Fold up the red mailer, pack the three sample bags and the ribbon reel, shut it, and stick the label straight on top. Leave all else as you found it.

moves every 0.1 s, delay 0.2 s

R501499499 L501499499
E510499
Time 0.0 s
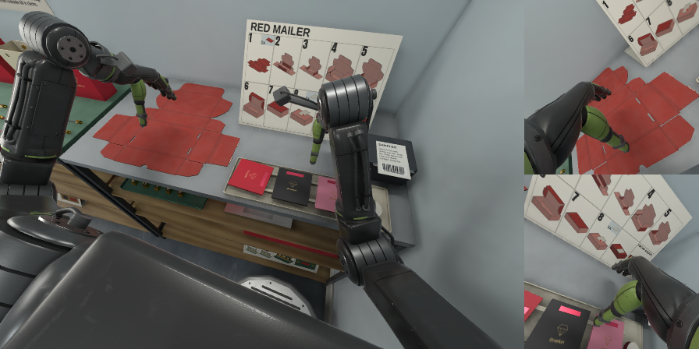C555 R534593346500600500535500594096t515488623i521606624m504606625r487607622l472604602e549601278 L429582366500600500465500406096t515512623i521394624m504394625r487393622l472396602e387581295 E521555

E535496
E569492
E599488
E615486
E614487
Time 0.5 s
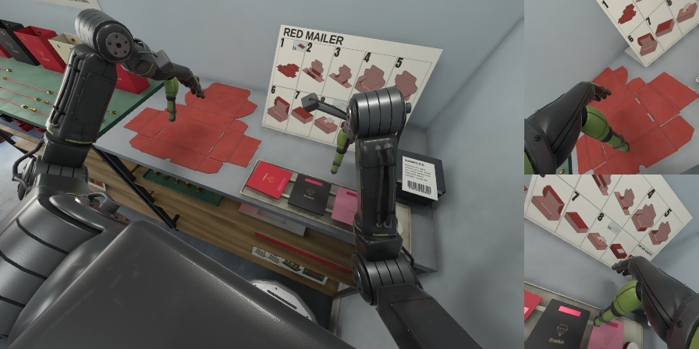C554 R553593337500600500552500586096t515488623i521606624m504606625r487607622l472604602e556601268 L454582376500600500448500414096t515512623i521394624m504394625r487393622l472396602e400581314 E532554

E594489
E560493
hold
hold
L499498499
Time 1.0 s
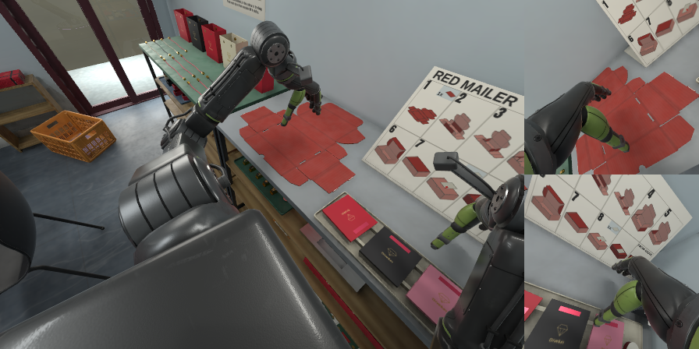C550 R596594296500600500587500550096t515488623i521606624m504606625r487607622l472604602e564602235 L528583379500600500413500450096t515512623i521394624m504394625r487393622l472396602e451582350 E561550

R499499499
hold
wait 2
R500495499e500496501 L500495498e500497500
R500489499e500490501 L500488498e500490500
R500481498e500483501 L500481499e500483500
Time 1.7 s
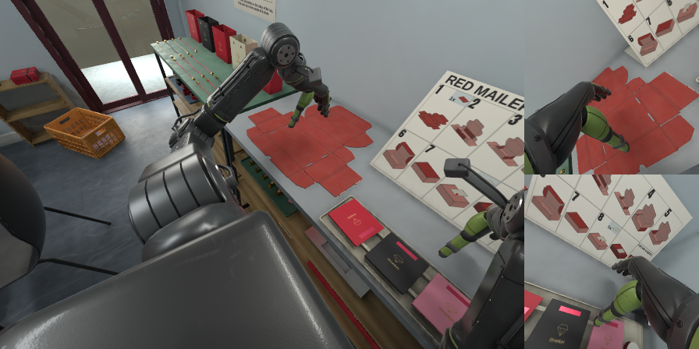C550 R598594294500600500588500548096t515488623i521606624m504606625r487607622l472604602e564602233 L531583378500600500412500452096t515512623i521394624m504394625r487393622l472396602e453582351 E562550

R499476498e500478502 L500476499e500479501
R499474499e501477502 L500474499e500477501
R500476499e500478502 L499476498e500479500
R500479499e500479501 L499478498e500481499
R499479499e500479501 L500478499e500480500
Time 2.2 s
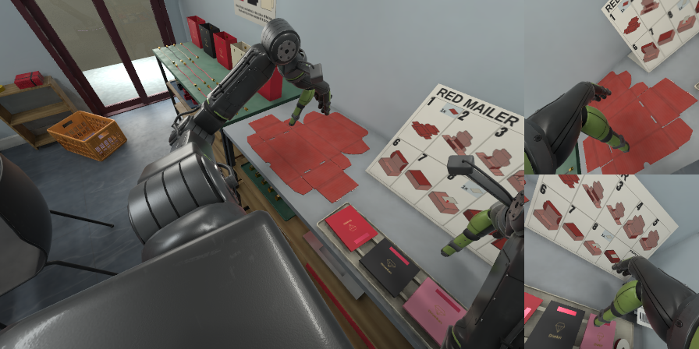C550 R598592294500600500588500548096t515488623i521606624m504606625r487607622l472604602e565602234 L531581378500600500412500452096t515512623i521394624m504394625r487393622l472396602e454582352 E562550

R499479498e500480500 L500479499e500481500
R500480498e499480500 L500480498e500482499
R500479499e499479500 L500479498e499481499
R500479499e499479500 L499479499e499480499
R499484499e498483498 L499484499e499484497
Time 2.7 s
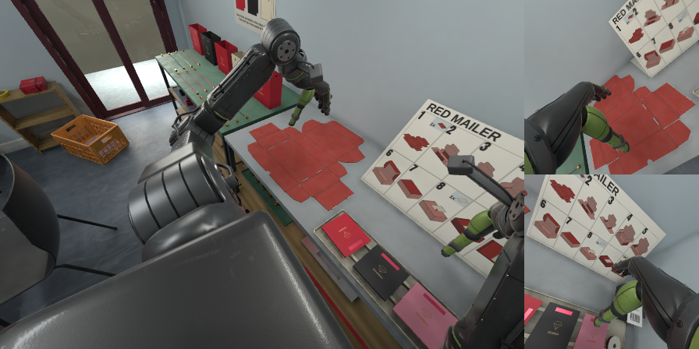C550 R598593294500600500588500548096t515488623i521606624m504606625r487607622l472604602e565602234 L531581378500600500412500452096t515512623i521394624m504394625r487393622l472396602e454582352 E562550

R499492498e498491498 L500492498e499492497
L500497498
hold
hold
hold
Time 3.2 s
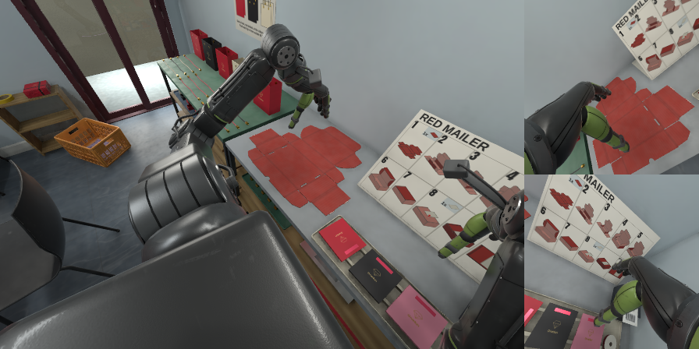C550 R597595294500600500588500548096t515488623i521606624m504606625r487607622l472604602e564602233 L531584378500600500412500452096t515512623i521394624m504394625r487393622l472396602e453582351 E562550

hold
B499502500
B498507501
B496514502
B494520502
B492526503
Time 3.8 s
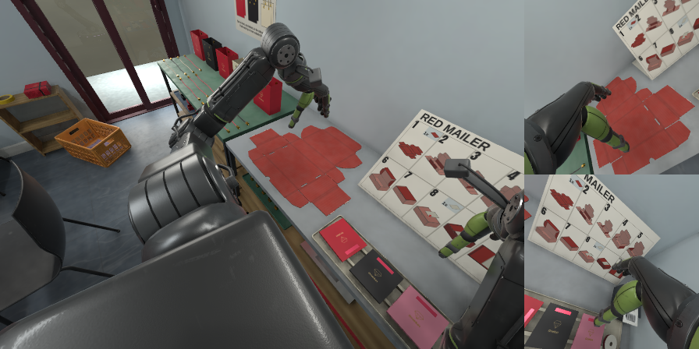C550 R597594294500600500588500548096t515488623i521606624m504606625r487607622l472604602e563602234 L531583378500600500412500452096t515512623i521394624m504394625r487393622l472396602e452582352 E562550

B490532504
B488537504
B487541504
B486545505
B485549506
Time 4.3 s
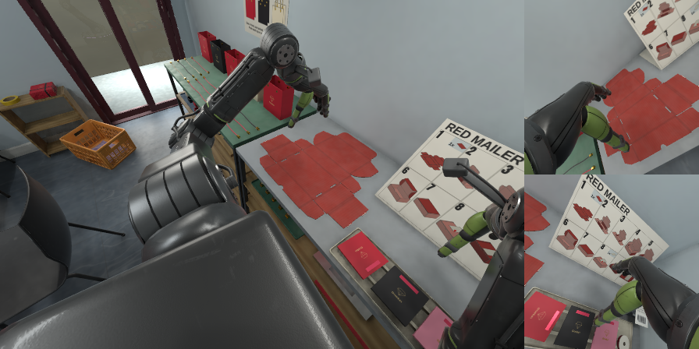C550 R597594294500600500588500548096t515488623i521606624m504606625r487607622l472604602e564602234 L530583378500600500412500452096t515512623i521394624m504394625r487393622l472396602e453582351 E562550

B483553507
B482555507
B482556506
B482557506
B482557507
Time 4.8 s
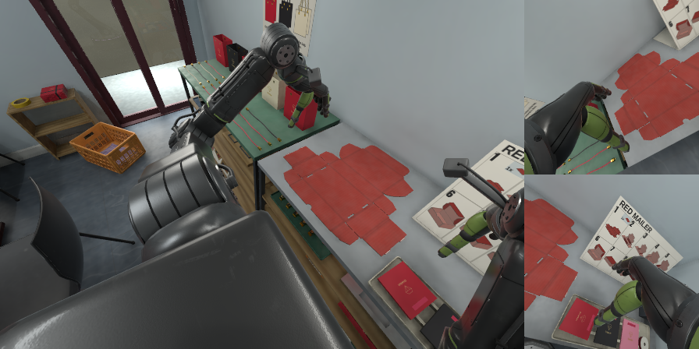C550 R597594294500600500588500548096t515488623i521606624m504606625r487607622l472604602e564602233 L531583378500600500412500452096t515512623i521394624m504394625r487393622l472396602e453582351 E562550

B483557507
B483555506
B483553506
B484551506
B485548506
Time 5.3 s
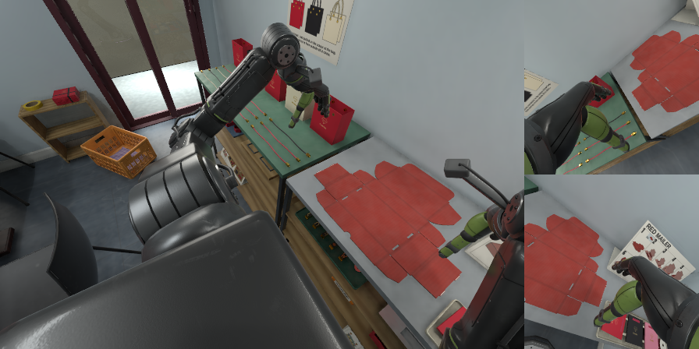C550 R598594294500600500588500548096t515488623i521606624m504606625r487607622l472604602e562602235 L531583377500600500412500452096t515512623i521394624m504394625r487393622l472396602e451582353 E562550

B487543505
B488538504
B489533504
B491528503
B494522502
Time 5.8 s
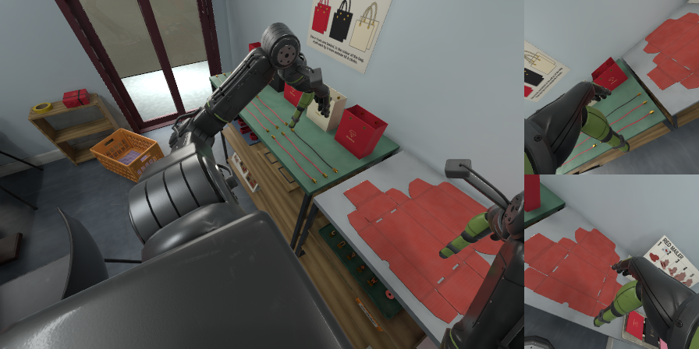C550 R598594294500600500588500548096t515488623i521606624m504606625r487607622l472604602e565602232 L531583377500600500412500452096t515512623i521394624m504394625r487393622l472396602e454582351 E562550

B495516502
B497509501
hold
hold
hold
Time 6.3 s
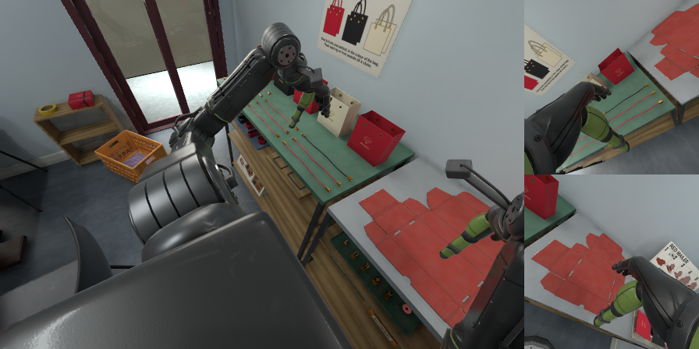C550 R598594294500600500588500548096t515488623i521606624m504606625r487607622l472604602e565602232 L531583377500600500412500452096t515512623i521394624m504394625r487393622l472396602e454582351 E562550

hold
hold
E498500
R500499498 E482499
E454498
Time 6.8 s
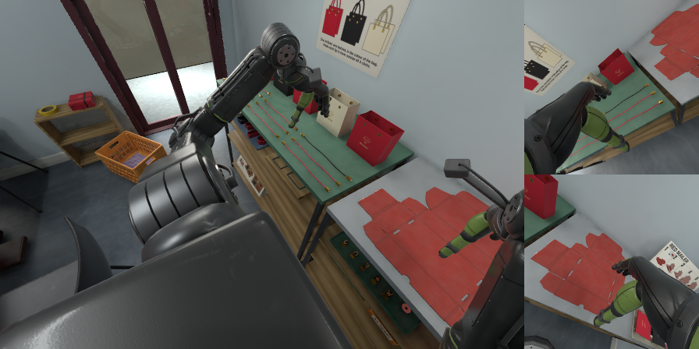C550 R597594294500600500588500548096t515488623i521606624m504606625r487607622l472604602e564602233 L531583378500600500412500452096t515512623i521394624m504394625r487393622l472396602e453582351 E562550

E420497
L500498498 E389497
E368496
E359496
E363496
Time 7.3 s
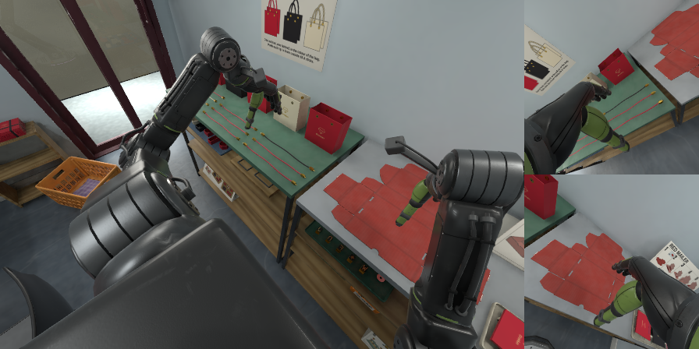C550 R576595319500600500571500571096t515488623i521606624m504606625r487607622l472604602e562602251 L489583381500600500429500429096t515512623i521394624m504394625r487393622l472396602e422582333 E545549

E380496
E408497
E443498
hold
hold
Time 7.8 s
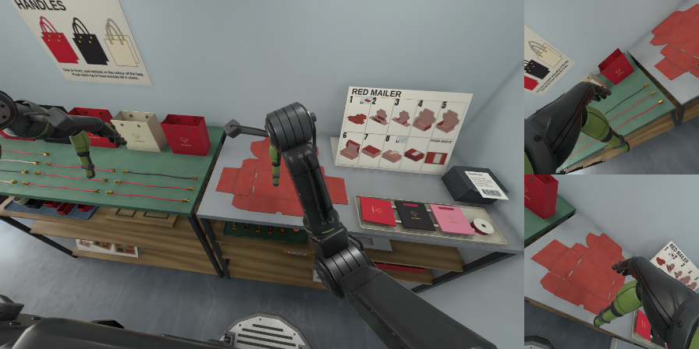C548 R503595349500600500509500600096t515488623i521606624m504606625r487607622l472604602e535603288 L397584340500600500491500400096t515512623i521394624m504394625r487393622l472396602e375582261 E506548

hold
hold
hold
hold
R506499500500502502500 L507500500t500499500r500501500
R513500502500505504500e510502502 L513502502500501500500r500503500l500502501
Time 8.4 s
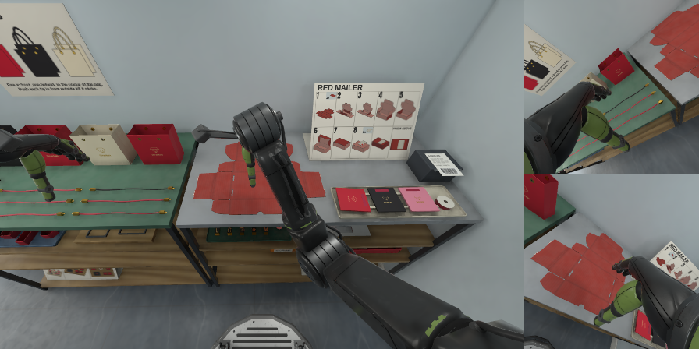C548 R492595349500600500499500600096t515488623i521606624m504606625r487607622l472604602e530603291 L387584330500600500501500400096t515512623i521394624m504394625r487393622l472396602e373582249 E500548

R521501504501509506500e519504504 L521504504t500491503i500506502m500504501
R526500505501511508500e523505503 L527505505500501500500t500497501i500504501m500505500r500504500l500503502
R527501506501511509500e522504502 L529505506501502500500t500493502i500501501m500501500
R525500506501512509500e521504501 L529505507t500499500i500501500m500503500r500504500l500501501
R525500505501512509500e521503501 L529507507500501500500t500494501m500501500l500502501
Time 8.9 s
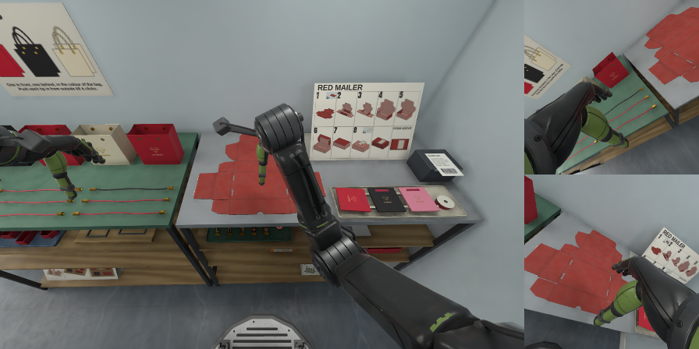C548 R501595352490599501513500599096t515488623i521606624m504606625r487607622l472604602e537605292 L396586332500600500499500400093t515506625i521400626m504398626r488397622l472398604e374583251 E500548

R525500505500512509500e522503500 L529508506500502500500t500484502i500507502m500505500r500503500l500503501
R524501504500512509500e521503499 L528508505t500500499i500503500m500499500r500502500
R523502504501512509500e521503498 L528508506500501500500t500493501i500505501m500503500r500503500l500501501
R521503504501512509500e520504497 L528508507500502500500t500506498i500498499m500504500r500503500
R520503504501512509500e520503496 L528507507t500502499i500500498r500504500l500501500
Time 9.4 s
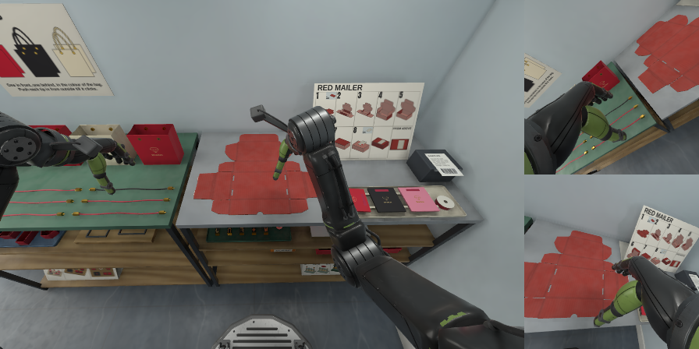C548 R513596355474596507536503593096t515488623i521606624m504606625r487607622l472604602e549607292 L411591336500600500496500400080t515497626i521405627m504400626r488402622l473405607e377585258 E500548

R521503503501512509500e520502496 L527507507501501500500i500499497m500504499
R522502503501512509500e520502496 L526507508501502500500t500495500i500496499m500502500r500501500l500501500
R521502503501512509500e519502496 L527508507500502500500t501477500i500504502m500508500r500502500l500501501
R519502504501512508500e517501496 L527508506500501500500t500498499i500502499m500505500r500505500l500503502
R517502504501512508500e516500496 L527508506500501500500t500503499i500504499m500501500r500503500l500502501
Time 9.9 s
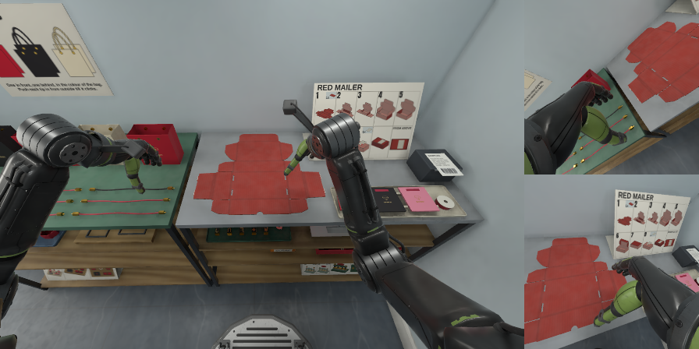C548 R523598358460590516555510583096t515488623i521606624m504606625r487607622l472604602e561609289 L426596341500600500493500400077t515496625i521404626m504406625r488406621l472405607e383590267 E500548

R515502504500511509500e514500495 L525507506500502500500t500495499i500502499m500504500r500505500l500505502
R515502504500511509500e508502494 L525508507t500501500i500499499m500503500l500503501
R515502503501512509500e503505493 L526508509501501500500t499500500i500501499m500505500r500505500l500504501
R514502502501512509500e505504494 L526508509501502500500t499504500i500501499
R512502502500511509500e509501496 L526509508t500499500i500504500m500503500r500503500l500502499
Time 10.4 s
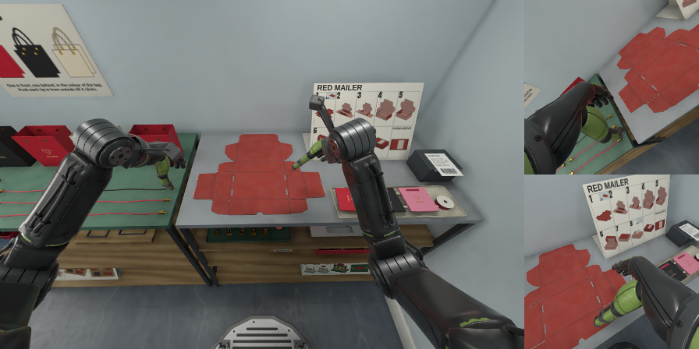C548 R532600361450583527570520569096t515488623i521606624m504606625r487607622l472604602e568610287 L440601345500600500491500400062t515489625i521410626m504413625r488412621l473411609e391594275 E500548

R511502504498507509500e506499499 L526510508t500499500i500506500
R511503505494503510500e502498502 L526510508t500497500m500504500r500503500
R511503506492499511500 L526509508500501500500i500505500m500503500l499501500
R510503506491498511500 L526508508t500492499i500504500r500504500l500503500
R510503505491497511500 L526509508t501480497i500510499m500505499l500503500
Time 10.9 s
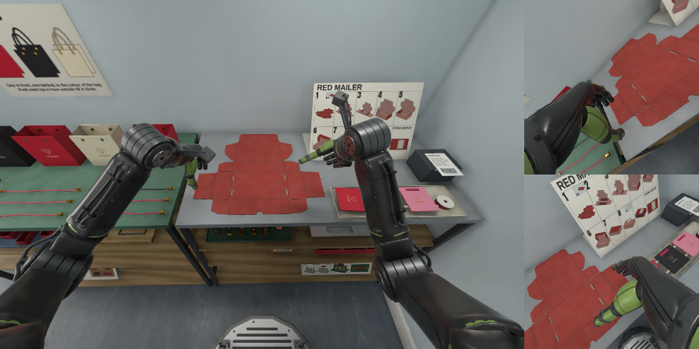C548 R537601364440574529573537557096t515488623i521606624m504606625r487607622l472604602e571610285 L454607351500600500489500401057t515489625i521416625m504418625r488417621l473415609e401598283 E500548

R510502504491497511500 L526510508t500497500i500503500m500502500r500503500l500503500
R509501505491497512500 L527511507501501500500t501490499i500508500m500506500r500502500
R508502505491497511500 L527511507t500506501i500499500m500499500r500503500l500503500
R508502505491498511500e507491508 L526510507i500501500m500502500
R507502505491498511500e513489507 L526510508t499504501i501500500r500504500l500503500
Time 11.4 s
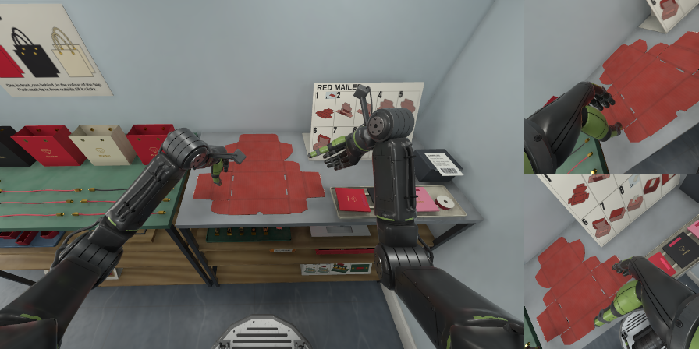C548 R542603367423563513559562552096t515488623i521606624m504606625r487607622l472604602e570607288 L468613355499600500487500401037t515476624i521425625m504423625r488421622l472419609e412601288 E500548

R507503505491497511500e515488506 L526511508500501500500t500501500i500502500m500503500
R507504504491497511500e514488506 L525511507t500498500i500503500m500504500r500504500l500504500
R506504504491498511500e513489506 L523512508t500493499i500503500m500502500l500503500
R504504504491498511500e512488506 L523512509t500497500i500503500m500504500r500503500l500504500
R503504504491497511500e510486507 L523511510t500492499i500504500m500502500l500502500
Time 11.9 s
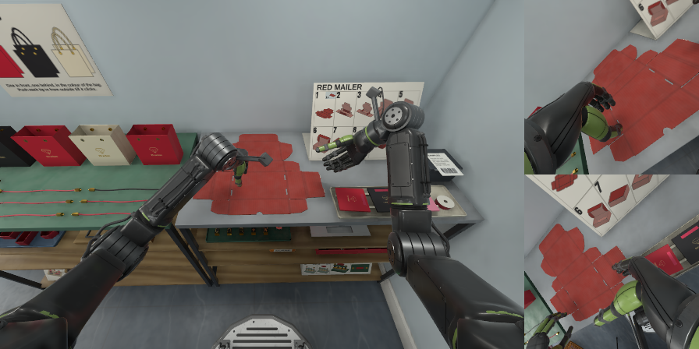C548 R545604369411546499541581542096t515488623i521606624m504606625r487607622l472604602e576601292 L482619360499600500486500401038t515479624i521427625m504426625r488426622l472424609e423602292 E500548

R503503505492497511500e507485508 L522510510501501499500t500500501i500502500m500503500r500502500l500502500
R502502504494498508500e503488507 L517508508t500495500i500503500
R501501501496499505500 L511506504t500503500i500500501
R499500499497500503500 L505503500500500500500t500503500
R498499499499500501500 L501500499i500499500
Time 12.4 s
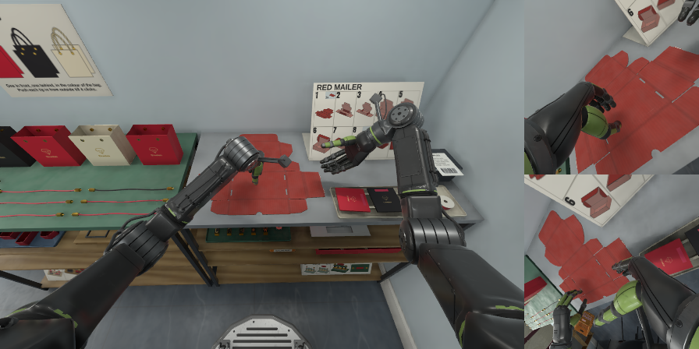C548 R546606372404527489522593530096t515488623i521606624m504606625r487607622l472604602e581594296 L494626366500600500486500401027t515473624i521431625m504430625r488429621l472427609e434602295 E500548

hold
hold
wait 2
R499498498 L498498498
hold
R499498498
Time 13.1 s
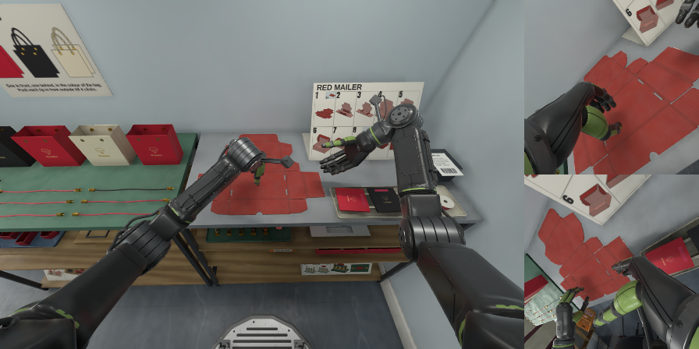C548 R546606372404526489522593529096t515488623i521606624m504606625r487607622l472604602e580594296 L495626366500600500486500401031t515476624i521430625m504430625r488429621l472427609e435602295 E500548

hold
hold
L500514500
L500529501
L501535500
L502531500
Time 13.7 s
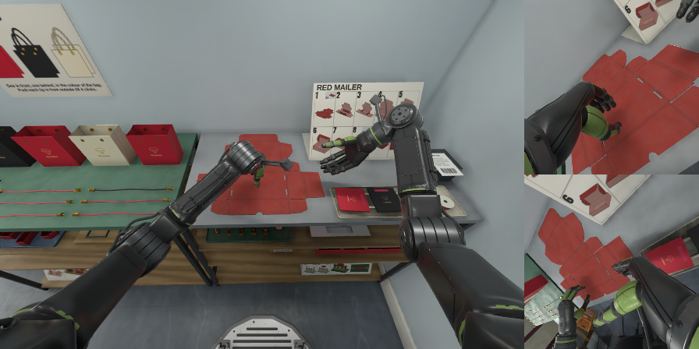C548 R546606372404526489522593529096t515488623i521606624m504606625r487607622l472604602e581594296 L494631366499600500486500401032t515476624i521430625m504430625r488429621l472427609e434603294 E500548

L501518500
L500506499
hold
hold
hold
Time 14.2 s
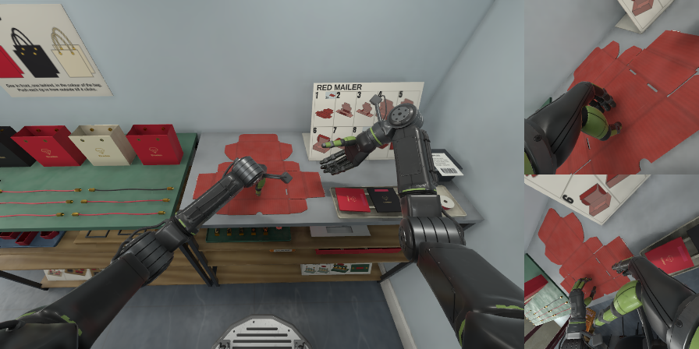C548 R546606371404526489522593529096t515488623i521606624m504606625r487607622l472604602e580594296 L495642367500600500486500401032t515476624i521430625m504430625r488429621l472427609e436606291 E500548

L499500499
L499501499
L499502499
L499502499
L499501499
L499501499
L499501499
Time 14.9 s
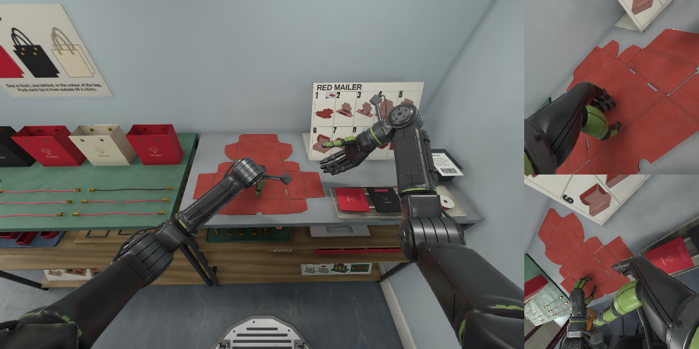C548 R546606372404526489522593529096t515488623i521606624m504606625r487607622l472604602e581594296 L495643367500600500486500401032t515476624i521430625m504430625r488429621l472427609e436607290 E500548

L499501499
L499501499500500499500
L499502499
L499502499
L499499499
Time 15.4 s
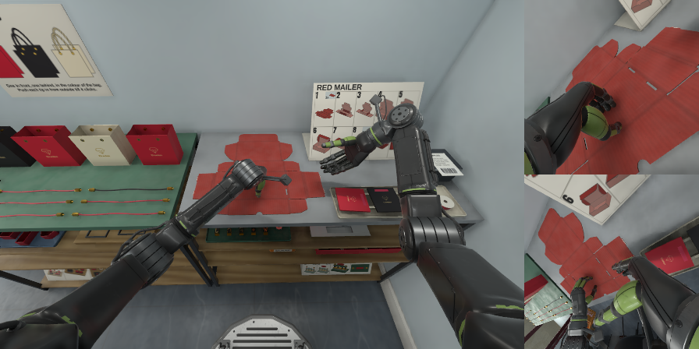C548 R546606372404526489522593529096t515488623i521606624m504606625r487607622l472604602e580594296 L495644367500600500486500401032t515476624i521430625m504430625r488429621l472427609e436607290 E500548

hold
hold
hold
hold
hold
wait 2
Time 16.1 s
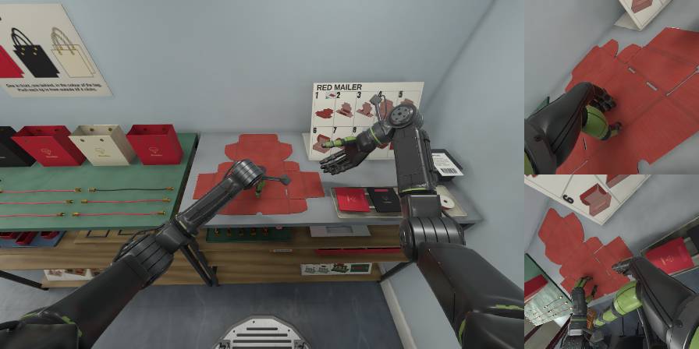C548 R546606372404526489522593529096t515488623i521606624m504606625r487607622l472604602e580594296 L495644367500600500486500401032t515477624i521430625m504430625r488429621l472427609e436607290 E500548

L499501499
L499502499
Lt500499500
L499503498
hold
L499502497
L499502495
L499502491
L499503488
L499503487
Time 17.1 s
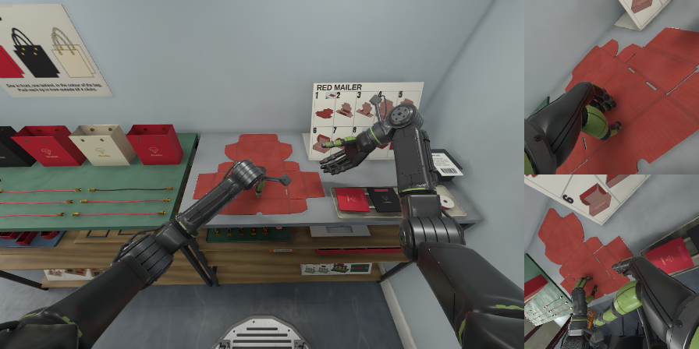C548 R546606372404526489522593529096t515488623i521606624m504606625r487607622l472604602e580594297 L495644366500600500486500401031t515475624i521429625m504430625r488429621l472427609e436607290 E500548

L499502486t500502501
L499503485t500503501i500502500
L499503486t500504501
L500503486i500502500
L500503486t500506501
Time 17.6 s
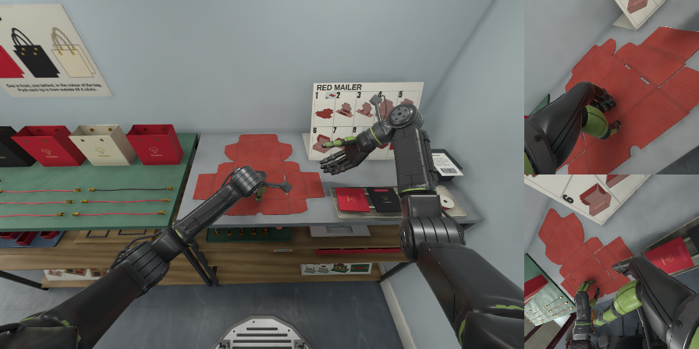C548 R546606372404526489522593529096t515488623i521606624m504606625r487607622l472604602e580594297 L495644360501600501486501401028t515473624i521429625m504430625r488429621l472427609e434610287 E500548

L499503486t500506501
L499503486t500507501
L499503486i500501500
L499503486t501507501
L499503485t501507501
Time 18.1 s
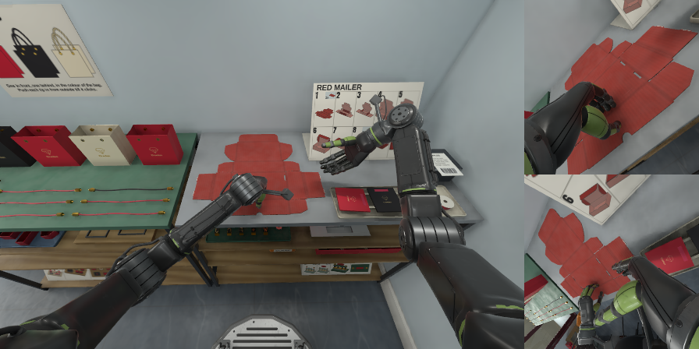C548 R546606372404526489522593529096t515488623i521606624m504606625r487607622l472604602e580594297 L496644354501600501486501401029t515474624i521431626m504430625r488429621l472427609e432613283 E500548

L499503486t501507501
L499503486t500500499i500501500
L499503486t499496499i500502499
L499503486i500503499
L499503486
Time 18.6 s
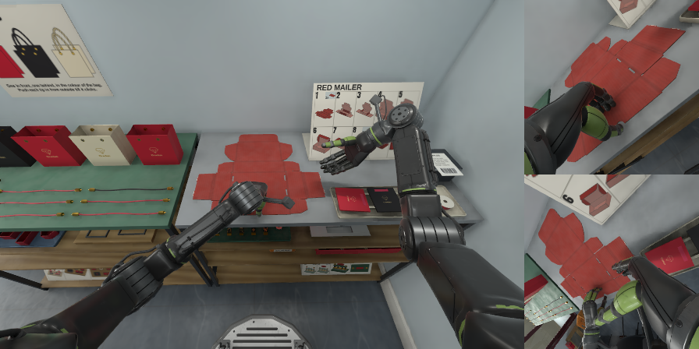C548 R546606372404526489522593529096t515488623i521606624m504606625r487607622l472604602e581594297 L496644348501600501486501401037t516481625i521429626m504430625r488429621l472427609e431614280 E500548

L499502486
L499502486t500499500i500504500
L499503486
L499503486
L499503485
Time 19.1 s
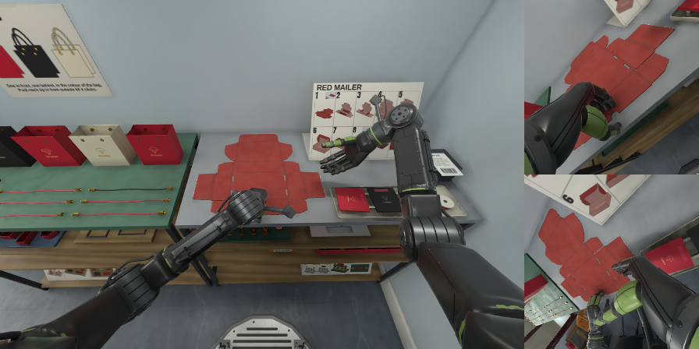C548 R546606372404526489522593529096t515488623i521606624m504606625r487607622l472604602e580594297 L496644342501600501486501401032t515477624i521429625m504430625r488429621l472427609e429616276 E500548

L499503486
L499503488i500504499
L499503491
L499503493
Li500502500
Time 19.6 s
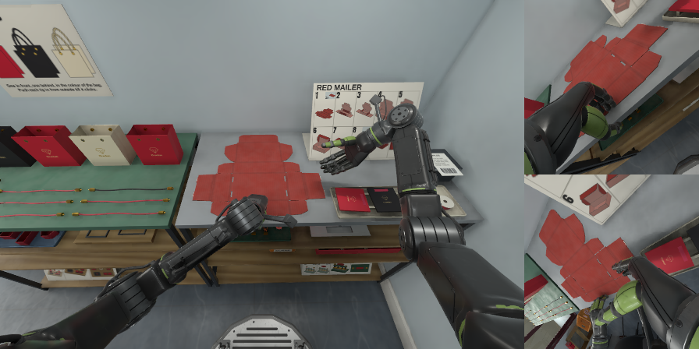C548 R546606372404526489522593529096t515488623i521606624m504606625r487607622l472604602e581594297 L496644336501600501486501401031t515476624i521430625m504430625r488429621l472427609e428618273 E500548

hold
L499502498
L499499499500500500500t500503500i500498500m500497500r500497500l500497500
L499495502499500501500i500496500
L498491505
L499490512499499501500t500508500i500490500m500492500r500492500l500493500
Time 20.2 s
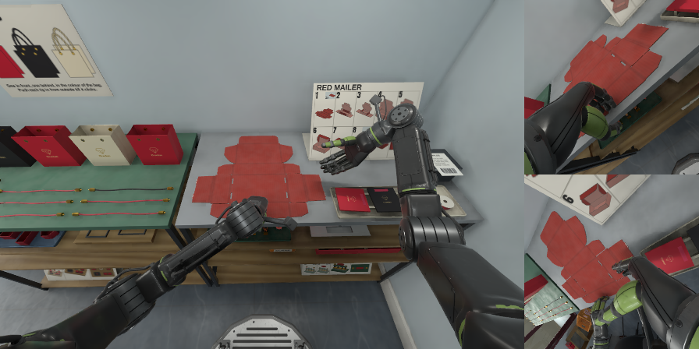C548 R546606372404526489522593529096t515488623i521606624m504606625r487607622l472604602e580594297 L496644335501600501486501401033t515478624i521431625m504428625r488428622l472426609e428618273 E500548

L499492520499498501500t500502500i500497500m500498500r500498500l500498500
L499495526500498500500t500512500i500488500m500489500r500489500l500489500
L499498528500498500500t500502500i500498500m500498500r500498500l500494500
L499498530500498500500t500513500i500487500m500487500r500487500l501491499
L500497532t500503500i500499500m500498500r500499500l501497499
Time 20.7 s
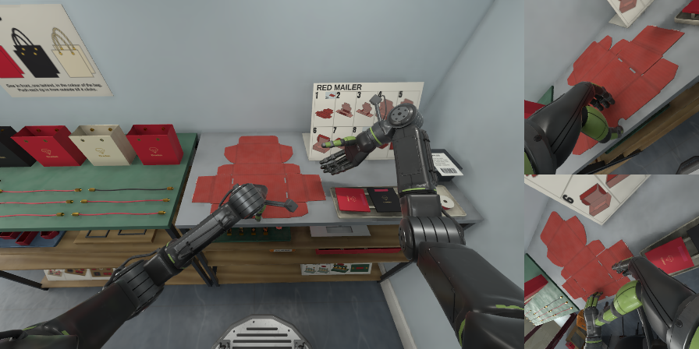C548 R546606372404526489522593529096t515488623i521606624m504606625r487607622l472604602e580594297 L496641345499600499488499401053t515487624i521419625m504419625r488419622l472416610e431615279 E500548

L499497534501498500500t500512500i500488500m500488500r500488500l501494499
L498497536501498500500t501506500i500495500m500498500r500498500l500497500
L498498538501498499500t501513500i500487500m500487500r500487500l500492497
L499498539501498499500i500493501m500496500r500496500l499495498
L499498535t500512498i500490499m500486500r500486499l499488494
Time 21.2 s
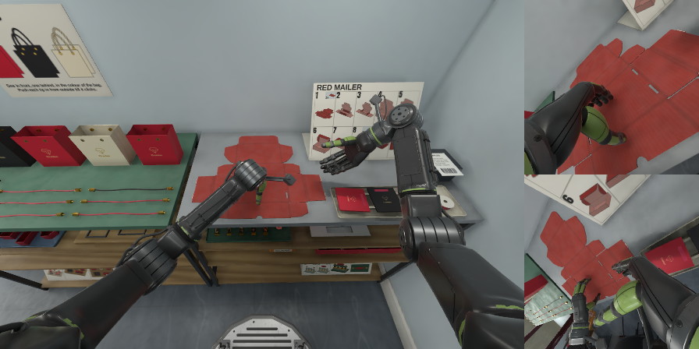C548 R546606372404526489522593529096t515488623i521606624m504606625r487607622l472604602e580594296 L495641364499600499491499400075t515499625i521408626m504409625r488409622l473408608e438609288 E500548

L498498527501499500500t500507498i500493498r500491499
L498498515r500492499
L499498504r500497500
L499499499
hold
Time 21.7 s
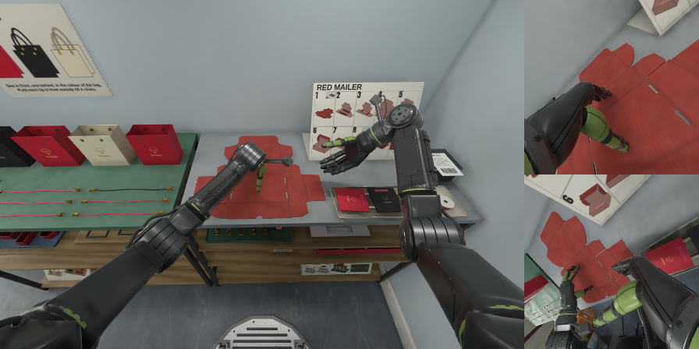C548 R546606371404526489522593529096t515488623i521606624m504606625r487607622l472604602e580594296 L495640379499600499494499400096t515512623i521398625m504394626r488394621l472398604e444601296 E500548

hold
Lt500502500i500494498
Lt500508497i500486494m500494497r500498499l499497498
Lt498515492i500482490m500487492r500491495l499494496
Lt500519487i500479485m500480486r500484489l498485489
Lt502516487m500486489r500483488l498482485
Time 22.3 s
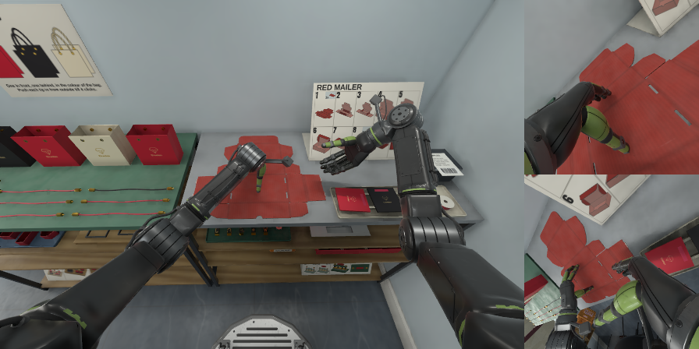C548 R546606371404526489522593529096t515488623i521606624m504606625r487607622l472604602e580594296 L495640379499600499494499400096t515515622i521392623m504393625r488392621l472398603e444601296 E500548

Li500489490m500489490l498483484
Lt500504496i500496495m500494495r500491493
Lt498501498r500495495
Li500500499l499496495
L500510499e500500500
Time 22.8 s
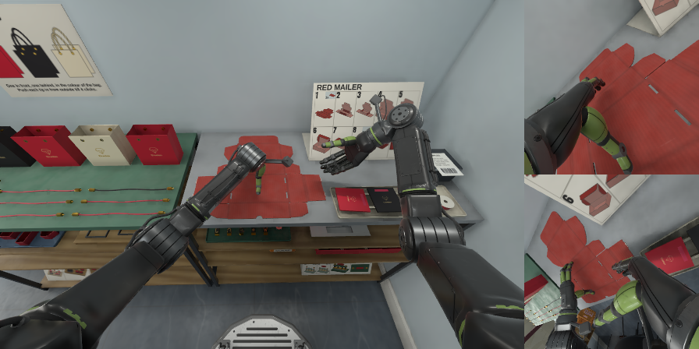C548 R546606371404526489522593529096t515488623i521606624m504606625r487607622l472604602e580594296 L495640379499600499494499400096t516536607i521370608m504371609r487372608l470379588e444601296 E500548

L500524499501499499500e501504497
L499522498t501500500l500499499
hold
hold
hold
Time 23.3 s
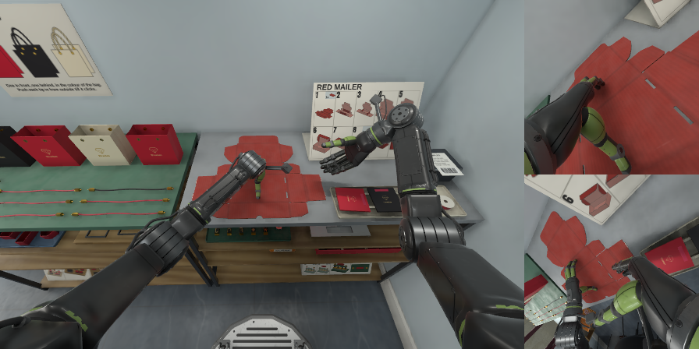C548 R546606371404526489522593529096t515488623i521606624m504606625r487607622l472604602e580594296 L495648378500600500494500400096t515536606i521370607m504370608r487369604l469375584e444603295 E500548

hold
L499500500
L499501500
L499502499
L499502499
L499503498
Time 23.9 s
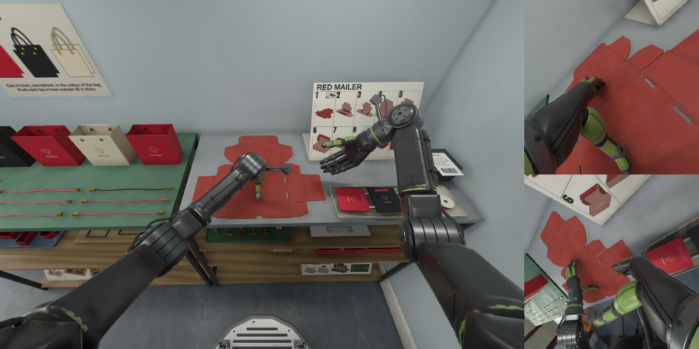C548 R546606371404526489522593529096t515488623i521606624m504606625r487607622l472604602e580594296 L495648379500600500494500400096t515536606i521370607m504370608r487369604l469375583e444603295 E500548

L499503498500500500500
L499503499
L499503499
L499504498
L499504496t500500501
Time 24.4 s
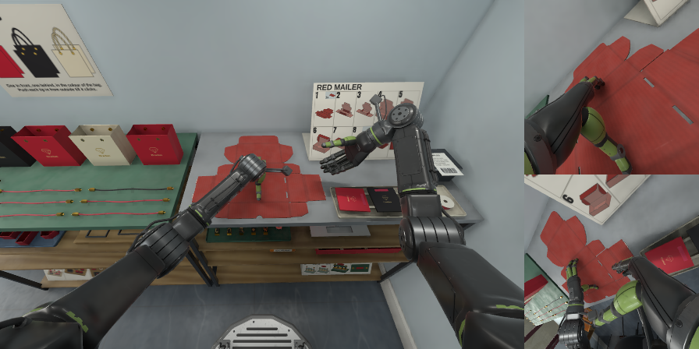C548 R546606372404526489522593529096t515488623i521606624m504606625r487607622l472604602e580594297 L496649379500600501494501400096t515537606i521370607m504369607r487369604l469375583e444603295 E500548

L498504493m501501501
L498503490t500499501m501502502
L499504487
L499504486m500504502
L499504486
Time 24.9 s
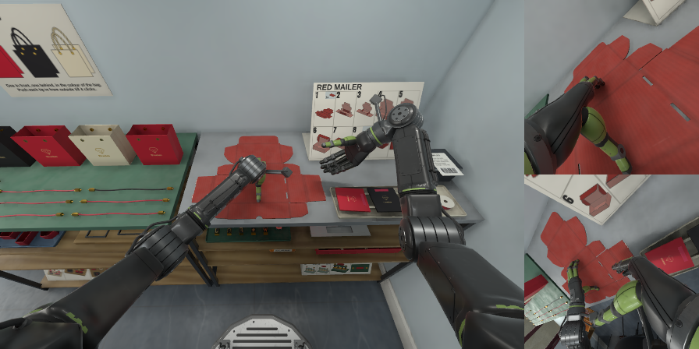C548 R546606372404526489522593529096t515488623i521606624m504606625r487607622l472604602e580594296 L495649377500600501494501400096t515537606i521370607m504367607r487369604l469375583e444604293 E500548

L499504487m500505503
L499504487m500505503
L498504486
L498505487m500505503
L499505489m500505503
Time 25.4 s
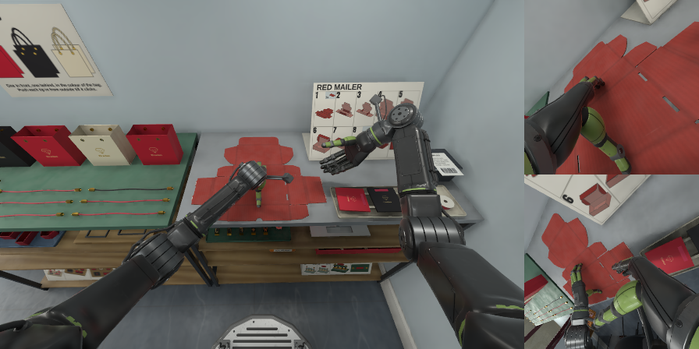C548 R546606372404526489522593529096t515488623i521606624m504606625r487607622l472604602e580594297 L496649371500600501494501400096t515536606i521370607m504368607r487369604l469375583e441607290 E500548

L499505492m500506503
L498505494t501499501
Lm500506503
hold
Lm500506503
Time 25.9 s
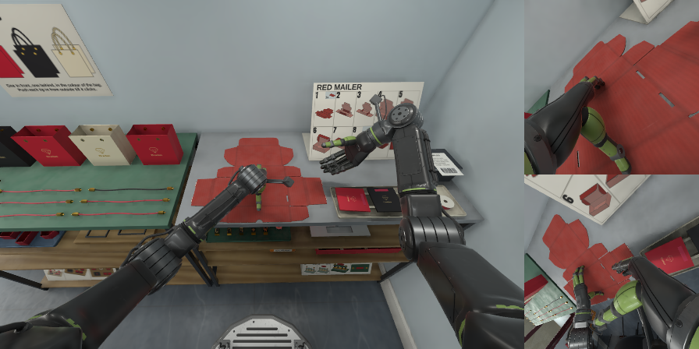C548 R546606372404526489522593529096t515488623i521606624m504606625r487607622l472604602e580594297 L496649368500600502494502400096t515537606i521370607m504369607r487369604l469375583e440609288 E500548

R498499500 L497502496
R496500505500501499500 L495495497m500507504
R494501512499502498500 L490488498498499500500
R491504520498502497500 L484483500497498500500m500502501
R488506525498503496500 L479484501497498500500t500501500m500496498
R487508525498503495500 L473491501498498500500m500495497
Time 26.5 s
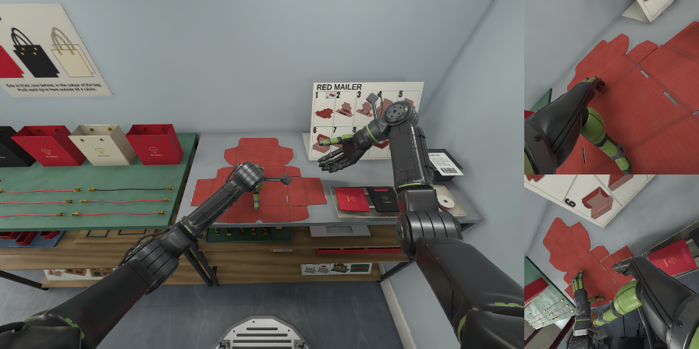C548 R545607376404527490524593527096t515488623i521606624m504606625r487607622l472604602e579592298 L493646368500600499495499400096t515536607i521370607m504375611r487369604l469375583e438609288 E500548

R488510522498504495500 L467496500t500501499m500496498
R490512518498504495500 L462498498498499500500
R492514515498504495500 L459498498498498500500
R493515513498504495500 L458499497499498500500
R494516511497503495500 L457499496499498500500e470496491
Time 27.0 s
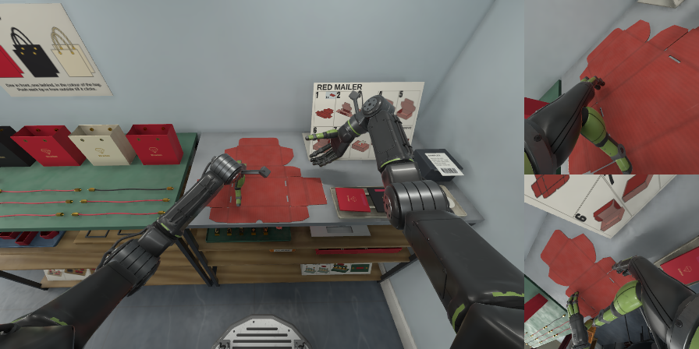C548 R539614389406535494533592522096t515488623i521606624m504606625r487607622l472604602e571580308 L476643368500600496498496400096t516537606i521370607m504370608r487369604l469375583e429608287 E500548

R496515506498503496500 L460499495498498500500
R498511500499503496500 L466499496
R500507497 L483499497
L496498499
hold
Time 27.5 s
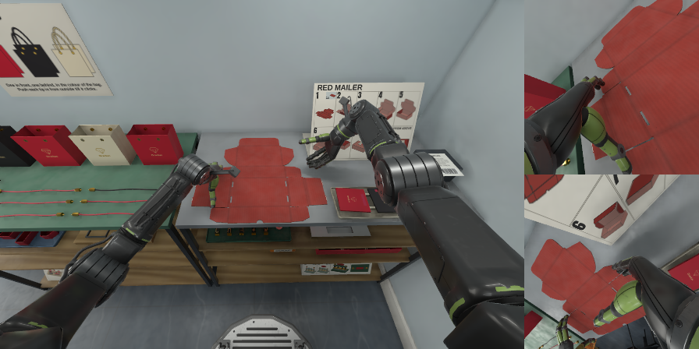C548 R537622393409541497540590516096t515488623i521606624m504606625r487607622l472604602e564568314 L456643366500600494502494400096t516537606i521370607m504370608r487369604l469375583e415607282 E500548

hold
hold
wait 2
L501499498
hold
hold
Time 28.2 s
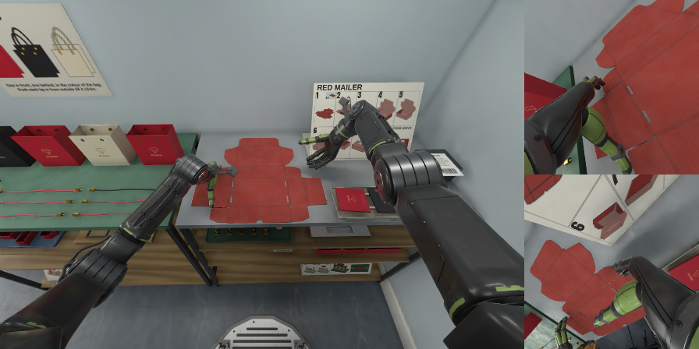C548 R537622394409541498540590516096t515488623i521606624m504606625r487607622l472604602e564567314 L456643366500600493501493400096t516537606i521370607m504370608r487369604l469375583e414607281 E500548

hold
hold
R499497497e501506499 Le501502503
Re503514498 L500498499e500506504
Re504519498 Le500509505
R501498496e504519499 Le500511506
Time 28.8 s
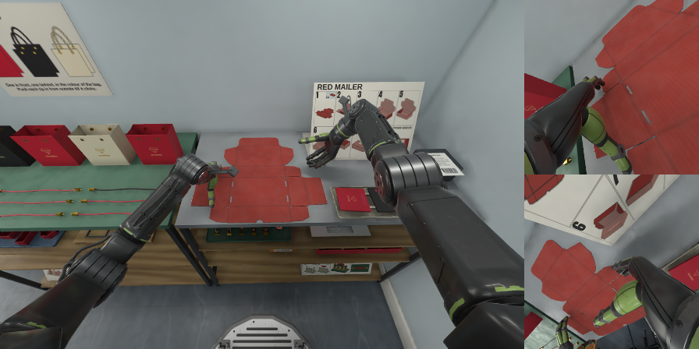C548 R537621394409541498540590516096t515488623i521606624m504606625r487607622l472604602e564568314 L456642366500600493501493400096t516537606i521370607m504370608r487369604l469375583e414607282 E500548

Re503517500 Le500511507
Re502515500 Le500512507
R499498498e501512502 L499499500e500512507
Re500508502 L500499500e500510506
R500499498e500505502 L500499499e501507505
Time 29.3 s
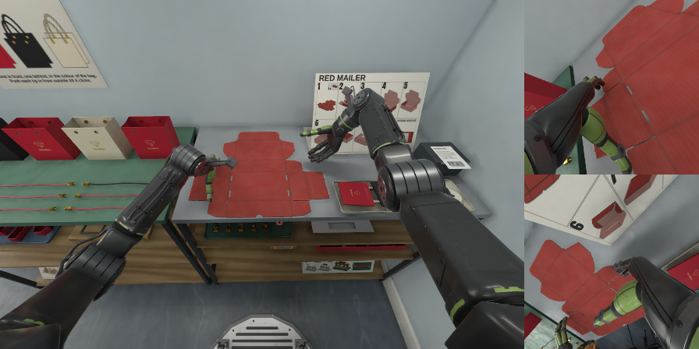C548 R537613393409541498541590516096t515488623i521606624m504606625r487607622l472604602e566570313 L456633366500600494502494400096t516537606i521370607m504370608r487369604l469375583e413604284 E500548

R500499498500500500500e500501501 Le501504503
hold
hold
hold
hold
R500501498 L497500499
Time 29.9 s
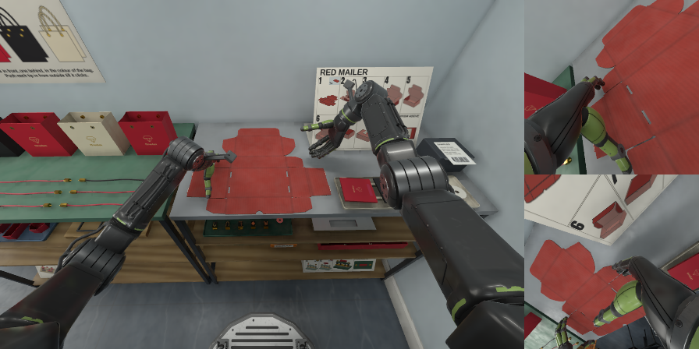C548 R537609393409541498541590516096t515488623i521606624m504606625r487607622l472604602e567570313 L456629366500600493501493400096t516537606i521370607m504370608r487369604l469375583e413603286 E500548

R500503498 L494500499
R499505498 L491500500
R499507498 L490501500500499500500
R500509498 L489503500
R500510498499501500500 L489503500
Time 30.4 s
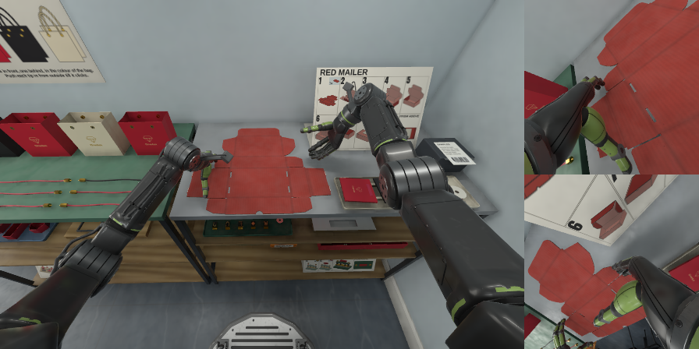C548 R537611393409541497540590516096t515488623i521606624m504606625r487607622l472604602e567570313 L453630366500600493502493400096t516537606i521370607m504370608r487369604l469375583e412603285 E500548

R500509498 L489503500
R499507498500500499500 L490503500
R499505498 L492503500
R500503498 L496502499
L498501499
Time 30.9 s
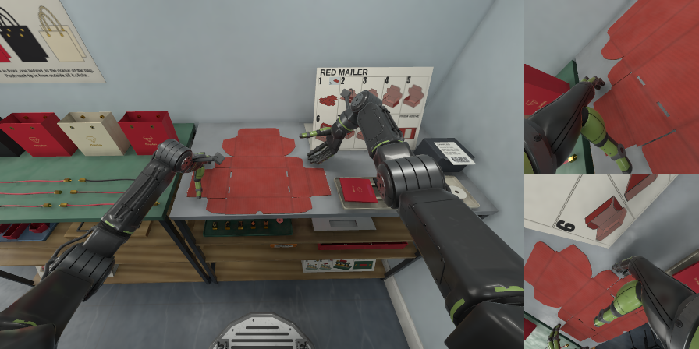C548 R537616393409542497541590515096t515488623i521606624m504606625r487607622l472604602e565569313 L447632367500600493502493400096t516537606i521370607m504370608r487369604l469375583e409603283 E500548

hold
hold
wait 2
R500499497
R500499496
hold
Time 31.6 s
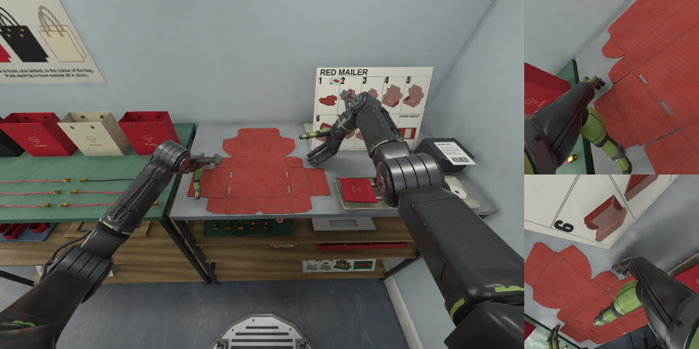C548 R537617394409542498541590515096t515488623i521606624m504606625r487607622l472604602e565569313 L446633367500600493502493400096t516537606i521370607m504370608r487369604l469375583e408603282 E500548

hold
hold
R500500497 L501500498
R501501497 L501501498
R501502497 L501502498
R500501497 L500502498
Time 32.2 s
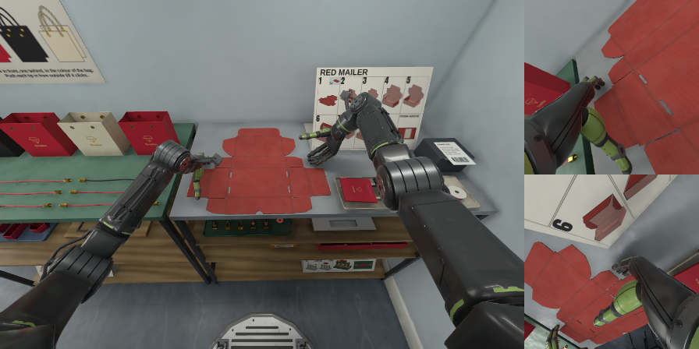C548 R537617393409542498541590515096t515488623i521606624m504606625r487607622l472604602e566571313 L447633366500600493502493400096t516537606i521370607m504370608r487369604l469375583e408603282 E500548

R500501497 L500502497
R501501498 L500501497
L500500498
hold
hold
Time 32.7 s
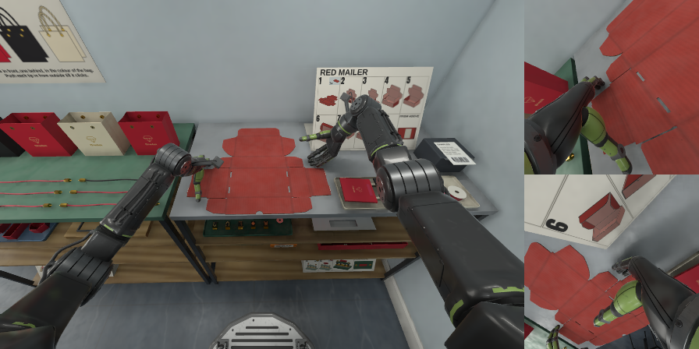C548 R538619393409542498541590515096t515488623i521606624m504606625r487607622l472604602e566571313 L447634366500600493502493400096t516537606i521370607m504370608r487369604l469375583e408604281 E500548

R499500497 L500500498
R499501497
R499501497 L500501497
R499502498 L499502497
hold
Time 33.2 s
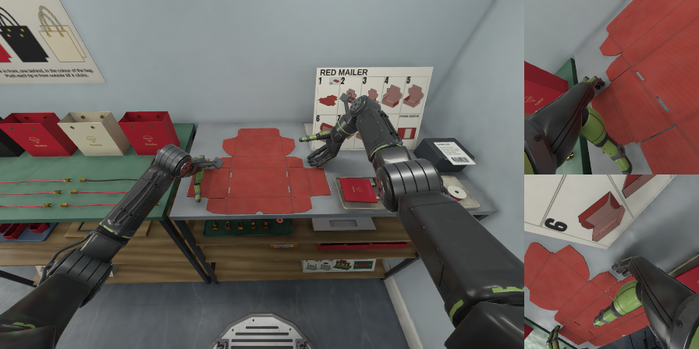C548 R537619393409542498541590515096t515488623i521606624m504606625r488605622l472604602e565571313 L447635365500600494502494400096t516537606i521370607m504369608r487369604l469375583e408604281 E500548

Rm500502500r500503499 L500501498
Rr500504499 Lm499503502
Rm500503500
R499501497r500505499 Lm499504502
R499501496m500503499 L500500497
R499502494m500503499 L500500495m499505503
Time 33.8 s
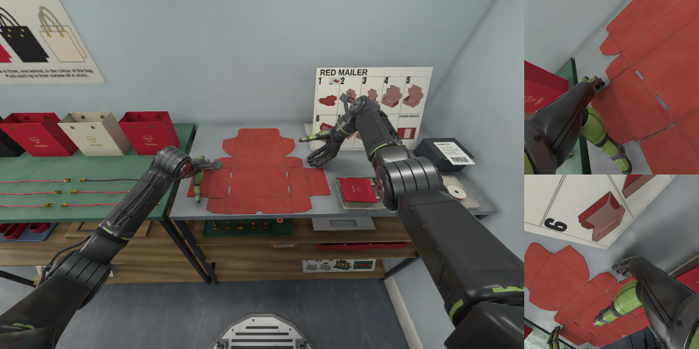C548 R537619393409542498542590515096t515488623i521606624m504605626r488605622l472604602e565571313 L447635365500600494502494400096t516537606i521370607m504368607r487369604l469375583e407605280 E500548

R499501490r499505499 L500500492
R499501487r498505498 L501500488m500505503
R500502486r498505498 L501500487
R501502486 L500500488
R501502487m499503500r498506499 L500501488
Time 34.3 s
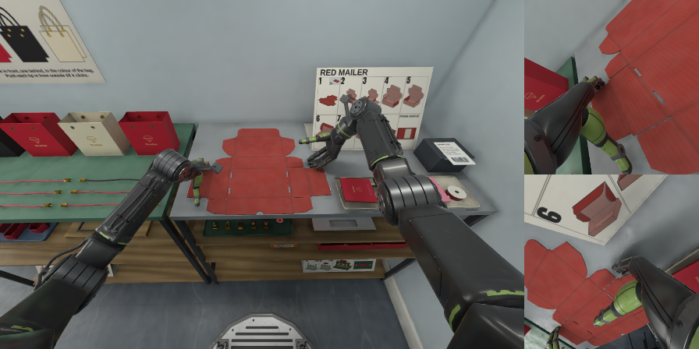C548 R537619390410543498542589515096t515488623i521606624m504606625r488606622l472604602e568579310 L447635361500600495502495400096t516537606i521370607m503370608r487369604l469375583e406605278 E500548

R501502488 L501501488
R501502487r497506498 L501501488
R501502487r497506498 L501501488
R500502487 L500501488
R500502487m499502499 L500501488
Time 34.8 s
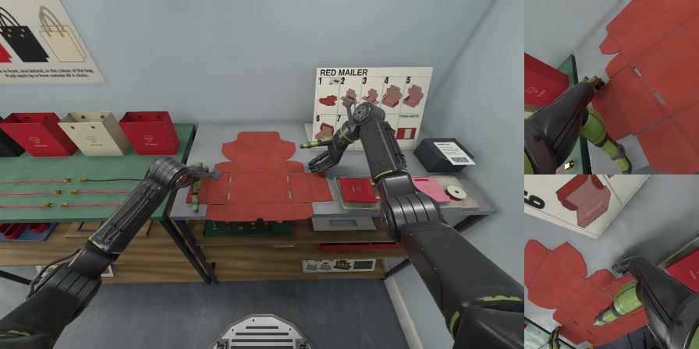C548 R537619384410543498542590516096t515488623i521606624m504607626r488606622l472604602e571587305 L447635356500600495502495400096t516537606i521370607m504370608r487369604l469375583e404607275 E500548

R500503489r498506498 L500501491m501503502
R500503492 L501501493
R500503495
hold
Rr498507498 Lm500504502
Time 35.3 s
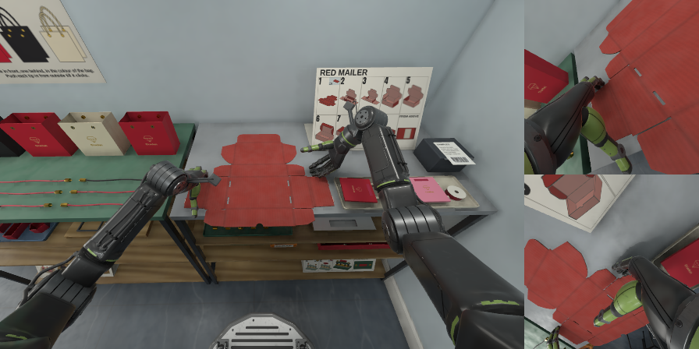C548 R537619380410542498542590516096t515488623i521606624m504607625r487606622l472604602e573592302 L447635352500600495502495400096t516537606i521370607m504369608r487369604l469375583e403607272 E500548

hold
R500503497
R500503496 L501501496
R500503494m500502500 L501501493
R500503490r497508497 L501501491
R500503487 L501501489
R500503487 L500502487
R500503487m499502500 L500502487
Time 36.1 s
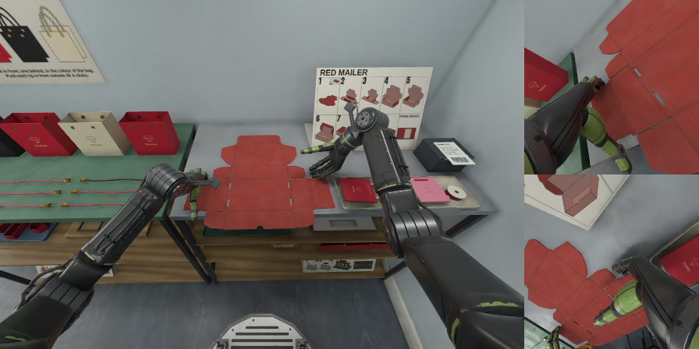C548 R537619377410543498542590516096t515488623i521606624m504606625r488606622l472604602e574594300 L447635349500600495502495400096t516537606i521370607m504369608r487369604l469375583e402608270 E500548

R500503487 L501501487
R501504487r497508498 L501501488m500505503
R501503487 L501501488
R501503487r497509498 L500501488
R501503486 L500501487
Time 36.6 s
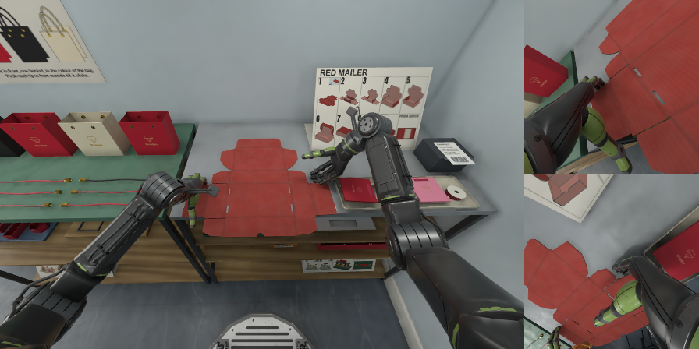C548 R537619372410543498542589516096t515488623i521606624m504606626r488606622l472604602e575598296 L447635344500600495502495400096t516537606i521370607m504369608r487369604l469375583e400608267 E500548

R501503486 L500501487
R500503488 L501501490
R500503492r497510497 L500502493e496498499
R501503495 L500502495
Rr497510496
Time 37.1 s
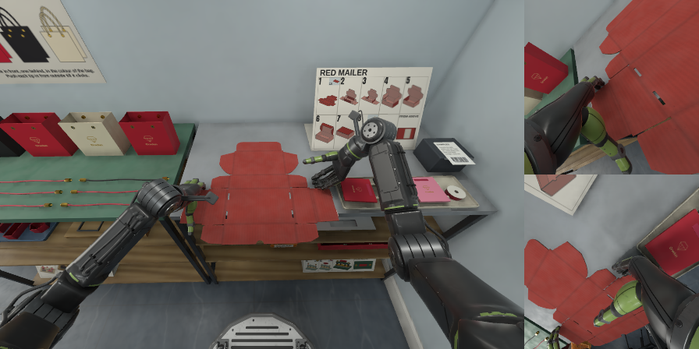C548 R537619367410542498542590516096t515488623i521606624m504607626r488606622l472604602e577602292 L447635339500600495502495400096t516537606i521370607m504370608r487369604l469375583e398609263 E500548

Rm500501499
hold
L501500498t500498503i500502502m500504503r500503503l501502503
R501501498e504499499 L503494499t500495503i500503502m500503501
R501499499e506497500 L506486500t500495503m500502501r500505505l501504505
R501496501r497510496e503496502 L512480501t500495503i500503502m500501501r500505504l501504504
R501495503m500499501e500496504 L518479500500501500500
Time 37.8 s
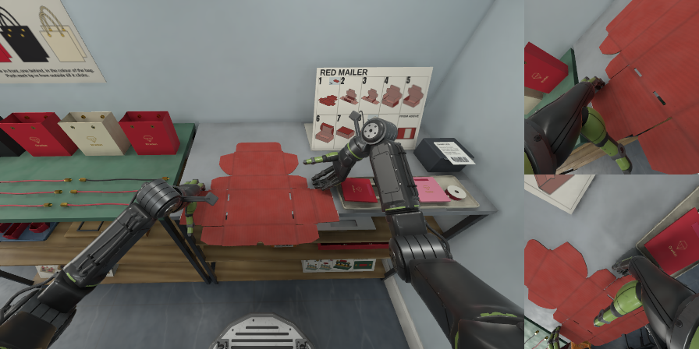C548 R538619366409542498541590516096t515488623i521606624m504607625r487607622l472604602e578602291 L448634338500600494502494400096t516535608i521372608m504372609r488371606l470377586e398608263 E500548

R501496504500500501500e499496504 L525484499501501500500t500498503i500509507m500509508r500510507l501508508
R501497505501500502500r501503499 L531489498502501500500t500492506i500510508m500511509r500512508l501508508
R500497507501499502500r502501500 L537492496502502500500t500491506i500510508m500512509r500511508l501509508
R500498507501499502500r502499501 L541493494t500492505i500510507m500512508r500511506l501511508
R500498507501499503500r502496502 L542495494502502500500t500495503i500511507m500512506r500511504l500509506
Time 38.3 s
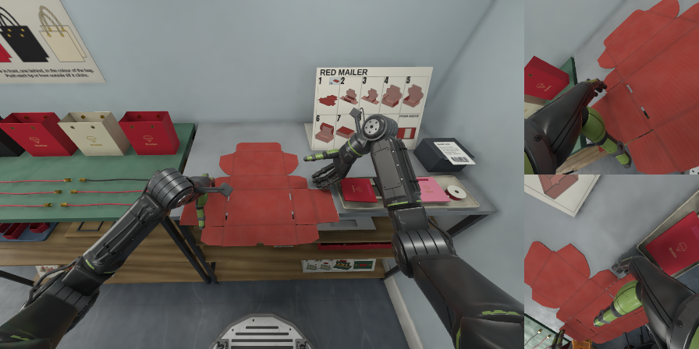C548 R538617368409541498540590515096t515488623i521606624m504607625r485614619l472604602e578600293 L459626338500600495501495400096t516528613i521380615m504379616r488383615l471386595e405609272 E500548

R501498507r501494502 L541496495t500496503i500512506m500512504r500512502l500512507
R501498507501500502500r501494502 L538498495501501500500t500494504i500514504m500512502r500511501
R500499507502499502500 L536500495502501500500t500493504i500512502m500511501r500512500
R500498508502499502500 L534506496t500488504i500513500m500513500r500512500l501510504
R499498509501499502500 L532512498501500499500t500487503i500510500m500512500r500512500l501510503
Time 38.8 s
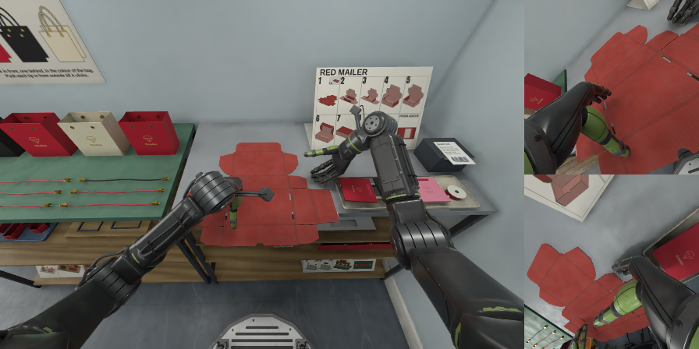C548 R538617372407537497536592517096t515488623i521606624m504607626r487609621l472604602e577597296 L481623336500600498498498400096t515517621i521398625m504398625r488401622l472402606e422612280 E500548

R499499508 L525512499501500499500t500490501i500510500m500512500r500512500l500511502
R499499505500500501500 L517509499t499488500i500511500m500512500r500512500l500512500
L509504499t499490500i500510500m500512500r500510500l500511500
Lt500489500i500511500m500510500r500505500l500504500
R499498499 Lt500490500i500505500m500505500r500503500l500503500
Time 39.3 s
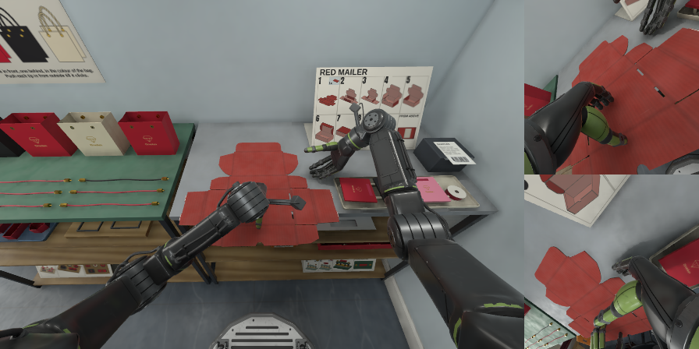C548 R538617377406534495532593519096t515488623i521606624m504607626r488607622l472604602e575594299 L496629335500600500498500400068t515500625i521417626m504417625r488420622l473418609e433614281 E500548

Lt500490500i500504500m500503500
Lt500489500
Lt501492499i500506499m500503499
R499499500 Lt501482496i500511497m500506498
L498499500t500498500i500499500m499500500
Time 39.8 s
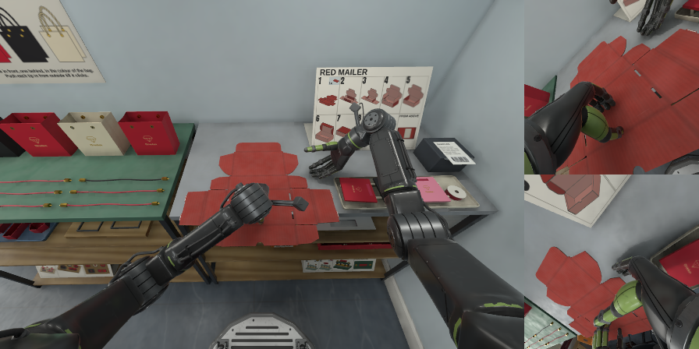C548 R538616377406534496532593519096t515488623i521606624m504607626r488607622l472604602e575594299 L497629335500600500498500400042t515484625i521427626m505427625r488427622l473425609e434614281 E500548

R499499500
L499499499
Le498498502
R499498499
L498500499501500500500t500501500
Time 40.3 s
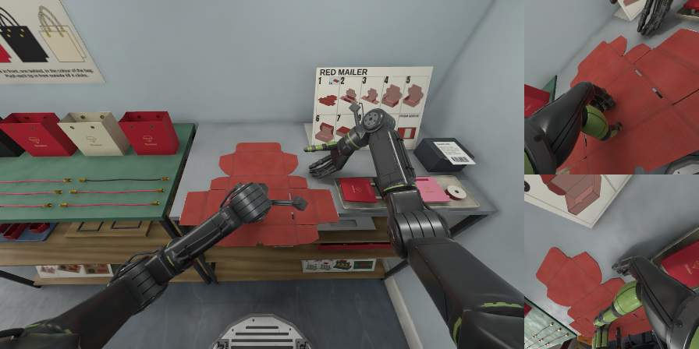C548 R538617377406534496532593519096t515488623i521606624m504607626r488607622l472604602e575594299 L497629335500600500498500400035t515478624i521428625m504428625r488427622l473425609e434614281 E500548

L497502498502500500500
L497503497504500500500
L498503497505500500500
L498503496506500500500
L498502497506500500500
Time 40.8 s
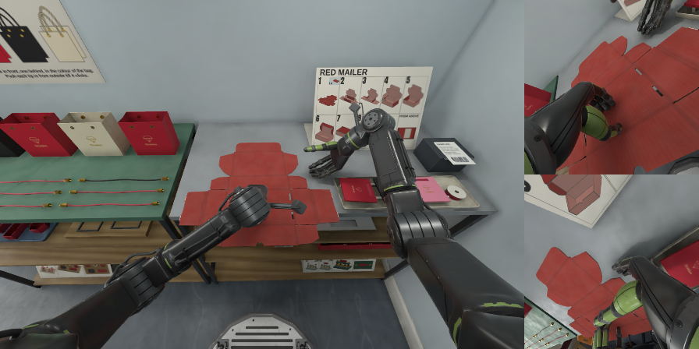C548 R538617377406534496532593519096t515488623i521606624m504607626r488607622l472604602e575594299 L496630335500600503498503400036t515479625i521427625m504428625r488427622l473425609e432615280 E500548

L499502497506500500500
L499502497506500500500
L499502497506500500500
L499502498506500500500t499501500i501501500
L499503498506500500500
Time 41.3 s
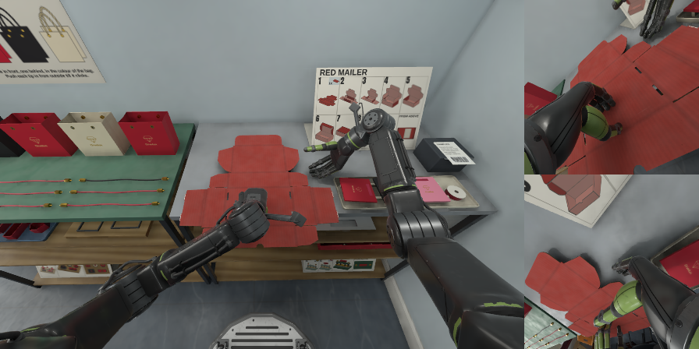C548 R538616377406534496532593519096t515488623i521606624m504607626r488607622l472604602e575594299 L496631334500599514498514401036t515478624i521427625m504428625r488427622l473425609e429616277 E500548

L499503498506500501500t499501500
L499503498506500501500t499501500
L499503498506500500500
L499503498506500500500
L499503498506500501500
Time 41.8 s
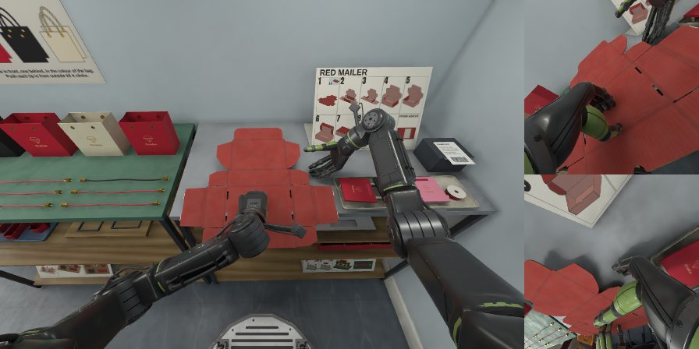C548 R538616378406534496532593519096t515488623i521606624m504607626r488607622l472604602e575594300 L496631334500597526498526403036t515479624i521428625m504428625r488427622l473425609e427617274 E500548

L498503498505500501500
L498503498504500501500
hold
L498502499501500500500i499500500
hold
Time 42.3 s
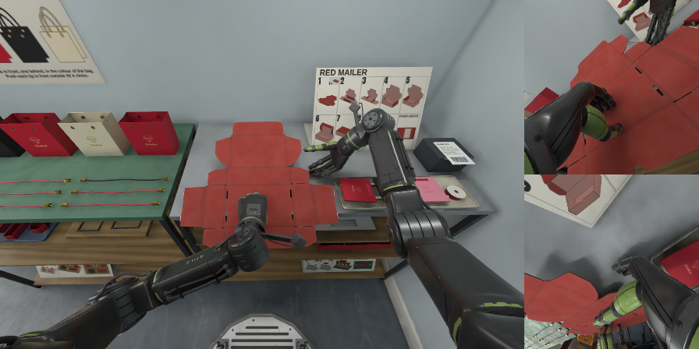C548 R538616378406534496532593519096t515488623i521606624m504607626r488607622l472604602e575594300 L496631333499593536498536407036t515479624i522428625m504428625r488427622l473425609e425618271 E500548

hold
R497499498501500501500
R495499498501499503500 Lt498502501
R492498498502499506500
R489497497503499507500
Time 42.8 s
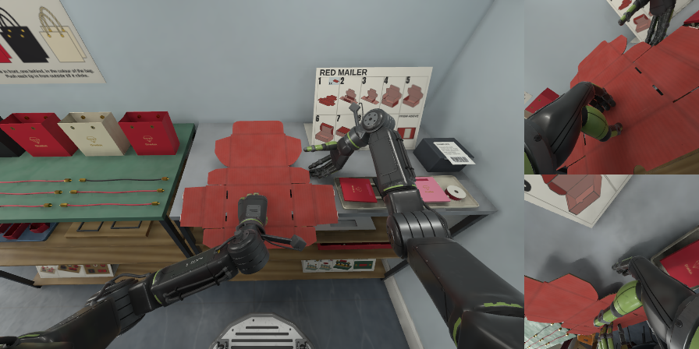C548 R537616377406533496532593519096t515488623i521606624m504607626r488607622l472604602e575594299 L496631333500593536497536407036t515479624i521428625m504428625r488427622l473425609e424618271 E500548

R487497496503498507500 Lt498502500
R486497497502498508500 Li500499500
R485498498502498508500
R485498497503499508500
R485498497503499508500 Lt498503500
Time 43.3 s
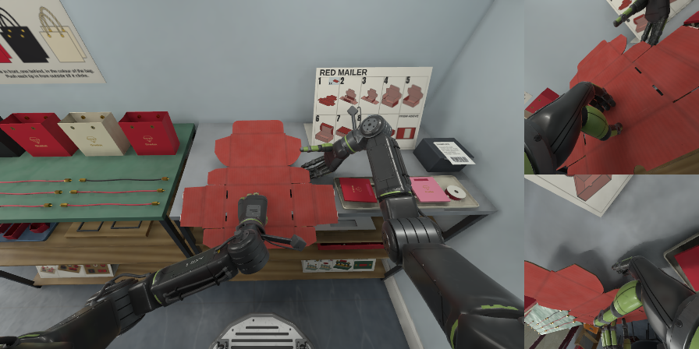C548 R531615376402521494519595524096t515488623i521606624m504607626r488607622l472604602e573597298 L496631333500593537497537407036t515478625i521428625m504428625r488427622l473425609e424618271 E500548

R483497498503498508500
R482498499502498508500
R482498500502498507500e495502499
R485498499502499506500e500501499
R491498499502499504500e501501499
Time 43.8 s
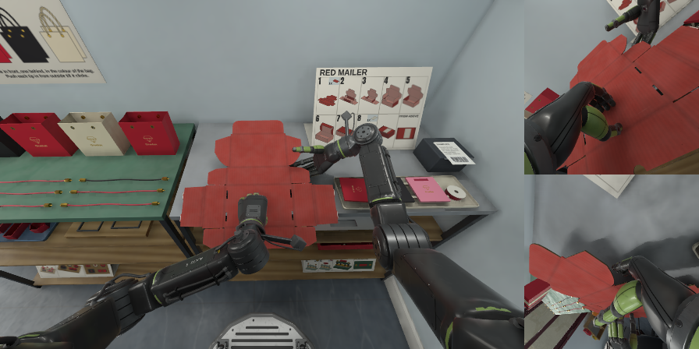C548 R523614375401506492503596529096t515488623i521606624m504607626r488607622l472604602e569601296 L496631333500593536497536407036t515479624i521427625m504428625r488427622l473425609e424618271 E500548

R495499499
Li501500500
Lm501499500
hold
L499502500
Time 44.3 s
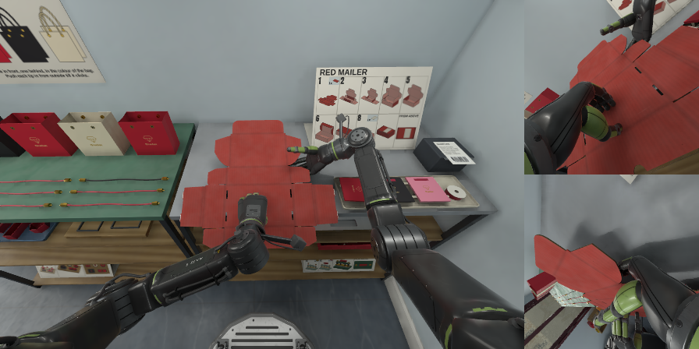C548 R518613375401500490497595531096t515488623i521606624m504607626r488607622l472604602e568601296 L496631333500593537498537407037t515480624i521428625m504428625r488427622l473425609e425618271 E500548

L499501500498500501500t499501500
L499501501496500501500i500499500
L499501501493500500500e502496507
L499501501492500500500
L499501502491500500500t499500500m499500500
L499501502490500500500t501496499i499500500
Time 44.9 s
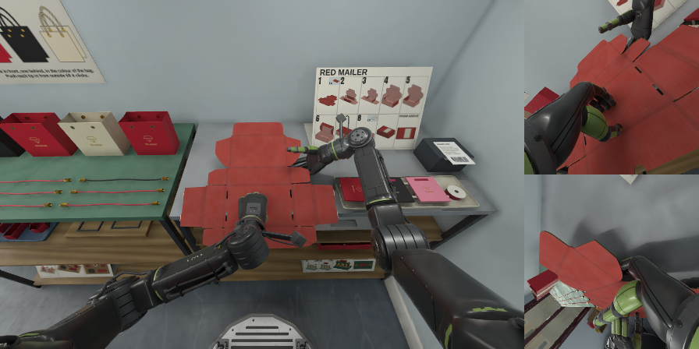C548 R518613375401500490497595531096t515488623i521606624m504607626r488607622l472604602e568601296 L496631333500595531497531405038t514480624i522427625m504427625r488427622l473425609e425618273 E500548

L499501502490500501500t501492499i499503500m500501500
L499502502490500501500t502489498i500504500m500502500
L499503502490500500500t500502501i500499501m500499501
L499503501490500500500t500506501
L500504500490500501500i500497501
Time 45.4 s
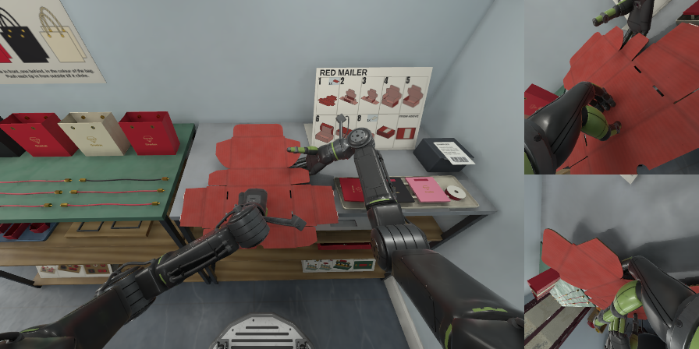C548 R518614375401500490496595531096t515488623i521606624m504607626r488607622l472604602e568601296 L496630334500599516497516401029t515473623i521429625m504429625r488427622l473425609e429616277 E500548

L500504501490500501500i500497501
L499505500491500501500i501496501
L499505499493500501500m500497501
Li501495501
Ri500499500
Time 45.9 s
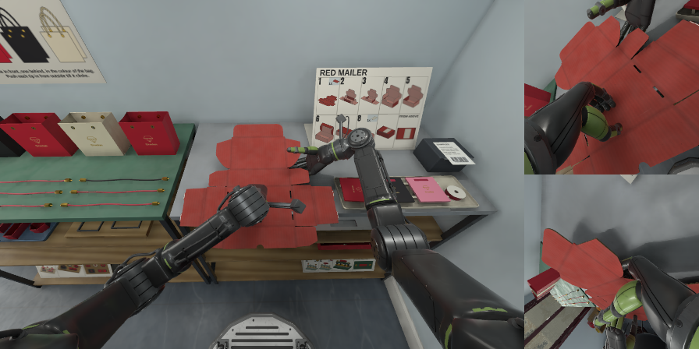C548 R518614375401500490496595531096t515488623i521606624m504607626r488607622l472604602e568601296 L496630335501600501498501400034t515479624i521430625m504429625r488427622l473425609e432615280 E500548

Li501495501
Li501494501m500497501
hold
Lm500497501
hold
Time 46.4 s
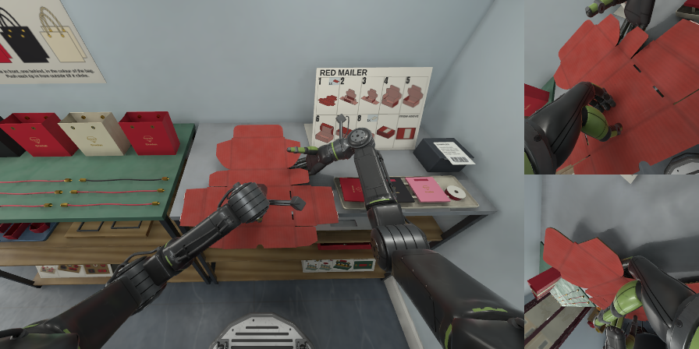C548 R518614375401500490496595531096t515488623i521606624m504607626r488607622l472604602e568601296 L496629335500600499498499400035t515479624i521429625m504428625r488427622l473425609e433614281 E500548

L499504499i501494502m500497501
R499499499 L499501499t500506500i501487501m500491501r500494500l500494500
R499500499i500499500 L499496497497501500500t500509500i501482500m500486500r500491500l500491500e499495507
R499501499 L500491496496502500500t500505500i500485500m500490500r500496500l500496500e497492512
R500501499i500498501 L501489493495502501500t500513500i500477498m500483499r500488500l500492500e497489514
Ri500500501 L502489490495503501500t500507500i499491499m500496500r500494500l500495500e497488514
R500500498i500501500 L503490489496503500500t500517500i500490500m500488500r500484500l500489497e498490512
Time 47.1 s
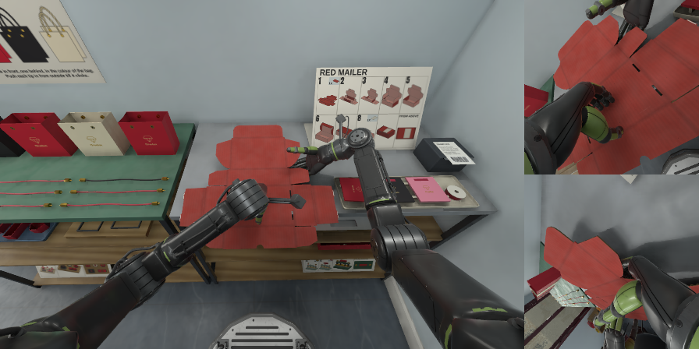C548 R518614375401500490496595531096t515488623i521605624m504607626r488607622l472604602e568601296 L496627334500600496496496400056t515486624i522414626m504416626r488420622l473417609e432612283 E500548

L503492488496503500500t500508500i500501501m500498500r500493500e500492510
R500500500 L504493489495503500500t500516499i500495501m500486500r500483500l500486494e502493508
L505495490495502500500t500507500i500497500m500493500r500492500l500493497e503494507
L504497492497502501500t500514495i500485494m500483495r500483495l500489494e501494507
L502498493498502500500t500517492i500482490m500484492r500483491l499482487e499495506
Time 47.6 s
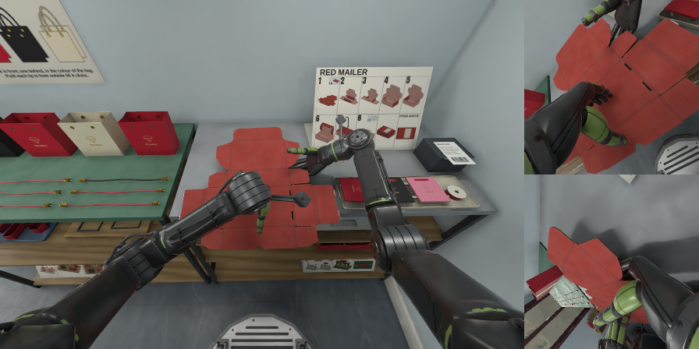C548 R518615375401500490497595531096t515488623i521603625m504607626r488607622l472604602e568601295 L498623328499599487491487401086t515504625i521402626m504403626r488403622l472403606e431608289 E500548

Lt503519490m500486492e499497503
L500499498499500500500t501513492i500489493m500489493r500490494
Lt499505496m500494496r500495496l500496496
hold
Lt499500500
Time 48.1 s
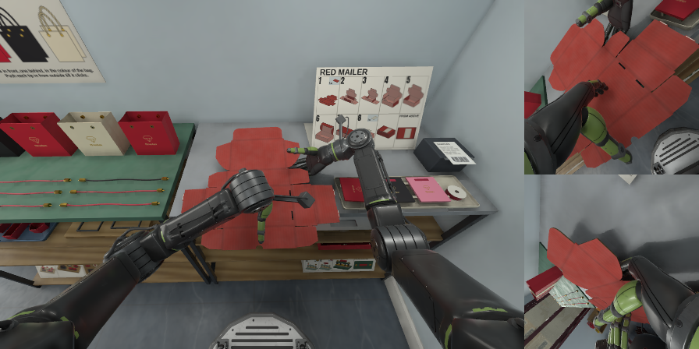C548 R518615375401500490497595531096t515488623i521603625m504607626r488607622l472604602e568601295 L499622325498599483489483402096t517528615i521380615m504381617r488380613l471383593e431606291 E500548

Lt517490505i500496498m500498500r500499500
Lt548462505i502490493m500493499r499496499l499498498
Lt563430491i504486490m500479495r498488495l495497496
Lt546408470m500474489r496485492l492498498
Lt502408458i503489490m501483491r496486491l491497496
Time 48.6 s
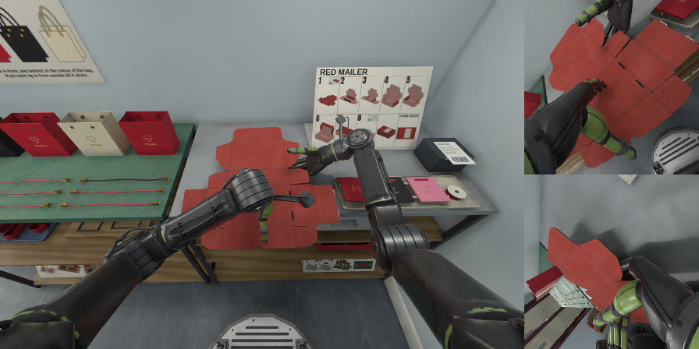C548 R518615375401500490497595531096t515488623i521603625m504607626r488607622l472604602e568601295 L499622325498598483489483402096t536517619i522373611m504374615r487376611l472382592e432606291 E500548

Lt478436468i502492492r497492494l493497496
Lt476468484m500497497r499495495
Lt488489494r500497497
Lt491495499l499498497
Lm500499499r500499499e498497502
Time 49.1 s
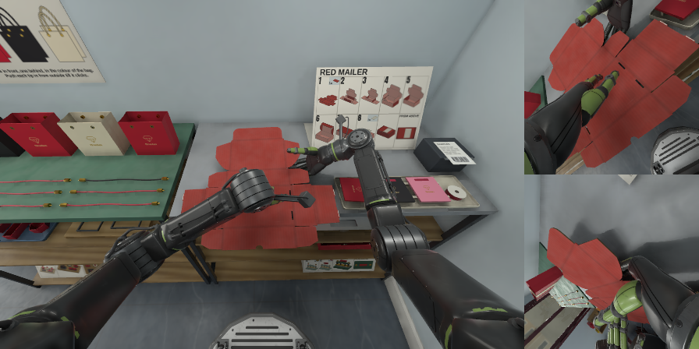C548 R518615375401500490497595531096t515488623i521603625m504607626r488607622l472604602e568601295 L499622325498598483489483402033t565401576i527357597m505349604r483357600l462380589e432606291 E500548

L499500498499500500500e496495504
L497501498497500500500l499497497e495494505
L497502498497500500500t501500500e495495504
L498503497497500500500e497495504
L499504497497500501500t499500500l500498497e497495504
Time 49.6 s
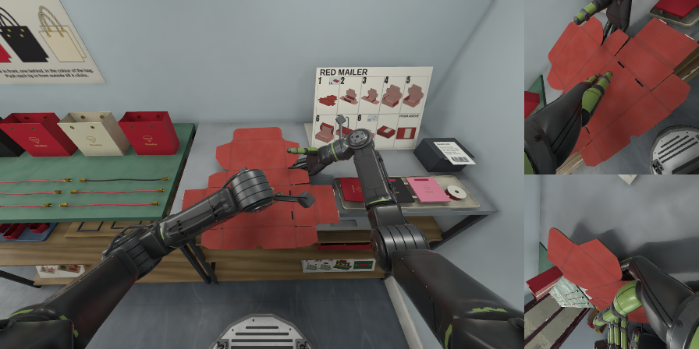C548 R518615375401500490497595531096t515488623i521603625m504607626r488607622l472604602e568601295 L499623325498598481489481403030t556396575i527356597m504347602r483355598l461380589e430604292 E500548

L500505499t497499500l499497496e497495503
L500506500499499500500l500498498e496496502
L499509500t499499500
L499510499m500500501l500498497
Ri500503499 L500509498
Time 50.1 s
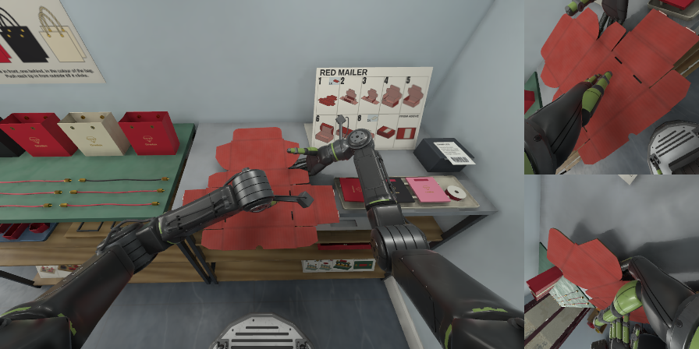C548 R518615375401500490497595531096t515488623i521603625m504607626r488607622l472604602e568601295 L499626324497597477490476403029t555396575i527356597m504347602r483355598l460377586e428602294 E500548

Ri500503499 L500507499t499500500l499500500
Ri500503499 Lt501500500l500501502
Lt501500500m501503503
Ll500500499
Ri500499501
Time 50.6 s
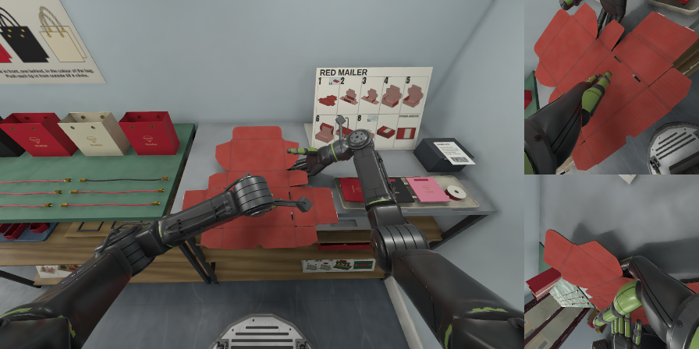C548 R518615375401500490496595531096t515488623i521607624m504607626r488607622l472605602e568601296 L499629324497598478490478403030t555396574i527356597m504345600r483355598l460376584e427603293 E500548

Lt499500500l500501500
Ri501498501 L499504498t501500500m501503504l500501501
L499505498t499500500m501504504
Ri501497501 L499505499t500499500
Ri500497501 L499505499m501505506
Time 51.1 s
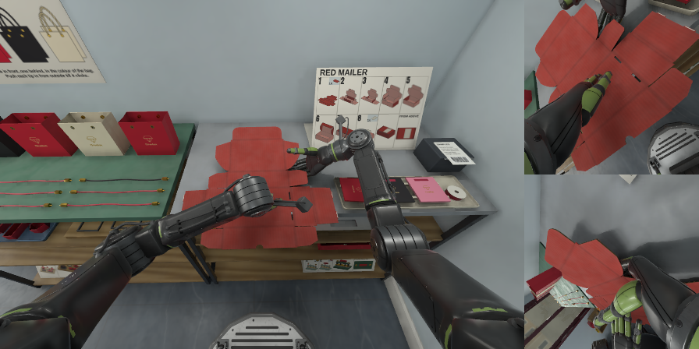C548 R518615375401499490496595531096t515488623i521608623m504607626r488607622l472605602e568601296 L499630324497598478490478403031t556396574i527356597m504345599r483355598l460377585e427603293 E500548

Ri500497501 L499506498m501504505
L499506498t501501500
Ri500498501 L499506498t500501500m501506507
hold
L499505498m501507508
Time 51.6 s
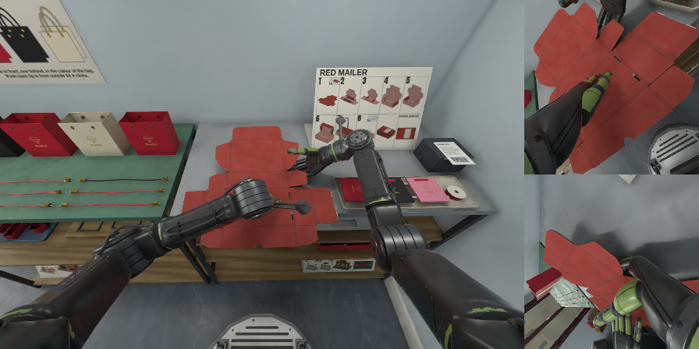C548 R518615375401499490496595531096t515488623i521606624m504607626r488607622l472605602e568601296 L499631325498598479490479403031t555396574i527356597m504344599r483355598l460378585e427604292 E500548

Lt499499500
Lm501508509
Ri500497501 Lt500499500
Lm501509510
L499506498
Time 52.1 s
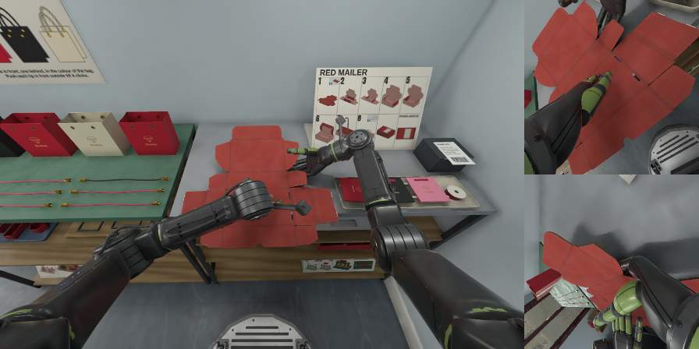C548 R518615375401499490496595531096t515488623i521606624m504607626r488607622l472605602e568601296 L499631325498598480490480403030t555396574i527356597m504345599r483355598l460378585e427604292 E500548

L499508498t501501500m501509510
L499508497
L499507497t500500501m502510511
L499507497
L499508497
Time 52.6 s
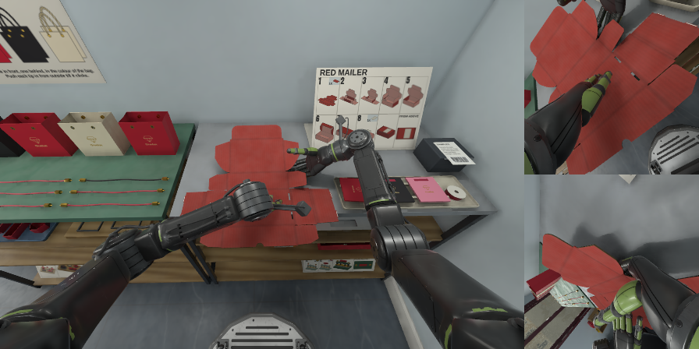C548 R518615375401499490496595531096t515488623i521605624m504607626r488607622l472605602e568601296 L499632325498598480490480402031t556396574i527356597m504345600r483355598l460378585e427604292 E500548

Ri500499500 L499508497
L499508497
L499508497
L499509497m502511512
Ri500497501
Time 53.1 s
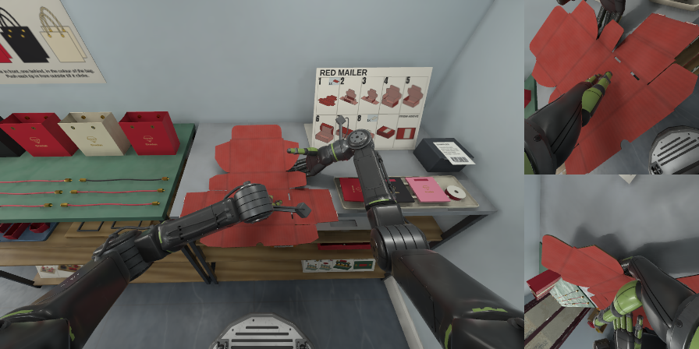C548 R518615376401499490496595531096t515488623i521605624m504607626r488607622l472605602e568601296 L499633325498598482490481402031t556396575i527356597m504345600r483355598l460378585e426604292 E500548

Ri500496501 Lm503512512
Ri500495502
Ri500494502 Lm503513513
Ri500493502 Lm503514514
R500496498501500500500 L498508497m504515515
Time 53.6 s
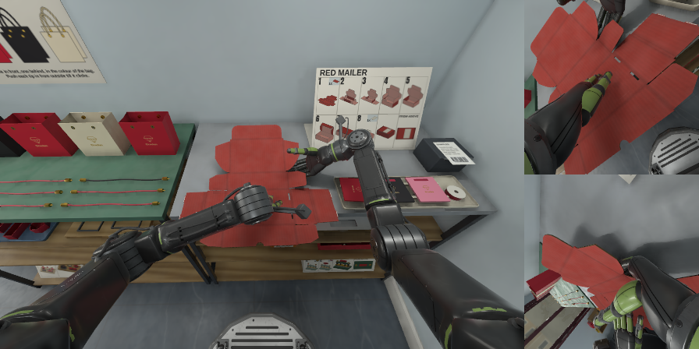C548 R518615376401499490496595531096t515488623i521604624m504607626r488607622l472605602e568601296 L499633325498598483490482402031t556396575i527356597m503345599r483355598l460378585e426605291 E500548

R500494496503499501500i500495501 L498509497
R501493494505498502500l501500500 Lm504515515
R502492493506497503500i500496501 Lm503516515
R502492492507497503500i500495501
R502493491507497502500 L499510496m503516516
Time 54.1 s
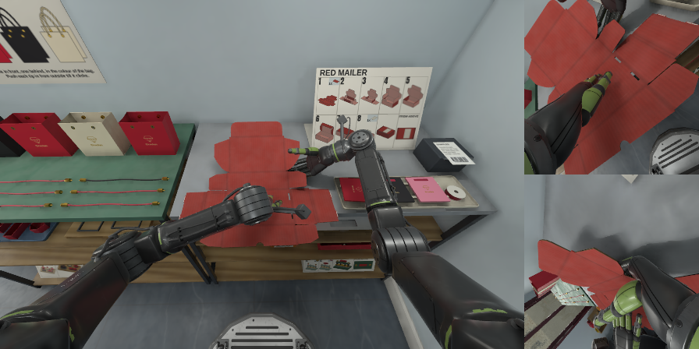C548 R519613374401498489494594535096t515488623i521600626m504607626r488607622l472605602e569602295 L499633325498599483490483402031t556396575i527356597m504345600r483355598l460378585e426605291 E500548

R502494492507497502500i500495501 Lm503516516
R502495493508497502500i500495501l499499500 L498510496
R502496493508498502500i500495501r499498500 Lm504517516
R502496493507498502500i500494502l499499500
R501496493507498502500
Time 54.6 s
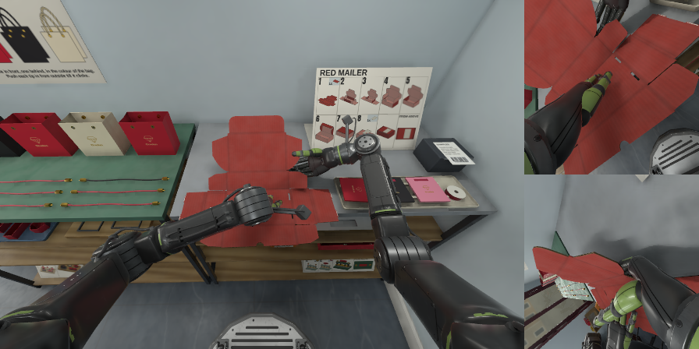C548 R520610370402495482487587547096t515488623i521598626m504607626r488608621l473604602e570606291 L499633325498599484490484402031t556396575i527356597m504345600r483355598l460378585e426605291 E500548

R501497493507498503500i500495501r500497501l500499501 Lm503518516
R501496492507498503500i500496500l500500501
R500496492508498502500i500498500l500499501
R500496492508498501500i500499500l501498501 Lm503518516
R500496492507499501500l500499500
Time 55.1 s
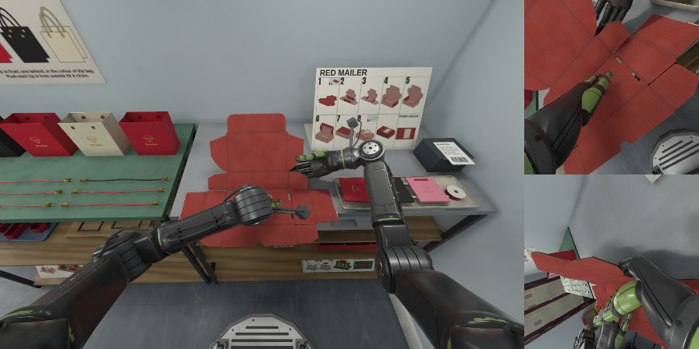C548 R521609366403493478481579558096t515488623i521596627m504607626r487607621l472604602e571609287 L499633326498599484490484402030t556396575i527356597m505346601r483355598l460378585e426605291 E500548

R500497491508499501500l501499501
R500497491508499500500 Lm502518516
R500497491508498500500r501496501
R500497490508498500500l500499500 Lm502518517
R499497490507499500500l500500499
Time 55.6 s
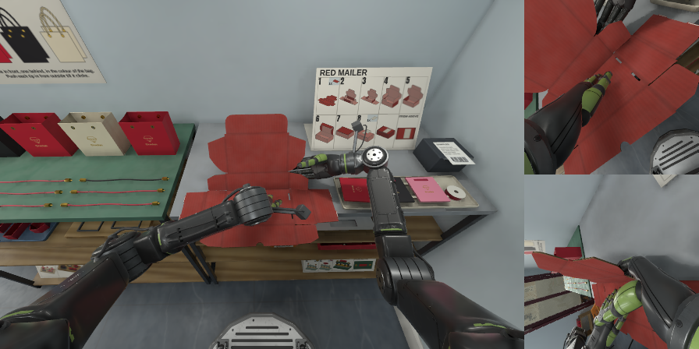C548 R521608362403496475479569569096t515488623i521598626m504607626r487608621l472604603e571612283 L499633326498599484490484402030t556396575i527356597m505346601r483355598l460378585e426605291 E500548

R499498491507499500500r501495502l500499500
R499499493506499500500
R499499495504499500500l500497502
R499499496l500497502
Rr500494501l501495503
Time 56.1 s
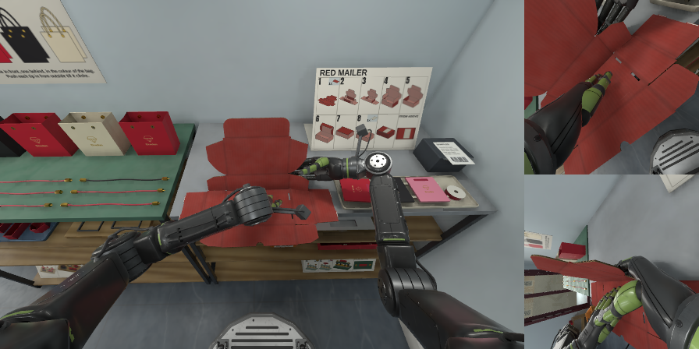C548 R521607358404500472477558578096t515488623i521597626m504607626r488608621l472604602e572615278 L499633326498599484490484402030t556396575i527356597m504346601r483355598l460378585e426605291 E500548

Rl501494503
Ri500503500l501493504
Ri500508498l501493503
Ri500509498
Rl501497501 Lm503519517
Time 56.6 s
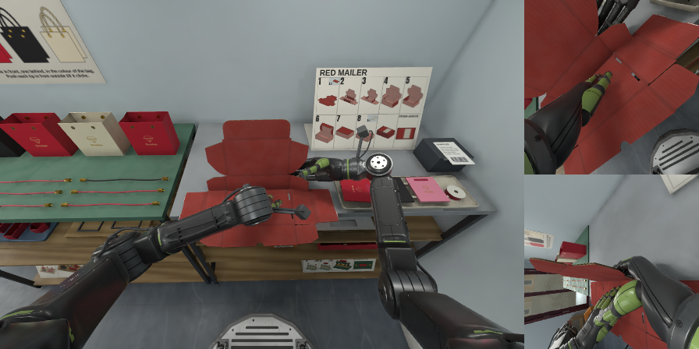C548 R521607357404500472477557579096t515488623i521599626m504607626r488606622l473601604e572615278 L499633326498599484490484402030t556396575i527356597m504346601r483355598l460378585e426605291 E500548

Rr500497501
R498499498500500500500
R498499496502499500500
R498500494504499500500r500497501
R497500492506499499500r500497501l500496501 Lm503519517
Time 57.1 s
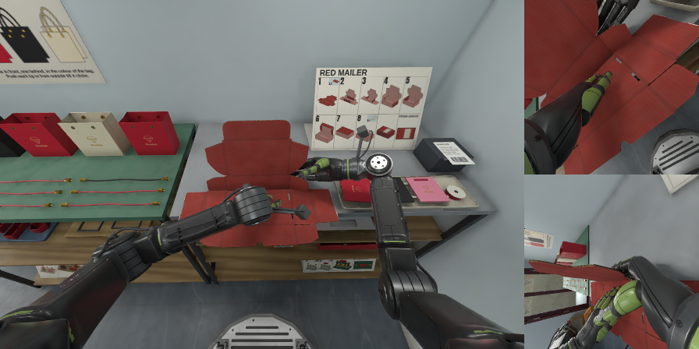C548 R521607357404500472477557579096t515488623i521604625m504607626r488606622l473600604e572615277 L499633326498599484490484402030t556396575i527356597m504346602r483355598l460378585e426605291 E500548

R497500490508499498500l500496502
R497500489508499498500
R497500490508498499500r500497501l501495502
R497501490508498499500l501494502 Lm503520517
R497501490508498499500
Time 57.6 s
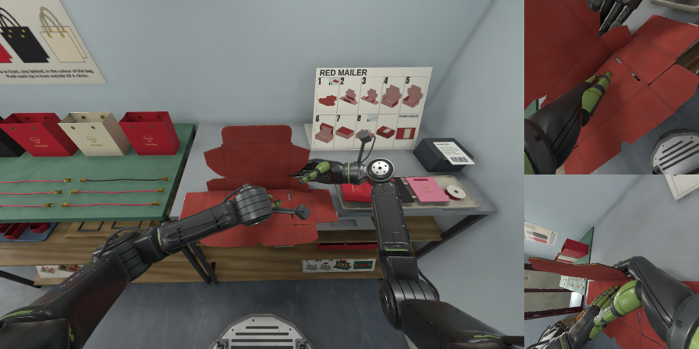C548 R521608353405508471477545587096t515488623i521604625m504607626r488607622l472601604e572618272 L499633326498599484490484402030t556396575i527356597m504346602r483355598l460378585e426605291 E500548

R498501490508498499500l501495502
R498501490508499498500r500498500l501495502
R498502490508499498500
R498503490508498498500
R499504490508497499500r500498501 Lm502518515
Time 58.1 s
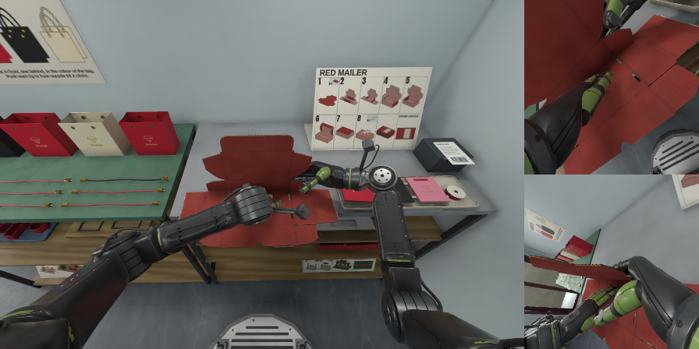C548 R521609349406515471476531592096t515488623i521604625m504607626r488606622l473599604e572620268 L499633326498599484490484402030t556396575i527356597m505347603r483355598l460378585e426605291 E500548

R499504489508498499500 Lm502518515
R498504488508498498500r500496501 L498510496
R497505488508498497500l501495502 Lm502515514
R497506489508498497500 Lm501514513
R497506491506498498500i500501500m500498500r499495502
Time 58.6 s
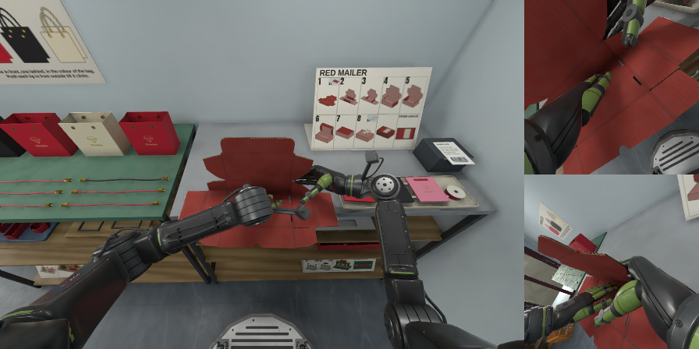C548 R521611344407523472475515595096t515488623i521605625m504608625r488608621l473599605e572622263 L499633326498599485490485402028t556396575i527356597m505350605r483355598l460378585e426605291 E500548

R497505493504499498500i500501500l501495502 L498511498m501514512
R497504494502499499500i500501500m500497500r499494502 Lm501513512
Rr499493502 Lm501512511
R498503497m500496500 L497510498
Rm500496501r499492502 Lm501511510
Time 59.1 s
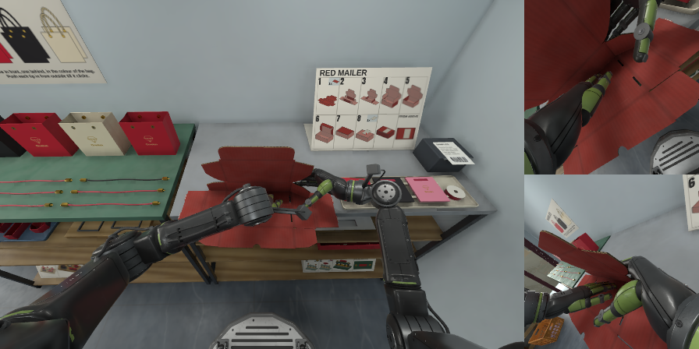C548 R521612341408531474474503597096t515488623i521607624m504608625r488609621l473599605e572623259 L499632326499599485490485402028t556396575i527356597m505350605r483355598l460378585e426605292 E500548

Rm500496501 Lm501510510
R498503497497499499500m499495501r499492502 Lm501510509
R497503497496500500500i500499500r499492502 Lm501509509
R496503498494501500500r499491502
R495503499492502500500 L498510498m501509508
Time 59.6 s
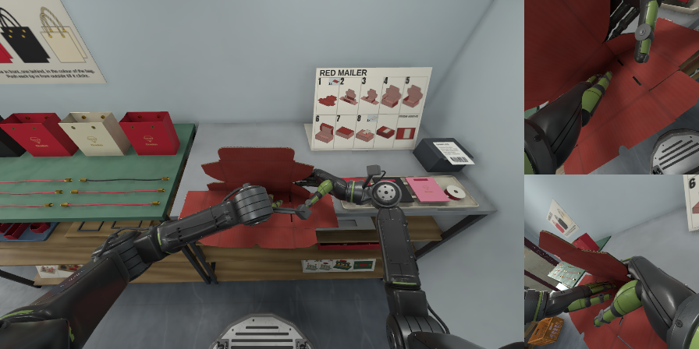C548 R521612341408531474474503596096t515488623i521606624m504608625r488608621l474598605e572623259 L499632325498599484490484402029t556396575i527356597m505349605r483355598l460378585e426605292 E500548

R494503499491503501500m499496501l500495502 Lm501509508
R494503500490503501500m499496501 Lm501508508
R494503501490502501500m499497501
R493503502490502501500r498493502
R493503502489502502500m499499500l499495502 Lm501508508
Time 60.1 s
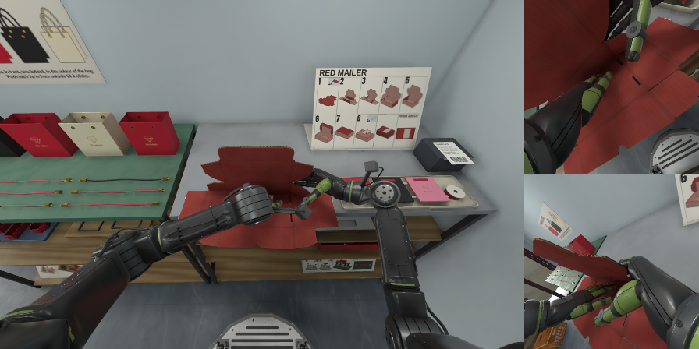C548 R520611343406527477479511597096t515488623i521605624m504605625r488607621l474598605e571623259 L499633325498599484490484402029t556396575i527356597m504348603r483355598l460378585e426605292 E500548

R494503503489502502500
R494503505490501502500m500501500
R494503506490501502500l498495502 Lm502507507
R494502506490502502500m500502500r498496502
R495501505492501502500
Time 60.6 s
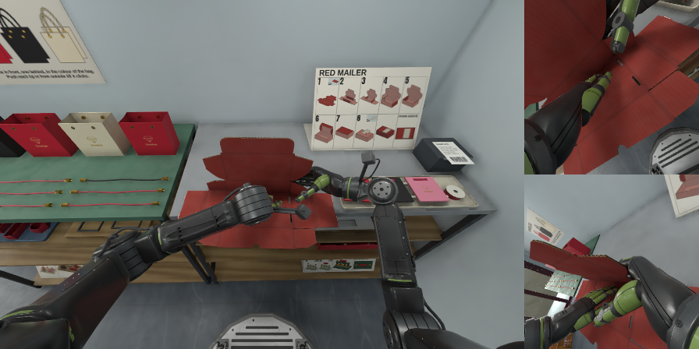C548 R519611346405522480485523596096t515488623i521605624m503604626r488605622l475598605e571623261 L499633325498599483490483402029t556396575i527356597m504348603r483355598l460378585e426605292 E500548

R497501504495500502500r499499501l498496502 L498509500m501507507
R497502502497500501500r499501500l498496502
Rr501504499
Rr501505498 Lm501507508
Rm501501500 L497510499
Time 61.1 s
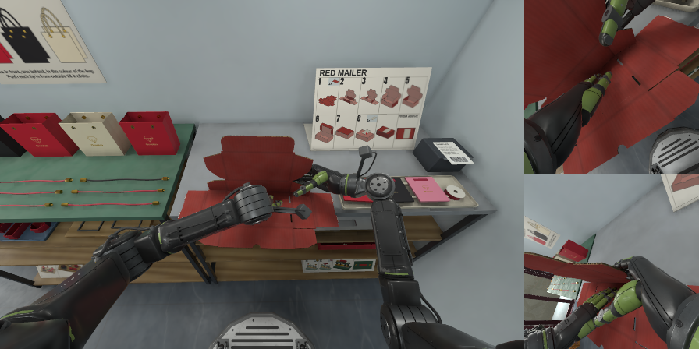C548 R519610349404518480487531594096t515488623i521605624m503606626r486602624l474596606e570622264 L499633325498599483490483402030t556396575i527356597m504347602r483355598l460378585e426605292 E500548

R497502501r501502499l498497501
R498502503 Lm501507508
R499502506
R501502509 Lm501507507
R502503511 Lm501506506
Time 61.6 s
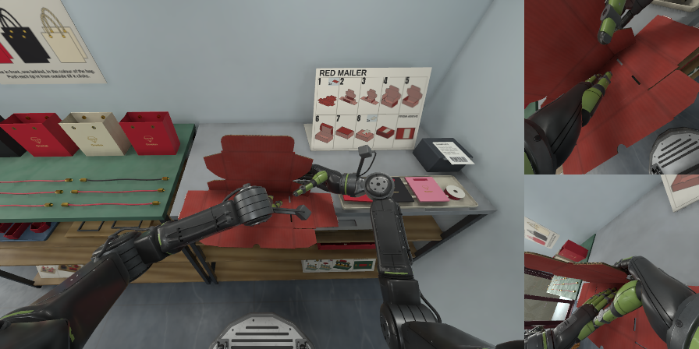C548 R519610349404518480487531594096t515488623i521605624m504606626r487607622l473596606e570622265 L499633325498599483490483402030t556396575i527356597m504346602r483355598l460378585e426605292 E500548

R504503510
R506501508 Lm501508508
R508499507l500498501 L498509500
R509498506l501503499
R511496505l500509496 L498510499m500509510
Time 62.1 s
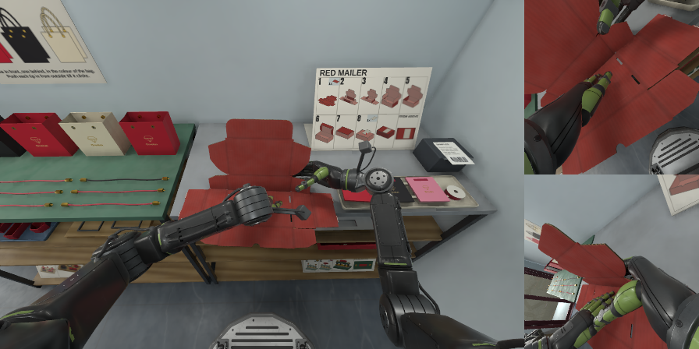C548 R521611353404518480486532594096t515488623i521606624m504606626r488607622l472594606e571620268 L499633325498599483490483402031t556396575i527356597m505345600r483355598l460378585e426605292 E500548

R511496503l500510496
R508497502l499507497 Lm500510511
R505498502
Lm501511512
Ri500498500
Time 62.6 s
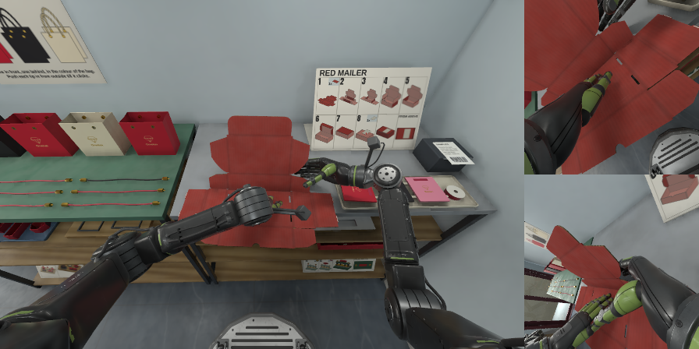C548 R526609355404517480486532594096t515488623i521606624m504606626r488607622l472604602e574619270 L499634325498599483490483402031t556396575i527356597m504345600r483355598l460378585e426605292 E500548

Ri500497501
Ri500496501 Lm501512512
Ri500494502
hold
R500501502i500494502 Lm501512512
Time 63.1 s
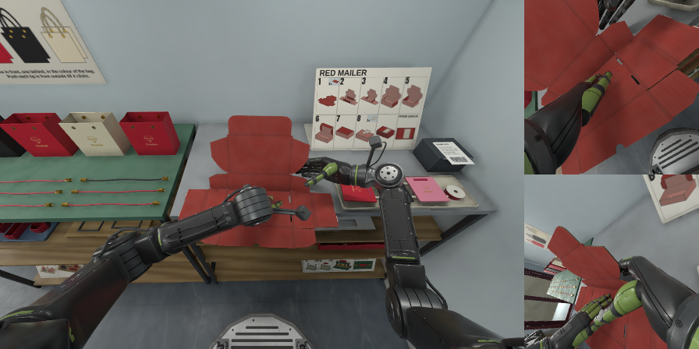C548 R527609356404518480486532594096t515488623i521603624m504606626r488607622l472604602e574618271 L499633325498599484490484402031t556396575i527356597m504345600r483355598l460378585e426605292 E500548

hold
Ri500496501
Lm501512513
Ri499497500
Ri499498500 Lm501513513
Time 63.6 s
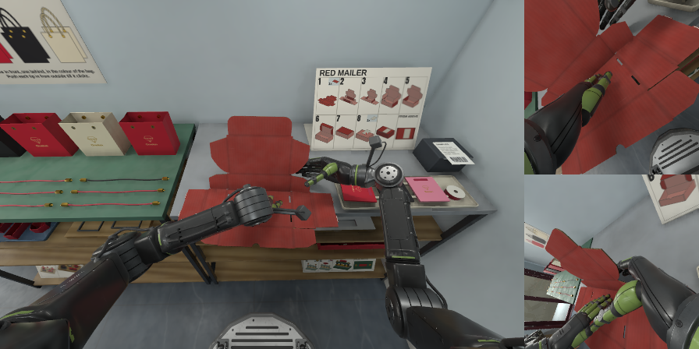C548 R527609356404518480486532594096t515488623i521598626m504606626r488607622l472604602e574618271 L499633325498599484490484402030t556396575i527356597m504346601r483355598l460378585e426605292 E500548

R499501502
R499502503
R499502505 L498511499m500513512
R499503507i500498501 Lm500512512
R499503507 Lm500513512
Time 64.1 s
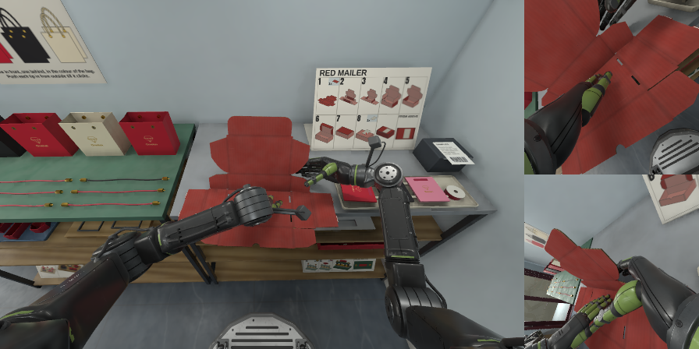C548 R527610356404518480486532594096t515488623i521597626m504606626r488607622l472604602e574618271 L499633325498599484490484402030t556396575i527356597m505346602r483355598l460378585e426605292 E500548

R499503507i500497501
R499503507i500498500 Lm501513512
R499503507i500500499
R499503507i500502499 Lm501513513
R498502505i500501500
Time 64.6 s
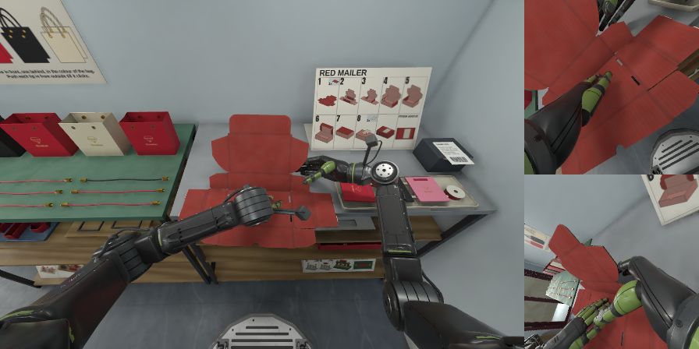C548 R527611360404517480486532594096t515488623i520595627m504606626r488607622l472604602e573617274 L499633325498599484490484402030t556396575i527356597m504346601r483355598l460378585e426605292 E500548

R498501503i500498501 Lm501514514
Ri500498501
Ri501500500 Lm501514514
Ri500501500
Ri500502499
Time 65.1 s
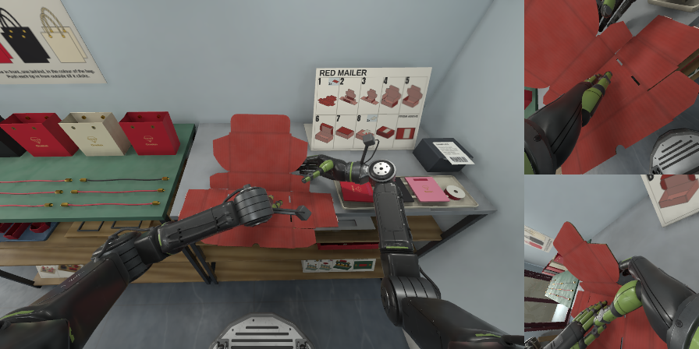C548 R526612362404517480486532594096t515488623i520595627m504606626r488607622l472604602e572617275 L499633325498599484490484402030t556396575i527356597m504346601r483355598l460378585e426605292 E500548

hold
Ri500501499
Ri500500501
Ri500498501 Lm502514514
Ri500499500
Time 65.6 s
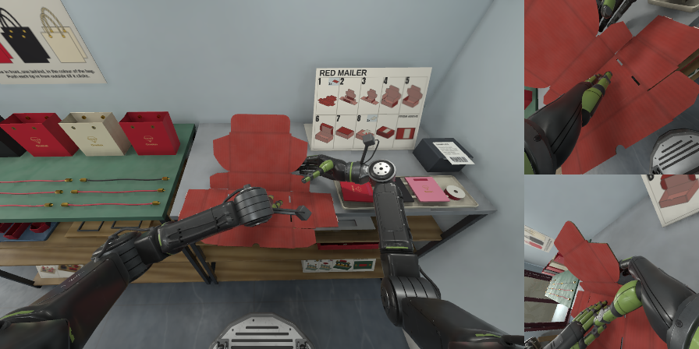C548 R526612362404518480486532594096t515488623i521598626m504606626r488607622l472604602e572617275 L499633325498599484490484402030t556396575i527356597m504346602r483355598l460378585e426605292 E500548

hold
R505500501i500502499 L497509499m502513513
R512499501i500501500 L498506499
R520499500i501505499 L498501499m501513512
R528498500i501507499 L498497499
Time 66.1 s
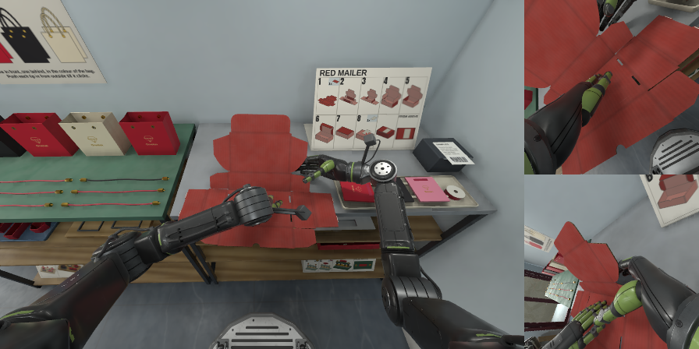C548 R528612362404518480486532594096t515488623i521598626m504606626r488607622l472604602e573616275 L499633326498599484490484402030t556396575i527356597m505347602r483355598l460378585e426605292 E500548

R530498499i500506499 L498496498493502501500m500512511
R527498498i500503499 L498498497495503500500
R522499498i500501500 L498500495498503499500m500509508
R516498500t500501500i500499500m500499499r500499500l500499500 L498502493499504499500m500508507
R510498503499500500500t500505501i500496500m500495499r500495500l500497502 L497503492499505500500m500504504
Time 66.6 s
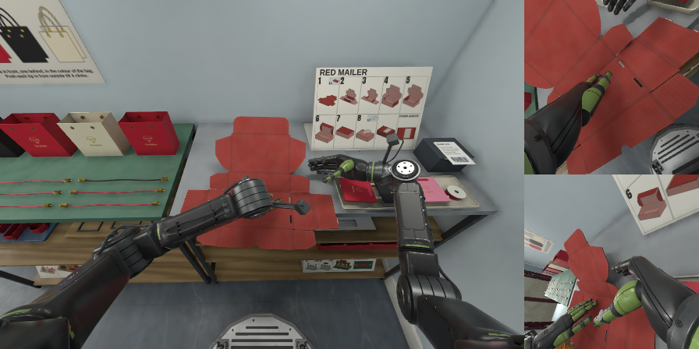C548 R542612361404517480486533594096t515488623i521603625m504606626r488607622l472604602e579614274 L498631325497598480487480403027t556396575i527356597m505352608r483355598l460378585e426603292 E500548

R505499506497500499500t500506502i500492501m500494500r500494500l500496502 L497502492500505500500m500503503
R502502513495499499500t500516501i500487500m500487500r500489500l500493504 L497502492500505499500m500502502
R501504521493499500500i500488500m500487500r500489500l500493503 L496501492500505499500m501502501
R500504523492499499500i500489500m500488500r500489500l500494503 L496501491501505499500m501501500
R498505520492498499500t500509499i500488500m500488500r500489500l501492503 L496502491501505499500m501500500
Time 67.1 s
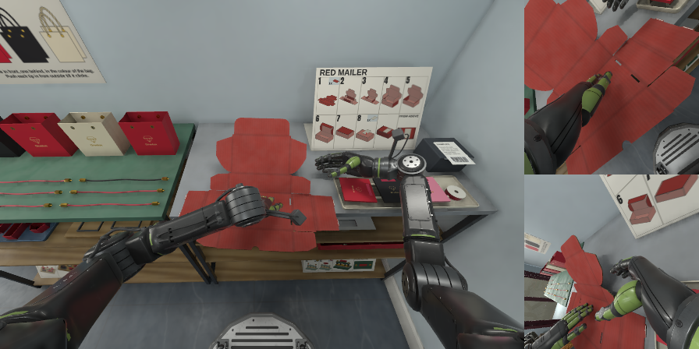C548 R547612366404517478486538591079t515500625i521592625m504595625r488597622l472598606e582610279 L497631322497599483479483404027t556396575i527356597m504352608r483355598l460378585e423604290 E500548

R494506517494498499500t500512500i500488500m500488500r500488500l501484502 L496502492501505499500
R488507514496497500500t500512500i500488500m500488500r500488500l500485501 L497502492502505499500m500499499
R482508512496496500500t500511500i500488500m500488500r500488500l500489500 L497503493502504499500
R477509511496496500500t500505500i500491500r500491500l499493500 L497503494502504499500m500499499
R475506508497497500500l500495500 L497503495502504499500
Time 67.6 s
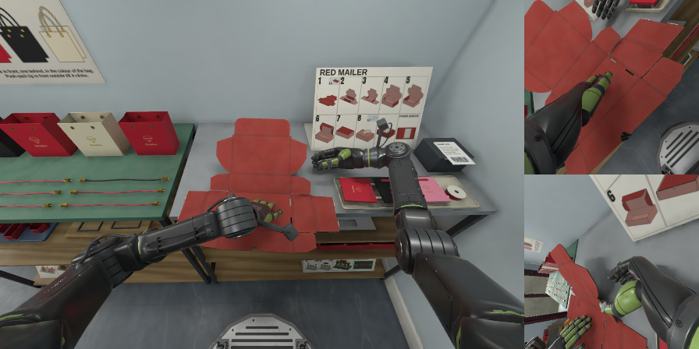C548 R544616376405513471481549585043t515517625i521574626m504576625r488578622l473579609e579600293 L496633318498599487470487405028t556396575i527356597m504350606r483355598l460378585e418605287 E500548

R476502505498497500500t500503500i500494500m500495500r500494500l500495500 L498503496502504499500m501499499
R477499502499497500500t500504500i500495500m500495500r500495500l500495500 L499504496503504498500m501499499
R477498500499497500500t500505500i500494500m499495500r500494500l500495500 L499505496504503498500
R477499498500498500500t500499500i500494500m499495500r500494500l500495500 L499506496504503498500m501500500
R477498496500498500500i500494500m500495500r500494500l500495500 L499507496503503498500m501500500
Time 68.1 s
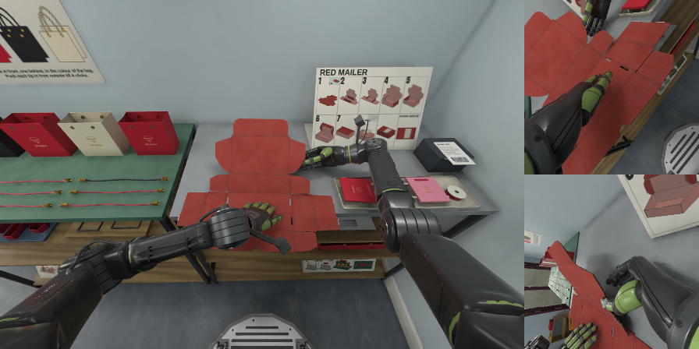C548 R531619379407511464475553581026t515523625i521563626m504566625r488567622l472570609e572593301 L495635316499600493463493407030t556396575i527356597m504347602r483355598l460378585e414605284 E500548

R480497495500498501500i500494500m500495500r500494500l500495500 L499507497502502499500
R485495495i500494500m500495500r500494500l500495500 L500507498
R492496496500499500500i500494500m500495500r500494500l500495500 L500505499m502503503
Rm500495500r500494500l500495500 L500504499m502504505
Rm500495500r500494500l500495500 L500503499498501501500
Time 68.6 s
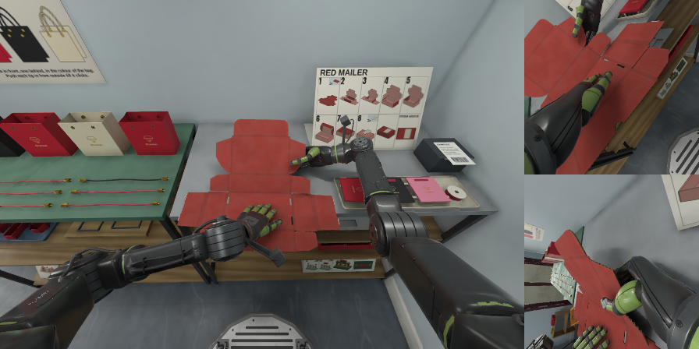C548 R521618377408511461472553580020t515521625i521554626m504559625r488558622l473562609e567596301 L495638316502600499460499408031t556396575i527356597m503344598r483355597l460378585e411606281 E500548

Rm500495500l500495500 Lm502504505
Rt500509499i500496498m500499499l500494500 Lm503506507
Rt502524494i499489495m501496497l500496500 Lm503507508r500501501
R500498498t504537486i498483491m501493495
R501497498t505539481i497477488m501490495r500496500l500495500 Lm503507508
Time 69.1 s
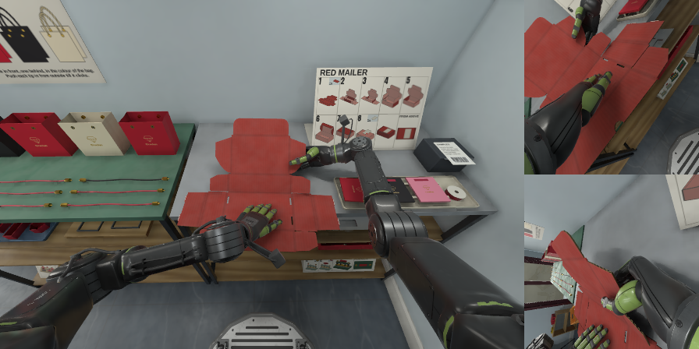C548 R521618377409511461472553580009t515526624i521548625m504552625r488551622l472554609e567596301 L495638316502600499460500409031t556396575i527356597m504344598r483355597l460378585e410607280 E500548

Rt504535483i497475487l500496500 Lm503508509
Rt503534483i496472484m500494498
Rt504536481m500493498 Lm502509510r499501501
Rt504537481
Rt504538480 Lm502510511
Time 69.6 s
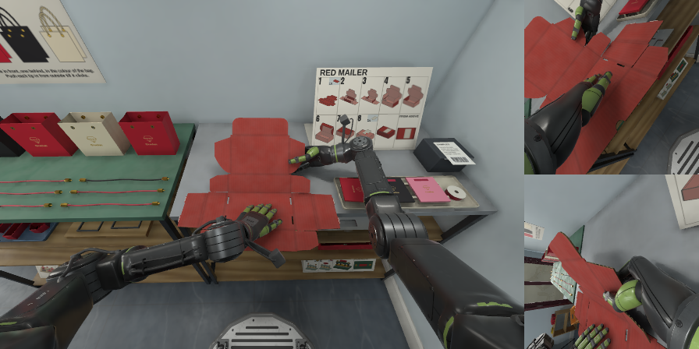C548 R521617377409511461472553580000t516534623i521547625m505544621r488547622l473549609e567596300 L495638316502600499460500409031t556396575i527356597m504344599r483355597l460378585e410607280 E500548

L500506497m502510511
L499509497m502511511
L499510497
L499510497m503512513
L499511497m503512513
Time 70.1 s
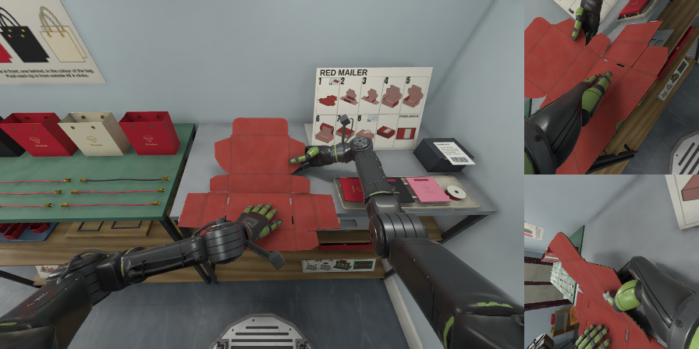C548 R521617377409511461472553580000t516534623i521547625m504544622r488547622l473549609e567596300 L495639316503600501460502409031t556396575i527356597m504344599r482355597l460378585e410607280 E500548

L499512497
L499512497i500501501m503514515
R500500499t503537481m501494496 L499512497m503515516r501502503
L499513497m503516516
L499513497i500502502r501503504
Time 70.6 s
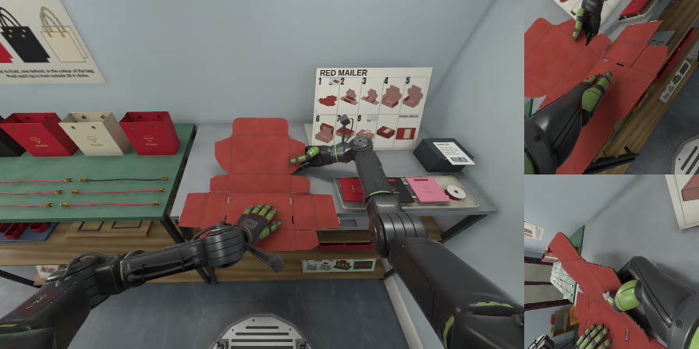C548 R521617377409511461472553580000t516534623i521547625m504544622r488547622l473549609e567596301 L496640317504600504460505409032t556396575i527356596m504343597r482354596l460378585e409608279 E500548

L499513497m503517517r500502503
L498514497m503518518r500502502
Li500502502
L499515496m503519518r500503503
L499515496i500502503m502520519
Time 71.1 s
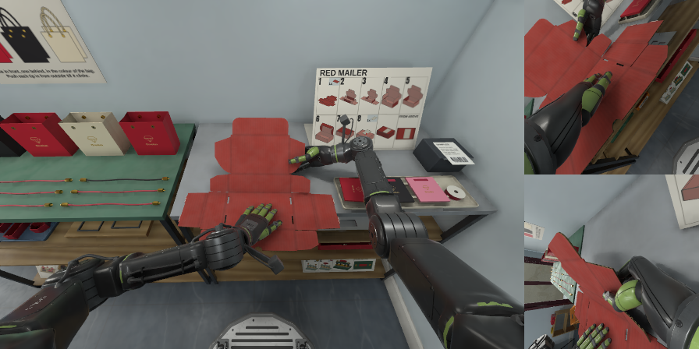C548 R521617377409511461472553580000t516534623i521547625m506544622r488547622l473549609e567596301 L496640317504600505460507409032t556396575i527356596m504344598r482354596l460378585e409608278 E500548

Li500502503r501504504
L498516496m503520519r500502502
Lm503521520r501504503
Lm503522520r500502501
Lr500502501
Rt502537481m499492495 Lm503523520r500501499
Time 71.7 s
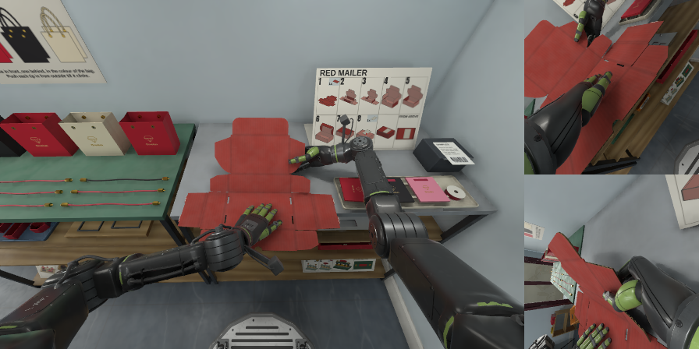C548 R521617377409511461472553580000t516534623i521547625m506544622r488547622l473549609e567596301 L496640317505600507460508409031t556396575i527357597m504345599r482355598l460378585e409608278 E500548

Li499501501r500500498
Lm502524521r500500497
Lr500501499
Rt501528488i497480490m499493496 Lm503525522r500502500
Rt500510497i499493497m500498499 Lm503526522r500501502
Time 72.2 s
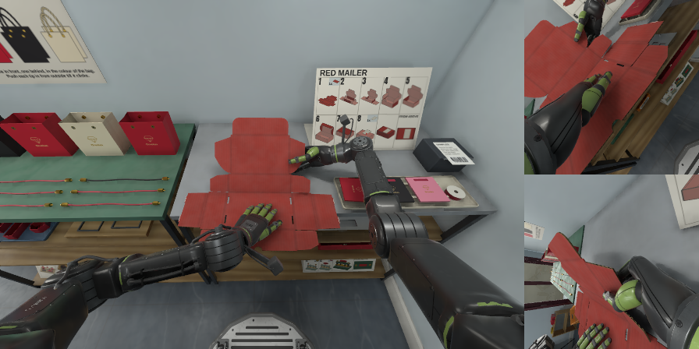C548 R521617377409511461472553580000t516534623i521547625m506544622r488547622l473549609e567596301 L496640317505600507460508409031t556396575i527356597m504344599r482355595l460378585e409608278 E500548

Rt500499500i500501500m500501500r500501500l500501500 Lm503526523r500500503
Rt500497500i500503501m500503500r500504500l500504500 L498516495m503527523r500500502
Rt499496499i500505500m500505500r500506500l500505500 Lm503528523r500501502
Rt499490500i501518500m500518502r500517500l499517501 Li500502502m503528524
Rt498491501i500519500m499515503r500516501l499514500 Lm503529524r500501502
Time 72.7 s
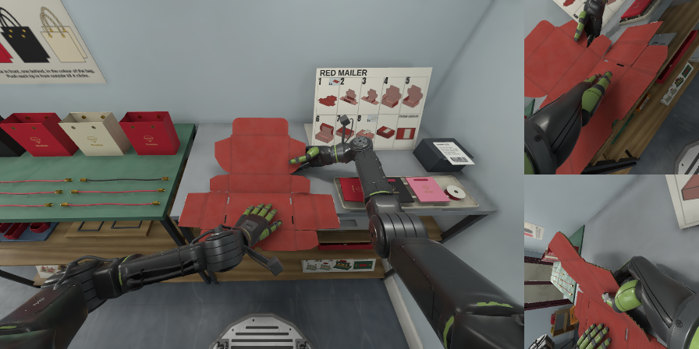C548 R521617377409511461472553580002t517531623i521550626m506546622r488549622l473551609e567596301 L496641317505600507460508409031t556396575i526356597m504344599r482354596l460378585e409608278 E500548

Rt499498501i500512500m499513502r500511500l500508499 Lm503530524r500502503
Rt499504501i499502500m499506501l501505499
Rm499503501r500501499 Lm503530524
R501499500t500503500 Lm503530524
R504497498m499501500
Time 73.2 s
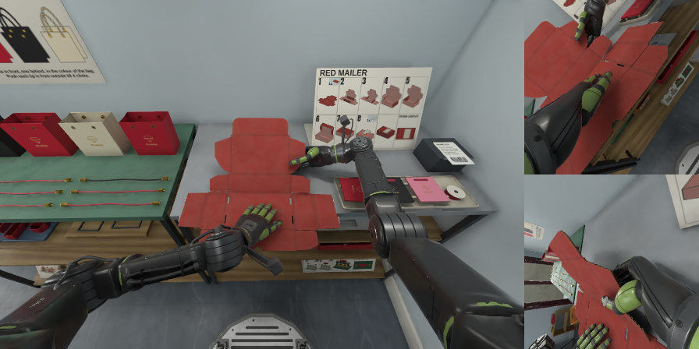C548 R521617377409511460471553580025t515526624i521566625m505565625r488566622l473567609e567596301 L496640317505600507460509409030t556396575i527357597m504345600r482355597l460378585e409608277 E500548

R508496497
R513497497 Li500501501
R518498498
R521499499
R522499500
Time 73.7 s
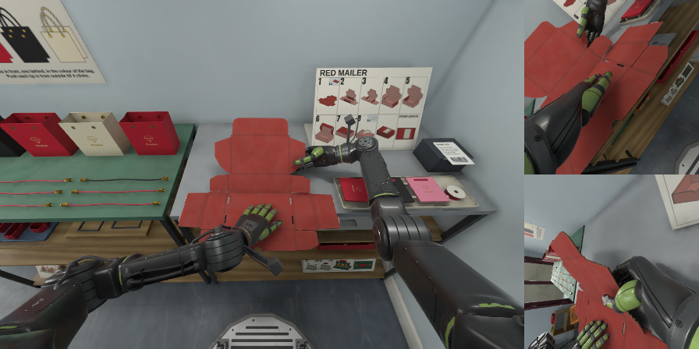C548 R525616376409511461472553580023t515528624i521566625m504566625r488566621l473569609e569597300 L496640317505600507460509409030t556396575i527357597m504345600r482355597l460378585e409608278 E500548

R523500501
R521500502
R517499502
R513500503t500505500i500495500m500496500r500495500l499495500
R509503505
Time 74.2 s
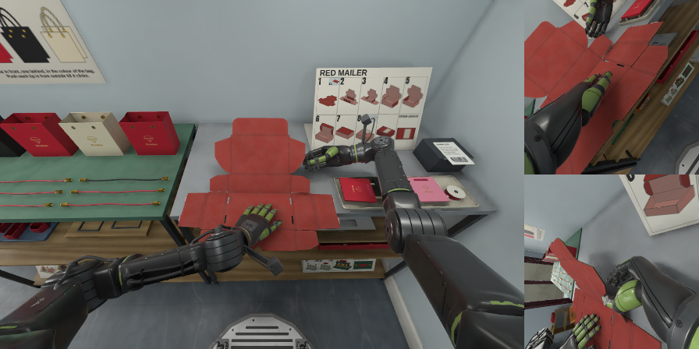C548 R537616376409511461472553580023t515528624i521566625m504566625r488566621l473569609e574593301 L496640317505600507460509409030t556396575i527357597m504345600r482355597l460378585e409608278 E500548

R508506508i500495500m500496500r500495500l500495500
R506506507t500504500i500495500m500496500r500495500l500495500 Lr501502503
R503503503t500504500i500495500m500496500r500495500l500495500
Rt500504500i500494500m500495500r500495500l500495500 Lr501501502
Rt500504500i500494500m500495500r500495500l500495500 Lr500502502
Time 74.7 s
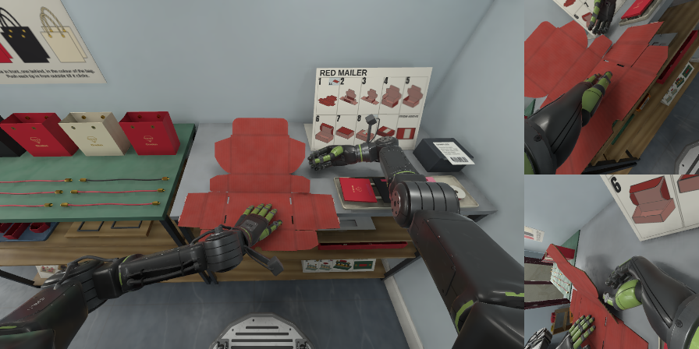C548 R541618379409510461471553580011t515534624i521559626m504560625r488559622l472561609e575580308 L496640317505600507460509409030t556396575i527357597m504345600r482355597l460378585e409608277 E500548

Rt500504500i500494500m500495500r500495500l500495500
Rt500504500m500495500r500496500l500495500
Rt500505500m500495500r500497500l500497500
Rt500505498i500496498m500499499 Lr500501501
Rt502520492i499489495m501495497 Lm504529524r500501500
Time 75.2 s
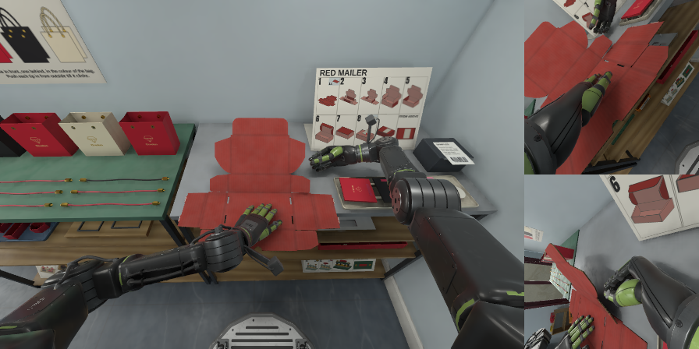C548 R541618379409511461472553580000t515539625i521552626m504553625r488552622l472554609e575578309 L496640317505600507460509409030t556396575i527357597m504345600r483355598l460378585e409608277 E500548

Rt504533483i498481491m501492496 Lr500501500
Rt507540476i498476488m501489495 Lr500501500
R500500500t507537476i497476487 Lr500501499
Lr500500498
Lm503530523r500499497
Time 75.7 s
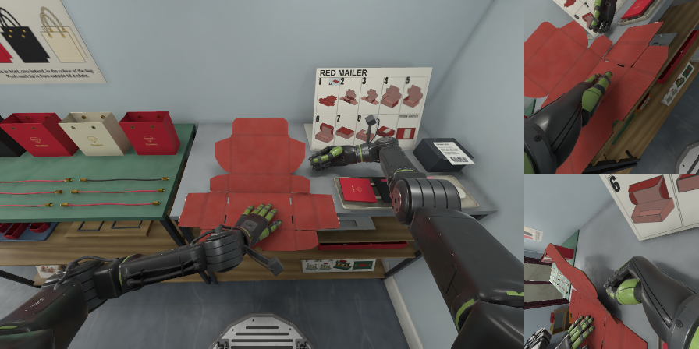C548 R541618379409511461472553580000t514548622i521552626m506550625r488551622l472553609e575578309 L496640317505600507460509409030t556396575i527357597m504345600r483356598l460378585e409608278 E500548

Rt506533478m499489494 Lr499498496
Lr499498495
Lr499497494
Lr499497493
Lr500500501
R498500501 Lr501504506
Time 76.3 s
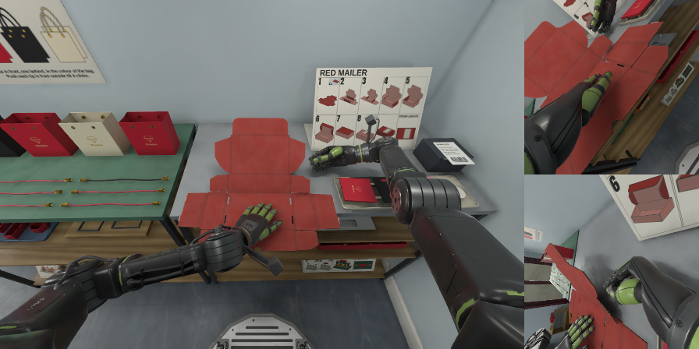C548 R541618379409511461472553580000t515548622i522551626m507551625r488551622l472553609e575578309 L496640317505600507460509409030t556396575i527357597m504345600r482353593l460378585e409608277 E500548

R495501501 Lr501504506
R491501501e496506499
R489501500e496519493
R487501500e496523491 Lr500501502
R486501499500500501500e496518493
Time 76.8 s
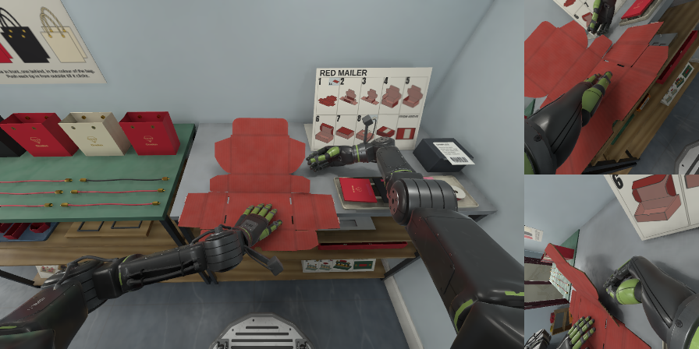C548 R539619379409511460471553580000t515548622i522551626m507551625r488551622l472553609e574579309 L496641317505600507460509409030t556396575i527357597m504345600r482355596l460378585e409608277 E500548

R486501499
R487500499
R488500499 Lr500501501
R488500499
R488499498
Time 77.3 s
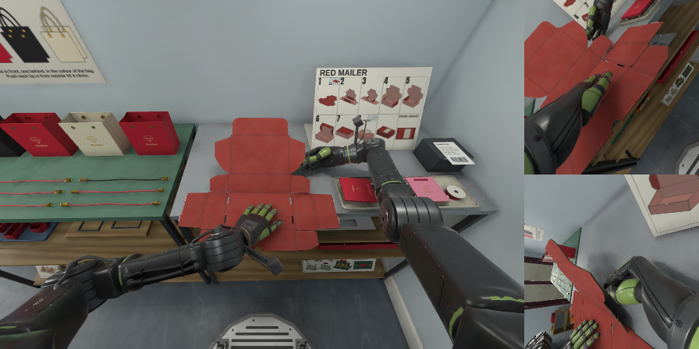C548 R531619379409510460471552580000t515548622i522551626m507551625r488551622l472553609e571588305 L496640317505600507460509409030t556396575i527357597m504345600r482354597l460378585e409608277 E500548

R487498497501499501500 Lm503530524r500502502
R487496496501498501500 Li500501502
R487494495501497501500
R489494494501497500500
R491494494501498500500 Li501500500
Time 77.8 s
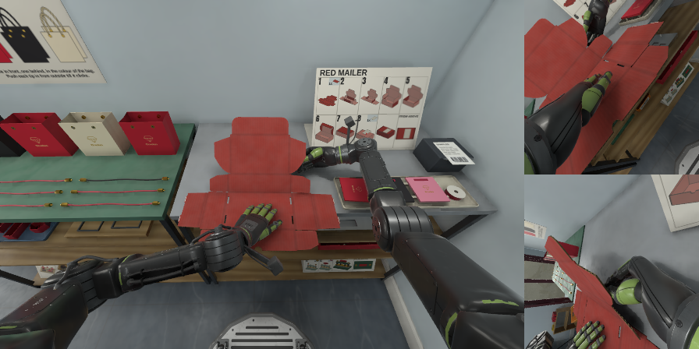C548 R524618377409510459469551580000t515548622i522551626m507551625r488551622l472553609e569593303 L496640317505600507460509409030t556396575i527357597m504345600r482355597l460378585e409608277 E500548

R492496493502498501500
R494497492503497501500 Lm503529524
R496497491504496501500
R496498491505496500500 Lr501502503
R496499490505496500500 Li499500500m503530524
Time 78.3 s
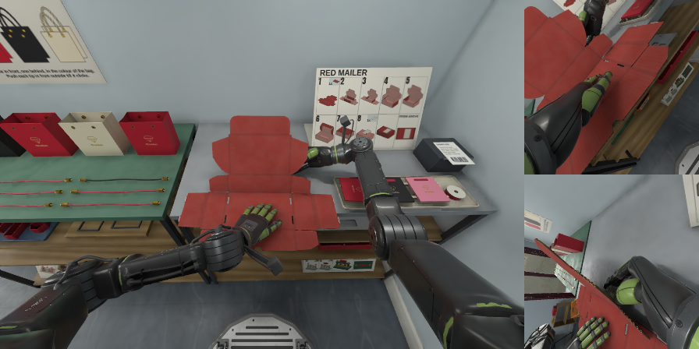C548 R520616372412511454463547580000t515548622i522551626m507551625r488551622l472553609e567598300 L496640317505600507460509409031t556396575i527356597m504345600r482355597l460378585e409608277 E500548

R497500490504495501500
R498500491505495501500 Lr500501501
R498499493505496500500 Lm503531524
R497498493505496500500
R497498494505496500500 Lr500502502
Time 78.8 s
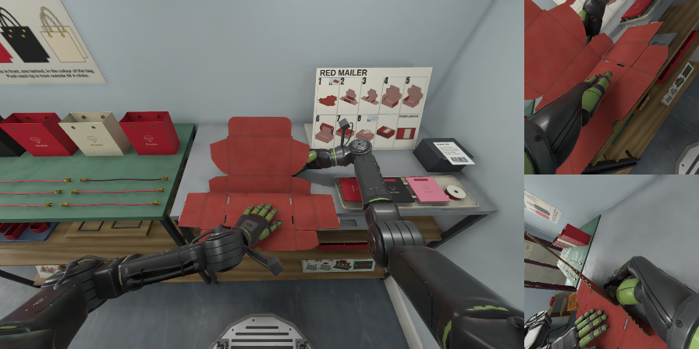C548 R518616368416515448457540581000t515548622i522551626m507551625r488551622l472553609e567600298 L496640317505600507460509409031t556396575i527356597m504345600r482354597l460378585e409608277 E500548

R497500494505496499500
R498500494505496499500 Li500499500r500503503
R498500495505497499500
R498500495505497499500
R497501495506497499500 Li500501500m503530524
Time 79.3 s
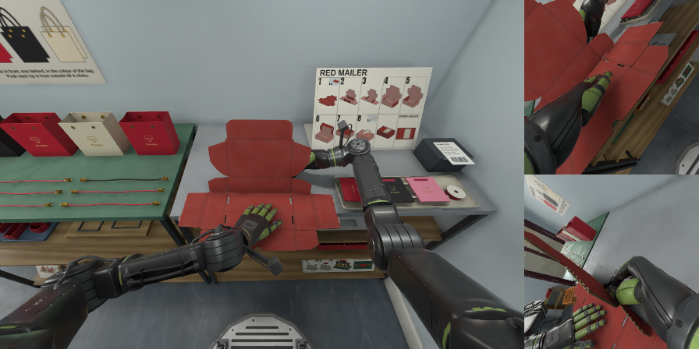C548 R517615364420521444451532581000t515549622i522552626m507551625r488551622l472553609e567601297 L496640317505600507460509409031t556396575i527355596m505345600r482355597l460378585e409608277 E500548

R497502495506496500500 Li500503503
R497502496505496500500 Li500503503
R497501496505497499500 Li501499498
R497502496506497499500
R497503497505497499500 Li501498497
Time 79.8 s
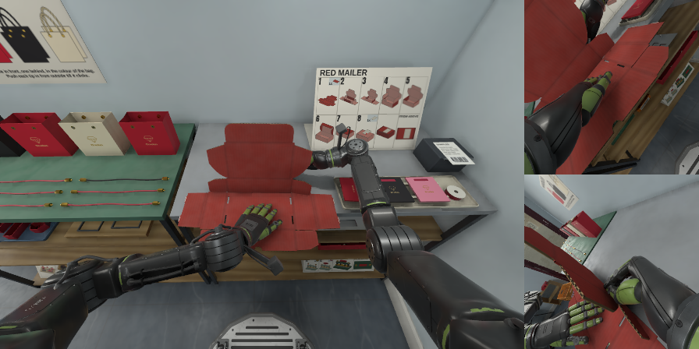C548 R516617362424528441446524581000t515549622i522552626m507551625r488551622l472553609e566602296 L496640317505600507460509409030t556396575i526358599m504346601r482355598l460378585e409608277 E500548

R498503498505497499500 Li500499497m503529523
R498503498506496499500 Li500499497
R499503498505497499500 Li500499496
R499502498503498499500
Rt506533478
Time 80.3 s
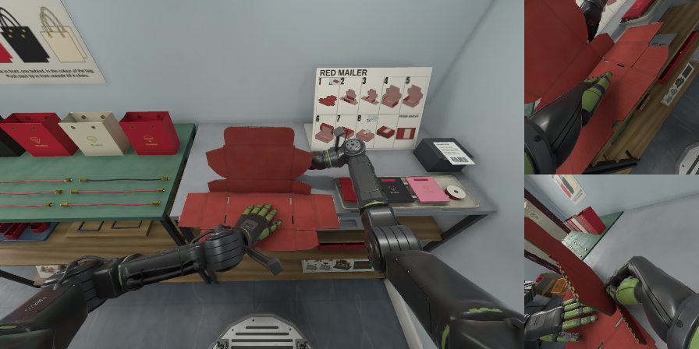C548 R515618360428536440442517579000t515549622i522552626m507551625r488551622l472553609e566602296 L496640317505600507460509409030t556396575i526357598m505346600r482355597l460378585e409608277 E500548

R500501499 Li500500501
Li500499501
Li500500502
Li500501501m502529523
R499499499501500500500
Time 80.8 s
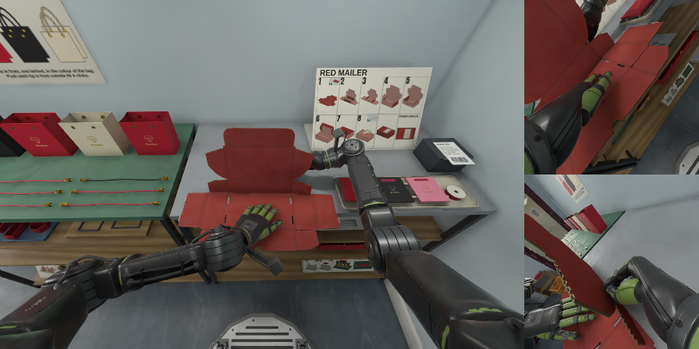C548 R515619360429537440441516579000t515549622i522552626m507551625r488551622l472553609e566602296 L496640317505600507460509409031t556396575i527356596m505345600r482355597l460378585e409608277 E500548

R499499498502499500500
R499499497504499500500
R498499497505499499500e504503496
R497500496506498498500
R498500496506498499500 Lm503528523
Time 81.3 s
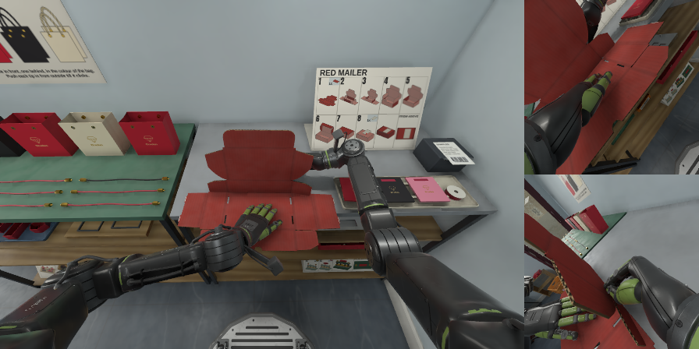C548 R514619359430541441440512579000t515549622i522552626m507551625r488551622l472553609e566603295 L496640317505600507460509409030t556396575i527357596m504345600r482355597l460378585e409608277 E500548

R498500496506498499500
R498501496505498499500e505503496
R497501495505498499500e507502496
R498500495506498498500e506502495
R498500496506498498500e504503496
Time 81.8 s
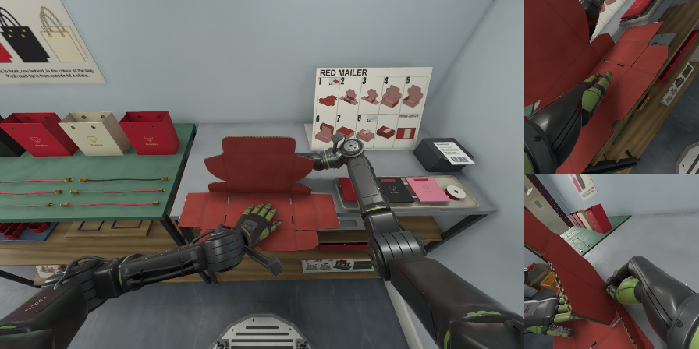C548 R513620358433548443437506578000t515549622i522552626m507551625r488551622l472553609e568604293 L496640317505600507460509409031t556396575i527357596m504345600r482355597l460378585e409608278 E500548

R497500495506498499500e502504496
R497500494505498500500 Lm503529524
R497500494505497500500 Lr501502503
R497500494505497500500t505530481i496475487m498490494r500496500l500496500
R497500494505497500500t505525485i496477489m498491495 Li500501501
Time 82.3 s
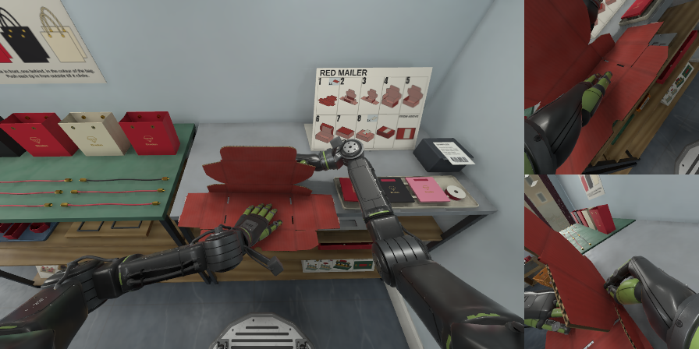C548 R512620356436555446435499576000t515549621i522552626m507551625r488551622l472553609e570606291 L496640317505600507460509409031t556396575i527357596m504345600r482355597l460378585e409608277 E500548

R498501493505496501500t504520489i497480491m499493496 Li500501502m503530524
R498502493505496501500t504515492i497483493m500494497 Lr500502502
R498502493505496501500t503510495i498486494m500496498 Li500501501
R498503494505496501500t503505499i498488496m500497499
R498504494505496500500t502500501i498493498m500499500 Lr500503503
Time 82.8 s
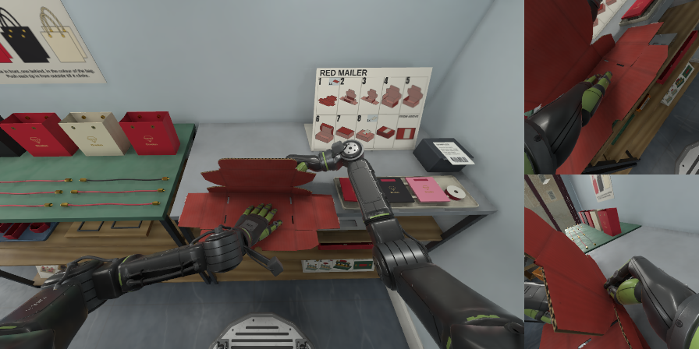C548 R512620354439560449431490571000t514549621i523551626m504551625r488547622l472549609e570607290 L496640317505600507460509409031t556396575i527356597m504345600r482355597l460378585e409608277 E500548

R499504493505497500500 Lm503531524
R499505492505497500500t502499500i498497498r500504500l500504500 Li500501502r500503504
R499505493505496500500
R499503495505496501500t502502499 Li500499500m502530523
R499503496504497501500t503508497i499493497m501497498 Lr501503503
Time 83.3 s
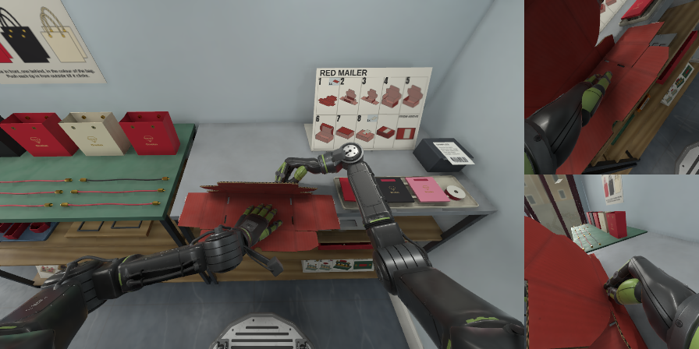C548 R511621351441565452426482565000t513546623i521551626m504551625r488549622l473551609e570608289 L496640317505600507460509409030t556396575i527357597m505346601r482355598l460378585e409608277 E500548

R499502496504497500500t503509497 Li500501500m502529523r501504504
R500501497503498500500t503510497i499492497 Li500499499r501503503
R500501498t504511496m500496498 Li500500499r500502502
Rt504512495i499492496
Lm501529523
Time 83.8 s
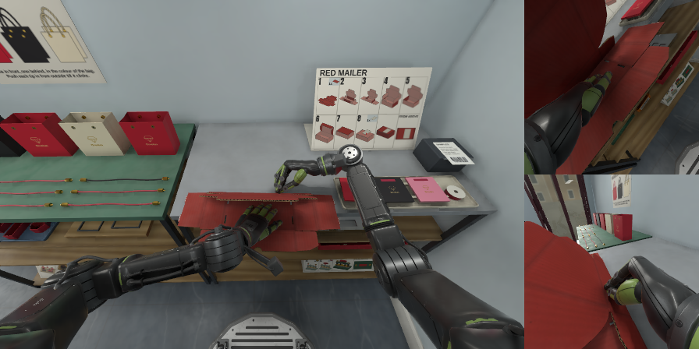C548 R511621350443568454424477560000t512546623i521550625m504551625r488551622l473553609e570609287 L496640317505600507460509409031t556396575i527356596m505346601r483356598l460378585e409608278 E500548

Rt504513495 Lm501528523
Rt505515494i499490496m501495498
R500501499501499501500t505516493i499490495 Lr501502502
R500502498504498501500t505514494i499490496 Lr501502502
R499503497505497501500
R500504496505496501500t505515494m501494497
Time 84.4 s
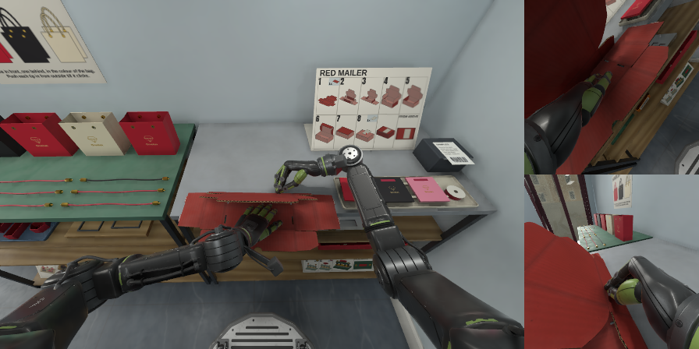C548 R511621349443568454423475559000t512547622i520549625m504551626r488551622l473553609e570609287 L496640317505600507460509409031t556396575i527357596m504345600r482355597l460378585e409608278 E500548

R500504496505496501500t505516493i500489495 Lm502529524
R500505496505497501500t505517493
R499505496504498501500t505513495i499491496m500494497 Lm502530524r501502503
R499503497t504508496i498494497m500495497
R499502498500499500500t504514493i497486494m501493496r500496500l500496500
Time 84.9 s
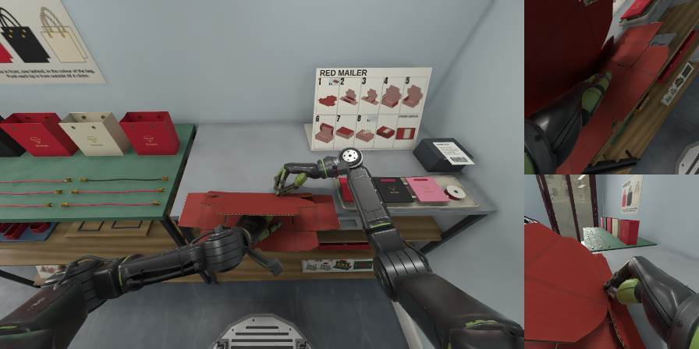C548 R511623348444571458421468552000t513549622i523549625m504552626r488551622l473553609e570610286 L496640317505600507460509409031t556396575i527357596m504345600r482355597l460378585e409608278 E500548

Rt504508497i498489496m501494498r500498500l500497500 Lr501501502
Rt503503499i499490496m501496498r500497500l500497500 Lm501530524r501502502
R499503499t503500500i499493497m500496498 Lr501504504
Rt503500500 Lr501506506
Lr500501501
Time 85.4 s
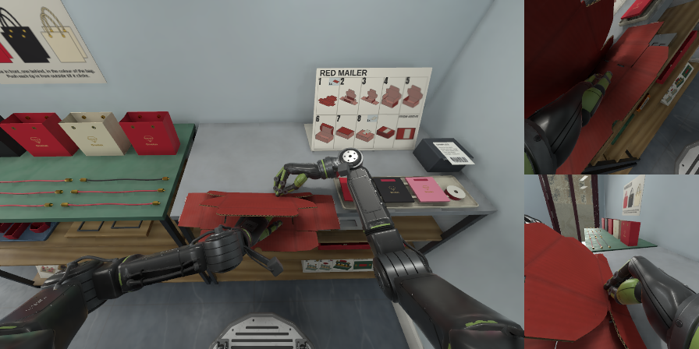C548 R511623348444571458420467551000t512548622i522548625m504553626r488547622l472549609e570610286 L496640317505600507460509409030t556396575i527357596m505345601r483356598l460378585e409608278 E500548

Ri499498499r500504500l500504500
Rt504503500i499497499 Lr500500499
Rt504504499 Lr500501499
Rt504505499i499495498m501496498 Lr500501499
Rt504505498m501495498 Lr501501498
R500502499499500499500t504506498i499493497
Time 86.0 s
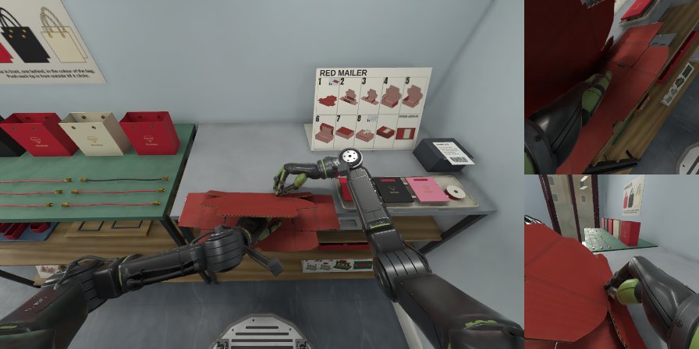C548 R511623348444571458420467551000t512548622i521550626m503553626r488551622l473553609e570610286 L496640317505600508460509409030t556396575i527357596m504346601r482356599l460378585e409608278 E500548

R500501500497501499500t504507498 Lr501501498
R500500503495503499500t505508497i499492497m500494497 Lr500498497
R499498505494504499500i500493497 Lr500499500
R499497507493505499500t505508497 Lr499499501
R500497507492505498500t504506498i499495498m501495498
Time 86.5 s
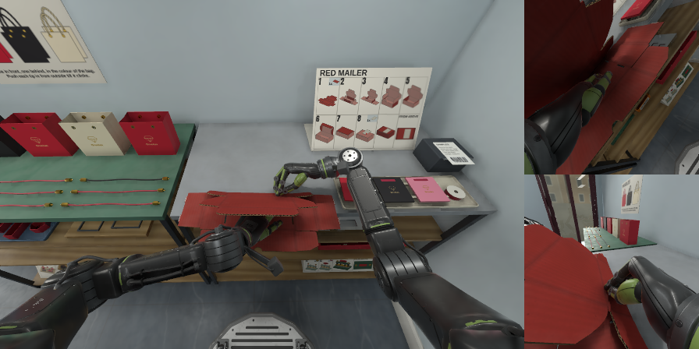C548 R511622348444570456421470553000t512548622i521549625m504553626r488551622l472553609e570610286 L496640317505600507460509409030t556396575i527357596m504346601r483356596l460378585e409608278 E500548

R501498507492505498500t504505498i499497498m501496498 Lr500501502
R501498507492505499500t504503499i499498499 Lr500501501
R501498507493505499500
R501498506493505499500t504506498i499497498
R502499506492505499500t504507498i499496498 Lr500501501
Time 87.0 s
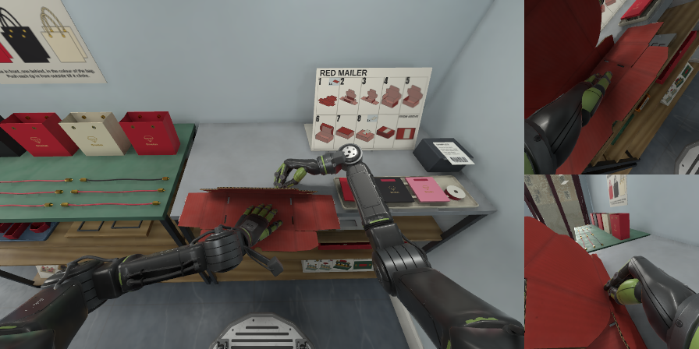C548 R511621351441565452426481564000t512547622i521548625m503552626r488551622l472553609e570608288 L496640317505600507460509409030t556396575i527357596m504345600r482355597l460378585e409608278 E500548

R502499506492504500500m501495498 Lm502530523r500501502
R502499507492504500500t505511496i499490496m501494497r500496500l500496500
R502500507491504500500t505506498i499493497m501495498
R503500507492504500500t504502500i500495498m501496498 Lr500501501
R503500507492504500500
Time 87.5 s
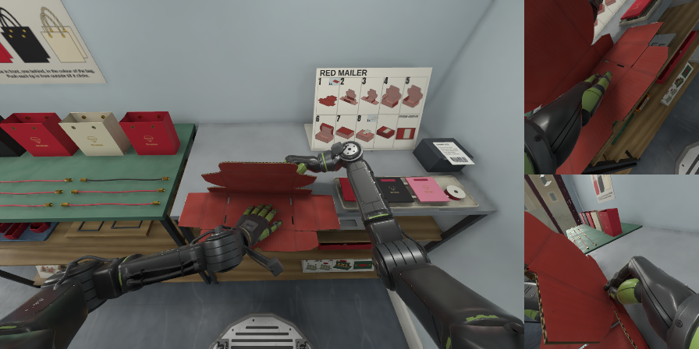C548 R511620355437557447432493573000t512548622i521547624m504552626r487549622l472551610e569606291 L496640317505600507460509409030t556396575i527357596m504345600r482355597l460378585e409608278 E500548

R503500508492504500500
R503500508492504500500
R504501508492504501500
R505501509492504502500
R506501509492504502500 Lm502529523
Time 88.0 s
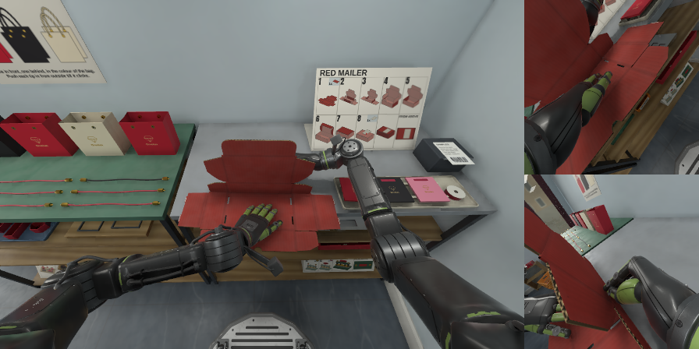C548 R513620358434550444437504578000t512546623i522547624m504552626r488547622l473549609e569604293 L496640317505600507460509409030t556396575i527357596m504345600r482355597l460378585e409608278 E500548

R506500510492504501500t504504499m500496498
R505500510493503501500t503499500i499501500m500497498r500504500l500501500
R503501507495502501500i499502500l500504500
R502501504497502501500t503500500i499501500
Rt504504499i499499499m500497498 Lr500502502
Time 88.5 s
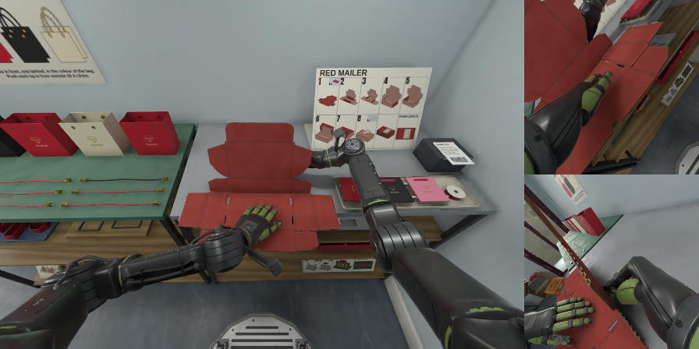C548 R515620363428539442443514581000t512546623i522547624m504552626r488548622l473549609e568600297 L496640317505600507460509409030t556396575i527357596m504345600r482355597l460378585e409608278 E500548

Rt504505499m500496498
Rt504505499
Ri500498499 Lm503528523
Rm501496498
Rt504503499i500499499
Rt504504499 Lm502528523r499502502
Rt505516493i498489495m501493496r500496500l500496500 L498517496
Rt506517492i498488494e500496501 Le505497503
R500501500t506511496i500495498m501494497r500501500l500501500e499491501 Le505493502
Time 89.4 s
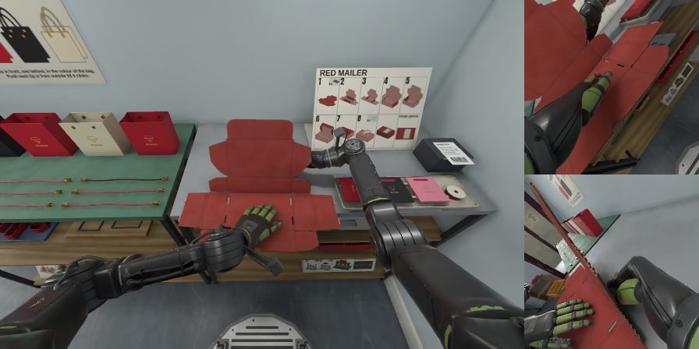C548 R516620364427537442444515581000t512547623i521547624m504552626r488551622l473553609e568600298 L496640317505600507460509409031t556396575i527357596m505345600r482355597l460378585e409608278 E500548

Rt507515494i500490496m501492496r500499500l500498500e498487501 L497518496r500502503e504490501
Rt505509496i499494497m501494497e497485502 L497518496e504488500
Ri499494497e496482502 Le505486500
Rt505508497e496479503 Le506485500
Rt504502500i499497499m500495498e496477504 Lr500502502e506484500
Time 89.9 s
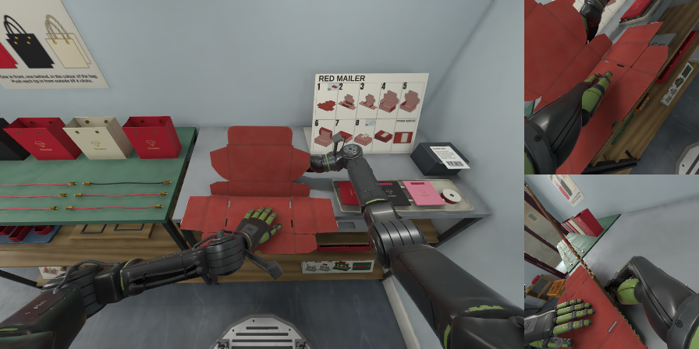C548 R516626364427537442444516581000t512548622i521545624m504553626r487548622l472549610e567601298 L496646317505600507460509409031t556396575i527357596m504345600r482355597l460378585e408610276 E500548

Ri500501500r500503500l500504500e495476505 Le506484501
Re494476506 Le507485501
R501500501t504499500i500502500m501496498e495477507 L497517496e507487502
Rt505506498i499495498m501494497r500497500l500498500e496479507 Le507489504
Rt504501500i500501500m501496498r500501500l500501500e496483506 Lm503528523e507491505
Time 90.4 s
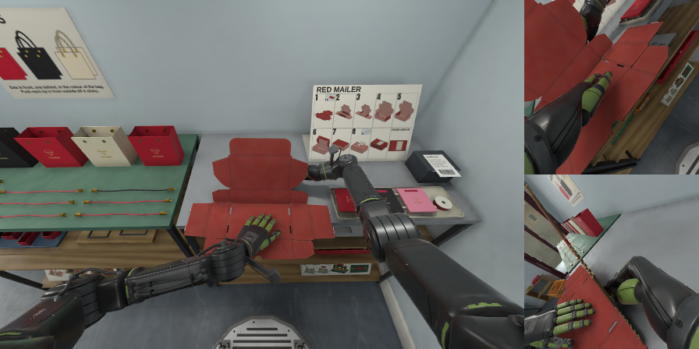C548 R516637364427537442444515581000t511547622i521546624m504553627r487550622l473552609e564596301 L496658317505600507460509409031t556396575i527357596m504345600r482355597l460378585e409612272 E500548

R500499500t505509497i499495498m500494497r500497499l500499500 L497516496
Ri499494498l500498500
Rt505508497r500498500
Rt505502500i500497499m501495498 L498517496
hold
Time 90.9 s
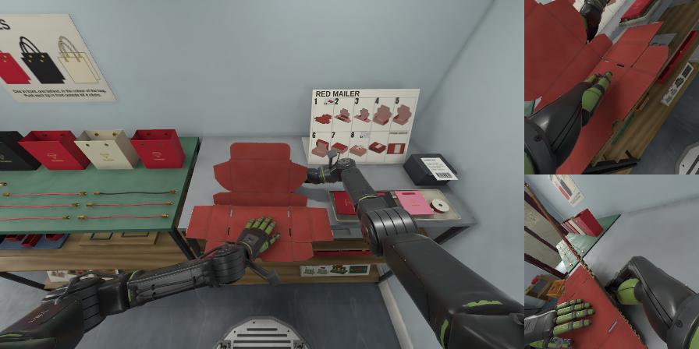C548 R516639364427537443444515581000t511548622i520545624m503553627r487547621l472550610e563595302 L496660317505600507460509409031t556396575i527357596m505345600r482355597l460378585e409612271 E500548

Ri500497499 L497516496
hold
Lm502528523r499503503
hold
Rt504504498i499496498
Rt505505498m501495497
Rt505506498i499495498m501494497
Rt504502500i500498499m500495498
Rt504503500i500497499
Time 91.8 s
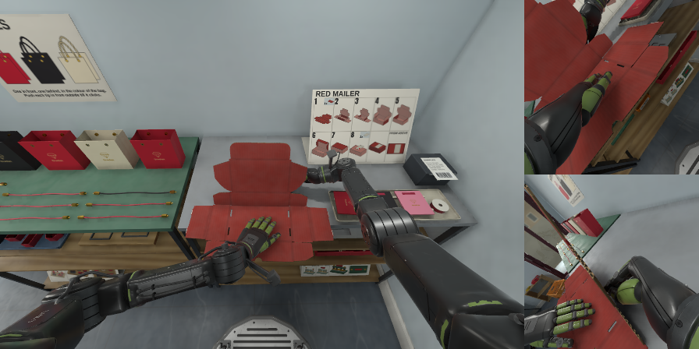C548 R516639364427537442444515581000t511548622i521545624m504553627r487547622l473549610e563595302 L496660317505600507460509409030t556396575i527357596m504345600r482355597l460378585e409612271 E500548

Rm500495497 Lr500502503
Rt504503499
Rt504503499
Rt504504499 Lr500502502
Rt504502499 Lr500501501
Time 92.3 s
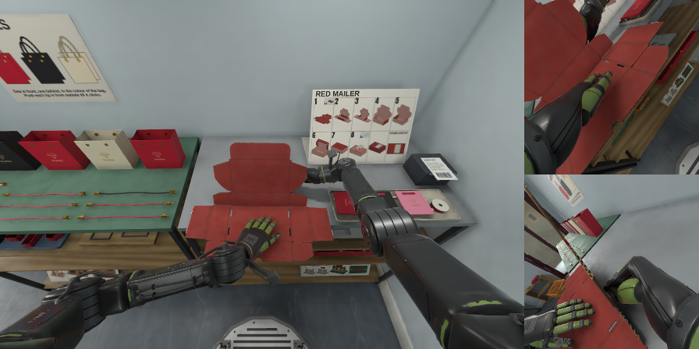C548 R516639364427537442444515581000t511547623i521545624m503553626r487547622l473549610e563595302 L496660317505600507460509409030t556396575i527357596m504345600r482355597l460378585e409612271 E500548

hold
Rt504503499m501495498 Lr500502503
Rt504503500
Ri499498499 Lr499501501
Lr499502502
Rt504503499i499497499 Lr500503503
Rt505504498 Lr500502501
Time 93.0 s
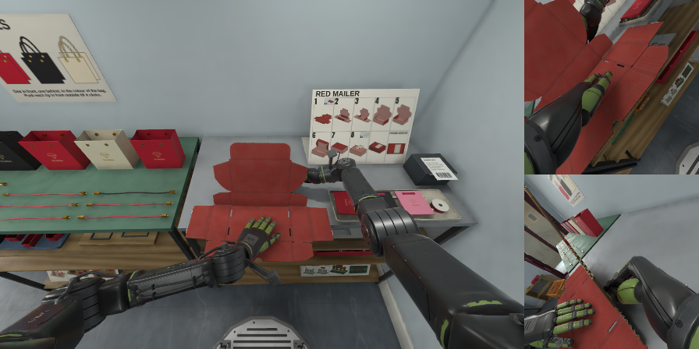C548 R516639364427537442444515581000t511547623i521545624m503553627r487547622l473549610e563595302 L496660317505600507460509409030t556396575i527357596m504345600r482355598l460378585e409612271 E500548

Rt505506498i499496498
Rt505506498m501494497
Rt504500501i500502501m501496498r500504500l500504500 Lr499501500
Rt505505499i500500499m501494497 Lr499501500
Ri500499499 Lr499501499
Rt505505498r500501500 Lr499500498
Rt505508497i499497499 Lr499499497
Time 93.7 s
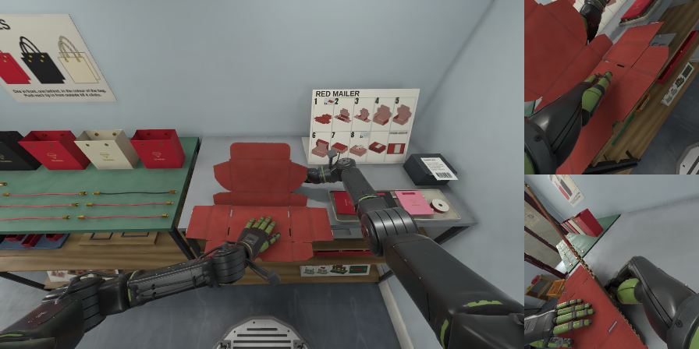C548 R516639364427537442444515581000t511548623i521546624m504554627r487550622l473552609e563595302 L496660317505600508460509409030t556396575i527357596m504346601r482356599l460378585e409612271 E500548

Rt505509496i499496498m501492496 Lr499498496
Rt505510496i499495498 Lr499497495
Rt505511496 Lr499497494
Rt506513494i499494497m501491495 Lr499497494
Rt506512495i499494498m501491496 Lr499497493
Ri500494497 Lr499496492
R505500501500501499500t506512494m500491495 L497514496r500500499
R512500503501503499500t506518491i499488494m500489494r500496500l500498500 L497511496r501502503
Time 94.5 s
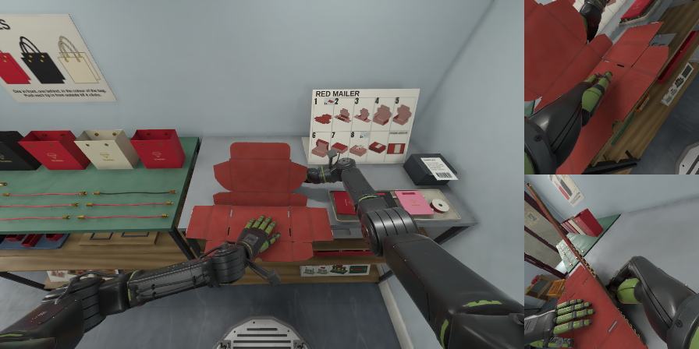C548 R516639364427537442444515581000t511550622i520547624m504554627r487551622l473553610e563595302 L496660317505600507460509409030t556396575i527357596m504345600r481352593l460378585e409612271 E500548

R520500504502505499500t505512494i499494497m500491495r501500500l500499500 L498506496r501505507
R527499503503508498500t506515493i499493497m501490495r500501500l500500499 L498501497r501503505
R530498502505509497500l500501500 L499497498m501526521
R530496499507508497500t506516493m502490495 L499496496
R527494497509505497500t506515493 L499497495m500523517
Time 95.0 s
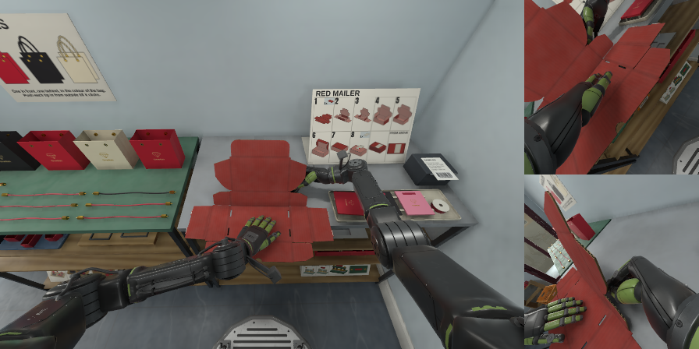C548 R525640365423541451452514587000t512550621i521545623m503554627r488551622l473552609e569600297 L495657317504600504459505409028t556396575i527357596m506349605r482355597l460378585e409611271 E500548

R525492495512502497500 L498500495494501503500m499521515
R522491495513500497500 L496501494495502502500m499518512
R520490496514499497500t506516492i498492496 L494502492496502502500m500514510
R515490497514499497500t506517491m501489495 L493501490m500511507
R509490496513498496500t506518491i498491496 L491500487496502501500m500508506
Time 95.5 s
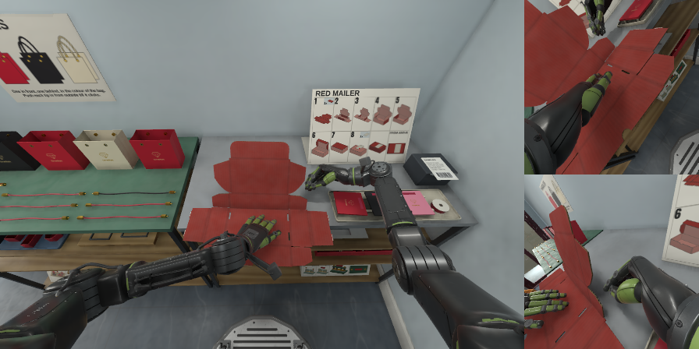C548 R539637365423555466458498591000t512550621i522545624m504554627r487551622l473553610e578606286 L495654316502600501457502410023t556396575i527357596m505360615r482355598l460378585e409610274 E500548

R504490495512496496500t506519490m501489494 L490499485497502501500m499506504
R501489495512494496500t506518491 L491499484498502501500m499503502e491494497
R500490493512493496500t506515492i499493496m501490494 L491499484498502501500m499501500
R499491492512492496500t505504498i500501500m501495497r500502500l500502500 L490498485499502501500m500498498
R499491490511492496500t504491502i500509501m501500498r500505500l500505500 L490497484499502501500m500488491
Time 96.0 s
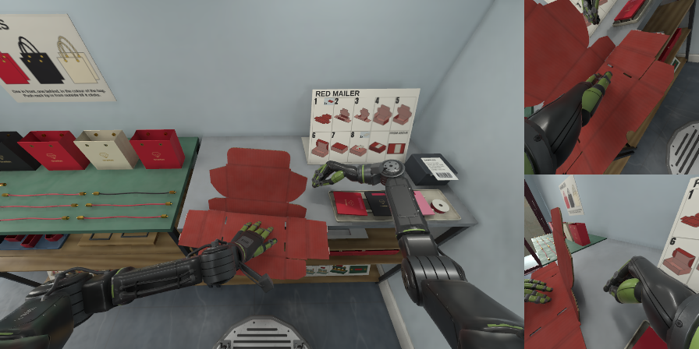C548 R544632363430567476451479584000t512551621i521545624m503554627r487551622l473553610e582608282 L491654309502600499454500411021t556396575i527357596m504364618r482355598l460378585e404609271 E500548

R499490489511492495500t503486503i500512502m501502499r500506500 L490496485500502500500m500487489
R498491488511492495500m500502499l500505500 L490496486500502500500m500490491
R498492488512492496500 L491496486500502500500m500496495
R498494489512493496500t504489503i500508502m500501499r500502500 L492496487501502500500m500496495
R498495489511493496500t501496501m500501500 L493497487501503499500r499499498
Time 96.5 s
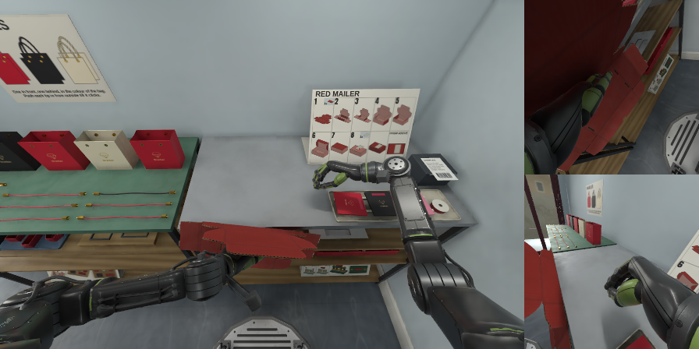C548 R544628358440578483435466568002t514539623i521556625m504557625r487557622l473559610e585609278 L486652300501600498450499413028t556396575i527357596m504350606r483356599l460378585e397606266 E500548

R498496489511492496500i500502500m500502500l499501500 L493498486501503499500
R498497488510491495500t500499500i500501500r500501500 L492500485501503499500m500498498r500500499
R497499488509491495500t500499500i500501500r500501500l500502500 L491501485501503498500
R495499489508490495500m500501500r500501500 L490501486502503498500
R490501489507489494500t500498500i500502500m500501500r500502500l500502500 L490502486502503499500
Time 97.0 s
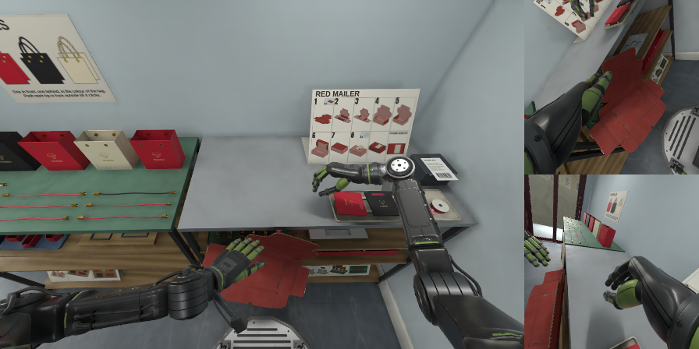C548 R543627353449585491424460551008t515535624i521559625m504559625r487559622l472561610e587610275 L482652293503600500446502416030t556396575i527357596m504346602r482355597l460378585e392604261 E500548

R486503489507489494500m500501500 L491503486501503499500m500501501
R482504489507488495500t500498500m500502500l500501500 L491504486501503498500
R480505488507488494500r500501500 L492503486501503498500
R479505488507489494500t500499500i500501500r500501500l500501500 L493503486501503499500
R478506489507489495500 L494505487502503499500
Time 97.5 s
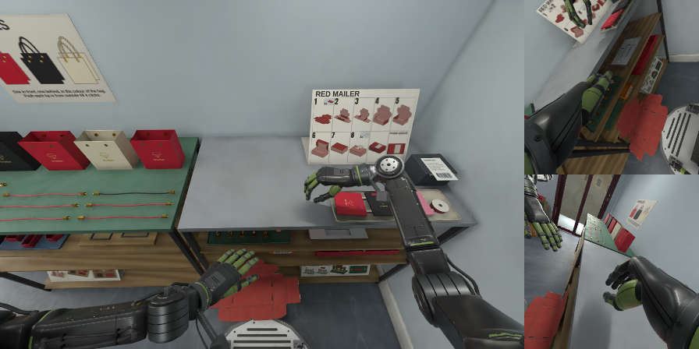C548 R537629347460591493411463528013t515533624i521561625m504561625r487561622l473563610e587611275 L477653286506600503441506419030t556396575i527357596m504347602r482355597l460378585e384599254 E500548

R477507491507489495500t500498500i500502500m500501500r500501500l500502500 L495507489502504498500
R477508493508489494500r500501500 L496507492501504498500
R476510494506491494500m500501500r500501500 L497507494501502499500
R473511495503495494500m500501500r500501500 L499508495502501499500e499499498
R470512496501498494500i500501500r500501500l500501500 L500509496502501499500
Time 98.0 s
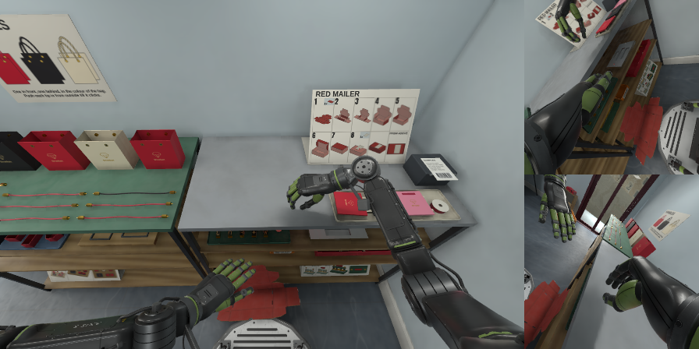C548 R523635342472596500404472503017t515531624i521563625m504562625r487563622l473565610e582612277 L474657281509599505436510423030t556396575i527357596m504347602r482355597l460378585e380595248 E500548

R466514497500500494500 L500510497502500498500
R468517498500500494500t500499500m500501500r500501500 L500513496
R475519499500500494500 L499514496501500499500
R485519500501500495500 L500512496502500499500
R494516500 L501509498
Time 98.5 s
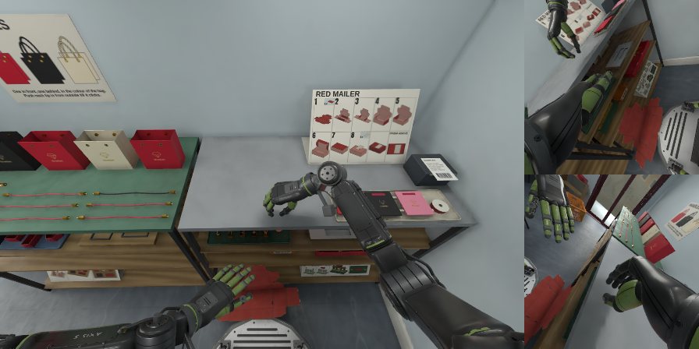C548 R508643341483599500401483501018t514530624i521563625m504563625r487564622l473566610e574614279 L474663279511599508436513424030t556396575i527357596m504347602r482355597l460378585e380596246 E500548

R500510499 L501505499
R501504499
L501500499
hold
hold
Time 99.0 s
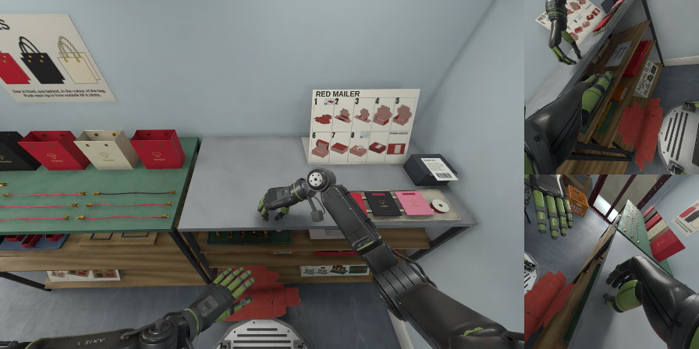C548 R506649342486599500401486501019t514530624i521563625m504564625r487564622l473566610e570614279 L474667279512599509436515424030t556396575i527357596m504347602r482355597l460378585e381597244 E500548

hold
R501498499
R501498498 L501499499
R502498498 L502499499
hold
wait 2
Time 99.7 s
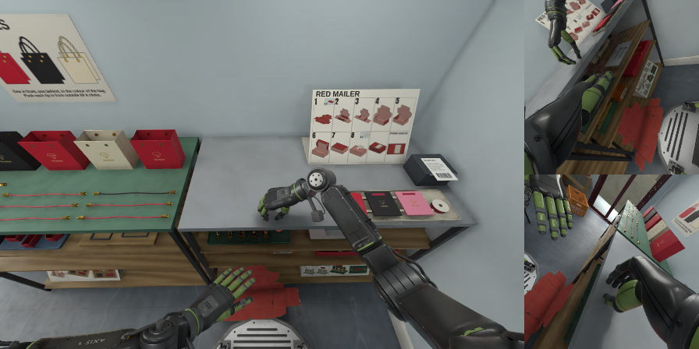C548 R506649341486599500401486501019t514530624i521563625m504564625r487564622l473566610e571615279 L475667279512599509436515424030t556396575i527357596m504347602r482355597l460378585e382598244 E500548

R501493498500503500500t501498500i500502500m500502500r500502500l500502500 L495496500
R502486497500506501500t501494500i500506500m500506500r500506500l500506500 L488493501500501500500
R504479495500509502500 L480490501500502501500
R505475494500512502500t500495500i500505500m500505500r500505500l500505500 L474489501500503501500
R504476493500514502500t500495500i500504500m500504500r500504500l500504500 L471487502499503502500
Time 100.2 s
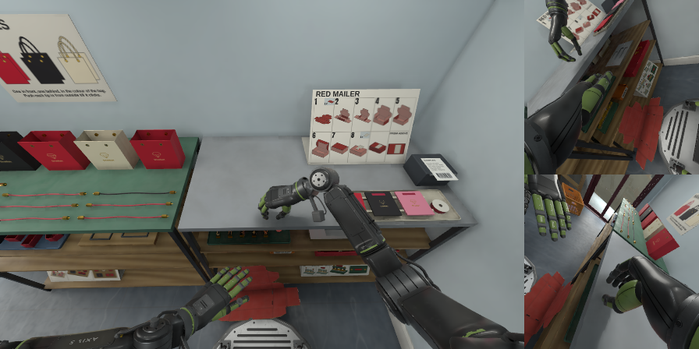C548 R506645341485599501401485507026t515526624i521567625m504567625r487568622l473570610e572615278 L471665279512599509436515425030t556396575i527357596m504347602r482355597l460378585e380595244 E500548

R501479493501514502500i500504500m500504500r500504500l500504500 L473486502499503502500
R501482493501514502500 L473485503
R501484492501513502500t500498500i500502500m500502500r500502500l499502500 L471485504500502502500
R500485491502513502500 L471485505499503502500
R499486490502514502500t500498500i500501500m500501500r500501500l500501500 L472485504499503502500
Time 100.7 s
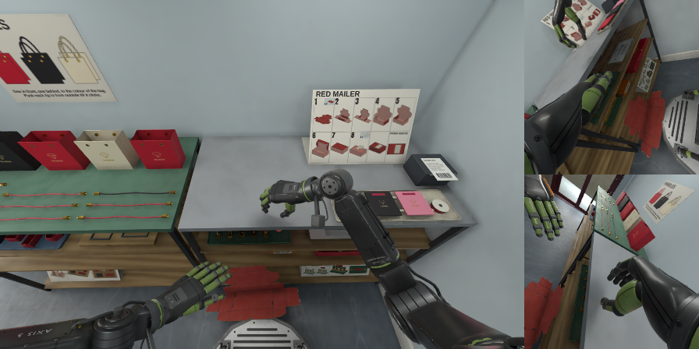C548 R508633338482598507407481532038t515521624i521573625m504573625r487574622l473576610e575618271 L455658281510599508432512428030t556396575i527357596m504347602r482355597l460378585e370578243 E500548

R498488489501513501500 L473485502500503502500
R498488489501513501500t500498500i500502500m500501500r500501500l500502500 L474484501499503501500
R498489488502514501500 L474483502499503501500
R498489488502514502500m500502500r500502500 L474483502499503501500
R497490487502513502500t500499500 L475484501499503502500
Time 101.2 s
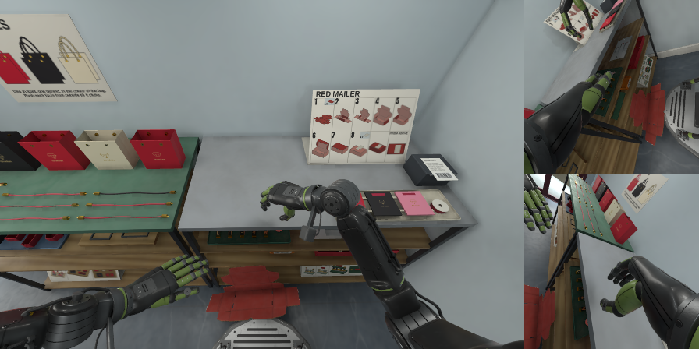C548 R507626333483597514419478554042t515518624i521575625m504575625r487575622l473578610e574621263 L439650282507600506427509432030t556396575i527357596m504347602r482355597l460378585e365558240 E500548

R497490487501513501500t500499500i500501500l500501500 L474484502499503502500
R495490486501513501500e488505488 L474484502499504501500
R493490486502514501500t500498500i500502500m500501500r500501500l500502500e493504490 L474482504499504501500
R494491485502514501500e496503491 L475481504499504501500
R495493485501513502500t500498500m500502500r500502500e497502491 L476482503499503501500
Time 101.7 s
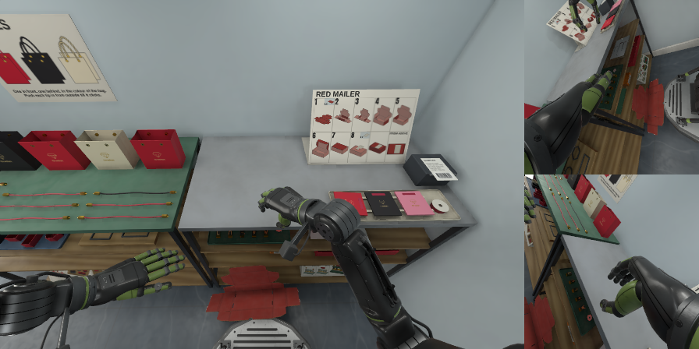C548 R504621326484596522437473573044t515517624i521577625m504577625r487577622l473579610e568625254 L425641284505600504422506437030t556396575i527357596m504347602r482355597l460378585e365539237 E500548

R494494484501513502500e495502492 L476482503499503502500
R493494482502513501500t500499500i500501500m500502500r500502500l500501499e492503493 L475482503499503502500
R492495482502513501500t500499500e489503494 L476482504499503501500
R491495482501514501500t500498500i500502500l500502500e488502495 L476481506499504501500
R490496482501514501500r500501500e486502496 L476480507499504502500
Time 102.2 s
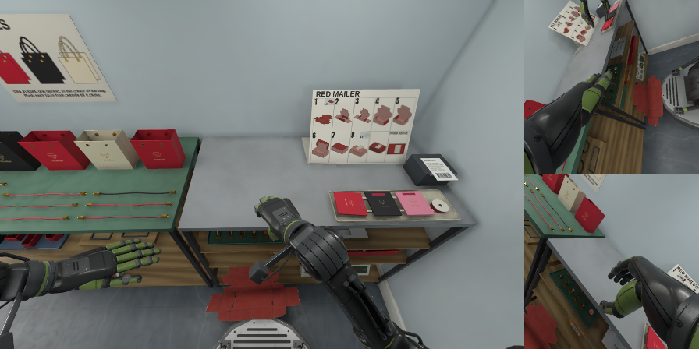C548 R500617317488595528458469585049t515515624i521578625m504579625r487579622l473581609e566626249 L410631286503600502418503442030t556396575i527357596m504347602r482355597l460378585e370521239 E500548

R490497482502513501500m500501500e485502496 L477481507499503502500
R493498485501510501500e486503494 L482485505499502501500e508486506
R496498488501507501500e488502493 L487490504499502500500
L494495503
L499498501
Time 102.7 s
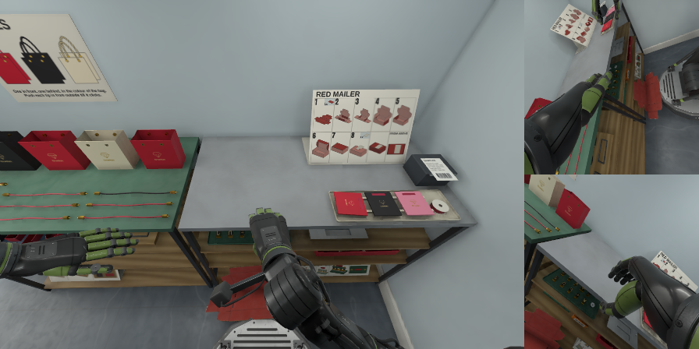C548 R496616308493594533480466592052t515514624i521580625m504580625r487580622l473583609e559628246 L398622289501600500415501447030t556396575i527357596m504347602r482355597l460378585e375510242 E500548

R501500500
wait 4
R501500501
hold
hold
hold
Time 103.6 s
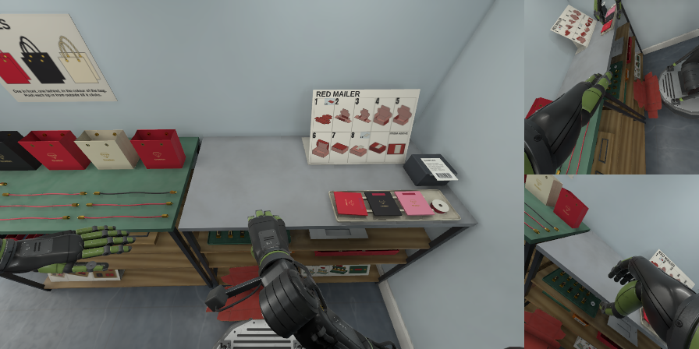C548 R495616308493594534481466592052t515513624i521580625m504580625r487580622l473583609e558628245 L397621290501600500415501448030t556396575i527357596m504347602r482355597l460378585e376509243 E500548

R502500499
R502502499 L501502500
R501506500e497507500 L501506500e500507500
R500509500e496512501 L501509499e501510499
R501512499e497515502 L501512499e501513499
R501514500e498516501 L501514500e500516499
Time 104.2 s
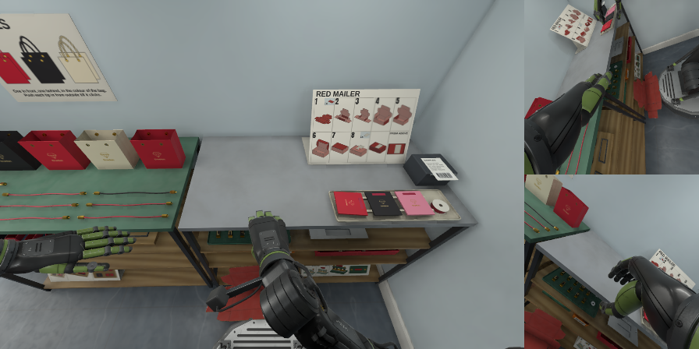C548 R495616308493594534481466592052t515513624i521580625m504580625r487580622l473583609e558628244 L397622290501600500415501448030t556396575i527357596m504347602r482355597l460378585e375509243 E500548

R501519500e498519500 L501518500e500519500
R501522500e499520500 L501520500e499521500
R501524500e502521499 L501524500e498524500
R501525500e502521498 L501525500e497526501
R501523500e501521498 L500523500e498524500
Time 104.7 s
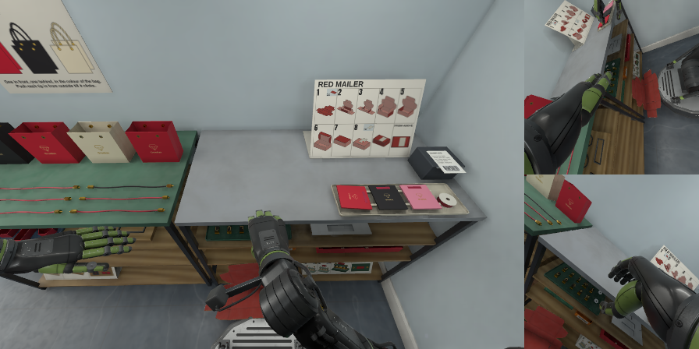C548 R495617308493594534481466592052t515513624i521580625m504580625r487580622l473583609e558628244 L397622290501600500415501448030t556396575i527357596m504347602r482355597l460378585e375509243 E500548

R501521500e499521500 L500520500e500521500
R501520500e498521501 L501519500e501520500
R501520500e499521500 L501520500e500521500
R501519500e498520501 L501519501e500521499
R501520500e498521501 L501519501e500521499
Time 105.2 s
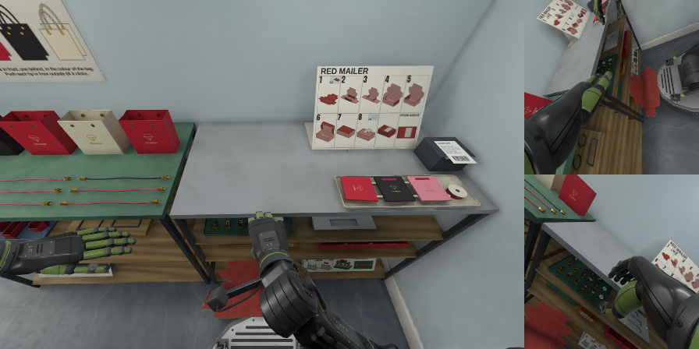C548 R495618308493594534481466592052t515513624i521580625m504580625r487580622l473583609e559628244 L397623290501600500415501448030t556396575i527357596m504347602r482355597l460378585e375510244 E500548

R501520500e498521501 L501520500e500521500
R501521500e499521500 L501521500e500522500
R501520501e498521501 L501520500e500521500
R501521501e499521500 L501520501e500521500
R501520500e498521501 L501520501e500521499
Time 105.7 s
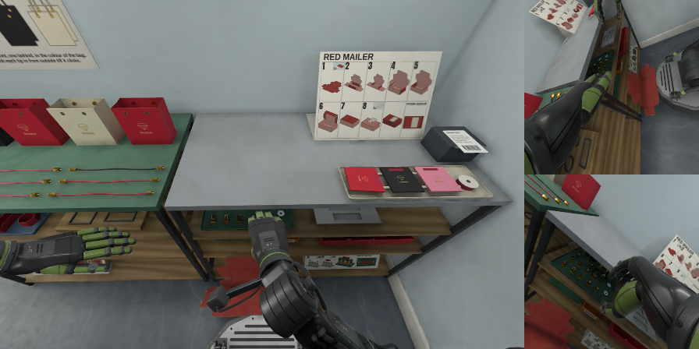C548 R495618308493594534481466592052t515513624i521580625m504580625r487580622l473583609e559628244 L397623290501600500415501448030t556396575i527357596m504347602r482355597l460378585e375510244 E500548

R501521500e499521500 L501521500e500522499
R501522501e500521500 L501521500e499522500
R501522501e499521500 L501520500e500521500
R501521500e499521500 L500521501e500522500
R500520500e498521501 L501520501e500521500
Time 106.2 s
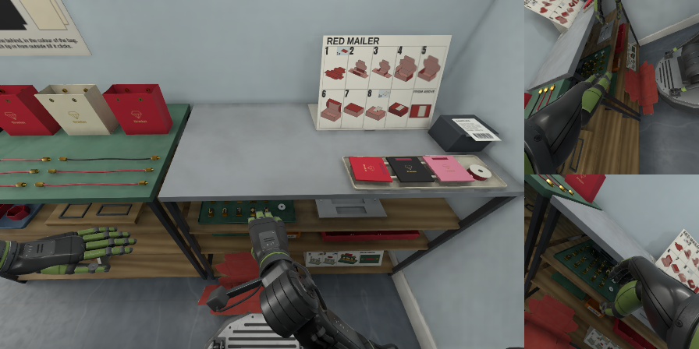C548 R495618308493594534481466592052t515513624i521580625m504580625r487580622l473583609e559628244 L397623290501600500415501448030t556396575i527357596m504347602r482355597l460378585e375510244 E500548

R500521501e499521501 L501520501e500521500
R501520501e498521501 L501519501e500520499
R501520500e498521500 L501520500e500521499
R501520500e499521500 L501520500e500521500
R501521501e499521500 L500521501e499522500
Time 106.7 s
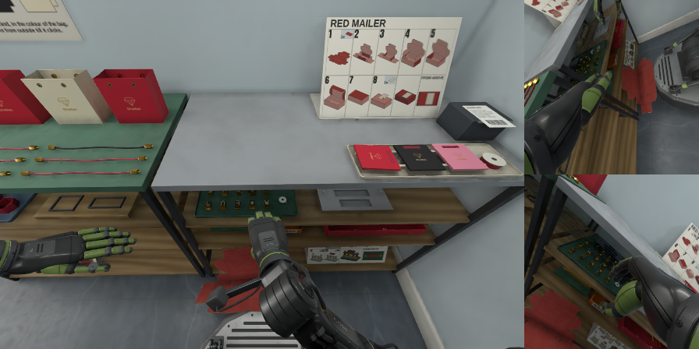C548 R495618308493594534481466592052t515513624i521580625m504580625r487580622l473583609e559628244 L397623290501600500415501448030t556396575i527357596m504347602r482355597l460378585e375510244 E500548

R501521501e499521501 L500521501e499522500
R500521501e499521501 L501520501e500521499
R501521501e499521500 L501520500e500521500
R501522500e499521500 L501521500e500521500
R501522500e499521500 L501521500e500522500
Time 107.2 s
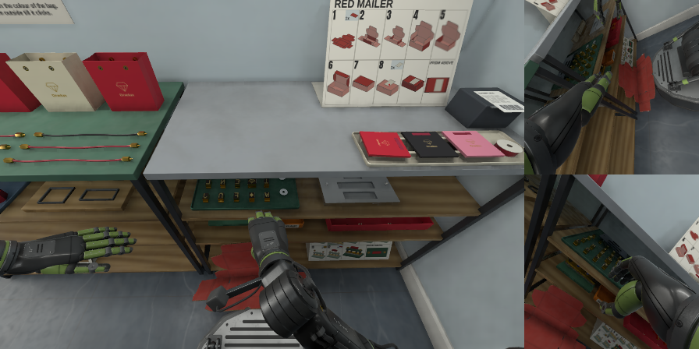C548 R495618308493594534481466592052t515513624i521580625m504580625r487580622l473583609e558628244 L397623290501600500415501448030t556396575i527357596m504347602r482355597l460378585e375510244 E500548

R501520501e498521501 L501520501e500521499
R501521501e499521501 L500521501e499522500
R500520501e499521501 L500520501e500521500
R500521500e498521500 L501520501e500521499
R501519500e497521501 L501519501e501520499
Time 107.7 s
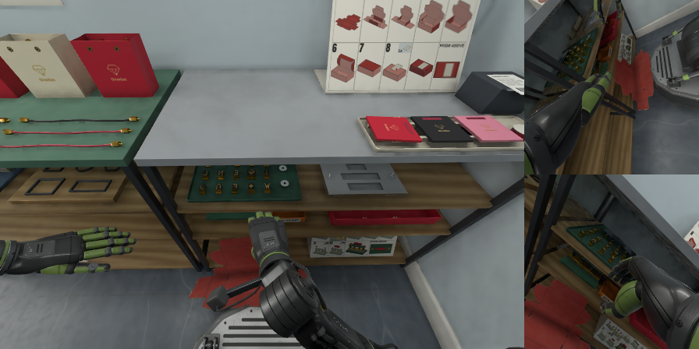C548 R495618308493594534481466592052t515513624i521580625m504580625r487580622l473583609e558629244 L397623290501600500415501448030t556396575i527357596m504347602r482355597l460378585e375511244 E500548

R501517501e496521503 L501516500e502517499
R501513501e495518504 L501513500e502514498
R501510501e497513502 L501510501e501511499
R500507501e499507500 L500506501e500507500
Re500503500 L500503501
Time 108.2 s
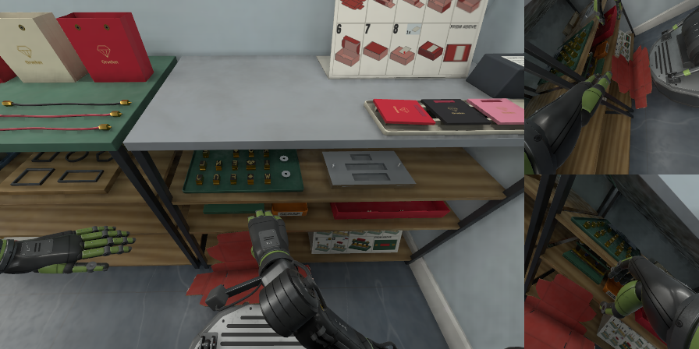C548 R495616308493594534481466592052t515513624i521580625m504580625r487580622l473583609e557628245 L397621290501600500415501448030t556396575i527357596m504347602r482355597l460378585e376509243 E500548

hold
hold
R501501500
R501504500 L501502500
R501510501e499509500 L501509500e500510499
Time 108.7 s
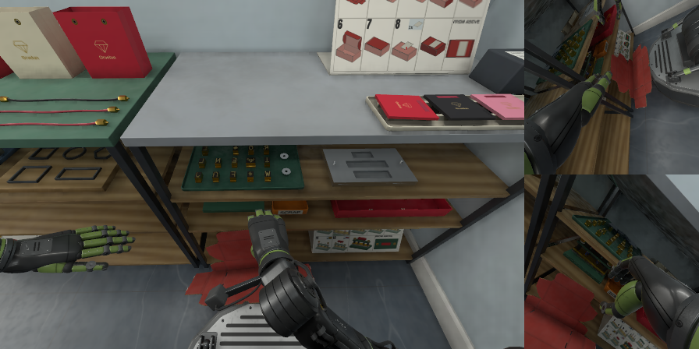C548 R495616308493594534481466592052t515513624i521580625m504580625r487580622l473583609e557628245 L397621290501600500415501448030t556396575i527357596m504347602r482355597l460378585e376509243 E500548

R501517501e498519501 L500517500e500518499
R500523500e499523500 L501523501e499524500
R500525500e502521498 L501525501e498525501
R501525501e502521498 L501524501e498524501
R501522501e500521499 L500522501e499522500
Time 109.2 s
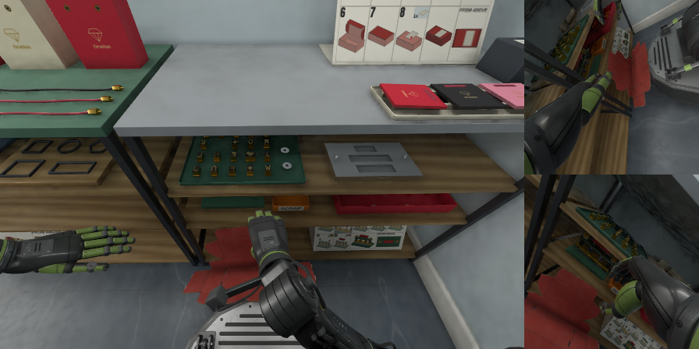C548 R495617308493594534481466592052t515513624i521580625m504580625r487580622l473583609e558628244 L397622290501600500415501448030t556396575i527357596m504347602r482355597l460378585e375510244 E500548

R501518500e497520502 L500518500e501519499
R500512500e495518504 L500511500e503513498
Re496508503
hold
R501499501
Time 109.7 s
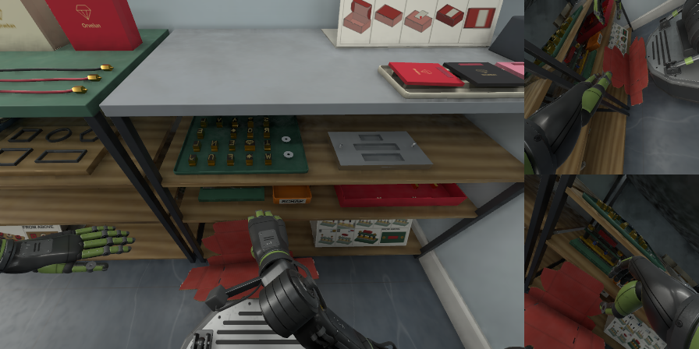C548 R495616308493594534481466592052t515513624i521580625m504580625r487580622l473583609e557627245 L397621290501600500415501448030t556396575i527357596m504347602r482355597l460378585e375508243 E500548

hold
hold
R503506502500498501500
R506511503501496503500
R509517505501493505500
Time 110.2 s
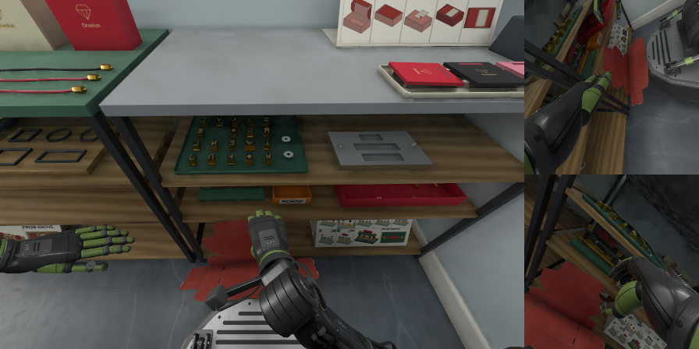C548 R495616308493594534481465592052t515513624i521580625m504580625r487580622l473583609e557628245 L397621290501600500415501448030t556396575i527357596m504347602r482355597l460378585e376509243 E500548

R511522506502490507500
R513524507502489508500
R513524507502489508500
R512522507502489508500
R512519506502490508500
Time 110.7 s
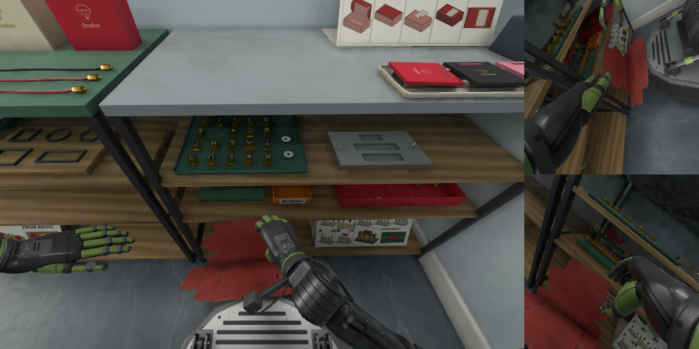C548 R500627311477591534470460587052t515513624i521580625m504580625r487580622l473583609e579624241 L397621290501600500415501448030t556396575i527357596m504347602r482355597l460378585e375509243 E500548

R512515504501492508500
R512512503500496508500
R511510503498502508500
R510509503495507508500
R509508503495509508500
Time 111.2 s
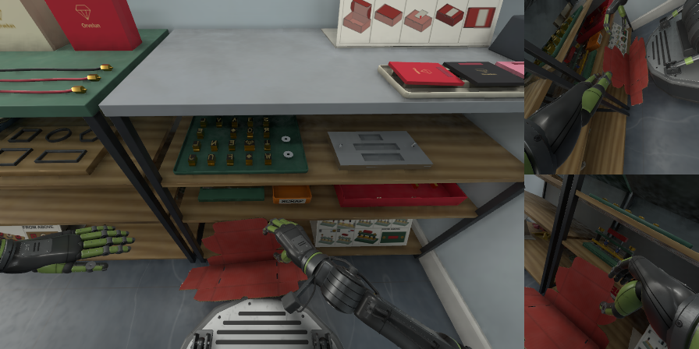C548 R506636313460586531465454582052t515513624i521580625m504580625r487580622l473583609e598614239 L397621290501600500415501448030t556396575i527357596m504347602r482355597l460378585e375509243 E500548

R509508502495510507500
R509507502494510507500e493503485
R508506502494509508500e494502487
R508506502495509508500e492503485
R508505502495510507500e490503484
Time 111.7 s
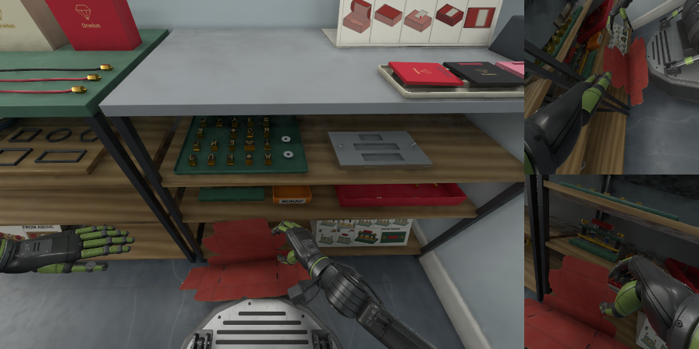C548 R510640314453583530486459590052t515513624i521580625m504580625r487580622l473583609e596615230 L397621290501600500415501448030t556396575i527357596m504347602r482355597l460378585e375509243 E500548

R508504501494510507500
R508504501494509508500
R509505501495509508500
R509505502495510508500
R508505501494510507500
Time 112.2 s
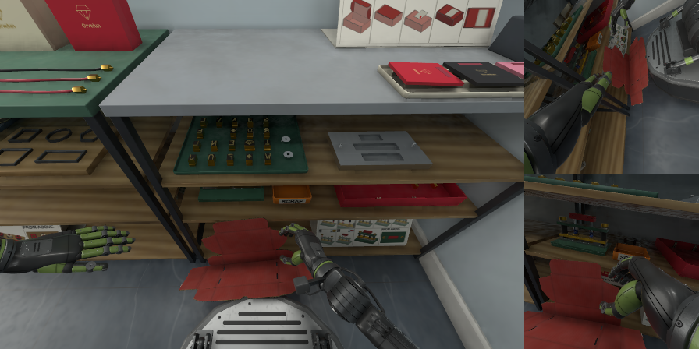C548 R515643315445578531511470595052t515513624i521580625m504580625r487580622l473583609e590617221 L397621290501600500415501448030t556396575i527357596m504347602r482355597l460378585e375509243 E500548

R508504500494509507500
R508504501495509508500
R508505501495510508500
R508504501494510507500
R508504501494509507500
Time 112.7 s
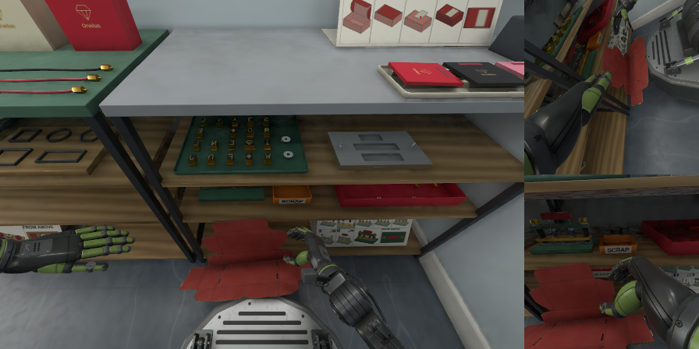C548 R518645315440573533529481594052t515513624i521580625m504580625r487580622l473583609e585617215 L397621290501600500415501448030t556396575i527357596m504347602r482355597l460378585e375509244 E500548

R508505502495509508500
R509506502495509508500
R509507502495507508500
R509508502497503509500
R510508502499498510500
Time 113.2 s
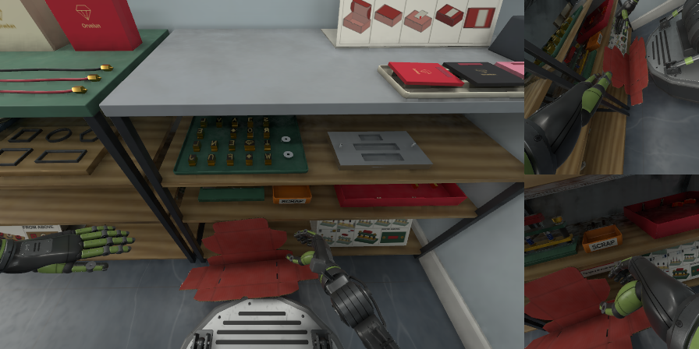C548 R523647316436568536547497588052t515513624i521580625m504580625r487580622l473583609e579618210 L397621290501600500415501448030t556396575i527357596m504347602r482355597l460378585e375509244 E500548

R510507502500495511500
R511507503501494512500
R511507504501493512500
R511507504501493511500
R511508505501493511500
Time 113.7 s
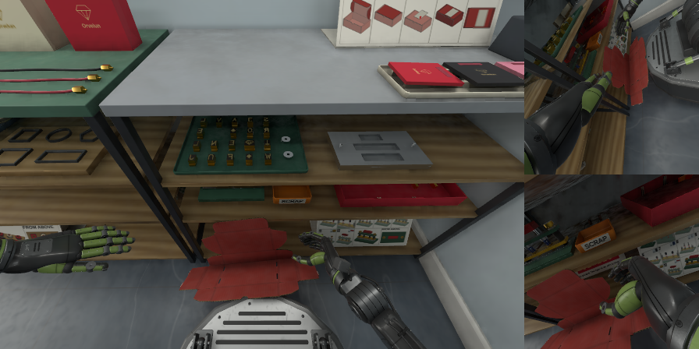C548 R527651317421553531541507591052t515513624i521580625m504580625r487580622l473583609e590614213 L397621290501600500415501448030t556396575i527357596m504347602r482355597l460378585e375509244 E500548

R510509506501493512500
R509509506501493512500
R507510507501493511500
R506511509501494511500
R504512510501495510500
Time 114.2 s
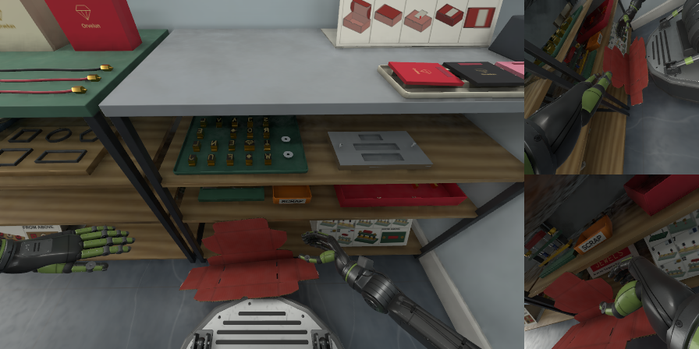C548 R532656320407532519524513596052t515513624i521580625m504580625r487580622l473583609e609605233 L397621290501600500415501448030t556396575i527357596m504347602r482355597l460378585e375509243 E500548

R502515512500495508500
R496518519499496506500
R491520525499497504500
R486519524499497504500
R484514519499497503500
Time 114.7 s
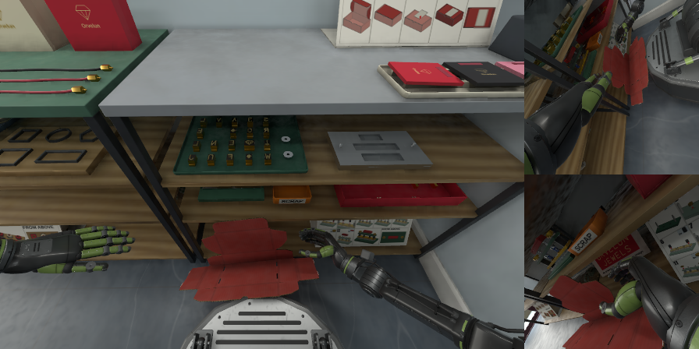C548 R531663327403519512515515598052t515513624i521580625m504580625r487580622l473583609e608605247 L397621290501600500415501448030t556396575i527357596m504347602r482355597l460378585e375509243 E500548

R489507511
R497502503499500500500
R500501500
R500500500500500500500
hold
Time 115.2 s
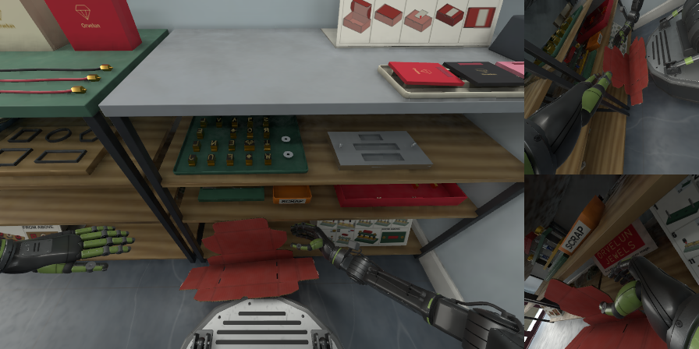C548 R526668334402515509511517598052t515513624i521580625m504580625r487580622l473583609e601610258 L397621290501600500415501448030t556396575i527357596m504347602r482355597l460378585e375509243 E500548

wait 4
R500501501
hold
hold
hold
R489499501
R478498503
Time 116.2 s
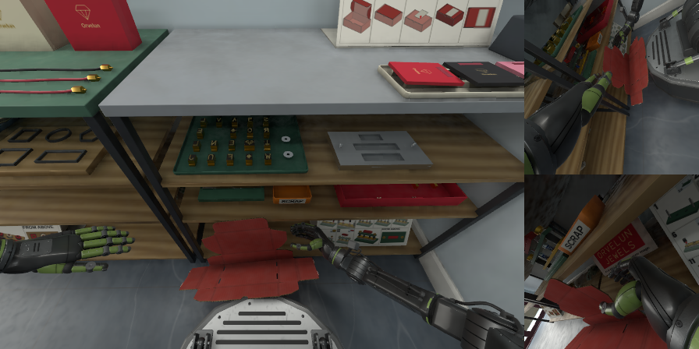C548 R526668334402515509511517598052t515513624i521580625m504580625r487580622l473583609e600610258 L397621290501600500415501448030t556396575i527357596m504347602r482355597l460378585e375509243 E500548

R477498503
R483498502
R491498500
hold
hold
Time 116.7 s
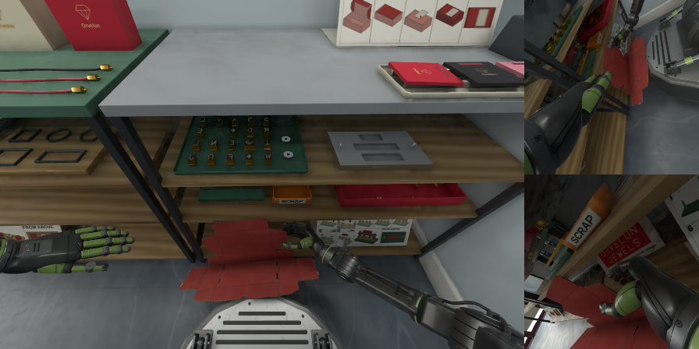C548 R517667335402515509511517598052t515513624i521580625m504580625r487580622l473583609e596613258 L397621290501600500415501448030t556396575i527357596m504347602r482355597l460378585e375509243 E500548

hold
R498500499m500499500
R494499498t500501500r500499500l500498500
R490499499t501506500i499497500m500498500
R488499500t500503500m500497500r500497500l500497500
R487498500t501508500i500496500
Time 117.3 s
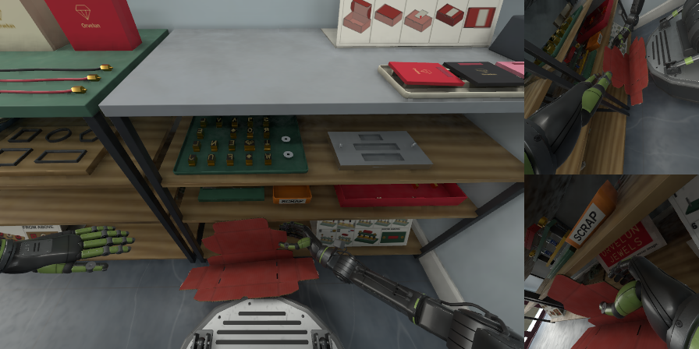C548 R515667334402515509511517598051t515514624i521580625m504580625r487580622l473582609e596613258 L397621290501600500415501448030t556396575i527357596m504347602r482355597l460378585e375509243 E500548

R486498499t500501500m500497500r500497500l500498500
R485498499t500505500i500497500
R486498499t500499500i500499500m501500500l500498500
R489498499m500499500l500499500
R492498499
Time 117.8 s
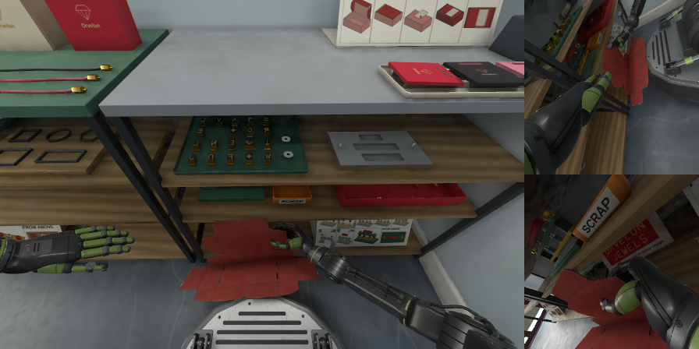C548 R508666333402515509511517598041t515520624i521575625m504576625r487577622l473579609e592616257 L397621290501600500415501448030t556396575i527357596m504347602r482355597l460378585e375509243 E500548

hold
Rt500499500
hold
Rt500510500i500490500m500495500r500489500l500489500
hold
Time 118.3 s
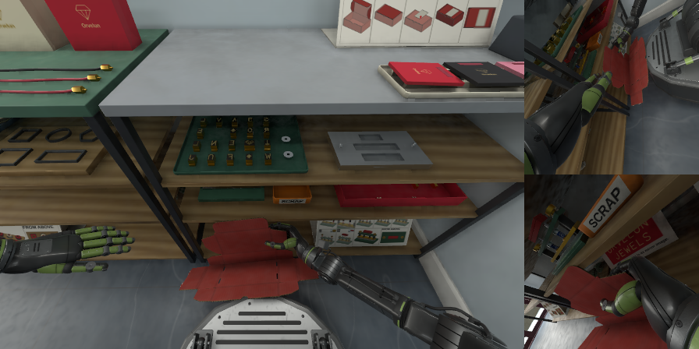C548 R504666333402515509511517598041t515519624i521575625m504575625r487576622l473578609e590617257 L397621290501600500415501448030t556396575i527357596m504347602r482355597l460378585e375509243 E500548

Rt500504500i500495500m500495500r500494500l500495500
Rt500503500i500497500m500495500r500497500l500498500
Rm500495500
Rt500507498i500495499m500499499
Rt500501500i500499500m500499500
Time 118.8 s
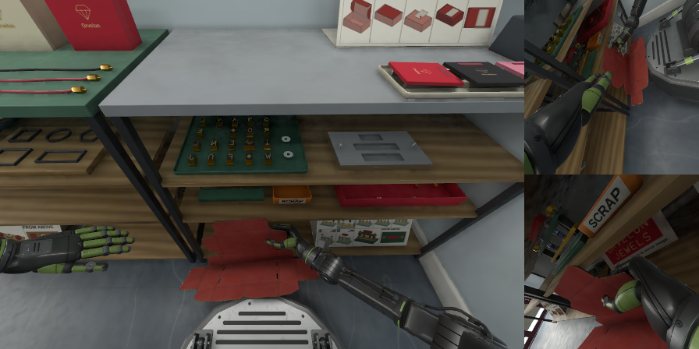C548 R504666333402515509511517598025t515527624i521566625m504568625r487566622l473568610e590617257 L397621290501600500415501448030t556396575i527357596m504347602r482355597l460378585e375509243 E500548

Ri500501500m500499500
Rt500501501i500496500m500496500r500494500l500495500
Rt500504500m500495500
Rt500505500m500495500r500494499l500494500
Rt500504500i500496500m500495500r500494499l500494500
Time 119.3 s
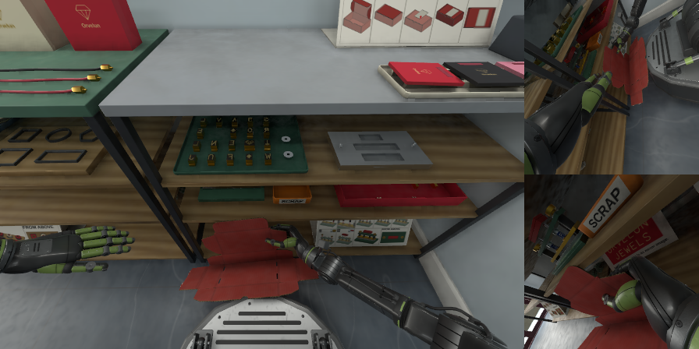C548 R504666333402515509511517598018t515530624i521562625m504564625r487562622l473565610e590617257 L397621290501600500415501448030t556396575i527357596m504347602r482355597l460378585e375509243 E500548

Rt500504500i500496500m500495500r500494500l500494500
Rt500504500i500496500m500495500r501500500l500494500
Rt500504500i500496500m500495500l500495500
Rt500504500i500496500m500495500
Rt500504500i500495500m500495500r500501500
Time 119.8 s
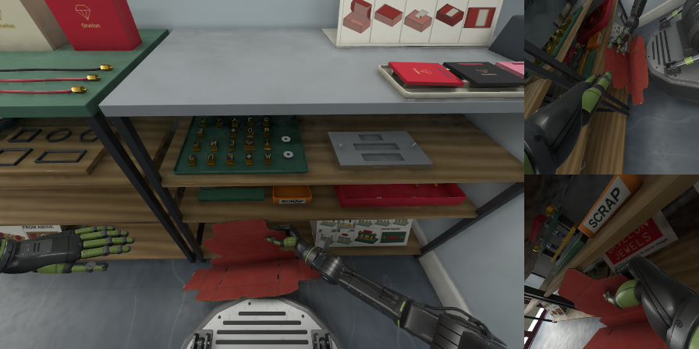C548 R504666333402515509511517598004t515537624i521555625m504556625r488556622l473556610e590617257 L397621290501600500415501448030t556396575i527357596m504347602r482355597l460378585e375509243 E500548

Rt500508497i500496498m500498499r500499500l500497499
Rt502524489i499489494m501495496r500497499
Rt505538478i498481490m501491494r500495498
Rt506540475i498479489m501490494r500495498l501498499
Rt506538477i498478489m501489494l501497499
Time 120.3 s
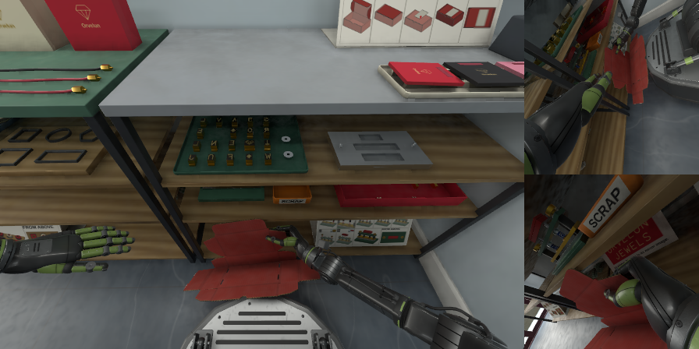C548 R504666333402515509511517598000t515540624i521553625m504553625r488556621l472552609e590617257 L397621290501600500415501448030t556396575i527357596m504347602r482355597l460378585e375509243 E500548

hold
Ri498477488
hold
R500500499
R500499496
R501498492
R501498489
R501496487
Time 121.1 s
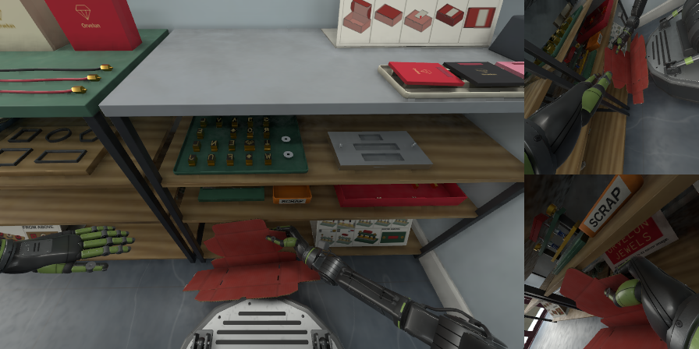C548 R504665332402515509511517598000t516541623i521553625m505553625r488553620l472552609e590617256 L397621290501600500415501448030t556396575i527357596m504347602r482355597l460378585e375509243 E500548

R502494488
R501493488
R500493489
R500492489
R500491487
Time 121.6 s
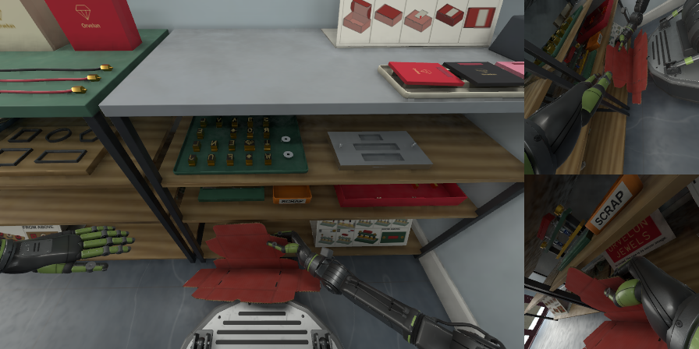C548 R505663326402515509512517598000t516541623i521553625m505553625r488553620l473551609e593617249 L397621290501600500415501448030t556396575i527357596m504347602r482355597l460378585e375509243 E500548

R500490488
R500490490
R500488493
R500488494
R501488496500499502500
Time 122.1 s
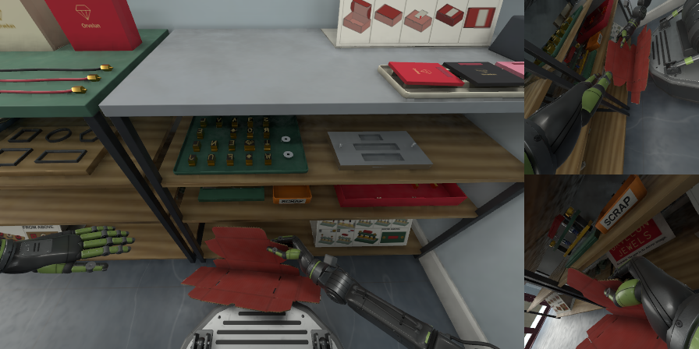C548 R505658320402515509512516598000t516541623i521553625m505553625r488553620l473551609e596616243 L397621290501600500415501448030t556396575i527357596m504347602r482355597l460378585e375509243 E500548

R501488498
R501488499499500502500 L501499501
R501487499499500503500
R500486500
R500486501500500503500
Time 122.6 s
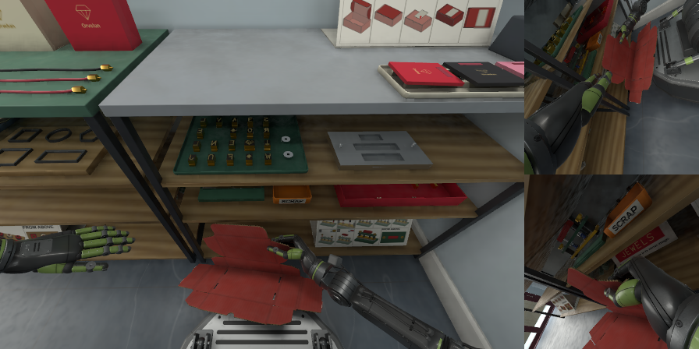C548 R505651318401513509511517598000t516541623i521553625m505553625r488553620l473551609e598614240 L397621290501600500415501448030t556396575i527357596m504347602r482355597l460378585e375509243 E500548

R500486500
R500485500499500502500
R500485500499499503500
R500485500
R500484501500500502500
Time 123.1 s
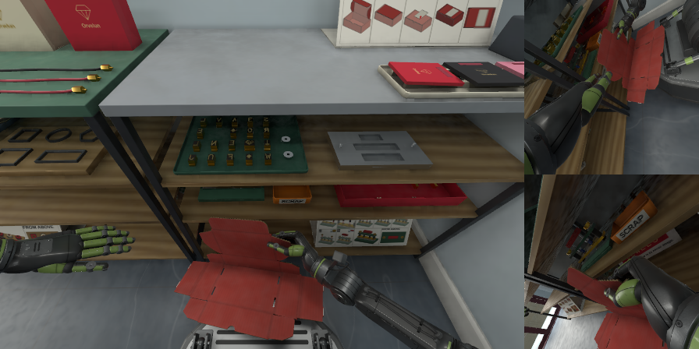C548 R505643318401509509511517598000t516541623i521553625m505553625r488553620l473551609e600613239 L397621290501600500415501448030t556396575i527357596m504347602r482355597l460378585e375509243 E500548

R501483502500500502500
R501486501500500502500
R501489501500500502500
R500494501
Rt505538477r501497499l501500500
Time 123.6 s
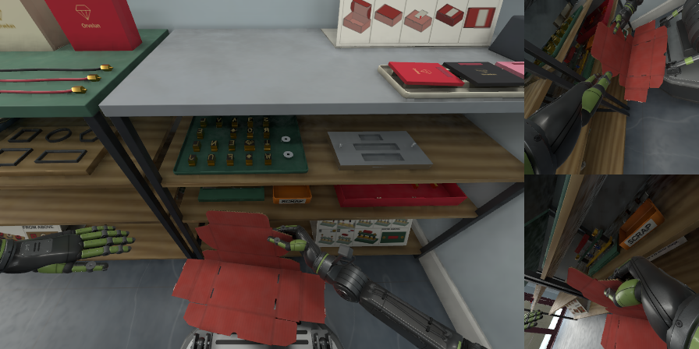C548 R505635318401505509510518598000t516541623i521553625m505553625r488553620l473550609e602611238 L397621290501600500415501448030t556396575i527357596m504347602r482355597l460378585e375509243 E500548

hold
hold
R501498500 L501498500
R501493500e501494500 L501493500e500494499
R501487500e500487500 L500487501e500487500
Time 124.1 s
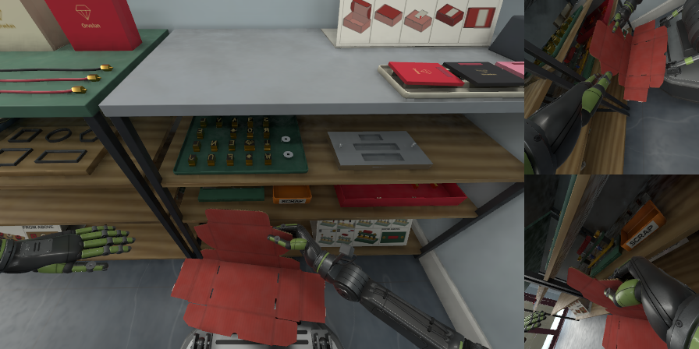C548 R505633318400504509510518598000t516541623i521553625m505553625r488552620l474551609e602611239 L397621290501600500415501448030t556396575i527357596m504347602r482355597l460378585e375509243 E500548

R500482501e500481500 L500481501e500481500
R500477501e500479501 L500477500e501477499
R500473500e502478500 L501473500e503474498
R501476500e501479500 L501476501e502477499
R501480501e500480500 L501480501e500480500
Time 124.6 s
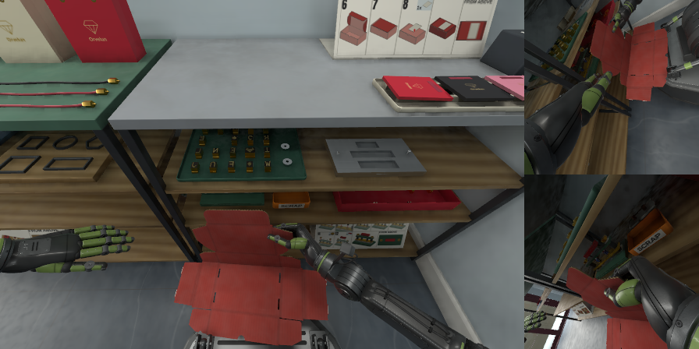C548 R505632318400504509510518598000t516541623i521553625m505553624r488552620l474551609e602612238 L397620290501600500415501448030t556396575i527357596m504347602r482355597l460378585e376509243 E500548

R500481501e500480501 L500480501e500480500
R500479500e500480500 L500479500e500479499
R500481500e500480500 L500481500e499481500
R501480501l499500500e500480500 L501480500e500480500
R501479501e500480500 L501479501e500479500
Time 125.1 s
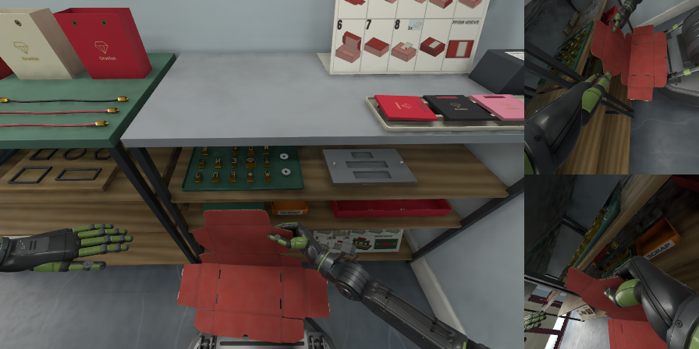C548 R505631318400505509509518598000t516541623i521553625m505553624r488552620l474551609e603612238 L397619290501600500415501448030t556396575i527357596m504347602r482355597l460378585e376508243 E500548

R501480500e500480500 L501479501e500480500
R500481500e500480501 L500481501e499481500
R500480501e500480501 L500480501e500480500
R501481501e500481500 L501481501e500481500
R501485501e499482500 L501485500e498484501
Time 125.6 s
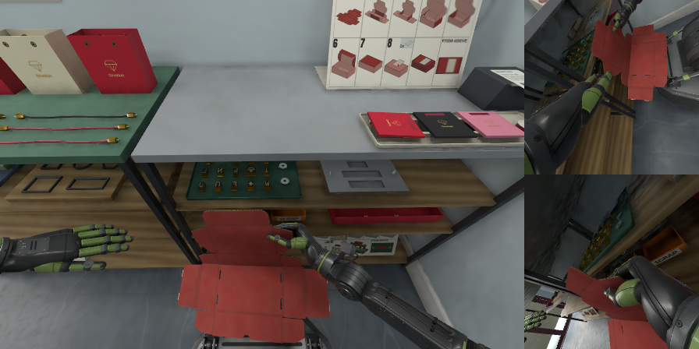C548 R505631318400505509509518598000t516541623i521553625m505553624r488552620l473551609e603611238 L397619290501600500415501448030t556396575i527357596m504347602r482355597l460378585e376507243 E500548

R500492500e498486501 L501491500e497491501
Re499494501
hold
hold
hold
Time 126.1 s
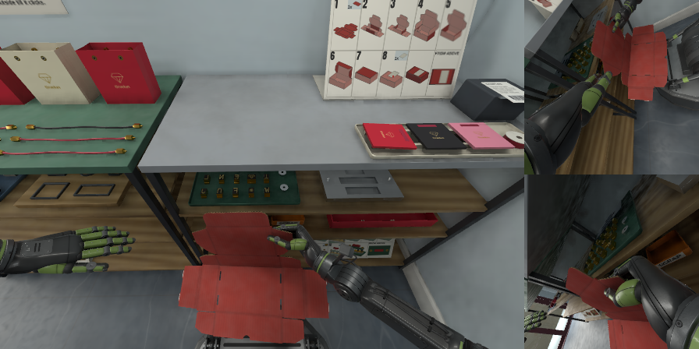C548 R505634318400505509509518598000t516541623i521553625m505553624r488552620l473551609e602611238 L397621290501600500415501448030t556396575i527357596m504347602r482355597l460378585e375509243 E500548

hold
R501499501
R501496501e500496500 L500496501e500496500
R501492501e500492500 L500491501e500492500
R500488500e500488500 L501487501e500488500
R500484500e500485500 L501484500e500484500
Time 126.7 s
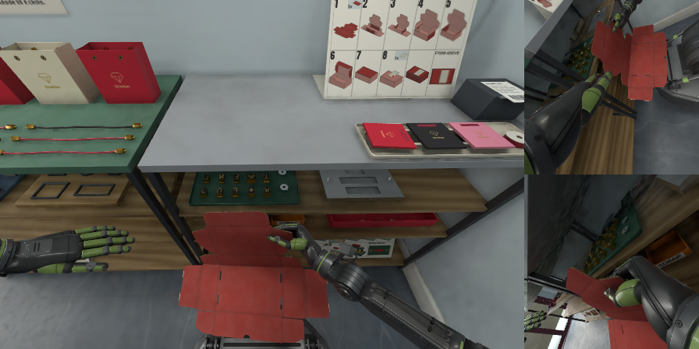C548 R505633318400505509509518598000t516541623i521553625m505553624r488552620l473551609e603611238 L397621290501600500415501448030t556396575i527357596m504347602r482355597l460378585e375509243 E500548

R501481501i498476487m500490495l501499500e500481500 L501481500e500481500
R501477501e500479500 L501477501e501478499
R501474501e501479500 L501474501e502475499
R501476500e501479500 L500475500e502476499
R500478500e500479500 L500477500e501478499
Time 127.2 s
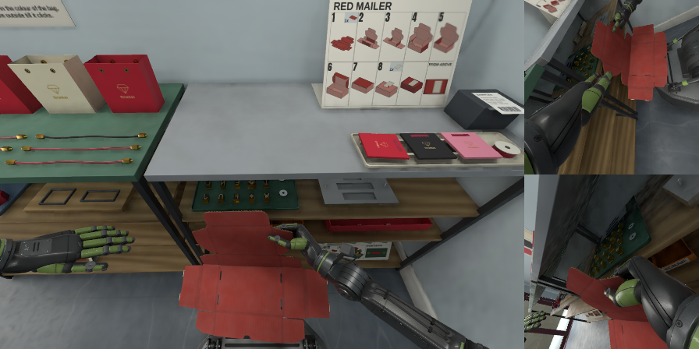C548 R505633318400504509509518598000t516541623i521553625m504553624r488552620l473551609e603611238 L397620290501600500415501448030t556396575i527357596m504347602r482355597l460378585e375508243 E500548

R500479500e500479500 L501479501e500479500
R500479501e500480500 L501480501e500480500
R501481501e500481500 L501481501e500481500
R501480501e500481500 L500480500e500480500
R501480500e500480500 L501480500e500480500
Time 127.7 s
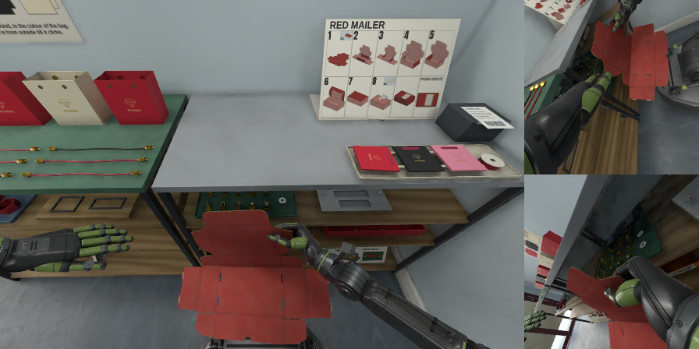C548 R505632318400505509509518598000t516541623i520553625m503553624r488552620l473550609e603611238 L397619290501600500415501448030t556396575i527357596m504347602r482355597l460378585e376507243 E500548

R501481500e500480500 L501481501e499481500
R501480500t505537478m501491496l499500500e500480500 L501479501e500480500
R500480501e500480501 L500479500e500479500
R500479501e500480501 L501478500e500479499
R501479500e500480500 L501479501e500479500
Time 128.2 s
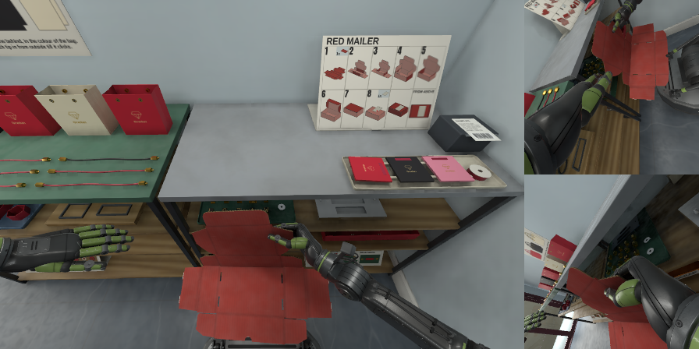C548 R505632318400505509509518598000t516541623i520553625m503553624r488552620l473550609e603611238 L397619290501600500415501448030t556396575i527357596m504347602r482355597l460378585e376507243 E500548

R501480500e500480500 L501480501e500480500
R501479500e500480500 L500479500e500479500
R501479501e500480500 L501479500e500480500
R501481500e500480501 L501481500e499481500
R500480500e500480501 L501480500e500480500
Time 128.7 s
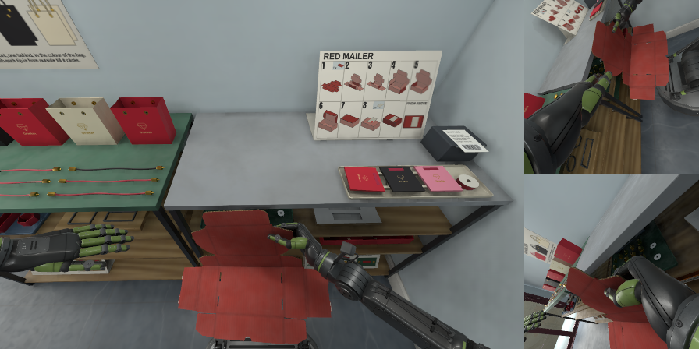C548 R505631318400505509509518598000t516541623i520553625m503553625r488552620l472551609e603611238 L397619290501600500415501448030t556396575i527357596m504347602r482355597l460378585e376507243 E500548

R500479500e500480500 L501479500e501479500
R501478501e500480500 L501478501e500479499
R501480501e500480500 L501479501e500480499
R501481500e500481500 L501481500e500481500
R501481500e500481500 L501481500e500481500
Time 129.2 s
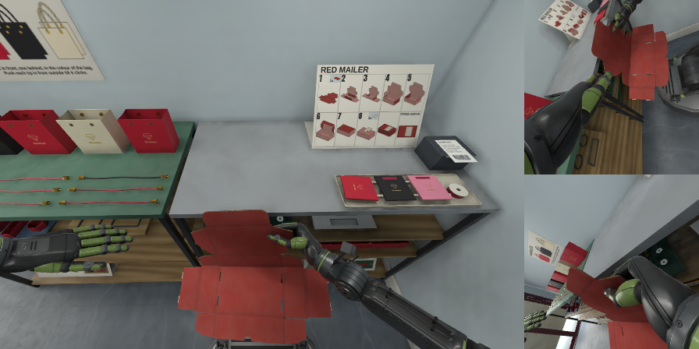C548 R505631318400505509509518598000t516541623i520553625m503553625r488552620l472551609e603611238 L397619290501600500415501448030t556396575i527357596m504347602r482355597l460378585e376507243 E500548

R501481500e500481500 L500481500e500481500
R501480500e500481500 L501480500e500481500
R500479500e500480500 L501479500e500480500
R501481500e500480500 L501480500e500480500
R501483500e499481500 L501482500e499482500
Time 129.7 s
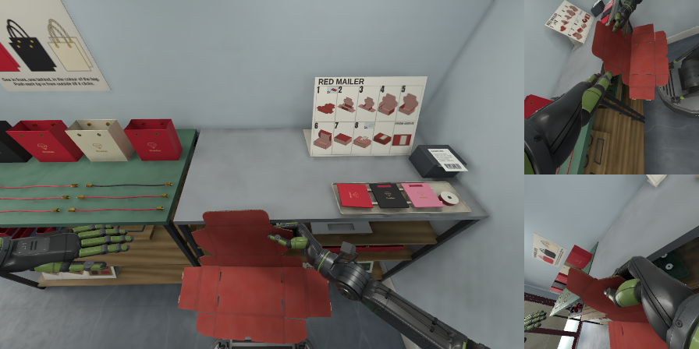C548 R505631318400505509509518598000t516541623i520553625m503553625r488552620l472551609e603611238 L397619290501600500415501448030t556396575i527357596m504347602r482355597l460378585e376507243 E500548

R501486500e499481501 L501486500e497486501
R500490499e499487501 L501490500e498490501
R500494500e500494500 L501494500e500494500
Re500499500
hold
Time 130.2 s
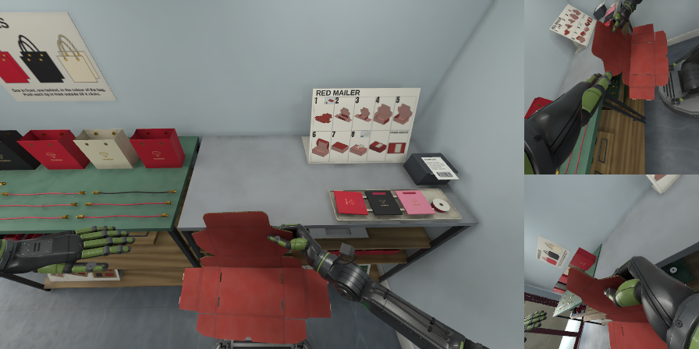C548 R505633318400504509509518598000t516541623i520553625m503553625r488552620l472551609e603611238 L397621290501600500415501448030t556396575i527357596m504347602r482355597l460378585e375509243 E500548

Rl501499500
hold
hold
R501494499499500501500
R502488499499499502500
R502481499499499502500
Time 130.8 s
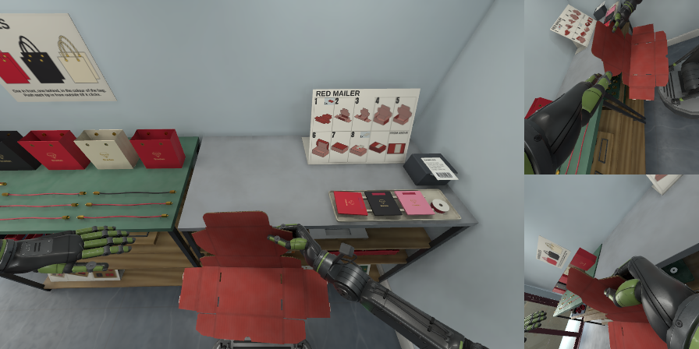C548 R505633318400504509509518598000t516541623i520553625m503553625r488552620l473550609e602611238 L397621290501600500415501448030t556396575i527357596m504347602r482355597l460378585e375509243 E500548

R502476499499499503500l499499499
R503474499499498504500
R504475500499498504500
R505477499499499503500
R506478499499499503500
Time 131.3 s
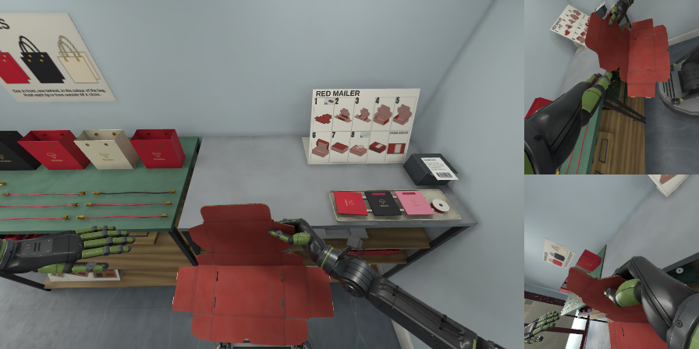C548 R505623317400500507507520598000t516541623i520553625m503552625r489552620l472550609e606608239 L397621290501600500415501448030t556396575i527357596m504347602r482355597l460378585e375509243 E500548

R506481498498498504500
R508482500498498505500
R514483503498498505500
R519485507498498506500
R519487510498498506500
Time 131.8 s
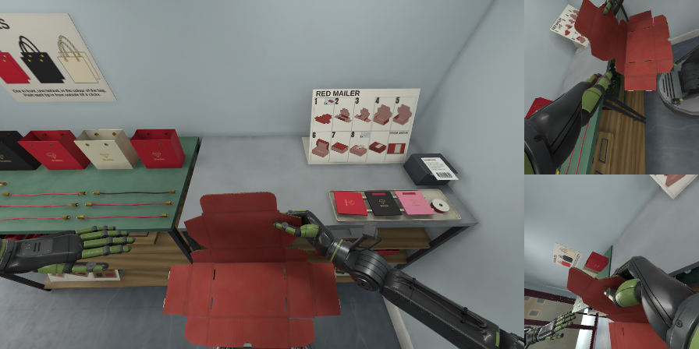C548 R508612317400494504502523597000t516541623i520553625m503552625r489552620l472550608e612602242 L397621290501600500415501448030t556396575i527357596m504347602r482355597l460378585e375509243 E500548

R516490511498498505500e513479516
R509492513499498504500e506487515
R503493516t504536478i498475486l501500500
R501493519
R502494520
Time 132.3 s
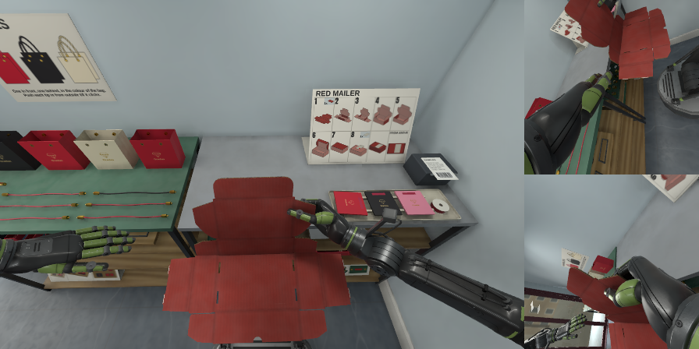C548 R516606322401485501497526596000t516541623i520553625m503552625r489552620l472550608e619591250 L397621290501600500415501448030t556396575i527357596m504347602r482355597l460378585e375509243 E500548

R502495521i497476487r500499499
R502496522
R502496523
R502497524
R501497525
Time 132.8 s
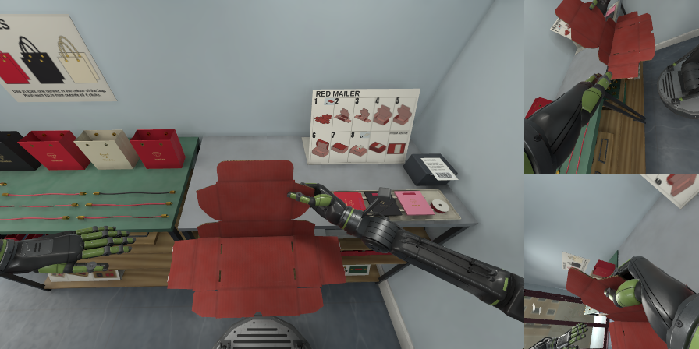C548 R517603335401484500496526596000t516541623i522553625m503553625r488552619l473551609e618588262 L397621290501600500415501448030t556396575i527357596m504347602r482355597l460378585e375509243 E500548

R501497525
R501497524
R501498524
R500498523
R500498523
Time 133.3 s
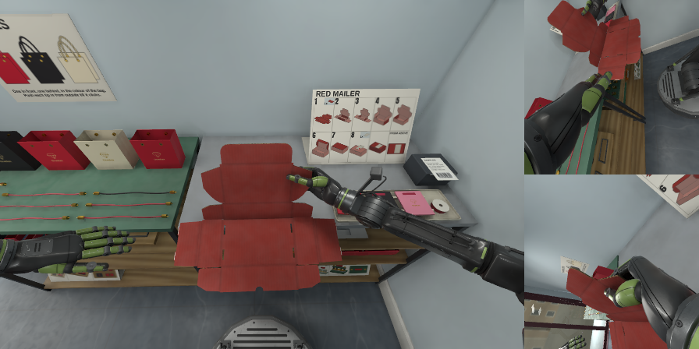C548 R517602348401485500496526596000t516541623i522553625m503553625r488552619l473551609e615585271 L397622290501600500415501448030t556396575i527357596m504347602r482355597l460378585e375509243 E500548

R501498524
R501500525
R501503527
R501505527
R502507524
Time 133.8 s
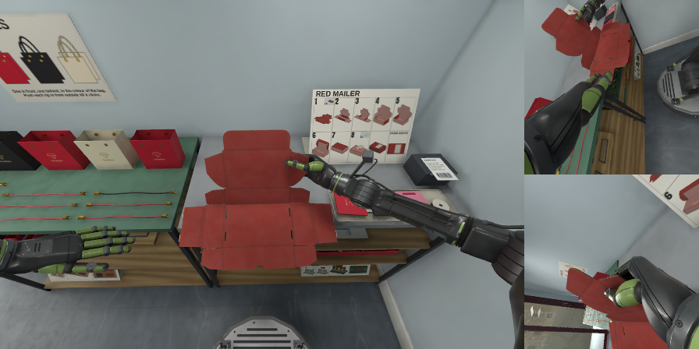C548 R517602362401484500496526596000t516541623i522553625m503553625r488552619l473551609e610582282 L397621290501600500415501448030t556396575i527357596m504347602r482355597l460378585e375509243 E500548

R502509518
R502511510
R502512504
R502513500499501500500
R502511498
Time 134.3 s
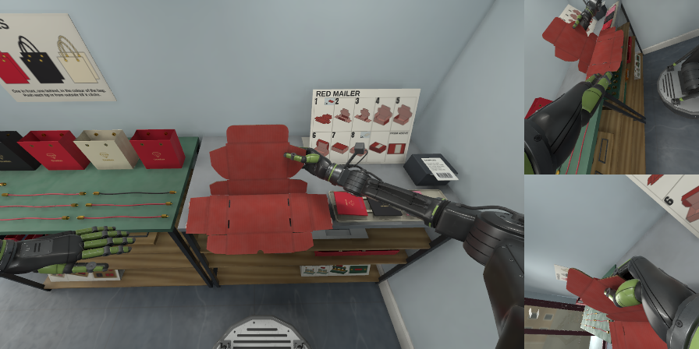C548 R517608374401485500496526596000t516541623i522553625m503553625r488552619l473551609e602583290 L397622289501600500415501448030t556396575i527357596m504347602r482355597l460378585e375509242 E500548

R501506498
R500501499500500500500
hold
hold
Rt504536479m501490495r500499500
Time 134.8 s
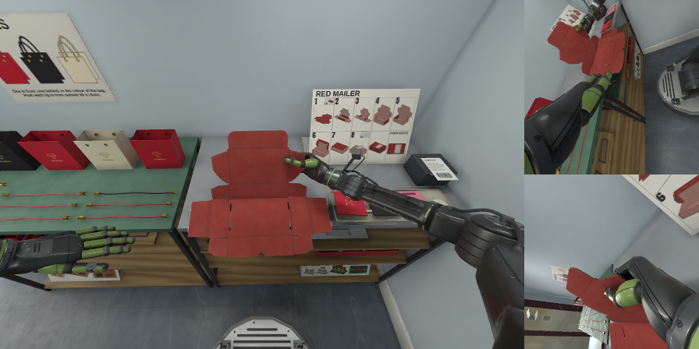C548 R518612374401485501497527596000t516541623i522553625m503552625r488552619l473551609e601584290 L397621289501600500415501448030t556396575i527357596m504347602r482355597l460378585e375509242 E500548

hold
R501498499
R502497498
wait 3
R500500499
R500501499
R500502500
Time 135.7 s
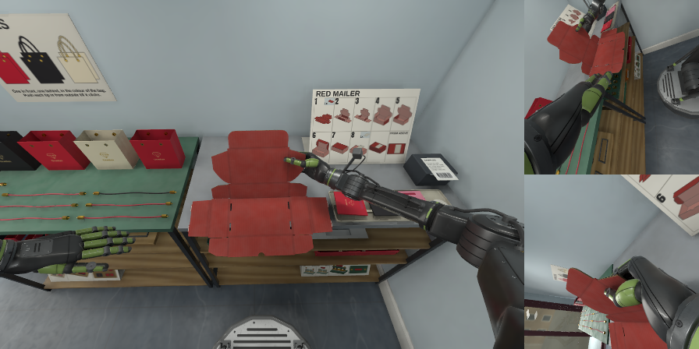C548 R518612374401485501497527596000t516541623i522553625m503552625r488553620l473551609e602584290 L397621289501600500415501448030t556396575i527357596m504347602r482355597l460378585e375509242 E500548

R501503500
R501504500i497475486
R501504500
R501504500
R501505500501500500500
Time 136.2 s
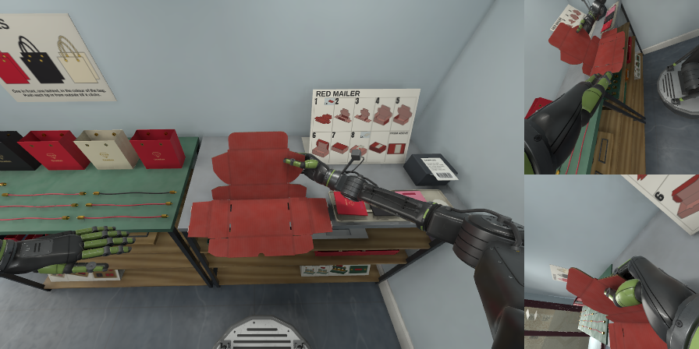C548 R518613374401485501497527596000t516541623i522553625m503552625r488552620l473551609e601585291 L397621289501600500415501448030t556396575i527357596m504347602r482355597l460378585e375509242 E500548

R500505500
R500504499
R501503499
R501502500
hold
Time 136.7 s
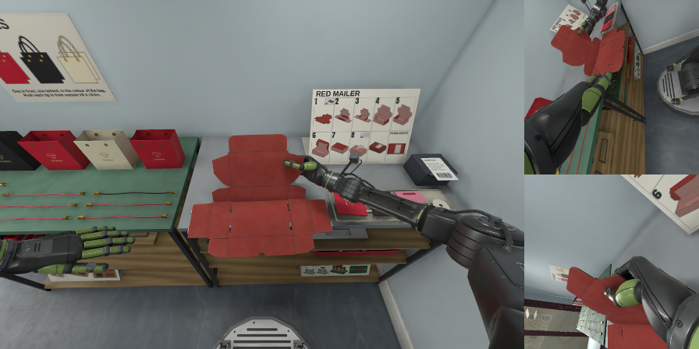C548 R517616374401485501497526596000t516541623i521553625m503552625r488552620l473550609e599587291 L397621289501600500415501448030t556396575i527357596m504347602r482355597l460378585e375509242 E500548

hold
hold
Lt503502501i500502503
Lt519519511i498510511m500506506r500502503
Lt521547529i496520519m500517514r502509510l502503504
Lt500575544i496527521m500533520r503519516l505505507
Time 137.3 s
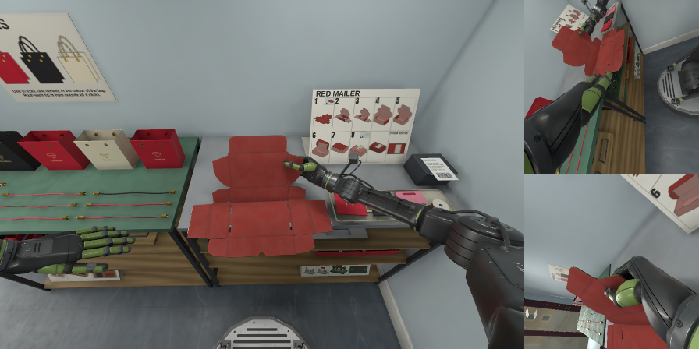C548 R517617375401485501497526596000t516541623i521553625m503552625r488552620l473550609e598587291 L397621289501600500415501448030t557398576i527358598m504347603r482355597l460378585e375509242 E500548

Lt456589539i497526516m500535516r504530519l509512512
Lt442570521i498519510m500525509r503522513l509513512
Rt504535480i498474485 Lt459541504m500515502r502517507l506509508
Lt484519496r501509503
Lt491507498m500503500l502504503
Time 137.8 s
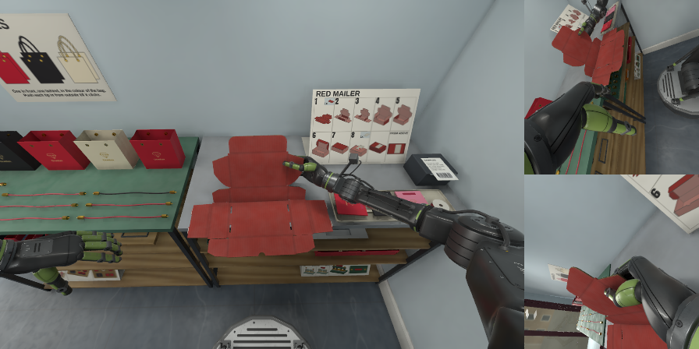C548 R517617375401485501497526596000t516541623i521553625m503552625r488552620l473550609e598587291 L397622289501600500415501448095t528501626i522392623m504389625r487386619l470390598e375509242 E500548

hold
hold
hold
hold
hold
hold
hold
hold
hold
hold
hold
hold
hold
hold
hold
hold
hold
hold
hold
Rt503535480
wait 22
Rt502534481r499500500
hold
hold
hold
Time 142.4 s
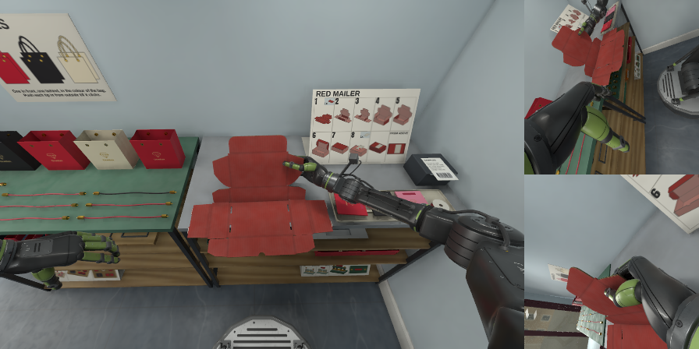C548 R517617375401485501497526596000t515541623i521553625m503552625r488552620l473550609e598587291 L397621289501600500415501448096t515512623i521395624m504394625r487393621l472395602e375509242 E500548

Ri498474485r501498500l499500500
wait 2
Rr500498499l501499500 L501499501501500501500
L503500508504499501500
L505502519508497500500e494511498
Rl499499500 L507503529512496500500e491517498
L508504537515494502500e489523497
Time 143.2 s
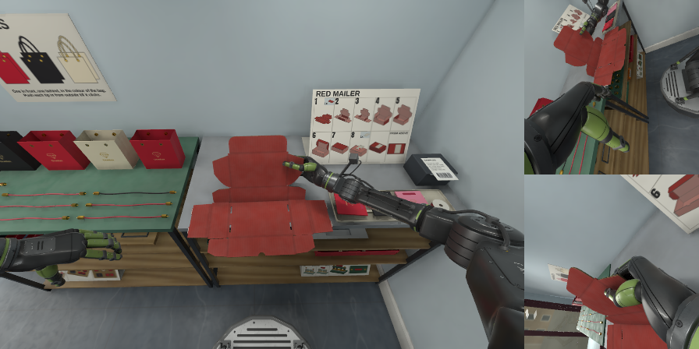C548 R517617375401485501497526596000t515541623i521553625m503552625r488551620l473550609e598587291 L397622293500600504415503447096t515512623i521395624m504394625r487393621l472395602e375510242 E500548

L509503543516491503500e487529496
L509503544515490503500e486535496
L510503543513489504500e487541496
L511504538508489504500
L515504530503490503500e490550498
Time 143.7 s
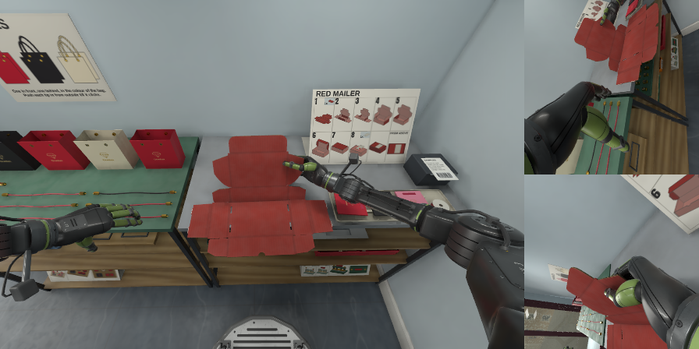C548 R518617375401485501497526596000t515541624i521553625m503552625r488551620l472549609e598587291 L401624316494595530424514437096t515512623i521395624m504394625r487393621l472395602e369523241 E500548

L520504522499493502500e493553499
L529505513494498500500
L536504504490503498500
L541500496489509495500
L544495490490514493500e507544507
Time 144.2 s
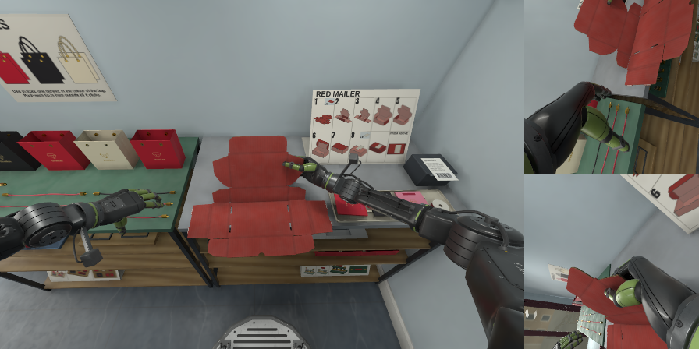C548 R518618375401485501497526596000t515541624i521553625m503552625r488551620l471549609e598587291 L412628328488596526431510428096t515512623i521395624m504394625r487393621l472395602e365550241 E500548

L544490485491517492500e509542507
L541487483493519491500e510536508
L536484485496519491500e511530508
Rr500498499l501500500 L528485487497516492500e510524507
L520488489498512494500e508517506
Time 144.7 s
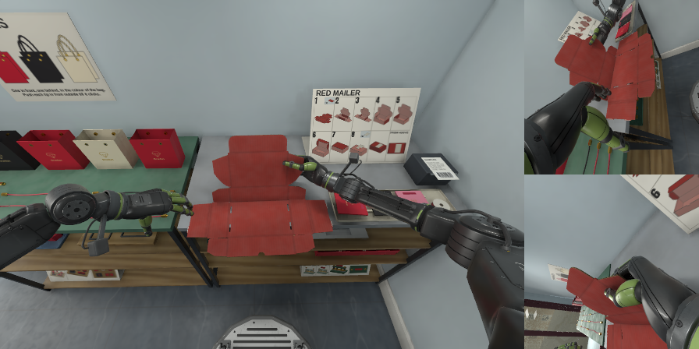C548 R517617375401485501497526596000t515541624i521553625m503552625r488551620l471549609e598587291 L436623322507599510414511450096t515512623i521395624m504394625r487393621l472395602e368572245 E500548

L513492492499508496500e505511504
Le502505502
L501498498500501499500
hold
hold
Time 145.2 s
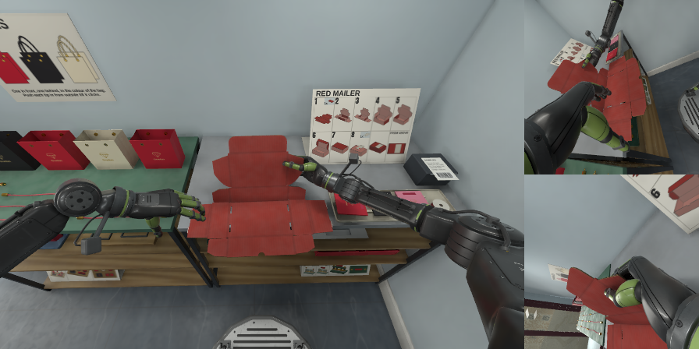C548 R517617375401485501497526596000t515541624i521553625m503552625r487551620l472550609e598587291 L444619318516599506408517465096t515512623i521395624m504394625r487393621l472395602e371580247 E500548

hold
hold
L507500504t500496501i500504501m500505500r500505500l500503502
L513502510500501499500t500491501i500509501m500506500r500507500l500504502
R501499499 L519504516500502499500i500510501m500512500r500513500l500509505
L524506519501503499500t500489500i500510500m500512500r500513500l500508504
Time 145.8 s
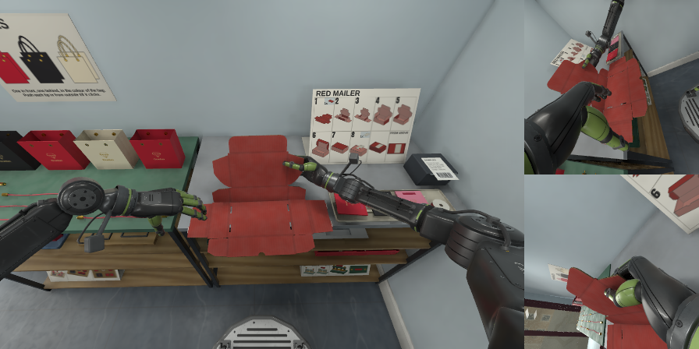C548 R517617375401485501497526596000t515541624i521553625m503552625r487551620l472550609e598587291 L446620319517598506408518465096t515510624i521397625m504396625r487396621l472397603e372582248 E500548

Rm502492496l500498499 L526507520501504498500t500487500i500511500m500512500r500513500
L526508519501503498500t500487500i500511500m500512500r500513500l500509503
L525509517501503498500t500486500i500512500m500512500r500512500l500511502
L526510516501503498500t500487500i500511500m500512500r500512500l500512501
Rm500493496r501497499l501500500 L525511516501503499500t500489500i500512500m500512500r500512500l500512500
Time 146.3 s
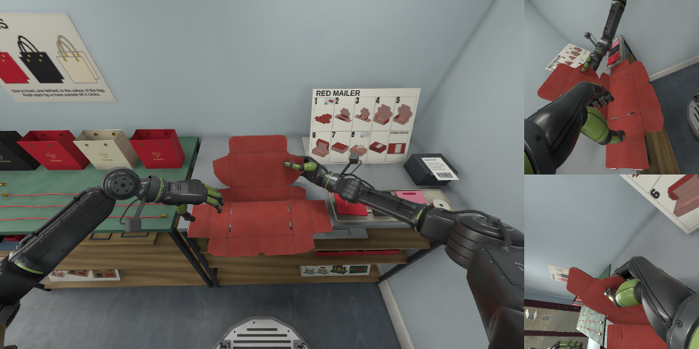C548 R518617374401485501497526596000t515541624i521553625m505552625r487551620l472549609e598587291 L458624330520598506407521471061t515491624i521415626m504415625r488417621l472410609e383594261 E500548

L525512515501503499500t500498500i500505500m500505500r500505500l500504500
L525513513501503498500t500498500i500506500m500505500r500505500l500505500
L526515512501503498500t500498500i500506500m500505500r500505500l500505500
L527517511501503499500t500496500
Rm500493497l501498499 L526519511501502499500t500496500i500506500m500506500r500505500l500505500
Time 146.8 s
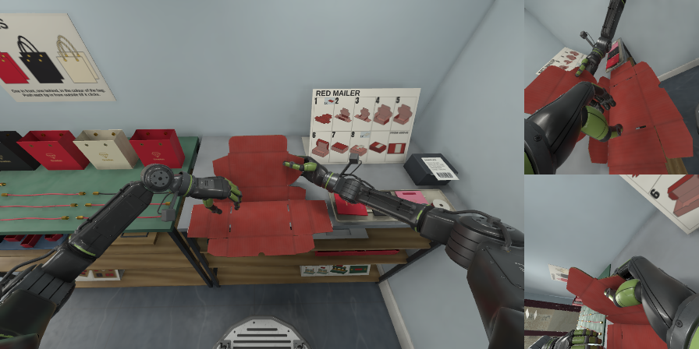C548 R517617374401485501497526596000t515541624i521553625m505552624r488551620l472550609e598587291 L473632339523597505406524477037t515480624i521429626m504428626r488430621l472424609e395601272 E500548

L522523508501502499500t500496500i500506500m500505500r500505500l500505500
L517524505t500496500i500506500m500505500r500505500l500505500
L510521502501501499500t500495500i500506500m500506500r500505500l501505500
L504515501t500495500i500506500m500506500r500505500l501506500
L501507499t500495500i500506500m500506500r500505500l500506500
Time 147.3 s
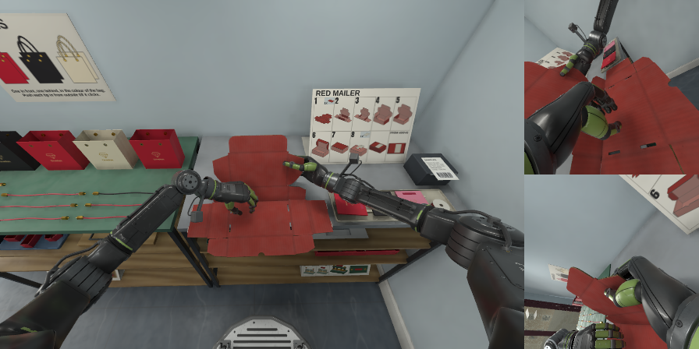C548 R517617374401485501497526596000t515541624i521553625m505552625r488551620l473549608e598587291 L485644344525597505405525481022t515474624i521438626m504437626r488438621l472432609e408607277 E500548

Lt500495500i500507500m500506500r500505500l500505500
L500499499t500495500i500507500m500506500r500505500l500505500
Lt500495500m500506499r500505500l500506500
Rt503534482r500497498 Lt500495500r500504500l500506500
L499500499t500495500l500505500
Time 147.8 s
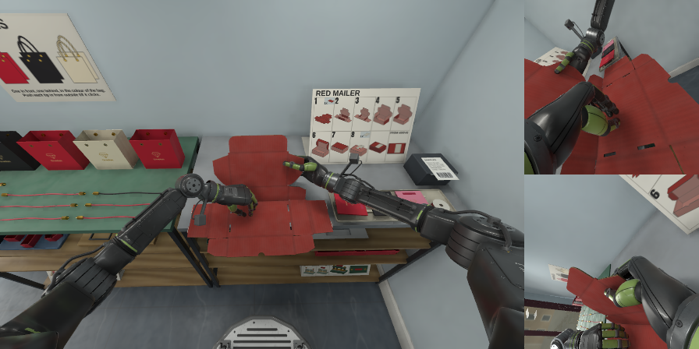C548 R517617374401485501497526597000t515541624i521553625m505552625r488551620l473549608e598587291 L485647344526597505405526481005t515467624i521448626m504446626r487446622l472441609e410608277 E500548

L499501499t500495500
L499503499t500495500
L500503499t500496499i500502499
L500503499t502482493i499510496m500505498
L500502499500501500500t504469484i498518492m500509496
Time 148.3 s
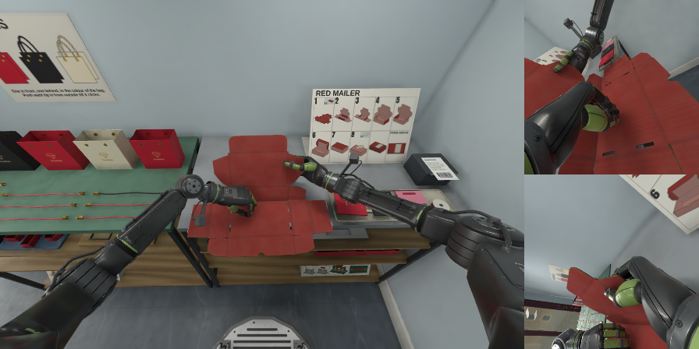C548 R517617374401485501497526596000t516541624i521553625m505552625r488551619l473549608e598587291 L485648344526597505405526481000t515461625i521449626m504449625r487449622l472447609e410608277 E500548

Lt506460475i497523487m501511494
L500499499
Lt507465477
hold
Lt505466478
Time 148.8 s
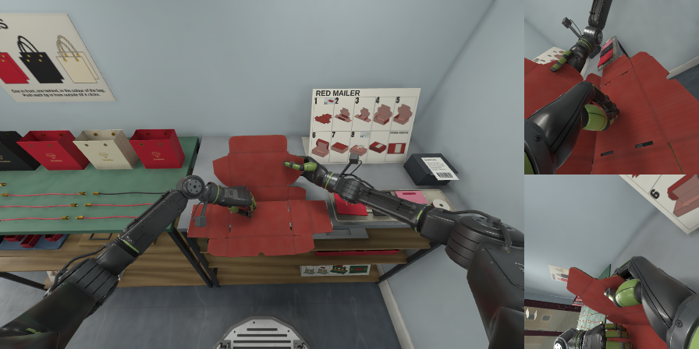C548 R517617374401485501497526596000t516541624i521553625m505552625r488551619l473549608e598587291 L485649344526597505405526482000t516453622i522449626m508451624r487449622l472447609e410609277 E500548

hold
hold
Rt504535481i498475486l500499500 L499499499
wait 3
L499500499
L499503499
L500505499
L500507499
L499508498
L499509498499500501500
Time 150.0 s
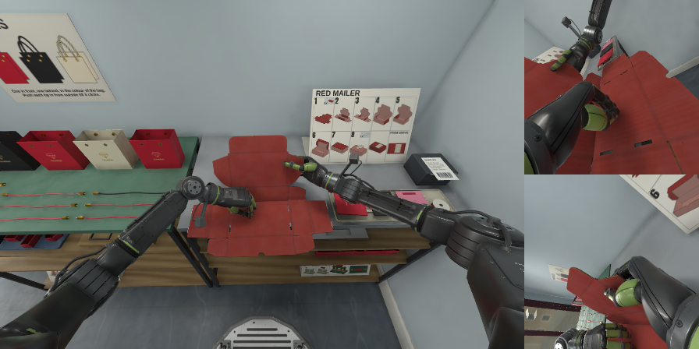C548 R517617374401485501497526596000t516541624i521553625m505552625r488551619l472549609e598587291 L485650344526596505405526482000t516453622i522449626m507452624r487449622l472447609e411609277 E500548

L499510498
L500510497
L500511497
hold
hold
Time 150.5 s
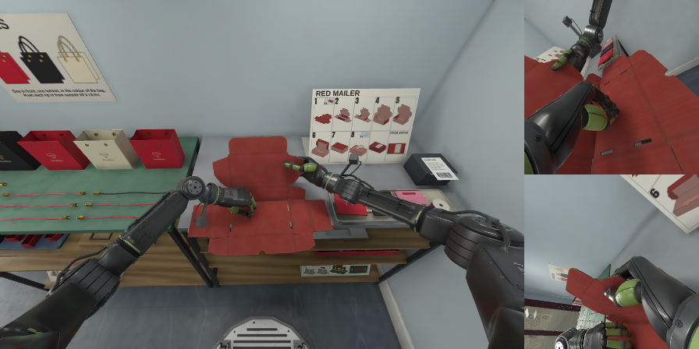C548 R517618374401485500497526597000t515541624i521552625m505552625r487551620l472550609e598587291 L485651345526596505405527482000t516453622i522448626m508451624r487449622l472447609e411609277 E500548

L499512496
Rm500494497l502498499
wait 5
R500499499500500500500t505535481i498476486l503497499
hold
hold
hold
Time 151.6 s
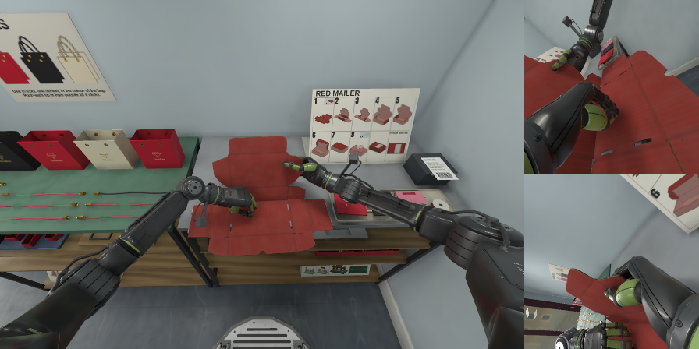C548 R517618375401485500496525597000t515541624i521552625m505552625r487551620l472550609e598587291 L485651345527596506405527482000t516452622i522448626m508451624r487449622l472447609e411609277 E500548

Rt503522490i499485493m500496498r501498499l501498499
Rt500504499i500497499m500499500r500499500l500499500
Rt499499500i499502500m500502500r500502500l500502500
Rt499498499i497505500m500505500r499504500l500503500
Rt501494500i500507500m500510500r500505500l501510500
Rt501481500i499519500m500515500r500518501l500522500
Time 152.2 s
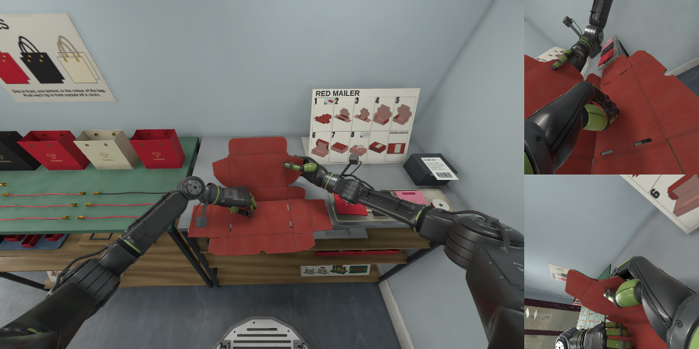C548 R517617375401485500496525597000t515538625i523553625m505553625r488552620l472550609e598587291 L485651345527596506405527482000t516452622i522448626m508451624r487449622l472447609e411609278 E500548

Rt500484500m500515500r500516502l500518500
Rt500490500i498511500r500512501l500510500
Rr500505501l500506500
Rr500503500
R500500500t500498500i500502500m500503500r500504500l500506500
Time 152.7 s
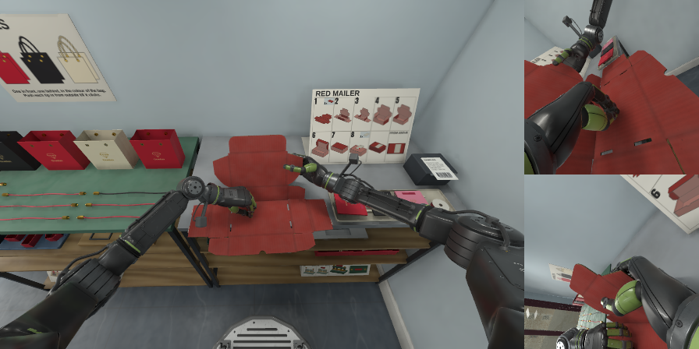C548 R517617375401485500496526597035t515521624i521572625m505571625r487570621l472571609e598587291 L485651345527596506405527482000t516452622i522448626m508451624r487449622l472447609e411609278 E500548

hold
Rt500498500
hold
R502499499t500497500i500503500m500503500r500503500l500503500
R507498499t500497500
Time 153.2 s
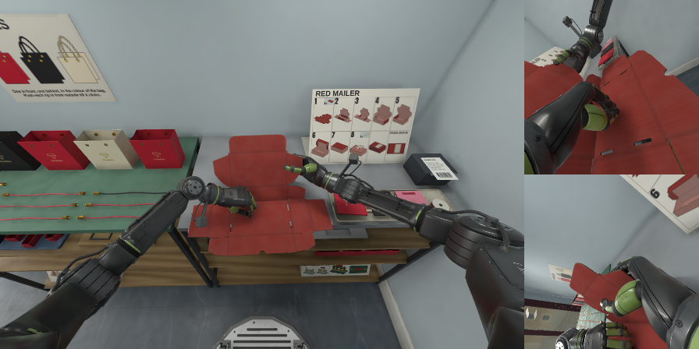C548 R517617375401485500496526597041t515519624i521575625m504575625r487575621l472578610e598587292 L485651345527596506405527482000t516452622i522448626m508451624r487449622l472447609e411609278 E500548

R515498499
R523499500
R528500500
R530499500
R531499500
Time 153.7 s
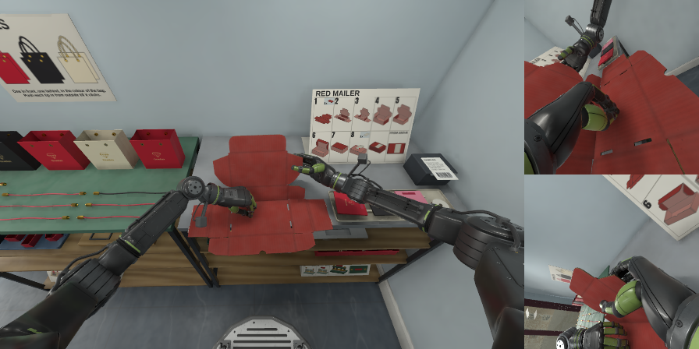C548 R527617375401485500497526597046t515516624i521577625m504578625r487578621l472580610e601585290 L485651345527596506405527482000t516452622i522448626m508451624r487449622l472447609e411609278 E500548

R530500500
R527500500
R520499500
R512499500
hold
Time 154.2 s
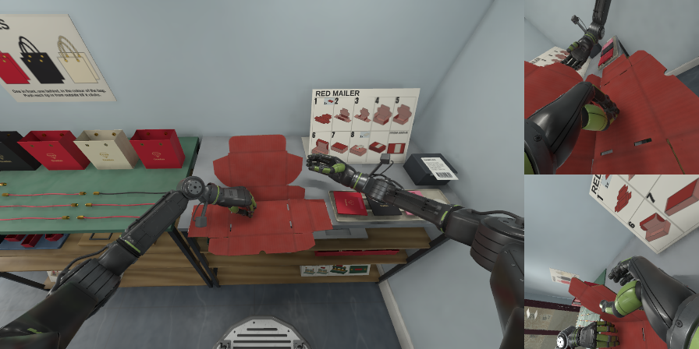C548 R541617375401485500497526597046t515516624i521577625m504578625r487578621l472581610e605582288 L485651345526596506405527482000t516452622i522448626m508451624r487449622l472447609e411609278 E500548

hold
hold
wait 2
R498500500
hold
R499500500
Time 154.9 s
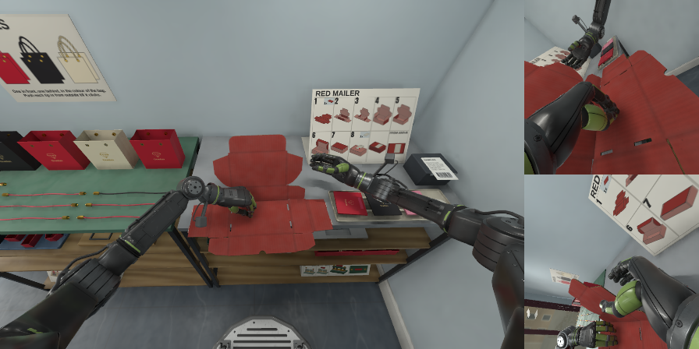C548 R543617375401485500496526597046t515516624i521577625m504578625r487578621l472581610e605582288 L485651345526596506405527482000t516452622i522448626m508451624r487449622l472447609e411609278 E500548

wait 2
R500498496500501497500t500499500i500501500m500501500r500501500l500501500
R502496492501502494500t500496500i500504500m500504500r500504500l500503500
R505494487503502490500
R506494482505503487500t500495500i500505500m500505500r500505500l500504500
R505494479505503486500
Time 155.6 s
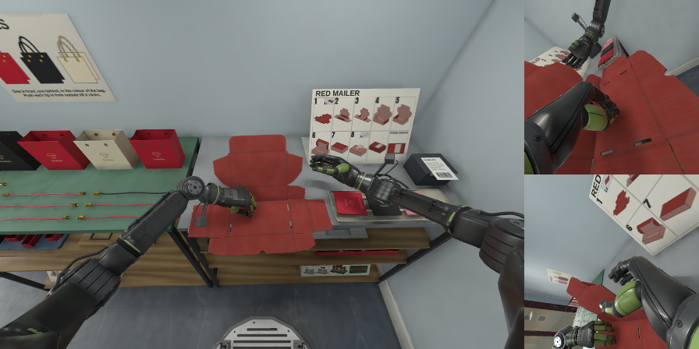C548 R543617374401489502499525597049t515515624i521579625m504579625r487579621l472582610e608580286 L485651345527596505405527482000t516452622i522448626m508451624r487449622l472447609e411609278 E500548

R504495479505503486500t500496500i500504500m500504500r500504500l501504500
R503495479505503485500
R503497479505504485500t500495500i500504500m500504500r500504500l500504499
R503497480505504486500
R502498480504503486500t500495500i500505500m500504500r500505500l500504499
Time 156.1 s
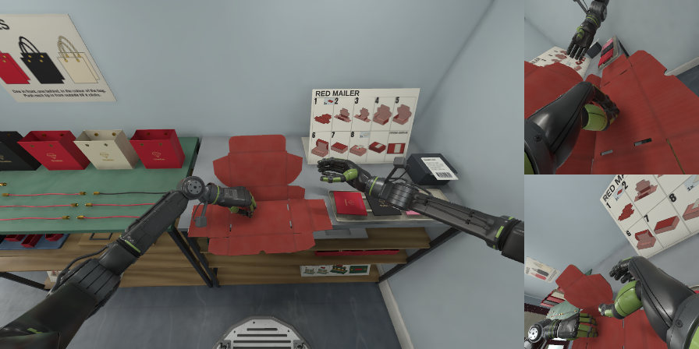C548 R546616363402515508510515598061t515509624i521585625m504585625r487585621l472588610e619573274 L485651346526596506405527482000t516452622i522448626m508451624r487449622l472447609e411609278 E500548

R500497481504503486500
R499497480505503486500t501496500i500504500m500504500r500504500l500504499
R499498480508499490500
R499499481511494494500t500497500i500502500m500503500r500503500l500502499
R499501481512491496500
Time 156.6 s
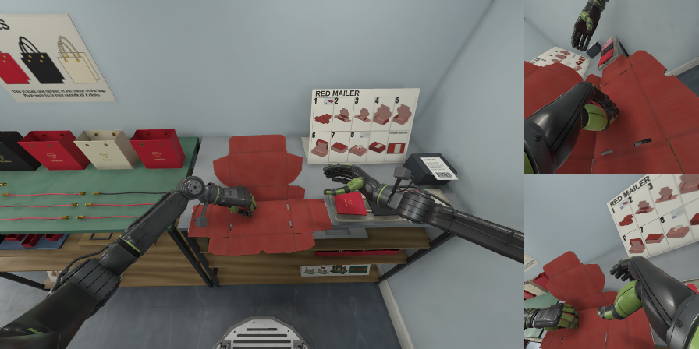C548 R548615352411542518520500598074t515502624i521591625m504591625r487592621l472593608e626572260 L485651346526596506405527482000t516452622i522448626m508451624r487449622l472447609e411609278 E500548

R498502481512491496500t500498500i500503500m500503500r500502500l500504498
R498503481512491496500
R497504481512491496500t500498500i500503500m500503500r500502500l499505498
R497505481512491496500t500498500
R497505480512491497500t500497500i500502500m500502500r501503500l499505498
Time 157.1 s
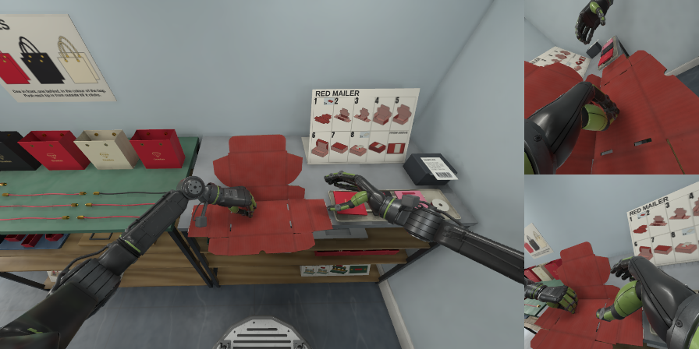C548 R547616342412545514505478598080t515499624i521595625m504595625r487595621l473593608e626575253 L485651346526596506405527482000t516452622i522448626m508451624r487449622l472447609e411609278 E500548

R497506479512491496500
R497507479512492496500t500497500i500502500m500502500r500503500l500503499
R497507480512492496500i500502500
R498507481512491496500t500498500i500503500m500503500r500503500l500502499
R498508482512491496500r500502500
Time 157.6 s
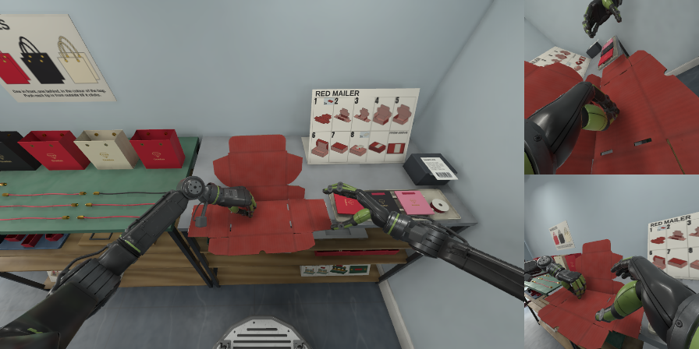C548 R546620331414549511487456589087t515496624i521598625m504597625r488598622l472598606e626577247 L485651346526596506405527482000t516452622i522448626m508451624r487449622l472447609e411609278 E500548

R498509481512491496500t500498500i500502500m500503500r500503500l500503498
R498509480512491496500l500502499
R499509481511491496500t500498499i500502500m500503500r500502500l500503499
R499510481512491496500t500499500
R498511481512491496500t500497499i500502499m500503500r500502500l500503498
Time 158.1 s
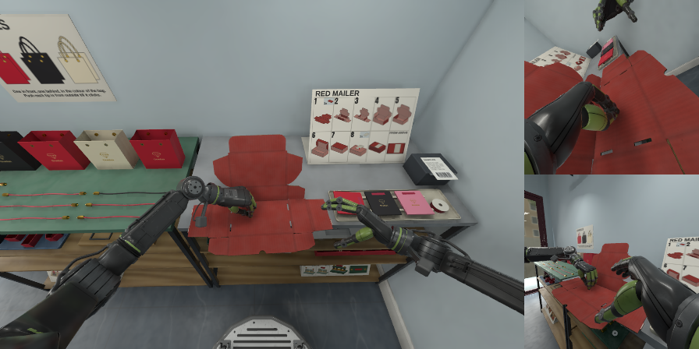C548 R546625320416554509469439573094t515492624i521601625m504601625r487602622l473599605e626578244 L485651346526596506405527482000t516452622i522448626m508451624r487449622l472447609e411609278 E500548

R497511483512491496500i500501500r500502500
R497510484512491496500t500498499i500502499m500502500r500503500l499504498
R497510483512491496500l499504498
R497510482511492496500t501498500i500501500m500502500r500502500
R495511481509497495500
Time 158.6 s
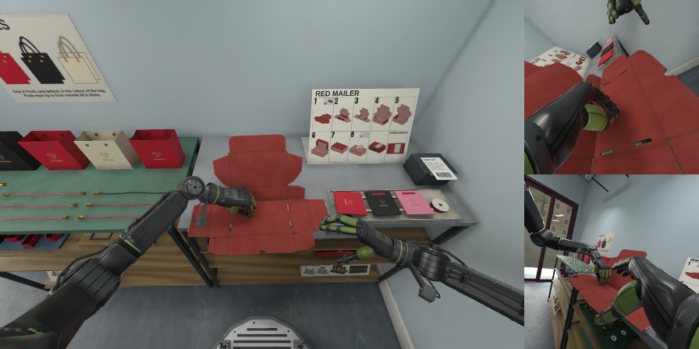C548 R545631310419558508453427550096t515489623i521605624m504605625r487605622l473601604e625581243 L485651346526596506405527482000t516452622i522448626m508451624r487449622l472447609e411609278 E500548

R493512481508503494500t500499500
R489513481506508494500
R484514481504512494500
R479515482504513494500
R476516483504514494500
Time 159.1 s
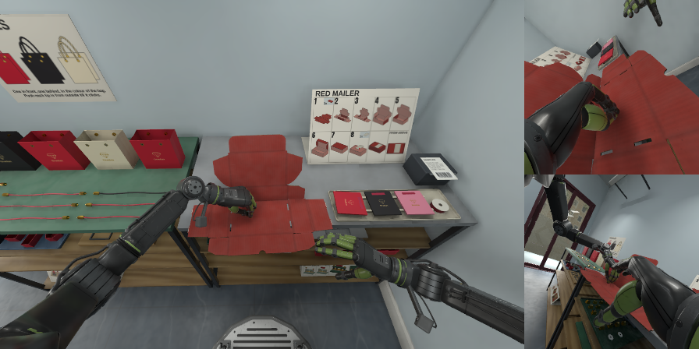C548 R542638300425563518445425537096t515487623i521606624m504607625r487607622l472604602e625581237 L485651346526596506405527482000t516452622i522448626m508451624r487449622l472447609e411609278 E500548

R474517485504514494500
R473519487504513494500 L499513496
R474522491504513494500
R476524497504512495500
R476528502502509497500
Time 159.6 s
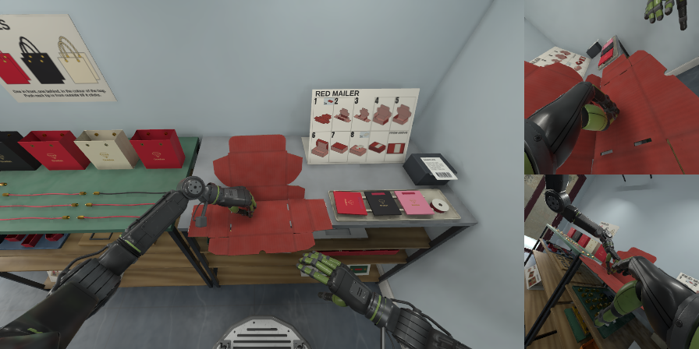C548 R530648292440569541448428545096t515487623i521606624m504607625r487607622l472604602e616592219 L485651346527596506405527482000t516452622i522448626m508451624r487449622l472447609e411609278 E500548

R477530507500505498500
R482526509499503499500
R488519508499502499500
R494510505499501500500
hold
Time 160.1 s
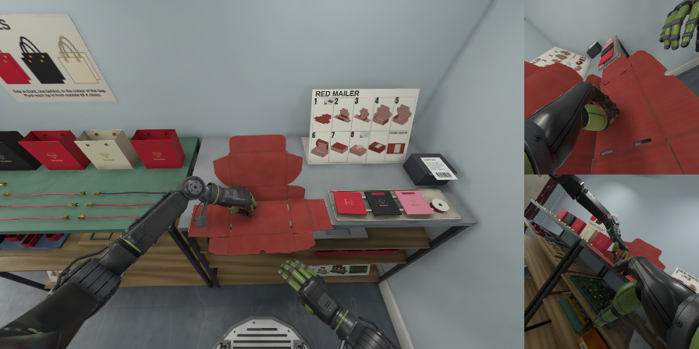C548 R518663293451570551451429551096t515487623i521606624m504607625r487607622l472604602e597608210 L485651346527596506406527482000t516452622i522448626m508451624r487449622l472447609e411609278 E500548

R500500500
hold
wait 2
R501500501
R501500502
hold
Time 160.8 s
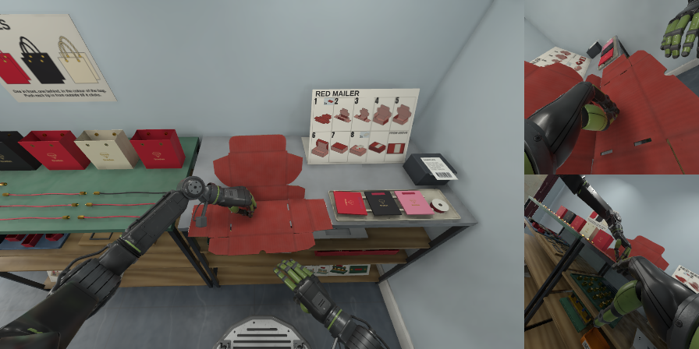C548 R517665294451571551452429552096t515487623i521606624m504607625r487607622l472604602e595610210 L485651346527596506406527482000t516452622i522448626m508451624r487449622l472447609e411609278 E500548

hold
hold
R498502502
R495504503500501500500
R493505506501502500500
R492505508501503501500
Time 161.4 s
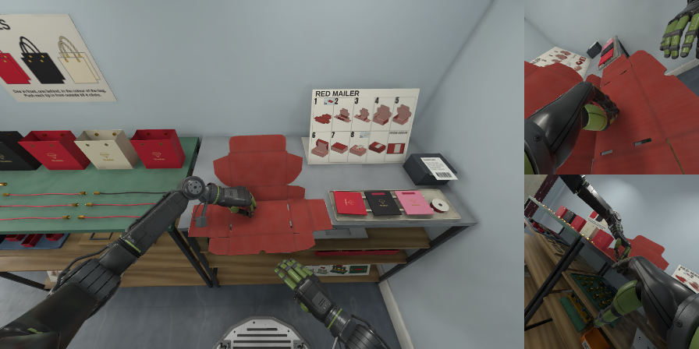C548 R517666295451571551451429552096t515487623i521606624m504607625r487607622l472604602e595610211 L485651346527596506406527482000t516452622i522448626m508451624r487449622l472447609e411609278 E500548

R492503510501502501500
R493501511501502500500
R494500511500502500500
R494499511500502500500
R495499509500502500500
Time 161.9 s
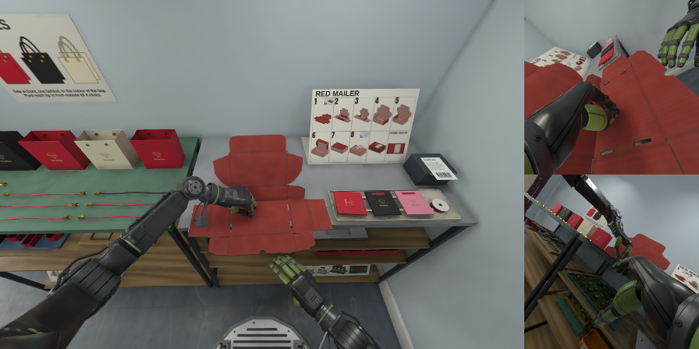C548 R512668299453569555455428552096t515487623i521606624m504607625r487607622l472604602e588615212 L485651346527596506406527482000t516452622i522448626m508451624r487449622l472447609e411609278 E500548

R495498507500502500500
R496493505499502499500l500502499
R497488503
R498486502499501499500
R499485503499501499500r500503499l500502499
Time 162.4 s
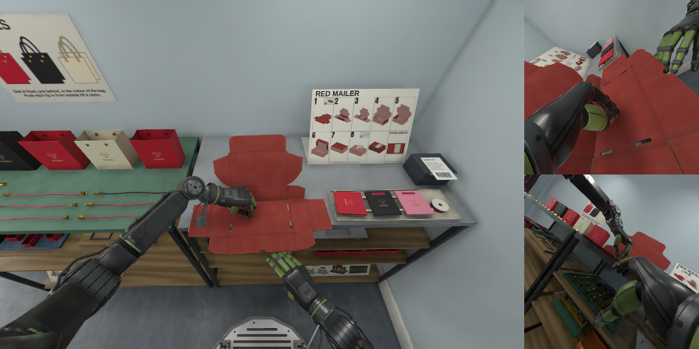C548 R510667303455570556456429554096t515487623i521606624m504607625r488605622l472604603e584617212 L485651346527596506406527482000t516452622i522448626m508451624r487449622l472447609e411609278 E500548

R499485503r500504498
R499486503500501499500r500505498l500503498
R500486503499501499500l500504498
R500486504498501499500r500505498
R500487506498501498500l500505497
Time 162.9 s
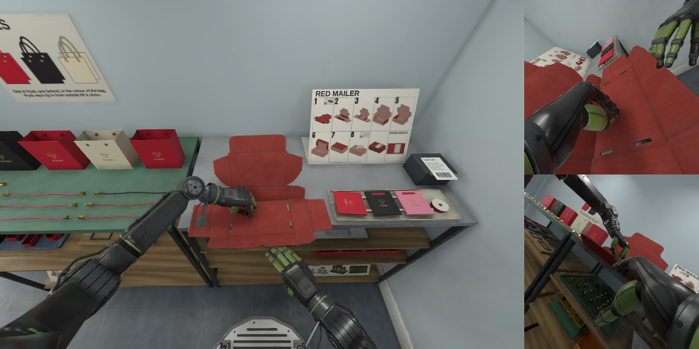C548 R509660304458572555456430557096t515487623i521606624m504607625r488605622l472603603e585616210 L485651346527596506406527482000t516452622i522448626m508451624r487449622l472447609e411609278 E500548

R499488506498501497500
R499489507497501497500r499502500l499506497
R499490508497501497500
R499491508497500497500l499506496
R499492507497500497500r499500500
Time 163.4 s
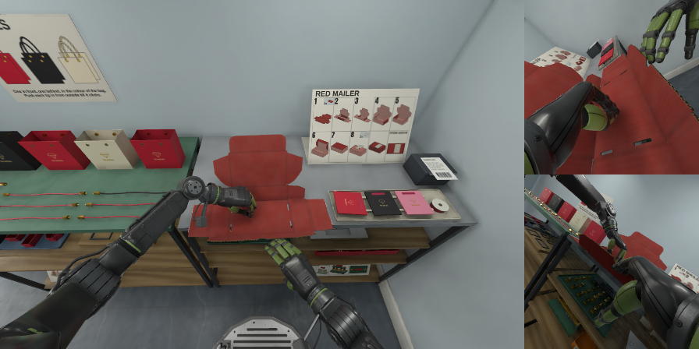C548 R509654306461576552455435562096t515487623i521606624m504607625r488609620l473603603e585615210 L485651346527596506406527482000t516452622i522448626m508451624r487449622l472447609e411609278 E500548

R499492507497501497500
R499494507496501498500l499502499
R499495507496501498500l500499501
R499495507496501497500
R499496508497501497500r499507498
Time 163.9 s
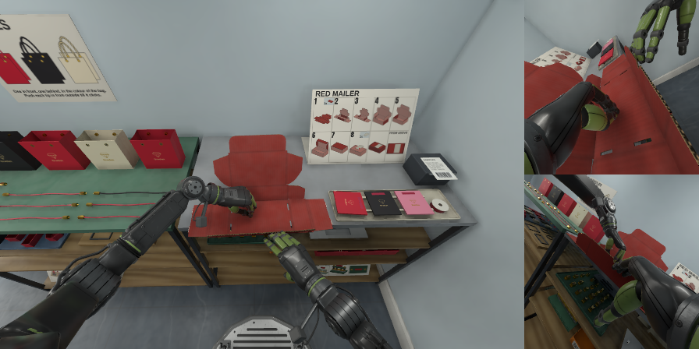C548 R509650309466581548453441566096t515488623i521606624m504607625r488604622l472606601e584617213 L485651346527596506406527482000t516452622i522448626m508451624r487449622l472447609e411609278 E500548

R499496508497501498500
R500497508496502498500r499509498
R500497509496502497500e498505511
R500498510496501497500r498510497e499504513
R500499510496501498500e497504511
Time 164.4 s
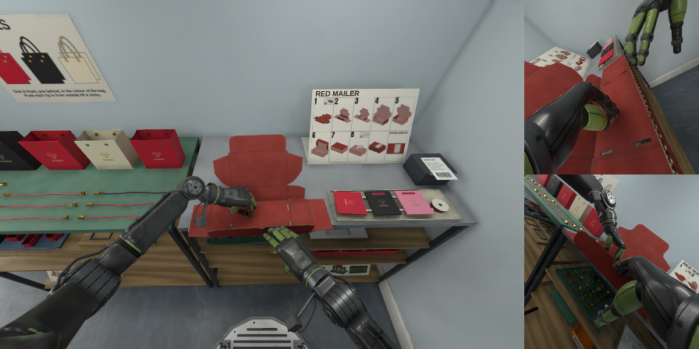C548 R509648313471586542452449572096t515488623i521606624m504607625r489604623l472605602e582620217 L485651346527596506406527482000t516452622i522448626m508451624r487449622l472447609e411609278 E500548

R500499509497502498500r497510496e495505510
R500499509497502497500e495505510
R499500508496501497500r497508497e494505510
R499500508496501498500
R499501508496502498500
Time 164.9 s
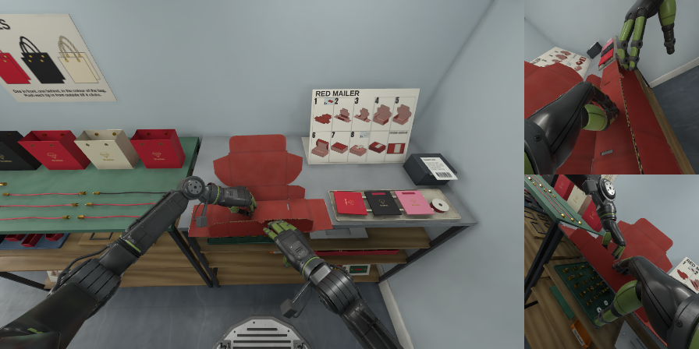C548 R509647316476589538452455575096t515487623i521606624m504607625r488607621l472605602e580621221 L485651346527596506406527482000t516452622i522448626m508451624r487449622l472447609e411609278 E500548

R499501508496502498500
R500501508496501498500
R500502506496501497500r498504499
R500502505496501498500
R500502504497501499500r498503500
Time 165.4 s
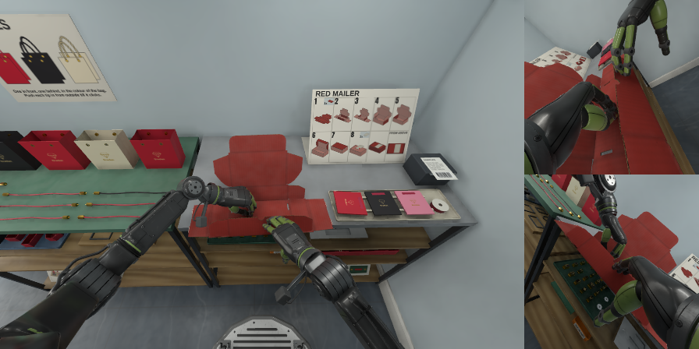C548 R508647319480592533452462579096t515488623i521606624m504607625r487610620l472605602e576624226 L485651346527596506406527482000t516452622i522448626m508451624r487449622l472447609e412609278 E500548

R500503503
Rr498502499
Rr498502499
hold
Rr498502500
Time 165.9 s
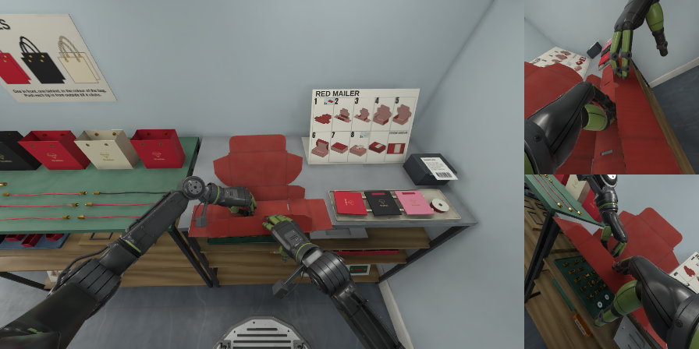C548 R508647320482594530452465581096t515488623i521606624m504607625r487609621l472605602e575625228 L485651346527596506406527482000t516452622i522448626m508451624r487449622l472447609e412609278 E500548

R501503501498500499500r499501500
R500504502
R500505502498501499500r499500500
R500506502497501499500
R501506502497500499500
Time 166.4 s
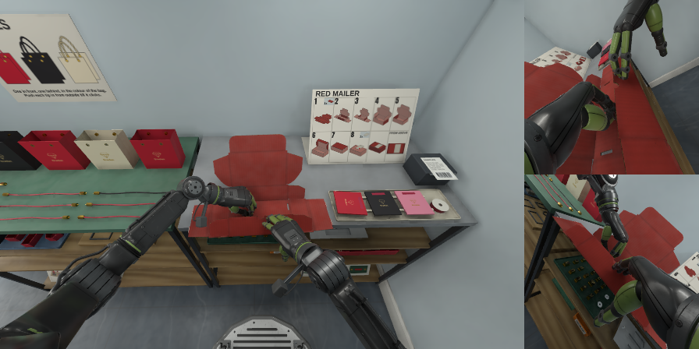C548 R508647321483594530452466581096t515488623i521606624m504607625r487609621l472605602e575625229 L485651346527596506406527482000t516452622i522448626m508451624r487449622l472447609e411609278 E500548

R501505502r499498500
R500505502497500499500
R500505501r499497501
hold
hold
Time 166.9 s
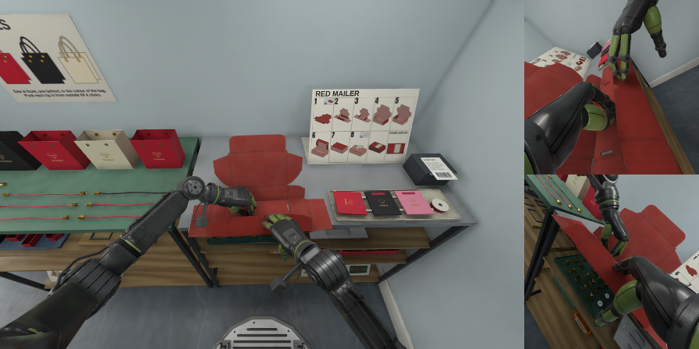C548 R508648322484595528452468582096t515488623i521606624m504607625r487609620l472605602e574625230 L485651346527596506406527482000t516452622i522448626m508451624r487449622l472447609e411609278 E500548

Rr500496501
hold
Rr500496502
Rr500495502
hold
Rr500495502
Rr500494502
hold
hold
Rr500494502
hold
Rr500493502
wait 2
R502506498498499500500r500493502
R503506495499499501500
R505506491500498502500r500492502
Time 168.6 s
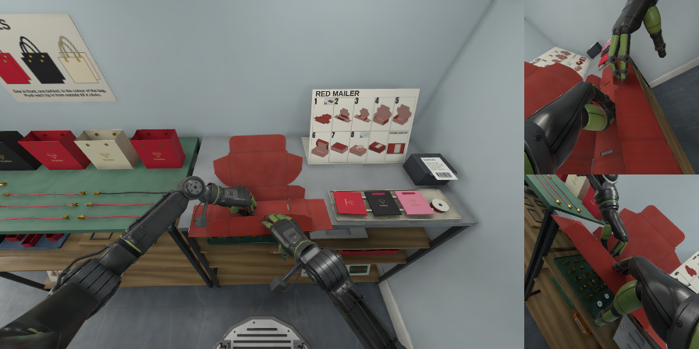C548 R508647322484594529452467581096t515488623i521606624m504607625r487608621l472605602e574625230 L485651346527596506406527482000t516452622i522448626m508451624r487449622l472447609e412609278 E500548

R506504488502497502500
R505503487503497503500r499498500
R503503486503497503500r499501500
R503503485503497503500r499502499
R503502485503497503500r499504499
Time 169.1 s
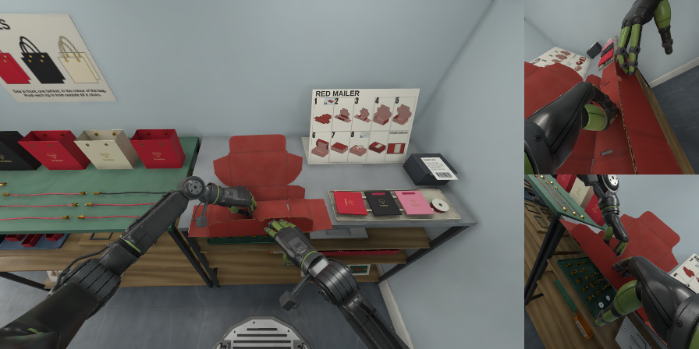C548 R510649315478592534450460577096t515487623i521606624m504607625r488601623l472605602e581621223 L485651346527596506406527482000t516452622i522448626m508451624r487449622l472447609e411609278 E500548

R505502486503497502500r500504499
R508501487502497502500r500504499
R511501488501497502500
R513501489501497501500
R514501490501497501500
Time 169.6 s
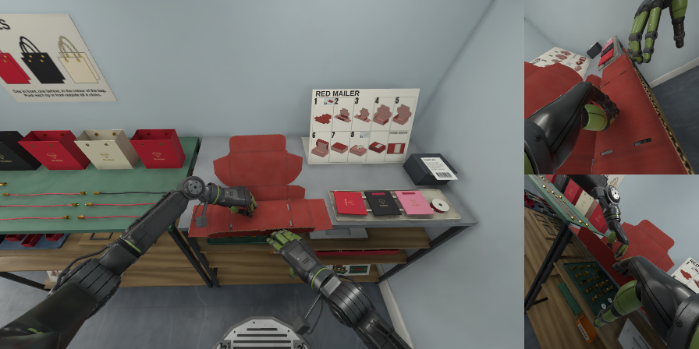C548 R513649307472589537448454572096t515487623i521606624m504607625r487606622l472605602e590615216 L485651346527596506406527482000t516452622i522448626m508451624r487449622l472447609e411609278 E500548

R514500491501497501500
R515500493r501500500
R516500493500498500500
R516499494500497500500
R516499495500497500500
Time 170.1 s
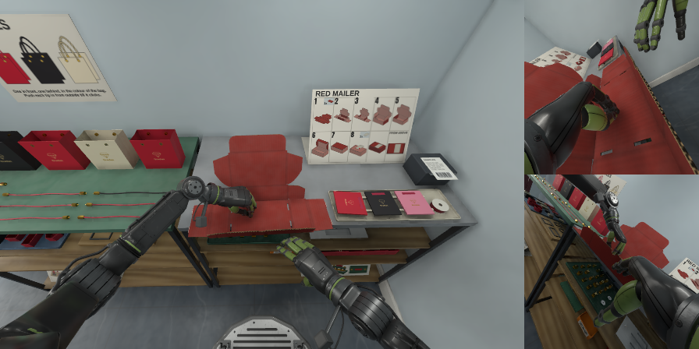C548 R520649303469588537445452569096t515487623i521606624m504607625r487607621l472605602e599609214 L485651346527596506406527482000t516452622i522448626m508451624r487449622l472447609e411609278 E500548

R512500497500498500500
R508500499500498500500
R504500500
R501500501
hold
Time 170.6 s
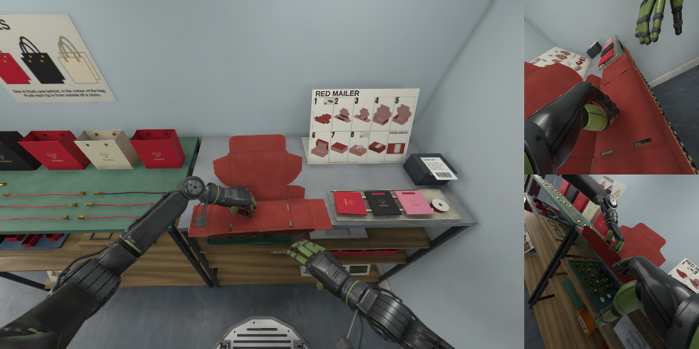C548 R527649301467587536442451566096t515487623i521606624m504607625r488607621l472605602e609601216 L485651346527596506406527482000t516452622i522448626m508451624r487449622l472447609e411609278 E500548

hold
R503500501499499499500t500501500i500497501m500499500r500498500l500498501
R507499503498497498500t500508502i500492502m500497500r500492500l500494503
R510498505498494498500t500504501i500493501m500495500r500495500l500497502
R512498507498492497500t500508501i500494500m500489500r500495500l500495503
R513498508497492496500i500497499m500489500r500495500l500495503
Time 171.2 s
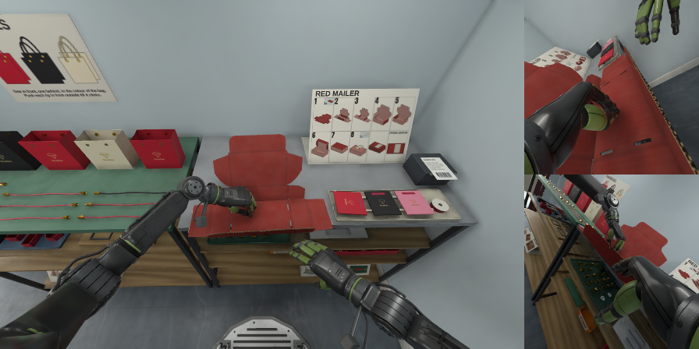C548 R529649301468589533439454565096t515492624i521600626m504605625r488601621l472601604e611599219 L485651346527596506406527482000t516452622i522448626m508451624r487449622l472447609e411609278 E500548

R513497508497492496500t500511500i500491500m500491500r500489500l500491504
R511497509497492497500t500507501i500495501m500498500r500492500l500494502
R509498511497492497500t500519500i500489501m500495500r500493500l500496502
R508498511497492497500t500507500i500491500m500489501r500495500l500494501
R507498509497492497500t500505500i500498500m500497500r500497500l500499500
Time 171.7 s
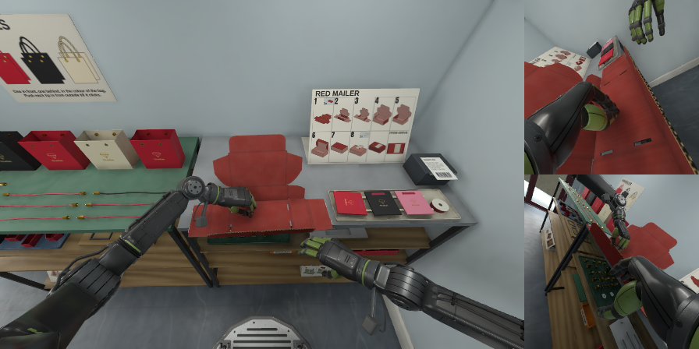C548 R536648306469592523426462555069t515506625i521589626m504592625r488590621l473590609e625582242 L485651346527596506406527482000t516452622i522448626m508451624r487449622l472447609e411609278 E500548

R505498507498494498500t501517497i500490499m500492499r500493500l500494500
R502498506499496499500t500502499i500499499m500498499l500496500e501488516
R500499505500497499500t501517497i500489498m500492499e500492514
R497499504499496500500t499492501i500501500m500498501e499488520
R498498505499496500500e498483524
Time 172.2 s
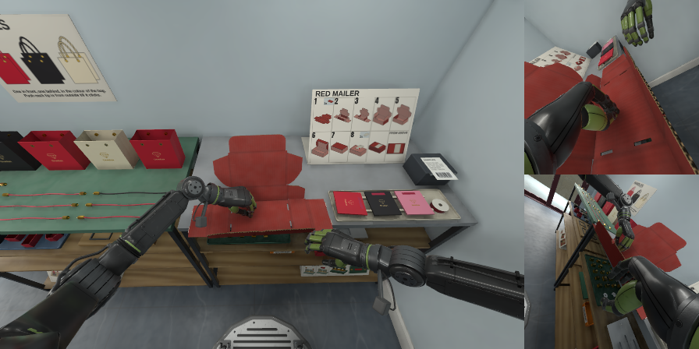C548 R539647309471594517419466548045t516521624i521579625m504582625r488582621l473583609e627572255 L485651346527596506406527482000t516452622i522448626m507451624r487449622l472447609e411609278 E500548

R501499506500497499500e498479526
R500500506500496500500t500496500e494477531
R501500507499496499500i500501500e492474535
R503500507499496498500e492477529
R503499507500496498500e492482522
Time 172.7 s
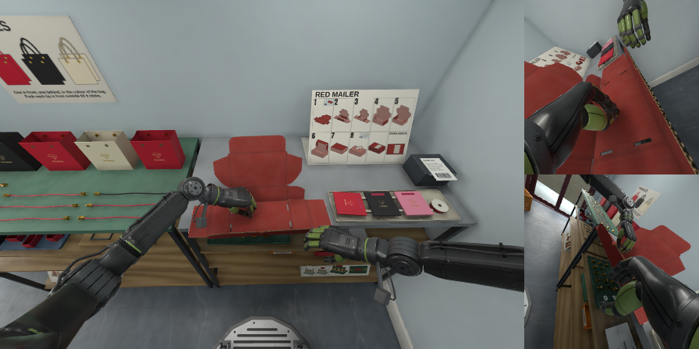C548 R538648312470594515416466543052t515514625i521580625m504581626r488581621l473583609e625564267 L485651346527596506406527482000t516452622i522448626m507451624r487449622l472447609e411609278 E500548

R502500509500495499500e488483525
R502501514499493499500e484483529
R502501517499491499500e485488524
R502500517499490499500e487492519
R502500516499491499500e487494516
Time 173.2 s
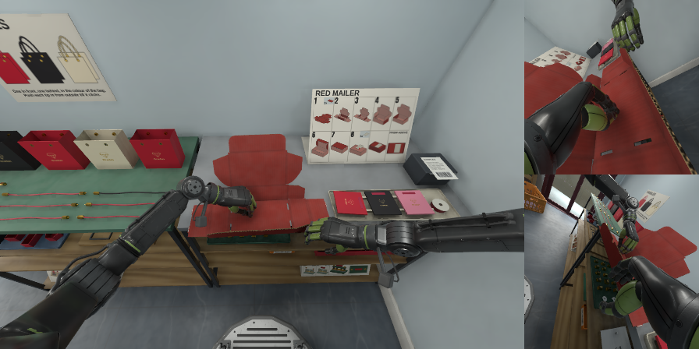C548 R540647318470595511412468534052t515513625i521580625m504581626r488581621l473583609e619552282 L485650346527596506406527482000t516452622i522448626m507451624r487449622l472447609e411609278 E500548

R501500515499491499500e487496516
R498499516500491499500l499501499e486497516 Le502502498
R496499516500491500500e485499516 Le502502498
R494498516500491500500l498501500e484500515
R493499514500491500500r499500500e486502514
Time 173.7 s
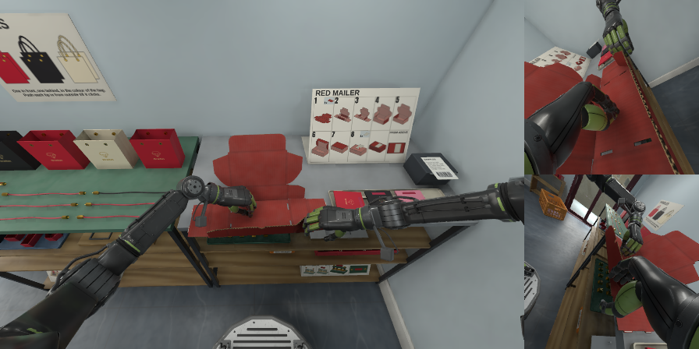C548 R541647326470595505406470518052t515513625i521580625m504581626r488581621l473582609e612549291 L485650346527596506406527482000t516452622i522448626m507451624r487449622l472447609e411609278 E500548

R492499514500491500500l500500501e486504513 Le501504498
R491499513500491500500r499501500e486505512
R489498512500491500500e486507512
R488499511500491500500e486508511 L499512496i496525487
R488500510500491500500e486509510
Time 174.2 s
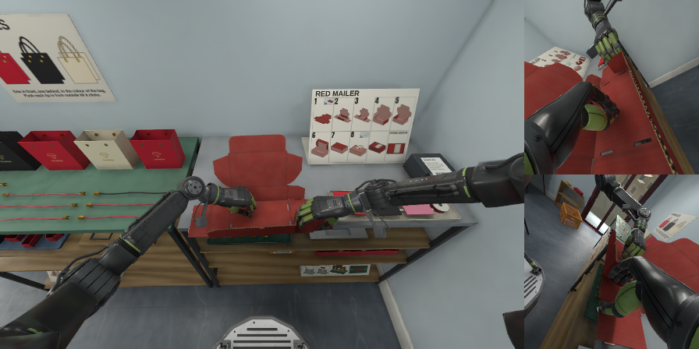C548 R536647333469595500405469501051t515513625i521580625m504579626r487581621l472583610e604551299 L485651346527596506405527482000t516452622i522448626m507451624r487449622l472447609e411609278 E500548

R487499510500491500500e485509510
R484500507500491499500e485510510 L499513496
R482499506500492500500m499502499e485510509
R484499505500494500500e487509507 L499512496
R487499504500495500500m499500500e490507505
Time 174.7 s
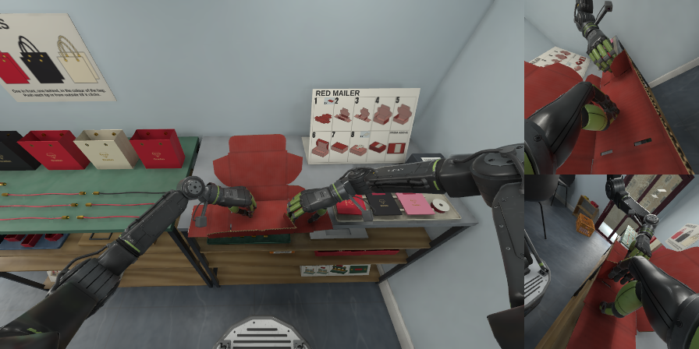C548 R528647339470595494406469483051t515514625i521579625m504580625r487581621l472583610e595557306 L485650346527596506406527482000t516452622i522448626m508451624r487449622l472447609e411609278 E500548

R492500502500497500500m500499500
Ri500502500
Rm501500500
hold
hold
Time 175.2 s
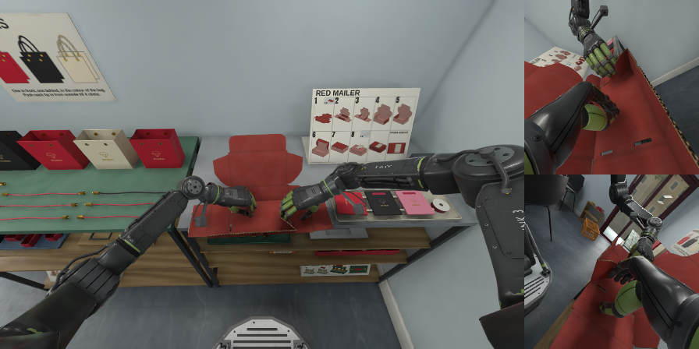C548 R525647340470595492407469478052t515514625i521580625m504580625r487581621l472583610e592559307 L485650345527596505406527482000t516452622i522448626m507451624r487449622l472447609e411609278 E500548

Ri500502500
R499499499
hold
R500499499
hold
hold
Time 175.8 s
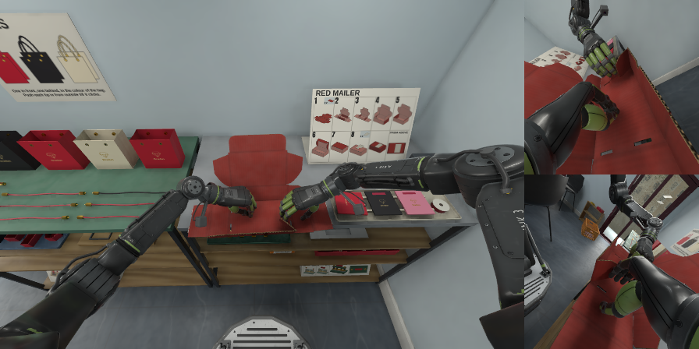C548 R524647339470595492407469479052t515514625i521580625m504580625r487581621l472583610e592558307 L485650345527596505406527482000t516452622i522448626m507451624r487449622l472447609e411609278 E500548

R500499500i500500501m500499500r500499500l500501500
R502496502500502500500l500499500
R505493504500505500500t500501500m499500500r500498500l500497499e509499495
R509490507500508500500t500506499i500497499m500499500e515499490
R512489510500510500500t501512499i500494499m500497500r500498500l500498500e517499488
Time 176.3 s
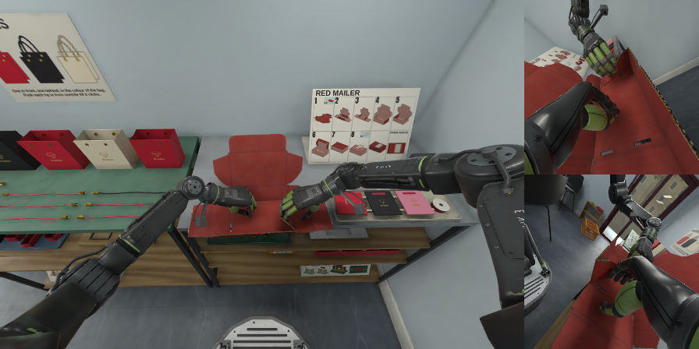C548 R525646340470595493407469480052t515514625i521580626m504580625r487580621l472584610e592558307 L485650345527596505406527482000t516452622i522448626m507451624r487449622l472447609e411609278 E500548

R513490510500512500500t501519496i500490498m500495499
R513492509500512500500t501517497i500491499m500494499r500498500l500498500 L499513496
R512492508501512501500t499492501i500502500m500499500
R512495508501512501500t499487503i500505501r500498500l500498500
R512496507500512502500m500501501
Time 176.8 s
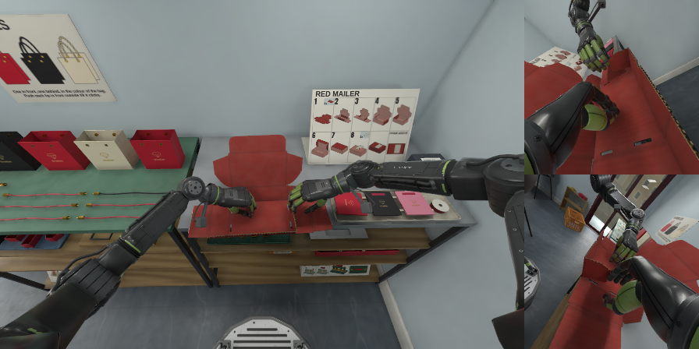C548 R531642345469595498405469498026t516531622i521570624m504575624r487578621l473580609e601557301 L485651345527596506406527482000t516452622i522448626m507451624r487449622l472447609e411609278 E500548

R511496507500512502500i500501501m500499501r500498500l500499500
R510497506501512502500t500499500l500499500
R510497506501511502500t500502500m501500500r500498500l500499500
R509496506500512502500t500501500i500499500m500499500l500499500
R507496506500512501500i500498500l500498500
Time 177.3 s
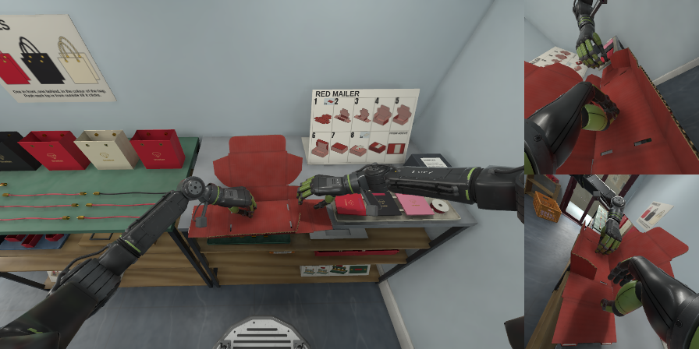C548 R537640350467594507408466519041t515519624i521575626m504575626r487575621l473577609e608557295 L485651346527596505406527482000t516452622i522448626m507451624r487449622l472447609e411609278 E500548

R504498506501512501500t500501500m500498500r500499500
R502498507501511502500i500498500m500499500r500499500
R501499507501511502500m500499500
R500500508502512502500i500498500r500499500l500499500
R501501509502512502500t500501500i500499500m500499500
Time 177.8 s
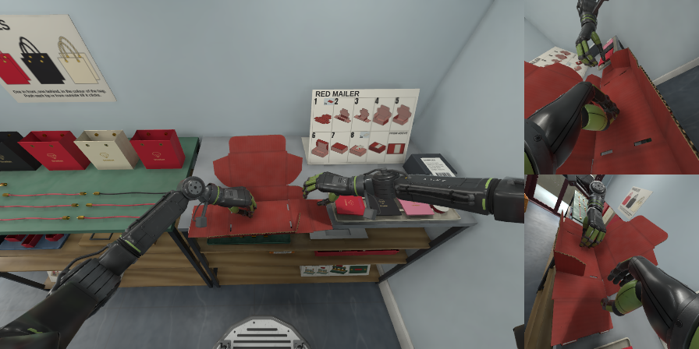C548 R541638354466593515416463539038t515520624i521573626m504573625r487574621l473575609e612559290 L485651346527596505406527482000t516452622i522448626m507451624r487449622l472447609e411609278 E500548

R502501510502512502500r500499500l500499500
R500501511502511503500t500501500m500499500
R500501510502511503500i500499500r500499500l500499500
R500501509502512502500t500501500m500499500
R500501509503512502500
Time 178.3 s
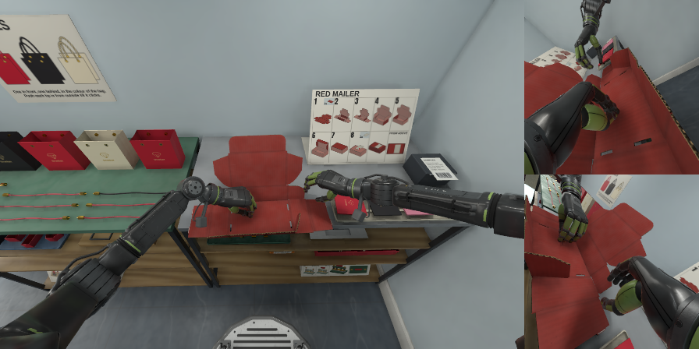C548 R541639359467591525428458555035t515521624i521571626m504572625r487572621l473574609e614565286 L485651346527596506406527482000t516452622i522448626m507451624r487449622l472447609e411609278 E500548

R500503510503511502500
R499506511503511502500
R497509508503511502500
R496512504502510501500
R495512501501507501500
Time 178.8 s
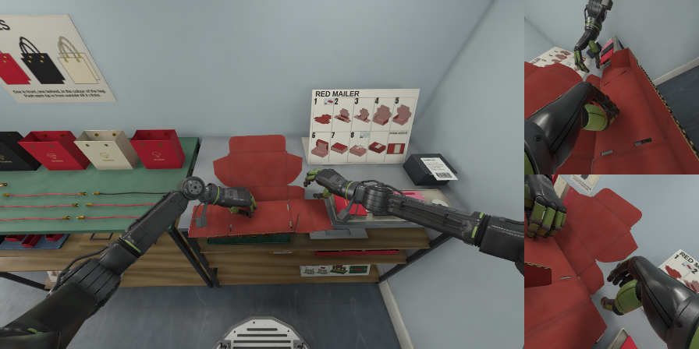C548 R541640366470588536443453567034t515522625i521571626m504571625r487572621l473574609e614578280 L485651346527596506406527482000t516452622i522448626m507451624r487449622l472447609e411609278 E500548

R494511499501504500500
R496506498501502500500
R498501499
hold
hold
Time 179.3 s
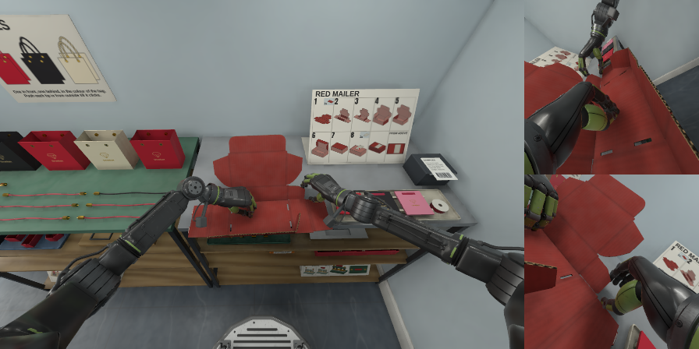C548 R539646366473587541452450573034t515522625i521571626m504571625r487572621l473574609e610591275 L485651346527596506406527482000t516452622i522448626m507451624r487449622l472447609e411609278 E500548

R497499497
R495498494
R495498491
R495498488499500499500
R495498485498500498500i500500499
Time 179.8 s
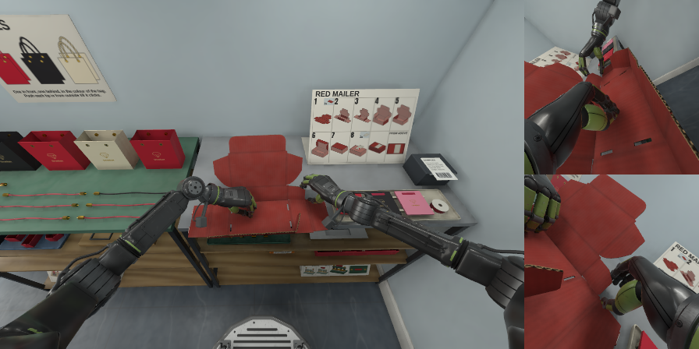C548 R538646364473587541452450573034t515522625i521571626m504571625r487572621l473574609e610592273 L485651346527596505406527482000t516452622i522448626m507451624r487449622l472447609e411609278 E500548

R494498484497499498500t500501500m500499500r500499500l500499500
R493498484496498498500
R491497485496498498500i501501500r500499500
R490497486496498497500t500505499i501498500m500499500
R489498488496497497500t500510498i500496500m500498499r500499500l500499500
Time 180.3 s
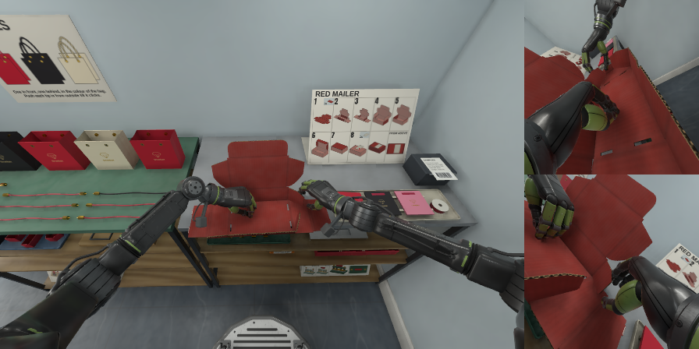C548 R535645357475590537450456574033t515523625i520571625m504570625r487571621l473573609e612589272 L485651346527596506406527482000t516452622i522448626m507451624r487449622l472447609e411609278 E500548

R488498490496496497500t501514497i500493499m500496499
R487498492496496497500t501507498i500496499m500497499r500499500l499498500
R486498494496496497500t500493502i501502501m500501501
R485498497497496498500m500501501r500499500l500499500
R483498500497496498500t499493502
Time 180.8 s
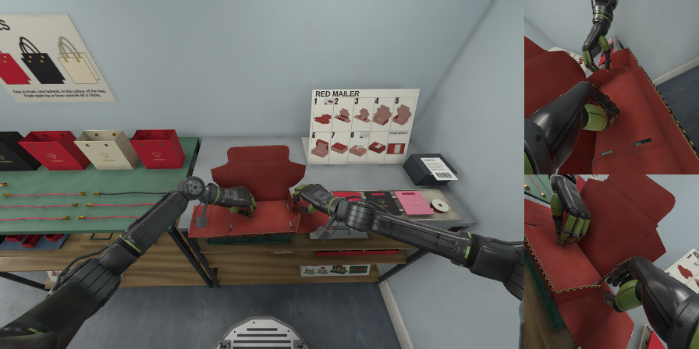C548 R529644350478594528443465574019t516533623i521566624m504567625r487570621l472571609e612584278 L485651346527596506406527482000t516452622i522448626m507451624r487449622l472447609e411609278 E500548

R483499502498496498500r500499500l500499500
R487499502499497498500
R492499501499498499500
R496499500
R498499500
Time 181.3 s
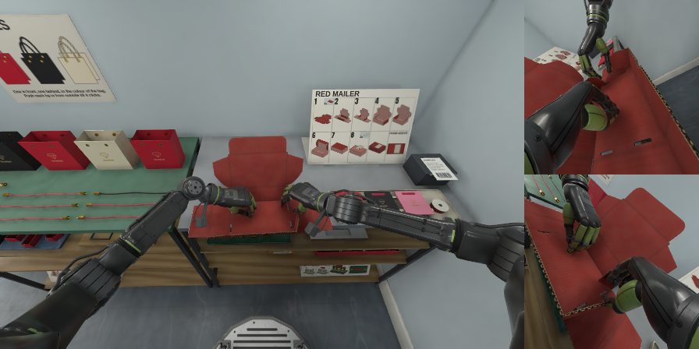C548 R522644350480595524437469572027t515526624i521568626m504568625r487569621l472570609e609582284 L485651346527596505406527482000t516452622i522448626m507451624r487449622l472447609e411609278 E500548

hold
hold
R503495502500501500500i499500500
R508491503500502500500t501499500i499501500m500501500r500501500l500501500
R515489502501503501500t500499500
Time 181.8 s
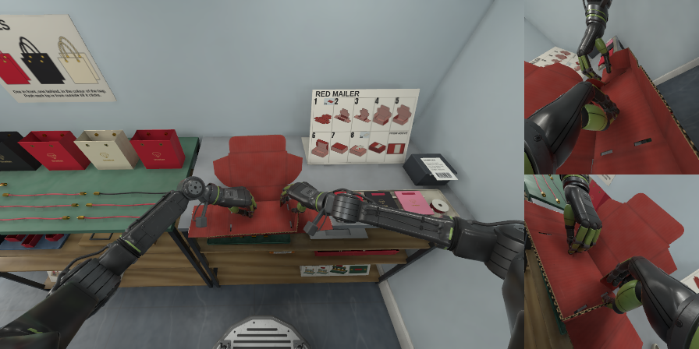C548 R521644350480595523437469571027t515526624i521568626m504568625r487568621l472570609e608582285 L485651346527596506406527482000t516452622i522448626m507451624r487449622l472447609e411609278 E500548

R521489498502503501500t500498500i500503500m500502500r500502500l500502500
R526491494502503502500t500498500
R527493491503503503500t500496500i501504500m500504500r500504500l500504500
R525496488504502503500
R522499486504503502500t500495500i500504500m500505500r500505500l500505500
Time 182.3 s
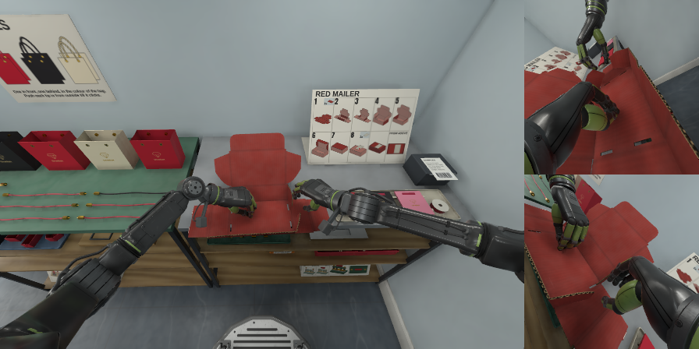C548 R532638350479594527442466574032t515524624i521571626m504570625r487571621l472572609e615579279 L485651346527596506406527482000t516452622i522448626m507451624r487449622l472447609e411609278 E500548

R518502482505504503500t500494500i500505500m500505500r500505500l500505500
R516504478506504504500m500504500r500504500l500505500
R514506475506504504500t500493500i500507500m500507500r500507500l500506500e507511463
R511507474505504504500t500496500i500503500m500503500r500503500l500503500
R507508474505504504500t500491500i500508500m500509500r500509500l500508500
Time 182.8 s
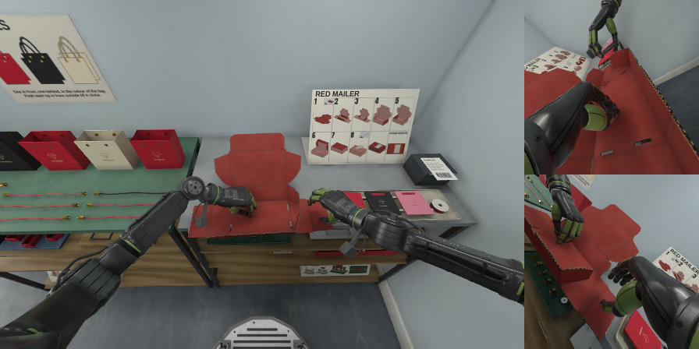C548 R543638340475589537449455573046t515517625i521578626m504577625r487578621l472580609e622581261 L485651346527596506406527482000t516452622i522448626m507451624r487449622l472447609e411609278 E500548

R506510474506504504500t500497500i500502500m500502500r500502500l500503500e495518456
R505512473506504504500t500489500i500510500m500511500r500511500l500509498e489522452
R504514473506504503500t500497500i500503500m500503500r500503500l500502499e479529443
R503516475506504503500t500488500i500512500m500512500r500512500l500508497e465536436
R503517479506503502500l500507497
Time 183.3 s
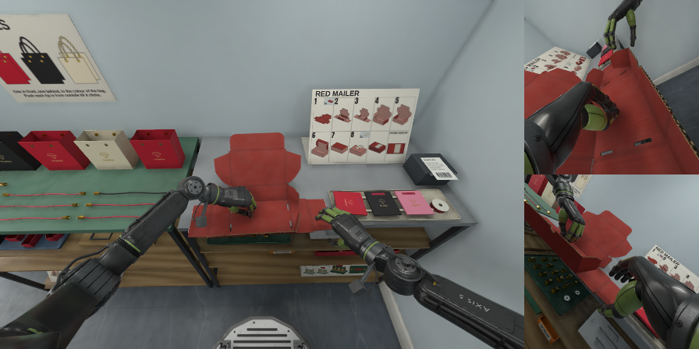C548 R546643326471582549459443571067t515506625i521588626m504588626r487589622l472590609e621590238 L485651346527596506406527482000t516452622i522448626m507451624r487449622l472447609e411609278 E500548

R503518481505503502500l500505498
R501520483505504502500t500492499i500507499m500508499r500508500l500506498e421534447
R500522486506505503500t500492499i500507499m500508500r500508500l500506497e422527464
R499524492506504503500i500506499
R498526497506503503500t501496499i500504499m500504500r500504500l499504498
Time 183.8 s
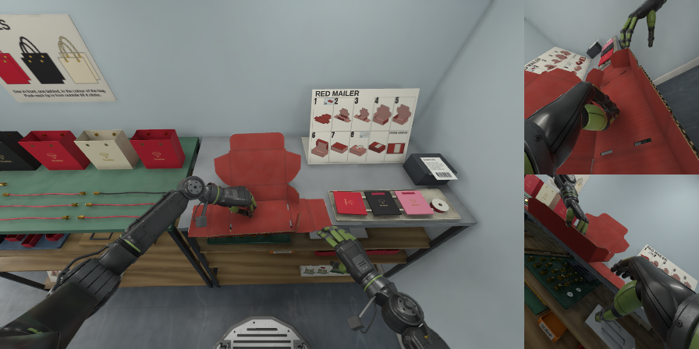C548 R548653316471575559466434567093t515493624i521600625m504600625r487601622l472599605e591609204 L485651346527596506406527482000t516452622i522448626m507451624r487449622l472447609e411609279 E500548

R498527499506503503500e464512505
R498526502505502502500e480509510
R499520512e496509517
R499513519e507509520
R500506518e511506516
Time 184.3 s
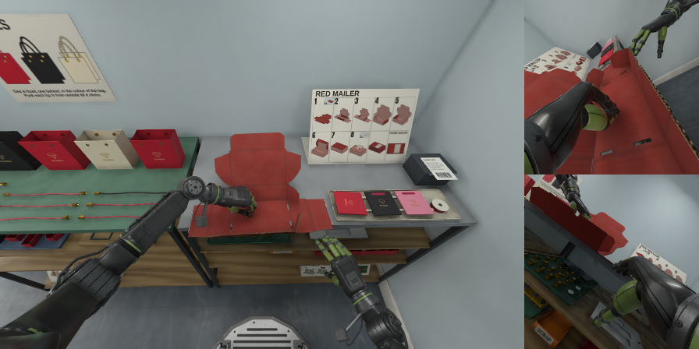C548 R547666315471567568473426561096t515487623i521606624m504606625r487607622l472604602e565618202 L485651346527596506406527482000t516452622i522448626m507451624r487449622l472447609e411609279 E500548

R500501513e508503510
Re505501504
hold
hold
hold
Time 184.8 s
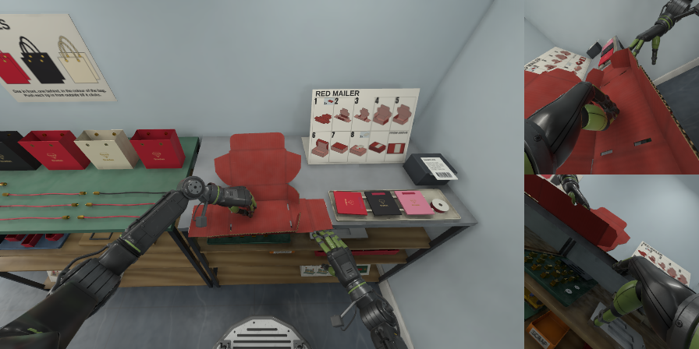C548 R547668321471567568473426561096t515487623i521606624m504606625r487607622l472604602e568621209 L485651346527596506406527482000t516452622i522448626m507451624r487449622l472447609e411609278 E500548

hold
hold
R500500502
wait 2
R500496502
R500492502500499500500
R501487503500498500500
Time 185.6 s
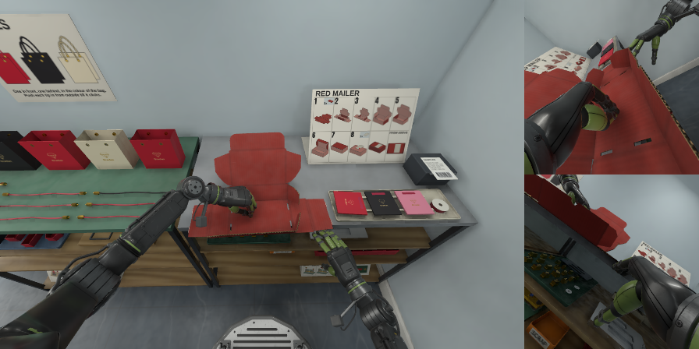C548 R547668322471567568473426561096t515487623i521606624m504605626r487607622l472604602e569621209 L485651346527596506406527482000t516452622i522448626m507451624r487449622l472447609e411609278 E500548

R502483504500497500500t500501500i500499500r500497500l500499501
R502480505499495500500t500507502i500497501m499499500
R502480504499492500500t500516504i499492503m499496500r500495500l500497502
R503479506500490501500t500527504i499485504m499492500
R503479508500488501500t500525503i499485503m500493500r500494500l501495503
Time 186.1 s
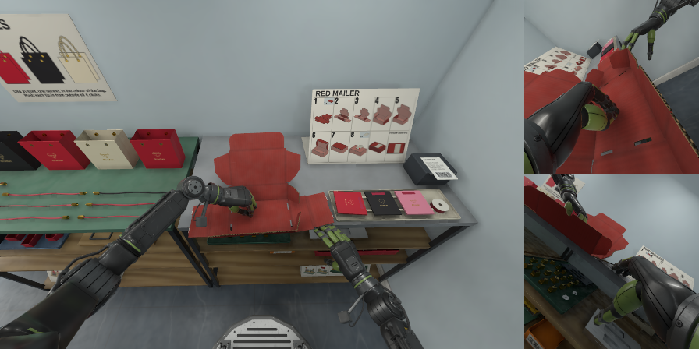C548 R548660323466567566469426560096t516491624i521604625m505601626r487604622l472603603e577618209 L485651346527596506406528482000t516452622i522448626m507451624r487449622l472447609e411609278 E500548

R502481509500488500500t501531499i500484502m500492500
R501483509500488500500t501524497i500487500m500493500r500496499l500495502
R500484509500488500500t501521494i500488498m500494499
R498485509500488500500t499481498i501501497m499491499r500486499l500488503
R497486510500488500500t499468500i501513498m499501500r500495500l500497501
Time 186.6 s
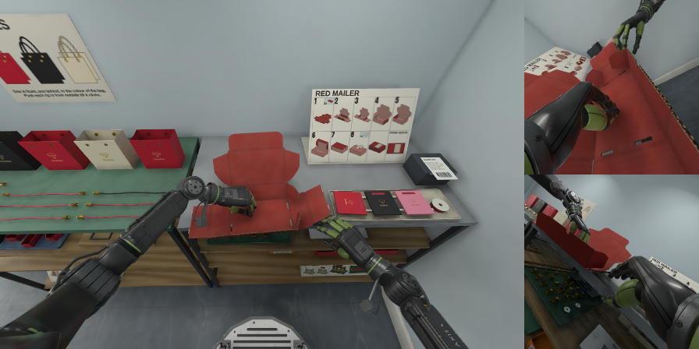C548 R548650326452567557457426551036t516533626i520579628m505588626r488594622l472596606e594613217 L485651346527596506406528482000t516452622i522448626m507451624r487449622l472447609e411609278 E500548

R497487510499488500500t499483501i501500499m499490500r500482499l500489502
R496488510499488500500t499489499i500504499m499504500r499500500l501498501
R497489510500488500500t500498499i500500499m499504500r500502500l500499501
R497490510500488500500m499510501l500502500
R497490510499489500500t500501500i500499500m498506500r500501500l500498500
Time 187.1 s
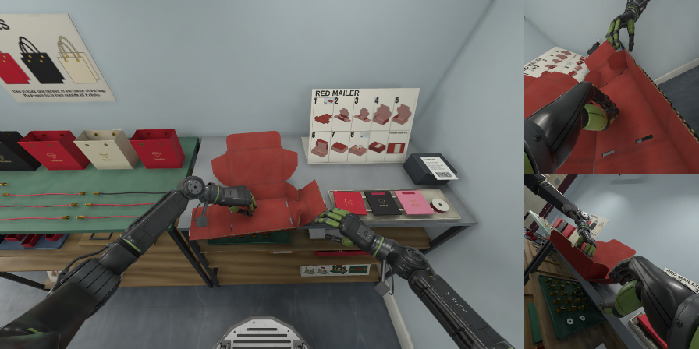C548 R546644329441567545446426540054t515511625i521583626m504577625r487580621l473586609e604609230 L485651346527596506406527481000t516452622i522447626m507451624r487449622l472447609e411609278 E500548

R497490510499489500500l500498500
R496491510500488500500i500499500m499501500r500498500l500497500
R495491510500488500500t500506500i500498500m500499500
R494492509500488500500t501513499i500494500m500498500r500497500l500497500 L498513494
R493493509500488500500t501522497i499489499m500496500
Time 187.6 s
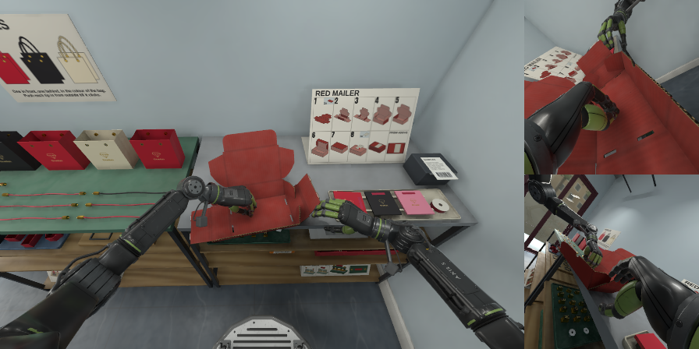C548 R544639333432567530439426527056t515511624i521583625m504579625r487582622l473584609e607607244 L485651346527596506406527481000t516452622i522447626m507451624r487449622l472447609e411609278 E500548

R491494510500488500500t501522496i499487499m500495500r500498500l500498500
R491495510499489499500t499493501i500501500m499503501r500499500
R490497510499488499500i501504501r500498500l500498500
R489498510500488500500m498506502
R487498510500489500500t500496500m498503501l500498500
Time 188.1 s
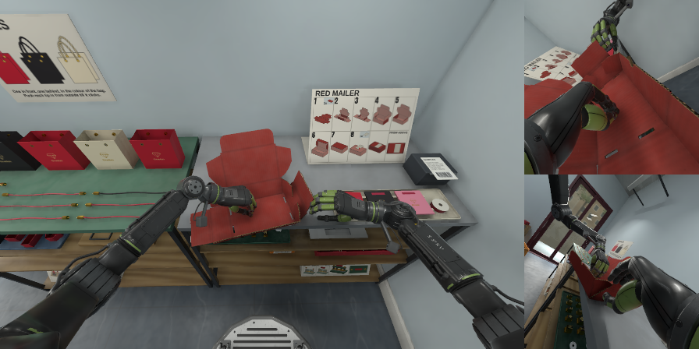C548 R540636337427567515434426513033t515526623i521574625m505574624r487579622l473581609e604606258 L485651346527596506406527481000t516452622i522447626m507451624r487449622l472447609e411609278 E500548

R485498511499489499500m498503501
R484498511499489498500i500499500
R486498509500491498500
R488499506500494498500m498501501
R492499504
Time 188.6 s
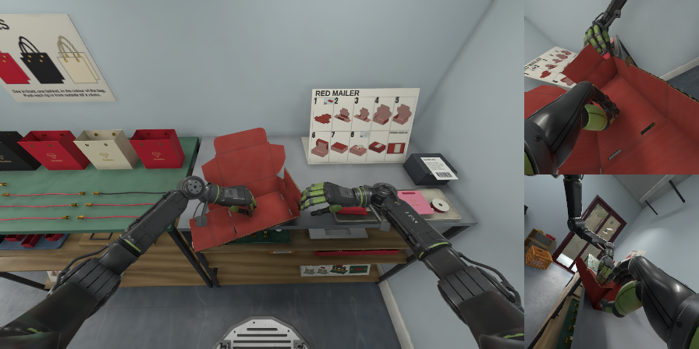C548 R534635341426567499433426498044t515518624i521576626m504577625r487576621l473579609e597605274 L485651346527596506406527481000t516452622i522447626m507451624r487449622l472447609e411609278 E500548

hold
R498500501499500499500m498501501
hold
R498500500r501502501
R500499497500502498500m498501500
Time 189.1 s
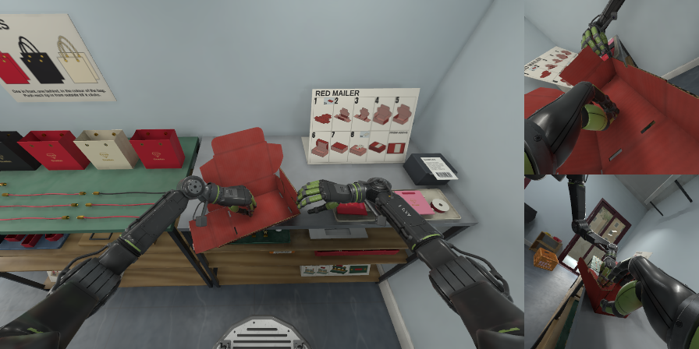C548 R532635342427568496432427495044t515518624i521576626m504577626r487576621l473579609e594604278 L485651346527596506406527481000t516452622i522447626m507451624r487449622l472447609e411609278 E500548

R504498492499503497500t500499501i500501500m498502500r501504501l500501500
R508496485499503496500r500504500
R510494481500504494500t500498500i500502499m501501499r500505500l500502500e520498475
R506495485500505493500i500502500
R501496491499506493500t500497500i500503500m501502500l500503500
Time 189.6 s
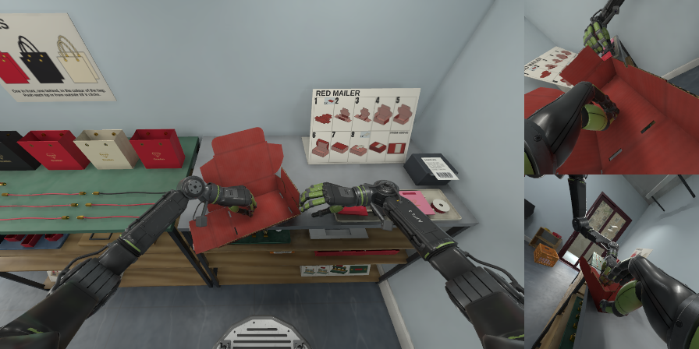C548 R535634338430572498428430499046t515517625i521577626m502579626r488579622l473580609e599603273 L485651346527596506406528482000t516452622i522447626m507451624r487449622l472447609e411609278 E500548

R496497495498508491500m501502500
R493498497498509490500t500496500i500503500m501503500r500501500l500503500
R490497497498508491500
R489497497499508491500t500497500i500503500m500503500r500502500l500503500
R488497498499509490500
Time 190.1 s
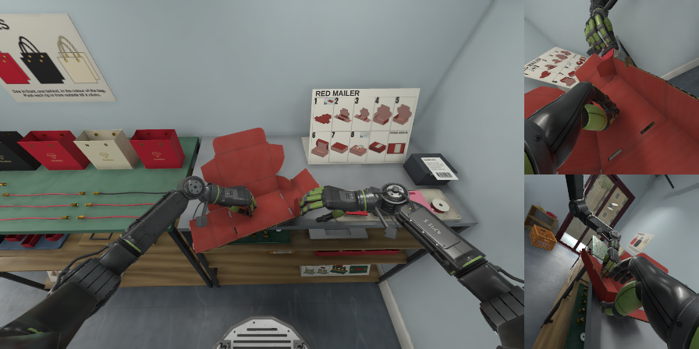C548 R535633334444582505418443511053t515513625i521581625m504581625r488582622l473584609e608600264 L485651346527596506406528482000t516452622i522448626m507451624r487449622l472447609e411609278 E500548

R488497499498509490500t500497500i500503500m500503500r500503500l500503500
R488498500498508491500
R488498500499508491500t500497500i500503500m500503500r500503500l500502500
R488498500498508491500
R490499500496508491500t501497500i500503500m500502500r500503500l500502500
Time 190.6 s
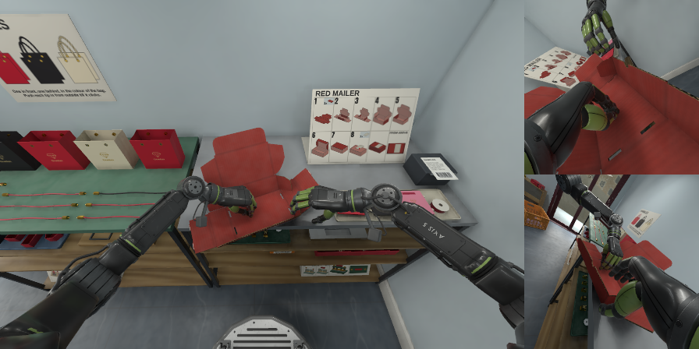C548 R529633334461591510412460526061t515509624i521584625m504585625r488585622l473588609e612595264 L485651346527596506406528482000t516452622i522448626m507451624r487449622l472447609e411609278 E500548

R490500501495508490500
R490501502495507490500t500497500i500503500m500502500r500503500l500502499
R491503503496507491500
R491504503496508491500t500498500i499502500m500503500r500502500l500504499
R490505503495508490500
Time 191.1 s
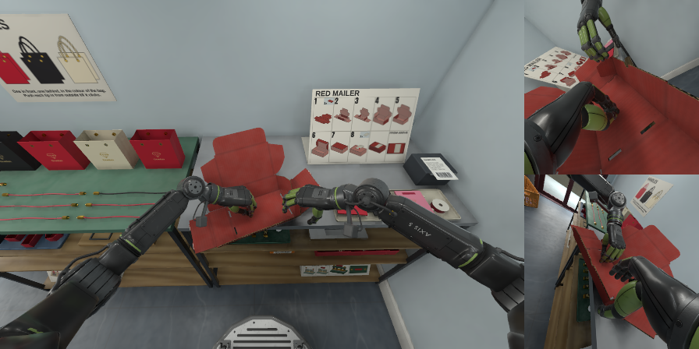C548 R525634335480598507411479541068t515505625i522588625m504588625r488589622l473588609e611592271 L485651346527596506406528482000t516452621i522448626m507451624r487449622l472447609e411609278 E500548

R489506504495507490500t500498500i500502500m500503500r500502500l499505498e476518511
R488506504496507491500t500498500e463535502
R489507503495507491500t500498500e454542497
R490508503495508490500i500501500e452536498
R490509504494508491500e453528500
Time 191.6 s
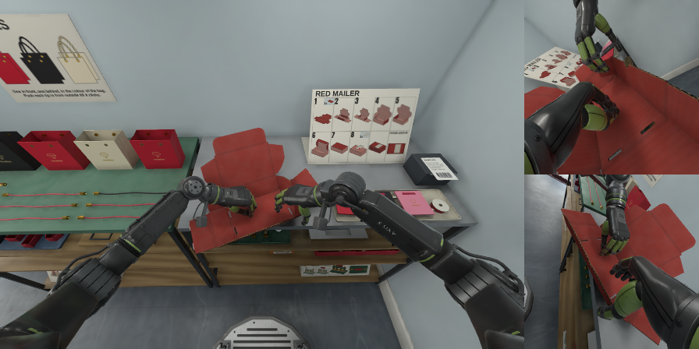C548 R520637337498600500416498555073t515503625i521591625m504591625r488592622l473590609e599601276 L485651346527596506406528482000t516452621i522448626m507451624r487449622l472447609e411609278 E500548

R490511505494508491500e455521502
R490513505494507492500e459515502
R490512507495506494500e467509504
R490512509497505495500e474504505
R493508510499504497500e483501505
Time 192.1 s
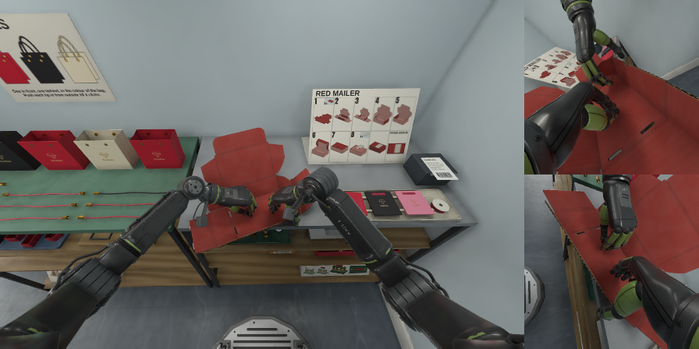C548 R515644339512598488426517565075t515502625i521592625m504592625r488592622l473590609e575615276 L486651346527596506406528482000t516452621i522447626m507451624r487449622l472447609e411609278 E500548

R496504509500502499500
R498502505
R500501501500500500500
R500500500
Rt500502500
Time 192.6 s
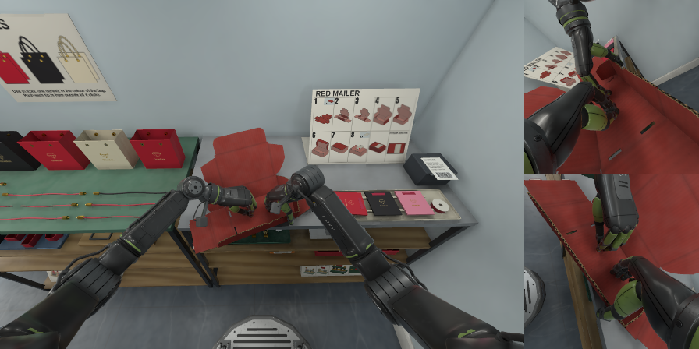C548 R512647343515598485430522568076t515500624i521592625m504592625r488592622l473590609e566616278 L486651346527596506406528482000t516452621i522447626m507451624r487449622l472447609e411609278 E500548

R500500500t499503500
R500500501
R500501502
R500501502
R500502502
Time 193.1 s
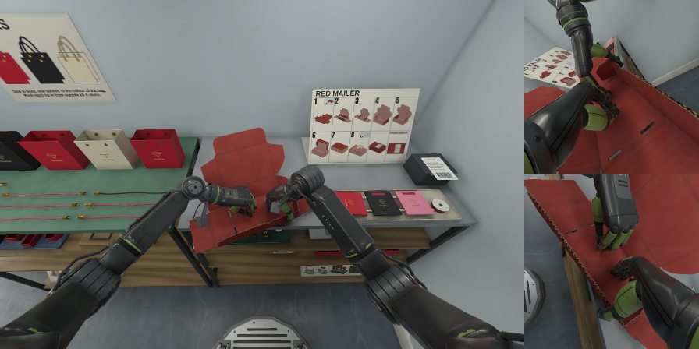C548 R512647344515598485430522569075t515501624i521592625m504592625r488592622l473590609e566616279 L486651346527596506406528482000t516452621i522447626m507451624r487449622l472447609e411609278 E500548

R501502503
Rt499503501
hold
hold
Rt499503500
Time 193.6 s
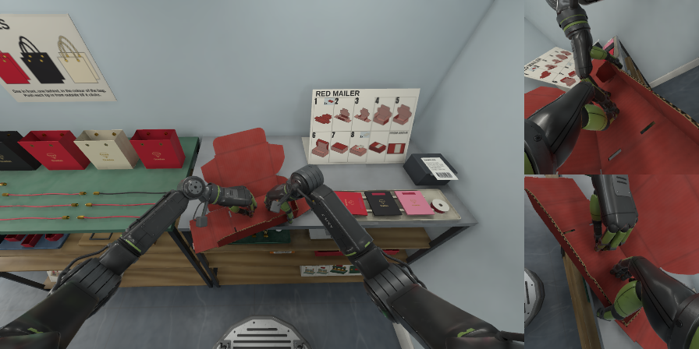C548 R512648345515598485430522569075t515501624i521592625m504592625r488592622l473590609e566616279 L486651346527596506406528482000t516452621i522447626m507451624r487449622l472447609e411609278 E500548

hold
R500501500t499503500
R500503500
R501506500
R501507500
R501508500
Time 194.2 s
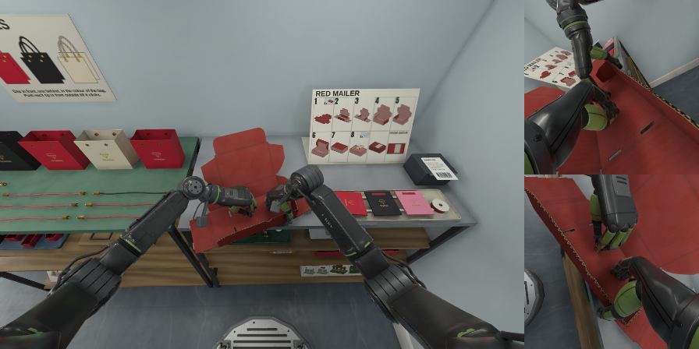C548 R512648345515598485430521569074t515502624i521591626m504591625r488592622l473590609e566616279 L486651346527596506406528482000t516452621i522447626m507451624r487449622l472447609e411609278 E500548

R501509499i500502500 L499514495
R502509499m500502500
R502509499i500504499
Rt499504500m500503500
R502510499
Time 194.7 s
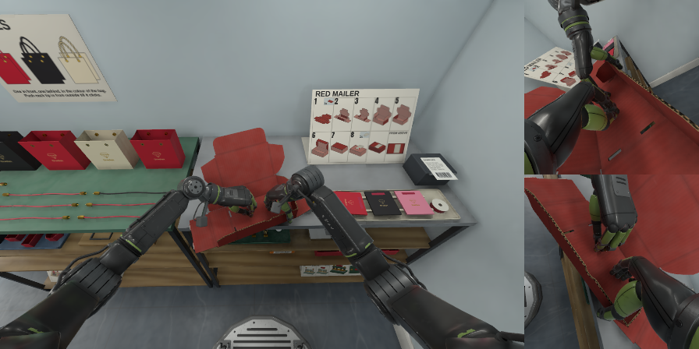C548 R512648346514598487430519569074t515501624i521589626m504590625r488592622l473590609e566616279 L486651347527596506406528482000t516452621i522447626m507451624r487449622l472447609e412609279 E500548

Ri499505500m499503501
R502510499m499504501
Rt499503501i499506500
hold
Rt499503501i500507500m500505501
hold
Ri500508500m500505501
L500500501500500500500
Rm500505501 L498501498498501502500
Ri500509499 L498500496
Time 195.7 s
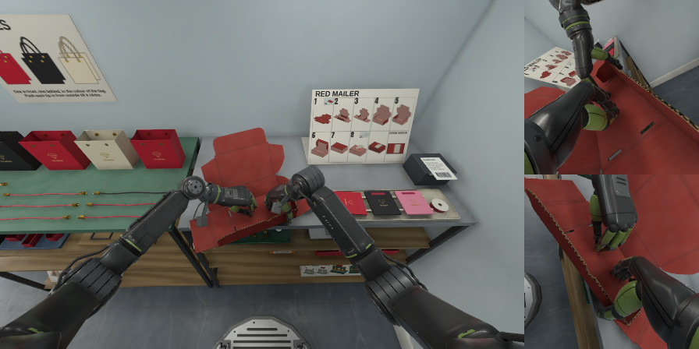C548 R512648346513598487430518569074t515502625i521590626m504591625r488592622l473590609e566616279 L485651347527596506406528482000t516452621i522447626m507451624r487449622l472447609e412609279 E500548

Rm500505501 L498495496
R501510499 L498489499
Ri499510498 L498486501
Rm499505500 L498486501t504470481i496524488m497509495
L497487499500498500500t504471482i497523488
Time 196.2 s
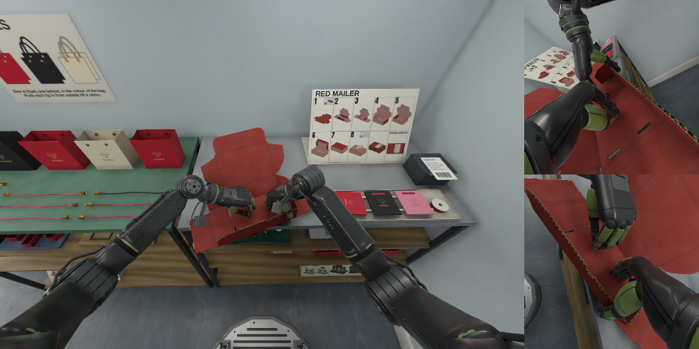C548 R512648346513598487430518569073t515502625i521590626m504591626r488592622l473590609e566616279 L484648345525597505405526482000t516452622i522448626m508451624r487449622l472447609e409608279 E500548

Rt499502500 L494487495500496500500t505471482i496524488
Ri500505499m500505501 L490484489500493500500t505480489i498516492m502505497r500498500l500499500
Ri501504500 L487481484500491500500t503499499i499503498m501498500r500495500l500495500
Ri501503500 L487483482500490499500t502514503i500493499m502490501r500493500l500493500
Rt500501500 L488489480500490499500t502514504m501491502r500494500
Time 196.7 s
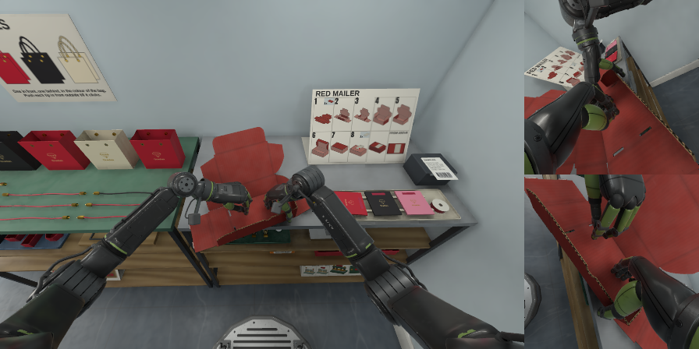C548 R512648346513598487430518569075t515503625i520595625m504592625r488592622l473590609e566616278 L482641342525597506406526476000t513450621i521448626m502452623r487449621l472447609e404607275 E500548

R502510497t500500499i501502500 L490493478500489499500t501517504i501493500m500489502r500493500l500493500
L493496476500488499500m500493501r500494500l500494500
Ri501501500 L493498474500488499500t500508500i500494500m500493500r500494500l500494500
Rt500499501i501500500 L493500473500488499500i500496500r500496500l500496500
L493500472501488499500t500505500i500495500m500495500r500495500l500496500
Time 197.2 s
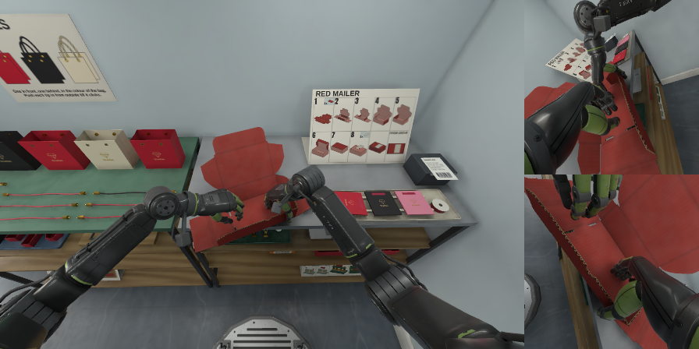C548 R512648346513598487430518569075t515503624i521595625m504592625r488592622l473591609e566616278 L476635331525596512414527457013t515467625i521439625m504440625r487438621l472436609e394606261 E500548

Ri501499500m499505501 L495499473501488499500t500504500i500496500m500496500r500496500l500496500
L498501473501488499500
R502511497t500504500i500498500m499500500r500496500l500499500 L501503474501488500500t500502500i500498500m500498500
Rt500509500i500495501m500498500 L503505474501488500500
Rt501515500i500492501m500496500 L504507476501487499500t500501500r500499500l500499500
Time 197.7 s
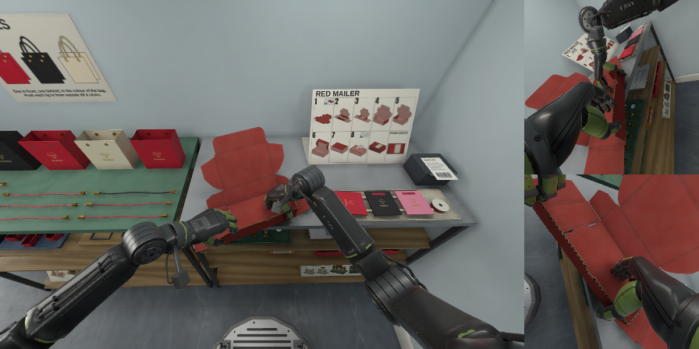C548 R512648346513598488430518569078t515501625i521595625m504592625r488592622l473591609e566616278 L473635314523595520428530437027t515474624i521432625m504432625r487432621l472430609e391608237 E500548

Rt500511500i500493501m500497500 L504509480501487499500
Rt500504501i500495501m500499500 L504511485501488500500
Rt500499501i500496501m500501500 L504517491501490500500
R503511497t500497500i500497500m500502500 L503521496500493500500
Rt500498500i501498500 L502521499500496501500
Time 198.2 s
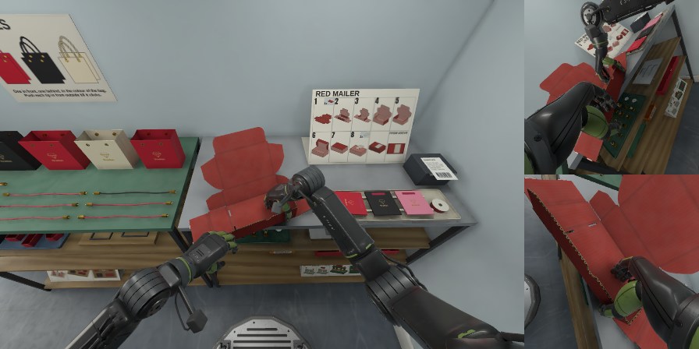C548 R512648346512598488430517569068t515508624i520594625m504589625r488588622l474586610e566616279 L474639304519595526444533424028t515475624i521431625m504431625r487431621l472429609e401613218 E500548

R502512497t500498500 L501517501500498501500
Rm500502500 L501509501500499500500
Rt500499500i500499501
hold
hold
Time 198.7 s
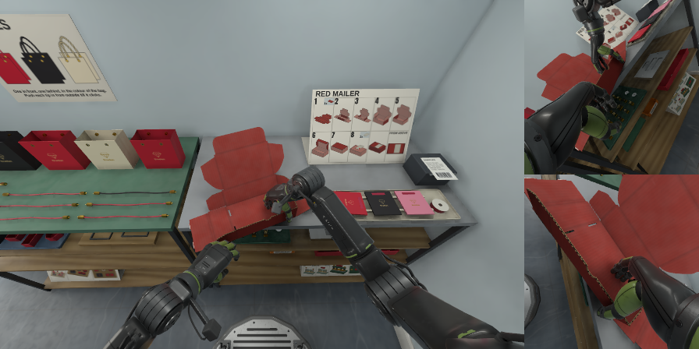C548 R512649346512598488430517569074t515503625i521594625m504589625r488588622l474586610e566616279 L475648303517594528450533420029t515475624i521431625m504431625r487431621l472429609e408614211 E500548

hold
hold
L500500502
L501501503
L501501503
Rt500502500
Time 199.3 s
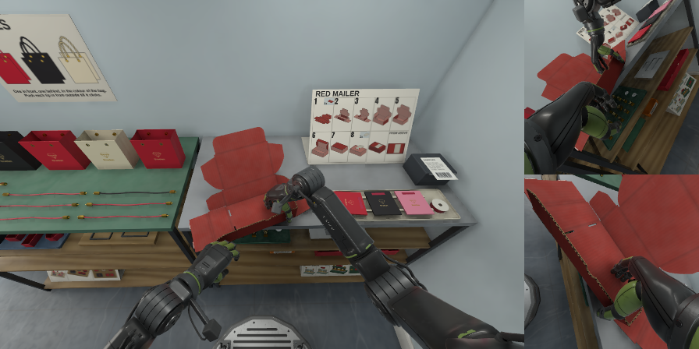C548 R512648346512599488430517569076t515502625i520594625m504591625r488588622l474586610e566616279 L475648303517594528450533420029t515475624i521431625m504431625r487431621l472429609e408614211 E500548

hold
Rt500501500
L499499502
L497498505500502500500
L496497508499504500500
Rt500499500 L494497511499507500500
L492496514499508500500
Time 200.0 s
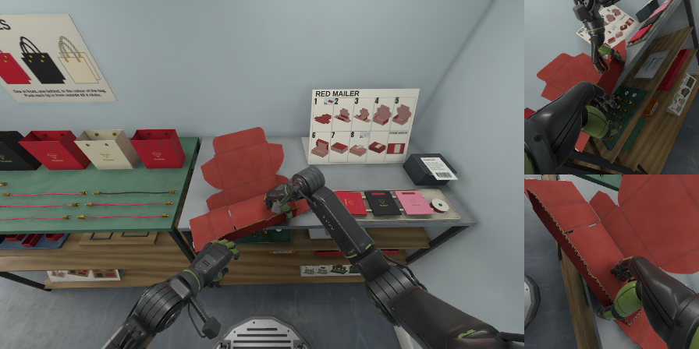C548 R512648346512599488430517569075t515502624i520594625m504591625r488588622l474586610e566616279 L474648304517594528449533421029t515475624i521431625m504431625r487431621l472429609e406614213 E500548

L491496515499509500500
L491497514499509500500
Rt500501500 L491497513499509500500
Rt500502500 L493497513499509500500
L494498514499509500500
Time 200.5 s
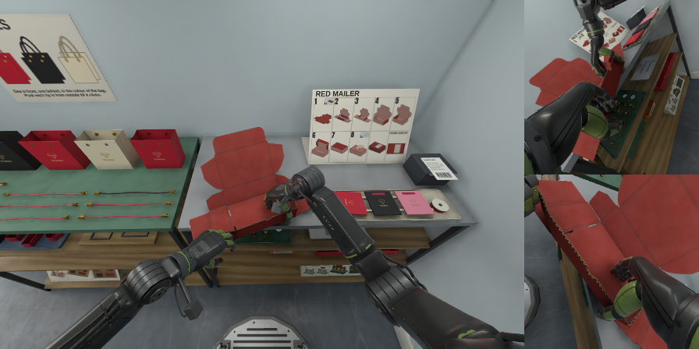C548 R512648346512599488430517569076t515501624i520593625m504591625r488588622l474586610e566616278 L470646310521595524437532429029t515475624i521431625m504431625r487431621l473429609e393609228 E500548

Rt500501500 L495499515500510501500
L497499515500510500500
L498499516500509500500
L498499517499509500500
L499500518499509500500
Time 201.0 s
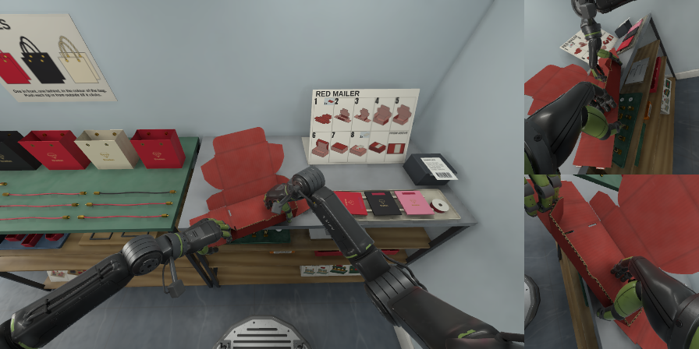C548 R512648346512599488430517569076t515502624i520593625m504591625r488588622l474586610e566616278 L467645317524595519425531441029t515475624i521431625m504431625r488431621l472429609e383600243 E500548

Ri501500500 L500500517500509500500
L503500515500510500500
L505500515500510500500m500498501
L505500514500509500500
L506500513499509500500
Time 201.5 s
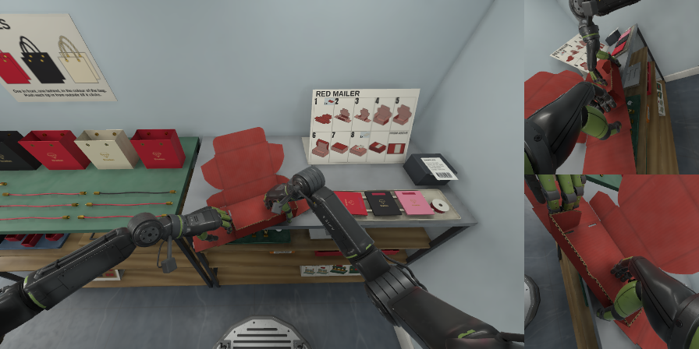C548 R512649346512599488430517569076t515501624i520593625m504591625r488588622l474586610e567616278 L467645326527595514415530457028t515475624i521431625m504432625r487431621l472429609e383596258 E500548

L507500513499509500500
L510499513500509500500
L511498512500509500500m500498500
R504511496 L510498509500507500500m500499500
L508499506500504500500
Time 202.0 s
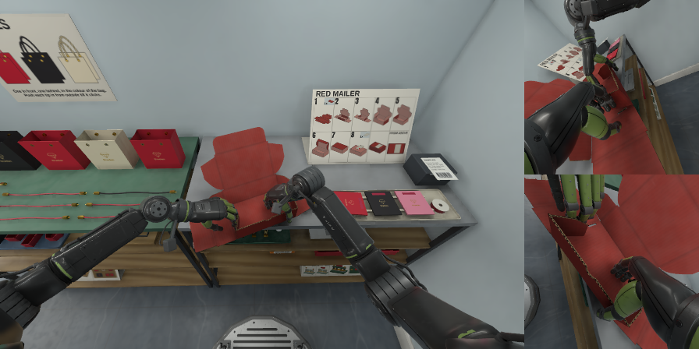C548 R512649346512599488430517569076t515501624i520593625m504591625r488588622l474586610e566616278 L470645333529595509409531471029t515475624i521432625m504431626r487431621l472429609e388598265 E500548

Lm500501499
Li500498500
Lm500501500
hold
hold
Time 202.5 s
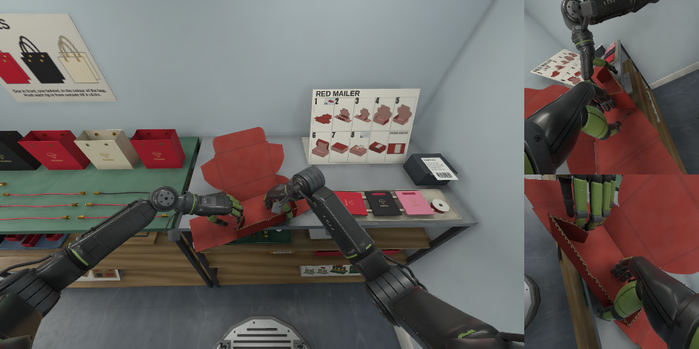C548 R512649346512599488430517569076t516501624i520593625m504591625r488588622l474586610e567616278 L473645335530595507408531478029t515475624i521432625m504431625r487431621l472429609e392600270 E500548

hold
L501500499i500499501
hold
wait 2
L496499498500498500500
L489498497500496499500
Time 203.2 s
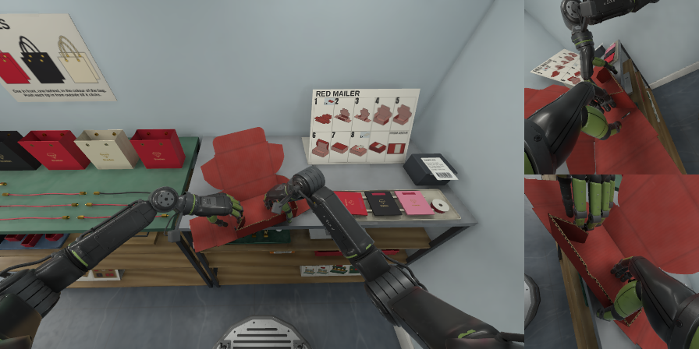C548 R512649346512599488430517569076t516501624i520593625m504591625r488588622l474586610e567616278 L473645335530595507408531477029t515475624i521431626m504431625r487431621l472429609e392600270 E500548

L481495497501493498500i500500499
L476492498501490497500
L473492500502489496500
L473492502503490494500
L475491504503490494500
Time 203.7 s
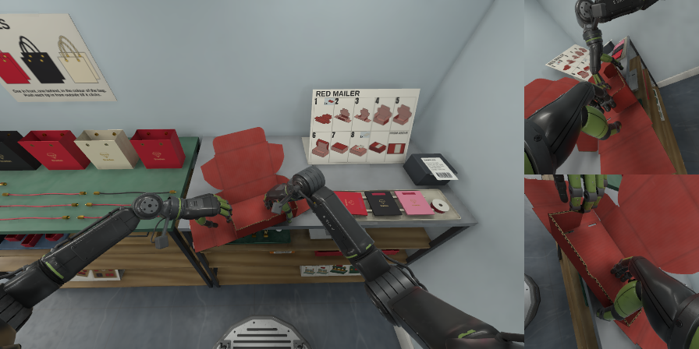C548 R512649346512599488430517569076t516501624i520593625m504591625r488588622l474586610e567616278 L463643334532594512412534466029t515475624i521431625m504431625r487431621l472429609e386597263 E500548

L477491506503490494500
L478491508504490493500
L478491509504489493500
L479492511504491494500
L480493514504493494500
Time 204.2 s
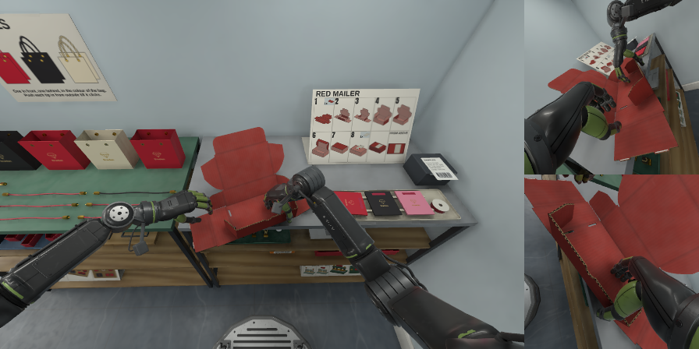C548 R512649346512599488430517569076t516501624i520593625m504591625r488588622l474586610e567616278 L450638337540588526426548453029t515475624i521431625m504431625r487431621l472429609e380594251 E500548

L480493519505494493500
L481494523505495493500
L484495525505495494500
L488496526505494494500e513513509
L493499526504495495500e514512514
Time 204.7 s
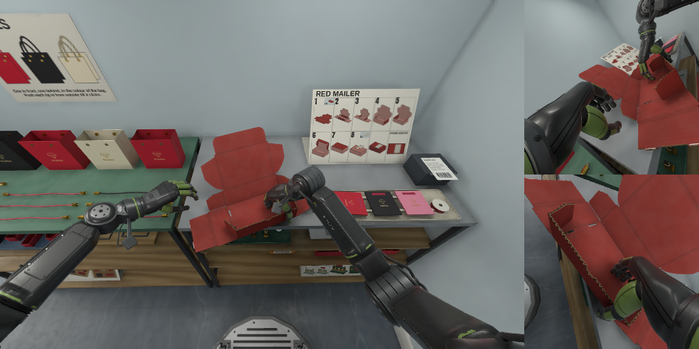C548 R512649346512599488430517569076t516501624i520593625m504591625r488588622l474586610e567616278 L438634348547579538439561449029t515475624i521431625m504431625r487431621l472429609e383599247 E500548

L497500528504496497500e515511518
L499500529503497498500e515508522
L500500530502498498500e515506525
L502499529502499498500
L506500526501499499500
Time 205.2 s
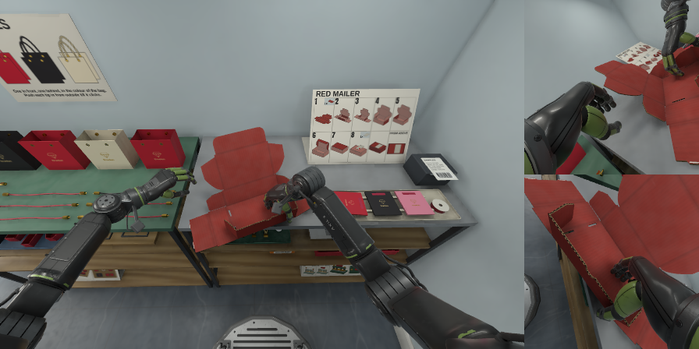C548 R512649346512599488430517569076t516501624i520593625m504591625r488588622l474586610e567616278 L435633365550572548448569450029t515475624i521431625m504431625r487431621l472429609e393606259 E500548

L514502522
L521503519500499500500
L521501513
L517499507
L510498502
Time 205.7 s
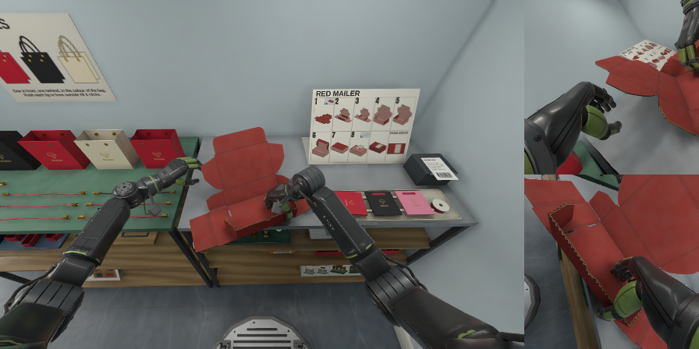C548 R512648346512599488430517569076t516501624i520593625m504591625r488588622l474586610e567616278 L442634376551571549450571450029t515475624i521431625m504431625r487431621l472429609e400607268 E500548

L506498497
L504499492
L505499490
L505499490
L505499490
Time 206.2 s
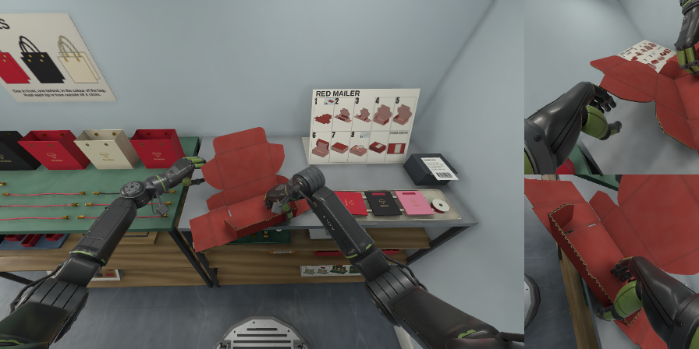C548 R512648346512599488430517569076t516501624i520593625m504591625r488588622l474586610e567616278 L446634375550571549450570450029t515475624i521431625m504431625r487431621l472429609e401608269 E500548

L505499491
L505499492e494499493
L505499491
L505499490
L506499490
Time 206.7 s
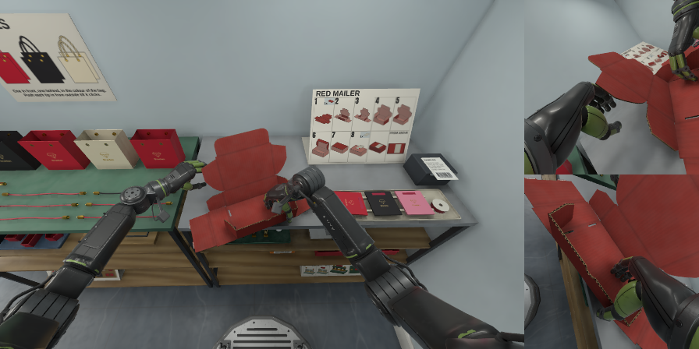C548 R512648346512599488430517569076t516501624i520593625m504591625r488588622l474586610e567616278 L448634370550571549450570450029t515475624i521431625m504431625r487431621l472429609e398608264 E500548

L506500491
L505499490i500501501
L505499490
L504499492
L503499494
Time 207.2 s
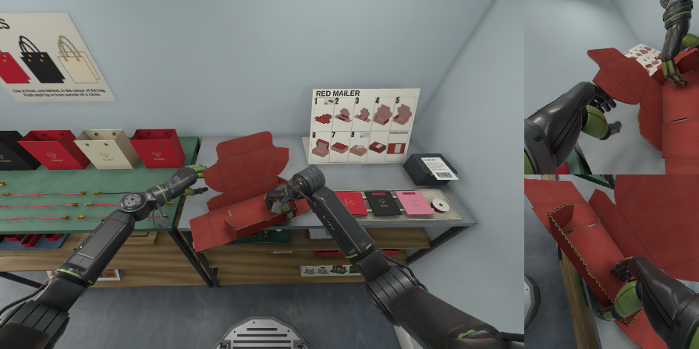C548 R512648346512599488430517569076t516501624i520593625m504591625r488588622l474586610e567616278 L451633364550571549450570450029t515475624i521431626m504431625r487431621l472429609e396609259 E500548

hold
Li500500499
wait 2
L499500500500499501500i501499500
L497500500
L495501500499498501500
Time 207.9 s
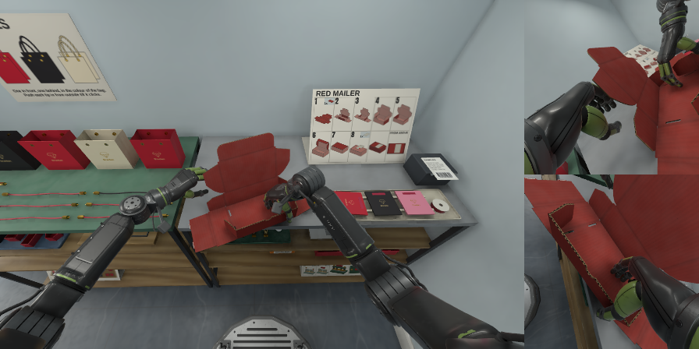C548 R512648346512599488430517569076t516501624i520593625m504591625r488588622l474586610e567616278 L451633362551571549450570450028t515475624i521432625m504431625r487431621l472429609e396609257 E500548

L493501501499497501500
L492502500499498501500i499500500
L492503500499498501500
L493504499498497502500
L494505498498497502500
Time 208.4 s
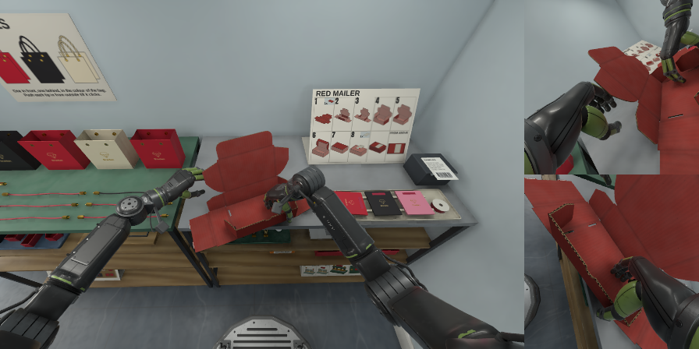C548 R512648346512599488430517569076t516501624i520593625m504591625r488588622l474586610e567616278 L447634362547573550450569447029t515475624i521431625m504431625r487431621l472429609e394608256 E500548

L495505497499497501500
L494505497499497501500
L494506497499497501500
L495506497499497501500
L497506497498497502500
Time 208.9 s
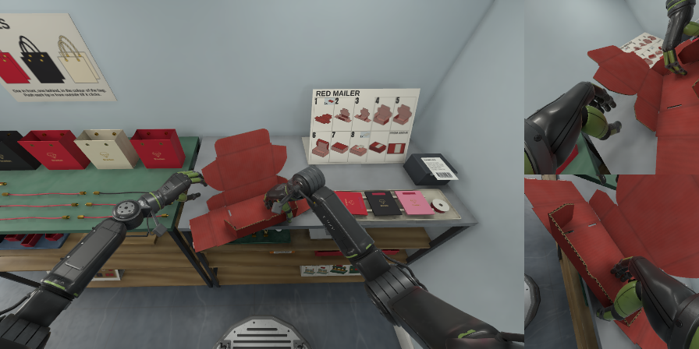C548 R512648346512599488430517569076t516501624i520593625m504591625r488588622l474586610e567616278 L443637361543575550452566443029t515475624i521431625m504431625r487431621l472429609e392607253 E500548

L499506496498497502500
L501505496498497501500
L503505496498497501500
L505505496498498502500
L506505496498498502500e491489503
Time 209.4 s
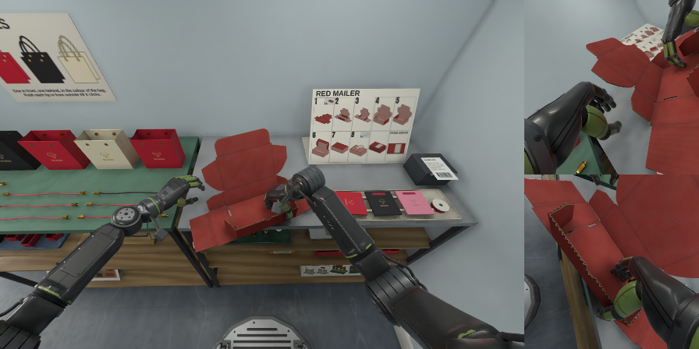C548 R512648346512598488430517569076t516501624i520593625m504591625r488588622l474586610e567616278 L441641359538577550454563438029t515475624i521431625m504431625r487431621l472429609e390606251 E500548

L507504496498497502500
L508504495498497502500
L508503495
L506501497499499501500
hold
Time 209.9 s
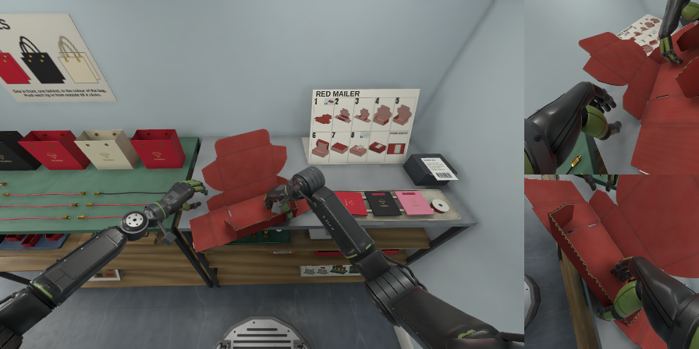C548 R512649346512598488430517569076t516501624i520593625m504591625r488588622l474586610e567616278 L444644357533580549455559433029t515475624i521431625m504431625r487431621l472429609e385600253 E500548

hold
L502500500
hold
L502499500
L505499498499500500500
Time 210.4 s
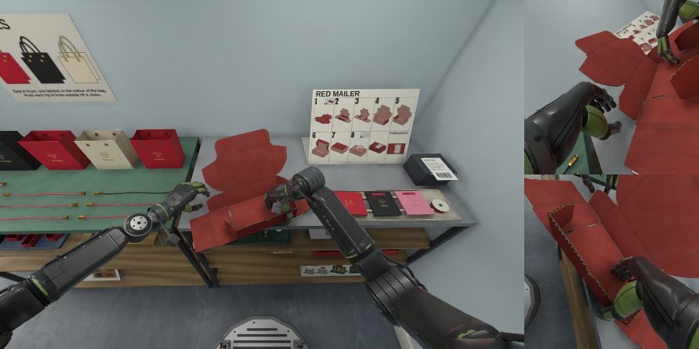C548 R512649346512599488430517569076t516501624i520593625m504591625r488588622l474586610e567616278 L446645356532581549455558432029t515475624i521431625m504431625r487431621l472429609e383597255 E500548

L507499496498500501500
L508499494497500502500
L508500491497500503500
L508500489496500503500
L509500487495500503500
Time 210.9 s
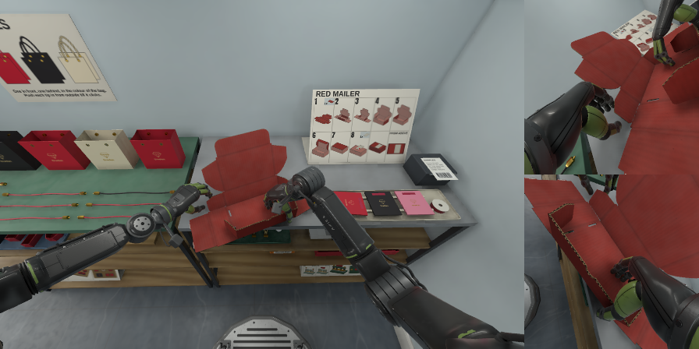C548 R512649346512598488430517569076t516501624i520593625m504591625r488588622l474586610e567616278 L448645354531583546454556430029t515475624i521431625m504431625r487431621l472429609e379588261 E500548

L510499487495500503500
L511499488495500504500
L513500489495500504500i501501500
L515500490495500503500
L516499493495500503500
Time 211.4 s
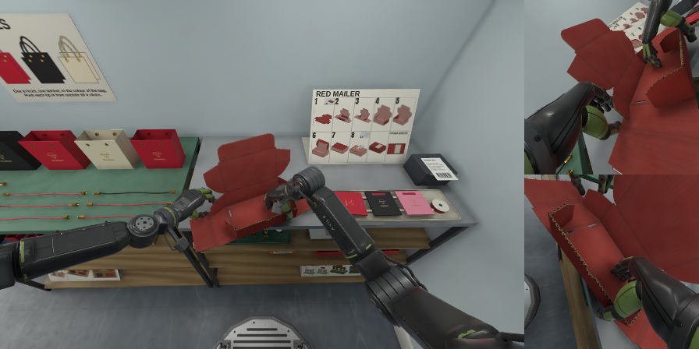C548 R512649346512598488430517569076t516501624i520593625m504591625r488588622l474586610e567616278 L453644347525588540452547426029t515475624i520431625m504431625r487431621l472429609e377577269 E500548

L516498495495500503500r500501500l500501500
L517498497496500503500
L517498499496500503500t500499500i500501500m500501500e510489522
L517498500496500502500t501496500e513483527
L516498500497500502500t501492498i500503499m500503499r500502500l500502500e516477530
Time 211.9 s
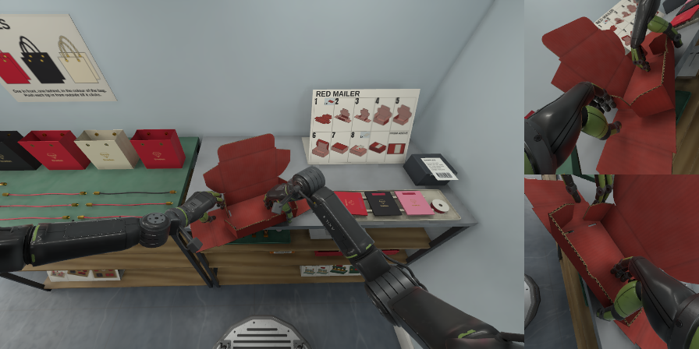C548 R512649346512599488430517569076t516501624i520593625m504591625r488588622l474586610e567616278 L461644344520593532451538422028t515475624i521432625m504431625r487431621l472429609e379572278 E500548

L515498502497500502500t501487497i500505499m500504499e519474532
L514497505498500502500t501487497i500506499m500504499e522474531
L512498506498500502500t500493499m500502500e521478525
L509498507t499510502i500496501m500497501e518482519
Lt499512503m500496502e511490511
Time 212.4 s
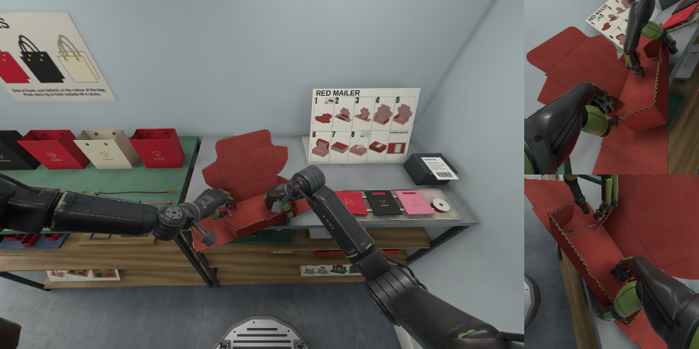C548 R512648346512598488430517569076t516501624i520593625m504591625r488588622l474586610e566616278 L469643345517595527450532420007t516460621i521439624m504438624r488433621l472431609e390558296 E500548

L502500502i500496501m500495501
L501499500m500497501
Lm500497501
hold
L499499500
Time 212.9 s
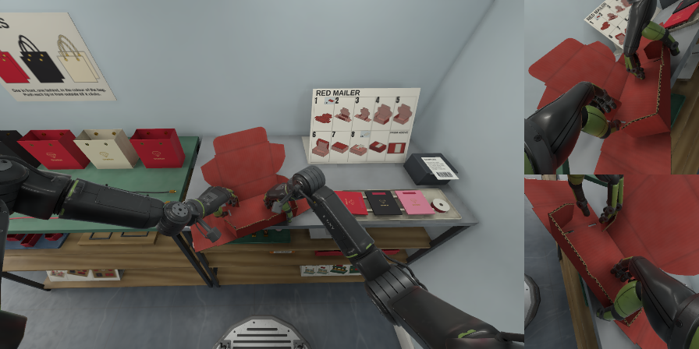C548 R512648346512599488430517569076t516501624i520593625m504591625r488588622l474586610e567616278 L470643346517595526449531420023t515472624i521434625m504434625r488433621l472431609e393555299 E500548

L494499497500501500500m501499500
L488500495m501500500
L485500495501502500500
L486500496501502499500m500501500
L486500496501502499500
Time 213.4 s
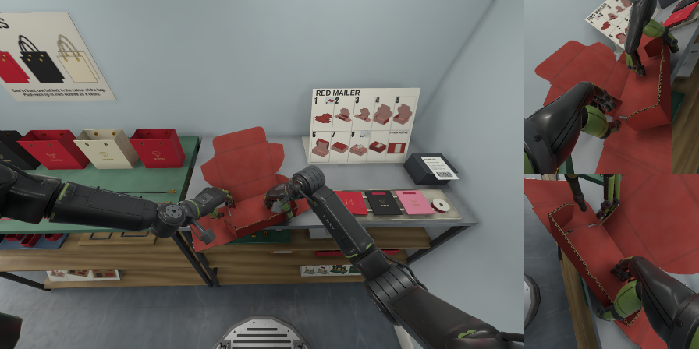C548 R512648346512599488430517569076t516501624i521593625m504591625r488588622l474586610e566616278 L465643344517595527448532421024t515472624i521434625m505433626r488433621l472431609e389555295 E500548

L485500496502503499500
L485499498502503499500
L485499499502503498500
L488498497502504498500
L489497495502505497500t500501500i500499500
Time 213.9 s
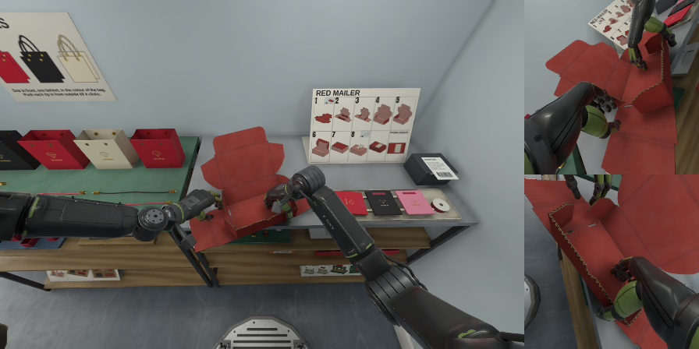C548 R512648346512599488430517569076t516501624i521593625m504591625r488588622l474586610e567616278 L458643343520594529445535424023t515472624i521434625m505434626r487433621l472431609e383557288 E500548

L489497494503506496500
L488498493504506496500
L486499493504506497500r500499500l500499500
L487500494504505497500
L491500494503504498500
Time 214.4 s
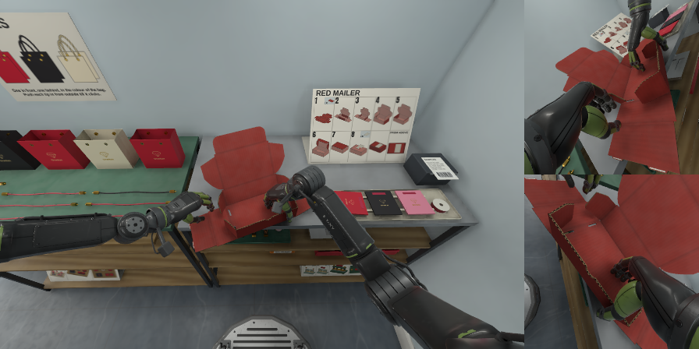C548 R512648346512599488430517569076t516501624i521593625m504591625r488588622l474586610e567616278 L451642340529590531440543432024t515473624i521434625m505434626r487433621l472431609e375563274 E500548

L494500495502504498500
L495499496503504498500
L495499494502504498500t500502500i500498500m499498499r500498500l500498500
L491499489503505497500
L487499483504506495500t500502500i500498500m500498500
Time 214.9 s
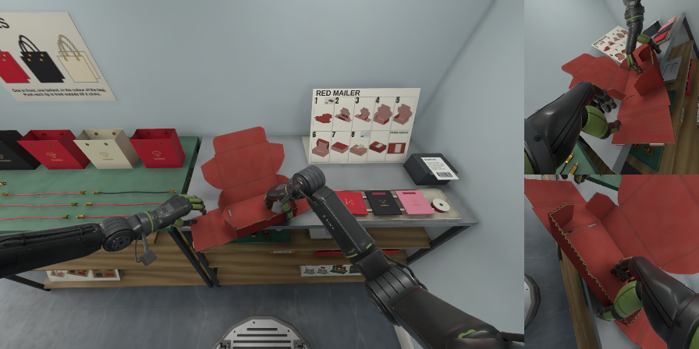C548 R512648346512599488430517569076t516501624i520593625m504591625r488588622l474586610e567616278 L446642337535587534437549440025t515473624i521433625m505434626r487432621l472430609e372566266 E500548

L485501477504506493500t500503500i500497500m500497500r500497500l500497500
L485502474504506493500r500498500l500498500
L485503474505506493500t500504500i500496500m500496500r500496500l500496500
L486503476505506493500i500498500r500498500l500498500
L487504479505506494500t500505500i500495500m500495500r500495500l500495500
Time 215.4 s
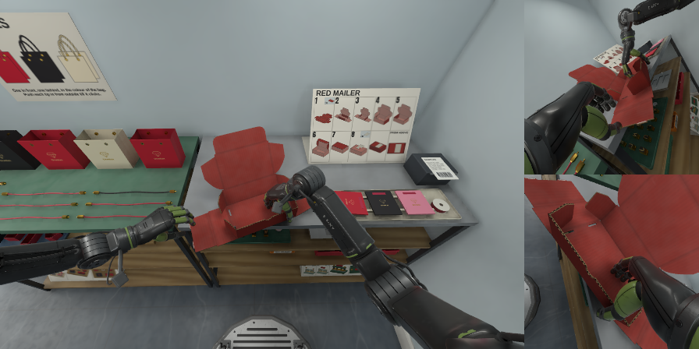C548 R512648346512598488430517569076t516501624i520593625m504591625r488588622l474586610e567616278 L438642326548580536437560451032t515477624i521429625m504430625r487429621l473427609e369562262 E500548

L490506482504505494500t500502500i500498500m500498500r500498500l500498500
L492510485504504494500t500510500i500490500m500490500r500490500l501493500
L492515487503503494500t500502500i500498500m500498500r500498500l500498500
L492521490503502495500t501513500i500488500m500488500r500488500l500488499
L493526492503501495500t501503500i500499500m500497500r500499500l500493500
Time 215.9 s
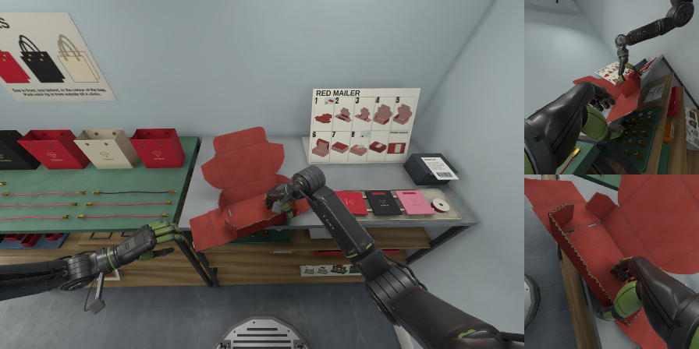C548 R512648346512599488430517569076t516501624i520593625m504591625r488588622l474586610e567616278 L432647315562569538442572463050t514485624i521420625m504420625r487420622l473419610e370566261 E500548

L494528494503501495500t500513500i500488500m500488500r500488500l500492499
L496528496502501496500t500506500i500495500m500497500r500498500l499500500
L501528499501501498500t500512500i500487500m500488500r500487500l499491496
L506528501t500505500i500495500m500497500r500496500l500496498
L511522504t500508500i500491500m500490500r500490500l500491496
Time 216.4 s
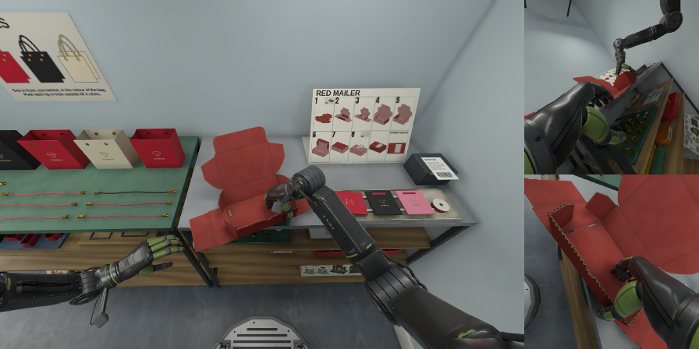C548 R512648346512598488430517569076t516501624i520593625m504591625r488588622l474586610e567616278 L429662311568562539447579468074t515498625i521408626m504409626r487410622l472409608e378581267 E500548

L516513506i500495500l500497499
L517506505
L514503504l500498499
L509501503
hold
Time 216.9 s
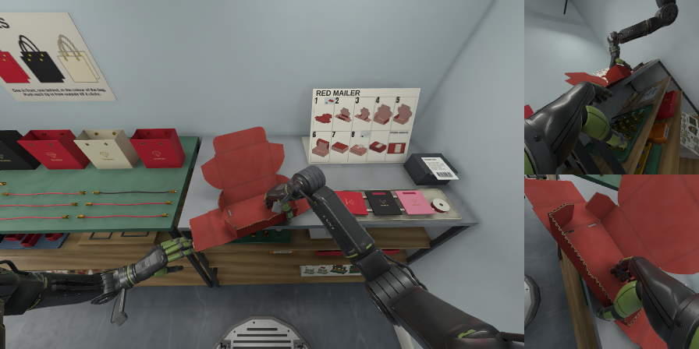C548 R512648346512599488430517569076t516501624i520593625m504591625r488588622l474586610e567616278 L436669313568562539447578468092t515506625i521400626m504400626r487400622l472402606e383588269 E500548

hold
L503496501
L505492503e500494503
L507488504500501500500e498491504
L508486505500502500500t500499500i500501500r500501500l500501501
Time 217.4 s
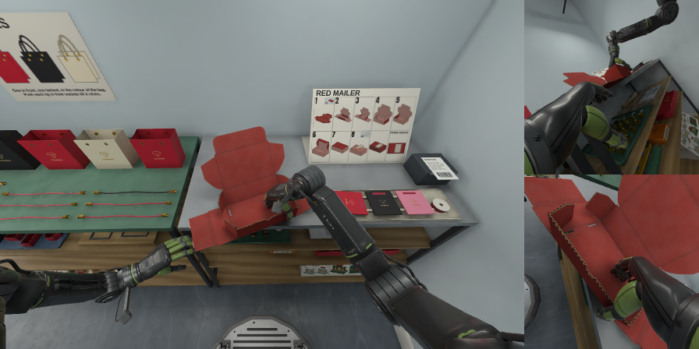C548 R512648346512598488430517569076t516501624i520593625m504591625r488588622l474586610e567616278 L438668314568562539447578468092t515506625i521400626m504400626r487400622l472400604e383588270 E500548

L509485504t500494501i500503501m500501500
L509483505500501501500t500486502i500507501m500504500r500503500l500503501
R503512496 L508483505t501475502i499513502m500507500
L507483506500501501500t501474500i499514501m500507500r500503500l500502501
L507483506t501471496i499516500m500509499
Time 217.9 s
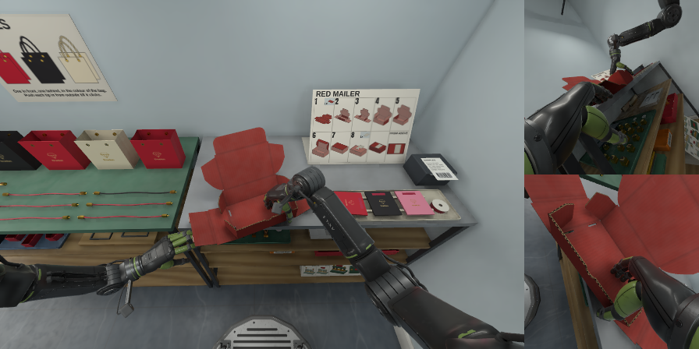C548 R512649346512599488430517569076t516501624i520593625m504591625r488588622l474586610e567616278 L442661317568563538445578469078t515497626i521405627m504403626r487402622l473403606e380583271 E500548

L507484505499501500500t501484496i500510499r500504500l499500500
L507484506499502501500t499517499i501497498m500505500r500511500l500508502
L507484506t499517500i501500498m500510500r500517500l500511503
L507485506499502501500t499525501i501489499m500497501r500501500l500501501
L509485506t500509499i500496499m500498500r500500499l500500501
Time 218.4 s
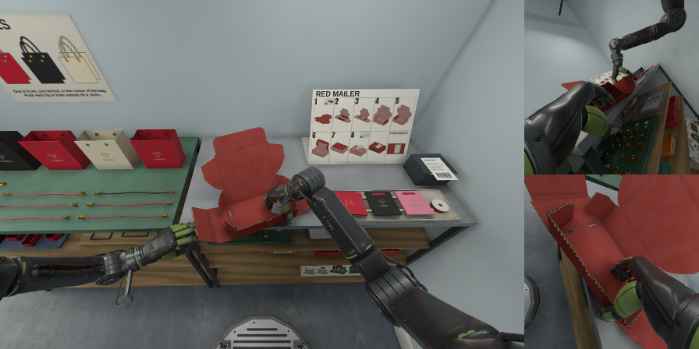C548 R512649346512599488430517569078t516500624i520593625m504591625r488588622l474586610e567617278 L445653320568564536444577470046t516478625i521419626m504416625r487411622l473410608e377577270 E500548

L510485506500502500500t500507500i500495500m500492500r500496499l500498500
L510485506500502500500t500499500i500502500m500496500r500502500l500501500e499491504
R503511497 L509486507499502501500t500499500e499490505
L509487507t500496500i500504500m499500500r500504500l500504500
L509488507500501501500t500493500i500503500m500502500l500504500
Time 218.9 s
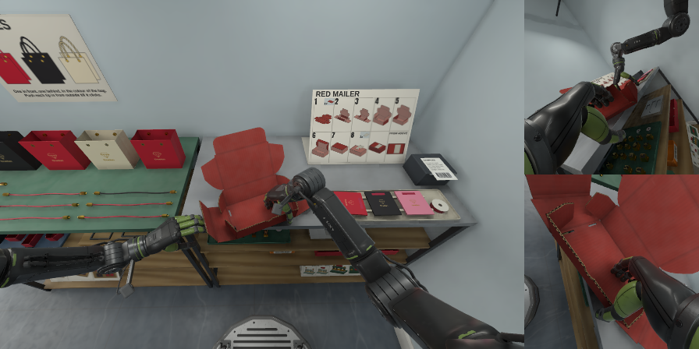C548 R512649346512599489430517570079t517499624i520594625m504592625r488588622l474586610e567617278 L450644323569565533442576471061t515492625i521415625m504417625r487414622l473412609e375570272 E500548

L510488508500502501500t501483498i500507499m500506499r500504500l500505500
L512489510t502473495i499513498m500509498
L514491510499502501500t501477495i499512499m500508499r500504500l500503500
L514491510499502501500t499510501i500496501m500497501
L514492510500502501500t498517503i501493501m500495502r500501500l500503500
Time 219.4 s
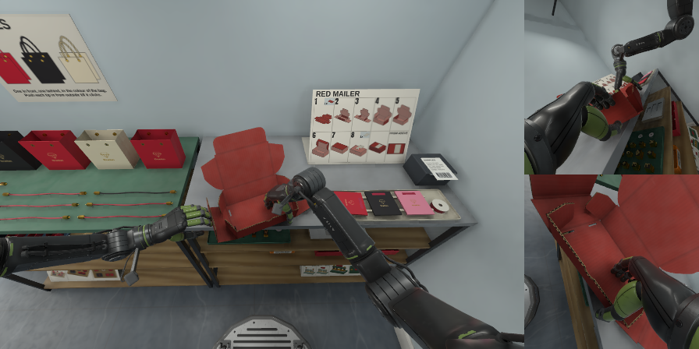C548 R512649346512599488430517570079t517499624i520594625m504592625r488588622l474586610e567617278 L455638326569566531440575472028t517470622i521428624m504426624r487420621l473417609e375568273 E500548

L514494510500502501500t499516503i501492501m500494502
L514495510m500500501r500501500
L514495510i500497501m500501500
L515496509i500500501
L512498508i500501500
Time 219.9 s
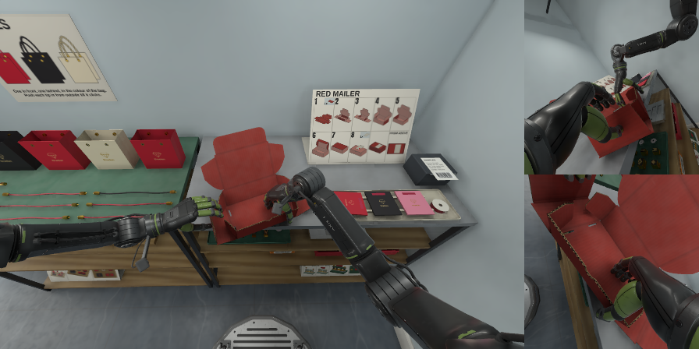C548 R512649346512599488430517569078t516500624i520594625m504592625r488588622l474586610e567617278 L462635331569567528438574474046t516483624i521423625m504422626r487423621l473421609e377567277 E500548

L509499506t498498500
L506500503t498497500m500501500
Lt498496500
hold
Lt498495500
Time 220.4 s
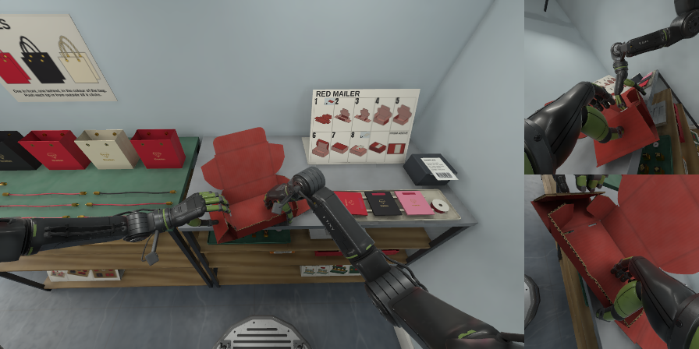C548 R512649346512599488430517569078t516500624i520594625m504592625r488588622l474586610e567617278 L466634334568567528438574474047t516485624i521424625m504424626r487423621l473421609e380568280 E500548

Lt499497500r500502500l500502500
L501501500500500499500t500493499i500504499m500502499
L499503499501500498500t501485498i500508499m500505499r500506500l500506500
L497504498501499497500t502473493i499514497m500508498
L496505497501499497500t503470491i499515497m500509498r500506500l500506500
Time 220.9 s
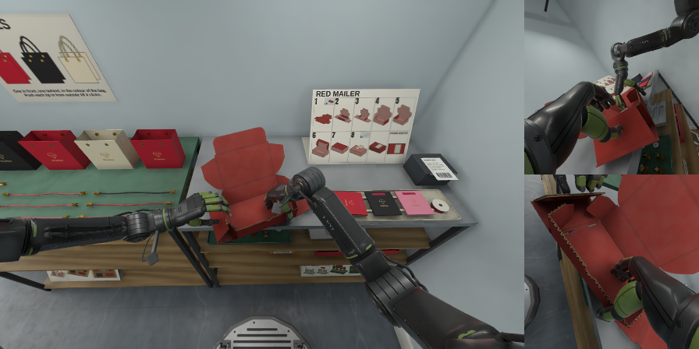C548 R512649346512599488430517569078t516500624i520594625m504592625r488588622l474586610e567617278 L466634334569566529439575474038t515479624i521427625m504426625r487426621l473424609e380569280 E500548

L495506496502499496500t503469487i499518495m500511497r500505500l500505500
L495506496502499496500t502481492i500513496m500510498r500505500l500505500
L497505497501499497500t500494498i500508498
L498504498t500500502i500507499m500503501r500507500l500508500e502502502
L498504498t499506504i500504500m500500502r500508500l500508500
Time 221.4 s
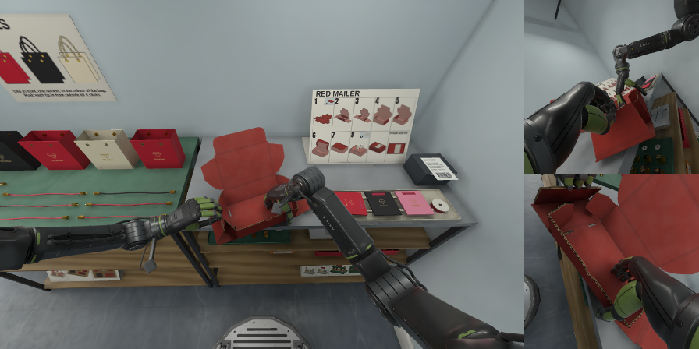C548 R512649346512599488430517569078t516500624i520594625m504592625r488588622l474586610e567617278 L463637332572561532444579475000t517449615i520441622m504440622r487434621l473431609e380572278 E500548

L499503498500499501500t499507504i500503500
L498506497499498502500t499510504i500500501m500497501r500501500l499500500
L497507497499497502500t499515504i500494501m500494501r500494500l499494500
L496507495500497500500t499522504i501487501m500487501r500490500l500490500
L496507495501496498500t499514503i501493501m500493501
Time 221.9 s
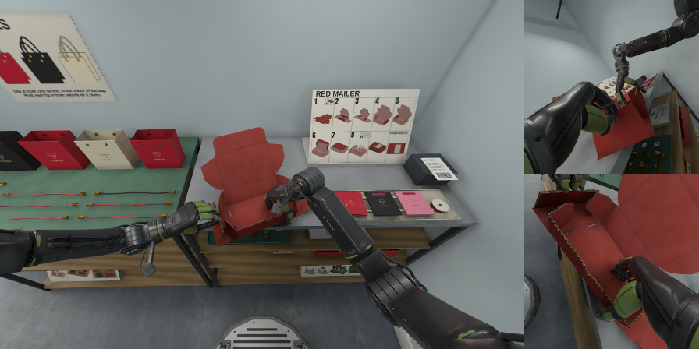C548 R512649346512599488430517569078t516500624i520593625m504591625r488588622l474586610e567617278 L461639331571562533444579473003t516458621i520440624m504440624r487441622l472438609e379572278 E500548

L497507495502496497500t500515502i501488501m500488501r500488500l500489500
L498507496502496496500t500506501i500493500m500495501r500493500l500493500
L500507498503497495500t500507500i500492499m500494500r500493500l500493500
L501507499503498494500i500496499l500496500
L501505499503498494500t500504500i500497500r500497500l500497500
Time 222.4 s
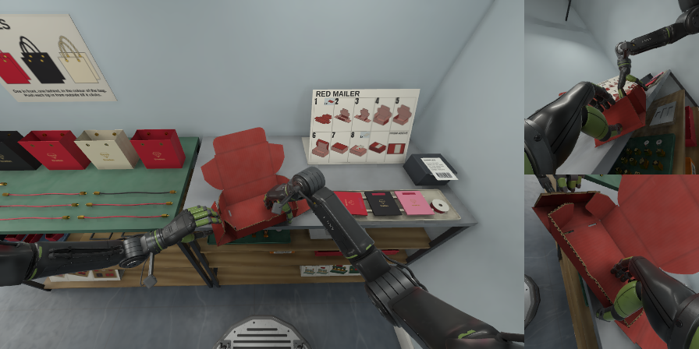C548 R512649346512599488430517569078t516500624i520594625m504591625r488588622l474586610e567617278 L459643329572557540451582472042t515480625i521422626m504425626r487426622l473424609e379576275 E500548

L501503499503498495500m500499500r500498500l500498500
L505502501503499496500i500502500m500499500
L509501503
L510500504501500499500i500504499
L510499505501500498500t501498500i500500499
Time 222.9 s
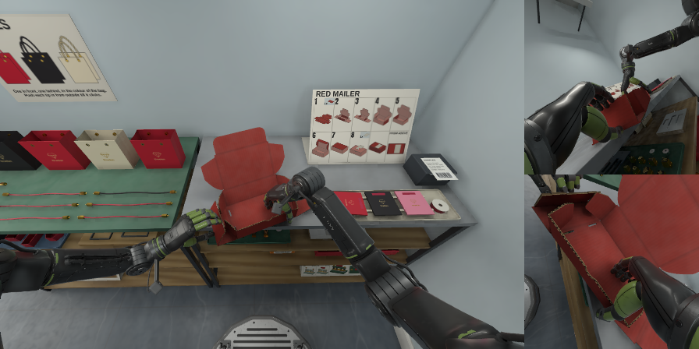C548 R512649346512599488430517569078t516500624i520593625m504591625r488588622l474586610e567617278 L460645329576547545460588475050t514485625i521418625m504422625r487422622l473419609e383583275 E500548

Lt502492499i500502500m500501500r500504500l500504500
Lt502489499i500503501m500502500
hold
Lt502489499
Lt502488499i500504500m500501500
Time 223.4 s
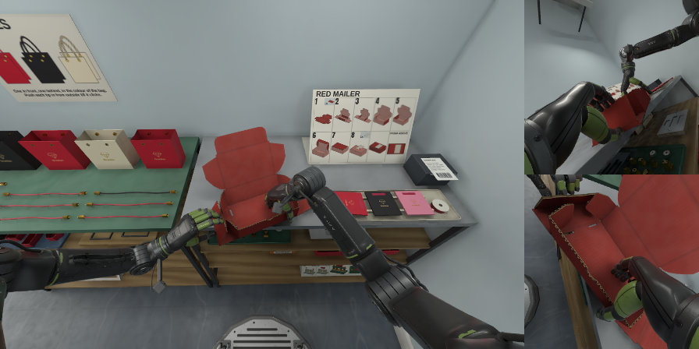C548 R513649347513599488430517570077t515500624i519593625m504591625r488588622l474586610e567616278 L461645330576547545460588476050t514486624i521420625m504423625r487425622l473423609e384584276 E500548

L505499502t502487499i500505500
L503500502i500505499
L502501501501500498500
L500503500t501489499
L500504500501500498500t501491499
L500505500501500498500i499507500
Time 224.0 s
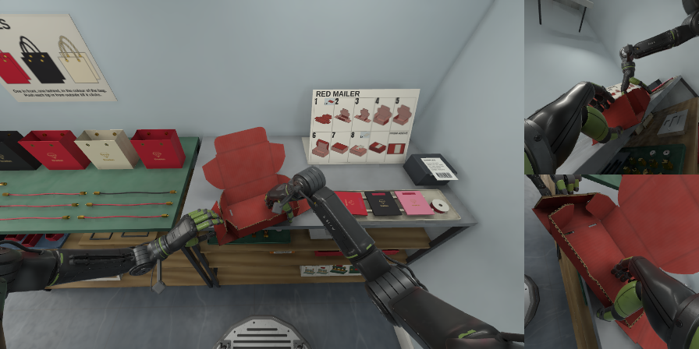C548 R513649346513599488430517570077t515501624i519593625m504591625r488588622l474586610e567616278 L461645329576546546461589476048t514484624i521417625m504425625r487426622l473423609e384584276 E500548

L501507499501500498500t501495500r500499500
L502509499501501498500t501500500i499508500m500499500r500497500l500497500
L503509500501501498500t501505501i500508500m500498501r500496500l500496500
L504508501501500499500t501507501r500496500l500496500
L507507502500500499500t501509501i500513499m500499500
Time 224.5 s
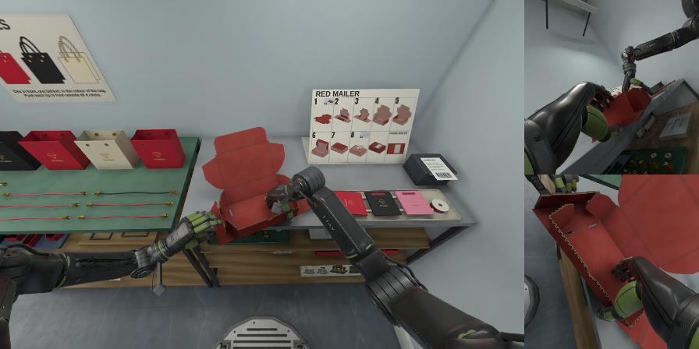C548 R512649347513598488430517570077t515501624i519593625m504591625r488588622l474586610e567616278 L460647329579541547465591479047t514478623i521411626m504422625r487424622l473422609e386588276 E500548

L510506502500500499500t501501501i500502500m500501500
L511501503501500498500t500503500i500505500m500500499
L507500502t500501500
Li500504500m501500501
L502499501i500502500
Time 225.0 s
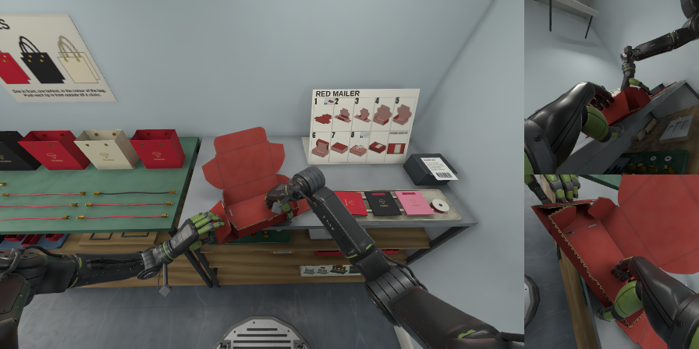C548 R512649346512599488430517570076t515501624i519593625m504591625r488588622l474586610e567616278 L462649329579538547468592480049t515483625i521417626m504421625r487421622l473419609e389591276 E500548

hold
hold
L501498501m500501500r500502500l500502500
L501496501500500501500t500493499i500504499m500502499r500506500l500506500
L502494501499500503500t501478496i500511498m500506498e495491503
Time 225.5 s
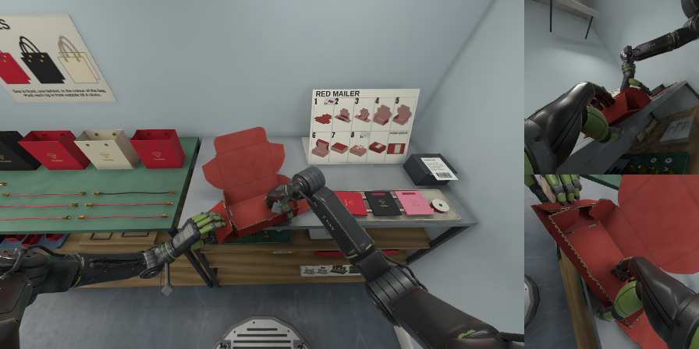C548 R512649346512599488430517570076t515501624i519593625m504591625r488588622l474586610e567616278 L463649330579538547468593480049t515485624i521421626m504421626r487421622l473419609e389592277 E500548

L503491501498500504500t503464489i499519496m500510497
L502490501497501504500t504464487i499520496m500511498r500503500l500503500
L502489501497502505500t502483494i500509498m500504499r500502500l500501500
L502488501498502504500t500499500i500499500m500496501r500499500
L503488501498501503500t499506501m500496501r500501500l500501500
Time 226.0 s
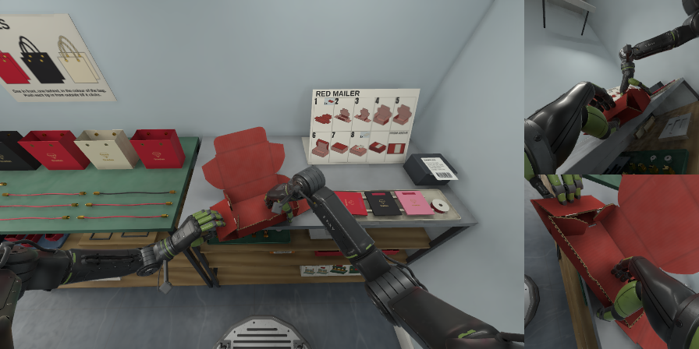C548 R512649346512599488430517570076t515501624i519593625m504591625r488588622l474586610e567616278 L464646330578543546463590477020t516466621i520432624m504431623r487427622l473425609e386587277 E500548

L504489502498501503500t499508502i500493501m500495501r500499500l500499500
L504491504498501504500t500506501i501494501r500498500l500498500
L506491504498502505500t500502500m500499500
L506491504497502506500r500498500l500498500
L507492504497502506500i500499500
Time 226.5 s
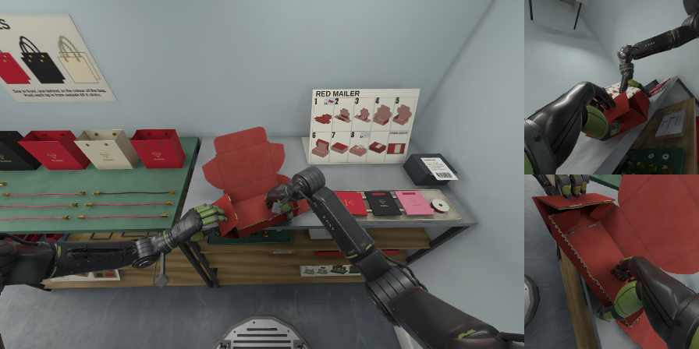C548 R512649346512599488430517570076t516501624i519593625m504591625r488588622l474586610e567616278 L465641331575550542456586475032t516474623i521428624m504427624r487427622l473425609e383581277 E500548

L507493504497502505500
L507493504497502505500t499497499
L507494505498502505500
L508495505498502505500t499496499m500499500
L509495505498502504500
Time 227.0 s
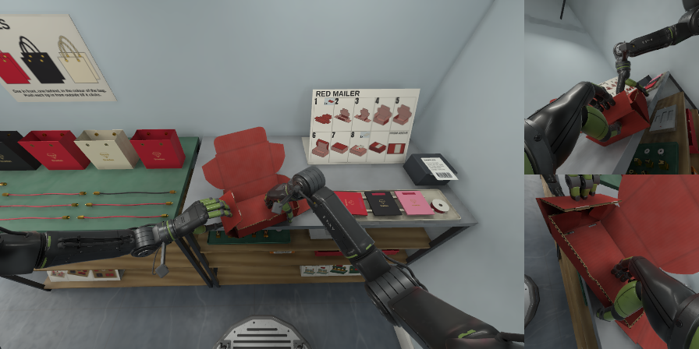C548 R512649346512599488430517570076t516501624i519593625m504591625r488588622l474586610e567616278 L469637333571561536446579472035t516477623i521426624m504427624r487425622l473423609e381574279 E500548

L508496506498502504500t499496499
L508497506499502503500t499495499
L508496505499502503500
L508497505499502503500
L507497504499502502500i500501500
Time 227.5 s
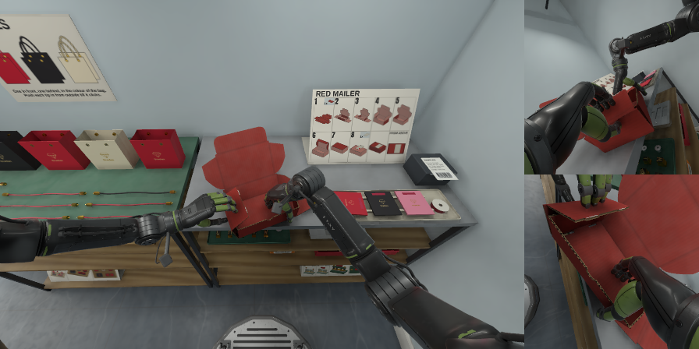C548 R512649346512599488430517570076t516501624i519593625m504591625r488588622l474586610e567616278 L472636336568567531440575472035t516476623i521426624m504426624r487425622l473423609e382572282 E500548

L505498503499501502500t498495499
L503498502
hold
Lt499495500
hold
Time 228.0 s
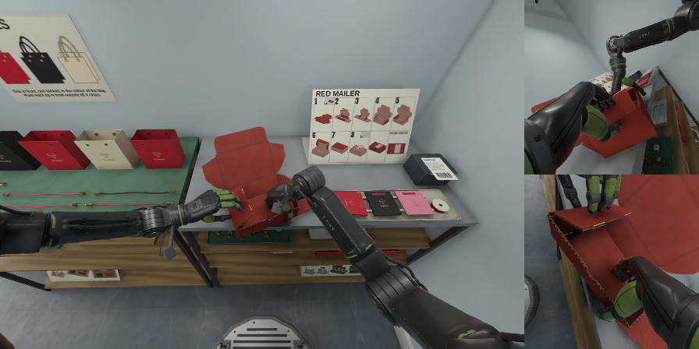C548 R512649346512599488430517570076t516501624i519593625m504591625r488588622l474586610e567616278 L475635337565570528436571472033t515475623i521427624m504426624r487425622l473423609e383570285 E500548

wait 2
L502500500499501502500
L503500501498501504500
L503501501498500504500i500501500m500501500
L503501501498500505500t500496498
L503502502498500505500
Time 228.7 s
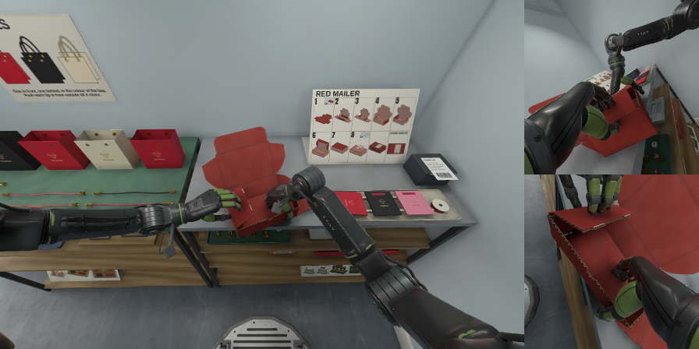C548 R512649346513599488430517570076t516501624i519593625m504591625r488588622l474586610e567616278 L475635337563573526433568471033t515474623i521427624m504426624r487425622l473423609e383569285 E500548

L504503502498500505500
L503504501498500505500
L503504501498500506500i499502500
L504505501498500506500t499497500
L504505501498500506500
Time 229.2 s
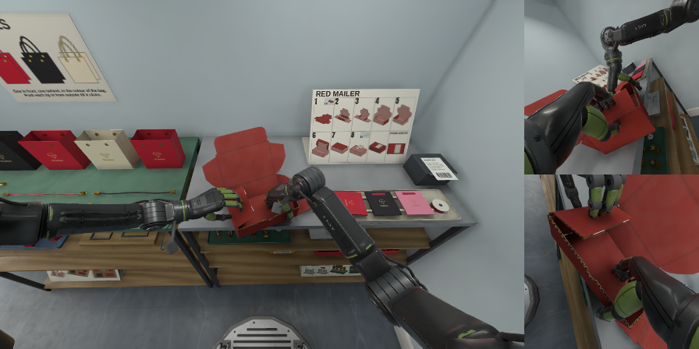C548 R512649346513598488431517570076t516501624i519593625m504591625r488588622l474586610e567616278 L475636338556579524428561468032t515473622i521426625m504426624r487425622l473423609e384566287 E500548

L501500500500500500500
L500500500500500499500
Lt500497500i500503499
Lt500498500
hold
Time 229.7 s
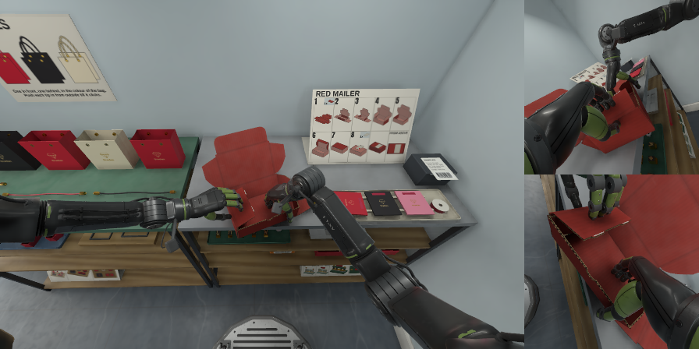C548 R512649346513599488430517570077t516501624i519593625m504591625r488588622l474586610e567616278 L475636338554581523425558468031t515473623i521428625m504427624r487425622l473423609e384564287 E500548

hold
hold
Li501500500
L501501500500500501500t500497500i501501500m500501500r500501500l500501500
L501501500499500502500i501501501
Lt500496500i500502501m500501500r500502500l500502500
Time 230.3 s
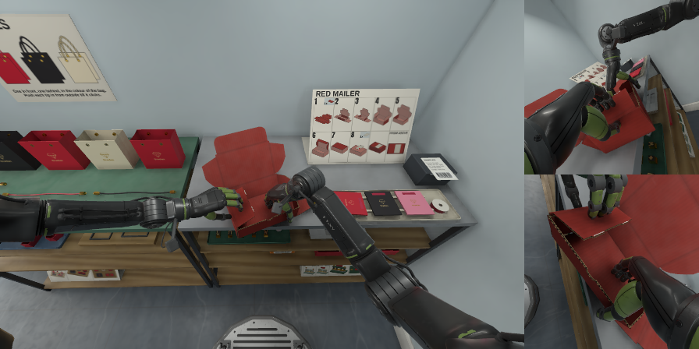C548 R512649346513599488430517570077t516501624i519593625m504591625r488588622l474586610e567616278 L475636338553581523425558468031t515474623i521429624m504427624r487425622l473423609e384564287 E500548

L501500499499500502500t499496500
hold
hold
hold
hold
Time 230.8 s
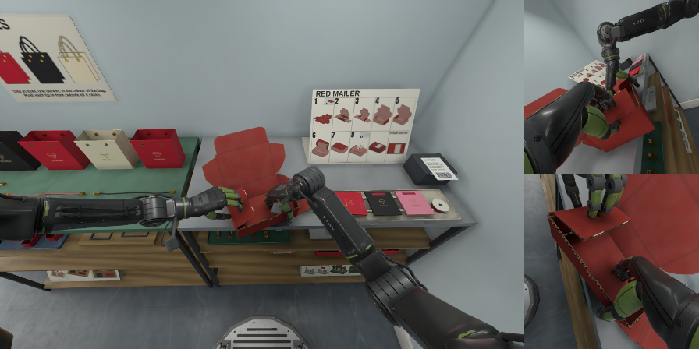C548 R512649346512599488430517570077t516501624i519593625m504591625r488588622l474586610e567616278 L475635337551583522424556467029t515473624i521429625m504428624r487427622l473425609e383563288 E500548

Lt500497499i500502499
L501502500
hold
hold
L501502500t500498499
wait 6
R501506495
R501502495
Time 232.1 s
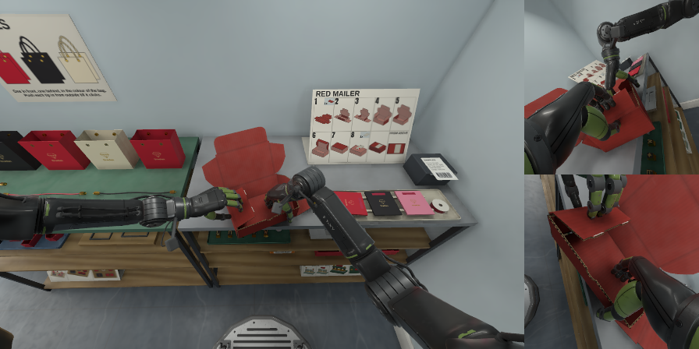C548 R512649346512599488430517570077t516501624i519593625m504591625r488588622l474586610e567616278 L475636338551583522424556467030t515473623i521429624m504428624r487427622l473425609e384563288 E500548

R500498496
R500494496 L500502499
R501490497t500501500i501498500r500504500l499507498 Lt500498500
R501488498 Li499503499
R501488499i500499500l499506498
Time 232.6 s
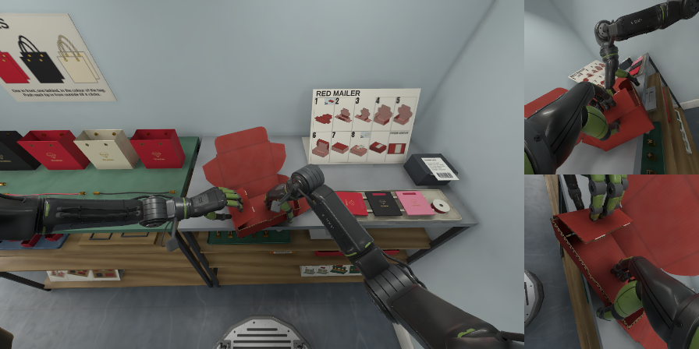C548 R513647344515598485430521569076t515502624i521593625m504592625r488588622l474587610e566616278 L475636337552583521424556467029t515472623i521428624m504428624r487427622l473425609e384563287 E500548

R501489499t499500500
R501489499 L501502499i500502500
R501488499 Lm500501500
R501488499e495499502 Lt500500501
R502489499i500499500e495500502
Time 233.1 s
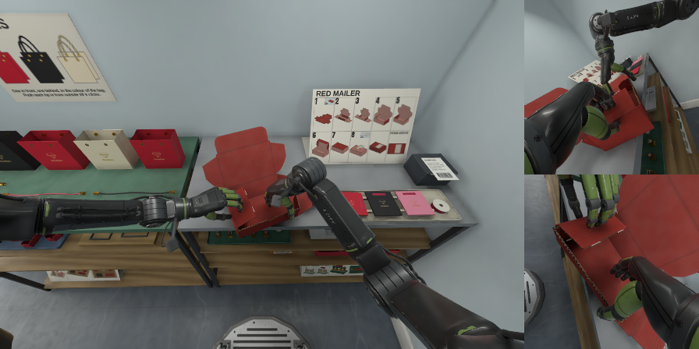C548 R513641344515598485430522569075t515502624i521592625m504592625r488592622l472594608e566615280 L475636337551583522424556467028t515472623i521430624m504428624r487427622l473425609e384563287 E500548

R502492501501498501500 Lt500501500
R502494503502495501500t500501500i500498500m500499500r500499500l500499501 Li500501500
R503493505502492501500
R504491506503489502500t500502500i500498500r500498500l500498501 Li500501501
R505490508503488502500m500498500
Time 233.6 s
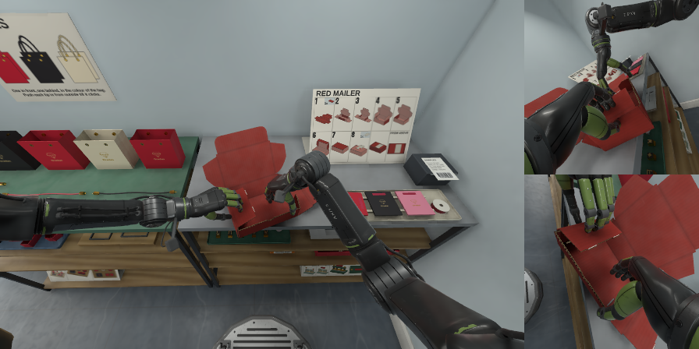C548 R513636345515598487427520565073t515502624i521591625m504591625r488591622l472593608e566614282 L475636337551583522424556467029t515473623i521430624m504429624r487427622l473425609e384563287 E500548

R506491509503488502500t500502500i500498500m500499500r500498500l500498501
R506492509504488503500t500506500i500496500m500498500 Li501500500
R505492509504488503500t500501500i500499500m500500501r500498500l500498500
R505493509503489502500t500506500i500497500m500498500l500499500
R506494509503489502500t500501500i500499500m500499500r500498500l500499500
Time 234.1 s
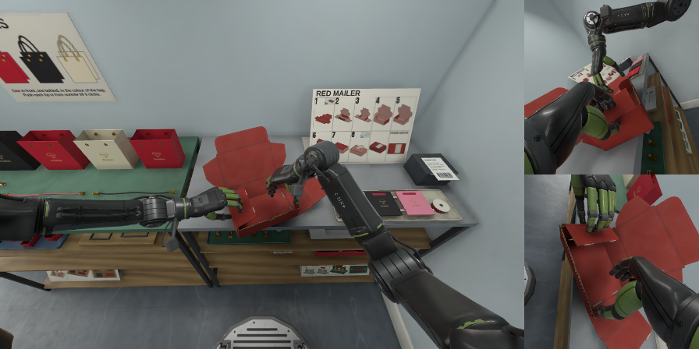C548 R515632351513599497413513548066t515507624i521587625m504589625r488589622l472590609e569610285 L475636337552583522424556467029t515473623i521430625m504429624r487427622l473425609e384563287 E500548

R506495509504488502500t500505500i500497500 L501502498
R505496509504488502500t500501500i500499500r500498500l500498500 Li500500499
R505497509503488503500t500499500m500497500
R505498509502488503500t500499500i500499500m500495500r500498500l500498500
R505498511502488503500t500504500i500497500m500499500
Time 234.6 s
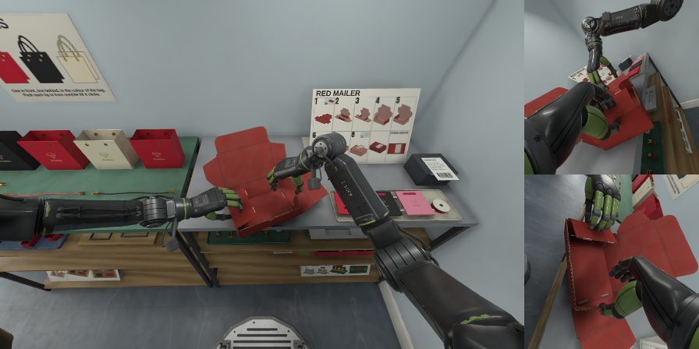C548 R517629357509599506404507527061t515510624i521585625m504588625r488586622l472587609e571607289 L475636337551583522424556467029t515473623i521429624m504429624r487427622l473425609e383563287 E500548

R505499511502488503500t500502500i500498500m500497500r500498500l500498500 L500502498m500499501
R505499511502488503500t500506500i500497500m500499500l500499500
R505500511502488503500t500500501i500499500m499500500r500497500l500498500
R505500511502488504500t500504500i500497500m500499500l500499500 Li500500501
R504499511502488504500t500499500i500500501m501500500l500498500
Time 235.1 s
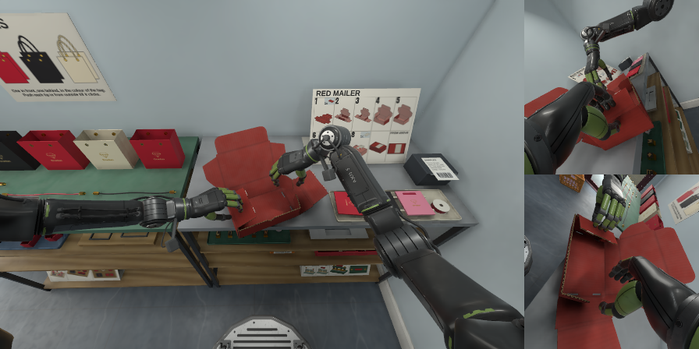C548 R519629363501599510400501504054t515514624i521582625m504584625r488584622l472585609e571602294 L475636337551583522424556467029t515473623i521429624m504428624r487427622l473425609e383563286 E500548

R504499511502488503500t500504499i500498500m500498500l500499500
R505499511502488503500t500499500i500499500m500496500r500498500l500499500 L501502499
R506501511501488502500t500503500i500498500m500499500l500499500
R506504510500489502500t500499500m500497500 Li499500500
R505504506500491502500 Lm500501500
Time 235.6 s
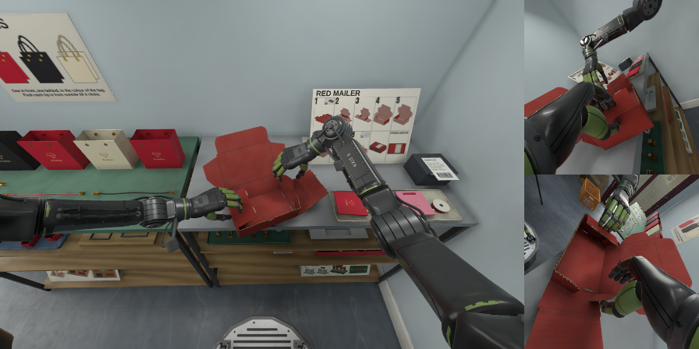C548 R522630371492599512402495479050t515515624i521579625m504581625r488581622l472583609e568592303 L475636337551583522424556467030t515473623i521429625m504428624r487427622l473425609e384563287 E500548

R504503503500494501500
R502501501500497500500
hold
Ri500501500 L500502498i500501500
Li500501499
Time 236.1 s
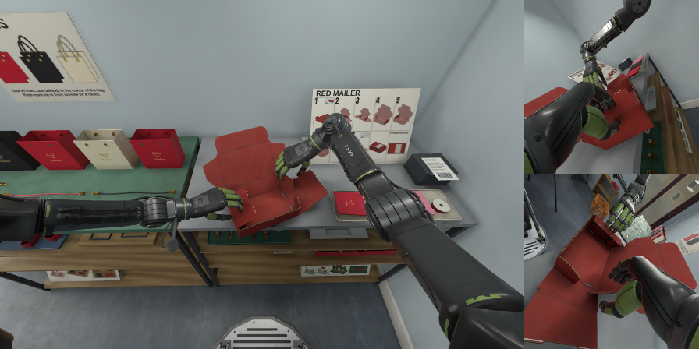C548 R523632373489599511405493469049t515515624i521579626m504579625r488580622l472582609e565587306 L475636337552583522424556467029t515473623i521429625m504428624r487427622l473425609e384563286 E500548

hold
hold
R501499498
R502498497 Li500499501m500502500
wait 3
R499500498501499500500t500497500i500502500m500502500r500502500l500502500 Li501500500
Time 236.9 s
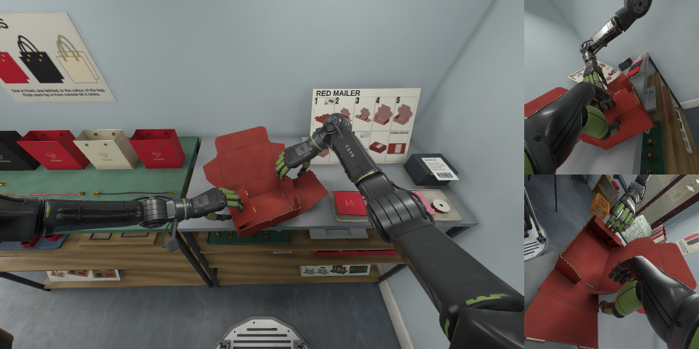C548 R523631372489599511405493469050t515515624i521579626m504579625r488580622l472582609e565588306 L475636337551583522424556467029t515473623i521429625m504428624r487427622l473425609e383564286 E500548

R497501496501498500500t500494500i500506500m500506500r500506500l500506500 Lm501503499
R495503495502498500500t500493500i500506500m500507500r500506500l501503501
R494505496502498500500l500504500
R496507496502497500500t500494500i500505500m500505500r500505499l500504499
R497507497502497500500
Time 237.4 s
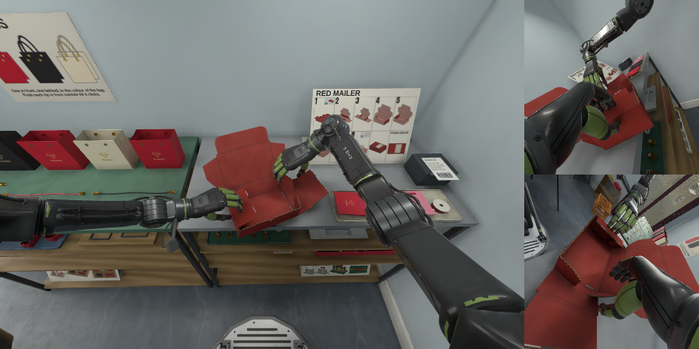C548 R521633371489599513406494467062t515509624i521585626m504585625r488586622l473587610e565589305 L475636337552583522424556467029t515473623i521429624m505429624r487427622l473425609e383564286 E500548

R498508498l500503499 Lm499501500
R498508499500499499500
R498509499
R498508499501499499500
R499507499 Li499500499
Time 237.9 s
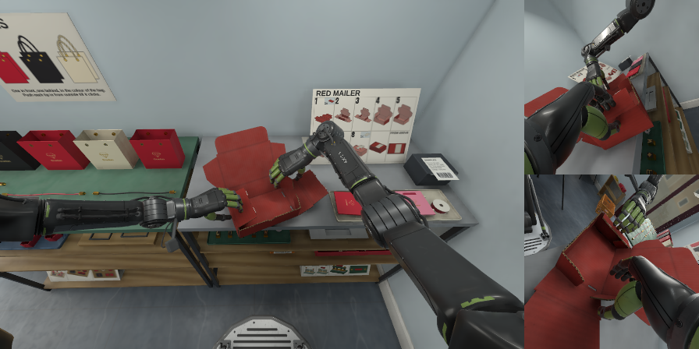C548 R519638371489598514407495463070t515504624i521589626m504589625r488590621l472592608e563590305 L475636337551583522424556467029t515473623i521429624m504429624r487427622l473425609e383564286 E500548

R500504499t500506500i500496500m500495500r500494500l500495501
R500501499
R500500498t500511500i500491500m500490500r500494500l500493501 L500502499m500500501
R500500498t500505500i500496500m500495500r500495500l500495500 Li501500501
R500500498t500509500i500492500m500490500r500490500l500490500
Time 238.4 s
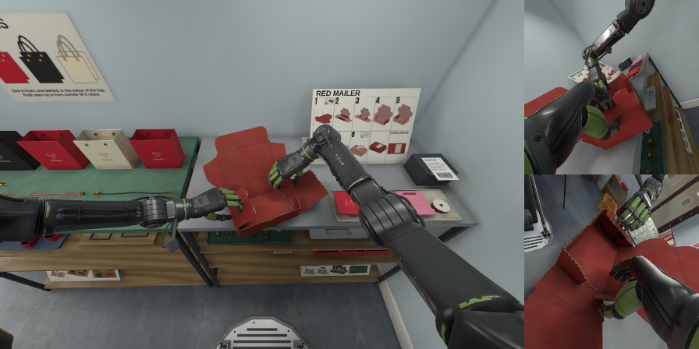C548 R518641371490598515407496462061t515509624i521586626m504585625r488585621l472587609e562590305 L475636337551583522424556467029t515473623i520429624m504429624r487427622l473425609e383564286 E500548

R499500497t500510500i500488500m500489500r500488500l500489500
R499500497t500503500i500497500m500499500r500495500l500496500
R500500498t501518496i500491498m500496498r500495500l500496500 Lm500499500
R500500499t503533489i500483495m500491497r500495500l500495500
R500500499t504536487i500480495m500487497
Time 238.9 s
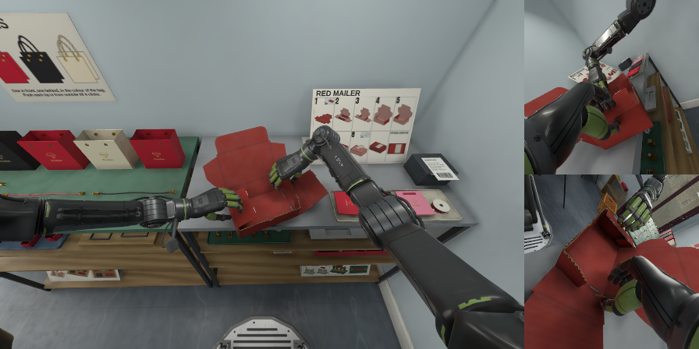C548 R518641370490598515407496462039t515520624i521574626m504574625r488573621l472575609e562591304 L475636337552583522424556467029t515473623i521429625m504429624r487427622l473425609e384564286 E500548

Rt503524490 L501502499
Rt502513494i499491497m500495499 Li499501500
Rt501511494i499489496
Rt502517491i499482493m500492498r500492500l500492500
Rt502518491i500481493m501491498 Lm500500501
Rt502519490i500481493r500493500l500493500
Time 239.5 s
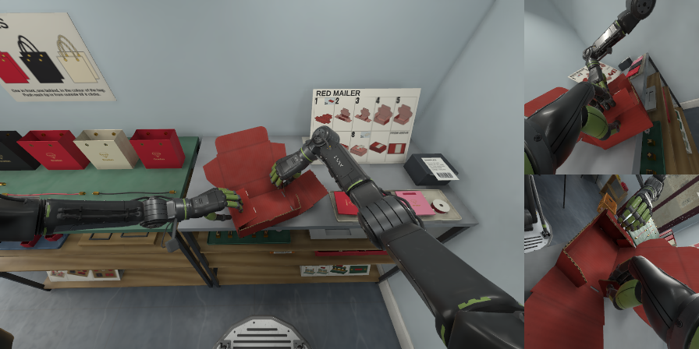C548 R518642370490598515407496462000t517548617i520561623m504561622r488568621l472570609e562591304 L475636337552583522424556467029t515473623i521429624m504428624r487427622l473425609e384564287 E500548

Rt502520489i499480493m501492498r500496500l500496500
Rt502522488i498479492m500491497r500496500l500497500
Ri499478491l501497500 Lm500499500
Rt503523486i501477490m500490496r500497500 L501501498501499499500
Rt503524486m500489496r500495498l500497500 L502499498502499497500i500499500r500499500l500499500
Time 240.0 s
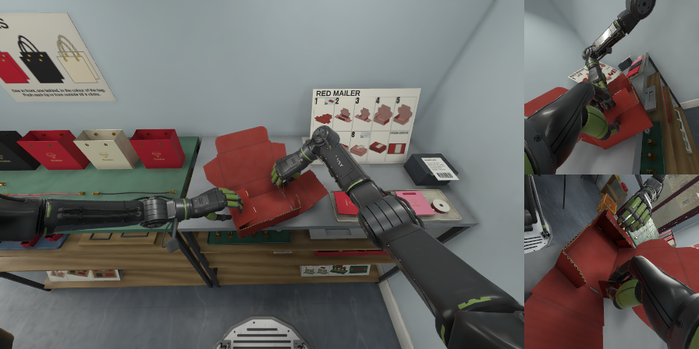C548 R517641370490598515407496462000t517548618i519559624m505559624r488558621l472560610e562591304 L475636337551583522424556467029t515473623i521429625m504428624r487427622l473425609e384564287 E500548

L503497498502499496500
Rt502525485i499476489 L503496499502499496500i501499500
L502495499502499496500
R501500498 L502495498502499497500
R501500498501500500500i499475488r500499500 L502496498501500498500
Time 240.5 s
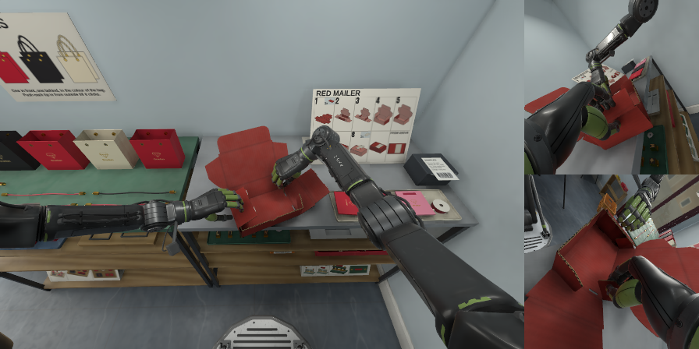C548 R518641370490598515407496462000t518548619i521559625m503557624r488555621l472556610e562591304 L476636337556579525428561468030t515473623i521428625m504427624r487426622l473424609e383567284 E500548

R501500497503500501500 Lt500500499
R502501496505500502500
R503501495507500503500 Lt500499499
R503502495508500504500
R503503495508500504500
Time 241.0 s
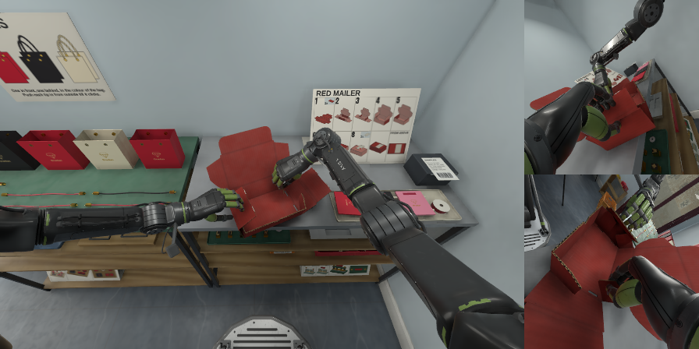C548 R518642370488598519407496462000t518548619i520560625m503556624r488554621l472556610e564594302 L476635336558577526430564468032t515474623i521428625m504427624r487426622l473424609e382568283 E500548

R503503494508500504500 Lt500498500i499500500
R502503494509500503500e506515484
R502503495509500503500t501524485r501496499e504514484
R502502495508500504500
R502503495508500504500
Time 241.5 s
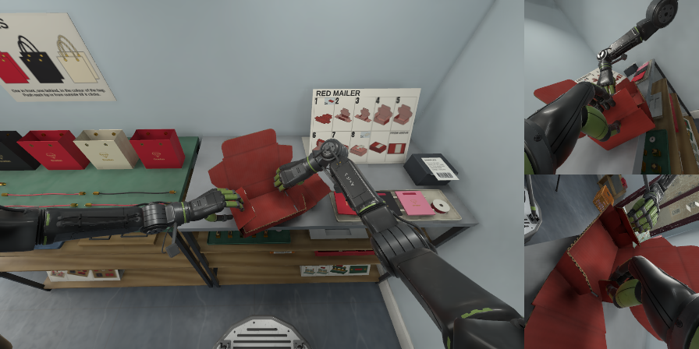C548 R519643368482592534408496462000t518548619i520560625m503556624r488554621l472556610e570603294 L476635336558577526430564468031t515474623i521428625m504427624r487426622l473424609e382568284 E500548

R502503495508500504500
R503503495508500503500 Li501500500
R502503496508500503500
R502502496507500503500
R502502497505500502500t500524485i500474487r500498499
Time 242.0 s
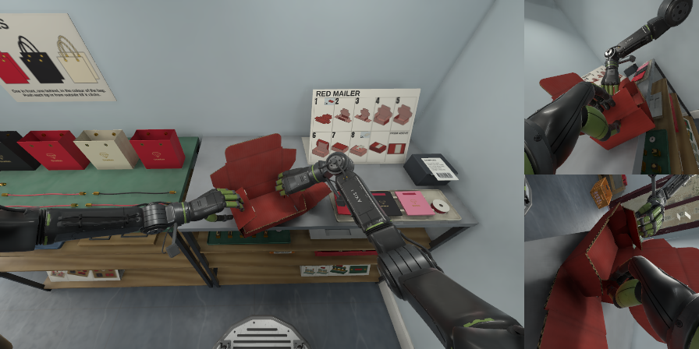C548 R519645366476585548408495461000t518548619i520560625m503556624r488553621l472556610e573609285 L476635336558577526430564468031t515473623i521428625m504427624r487426622l473424609e382568284 E500548

R501502498504500502500
R501501498
R501500499501500500500
Rm501491496r500499500
hold
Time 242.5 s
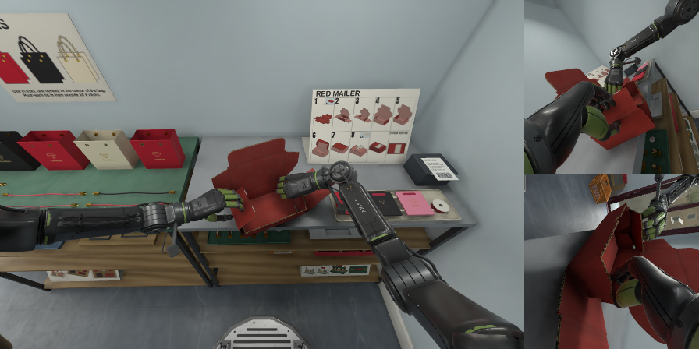C548 R520646366472579555408495461000t518548619i520560625m503556624r488552621l472556610e575612281 L476635336558577526430564468031t515473623i521428625m504427624r487426622l473424609e382568284 E500548

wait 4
L501498498
hold
Rt499524486i500473487m501491495r500499500
hold
Li500501500m500501500
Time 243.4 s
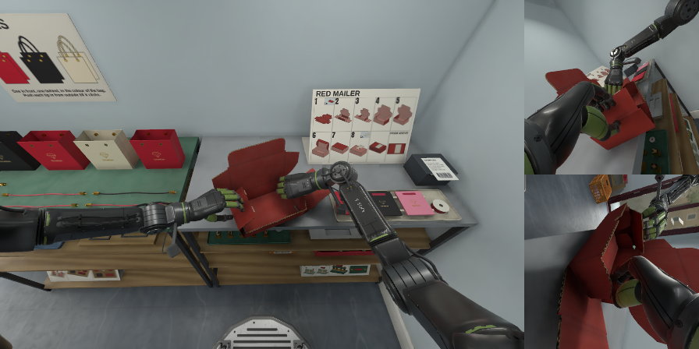C548 R520646366472579555408495460000t518548619i520560625m503556624r488553621l472556610e575612281 L476635336558577526430564468031t515473623i521428625m504427624r487426622l473424609e382568284 E500548

Rr500501500 L502500500500500501500
L504500500499499502500t500504502i500498501m500498501r500503500l499503500
L506500499499499503500t500507502i499499501m500499501r500501500l499501500
Rt498523486m501492496r500495498 L507500498498499504500t500507502
L507500499498499505500r500498500l500498500
Rr500497499 L506501500498500505500t500501500
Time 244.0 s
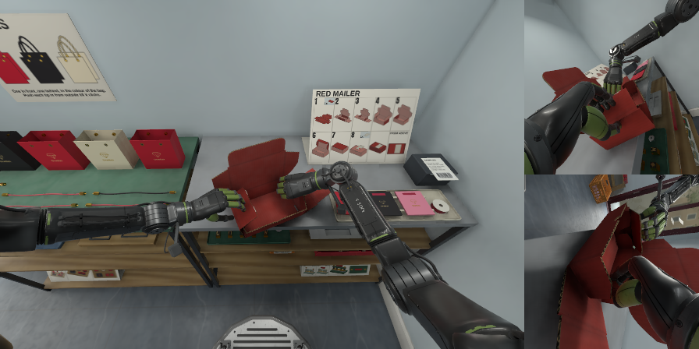C548 R520646366472579555408495461000t518548619i520560625m504556624r488553621l472556610e575612281 L477635336556579526428561467035t515477624i521427625m504427625r487428622l472426609e383568284 E500548

Rr501500500 L505502500498500505500i501499500m499499500
L505503500498500505500l500499500
L505504500498500505500
L505504501498500505500
Ri499473486r500498499 L505504501497500506500m500502501
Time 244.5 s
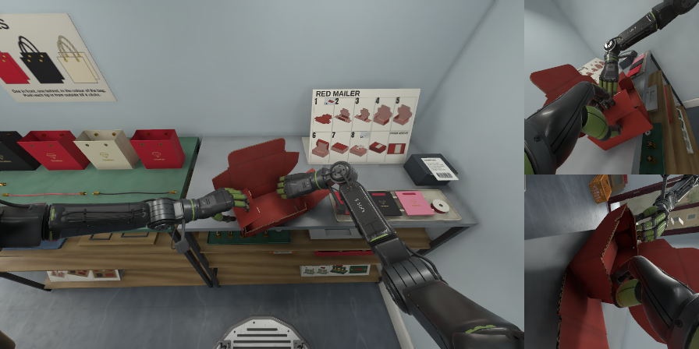C548 R520646366472579555408495461000t518548619i520560625m504556624r488553621l472556610e575612281 L480636337548584523424554464039t515480625i521426626m504425625r487426622l472424609e384568286 E500548

R500500499 L504505501497500507500i500501500m501502501r500501500l500501500
L504507500497500507500
L503508499497500507500t500499500i500502500m500500501
L502509499496500507500l500501500
L502510499496500507500t500496499r500505500l500506500
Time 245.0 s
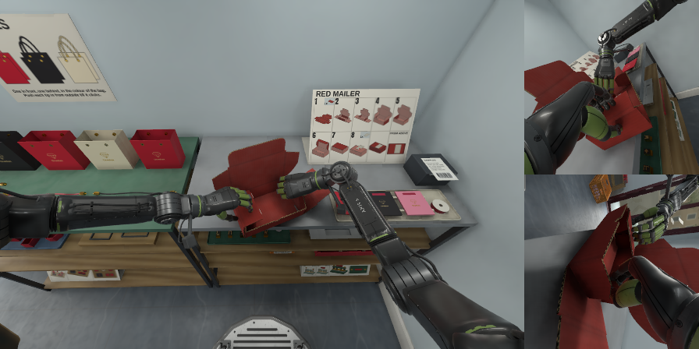C548 R520646366472579555408495461000t518548619i522560625m504556624r488552621l472556610e575612281 L482637338540590520419544462038t515480625i521426626m504428624r487427622l473424609e386566290 E500548

R501499500500500500500m500491495r500499500 L500499499501500499500t501491498i500504499
Lm500499502
R500499499 Lr500502500
Rt497524486r500501500 Lm500501500
hold
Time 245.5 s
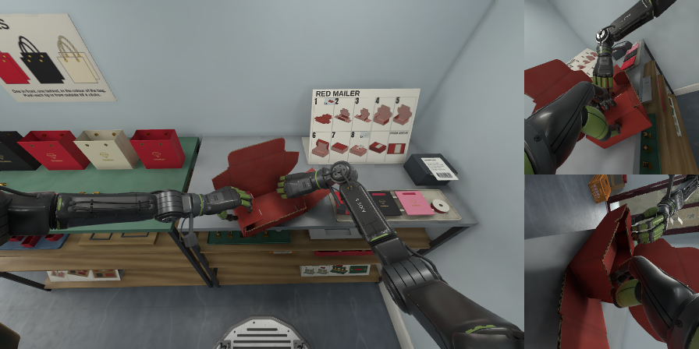C548 R520646366472579555408495461000t518548619i522559625m503555624r488553621l472556610e575612281 L481637338537591519418542462034t515477624i521429625m504428625r487431622l473430609e386565290 E500548

hold
Rt497523486m501492496r500495498
L502502499
Rr500497499 L502503499
Rr500501501 L501503499
L501504500
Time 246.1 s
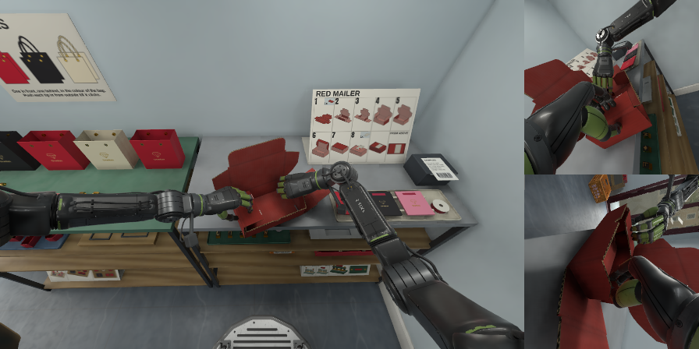C548 R520646366472578555408495461000t518548620i522559625m503555624r487552621l472556610e575612281 L482637338537591519418542462033t515477624i521429625m504428625r487432622l473430609e387565290 E500548

hold
L501504499
hold
hold
L501505500
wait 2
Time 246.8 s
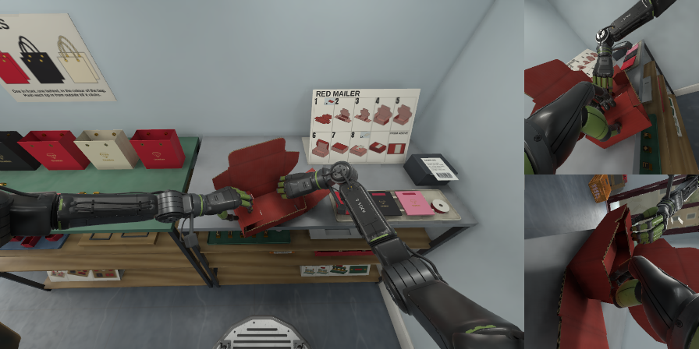C548 R520646366472578555408495461000t518548620i522559625m503555624r487553622l472556610e575612281 L482638338538591519418542462033t516477624i521429625m504427625r487432622l473430609e387566290 E500548

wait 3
Rt496523487r500500499
hold
Rr500499499
Rm501493496r501496498
hold
Rt496524486i497473485m501492496r501498500
hold
hold
Rr499501500
hold
hold
Rt496523486m501493496r501497499
hold
Rt496524486r500499500 L501506499
hold
Rr500501500
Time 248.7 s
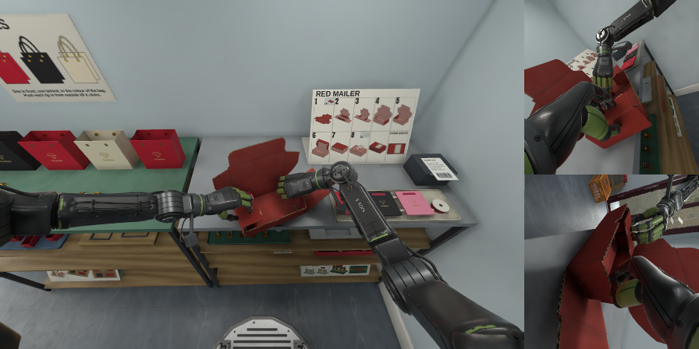C548 R520646366472578555408495461000t518547620i522559625m504555624r488552621l472556610e575612281 L482638338538591519418542462033t516476624i521429625m504428625r487432622l473430609e387565290 E500548

Rr500502501
hold
Rt496523486m500493497r500497499
Rr500498499
Rt497517491i498480491m500495498r500499499
R501499499t499505498i499494498m500499499r500501500 L502506500
Rt500499500i500501500m500501500r500503501l500501500
R502499500t500497500i501503500m501503500r500505501l500504500
Rt499500500i501500500m501500500r500502501l500501500 L501506499
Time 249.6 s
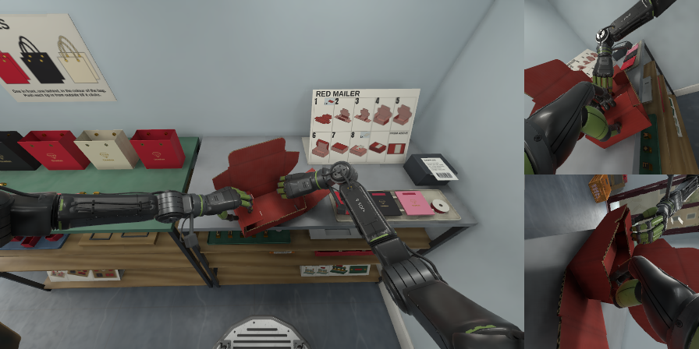C548 R520646366472578555408495461000t518547620i521560625m504556625r487553621l472556610e575612281 L482638338538590519418543462033t516476623i521429625m504427625r487432622l473430609e387566290 E500548

R502499501t500498500i500501500m500502500r500502500l500503500
R503498500t499490502i500507500m500508500r500510500l500510500 L501506499t500495500
R504492497t498473503i500519499m500518500r500522499l499518500
R505485493t497479503i500507500m500507500r500509499l501508500 L501507499
R505482491t498479502i499509500m500511501r500511499l501512499
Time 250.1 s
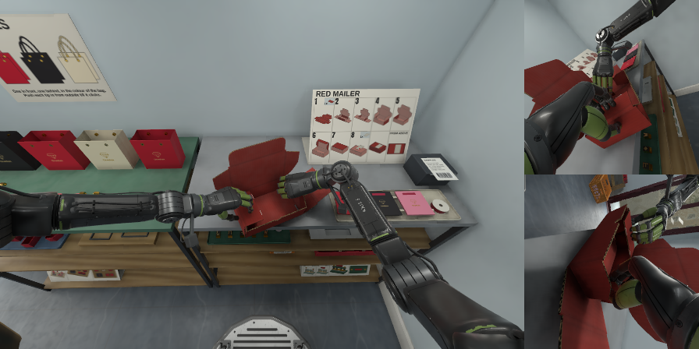C548 R521645366472579555408495461005t518542621i522564625m504560625r487559622l472562610e575612281 L482638338538590519418543462033t516476623i521429625m504427625r487432622l473430609e387566290 E500548

R506482491t499492501i499502500l501507499
R506481491m500507500r500507500l500507500
R506482491i500501500m500504500l500503500
R506483492i500501500
R505484492
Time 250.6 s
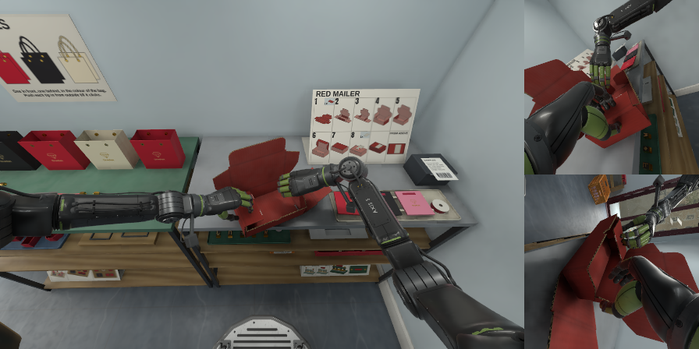C548 R523636362472579555408495461046t515516624i521577625m505576626r487577621l472579609e580612279 L482638338538590519418543462033t515475624i521428625m504427625r487432622l473430609e387566290 E500548

R503490495
R501497498
hold
hold
hold
hold
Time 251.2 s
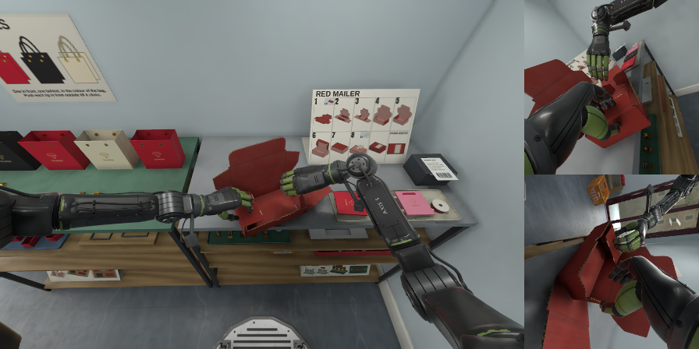C548 R525630359472579555408495461048t515516624i521578625m504579625r487578621l472581609e583611278 L482638338538590519418543462033t515475624i521428625m504427625r487432622l473430609e387566290 E500548

hold
R500499501
hold
R501500500
hold
Rt500499500i500501500r500501500l500501500
R501499499499501500500
R501498498498503499500
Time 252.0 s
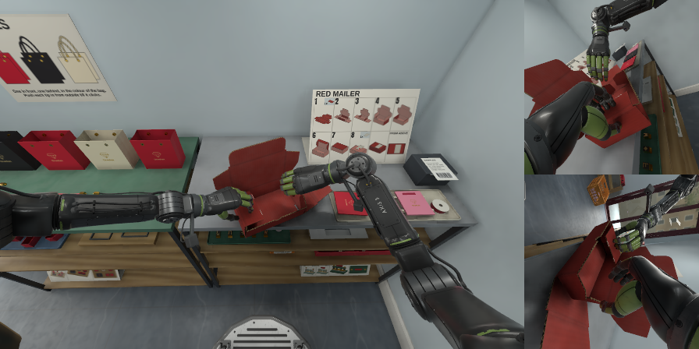C548 R525630359472579555408495461048t515516624i521578625m504579625r487578621l472581609e583611278 L482638338538590519418543462033t515475624i521428625m504427625r487432622l473430609e387566290 E500548

R501497497497506498500t500497500i500502500m500502500r500502500l500502500
R501496496495509497500t500499500i500501500m500501500r500501500l500501500
R500495495493510496500t500496500i500503500m500504500r500504500l500503500
R500495495493510496500t500499500i500501500m500501500r500501500l500501500
R500496495494510496500t500496500i500504500m500504500r500504500l500503500
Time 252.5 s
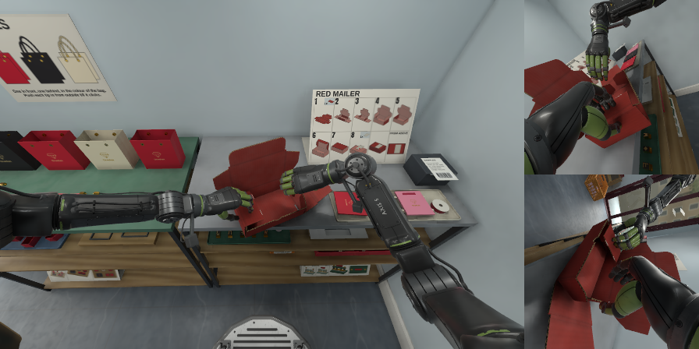C548 R525630358479582553405496469051t515514624i521580625m504580625r487580621l472583609e583611277 L482638338538590519418543462033t515475624i521428625m504427625r487432622l473430609e387566290 E500548

R500497495493510496500t500499500i500501500m500501500r500501500
R500497496493510497500t500496500i500505500m500505500r500505500l500504500e493501503
R499497496494510497500t500499500i500501500m500501500r500501500l501501500
R499498496494511496500t500495500i500505500m500505500r500504500l501501500
R500499496493510496500t500499500i500501500m499500500r501500500l500502500
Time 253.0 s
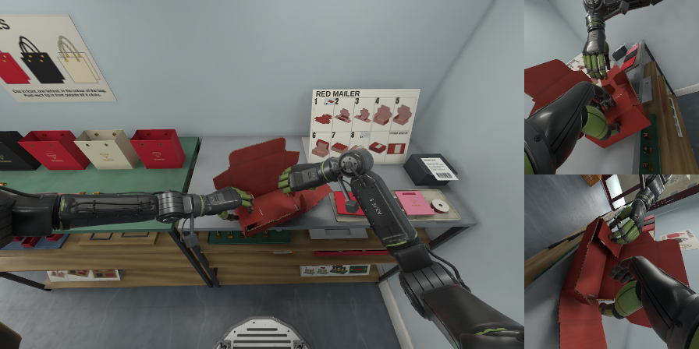C548 R525628355495590544401501488058t515510624i521583625m504584625r487584621l472587609e582611279 L482638338538590519418543462033t515475624i521428625m504427625r487432622l473430609e387566290 E500548

R499499496493510497500t500495500i500504500m500504500r500504500l500502500
R499500496494510498500t500499500i500501500m500501500r500501500l500501500
R499500495494511498500t500496500i500504500m500505500r500505500l500503499
R499500495494512499500t500499500i500501500m500501500r500501500l500502499
R498500496494511500500t500496500i500504500m500504500r500504500l500504498
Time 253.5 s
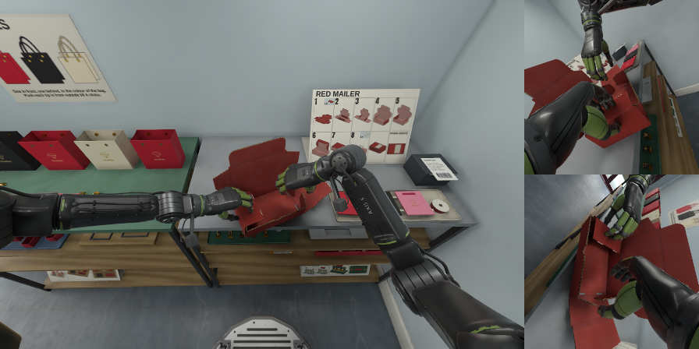C548 R525628353509594532401507508067t515506624i521588625m504588625r487588621l473590609e579611281 L482638338538590519418543462033t515475624i521428625m504426625r487432622l473430609e387566290 E500548

R499501496494511500500t500499500i500501500m500501500r500501500l500501500
R499502496493511499500t500496500i500504500m500504500r500504500l500503499
R499503495493511499500t500499500i500501500m500501500r500501500l500501500
R499503496494511500500t500496500i500504500m500504500r500504500l500503499
R498504495494511500500t500498500i500501500m500501500r500501500l500501500
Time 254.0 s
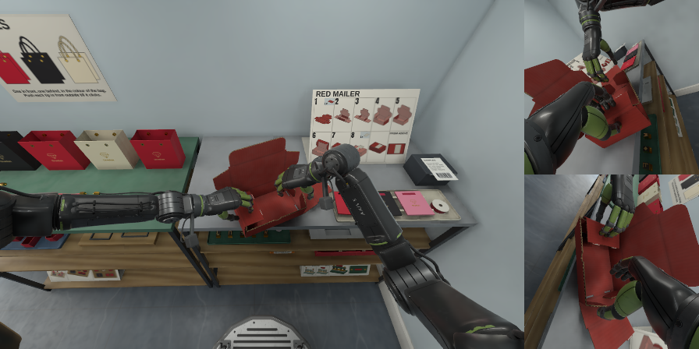C548 R524629350516597518405511528074t515503624i521592625m504592626r487592622l472593608e575612281 L482638338538590519418543462033t515475624i521428625m504426625r487432622l473430609e387566290 E500548

R498504496494511499500t500496500i500504500m500504500r500504500l500503499
R498505497494511499500t500498500i500501500m500501500r500501500l500501499
R498505497494511500500t500497500i500503500m500503500r500503500l500503499
R497504497494512500500r500502500
R497506499495512500500
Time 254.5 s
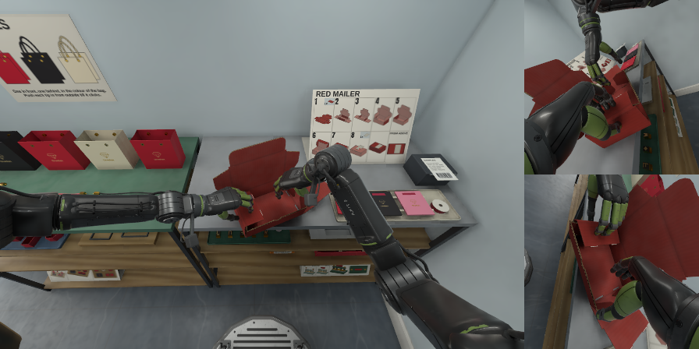C548 R523632348519598502413516546084t515498624i521596625m504596626r487596622l472596607e571613282 L482638338538590519418543462033t515475624i521428625m504426625r487432622l473430609e387566290 E500548

R497510500496511501500
R497514500496510502500e502501498
R500516500497509502500e507500498
R502518500498506501500
R500520499499503501500
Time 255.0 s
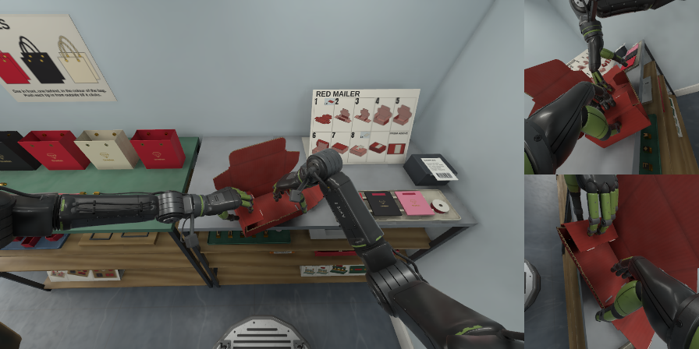C548 R520637347517598488424521562087t515496624i521598625m504598626r487598622l472597606e568614281 L482638338538590519418543462033t515475624i521428625m504426625r487432622l473430609e387566290 E500548

R500518499
R501515499501501500500 Lr500501500
R501509499
R501503499
hold
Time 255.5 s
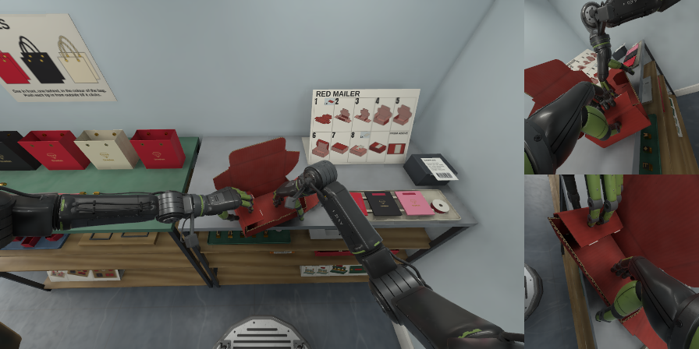C548 R520647346515598486429521567087t515496624i521598625m504598626r487598622l472597606e569616277 L482638338538590519418543462033t515475624i521428625m504426625r487432622l473430609e387566290 E500548

hold
R501500500
R501502500
R501505499
R502507499m500501500
R502508499m500502500
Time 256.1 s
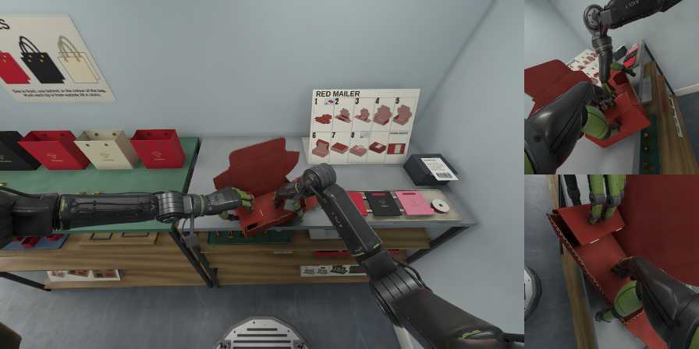C548 R520648347515598486429520567087t515496624i521598625m504597625r487598622l472597606e569616277 L482638338538590519418543462033t515475624i521428625m504426625r487432622l473430609e387566290 E500548

Rm500503500
R502508498i499501500
R502509498t501500500m500504501 L501507500
Rm500505501
hold
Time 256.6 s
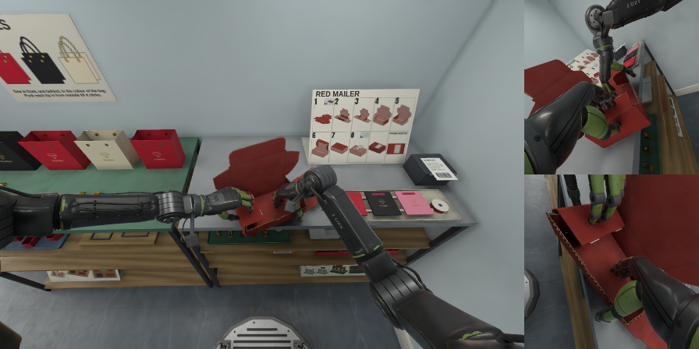C548 R520648347513598488428518567086t515495624i521597626m504596625r487598622l472597606e569617277 L482638339538590520418543462033t515475624i521428625m504426625r487432622l473430609e387566291 E500548

Rt500501500m500506500
Ri499502499
Rm500507500
hold
R502509499i499502500m500508501 L501505499
L501504499
Rm500509501 L501503500
Ri499503499 Lt500497500
Rt499500500m500510500
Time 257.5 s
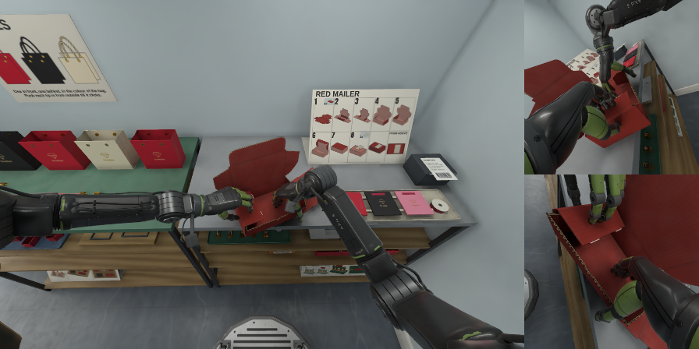C548 R520649347513598489428517567086t515496624i521597626m504595625r487598622l472597606e569617277 L482638339538591520418542462033t515475624i521428625m504426625r487432622l473430609e387566291 E500548

Rm500511500 L501503500
Lt500498499i500502500
Ri500501500m499512500 Lt500499499m500502500
R502509498 Lm500501500
Rm499513500 Lt500498500
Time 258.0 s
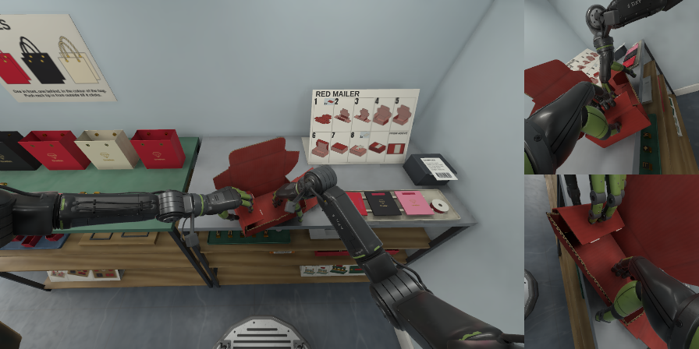C548 R520649347513598489428517567087t515495624i520599625m505595625r487598622l472597606e569617277 L482638339538591519418542462033t515476624i521428625m504426625r487433622l473430609e387566291 E500548

Lt500495500i500503500m501502500
Ri500500501m499514501
Rt500502501i500498501m499513501r500499500l500501500
Ri501498500
R501510499t500501500m499506500r500497500l500498501 L501503500t500498500i500502500
Rt500509501i500498501m499499500r500495500l500496502 Lt500499500i500501500m500501500
R501509500t501520501i500494502m500496500 Lt500500499
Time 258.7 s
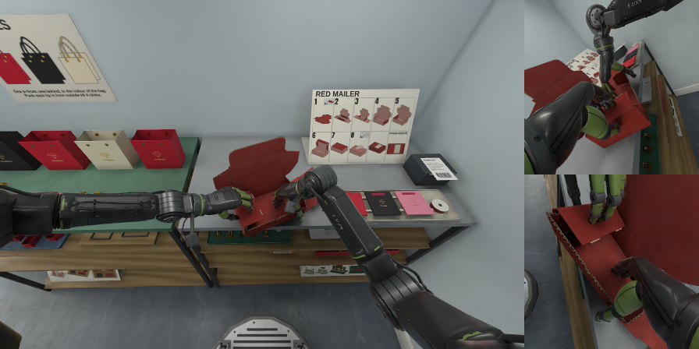C548 R520648347513599489428517567086t515496625i521598626m505596625r487598622l472598606e569617277 L482638339538591519418542462033t515475624i521428625m504426625r487433622l473430609e387566291 E500548

R501509500t501530500i500488502m500493500l500498501
Rt501528499i499488501m500493500 Lt500501500
R501510498t501515499i499491501m500496500 Li500500499
R501509498t500508500m500495500r500499500l500499500 Lt500498500
Rt500501500i500494500m500499500 Lt501497500
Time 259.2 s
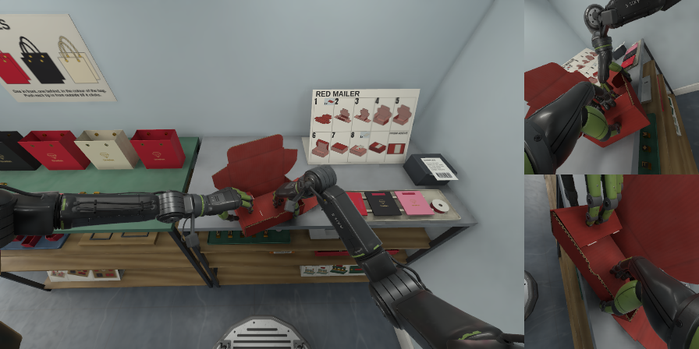C548 R519648348512599489428517567059t516517625i521593627m504589625r487593622l472594608e568617277 L482639338537591519418542462034t515476624i521429626m504427625r487433622l473430609e387566291 E500548

R501509499t500492499i500497499m500503500l500501500 Lt501496500i500502501m500501500l500501500
Rt500486499i500500499m500507500r500501500l500501500 Lt501495499i500502500r500501500
Rt499487499i500501499 Lt500496499
R503509497t499489499 Lt500497500i500502500m500502500l500502500
Lt500499500
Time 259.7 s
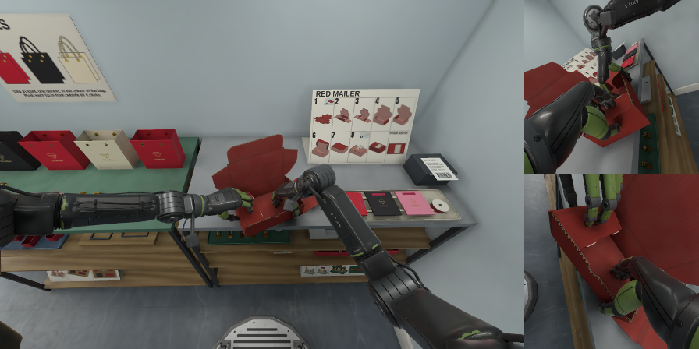C548 R519649348512599488428517567066t516509625i521591626m504590625r487592622l472594607e568617277 L482639338537591519418542462032t515476624i521429625m504427625r487433622l473431609e387566291 E500548

Rt500496499 Li500501500
Rt500500499 Lt500499500
Rt500503500i499502499l500501500 Lt500499500i500499500
Rm499502501
R503509497t500503501i499502500 Lt500499500
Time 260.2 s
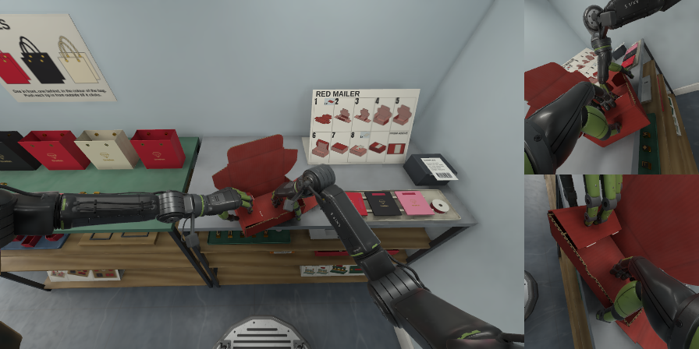C548 R519649348513599488428517567079t515498624i521591625m504591625r487593622l472594608e568617277 L482639338537591519418542462032t515476624i521431625m504429625r487434622l473433610e387566291 E500548

L501501500
R503509497 L502502501499500502500m500500499
Rt500503500i499503500m500503501 L503503501497500503500t500499500m500500499
L503504501497501504500t500500499m500500501
L502504501497501505500t500499500m500501501
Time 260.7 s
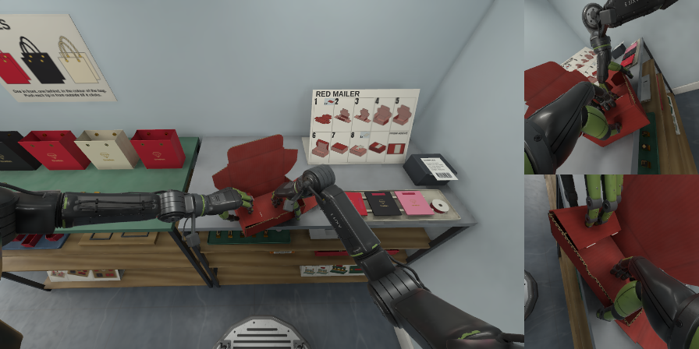C548 R519649348513599489428517567076t515500624i521592625m504592625r487593622l473593608e568617277 L482639338536592518417540461032t515476624i521430625m504429625r487434622l473433610e388566292 E500548

L501504501497500505500m500499500l500498500
Rt500501501 L501504501498500505500t500494499i500502499m500500499r500501500l500499500
L501504500498500505500t500492498i500504499m500501499
L501504500497500505500
L501504500497500504500t500494499
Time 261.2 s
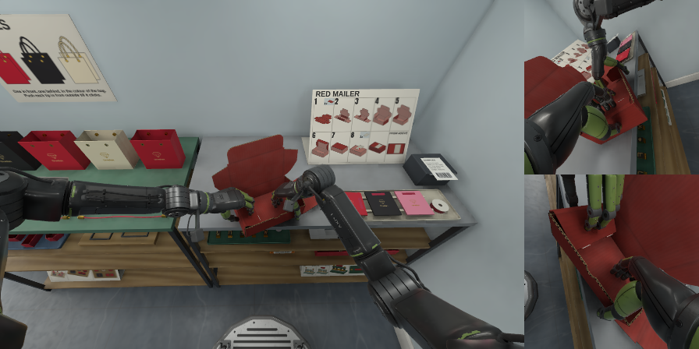C548 R519649348513599489428517567076t515502624i521592625m504592625r487593622l473593608e568617277 L482641339528595513414531460031t515475624i521431625m504429625r487434622l473431609e391561296 E500548

L501504500498500505500t501496500r500502499
Rt500502500 L501504499498500505500
Rm500503502 L501504499497500505500
L501505500497500505500t501496499i499502500l500501500
L502505500497500505500m500501500
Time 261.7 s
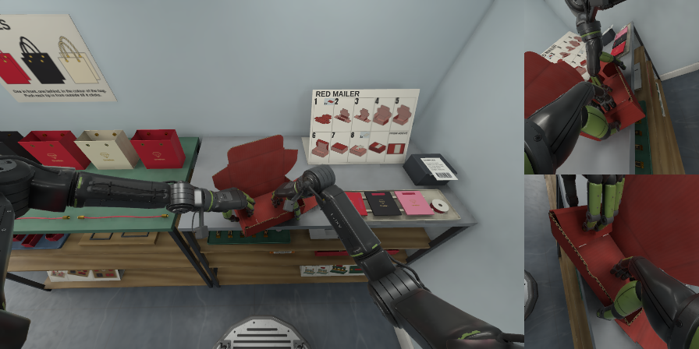C548 R519649348513599489428517567076t515501625i521592625m504592625r487593622l473593608e568617277 L482642338520598509411522459027t515472624i521432625m504430625r487434621l473431610e395557300 E500548

L501505499498500505500t500496499i500502500
Rt500501500i500502501 L501504499498500505500t500495499i500503500l500501500
L501504499497500505500t500494499m500501500
L500504499497500505500t501493499i500504499
L500503499498500505500t501492499i500504499m500502500l500501500
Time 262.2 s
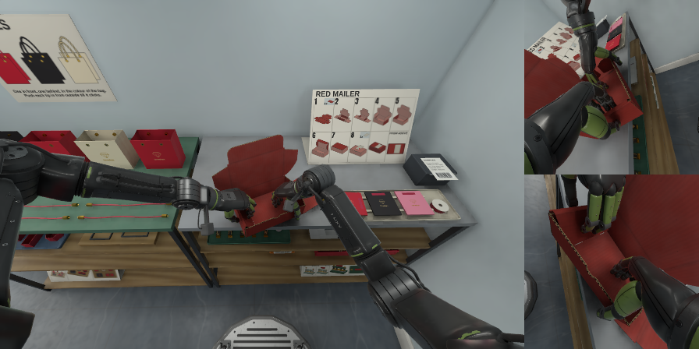C548 R519649348513599489428517567076t515502624i521592626m504592626r487593622l473593608e568617277 L481644338510599504410511458023t515470623i521434625m504431625r487435621l473433610e400552304 E500548

Rt500504500m500500499r500496500l500498501 L500503499498500505500t501492498i500505499m500502500r500501500
Rt500509501i500500499m500498500 L499503499497500505500t501491498i500506499m500503500r500502500l500502500e508494505
Rt500513500i500497500m500496499 L499502499498500504500t501491498i500506499
Rt500509500i500498500m500497500 L500502499499500503500t501490497i500507498m500503499r500501500l500502500
Rt500505500r500498500l500498501 L500502499t501489497i500509498m500503499
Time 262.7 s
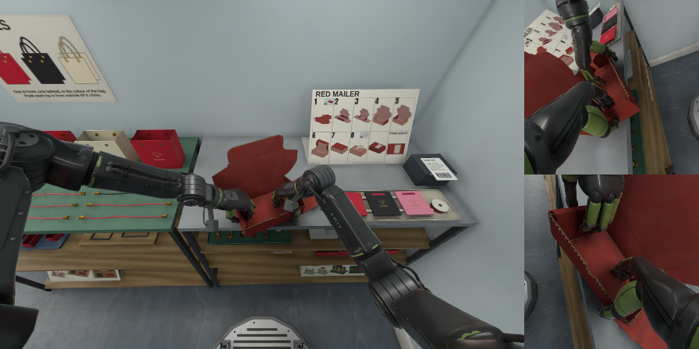C548 R519649348512599489428517567072t515505625i521593626m504591625r487590622l472591609e568617277 L481645338502600501409502458016t515466623i521436624m504434625r487436621l473434610e404549307 E500548

Rt499500500i500499500 Lt501487496i500510497m500503499r501502500l500502500
Rt500498500
Rt500498500i500501500m500501500 Lt502485495i499511497m500503499
Rt500497500 Lt502484494m500504499r500503499
L500502499500500499500e496505498
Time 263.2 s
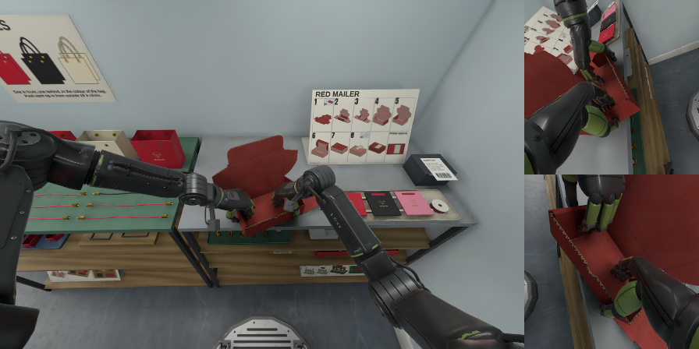C548 R519649348512599489428517567068t515508624i521592625m504589625r487588622l472589609e568617277 L480645338500600500409500458015t515466623i521437624m504435624r488436621l473437609e405548307 E500548

L500502499500500498500t502482493i500513496e493508496
Rt500499500 L499501499501500497500t502480493m500504499
Rt500501500i500499500m500499500r500498500l500498500 L499500499501500497500
L499500499501500497500t502478492i499514496m500505499r500503499l500501500
L500499499502500496500t503477491i499516495m500506498
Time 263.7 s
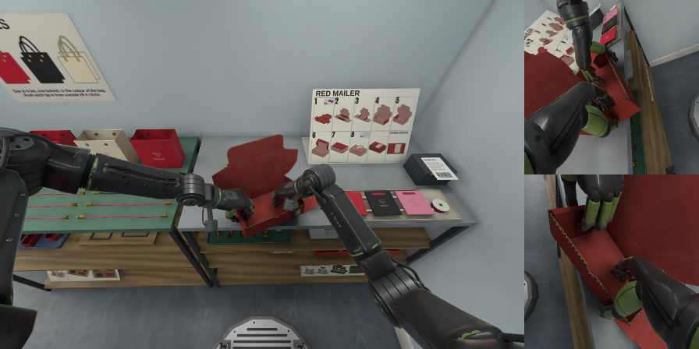C548 R519648348512599488428517567071t515505624i521592625m504589625r487587622l472589609e568617277 L480644338504600502409504458014t515465623i522437625m504436624r488437621l473437609e402550306 E500548

Ri500501500 L499499498502500496500
L499499498502500496500t503475490i499518494m500508497r500504499l499502500
L499499499502500496500t503475489i499519493
L499499499502500496500t503474488i498520492m501509496
L499499499501500497500t503473488i498521492r501505498l501503499
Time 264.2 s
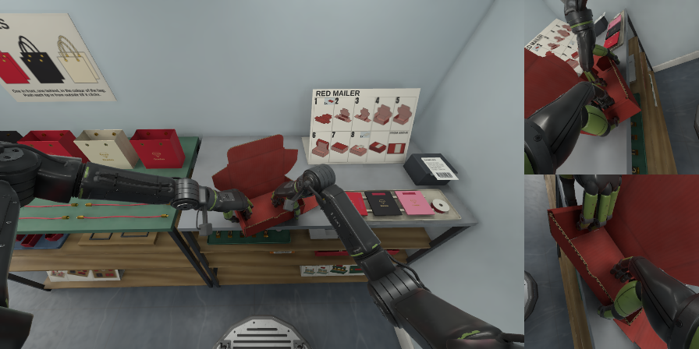C548 R518648348512599488428517567070t515505624i521592625m504589625r488586622l472587609e568617277 L480644337511599505410512458012t515464623i522437625m504436625r487437621l472439610e398553302 E500548

L499499499501500498500t503472487m501509496r501506498
hold
Lt504470486i500522491m500510496
hold
Lt504469484i499522490
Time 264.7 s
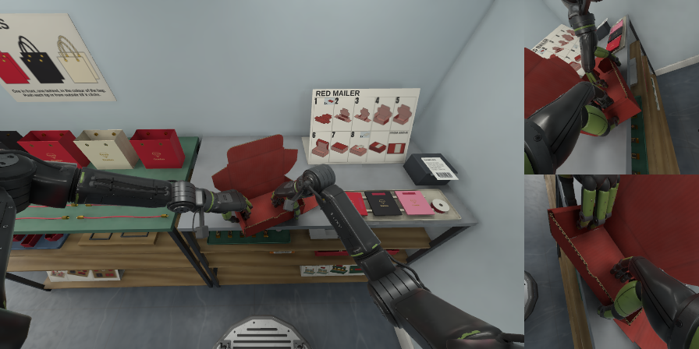C548 R518648348512599488428517567071t515505624i521592625m504589625r488586622l472587609e568617277 L480644337514599506410516459011t515463623i520438625m505437625r488437621l472439609e396555301 E500548

hold
Lt504468483i498522490r500506498
hold
Lt504467482i497522490m500509496l501503499
L501498499i494520491m500507497r500504499
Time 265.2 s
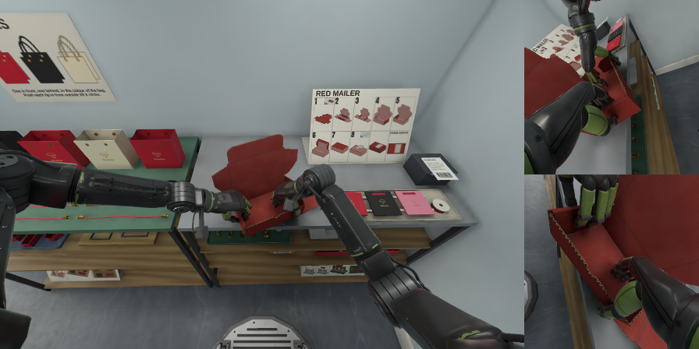C548 R519648348512599489428517567070t515505624i521592625m504589625r488586622l472587609e568617277 L479644337514599507410515459003t516460622i524442624m504441623r488441620l473439609e396555300 E500548

Lt504467482
hold
Lr501504499
L501499498499500501500
L501499499499500502500i490521490m500506498r501505498
L502500499498500504500
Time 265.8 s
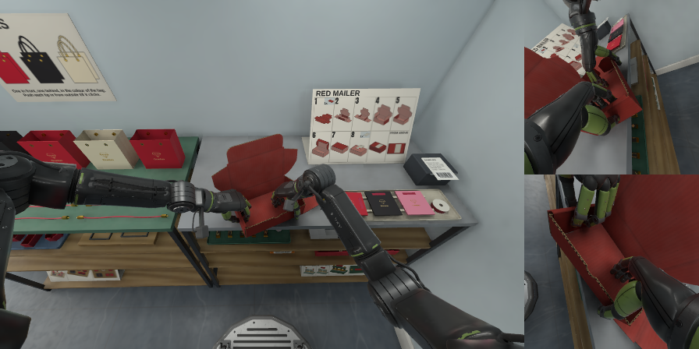C548 R519648348512599488428517567070t515505624i521592625m504588625r488586622l472587609e568617277 L479644337514599507410516458003t518461623i529444624m504442623r488442620l474440609e395556300 E500548

L502501499498500505500
L501501500498500505500
L501502500497499505500
L501502501497499505500
L501503500498500505500e508498505
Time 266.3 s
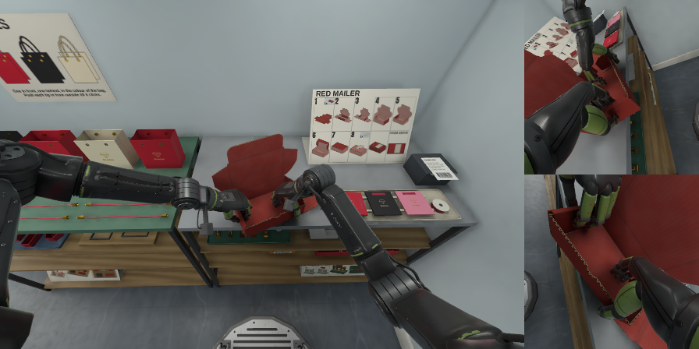C548 R519648348512599489428517567070t515505624i521592625m504589625r488586622l472587609e568617277 L480644337507600503410508458004t516461623i524443625m504442623r488442620l473441609e399552303 E500548

L501504500498500506500e507502504
L501504500498500505500e505503503
L501504500498500504500e504505502
L501504499498500503500e502506501
Le502504501
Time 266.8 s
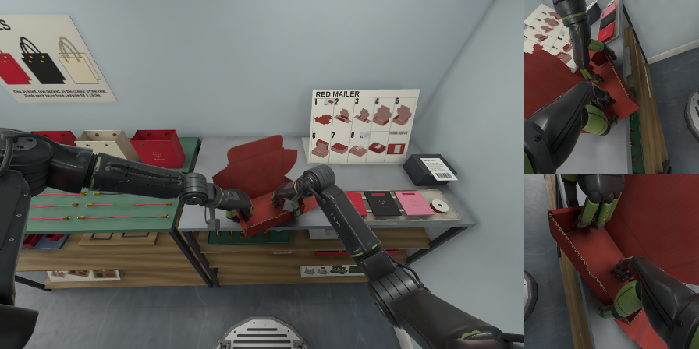C548 R519649349512599488428517567070t515505624i521592625m504588625r488586622l472587609e568617277 L480645337499600499409498458004t516461623i524443624m504442623r488442620l473442608e403550306 E500548

Ri500499501m500499500r500499500l500499500 L500505499i496521489l499499500
hold
hold
R502510497r500499500
hold
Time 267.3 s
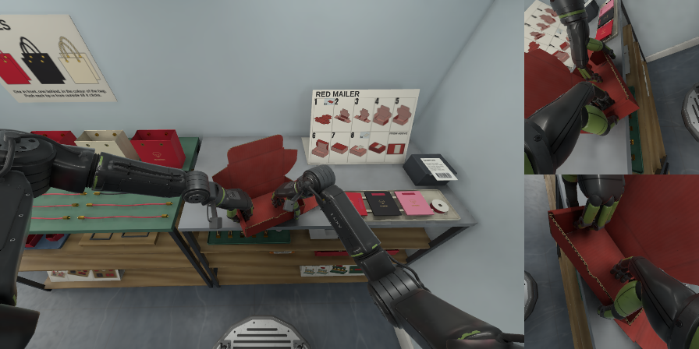C548 R519649349512599489428517568070t515505624i521592625m504587625r488585622l472586609e568617277 L480645337497600498409496458004t515461623i521444624m504442623r488443620l473441608e403551306 E500548

hold
R503506497l500501500
R503500497t500498500i500501500m500503500r500504500l500504499
R503492496t500494500i501502500m500507500r500510500l500506499
R503483495t500493500m500508500r500511500l501506498
R502476497t500493500i500504500m500507500r500509500l500506498
R501475499t500497500i500502500m500503500r500503500l500504498 L499504500
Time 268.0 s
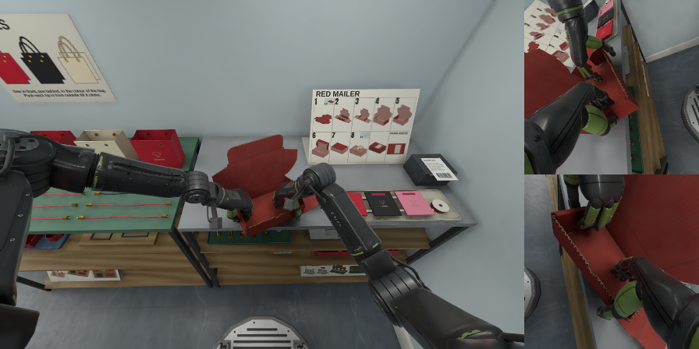C548 R519647347514598486428520567076t515502625i521594625m504592625r488591622l472592608e568616277 L480645337497600497409496458003t514461623i521444624m504442623r488443620l472441608e403551306 E500548

R501475501r500501500 L499502500
R500476501r500498500l500501499 L499499500e497505498
R499478501500499501500t500507501i500497501m500498500 L499497500
R499481501501498502500t500504500i500496500m500496500r500496500l499500500 L499495499
R501484499502496504500t500512501i500494501 L499495499
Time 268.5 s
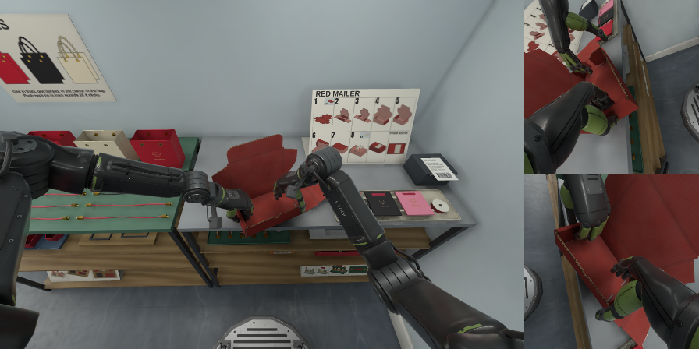C548 R520633347515598486428520567082t515499625i521596626m504596625r488595622l473592608e568613282 L480645336496600497409495458004t514461623i521443624m504442623r488442620l472441608e402552304 E500548

R504486497504493506500t500501499i500499499m500496500r500496500l499500500 L498497500501501500500e497503498
R507488496505492507500t500501499i500498499m500496500r500497500 L496499501501502500500e496506497
R508488497504493507500t500500499m500495500r500496500l500499500 L494500502500503501500e496505497
R509490497504493507500i500499500m500499500r500497500 L492499504500504501500t507467482e497501498
R510492497504492507500t500511500i500495501m500497500r500495500l499498500 L490499505500504500500e497501498
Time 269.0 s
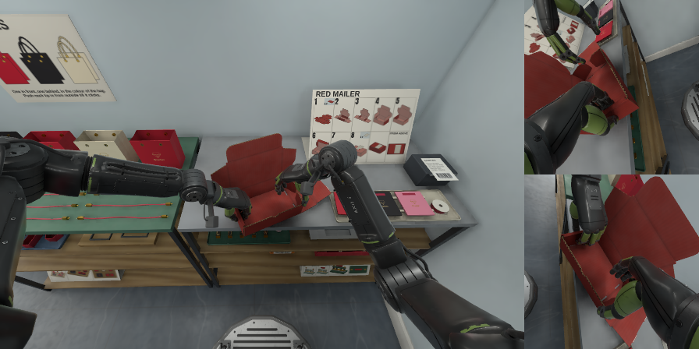C548 R521626346506600493420509560071t515505624i521591625m504590625r488590622l473589609e571613281 L478644337496600498409496460004t514461623i521443624m504442624r488442620l472441608e400553303 E500548

R510492496504492507500t500503500i500494500m500496500 L489498506500505500500e496503497
R510493496505493507500t500509500i500494500m500497500r500495500l499499499 L488499506500506500500e495507496
R510496496504493507500t499500500i500498500m500496500r500497500l499502499 L487499507500506500500
R510498497504493507500t500507500i500497500m500498500r500496500l499500498 L485499508500507500500
R510498499503493508500t501515498i500492499m500495499 L485499508501507500500
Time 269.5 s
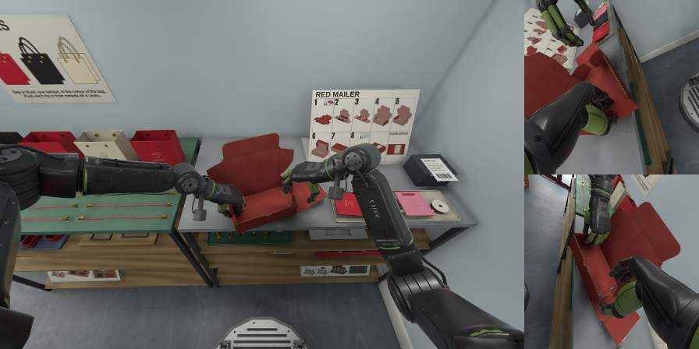C548 R526622345493600502412493548056t515513624i521584625m504585625r488584622l473582611e577613277 L472644341496600498405495469004t515461623i521443624m504442624r488443620l472441608e398555301 E500548

R510499499502493509500t500501500i500495500m500495500r500497500l500503498 L485500508500507500500
R510500501502494509500t500502500i500497500m500497500r500498500l500499499 L486499509500508500500
R510500502503494509500t499495501i500499501m500496501r500496500l500496500 L486499510500508500500
R511499503503493509500t500502500i500498500m500501500r500497500 L485499510500508500500
R511499503502494509500t499500500i500497500m500496500r500496500l500496500 L486499510501507501500
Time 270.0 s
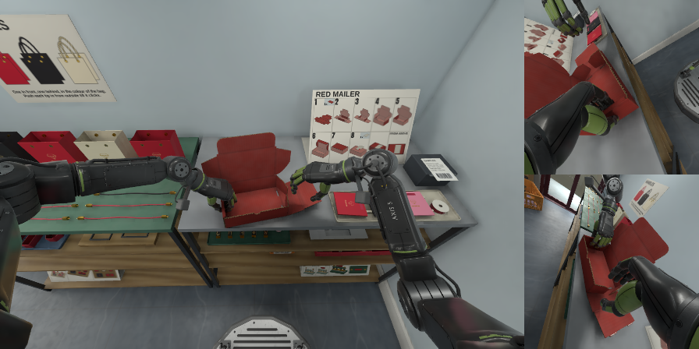C548 R531622346475597506409474534044t515519624i521578625m504579625r488579622l473581609e581614273 L463644347496600498401496484004t515461623i521443624m504442623r488443620l472441608e394561298 E500548

R511498503502494509500t500506499i500496499m500498499 L486499509501507501500
R511499503502494509500t500501500i500496500m500495500r500496500l500496500 L487499509500507500500
R511499504503493509500t500504500m500499500 L487499509500507500500
R512500503503493509500t501511498i500494499m500497499r500496500l500496500 L488499509500506501500
R512499502502494508500t500501500i500499500m500499500r500498500l500498500 L490499508500505501500
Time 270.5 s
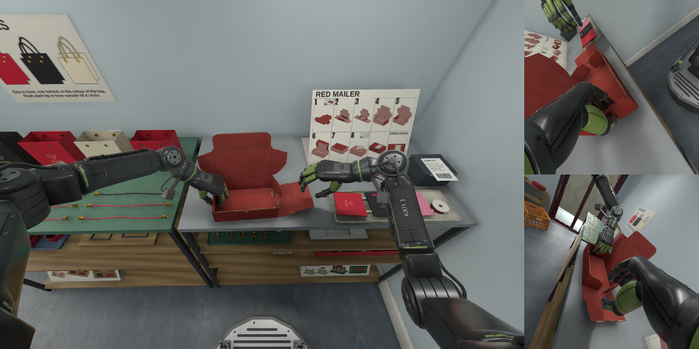C548 R536622348459591506411459523037t515522624i521573625m504575625r488574622l472576609e582613273 L456644352496600499400496496004t515461623i521443624m504442623r488443620l472441608e395564298 E500548

R512500501502494508500t501509498i500494499m500496500r500497500l500497500 L492499506501505500500
R513501501502495509500t499496502i500499501 L493500504501504500500
R513505500502496510500t500499501i500497500m500496500r500496500l500496500e498500506 L493501503500503500500
R513511498502497511500m500496500 L495502502500502500500e505501504
R513516497501498511500t500504499i500498500m500499500r500497500l500497500 L498502500
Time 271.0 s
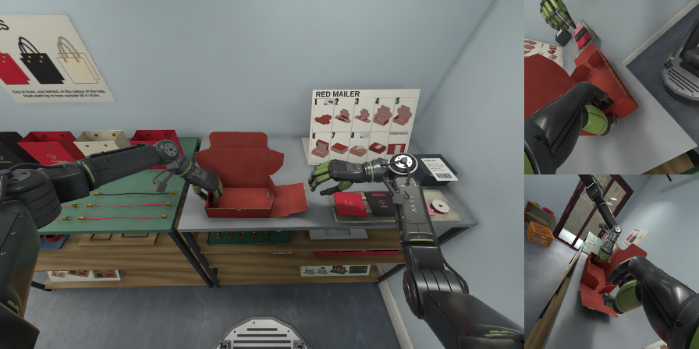C548 R542622349444583504418444511026t515528624i521568625m504571625r488570622l472572609e583611276 L451644356496600500400496505004t515461623i521443624m504442623r488443620l472441608e398566299 E500548

R511515497501498508500t501513497i500494499m500498500 L500501500500501501500
R508511498500499505500t500502500i500499500m499500500 L500502499
R504504499500500502500t501508498i500496499m500497499 L500502499
R501500499t499493502i500502501m500498501
Rm500498501
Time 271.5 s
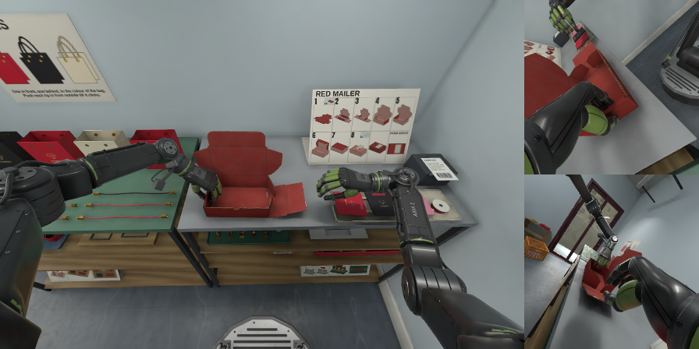C548 R547628349431573503428431508017t516534623i521564625m504568625r488566622l472568609e582611277 L450645357495600499400495508004t515461623i521443624m504443623r488444619l472441608e399566300 E500548

R500499499500500500500
R499499500t500498500m500499500r500499500l500499500
R497499502500499499500
R494499504500499498500t500502500i500499500r500498500l500498500
R489499506500499496500t501506499i500497499m500498499
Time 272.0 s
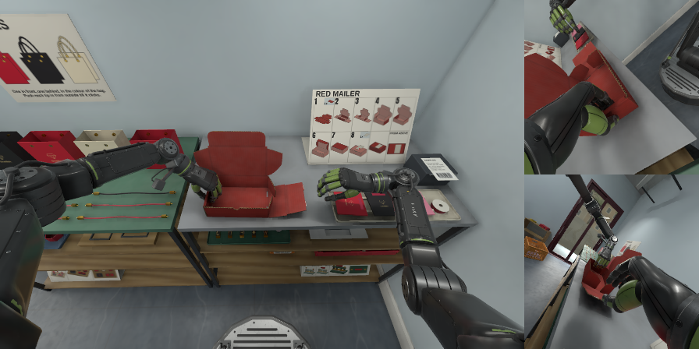C548 R547628349432573503427432507022t515528624i521565626m504565626r488566622l472568609e582611277 L450645357495600499400495508004t516461623i521443624m504443623r488444619l472441608e399566301 E500548

R485499508500498495500t500503500i500496500m500496500r500497500l500497500 Lt505467483m501506497r500503499
R484499509501498495500t501507498i500495499m500497499
R484499508501499494500t500502500i500497500m500496500r500497500l501496500
R484499506501498494500t500507498i500496499m500498499
R484499505500498495500t499500501i500498500m500497500r500497500l500497500
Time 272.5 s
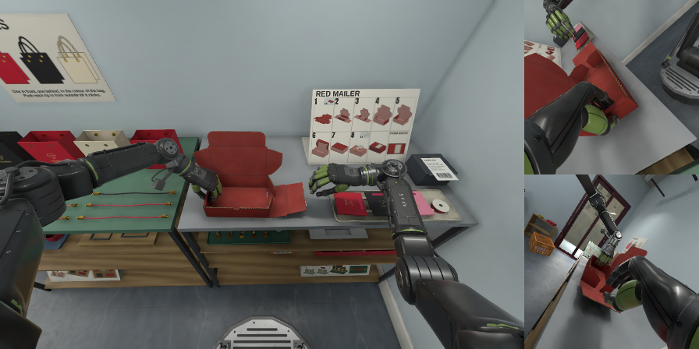C548 R541629353438578502422438505012t516535623i521560625m504562625r488562622l472565609e580609282 L450645357495600499400495508003t515461623i521443624m504443623r488444620l472441608e399566301 E500548

R485499504500499495500t500503500i500498500m500499500r500497500l500498500
R485500503501499495500t501512496i500493498m500496499r500497500l500498500
R485500502501499495500t500501500i500499500m500499500l500498500
R485501502500499494500t501508497i500496498m500497499r500498500l500498500
R486503501500499494500t500496502i500502501m500501501e490501504
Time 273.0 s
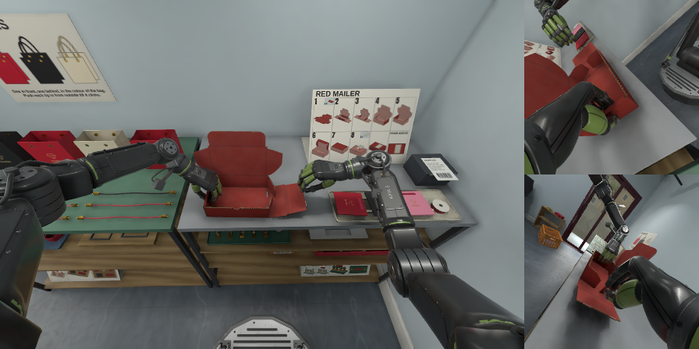C548 R532629356446584501416446502000t516543622i521555624m504558624r488558622l472560609e577608285 L450645357495600499400495508003t515461623i521443624m504443623r488444620l472441608e399566301 E500548

R486506500500500495500t501506498i500497499m500498500l500499500
R486509500500500495500t500497502i500502501m500501501r500499500l500499500
R486511499500500495500t501508497i499496499m500497499r500496500l500496500
R487512499500500495500t499498502i500499501m500496500r500495500l500495500
R488513499500500495500t499499502i500498501m500496501
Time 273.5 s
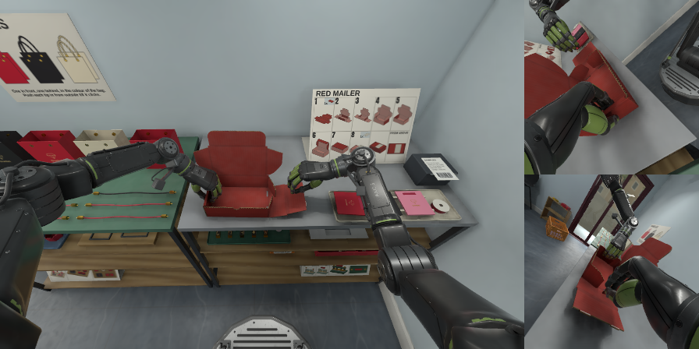C548 R524634357456590500410456501000t516543622i521555624m504557625r488555622l472557609e572608287 L450644357495600499400495508003t516461623i521443624m504443623r488444620l472441608e399566301 E500548

R488512500501500495500i500497501m500497501
R488511499501500496500t500501500i500496500m500499500r500499500l500499500
R487512498500500497500t501512495i500492497m500496498
R487513499500500498500t503527487i499485493m500492496e499498502
R487510500500500498500t506538477i498479488m501489494e500497503
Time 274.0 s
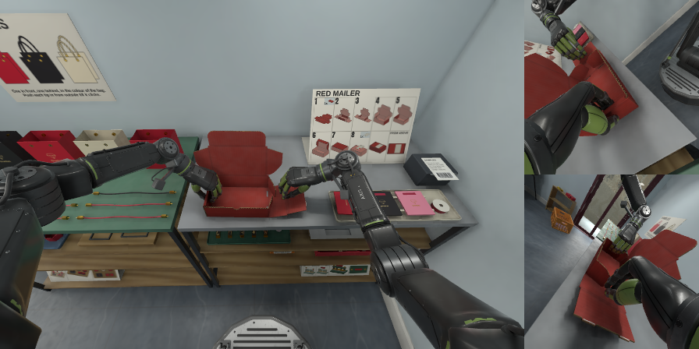C548 R518640357463593500407463501000t515542624i521553626m504552625r488551622l472553609e569609287 L450644357495600499400495508003t515461623i521443624m504443623r488444620l472441608e399566301 E500548

R487507501t507538476i497478488m501490494e498497504
R484504500e497497504
R484502499t507533478e496498503
R484501499
R484501499t507531479m502490495
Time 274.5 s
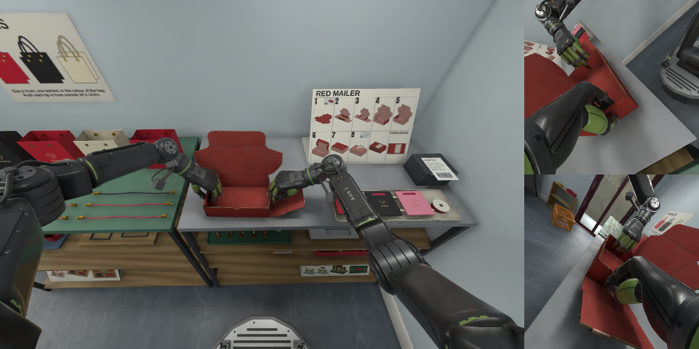C548 R510645357466594500406466501000t514551621i522552625m503550624r488551622l472553609e568608288 L450644357495600499400495508003t515461623i521443624m504443623r488444620l472441608e399566301 E500548

R484500499
R484499498
R487500499i496477488
R490500500
hold
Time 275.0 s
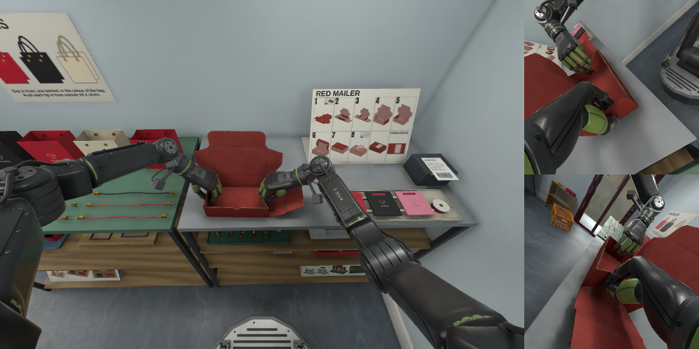C548 R501646357466594500406466501000t516551621i523553625m507550624r488551622l472553609e564608289 L450644357495600499400495508003t515461623i521443624m504443623r488444620l472441608e399566301 E500548

hold
R500500499 Lt504468483i499522489m500505498r500503499
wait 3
R501499500t504526484i497480490m498491496
R501499501t504528483i497479490
R500499502t503519489i498484492m498494496r500501500l500501500
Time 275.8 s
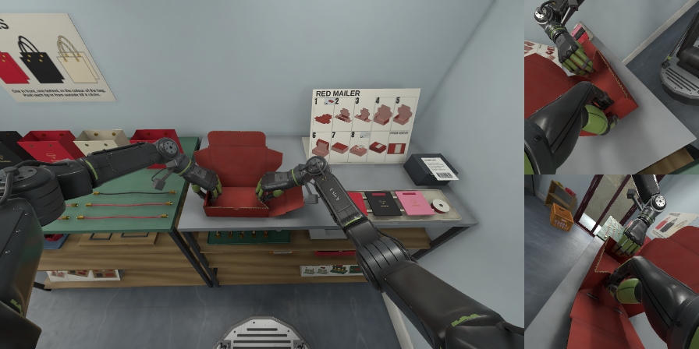C548 R499646357465594500406465501000t515551621i522554626m506550624r488551622l472553609e562608290 L450644357495600499400495508004t515461623i521443624m504443623r488444620l472441608e399566301 E500548

R500498501t502502498i499493497m499500499r500503500l500503500
R504498500t501489503i498501500m500505501r500505500l499504500
R509498499t500486504i496505501m500506502l499503500
R514496498i498503500m500505501l499504500
R518494498i499502500l499504500
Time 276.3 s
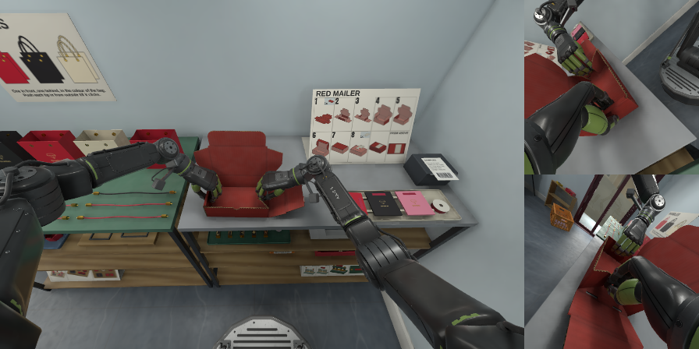C548 R500646358465594500406465501000t514549621i522554626m504551624r488555622l473555609e562608290 L450644357495600499400495508004t515461623i521443624m504443623r488444620l472441608e399566301 E500548

R520492498l500503500
R520491498t500499500r500501500l500501500
R519489498500500501500i501500500
R518487497500500502500t500499500i501501500m500502500r500502500
R517486498500500503500
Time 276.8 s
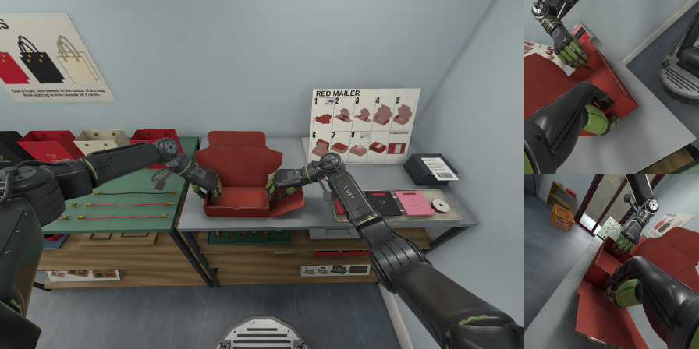C548 R510643357465594500406465501004t515538625i520557626m504556625r488556622l472560609e568608289 L450644357495600499400495508004t515461623i521443624m504443623r488444620l472441608e399566301 E500548

R515486499500500504500t500498500m500502500r500502500l500501500
R515485500500500505500i500501500
R514485500500500505500t500497500i500502500m500502500r500503500l500503500
R515485499500500506500i500502500e504499499
R517485498500500507500t500496500i500504500m500504500r500504500l500504500
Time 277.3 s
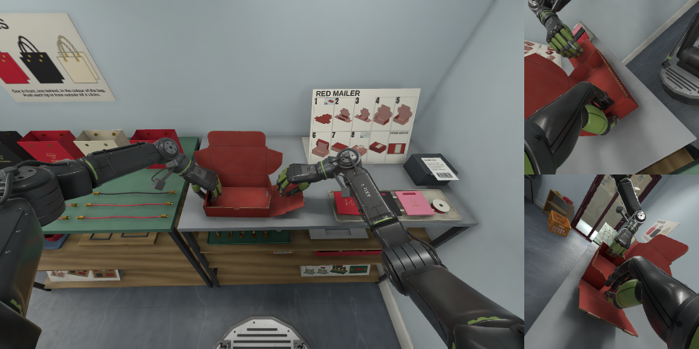C548 R518635357458591500409458501007t515536625i521558626m504558625r488559622l472560609e574607287 L450644357495600499400495508004t515461623i521443624m504443623r488444620l472441608e399566301 E500548

R518486498500500508500
R519486499500500508500t500496500i500504500m500504500r500504500l500504500
R520488499500500508500i500503500
R520490499500500509500t501495500i500505500m500505500r500504500l500505500
R519495499500500509500
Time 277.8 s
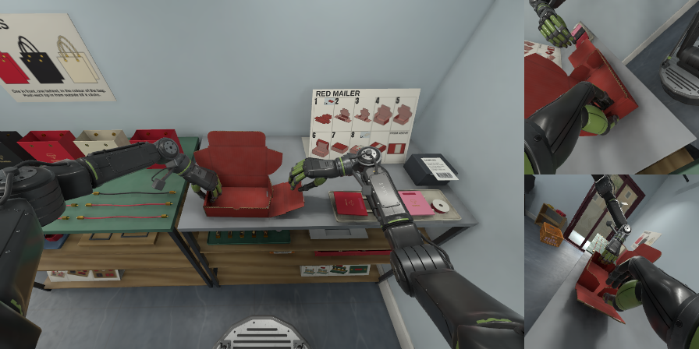C548 R527627357446584501416446501018t514530625i521563626m504563625r488564622l472566609e578606286 L450644357495600499400495508004t515461623i521443624m504443623r488444620l472441608e399566301 E500548

R519499499500500508500t500495500i500505500m500505500r500504500l500504500
R518503499500500509500t500496500i500504500m500504500r500504500l500504500
R517507498500500509500t500495500i500505500m500505500r500505500l500505500
R517512498500499509500t500495500i500505500m500505500r500505500l500505500
R516515499500499509500t500495500i500504500m500504500r500505500l500504500
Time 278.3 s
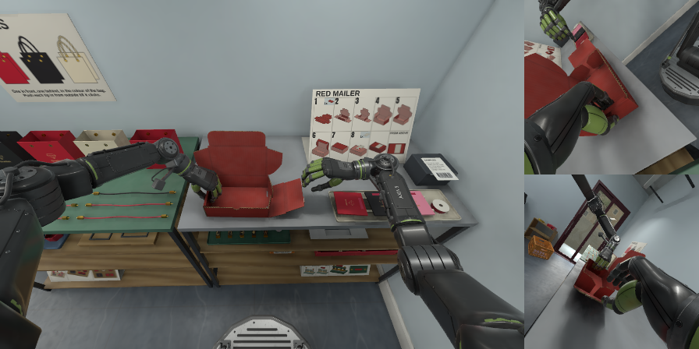C548 R537626357432574501426432501031t515524625i521570626m504570625r488570622l473572609e581605286 L450644357495600499400495508004t515461623i521443624m504443623r488444620l472441608e399566301 E500548

R512514499500500507500i500503500m500503500l500503500
R508510498500500504500
R504505498500500502500
R501501499
hold
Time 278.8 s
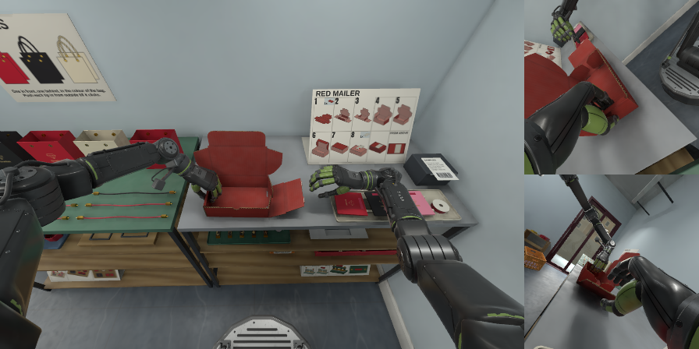C548 R544633356423564500436423501041t515519625i521575626m504575625r488576622l473578609e581602290 L450644357495600499400495508004t515461623i521443624m504443623r488444620l472441608e399566300 E500548

hold
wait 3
R500499498
hold
hold
hold
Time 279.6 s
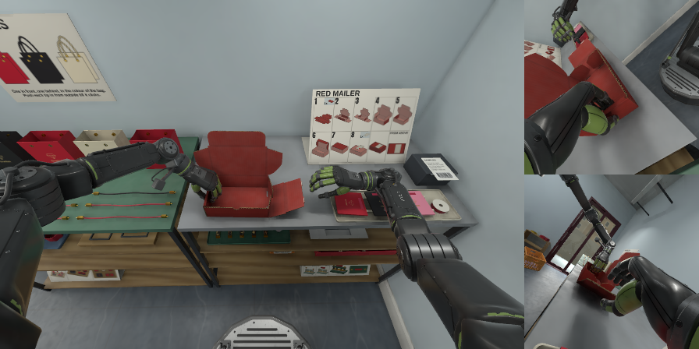C548 R544633356423564500436423501041t515519625i521575626m504575625r488576622l473578609e581601290 L450644357495600499400495508004t515461623i521443624m504443623r488444620l472441608e399566301 E500548

R499501499
R499505499500500499500t500501500i500499500m500499500r500499500l500499500
R499509500
R500512500501500498500t500502500m500501500r500498500l500498500
R500513500t500506499i500497499m500499500
R499512499500500498500t500501500i500499500m500500501
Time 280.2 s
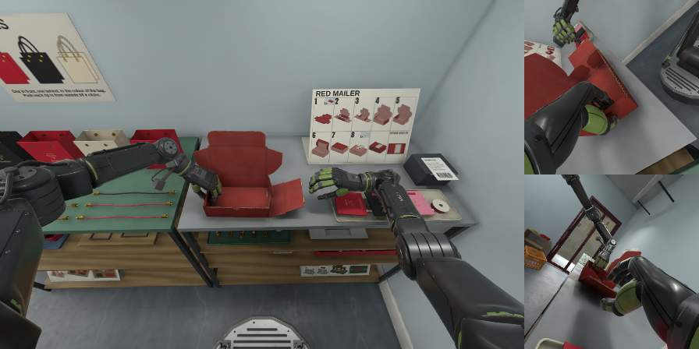C548 R544636356424565500435424501040t515519625i521575626m504575625r488575622l473577609e580600292 L450644357495600499400495508004t515461623i521443624m504443623r488444620l472441608e399566301 E500548

R497512499500500498500t500504499i500497500m500498500
R497511499t500498500i500500501
R497508499500500499500
R497505498i500501500m500499500e493485513
R496502498500500499500e495493506
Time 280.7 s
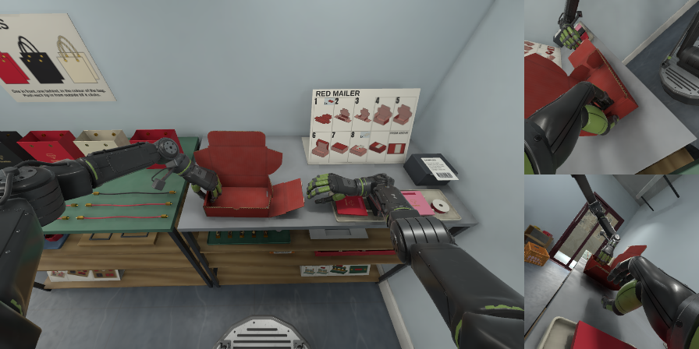C548 R543643357425567501433425501034t515523624i521572626m504574625r488574622l473576609e577594298 L450644357495600499400495508004t515461623i521443624m504443623r488444620l472441608e399566301 E500548

R495500499e498504497
R493500498e500515489 L500502499t503468484i499523488r500503499
R491499497t500499500m500501500e500521484
R490496497e500518486
R490496498500500501500i500501500r500501500l500501500e499512490
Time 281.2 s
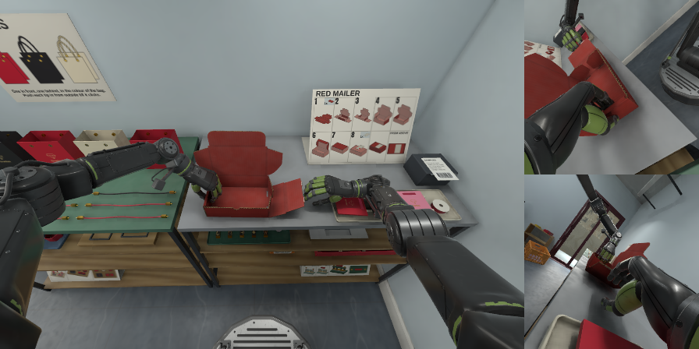C548 R541646356426568501432426501037t515521624i521573626m504573625r488574622l473576609e575594299 L450645357495600499400495508004t515461623i521443624m504443623r488444620l472441608e399566300 E500548

R489495499500500501500m500503501e498509494
R488495499500500501500t500499500e496507495
R488494499m500504501
R490493499500500501500
R493492499500500502500m500501500
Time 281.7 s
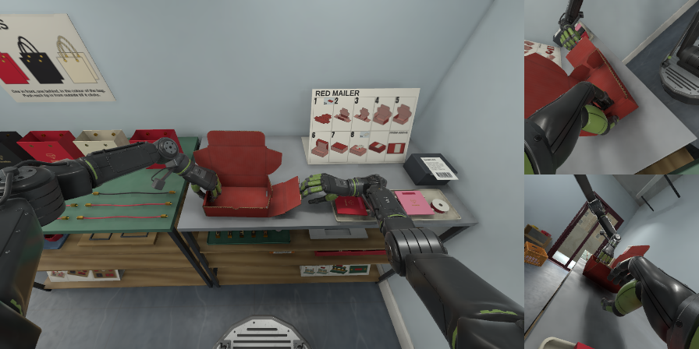C548 R536643357425566501434425501038t515520624i521574626m504573625r488574622l473577609e575601293 L450644357495600500400495507004t515462623i521443624m504443623r487444620l472441608e399566301 E500548

R493493499500500502500i500501500m500499500
R492493499500500502500
R492492498500500502500
R492493499500500502500
R492494499500500502500
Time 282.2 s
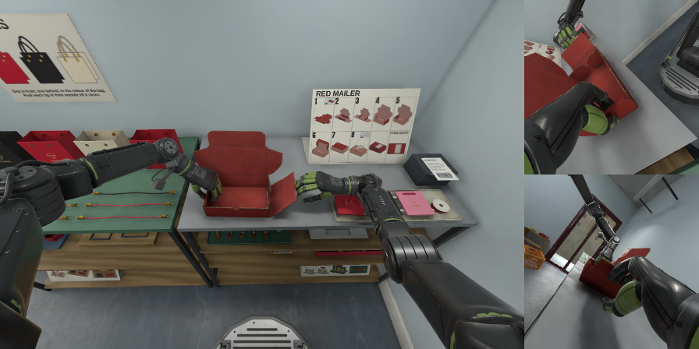C548 R531640356423564501436423501040t515520624i521574626m504574625r488575622l473577609e574604291 L450644357495600499400495508004t515462623i521443624m504443623r487444620l472441608e399566301 E500548

R494495500
R497496499
hold
R500498499500500501500m500501500
R500499499
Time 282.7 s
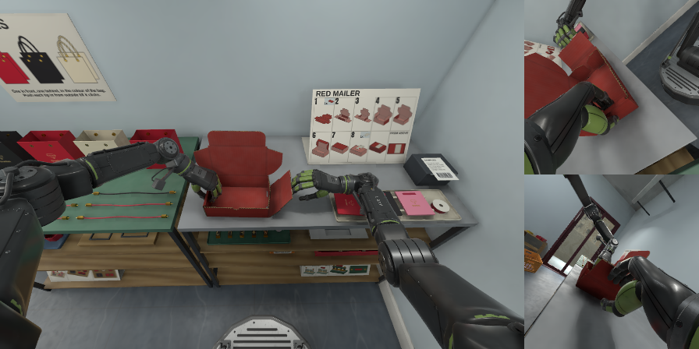C548 R528637356422562501438422501040t515520624i521575626m504574625r488575622l473577609e573606289 L450644357495600499400495508004t515462623i521443624m504443623r487444620l472441608e399566301 E500548

hold
Rr500501500
R498498499
R496496500
R494495500 Lt504467483i499522489m501504499
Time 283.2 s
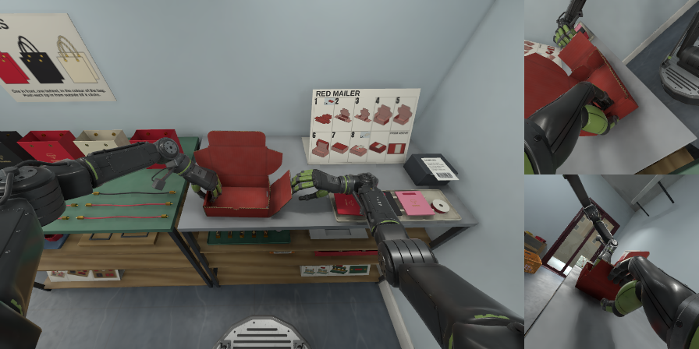C548 R528637356421561501439421501040t515520624i521575626m504574625r488575622l473577609e572606289 L450644357495600499400495507004t515462623i521443624m504443623r487444620l472441608e399566301 E500548

R492494499t500499501m500501500l500501500
R491494498
R490494499t500499500
R490494499m500501500
R490495499500500499500i500501500 L500502498500500500500
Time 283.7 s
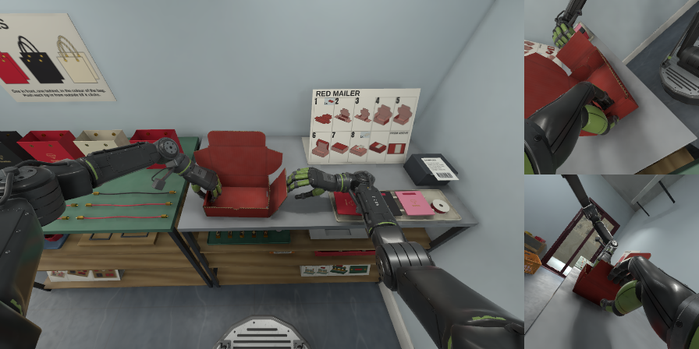C548 R524635357421561501439421501041t515519625i521575626m504575625r488575622l473577609e571607288 L450644357495600499400495507004t515462623i521443624m505443624r487444620l472441608e399566301 E500548

R489496499500500498500m500502500
R488496499
R488496499500500498500
R488496499r500501500l500501500
R488497499501500498500
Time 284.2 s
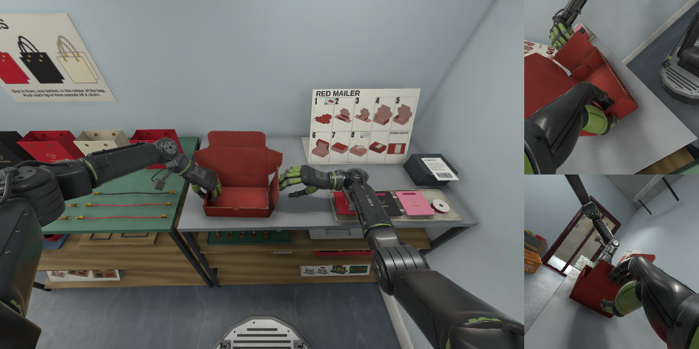C548 R518633357422563501437422501042t515518624i521575626m504576625r488575622l473577609e569609287 L450644357495600500400495507004t515462623i521443624m505443624r487444620l472441608e399566300 E500548

R488497499501500497500
R489498499500500497500
R489499500500500497500
R489500500500500496500
R489500500500500496500m500499500
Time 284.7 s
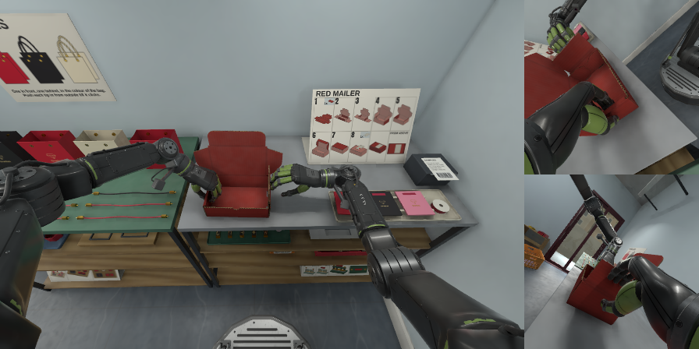C548 R511632357426567501433426501043t515518624i521575626m504576625r488576622l473578609e567610286 L450644357495600500400495507004t515462623i521443624m505443624r487444620l472441608e399566300 E500548

R489500500500500497500
R489500500500500496500t501501500i499499500m500499500r500499500l499499500
R489501499500501494500m500499500
R489502499500501493500r500498500l500498500
R491504499500500493500t500505500i500498500m500499500r500498500l500498500
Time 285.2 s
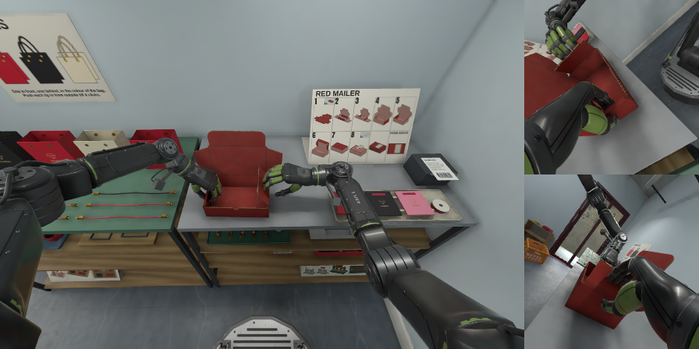C548 R505632357431573501427431501040t515519624i521573625m504575625r488576622l473578609e565610287 L450644357495600500400495507004t515462623i521443624m505443624r487444620l472441608e399566300 E500548

R492504499500500493500t500510499i500496500m500498500r500498500l500498500e503496504
R494504499500500492500t501515497i500493499m500496499e506495504
R496503498500500492500t500498500i500502500m500498500r500499500l500499500e506496504
R497503498500500493500
R497504498500500493500t500494502r500499500l500499500
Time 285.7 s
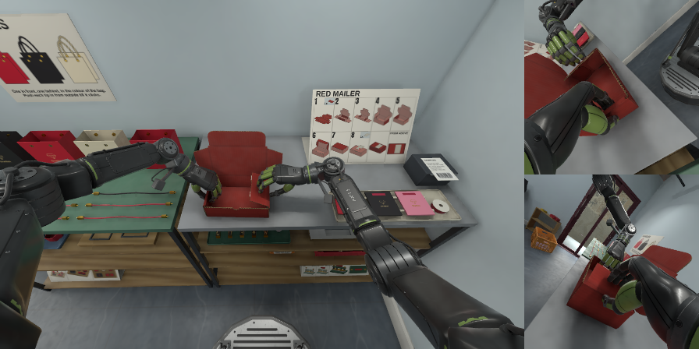C548 R502635357442582501418442501028t515527623i521569625m504572625r488573622l472575609e567609288 L450645357495600500400495507004t515462623i521443624m505443624r487444620l472441608e399566300 E500548

R497504499500500492500t500497501i501502501
R497503499500500492500t500501500r500499500l500499500
R498502499500500494500i500499500
R499502498500500496500m500500501
hold
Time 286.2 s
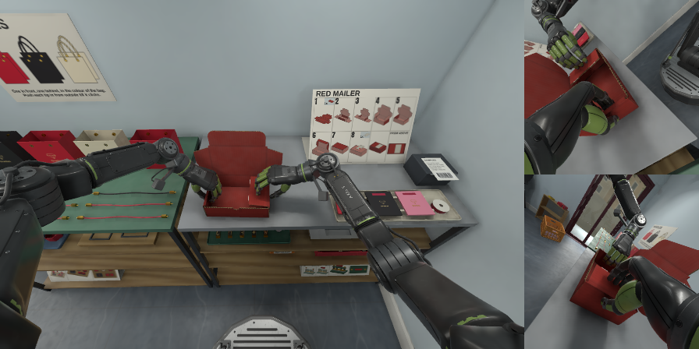C548 R501637357454589501411454501035t515522625i521572626m504571625r488572622l473574609e568608289 L450644357495600500400496507004t515462623i521443624m505443624r487444620l472441608e399566300 E500548

hold
R500500499
R500501499500500499500
R500502499500500497500 Lt505467483i499521489m499504498
R500504500499500495500r500498500l500498500
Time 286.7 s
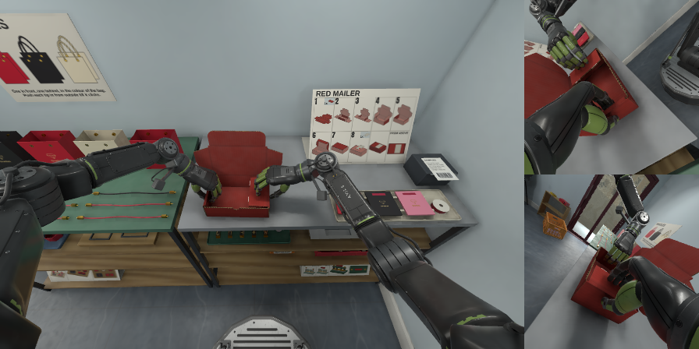C548 R501637357456590501410456501034t515522624i521571625m504571625r488572622l473574609e568607289 L450644357495600500400495507004t515462623i521443624m505443624r487444620l472441608e399566300 E500548

R500505500499500494500r500499500l500499500
R500505500500500494500t500502500r500495500l500495500
R500505500500500494500t500507499i500497500m500498500 Li500522489
R500506499500500494500l500496500
R500506499500500494500
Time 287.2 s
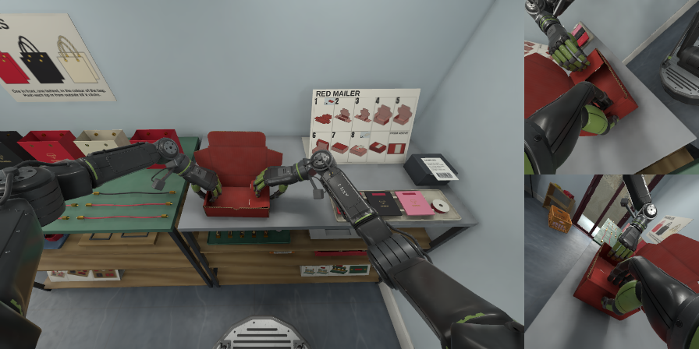C548 R501639357465594501406465501033t515523624i521571625m504571625r488569622l473571609e568606291 L450645357495600500400495508004t514461623i519443624m504443624r487444620l472441608e399566301 E500548

R500506499500500494500i500498499 Li498521490m501505498
R501506499499500494500
R501505499499500494500r500499500
R501505499500500494500t501504499i500497500m500498500l500498500 Lt505468483i499522489
R502505499500500494500r500498500
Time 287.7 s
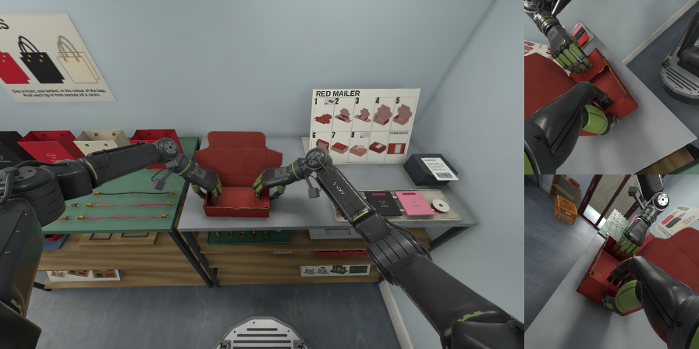C548 R501642357475597500403475501027t515527624i521569625m504570625r488567622l473568609e568605292 L450644357495600500400495507004t515461623i520443624m505443624r487444620l472441608e399566301 E500548

R502505499500500494500
R502505499500500494500m500498500l500499500 Li497520490m500504498
R503503498t500503500i500497500r500498499
R504502498t500504500m500498500r500497499l500499500
R505501499t500505499i500496499m500497499l500499500 Li500523488
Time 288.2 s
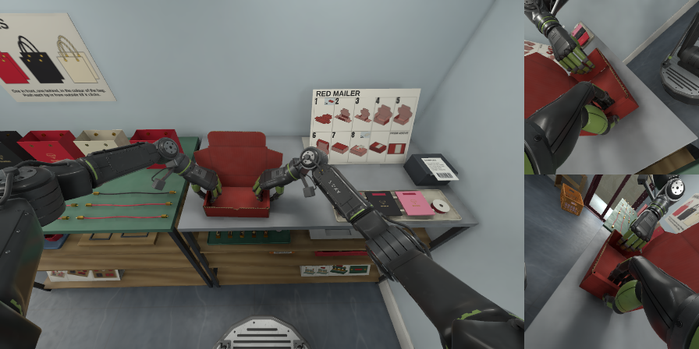C548 R502644357486599501401486501022t516530623i521567625m504568625r488566622l473566609e567603294 L450644357496600500400496507004t515461623i520443624m505443624r487444620l472441608e399566300 E500548

R505501500499500501500t500506499i500495499m500496499l500498500
Rt500506499i500494499m500496499
R503499500500500501500t500505499i500494499m500496499r500497499 Li498521489
R503499500500500502500t500507498i500493498m500496499l500498500
Rt500508498i499492498m500495499r500497499
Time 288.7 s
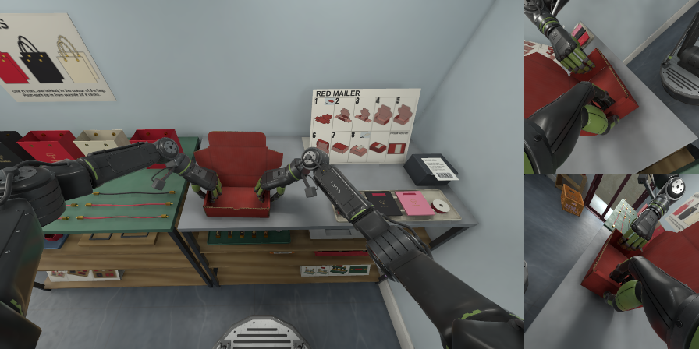C548 R503644357485599500401485501015t516535623i521564625m504565625r488564621l473564609e568603293 L450644357496600500400496507004t516461623i522443624m505443624r487444620l472441608e399566300 E500548

R503499499500501501500t500509498
Rt500510497i499491498l500499500
Rt501512496i500490497m501494498l500498500
Rt501513496i500489497m501493498r501497499
Rt501515495i500488496m500492497r501496499l500499500
Rt501516494m500492497l500499500
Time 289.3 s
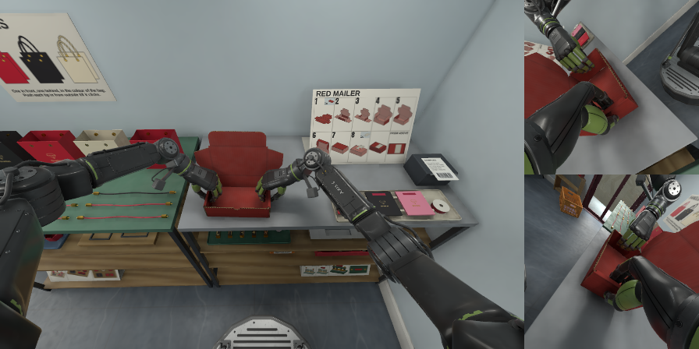C548 R503644357483599500401483501013t515536623i521563625m504564625r487564621l473562609e568604293 L450645357496600500400496508004t515461623i520443624m505442624r487444620l472441608e399566300 E500548

Rt501517494i499487496m500492497
Rt502518493r500496499
Rt502519493i499486496m500491497l500498500
Rt502520492i500485495
R502500500501500501500t502522491m501491496r500496499
Rt502523490i500484494m501490496l500498499
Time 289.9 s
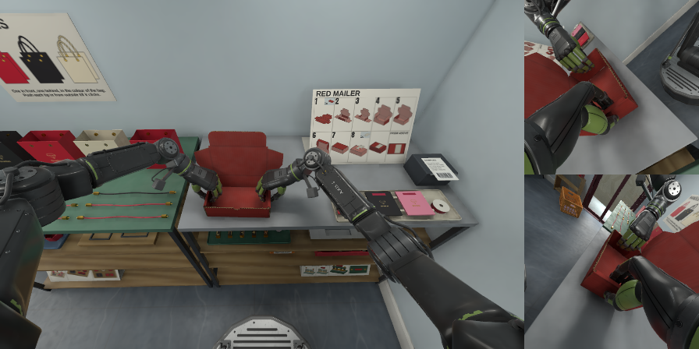C548 R503644357483599500401483501012t515536623i520563625m504563625r488563621l473561609e568604293 L451645357496600500400496508004t515461623i520443624m505442624r487444620l472441608e399566300 E500548

R502500499500501502500t502524490r500495499
R502500499500501504500t502525490i499483494m500490496
R502499500500500506500t503526489l501498500
R502499500500500506500t503527488r501495498
R501499499500501506500t503527487i499484493m501491496r501495498
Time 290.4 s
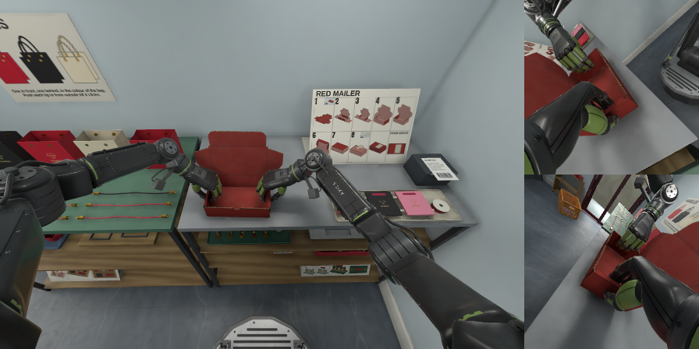C548 R503644357479598501402479501011t515536623i521561625m504562625r487562621l472561609e569604292 L450645357496600500400496508004t515461623i520443624m505442624r487444620l472441608e399566300 E500548

R500499499500501505500
R500498499500500505500t503528486i499485493l500496499
R500497499500500505500t503528487i499485494m500492497l500495499
hold
Rt503530485i499483493r500496499
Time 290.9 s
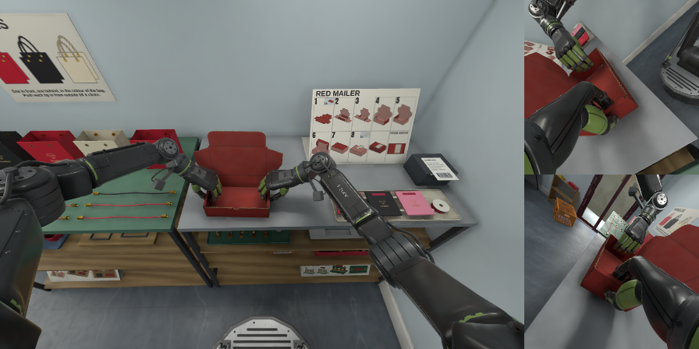C548 R503644357470595500405470501004t515539622i521558624m505558624r488559620l473562610e569606291 L450645357495600500400495508004t515461623i520443624m505442624r487444620l472441608e399566300 E500548

Rt504531484m500491496l501494498
hold
Rt504532483i500482492r500495499l502494498
Rt504533482
hold
Rm501491495r501494498l502495499
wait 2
R499499500501501500500
R499499500500501498500
R499499499500501496500
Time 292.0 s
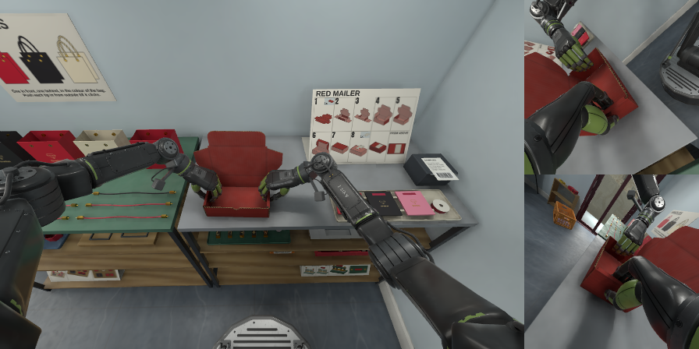C548 R503644357469595500405469500004t515539623i519557624m504558624r488558621l473561609e569606291 L450645357495600500400495508004t515461623i520443624m505442624r487444620l472441608e399566300 E500548

R499499499500501494500
R499500500500502493500
R499501500500501493500
R499501500500501493500
R499502500500501493500
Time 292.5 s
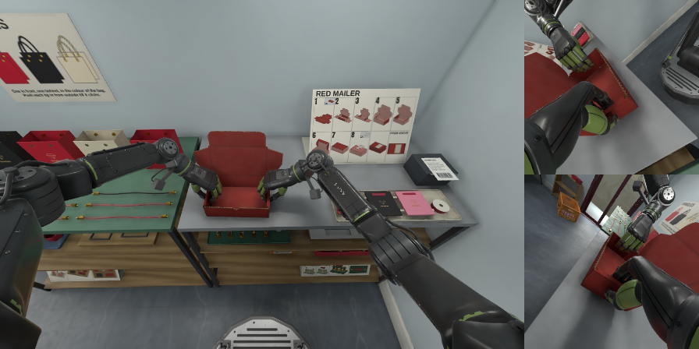C548 R503644357479598500402479501004t515539623i519557624m504557624r488558621l473560609e569604292 L450645357495600500400495508004t515461623i520443624m505442624r487444620l472441608e399566300 E500548

R499503500500501493500m501492496l500497499
R500504500500501493500
R500505500500501494500
R501505499500501495500
hold
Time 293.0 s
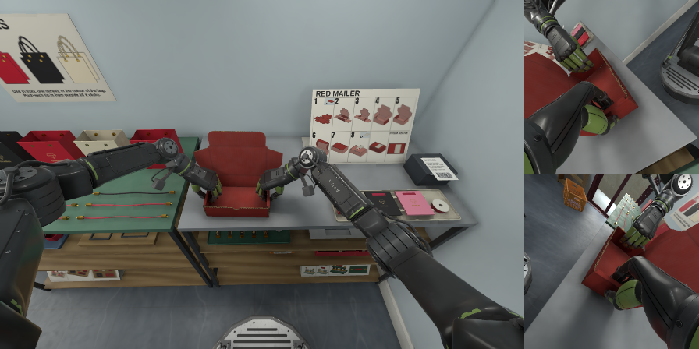C548 R503645357491600501400491501003t515538623i519556624m505557623r488557621l473558609e568602295 L450645357495600500400495507004t515461623i520443624m505442624r487444620l472441608e399566301 E500548

hold
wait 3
R502505500499500498500
R502505500499500497500
R502506500499501495500
R502506500500501494500
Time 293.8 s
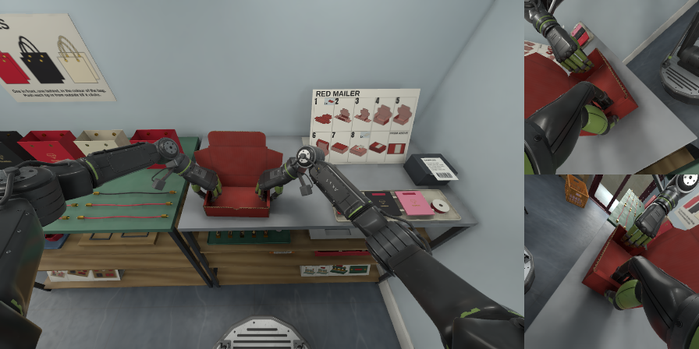C548 R503645357495600501400495501003t515538623i519556624m505557623r488557621l473558608e567601296 L450645357495600500400495508004t515461623i520443624m505442624r487444620l472441608e399566301 E500548

R502506501500501493500t504534481m500493497l500498500
R502507501499501493500
R503507500499501493500
R503507499500501494500
R503508499500501495500m500494498r500496499l501498499
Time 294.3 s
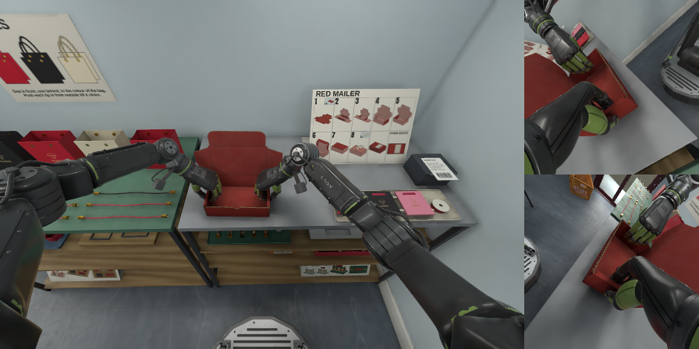C548 R503645358504600501400504501003t515538623i519556624m504557623r488557620l473557609e565599298 L450645357495600500400495507004t515461623i520443624m505442624r487444620l472441608e399566301 E500548

R503508500499500496500
R503508500499500497500
hold
Lt504469483i500521490m500505497r500504498
hold
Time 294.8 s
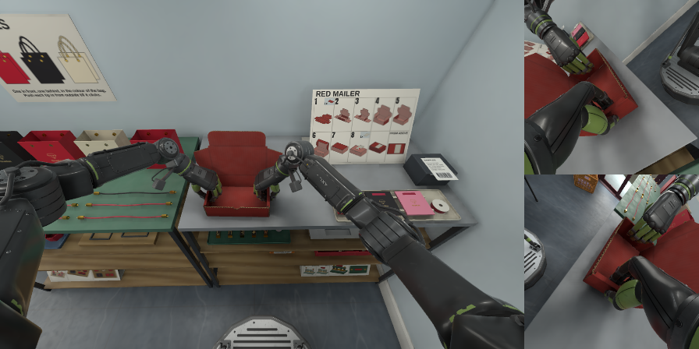C548 R503645358511599501401511501004t515538623i519556623m504557623r488556620l473555608e564598300 L450645357495600500400495507004t515461623i520443624m505442624r487444620l472441608e400566301 E500548

hold
L501500498t502483493i500511496m500503499r501502499
L501499498t500501500i501500500m500500501r501500500
L501498498t500502500i500498500m500498500r500497500l500497500
R504508499t504535480i501484493l499500500 L500496499t501500500i500499500m500499500r500499500l500499500
L500493499t501501500i500498500m500497500r500497500l500497500
Ri500485494 L501489500m500498500
Ri498487494l500499500 L500483500t500514500i500487500m500488501r500488501l500489501
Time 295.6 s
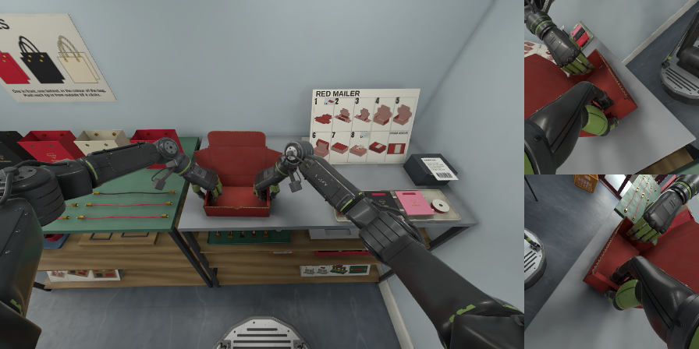C548 R503645358511599501401511501003t515538623i520556623m504557623r488556620l473555608e564598300 L450644357495600499400495508009t514464623i520440624m504441624r487442620l472439608e399566301 E500548

L499478499t500510501i500490501m500493501r500492501l500492501
L498476497t500513501i501489501m500490501r500489501l500489500
L496477497500499500500i501497501e491486495
L494482498500496497500i501497500m500495500r500494501l500494500e490490494
L491488500499493495500t500503500m500497500r500496501
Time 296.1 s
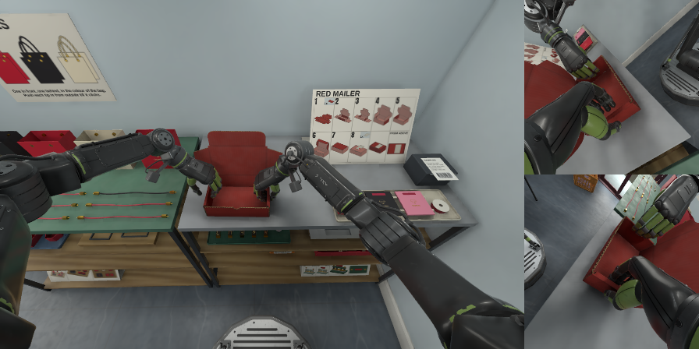C548 R503645358511599501401511501003t516538623i521556623m504557623r488557621l472556608e564598299 L449635356495600500400495507031t515475624i520428625m504431625r487431621l472429609e396561299 E500548

L488492502498491494500
L485493503498491493500i500499500l500499500
Rt503535481i499485494r500495498l501499500 L482495504499490493500
L481496504499490493500t500501500i500499500m500499500r500499500l500499500
L482495504498490493500
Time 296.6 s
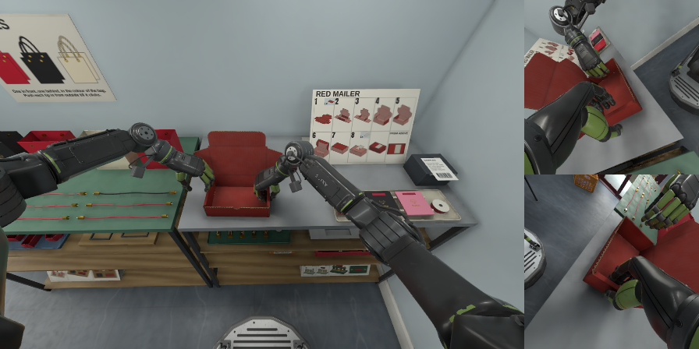C548 R503645358511599501401511501003t516538623i521556623m504557623r488557621l472556608e564598299 L444628357505600498400505495041t515481624i521426625m504425625r487425622l472423609e390559295 E500548

Ri498486495l501498499 L483495504498490493500t500501500i500499500l500499500
L485495505499490493500
L486495506499490493500t500501500i500499500m500499500r500499500
L488494507499491493500
L489492508499491492500t501502500i500499500l500499500
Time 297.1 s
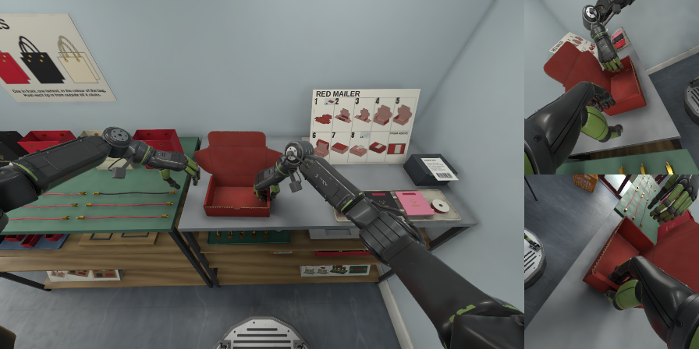C548 R503645358511599501401511501004t516538623i522556624m504557623r487556620l473555608e564598299 L434626359519598498405518475043t515482624i521424625m504424625r487424622l472422609e385562289 E500548

L491492511499491492500
L492494513499491493500i500499500m500499500r501499500l500499500
Rt502535481i498486494m500495499 L494494516499491493500e506512503
L495495517499491492500r500499500e508515504
L498497518499491493500e511514507
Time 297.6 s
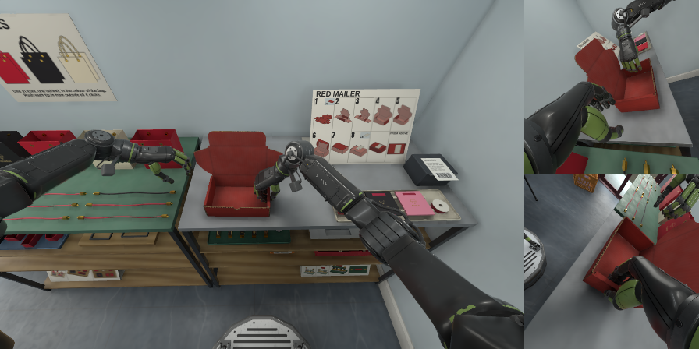C548 R503645358511599501401511501004t516538623i522556624m504557623r487556620l473555608e564598299 L428623365533594500414530459046t515484624i521423625m504423625r487423622l472421609e384565287 E500548

Re497503498 L502498520500492494500e514513509
L504499522501493494500e517513512
L507501521501494495500e519513513
L511501516501496497500e516511510
L514501510501497498500e511510505
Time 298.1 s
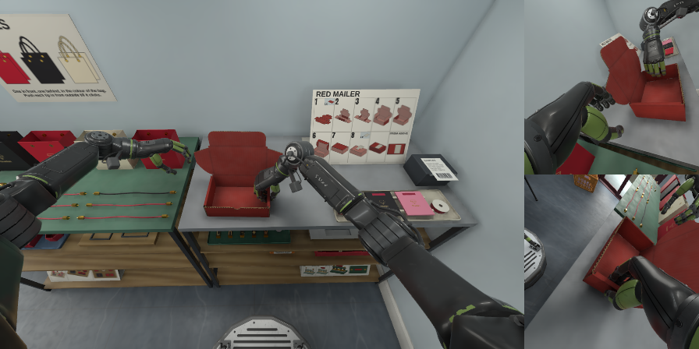C548 R503645358511599501401511501004t515538623i521556624m504557624r487556620l473555608e564598299 L428621376546589505427541446046t515484624i521423625m504422625r487422622l472421609e391572291 E500548

L514501504501498498500
L513501500
L508500499501500500500
hold
hold
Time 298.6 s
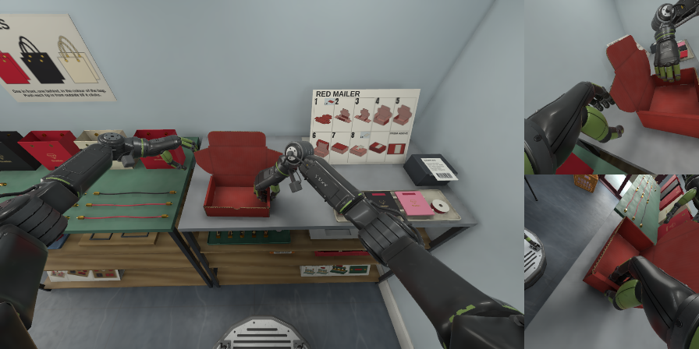C548 R503645358511599501401511501004t515538623i521556624m504557624r487556620l473555608e564599299 L434622381549586509431545443046t515484624i521423625m504422625r487422622l472421609e395577294 E500548

L501499498
L501500496
L501501493501500499500
L502501491
L503500490
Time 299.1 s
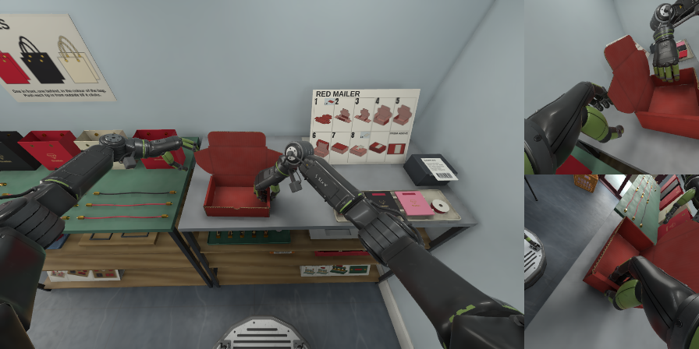C548 R503645358511599501401511501004t515538623i521556624m504557624r487556620l473555608e564598299 L435623380549586509431545443046t515484624i521423625m504422625r487422622l472421609e394577293 E500548

L502499490
L502499490
L502499489
L502499489
L502499489
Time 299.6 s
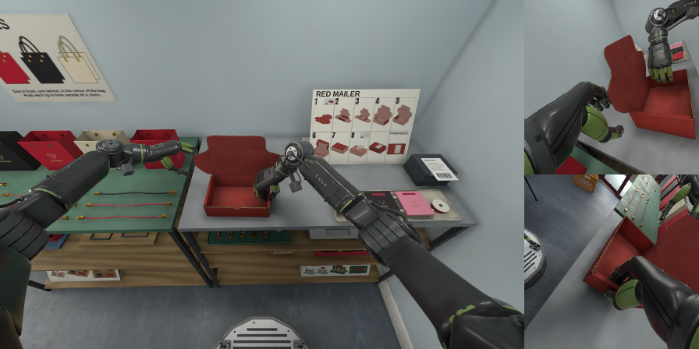C548 R503645358511599501401511501004t515538623i521556624m504557624r487556620l473555608e564598299 L436623375550586510432546443047t515484624i521422625m504422625r487422622l472421609e390578287 E500548

L502500489
L502500489
L503499489
L503499489
L505499490
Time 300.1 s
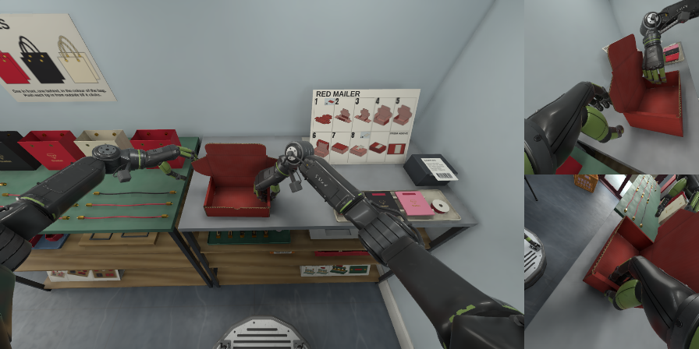C548 R503645358511599501401511501004t515538623i521556624m504557624r487556621l473555608e564598299 L436623370550586510432546443047t515484624i520422625m504422625r487422622l472421609e386578282 E500548

L506499490
L508499492e496497496
L509499494i502501501
L511499497
L513500498
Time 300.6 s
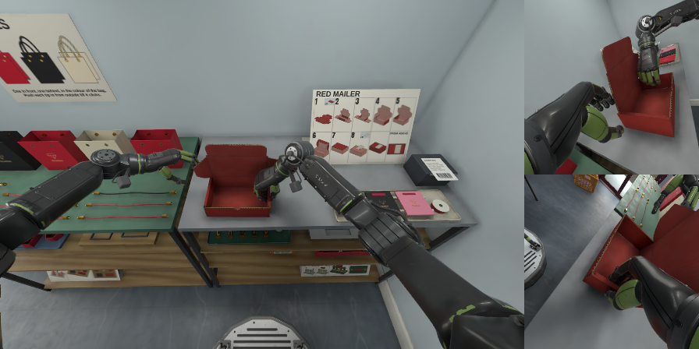C548 R503645358511599501401511500004t515538623i521556624m504557624r487557621l473555608e564598299 L438623366550586510432546443046t515484624i520423625m504422625r487422622l472421609e382578278 E500548

L514499500i501498500
L513499502i501497500
L510500503i500496500
L507500502i500495500
L504500501i500495500
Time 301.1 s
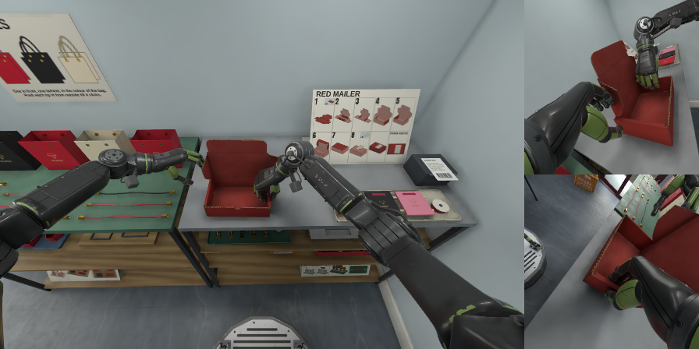C548 R503645358511599501401511501004t515538623i521556624m504557624r487557620l473555608e564598299 L443623366550586510432547443045t515484624i522426625m504422625r487422622l472421609e383578279 E500548

Li500495500
hold
Li500496500
Rr501494498l500499500
L500499501
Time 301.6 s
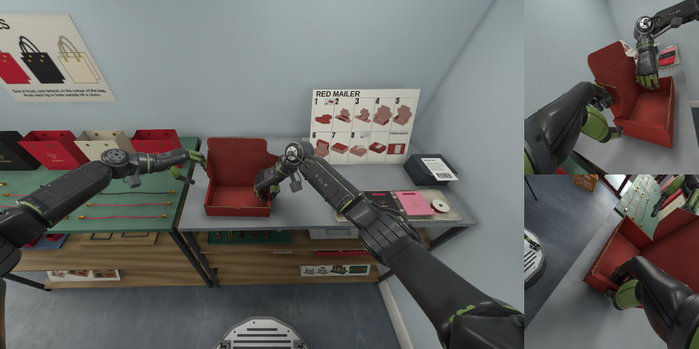C548 R503645358511599501401511501004t515538623i521556624m504557624r487556620l473555608e564598299 L444623366550586510432547443046t515484624i521422625m504422625r487422622l472421609e383578280 E500548

L497499502
L494499503
L491498503i501499500
L489498503500501501500i500500501
L488497503501502502500t500499500i500502500m500501500r500501500
L489498502501503502500t500495500
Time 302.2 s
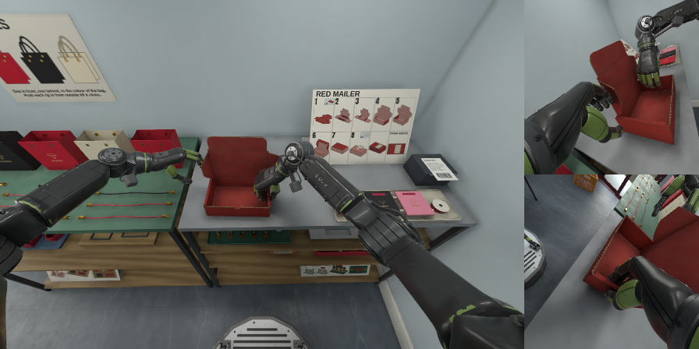C548 R503645358511599501401511501004t515538623i521556624m504557624r487556621l473555608e564598299 L441623367550586510432546444047t515484624i521421625m504422625r487422622l472421609e384578280 E500548

L490498501500504503500t500491499i500504499m500502500r500502500l501501500
L489498499500504504500t500487498i500506500m500503500r500501500
Rt502531484i499488495r501495498 L488499497500504504500t500502500i500501500m500501500r500501500l500502500
R503506499t500514495i500495498m500498499r500498499 L488499497500504503500r500501500
R503504500t500499500i500501500m500501500r500501500l500501500 L489499496501504503500t500507501i500499500m500501500e499494503
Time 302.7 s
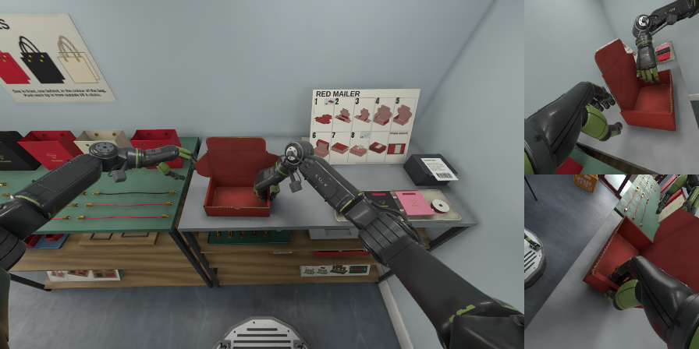C548 R503645358511599501401511501004t515538623i521556624m504557624r487556621l473555608e564598299 L434622368547588508426544448035t515475624i521426625m504425625r487423622l473421609e384577282 E500548

R502502500500500500500t500497500i500503500m500503500r500503500l500503500 L490499495501504504500m500501500r500501500l500501500
R502500500t500500499i500501500m500501500r500501500l500501500 L491499493501505504500t499500500i500501500r500502500
R501495499t500499499i500502500m500502500r500502500l500503500 L493500491501506504500t500495500i500501500
R501490499t500495500i500505500m500505500r500506500l499506500 L494500489502506504500t500499500i500501500m500501500l500502500
R501484498t500486501i500514501m500512501r500511501l498515501 L494501488502506504500t500496500i500502500
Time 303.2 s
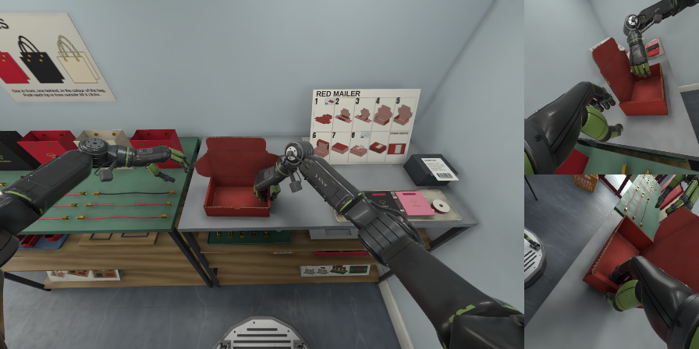C548 R503645358511599501401511501009t515535623i521559624m504559624r487558621l473557608e564598299 L428623365542591505420539455040t515481624i521426625m504426625r487425622l472423609e384574281 E500548

R501479498t500492501i500508501m500506501r500507501l500510501 L493502489501506504500t500501500m500502500r500501500
R500477499t500491501i500507501m500508501r500509501l500511500 L494502488501506504500t500496499m499500500
R501477499t500496501i500503501 L496502487501506504500t500501500m500501500r500501500
R502478498500501502500t500496500i500504500m500505500r500505500l500505500 L498501489501505504500
R504479498501502505500t500498500r500503500 L498500491501504503500
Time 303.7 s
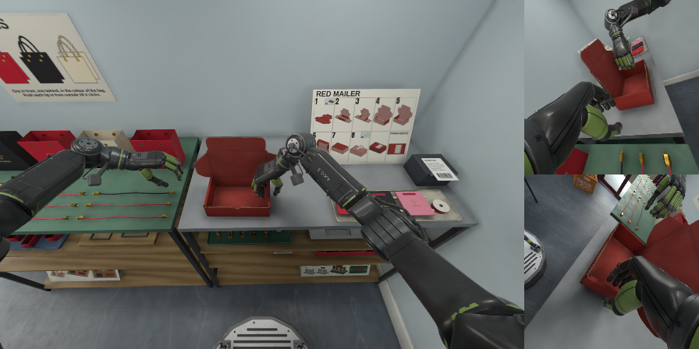C548 R503637358511599501401511501030t515524624i521569625m504569625r487569622l472571609e565596300 L423624359535594503412534466035t515477624i521428625m504427625r487427622l472425609e382573280 E500548

R508482497501503508500
R511484495500504510500t500499500i500501500m500501500l500501500
R514487493500505511500t500499500 L501499499
R515488492500505511500t500498500i500501500m500501500r500501500l500501500
R516489491500504510500t500499500
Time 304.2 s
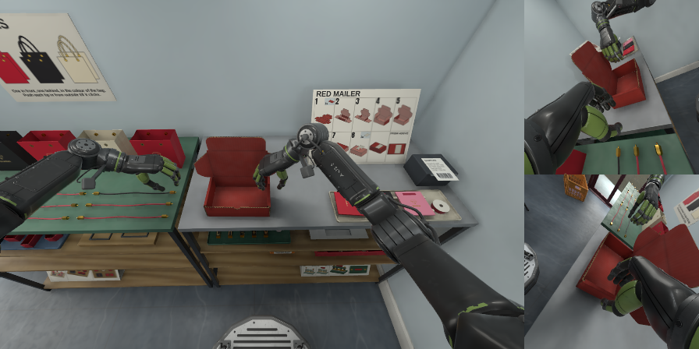C548 R505626357501600501400500505038t515520624i521573625m504574625r487575622l472576609e571596299 L422625356531595503409531471035t515478624i521428625m504428625r487427622l472425609e380572278 E500548

R515489490501504510500t500499500i500502500m500501500r500501500l500501500
R516490490501505510500l500501500
R517490490501505510500t500498500m500502500r500501500l500502500e513511482
R517489490501505509500m500501500l500501500
R517489489502505509500i499501500m500501500r500502500l500501500
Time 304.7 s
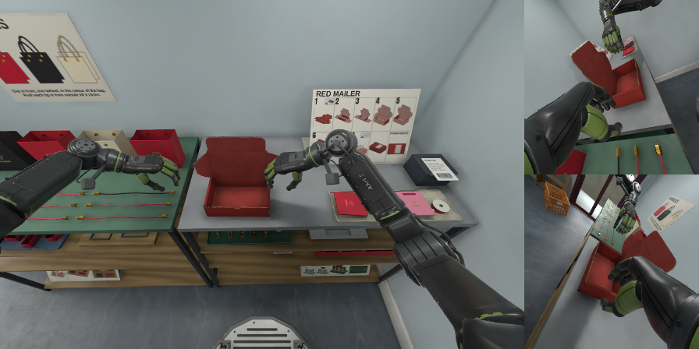C548 R513620352481598504403481514041t515519624i522575625m504575625r487576622l472577609e581602289 L422625356531595503409531471035t515478624i521428625m504428625r487427622l472425609e380572278 E500548

R518488489502505509500m500501500
R519489488502505508500t500499500i500502500l500501500
R520490488502506508500l500501500
R521490488502505509500t500499500m500501500r500501500l500501500
R518492490502504508500l500501500
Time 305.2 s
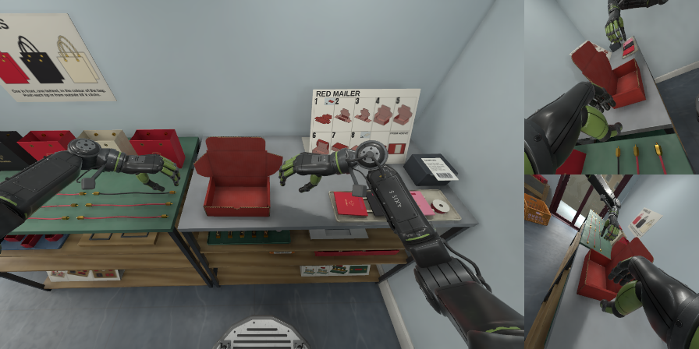C548 R521614347465593510410464522045t515517624i521577625m504577625r487577622l472579609e590607278 L422625356531595503409531471035t515478624i521428625m504428625r487427622l472425609e380572278 E500548

R512495493501503505500
R506497496500502502500
R502498499
hold
hold
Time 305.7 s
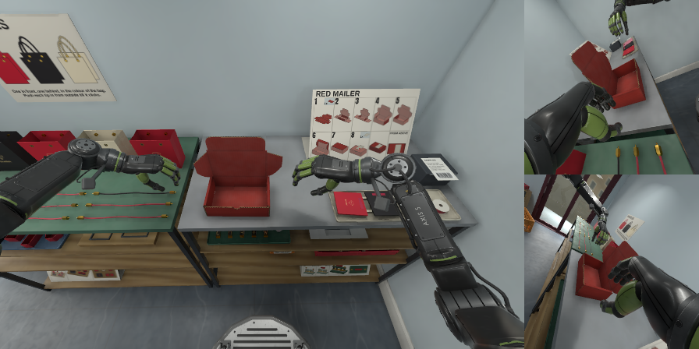C548 R529611344456588515416453528046t515516624i521578625m504578625r487578622l473580609e595609268 L422625356531595503409531471035t515478624i521428625m504428625r487427622l472425609e380572279 E500548

hold
R501498499501500501500
R499495499502500502500
R497491500504500504500e501500500
R495486501506500507500e504498499
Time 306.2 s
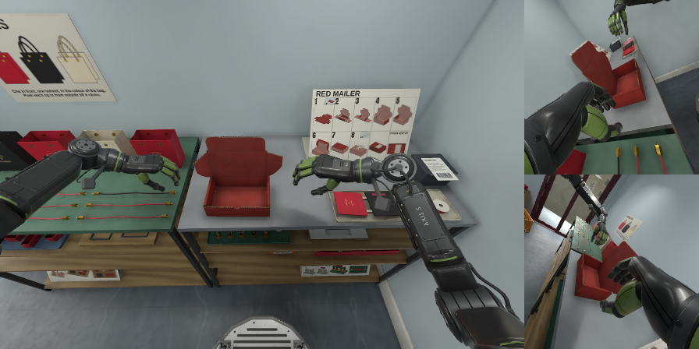C548 R529610344455588516417452528046t515516624i521578625m504578625r487578622l473580609e595609268 L422625356531595503409531471035t515478624i521428625m504428625r487427622l472425609e380572279 E500548

R494481502508500509500e506497498
R494476502509501511500e507496498
R494472503510502513500e508495497
R496468504512503515500e509494496
R498464504512505516500e510494495
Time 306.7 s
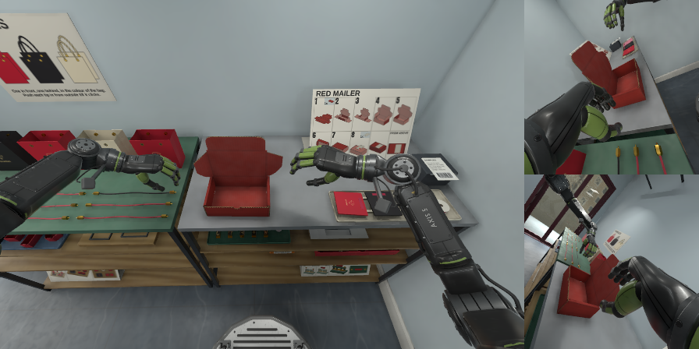C548 R525600346442577528426436521046t515516624i521578625m504578625r487578622l473580609e597608267 L422625356531595503409531471035t515478624i521428625m504428625r487427622l472425609e380572278 E500548

R501462505511507517500e511493495
R505461507510510518500e512492494
R510463509508512518500e512492494
R515467511505515518500e513491494
R520472514502518516500e513490493
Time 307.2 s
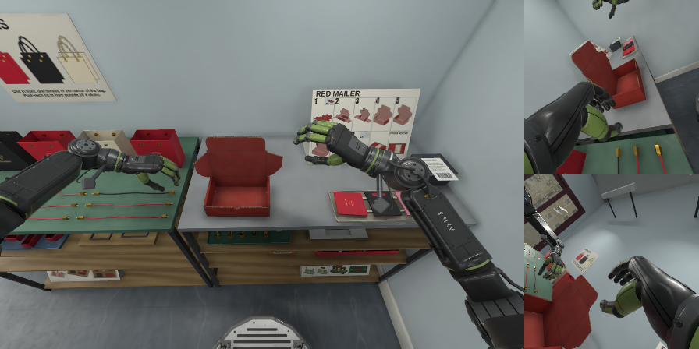C548 R524579350428548550452413514046t515516624i521578625m504578625r487578622l473580609e604604264 L422625356531595503409531471035t515478624i521428625m504428625r487427622l472425609e380572279 E500548

R525480516499520514500e512490493
R529489516495521512500e512490493
R531500516491522509500e512489493
R532509515488522505500e511488493
R533520512485522502500e511487493
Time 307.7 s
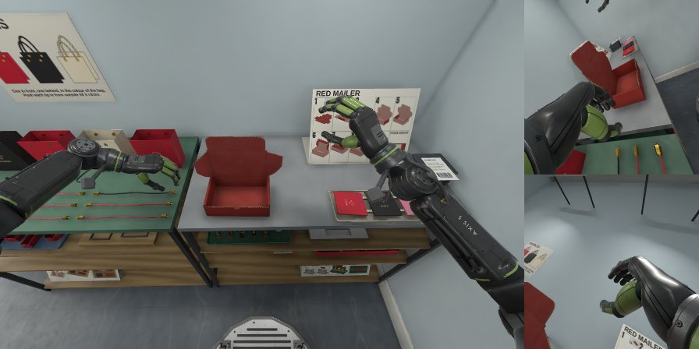C548 R538567360440532573484405528046t515516624i521578625m504578625r487578622l473580609e612598260 L422625356531595502409531471035t515478624i521428625m504428625r487427622l472425609e380572279 E500548

R532529507482521499500e511488493
R530535501480519497500e511488494
R527538495478516495500e510487495
R526540490477514493500e509487495
R523539485478512492500e508488496
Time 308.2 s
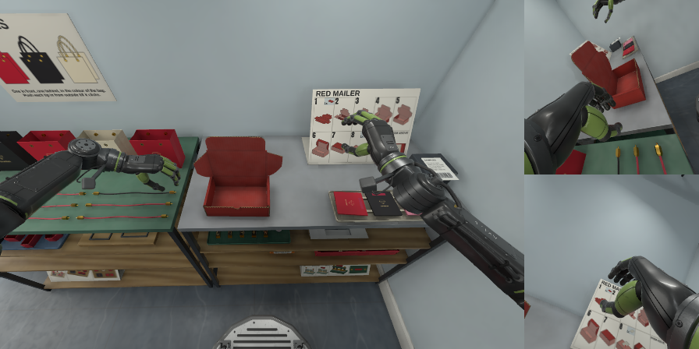C548 R556583365470558576500420560046t515516624i521578625m504578625r487578622l473580609e618591256 L422625356531595502409531471035t515478624i521428625m504428625r487427622l472425609e380572279 E500548

R520537481479510491500e507490497
R516531480481507492500e505491497
R514527480483505493500e504492498
R512522481486504494500e504494499
R508516484489503495500e503496500
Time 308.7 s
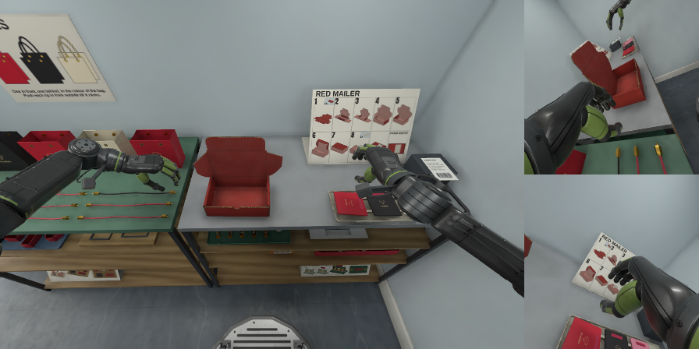C548 R568605355494586551504449586046t515516624i521578625m504578625r487578622l473580609e622585253 L422625356531595503409531471035t515478624i521428625m504428625r487427622l472425609e380573279 E500548

R506509489492501496500e501497500
R503504494496500498500e500498500
hold
hold
hold
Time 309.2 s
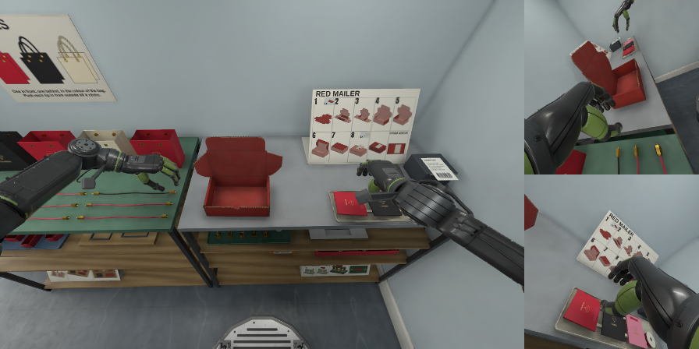C548 R572612349502593537504463593046t515516624i521578625m504578625r487578622l473580609e624582252 L422625356531595503409531471035t515478624i521428625m504428625r487427622l472425609e380572279 E500548

hold
Rt500499500i500501500
Rt500491501i500511499m500505500r500502500
Rt498473499i500530495m500521498r500513499l499506499
Rt498460491i500543487m500534493r500529495l498521494
Rt500462485i500538484m500540487r500540489l497533485
Rt501473483i500523486m500532485r500536485l497535477
Ri500509493r500522489l499523481
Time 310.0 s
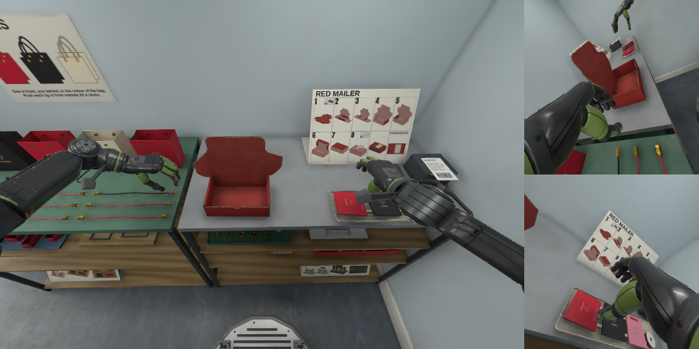C548 R572612349501593538504462593096t513483621i521615617m504605621r487600619l471595606e624582252 L422625356531595503409531471035t515478624i521428625m504428625r487427622l472425609e380572279 E500548

Rt501495494r500511493
Rl500504496
R501500499499500500500t501501500r501500500l501500500
R501503501498500500500t500505504i500498502m501498501
R501508504496501500500t500504505i500495504m501496504r500495505l501497504
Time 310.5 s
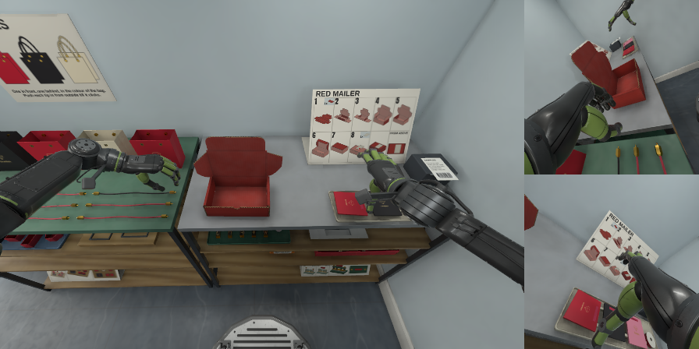C548 R572612349501593538504462593096t515464606i521629607m503630608r487630605l469624584e624582252 L422625356531595503409531471035t515478624i521428625m504428625r487427622l472425609e380572279 E500548

R502515506492501500500m500496504r500495504
R503520507490501501500t500506506i500490508m500490509r500494504l502492509
R503521507490501501500t500507505i500499501m500499500r500496503l501496505
R503521506490501501500t500498498i500501500m500499500r500498501l501499501
R503521506490501500500t500502501i500496503m500495503r500496503l500495504
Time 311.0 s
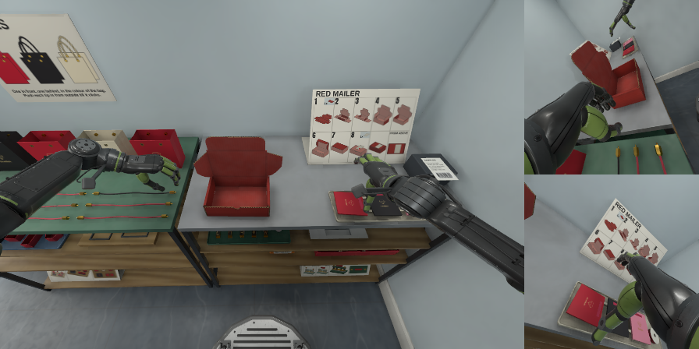C548 R572619351501596527505473596096t515469612i521623612m504624614r488624610l471620589e621585256 L422625356531595503409531471035t515478624i521428625m504428625r487427622l472425609e380572279 E500548

R503521506491501500500t500507504i500489508m500489508r500489508l500495505
R503521506493501501500t500509506i500488508m500489508l500494505
R503520506494501501500t500507504i500493504r500495503l500494504
R503521505494500500500t500505503i500495503m500495503r500495502l500496503
R503520503495500500500t500506504i500496503m500496503r500496502l500496503
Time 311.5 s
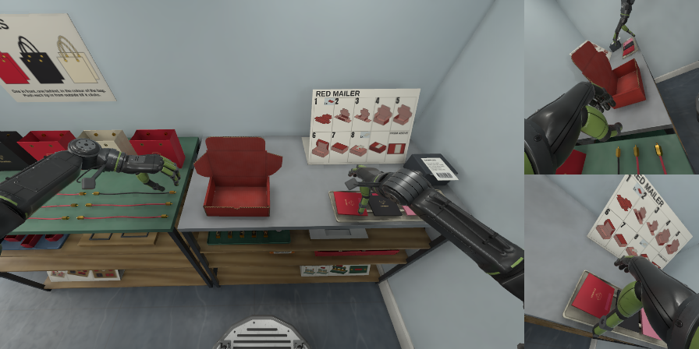C548 R574631355501600509507491599096t515478617i521614620m504614621r488614618l472612597e617590262 L422625356531595503409531471035t515478624i521428625m504428625r487427622l472425609e380572279 E500548

R502516502496500500500t500506503i500498501m500499501
R501510500497500500500t500512503i500489504m500493502
R500504499t500502501i500499501m500499501
hold
hold
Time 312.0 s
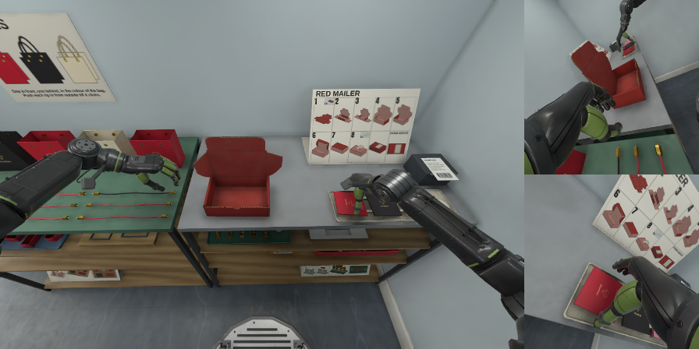C548 R575641356500600500507500600096t515488623i521606624m504608624r488609621l472606601e613593266 L422625356531595503409531471035t515478624i521428625m504428625r487427622l472425609e380572278 E500548

Rm500500499
Rm500500499
R500500499
R500503499501500500500
R501507498
R501508498501500500500
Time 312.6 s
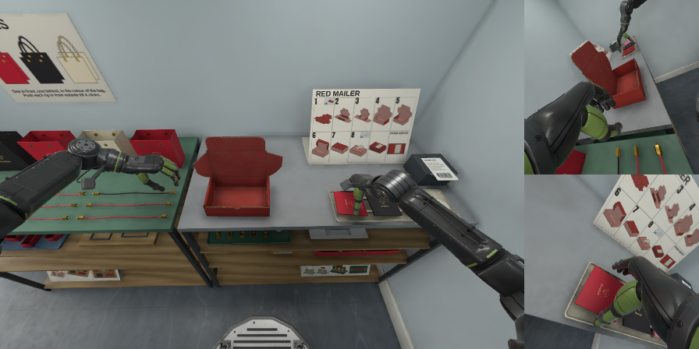C548 R575642356500600500507500600096t515487623i521607624m504608625r488608621l472606601e613593266 L422625356531595503409531471035t515478624i521428625m504428625r487427622l472425609e380572278 E500548

R500509498
R499509499501500500500
R499507499
R500504499501500500500
hold
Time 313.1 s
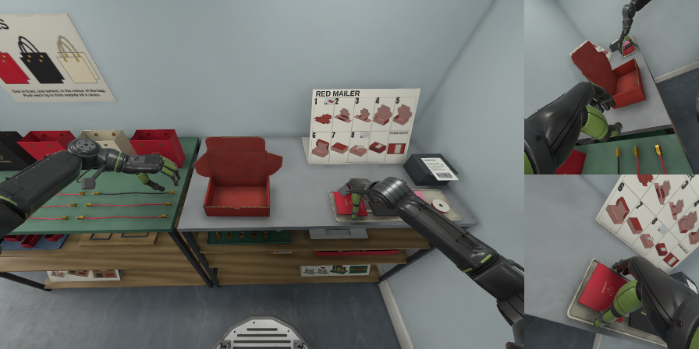C548 R575647356500600501507499600096t515487623i521607624m504608624r488608621l472606601e612595264 L422625356531595503409531471035t515478624i521428625m504428625r487427622l472425609e380572279 E500548

hold
Rt500503501i500498501m500498501r500498501l500497502
Rt500505502i500495502m500495501r500495501l500496502
hold
Ri500498501m500499500r500497500
Rm500499500l500499501
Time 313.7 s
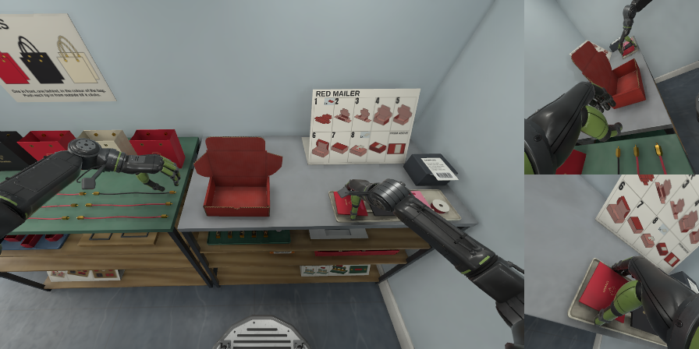C548 R575648356500600502507498600096t515490624i521604625m504604625r488605622l472602603e612595264 L422625356531595503409531471035t515478624i521428625m504428625r487427622l472425609e380572279 E500548

Rt500505500i500497500m500495500r500495500l500496502
Ri500495500m500493500r500493500
Rt500501500i500497500m500501500r500496500
Rt500508502i500502499m500501500
Rt501515503i500501499m500499500
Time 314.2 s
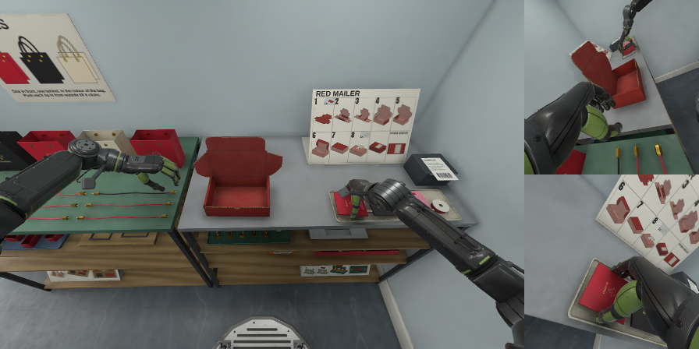C548 R575648356500600502507498600092t515492623i521598626m504599625r488598622l472598605e612595264 L422625356531595503409531471035t515478624i521428625m504428625r487427622l472425609e380572279 E500548

Rt501519503i500499500
Rt501515503i500497501
Rt500514501i500495501m500496500r500497500l500499501
Rt500512501
Ri500493502r500496501
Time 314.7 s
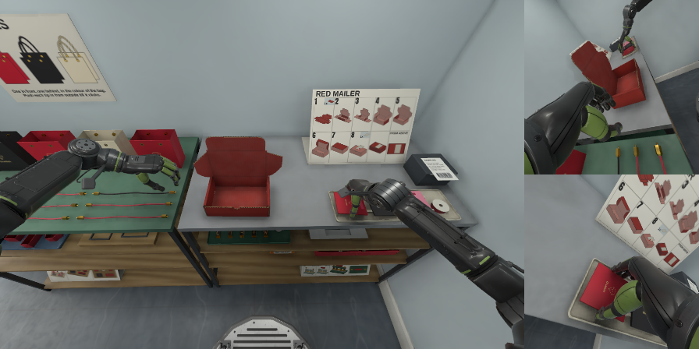C548 R575648356500600502507498600087t515499626i521600626m504600625r488598621l472598605e612595264 L422625356531595503409531471035t515478624i521428625m504428625r487427622l472425609e380572279 E500548

Rt499511501i500492502m500494501r500496501
hold
Rl500499500
R501495499i500495501
R501489500m500497500
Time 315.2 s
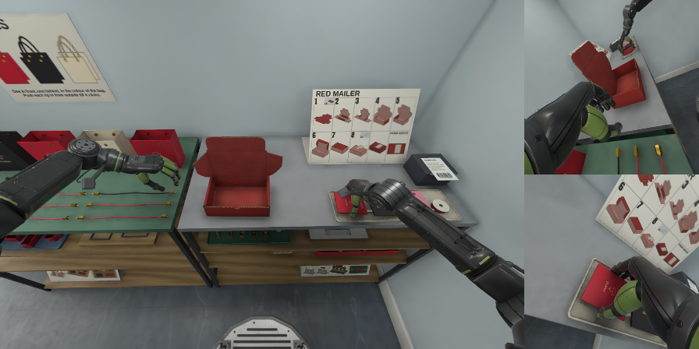C548 R575648356500600502507498600083t515500625i521598627m504598626r488596622l472597606e612595264 L422625356531595503409531471035t515478624i521428625m504428625r487427622l472425609e380572279 E500548

R499480499500498500500r500499500
R495474497500494500500
R488472495500490500500i500495501
R480474492500488500500
R475479492500486500500m500497500
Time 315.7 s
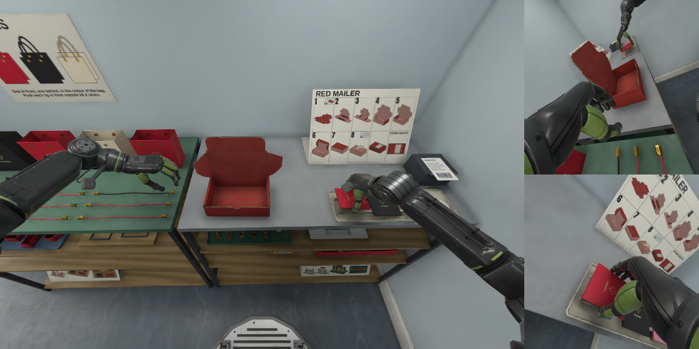C548 R573639355500600502501498600081t514501626i521597627m504597626r488594622l472596606e614592264 L422625356531595503409531471035t515478624i521428625m504428625r487427622l472425609e380572278 E500548

R474484495500485501500
R473489497499486501500e497497512
R474491497500486500500m500497500
R473491497500486500500t501508500
R471491498500486500500
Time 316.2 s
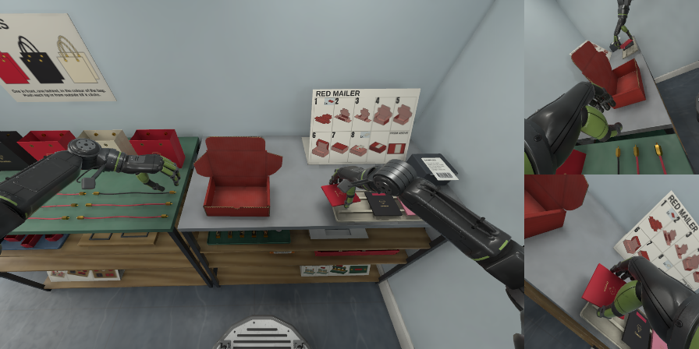C548 R559630353500600502475498597080t514502626i521597627m504597626r488594622l472596606e614589268 L422625356531595503409531471035t515478624i521428625m504428625r487427622l472425609e380572279 E500548

R470493498500486500500t501508500i499495500m500496500
R470495498500485501500t500509500i499494500l500499501
R470496498500485501500m500495500
R470496498500486500500t500510500i500493501m500495500l500498501
R470496499500486500500m500495500l500498501
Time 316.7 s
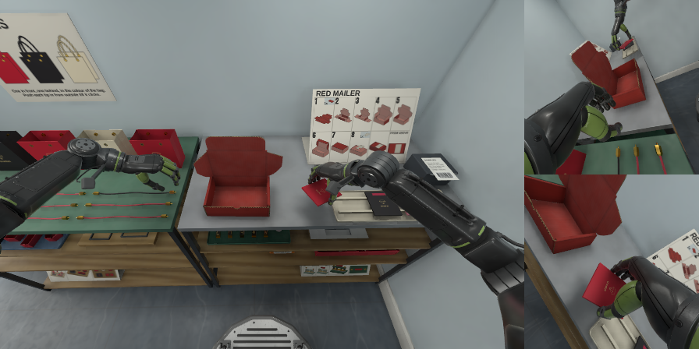C548 R543626352499600501449498586079t515503625i521596626m504597626r488594622l472596607e609590276 L422625356531595503409531471035t515478624i521428625m504428625r487427622l472425609e380572278 E500548

R471496499500486501500t500511500m500495500
R472498500500486501500
R472499501500486500500
R473500501500486500500i500493500m500494500l500499500
R474499501501486501500
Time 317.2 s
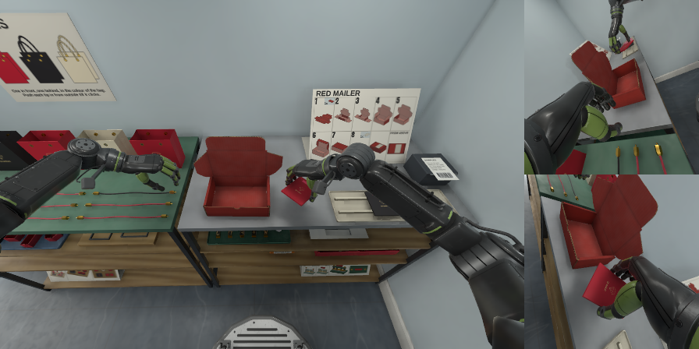C548 R526625352499600501427498569077t515504625i521595626m504596626r488594622l472594608e601592284 L422625356531595503409531471035t515478624i521428625m504428625r487427622l472425609e380572278 E500548

R476499502501486501500
R478499503500486500500t500512500i500493501l500499501
R478499504500486500500
R478499504500486500500
R479498505500486501500
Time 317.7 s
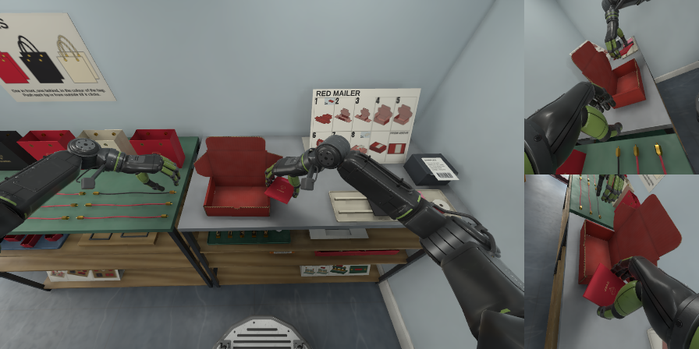C548 R512626354499600501411498546075t515504625i521594626m504595626r488594622l473592608e591592293 L422625356531595503409531471035t515478624i521428625m504428625r487427622l472425609e380572278 E500548

R479498506500486501500
R478498506501486500500
R477498505501486500500
R476500504500487500500
R473502504500489500500t500510500m500494500
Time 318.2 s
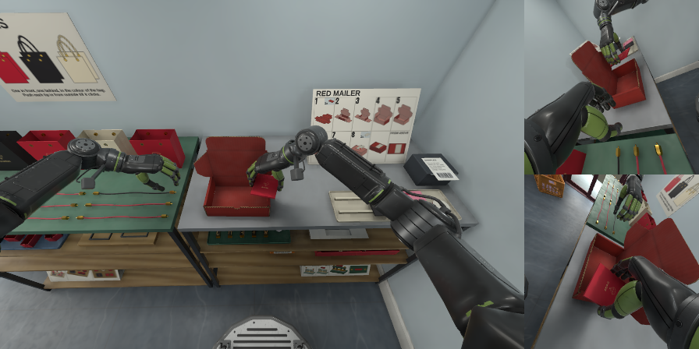C548 R500625357498600500402498521074t515505625i521594626m504594626r488594622l473591608e578590301 L422625356531595503409531471035t515478624i521428625m504428625r487427622l472425609e380572278 E500548

R472508504501491500500t500509500i500494500
R474514504501492499500m500495500
R481520504500494499500t500509500i500495500
R491525504500498499500t500507500i500497500m500497500
R499525503t500505500i500498500m500498500
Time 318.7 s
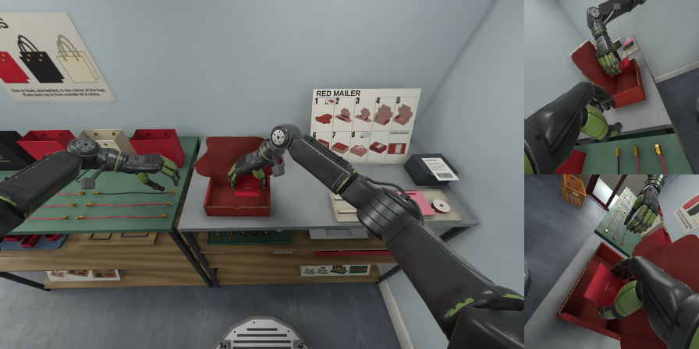C548 R485630360499600500400499502074t514504625i521593626m504593626r488594622l473591608e562587306 L422625356531595503409531471035t515478624i521428625m504428625r487427622l472425609e380572278 E500548

R501518501501500499500t500504500i500499500r500501500
R500512499t500502500i500500501m500499500
R501509498t500501500
R501508498i500499500
R501510499t500504501i500497500m500498500
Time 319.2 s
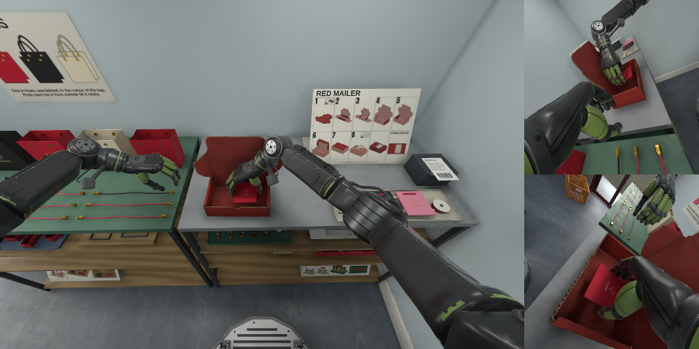C548 R484642361501600500400501501076t514503624i521594626m504594626r488595622l473591608e555589306 L422625356531595503409531471035t515478624i521428625m504428625r487427622l472425609e380572278 E500548

R501512499t501509501i500495500m500496500
R500512499i500496500
R500510499t501510500i500495501m500496500
R501507499t500511500i500494501
R501504498
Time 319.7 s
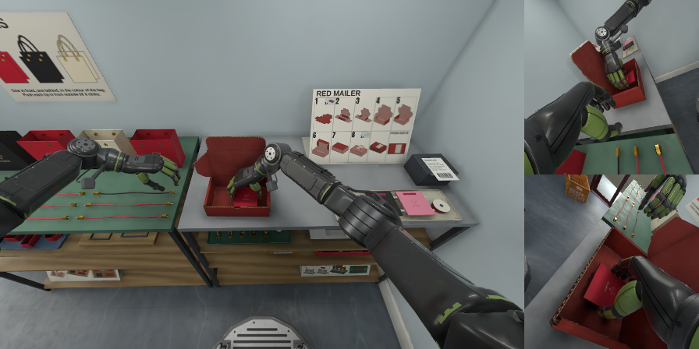C548 R483648361501600500400501501075t515504625i521593626m504594626r488595622l473591608e553591305 L422625356531595503409531471035t515478624i521428625m504428625r487427622l472425609e380572278 E500548

Rt500509500m500495500
hold
Ri500495500m500496500
Rt500509500
Rt500508500i500496500
Rt500506500i500498500m500497500
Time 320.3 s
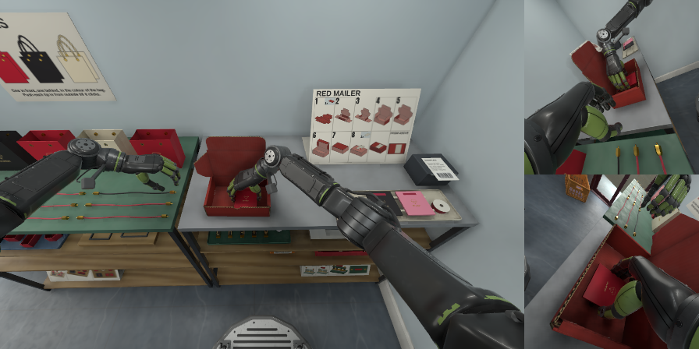C548 R483650361501600500400501501074t515504625i521593626m504594626r488595622l473591608e552592304 L422625356531595503409531471035t515478624i521428625m504428625r487427622l472425609e381572278 E500548

R502498499t500505500m500498500
Rt500503500i500499500
R502498499t500502500i500499500m500499500r500501500
Rt500501500i500500501
Rt500501500i500501500
R501499499t500501500m500499500
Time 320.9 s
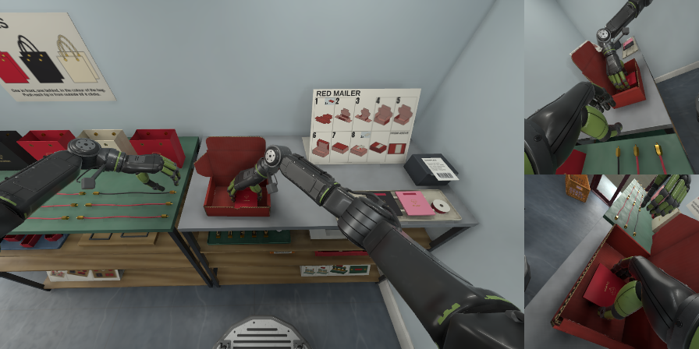C548 R484650361501600500400501501076t515503624i521594625m504594625r488596622l473591608e552592304 L422625356531595503409531471035t515478624i521428625m504428625r487427622l472425609e381572278 E500548

R501500499t500501500i500499499
Rt500499500i500501500m500502500r500501500l500501499
Rt500496500i500503500m500504500r500504500l500503499
Ri500504500m500504500r500501500l500504499
Ri500501500r500498500l500502499
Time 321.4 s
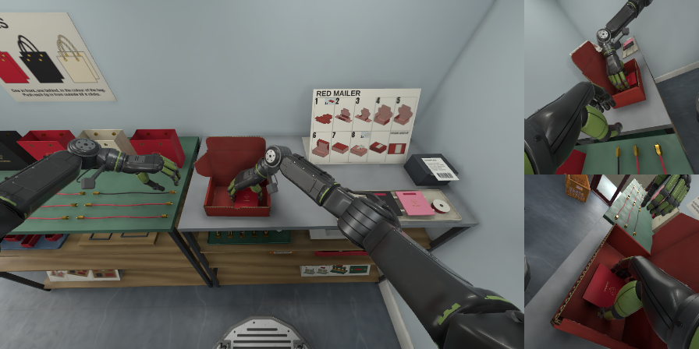C548 R484650361501600500400501501078t515502624i521595625m504595625r488596622l473592608e552592304 L422625356531595503409531471035t515478624i521428625m504428625r487427622l472425609e380572278 E500548

Ri500499500m500502500l500501500
Rm500502500
Rt500494500i500504500m500507500r500504500l500508496
R501500498m500508500r500505500l499507497
Rm500507500r500505500
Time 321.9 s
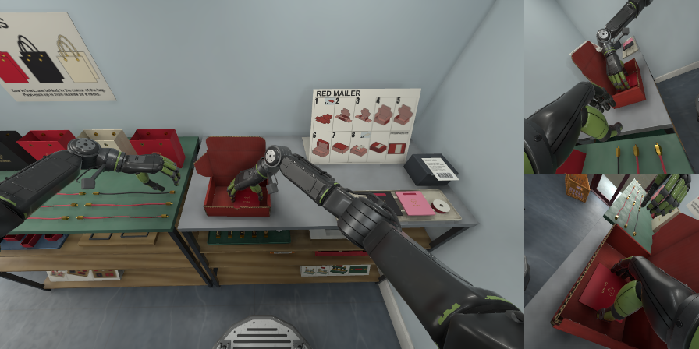C548 R484650361501600500400501501087t515497624i521598625m504600625r488597622l473596606e552592304 L422625356531595503409531471035t515478624i521428625m504428625r487427622l472425609e381572278 E500548

R502500499
Rt501495499i500504499m500508499r500506499l500503498
R501500499
Rm500506498
Rl500501500
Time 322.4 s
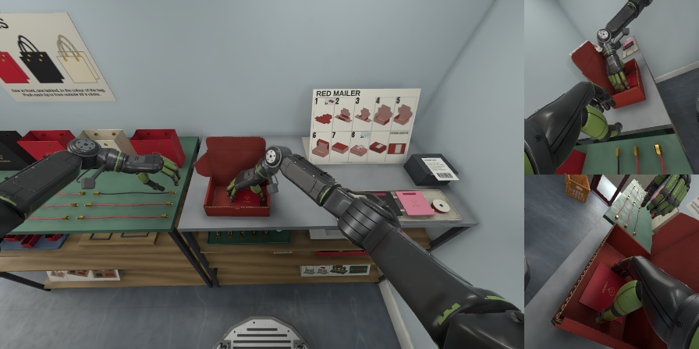C548 R484650361501600500400501501096t515490624i521604625m504609625r488604622l472603603e552592304 L422625356531595503409531471035t515478624i521428625m504428625r487427622l472425609e380572278 E500548

Rm500501499
Rm500495501
Rm500494502
hold
Rm500496501
R502498499i500501500r500501500l500501500
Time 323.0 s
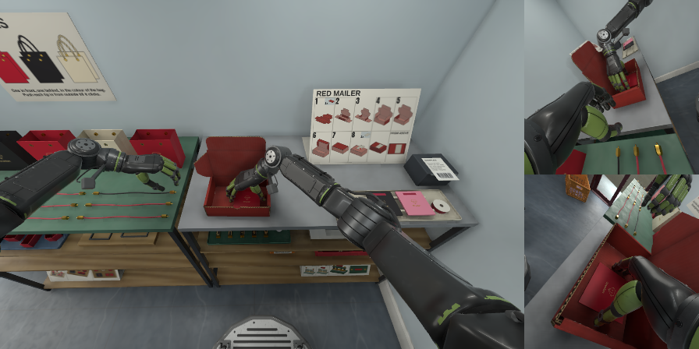C548 R484650361501600500400501501096t515488623i521605624m504610624r488607621l472604602e552592304 L422625356531595503409531471035t515478624i521428625m504428625r487427622l472425609e381572278 E500548

R502491499m500497501
R501481499t500498499i500502499m500499500r500502499l500502499e504491505
R501471500m500502499e507488507
R502464499i500503498m500503498r500502499l499504498
R503462497499500501500m500503499l500502499
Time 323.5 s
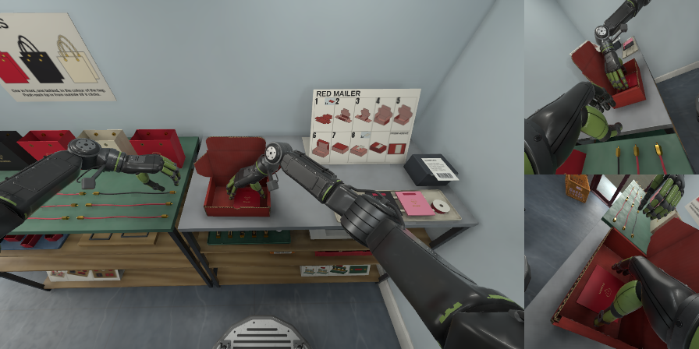C548 R484645361501600500400501501096t516487623i521605624m504606625r488608621l472605602e554591305 L422625356531595503409531471035t515478624i521428625m504428625r487427622l472425609e381572278 E500548

R508466495499501501500t500498499i500505497m500503499r500502499l500502498
R519474493500505500500
R530483492500509500500i500506497
R536490491500512500500
R535493491500513500500
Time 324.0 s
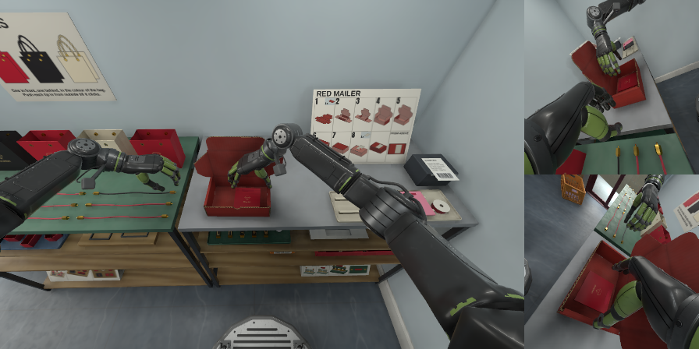C548 R490628359501600500400501506096t516485621i521605624m504610623r488611619l472608599e563587307 L422625356532595503409531471035t515478624i521428625m504428625r487427622l472425609e381572278 E500548

R531496492499513501500
R527499494499514500500
R526501493500514500500
R526500492500514500500e526501485
R527500493500514500500
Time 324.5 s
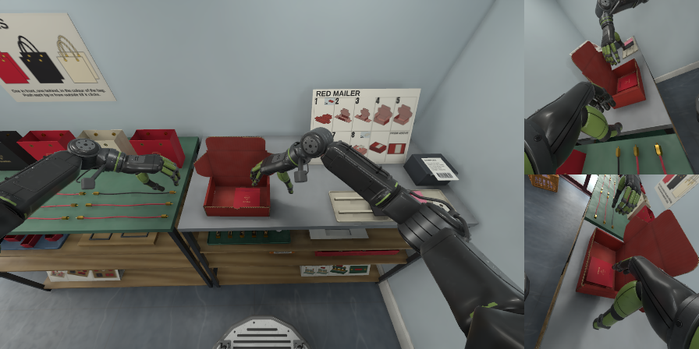C548 R506626356500600500405500531096t516484621i521606624m504610623r488611619l472608599e582590299 L422625356531595503409531471035t515478624i521428625m504428625r487427622l472425609e380572278 E500548

R528501495500514500500
R527500496500515500500
R527500496500515500500
R528499496500514500500
R530498496500513500500
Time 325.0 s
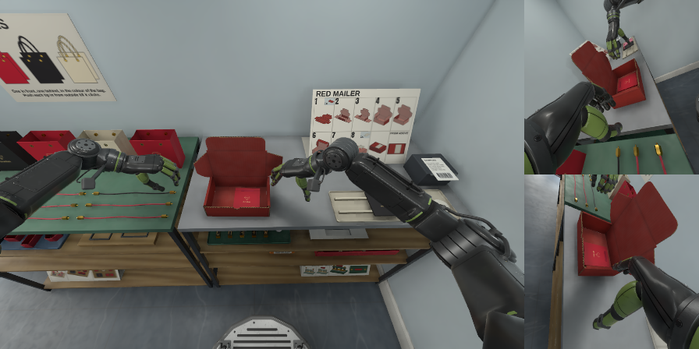C548 R521627353500600500418500557096t516484621i521606624m504610623r488611619l472608599e595591290 L422625356531595503409531471035t515478624i521428625m504428625r487427622l472425609e380572278 E500548

R532498496500512500500
R534498497500511500500
R536499499500511500500
R537500500500511499500
R537501500500511499500
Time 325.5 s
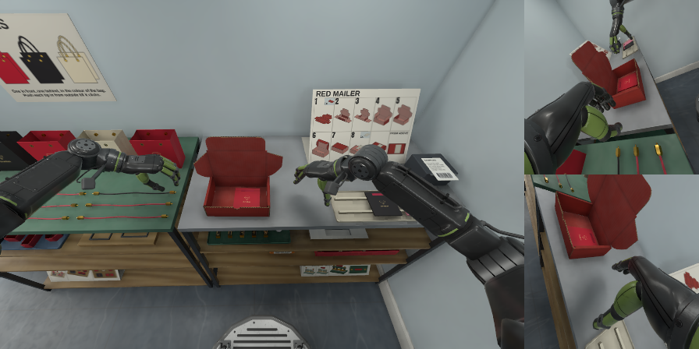C548 R538626352500600500433500575096t516484621i521606624m504610623r488611619l472608599e606589281 L422625356531595503409531471035t515478624i521428625m504428625r487427622l472425609e380572278 E500548

R537502500499511500500
R538503500500511500500
R538504500500510500500
R539503502500510500500
R538503503500511500500
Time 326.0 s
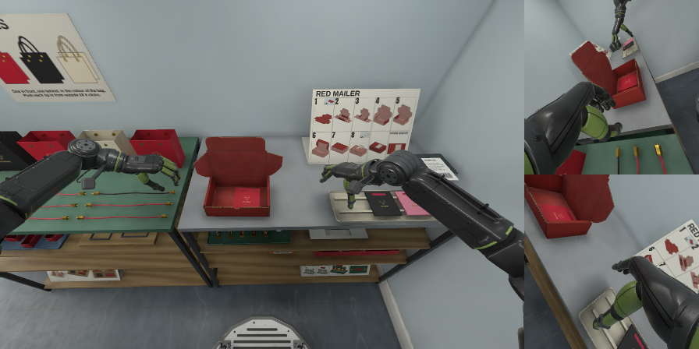C548 R559628353500600500451500587096t516484621i521606624m504610623r488611619l472608599e615585271 L422625356531595503409531471035t515478624i521428625m504428625r487427622l472425609e380572278 E500548

R539504502500511500500
R538505502500511500500
R537506501500511500500
R536507500500511499500
R535508499501511499500
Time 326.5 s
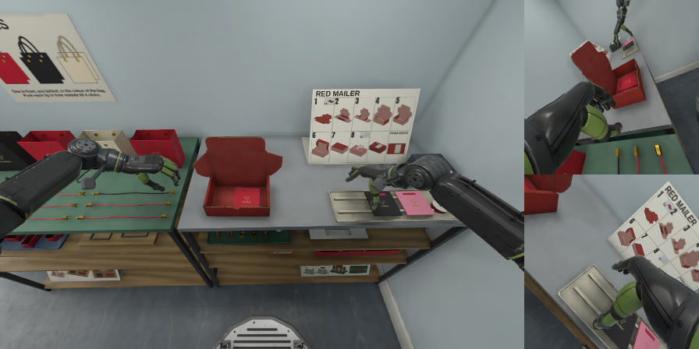C548 R580631355500600500470500595096t516484621i521606624m504610623r488611619l472608599e621581264 L422625356531595503409531471035t515478624i521428625m504428625r487427622l472425609e380572279 E500548

R534510499501511500500
R534514499501511500500e504496493
R531516499501511500500
R523514500501509500500
R514510501501505499500
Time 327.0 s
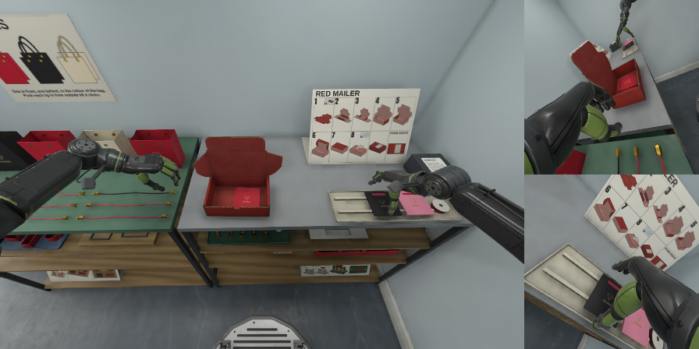C548 R599637355500600501490499600096t516484621i521606624m504610623r488611619l472608599e624578259 L422625356531595503409531471035t515478624i521428625m504428625r487427622l472425609e380572279 E500548

R506505500501502499500
hold
R499498499500500500500
hold
hold
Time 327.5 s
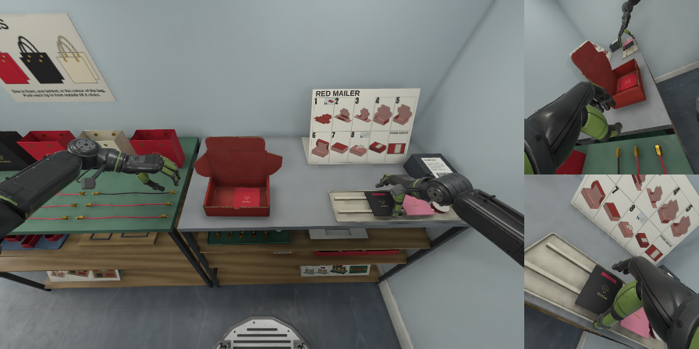C548 R604641355500600502497498600096t516484621i521606624m504610623r488611619l472608599e624579257 L422625356531595503409531471035t515478624i521428625m504428625r487427622l472425609e380572279 E500548

R500499499
hold
R499499499
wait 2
R499501501
R499503502t500499499i500506497m500501499r500501500l500501500
R499506503
R499508502
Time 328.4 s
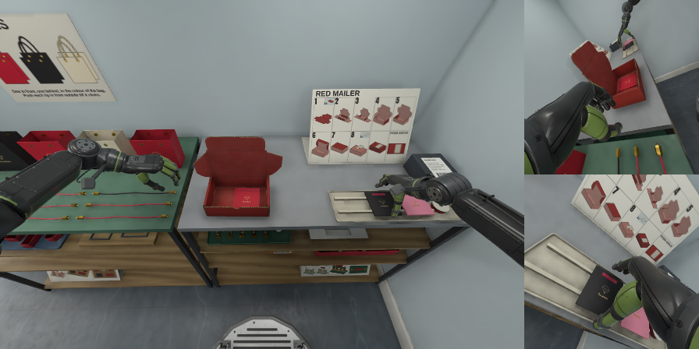C548 R604642356500600502497498600096t516484621i521606624m504610623r488611619l472608599e623579258 L422625356531595503409531471035t515478624i521428625m504428625r487427622l472425609e380572279 E500548

R499509500
R500510499
R500508499
R500505499
hold
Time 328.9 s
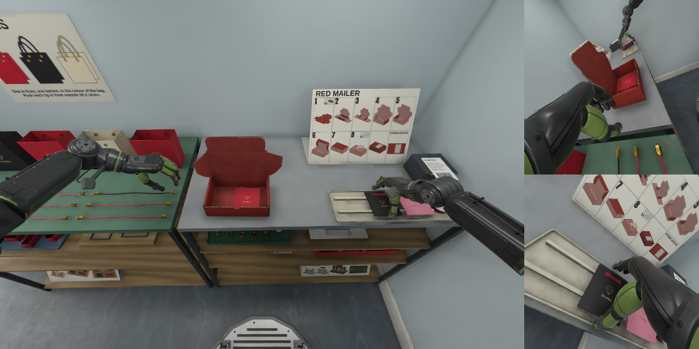C548 R604647357500600502497498600096t516483620i521608623m504611622r488612619l472609599e622582259 L422625356531595503409531471035t515478624i521428625m504428625r487427622l472425609e380572279 E500548

R500500499
Rt500503502i500498501m500496503r500495502l500495503
hold
Rt500504502m500495502
Ri500498501m500499500
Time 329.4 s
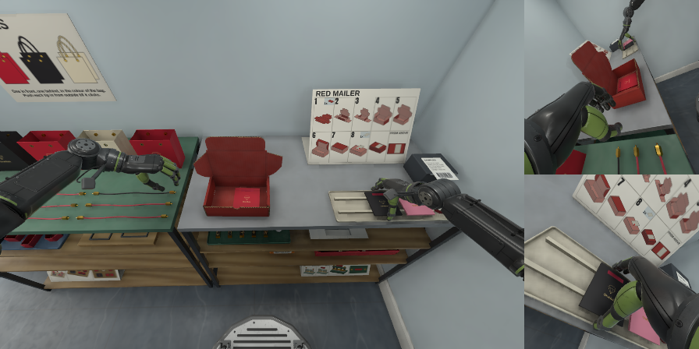C548 R604648357500600502497498600096t515484621i521607624m504611623r488611620l472608600e621583259 L422625356531595503409531471035t515478624i521428625m504428625r487427622l472425609e380572279 E500548

Rt500507502i500494502m500498500r500495500l500497502
Rt500507502i500494502
Rt500508502i500494502m500497501r500494500l500496502
Rt500512503i500490501m500493500r500492500l500494503
Rt500513503i500490501m500494500
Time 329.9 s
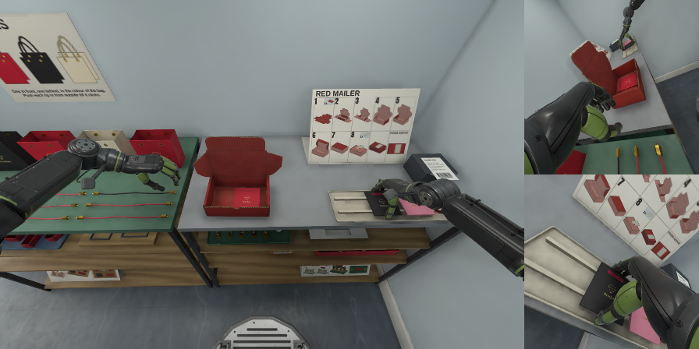C548 R604648357500600502497498600096t516490623i521603625m504606625r488603621l472602603e621583259 L422625356531595503409531471035t515478624i521428625m504428625r487427622l472425609e380572279 E500548

Rt500515503i500490501m500495500r500497501l500496502
Rt500517503i500491501m500497500r500497501
hold
Rm500497500
Rt500513503
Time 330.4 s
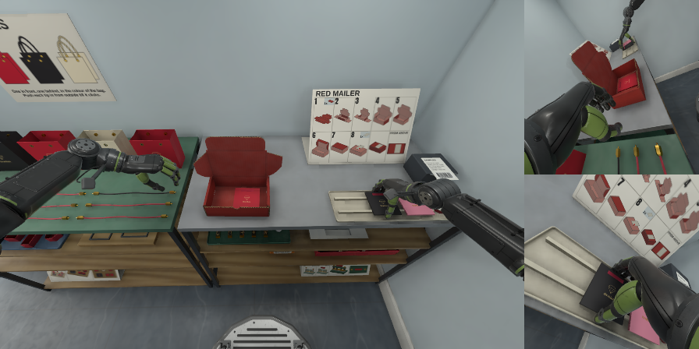C548 R604648357500600502497498600090t516493624i521598625m504599625r488599621l472595607e621583259 L422625356531595503409531471035t515478624i521428625m504428625r487427622l472425609e380572279 E500548

Rt499511502i500493501
Rt499509502i500494501m500499501
Rt500510502i500494501
R500499499t500511502i500493501m500498500r500498500
R500492500
R500484500t500511502i500492501m500497500r500498500l500499501
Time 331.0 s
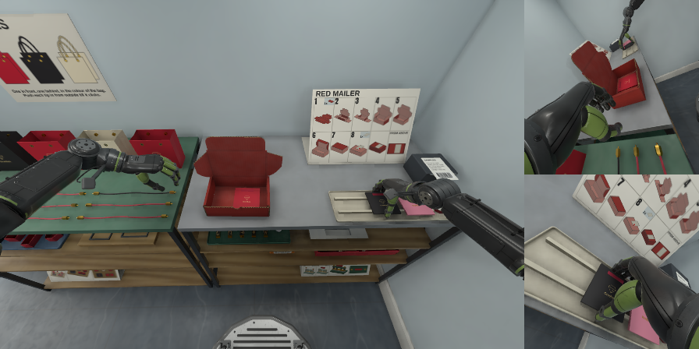C548 R604648357500600501497499600087t515495625i521597625m504598626r488598622l472595607e621583259 L422625356531595503409531471035t515478624i521428625m504428625r487427622l472425609e380572279 E500548

R496475498501499500500i500491501r500497500
R490469496500497500500t500511501
R481470494500495500500r500497501
R474476493500493500500
R470483494500492500500t500511501i500491501m500497500l499500500
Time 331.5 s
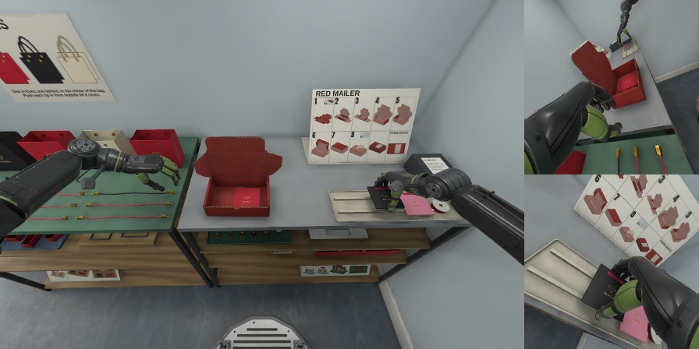C548 R601637356500600502494498600084t515497626i521595625m504597626r488596621l473593608e623579258 L422625356531595503409531471035t515478624i521428625m504428625r487427622l472425609e380572279 E500548

R469489496500491500500
R467493497500490500500
R466493498500489501500t500508501i500493501r500499500l500501500
R463493497500489501500t500506501i499494501m500499500
R462494495500489500500t500505500i499495500
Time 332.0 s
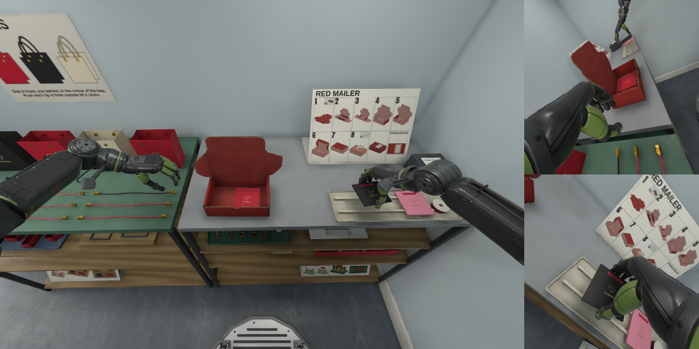C548 R584630354500600502478498597081t515499625i521594626m504595626r488595622l472591609e623579260 L422625356531595502409531471035t515478624i521428625m504428625r487427622l472425609e380572279 E500548

R461494496500489500500t500504500
R462495498500489500500i500496500
R462495499500490500500r500501500l500499500
R461496499500489501500t500503501m500501500
R463497500500489501500t500502500i500497500
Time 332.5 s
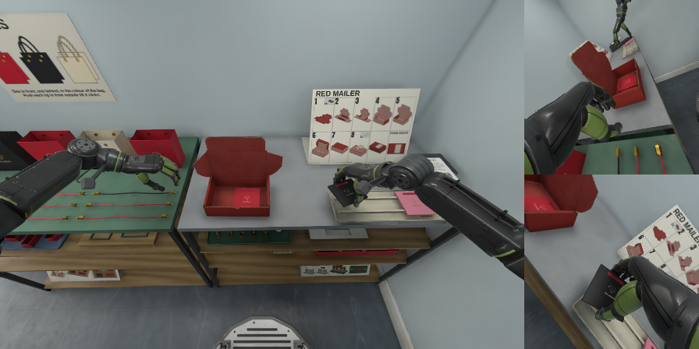C548 R563628353500600502458498591082t515498625i521594625m504595626r488595622l472592608e618583267 L422625356531595503409531471035t515478624i521428625m504428625r487427622l472425609e380572279 E500548

R464499501500489500500t500501500i500498500r500501500
R464499500500489500500t500501500e484506520
R465497499500490500500t500501500r500501500
R466497499500490500500t500501500i500499500r500501499
R467497500501489501500t500501500
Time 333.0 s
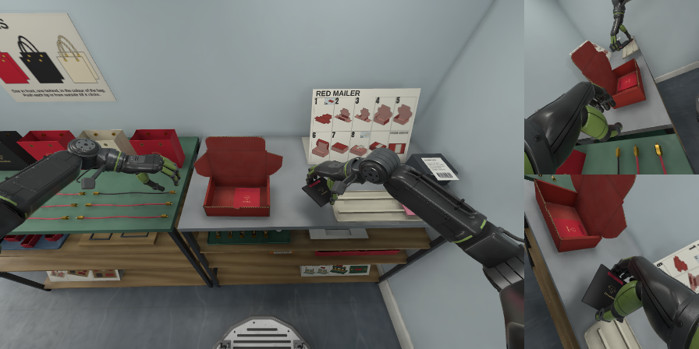C548 R542627353499600501440498580084t515496624i521594625m504596626r488596622l472591608e610588277 L422625356531595502409531471035t515478624i521428625m504428625r487427622l472425609e380572278 E500548

R468499502501489501500
R471500503500489500500r500499500
R472499502500488500500m500501500
R473498502500487500500
R475498501500486500500t500500501
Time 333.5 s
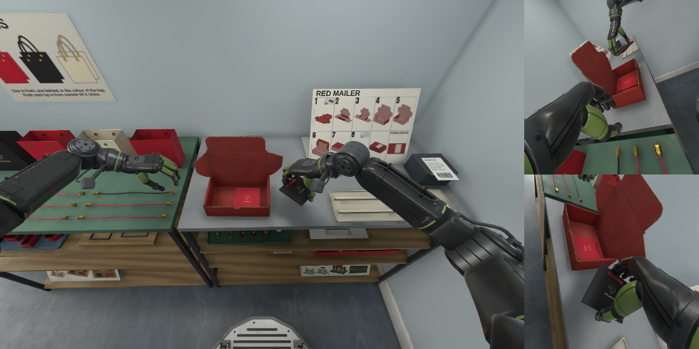C548 R524626354499600501424498565084t515496624i521594625m504596626r488597621l472591608e600591286 L422625356531595503409531471035t515478624i521428625m504428625r487427622l472425609e380572278 E500548

R477498502500486501500
R478498503500486501500t500501500
R478498504501486500500t500504500r500499500
R478499505501486500500t500508501i500497501m500498500
R479499505500486501500t500505501r500499500
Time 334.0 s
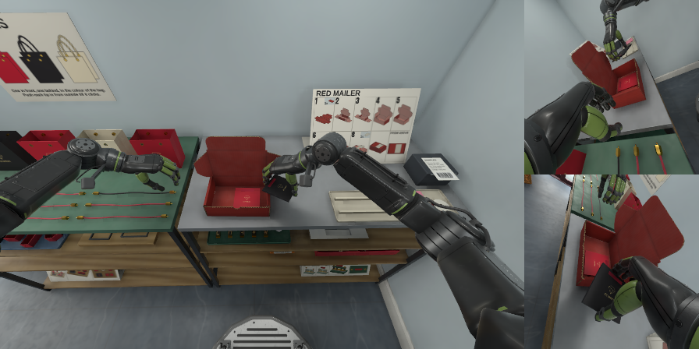C548 R511626356498600501410498543085t515496625i521594625m504597626r488596621l472591608e589590295 L422625356531595503409531471035t515478624i521428625m504428625r487427622l472425609e380572278 E500548

R479500505500486501500t500503501r500499500
R477500505500486500500t500502500i500497500m500499500
R475500504500488500500i500498500
R473501504500488500500t501505500i500498500r500499500
R469506505501489499500t501503501
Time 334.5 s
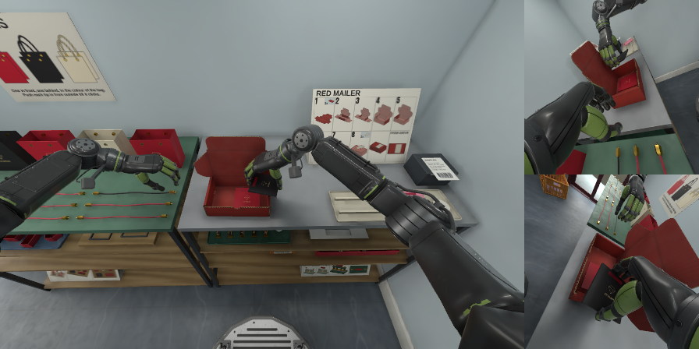C548 R498626359498600500402498517084t515496625i521593625m504596626r488595621l472591608e576588303 L422625356531595503409531471035t515478624i521428625m504428625r487427622l472425609e380572278 E500548

R468512506501492499500
R478519505500495499500t500502500i500498500r500499500
R490524503500497499500t499502500i500499500
R498523501t499501500
R502518499r500499500
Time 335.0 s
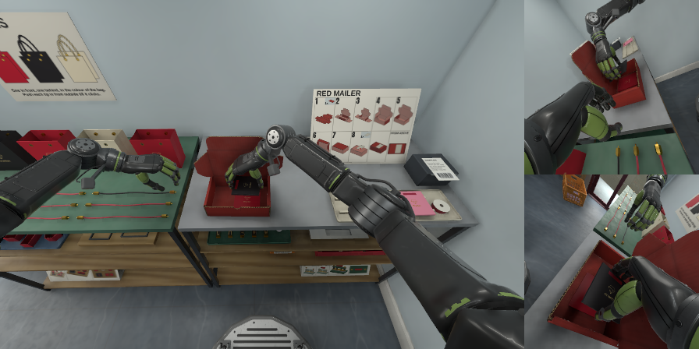C548 R483634362500600499400500501084t516496625i521594625m504597626r488594621l472591608e557586308 L422625356532595502409531471035t515478624i521428625m504428625r487427622l472425609e381572278 E500548

R502512498
R501508499
R500509499
R500511499
R500511499r500499500
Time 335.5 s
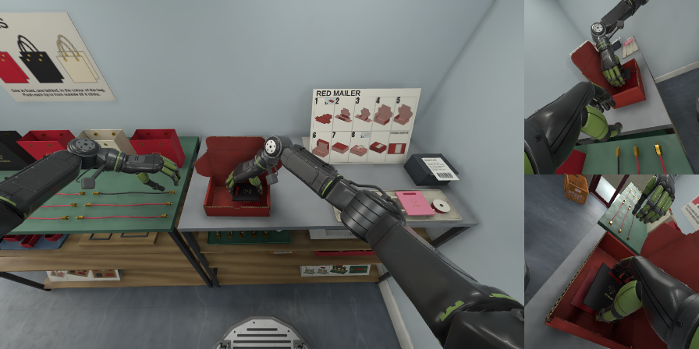C548 R483643362500600500400500501085t515495624i521594625m504596626r488593621l472591608e553588306 L422625356531595503409531471035t515478624i521428625m504428625r487427622l472425609e380572278 E500548

R501510499
R502506499
hold
hold
Rr500499500
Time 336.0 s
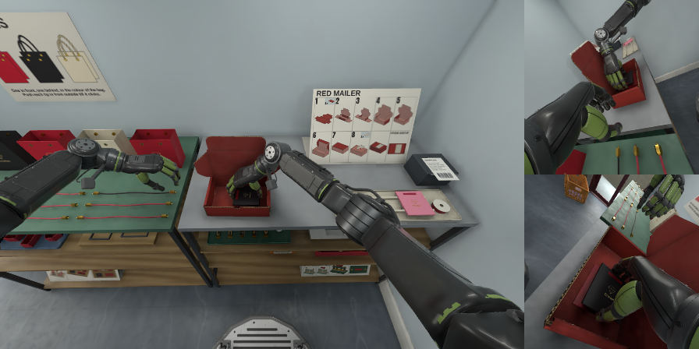C548 R483648362500600500400500501085t515495624i521594625m504596626r488593621l472591608e551590305 L422625356531595503409531471035t515478624i521428625m504428625r487427622l472425609e381572278 E500548

hold
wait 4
R501501499
R501504499
hold
Rt500502500r500499501
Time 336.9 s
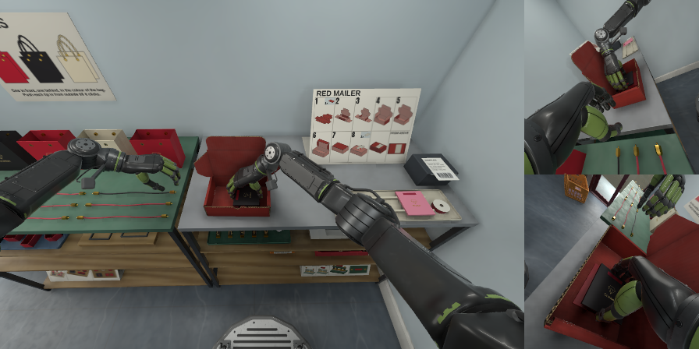C548 R483649363500600500400500501086t515495624i521594625m504597626r488592621l472591608e551590305 L422625356531595503409531471035t515478624i521428625m504428625r487427622l472425609e381572278 E500548

R502501498
hold
Rt500502501i500499501r500499500l500499501
R501500498t500501500i500499500m500499500r500499500l500500501
Rt500499500i500501500m500501500r500501500l500501500
Rt500497500i500503500m500503500r500503500l500503499
Rt500497500i500504500m500504500r500504500l500505498
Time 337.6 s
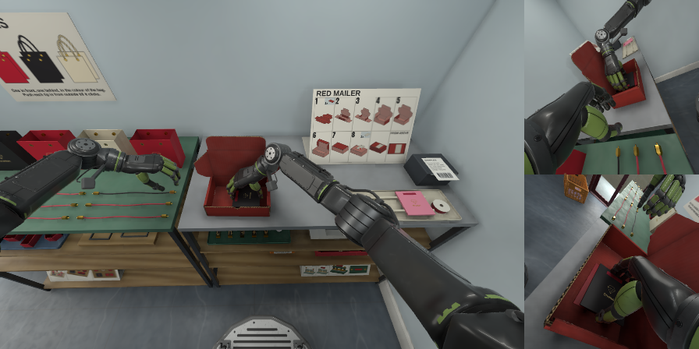C548 R483649363499600500400499501088t515493624i521594625m504597626r488593622l472591608e551590305 L422625356531595503409531471035t515478624i521428625m504428625r487427622l472425609e381572278 E500548

Rt500499500
Rt500497499i500506499m500506500r500510500l500507497
R501499499t500498500i500509499l499510495
Rt500499500m500503500r500509499l499508496
R501498499i500502500
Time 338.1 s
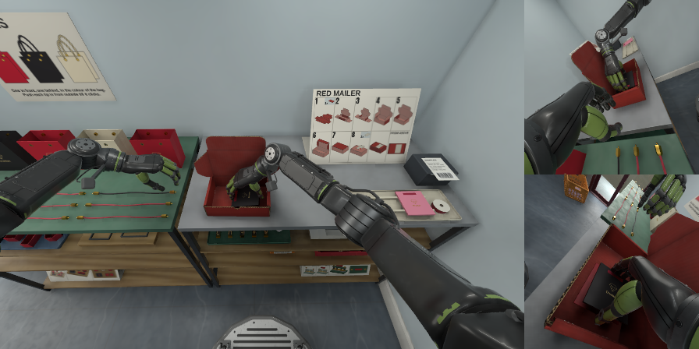C548 R483649363500600500400500501096t515490624i521600625m504602626r488598622l473596607e551590305 L422625356531595503409531471035t515478624i521428625m504428625r487427622l472425609e380572278 E500548

Rt500497498i500502499m500504498r500505499l500504497
R502498499r500503499
hold
Rl499504497
R501498499t500499500
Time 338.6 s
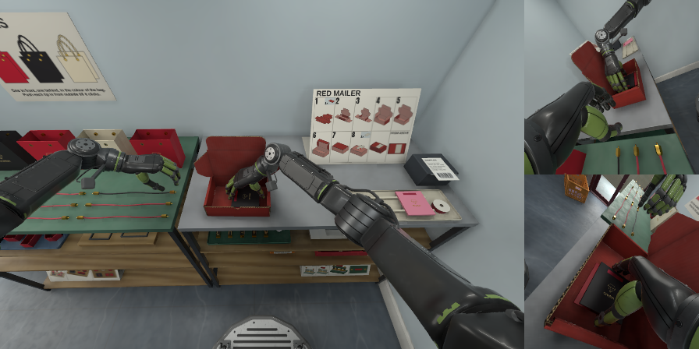C548 R483649363500600500400500501096t515487622i521605624m504608624r488609621l472604602e551590305 L422625356531595503409531471035t515478624i521428625m504428625r487427622l472425609e381572278 E500548

hold
hold
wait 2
R501490497
R501481496l499504497e508493504
R501469494
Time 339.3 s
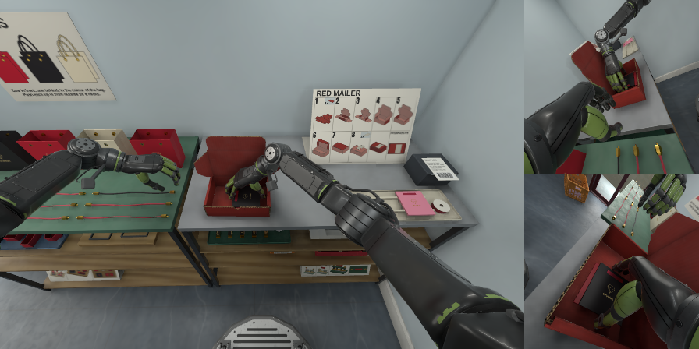C548 R483649362500600500400500501096t515485621i521604625m504609624r488610620l472605602e551590305 L422625356531595503409531471035t515478624i521428625m504428625r487427622l472425609e381572278 E500548

R502461493t500499500i500505498m500501500r500501499
R508464491500502500500
R517471491500505499500t500499499i500506497m500501499l499504497
R531480490499508499500r500501500
R540486491499511500500i501504498
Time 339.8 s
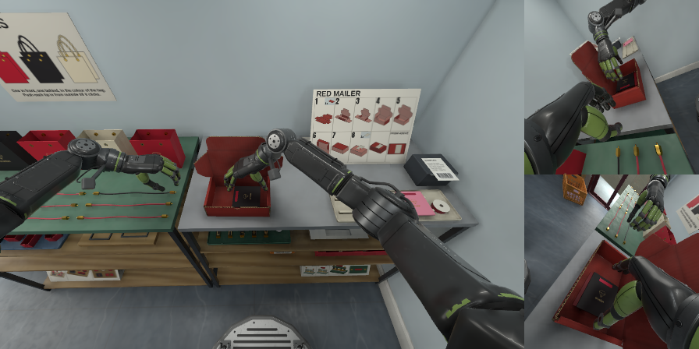C548 R485632359500600501400500503096t515484621i521606624m504610624r488610619l472606601e560587307 L422625356532595503409531471035t515478624i521428625m504428625r487427622l472425609e381572278 E500548

R541493491500513501500
R536496492500515501500
R531499493500515500500i500504498
R529499495500515500500i500505497m500501500
R529499495499515500500
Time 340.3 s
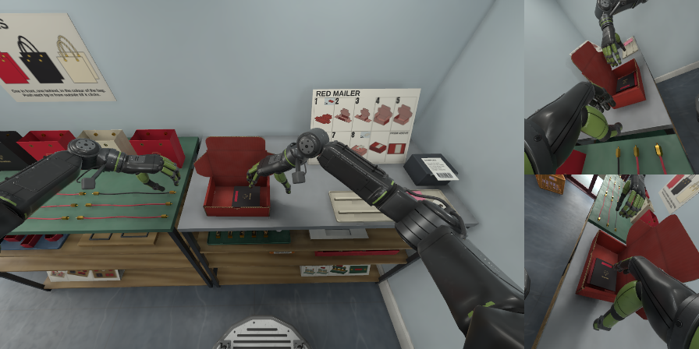C548 R506627355500600501404500530096t515484620i521606624m504610623r488611619l472607601e583590299 L422625356531595503409531471035t515478624i521428625m504428625r487427622l472425609e380572278 E500548

R530498496500515500500
R530498496500514500500
R529498495500514500500
R529498495500515499500e521496486
R529498496500515500500t500499500e520495486
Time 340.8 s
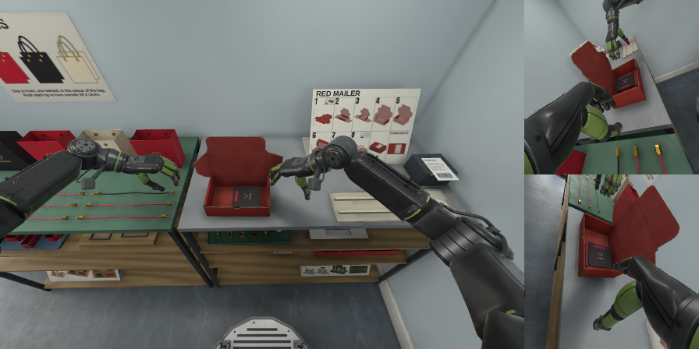C548 R521627354500600500415500553096t515484620i521607624m504611623r488611619l472607600e594590291 L422625356531595503409531471035t515478624i521428625m504428625r487427622l472425609e380572278 E500548

R531499496500514500500
R533500495500512500500
R535499495500511500500
R537497496500510500500
R539498499500509500500
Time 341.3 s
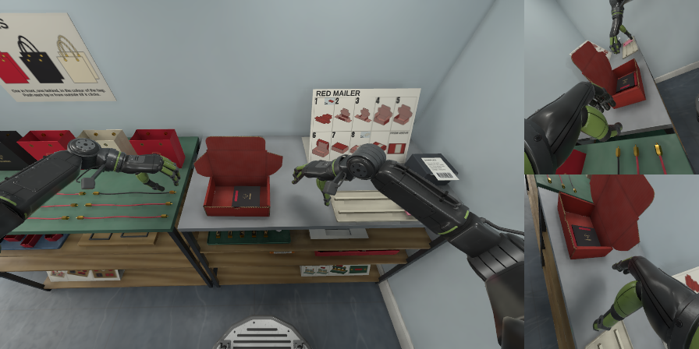C548 R538626352500600500432500573096t515483621i521607624m504611623r488611619l472607600e606588282 L422625356531595503409531471035t515478624i521428625m504428625r487427622l472425609e380572278 E500548

R541500500500509500500
R542501501500509500500
R542501500500509500500i500506497m500501500r500501499l500504497
R542501500500509500500
R544501500500510499500i500505497
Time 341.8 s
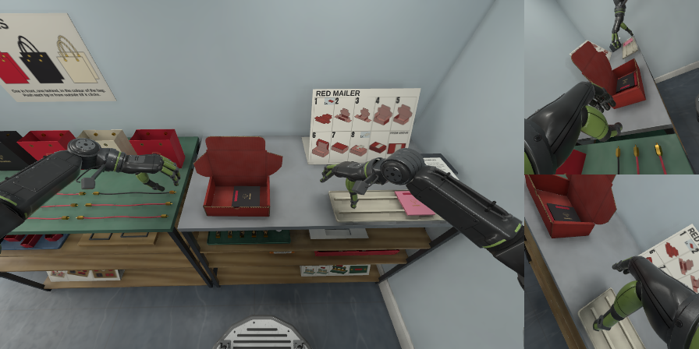C548 R559626352500600500446500584096t515483621i521607624m504611623r488611619l472607600e616583271 L422625356531595503409531471035t515478624i521428625m504428625r487427622l472425609e380572278 E500548

R544502499500510499500
R545503500500509500500l499502499
R546504500500509500500
R547504501500510500500l500501500
R545504501500509500500
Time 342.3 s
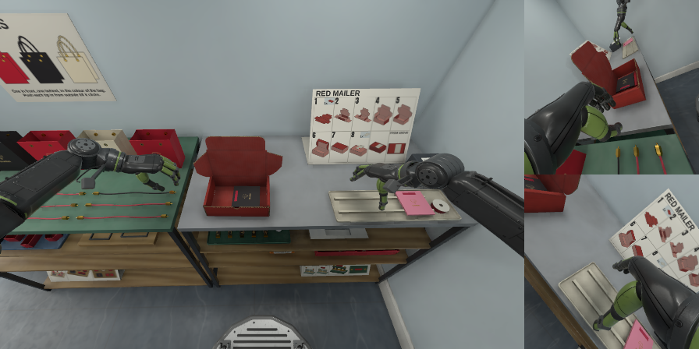C548 R584628353501600500462500593096t515483620i521609623m504612623r488612618l472610598e623576262 L422625356531595503409531471035t515478624i521428625m504428625r487427622l472425609e380572279 E500548

R544504500500509500500l500499501
R542504500500509500500l499501499
R541504501500510499500t500500499i500505497m500500499
R541505503501509499500
R539507505501508500500l500502499
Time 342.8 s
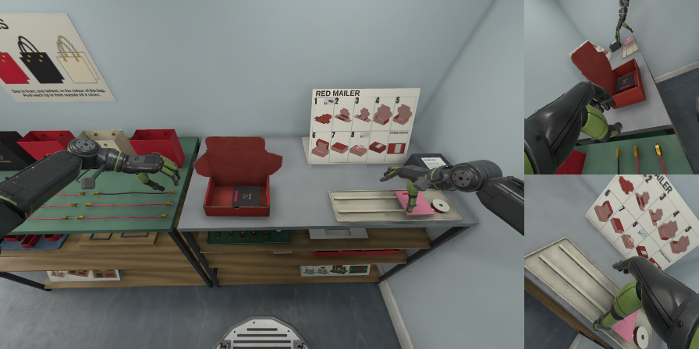C548 R610631354500600500481500598096t515483620i521609623m504612623r488612618l472608600e627572256 L422625356531595503409531471035t515478624i521428625m504428625r487427622l472425609e380572279 E500548

R537513505501508500500t500499500
R534517504501508500500l500503498e496507507
R527516502501506499500l500501499
R518510501501503499500
R509504500
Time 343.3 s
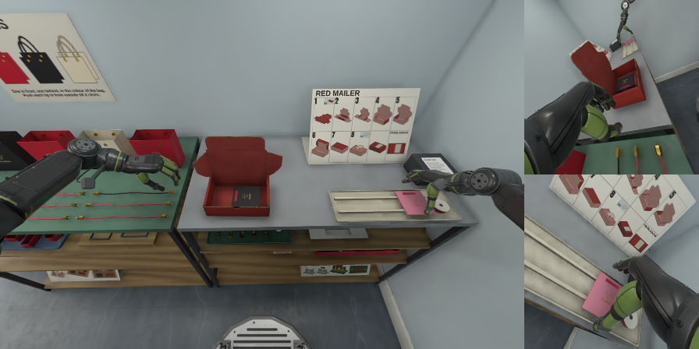C548 R629638356500600501495499600096t515482620i521609623m504612622r488612618l472610598e625574258 L422625356531595503409531471035t515478624i521428625m504428625r487427622l472425609e380572279 E500548

R503500499
hold
R499499499500501500500
hold
hold
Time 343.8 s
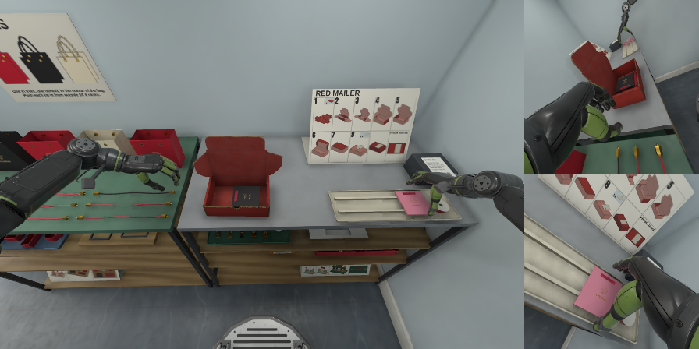C548 R632640357500600502497498600096t515482620i521609623m504612622r488612618l472610598e625575259 L422625356531595503409531471035t515478624i521428625m504428625r487427622l472425609e380572279 E500548

hold
hold
R498498499
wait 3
R499501499
R498504500i501503498l500499501
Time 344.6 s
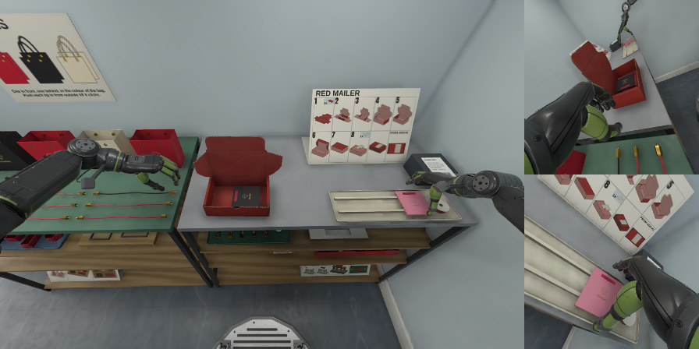C548 R632640357500600501497499600096t515482620i521609623m504612622r488612618l472610598e625575259 L422625356531595503409531471035t515478624i521428625m504428625r487427622l472425609e380572279 E500548

R499508500
R499510499
R499510499
R500509498501500500500t500501501i500503498m500500501
R500508498
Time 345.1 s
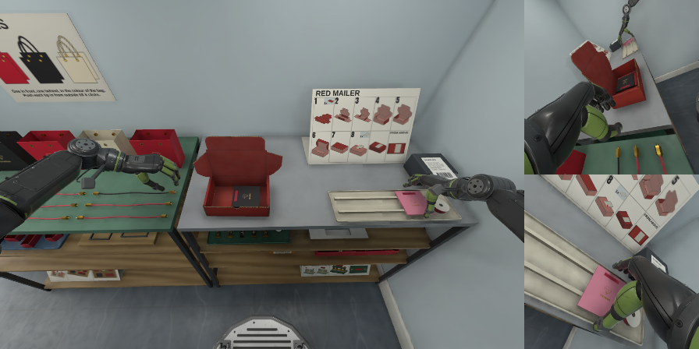C548 R632645357500600501497499600096t515482620i521609623m504612622r488612618l472609599e623578260 L422625356531595503409531471035t515478624i521428625m504428625r487427622l472425609e380572279 E500548

R499506499t500501500
hold
hold
Rt500503502i500498501m500494502r500496503l500495503
Rt500504503
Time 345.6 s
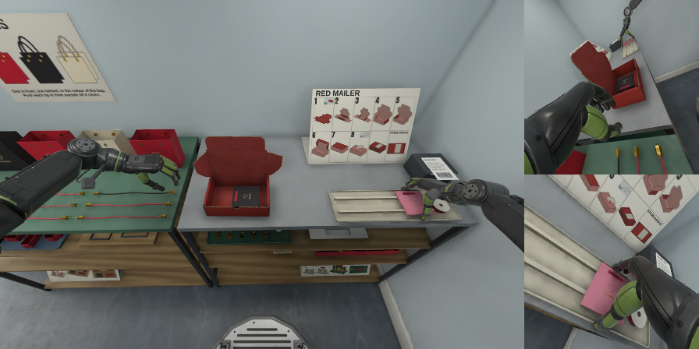C548 R632648357500600502497498600096t515483620i521608623m504612623r488612618l472609599e623579260 L422625356531595503409531471035t515478624i521428625m504428625r487427622l472425609e380572279 E500548

Rr500495503
Rt500504501i500498501m500499500r500497501
Rt500508502i500494502m500498501r500494500l500497502
Rt500504501i500496501m500495500l500499501
Rt500501500i500499500l500499501
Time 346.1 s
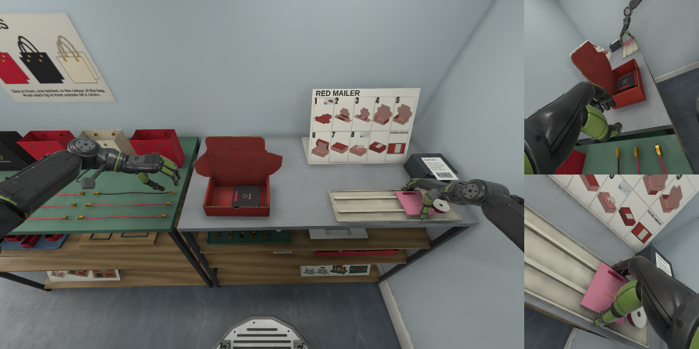C548 R632648357500600502497498600096t515488623i521605625m504606625r488607622l472604602e623579260 L422625356531595503409531471035t515478624i521428625m504428625r487427622l472425609e380572279 E500548

Rt500508502i500498500m500499500r500496500l500496502
Rt500515503i500498501m500500501
Rt501521503i500496501m500498501
Ri500494502r500497501
Rt500515502i500491502m500495500r500496501
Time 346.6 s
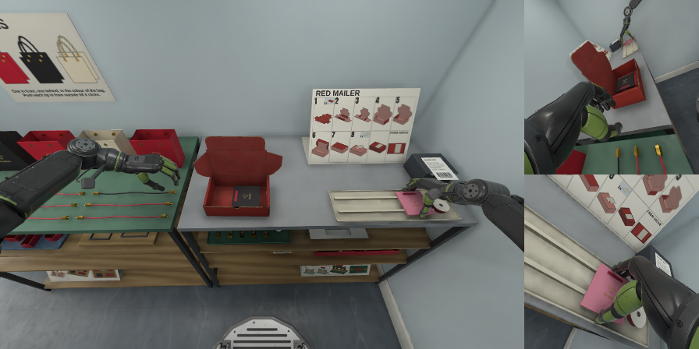C548 R632648357500600502497498600095t515493624i521602625m504603625r488601621l472599605e623579260 L422625356531595503409531471035t515478624i521428625m504428625r487427622l472425609e380572279 E500548

Ri500490503r500495501
hold
Rt499513502i500493502m500497501
Rm500497501l500499501
hold
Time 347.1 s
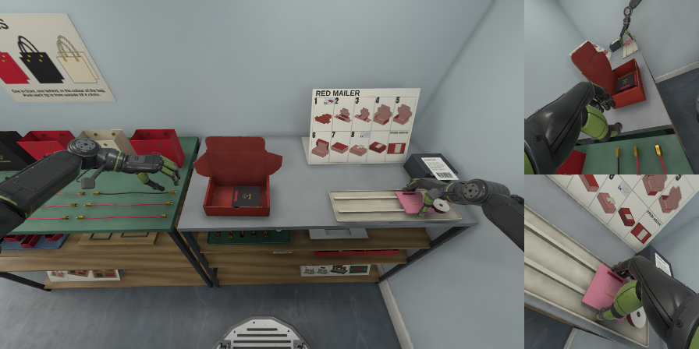C548 R632648357500600502497498600089t515497625i521600626m504601625r488599622l472599605e623579260 L422625356531595503409531471035t515478624i521428625m504428625r487427622l472425609e380572279 E500548

R500499499
R500492499
R499484499
R495475499500498500500
R488470496500496500500
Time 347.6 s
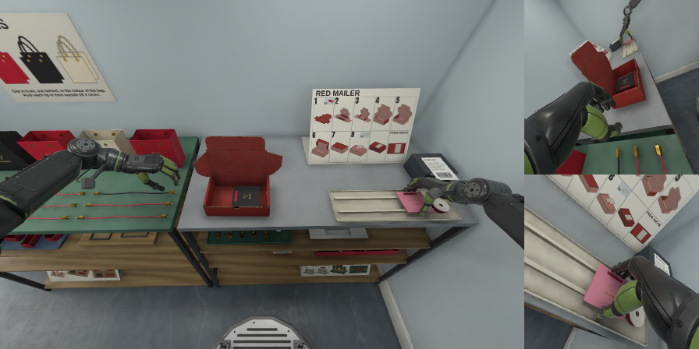C548 R632646357500600502497498600085t514500626i521599626m504600626r488597622l472598606e623579260 L422625356531595502409531471035t515478624i521428625m504428625r487427622l472425609e380572279 E500548

R477471493500496500500
R467477492499495500500
R464484493499493501500t502509500i499493501m500497500
R466491494500492501500
R465494496500492500500
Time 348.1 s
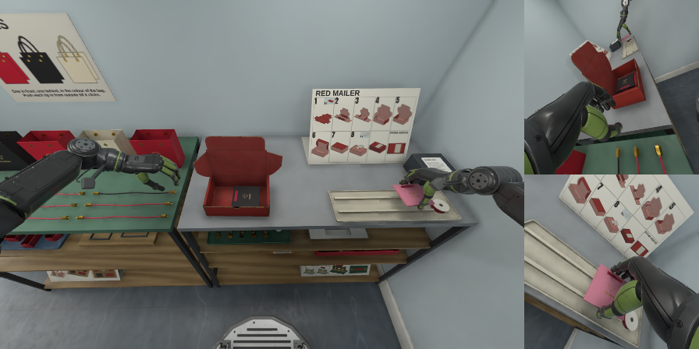C548 R620632355500600502489499599084t514501626i521599626m504600626r488597622l472598606e627571256 L422625356531595503409531471035t515478624i521428625m504428625r487427622l472425609e380572279 E500548

R464494497500492500500t500510500i500492501m500496500l500499501
R462494497500492501500l500498501
R461495496500491501500i500492501m500496500
R460495497500491500500t500508500i500495500
R460494498500492500500t500505500i500497500m500499500
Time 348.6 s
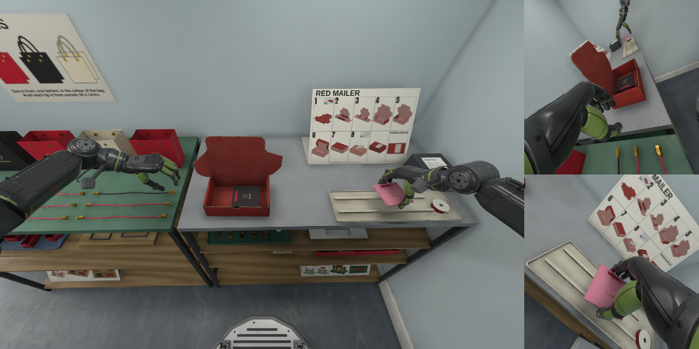C548 R600630353499600501474499597082t515501625i521598626m504598626r488596622l473596607e627571256 L422625356531595502409531471035t515478624i521428625m504428625r487427622l472425609e380572279 E500548

R459495498500492501500t500503500i500498500r500501500e494507512
R460497497500492500500t500502500i500499500m500501500
R459496498500491500500t500501500
R459495498500491501500i500500501r500501499
R460495499500492501500t500500501r500502499
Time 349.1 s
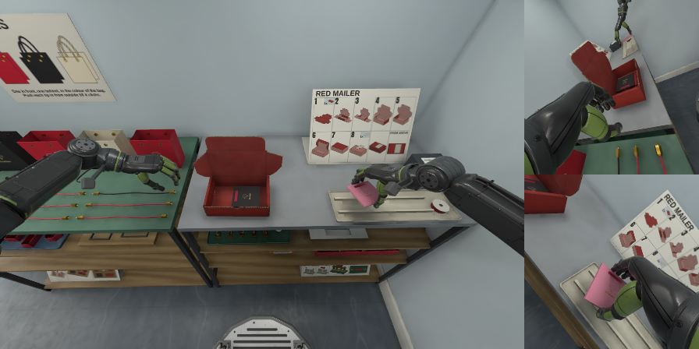C548 R578628351499600501459499591083t515500624i521598625m504599626r488597622l472596607e624576261 L422625356531595503409531471035t515478624i521428625m504428625r487427622l472425609e380572279 E500548

R460496500500492500500t500501500i500498500m500499499r500501500l500498501
R460497498500492500500m500499500r500499500
R461497497501492500500t500504500i500496500m500498500r500499500
R462497498501492500500i500497500m500499500
R462497500500492500500i500498500r500499500
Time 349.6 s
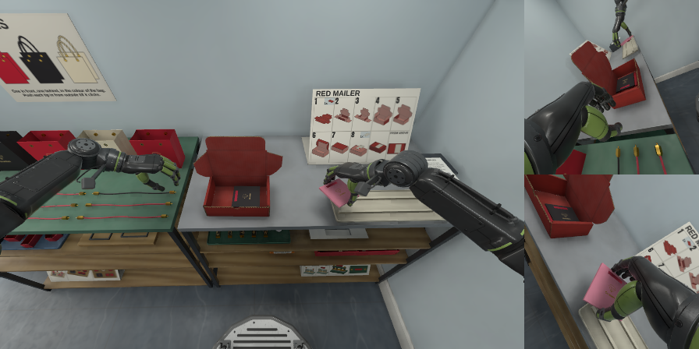C548 R554626351499600501444498583083t515500624i521598625m504598625r488597622l473594607e616584271 L422625356531595502409531471035t515478624i521428625m504428625r487427622l472425609e380572278 E500548

R464498501500491501500t500503500
R466499501500491501500t500502500
R468499500500491500500
R469498500500490500500i500499500
R470498501501488500500
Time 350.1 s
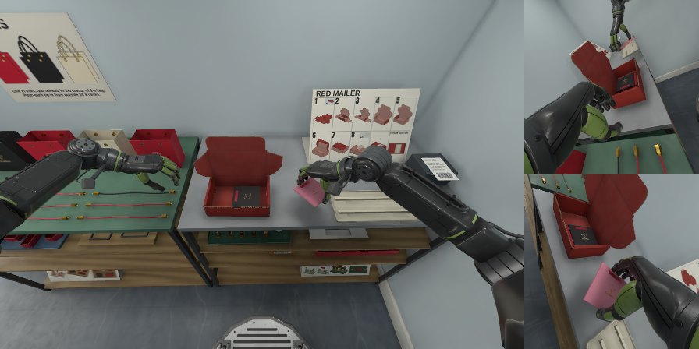C548 R536626351498600501432498573083t515500624i521597625m504598625r488597622l473594607e608588280 L422625356531595503409531471035t515478624i521428625m504428625r487427622l472425609e380572278 E500548

R471499501501487500500
R474498503500486501500
R476498503500486501500t500502500
R476498504500486500500
R476499503500486500500
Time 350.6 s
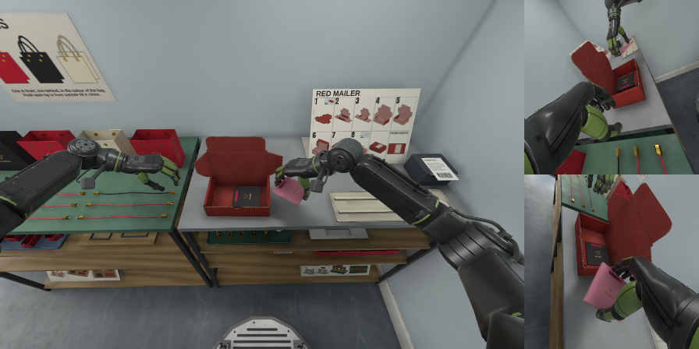C548 R520625353498600501416498555083t515500624i521598625m504598625r488597622l473594607e597590289 L422625356531595503409531471035t515478624i521428625m504428625r487427622l472425609e380572278 E500548

R477499503501486501500
R478499503501486501500
R477498503500486500500
R475498503500486500500
R474499504500486500500
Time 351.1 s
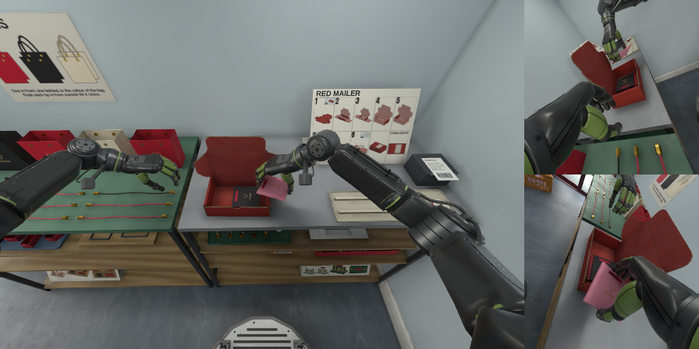C548 R506625355498600500405498530083t515499624i521598625m504598625r488597622l473594607e586590297 L422625356531595503409531471035t515478624i521428625m504428625r487427622l472425609e380572278 E500548

R473500505500487500500
R468505506500489500500
R466511507501491500500
R474520506501493499500
R485525505501496499500
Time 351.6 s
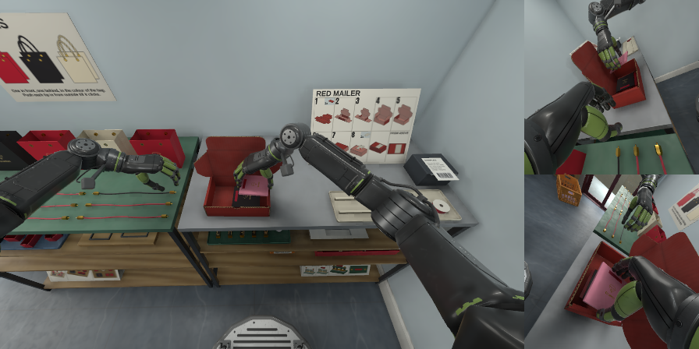C548 R490627358498600499400498506084t515499624i521598625m504598625r488597622l473594607e569587305 L422625356531595503409531471035t515478624i521428625m504428625r487427622l472425609e380572278 E500548

R495524503
R500520501500500500500
R502511499
hold
hold
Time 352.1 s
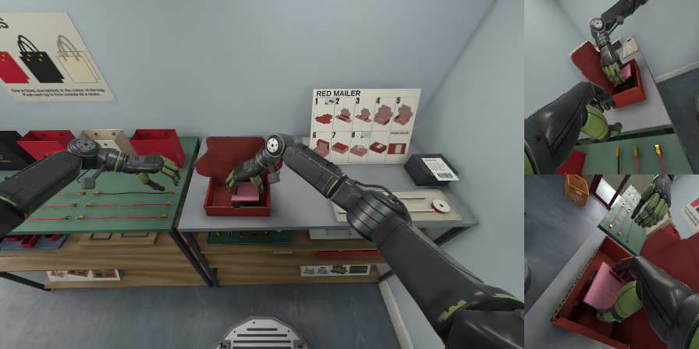C548 R484640360500600499400500500084t515499624i521598625m504598625r488597622l473594607e556589306 L422625356531595503409531471035t515478624i521428625m504428625r487427622l472425609e380572278 E500548

hold
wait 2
R502499499
hold
R502498499
hold
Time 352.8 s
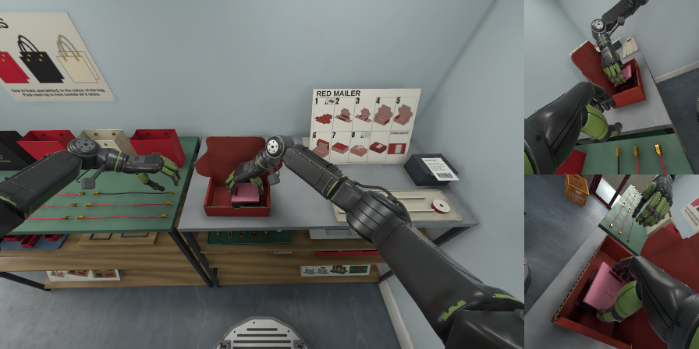C548 R484640360500600499400500501084t515499624i521598625m504598625r488597622l473594607e556589306 L422625356531595503409531471035t515478624i521428625m504428625r487427622l472425609e380572278 E500548

hold
R501501498
R500504499
R500508500
R500509500501500499500
R501509500
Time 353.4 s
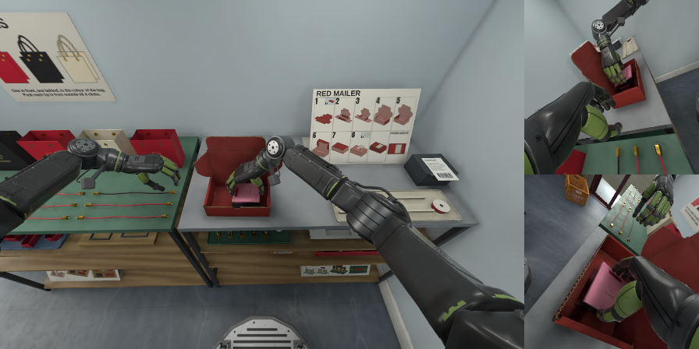C548 R484641360500600499400500501084t515499624i521598625m504598625r488597622l473594607e556589306 L422625356531595503409531471035t515478624i521428625m504428625r487427622l472425609e380572278 E500548

R501509500
R501507499
R500504499
R501502499
hold
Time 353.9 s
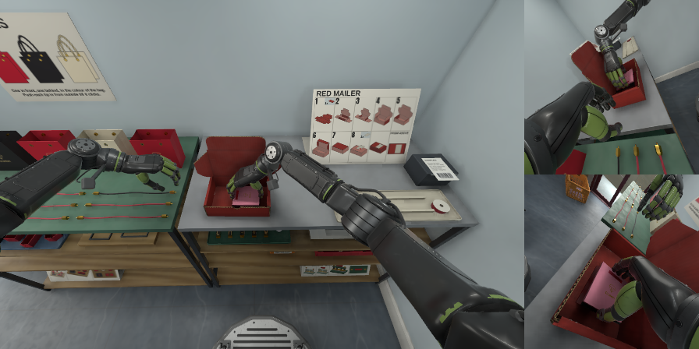C548 R484646361501600500400501501084t515499624i521598625m504598625r488597622l473594607e554590305 L422625356531595503409531471035t515478624i521428625m504428625r487427622l472425609e381572278 E500548

hold
hold
Rt500501501
R500499499t500498501i500501501m500501500r500502500l500502499
Rt500495501i500502501m500502501r500504500l500505498
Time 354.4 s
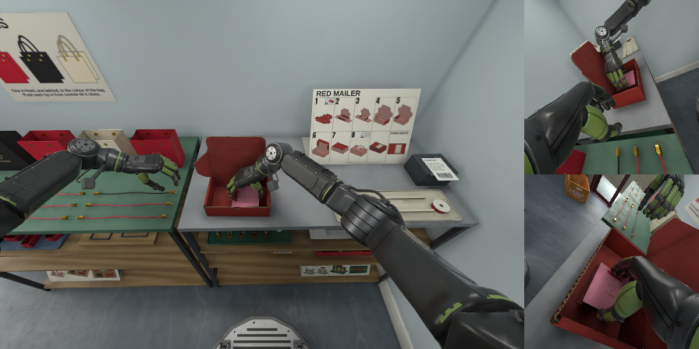C548 R484647361500600500400500501084t515499624i521598625m504598625r488597621l473594607e554591305 L422625356531595503409531471035t515478624i521428625m504428625r487427622l472425609e381572278 E500548

Rt500494500i500503500m500502500r500505500l499507497
Rm500502500r500503500l499506497
hold
Rt500496499i500505499m500505500r500504500l500504498
R500499498i500506499m500504500
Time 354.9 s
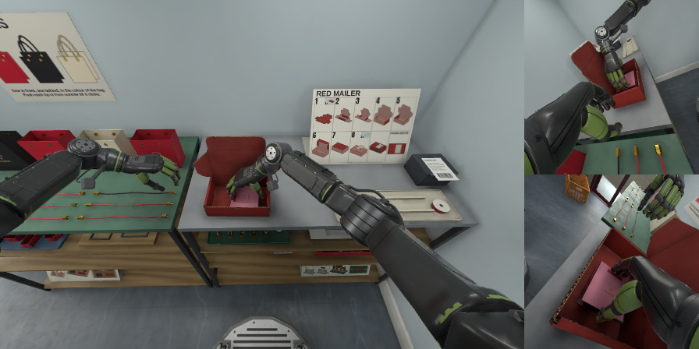C548 R484647361500600500400500501093t515493625i521600625m504601625r488601622l472600605e553591305 L422625356531595503409531471035t515478624i521428625m504428625r487427622l472425609e381572278 E500548

hold
Ri500501500
Rt500496498i500503498m500505498r500505499l500504497
Rm500506498
Rm500506498r500503499l500504497
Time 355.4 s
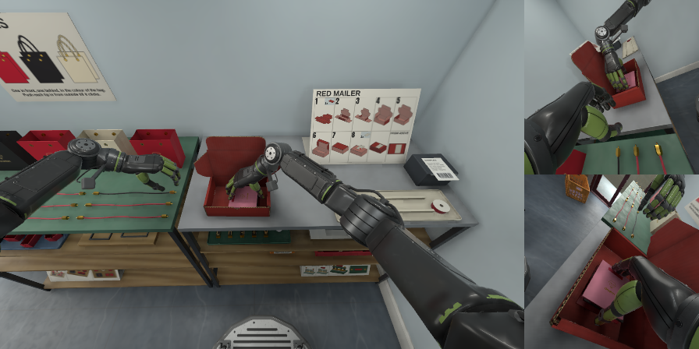C548 R483647361501600500400501501096t515489623i521606624m504605625r488605622l472603603e553591305 L422625356531595503409531471035t515478624i521428625m504428625r487427622l472425609e381572278 E500548

Rm500502500
Rm500499500
Rm500498501l499504498
hold
hold
R501490498l499500500e502494503
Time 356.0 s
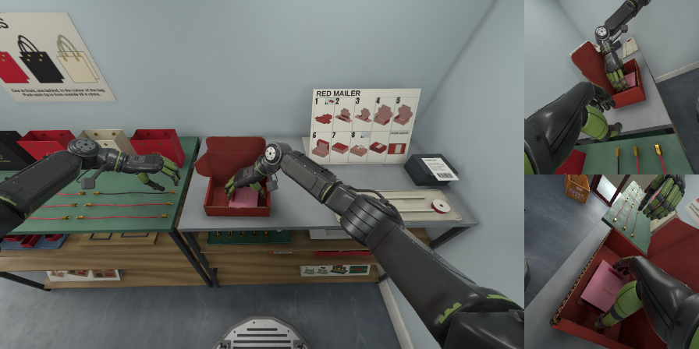C548 R483647361501600500400501501096t515485622i521609622m504610624r487609621l472607601e553591305 L422625356531595503409531471035t515478624i521428625m504428625r487427622l472425609e381572278 E500548

R501479497m500499500r500499500l500498501e506491505
R502466497t500504501m500498500e509489506
R504460496499500501500t500502501i500498502m500497501r500498501l500498502e511488506
R509464495499503501500t500502501i500501500m500499500
R518474493500506500500t500506502i500497501m500498501r500497501l500497502
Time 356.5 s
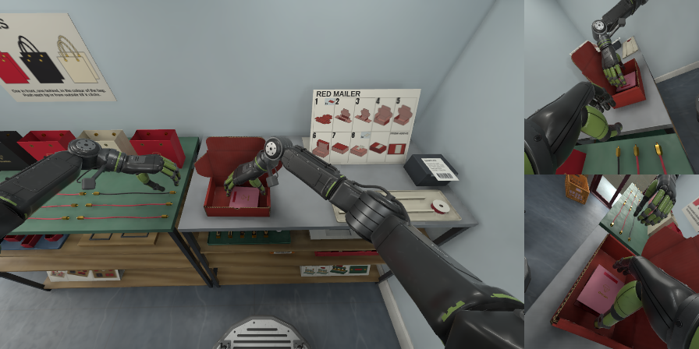C548 R484639360501600500400501501096t515486622i521609622m504608624r487608621l472606601e557588306 L422625356531595503409531471035t515478624i521428625m504428625r487427622l472425609e381572278 E500548

R531483491500509500500t501500500i500499500m500501500
R541489490499512500500t500503500i500497501m500499500r500497500l500499501
R541494490499514500500t500500501i500495502m500497500
R537496490500514500500i500498501m500496500r500498500l500499501
R534498492500514500500t500501501i500499501m500497501
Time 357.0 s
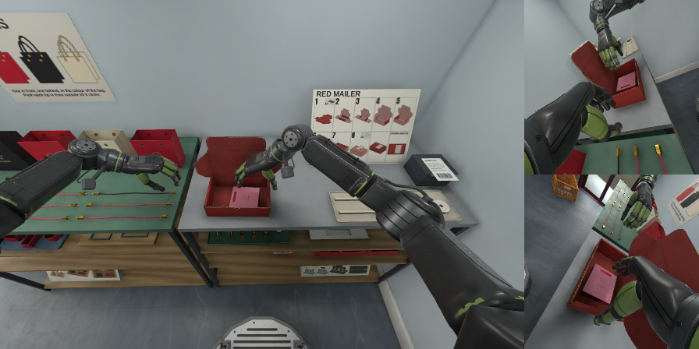C548 R496626357500600500401500514096t515490623i521606623m504607625r488605622l472603603e574587304 L422625356532595502409531471035t515478624i521428625m504428625r487427622l472425609e381572278 E500548

R532498494500515500500t500502501i500498501m500499501
R531498496499515500500
R530498496499515500500r500498500l499500500
R530499496500514500500t500505501i500498500m500499500
R531500496500514500500t500502500m500496500r500497500l500499500
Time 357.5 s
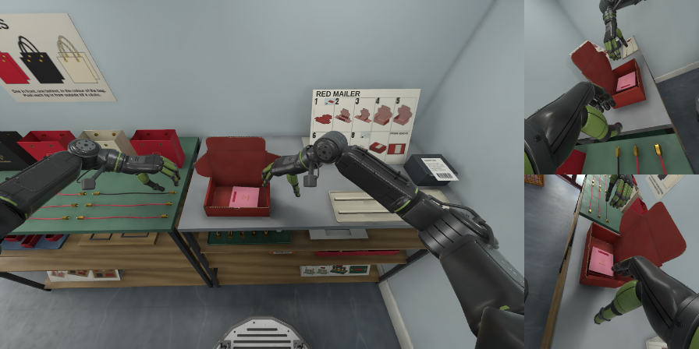C548 R514625354500600500409500541096t515492624i521602625m504603626r488603622l473600604e591589295 L422625356532595503409531471035t515478624i521428625m504428625r487427622l472425609e380572278 E500548

R532500495500515500500i500501500m500500499
R532498495500515500500t500505501i500499501m500499500r500498500e523494483
R533499496500513500500t500501500i500499500l499502499
R536500496500512499500t500505501i500496500m500498500r500498500
R537500496500510499500t500498499i500500499m500496500
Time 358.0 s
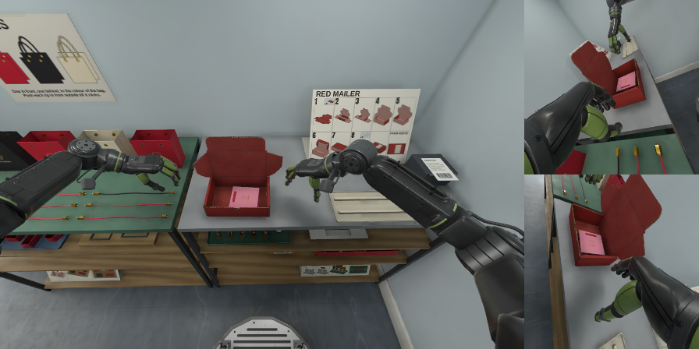C548 R531625352499600500424500565091t515496625i521601626m504602625r488600622l473596606e604588285 L422625356532595503409531471035t515478624i521428625m504428625r487427622l472425609e380572278 E500548

R537500495501508500500t500499499i500503498m500496500l499502499
R539501495501508500500i500505498r500499500
R541501495501508499500t500500499m500498500r500499500l500501499
R542501496500508499500t500501500
R542502496500508499500t500502500i501508498m499500500r500498500
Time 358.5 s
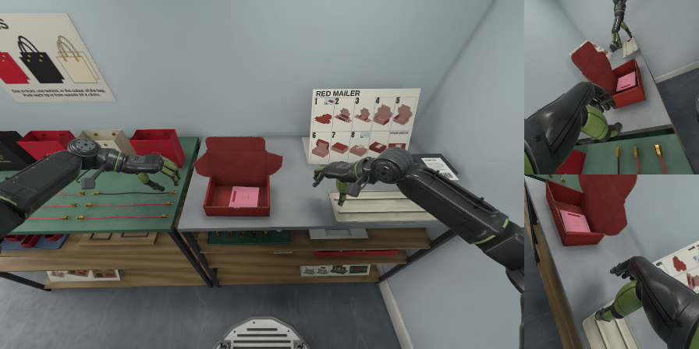C548 R551625350500600501438499578084t515497624i520594627m504597625r488598622l473595607e615583273 L422625356531595503409531471035t515478624i521428625m504428625r487427622l472425609e380572278 E500548

R544502497501508499500t500507501i500506499m500498500r500499500l499503499
R544501498501508499500t500501500r500498500l499503499
R544500499501508499500i500499499l499502499
R545501499501508499500t500498500i500497500m500499500
R545502498501508499500i500497500
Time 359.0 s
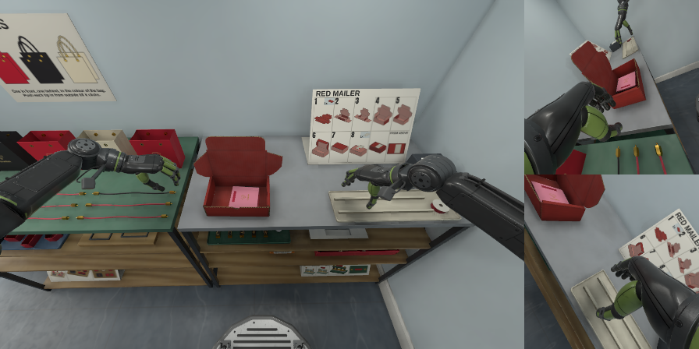C548 R575627349502600502451499587081t515501625i521600626m504595625r488596621l473596607e624575261 L422625356531595503409531471035t515478624i521428625m504428625r487427622l472425609e380572279 E500548

R545501498501508500500t500501500i500496500m500499500r500499500l500499501
R544502498500509500500
R543503498500509499500t500502500i500497500m500499500r500498500
R543503499501508499500t500502500i500501500m500499500
R542503499501508499500t500507500i500498500m500497500l500499500
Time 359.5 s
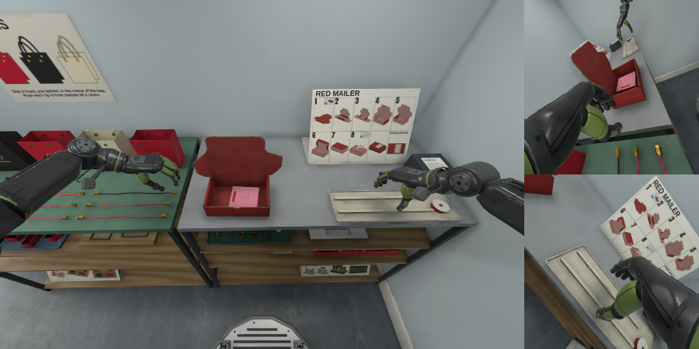C548 R600628349503600503465499594079t515500625i521594626m504594625r488594621l473595607e628568254 L422625356531595503409531471035t515478624i521428625m504428625r487427622l472425609e380572279 E500548

R541504500501508499500t500501500i501500500m500499500
R540504500501508499500t500506500i500497500m500498500r500499500l500499501
R540504499501508499500t500498500
R541504498501508499500t500499500i500497500r500498500l500499501
R539506499501507499500
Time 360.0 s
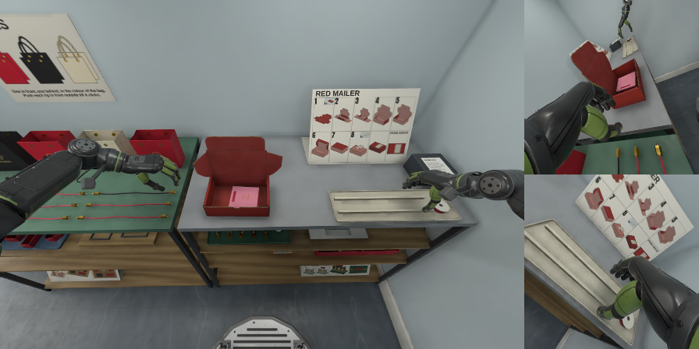C548 R623631349505600503480498598073t515505625i521593626m504592625r488593621l473594607e630565251 L422625356531595503409531471035t515478624i521428625m504428625r487427622l472425609e380572279 E500548

R537510502500506499500t499500500i500498500m500498500r500498500l500498501
R537516506500506499500t500504500i500501500m500499500
R536520508500505499500t500501500i500498500m500498500r500498500e489520522
R528517506500503499500t500504500i500499500
R519509504501502499500t500499500
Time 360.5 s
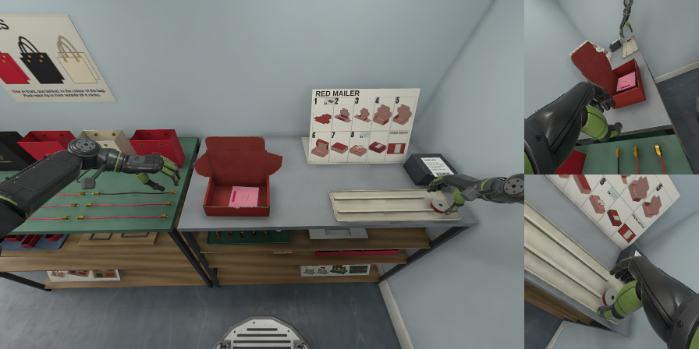C548 R647638351506600503494497600069t515506625i521590626m504590625r488590621l473591608e626572257 L422625356531595503409531471035t515478624i521428625m504428625r487427622l472425609e380572279 E500548

R508503501
R502499499
hold
hold
hold
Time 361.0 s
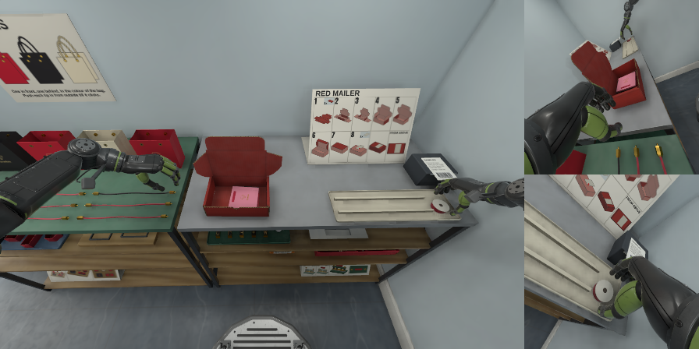C548 R654642353506600504497497600068t515506625i521589626m504588625r488589621l473591608e624575261 L422625356531595503409531471035t515478624i521428625m504428625r487427622l472425609e380572278 E500548

L500499499
R498499499
R497499499
hold
hold
hold
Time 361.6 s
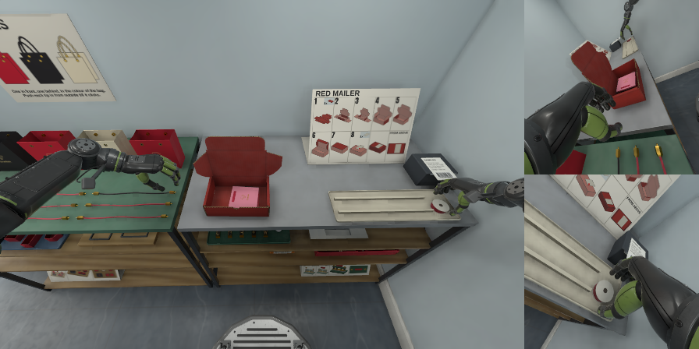C548 R654642353507600504497497600068t515505625i521589626m504588625r488589621l473591608e624575260 L422625356531595503409531471035t515478624i521428625m504428625r487427622l472425609e380572279 E500548

R500500500t500502500m500499500l500499500
R500501501t500506500i500498500m500498500r500498500l500497501
R499504501500501500500t500501500i500501500m500499500
R499507501t500505500i500497500m500498500r500498500
R499509500t500501500i500501500m500499500
R499509499t500506500i500497500m500498500
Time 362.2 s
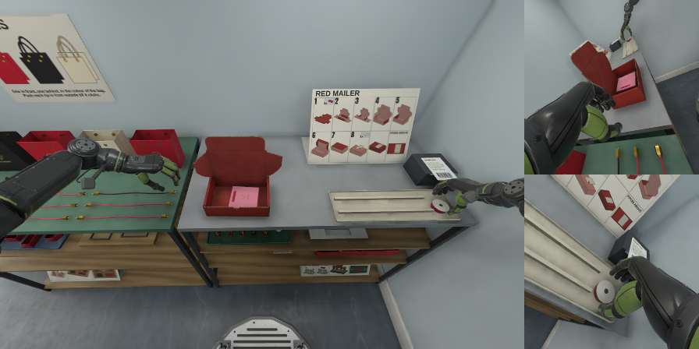C548 R654644354507600503497497600064t515509625i521589626m504587625r488587621l473589609e623576262 L422625356531595503409531471035t515478624i521428625m504428625r487427622l472425609e380572279 E500548

R499507499t500498500m500499500
R499504499t500497500
R499501499
hold
hold
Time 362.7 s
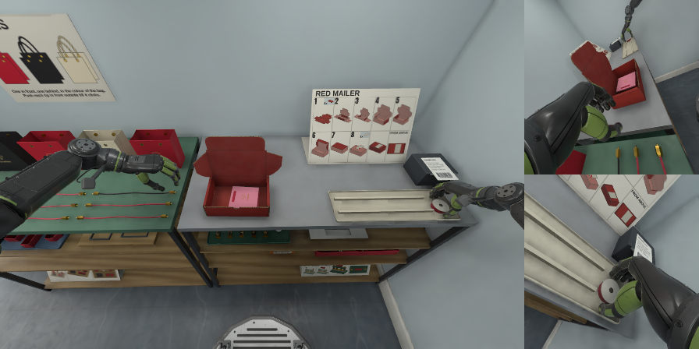C548 R654648354507600503497497600061t515509625i521586626m504585625r488587621l473588609e622579263 L422625356531595503409531471035t515478624i521428625m504428625r487427622l472425609e380572278 E500548

Rt500504500i500497500m500496500r499495500l500497500
hold
Ri500497500r500496500l500497500
Rt500502500l499498500
Rt500507499i500496499m500498499
Rt500502500i500499500m500499500
Rt500506500i500496500m500496500r500494500l500495500
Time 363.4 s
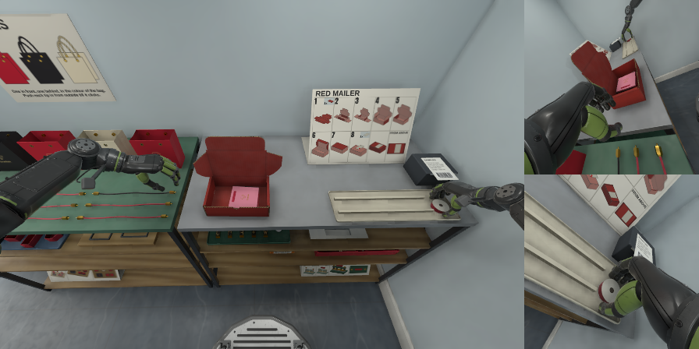C548 R654648354507600503497497600055t515512625i521582626m504582625r488582621l473584610e622579263 L422625356531595503409531471035t515478624i521428625m504428625r487427622l472425609e380572278 E500548

Rt500502500i500495500m500495500r500495500l500497500
Rt500504500m499500500r500495500l500497499
Rt500501500i500499500m500499500r500496500l500495500
Rt500507499i500498500m500499500
Rt500512498i500495499m500496499l500497500
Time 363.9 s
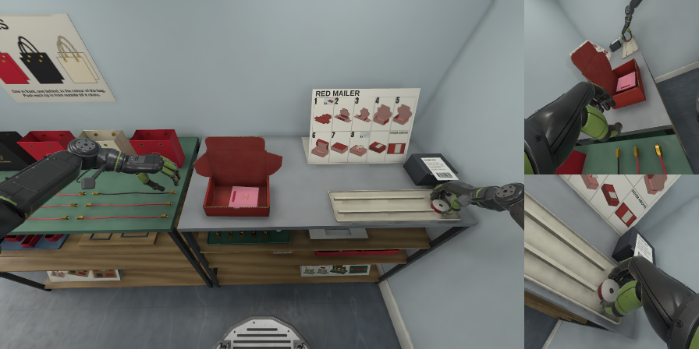C548 R654648354507600503497497600047t515516625i521577625m504579625r488577621l472580609e622579263 L422625356531595503409531471035t515478624i521428625m504428625r487427622l472425609e380572278 E500548

Rt501515497i500493499m500495499
Rt501513498
Rt501514498i500492499m500493499r500498500l500499500
Rt500513498
hold
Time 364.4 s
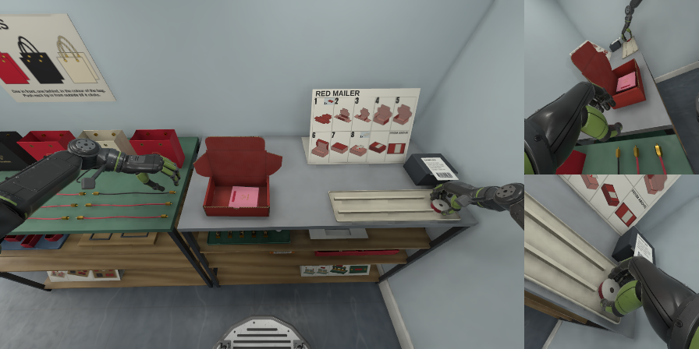C548 R654648354507600503498497600045t516519624i521577625m504580625r488574621l472575609e622579263 L422625356531595503409531471035t515478624i521428625m504428625r487427622l472425609e380572278 E500548

hold
R499491497
R496482494
R490473492500499500500
R481468491500498500500
R472470492500498500500
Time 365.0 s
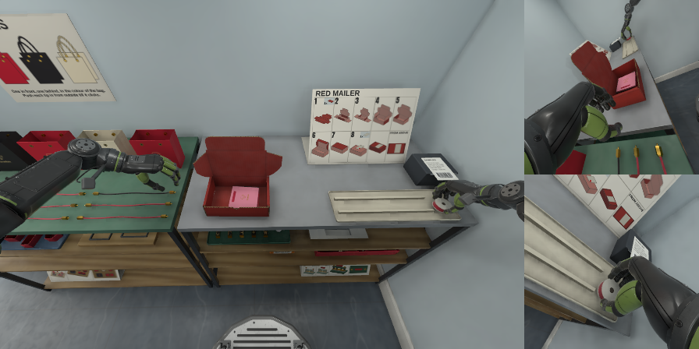C548 R652643352507600503497497600044t515519624i521577625m504579626r488572621l473574609e624577260 L422625356531595502409531471035t515478624i521428625m504428625r487427622l472425609e380572278 E500548

R466477493500498501500
R464485495500498501500
R463491496
R462494496500499500500
R462493496500499500500
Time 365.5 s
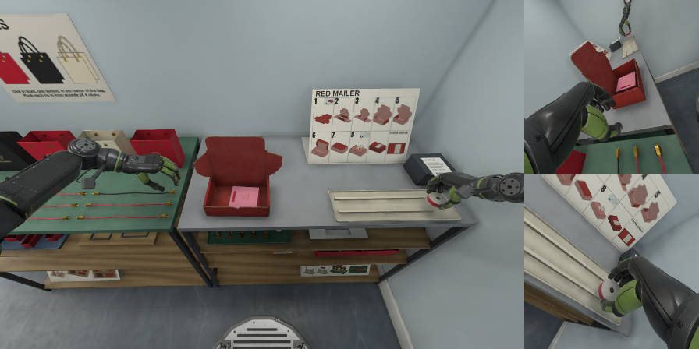C548 R636631349507600504494497600044t515519624i521576625m504579626r488572621l473574609e630565251 L422625356531595503409531471035t515478624i521428625m504428625r487427622l472425609e380572279 E500548

R460492497500499501500
R459493498500499501500
R457493499
R457493499500499500500
R456494500500498500500
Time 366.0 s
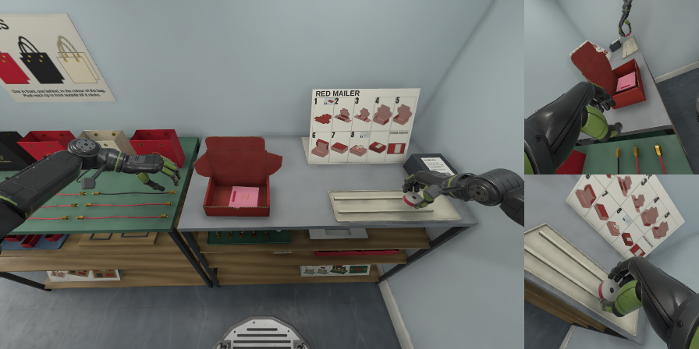C548 R614628348506600504492497600044t515519624i521576625m504579626r488572621l473574609e630563249 L422625356531595503409531471035t515478624i521428625m504428625r487427622l472425609e380572279 E500548

R457495501
R457496501e493516515
R458495501500499501500
R456496501
R454498500500499500500
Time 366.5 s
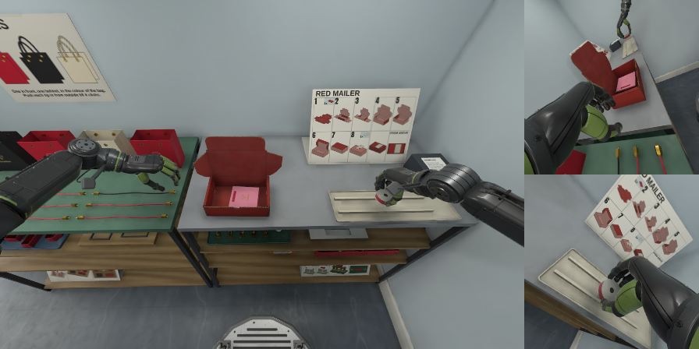C548 R588626349506600504490496599044t515519624i521576625m503579626r488572621l473574609e627571256 L422625356531595502409531471035t515478624i521428625m504428625r487427622l472425609e380572279 E500548

R454498499
R457498499500499500500
R456497499500498500500
R455496500
R458497501
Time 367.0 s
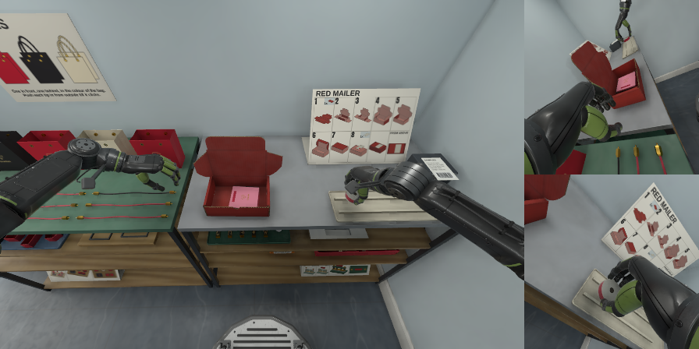C548 R566625349506600504488496599044t515519624i521576625m503579626r488572621l473574609e620581265 L422625356531595503409531471035t515478624i521428625m504428625r487427622l472425609e380572279 E500548

R459499501500499500500
R460499502t499514498i499492499m502493499
R459500504e469512526
R458499506e467510527
R459498506e466509525
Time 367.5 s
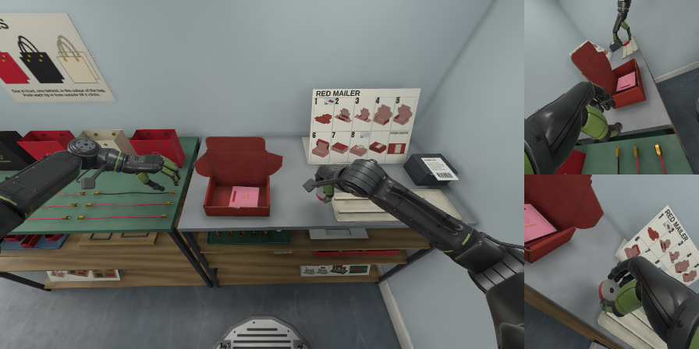C548 R543624350506600504487497599044t515518624i521576625m504579626r488572621l473574609e606592278 L422625356531595503409531471035t515478624i521428625m504428625r487427622l472425609e380572278 E500548

R459498504
R461499503
R461499502t502514497i499493499
R459498502
R458497503
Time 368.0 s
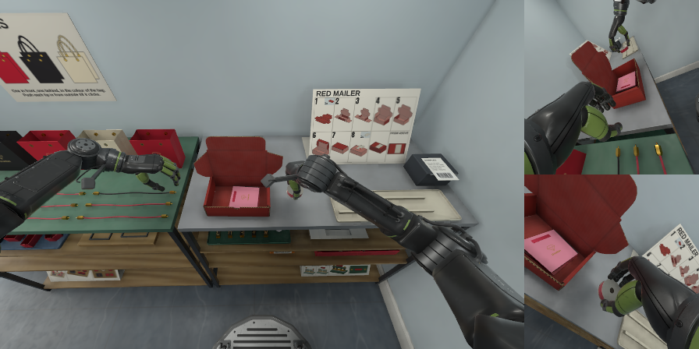C548 R520624353506600504487497599044t514518624i521576625m505579626r488572621l473574609e588597290 L422625356531595503409531471035t515478624i521428625m504428625r487427622l472425609e380572278 E500548

R457498504
R458499505e461496514
R458499506e461494513
R459500505e460494510
R459501504501501500500e459494507
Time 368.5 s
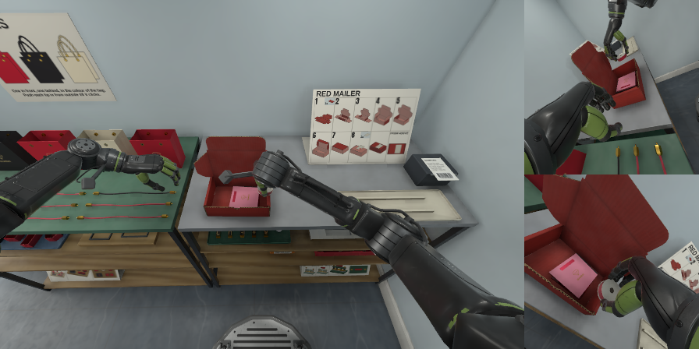C548 R496624355506600504487497599044t515518624i521576625m505579626r488572621l473574609e567598299 L422625356531595503409531471035t515478624i521428625m504428625r487427622l472425609e381572278 E500548

R457501505501502500500e457491507
R456502505500502501500e459482510
R461503505500503501500e465475511
R466505505e468475509
R473515503501502500500e473481505
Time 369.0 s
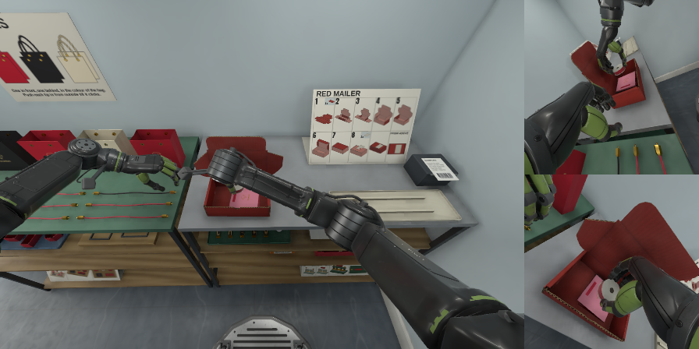C548 R472626358507600503490497599044t515518624i521576625m505579626r488572621l473574609e545592303 L422625356531595503409531471035t515478624i521428625m504428625r487427622l472425609e381572278 E500548

R480523502501502501500e477487501
R490524502e484492500
R497520501500501501500e490496499
R501512501e494498500
Re496499500
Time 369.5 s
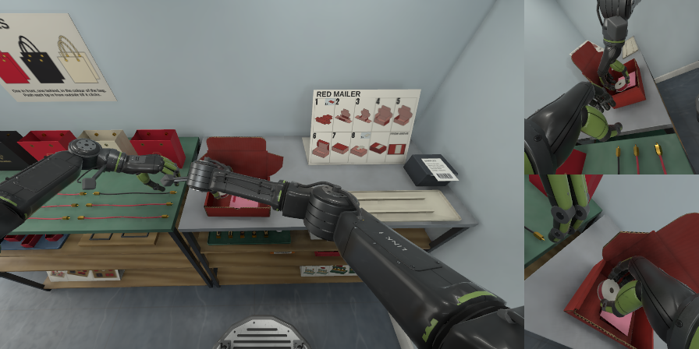C548 R461637361507600504493497600044t515518624i521576625m505579626r488572621l473574609e532583306 L422625356531595503409531471035t515478624i521428625m504428625r487427622l472425609e381572278 E500548

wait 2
R501499498
hold
R501499499
R500501499
R500504498
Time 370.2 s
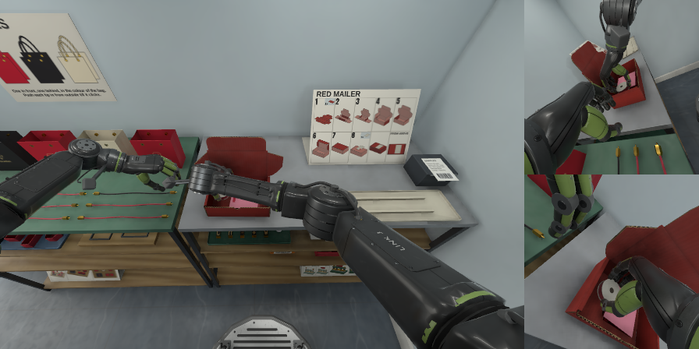C548 R460639361506600504494497600044t515518624i521576625m505579626r488572621l473574609e531583305 L422625356531595503409531471035t515478624i521428625m504428625r487427622l472425609e381572278 E500548

R501507498500500499500t502514498m500493498
R501509498
R501509499
R501509499
R500509498
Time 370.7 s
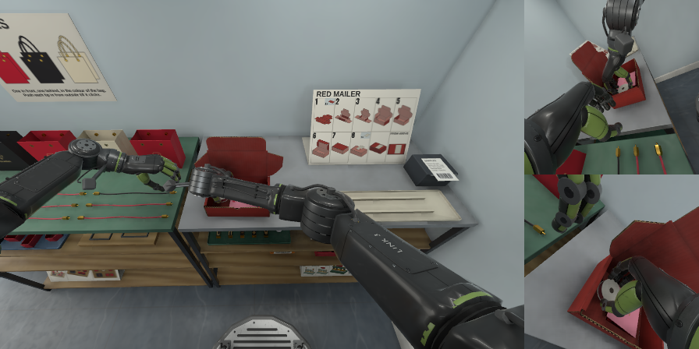C548 R460642360507600503494497600044t516518624i521576625m505579625r488572621l473574609e530584304 L422625356531595503409531471035t515478624i521428625m504428625r487427622l472425609e381572278 E500548

R500508498
R500505499
R500502499
hold
R501499498
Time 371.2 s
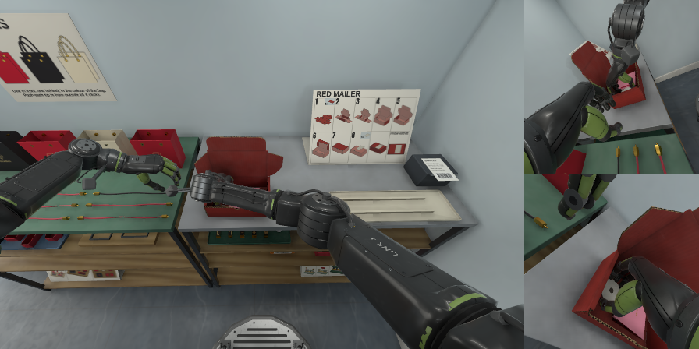C548 R460647360507600503494497600044t516518624i521576625m504579625r488572621l473574609e528586303 L422625356531595503409531471035t515478624i521428625m504428625r487427622l472425609e381572278 E500548

Rt499514498
hold
hold
hold
R503499499
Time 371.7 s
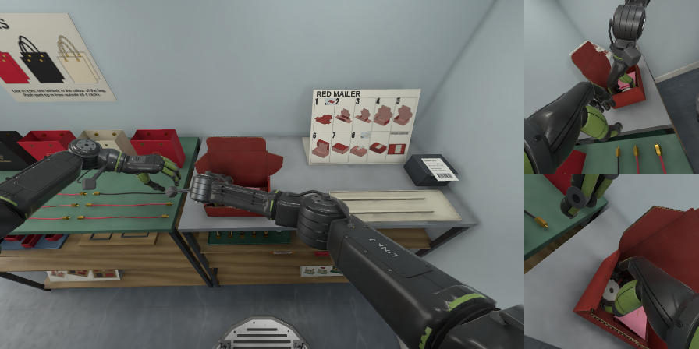C548 R460648360507600504494497600044t516518624i521576625m504579625r488572621l473574609e528586303 L422625356531595503409531471035t515478624i521428625m504428625r487427622l472425609e381572278 E500548

hold
hold
hold
R501499499
R501500499
hold
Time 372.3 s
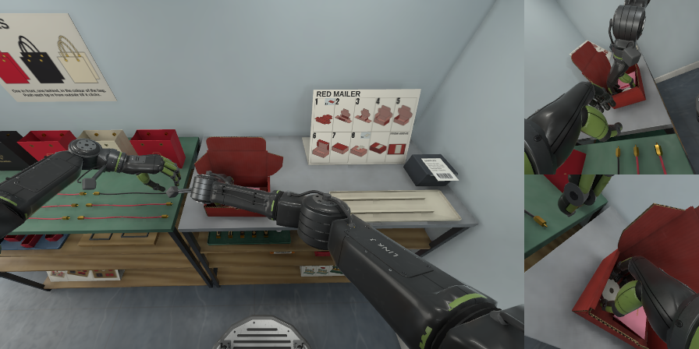C548 R460648360507600504494497600044t515518624i521576625m504579625r488572621l473574609e529586303 L422625356531595503409531471035t515478624i521428625m504428625r487427622l472425609e381572278 E500548

R501500499t500511498i500495499m500495499
Rt500504500i500498500m500498500
Rt500499500i500501500m500501500r500501500l500501500
Rt500497500i500503500m500503500r500504500l500504500
Rt500497500i500504500m500504500
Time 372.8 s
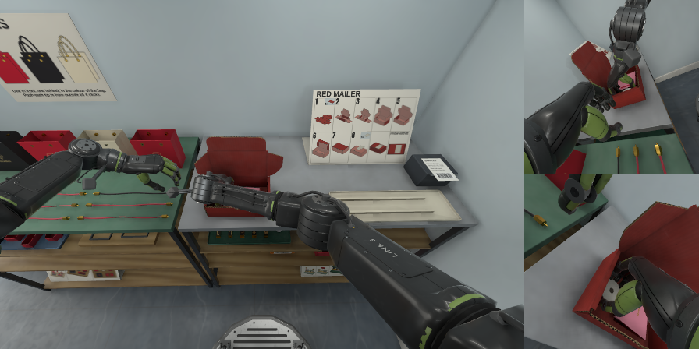C548 R460649360507600504494497600046t515517625i521576625m504579626r488572621l473574609e528587302 L422625356531595503409531471035t515478624i521428625m504428625r487427622l472425609e381572278 E500548

Rr500503500l500503500
Rt500497500i500501500m500499500r500506500l500505500
Rt500498500
R501499499t500494500i500505500m500502500r500509500l500508500
Rr500506500
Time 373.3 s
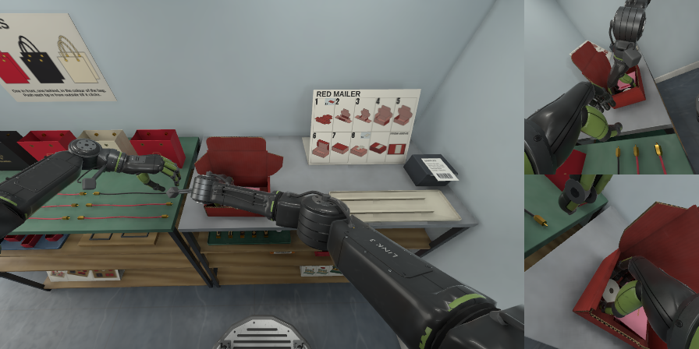C548 R460648360507600504494497600053t515513625i521580625m504582626r488579622l473581609e528587302 L422625356531595503409531471035t515478624i521428625m504428625r487427622l472425609e381572278 E500548

Rt500497500
hold
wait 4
R501493499
R501486499
R502479499
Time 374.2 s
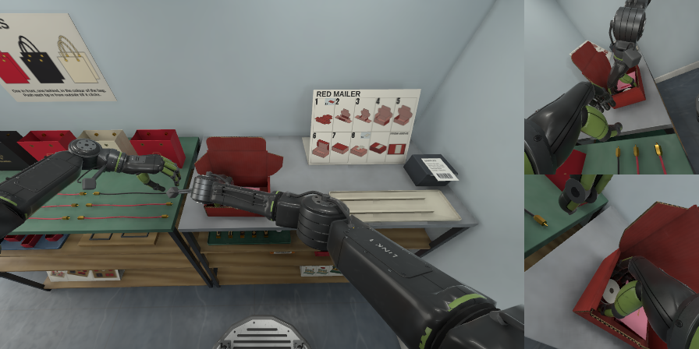C548 R460649360507600504494497600061t515509625i521585625m504585626r488585622l473588609e528587302 L422625356531595503409531471035t515478624i521428625m504428625r487427622l472425609e381572278 E500548

R504473498t500501500i500499500m500499500r500499500l500499500
R506469496e509485511
R507469494l500499500e511479514
R509474494500499500500t500505500i500497500m500499500r500499500e513483512
R511481495501497501500t500499500i500499500r500499500l500499500
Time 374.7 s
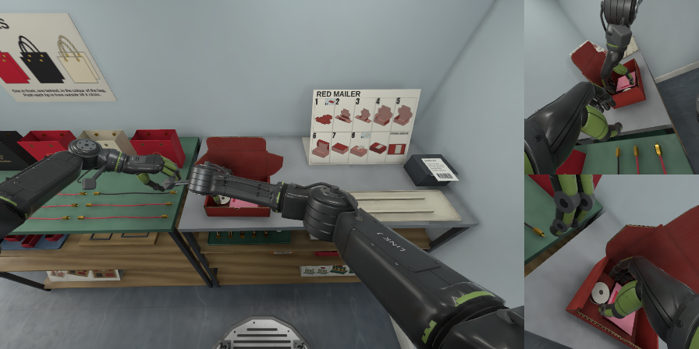C548 R461637360507600504494497600060t515509625i521584625m504584626r488585622l473587609e532582306 L422625356531595503409531471035t515478624i521428625m504428625r487427622l472425609e381572278 E500548

R515487496501495502500t500504500i500497500m500498500r500499500
R520489496502493503500t500500499i500499500m500499500r500499500l500499500
R525492495502492504500r500499500
R528494495502491504500t500501500i500499500m500499500r500498500l500499500
R530494495502491504500t500500501i501500500r500499500
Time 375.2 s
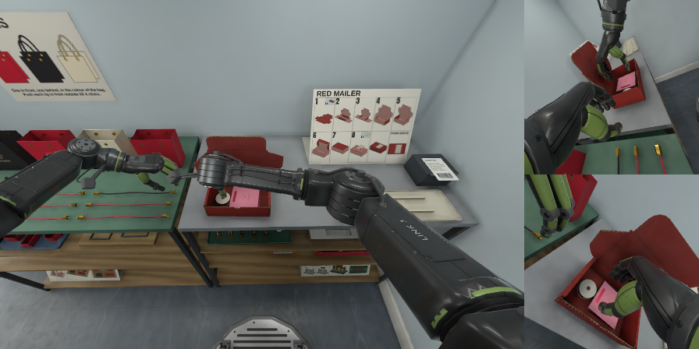C548 R468627358504600507487494599054t515513625i521582625m504582626r488584622l473585609e545578311 L422625356532595503409531471035t515478624i521428625m504428625r487427622l472425609e381572278 E500548

R531494495502492504500t500501501i500499500r500499500l500499500e543498497
R533495495502492504500e545497494 L504499498502501501500
R535495495502491504500t500501500r500499500l500499500e546498490 L509498497503503502500t500501500
R535496496502491504500m500499500e544498487 L516499496505504503500
R533497497502492505500r500498500l499499500e541497485 L522500496507505504500
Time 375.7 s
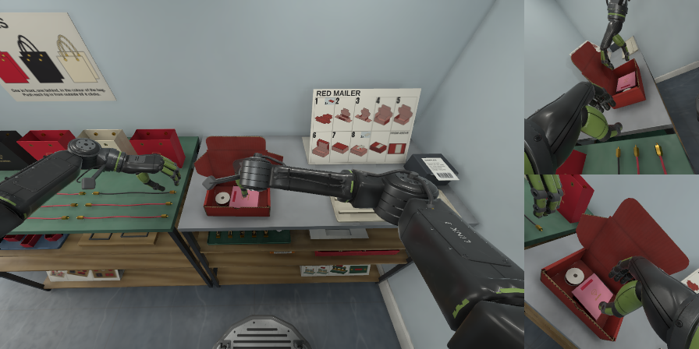C548 R483624356495599511471488595053t515513625i521581625m504582626r488582622l473584609e569578310 L423625356531595503409531472035t515478624i521428625m504428625r487427622l472425609e380572278 E500548

R532498498503491505500t500505499i500497500m500498499e539496484 L522501496508506504500
R531498499503490505500t500500499i500499500m500499500l500499500e539494482 L520501496508507504500i500499500m500499500
R532498500503489506500t499500500i500499500m500499500 L519501496508507504500
R532498502503488506500t499500500r500499500l500499500 L519500497508506503500r500499500
R533499505502488506500t499500500i500499500m500499500 L520502497508506503500
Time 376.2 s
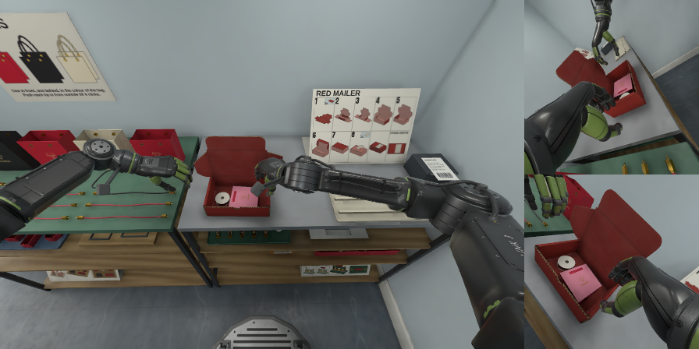C548 R501623355484598514456480588048t516516624i521579625m504580625r488580622l472582609e592576301 L432626355525596512405527486036t515479624i521428625m504428625r487427622l472425609e380572277 E500548

R531498507502489506500t500501500r500498500l500498500 L520501498508506504500t500499500e503499504
R527498508503489506500t501505500i500497500m500498500 L520502499508504505500t500501500e502498504
R524498508503489506500t500501500i500499500l500499500 L519503499509502504500t500499500r500501500e502500502
R517499505501491505500m500499500 L515505498507500503500t500500501i500501500m500501500e501502501
R511497507501495504500t500498500 L510504499505499502500t500500501
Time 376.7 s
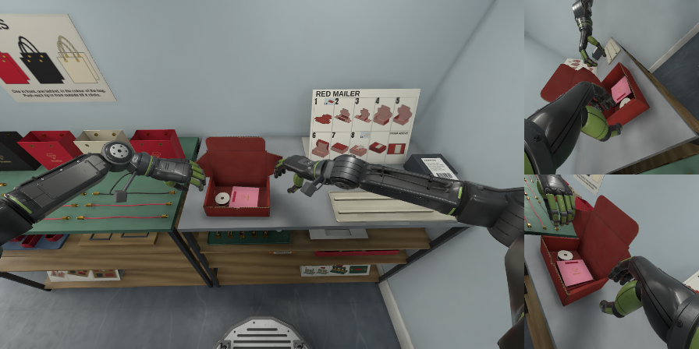C548 R516622358470594514441470575047t515516624i521578625m504579625r488579622l473580609e608568292 L442627355519595525402520499037t515479624i521427625m504427625r487426622l472425609e380573279 E500548

R509499507501497502500 L508504499503500502500t500501500
R509498507501498502500e500499500 L508503499503500502500t500500499
R508498507501497503500e501512497 L509504499504499502500l500501500
R509498513501494504500e499528495 L508507498505499502500t500499500
R511498519501492505500e494537496 L506510497505499503500t500500501i500499500m500499500r500501500l500501500
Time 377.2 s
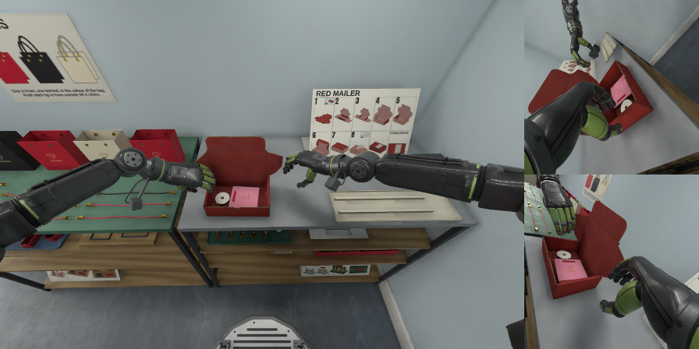C548 R524622363462592513436464568047t515516624i521577625m504578625r488578622l473580609e609560293 L449630355514593534401515501036t515479624i521428625m504428625r487427622l472425609e381574279 E500548

R508498523501493505500 L503513498504499503500t500495500i500502500m500501500
R502499526502495504500 L502516499503500502500t500498500m500502500r500502500l500502500
R493500521502496503500 L501518499502500501500t500494499m500501500
R487501512501498502500 L500518497502500501500t500500499i500499500m500499500
R485500506501499502500 L500516497t500501500i500501500m500501500
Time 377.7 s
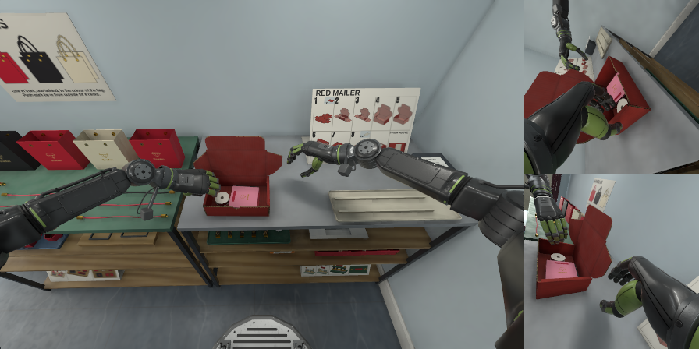C548 R527621374454588510432458560047t515516624i521577625m504578625r488578622l473580609e604572294 L451636355510591540401511501032t515476625i521429625m504429625r487428622l472426609e381575279 E500548

R485501501501500501500 L500512498501500501500i500501500
R491501499 L500505500
L500502499
hold
Lt500495500i500504500m500504500r500505500l501505500
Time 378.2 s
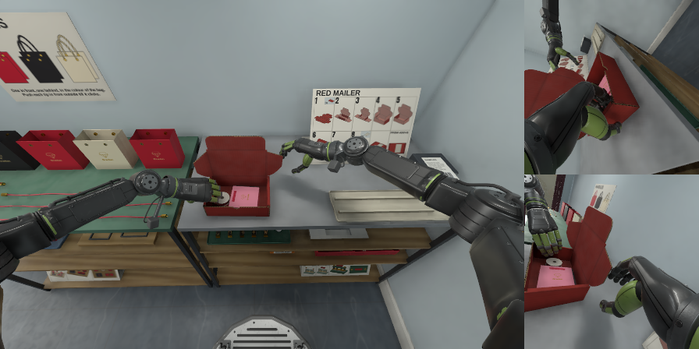C548 R520622378451587510432455558047t515516624i521577625m504578625r488578622l473580609e598576297 L451644355509590542400509501031t515476624i521430625m504430625r487429622l472427609e383579278 E500548

hold
Lt500495500i500504500m500504500r500506500l500505500
Lt500496500i500504500m500504500r500504500l500504500
Lt500498499i500501500m499500500
R500499499 Lt501487496i500506498m500503499
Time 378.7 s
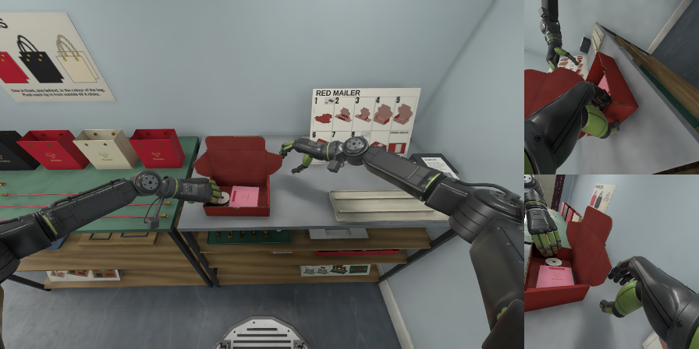C548 R520622378451587510432455558047t515516624i521577625m504578625r488578622l473580609e598576297 L451644355509590542400509501023t515472624i521434625m504434625r487434622l473432609e383579278 E500548

Lt500497499i500502500m500501500
Lt501488496i500506498m500504499r500503500l500503500
Lt502483493i500509497m500505498r500504500
Lt502484494l500503500
Lt502485494i499510497m500504499r500505498l500502500
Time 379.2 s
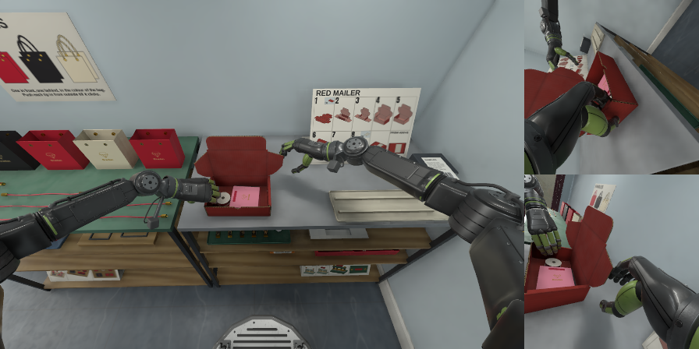C548 R520622378451587510432455558047t515516624i521577625m504578625r488578622l473580609e598576297 L451644355509590542400509501010t516463622i521439624m504437624r487438622l473436609e383579278 E500548

Lt503474486i499517493m500507497r501507497
Lt504470483i499519492m501508497r501507497
Lt504469483i499520492m501509497l500502500
Li498521491
L501500499t504469482m500510496l501503499
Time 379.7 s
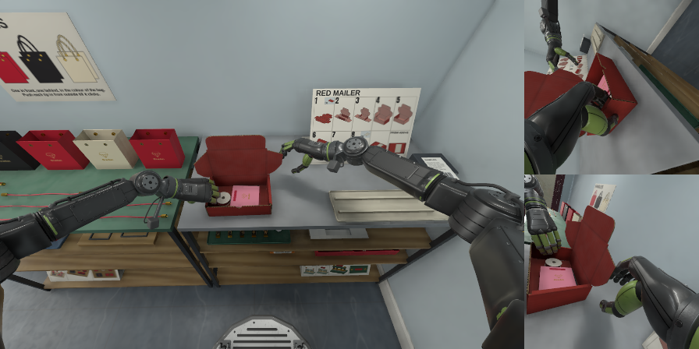C548 R520622378451587510432455558047t515516624i521578625m504578625r488578622l473580609e598576297 L451644355509590542400509501004t516459621i522441624m504440624r488440621l472439609e383579278 E500548

L501501499
L501502499t505468482i503521491
L500503499
L500504499
hold
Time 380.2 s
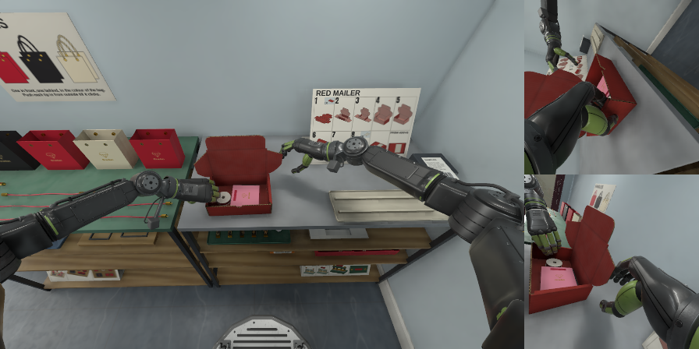C548 R520622378451587510432455558047t515516624i521578625m504578625r488578622l473580609e598576298 L451645355509590542400509501003t515459621i516441624m504441624r488441621l472440609e383579278 E500548

Lr500505498l501501500
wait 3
Li503522490l500502500
R499499500
hold
Li497520491l500503499
hold
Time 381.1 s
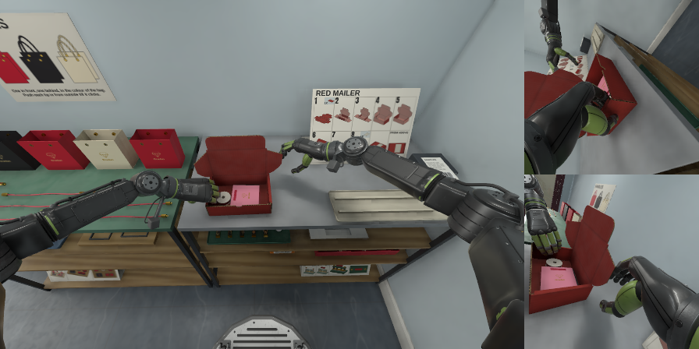C548 R520622379451587510432455558047t515516624i521578625m504578625r488578622l473580609e597576298 L451645355509590543400509501003t516459622i522441624m504441624r487441621l472441609e383579279 E500548

hold
R500499498501499501500 Li504522490l502502500
R500500496501498501500
R500500494501497502500
R500499492502496502500
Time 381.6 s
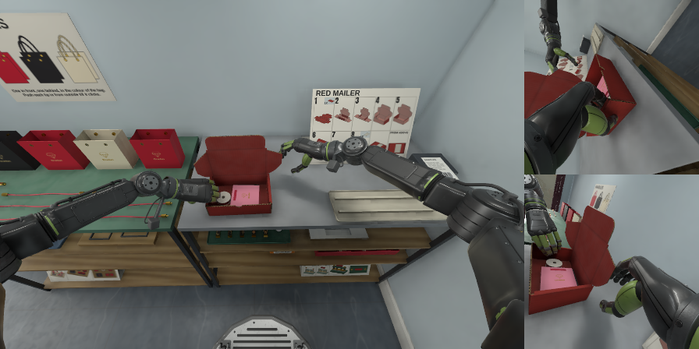C548 R519622378451586510432454557047t515516624i521578625m504578625r488578622l473580609e597576298 L451645355509590543400509501003t514459621i517441624m504441624r487441621l471441609e383580279 E500548

R499500491502497501500 Li500521491r501504499
R498500491501498501500
R498500490
R497499491i501500500
R496499491
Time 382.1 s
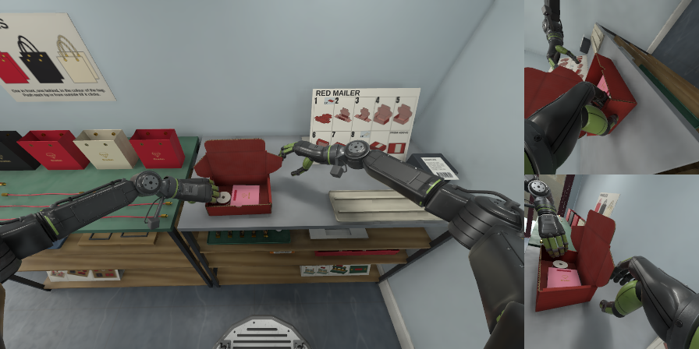C548 R519622374448585510430451552047t515516624i520578625m504578625r488578622l473580609e599579295 L451645355509590543400509501003t515459622i519441624m504441624r487441621l472441610e383579278 E500548

R496500491
R495501491
R494501492e500497500
R492501493e499497502
R491499496i502501500
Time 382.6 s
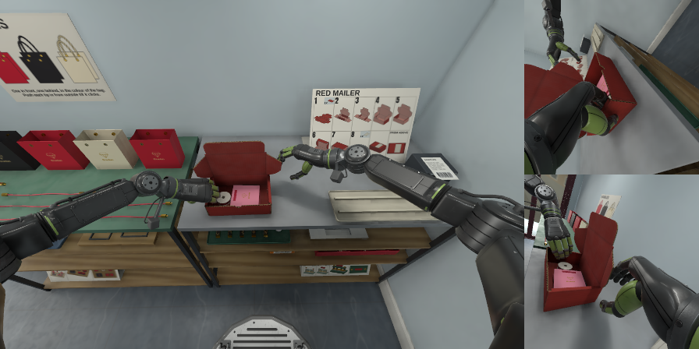C548 R517623370448585510431451553046t515516624i521577625m504578625r488578622l473580609e601579294 L451645355509590543400509501003t515459622i519441624m504441624r487441622l472441610e383579278 E500548

R490500497
R490498499
R490499500
R490499501i501503501
R492500501i500504501
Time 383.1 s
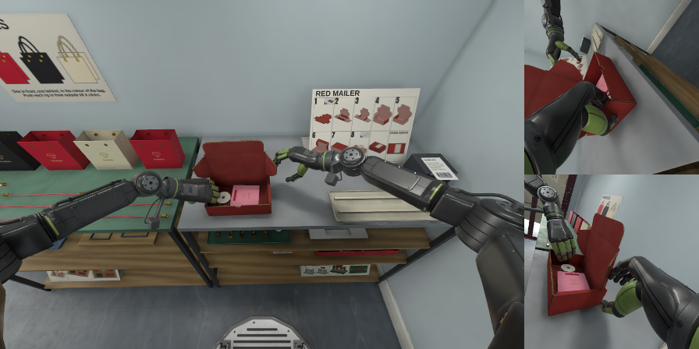C548 R514623369448585510431451553046t515516624i522576625m504578625r488578622l473580609e600578295 L450645355509590543400509501003t515459622i519441624m504441624r487441622l472441610e383580278 E500548

R494501501
Ri500504500
Ri500504500
hold
hold
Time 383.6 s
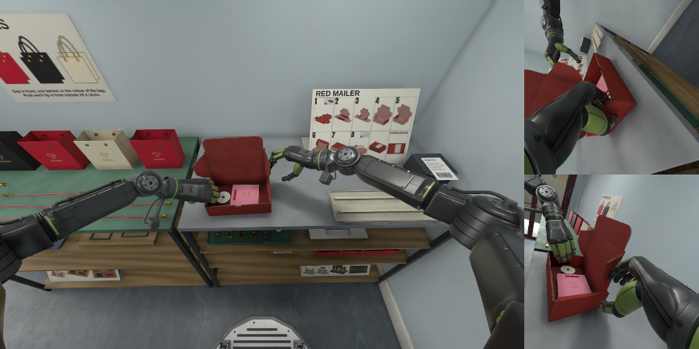C548 R511623370448585510430451553046t515516624i521577625m504578625r488578622l473580609e598579296 L450645355509590543400509501003t515459622i519441624m504441624r487441621l472441610e383580278 E500548

R500500500i501504500
R503500502
R507500504 Lt504469483i501522490
R510499505
R511499505500500501500i500502501
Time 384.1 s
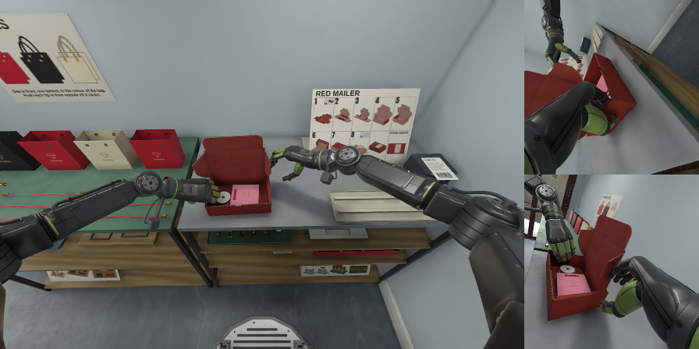C548 R512623371448585510430451552047t515516624i521579625m504578625r488578622l473580609e598579296 L450645355509590543400509501003t515459622i519441624m504441624r487441621l472441610e383580278 E500548

R512498506501500501500i500500501 Li503523489
R512498507
R511498507i500498500
R508499505i500498499 Li498519491
R505499504i500498499 Li497518492l500502499
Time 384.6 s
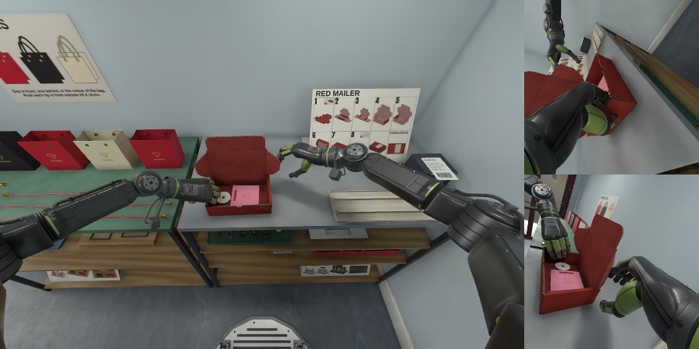C548 R519623375447584510431450552048t515516624i521580626m504578625r488578622l473580609e598580295 L451645355509590543400509501003t516460622i523442625m504441624r488441622l472441610e383580278 E500548

R502499502
hold
hold
L500502497
L501499497500500500500t502475488i497514494m500507497r500503499l501502499
Lt501491497i499505498m500502499r500501500l500501500
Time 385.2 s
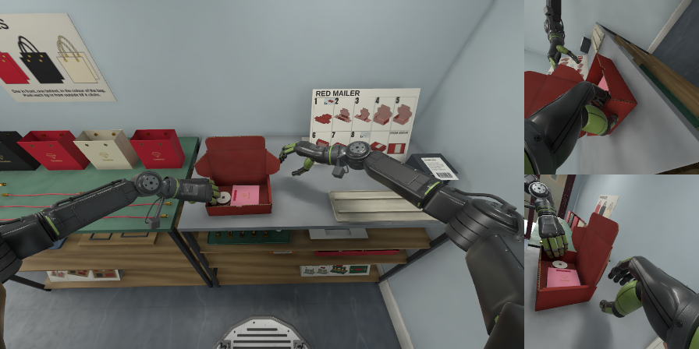C548 R520623376447584510431450552047t515516624i521578625m504578625r488578622l473580609e598580295 L451645355509590543400509501003t516460622i524442625m504441624r488441622l472441609e383580278 E500548

L501499498t500501500i500499500m500499500r500499500l500499500
L501498499t500503500i501497500m500497500r500497500l500496500
Lt500505500i501496500m500495500r500495500l499495500
Lt500509501i499494500m500494500r500494500l500491500
Lt499509502i498496501m500497501l500494500
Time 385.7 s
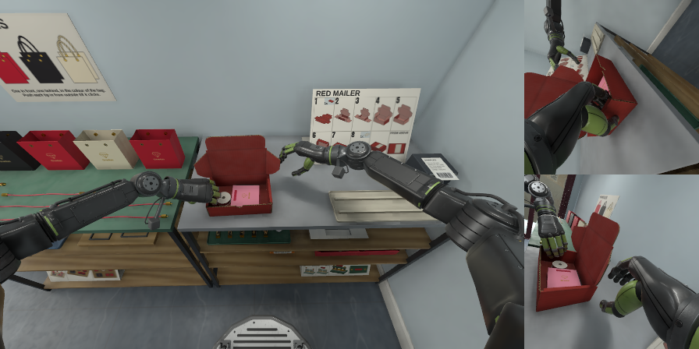C548 R520623376447584510431450552047t515516624i521578625m504578625r488578622l473580609e598580295 L451645355508590543400509501009t516463622i524439625m504439624r487439622l472439609e383579278 E500548

Lt499506502
L501498499t499503501m500499501r500499500l500499500
L501493497
L500486495t500502500i499498499m500498500r500498500l500498500
L499481494499500500500m500498500
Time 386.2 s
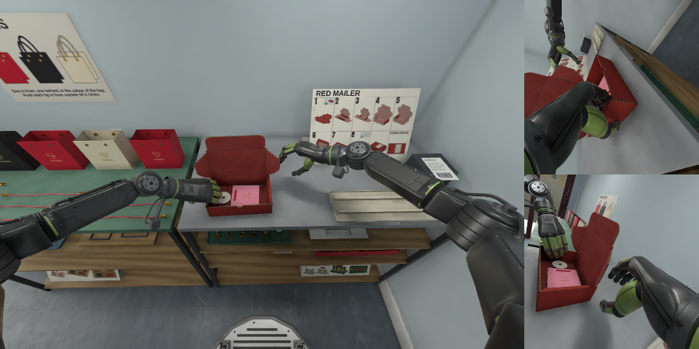C548 R520623375447584510431450552047t515516624i521578625m504578625r488578622l473580609e598580295 L451644354509590543400509501023t515472624i522434626m504434625r487433622l472432609e383579278 E500548

L498479495497499500500t500503500i499497500m500498500r500497500l500497500
L495480497494497499500m500498500e497488502
L492482499490496497500t500503500i500498500m500498500r500498500l500497500e498489504
L488485500488495497500m500498500
L485488499488494496500t500504500i500497500m500497500r500497500l500497500
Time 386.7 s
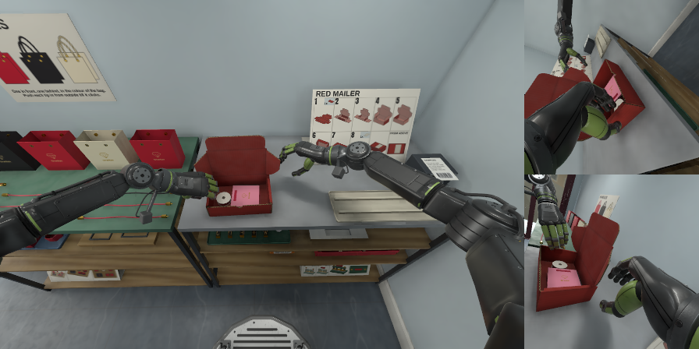C548 R520623376447584510431450552047t515516624i521578625m504578625r488578622l473580609e598581295 L450635352509593537401510497029t515475624i521431626m504431625r487430622l472428609e380575277 E500548

L482489499489494495500
L480492497489494495500t500504500i500496500m500496500r500496500l500497500
L479493498490493494500
L478494500490493494500t500503500i500497500m500497500r500497500l500497500
L480495502492493494500
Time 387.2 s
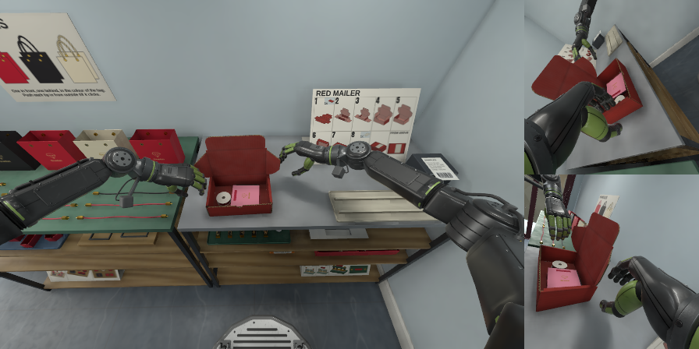C548 R520623375447584510431450552047t515516624i521578625m504578625r488578622l473580609e598580295 L440629351514597517403517483038t515480624i521427625m504427625r487426622l473424609e378571276 E500548

L483495503493492493500t501502500i500498500m500498500r500498500l500498500
L484495506494491492500
L485495510496490492500t500502500i500498500m500498500r500498500l500498500
L487495512496490492500
L491495513496490492500
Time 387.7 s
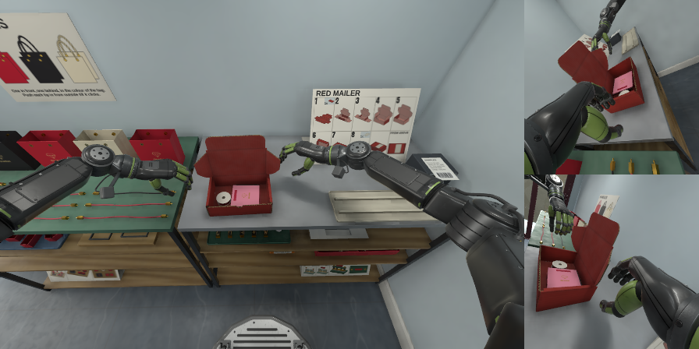C548 R520623376447584510431450552047t515516624i521578625m504578625r488578622l473580609e598580295 L430627354526596507410527465044t515482624i521424625m504423625r487423622l473421609e377571274 E500548

L496495514497491491500
L499496514499491491500
L502497515500491491500e506506505
L504497515501491490500e507507506
L508496516502492491500
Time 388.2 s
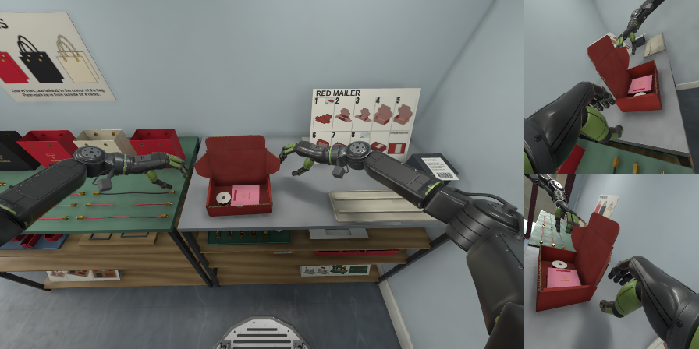C548 R520623375447584510431450552047t515516624i521578625m504578625r488578622l473580609e598580295 L427625361541591508424539449046t515484624i521423625m504422625r487422622l473420609e379574275 E500548

L512497514502494493500
L513499510501496496500
L512498505501498498500
L507498501500499499500
hold
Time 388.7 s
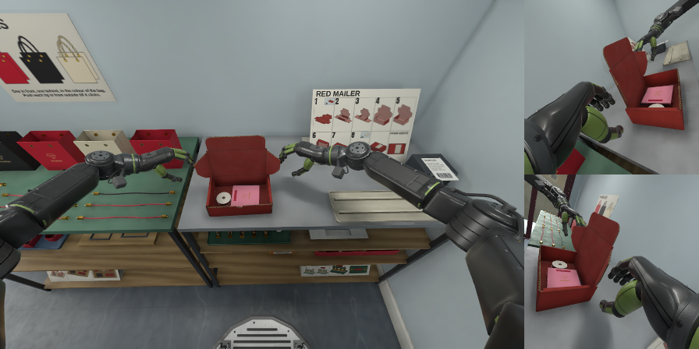C548 R520623375447584510431450552047t515516624i521578625m504578625r488578622l473580609e598581295 L433624369551584515436550441046t515484624i521423625m504422625r487422622l473420609e383579278 E500548

L501499499
hold
R501499499500500501500
R500498500501499501500 L502497498501500500500
R498497499501499502500 L504495498501499499500
R497496498502499503500 L504495497502499498500
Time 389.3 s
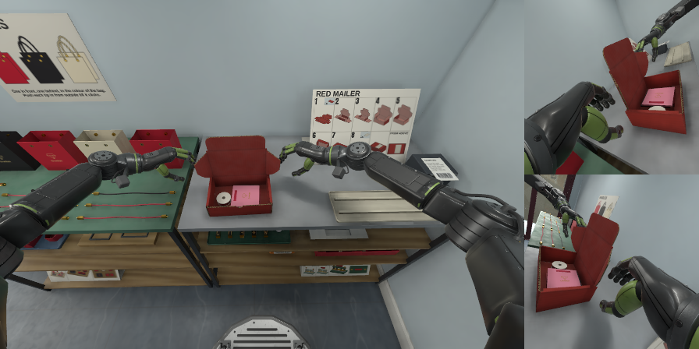C548 R520623376446584510431449552047t515516624i521578625m504578625r488578622l473580609e598581295 L434624370552584515436550441046t515484624i521423625m504422625r487422622l473420609e383579278 E500548

R496496497503499503500 L505495496502499498500e501507496
R496497497503499504500 L506495497502499498500e501508496
R496498496502499504500 L506496498502499498500
R497500495502500503500 L506497497503499498500
R497498495503500503500 L505498495503499497500
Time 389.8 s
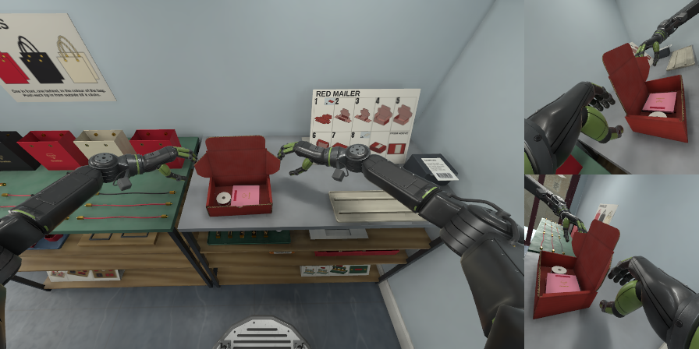C548 R518622375441580512433443548047t515516624i521578625m504578625r488578622l473580609e597583294 L437622369555582519439554442046t515484624i521423625m504422625r487422622l473420609e383581276 E500548

R498499495502500503500 L505499494503499497500e502511494
R497499494502500503500 L505498494503500497500e503512493
R496500494 L506499494502500497500
R496500495501500502500 L506499494502500498500
R496500496501500502500 L507499495502500498500
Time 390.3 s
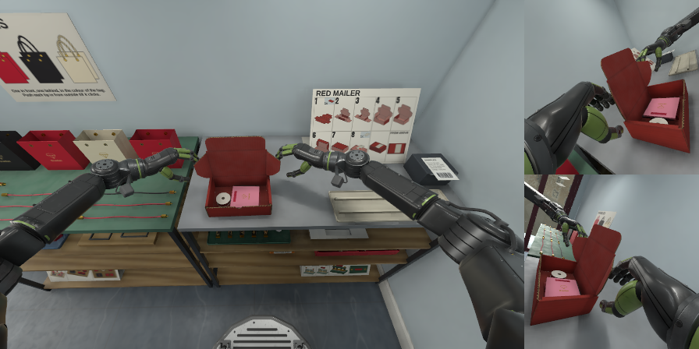C548 R516621373437576515436438546047t515516624i521578625m504578625r488578622l473580609e597587291 L439621367558578524443560444046t515484624i521423625m504422625r487422622l473420609e383585272 E500548

R496499496501500502500 L507500496502500498500
R495500496502500502500 L507500497502500498500e506510498
R495500497 L507501496502501498500e507511498
R495499497501500501500 L507501496e505508499
R495500497501500502500 L507500498501500499500e504506500
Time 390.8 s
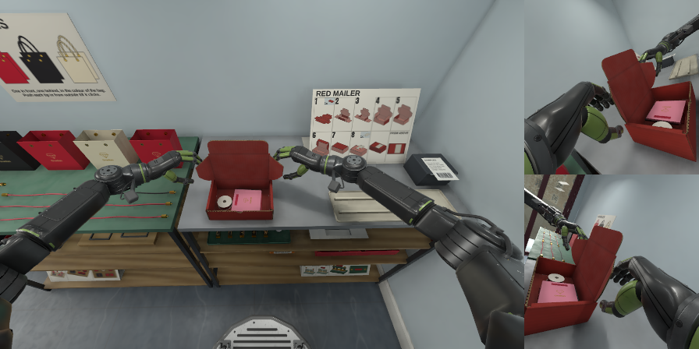C548 R513622371435574517438435544047t515516624i521578625m504578625r488578622l473580609e596590290 L443622366561574527446564446046t515484624i521423625m504422625r487422622l473420609e384589270 E500548

R495500497 L508500498502500499500e504505500
R495499498501500501500 L507499498502500499500
R496499499 L505499499
R498500499 L504499499
R499499499 Li501499500
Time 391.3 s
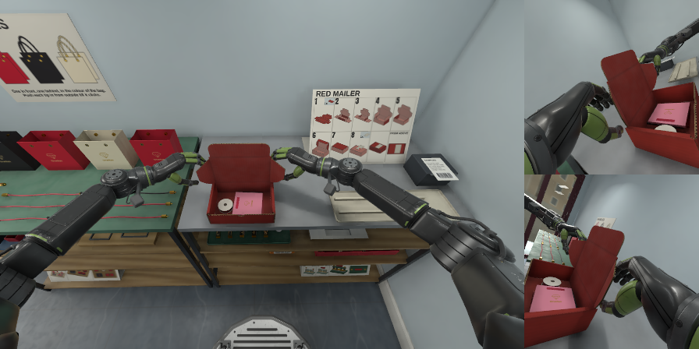C548 R510622370433572518440433543047t515516624i521578625m504578625r488578622l473580609e595592289 L446622365563572528447567448046t515484624i521423625m504422625r487422622l473420609e385592269 E500548

hold
hold
hold
R505499501t500499500r500501500l500501500 L496499500501500499500t500501500i500499500m500499500r500499500l500499500
R510500502501502501500i500501500m500501500 L492500501t500502500i500498500m500498500r500498500l500498500
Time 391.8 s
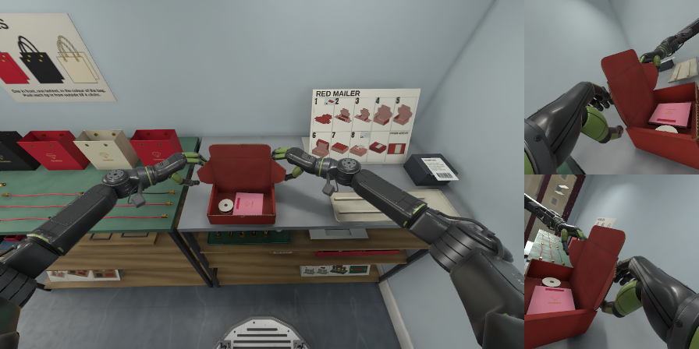C548 R509622370433572518440433543047t515516624i521578625m504578625r488578622l473580609e594592290 L447622365563572528447567448047t515484624i522422625m504422625r487422622l473420609e386592269 E500548

R517500501502503501500 L488502501502499499500
R522501499502504501500t500498500i500502500m500503500r500502500l500502500e507508487 L487502501503497498500t500503500i499498500m500497500r500497500l500497500e506510496
R522501497503507501500t500498500 L489503499504494498500m500498500l500498500e504513490
R517503494504510501500t500496500i500503500m500503500r500503500l500503500 L492503497504491499500t500503500i500497500m500497500r500497500l500497500e502513484
R514503493505512502500 L494502495505490500500e502513481
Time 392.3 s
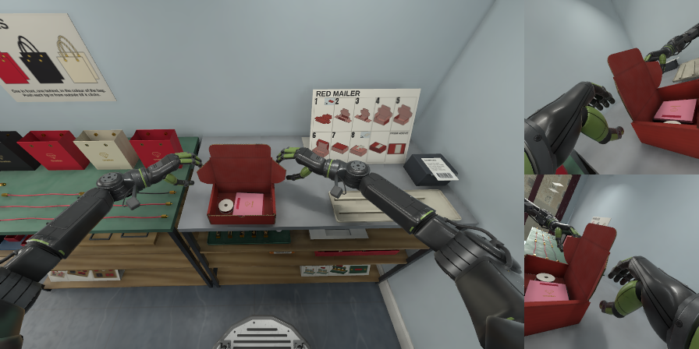C548 R517623372433571524443431545050t515515624i521579625m504580625r488580622l473582609e597594286 L441623366564569533450570449052t515486624i521420625m504419625r487419622l473417609e387595268 E500548

R512503493505513502500t500496500i500504500m500503500r500504500l500503500e502520473 L496502494505489500500t500503500i500497500m500497500r500497500l500497500e504514480
R510504492505514501500 L498503494505489499500
R507504492505514501500t500497500i500504500m500504500r500504500l500503500 L498503494505489499500t500503500i500497500m500497500r500497500
R504504492506514501500r500502500 L499503494505489499500l500499500
R501504492506514501500t500497500i500503500m500503500r500503500l500502500 L500503494505490500500t501503500i500497500m500497500r500497500
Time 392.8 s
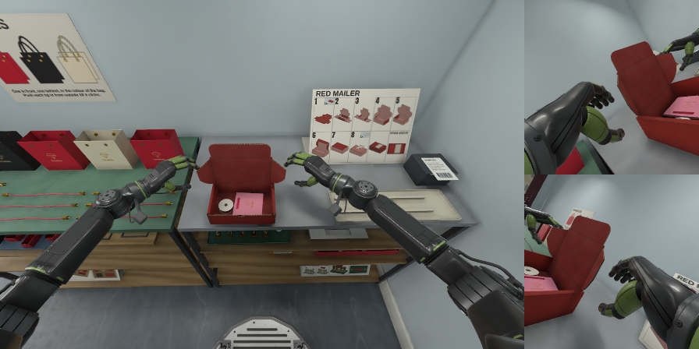C548 R525625369441565548458425551060t515510624i521584625m504584625r488585622l473587609e600604270 L438625364555564553463576446060t514490624i521416625m504415625r487415622l473413609e389603255 E500548

R500504492505514500500 L501502494504489500500
R499503492504514500500t500497500i500502500m500502500r500503500l500502499 L503502494504489500500t500503500i500497500m500498500r500497500l500498500
R498502492504514500500m500502500 L504502495504489501500i500498500
R498502492504514499500t500497500i500503500m500503500r500502500l500503499 L504501495504489501500t500503500i500497500m500497500r500498500l500498499
R497503493504514499500 L504501494504489500500m500498500l500498499
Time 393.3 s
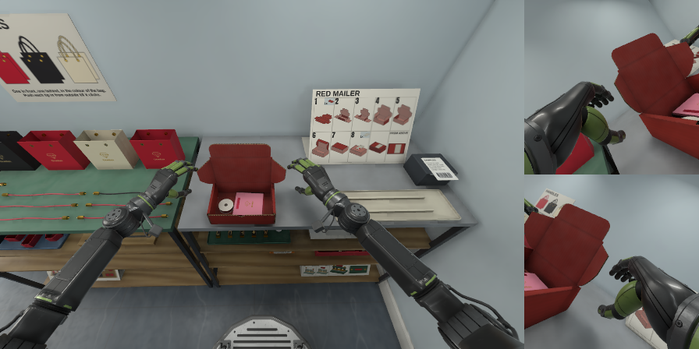C548 R525627366455560566471420553066t515506624i521587625m504587625r488589622l473588609e595613259 L438627362544560567473580446066t515494624i521412625m504412625r487411622l472410609e393610247 E500548

R496503493504514500500t500497500i500503500m500503500r500502500l499505498 L505502493504489500500t500503500i500498500m500497500r500498500l500497499
R495502492505514500500r500502500e446523470 L507502493504489501500
R494502493505514499500r500502500l500502499e435520469 L507502494504490501500t500502500i500498500m500498500r500498500l499496498
R495502494503511499500e438513475 L506502495503492500500i500499500
R496502496502508500500e451506482 L505501497502494500500
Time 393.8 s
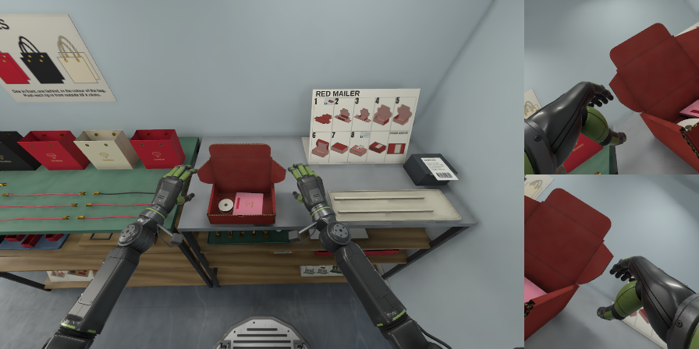C548 R524629363475555580485416552073t515503624i522591625m504591625r488591622l473590609e575625245 L440628360528555579483583447073t515497624i521409625m504409625r487409622l473408608e406619238 E500548

R499500497501504500500e472502491
R500500499e490500497 L501500499501499500500
Re499500500
hold
hold
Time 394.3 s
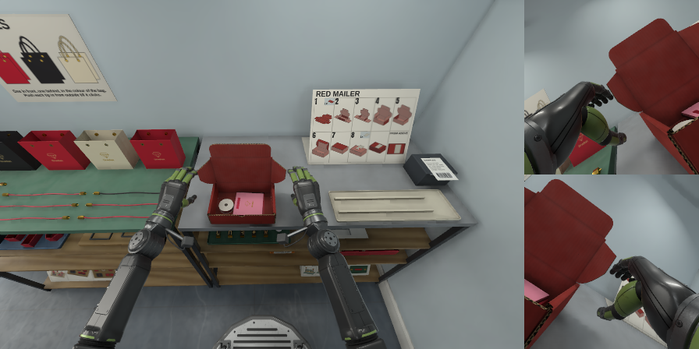C548 R523630362483553583489415552074t515502624i522591625m504591625r488592622l473590609e555628237 L441629359522553582487585449075t515498624i521409625m504408625r487408622l473410609e416623234 E500548

R497498498 L502499500
R495497497500501500500 L504500500500500501500
R493498495 L506500499500501501500
R493498493 L507499497
R493499492 L508499496
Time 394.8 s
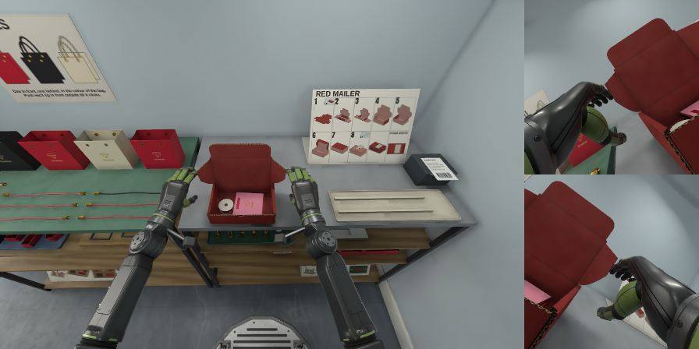C548 R521629361484553583490415552074t515502624i522591625m504591625r488592622l473590609e554628237 L442629359522553582486585449075t515498624i521409625m504408625r487408622l473410609e417623234 E500548

R494499492500498500500i500501500 L508499494
R495499494500497500500 L508499494
R497500496500496500500 L507499495
R497499497500495501500 L506499497499501500500
R497498498500495501500 L505499498499502500500
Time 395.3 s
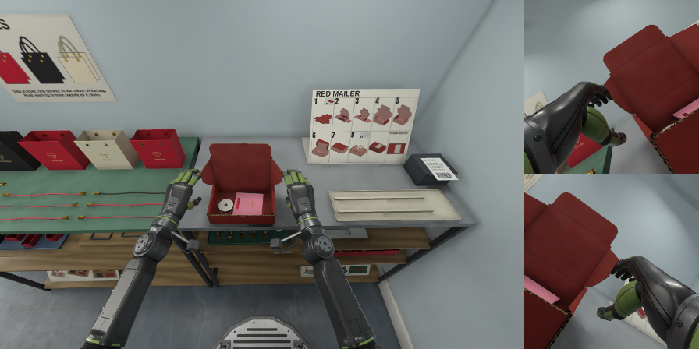C548 R518629358481553582488415552074t515502624i521592625m504591625r488592622l473590609e555628235 L446629357523553582486585449075t515498624i521409625m504408625r487408622l473410609e418624232 E500548

R497499498499496500500 L504498499499503500500i500499500
R497499498499496500500 L504498499499503500500
R498499498499496500500i500500501 L504498499499503500500
R498498498499495500500 L503499499499503500500i501500500
L502499499500502500500
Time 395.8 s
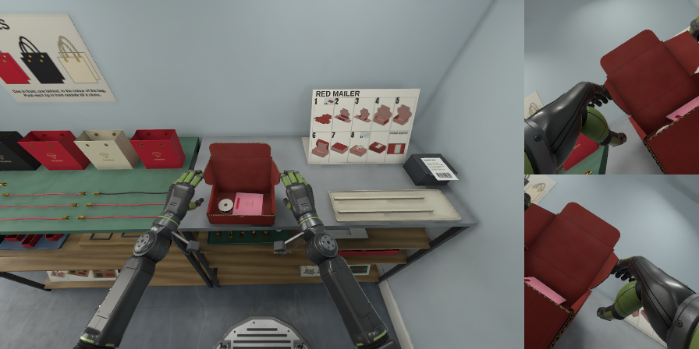C548 R516629357474554580485416552074t515502624i521592625m504591625r488592622l473590609e563628237 L448629357526554580484584448075t515498624i520408625m504408625r487408622l473410609e415623233 E500548

R500499500500498500500 L502499499500502500500
hold
Ri501500499
hold
hold
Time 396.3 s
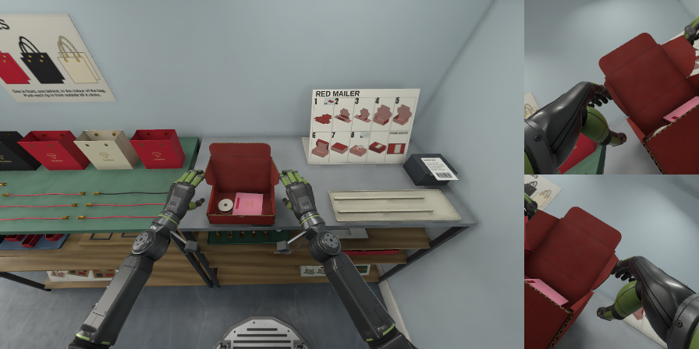C548 R515629357471554579483416552074t515502624i520591626m504591625r488592622l473590609e569627240 L449629356529555578483584448075t515498624i521408625m504408625r487408622l473410609e412622234 E500548

R499499499499498500500 L501498498499502500500
R498499498498495501500 L501497497499504500500
R498498498498492501500 L501497496498507500500
R498497499498490501500 L502496496497509499500
R498497499497489501500i501501500 L502496498497510499500e474485512
R498497499496489501500 L502497499497510499500e476484514
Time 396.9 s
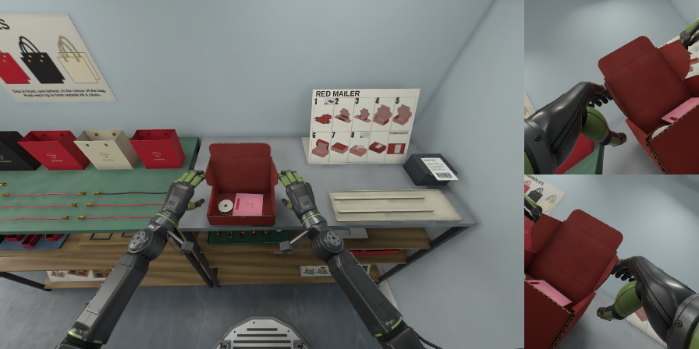C548 R514629356465556575480417552074t515502624i521591625m504591625r488592622l473590609e576625244 L449629355534556575480583447075t515498624i521409625m504408625r487408622l473410609e407619235 E500548

R498497500496489501500 L502497499496510499500i502498500e479485514
R498497500496490501500 L502497499496510499500e483487513
R499498499497492500500i502502500 L502498499497508499500
R500498499498494500500i502503500 L502498499498505500500
L502498499499503500500i502497500
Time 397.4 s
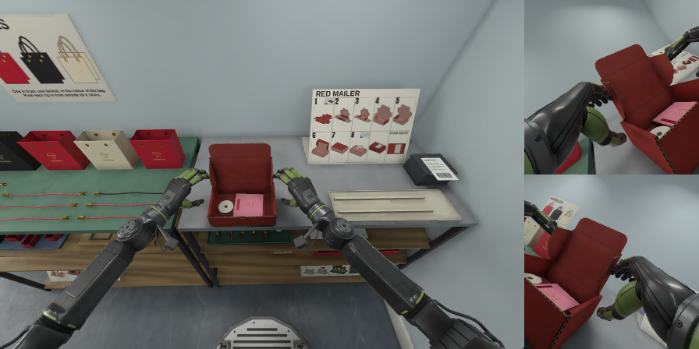C548 R512628356450560563471420553074t515502624i520591625m504591625r488592622l473590609e591617254 L450628354548560564472579446074t515498624i520410625m504408625r487408622l473410609e395611241 E500548

hold
R499499499500499500500
hold
Ri502503500 Li502497500
hold
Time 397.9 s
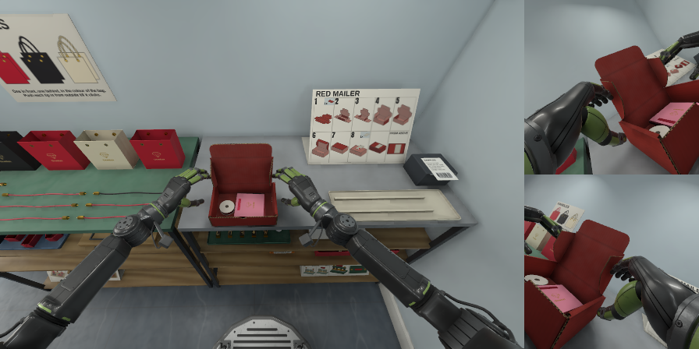C548 R512627356446561559469421553074t515502624i521591625m504591625r488592622l473590609e594614257 L450628354552561560470578446074t515498624i521409626m504408625r487408622l473410609e393609243 E500548

R500500498 L502500499
R500502498 L502501498
R499503497500499499500 L502502497500501501500i501498499
R499503496499499499500i501501500 L501503497
R499502495499499500500 L500503496499502501500
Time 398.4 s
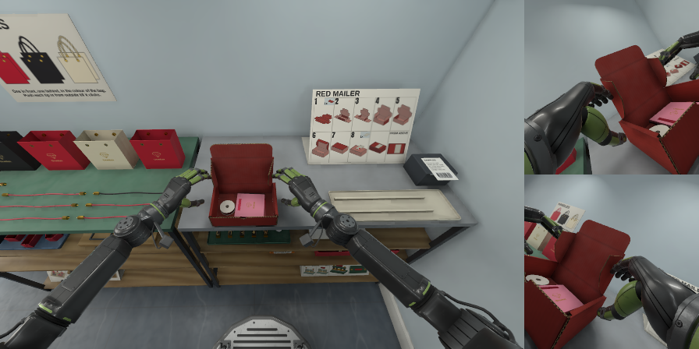C548 R512628356446561558469421553075t515502624i521593625m504591625r488592622l473590609e594614257 L451628354552561560470578446075t515498624i522408626m504408625r487408622l473410609e393610243 E500548

R500503494499499500500 L500503494
R500503493499499499500i501499500 L500503494499501501500
R500503494499499499500 L501503494499501501500i501501500
R500502495499498499500 L501503494498501501500
R501503495i501499500 L500503494i500502501
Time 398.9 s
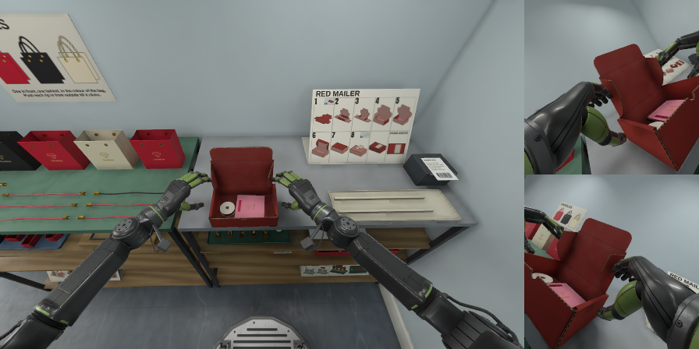C548 R512630353446562556467423554075t515502624i521593625m504591625r488592622l473590609e595614256 L450630352552563558468577445076t515498624i521406625m504408625r487408622l473410609e392609242 E500548

R501503495499499500500 L500504495499502500500
R501503495498499500500i500499500 L501504495499502500500i500502501
R501503496498499499500 L501503495499501501500
R501503496499499499500 L501503495499501501500
R501503496l499503499 L501503496499501501500i501501500
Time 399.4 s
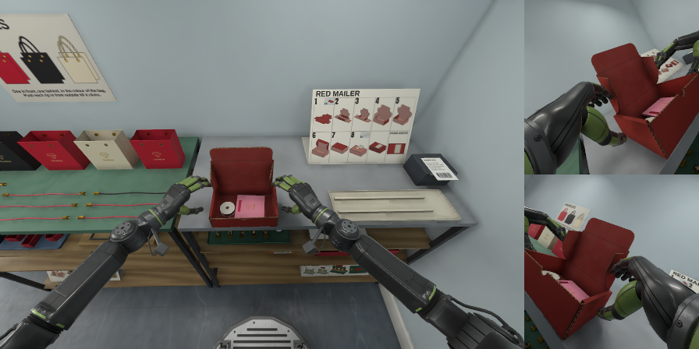C548 R512632351445564553465424555074t515502624i522592625m504591625r488592622l473591609e597613255 L450632349554564555467576444075t515498624i521408626m504408625r487408622l473410609e392609241 E500548

R501502497500499500500 L500502497
hold
hold
L501499499
Ri500501500 L501499499500501500500
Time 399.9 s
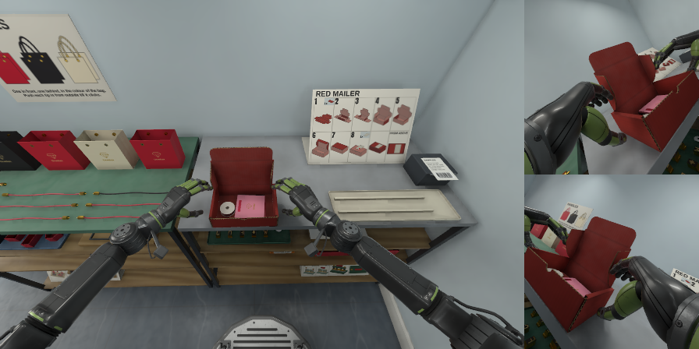C548 R513634349444565552464425556074t515502624i521591625m504591625r488592622l473593608e597613255 L450634348553565554466575443074t515498624i521409626m504408625r487408622l473410609e391608240 E500548

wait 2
R500499500 L501499500
R500499502 L501499502i501499500
R500499504 L501499504
R500499505 L501499506
R500498506 L500499506
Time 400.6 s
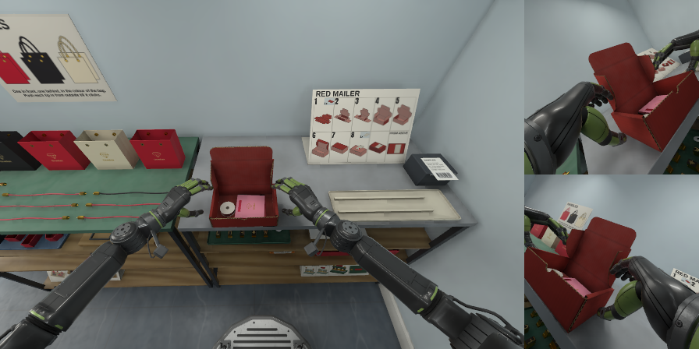C548 R513634350444565552464425556074t515502624i521592625m504591625r488592622l473593608e597613255 L450634348554565553465575443074t515498624i521409626m504408625r487408622l473410609e391608241 E500548

R499498506 L500499506i500499499
R500499505 L500498506
R501499505 L500498506
R501498506 L500498506
R500498507 L501498507i500498500
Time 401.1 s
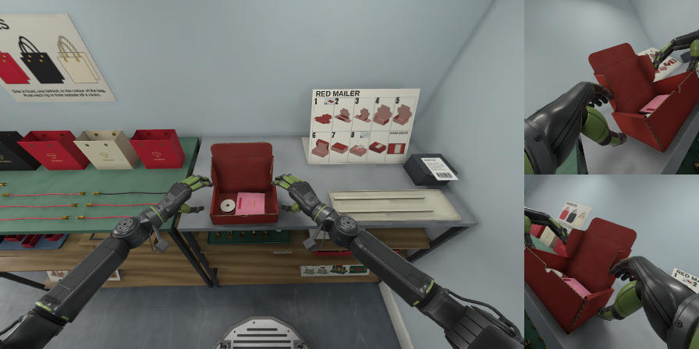C548 R512634353444565552464425556074t515502624i521592625m504591625r488592622l473593608e596612258 L450634352554565553465575443074t515498624i521409625m504408625r487408622l473410609e392609244 E500548

R500499507 L502497507
R500499506 L501497506
R501499504i501501500 L500498504
R501498502 L501499502i501498501
R500498501
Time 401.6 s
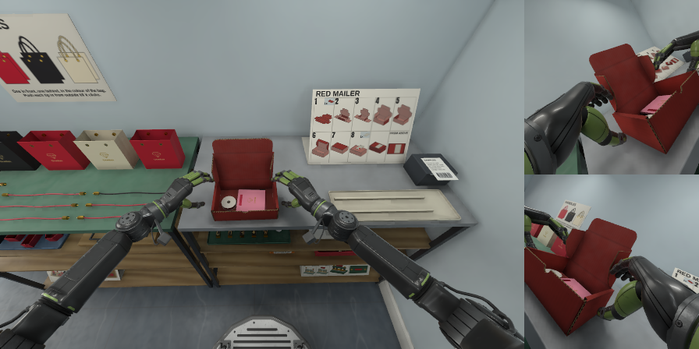C548 R512633357444565552464425556074t515502624i521592625m504591625r488592622l473593608e595612261 L450633356554566553465575443075t515498624i521409625m504408625r487408622l473410609e392609248 E500548

hold
hold
hold
R503499499499498499500 L498498499499501500500
R506498499498497499500i501500500 L495498499498502501500t500499500i501497499
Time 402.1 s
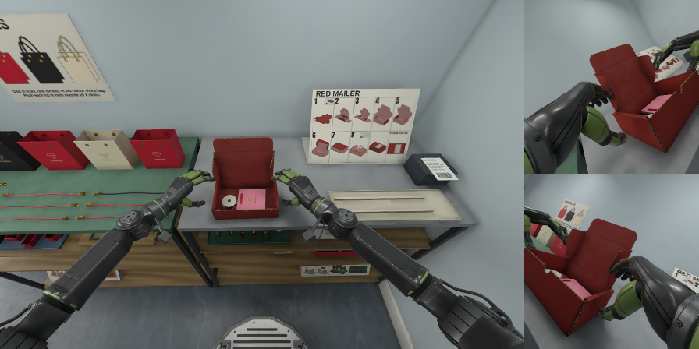C548 R513633358444565552464425556074t515502624i521591625m504591625r488592622l473593608e595612262 L450633357554565553465575443075t515498624i521408626m504408625r487408622l473410609e393609249 E500548

R510498500498495499500 L493498499498504501500i501501499m500501500
R513498501497493499500t500502500r500499500l499500500 L491498499497505501500i500502499r500501500l499498499e489488508
R514497502496493499500t500501500i500499500m500499500 L490497500497505501500i500502500e488486510
R514496502496494499500r500498500 L489496501496505502500t500498500i500502500r500502500e490486511
R513495502496494498500i499499500m500498500r500499500l500501500 L490495502496505502500t500499500m500501500e491487511
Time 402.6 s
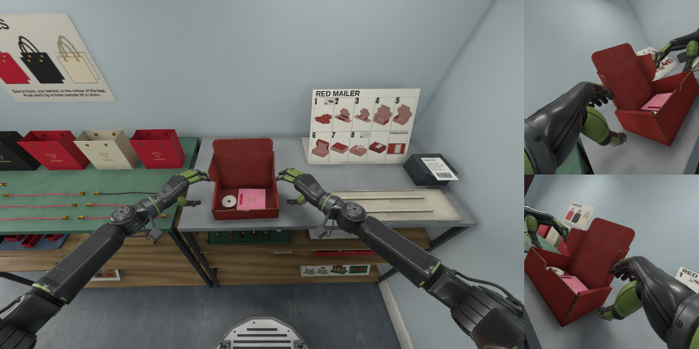C548 R517633358441568544458428556073t515503624i522591625m504591625r488592622l472592608e600607265 L447633357556568547461572442073t515497624i521409625m504409625r487408622l473411609e389605251 E500548

R513494504496494498500t500501500m500499500r500499500l500501500 L490495502496505502500t500498500i500502500l499497499
R514494505496494498500t501506500i500497500m500499500r500499500 L489494503495505502500t500499500i500501500m500502500
R514494504496494497500t501511500i500495500m500498500l500499500 L489493504495504502500r500501500l499498499
R511496503496495498500t500499500i500499500m500499500 L491495502497503502500
R508497502497497499500t500496500i500502500 L493496501498502501500
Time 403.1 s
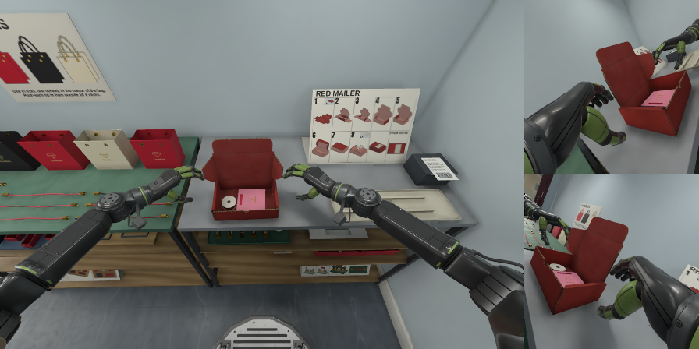C548 R524631360440573531449434556067t515507624i521588625m504590625r488590622l472591609e606597271 L441631358557574535453565441070t515496624i521411625m504410625r487410622l473411609e384597257 E500548

R503498500
R501498500t500498500i500501500
hold
hold
hold
Re496506498
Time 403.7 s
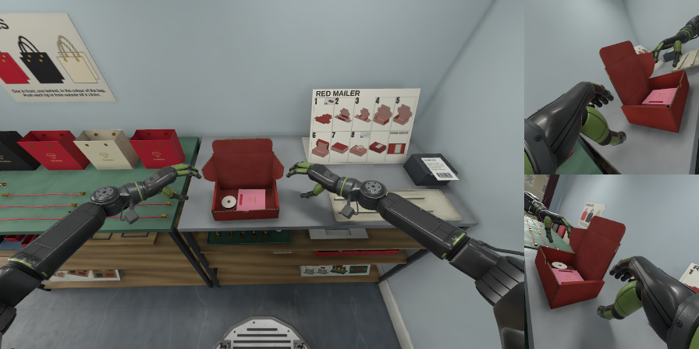C548 R527630361440575526446437556069t515505624i521589625m504589625r488590622l473587610e608593274 L438630358557575532451563440069t515496624i521411625m504411625r487411622l473413610e383595259 E500548

Re492513494
Re490517493
Re488518492
Re486519492
Re484519492
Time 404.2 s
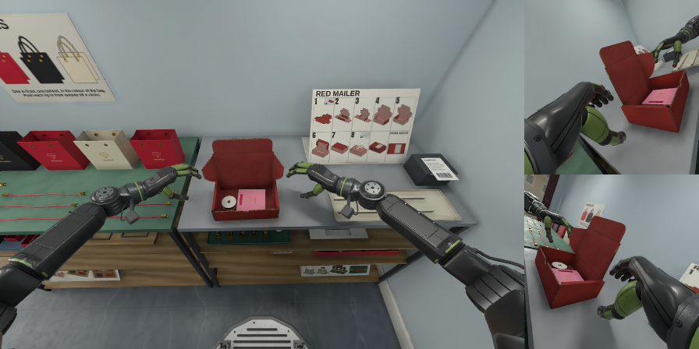C548 R527630361440575526446437556069t515505624i521589625m504589625r488590622l473587610e604600271 L438630358558575532451563440069t515496624i521411625m504411625r487411622l473413610e383595259 E500548

Re481520492
Re479520493
Re479518494
hold
hold
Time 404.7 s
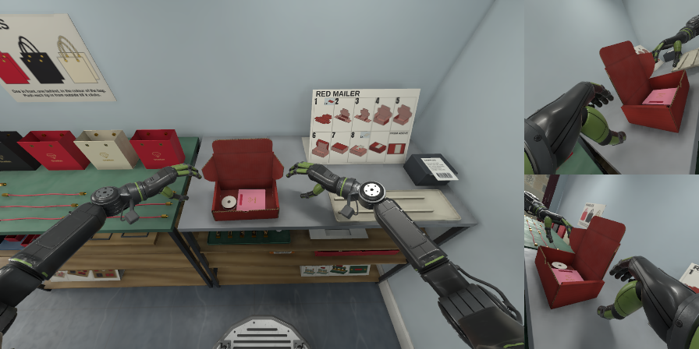C548 R527630361440575526446437556069t515505624i521589625m504589625r488590622l473587610e596609267 L438630358558575532451563440069t515496624i521411625m504411625r487411622l473413610e383595259 E500548

hold
hold
Le507509498
Le513518496
Le515520496
Le517520497
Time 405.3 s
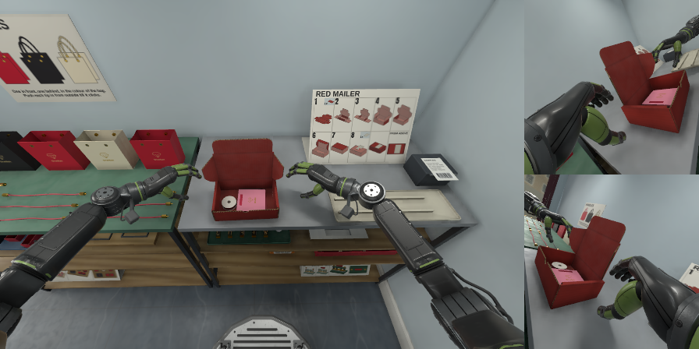C548 R527630361440575526446437556069t515505624i521589625m504589625r488590622l473587610e594611266 L438630358558575532451563440069t515496624i521411625m504411625r487411622l473413610e384596259 E500548

Le519520498
L501499499e521520499
Le523519500
Le518514501
L500499499
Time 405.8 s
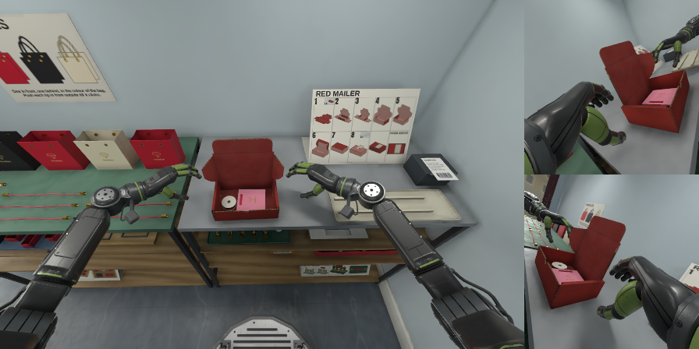C548 R527630361440575526446437556069t515505624i521589625m504589625r488590622l473587610e594611266 L438630358558575532451563440069t515496624i521411625m504411625r487411622l473413610e393607256 E500548

hold
hold
hold
R501497503499500499500t500501500i500499500r500499500 L501496502499499502500t500499500m500501500
R501495507498501498500i500499500r500498500l499502499 L502494505497498503500t500498500i500502500m501500500r500502500l499498499
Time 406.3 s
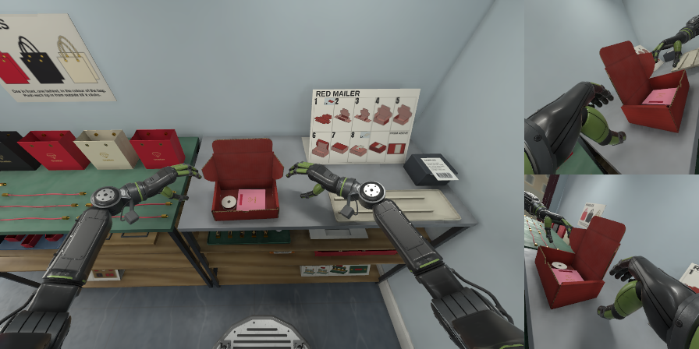C548 R527630361440575526446437556069t515505624i521589625m504589625r488590622l473587610e594611266 L438630358558575532451563440069t515496624i521411625m504411625r487411622l473413610e398611256 E500548

R501492511498503496500t500506500i500497500m500498500 L503491509496496503500t500493501i500504501m500501500
R500491514497504495500t500501500i501500500m500499500r500498500l499502499 L505489511495495504500t500498500i500502500r500502500l499498499
R499489515496503495500t500505500i500497500m500498500 L505488510494494506500t500495500i500503500m500502500l499498499
R499490514496503495500t499500500i499500500m499500500r500498500l499502499 L505487509495493506500t500501500i500501500m500503500r500502500
R498489511496504495500t500505500i499498500m500499500 L505487508497493504500l500501500
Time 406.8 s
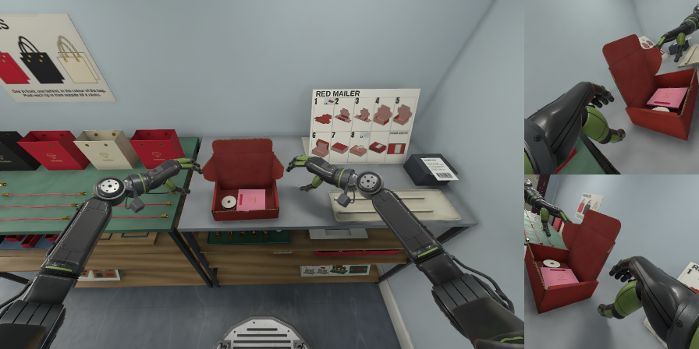C548 R527627367446580525445443561065t515508624i521587625m504588625r488587622l473586610e595608271 L440627363551581530451555432063t515491625i521414625m504412625r487413622l473414610e395608259 E500548

R497489508496505495500t500501500l499502499 L505488507499493503500t500501500m500502500l499497499
R497488507499506497500t500499500m500498500l499503499 L506488506501491503500l499497499
R496487506502508498500t500499500i501500500m500499500r500499500l499503499 L507488505503490503500r500501500l499496498
R495488505504510498500t500499500i501499500m500498500 L507487505503491502500t500495500i500503500m500502500
R493487504504510498500i501500500m500499500r500499500l499502499 L508488504503491502500t499500500i500499500m500501500r500502500
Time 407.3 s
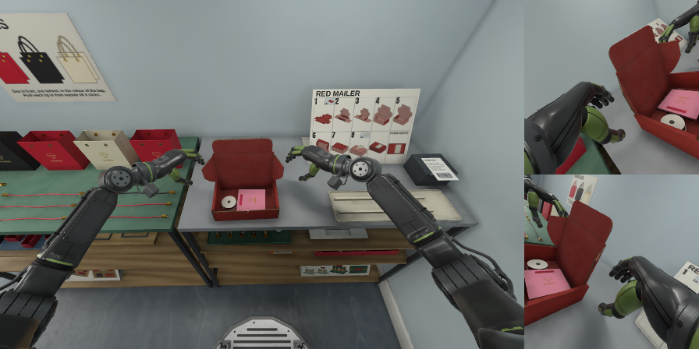C548 R526622373454585525447451569061t515510624i520585625m504586625r488586622l473584611e595602278 L442621368539586534458549424061t515491625i521415626m504415626r487414622l473417611e392603262 E500548

R492488503504509499500t500505500i500497500m500499500l499502499 L507489504504491502500t500495500i500502500m500502500l499497498
R493490503504509499500t501500500i499500500r500499500l499503498 L506491503504490502500t500501500i500500499m500501500
R493492501504510499500t500504500i499497500m500498500l499503498 L505494501504490501500i500501500
R494494500504510499500t500498500i500499500 L504495500504491501500
R494496499504510499500i501500500m500499500 L504496500505491502500
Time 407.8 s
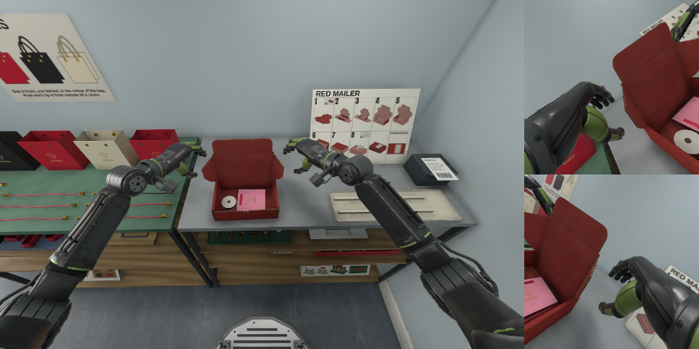C548 R522616376463584539458447574058t515512625i521584625m504585625r488585622l473583611e591606278 L445615371529584545471553420056t515488625i521417625m504417626r487416622l474417611e396607262 E500548

R494496498504510499500i500501500 L505496501505491502500
R494495498505509499500 L504497500504491501500
R495496499505509500500r500499500 L504497499505491501500
R494497498505510500500 L504498499505491501500
R494497497504510500500 L504498499505491501500
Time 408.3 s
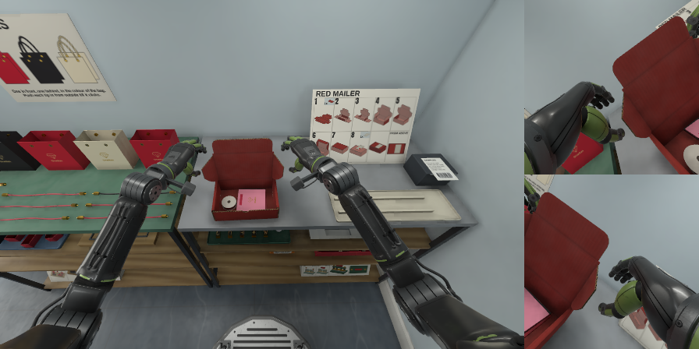C548 R519614376472581552472442576058t515510625i521583625m504583625r488584622l473582611e579615273 L447614372519580556483559421058t515489625i521417626m504417626r487416622l474417611e408616259 E500548

R496498498503507499500 L503499498503493501500
R498499498502505499500e491504497 L501498499502495501500
R499499498
R499499499501501500500
hold
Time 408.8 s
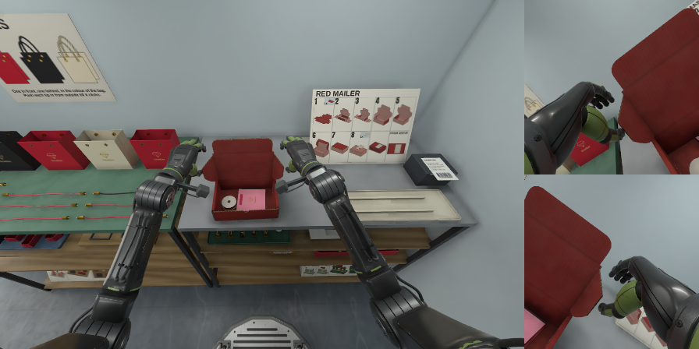C548 R517613376480578559482437576058t515510625i521583625m504583625r488583622l473582611e568620269 L447613372510577563493564423058t515490625i521417626m504417626r487416622l474417611e421622257 E500548

hold
R497498498 L504499499501500500500
R494498497499499501500e503497504 L508498499
R493499497498497502500 L510499498499502499500
R494500497497495503500t500501500i500499500m500499500l499503498 L510499496497504497500
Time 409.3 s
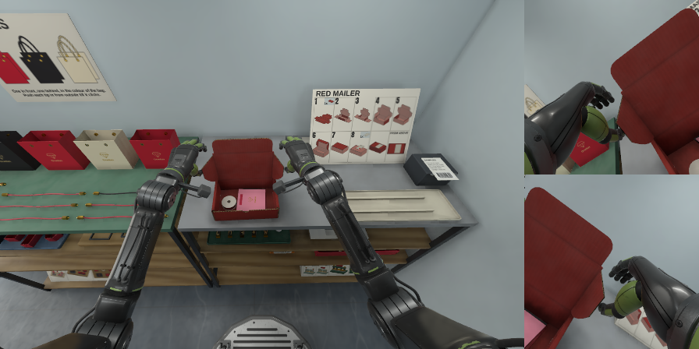C548 R516613376480578560482437576058t515510625i521583625m504583625r488583622l473582611e567621268 L449613372510576564493564424058t515490625i521417626m504417626r487416622l474417611e422623256 E500548

R494500497496494504500l499503498 L508499496497505497500
R496498498497494504500l499503498 L507499497497505497500t500499500r500501500l499498498
R496499499497494503500l499503498 L505499498497505496500i500501500
R496499499496494503500t501501500r500499500l499503498 L504499498497505496500
R497499499496495504500l499502499 L504499499497505497500t501499500m500501500
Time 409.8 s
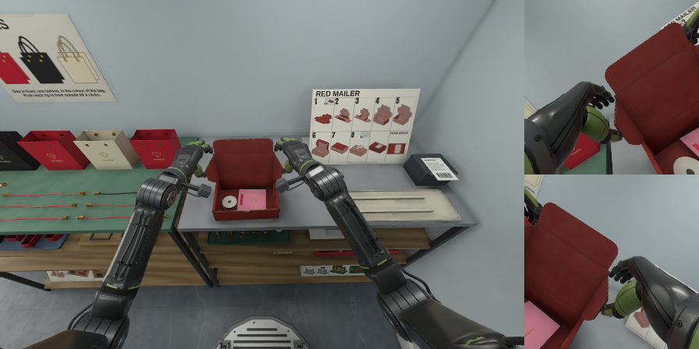C548 R512613375470579553479440577057t515511624i521583625m504583625r488583622l473582611e572618271 L453614371518579559490561421058t514490624i521417626m504417626r487417622l473416610e419622258 E500548

R498499499497495504500l499503499 L504499499497505497500
R498499499497494504500t501501500 L503499499497505496500
R499500499496494504500r500499500l499504498 L503499499497505496500t501499500r500501500
R499500499496495503500t501506500i500497500m500498500l499503498 L502499499497505496500i500501500
R499499499496495503500t501510499i500495499m500497499l499503498 L502499500498504496500t501498500
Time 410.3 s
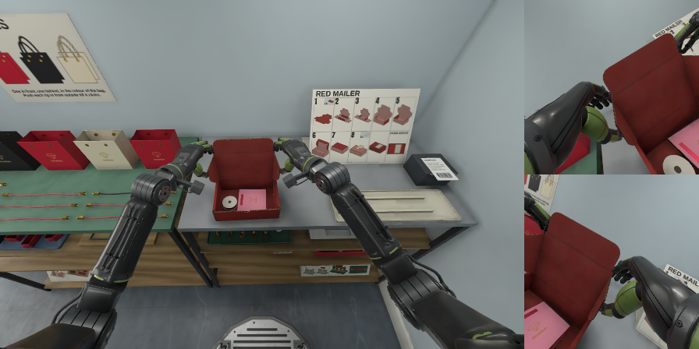C548 R510614374459581543474444579057t515511624i521583625m504583625r488583622l473581611e577614275 L455614370529580552486557419057t514489624i521418626m504418626r487417622l473415609e413618260 E500548

R500499499497496503500t501513499i500493500m500496500l499503498 L501499500498503497500t502498500
R501498499498497503500t501497500i500501500m500501500l499503498 L500499499499503498500
Rt501492500m500502500l499503498
Rt501490500i500504500m500502500l499503498 L500499499500500500500
R500499499t501494500l499503498
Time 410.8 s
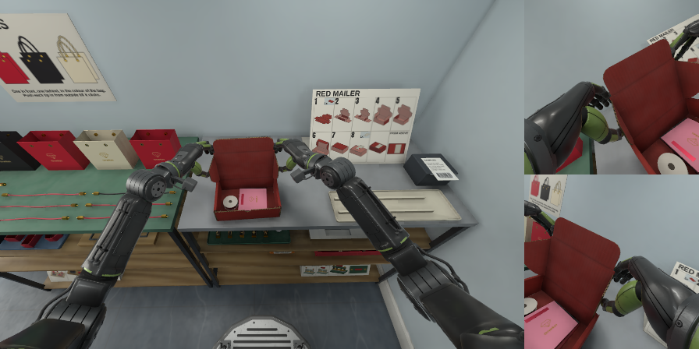C548 R510614374452581535471448580047t514517624i521578625m504580625r488582622l474580611e582611278 L456614370537580547483555418055t514488624i521418626m504418626r487418622l473415609e409615262 E500548

Rl499504498
Rt502498501l499504498 Lt502499500
Rl499504498
Rt501503500i500499500l499503498 L501498499499500500500t501499500m500501500l500501500
R499500499499498501500t501509500i500497500m500498500l499503498 L501498499499502499500
R499500499498497501500t501513499i500494500m500497500r500498500l499502498 L501499500498504497500t500497500i500501500r500501500l500502500
R499500498497496502500t501515498i500493499m500496499 L501500500496505496500t501493500i500504500m500502500
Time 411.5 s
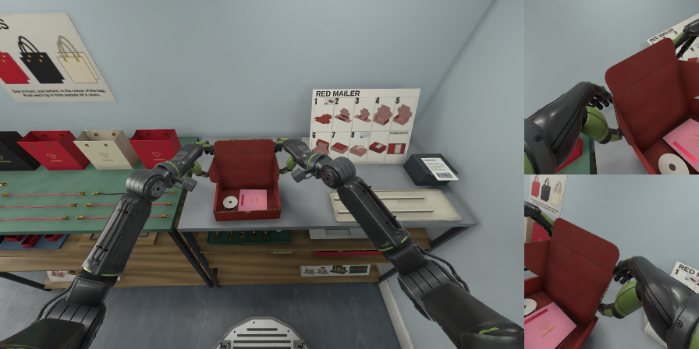C548 R510614374452581535471448580056t515510625i521581625m504582625r488582622l474580611e582610278 L456614370537581546483554418055t515488624i521418626m504418626r487418622l473416609e408615262 E500548

R498501498496494503500t501499500i500501500m500499500r500498500l500497499 L502499499496507496500t501488499i500506499m500503499r500502500l500502500
R498501499496494503500t501494500l499501499 L503499499496508496500t502481497i500510499m500506499
R499500499496494503500t501492501i500503501m500499501r500498500l499499499 L503499500496507495500t501502500i500499500m500502500r500502500l500502500
R500500499496494503500m500499500 L503500499495507495500i500497501
R499501499495495503500t501501500i500499500r500498500l500498500 L503500499495507495500t502511501i500497500m500500501r500503500l500502500
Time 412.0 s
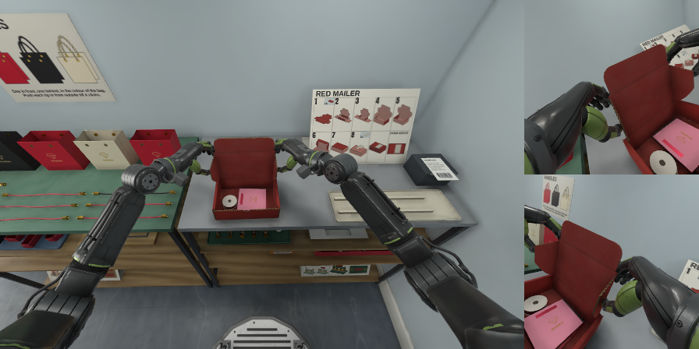C548 R509615373446580526465451580045t514518624i521578625m504579625r488580622l473580610e585607281 L457614370547581536477551417039t514477623i521425625m504422625r487420622l473418609e403611266 E500548

R498501500495495503500t501508499i500496499m500499499 L503501500494507496500t502506501
R498500500495495504500t501513499i500494499m500498500r500498500l500498500 L503501500494507496500t502499501i500501500m500501500r500503500l500502500
R498500500495495503500t502515498i500493499m500497499e499493508 L503501500494506496500t502491499i500504500m500502499
R498499500495496503500t502509499i500496500m500497500r500498500e498494508 L504501500494505496500t502483498i500507500m500503499l499502500
R499499499496497502500t502495501i500502501m500499501 L504500500496504496500t502478495i500510498m500505498
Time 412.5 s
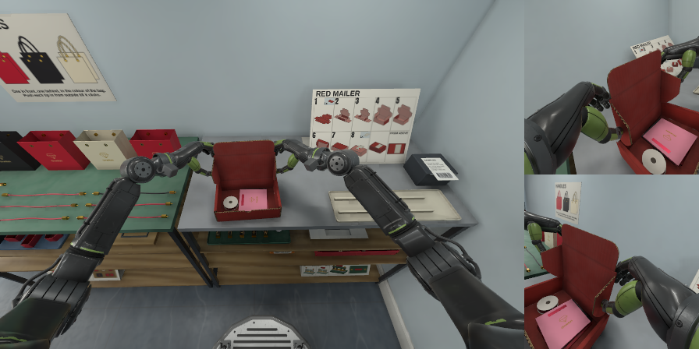C548 R508616373440579512460457580041t513520624i521575625m504577625r488577622l473578609e586603285 L459615370558579521470544415048t514486625i521423625m504423626r487423622l473421609e401607271 E500548

R499499498498498502500t501491502i501503501m500500501 L503499499498503498500t501502500i500498500m500500501
Rt502491501 L502498499499501499500t502509502m500499501
Rt502494501i500501500 Lt502513502i500495501
Lt503508501i500498500
Rt502499500
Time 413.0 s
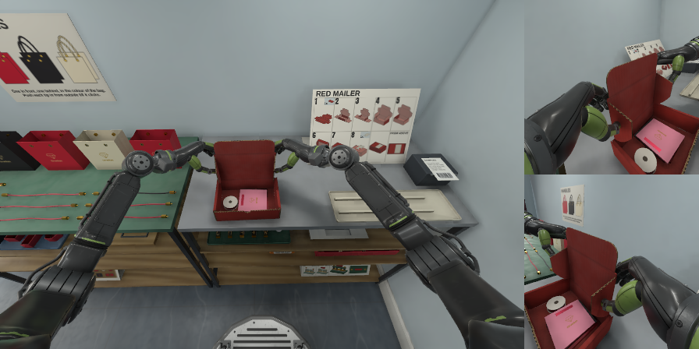C548 R507616373436577504457460581042t514518625i521575626m504575625r488576622l472578609e586601287 L460615370563577511466540415037t513478624i521426625m504426625r487424622l472423609e403606274 E500548

Rt502501500 Li500501500
Rt502502500
Rt501503500 Lt502500500
Ri500498500m500499500l500499500 Lt501498500m500501500r500501500
R499499498502500500500t500508499i500496499m500498499 L501499498502500500500t501492499i500503499m500502499
R499499496504500500500t501513498i500493499m500496499r499498500l500498500 L501499496504500500500t501486498i500506499m500504499r500502500l500501500
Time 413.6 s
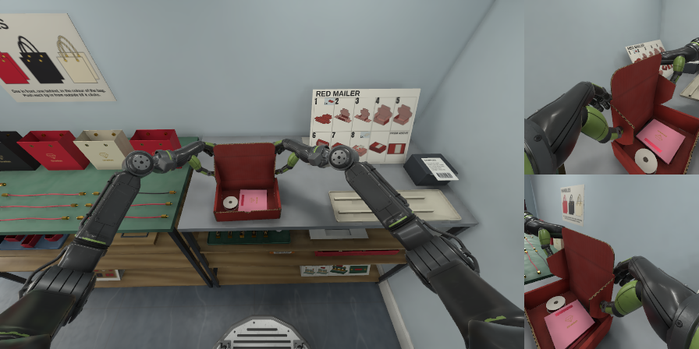C548 R507616373436577504457460581045t515515625i521575626m504575625r488576622l472578609e586602287 L460615370563577511467540414044t515485624i521425625m504425625r487424622l472423609e403606274 E500548

R500499495506500500500t501511498i500495499r499493500l500493500 L501500495506500500500t502479496i500510498m500506498
R500500494506500500500t501504499i500499500m500499500r500493500 L501500494507499501500t502484497m500505499r500502500l500502500
R500500493507500501500t501498501i500502501m500501501r501500500l500501500 L502500493507499501500t501505501i500497501m500498501
R501501492507500501500t501500500i500500501m500501500r500497500l500497500 L501500492507500500500t501506502i500499501m500497502r500507500l500508500
R502502491507500500500t502506500i500497500m500499500 L500502491507500500500t501501501i500501501m500499501
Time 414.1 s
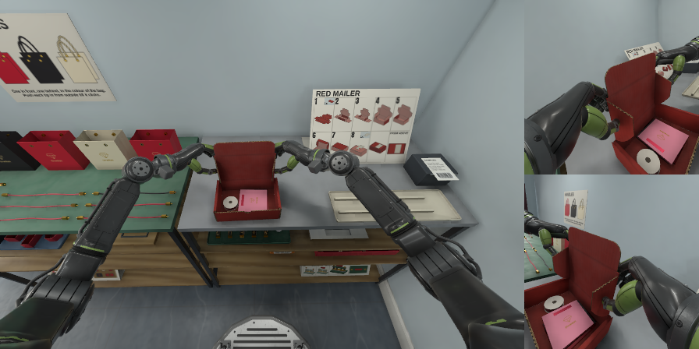C548 R507616371436576511457453577033t514523623i521571625m504571625r487569622l473571609e587603285 L460616368562576519467547418023t514469622i521431624m504432624r487426622l472424609e403608270 E500548

R502503491507500500500l500496500 L500503491507500500500t501503501i500500501m500501500r500501500l500501500
R501503492507500501500i500495499m500498500r500498500l500498500 L501503491506500500500t502503501
R501503492507500501500t501506499i500493499m500497500r500498500l500498500 L501503491507500500500i500500499
R500504492507500500500t500507499m500497500r500498500l500498500 L501503492507500500500i500501499
R500504492507500500500t500504499i500494499r500498500l500498500 L501504492507501500500t502501500
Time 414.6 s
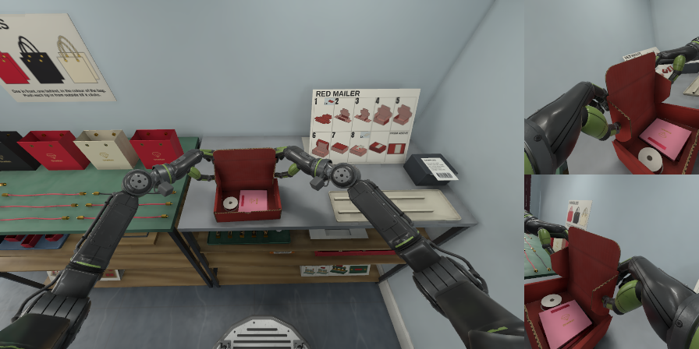C548 R508617367436573522457441569030t515526624i521571626m504570625r487566622l473568609e589608277 L460617364562573530466558426033t514477624i521429626m504430625r487430622l472428609e403612262 E500548

R500505492507500501500t499501500i500496499 L502504492507501500500i500501500
R499505492507500501500t500499500m500501500 L502504493507500501500
R499505492507499500500i500497499 L502504493507500501500t502500500i500502500
R499505493506499500500t500499500 L501504494506500500500i500501500r500503500l500503500
R500504495504500500500i500498500 L501503496504500500500t501495500i500502500m500501500r500505500l500505500
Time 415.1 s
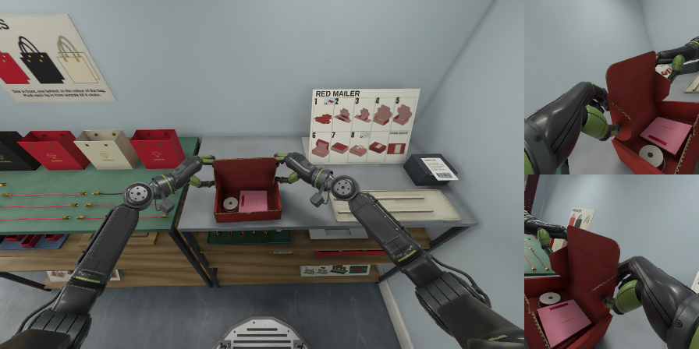C548 R508619365435569531458433561028t514526624i521570625m504568625r487564622l473566609e589611273 L460619361561570538465566434033t514478624i521430625m504430625r487429622l472427609e404615257 E500548

R500502497502500500500t500499500 L501502497503500500500t501490498i500504499m500502499r500500499l500499500
R499501498501500500500 Lr500503499l500503500
R499500499 Lt501494499m500502500r500503500l500503500
Rt501499501 Lt501498500i500502500m500501501
Ri500498500 Lt501500500m500500501
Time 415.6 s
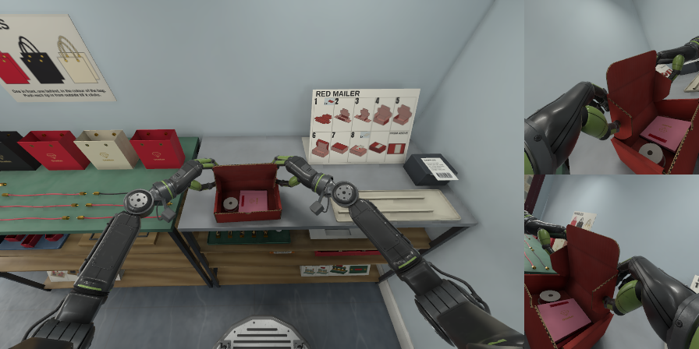C548 R508620363435567535458430557030t514525624i521570626m504569625r487564622l473566609e588613269 L460621360561567542465570438027t514473623i521431625m504431624r487433621l472431609e406617254 E500548

L501500499i500501500
R499501498501500500500 L501501498501500500500t501501500m500499500
R499503497503500500500t501500500i500499500 L501502496503500500500i500501500
R500504495505500501500 L501503495505500500500
R500505494506500501500t500499500i500501500r500501500l500501500 L500504495506499500500t501501501i500501500
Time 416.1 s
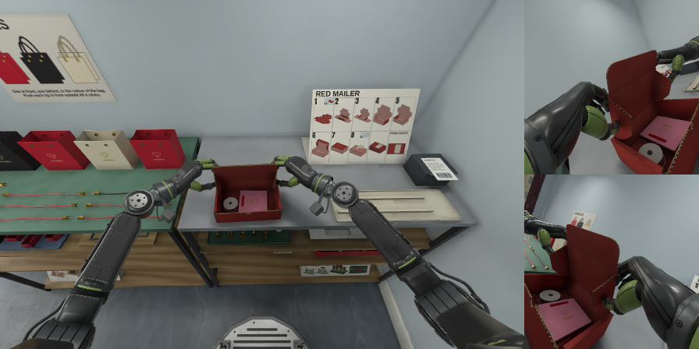C548 R508621363435567536458429557030t513524624i521570626m504569625r487564622l473566609e588613269 L460621360561567543465571439028t514473624i521430625m504431625r487436622l472433609e407617254 E500548

R500505494506500500500 L501504495506499500500i500501500r500499500l500499500
R500505494507500500500 L501504495506500500500t501502501m500499500r500496500l500497500
R500505494507500501500 L501505495507500500500r500495500l500495500
R500504495506500501500t501500500 L500506495507500501500r500496500
R501505496506500500500i500498500 L500506495507500501500
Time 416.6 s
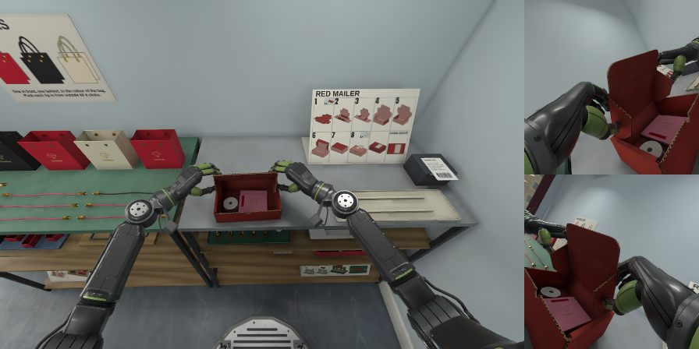C548 R508623360434561544459422547032t512524624i521572626m504569625r487565622l473567609e582619262 L460623358560561552465578448030t514475624i521430626m504430625r487432622l472430609e413621249 E500548

R501506496507500500500 L500505495507500500500
R500506496507500501500 L501505495506500500500t502501500
R500506496507500501500 L500505496506500500500
R500506496507500500500t502500500i500498499 L500505496507500500500t502502500
R500506496506500500500i500497499r500499500l500499500 L501506496506500500500i500502499
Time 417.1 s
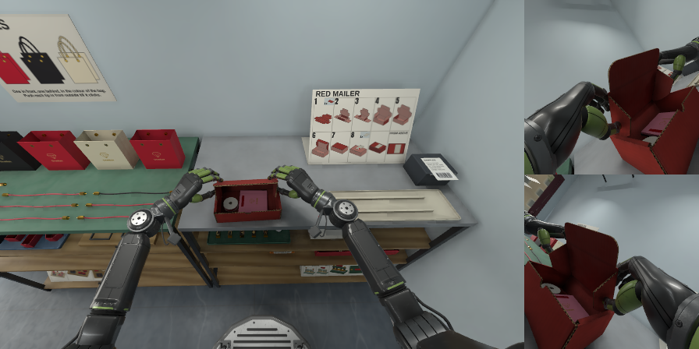C548 R508626359434555550459417538032t513524624i521572626m504569625r487565622l473567609e576622258 L460626356560555558464583457031t514475624i521430626m504430625r487430622l472428609e418623246 E500548

R500505496505500500500 L501505497505500501500t502501500
R500503497503500500500 L500503498
L500501498501501500500
R500500499i500497500
Rt502501501 Li500502500
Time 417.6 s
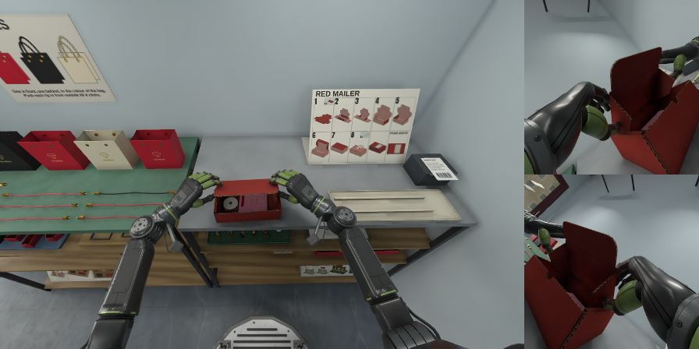C548 R508629358434551555459414530032t513523624i521571625m504569625r487564622l473566609e570625254 L460629355560550562464586465031t515477624i521430625m504430625r487430622l472428609e423625244 E500548

R500500499501500500500
Lt501497500i500501500m500501500r500505500l500505500
Lt501492499i500502500m500502500
Lt501491498m500502499
R500498500497500497500 L501498500499500502500t501493499i500503500m500502500r500502500l500502500
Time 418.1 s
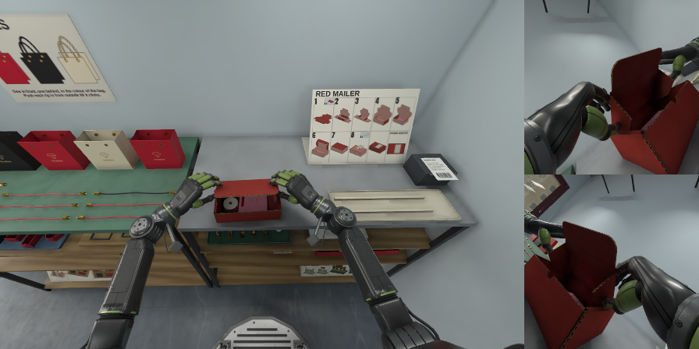C548 R508629358434550556459414529031t514524625i521571626m504569625r487564622l473566609e570625254 L460629354560550562464586465031t515477624i521431625m504431625r487433622l472431609e423625244 E500548

R501497500494499494500e525491509 L500497500496501504500t501496500r500502500l500502500
R501496499493498492500t501500499 L500497500495502505500t501499500i500502499
R500496499493498491500 L500497499495502505500m500501500r500502500l500502500
R500495499494498491500 L501497499495501505500i500502500l500502500
R500495499494498491500 L500497499495501506500m500501500
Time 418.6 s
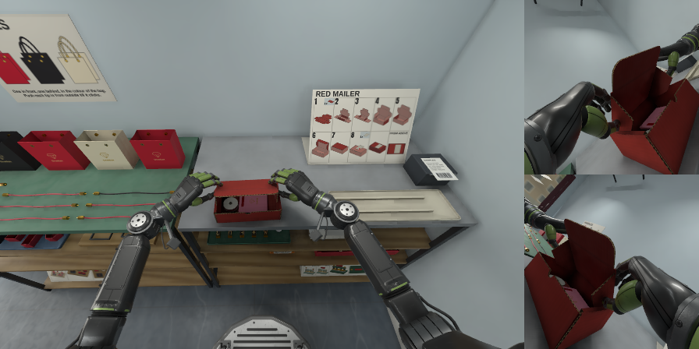C548 R509628358438561550450421536032t513523625i521571626m504569625r487564622l473566609e579621257 L460628355558557558458582461024t515472624i521432625m504433625r487437622l472435609e419624245 E500548

R501497499495499494500t501502500 L499498500496502504500t500501500i500501500m499500500r500499500l500499500
R501498499 L499499500497502502500t500503501i500499500m500497500r500495500l500494500
Rt499500500 L499500501497503502500t500508501i500495500m500493500r500489500l500489500
R500499499 L499499502497505503500t500505501i500497500m500496500r500492500l500492500
Ri500499499 L499499503497505503500t500508500i500493500m500493500r500491500l500491500
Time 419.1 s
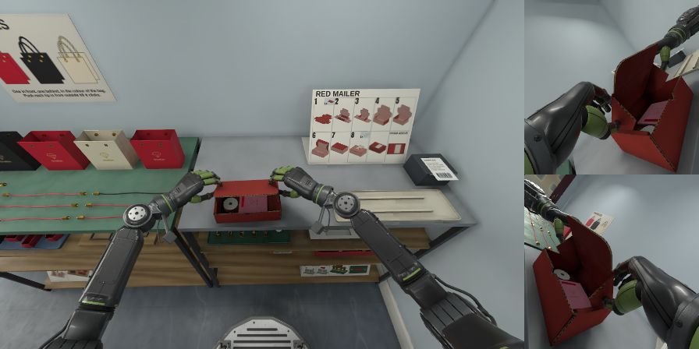C548 R509628357444571543442430541030t514524624i521570626m504569625r487564622l473566609e589614264 L460628355555566551451575456027t515473624i521431625m504432625r487435622l473432609e412621247 E500548

L499500502496505503500t500503500i500498500m500498500r500497500l500497500
L498502503497505503500t500514500i500487500m500487500r500487500l500487500
Ri500499500 L498504503498506503500t500503500i500498500m500498500r500498500l500494501
L498506503498506503500t500512500i500488500m500488500r500488500l500490499
L498509504498506503500t500505500i500498500m500498500r500498499
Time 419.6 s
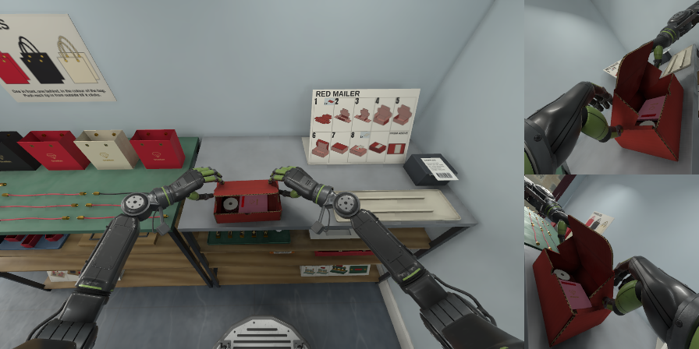C548 R509628357444571543442430541031t513524624i521570625m504569625r487564622l473566609e589615264 L459630356556572542442570457051t515486625i521420626m504420625r487420622l472417610e408618254 E500548

L502510504498506503500t500514500i500487500m500486500r500486499l500490497
L506509504498506502500t500511501i500490501m500497500r500497500l500498500
L508508502499505502500t500512499i500486499m500486499r500487500l500493498
L509505500t501513498i500486498m500484500r500487500l500489495
L507503499500501501500
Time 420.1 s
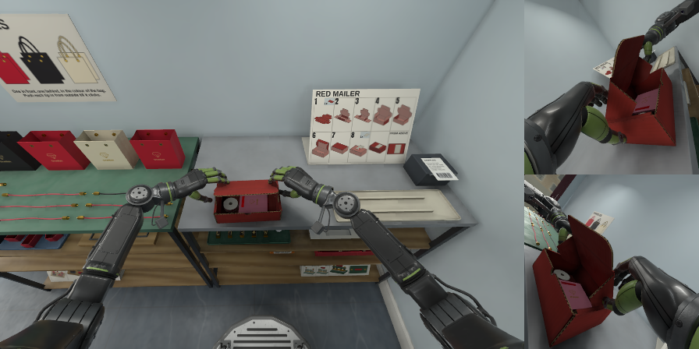C548 R509628357444571543442430541031t513524624i521571625m504569625r487564622l473566609e589615264 L460635358557576532435565462079t515501626i521405626m504410626r487410622l472407608e408615262 E500548

Ri500499501 L503501498r500492500
L502501498
L502503497i500501501r500497500
L502503497
L501501497
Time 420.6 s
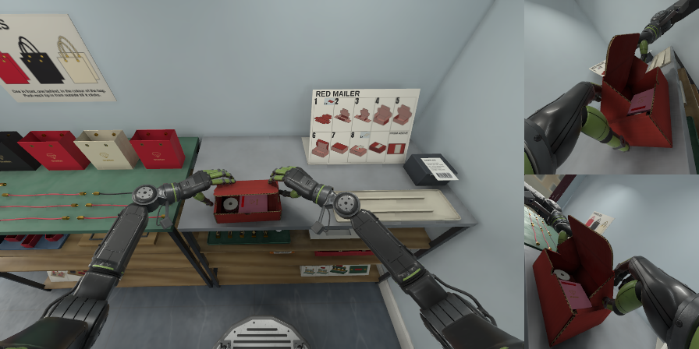C548 R509628357444571543442429541031t513524624i521571626m504569625r487564622l473566609e589615264 L462637358556577531433564463096t516512623i521393624m504394626r487394622l473397603e409616263 E500548

L501501497
Ri500498499
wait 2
R501498499t500499500i501500499m500501500r500502500l500502500 Li501502501
R506495500499500499500t500497500i501502499m500502500r500503500l500503500
R512491500498501498500t500494500i500507500m500506500r500507500l500507500
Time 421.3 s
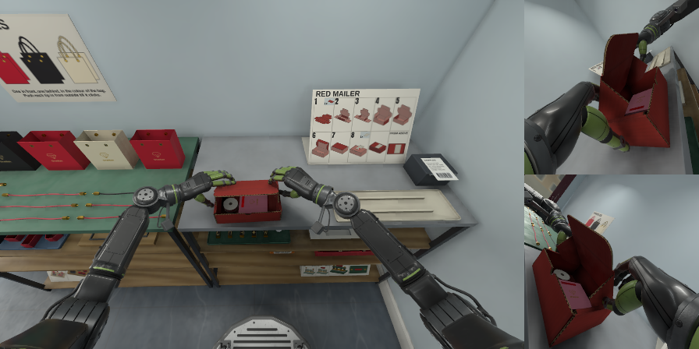C548 R509628357444571543442430541031t513524624i521570626m504569625r487564622l473566609e589615264 L463638357556576531434565463096t516512623i520393624m504394626r487393622l473397603e410616262 E500548

R518487500495503497500t501492500i500509500m500508500r500512500l500512500 L501501497
R520484499493504495500t501495500i500505500 L500502497i501503501
R517481498493506493500t501490500i500509500m500511500r500513500l500512500 L500502497
R512481497492508492500t501495500i500504500m500505500r500506500l500506500 L501503498
R508481498492509492500t501487500i500513500m500513500r500514500l500512498 L500503498i502505502
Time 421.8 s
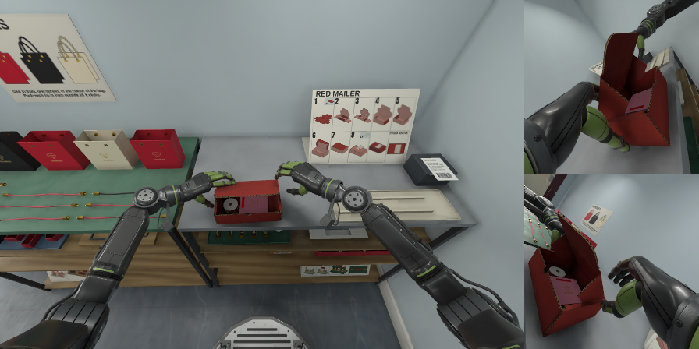C548 R516623357450577540440436547046t514516624i521578625m504577625r487576622l473578609e597609266 L463638357556576531434565462096t516512623i521392623m504394626r487393622l473397603e410616262 E500548

R506482498492509492500t500496500i500504500m500504500r500505500l500504500 Li502506503
R504484497492509492500t500486500i500513500m500514500r500514499l500511497 L501502498i502508503
R503488497491509492500t500495500i500504500m500504500r500504499l500501500 Li501509503
R498492497491508493500t500486499i500514499m500515500r500511500l499512495
R492494497490508493500t500495500i500505500m500506500r500506500l499506497
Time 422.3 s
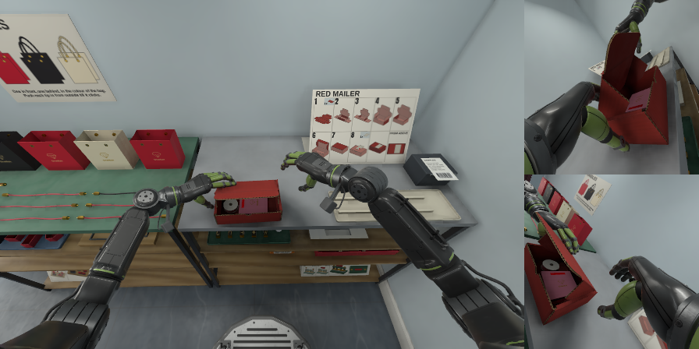C548 R522614356469589534440454566071t515504624i521590626m504590625r487591622l473592608e597607269 L463639357557576531434565462096t516512623i522392623m504394626r487393622l473397603e410617261 E500548

R486494497489508493500t500487497i500513497m500514498r500513498l500512493
R483494496489507494500t500496499i500504499m500504500r500506500l500505498
R480495495490507494500t501488494i500512494m500513495r500513495l500511493
R479497494490507493500t501493496i500506496m500507497r500507497l499506496 Li500503501
R477497494489507493500t500488494i500513492m500513492r501509494l500510492
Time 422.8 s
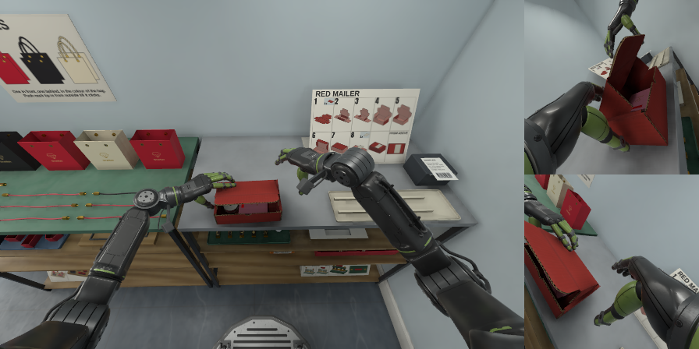C548 R518611354485597519447475581096t515488623i521607624m504607624r487607621l473603603e588606280 L463639356557576531434565463096t516512623i522396625m504394626r487393622l473397603e410617261 E500548

R476498494489507494500t498494497i500506497m500505497r500506497 Li499503501
R476497494489508494500t499489494i500511492m500511492r500509494l499510492 Li499503501
R477497494490508494500t498494496i500505496m500505496r500507495 Li499503501
R477500493489507494500t499491492i500508493m500508493r500508493l498507493e474485521
R478504492488506495500t501496496r500506495e481482520 Li500503501
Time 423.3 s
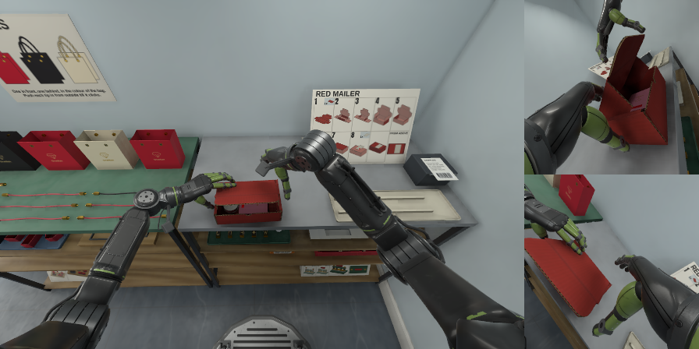C548 R506611351498600500458499591096t514475616i522619616m504620617r487619614l472616593e571603293 L463639356557576531434565463096t516512623i521395624m504394626r487393622l473397603e410617261 E500548

R479509493489507496500t502496496i499505496m500505496r500506495l499504495e483482517
R478514494489507496500t501497496i499503497m500503497r500504496l499503496e484483514
R478516496489507497500i500502498e484482514
R479515498491507498500t500498498e484482512
R482511501495506499500e487485510
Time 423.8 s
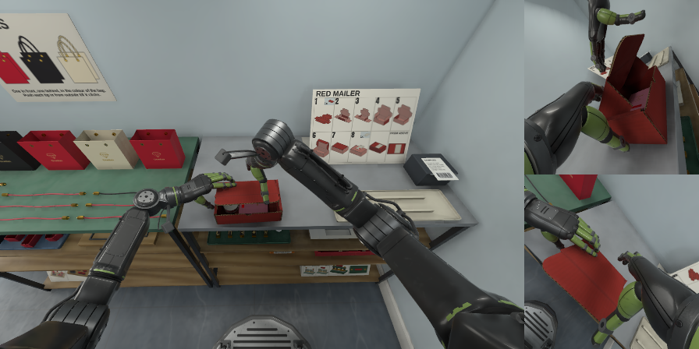C548 R492616346507597476473525593096t515465607i521629608m504630609r487630605l469624584e558592305 L463639356557576531434565463096t516512623i521394624m504394626r487393622l473397603e410617261 E500548

R486507503498505500500e490488508
R493503501e495493504 Le497498503
hold
R501499499
hold
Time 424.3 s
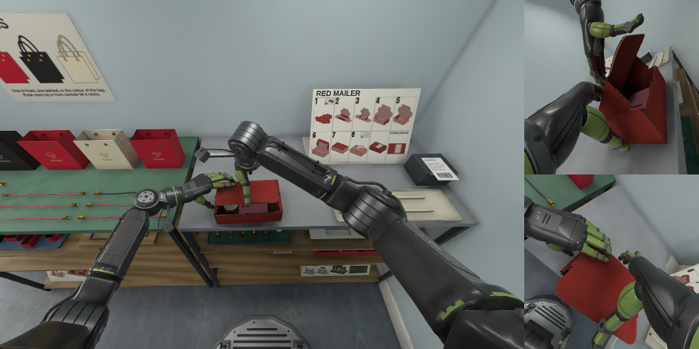C548 R485620346507594468482533593096t515464606i521629607m504630608r487630604l469625583e553586308 L463639356557576531434565463096t516512623i521394624m504394626r487393622l473397603e410616261 E500548

hold
hold
R502499501502500500500
R502500502504500501500
R502500502506500502500
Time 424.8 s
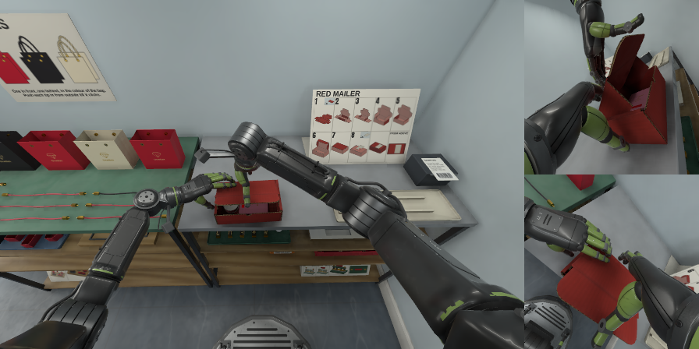C548 R485620347506595469482532593096t515464606i521629607m504630608r487630604l469625583e554587308 L463639356557576531434565463096t516512623i521394624m504394626r487393622l473397603e410616261 E500548

R502499503508500502500
R502498502509500502500
R502498500509501502500
R503499499509502502500
R502499498510502501500
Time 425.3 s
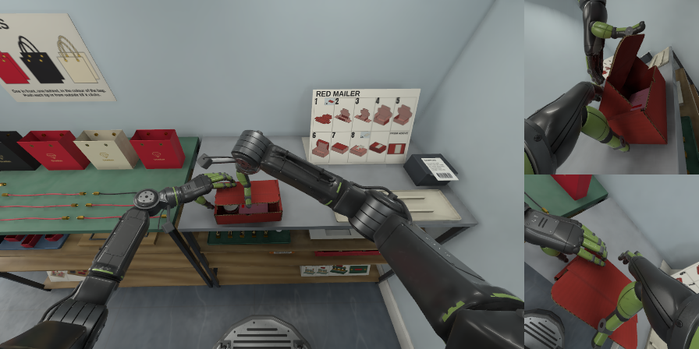C548 R485621349503598482481518596096t515464606i521629607m504630608r487630604l469625583e557588306 L463639356557576531434565463096t516512623i521394624m504394626r487393622l473397603e410616261 E500548

R502498497510502501500
R502498498509501502500 Li500503500
R501498498509500502500t500501500 Li500502500
R501498498510500501500 Li500501500
R501497498510500502500 Li500499499
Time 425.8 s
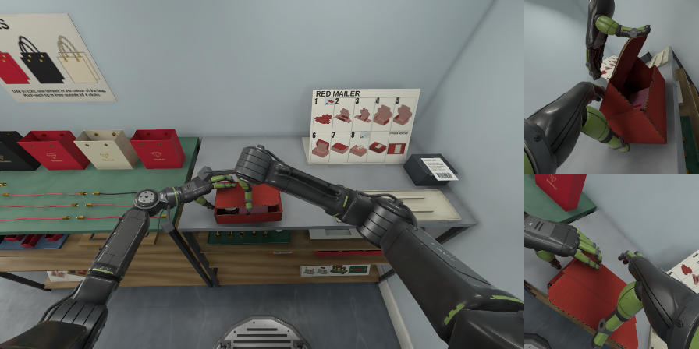C548 R485620349500600499484501599096t515463606i521629607m504630608r487630604l469625583e561591305 L463639356557576531433565463096t516512623i521396625m504394626r487393622l473397603e410616261 E500548

R501497498509500502500 Li500498499
R501498498509500501500 Li500497498
R501499498510500501500t500502502 Li500496498
R501499498510500502500 Li500495498
R502500498510500502500 Li501494497
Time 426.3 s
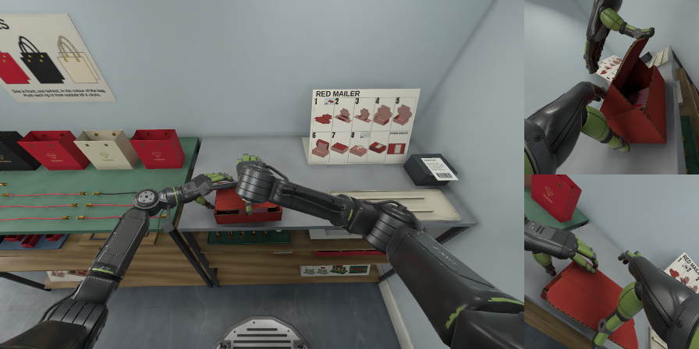C548 R485619349497598517484483597096t515463605i521629607m504630608r487630604l469625583e564594302 L463639356556576531433564463096t516512623i521397625m504394626r487393622l473397603e410616261 E500548

R501500497510500502500e506503497 Li501494497
R501500496510500501500
R501500497510500501500 Li500498499
R501501497510500502500 Li500499500
R502501497510500502500t501502502 Li500499500
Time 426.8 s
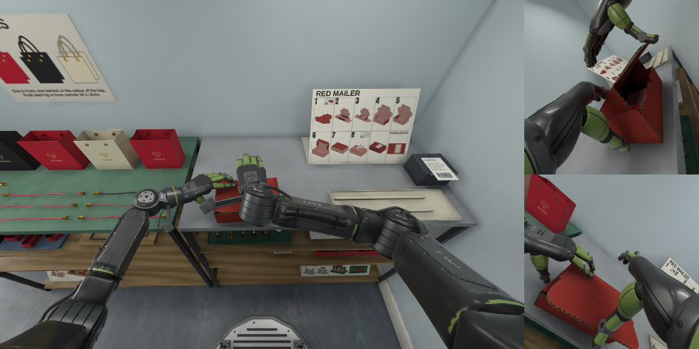C548 R485618348494593535485464592096t515464606i521629607m504630608r487630604l469625583e567596300 L463639356556577531433564462096t516512623i521395624m504394626r487393622l473397603e409616261 E500548

R502501497509500501500
R502501498507500501500
R502501499505500501500t500501501
hold
Rt499500500
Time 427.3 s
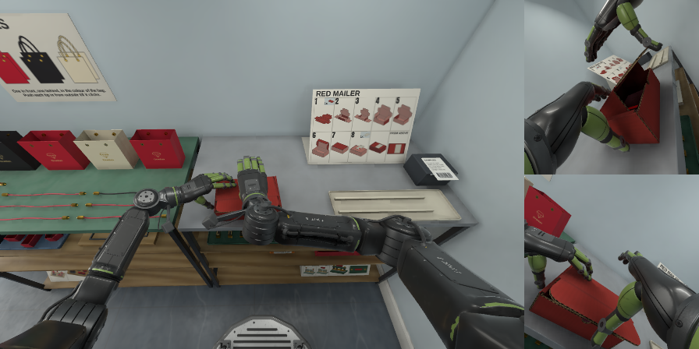C548 R486618348492587549486450586096t516464607i521629607m504630608r487630604l469625583e570599297 L463639356556577531433564463096t516512623i521395624m504394626r487393622l473397603e409616261 E500548

R501500499501500500500
hold
Rt499500500
L501498500
Rt499500499 L500497503499501501500
L500495506499501502500
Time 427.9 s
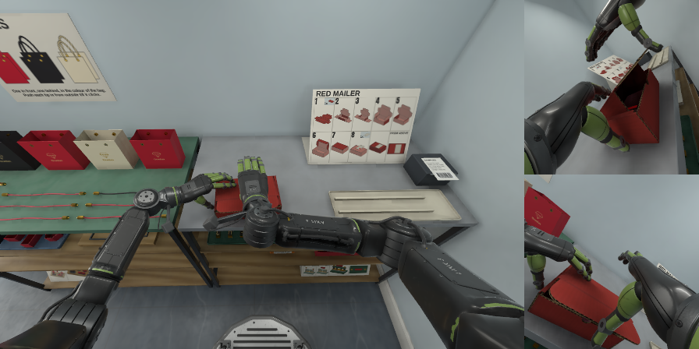C548 R486618348492586550486449585096t515464607i521629607m504630608r487630604l469625583e570599297 L463639356556577531433564463096t516512623i521395624m504394626r487393622l473397603e410616261 E500548

L500494509499501503500
L500494512498501504500
L500496512498502504500
L500498511498503504500
Rt500500501 L501500510499504504500
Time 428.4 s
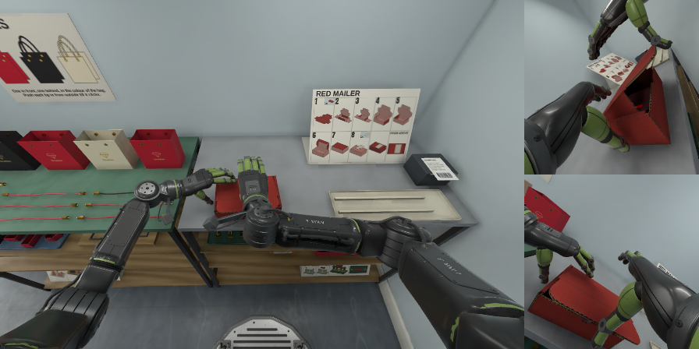C548 R486618348492586550486449585096t515464606i521629607m504630608r487630604l469625583e570599297 L462638361553580528430561462096t516512623i521395624m504394626r487393622l473397603e409614267 E500548

L501500510499504504500
L501499510498504504500
L500499510498504504500
L500502510499504504500
L501504509499504504500
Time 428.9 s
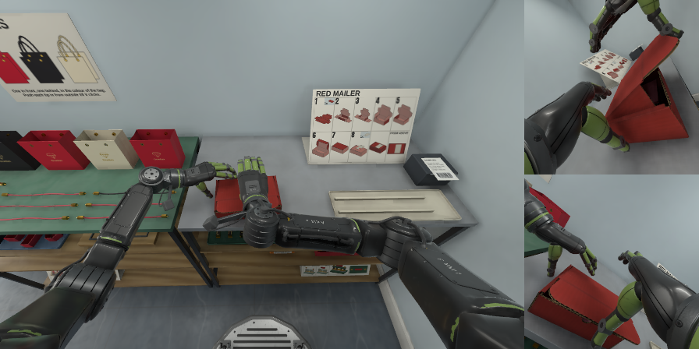C548 R486618348492586550486449585096t515464606i521629607m504630608r487630604l469625583e570599297 L462638367549584522423554465096t516512623i521395624m504394626r487393622l473397603e411609277 E500548

L501505506499503503500
L501504503499502502500
hold
L501499500
L501499499
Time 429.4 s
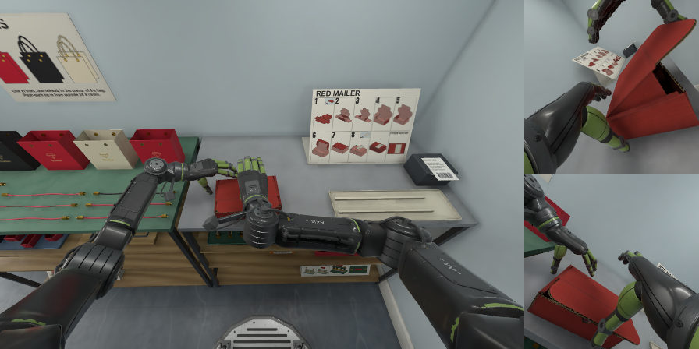C548 R486618348492586550486449585096t515464606i521629607m504630608r487630604l469625583e570599296 L462641371546587516418549469096t516512623i521395624m504394626r487393622l473397603e414605285 E500548

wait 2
Rt499501499 L501500499
L501502498
L501502498
L501501498
hold
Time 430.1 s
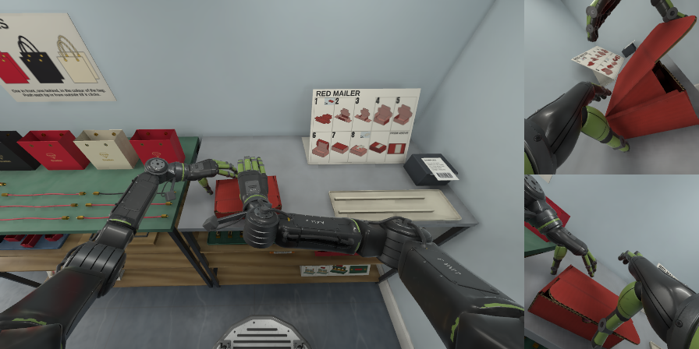C548 R486618348492586550486449585096t514464606i521629607m504630608r487630604l469625583e570599296 L462642371546587516418549469096t516512623i521395624m504394626r487393622l473397603e414605285 E500548

hold
Rt501499500
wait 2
L501502499
L501505499
L501506499
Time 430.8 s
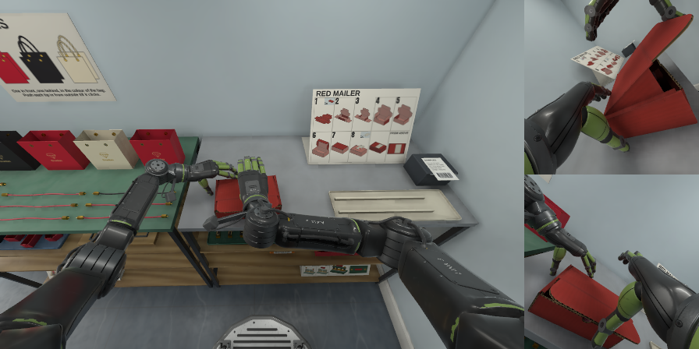C548 R486618348492586550486449585096t515464606i521629607m504630608r487630604l469625583e570599296 L462642371546587517418549469096t516512623i521394624m504394626r487393622l473397603e414605285 E500548

L501506499
R501500500 L501506499
L502506499i501504502
L502506499
L502506499i500507503
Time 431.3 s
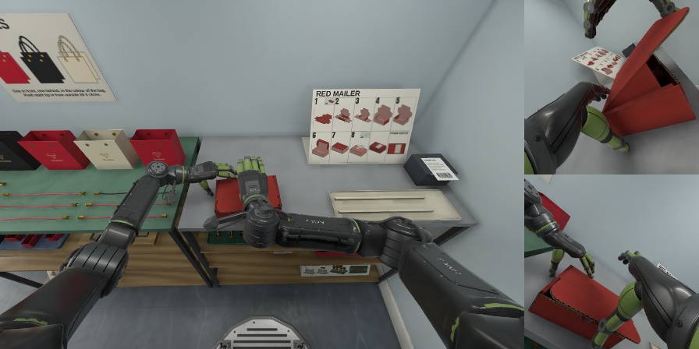C548 R486619348492586550486449585096t515463606i521629607m504630608r487630604l469625583e570599297 L462644371547587517419550469096t516512623i521390622m504394626r487393622l473397603e415605285 E500548

L503506498i500509503
L503507498t499500500i500510504
L502508498i500510504
Rt501500500 L502509498i500511504
hold
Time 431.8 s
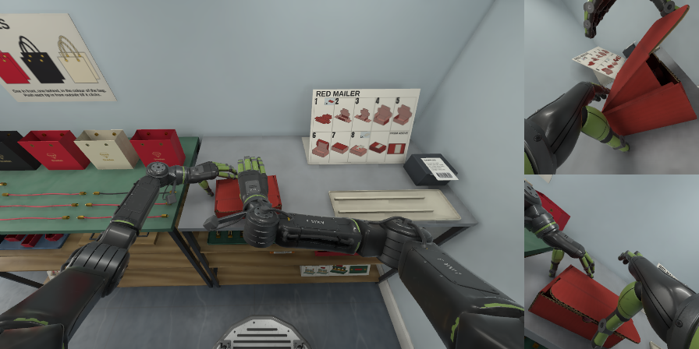C548 R486619348492586550486449585096t515463606i521629607m504630608r487630604l469625583e570599297 L462644372548586518419551470096t516512623i521390622m504394626r487393622l473397603e416605286 E500548

Li500512504
Li500513504
Li500514505
Li500515505
R500501499t499500500 Lt498499500i500516505
R500502499 Li500517505
R501503500
R501504501 Li499518505
R501505501501501501500
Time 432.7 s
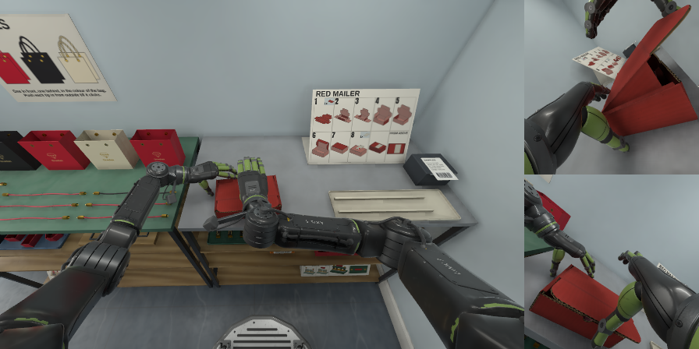C548 R486619348492586550486449585096t515463606i521629607m504630608r487630604l469625583e570600297 L462644372548586518420551470096t515512623i521391623m504394626r487393622l473397603e416605286 E500548

R500505501 Li499519505
R500506501502500500500
R500506501 Li500520505
R500505502502500500500t501500500 Lt501500500
R499505502e500499500 Li501520505
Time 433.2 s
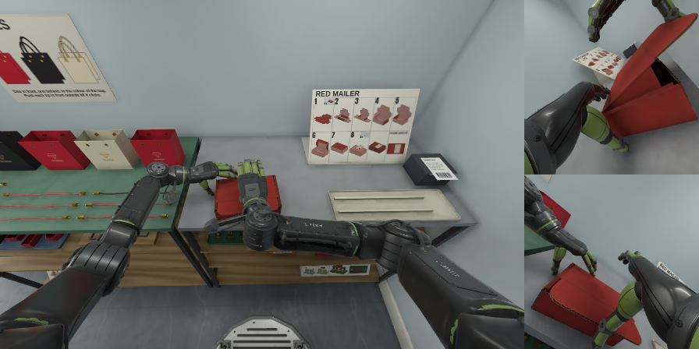C548 R485622348491586551486448584096t514463606i521629607m504630608r487630604l469625583e570601296 L462644372548586518420551470096t514512623i520392623m504394626r487393622l473397603e416605286 E500548

R500504503502500501500 Li501520505
R500503504503500501500 Li501521505
R501504504503501501500 L500510497
R500503505503501501500
R500502506504500500500 Li502522506
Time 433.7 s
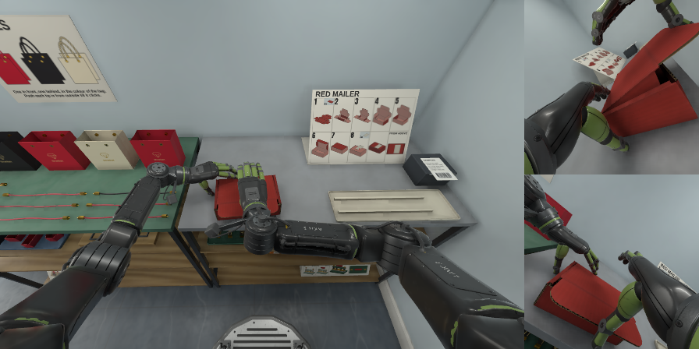C548 R485625348491584553486446583096t515463605i521629607m504630608r487630604l469625583e570601296 L462644372548586518420552469096t515512623i520392623m504394626r487393622l473397603e416605286 E500548

R499500506504500500500
R499500506t501501501 Li503523506
R499500507503501501500 L500511495i504523506
R500499507504501501500
R500499506 Li505523506
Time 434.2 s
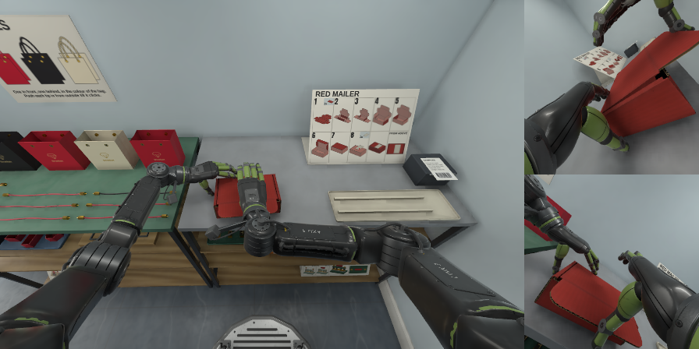C548 R484626349491583555486444582096t515463605i521629607m504630608r487630604l469625583e569602295 L462644373548586518420552469096t515512623i518393623m504394626r487393622l473397603e416605286 E500548

L500511494
R500500506
Li506523505
hold
Rt501502501
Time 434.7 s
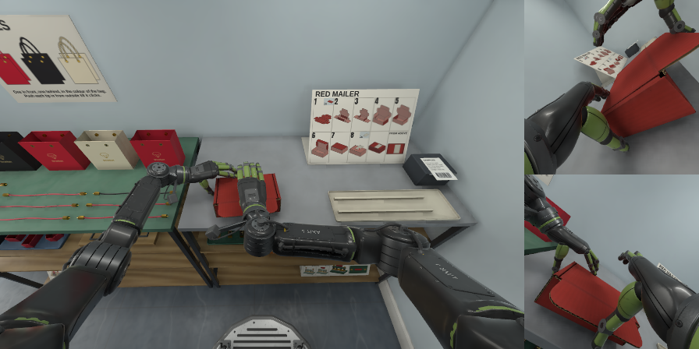C548 R484626350490582556486443581096t515463605i521629607m504630608r487630604l469625583e569602295 L462644373548586519421552468096t515512623i518394624m504394626r487393622l473397603e416605287 E500548

Li507521505
hold
Li507520505
Li508520505
hold
Rt500502502 L500512492
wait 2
Rt501503502 Li507520504
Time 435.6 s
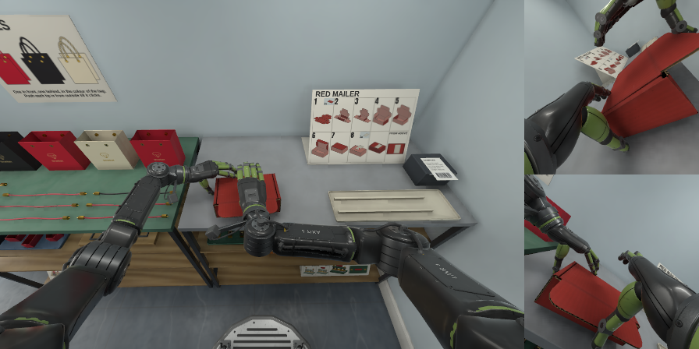C548 R484626350490582556486443581096t515462604i521629607m504630608r487630604l469625583e569602295 L462644373548585519421552468096t515512623i520395624m504394626r487393622l473397603e416605286 E500548

hold
hold
Li507522505
L501511493
hold
Rt501503503 Li506524506
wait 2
L501512492i506523505
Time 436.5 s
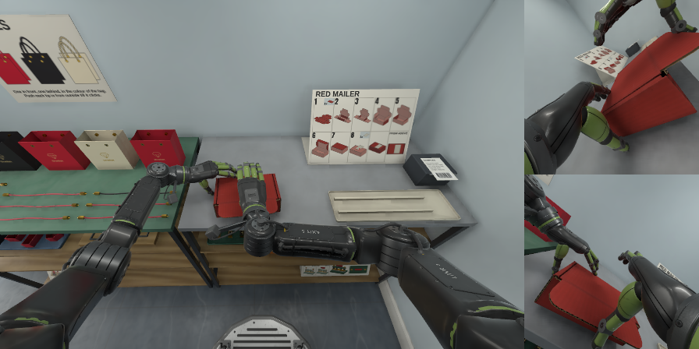C548 R484626350490582556486443581096t515462604i521629607m504630608r487630604l469625583e569602295 L462644373548586519421552467096t515512623i522392624m504394626r487393622l473397603e416605287 E500548

Li506523505
hold
hold
hold
Rt500503503 Li505524505
hold
Rt500504503
hold
hold
Rt500504503
Li505525505
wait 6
R501500505 Li505526505
R501502504
R502503503t500505504
R502504502501500500500 Li504526505
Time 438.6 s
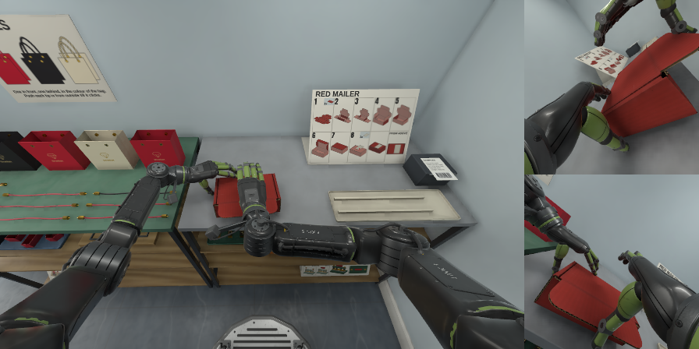C548 R484626350490582556487443581096t515463605i521629607m504630608r487630604l469625583e569603294 L462644373548585519421552468096t515512623i521394624m504394626r487393622l473397603e416605286 E500548

R501505502
R501506501501501500500
R501506501 L501512494
R501506501501500500500t499505503
R501506502
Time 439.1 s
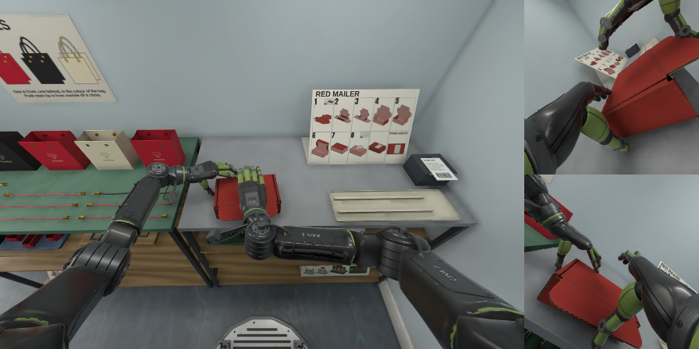C548 R485629348491583555487444582096t515463605i521629607m504630608r487630604l469625583e570604294 L462644373549585519421552468096t515512623i523394624m504394626r487393622l473397603e416605286 E500548

R501506502 Li501525505
R501506502t500505504 Li500525505
R500508501e499501500 L501511496
R500508502 Li499525505
R501508502502500500500
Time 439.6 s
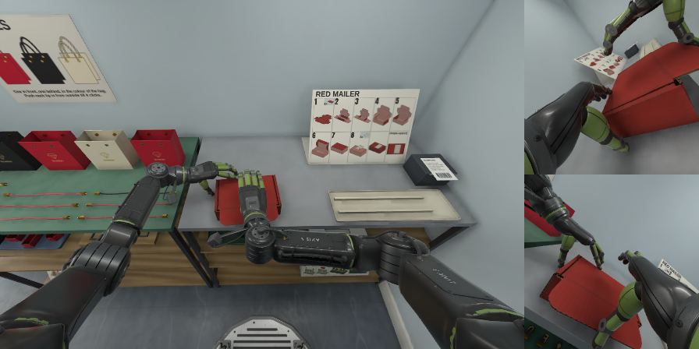C548 R485633348491583555486444582096t514463605i521629607m504630608r487630604l469625583e570605292 L462644372549585518421552469096t515512623i525395624m504394626r487393622l473397603e416605287 E500548

R501507502503500501500 Li499523504
R501507503504501501500t501503503 L500512496i498522504
R501506503504501501500
R500504503504500501500t502502502 L500511497i498521504
R500503503504500500500
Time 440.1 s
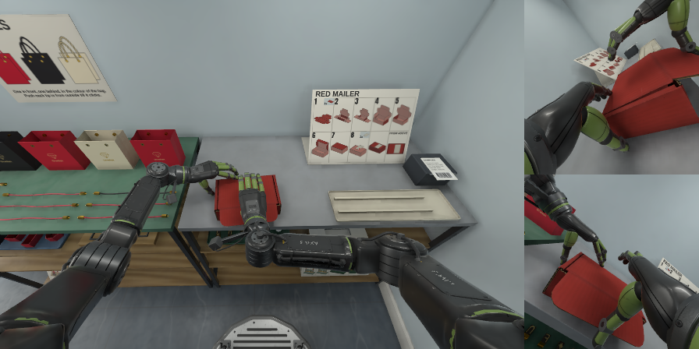C548 R485636348490581557487442580096t514464606i521629607m504630608r487630604l469625583e569606291 L462643372549585518420552469096t515512623i523396625m504394626r487393622l473397603e416605287 E500548

hold
Li499520504
hold
Rt503502501
Li499519504
hold
hold
Li500518504
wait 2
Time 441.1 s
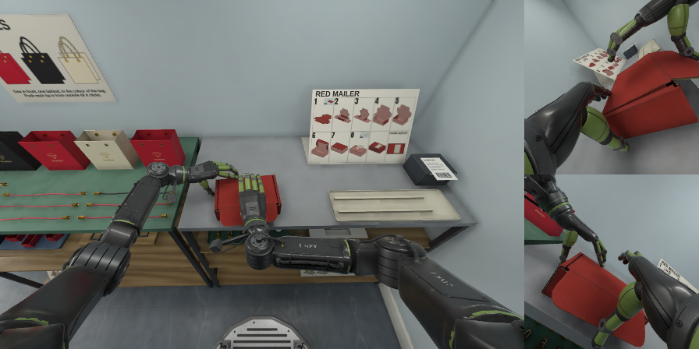C548 R484637348490579560487439578096t515464606i521629607m504630608r487630604l469625583e569606291 L462644372549585518420552470096t515512623i521395625m504394626r487393622l473397603e416605287 E500548

hold
Li499518504
Li499517504
Rt502502502
hold
Rt502501501
hold
L500510498
Li500517504
hold
hold
Rt502502501 Li499517504
hold
Li499517504
hold
hold
hold
hold
hold
hold
hold
Rt502501501
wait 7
R501501502502500501500
R501500502503500501500t501502501 Li500518505
R501500503504501501500
R501499503505501501500
R501498503506500501500
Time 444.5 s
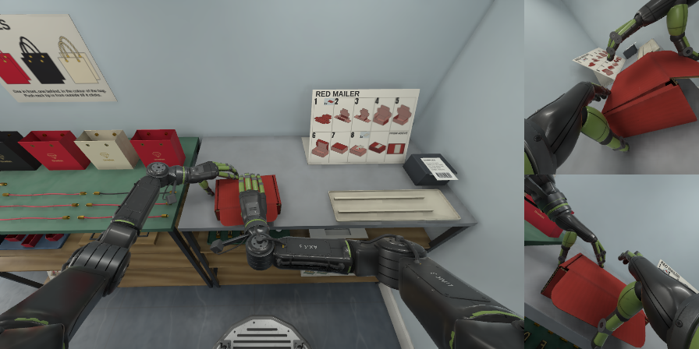C548 R485636349489578562487438577096t515463605i521629607m504630608r487630604l469625583e569607291 L462644372549586518420552470096t515512623i521394624m504394626r487393622l473397603e416605286 E500548

R501498504506500501500
R501498505505500501500
R500498504505500501500t501502502
R501498505506501501500 Li501515504
R500497505506501501500 L500511497
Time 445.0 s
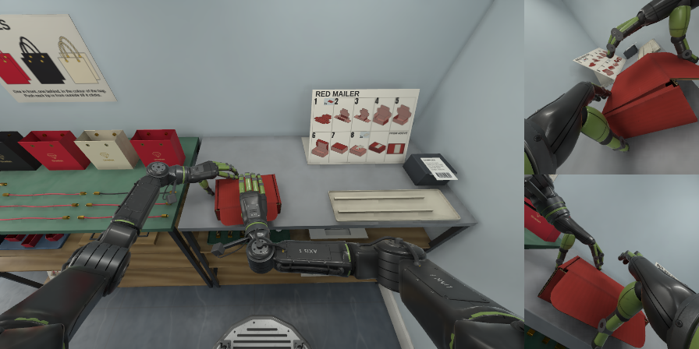C548 R485636349488573567488432572096t515463605i521629607m504630608r487630604l469625583e569607290 L462643372549585518420552470096t515512623i520396625m504394626r487393622l473397603e416605287 E500548

R500496506506500501500
R500495506506500501500 Li502514503
R501495506506501501500t500502502e498498503
R501495506506501501500
R500493506506500501500
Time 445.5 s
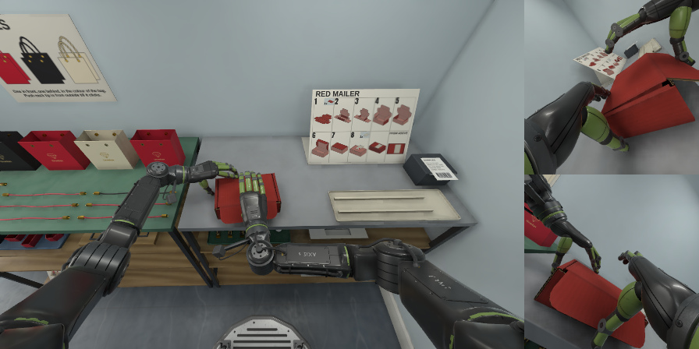C548 R485635350488567573489426566096t516463605i521629607m504630608r487630604l469625583e569608289 L462644372549585518420552469096t515512623i520395624m504394626r487393622l473397603e416605286 E500548

R500492506506500501500
R500489505506501501500t499502501 Li504514504
R501486504505501501500
R501487504 Li505514503
R501491505503500501500
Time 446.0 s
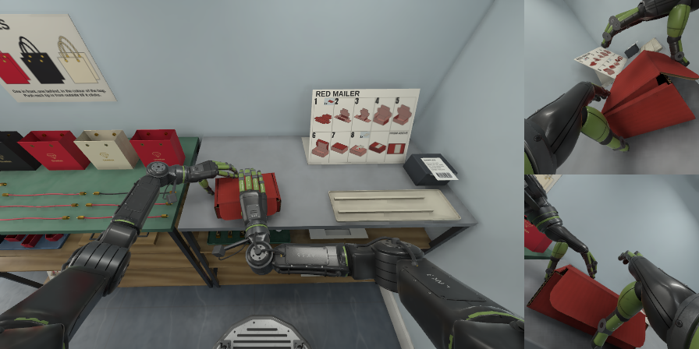C548 R484631351487561578490421560096t515463605i521629607m504630608r487630604l469625583e568608289 L462643372549585518420552469096t515512623i519395624m504394626r487393622l473397603e416605286 E500548

R501495505 Li505514503
hold
R501497502t499503502 Li504513503
R501497502 Li504512503
hold
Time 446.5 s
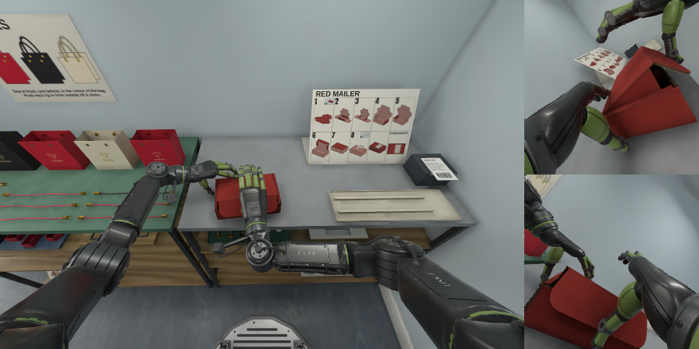C548 R485629352487559579490419559096t515463605i521629607m504630608r487630604l469625583e569607290 L462643372549585518421552469096t515512623i521394624m504394626r487393622l473397603e416605286 E500548

Li504511503
hold
Rt500503502 Li504510503
hold
Li504509502
hold
Li504509502
hold
Li504508502
hold
hold
Li504508502
hold
hold
hold
Li504508502
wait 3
Rt501503503
hold
hold
Li504507502
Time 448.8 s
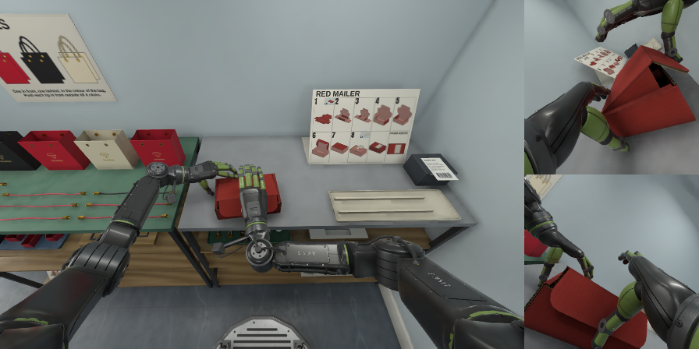C548 R485628352487559580490419558096t515463605i521629607m504630608r487630604l469625583e569607290 L462644372549586518420552469096t515512623i521392623m504394626r487393622l473397603e416605286 E500548

Rt500503502
hold
hold
hold
L503510495i503508502
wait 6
R501497502
R501495502500500500500
R501493502
R501492502499500500500 Li504509503
R501491503
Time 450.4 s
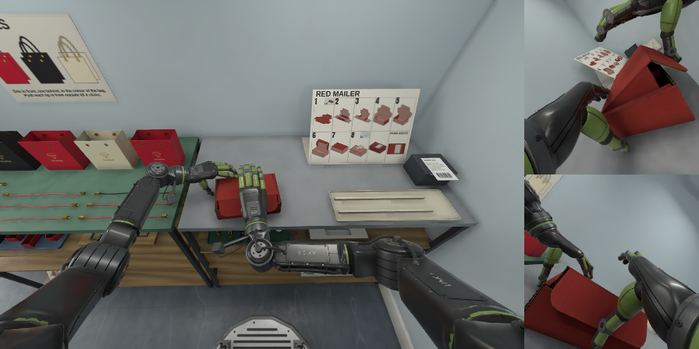C548 R485628352487560579490420559096t515463605i521629607m504630608r487630604l469625583e569607290 L462644372549585518420552469096t515512623i521391623m504394626r487393622l473397603e416605286 E500548

R501490504499501500500
R501491504499501500500
R500491504499500500500
R501491505499500500500e500494506
R501491505e500494506
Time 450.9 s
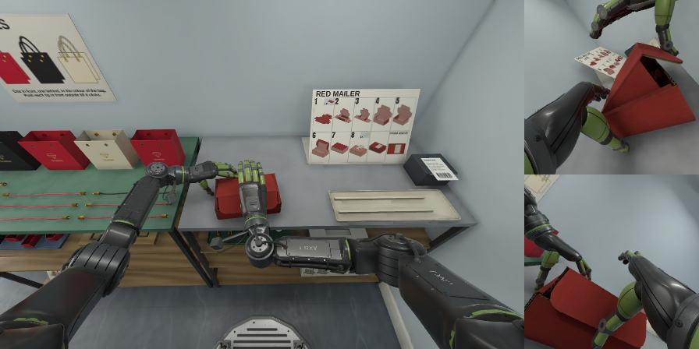C548 R484625353487562577490422561096t515463605i521629607m504630608r487630604l469625583e569606291 L462644372549585518421552469096t515512623i521391623m504394626r487393622l473397603e416605286 E500548

R501493505500500500500
R501493506 Li505510503
R501494507 Li505510503
R501495507503501501500 Li505510503
R501496506
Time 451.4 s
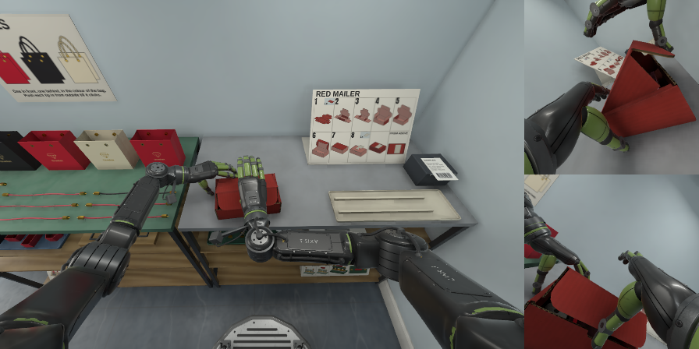C548 R484622355487564576489423563096t515463605i521629607m504630608r487630604l469625583e570604293 L462644372549585518421552469096t515512623i521391623m504394626r487393622l473397603e416605286 E500548

R502497505
R502497504502500500500
hold
Rt500504503 Li505511503
hold
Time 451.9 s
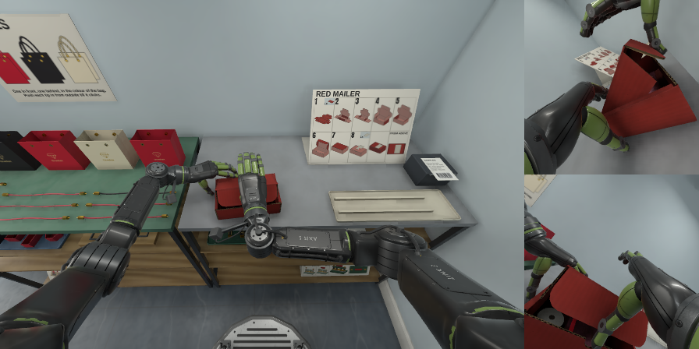C548 R484621357487562577490422561096t515463605i521629607m504630608r487630604l469625583e569603294 L462644372549585519421552468096t515512623i521391623m504394626r487393622l473397603e416605286 E500548

hold
Li506511503
hold
Rt499503502
hold
hold
Li506511503
Rt499503502 Li506512503
Rt498503502
hold
hold
L503511494
hold
hold
hold
hold
hold
Li505513504
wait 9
Rt499502502
hold
hold
hold
Li505514504
hold
hold
R502497500
R502497498
R502495495
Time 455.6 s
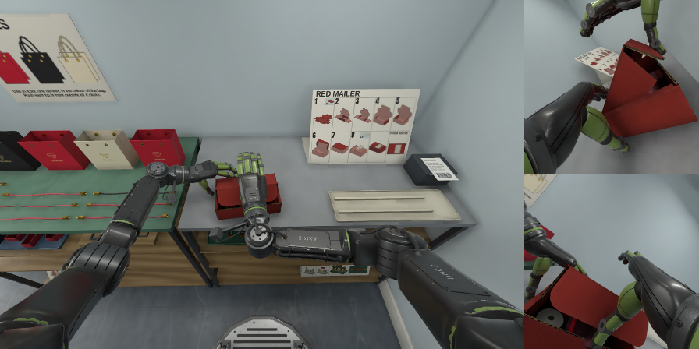C548 R484621357487562578490421561096t515463606i521629607m504630608r487630604l469625583e569603294 L462644372549585519421552468096t515512623i521392623m504394626r487393622l473397603e416605286 E500548

R502494493t499502501
R503493493
R502492493500499500500
R501491493
R502491493
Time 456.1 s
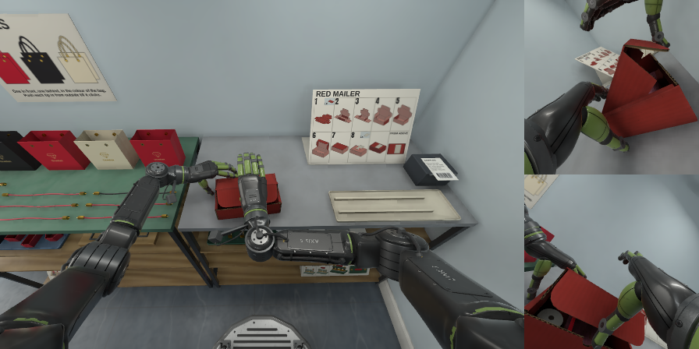C548 R485618354487562578490421561096t515464606i521629607m504630608r487630604l469625583e570604293 L462644372549585519421552468096t515512623i521392623m504394626r487393622l473397603e416605286 E500548

R502491493e502497502
R502492494e502497503
R502491495
R502490496t500499500
R502488498t501499500
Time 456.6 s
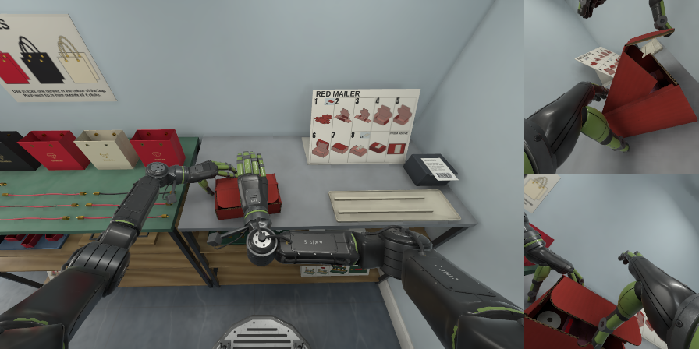C548 R485614351487562577490421561096t514465607i521629607m504630608r487630604l469625583e571603294 L462644372549585519421552468096t515512623i521392623m504394626r487393622l473397603e416605286 E500548

R502488499
R502488499499500500500
R502489500
R501491501498500500500 Li503513503
R500492502497500500500
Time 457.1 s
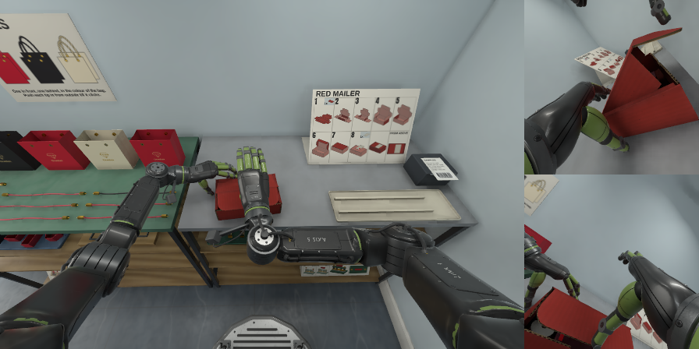C548 R485608350487562577489422561096t515464607i521629607m504630608r487630604l469625583e572601295 L462644372549585518421552469096t515512623i523392623m504394626r487393622l473397603e416605286 E500548

R499493504497500500500 Li502513503
R499494506497500500500
R500495507497500499500e498493507
R500497506498500499500e498493506
R500498503499500500500
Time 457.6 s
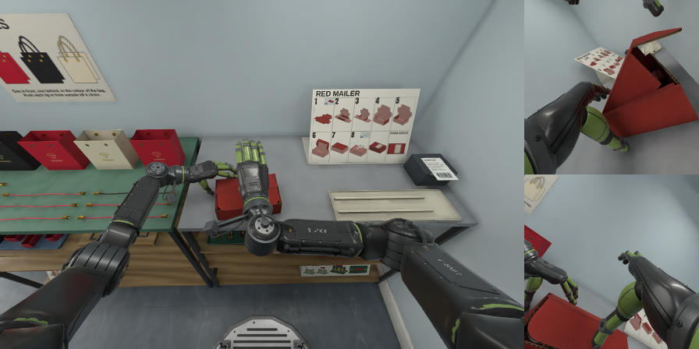C548 R485605352487566574489425565096t515464607i521629607m504630608r487630604l469625583e571600297 L462644372549585518421552469096t515512623i522392623m504394626r487393622l473397603e416605286 E500548

hold
Li502512503
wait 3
R501500499 Li502512503
hold
R502500500
hold
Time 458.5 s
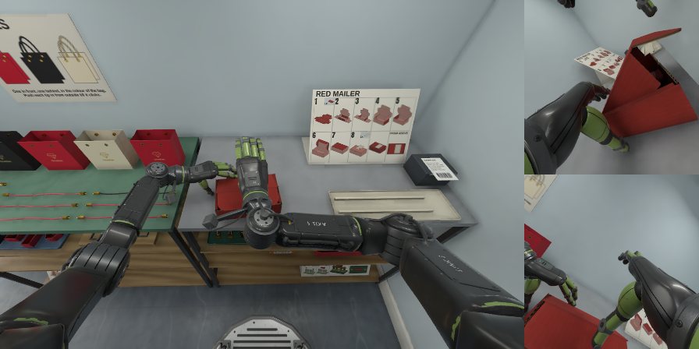C548 R485604353487568572489427567096t515464607i521629607m504630608r487630604l469625583e571598298 L462644372549585518421552469096t515512623i522392623m504394626r487393622l473397603e416605286 E500548

hold
hold
hold
hold
hold
Li502512503
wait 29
R501502499
R501505500
R502507500499500500500
R502508500
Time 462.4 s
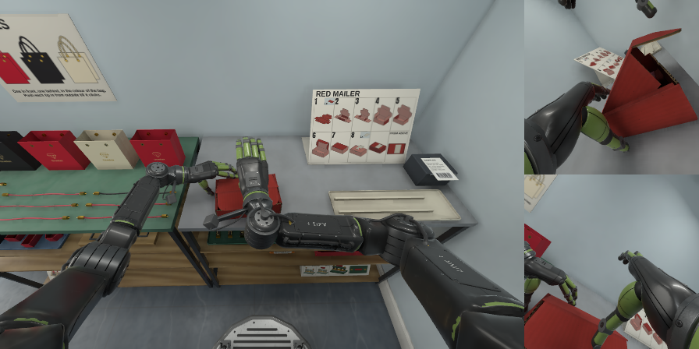C548 R485605353487568572489427567096t515464607i521629607m504630608r487630604l469625583e571598298 L462644372549585518420552469096t515512623i521392623m504394626r487393622l473397603e416605286 E500548

R502509500
R502509500
R501509500501500500500
R501509500503499500500
R501507500504499501500
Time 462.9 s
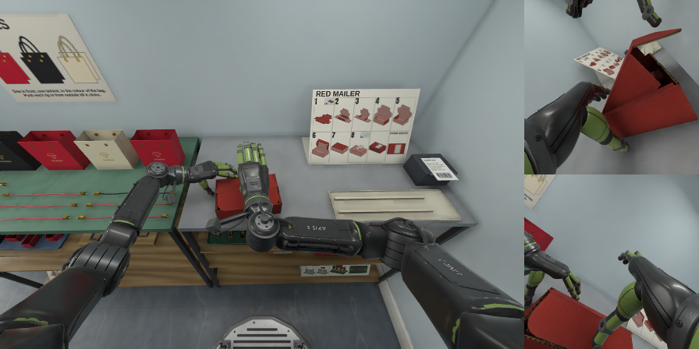C548 R485610354488568572489427567096t515464607i521629607m504630608r487630604l469625583e571600296 L462644372549585518420552469096t515512623i521392623m504394626r487393622l473397603e416605286 E500548

R502505500504500501500
R501503500504500501500
R501502501504500501500
R501502502504500500500e499499501
R501502502504500501500
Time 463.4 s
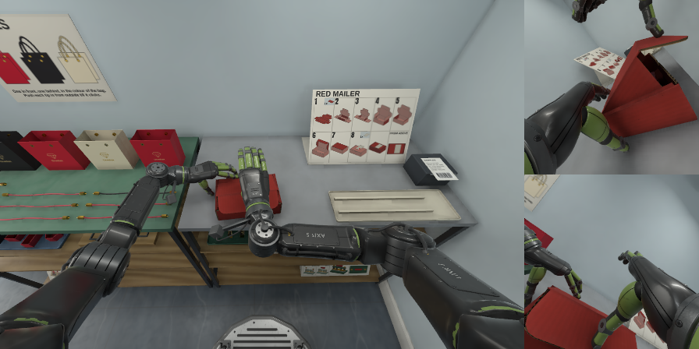C548 R485613354486564576489423563096t515464606i521629607m504630608r487630604l469625583e572602294 L462644372549585518420552469096t515512623i521392623m504394626r487393622l473397603e416605286 E500548

R501501503504500501500
R501501503505500501500
R501501503505500501500
R501502502504500501500 Li501511503
R501501502504500501500
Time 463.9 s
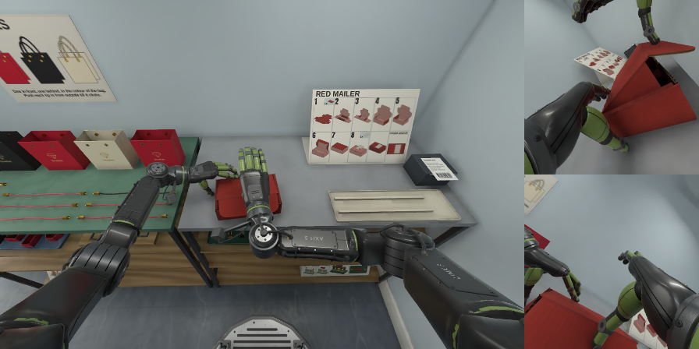C548 R486614356486557581490418556096t515464606i521629607m504630608r487630604l469625583e572602294 L462644372549585518420552469096t515512623i521392623m504394626r487393622l473397603e416605286 E500548

R501500503505500500500
R500501504505500500500
R500502504504500501500
R501501504504500501500 Li502511503
R501500504504501501500
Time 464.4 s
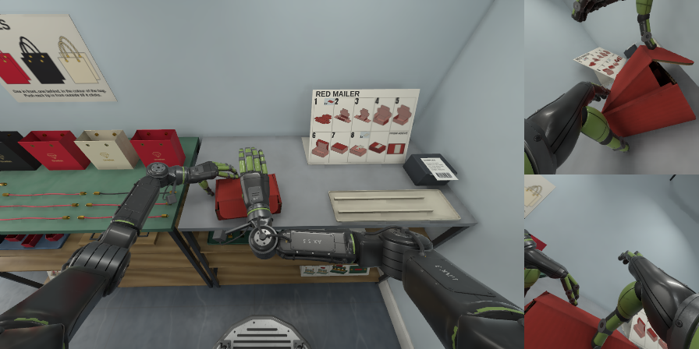C548 R485614357485551585491414550096t515463605i521629607m504630608r487630604l469625583e571603294 L462644372549585518420552469096t515512623i521392623m504394626r487393622l473397603e416605286 E500548

hold
Li503511503
hold
Li504511503
hold
Rt500502502
hold
Li504511503
Rt501502503
Li504511503
Li504511503
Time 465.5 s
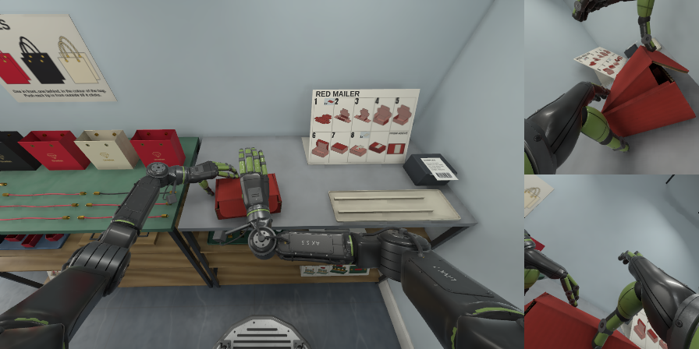C548 R485615357485549586491413548096t515463605i521629607m504630608r487630604l469625583e571604293 L462644372549586518420552469096t515512623i521392623m504394626r487393622l473397603e416605286 E500548

Rt501503503 Li504511503
hold
hold
Li504511503
hold
hold
hold
hold
hold
Rt501504503 Li505511503
hold
hold
R501499503t501504504
hold
hold
Rt501505504
Li504510503
hold
hold
Li503510503
hold
hold
hold
hold
Rt500505505
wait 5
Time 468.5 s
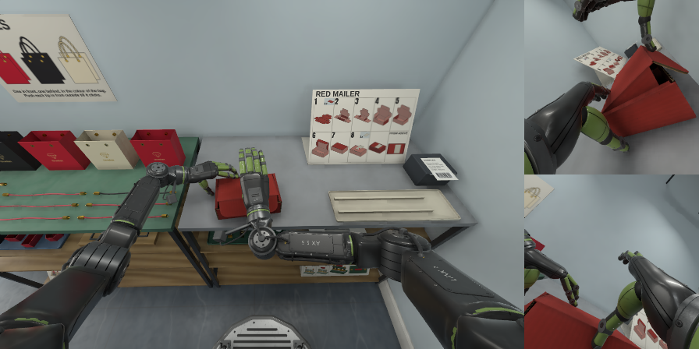C548 R485615357485549586491413548096t515463605i521629607m504630608r487630604l469625583e571604293 L462644372548586518420552469096t515512623i521392623m504394626r487393622l473397603e416605286 E500548

Rt501505504
hold
hold
hold
hold
hold
hold
hold
Rt501506504
hold
hold
hold
hold
hold
hold
Rt500505505
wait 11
Rt501506504
hold
hold
R501498501
R502496499
R502496498503500500500t501505504
R501496497
R501496496502500501500t500503502
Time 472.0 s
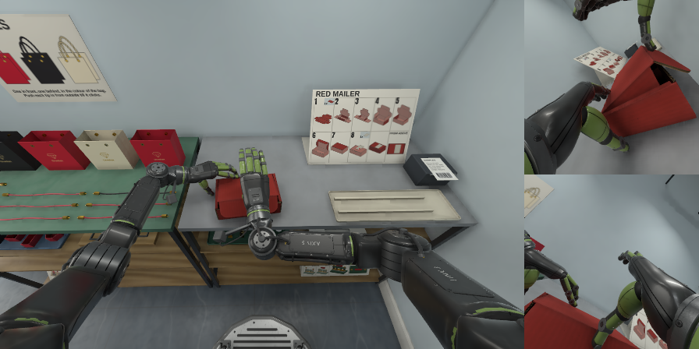C548 R486614357485549586492413548096t515465606i521629607m504630608r487630604l469625583e571604293 L462644372549585518420552469096t515512623i522392623m504394626r487393622l473397603e416605286 E500548

R501496495t500501501
R501497495t500498499 Li502510503
R501498494501500500500t499496498
R501498494e501499501
R501498494501500500500e501499501 Li501510503
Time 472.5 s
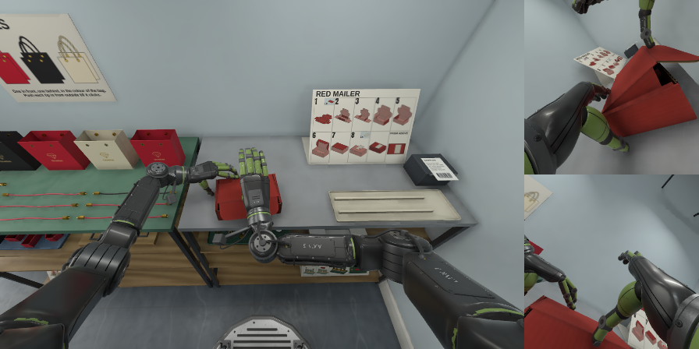C548 R486613355484547587492412546096t516467608i521629607m504630608r487630604l469625583e572604292 L462644372549585518420552469096t515512623i522392623m504394626r487393622l473397603e416605286 E500548

R501499494t500499499e501500500 Li501510503
R502500494 Li501510503
R502500494
R502500494
R502501494
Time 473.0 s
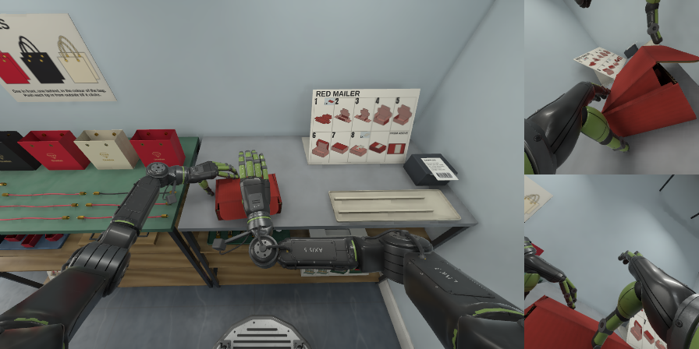C548 R486612352485546588492411545096t515464606i521629607m504630608r487630604l469625583e572604292 L462644372549585518420552469096t515512623i522392623m504394626r487393622l473397603e416605286 E500548

R502501494
R501501494
R501502494 Li501510503
R501502494 Li501510503
R501502494 Li501510503
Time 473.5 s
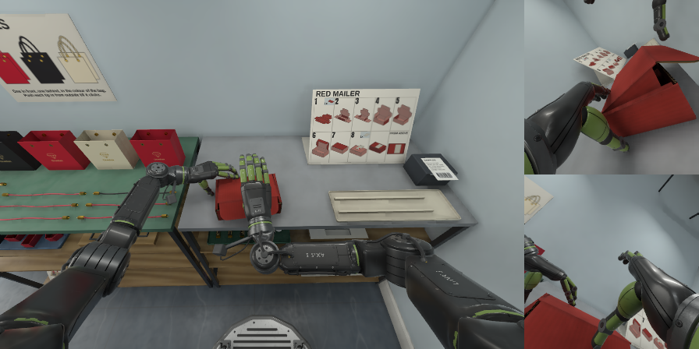C548 R487613349485546588492411545096t515464606i521629607m504630608r487630604l469625583e573605291 L462644372549585518420552469096t515512623i522392623m504394626r487393622l473397603e416605286 E500548

R501502495
R501503495
R501503495
R501503496
R502503497
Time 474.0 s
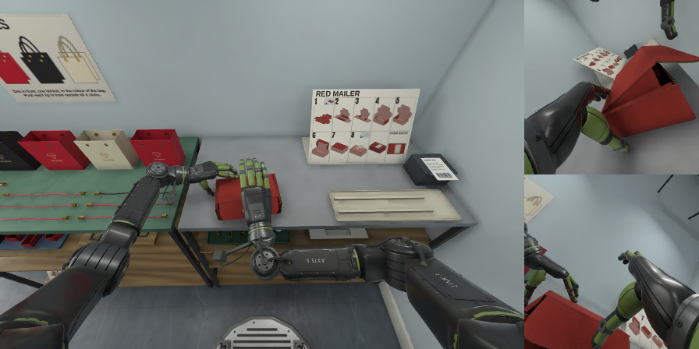C548 R487615346485546588492411545096t515464606i521629607m504630608r487630604l469625583e573606289 L462644372549585518420552469096t515512623i521392623m504394626r487393622l473397603e416605286 E500548

R502504497
R501504497
R501504497
R501504498
R501505499
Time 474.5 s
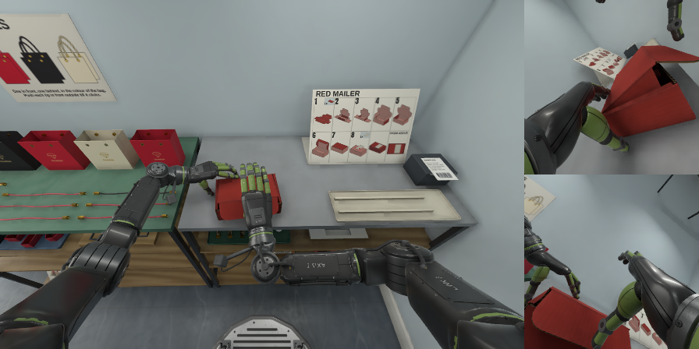C548 R487617344485546588492411545096t515464606i521629607m504630608r487630604l469625583e573608288 L462644372549585518420552469096t515512623i521392623m504394626r487393622l473397603e416605286 E500548

R501505499
R501505499
R501505499
R500505499e499499501
hold
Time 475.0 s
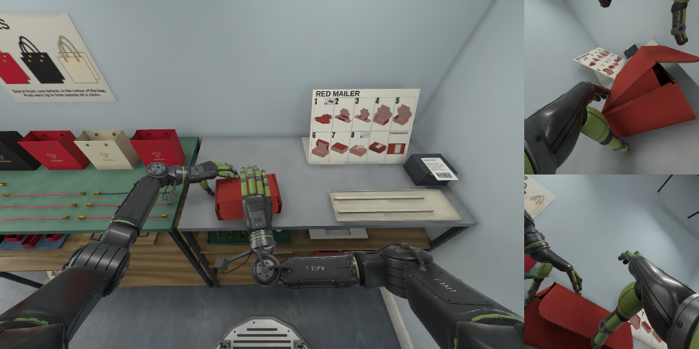C548 R487620344485546588492411545096t515464606i521629607m504630608r487630604l469625583e573609287 L462644372549585518420552469096t515512623i521392623m504394626r487393622l473397603e416605286 E500548

hold
hold
hold
Li502510503
Li502510503
Li502510503
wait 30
R501500500
R501502500501501500500
R501503500502501501500
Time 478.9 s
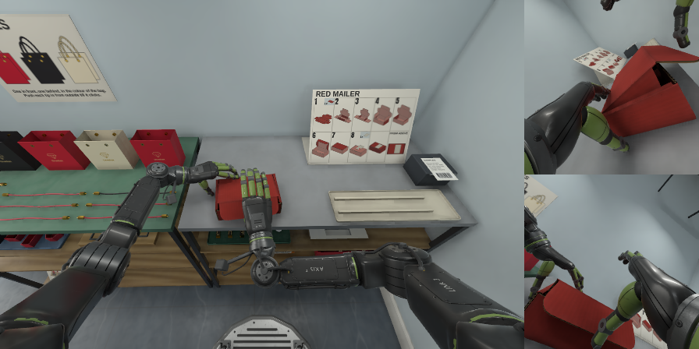C548 R487622344485546588492411545096t515464606i521629607m504630608r487630604l469625583e573608287 L462644372549585518420552469096t515512623i521392623m504394626r487393622l473397603e416605286 E500548

R501503500502501501500 Li501509503
R501503501502501500500
R501502501502501500500
R501501502502500501500
R501500503502500501500
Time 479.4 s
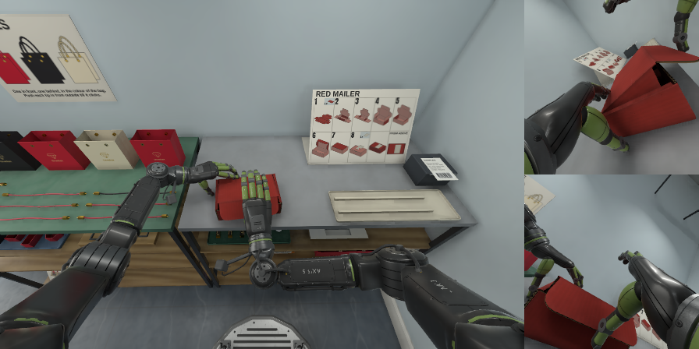C548 R487623344486543589493410542096t515464606i521629607m504630608r487630604l469625583e571609286 L462644372549585518420552469096t515512623i521392623m504394626r487393622l473397603e416605286 E500548

R500500504
R500501505
R500501505 Li502510503
R500499505500500500500
R500498505
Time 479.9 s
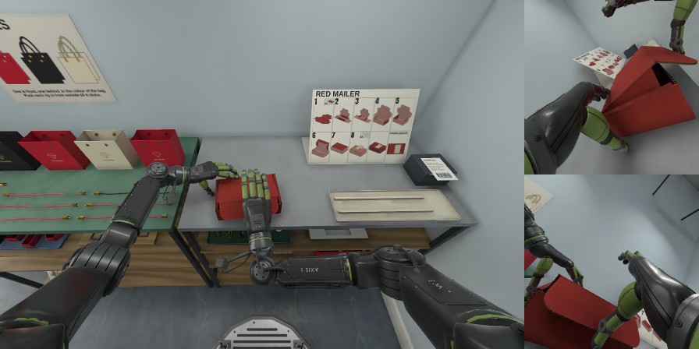C548 R487624346486541590494409540096t515463606i521629607m504630608r487630604l469625583e570610286 L462644372549586518420552469096t515512623i521391623m504394626r487393622l473397603e416605286 E500548

R500498505500500500500
R500497504
R500496504500500500500t500501501
R500496504499500500500 Li502510503
R500496505
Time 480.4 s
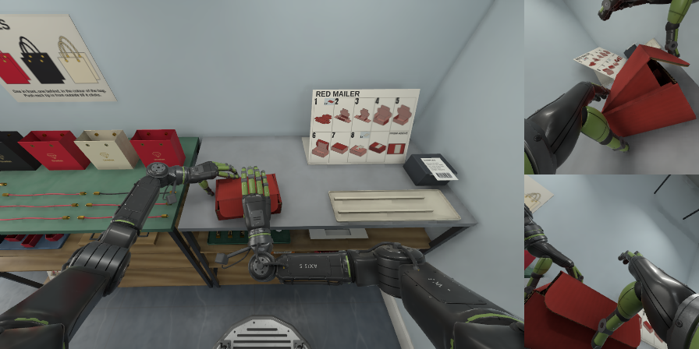C548 R487624349486542590494409541096t515463606i521629607m504630608r487630604l469625583e570609287 L462644372549585518420552469096t515512623i521391623m504394626r487393622l473397603e416605286 E500548

R501496505499500500500
R501496504498500500500
R500495504
R499495504499500500500t500501501
R499495504498500499500
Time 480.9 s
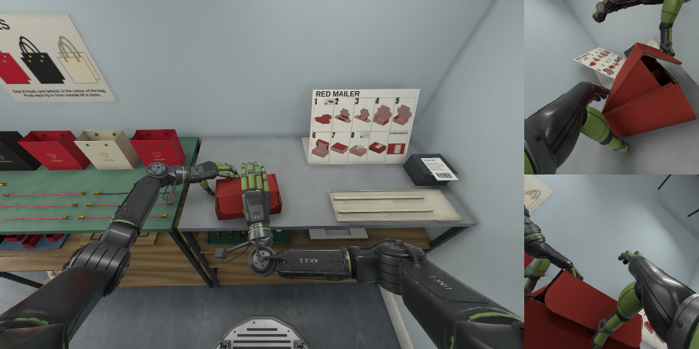C548 R487622351486545588493411544096t515463606i521629607m504630608r487630604l469625583e570608288 L462644372549585518420552469096t515512623i521391623m504394626r487393622l473397603e416605286 E500548

R500495504498500499500
R501496504498500500500
R500497504498500500500 Li503511503
R500497504498500500500e499496505
R500497504497500500500
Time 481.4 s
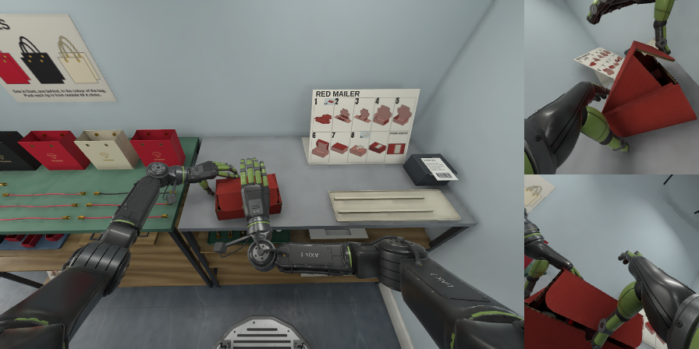C548 R486620353486549586492413548096t515463606i521629607m504630608r487630604l469625583e570607290 L462644372549585518420552469096t515512623i521391623m504394626r487393622l473397603e416605286 E500548

R500498505497500500500
R500498506497500500500
R500499506497500499500
R500499505497500499500t501501502
R501499504498500500500
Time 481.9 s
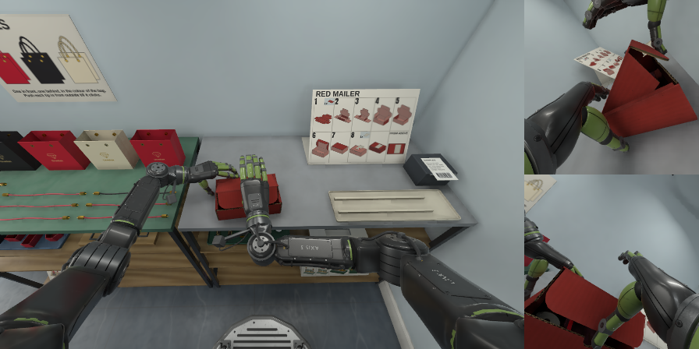C548 R486620355487555582491416554096t515463606i521629607m504630608r487630604l469625583e570605292 L462644372549585518420552469096t515512623i521391623m504394626r487393622l473397603e416605286 E500548

R501499503499500500500
hold
Rt500501500
Rt499501500 Li504511503
hold
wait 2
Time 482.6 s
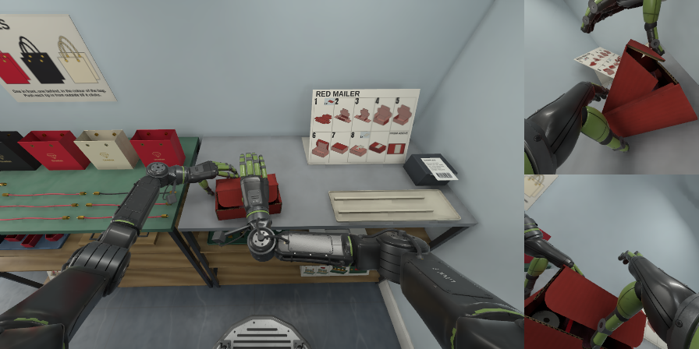C548 R486620356487557581491418556096t516463606i521629607m504630608r487630604l469625583e570604292 L462644372549585518421552469096t515512623i521391623m504394626r487393622l473397603e416605286 E500548

hold
hold
hold
Rt499502501
R501499500500500500500 Li504512503
hold
hold
Rt499502502
hold
hold
Rt499502502
hold
hold
Rt499502502
hold
hold
hold
hold
hold
Rt499502501
hold
hold
hold
Rt499503502
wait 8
Li503513503
hold
R500500501500500500500
R500500502499500500500
R500501504498500500500
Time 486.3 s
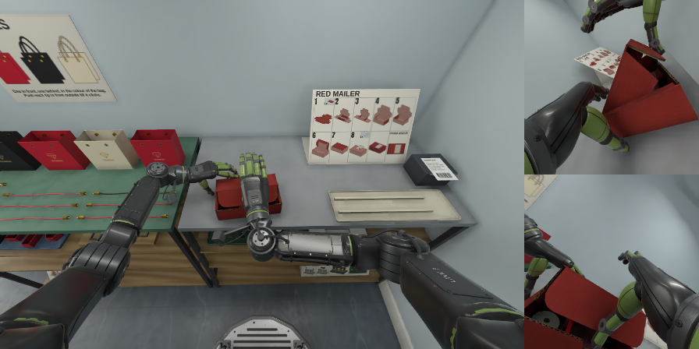C548 R486620356487558581491418557096t515464606i521629607m504630608r487630604l469625583e570604292 L462644372549585518421552469096t515512623i521392623m504394626r487393622l473397603e416605286 E500548

R500501505497500500500t500503503
R500501506497500499500
R500501506497500499500
R500501505496500500500
R500501505496500500500t501503502
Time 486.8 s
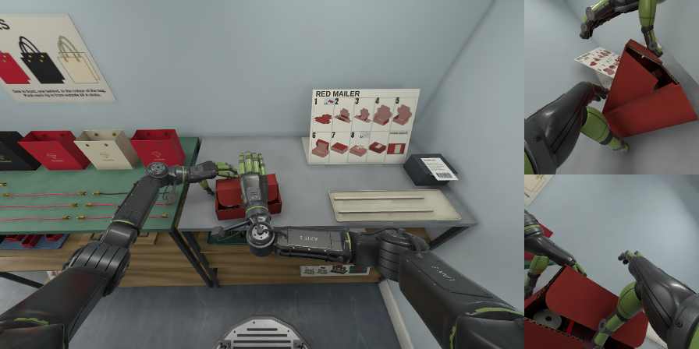C548 R485621359488562577490422562096t514464606i521629607m504630608r487630604l469625583e570604293 L462644372549585518421552469096t515512623i521392623m504394626r487393622l473397603e416605286 E500548

R500502504497500499500
R500503503497500499500
R501502503496500499500
R501501503496500500500
R500502503496500500500t501503502e499496505
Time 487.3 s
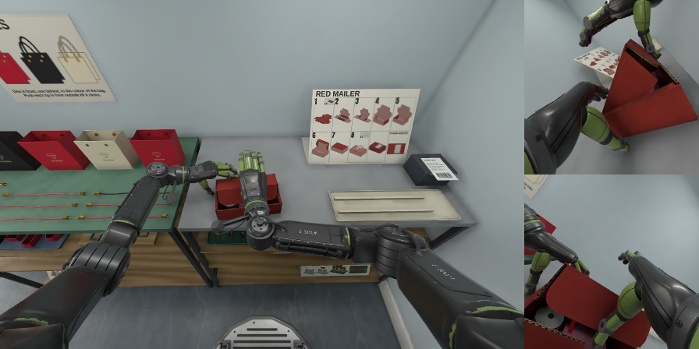C548 R485623360489568572489427567096t514464606i521629607m504630608r487630604l469625583e569603294 L462644372549585518421552469096t515512623i521392623m504394626r487393622l473397603e416605286 E500548

R500502503496500499500
R500502503496500499500
R500503502496501500500t502502502
R500503502496501500500
R500503501496500499500
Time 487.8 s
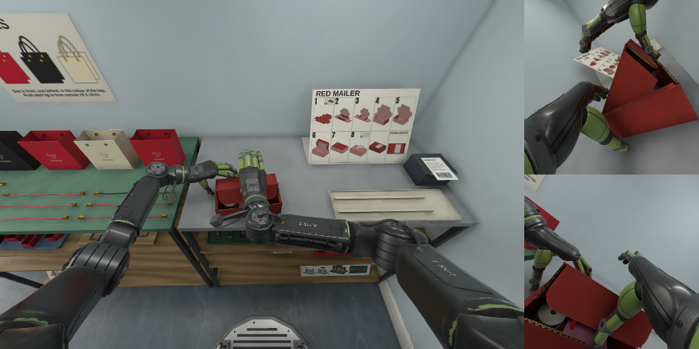C548 R484624362489574566488433573096t515464606i521629607m504630608r487630604l469625583e568601296 L462643372549585518421552469096t515512623i521392623m504394626r487393622l473397603e416605286 E500548

R500503501496500499500
R501503500496500500500
R501503500496500500500
R500504500496500499500
R500504501t501502501
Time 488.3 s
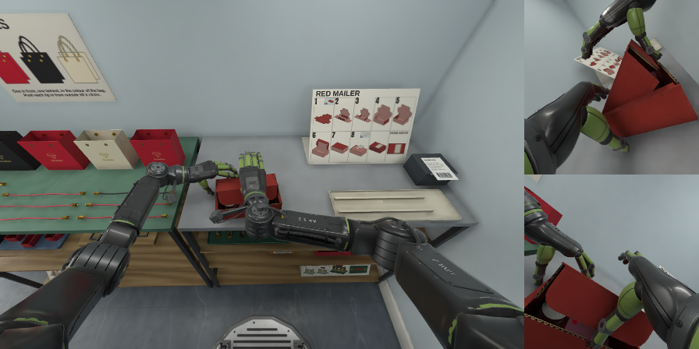C548 R485626362490580559488440579096t515464607i521629607m504630608r487630604l469625583e568600297 L462643372549585518421552469096t515512623i521392623m504394626r487393622l473397603e416605286 E500548

R500502501499500500500
R500501500499500500500
hold
hold
hold
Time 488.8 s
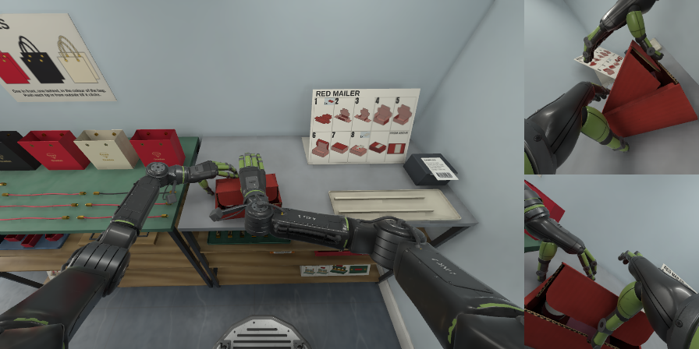C548 R484627362491582557487443581096t515464606i521629607m504630608r487630604l469625583e568600297 L462644372549585518420552469096t515512623i521392623m504394626r487393622l473397603e416605286 E500548

hold
hold
hold
hold
hold
Rt500502502
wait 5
Rt501502501
hold
hold
R501500500
R501501500
R501502500499500500500
R501503500
R501503500499500500500
R501503500 Li503513504
R500503500499500500500
R501504499
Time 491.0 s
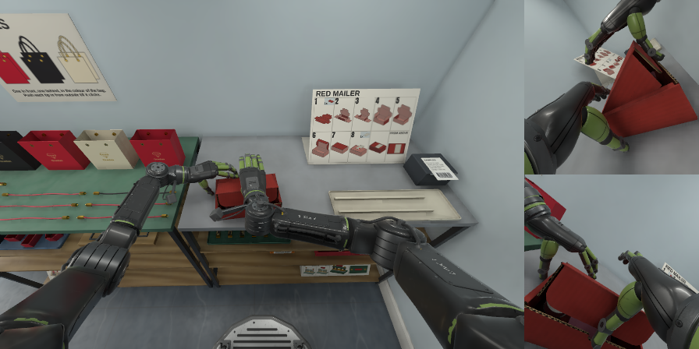C548 R485629362491583555487444582096t515464606i521629607m504630608r487630604l469625583e568600297 L462644372549585518420552469096t515512623i521392623m504394626r487393622l473397603e416605286 E500548

R501504499499500500500
R501504499
R501504500499501500500
R501505499498501500500
R501504499
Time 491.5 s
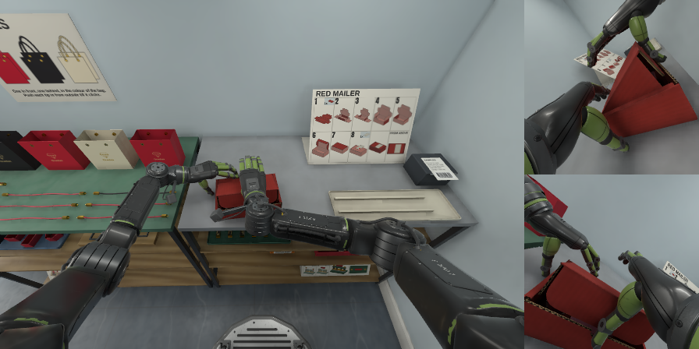C548 R485630361491584553487446583096t515464606i521629607m504630608r487630604l469625583e567601296 L462644372549585518420552469096t515512623i521392623m504394626r487393622l473397603e416605286 E500548

R501504500499500499500
R501504500
Rt500501501e500497502
hold
hold
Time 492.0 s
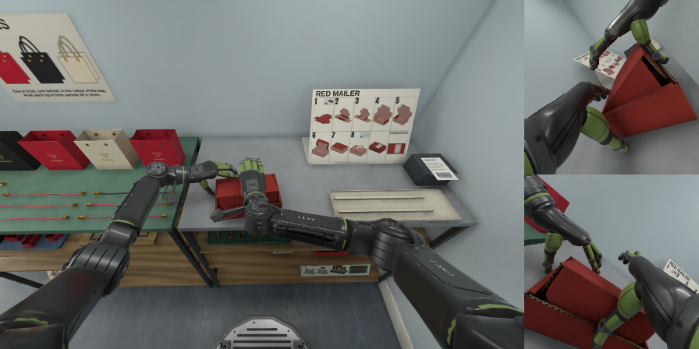C548 R485632361492585551487448584096t515464606i521629607m504630608r487630604l469625583e567601296 L462644372549585518420552469096t515512623i521392623m504394626r487393622l473397603e416605286 E500548

R501501500499500500500
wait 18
Li502512503
hold
hold
hold
hold
hold
hold
hold
hold
hold
Rt500502501
hold
hold
hold
hold
hold
hold
Rt500502502
hold
R502500499
R503499496r500500501l500500501
R503499492
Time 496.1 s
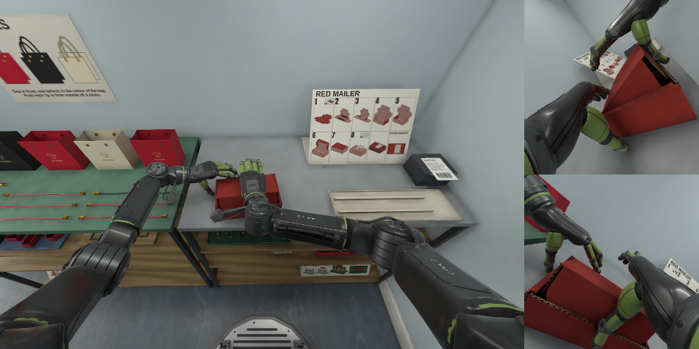C548 R485633361492586550487449585096t515464606i521629607m504630608r487630604l469625583e567601297 L462644372549585518420552469096t515512623i521392623m504394626r487393622l473397603e416605286 E500548

R502498488t500502502i500498502m500498502r500498502l501498503
R502496487t500504504i500495504m500495504r500495505l501496505
R502494487499500500500t500505505i500493506m500493506r500492506l502495506
R501493488t500506505i500499500m501500500r500495504l501496504
R500492488499500500500t500503501i500499501m500500499r500496503l501497503
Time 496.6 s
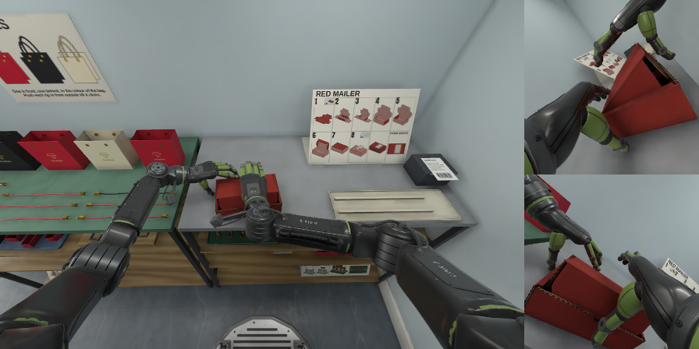C548 R486632356492586551487449585096t515467609i521627609m504628610r487628607l470623586e569602295 L462644372549585518420552469096t515512623i521392623m504394626r487393622l473397603e416605286 E500548

R500492488498500499500t500501500i500493505m500493505r500495504l501496504
R500492488t500505504i500490508m500489509r500493505l500495505
R500493488499500500500t500508505i500489508m500490508r500488508l500489509e500498502
R500494488498500500500t500508505i500489507m500489507r500488507l500489509
R501496487497500500500t500506504i500488507m500488506r500488505l500490507 Li502512503
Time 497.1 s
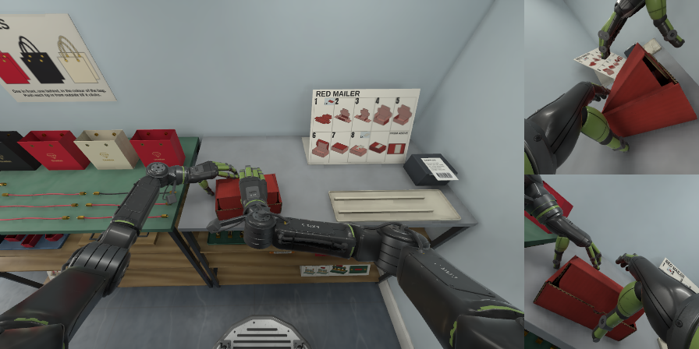C548 R486628350493587548486451586096t515472614i521619616m504619617r487619614l472616594e569602295 L462644372549585518420552469096t515512623i521392623m504394626r487393622l473397603e416605286 E500548

R501499487496500499500t500505503i500488505m500488504r500488502l501489507
R501500490497500499500t500506504i500488503m500489502r500489501l500491505
R501500492497500500500t500509504i500490501m500487501r500487500l500492504
R501501495t500511503i500489500m500488500r500495500l500494503
R501500499499500500500t500512502i500496500m500495500r500495500
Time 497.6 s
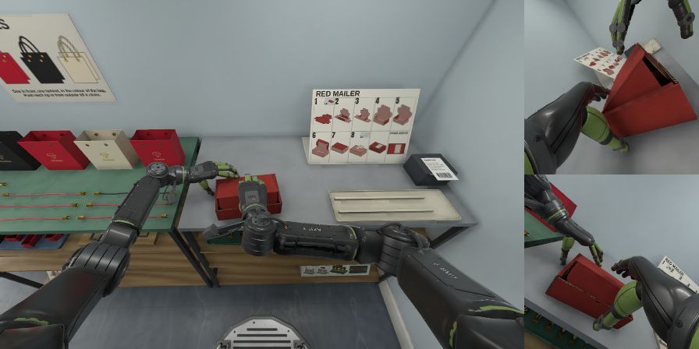C548 R486627343493590544486456588096t515484621i521600625m504602625r487599622l472598606e569602295 L462644372549585518420552469096t515512623i521392623m504394626r487393622l473397603e416605286 E500548

Rt500511501i500496500m500497500
R501499500t500503501i500499500r500497500
Rt500502500m500498500
Rt500503500i500499500 Li501512503
Rt500502500
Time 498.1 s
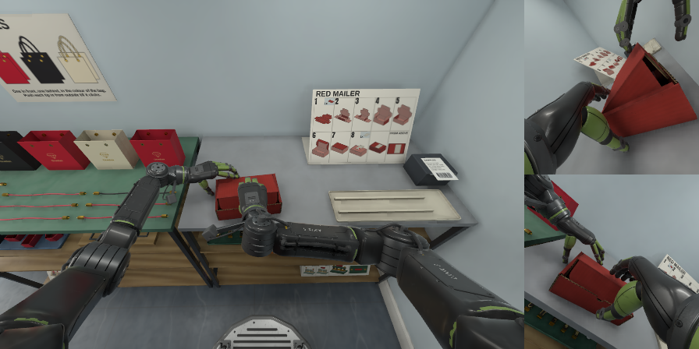C548 R486627342493591542486458589077t515498625i521590626m504591626r488591622l472592608e569603294 L462644372549585518420552469096t515512623i521392623m504394626r487393622l473397603e416605286 E500548

Rt500503500
Rt500501500
Rt500506500i500497500m500498500
Rt500502500i500500499m500499500 Li502512503
Rt500503500i500498500m500499500
Rt500499500i500502500m500501500
hold
Li503512503
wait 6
R501500499
R501501498
R501503498
R501504498
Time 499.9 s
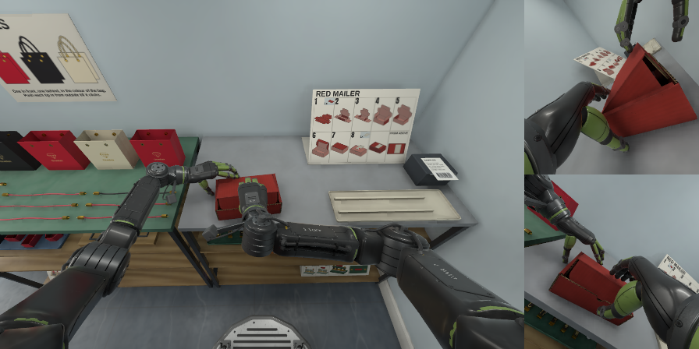C548 R486627342493591542486458589070t515504625i521589625m504590625r488590622l472592608e569603294 L462644372549585518420552469096t515512623i521392623m504394626r487393622l473397603e416605286 E500548

R501504498
R501504498
R501504498
R501504498
R501505497
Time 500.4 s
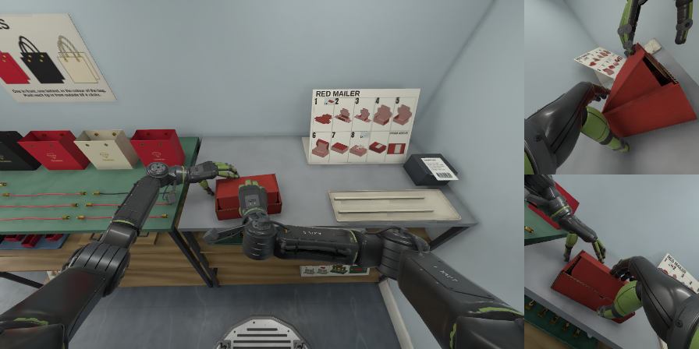C548 R486629341493590542486457589071t515504625i521590625m504590625r488590622l472592608e569604293 L462644372549585518420552469096t515512623i521392623m504394626r487393622l473397603e416605286 E500548

R502504498i500499500m500499500
R502504498
R501504498
R500504498
R500504498
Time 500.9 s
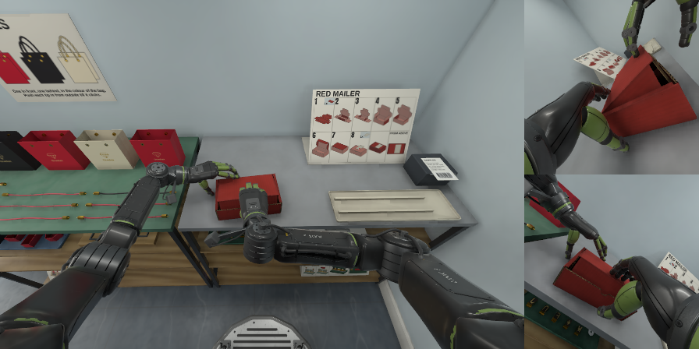C548 R486632341493590542486457589071t515504625i521590625m504590625r488590622l472592608e570605292 L462644372549585518420552469096t515512623i522392623m504394626r487393622l473397603e416605286 E500548

R500505498 Li501512503
R501504498m500499500
R501504498
R501504499e500498501
R501503499
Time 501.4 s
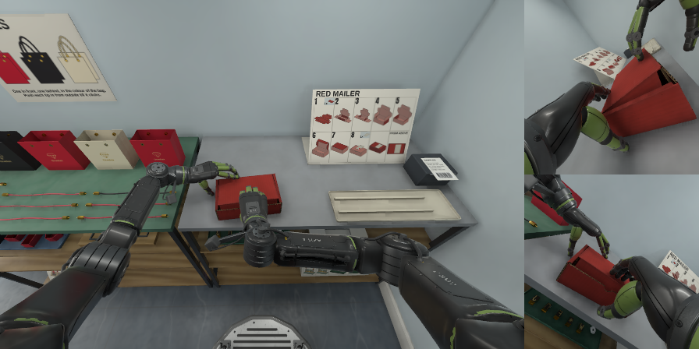C548 R486635340493590542486457589071t515504625i521590625m504590625r488590622l472592608e570606291 L462644372549586518420552469096t515512623i522392623m504394626r487393622l473397603e416605286 E500548

R501503499 Li501511503
R501505499m500498500
R501505499
R501504498 Li501511503
R501504498
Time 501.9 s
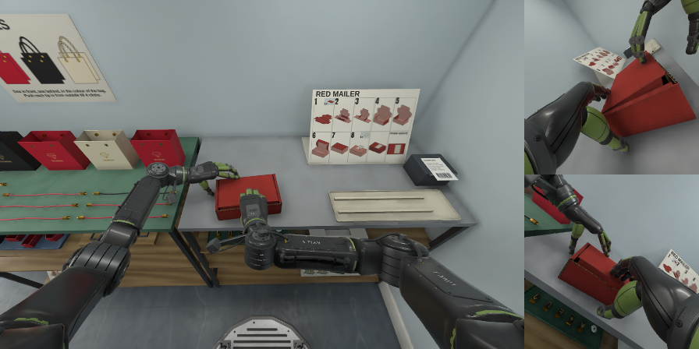C548 R486637339493590542486457589071t515504625i521590625m504590625r488590622l472592608e570606291 L462644372548586518420552469096t515512623i521392623m504394626r487393622l473397603e416605286 E500548

R501504499
R501504500
R501503500 Li501510503
R501502500
Rm499499500
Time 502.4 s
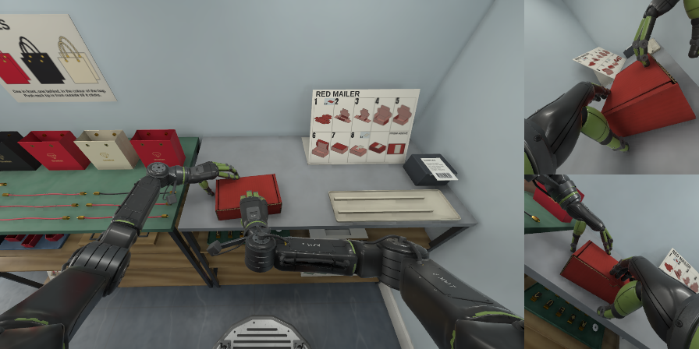C548 R486640339493590542486457589071t515504625i521590625m504590625r488590622l472592608e570607290 L462644372548586518420552470096t515512623i521392623m504394626r487393622l473397603e416605286 E500548

Lt501500500
hold
Li501509503
Rm500499500
Lt501498500
Lt501497500
Li500509503
Lt500501501
L501509497t499503500
Lt499503500
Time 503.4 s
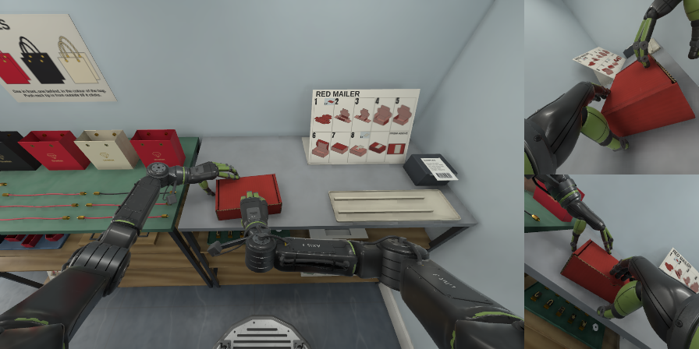C548 R486640339493590542486457589070t515504625i521590625m504589625r488590622l472592608e570607290 L462644372548586518420551470096t516509623i521392623m504394626r487393622l473397603e416605286 E500548

Lt499504499
Lt499503499i501511503m500501500r500502500l499500500
R502495499501500500500 L501508497t499504499i501510503m500500499r501500500l499499500
R505487500503500500500 L500506497499501505500t499503499i501511503m500501500r500501500
R509480501507501501500m500501500 L500502497498500506500
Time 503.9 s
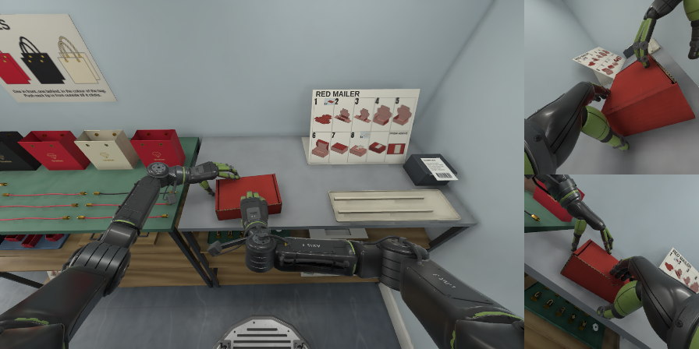C548 R486640339493590542486457589070t515504625i521590625m504589625r488590622l472592608e570607290 L462644372548586518420551470096t515511623i521392623m504394626r487394622l472397603e416605286 E500548

R514476501509502501500e513495502 L501498497498500506500t500499500i500508502r500501500
R520477500509503501500e516494501 L500495496498500506500t500498501i500505502
R524481501508504500500e517495498 L499493496498500506500
R528485501507505500500e519496495 L499491497498500505500i500501501l500501501
R532486500507506500500e522495493 L500489498499499504500t500499501m500501500r500501500
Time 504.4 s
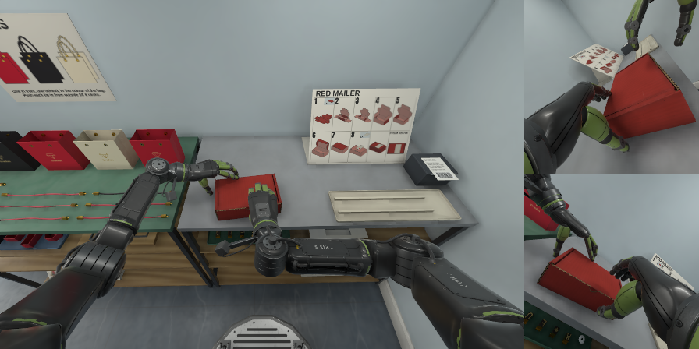C548 R494629340494584554490445583071t515504625i521589625m504590625r488590622l472592608e576605289 L462642371543589516417546468096t515512623i521397625m504395626r487395622l472396602e414605285 E500548

R537487500508506500500e525494491 L500487499499499504500i500499500
R539489499508506500500e528492489 L501488499499500504500
R541491500507506500500e528491487 L502489499499500504500t500498501m500501500
R541492501507506500500e528490486 L502490499499499503500t500498501i499500500l500501500
R541493501507506500500e527490486 L501491499499499503500t500495502i500501501r500502500
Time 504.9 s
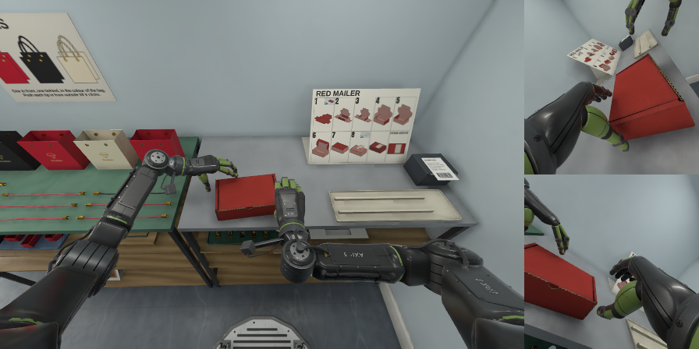C548 R513622341500575566498434575071t515504625i521589625m504590625r488590622l472592608e589602285 L461637370536592514414538466096t515511623i521398625m504396626r488396622l472398603e411603285 E500548

R541494500507506500500e527488484 L500492499499500503500t500498500i500501500r500500499l500502501
R542495500507506499500e526487483 L501492499499500503500t500496501i500501500m500501500r500504500
R543497501507506499500e525486482 L503491500499500503500t500486502i500506502m500505500r500506500l500501500
R541499500507506500500e522487483 L504491499498500504500t500497500i500504500
R538499500506505499500e520486485 L504490499499500504500t500500499i500503500m500504500r500504500l499500500
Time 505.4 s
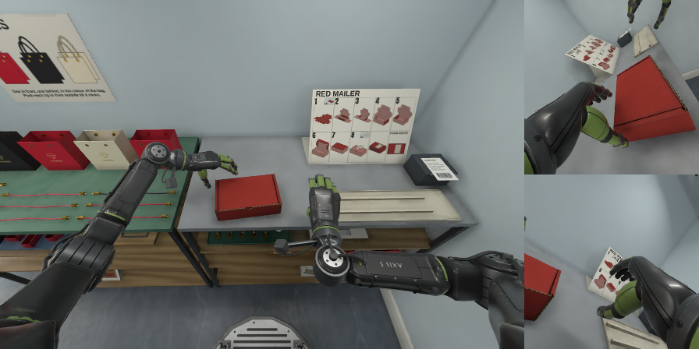C548 R536619342508566575506425566071t515504625i521589625m504590625r488590622l472592608e605595276 L461633370530595512412532465092t515505625i521399626m504397626r488398622l473402606e409601286 E500548

R536500500504504498500 L505491498499500503500t500503499i500501499m500505500r500503500l499500500
R538500500503504498500 L506492498499500503500t500501499i500499498m500500499r500501500l499498499
R538500501503503498500 L507492498499500503500t500489501i500497499m500503500r500501500
R539499502503503498500 L508491498499500503500t500497500i500495498m500505500r500505500l500501500
R538498501503503498500 L508492499499500503500t500498499i500506498l499502501
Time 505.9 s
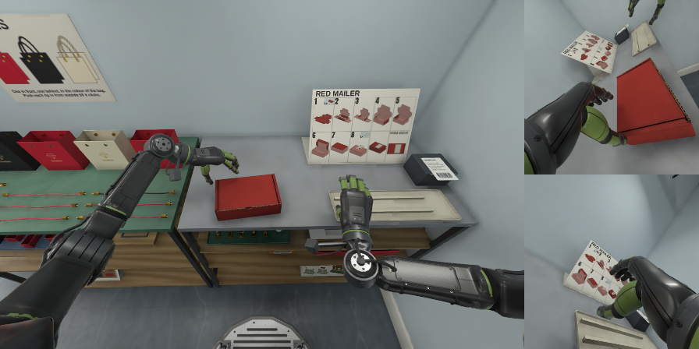C548 R558618343516559579509419558071t515504625i521589625m504590625r488590622l472592608e616587267 L464629370523597510410525464081t515501625i521406627m504403625r488404622l473407608e409598288 E500548

R537498500503503498500e513481489 L508494499498500503500t500501499i500508499m500505500r500505500l499502501
R536498501503503498500 L509494499498500503500t500498499i500509499m500505500r500505500l499501500
R536498503503503498500 L509494499499500504500t500498500i500501500m500501500r500505500l500502500
R537499502503503498500 L508495499499500504500t500485500i500507500m500504500r500505500l500503500
R538500500503503498500 L507496498499500503500t500495500i500505500m500505500r500504500l500504500
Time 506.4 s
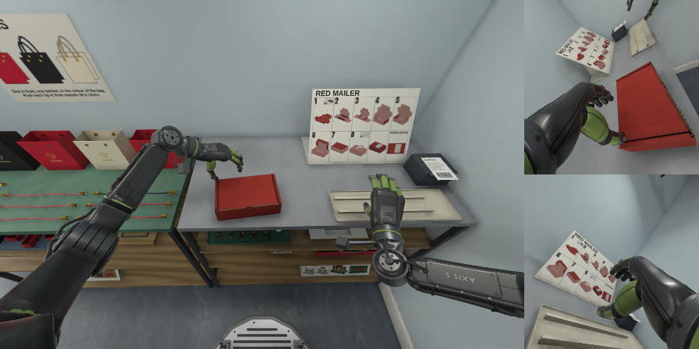C548 R579618345522554581509416553071t515504625i521589625m504590625r488590622l472592608e624577259 L468625370517598507409518463069t515495624i521413625m504411625r488412622l473411609e411596292 E500548

R539500500502504498500 L507496498499500503500t500496500i500505500r500504500l500504500
R539499501503504498500 L505497498499500503500t500499500i500503500m500505500r500504500l500504500
R538499502503503498500 L504498498499500503500t500496500i500504500m500505500r500505500l500504500
R537500502503503498500 L504499499499500503500i500505500m500505500r500505500l500504500
R537500501503503498500 L504499499499500503500t500496500i500505500m500505500r500505500l500505500
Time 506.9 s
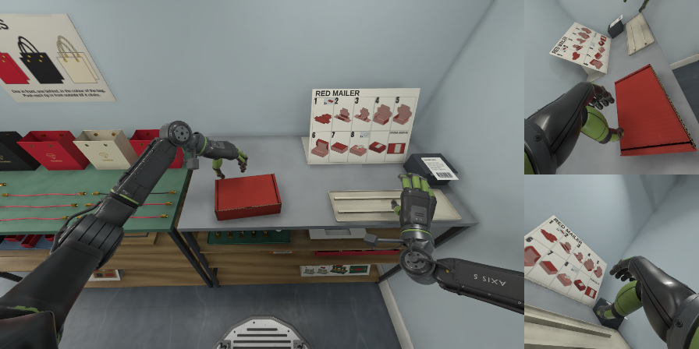C548 R601618346529548583509413548071t515504625i521589625m504590625r488590622l472592608e628570253 L472624369511599505408512463054t515487624i521419625m504417625r488419622l473417609e413594295 E500548

R537501500503503498500 L503499498498500503500t500496500i500505500m500505500r500505500l500505500
R537500501503503498500 L503499498499500503500t500496500i500505500m500505500r500505500l500505500
R537499502502503498500 L503500499499500503500t500496500i500505500m500505500r500505500l500505500
R531499502502503499500 L503501499499500503500t500496500i500504500m500505500
R522501501502502499500 L502500499499500502500t500496500m500504500
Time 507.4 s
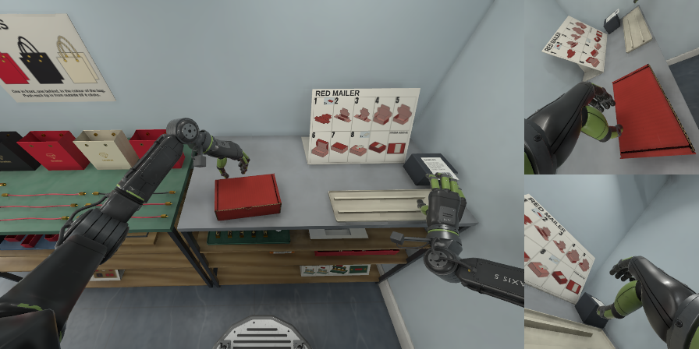C548 R625619348536542583509410542071t515504625i521589625m504590625r488590622l472592608e629566250 L474624369504600502407504463039t515480624i521428625m504426625r488427622l473425609e415592297 E500548

R512501500501502499500 Lt500491498i500505499m500503499
R504499500e499499504 L499499499t501483496i500509498m500504499
Lt500497500i500502500m500501500
Lt500506502i501496501m500499501
hold
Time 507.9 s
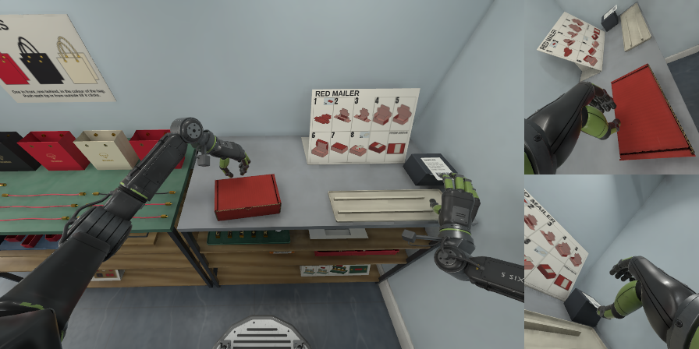C548 R631620349538541583509409541071t515504625i521589625m504590625r488590622l472592608e629567251 L475625369502600501407502463019t516467622i520436624m504432625r488429622l473427609e416592298 E500548

hold
Li500499500
R497498499 L498498499
hold
R498498499
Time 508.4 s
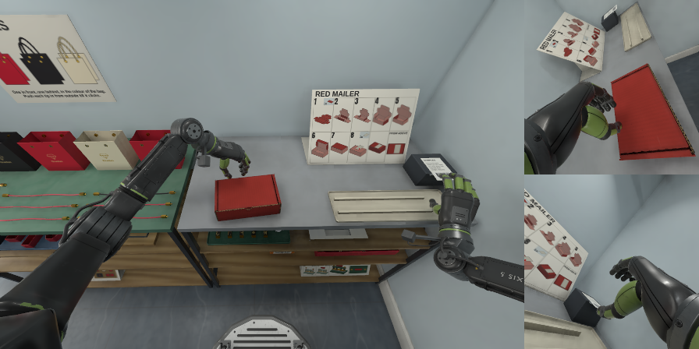C548 R631620349538541583509409541071t515504625i521589625m504590625r488590622l472592608e629567251 L475625369502600501407502463031t515476625i521430625m504430626r488429622l473427609e416592298 E500548

hold
L499499499500500501500
R499498499
hold
Re501501499 Le499502502
R499497499 L499498498
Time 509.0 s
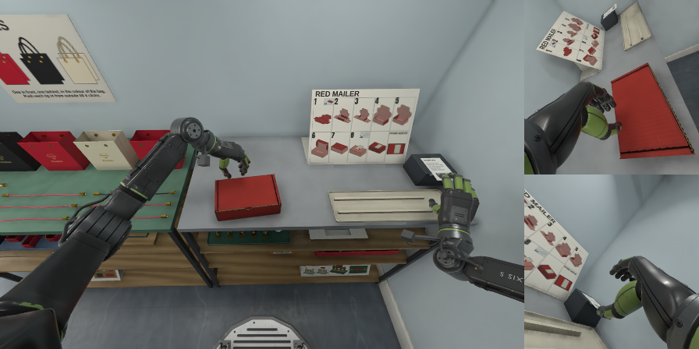C548 R631620348538541583509409541071t515504625i521589625m504590625r488590622l472592608e629567251 L475625369501600501407501463031t515476625i521430625m504430626r488429622l473427609e416592298 E500548

Re502503497 Le499506502
Re502504496 Le500507503
Re502506496 Le500508504
Re502505495 Le500507504
Re502506495 Le500509504
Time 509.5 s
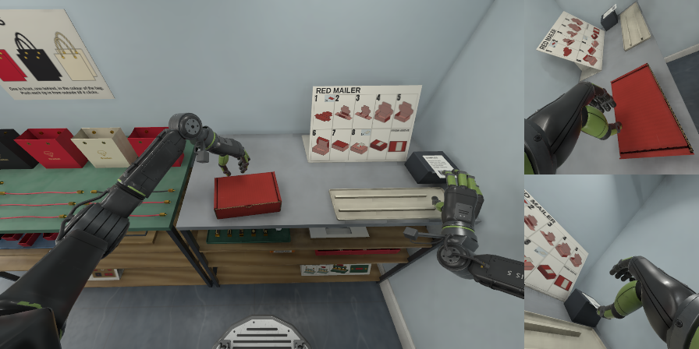C548 R631615348538541583509409541071t515504625i521589625m504590625r488590622l472592608e630564250 L475621369501600501407501463031t515476625i521430625m504430626r488429622l473427609e415590299 E500548

Re502507494 Le500510505
Re502508493 Le501511505
Re502508493 Le501511505
Re502508493 Le501511506
Re502509492 Le501511506
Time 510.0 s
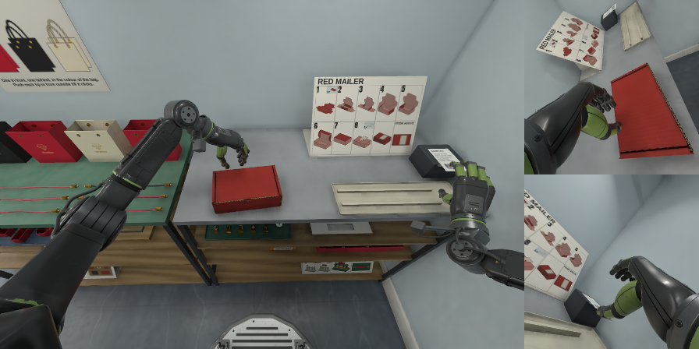C548 R631606349538541583509409541071t515504625i521589625m504590625r488590622l472592608e631558246 L475612369501600501407501463031t515476625i521430625m504430626r488429622l473427609e415587301 E500548

Re501510492 Le501510506
Re501510492 Le501510506
Re501510492 Le502510506
Re500510492 Le502510506
Re500511492 Le502510505
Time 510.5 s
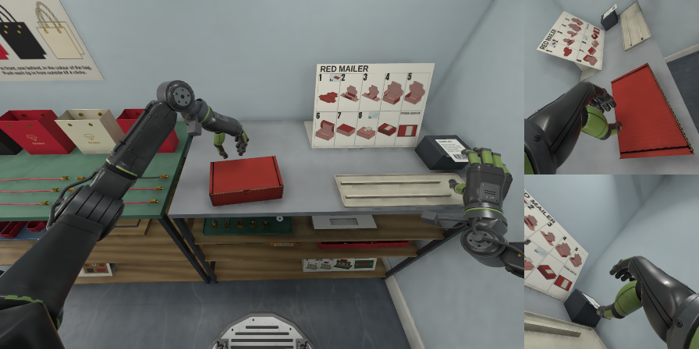C548 R631595349538541583509409541071t515504625i521589625m504590625r488590622l472592608e632552242 L475600369501600501407501463031t515476625i521430625m504430626r488429622l473427609e415582304 E500548

Re500511492 Le502509505
Re500510493 Le502509505
Re500511493 Le502509505
R499499499e500512492 Le502509505
Re500511493 Le502507504
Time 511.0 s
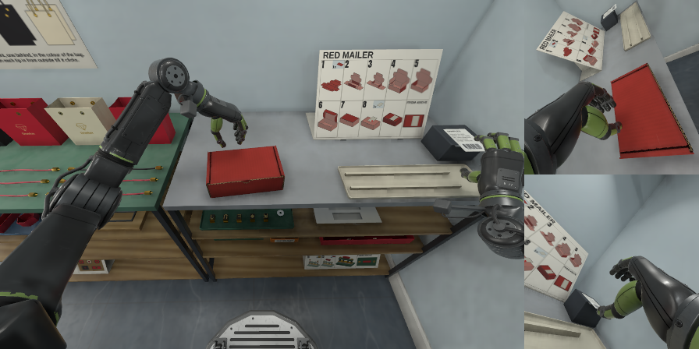C548 R631584349538541583509409541071t515504625i521589625m504590625r488590622l472592608e632546238 L475589369501600501407501463031t515476625i521430625m504430626r488429622l473427609e416576307 E500548

Re500508495 L499500500e502506503
Le502504502
R499500499
Re500505498 Le500502501
L499500499
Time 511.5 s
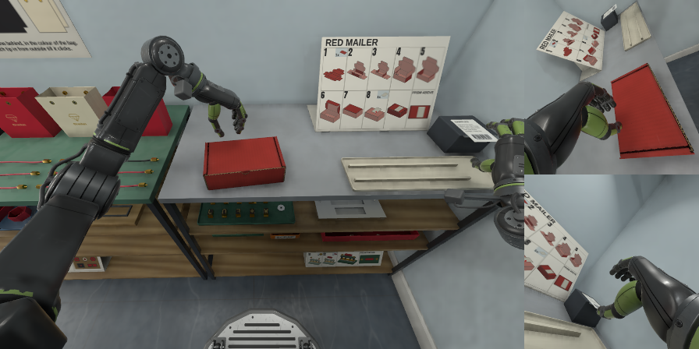C548 R631575349538541583509409541071t515504625i521589625m504590625r488590622l472592608e632543235 L475581369501600501407501463031t515476625i521430625m504430626r488429622l473427609e417571309 E500548

hold
hold
hold
hold
Rt500499499i500502500
Rt500494500i501504501m501504501r500490499l501495502
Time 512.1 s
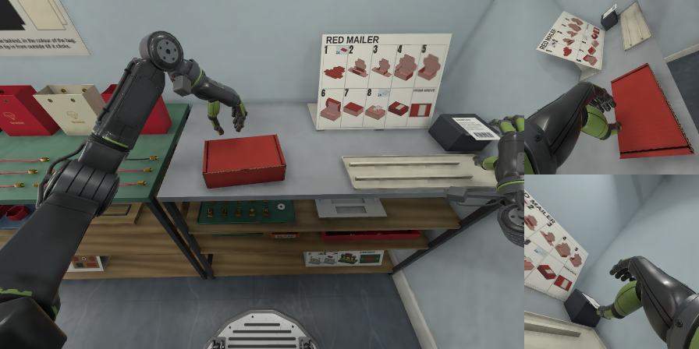C548 R631574349538541583509409541071t515504625i521589625m504590625r488590622l472592608e632542234 L475579369501600501407501463031t515476625i521430625m504430626r488429622l473427609e417570309 E500548

Rt500489500i502512500m502510501r501463484l503474501
Rt500488499i502512499m502514500r502452460l507450484
Rt500490498i501507499m502512499r502466453l506454460 L499499499
Ri501504499m501507499r501488463l503477453
hold
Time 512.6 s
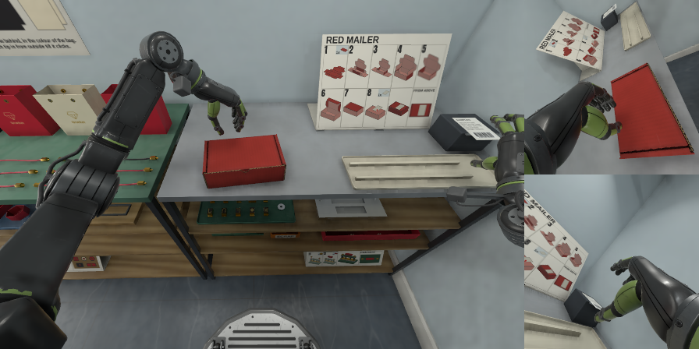C548 R631574349538541583509409541095t515492624i523602625m506602626r489545593l478550601e632542234 L475579369501600501407501463031t515476625i521430625m504430626r488429622l473427609e417570309 E500548

Ri501502500l500502488
Rl500501497
Ri500501500l500500498
Rt500502501i500498501m500497500
R502501499
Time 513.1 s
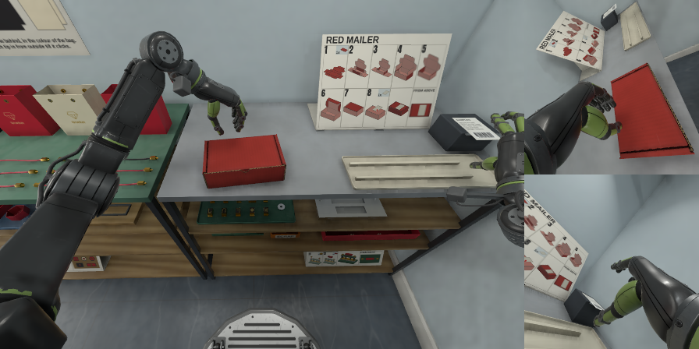C548 R631574349538541583509409541096t515488623i524605625m506606625r490540567l479539561e632543234 L475579369501600501407501463031t515476625i521430625m504430626r488429622l473427609e417570309 E500548

R507504500501500500500t500506501i500497501m500496500
R513508502501500501500i500496500m500495500
R518511504501500501500t500510501i500494500m500491500
R520513505501500501500t500511500i500492499m500489500
R520512506501500502500t500509500
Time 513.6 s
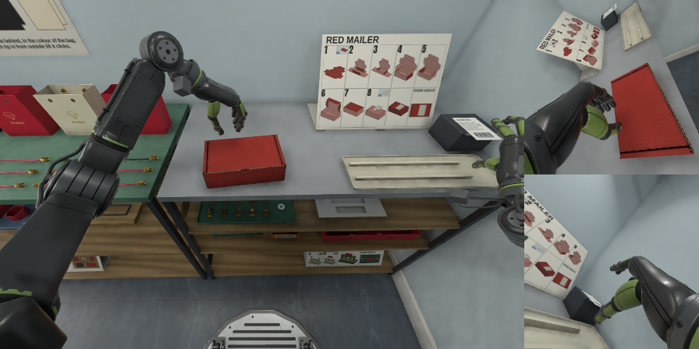C548 R635577350538540583510409540091t515493624i524599627m506600625r490540567l478539560e632543235 L475579369501600501407501463031t515476625i521430625m504430626r488429622l473427609e417570309 E500548

R521510508501501502500i500492499m500490500
R521508509502501501500t500504498i500493500m500492500
R520508510t500510500i500487500m500488500
R519510511501500501500t500512500i500488500m500492500
R518508512501501502500t500512500i500489500m500490500
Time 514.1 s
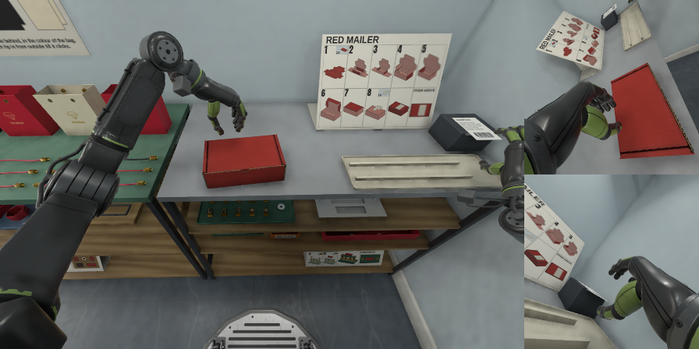C548 R647584355537539584512408537065t515506624i524586625m506585625r490540567l478539560e632548240 L475579369501600501407501463031t515476625i521430625m504430626r488429622l473427609e417570309 E500548

R516506513502501501500t500510500i500493500m500492500
R515505515502500501500t500510500i500495500m500495500
R515506517502500501500t500509500i500495500m500495500
R512504516t500503500i500495500m500495500
R508502512501501500500t500503500i500495500m500495500
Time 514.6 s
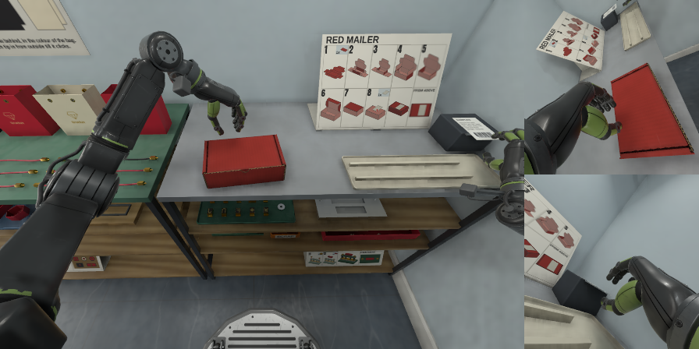C548 R657589363536538585515408535034t515523624i524572625m506572625r490540567l478539560e631555247 L475579369501600501407501463031t515476625i521430625m504430626r488429622l473427609e416570309 E500548

R504499506i500499500m500499500r500500499
Rt500507498i500497499m500498499r500500498l501501499
Rt500501500i500499500m500499500r500500499l501500500
Rt500505498i500496499m500496499r500500499l500500499
R499499499t501509498i499495499m500495499r500500497l500500497
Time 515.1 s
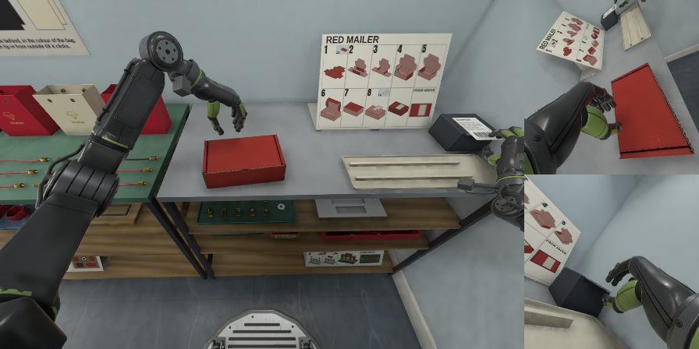C548 R661590368537537585515407534022t515530624i524566625m506567625r490540565l479539559e630560252 L475579369501600501407501463031t515476625i521430625m504430626r488429622l473427609e416570309 E500548

R499499500t500498501i500500501m500500501r500500501l500500501
R500499502i500503501m500502501
R500499503i501503501l500500502
R500499503i500501500
R499498504
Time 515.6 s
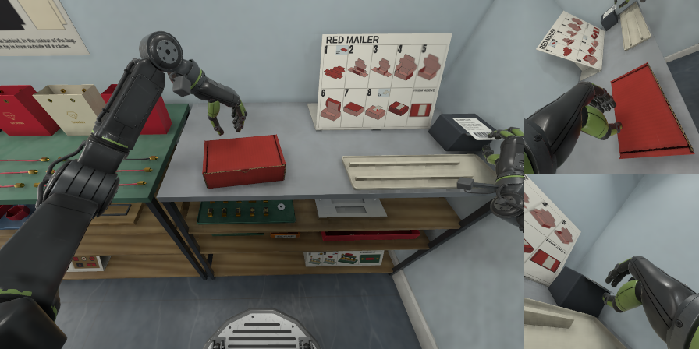C548 R661590369537537585515407534022t515529624i524566625m506565625r490540566l478539560e629561253 L475579369501600501407501463031t515476625i521430625m504430626r488429622l473427609e416570309 E500548

R500498504l501500500
R500498504t500501500i500499500m500499500
R500498505
R500499505
R500499504
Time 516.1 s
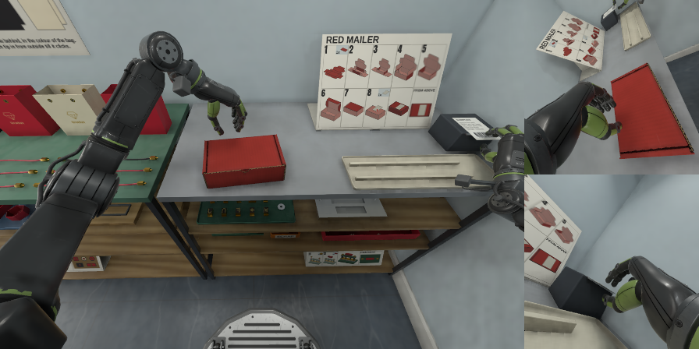C548 R661590371537537585515407534022t515528625i524565625m506565625r490540566l479539560e629562255 L475579369501600501407501463031t515476625i521430625m504430626r488429622l473427609e416570309 E500548

R500498504
R500497503
R499498502
R499498501
hold
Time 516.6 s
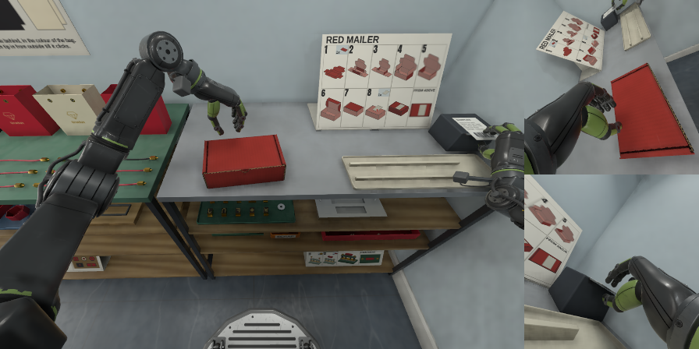C548 R662590374537537585515407534021t515529625i524565625m506565625r490540566l479539560e628564257 L475579369501600501407501463031t515476625i521430625m504430626r488429622l473427609e416570309 E500548

hold
Rt500502500i500499500m500499500
Rt500506500i500495500m500495500
Ri500495500
Rt500505500i500494500m500495500
Rt500505500i500494500m500495500
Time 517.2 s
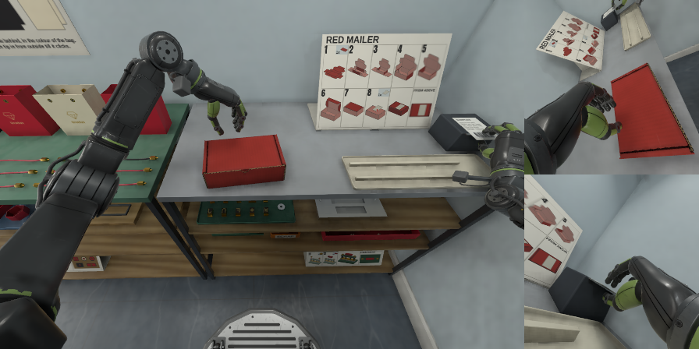C548 R662590374537537585515407534015t515532625i524562626m506562625r490540566l479539560e628564258 L475579369501600501407501463031t515476625i521430625m504430626r488429622l473427609e416570309 E500548

Rt500505500i500494500m500495500
Rt500505500i500494500m500495500
Rt500505500i500495500m500495500
Rt500502499i500498499m500499499
R499499500t500507497i499497498m500498498r500500499l500500499
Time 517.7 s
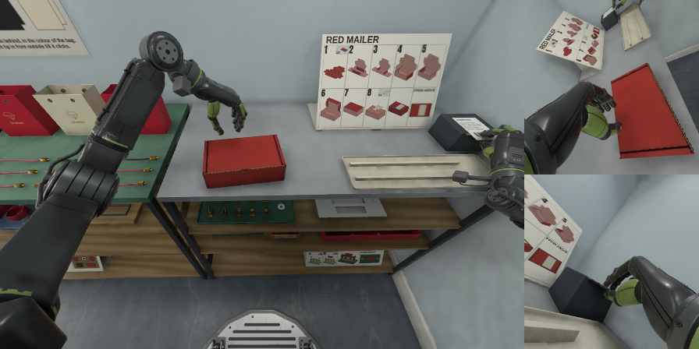C548 R662590374537537585515407534001t515539625i524554626m506555626r490540566l479539560e628564258 L475579369501600501407501463031t515476625i521430625m504430626r488429622l473427609e416570309 E500548

Rt501511495i498495497m500497497r500500497l500500497
Rt501512496i498493498m500495498l501500497
Ri498493498r500500497
Rt501510497r500500497l501501497
hold
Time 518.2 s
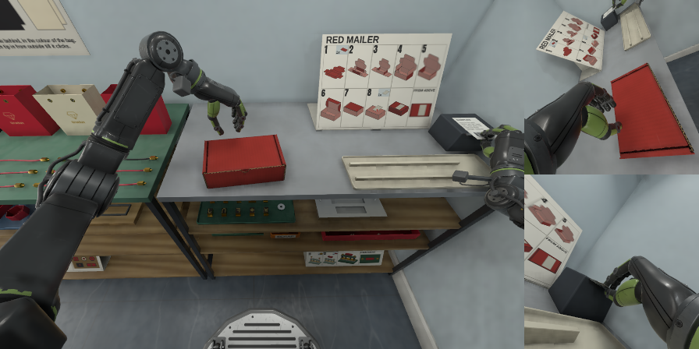C548 R662590374537537585515407534000t515542624i524554626m507554625r490540564l479539557e628564258 L475579369501600501407501463031t515476625i521430625m504430626r488429622l473427609e416570309 E500548

Ri499493497r500500497l500500498
R499498499r500501497l500500498
R499497499
R499495499r500501497l500501498
R499493499
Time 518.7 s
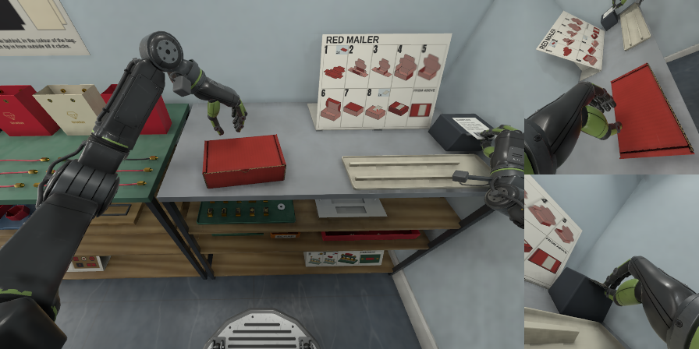C548 R662590374537537585515407534000t515542624i524554626m507554625r490540559l479540553e628564258 L475579369501600501407501463031t515476625i521430625m504430626r488429622l473427609e416570309 E500548

R499492499
R499492498i499495498m499495497r500501499l500501499
R499492497
R499492496
R499492497r500501499
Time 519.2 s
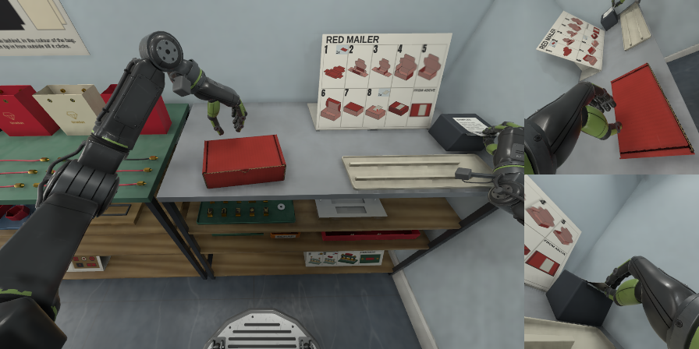C548 R662588374537537585515407534000t515542624i524552625m506554625r490542557l478541551e628563257 L475579369501600501407501463031t515476625i521430625m504430626r488429622l473427609e416570309 E500548

R499493498
R499493498
R499493497
R499492496
R498493496
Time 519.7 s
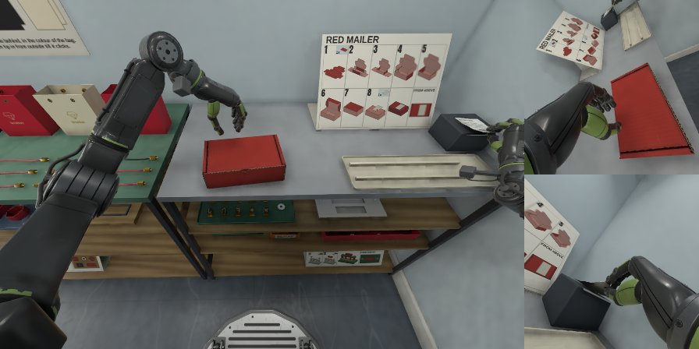C548 R662585373537537585515407534000t515542624i524552625m506554625r490543556l478542551e629561255 L475579369501600501407501463031t515476625i521430625m504430626r488429622l473427609e416570309 E500548

R498493497
R499493497
R499493497
R498493497
R498493496
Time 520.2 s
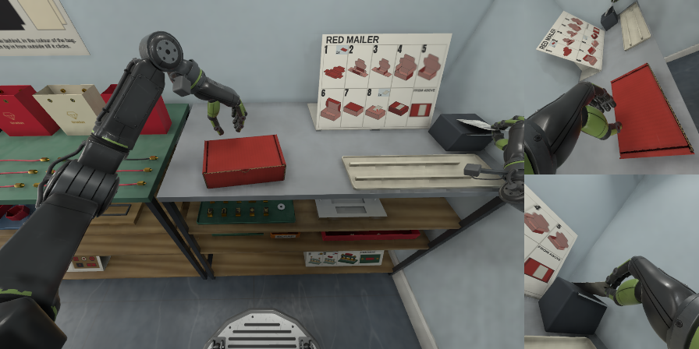C548 R662581372537537585515407534000t515542624i524552625m506554625r490543556l478542551e630559253 L475579369501600501407501463031t515476625i521430625m504430626r488429622l473427609e416570309 E500548

R498493496
R498493496500500499500
R499494497500499498500
R498494496
R497494496500500499500
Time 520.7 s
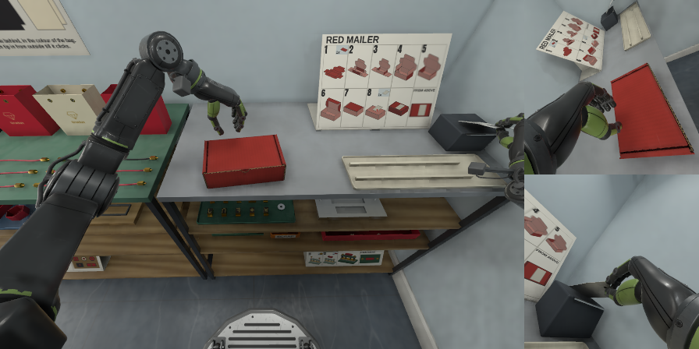C548 R661579370537537585515407534000t515542624i524552625m506554625r490543556l478542551e630557251 L475579369501600501407501463031t515476625i521430625m504430626r488429622l473427609e416570309 E500548

R497494496499500499500
R498494496499500498500
R498494496
R497494496500499499500
R497494496
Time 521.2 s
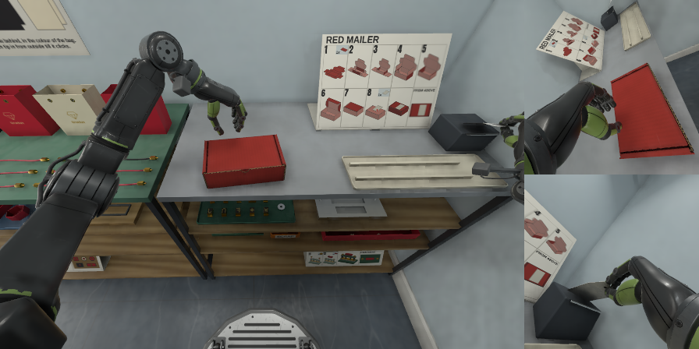C548 R660576369538537585512407535000t515542624i524552625m506554625r490543556l478542551e631556249 L475579369501600501407501463031t515476625i521430625m504430626r488429622l473427609e416570309 E500548

hold
R498497498500500499500
hold
hold
R499498498
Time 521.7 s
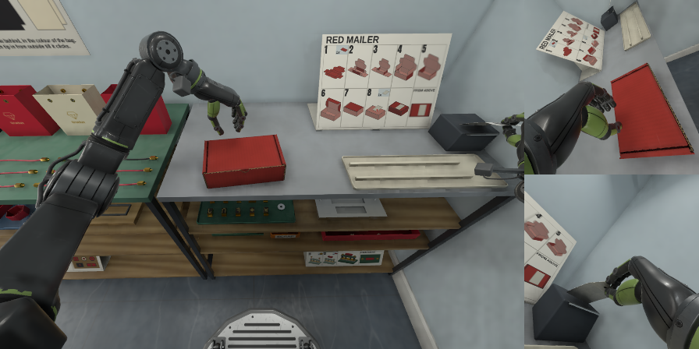C548 R660575368537536585510407535000t515542624i524552625m506554625r490543556l478542551e631554248 L475579369501600501407501463031t515476625i521430625m504430626r488429622l473427609e416570309 E500548

R497494494501500500500
R494489489503500499500
R489485482505499497500
R484483478505499497500
R481486480505499497500
R480491484504499498500
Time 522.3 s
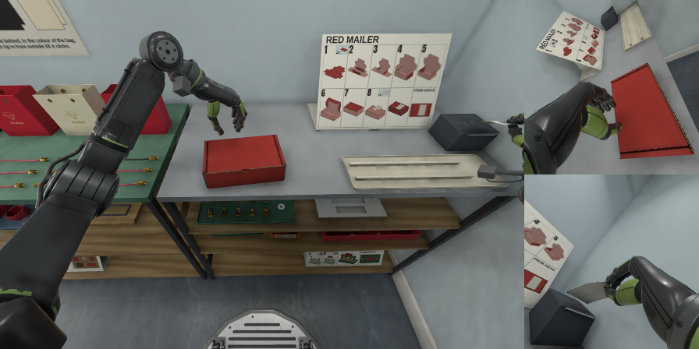C548 R657571363538532587508405531000t515542624i524552625m506554625r490543556l478542551e632551244 L475579369501600501407501463031t515476625i521430625m504430626r488429622l473427609e416570309 E500548

R479495488
R476497489501500499500
R473497489501500499500
R471497490502500499500
R470497492t502510496i498495498
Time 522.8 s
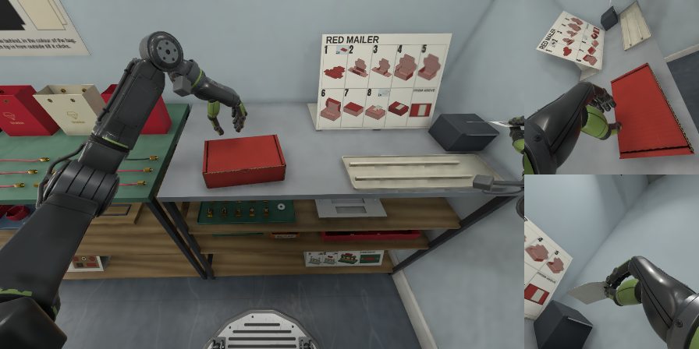C548 R646567355538526589505404526000t515542624i524552625m506554624r490543556l478542551e632546238 L475579369501600501407501463031t515476625i521430625m504430626r488429622l473427609e416570309 E500548

R468498493
R467498494501499499500
R467498494
R466498494501500500500
R465498494502500500500
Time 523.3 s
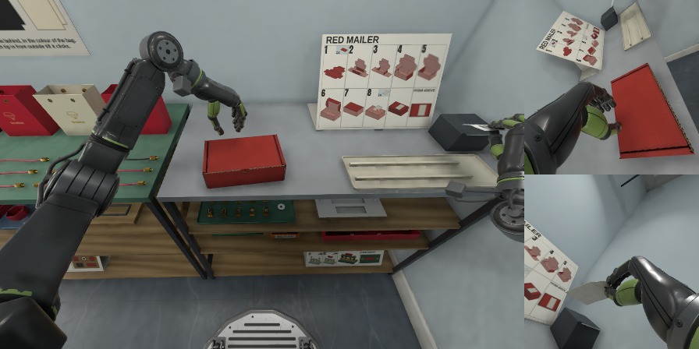C548 R630566351538524589504403524000t515542624i523552625m506554624r490543556l478542551e632545237 L475579369501600501407501463031t515476625i521430625m504430626r488429622l473427609e417570309 E500548

R464498494
R464498495501499499500
R465498495
R465499496501500499500
R465499497
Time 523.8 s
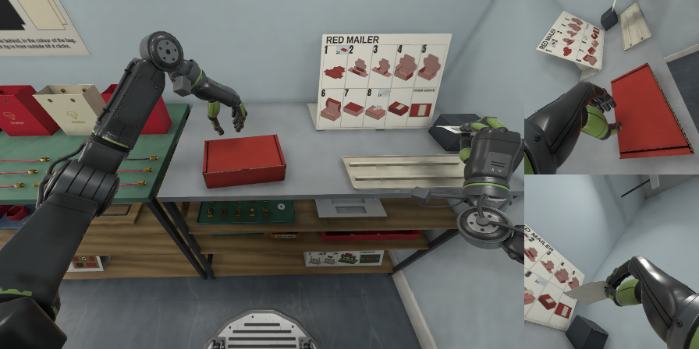C548 R611566348538522590503403522000t515542624i523552625m506554624r490543556l478542551e632549241 L475579369501600501407501463031t515476625i521430625m504430626r488429622l473427609e417570309 E500548

R465499498501500499500
R466498498e495517522
R467498498502499500500e494516523
R467498497
R467500497501499500500
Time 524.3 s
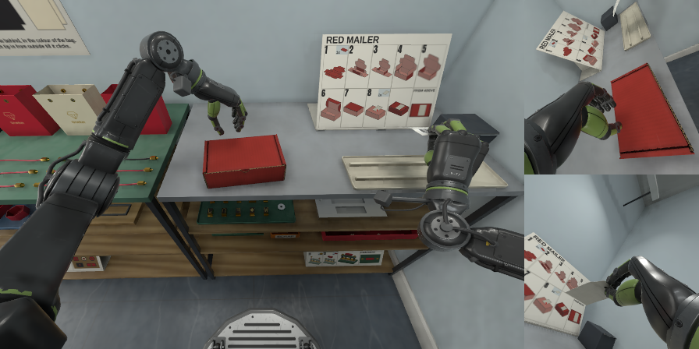C548 R592566346538520590502402521000t515542624i523552625m506554624r490543556l478542551e630559251 L475579369501600501407501463031t515476625i521430625m504430626r488429622l473427609e417570309 E500548

R467499497500498500500
R467499496
R466499496501499500500
R466499497501498500500e483519526
R467500498
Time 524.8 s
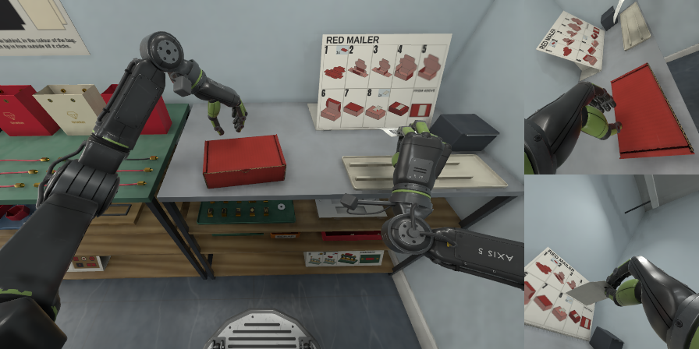C548 R574566345536519591502402520000t515542624i523552625m506554624r490543556l478542551e625570263 L475579369501600501407501463031t515476625i521430625m504430626r488429622l473427609e417570309 E500548

R467500498
R468500497500499500500
R469499496501498500500
R469500497501498500500e476515521
R468501498e473519518
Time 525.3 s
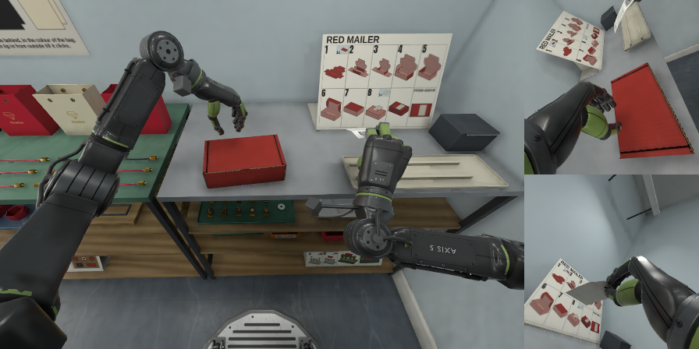C548 R556566344534518592502402519000t515542624i523552625m506554624r490543556l478542551e614581277 L475579369501600501407501463031t515476625i521430625m504430626r488429622l473427609e417570309 E500548

R468500498500498500500e471524512
R467501498e469527508
R467502498501499500500e467527507
R466501499501499500500
R466501500501498500500
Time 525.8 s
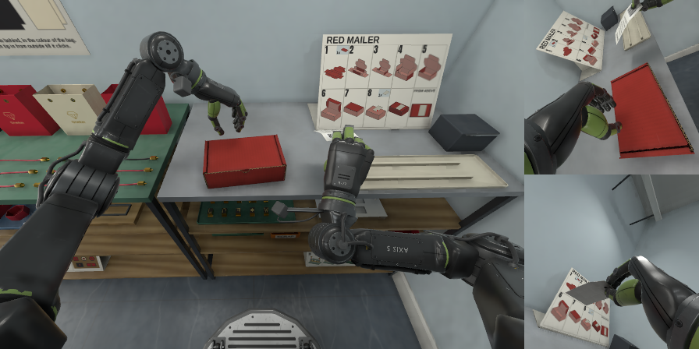C548 R539567343532518593501402519000t515542624i523552625m506554624r490543556l478542551e599593285 L475579369501600501407501463031t515476625i521430625m504430626r488429622l473427609e417570309 E500548

R468500500
R470501500501498500500e470514504
R470501500e469515501
R469501501500498499500
R468501502
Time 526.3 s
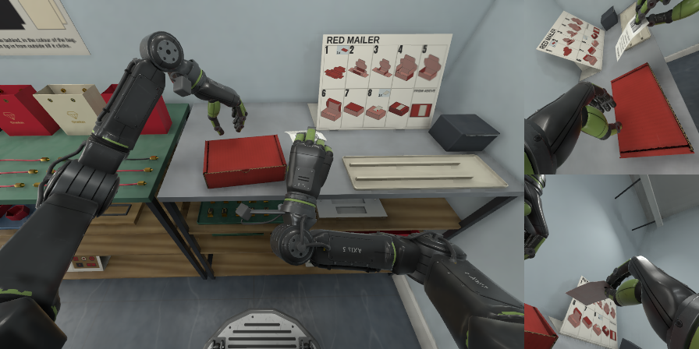C548 R521568343529517594501401517000t515542624i523552625m506554624r490543556l478542551e581602289 L475579369501600501407501463031t515476625i521430625m504430626r488429622l473427609e417570309 E500548

R474501501500499500500
R484499500
R494498499
hold
R501499499
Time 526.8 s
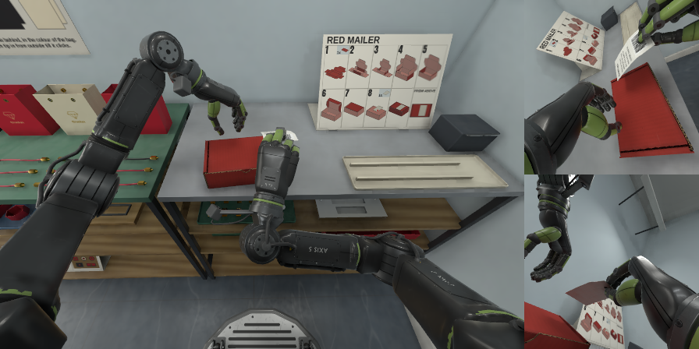C548 R506569344528516595500401517000t515542624i523552625m506554624r490543556l478542551e567606291 L475579369501600501407502463031t515476625i521430625m504430626r488429622l473427609e417570309 E500548

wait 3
R501499499
R502500499t501510497m500497499
hold
R501499499
hold
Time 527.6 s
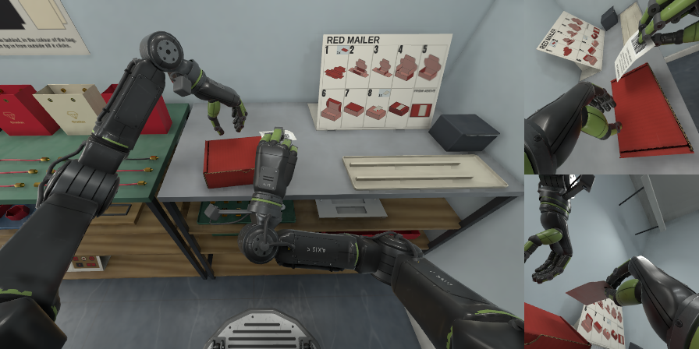C548 R506569344528516595500401517000t515542624i523552625m506554624r490543556l478542551e567606291 L475579369501600501407502463031t515476625i521430625m504430626r488429622l473427609e417570309 E500548

hold
R498500499
R495501500
R493502501
R490503501
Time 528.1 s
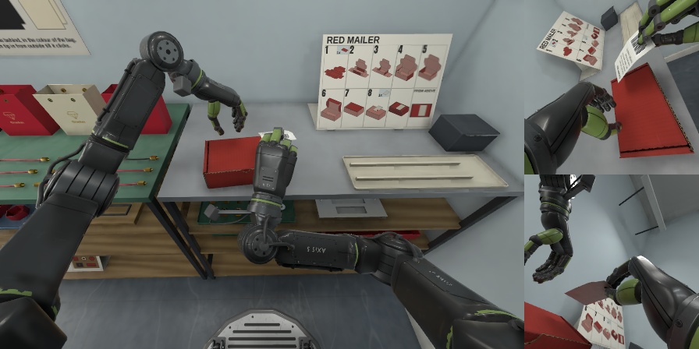C548 R505569344528516595500401517000t515542624i523552625m506554625r490543556l478542551e566606291 L475579369501600501407502463031t515476625i521430625m504430626r488429622l473427609e417570309 E500548

R489505502500499500500i499496498m499495498e492499503
R490505503
R491505504
R491506503
R490506503
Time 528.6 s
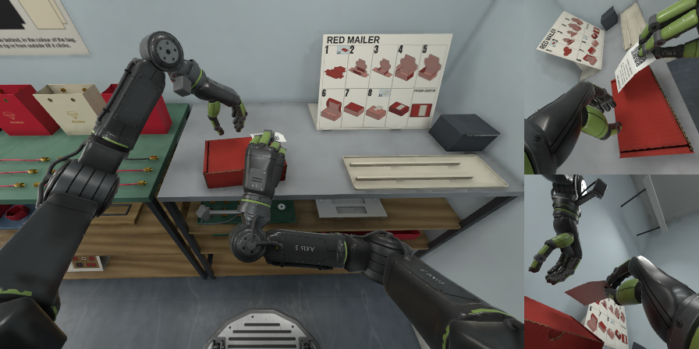C548 R500572346527516595500401517000t515542624i523553625m506554625r490543556l478542551e562606292 L475579369501600501407502463031t515476625i521430625m504430626r488429622l473427609e417570309 E500548

R490506503500499500500
R491506503
R492506504
R492505504
R492505504
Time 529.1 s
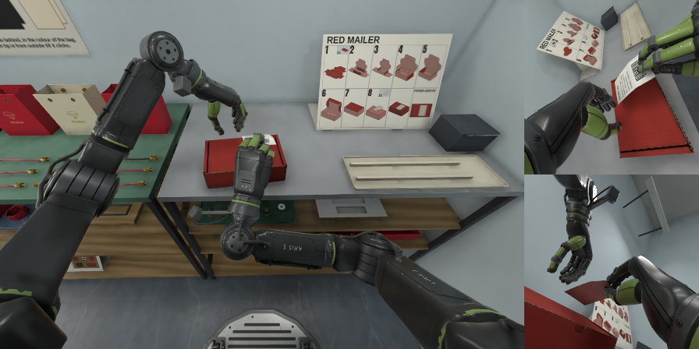C548 R494576348526516595500401517000t515542624i523553625m506554625r490543556l478542551e558607292 L475579369501600501407502463031t515476625i521430625m504430626r488429622l473427609e417570309 E500548

R492506505500499501500
R493507505
R495505504
R497503503
hold
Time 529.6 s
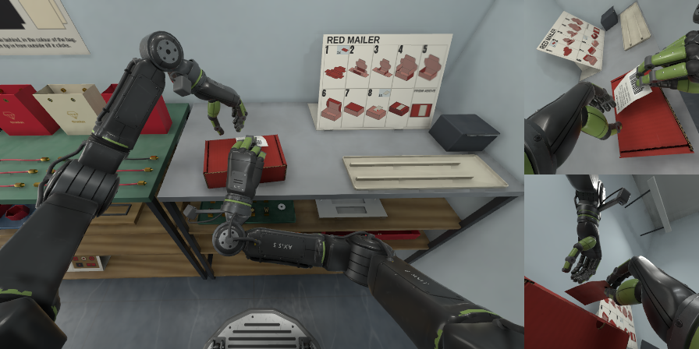C548 R490580351526517595500401517000t515542624i523553625m506554625r490543556l478542551e553607291 L475579369501600501407502463031t515476625i521430625m504430626r488429622l473427609e417570309 E500548

hold
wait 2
R500500499
R500501499
R501503499501501500500
R502503499500501500500
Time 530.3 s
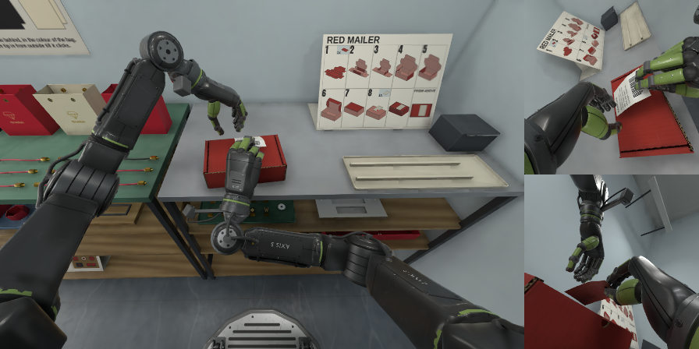C548 R489581352526517595500401517000t515542624i523553625m506554625r490543556l478542551e552607291 L475579369501600501407502463031t515476625i521430625m504430626r488429622l473427609e417570309 E500548

R502502498499501500500
R502502498498501500500t500509496i500496499
R501502498498500499500e500499501
R501502498498500499500e501498501
R502502497497500500500e501500500
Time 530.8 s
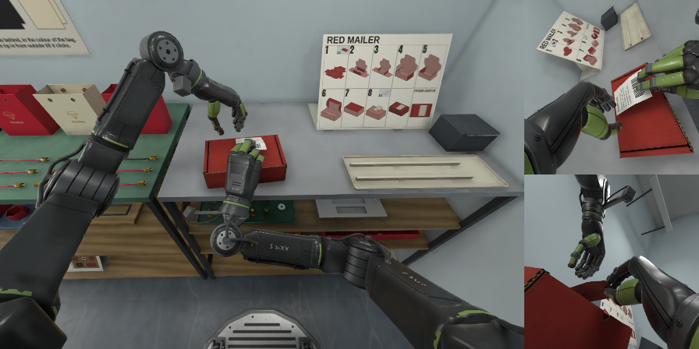C548 R489583351527518595500402519000t515542624i524553625m506554625r490543556l478542551e552608291 L475579369501600501407502463031t515476625i521430625m504430626r488429622l473427609e417570309 E500548

R501502497497500500500
R501502497497500500500
R501501498497500500500
R501502498497500500500
R501502498497500499500
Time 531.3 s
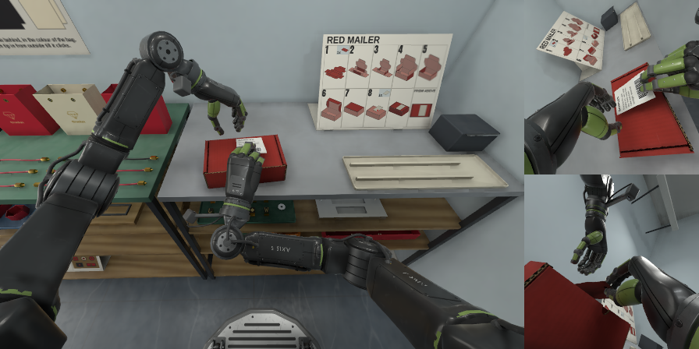C548 R490585350527523593499403524000t515542624i524553625m506553625r490543556l478542551e553608290 L475579369501600501407502463031t515476625i521430625m504430626r488429622l473427609e417570309 E500548

R501502498497500499500
R501501498497500500500
R500501498498500500500
hold
hold
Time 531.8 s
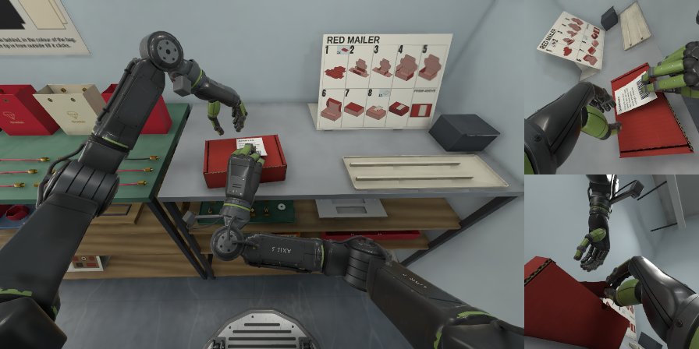C548 R490586350527528592498404530000t515542624i524553625m506553625r490543556l478542551e553609290 L475579369501600501407502463031t515476625i521430625m504430626r488429622l473427609e417570309 E500548

hold
L504499499
L507500500
L511500500
L514501499
L514502498
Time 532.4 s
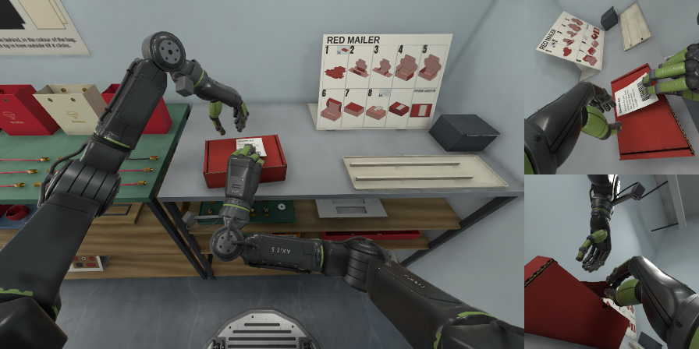C548 R489587350527528592498405530000t515542624i524553625m506553625r490543556l478542551e552609289 L477580369502600501407502463031t515476625i521430625m504430626r488429622l473427609e419570310 E500548

L513503498
L512504499
L511505499
L509505498
L508505498
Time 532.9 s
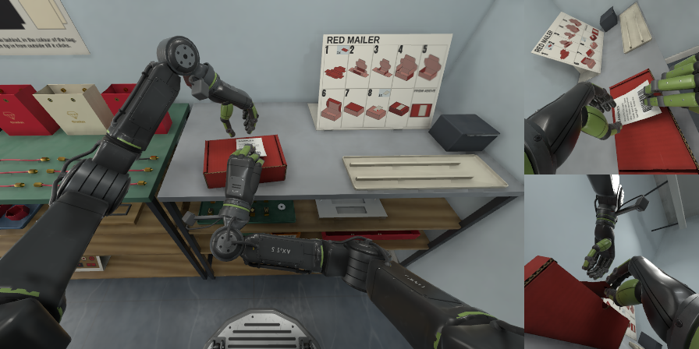C548 R489587350527528592498405530000t515542624i524553625m506553625r490543556l478542551e552609289 L483581369501600501407502463031t515476625i521430625m504430626r488429622l473427609e422571310 E500548

L509507499
L508508499
L506507499
L504506498
hold
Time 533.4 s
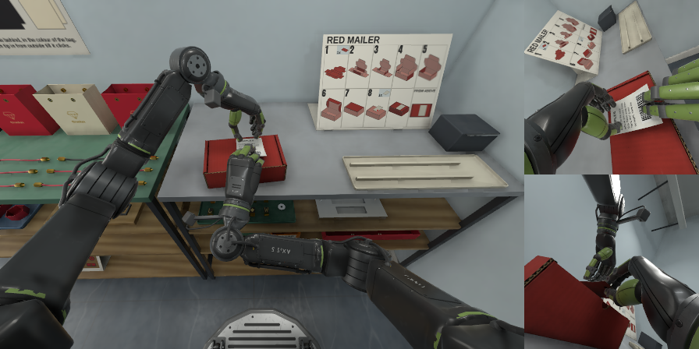C548 R489587350527528592498405530000t515542624i524553625m506553625r490543556l478542551e552609289 L488586369501600501407502463031t515476625i521430625m504430626r488429622l473427609e424573310 E500548

L501500499
hold
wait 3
L501498499
L502498499
hold
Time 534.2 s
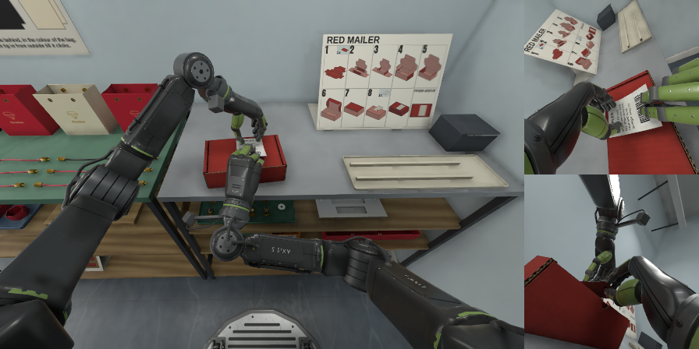C548 R489587350527528592498405530000t515542624i524553625m506553625r490543556l478542551e552609289 L489587369501600501407502463031t515476625i521430625m504430626r488429622l473427609e425574310 E500548

Rt501509497i498495498
hold
hold
L501500499
L501501499
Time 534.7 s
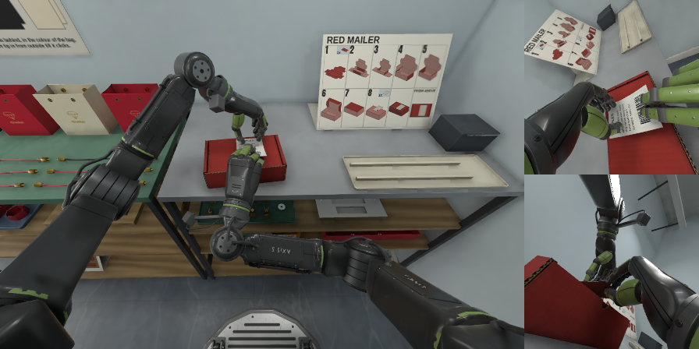C548 R489587350527528592498405530000t515542624i523553625m506553625r490543556l478542551e552609289 L489587369501600501407502463031t515476625i521430625m504430626r488429622l473427609e425574310 E500548

L501502499
L500502499
L500502499
L501502499
L501502499
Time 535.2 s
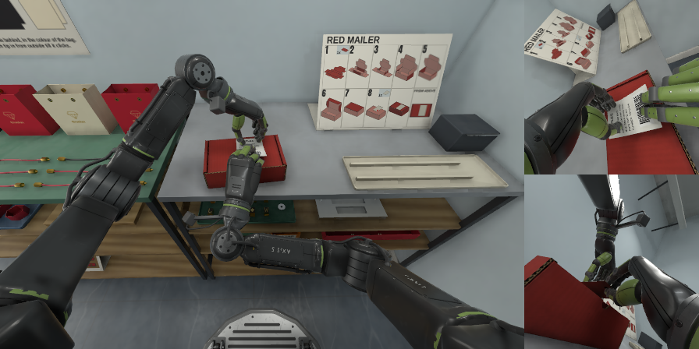C548 R489587350527528592498405530000t515542624i523553625m506553625r490543556l478542551e552609289 L489589369501600501407502463031t515476625i521430625m504430626r488429622l473427609e425575310 E500548

L501502499
L501502499
L501503499t499500500
L500505499
L500499499
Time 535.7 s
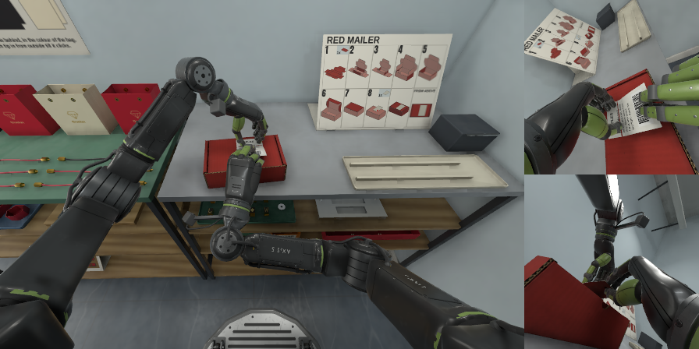C548 R489587350527528592498405530000t515542624i523552625m506553625r490543556l478542551e552609290 L489589369501600501407502463031t516476625i521430625m504430626r488429622l473427609e425575310 E500548

Lt499500499
hold
hold
hold
Lt500500501
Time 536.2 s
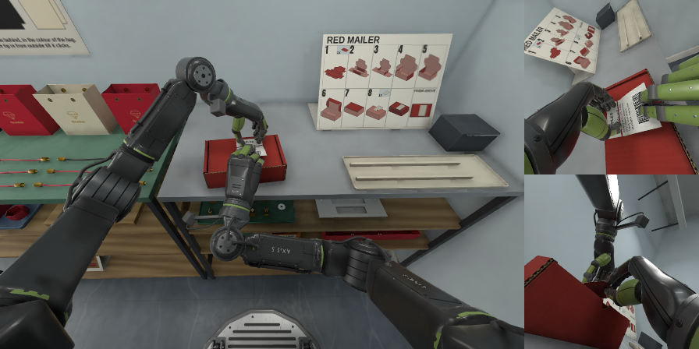C548 R489587350527528592498405530000t515542624i523552625m506553625r490543556l478542551e552609289 L489590369501600500407501463031t515476624i521430625m504430626r488429622l473427609e425575310 E500548

hold
L501500499
L500501499
L500502499
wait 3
Lt501500499
hold
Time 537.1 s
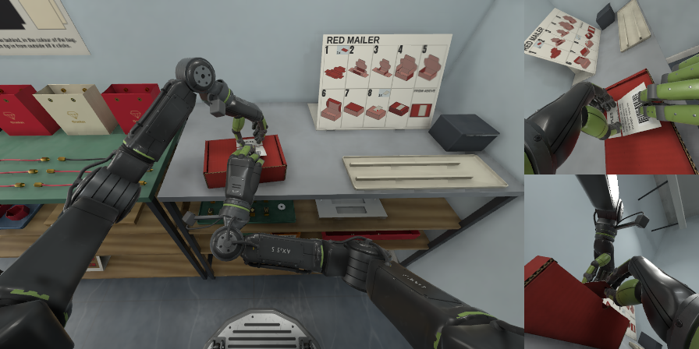C548 R489587350527528592498405530000t515542624i523552625m506553625r490543556l478542551e552609290 L489590369501600501407502463031t515476624i521430625m504430625r488429622l473427609e425575310 E500548

Rt500510497i500496499 Lm500500499
hold
Lt500501500
Lt500498500i500502500m500501500
Rt500506498i499498499m500497498 Lt500492499i500504499m500502500
Rt500501500i500499500m500499500 Lt501487498i499507499m500503500
Rt500498500i500502500m500501500
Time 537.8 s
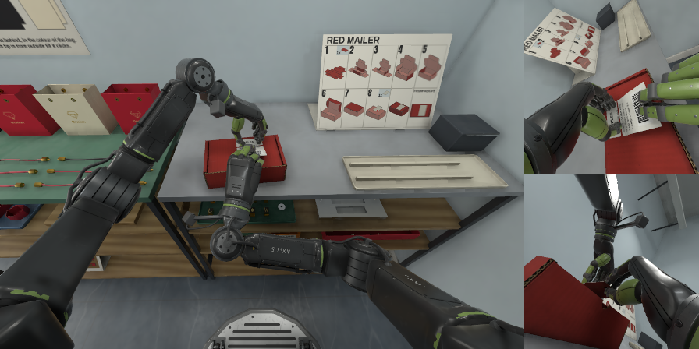C548 R489586350527528592498405530000t515542624i524552625m506554625r490543556l478542551e552609290 L489590369502600501407502463031t515476624i521430625m504430625r488429622l473427609e425576310 E500548

Rt500496500i500504500m500504500 L501501499t500507502i500496501m500498501
Rt500494500i500507500m500506500r500500501l500500501 L501501499500500500500t499511502
Rt500493500m500504500r500500503l500499504 L500502499m500497501
Rt500494500i500503500r500499503l500499503 L500502499t499507501i500497500m500497501
Rt500495500r500498507l501498505 Lt499507501
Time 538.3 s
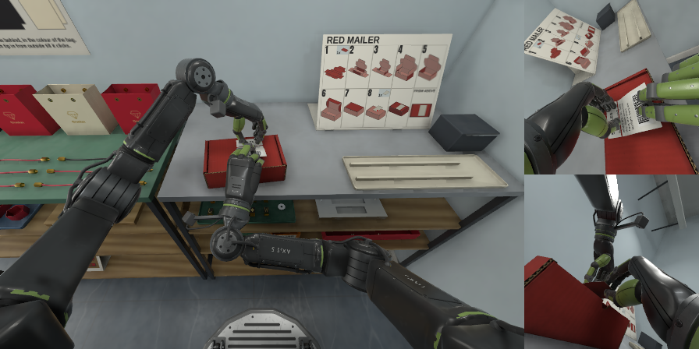C548 R489586350527528592498405530004t515538624i524557625m506557625r490543556l478542551e552609290 L489590369502600501407502463024t516470623i521432625m504432625r488429622l473427609e425576310 E500548

Rl500500503 Lt499507501i500499500m500497501
Rr500500504l500500503 Lt499507501
Rt501500500r500500502l500500502 Lt499507501
R501498498t500501500r500500502l501499503 Li500501500
R501497497l501499502 Lt499506501
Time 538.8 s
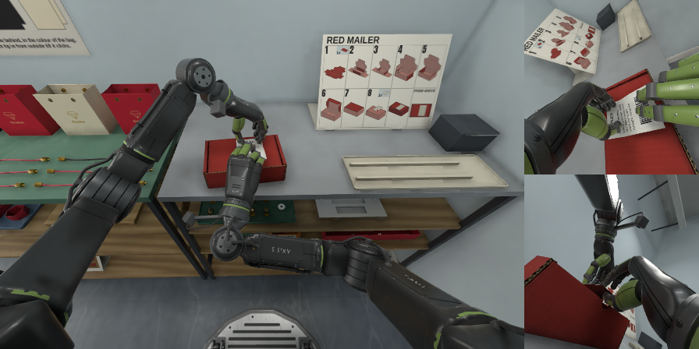C548 R489587350527528592498405530013t515531624i524559625m506559625r490541564l478540557e552609290 L489590369502600501407502463030t515475624i521429625m504430625r488429622l473427609e425576310 E500548

R501495497t500502500
R502494496
R502494495t499503500m501501500 L499502499
R502494494 Lt499503501
R502494494t497503499
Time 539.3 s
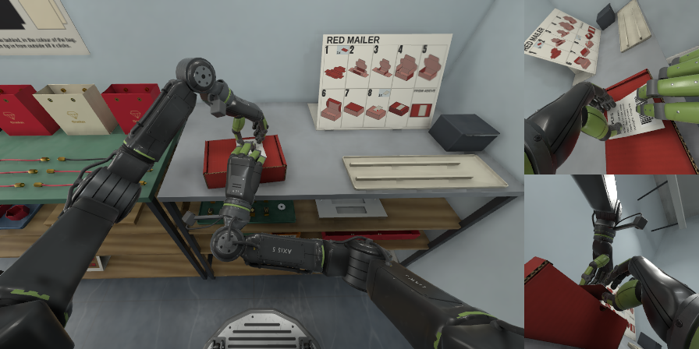C548 R490585349527528592498405530013t517532625i524559625m506559625r490541566l479539560e553609290 L489590369502600501407502463034t515479625i521430625m504429625r488429622l473427609e425575310 E500548

R503494495 L500502499t498500500m499500500
R503494496t497503499 L500502499t498499500m500501500
R503493496t497502499i499501500m500501500 Lt497499500
R503493497499500500500t498501499 Lt497498500m500501500
R502494498t501499500i500501500 L500501500
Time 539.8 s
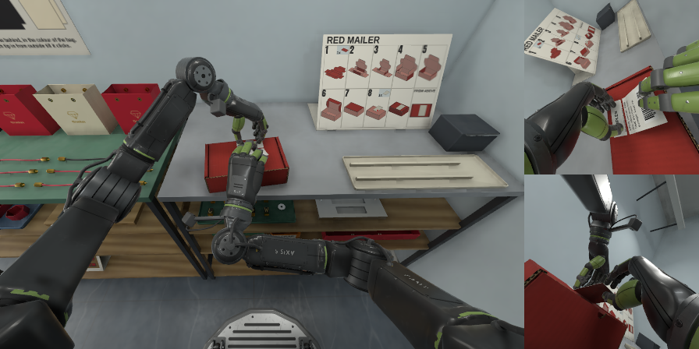C548 R491583347527528592498405530011t515533624i524559625m507560625r490541566l479539560e553609290 L489589369501600501407502463035t516480625i521430625m504429626r488429622l473427609e425575310 E500548

R502494499t501497500i500502500m500501500 L500502500t498497499
R502494499t501497501 Lt498497499
R503494498t500497500i500502500m500502500 Lt498496499
R503494498499499500500
R503494498 Lt498496499
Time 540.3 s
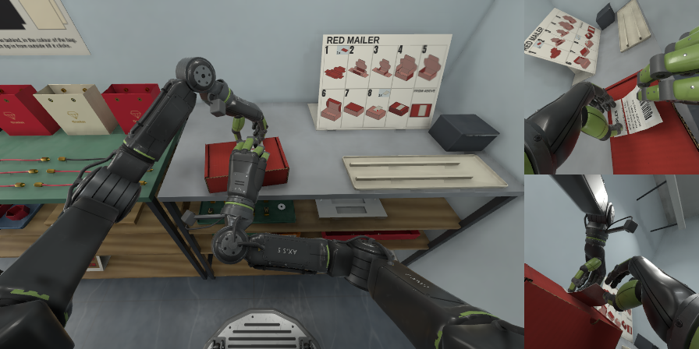C548 R492580346527529592498405531014t515532624i524562625m507561625r490541566l479539560e554609290 L489590369501600501407502463034t515479625i521430625m504430626r488429622l473427609e425575310 E500548

R503495498t501498500i500502500m500502500
R503494498 Lm501501500
R503494498499500500500i500502500 L500501500t500498500
R503494498t500499500m499501500
R502493498
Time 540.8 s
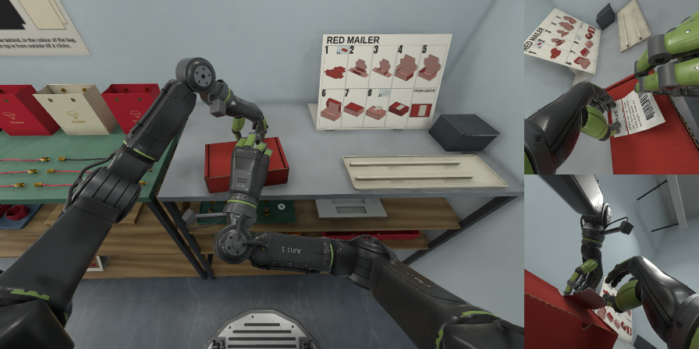C548 R493577345527530592498405532019t515530624i524564625m507564625r490541566l479539560e555608290 L489590369502600501407502463030t513475624i521430625m504430625r488429622l473427609e425576310 E500548

R502493499t500499500i500501500m500501500 Lt501500500
R502495499 L500502499
R502496499499499500500e502497503
Re502497503 Lt501501501m499500500
R501499499500500500500
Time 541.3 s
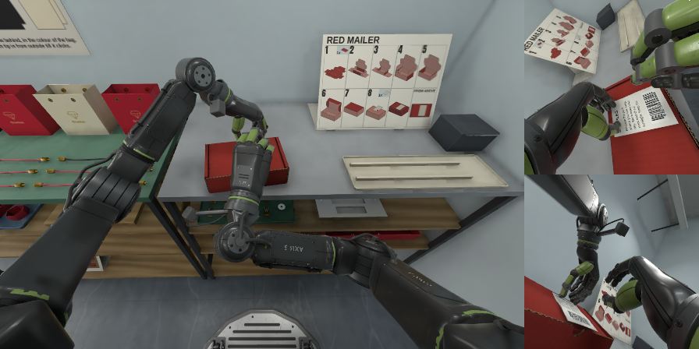C548 R494574345527531591498406533022t515529624i524566625m506565625r490541566l479539560e555608291 L489590369502600501407502463030t514475624i521430625m505431625r488429622l473427609e425575310 E500548

Lt502501501m499499500
hold
R501499499t500496500i500503500m500504500 L501502499t502502501
R505497497
R511494494498500500500t500495500i500505500m500505500 Lt502503500
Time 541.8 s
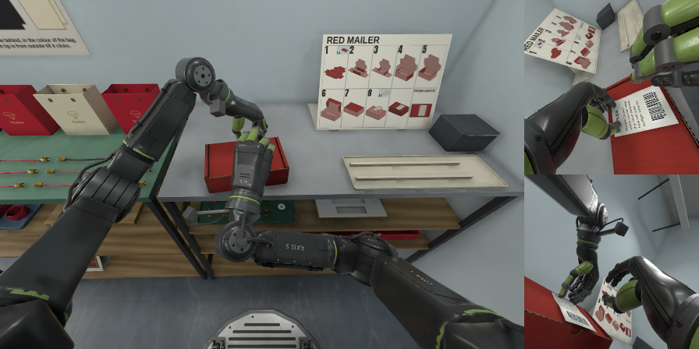C548 R494574345526532591497406534022t515528624i524566625m507566625r490541566l479539560e555607292 L489590369502600501407502463030t514475624i521430625m504430625r488429622l473427609e425575310 E500548

R517492491496499500500t500491500i500509500m500509500 L500502498
R522491490496499500500t500495500i500505500m500504500
R525492491497500501500t500489500i500510500m500510500e519499498
R525496494497500501500t500496500i500504500m500504500e520498498 Lt502503501
R525497498497500501500t500491500i500509500m500509500e522499497 L500501499
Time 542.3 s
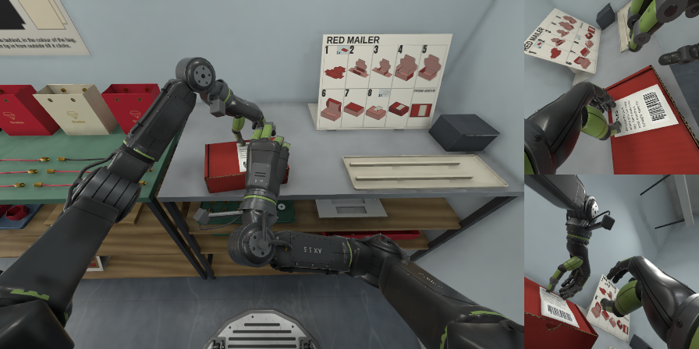C548 R504571341525537589498408539043t515518624i524576626m507576625r490541566l479539560e562608291 L489590369502600501407502463031t515476624i521430625m504430625r488429622l473427609e425575310 E500548

R525498500498500502500t500497500i500503500m500503500e522499495
R525498500499500503500t500492500i500507500m500507500e524498494 L500502499t502503500
R526497501499500502500t500496500i500503500m500503500
R526497503499501502500t500493500i500507500m500507500 Lt502503500
R525498505499501502500t500496500i500504500m500504500
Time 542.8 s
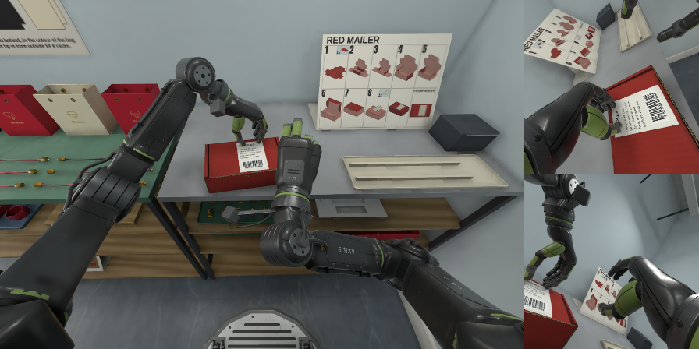C548 R516570341523541588500409542061t515509624i524585626m507585625r490541566l479539560e572607289 L489590369502600501407502463031t515476624i521430625m504430625r488429622l473427609e425575310 E500548

R525498506499500502500t500493500i500506500m500507500
R526497507499500502500t500496500m500504500e527490494
R525497509499500502500t500494500i500506500m500506500e526489494 Lt501503501
R524498511499500503500e524490492
R524499512498500503500t500494500i500506500m500506500e524489491
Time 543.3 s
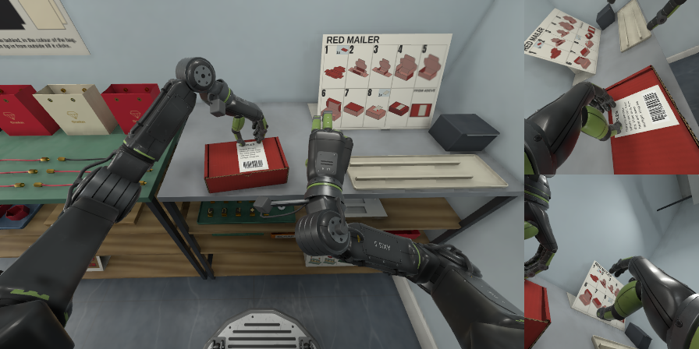C548 R531569345522544587504410544077t515501624i524593626m507593625r490541566l479539560e586604285 L489589369502600501407502463032t515477624i521430625m504430625r488429622l473427609e425575310 E500548

R524498514498500502500e524488491
R525498516499500502500t500495500i500505500m500505500e523487491 Lt501502501
R525499518499500502500t500496500m499504500e522486490
R526500520499500502500t500496499i500504499m499505500e520486491
R525500520499500502500t500496499i500503499m500505500e518487492
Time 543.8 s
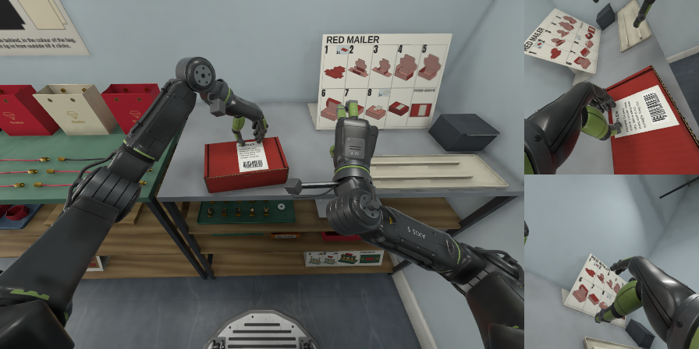C548 R544569353520548586508412547094t515492624i524602626m507601625r490541566l479539560e600597280 L489589369502600501407502463032t515477625i521430625m504430625r488429622l473427609e425575310 E500548

R519499517i500503499e512490495
R513497513500500501500e507492497
R506497507 Lt501502500
L499501498
R499499499 L499502498
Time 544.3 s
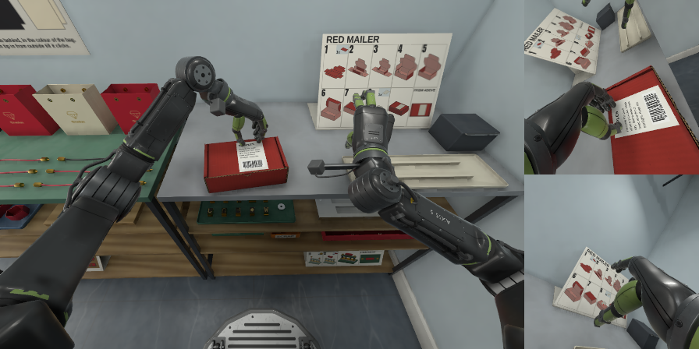C548 R555569363518550585511413548096t515488623i524606624m507606625r490541566l479539560e608591276 L489589369501600501407502463032t515477625i521430625m504430625r488429622l473427609e424575310 E500548

Lt501501500
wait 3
R498499499
hold
R498499499 Lt502500500
hold
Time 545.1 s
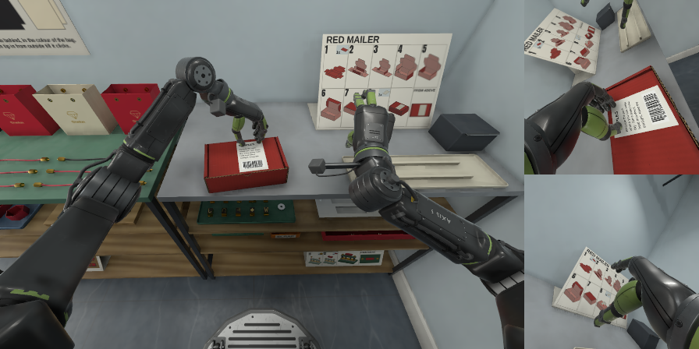C548 R555569363518550585511413548096t515488623i524606624m507606625r490541566l479539560e608591276 L489589369501600501407502463032t515477624i521430625m504430625r488429622l473427609e424575310 E500548

hold
L499497499
L498496498
L498495496500499499500t500499500
L498495495t499499500
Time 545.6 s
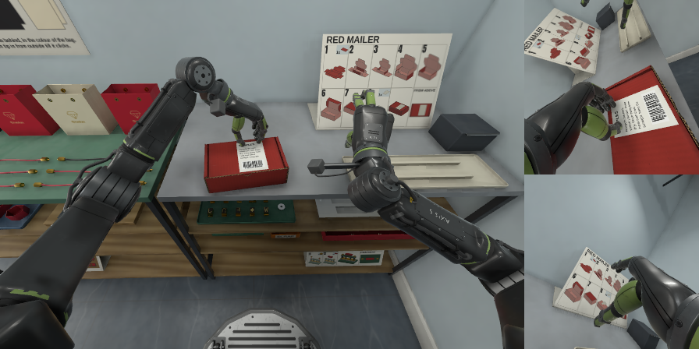C548 R554569363518549585511413548096t515488623i524606624m507606625r490541566l479539560e608591276 L489589369501600501407501463032t516477624i521430625m504430625r488429622l473427609e424575310 E500548

L500496492
L501498490t499500500
L501500487
L501500486
L501499487
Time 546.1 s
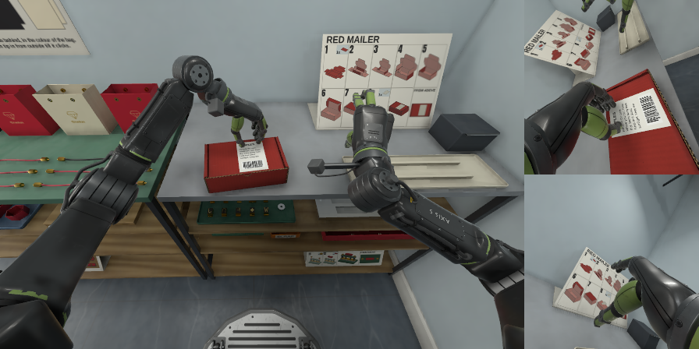C548 R554569363518549585511413548096t515488623i524606624m507606625r490541566l479539560e608591276 L489588366502600501408502462031t516476624i521430625m504430625r488429622l473427609e423576309 E500548

L501500488
L501500490
L501501492
L500502495
L499503498
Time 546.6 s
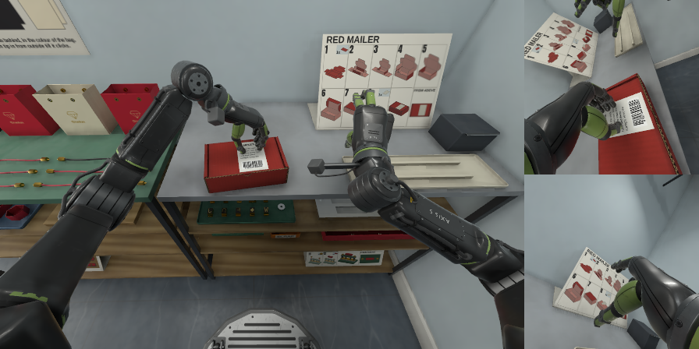C548 R554569363518549585511413548096t515488623i524606624m507606625r490541566l479539560e608591276 L490588359502600501408502462031t515476624i521430625m504430625r488429622l473427609e421579307 E500548

hold
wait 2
L500499499
hold
L500501499
L499502499
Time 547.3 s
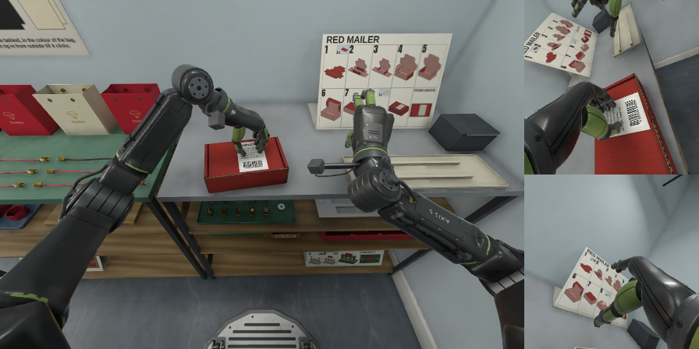C548 R554569363518549585511413548096t515488623i524606624m507606625r490541566l479539560e608591276 L490590358502600500408502462031t515476624i521430625m504430625r488429622l473427609e420580307 E500548

L499503499
hold
Lm501500500
hold
Lm501501500
Lt499501500
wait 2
Lm499500500
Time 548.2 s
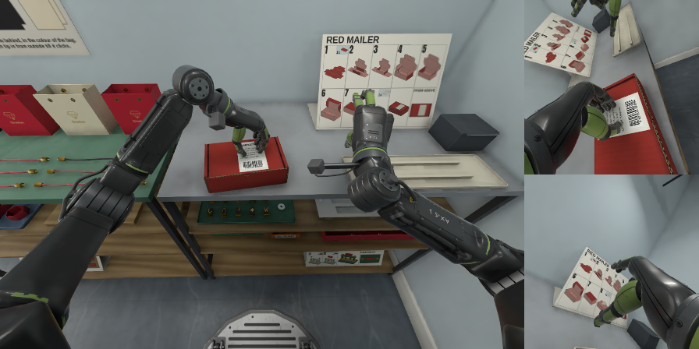C548 R554569363518549585511413548096t515488623i524606624m507606625r490541566l479539560e608591276 L490590359502600501408502462031t515476624i521430625m505431625r488429622l473427609e420580307 E500548

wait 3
Lt499501501m500499500
hold
hold
L499504499
hold
L499503500499500500500
L499503500499500501500
L499503499499500502500
L499503499499500502500
L499503499499500502500
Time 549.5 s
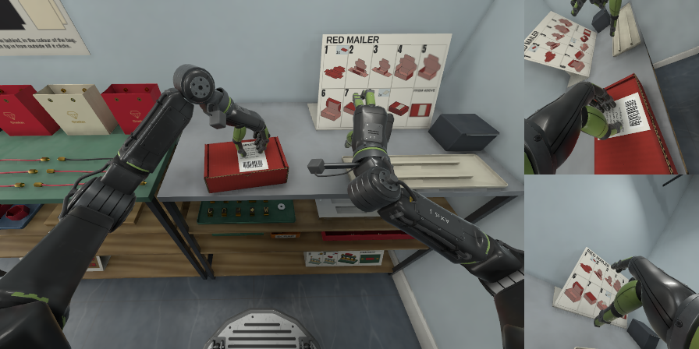C548 R554569363518549585511413548096t515488623i524606624m507606625r490541566l479539560e608591276 L490590359501600500408501462031t515476625i521430625m504430625r488429622l473427609e421580307 E500548

L499503499499500502500
Lt499500499i500499500
Lt500500499m501500501
hold
Lt501500500m501500502
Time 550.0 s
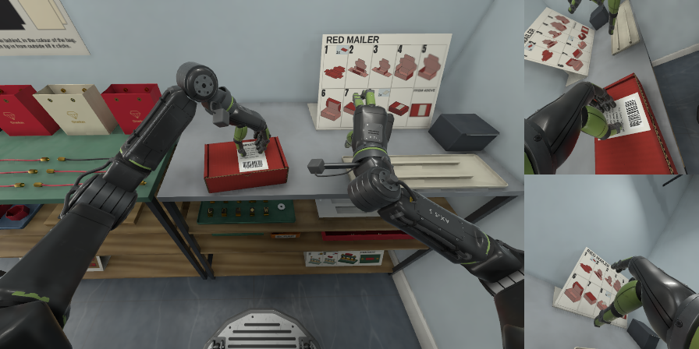C548 R554569363518549585511413548096t515488623i524606624m507606625r490541566l479539560e608591276 L490590359498600499408498462031t514477625i521431625m504430624r488429622l473427609e422578308 E500548

Li500499501
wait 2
Lm500499501
hold
Li500500499m500498501
L499499499500500500500
L498499499500500501500
L497499499499500502500m499498501
L497496497
L498494496499501502500
L499494495m500501499
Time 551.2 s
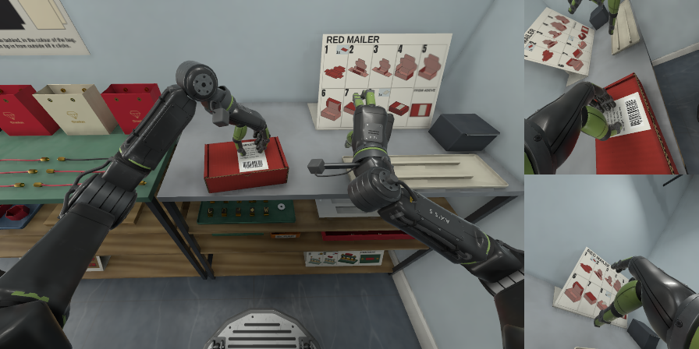C548 R554569363518550585511413548096t515488623i524606624m507606625r490541566l479539560e608591276 L490589359497600499408497462032t515477624i521430625m504429626r488429622l473427609e422578308 E500548

L500496493
L500498491
L500499489
L500500487
L501499487
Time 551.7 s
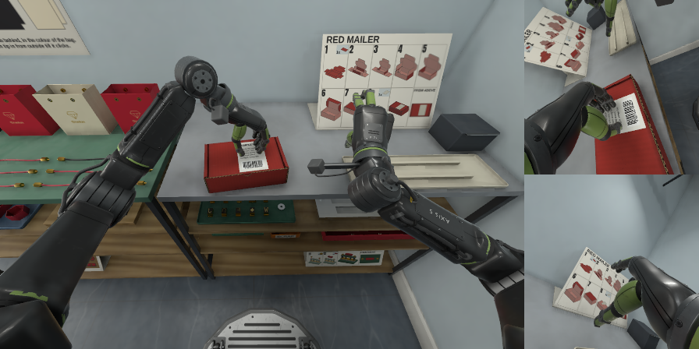C548 R554569363518549585511413548096t515488623i524606624m507606625r490541566l479539560e608591276 L490588356495600498407495463032t515477624i521430625m504430625r488429622l473427609e421577308 E500548

L501498489
L501499490
L501501492
L500503494
L500504496
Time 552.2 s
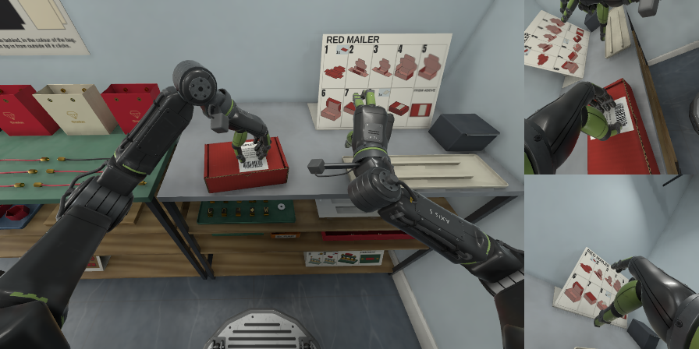C548 R554569363518549585511413548096t515488623i524606624m507606625r490541566l479539560e608591276 L491588350496600498407495463032t515477624i521430625m504430625r488429622l473427609e420579307 E500548

L499504498
hold
hold
L500499499
hold
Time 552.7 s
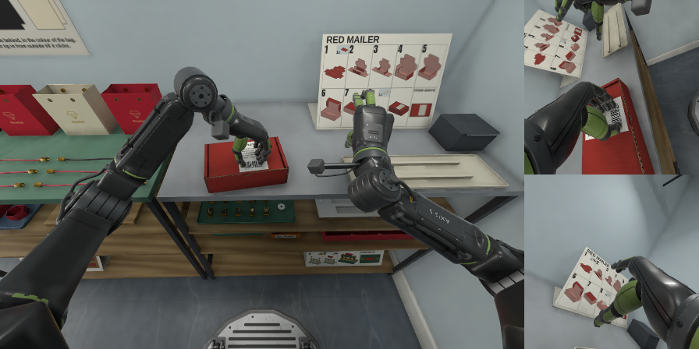C548 R554569363518549585511413548096t515488623i524606624m507606625r490541566l479539560e608591276 L491590348496600498407495463032t515477624i521430625m504430625r488429622l473427609e419581306 E500548

hold
L499500499
L499502499
L499503499
L499503499
L499503499
Li500500501m501500501
Lm501499501
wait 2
Li500499500
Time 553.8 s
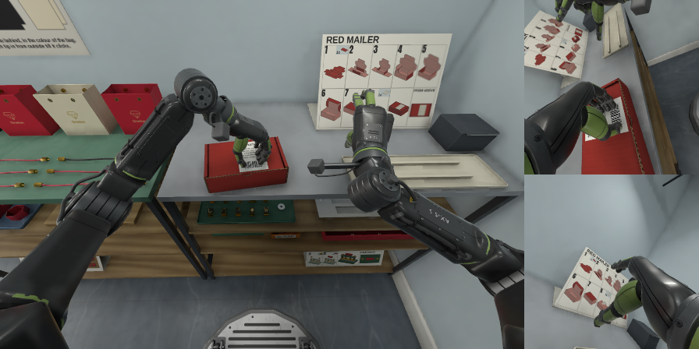C548 R554569363518549585511413548096t515488623i524606624m507606625r490541566l479539560e608591276 L491590349496600498407496463031t515477624i521431625m505431625r488429622l473427609e419581306 E500548

Lm500498501
hold
hold
hold
Lm499498501
Li500498501m499498502
Lm499497502
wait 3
L498503499500499500500i501498500
L498503499500499499500
L498503499500500498500m500497501
hold
L498503499501500499500i499500500
L498503499501500498500
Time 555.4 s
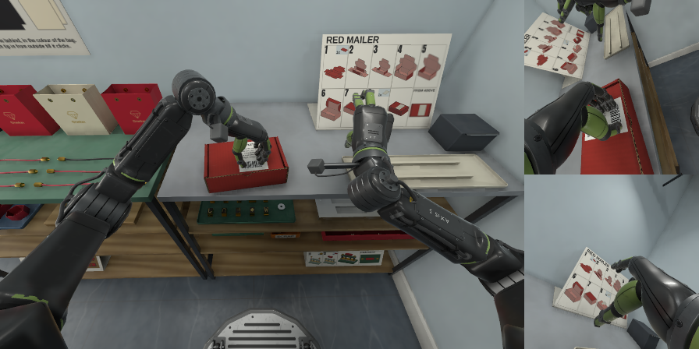C548 R554569363518549585511413548096t515488623i524606624m507606625r490541566l479539560e608591277 L491590348499600499407498462032t515477624i522429626m504431625r488429622l473427609e418582305 E500548

Li499501499m500496501
L499502499
Li500501500
hold
L499503499
hold
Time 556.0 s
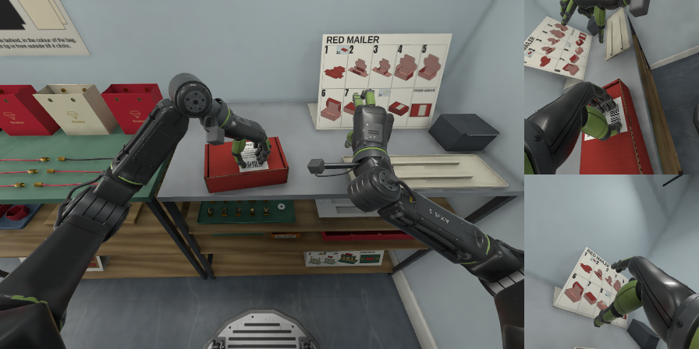C548 R554569363518549585511413548096t515488623i524606624m507606625r490541566l479539560e608591276 L491590348501600500407501463031t515476624i521430625m504430625r488429622l473427609e417583304 E500548

hold
L499496500
L499491500t500501501i500499500m500496502l500499500
L499485500t500501500m500499500
L499480499t500505500i500495500m500497499r500495500l500495500
L497478499501499498500i500495500m500498499
L494478499501499496500t500505500i500495500m500497500r500495500l500495500
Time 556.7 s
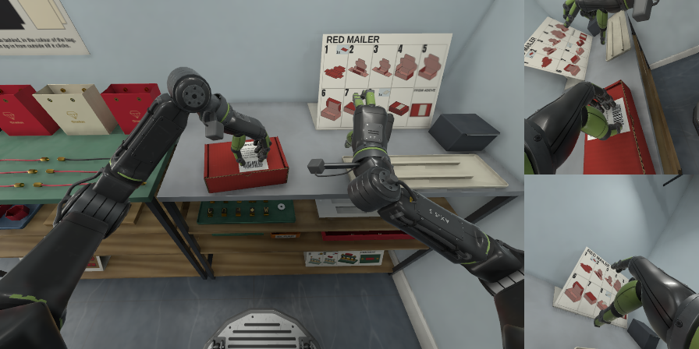C548 R554569363518550585511413548096t515488623i524606624m507606625r490541566l479539560e608591276 L491587348501600500407501463034t515477625i521429625m504426627r488429622l473427609e418581305 E500548

L488480498501500496500t500507500i500493500m500494500r500493500l500494500
L483482498502500496500t500505500i500495500m500496500r500495500
L480483499502500496500t500509500i500491500m500491500r500491500l500494501
L479484499501500496500t500504500i500496500m500496500r500496500l499496500
L478487498501500496500t500510500i500491500m500490500r500490500l500493499
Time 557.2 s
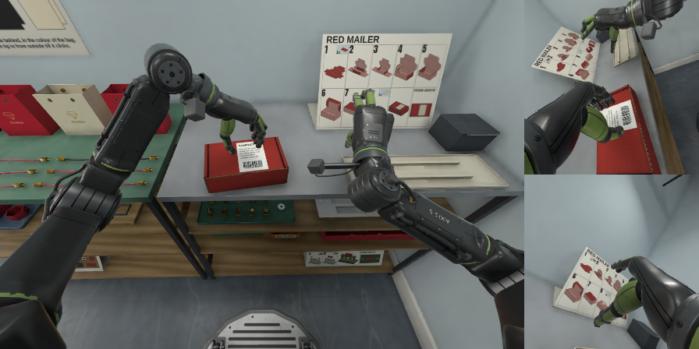C548 R554569363518549585511413548096t515488623i524606624m507606625r490541566l479539560e608591276 L486576348507600502408507462050t515486624i521420626m504420626r488420622l473418609e415578305 E500548

L477490498502500497500t500505500i500496500m500496500r500496500l500496499
L477491497502500496500t500511500i500490500m500490500r500490500l500491497
L478491497502500495500t500506500i500495500m500495500r500495500l500495498
R500499499 L477492497502500495500t500510500i500490500m500490500r500490500l499491496
L476493497501500496500
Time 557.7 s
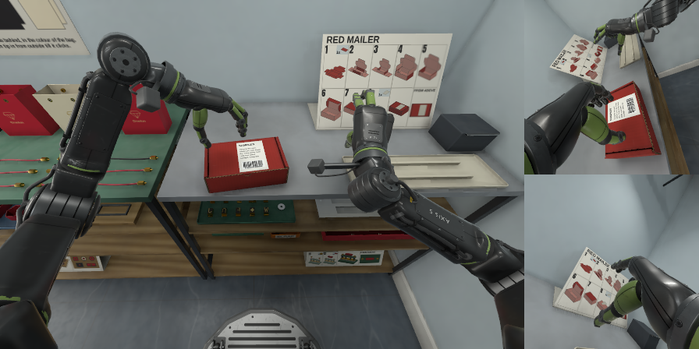C548 R554569363518549585511413548096t515488623i524606624m507606625r490541566l479539560e608591276 L475570348514599506409515462072t515496625i521410626m504410626r488409622l473409608e406578301 E500548

L476494496502501496500t500508499i500491499m500491500r500491500l500493497
L477495495502500495500t500506498m500493499r500493500l500495497
L482497495501500496500t500505499i500496499m500494500
L487499495501500498500
Lm500499500
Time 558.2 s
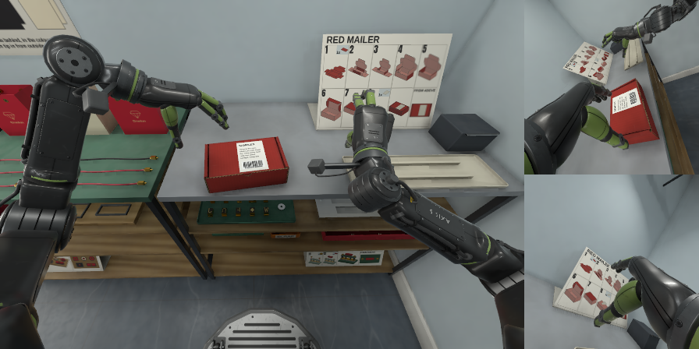C548 R555569363518549585511413548096t515488623i524606624m507606625r490541566l479539560e608591276 L462566346523597509410525463096t515509624i521396625m504397626r488396622l472398604e398580295 E500548

hold
L500499499
hold
hold
hold
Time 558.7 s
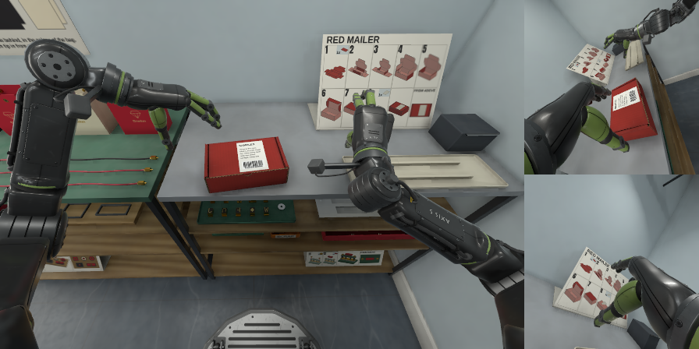C548 R555569363518550585511413548096t515488623i524606624m507606625r490541566l479539560e608591276 L459566345525596510411527463096t515512623i521395624m504394626r488394622l473399604e396581292 E500548

hold
hold
hold
hold
hold
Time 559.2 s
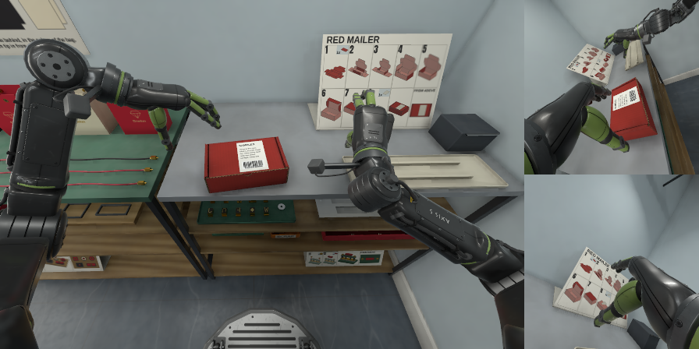C548 R555569363518549585511413548096t515488623i524606624m507606625r490541566l479539560e608591276 L459566345525596510411527463096t515512623i521395624m504394625r488394622l473399604e396581292 E500548

done
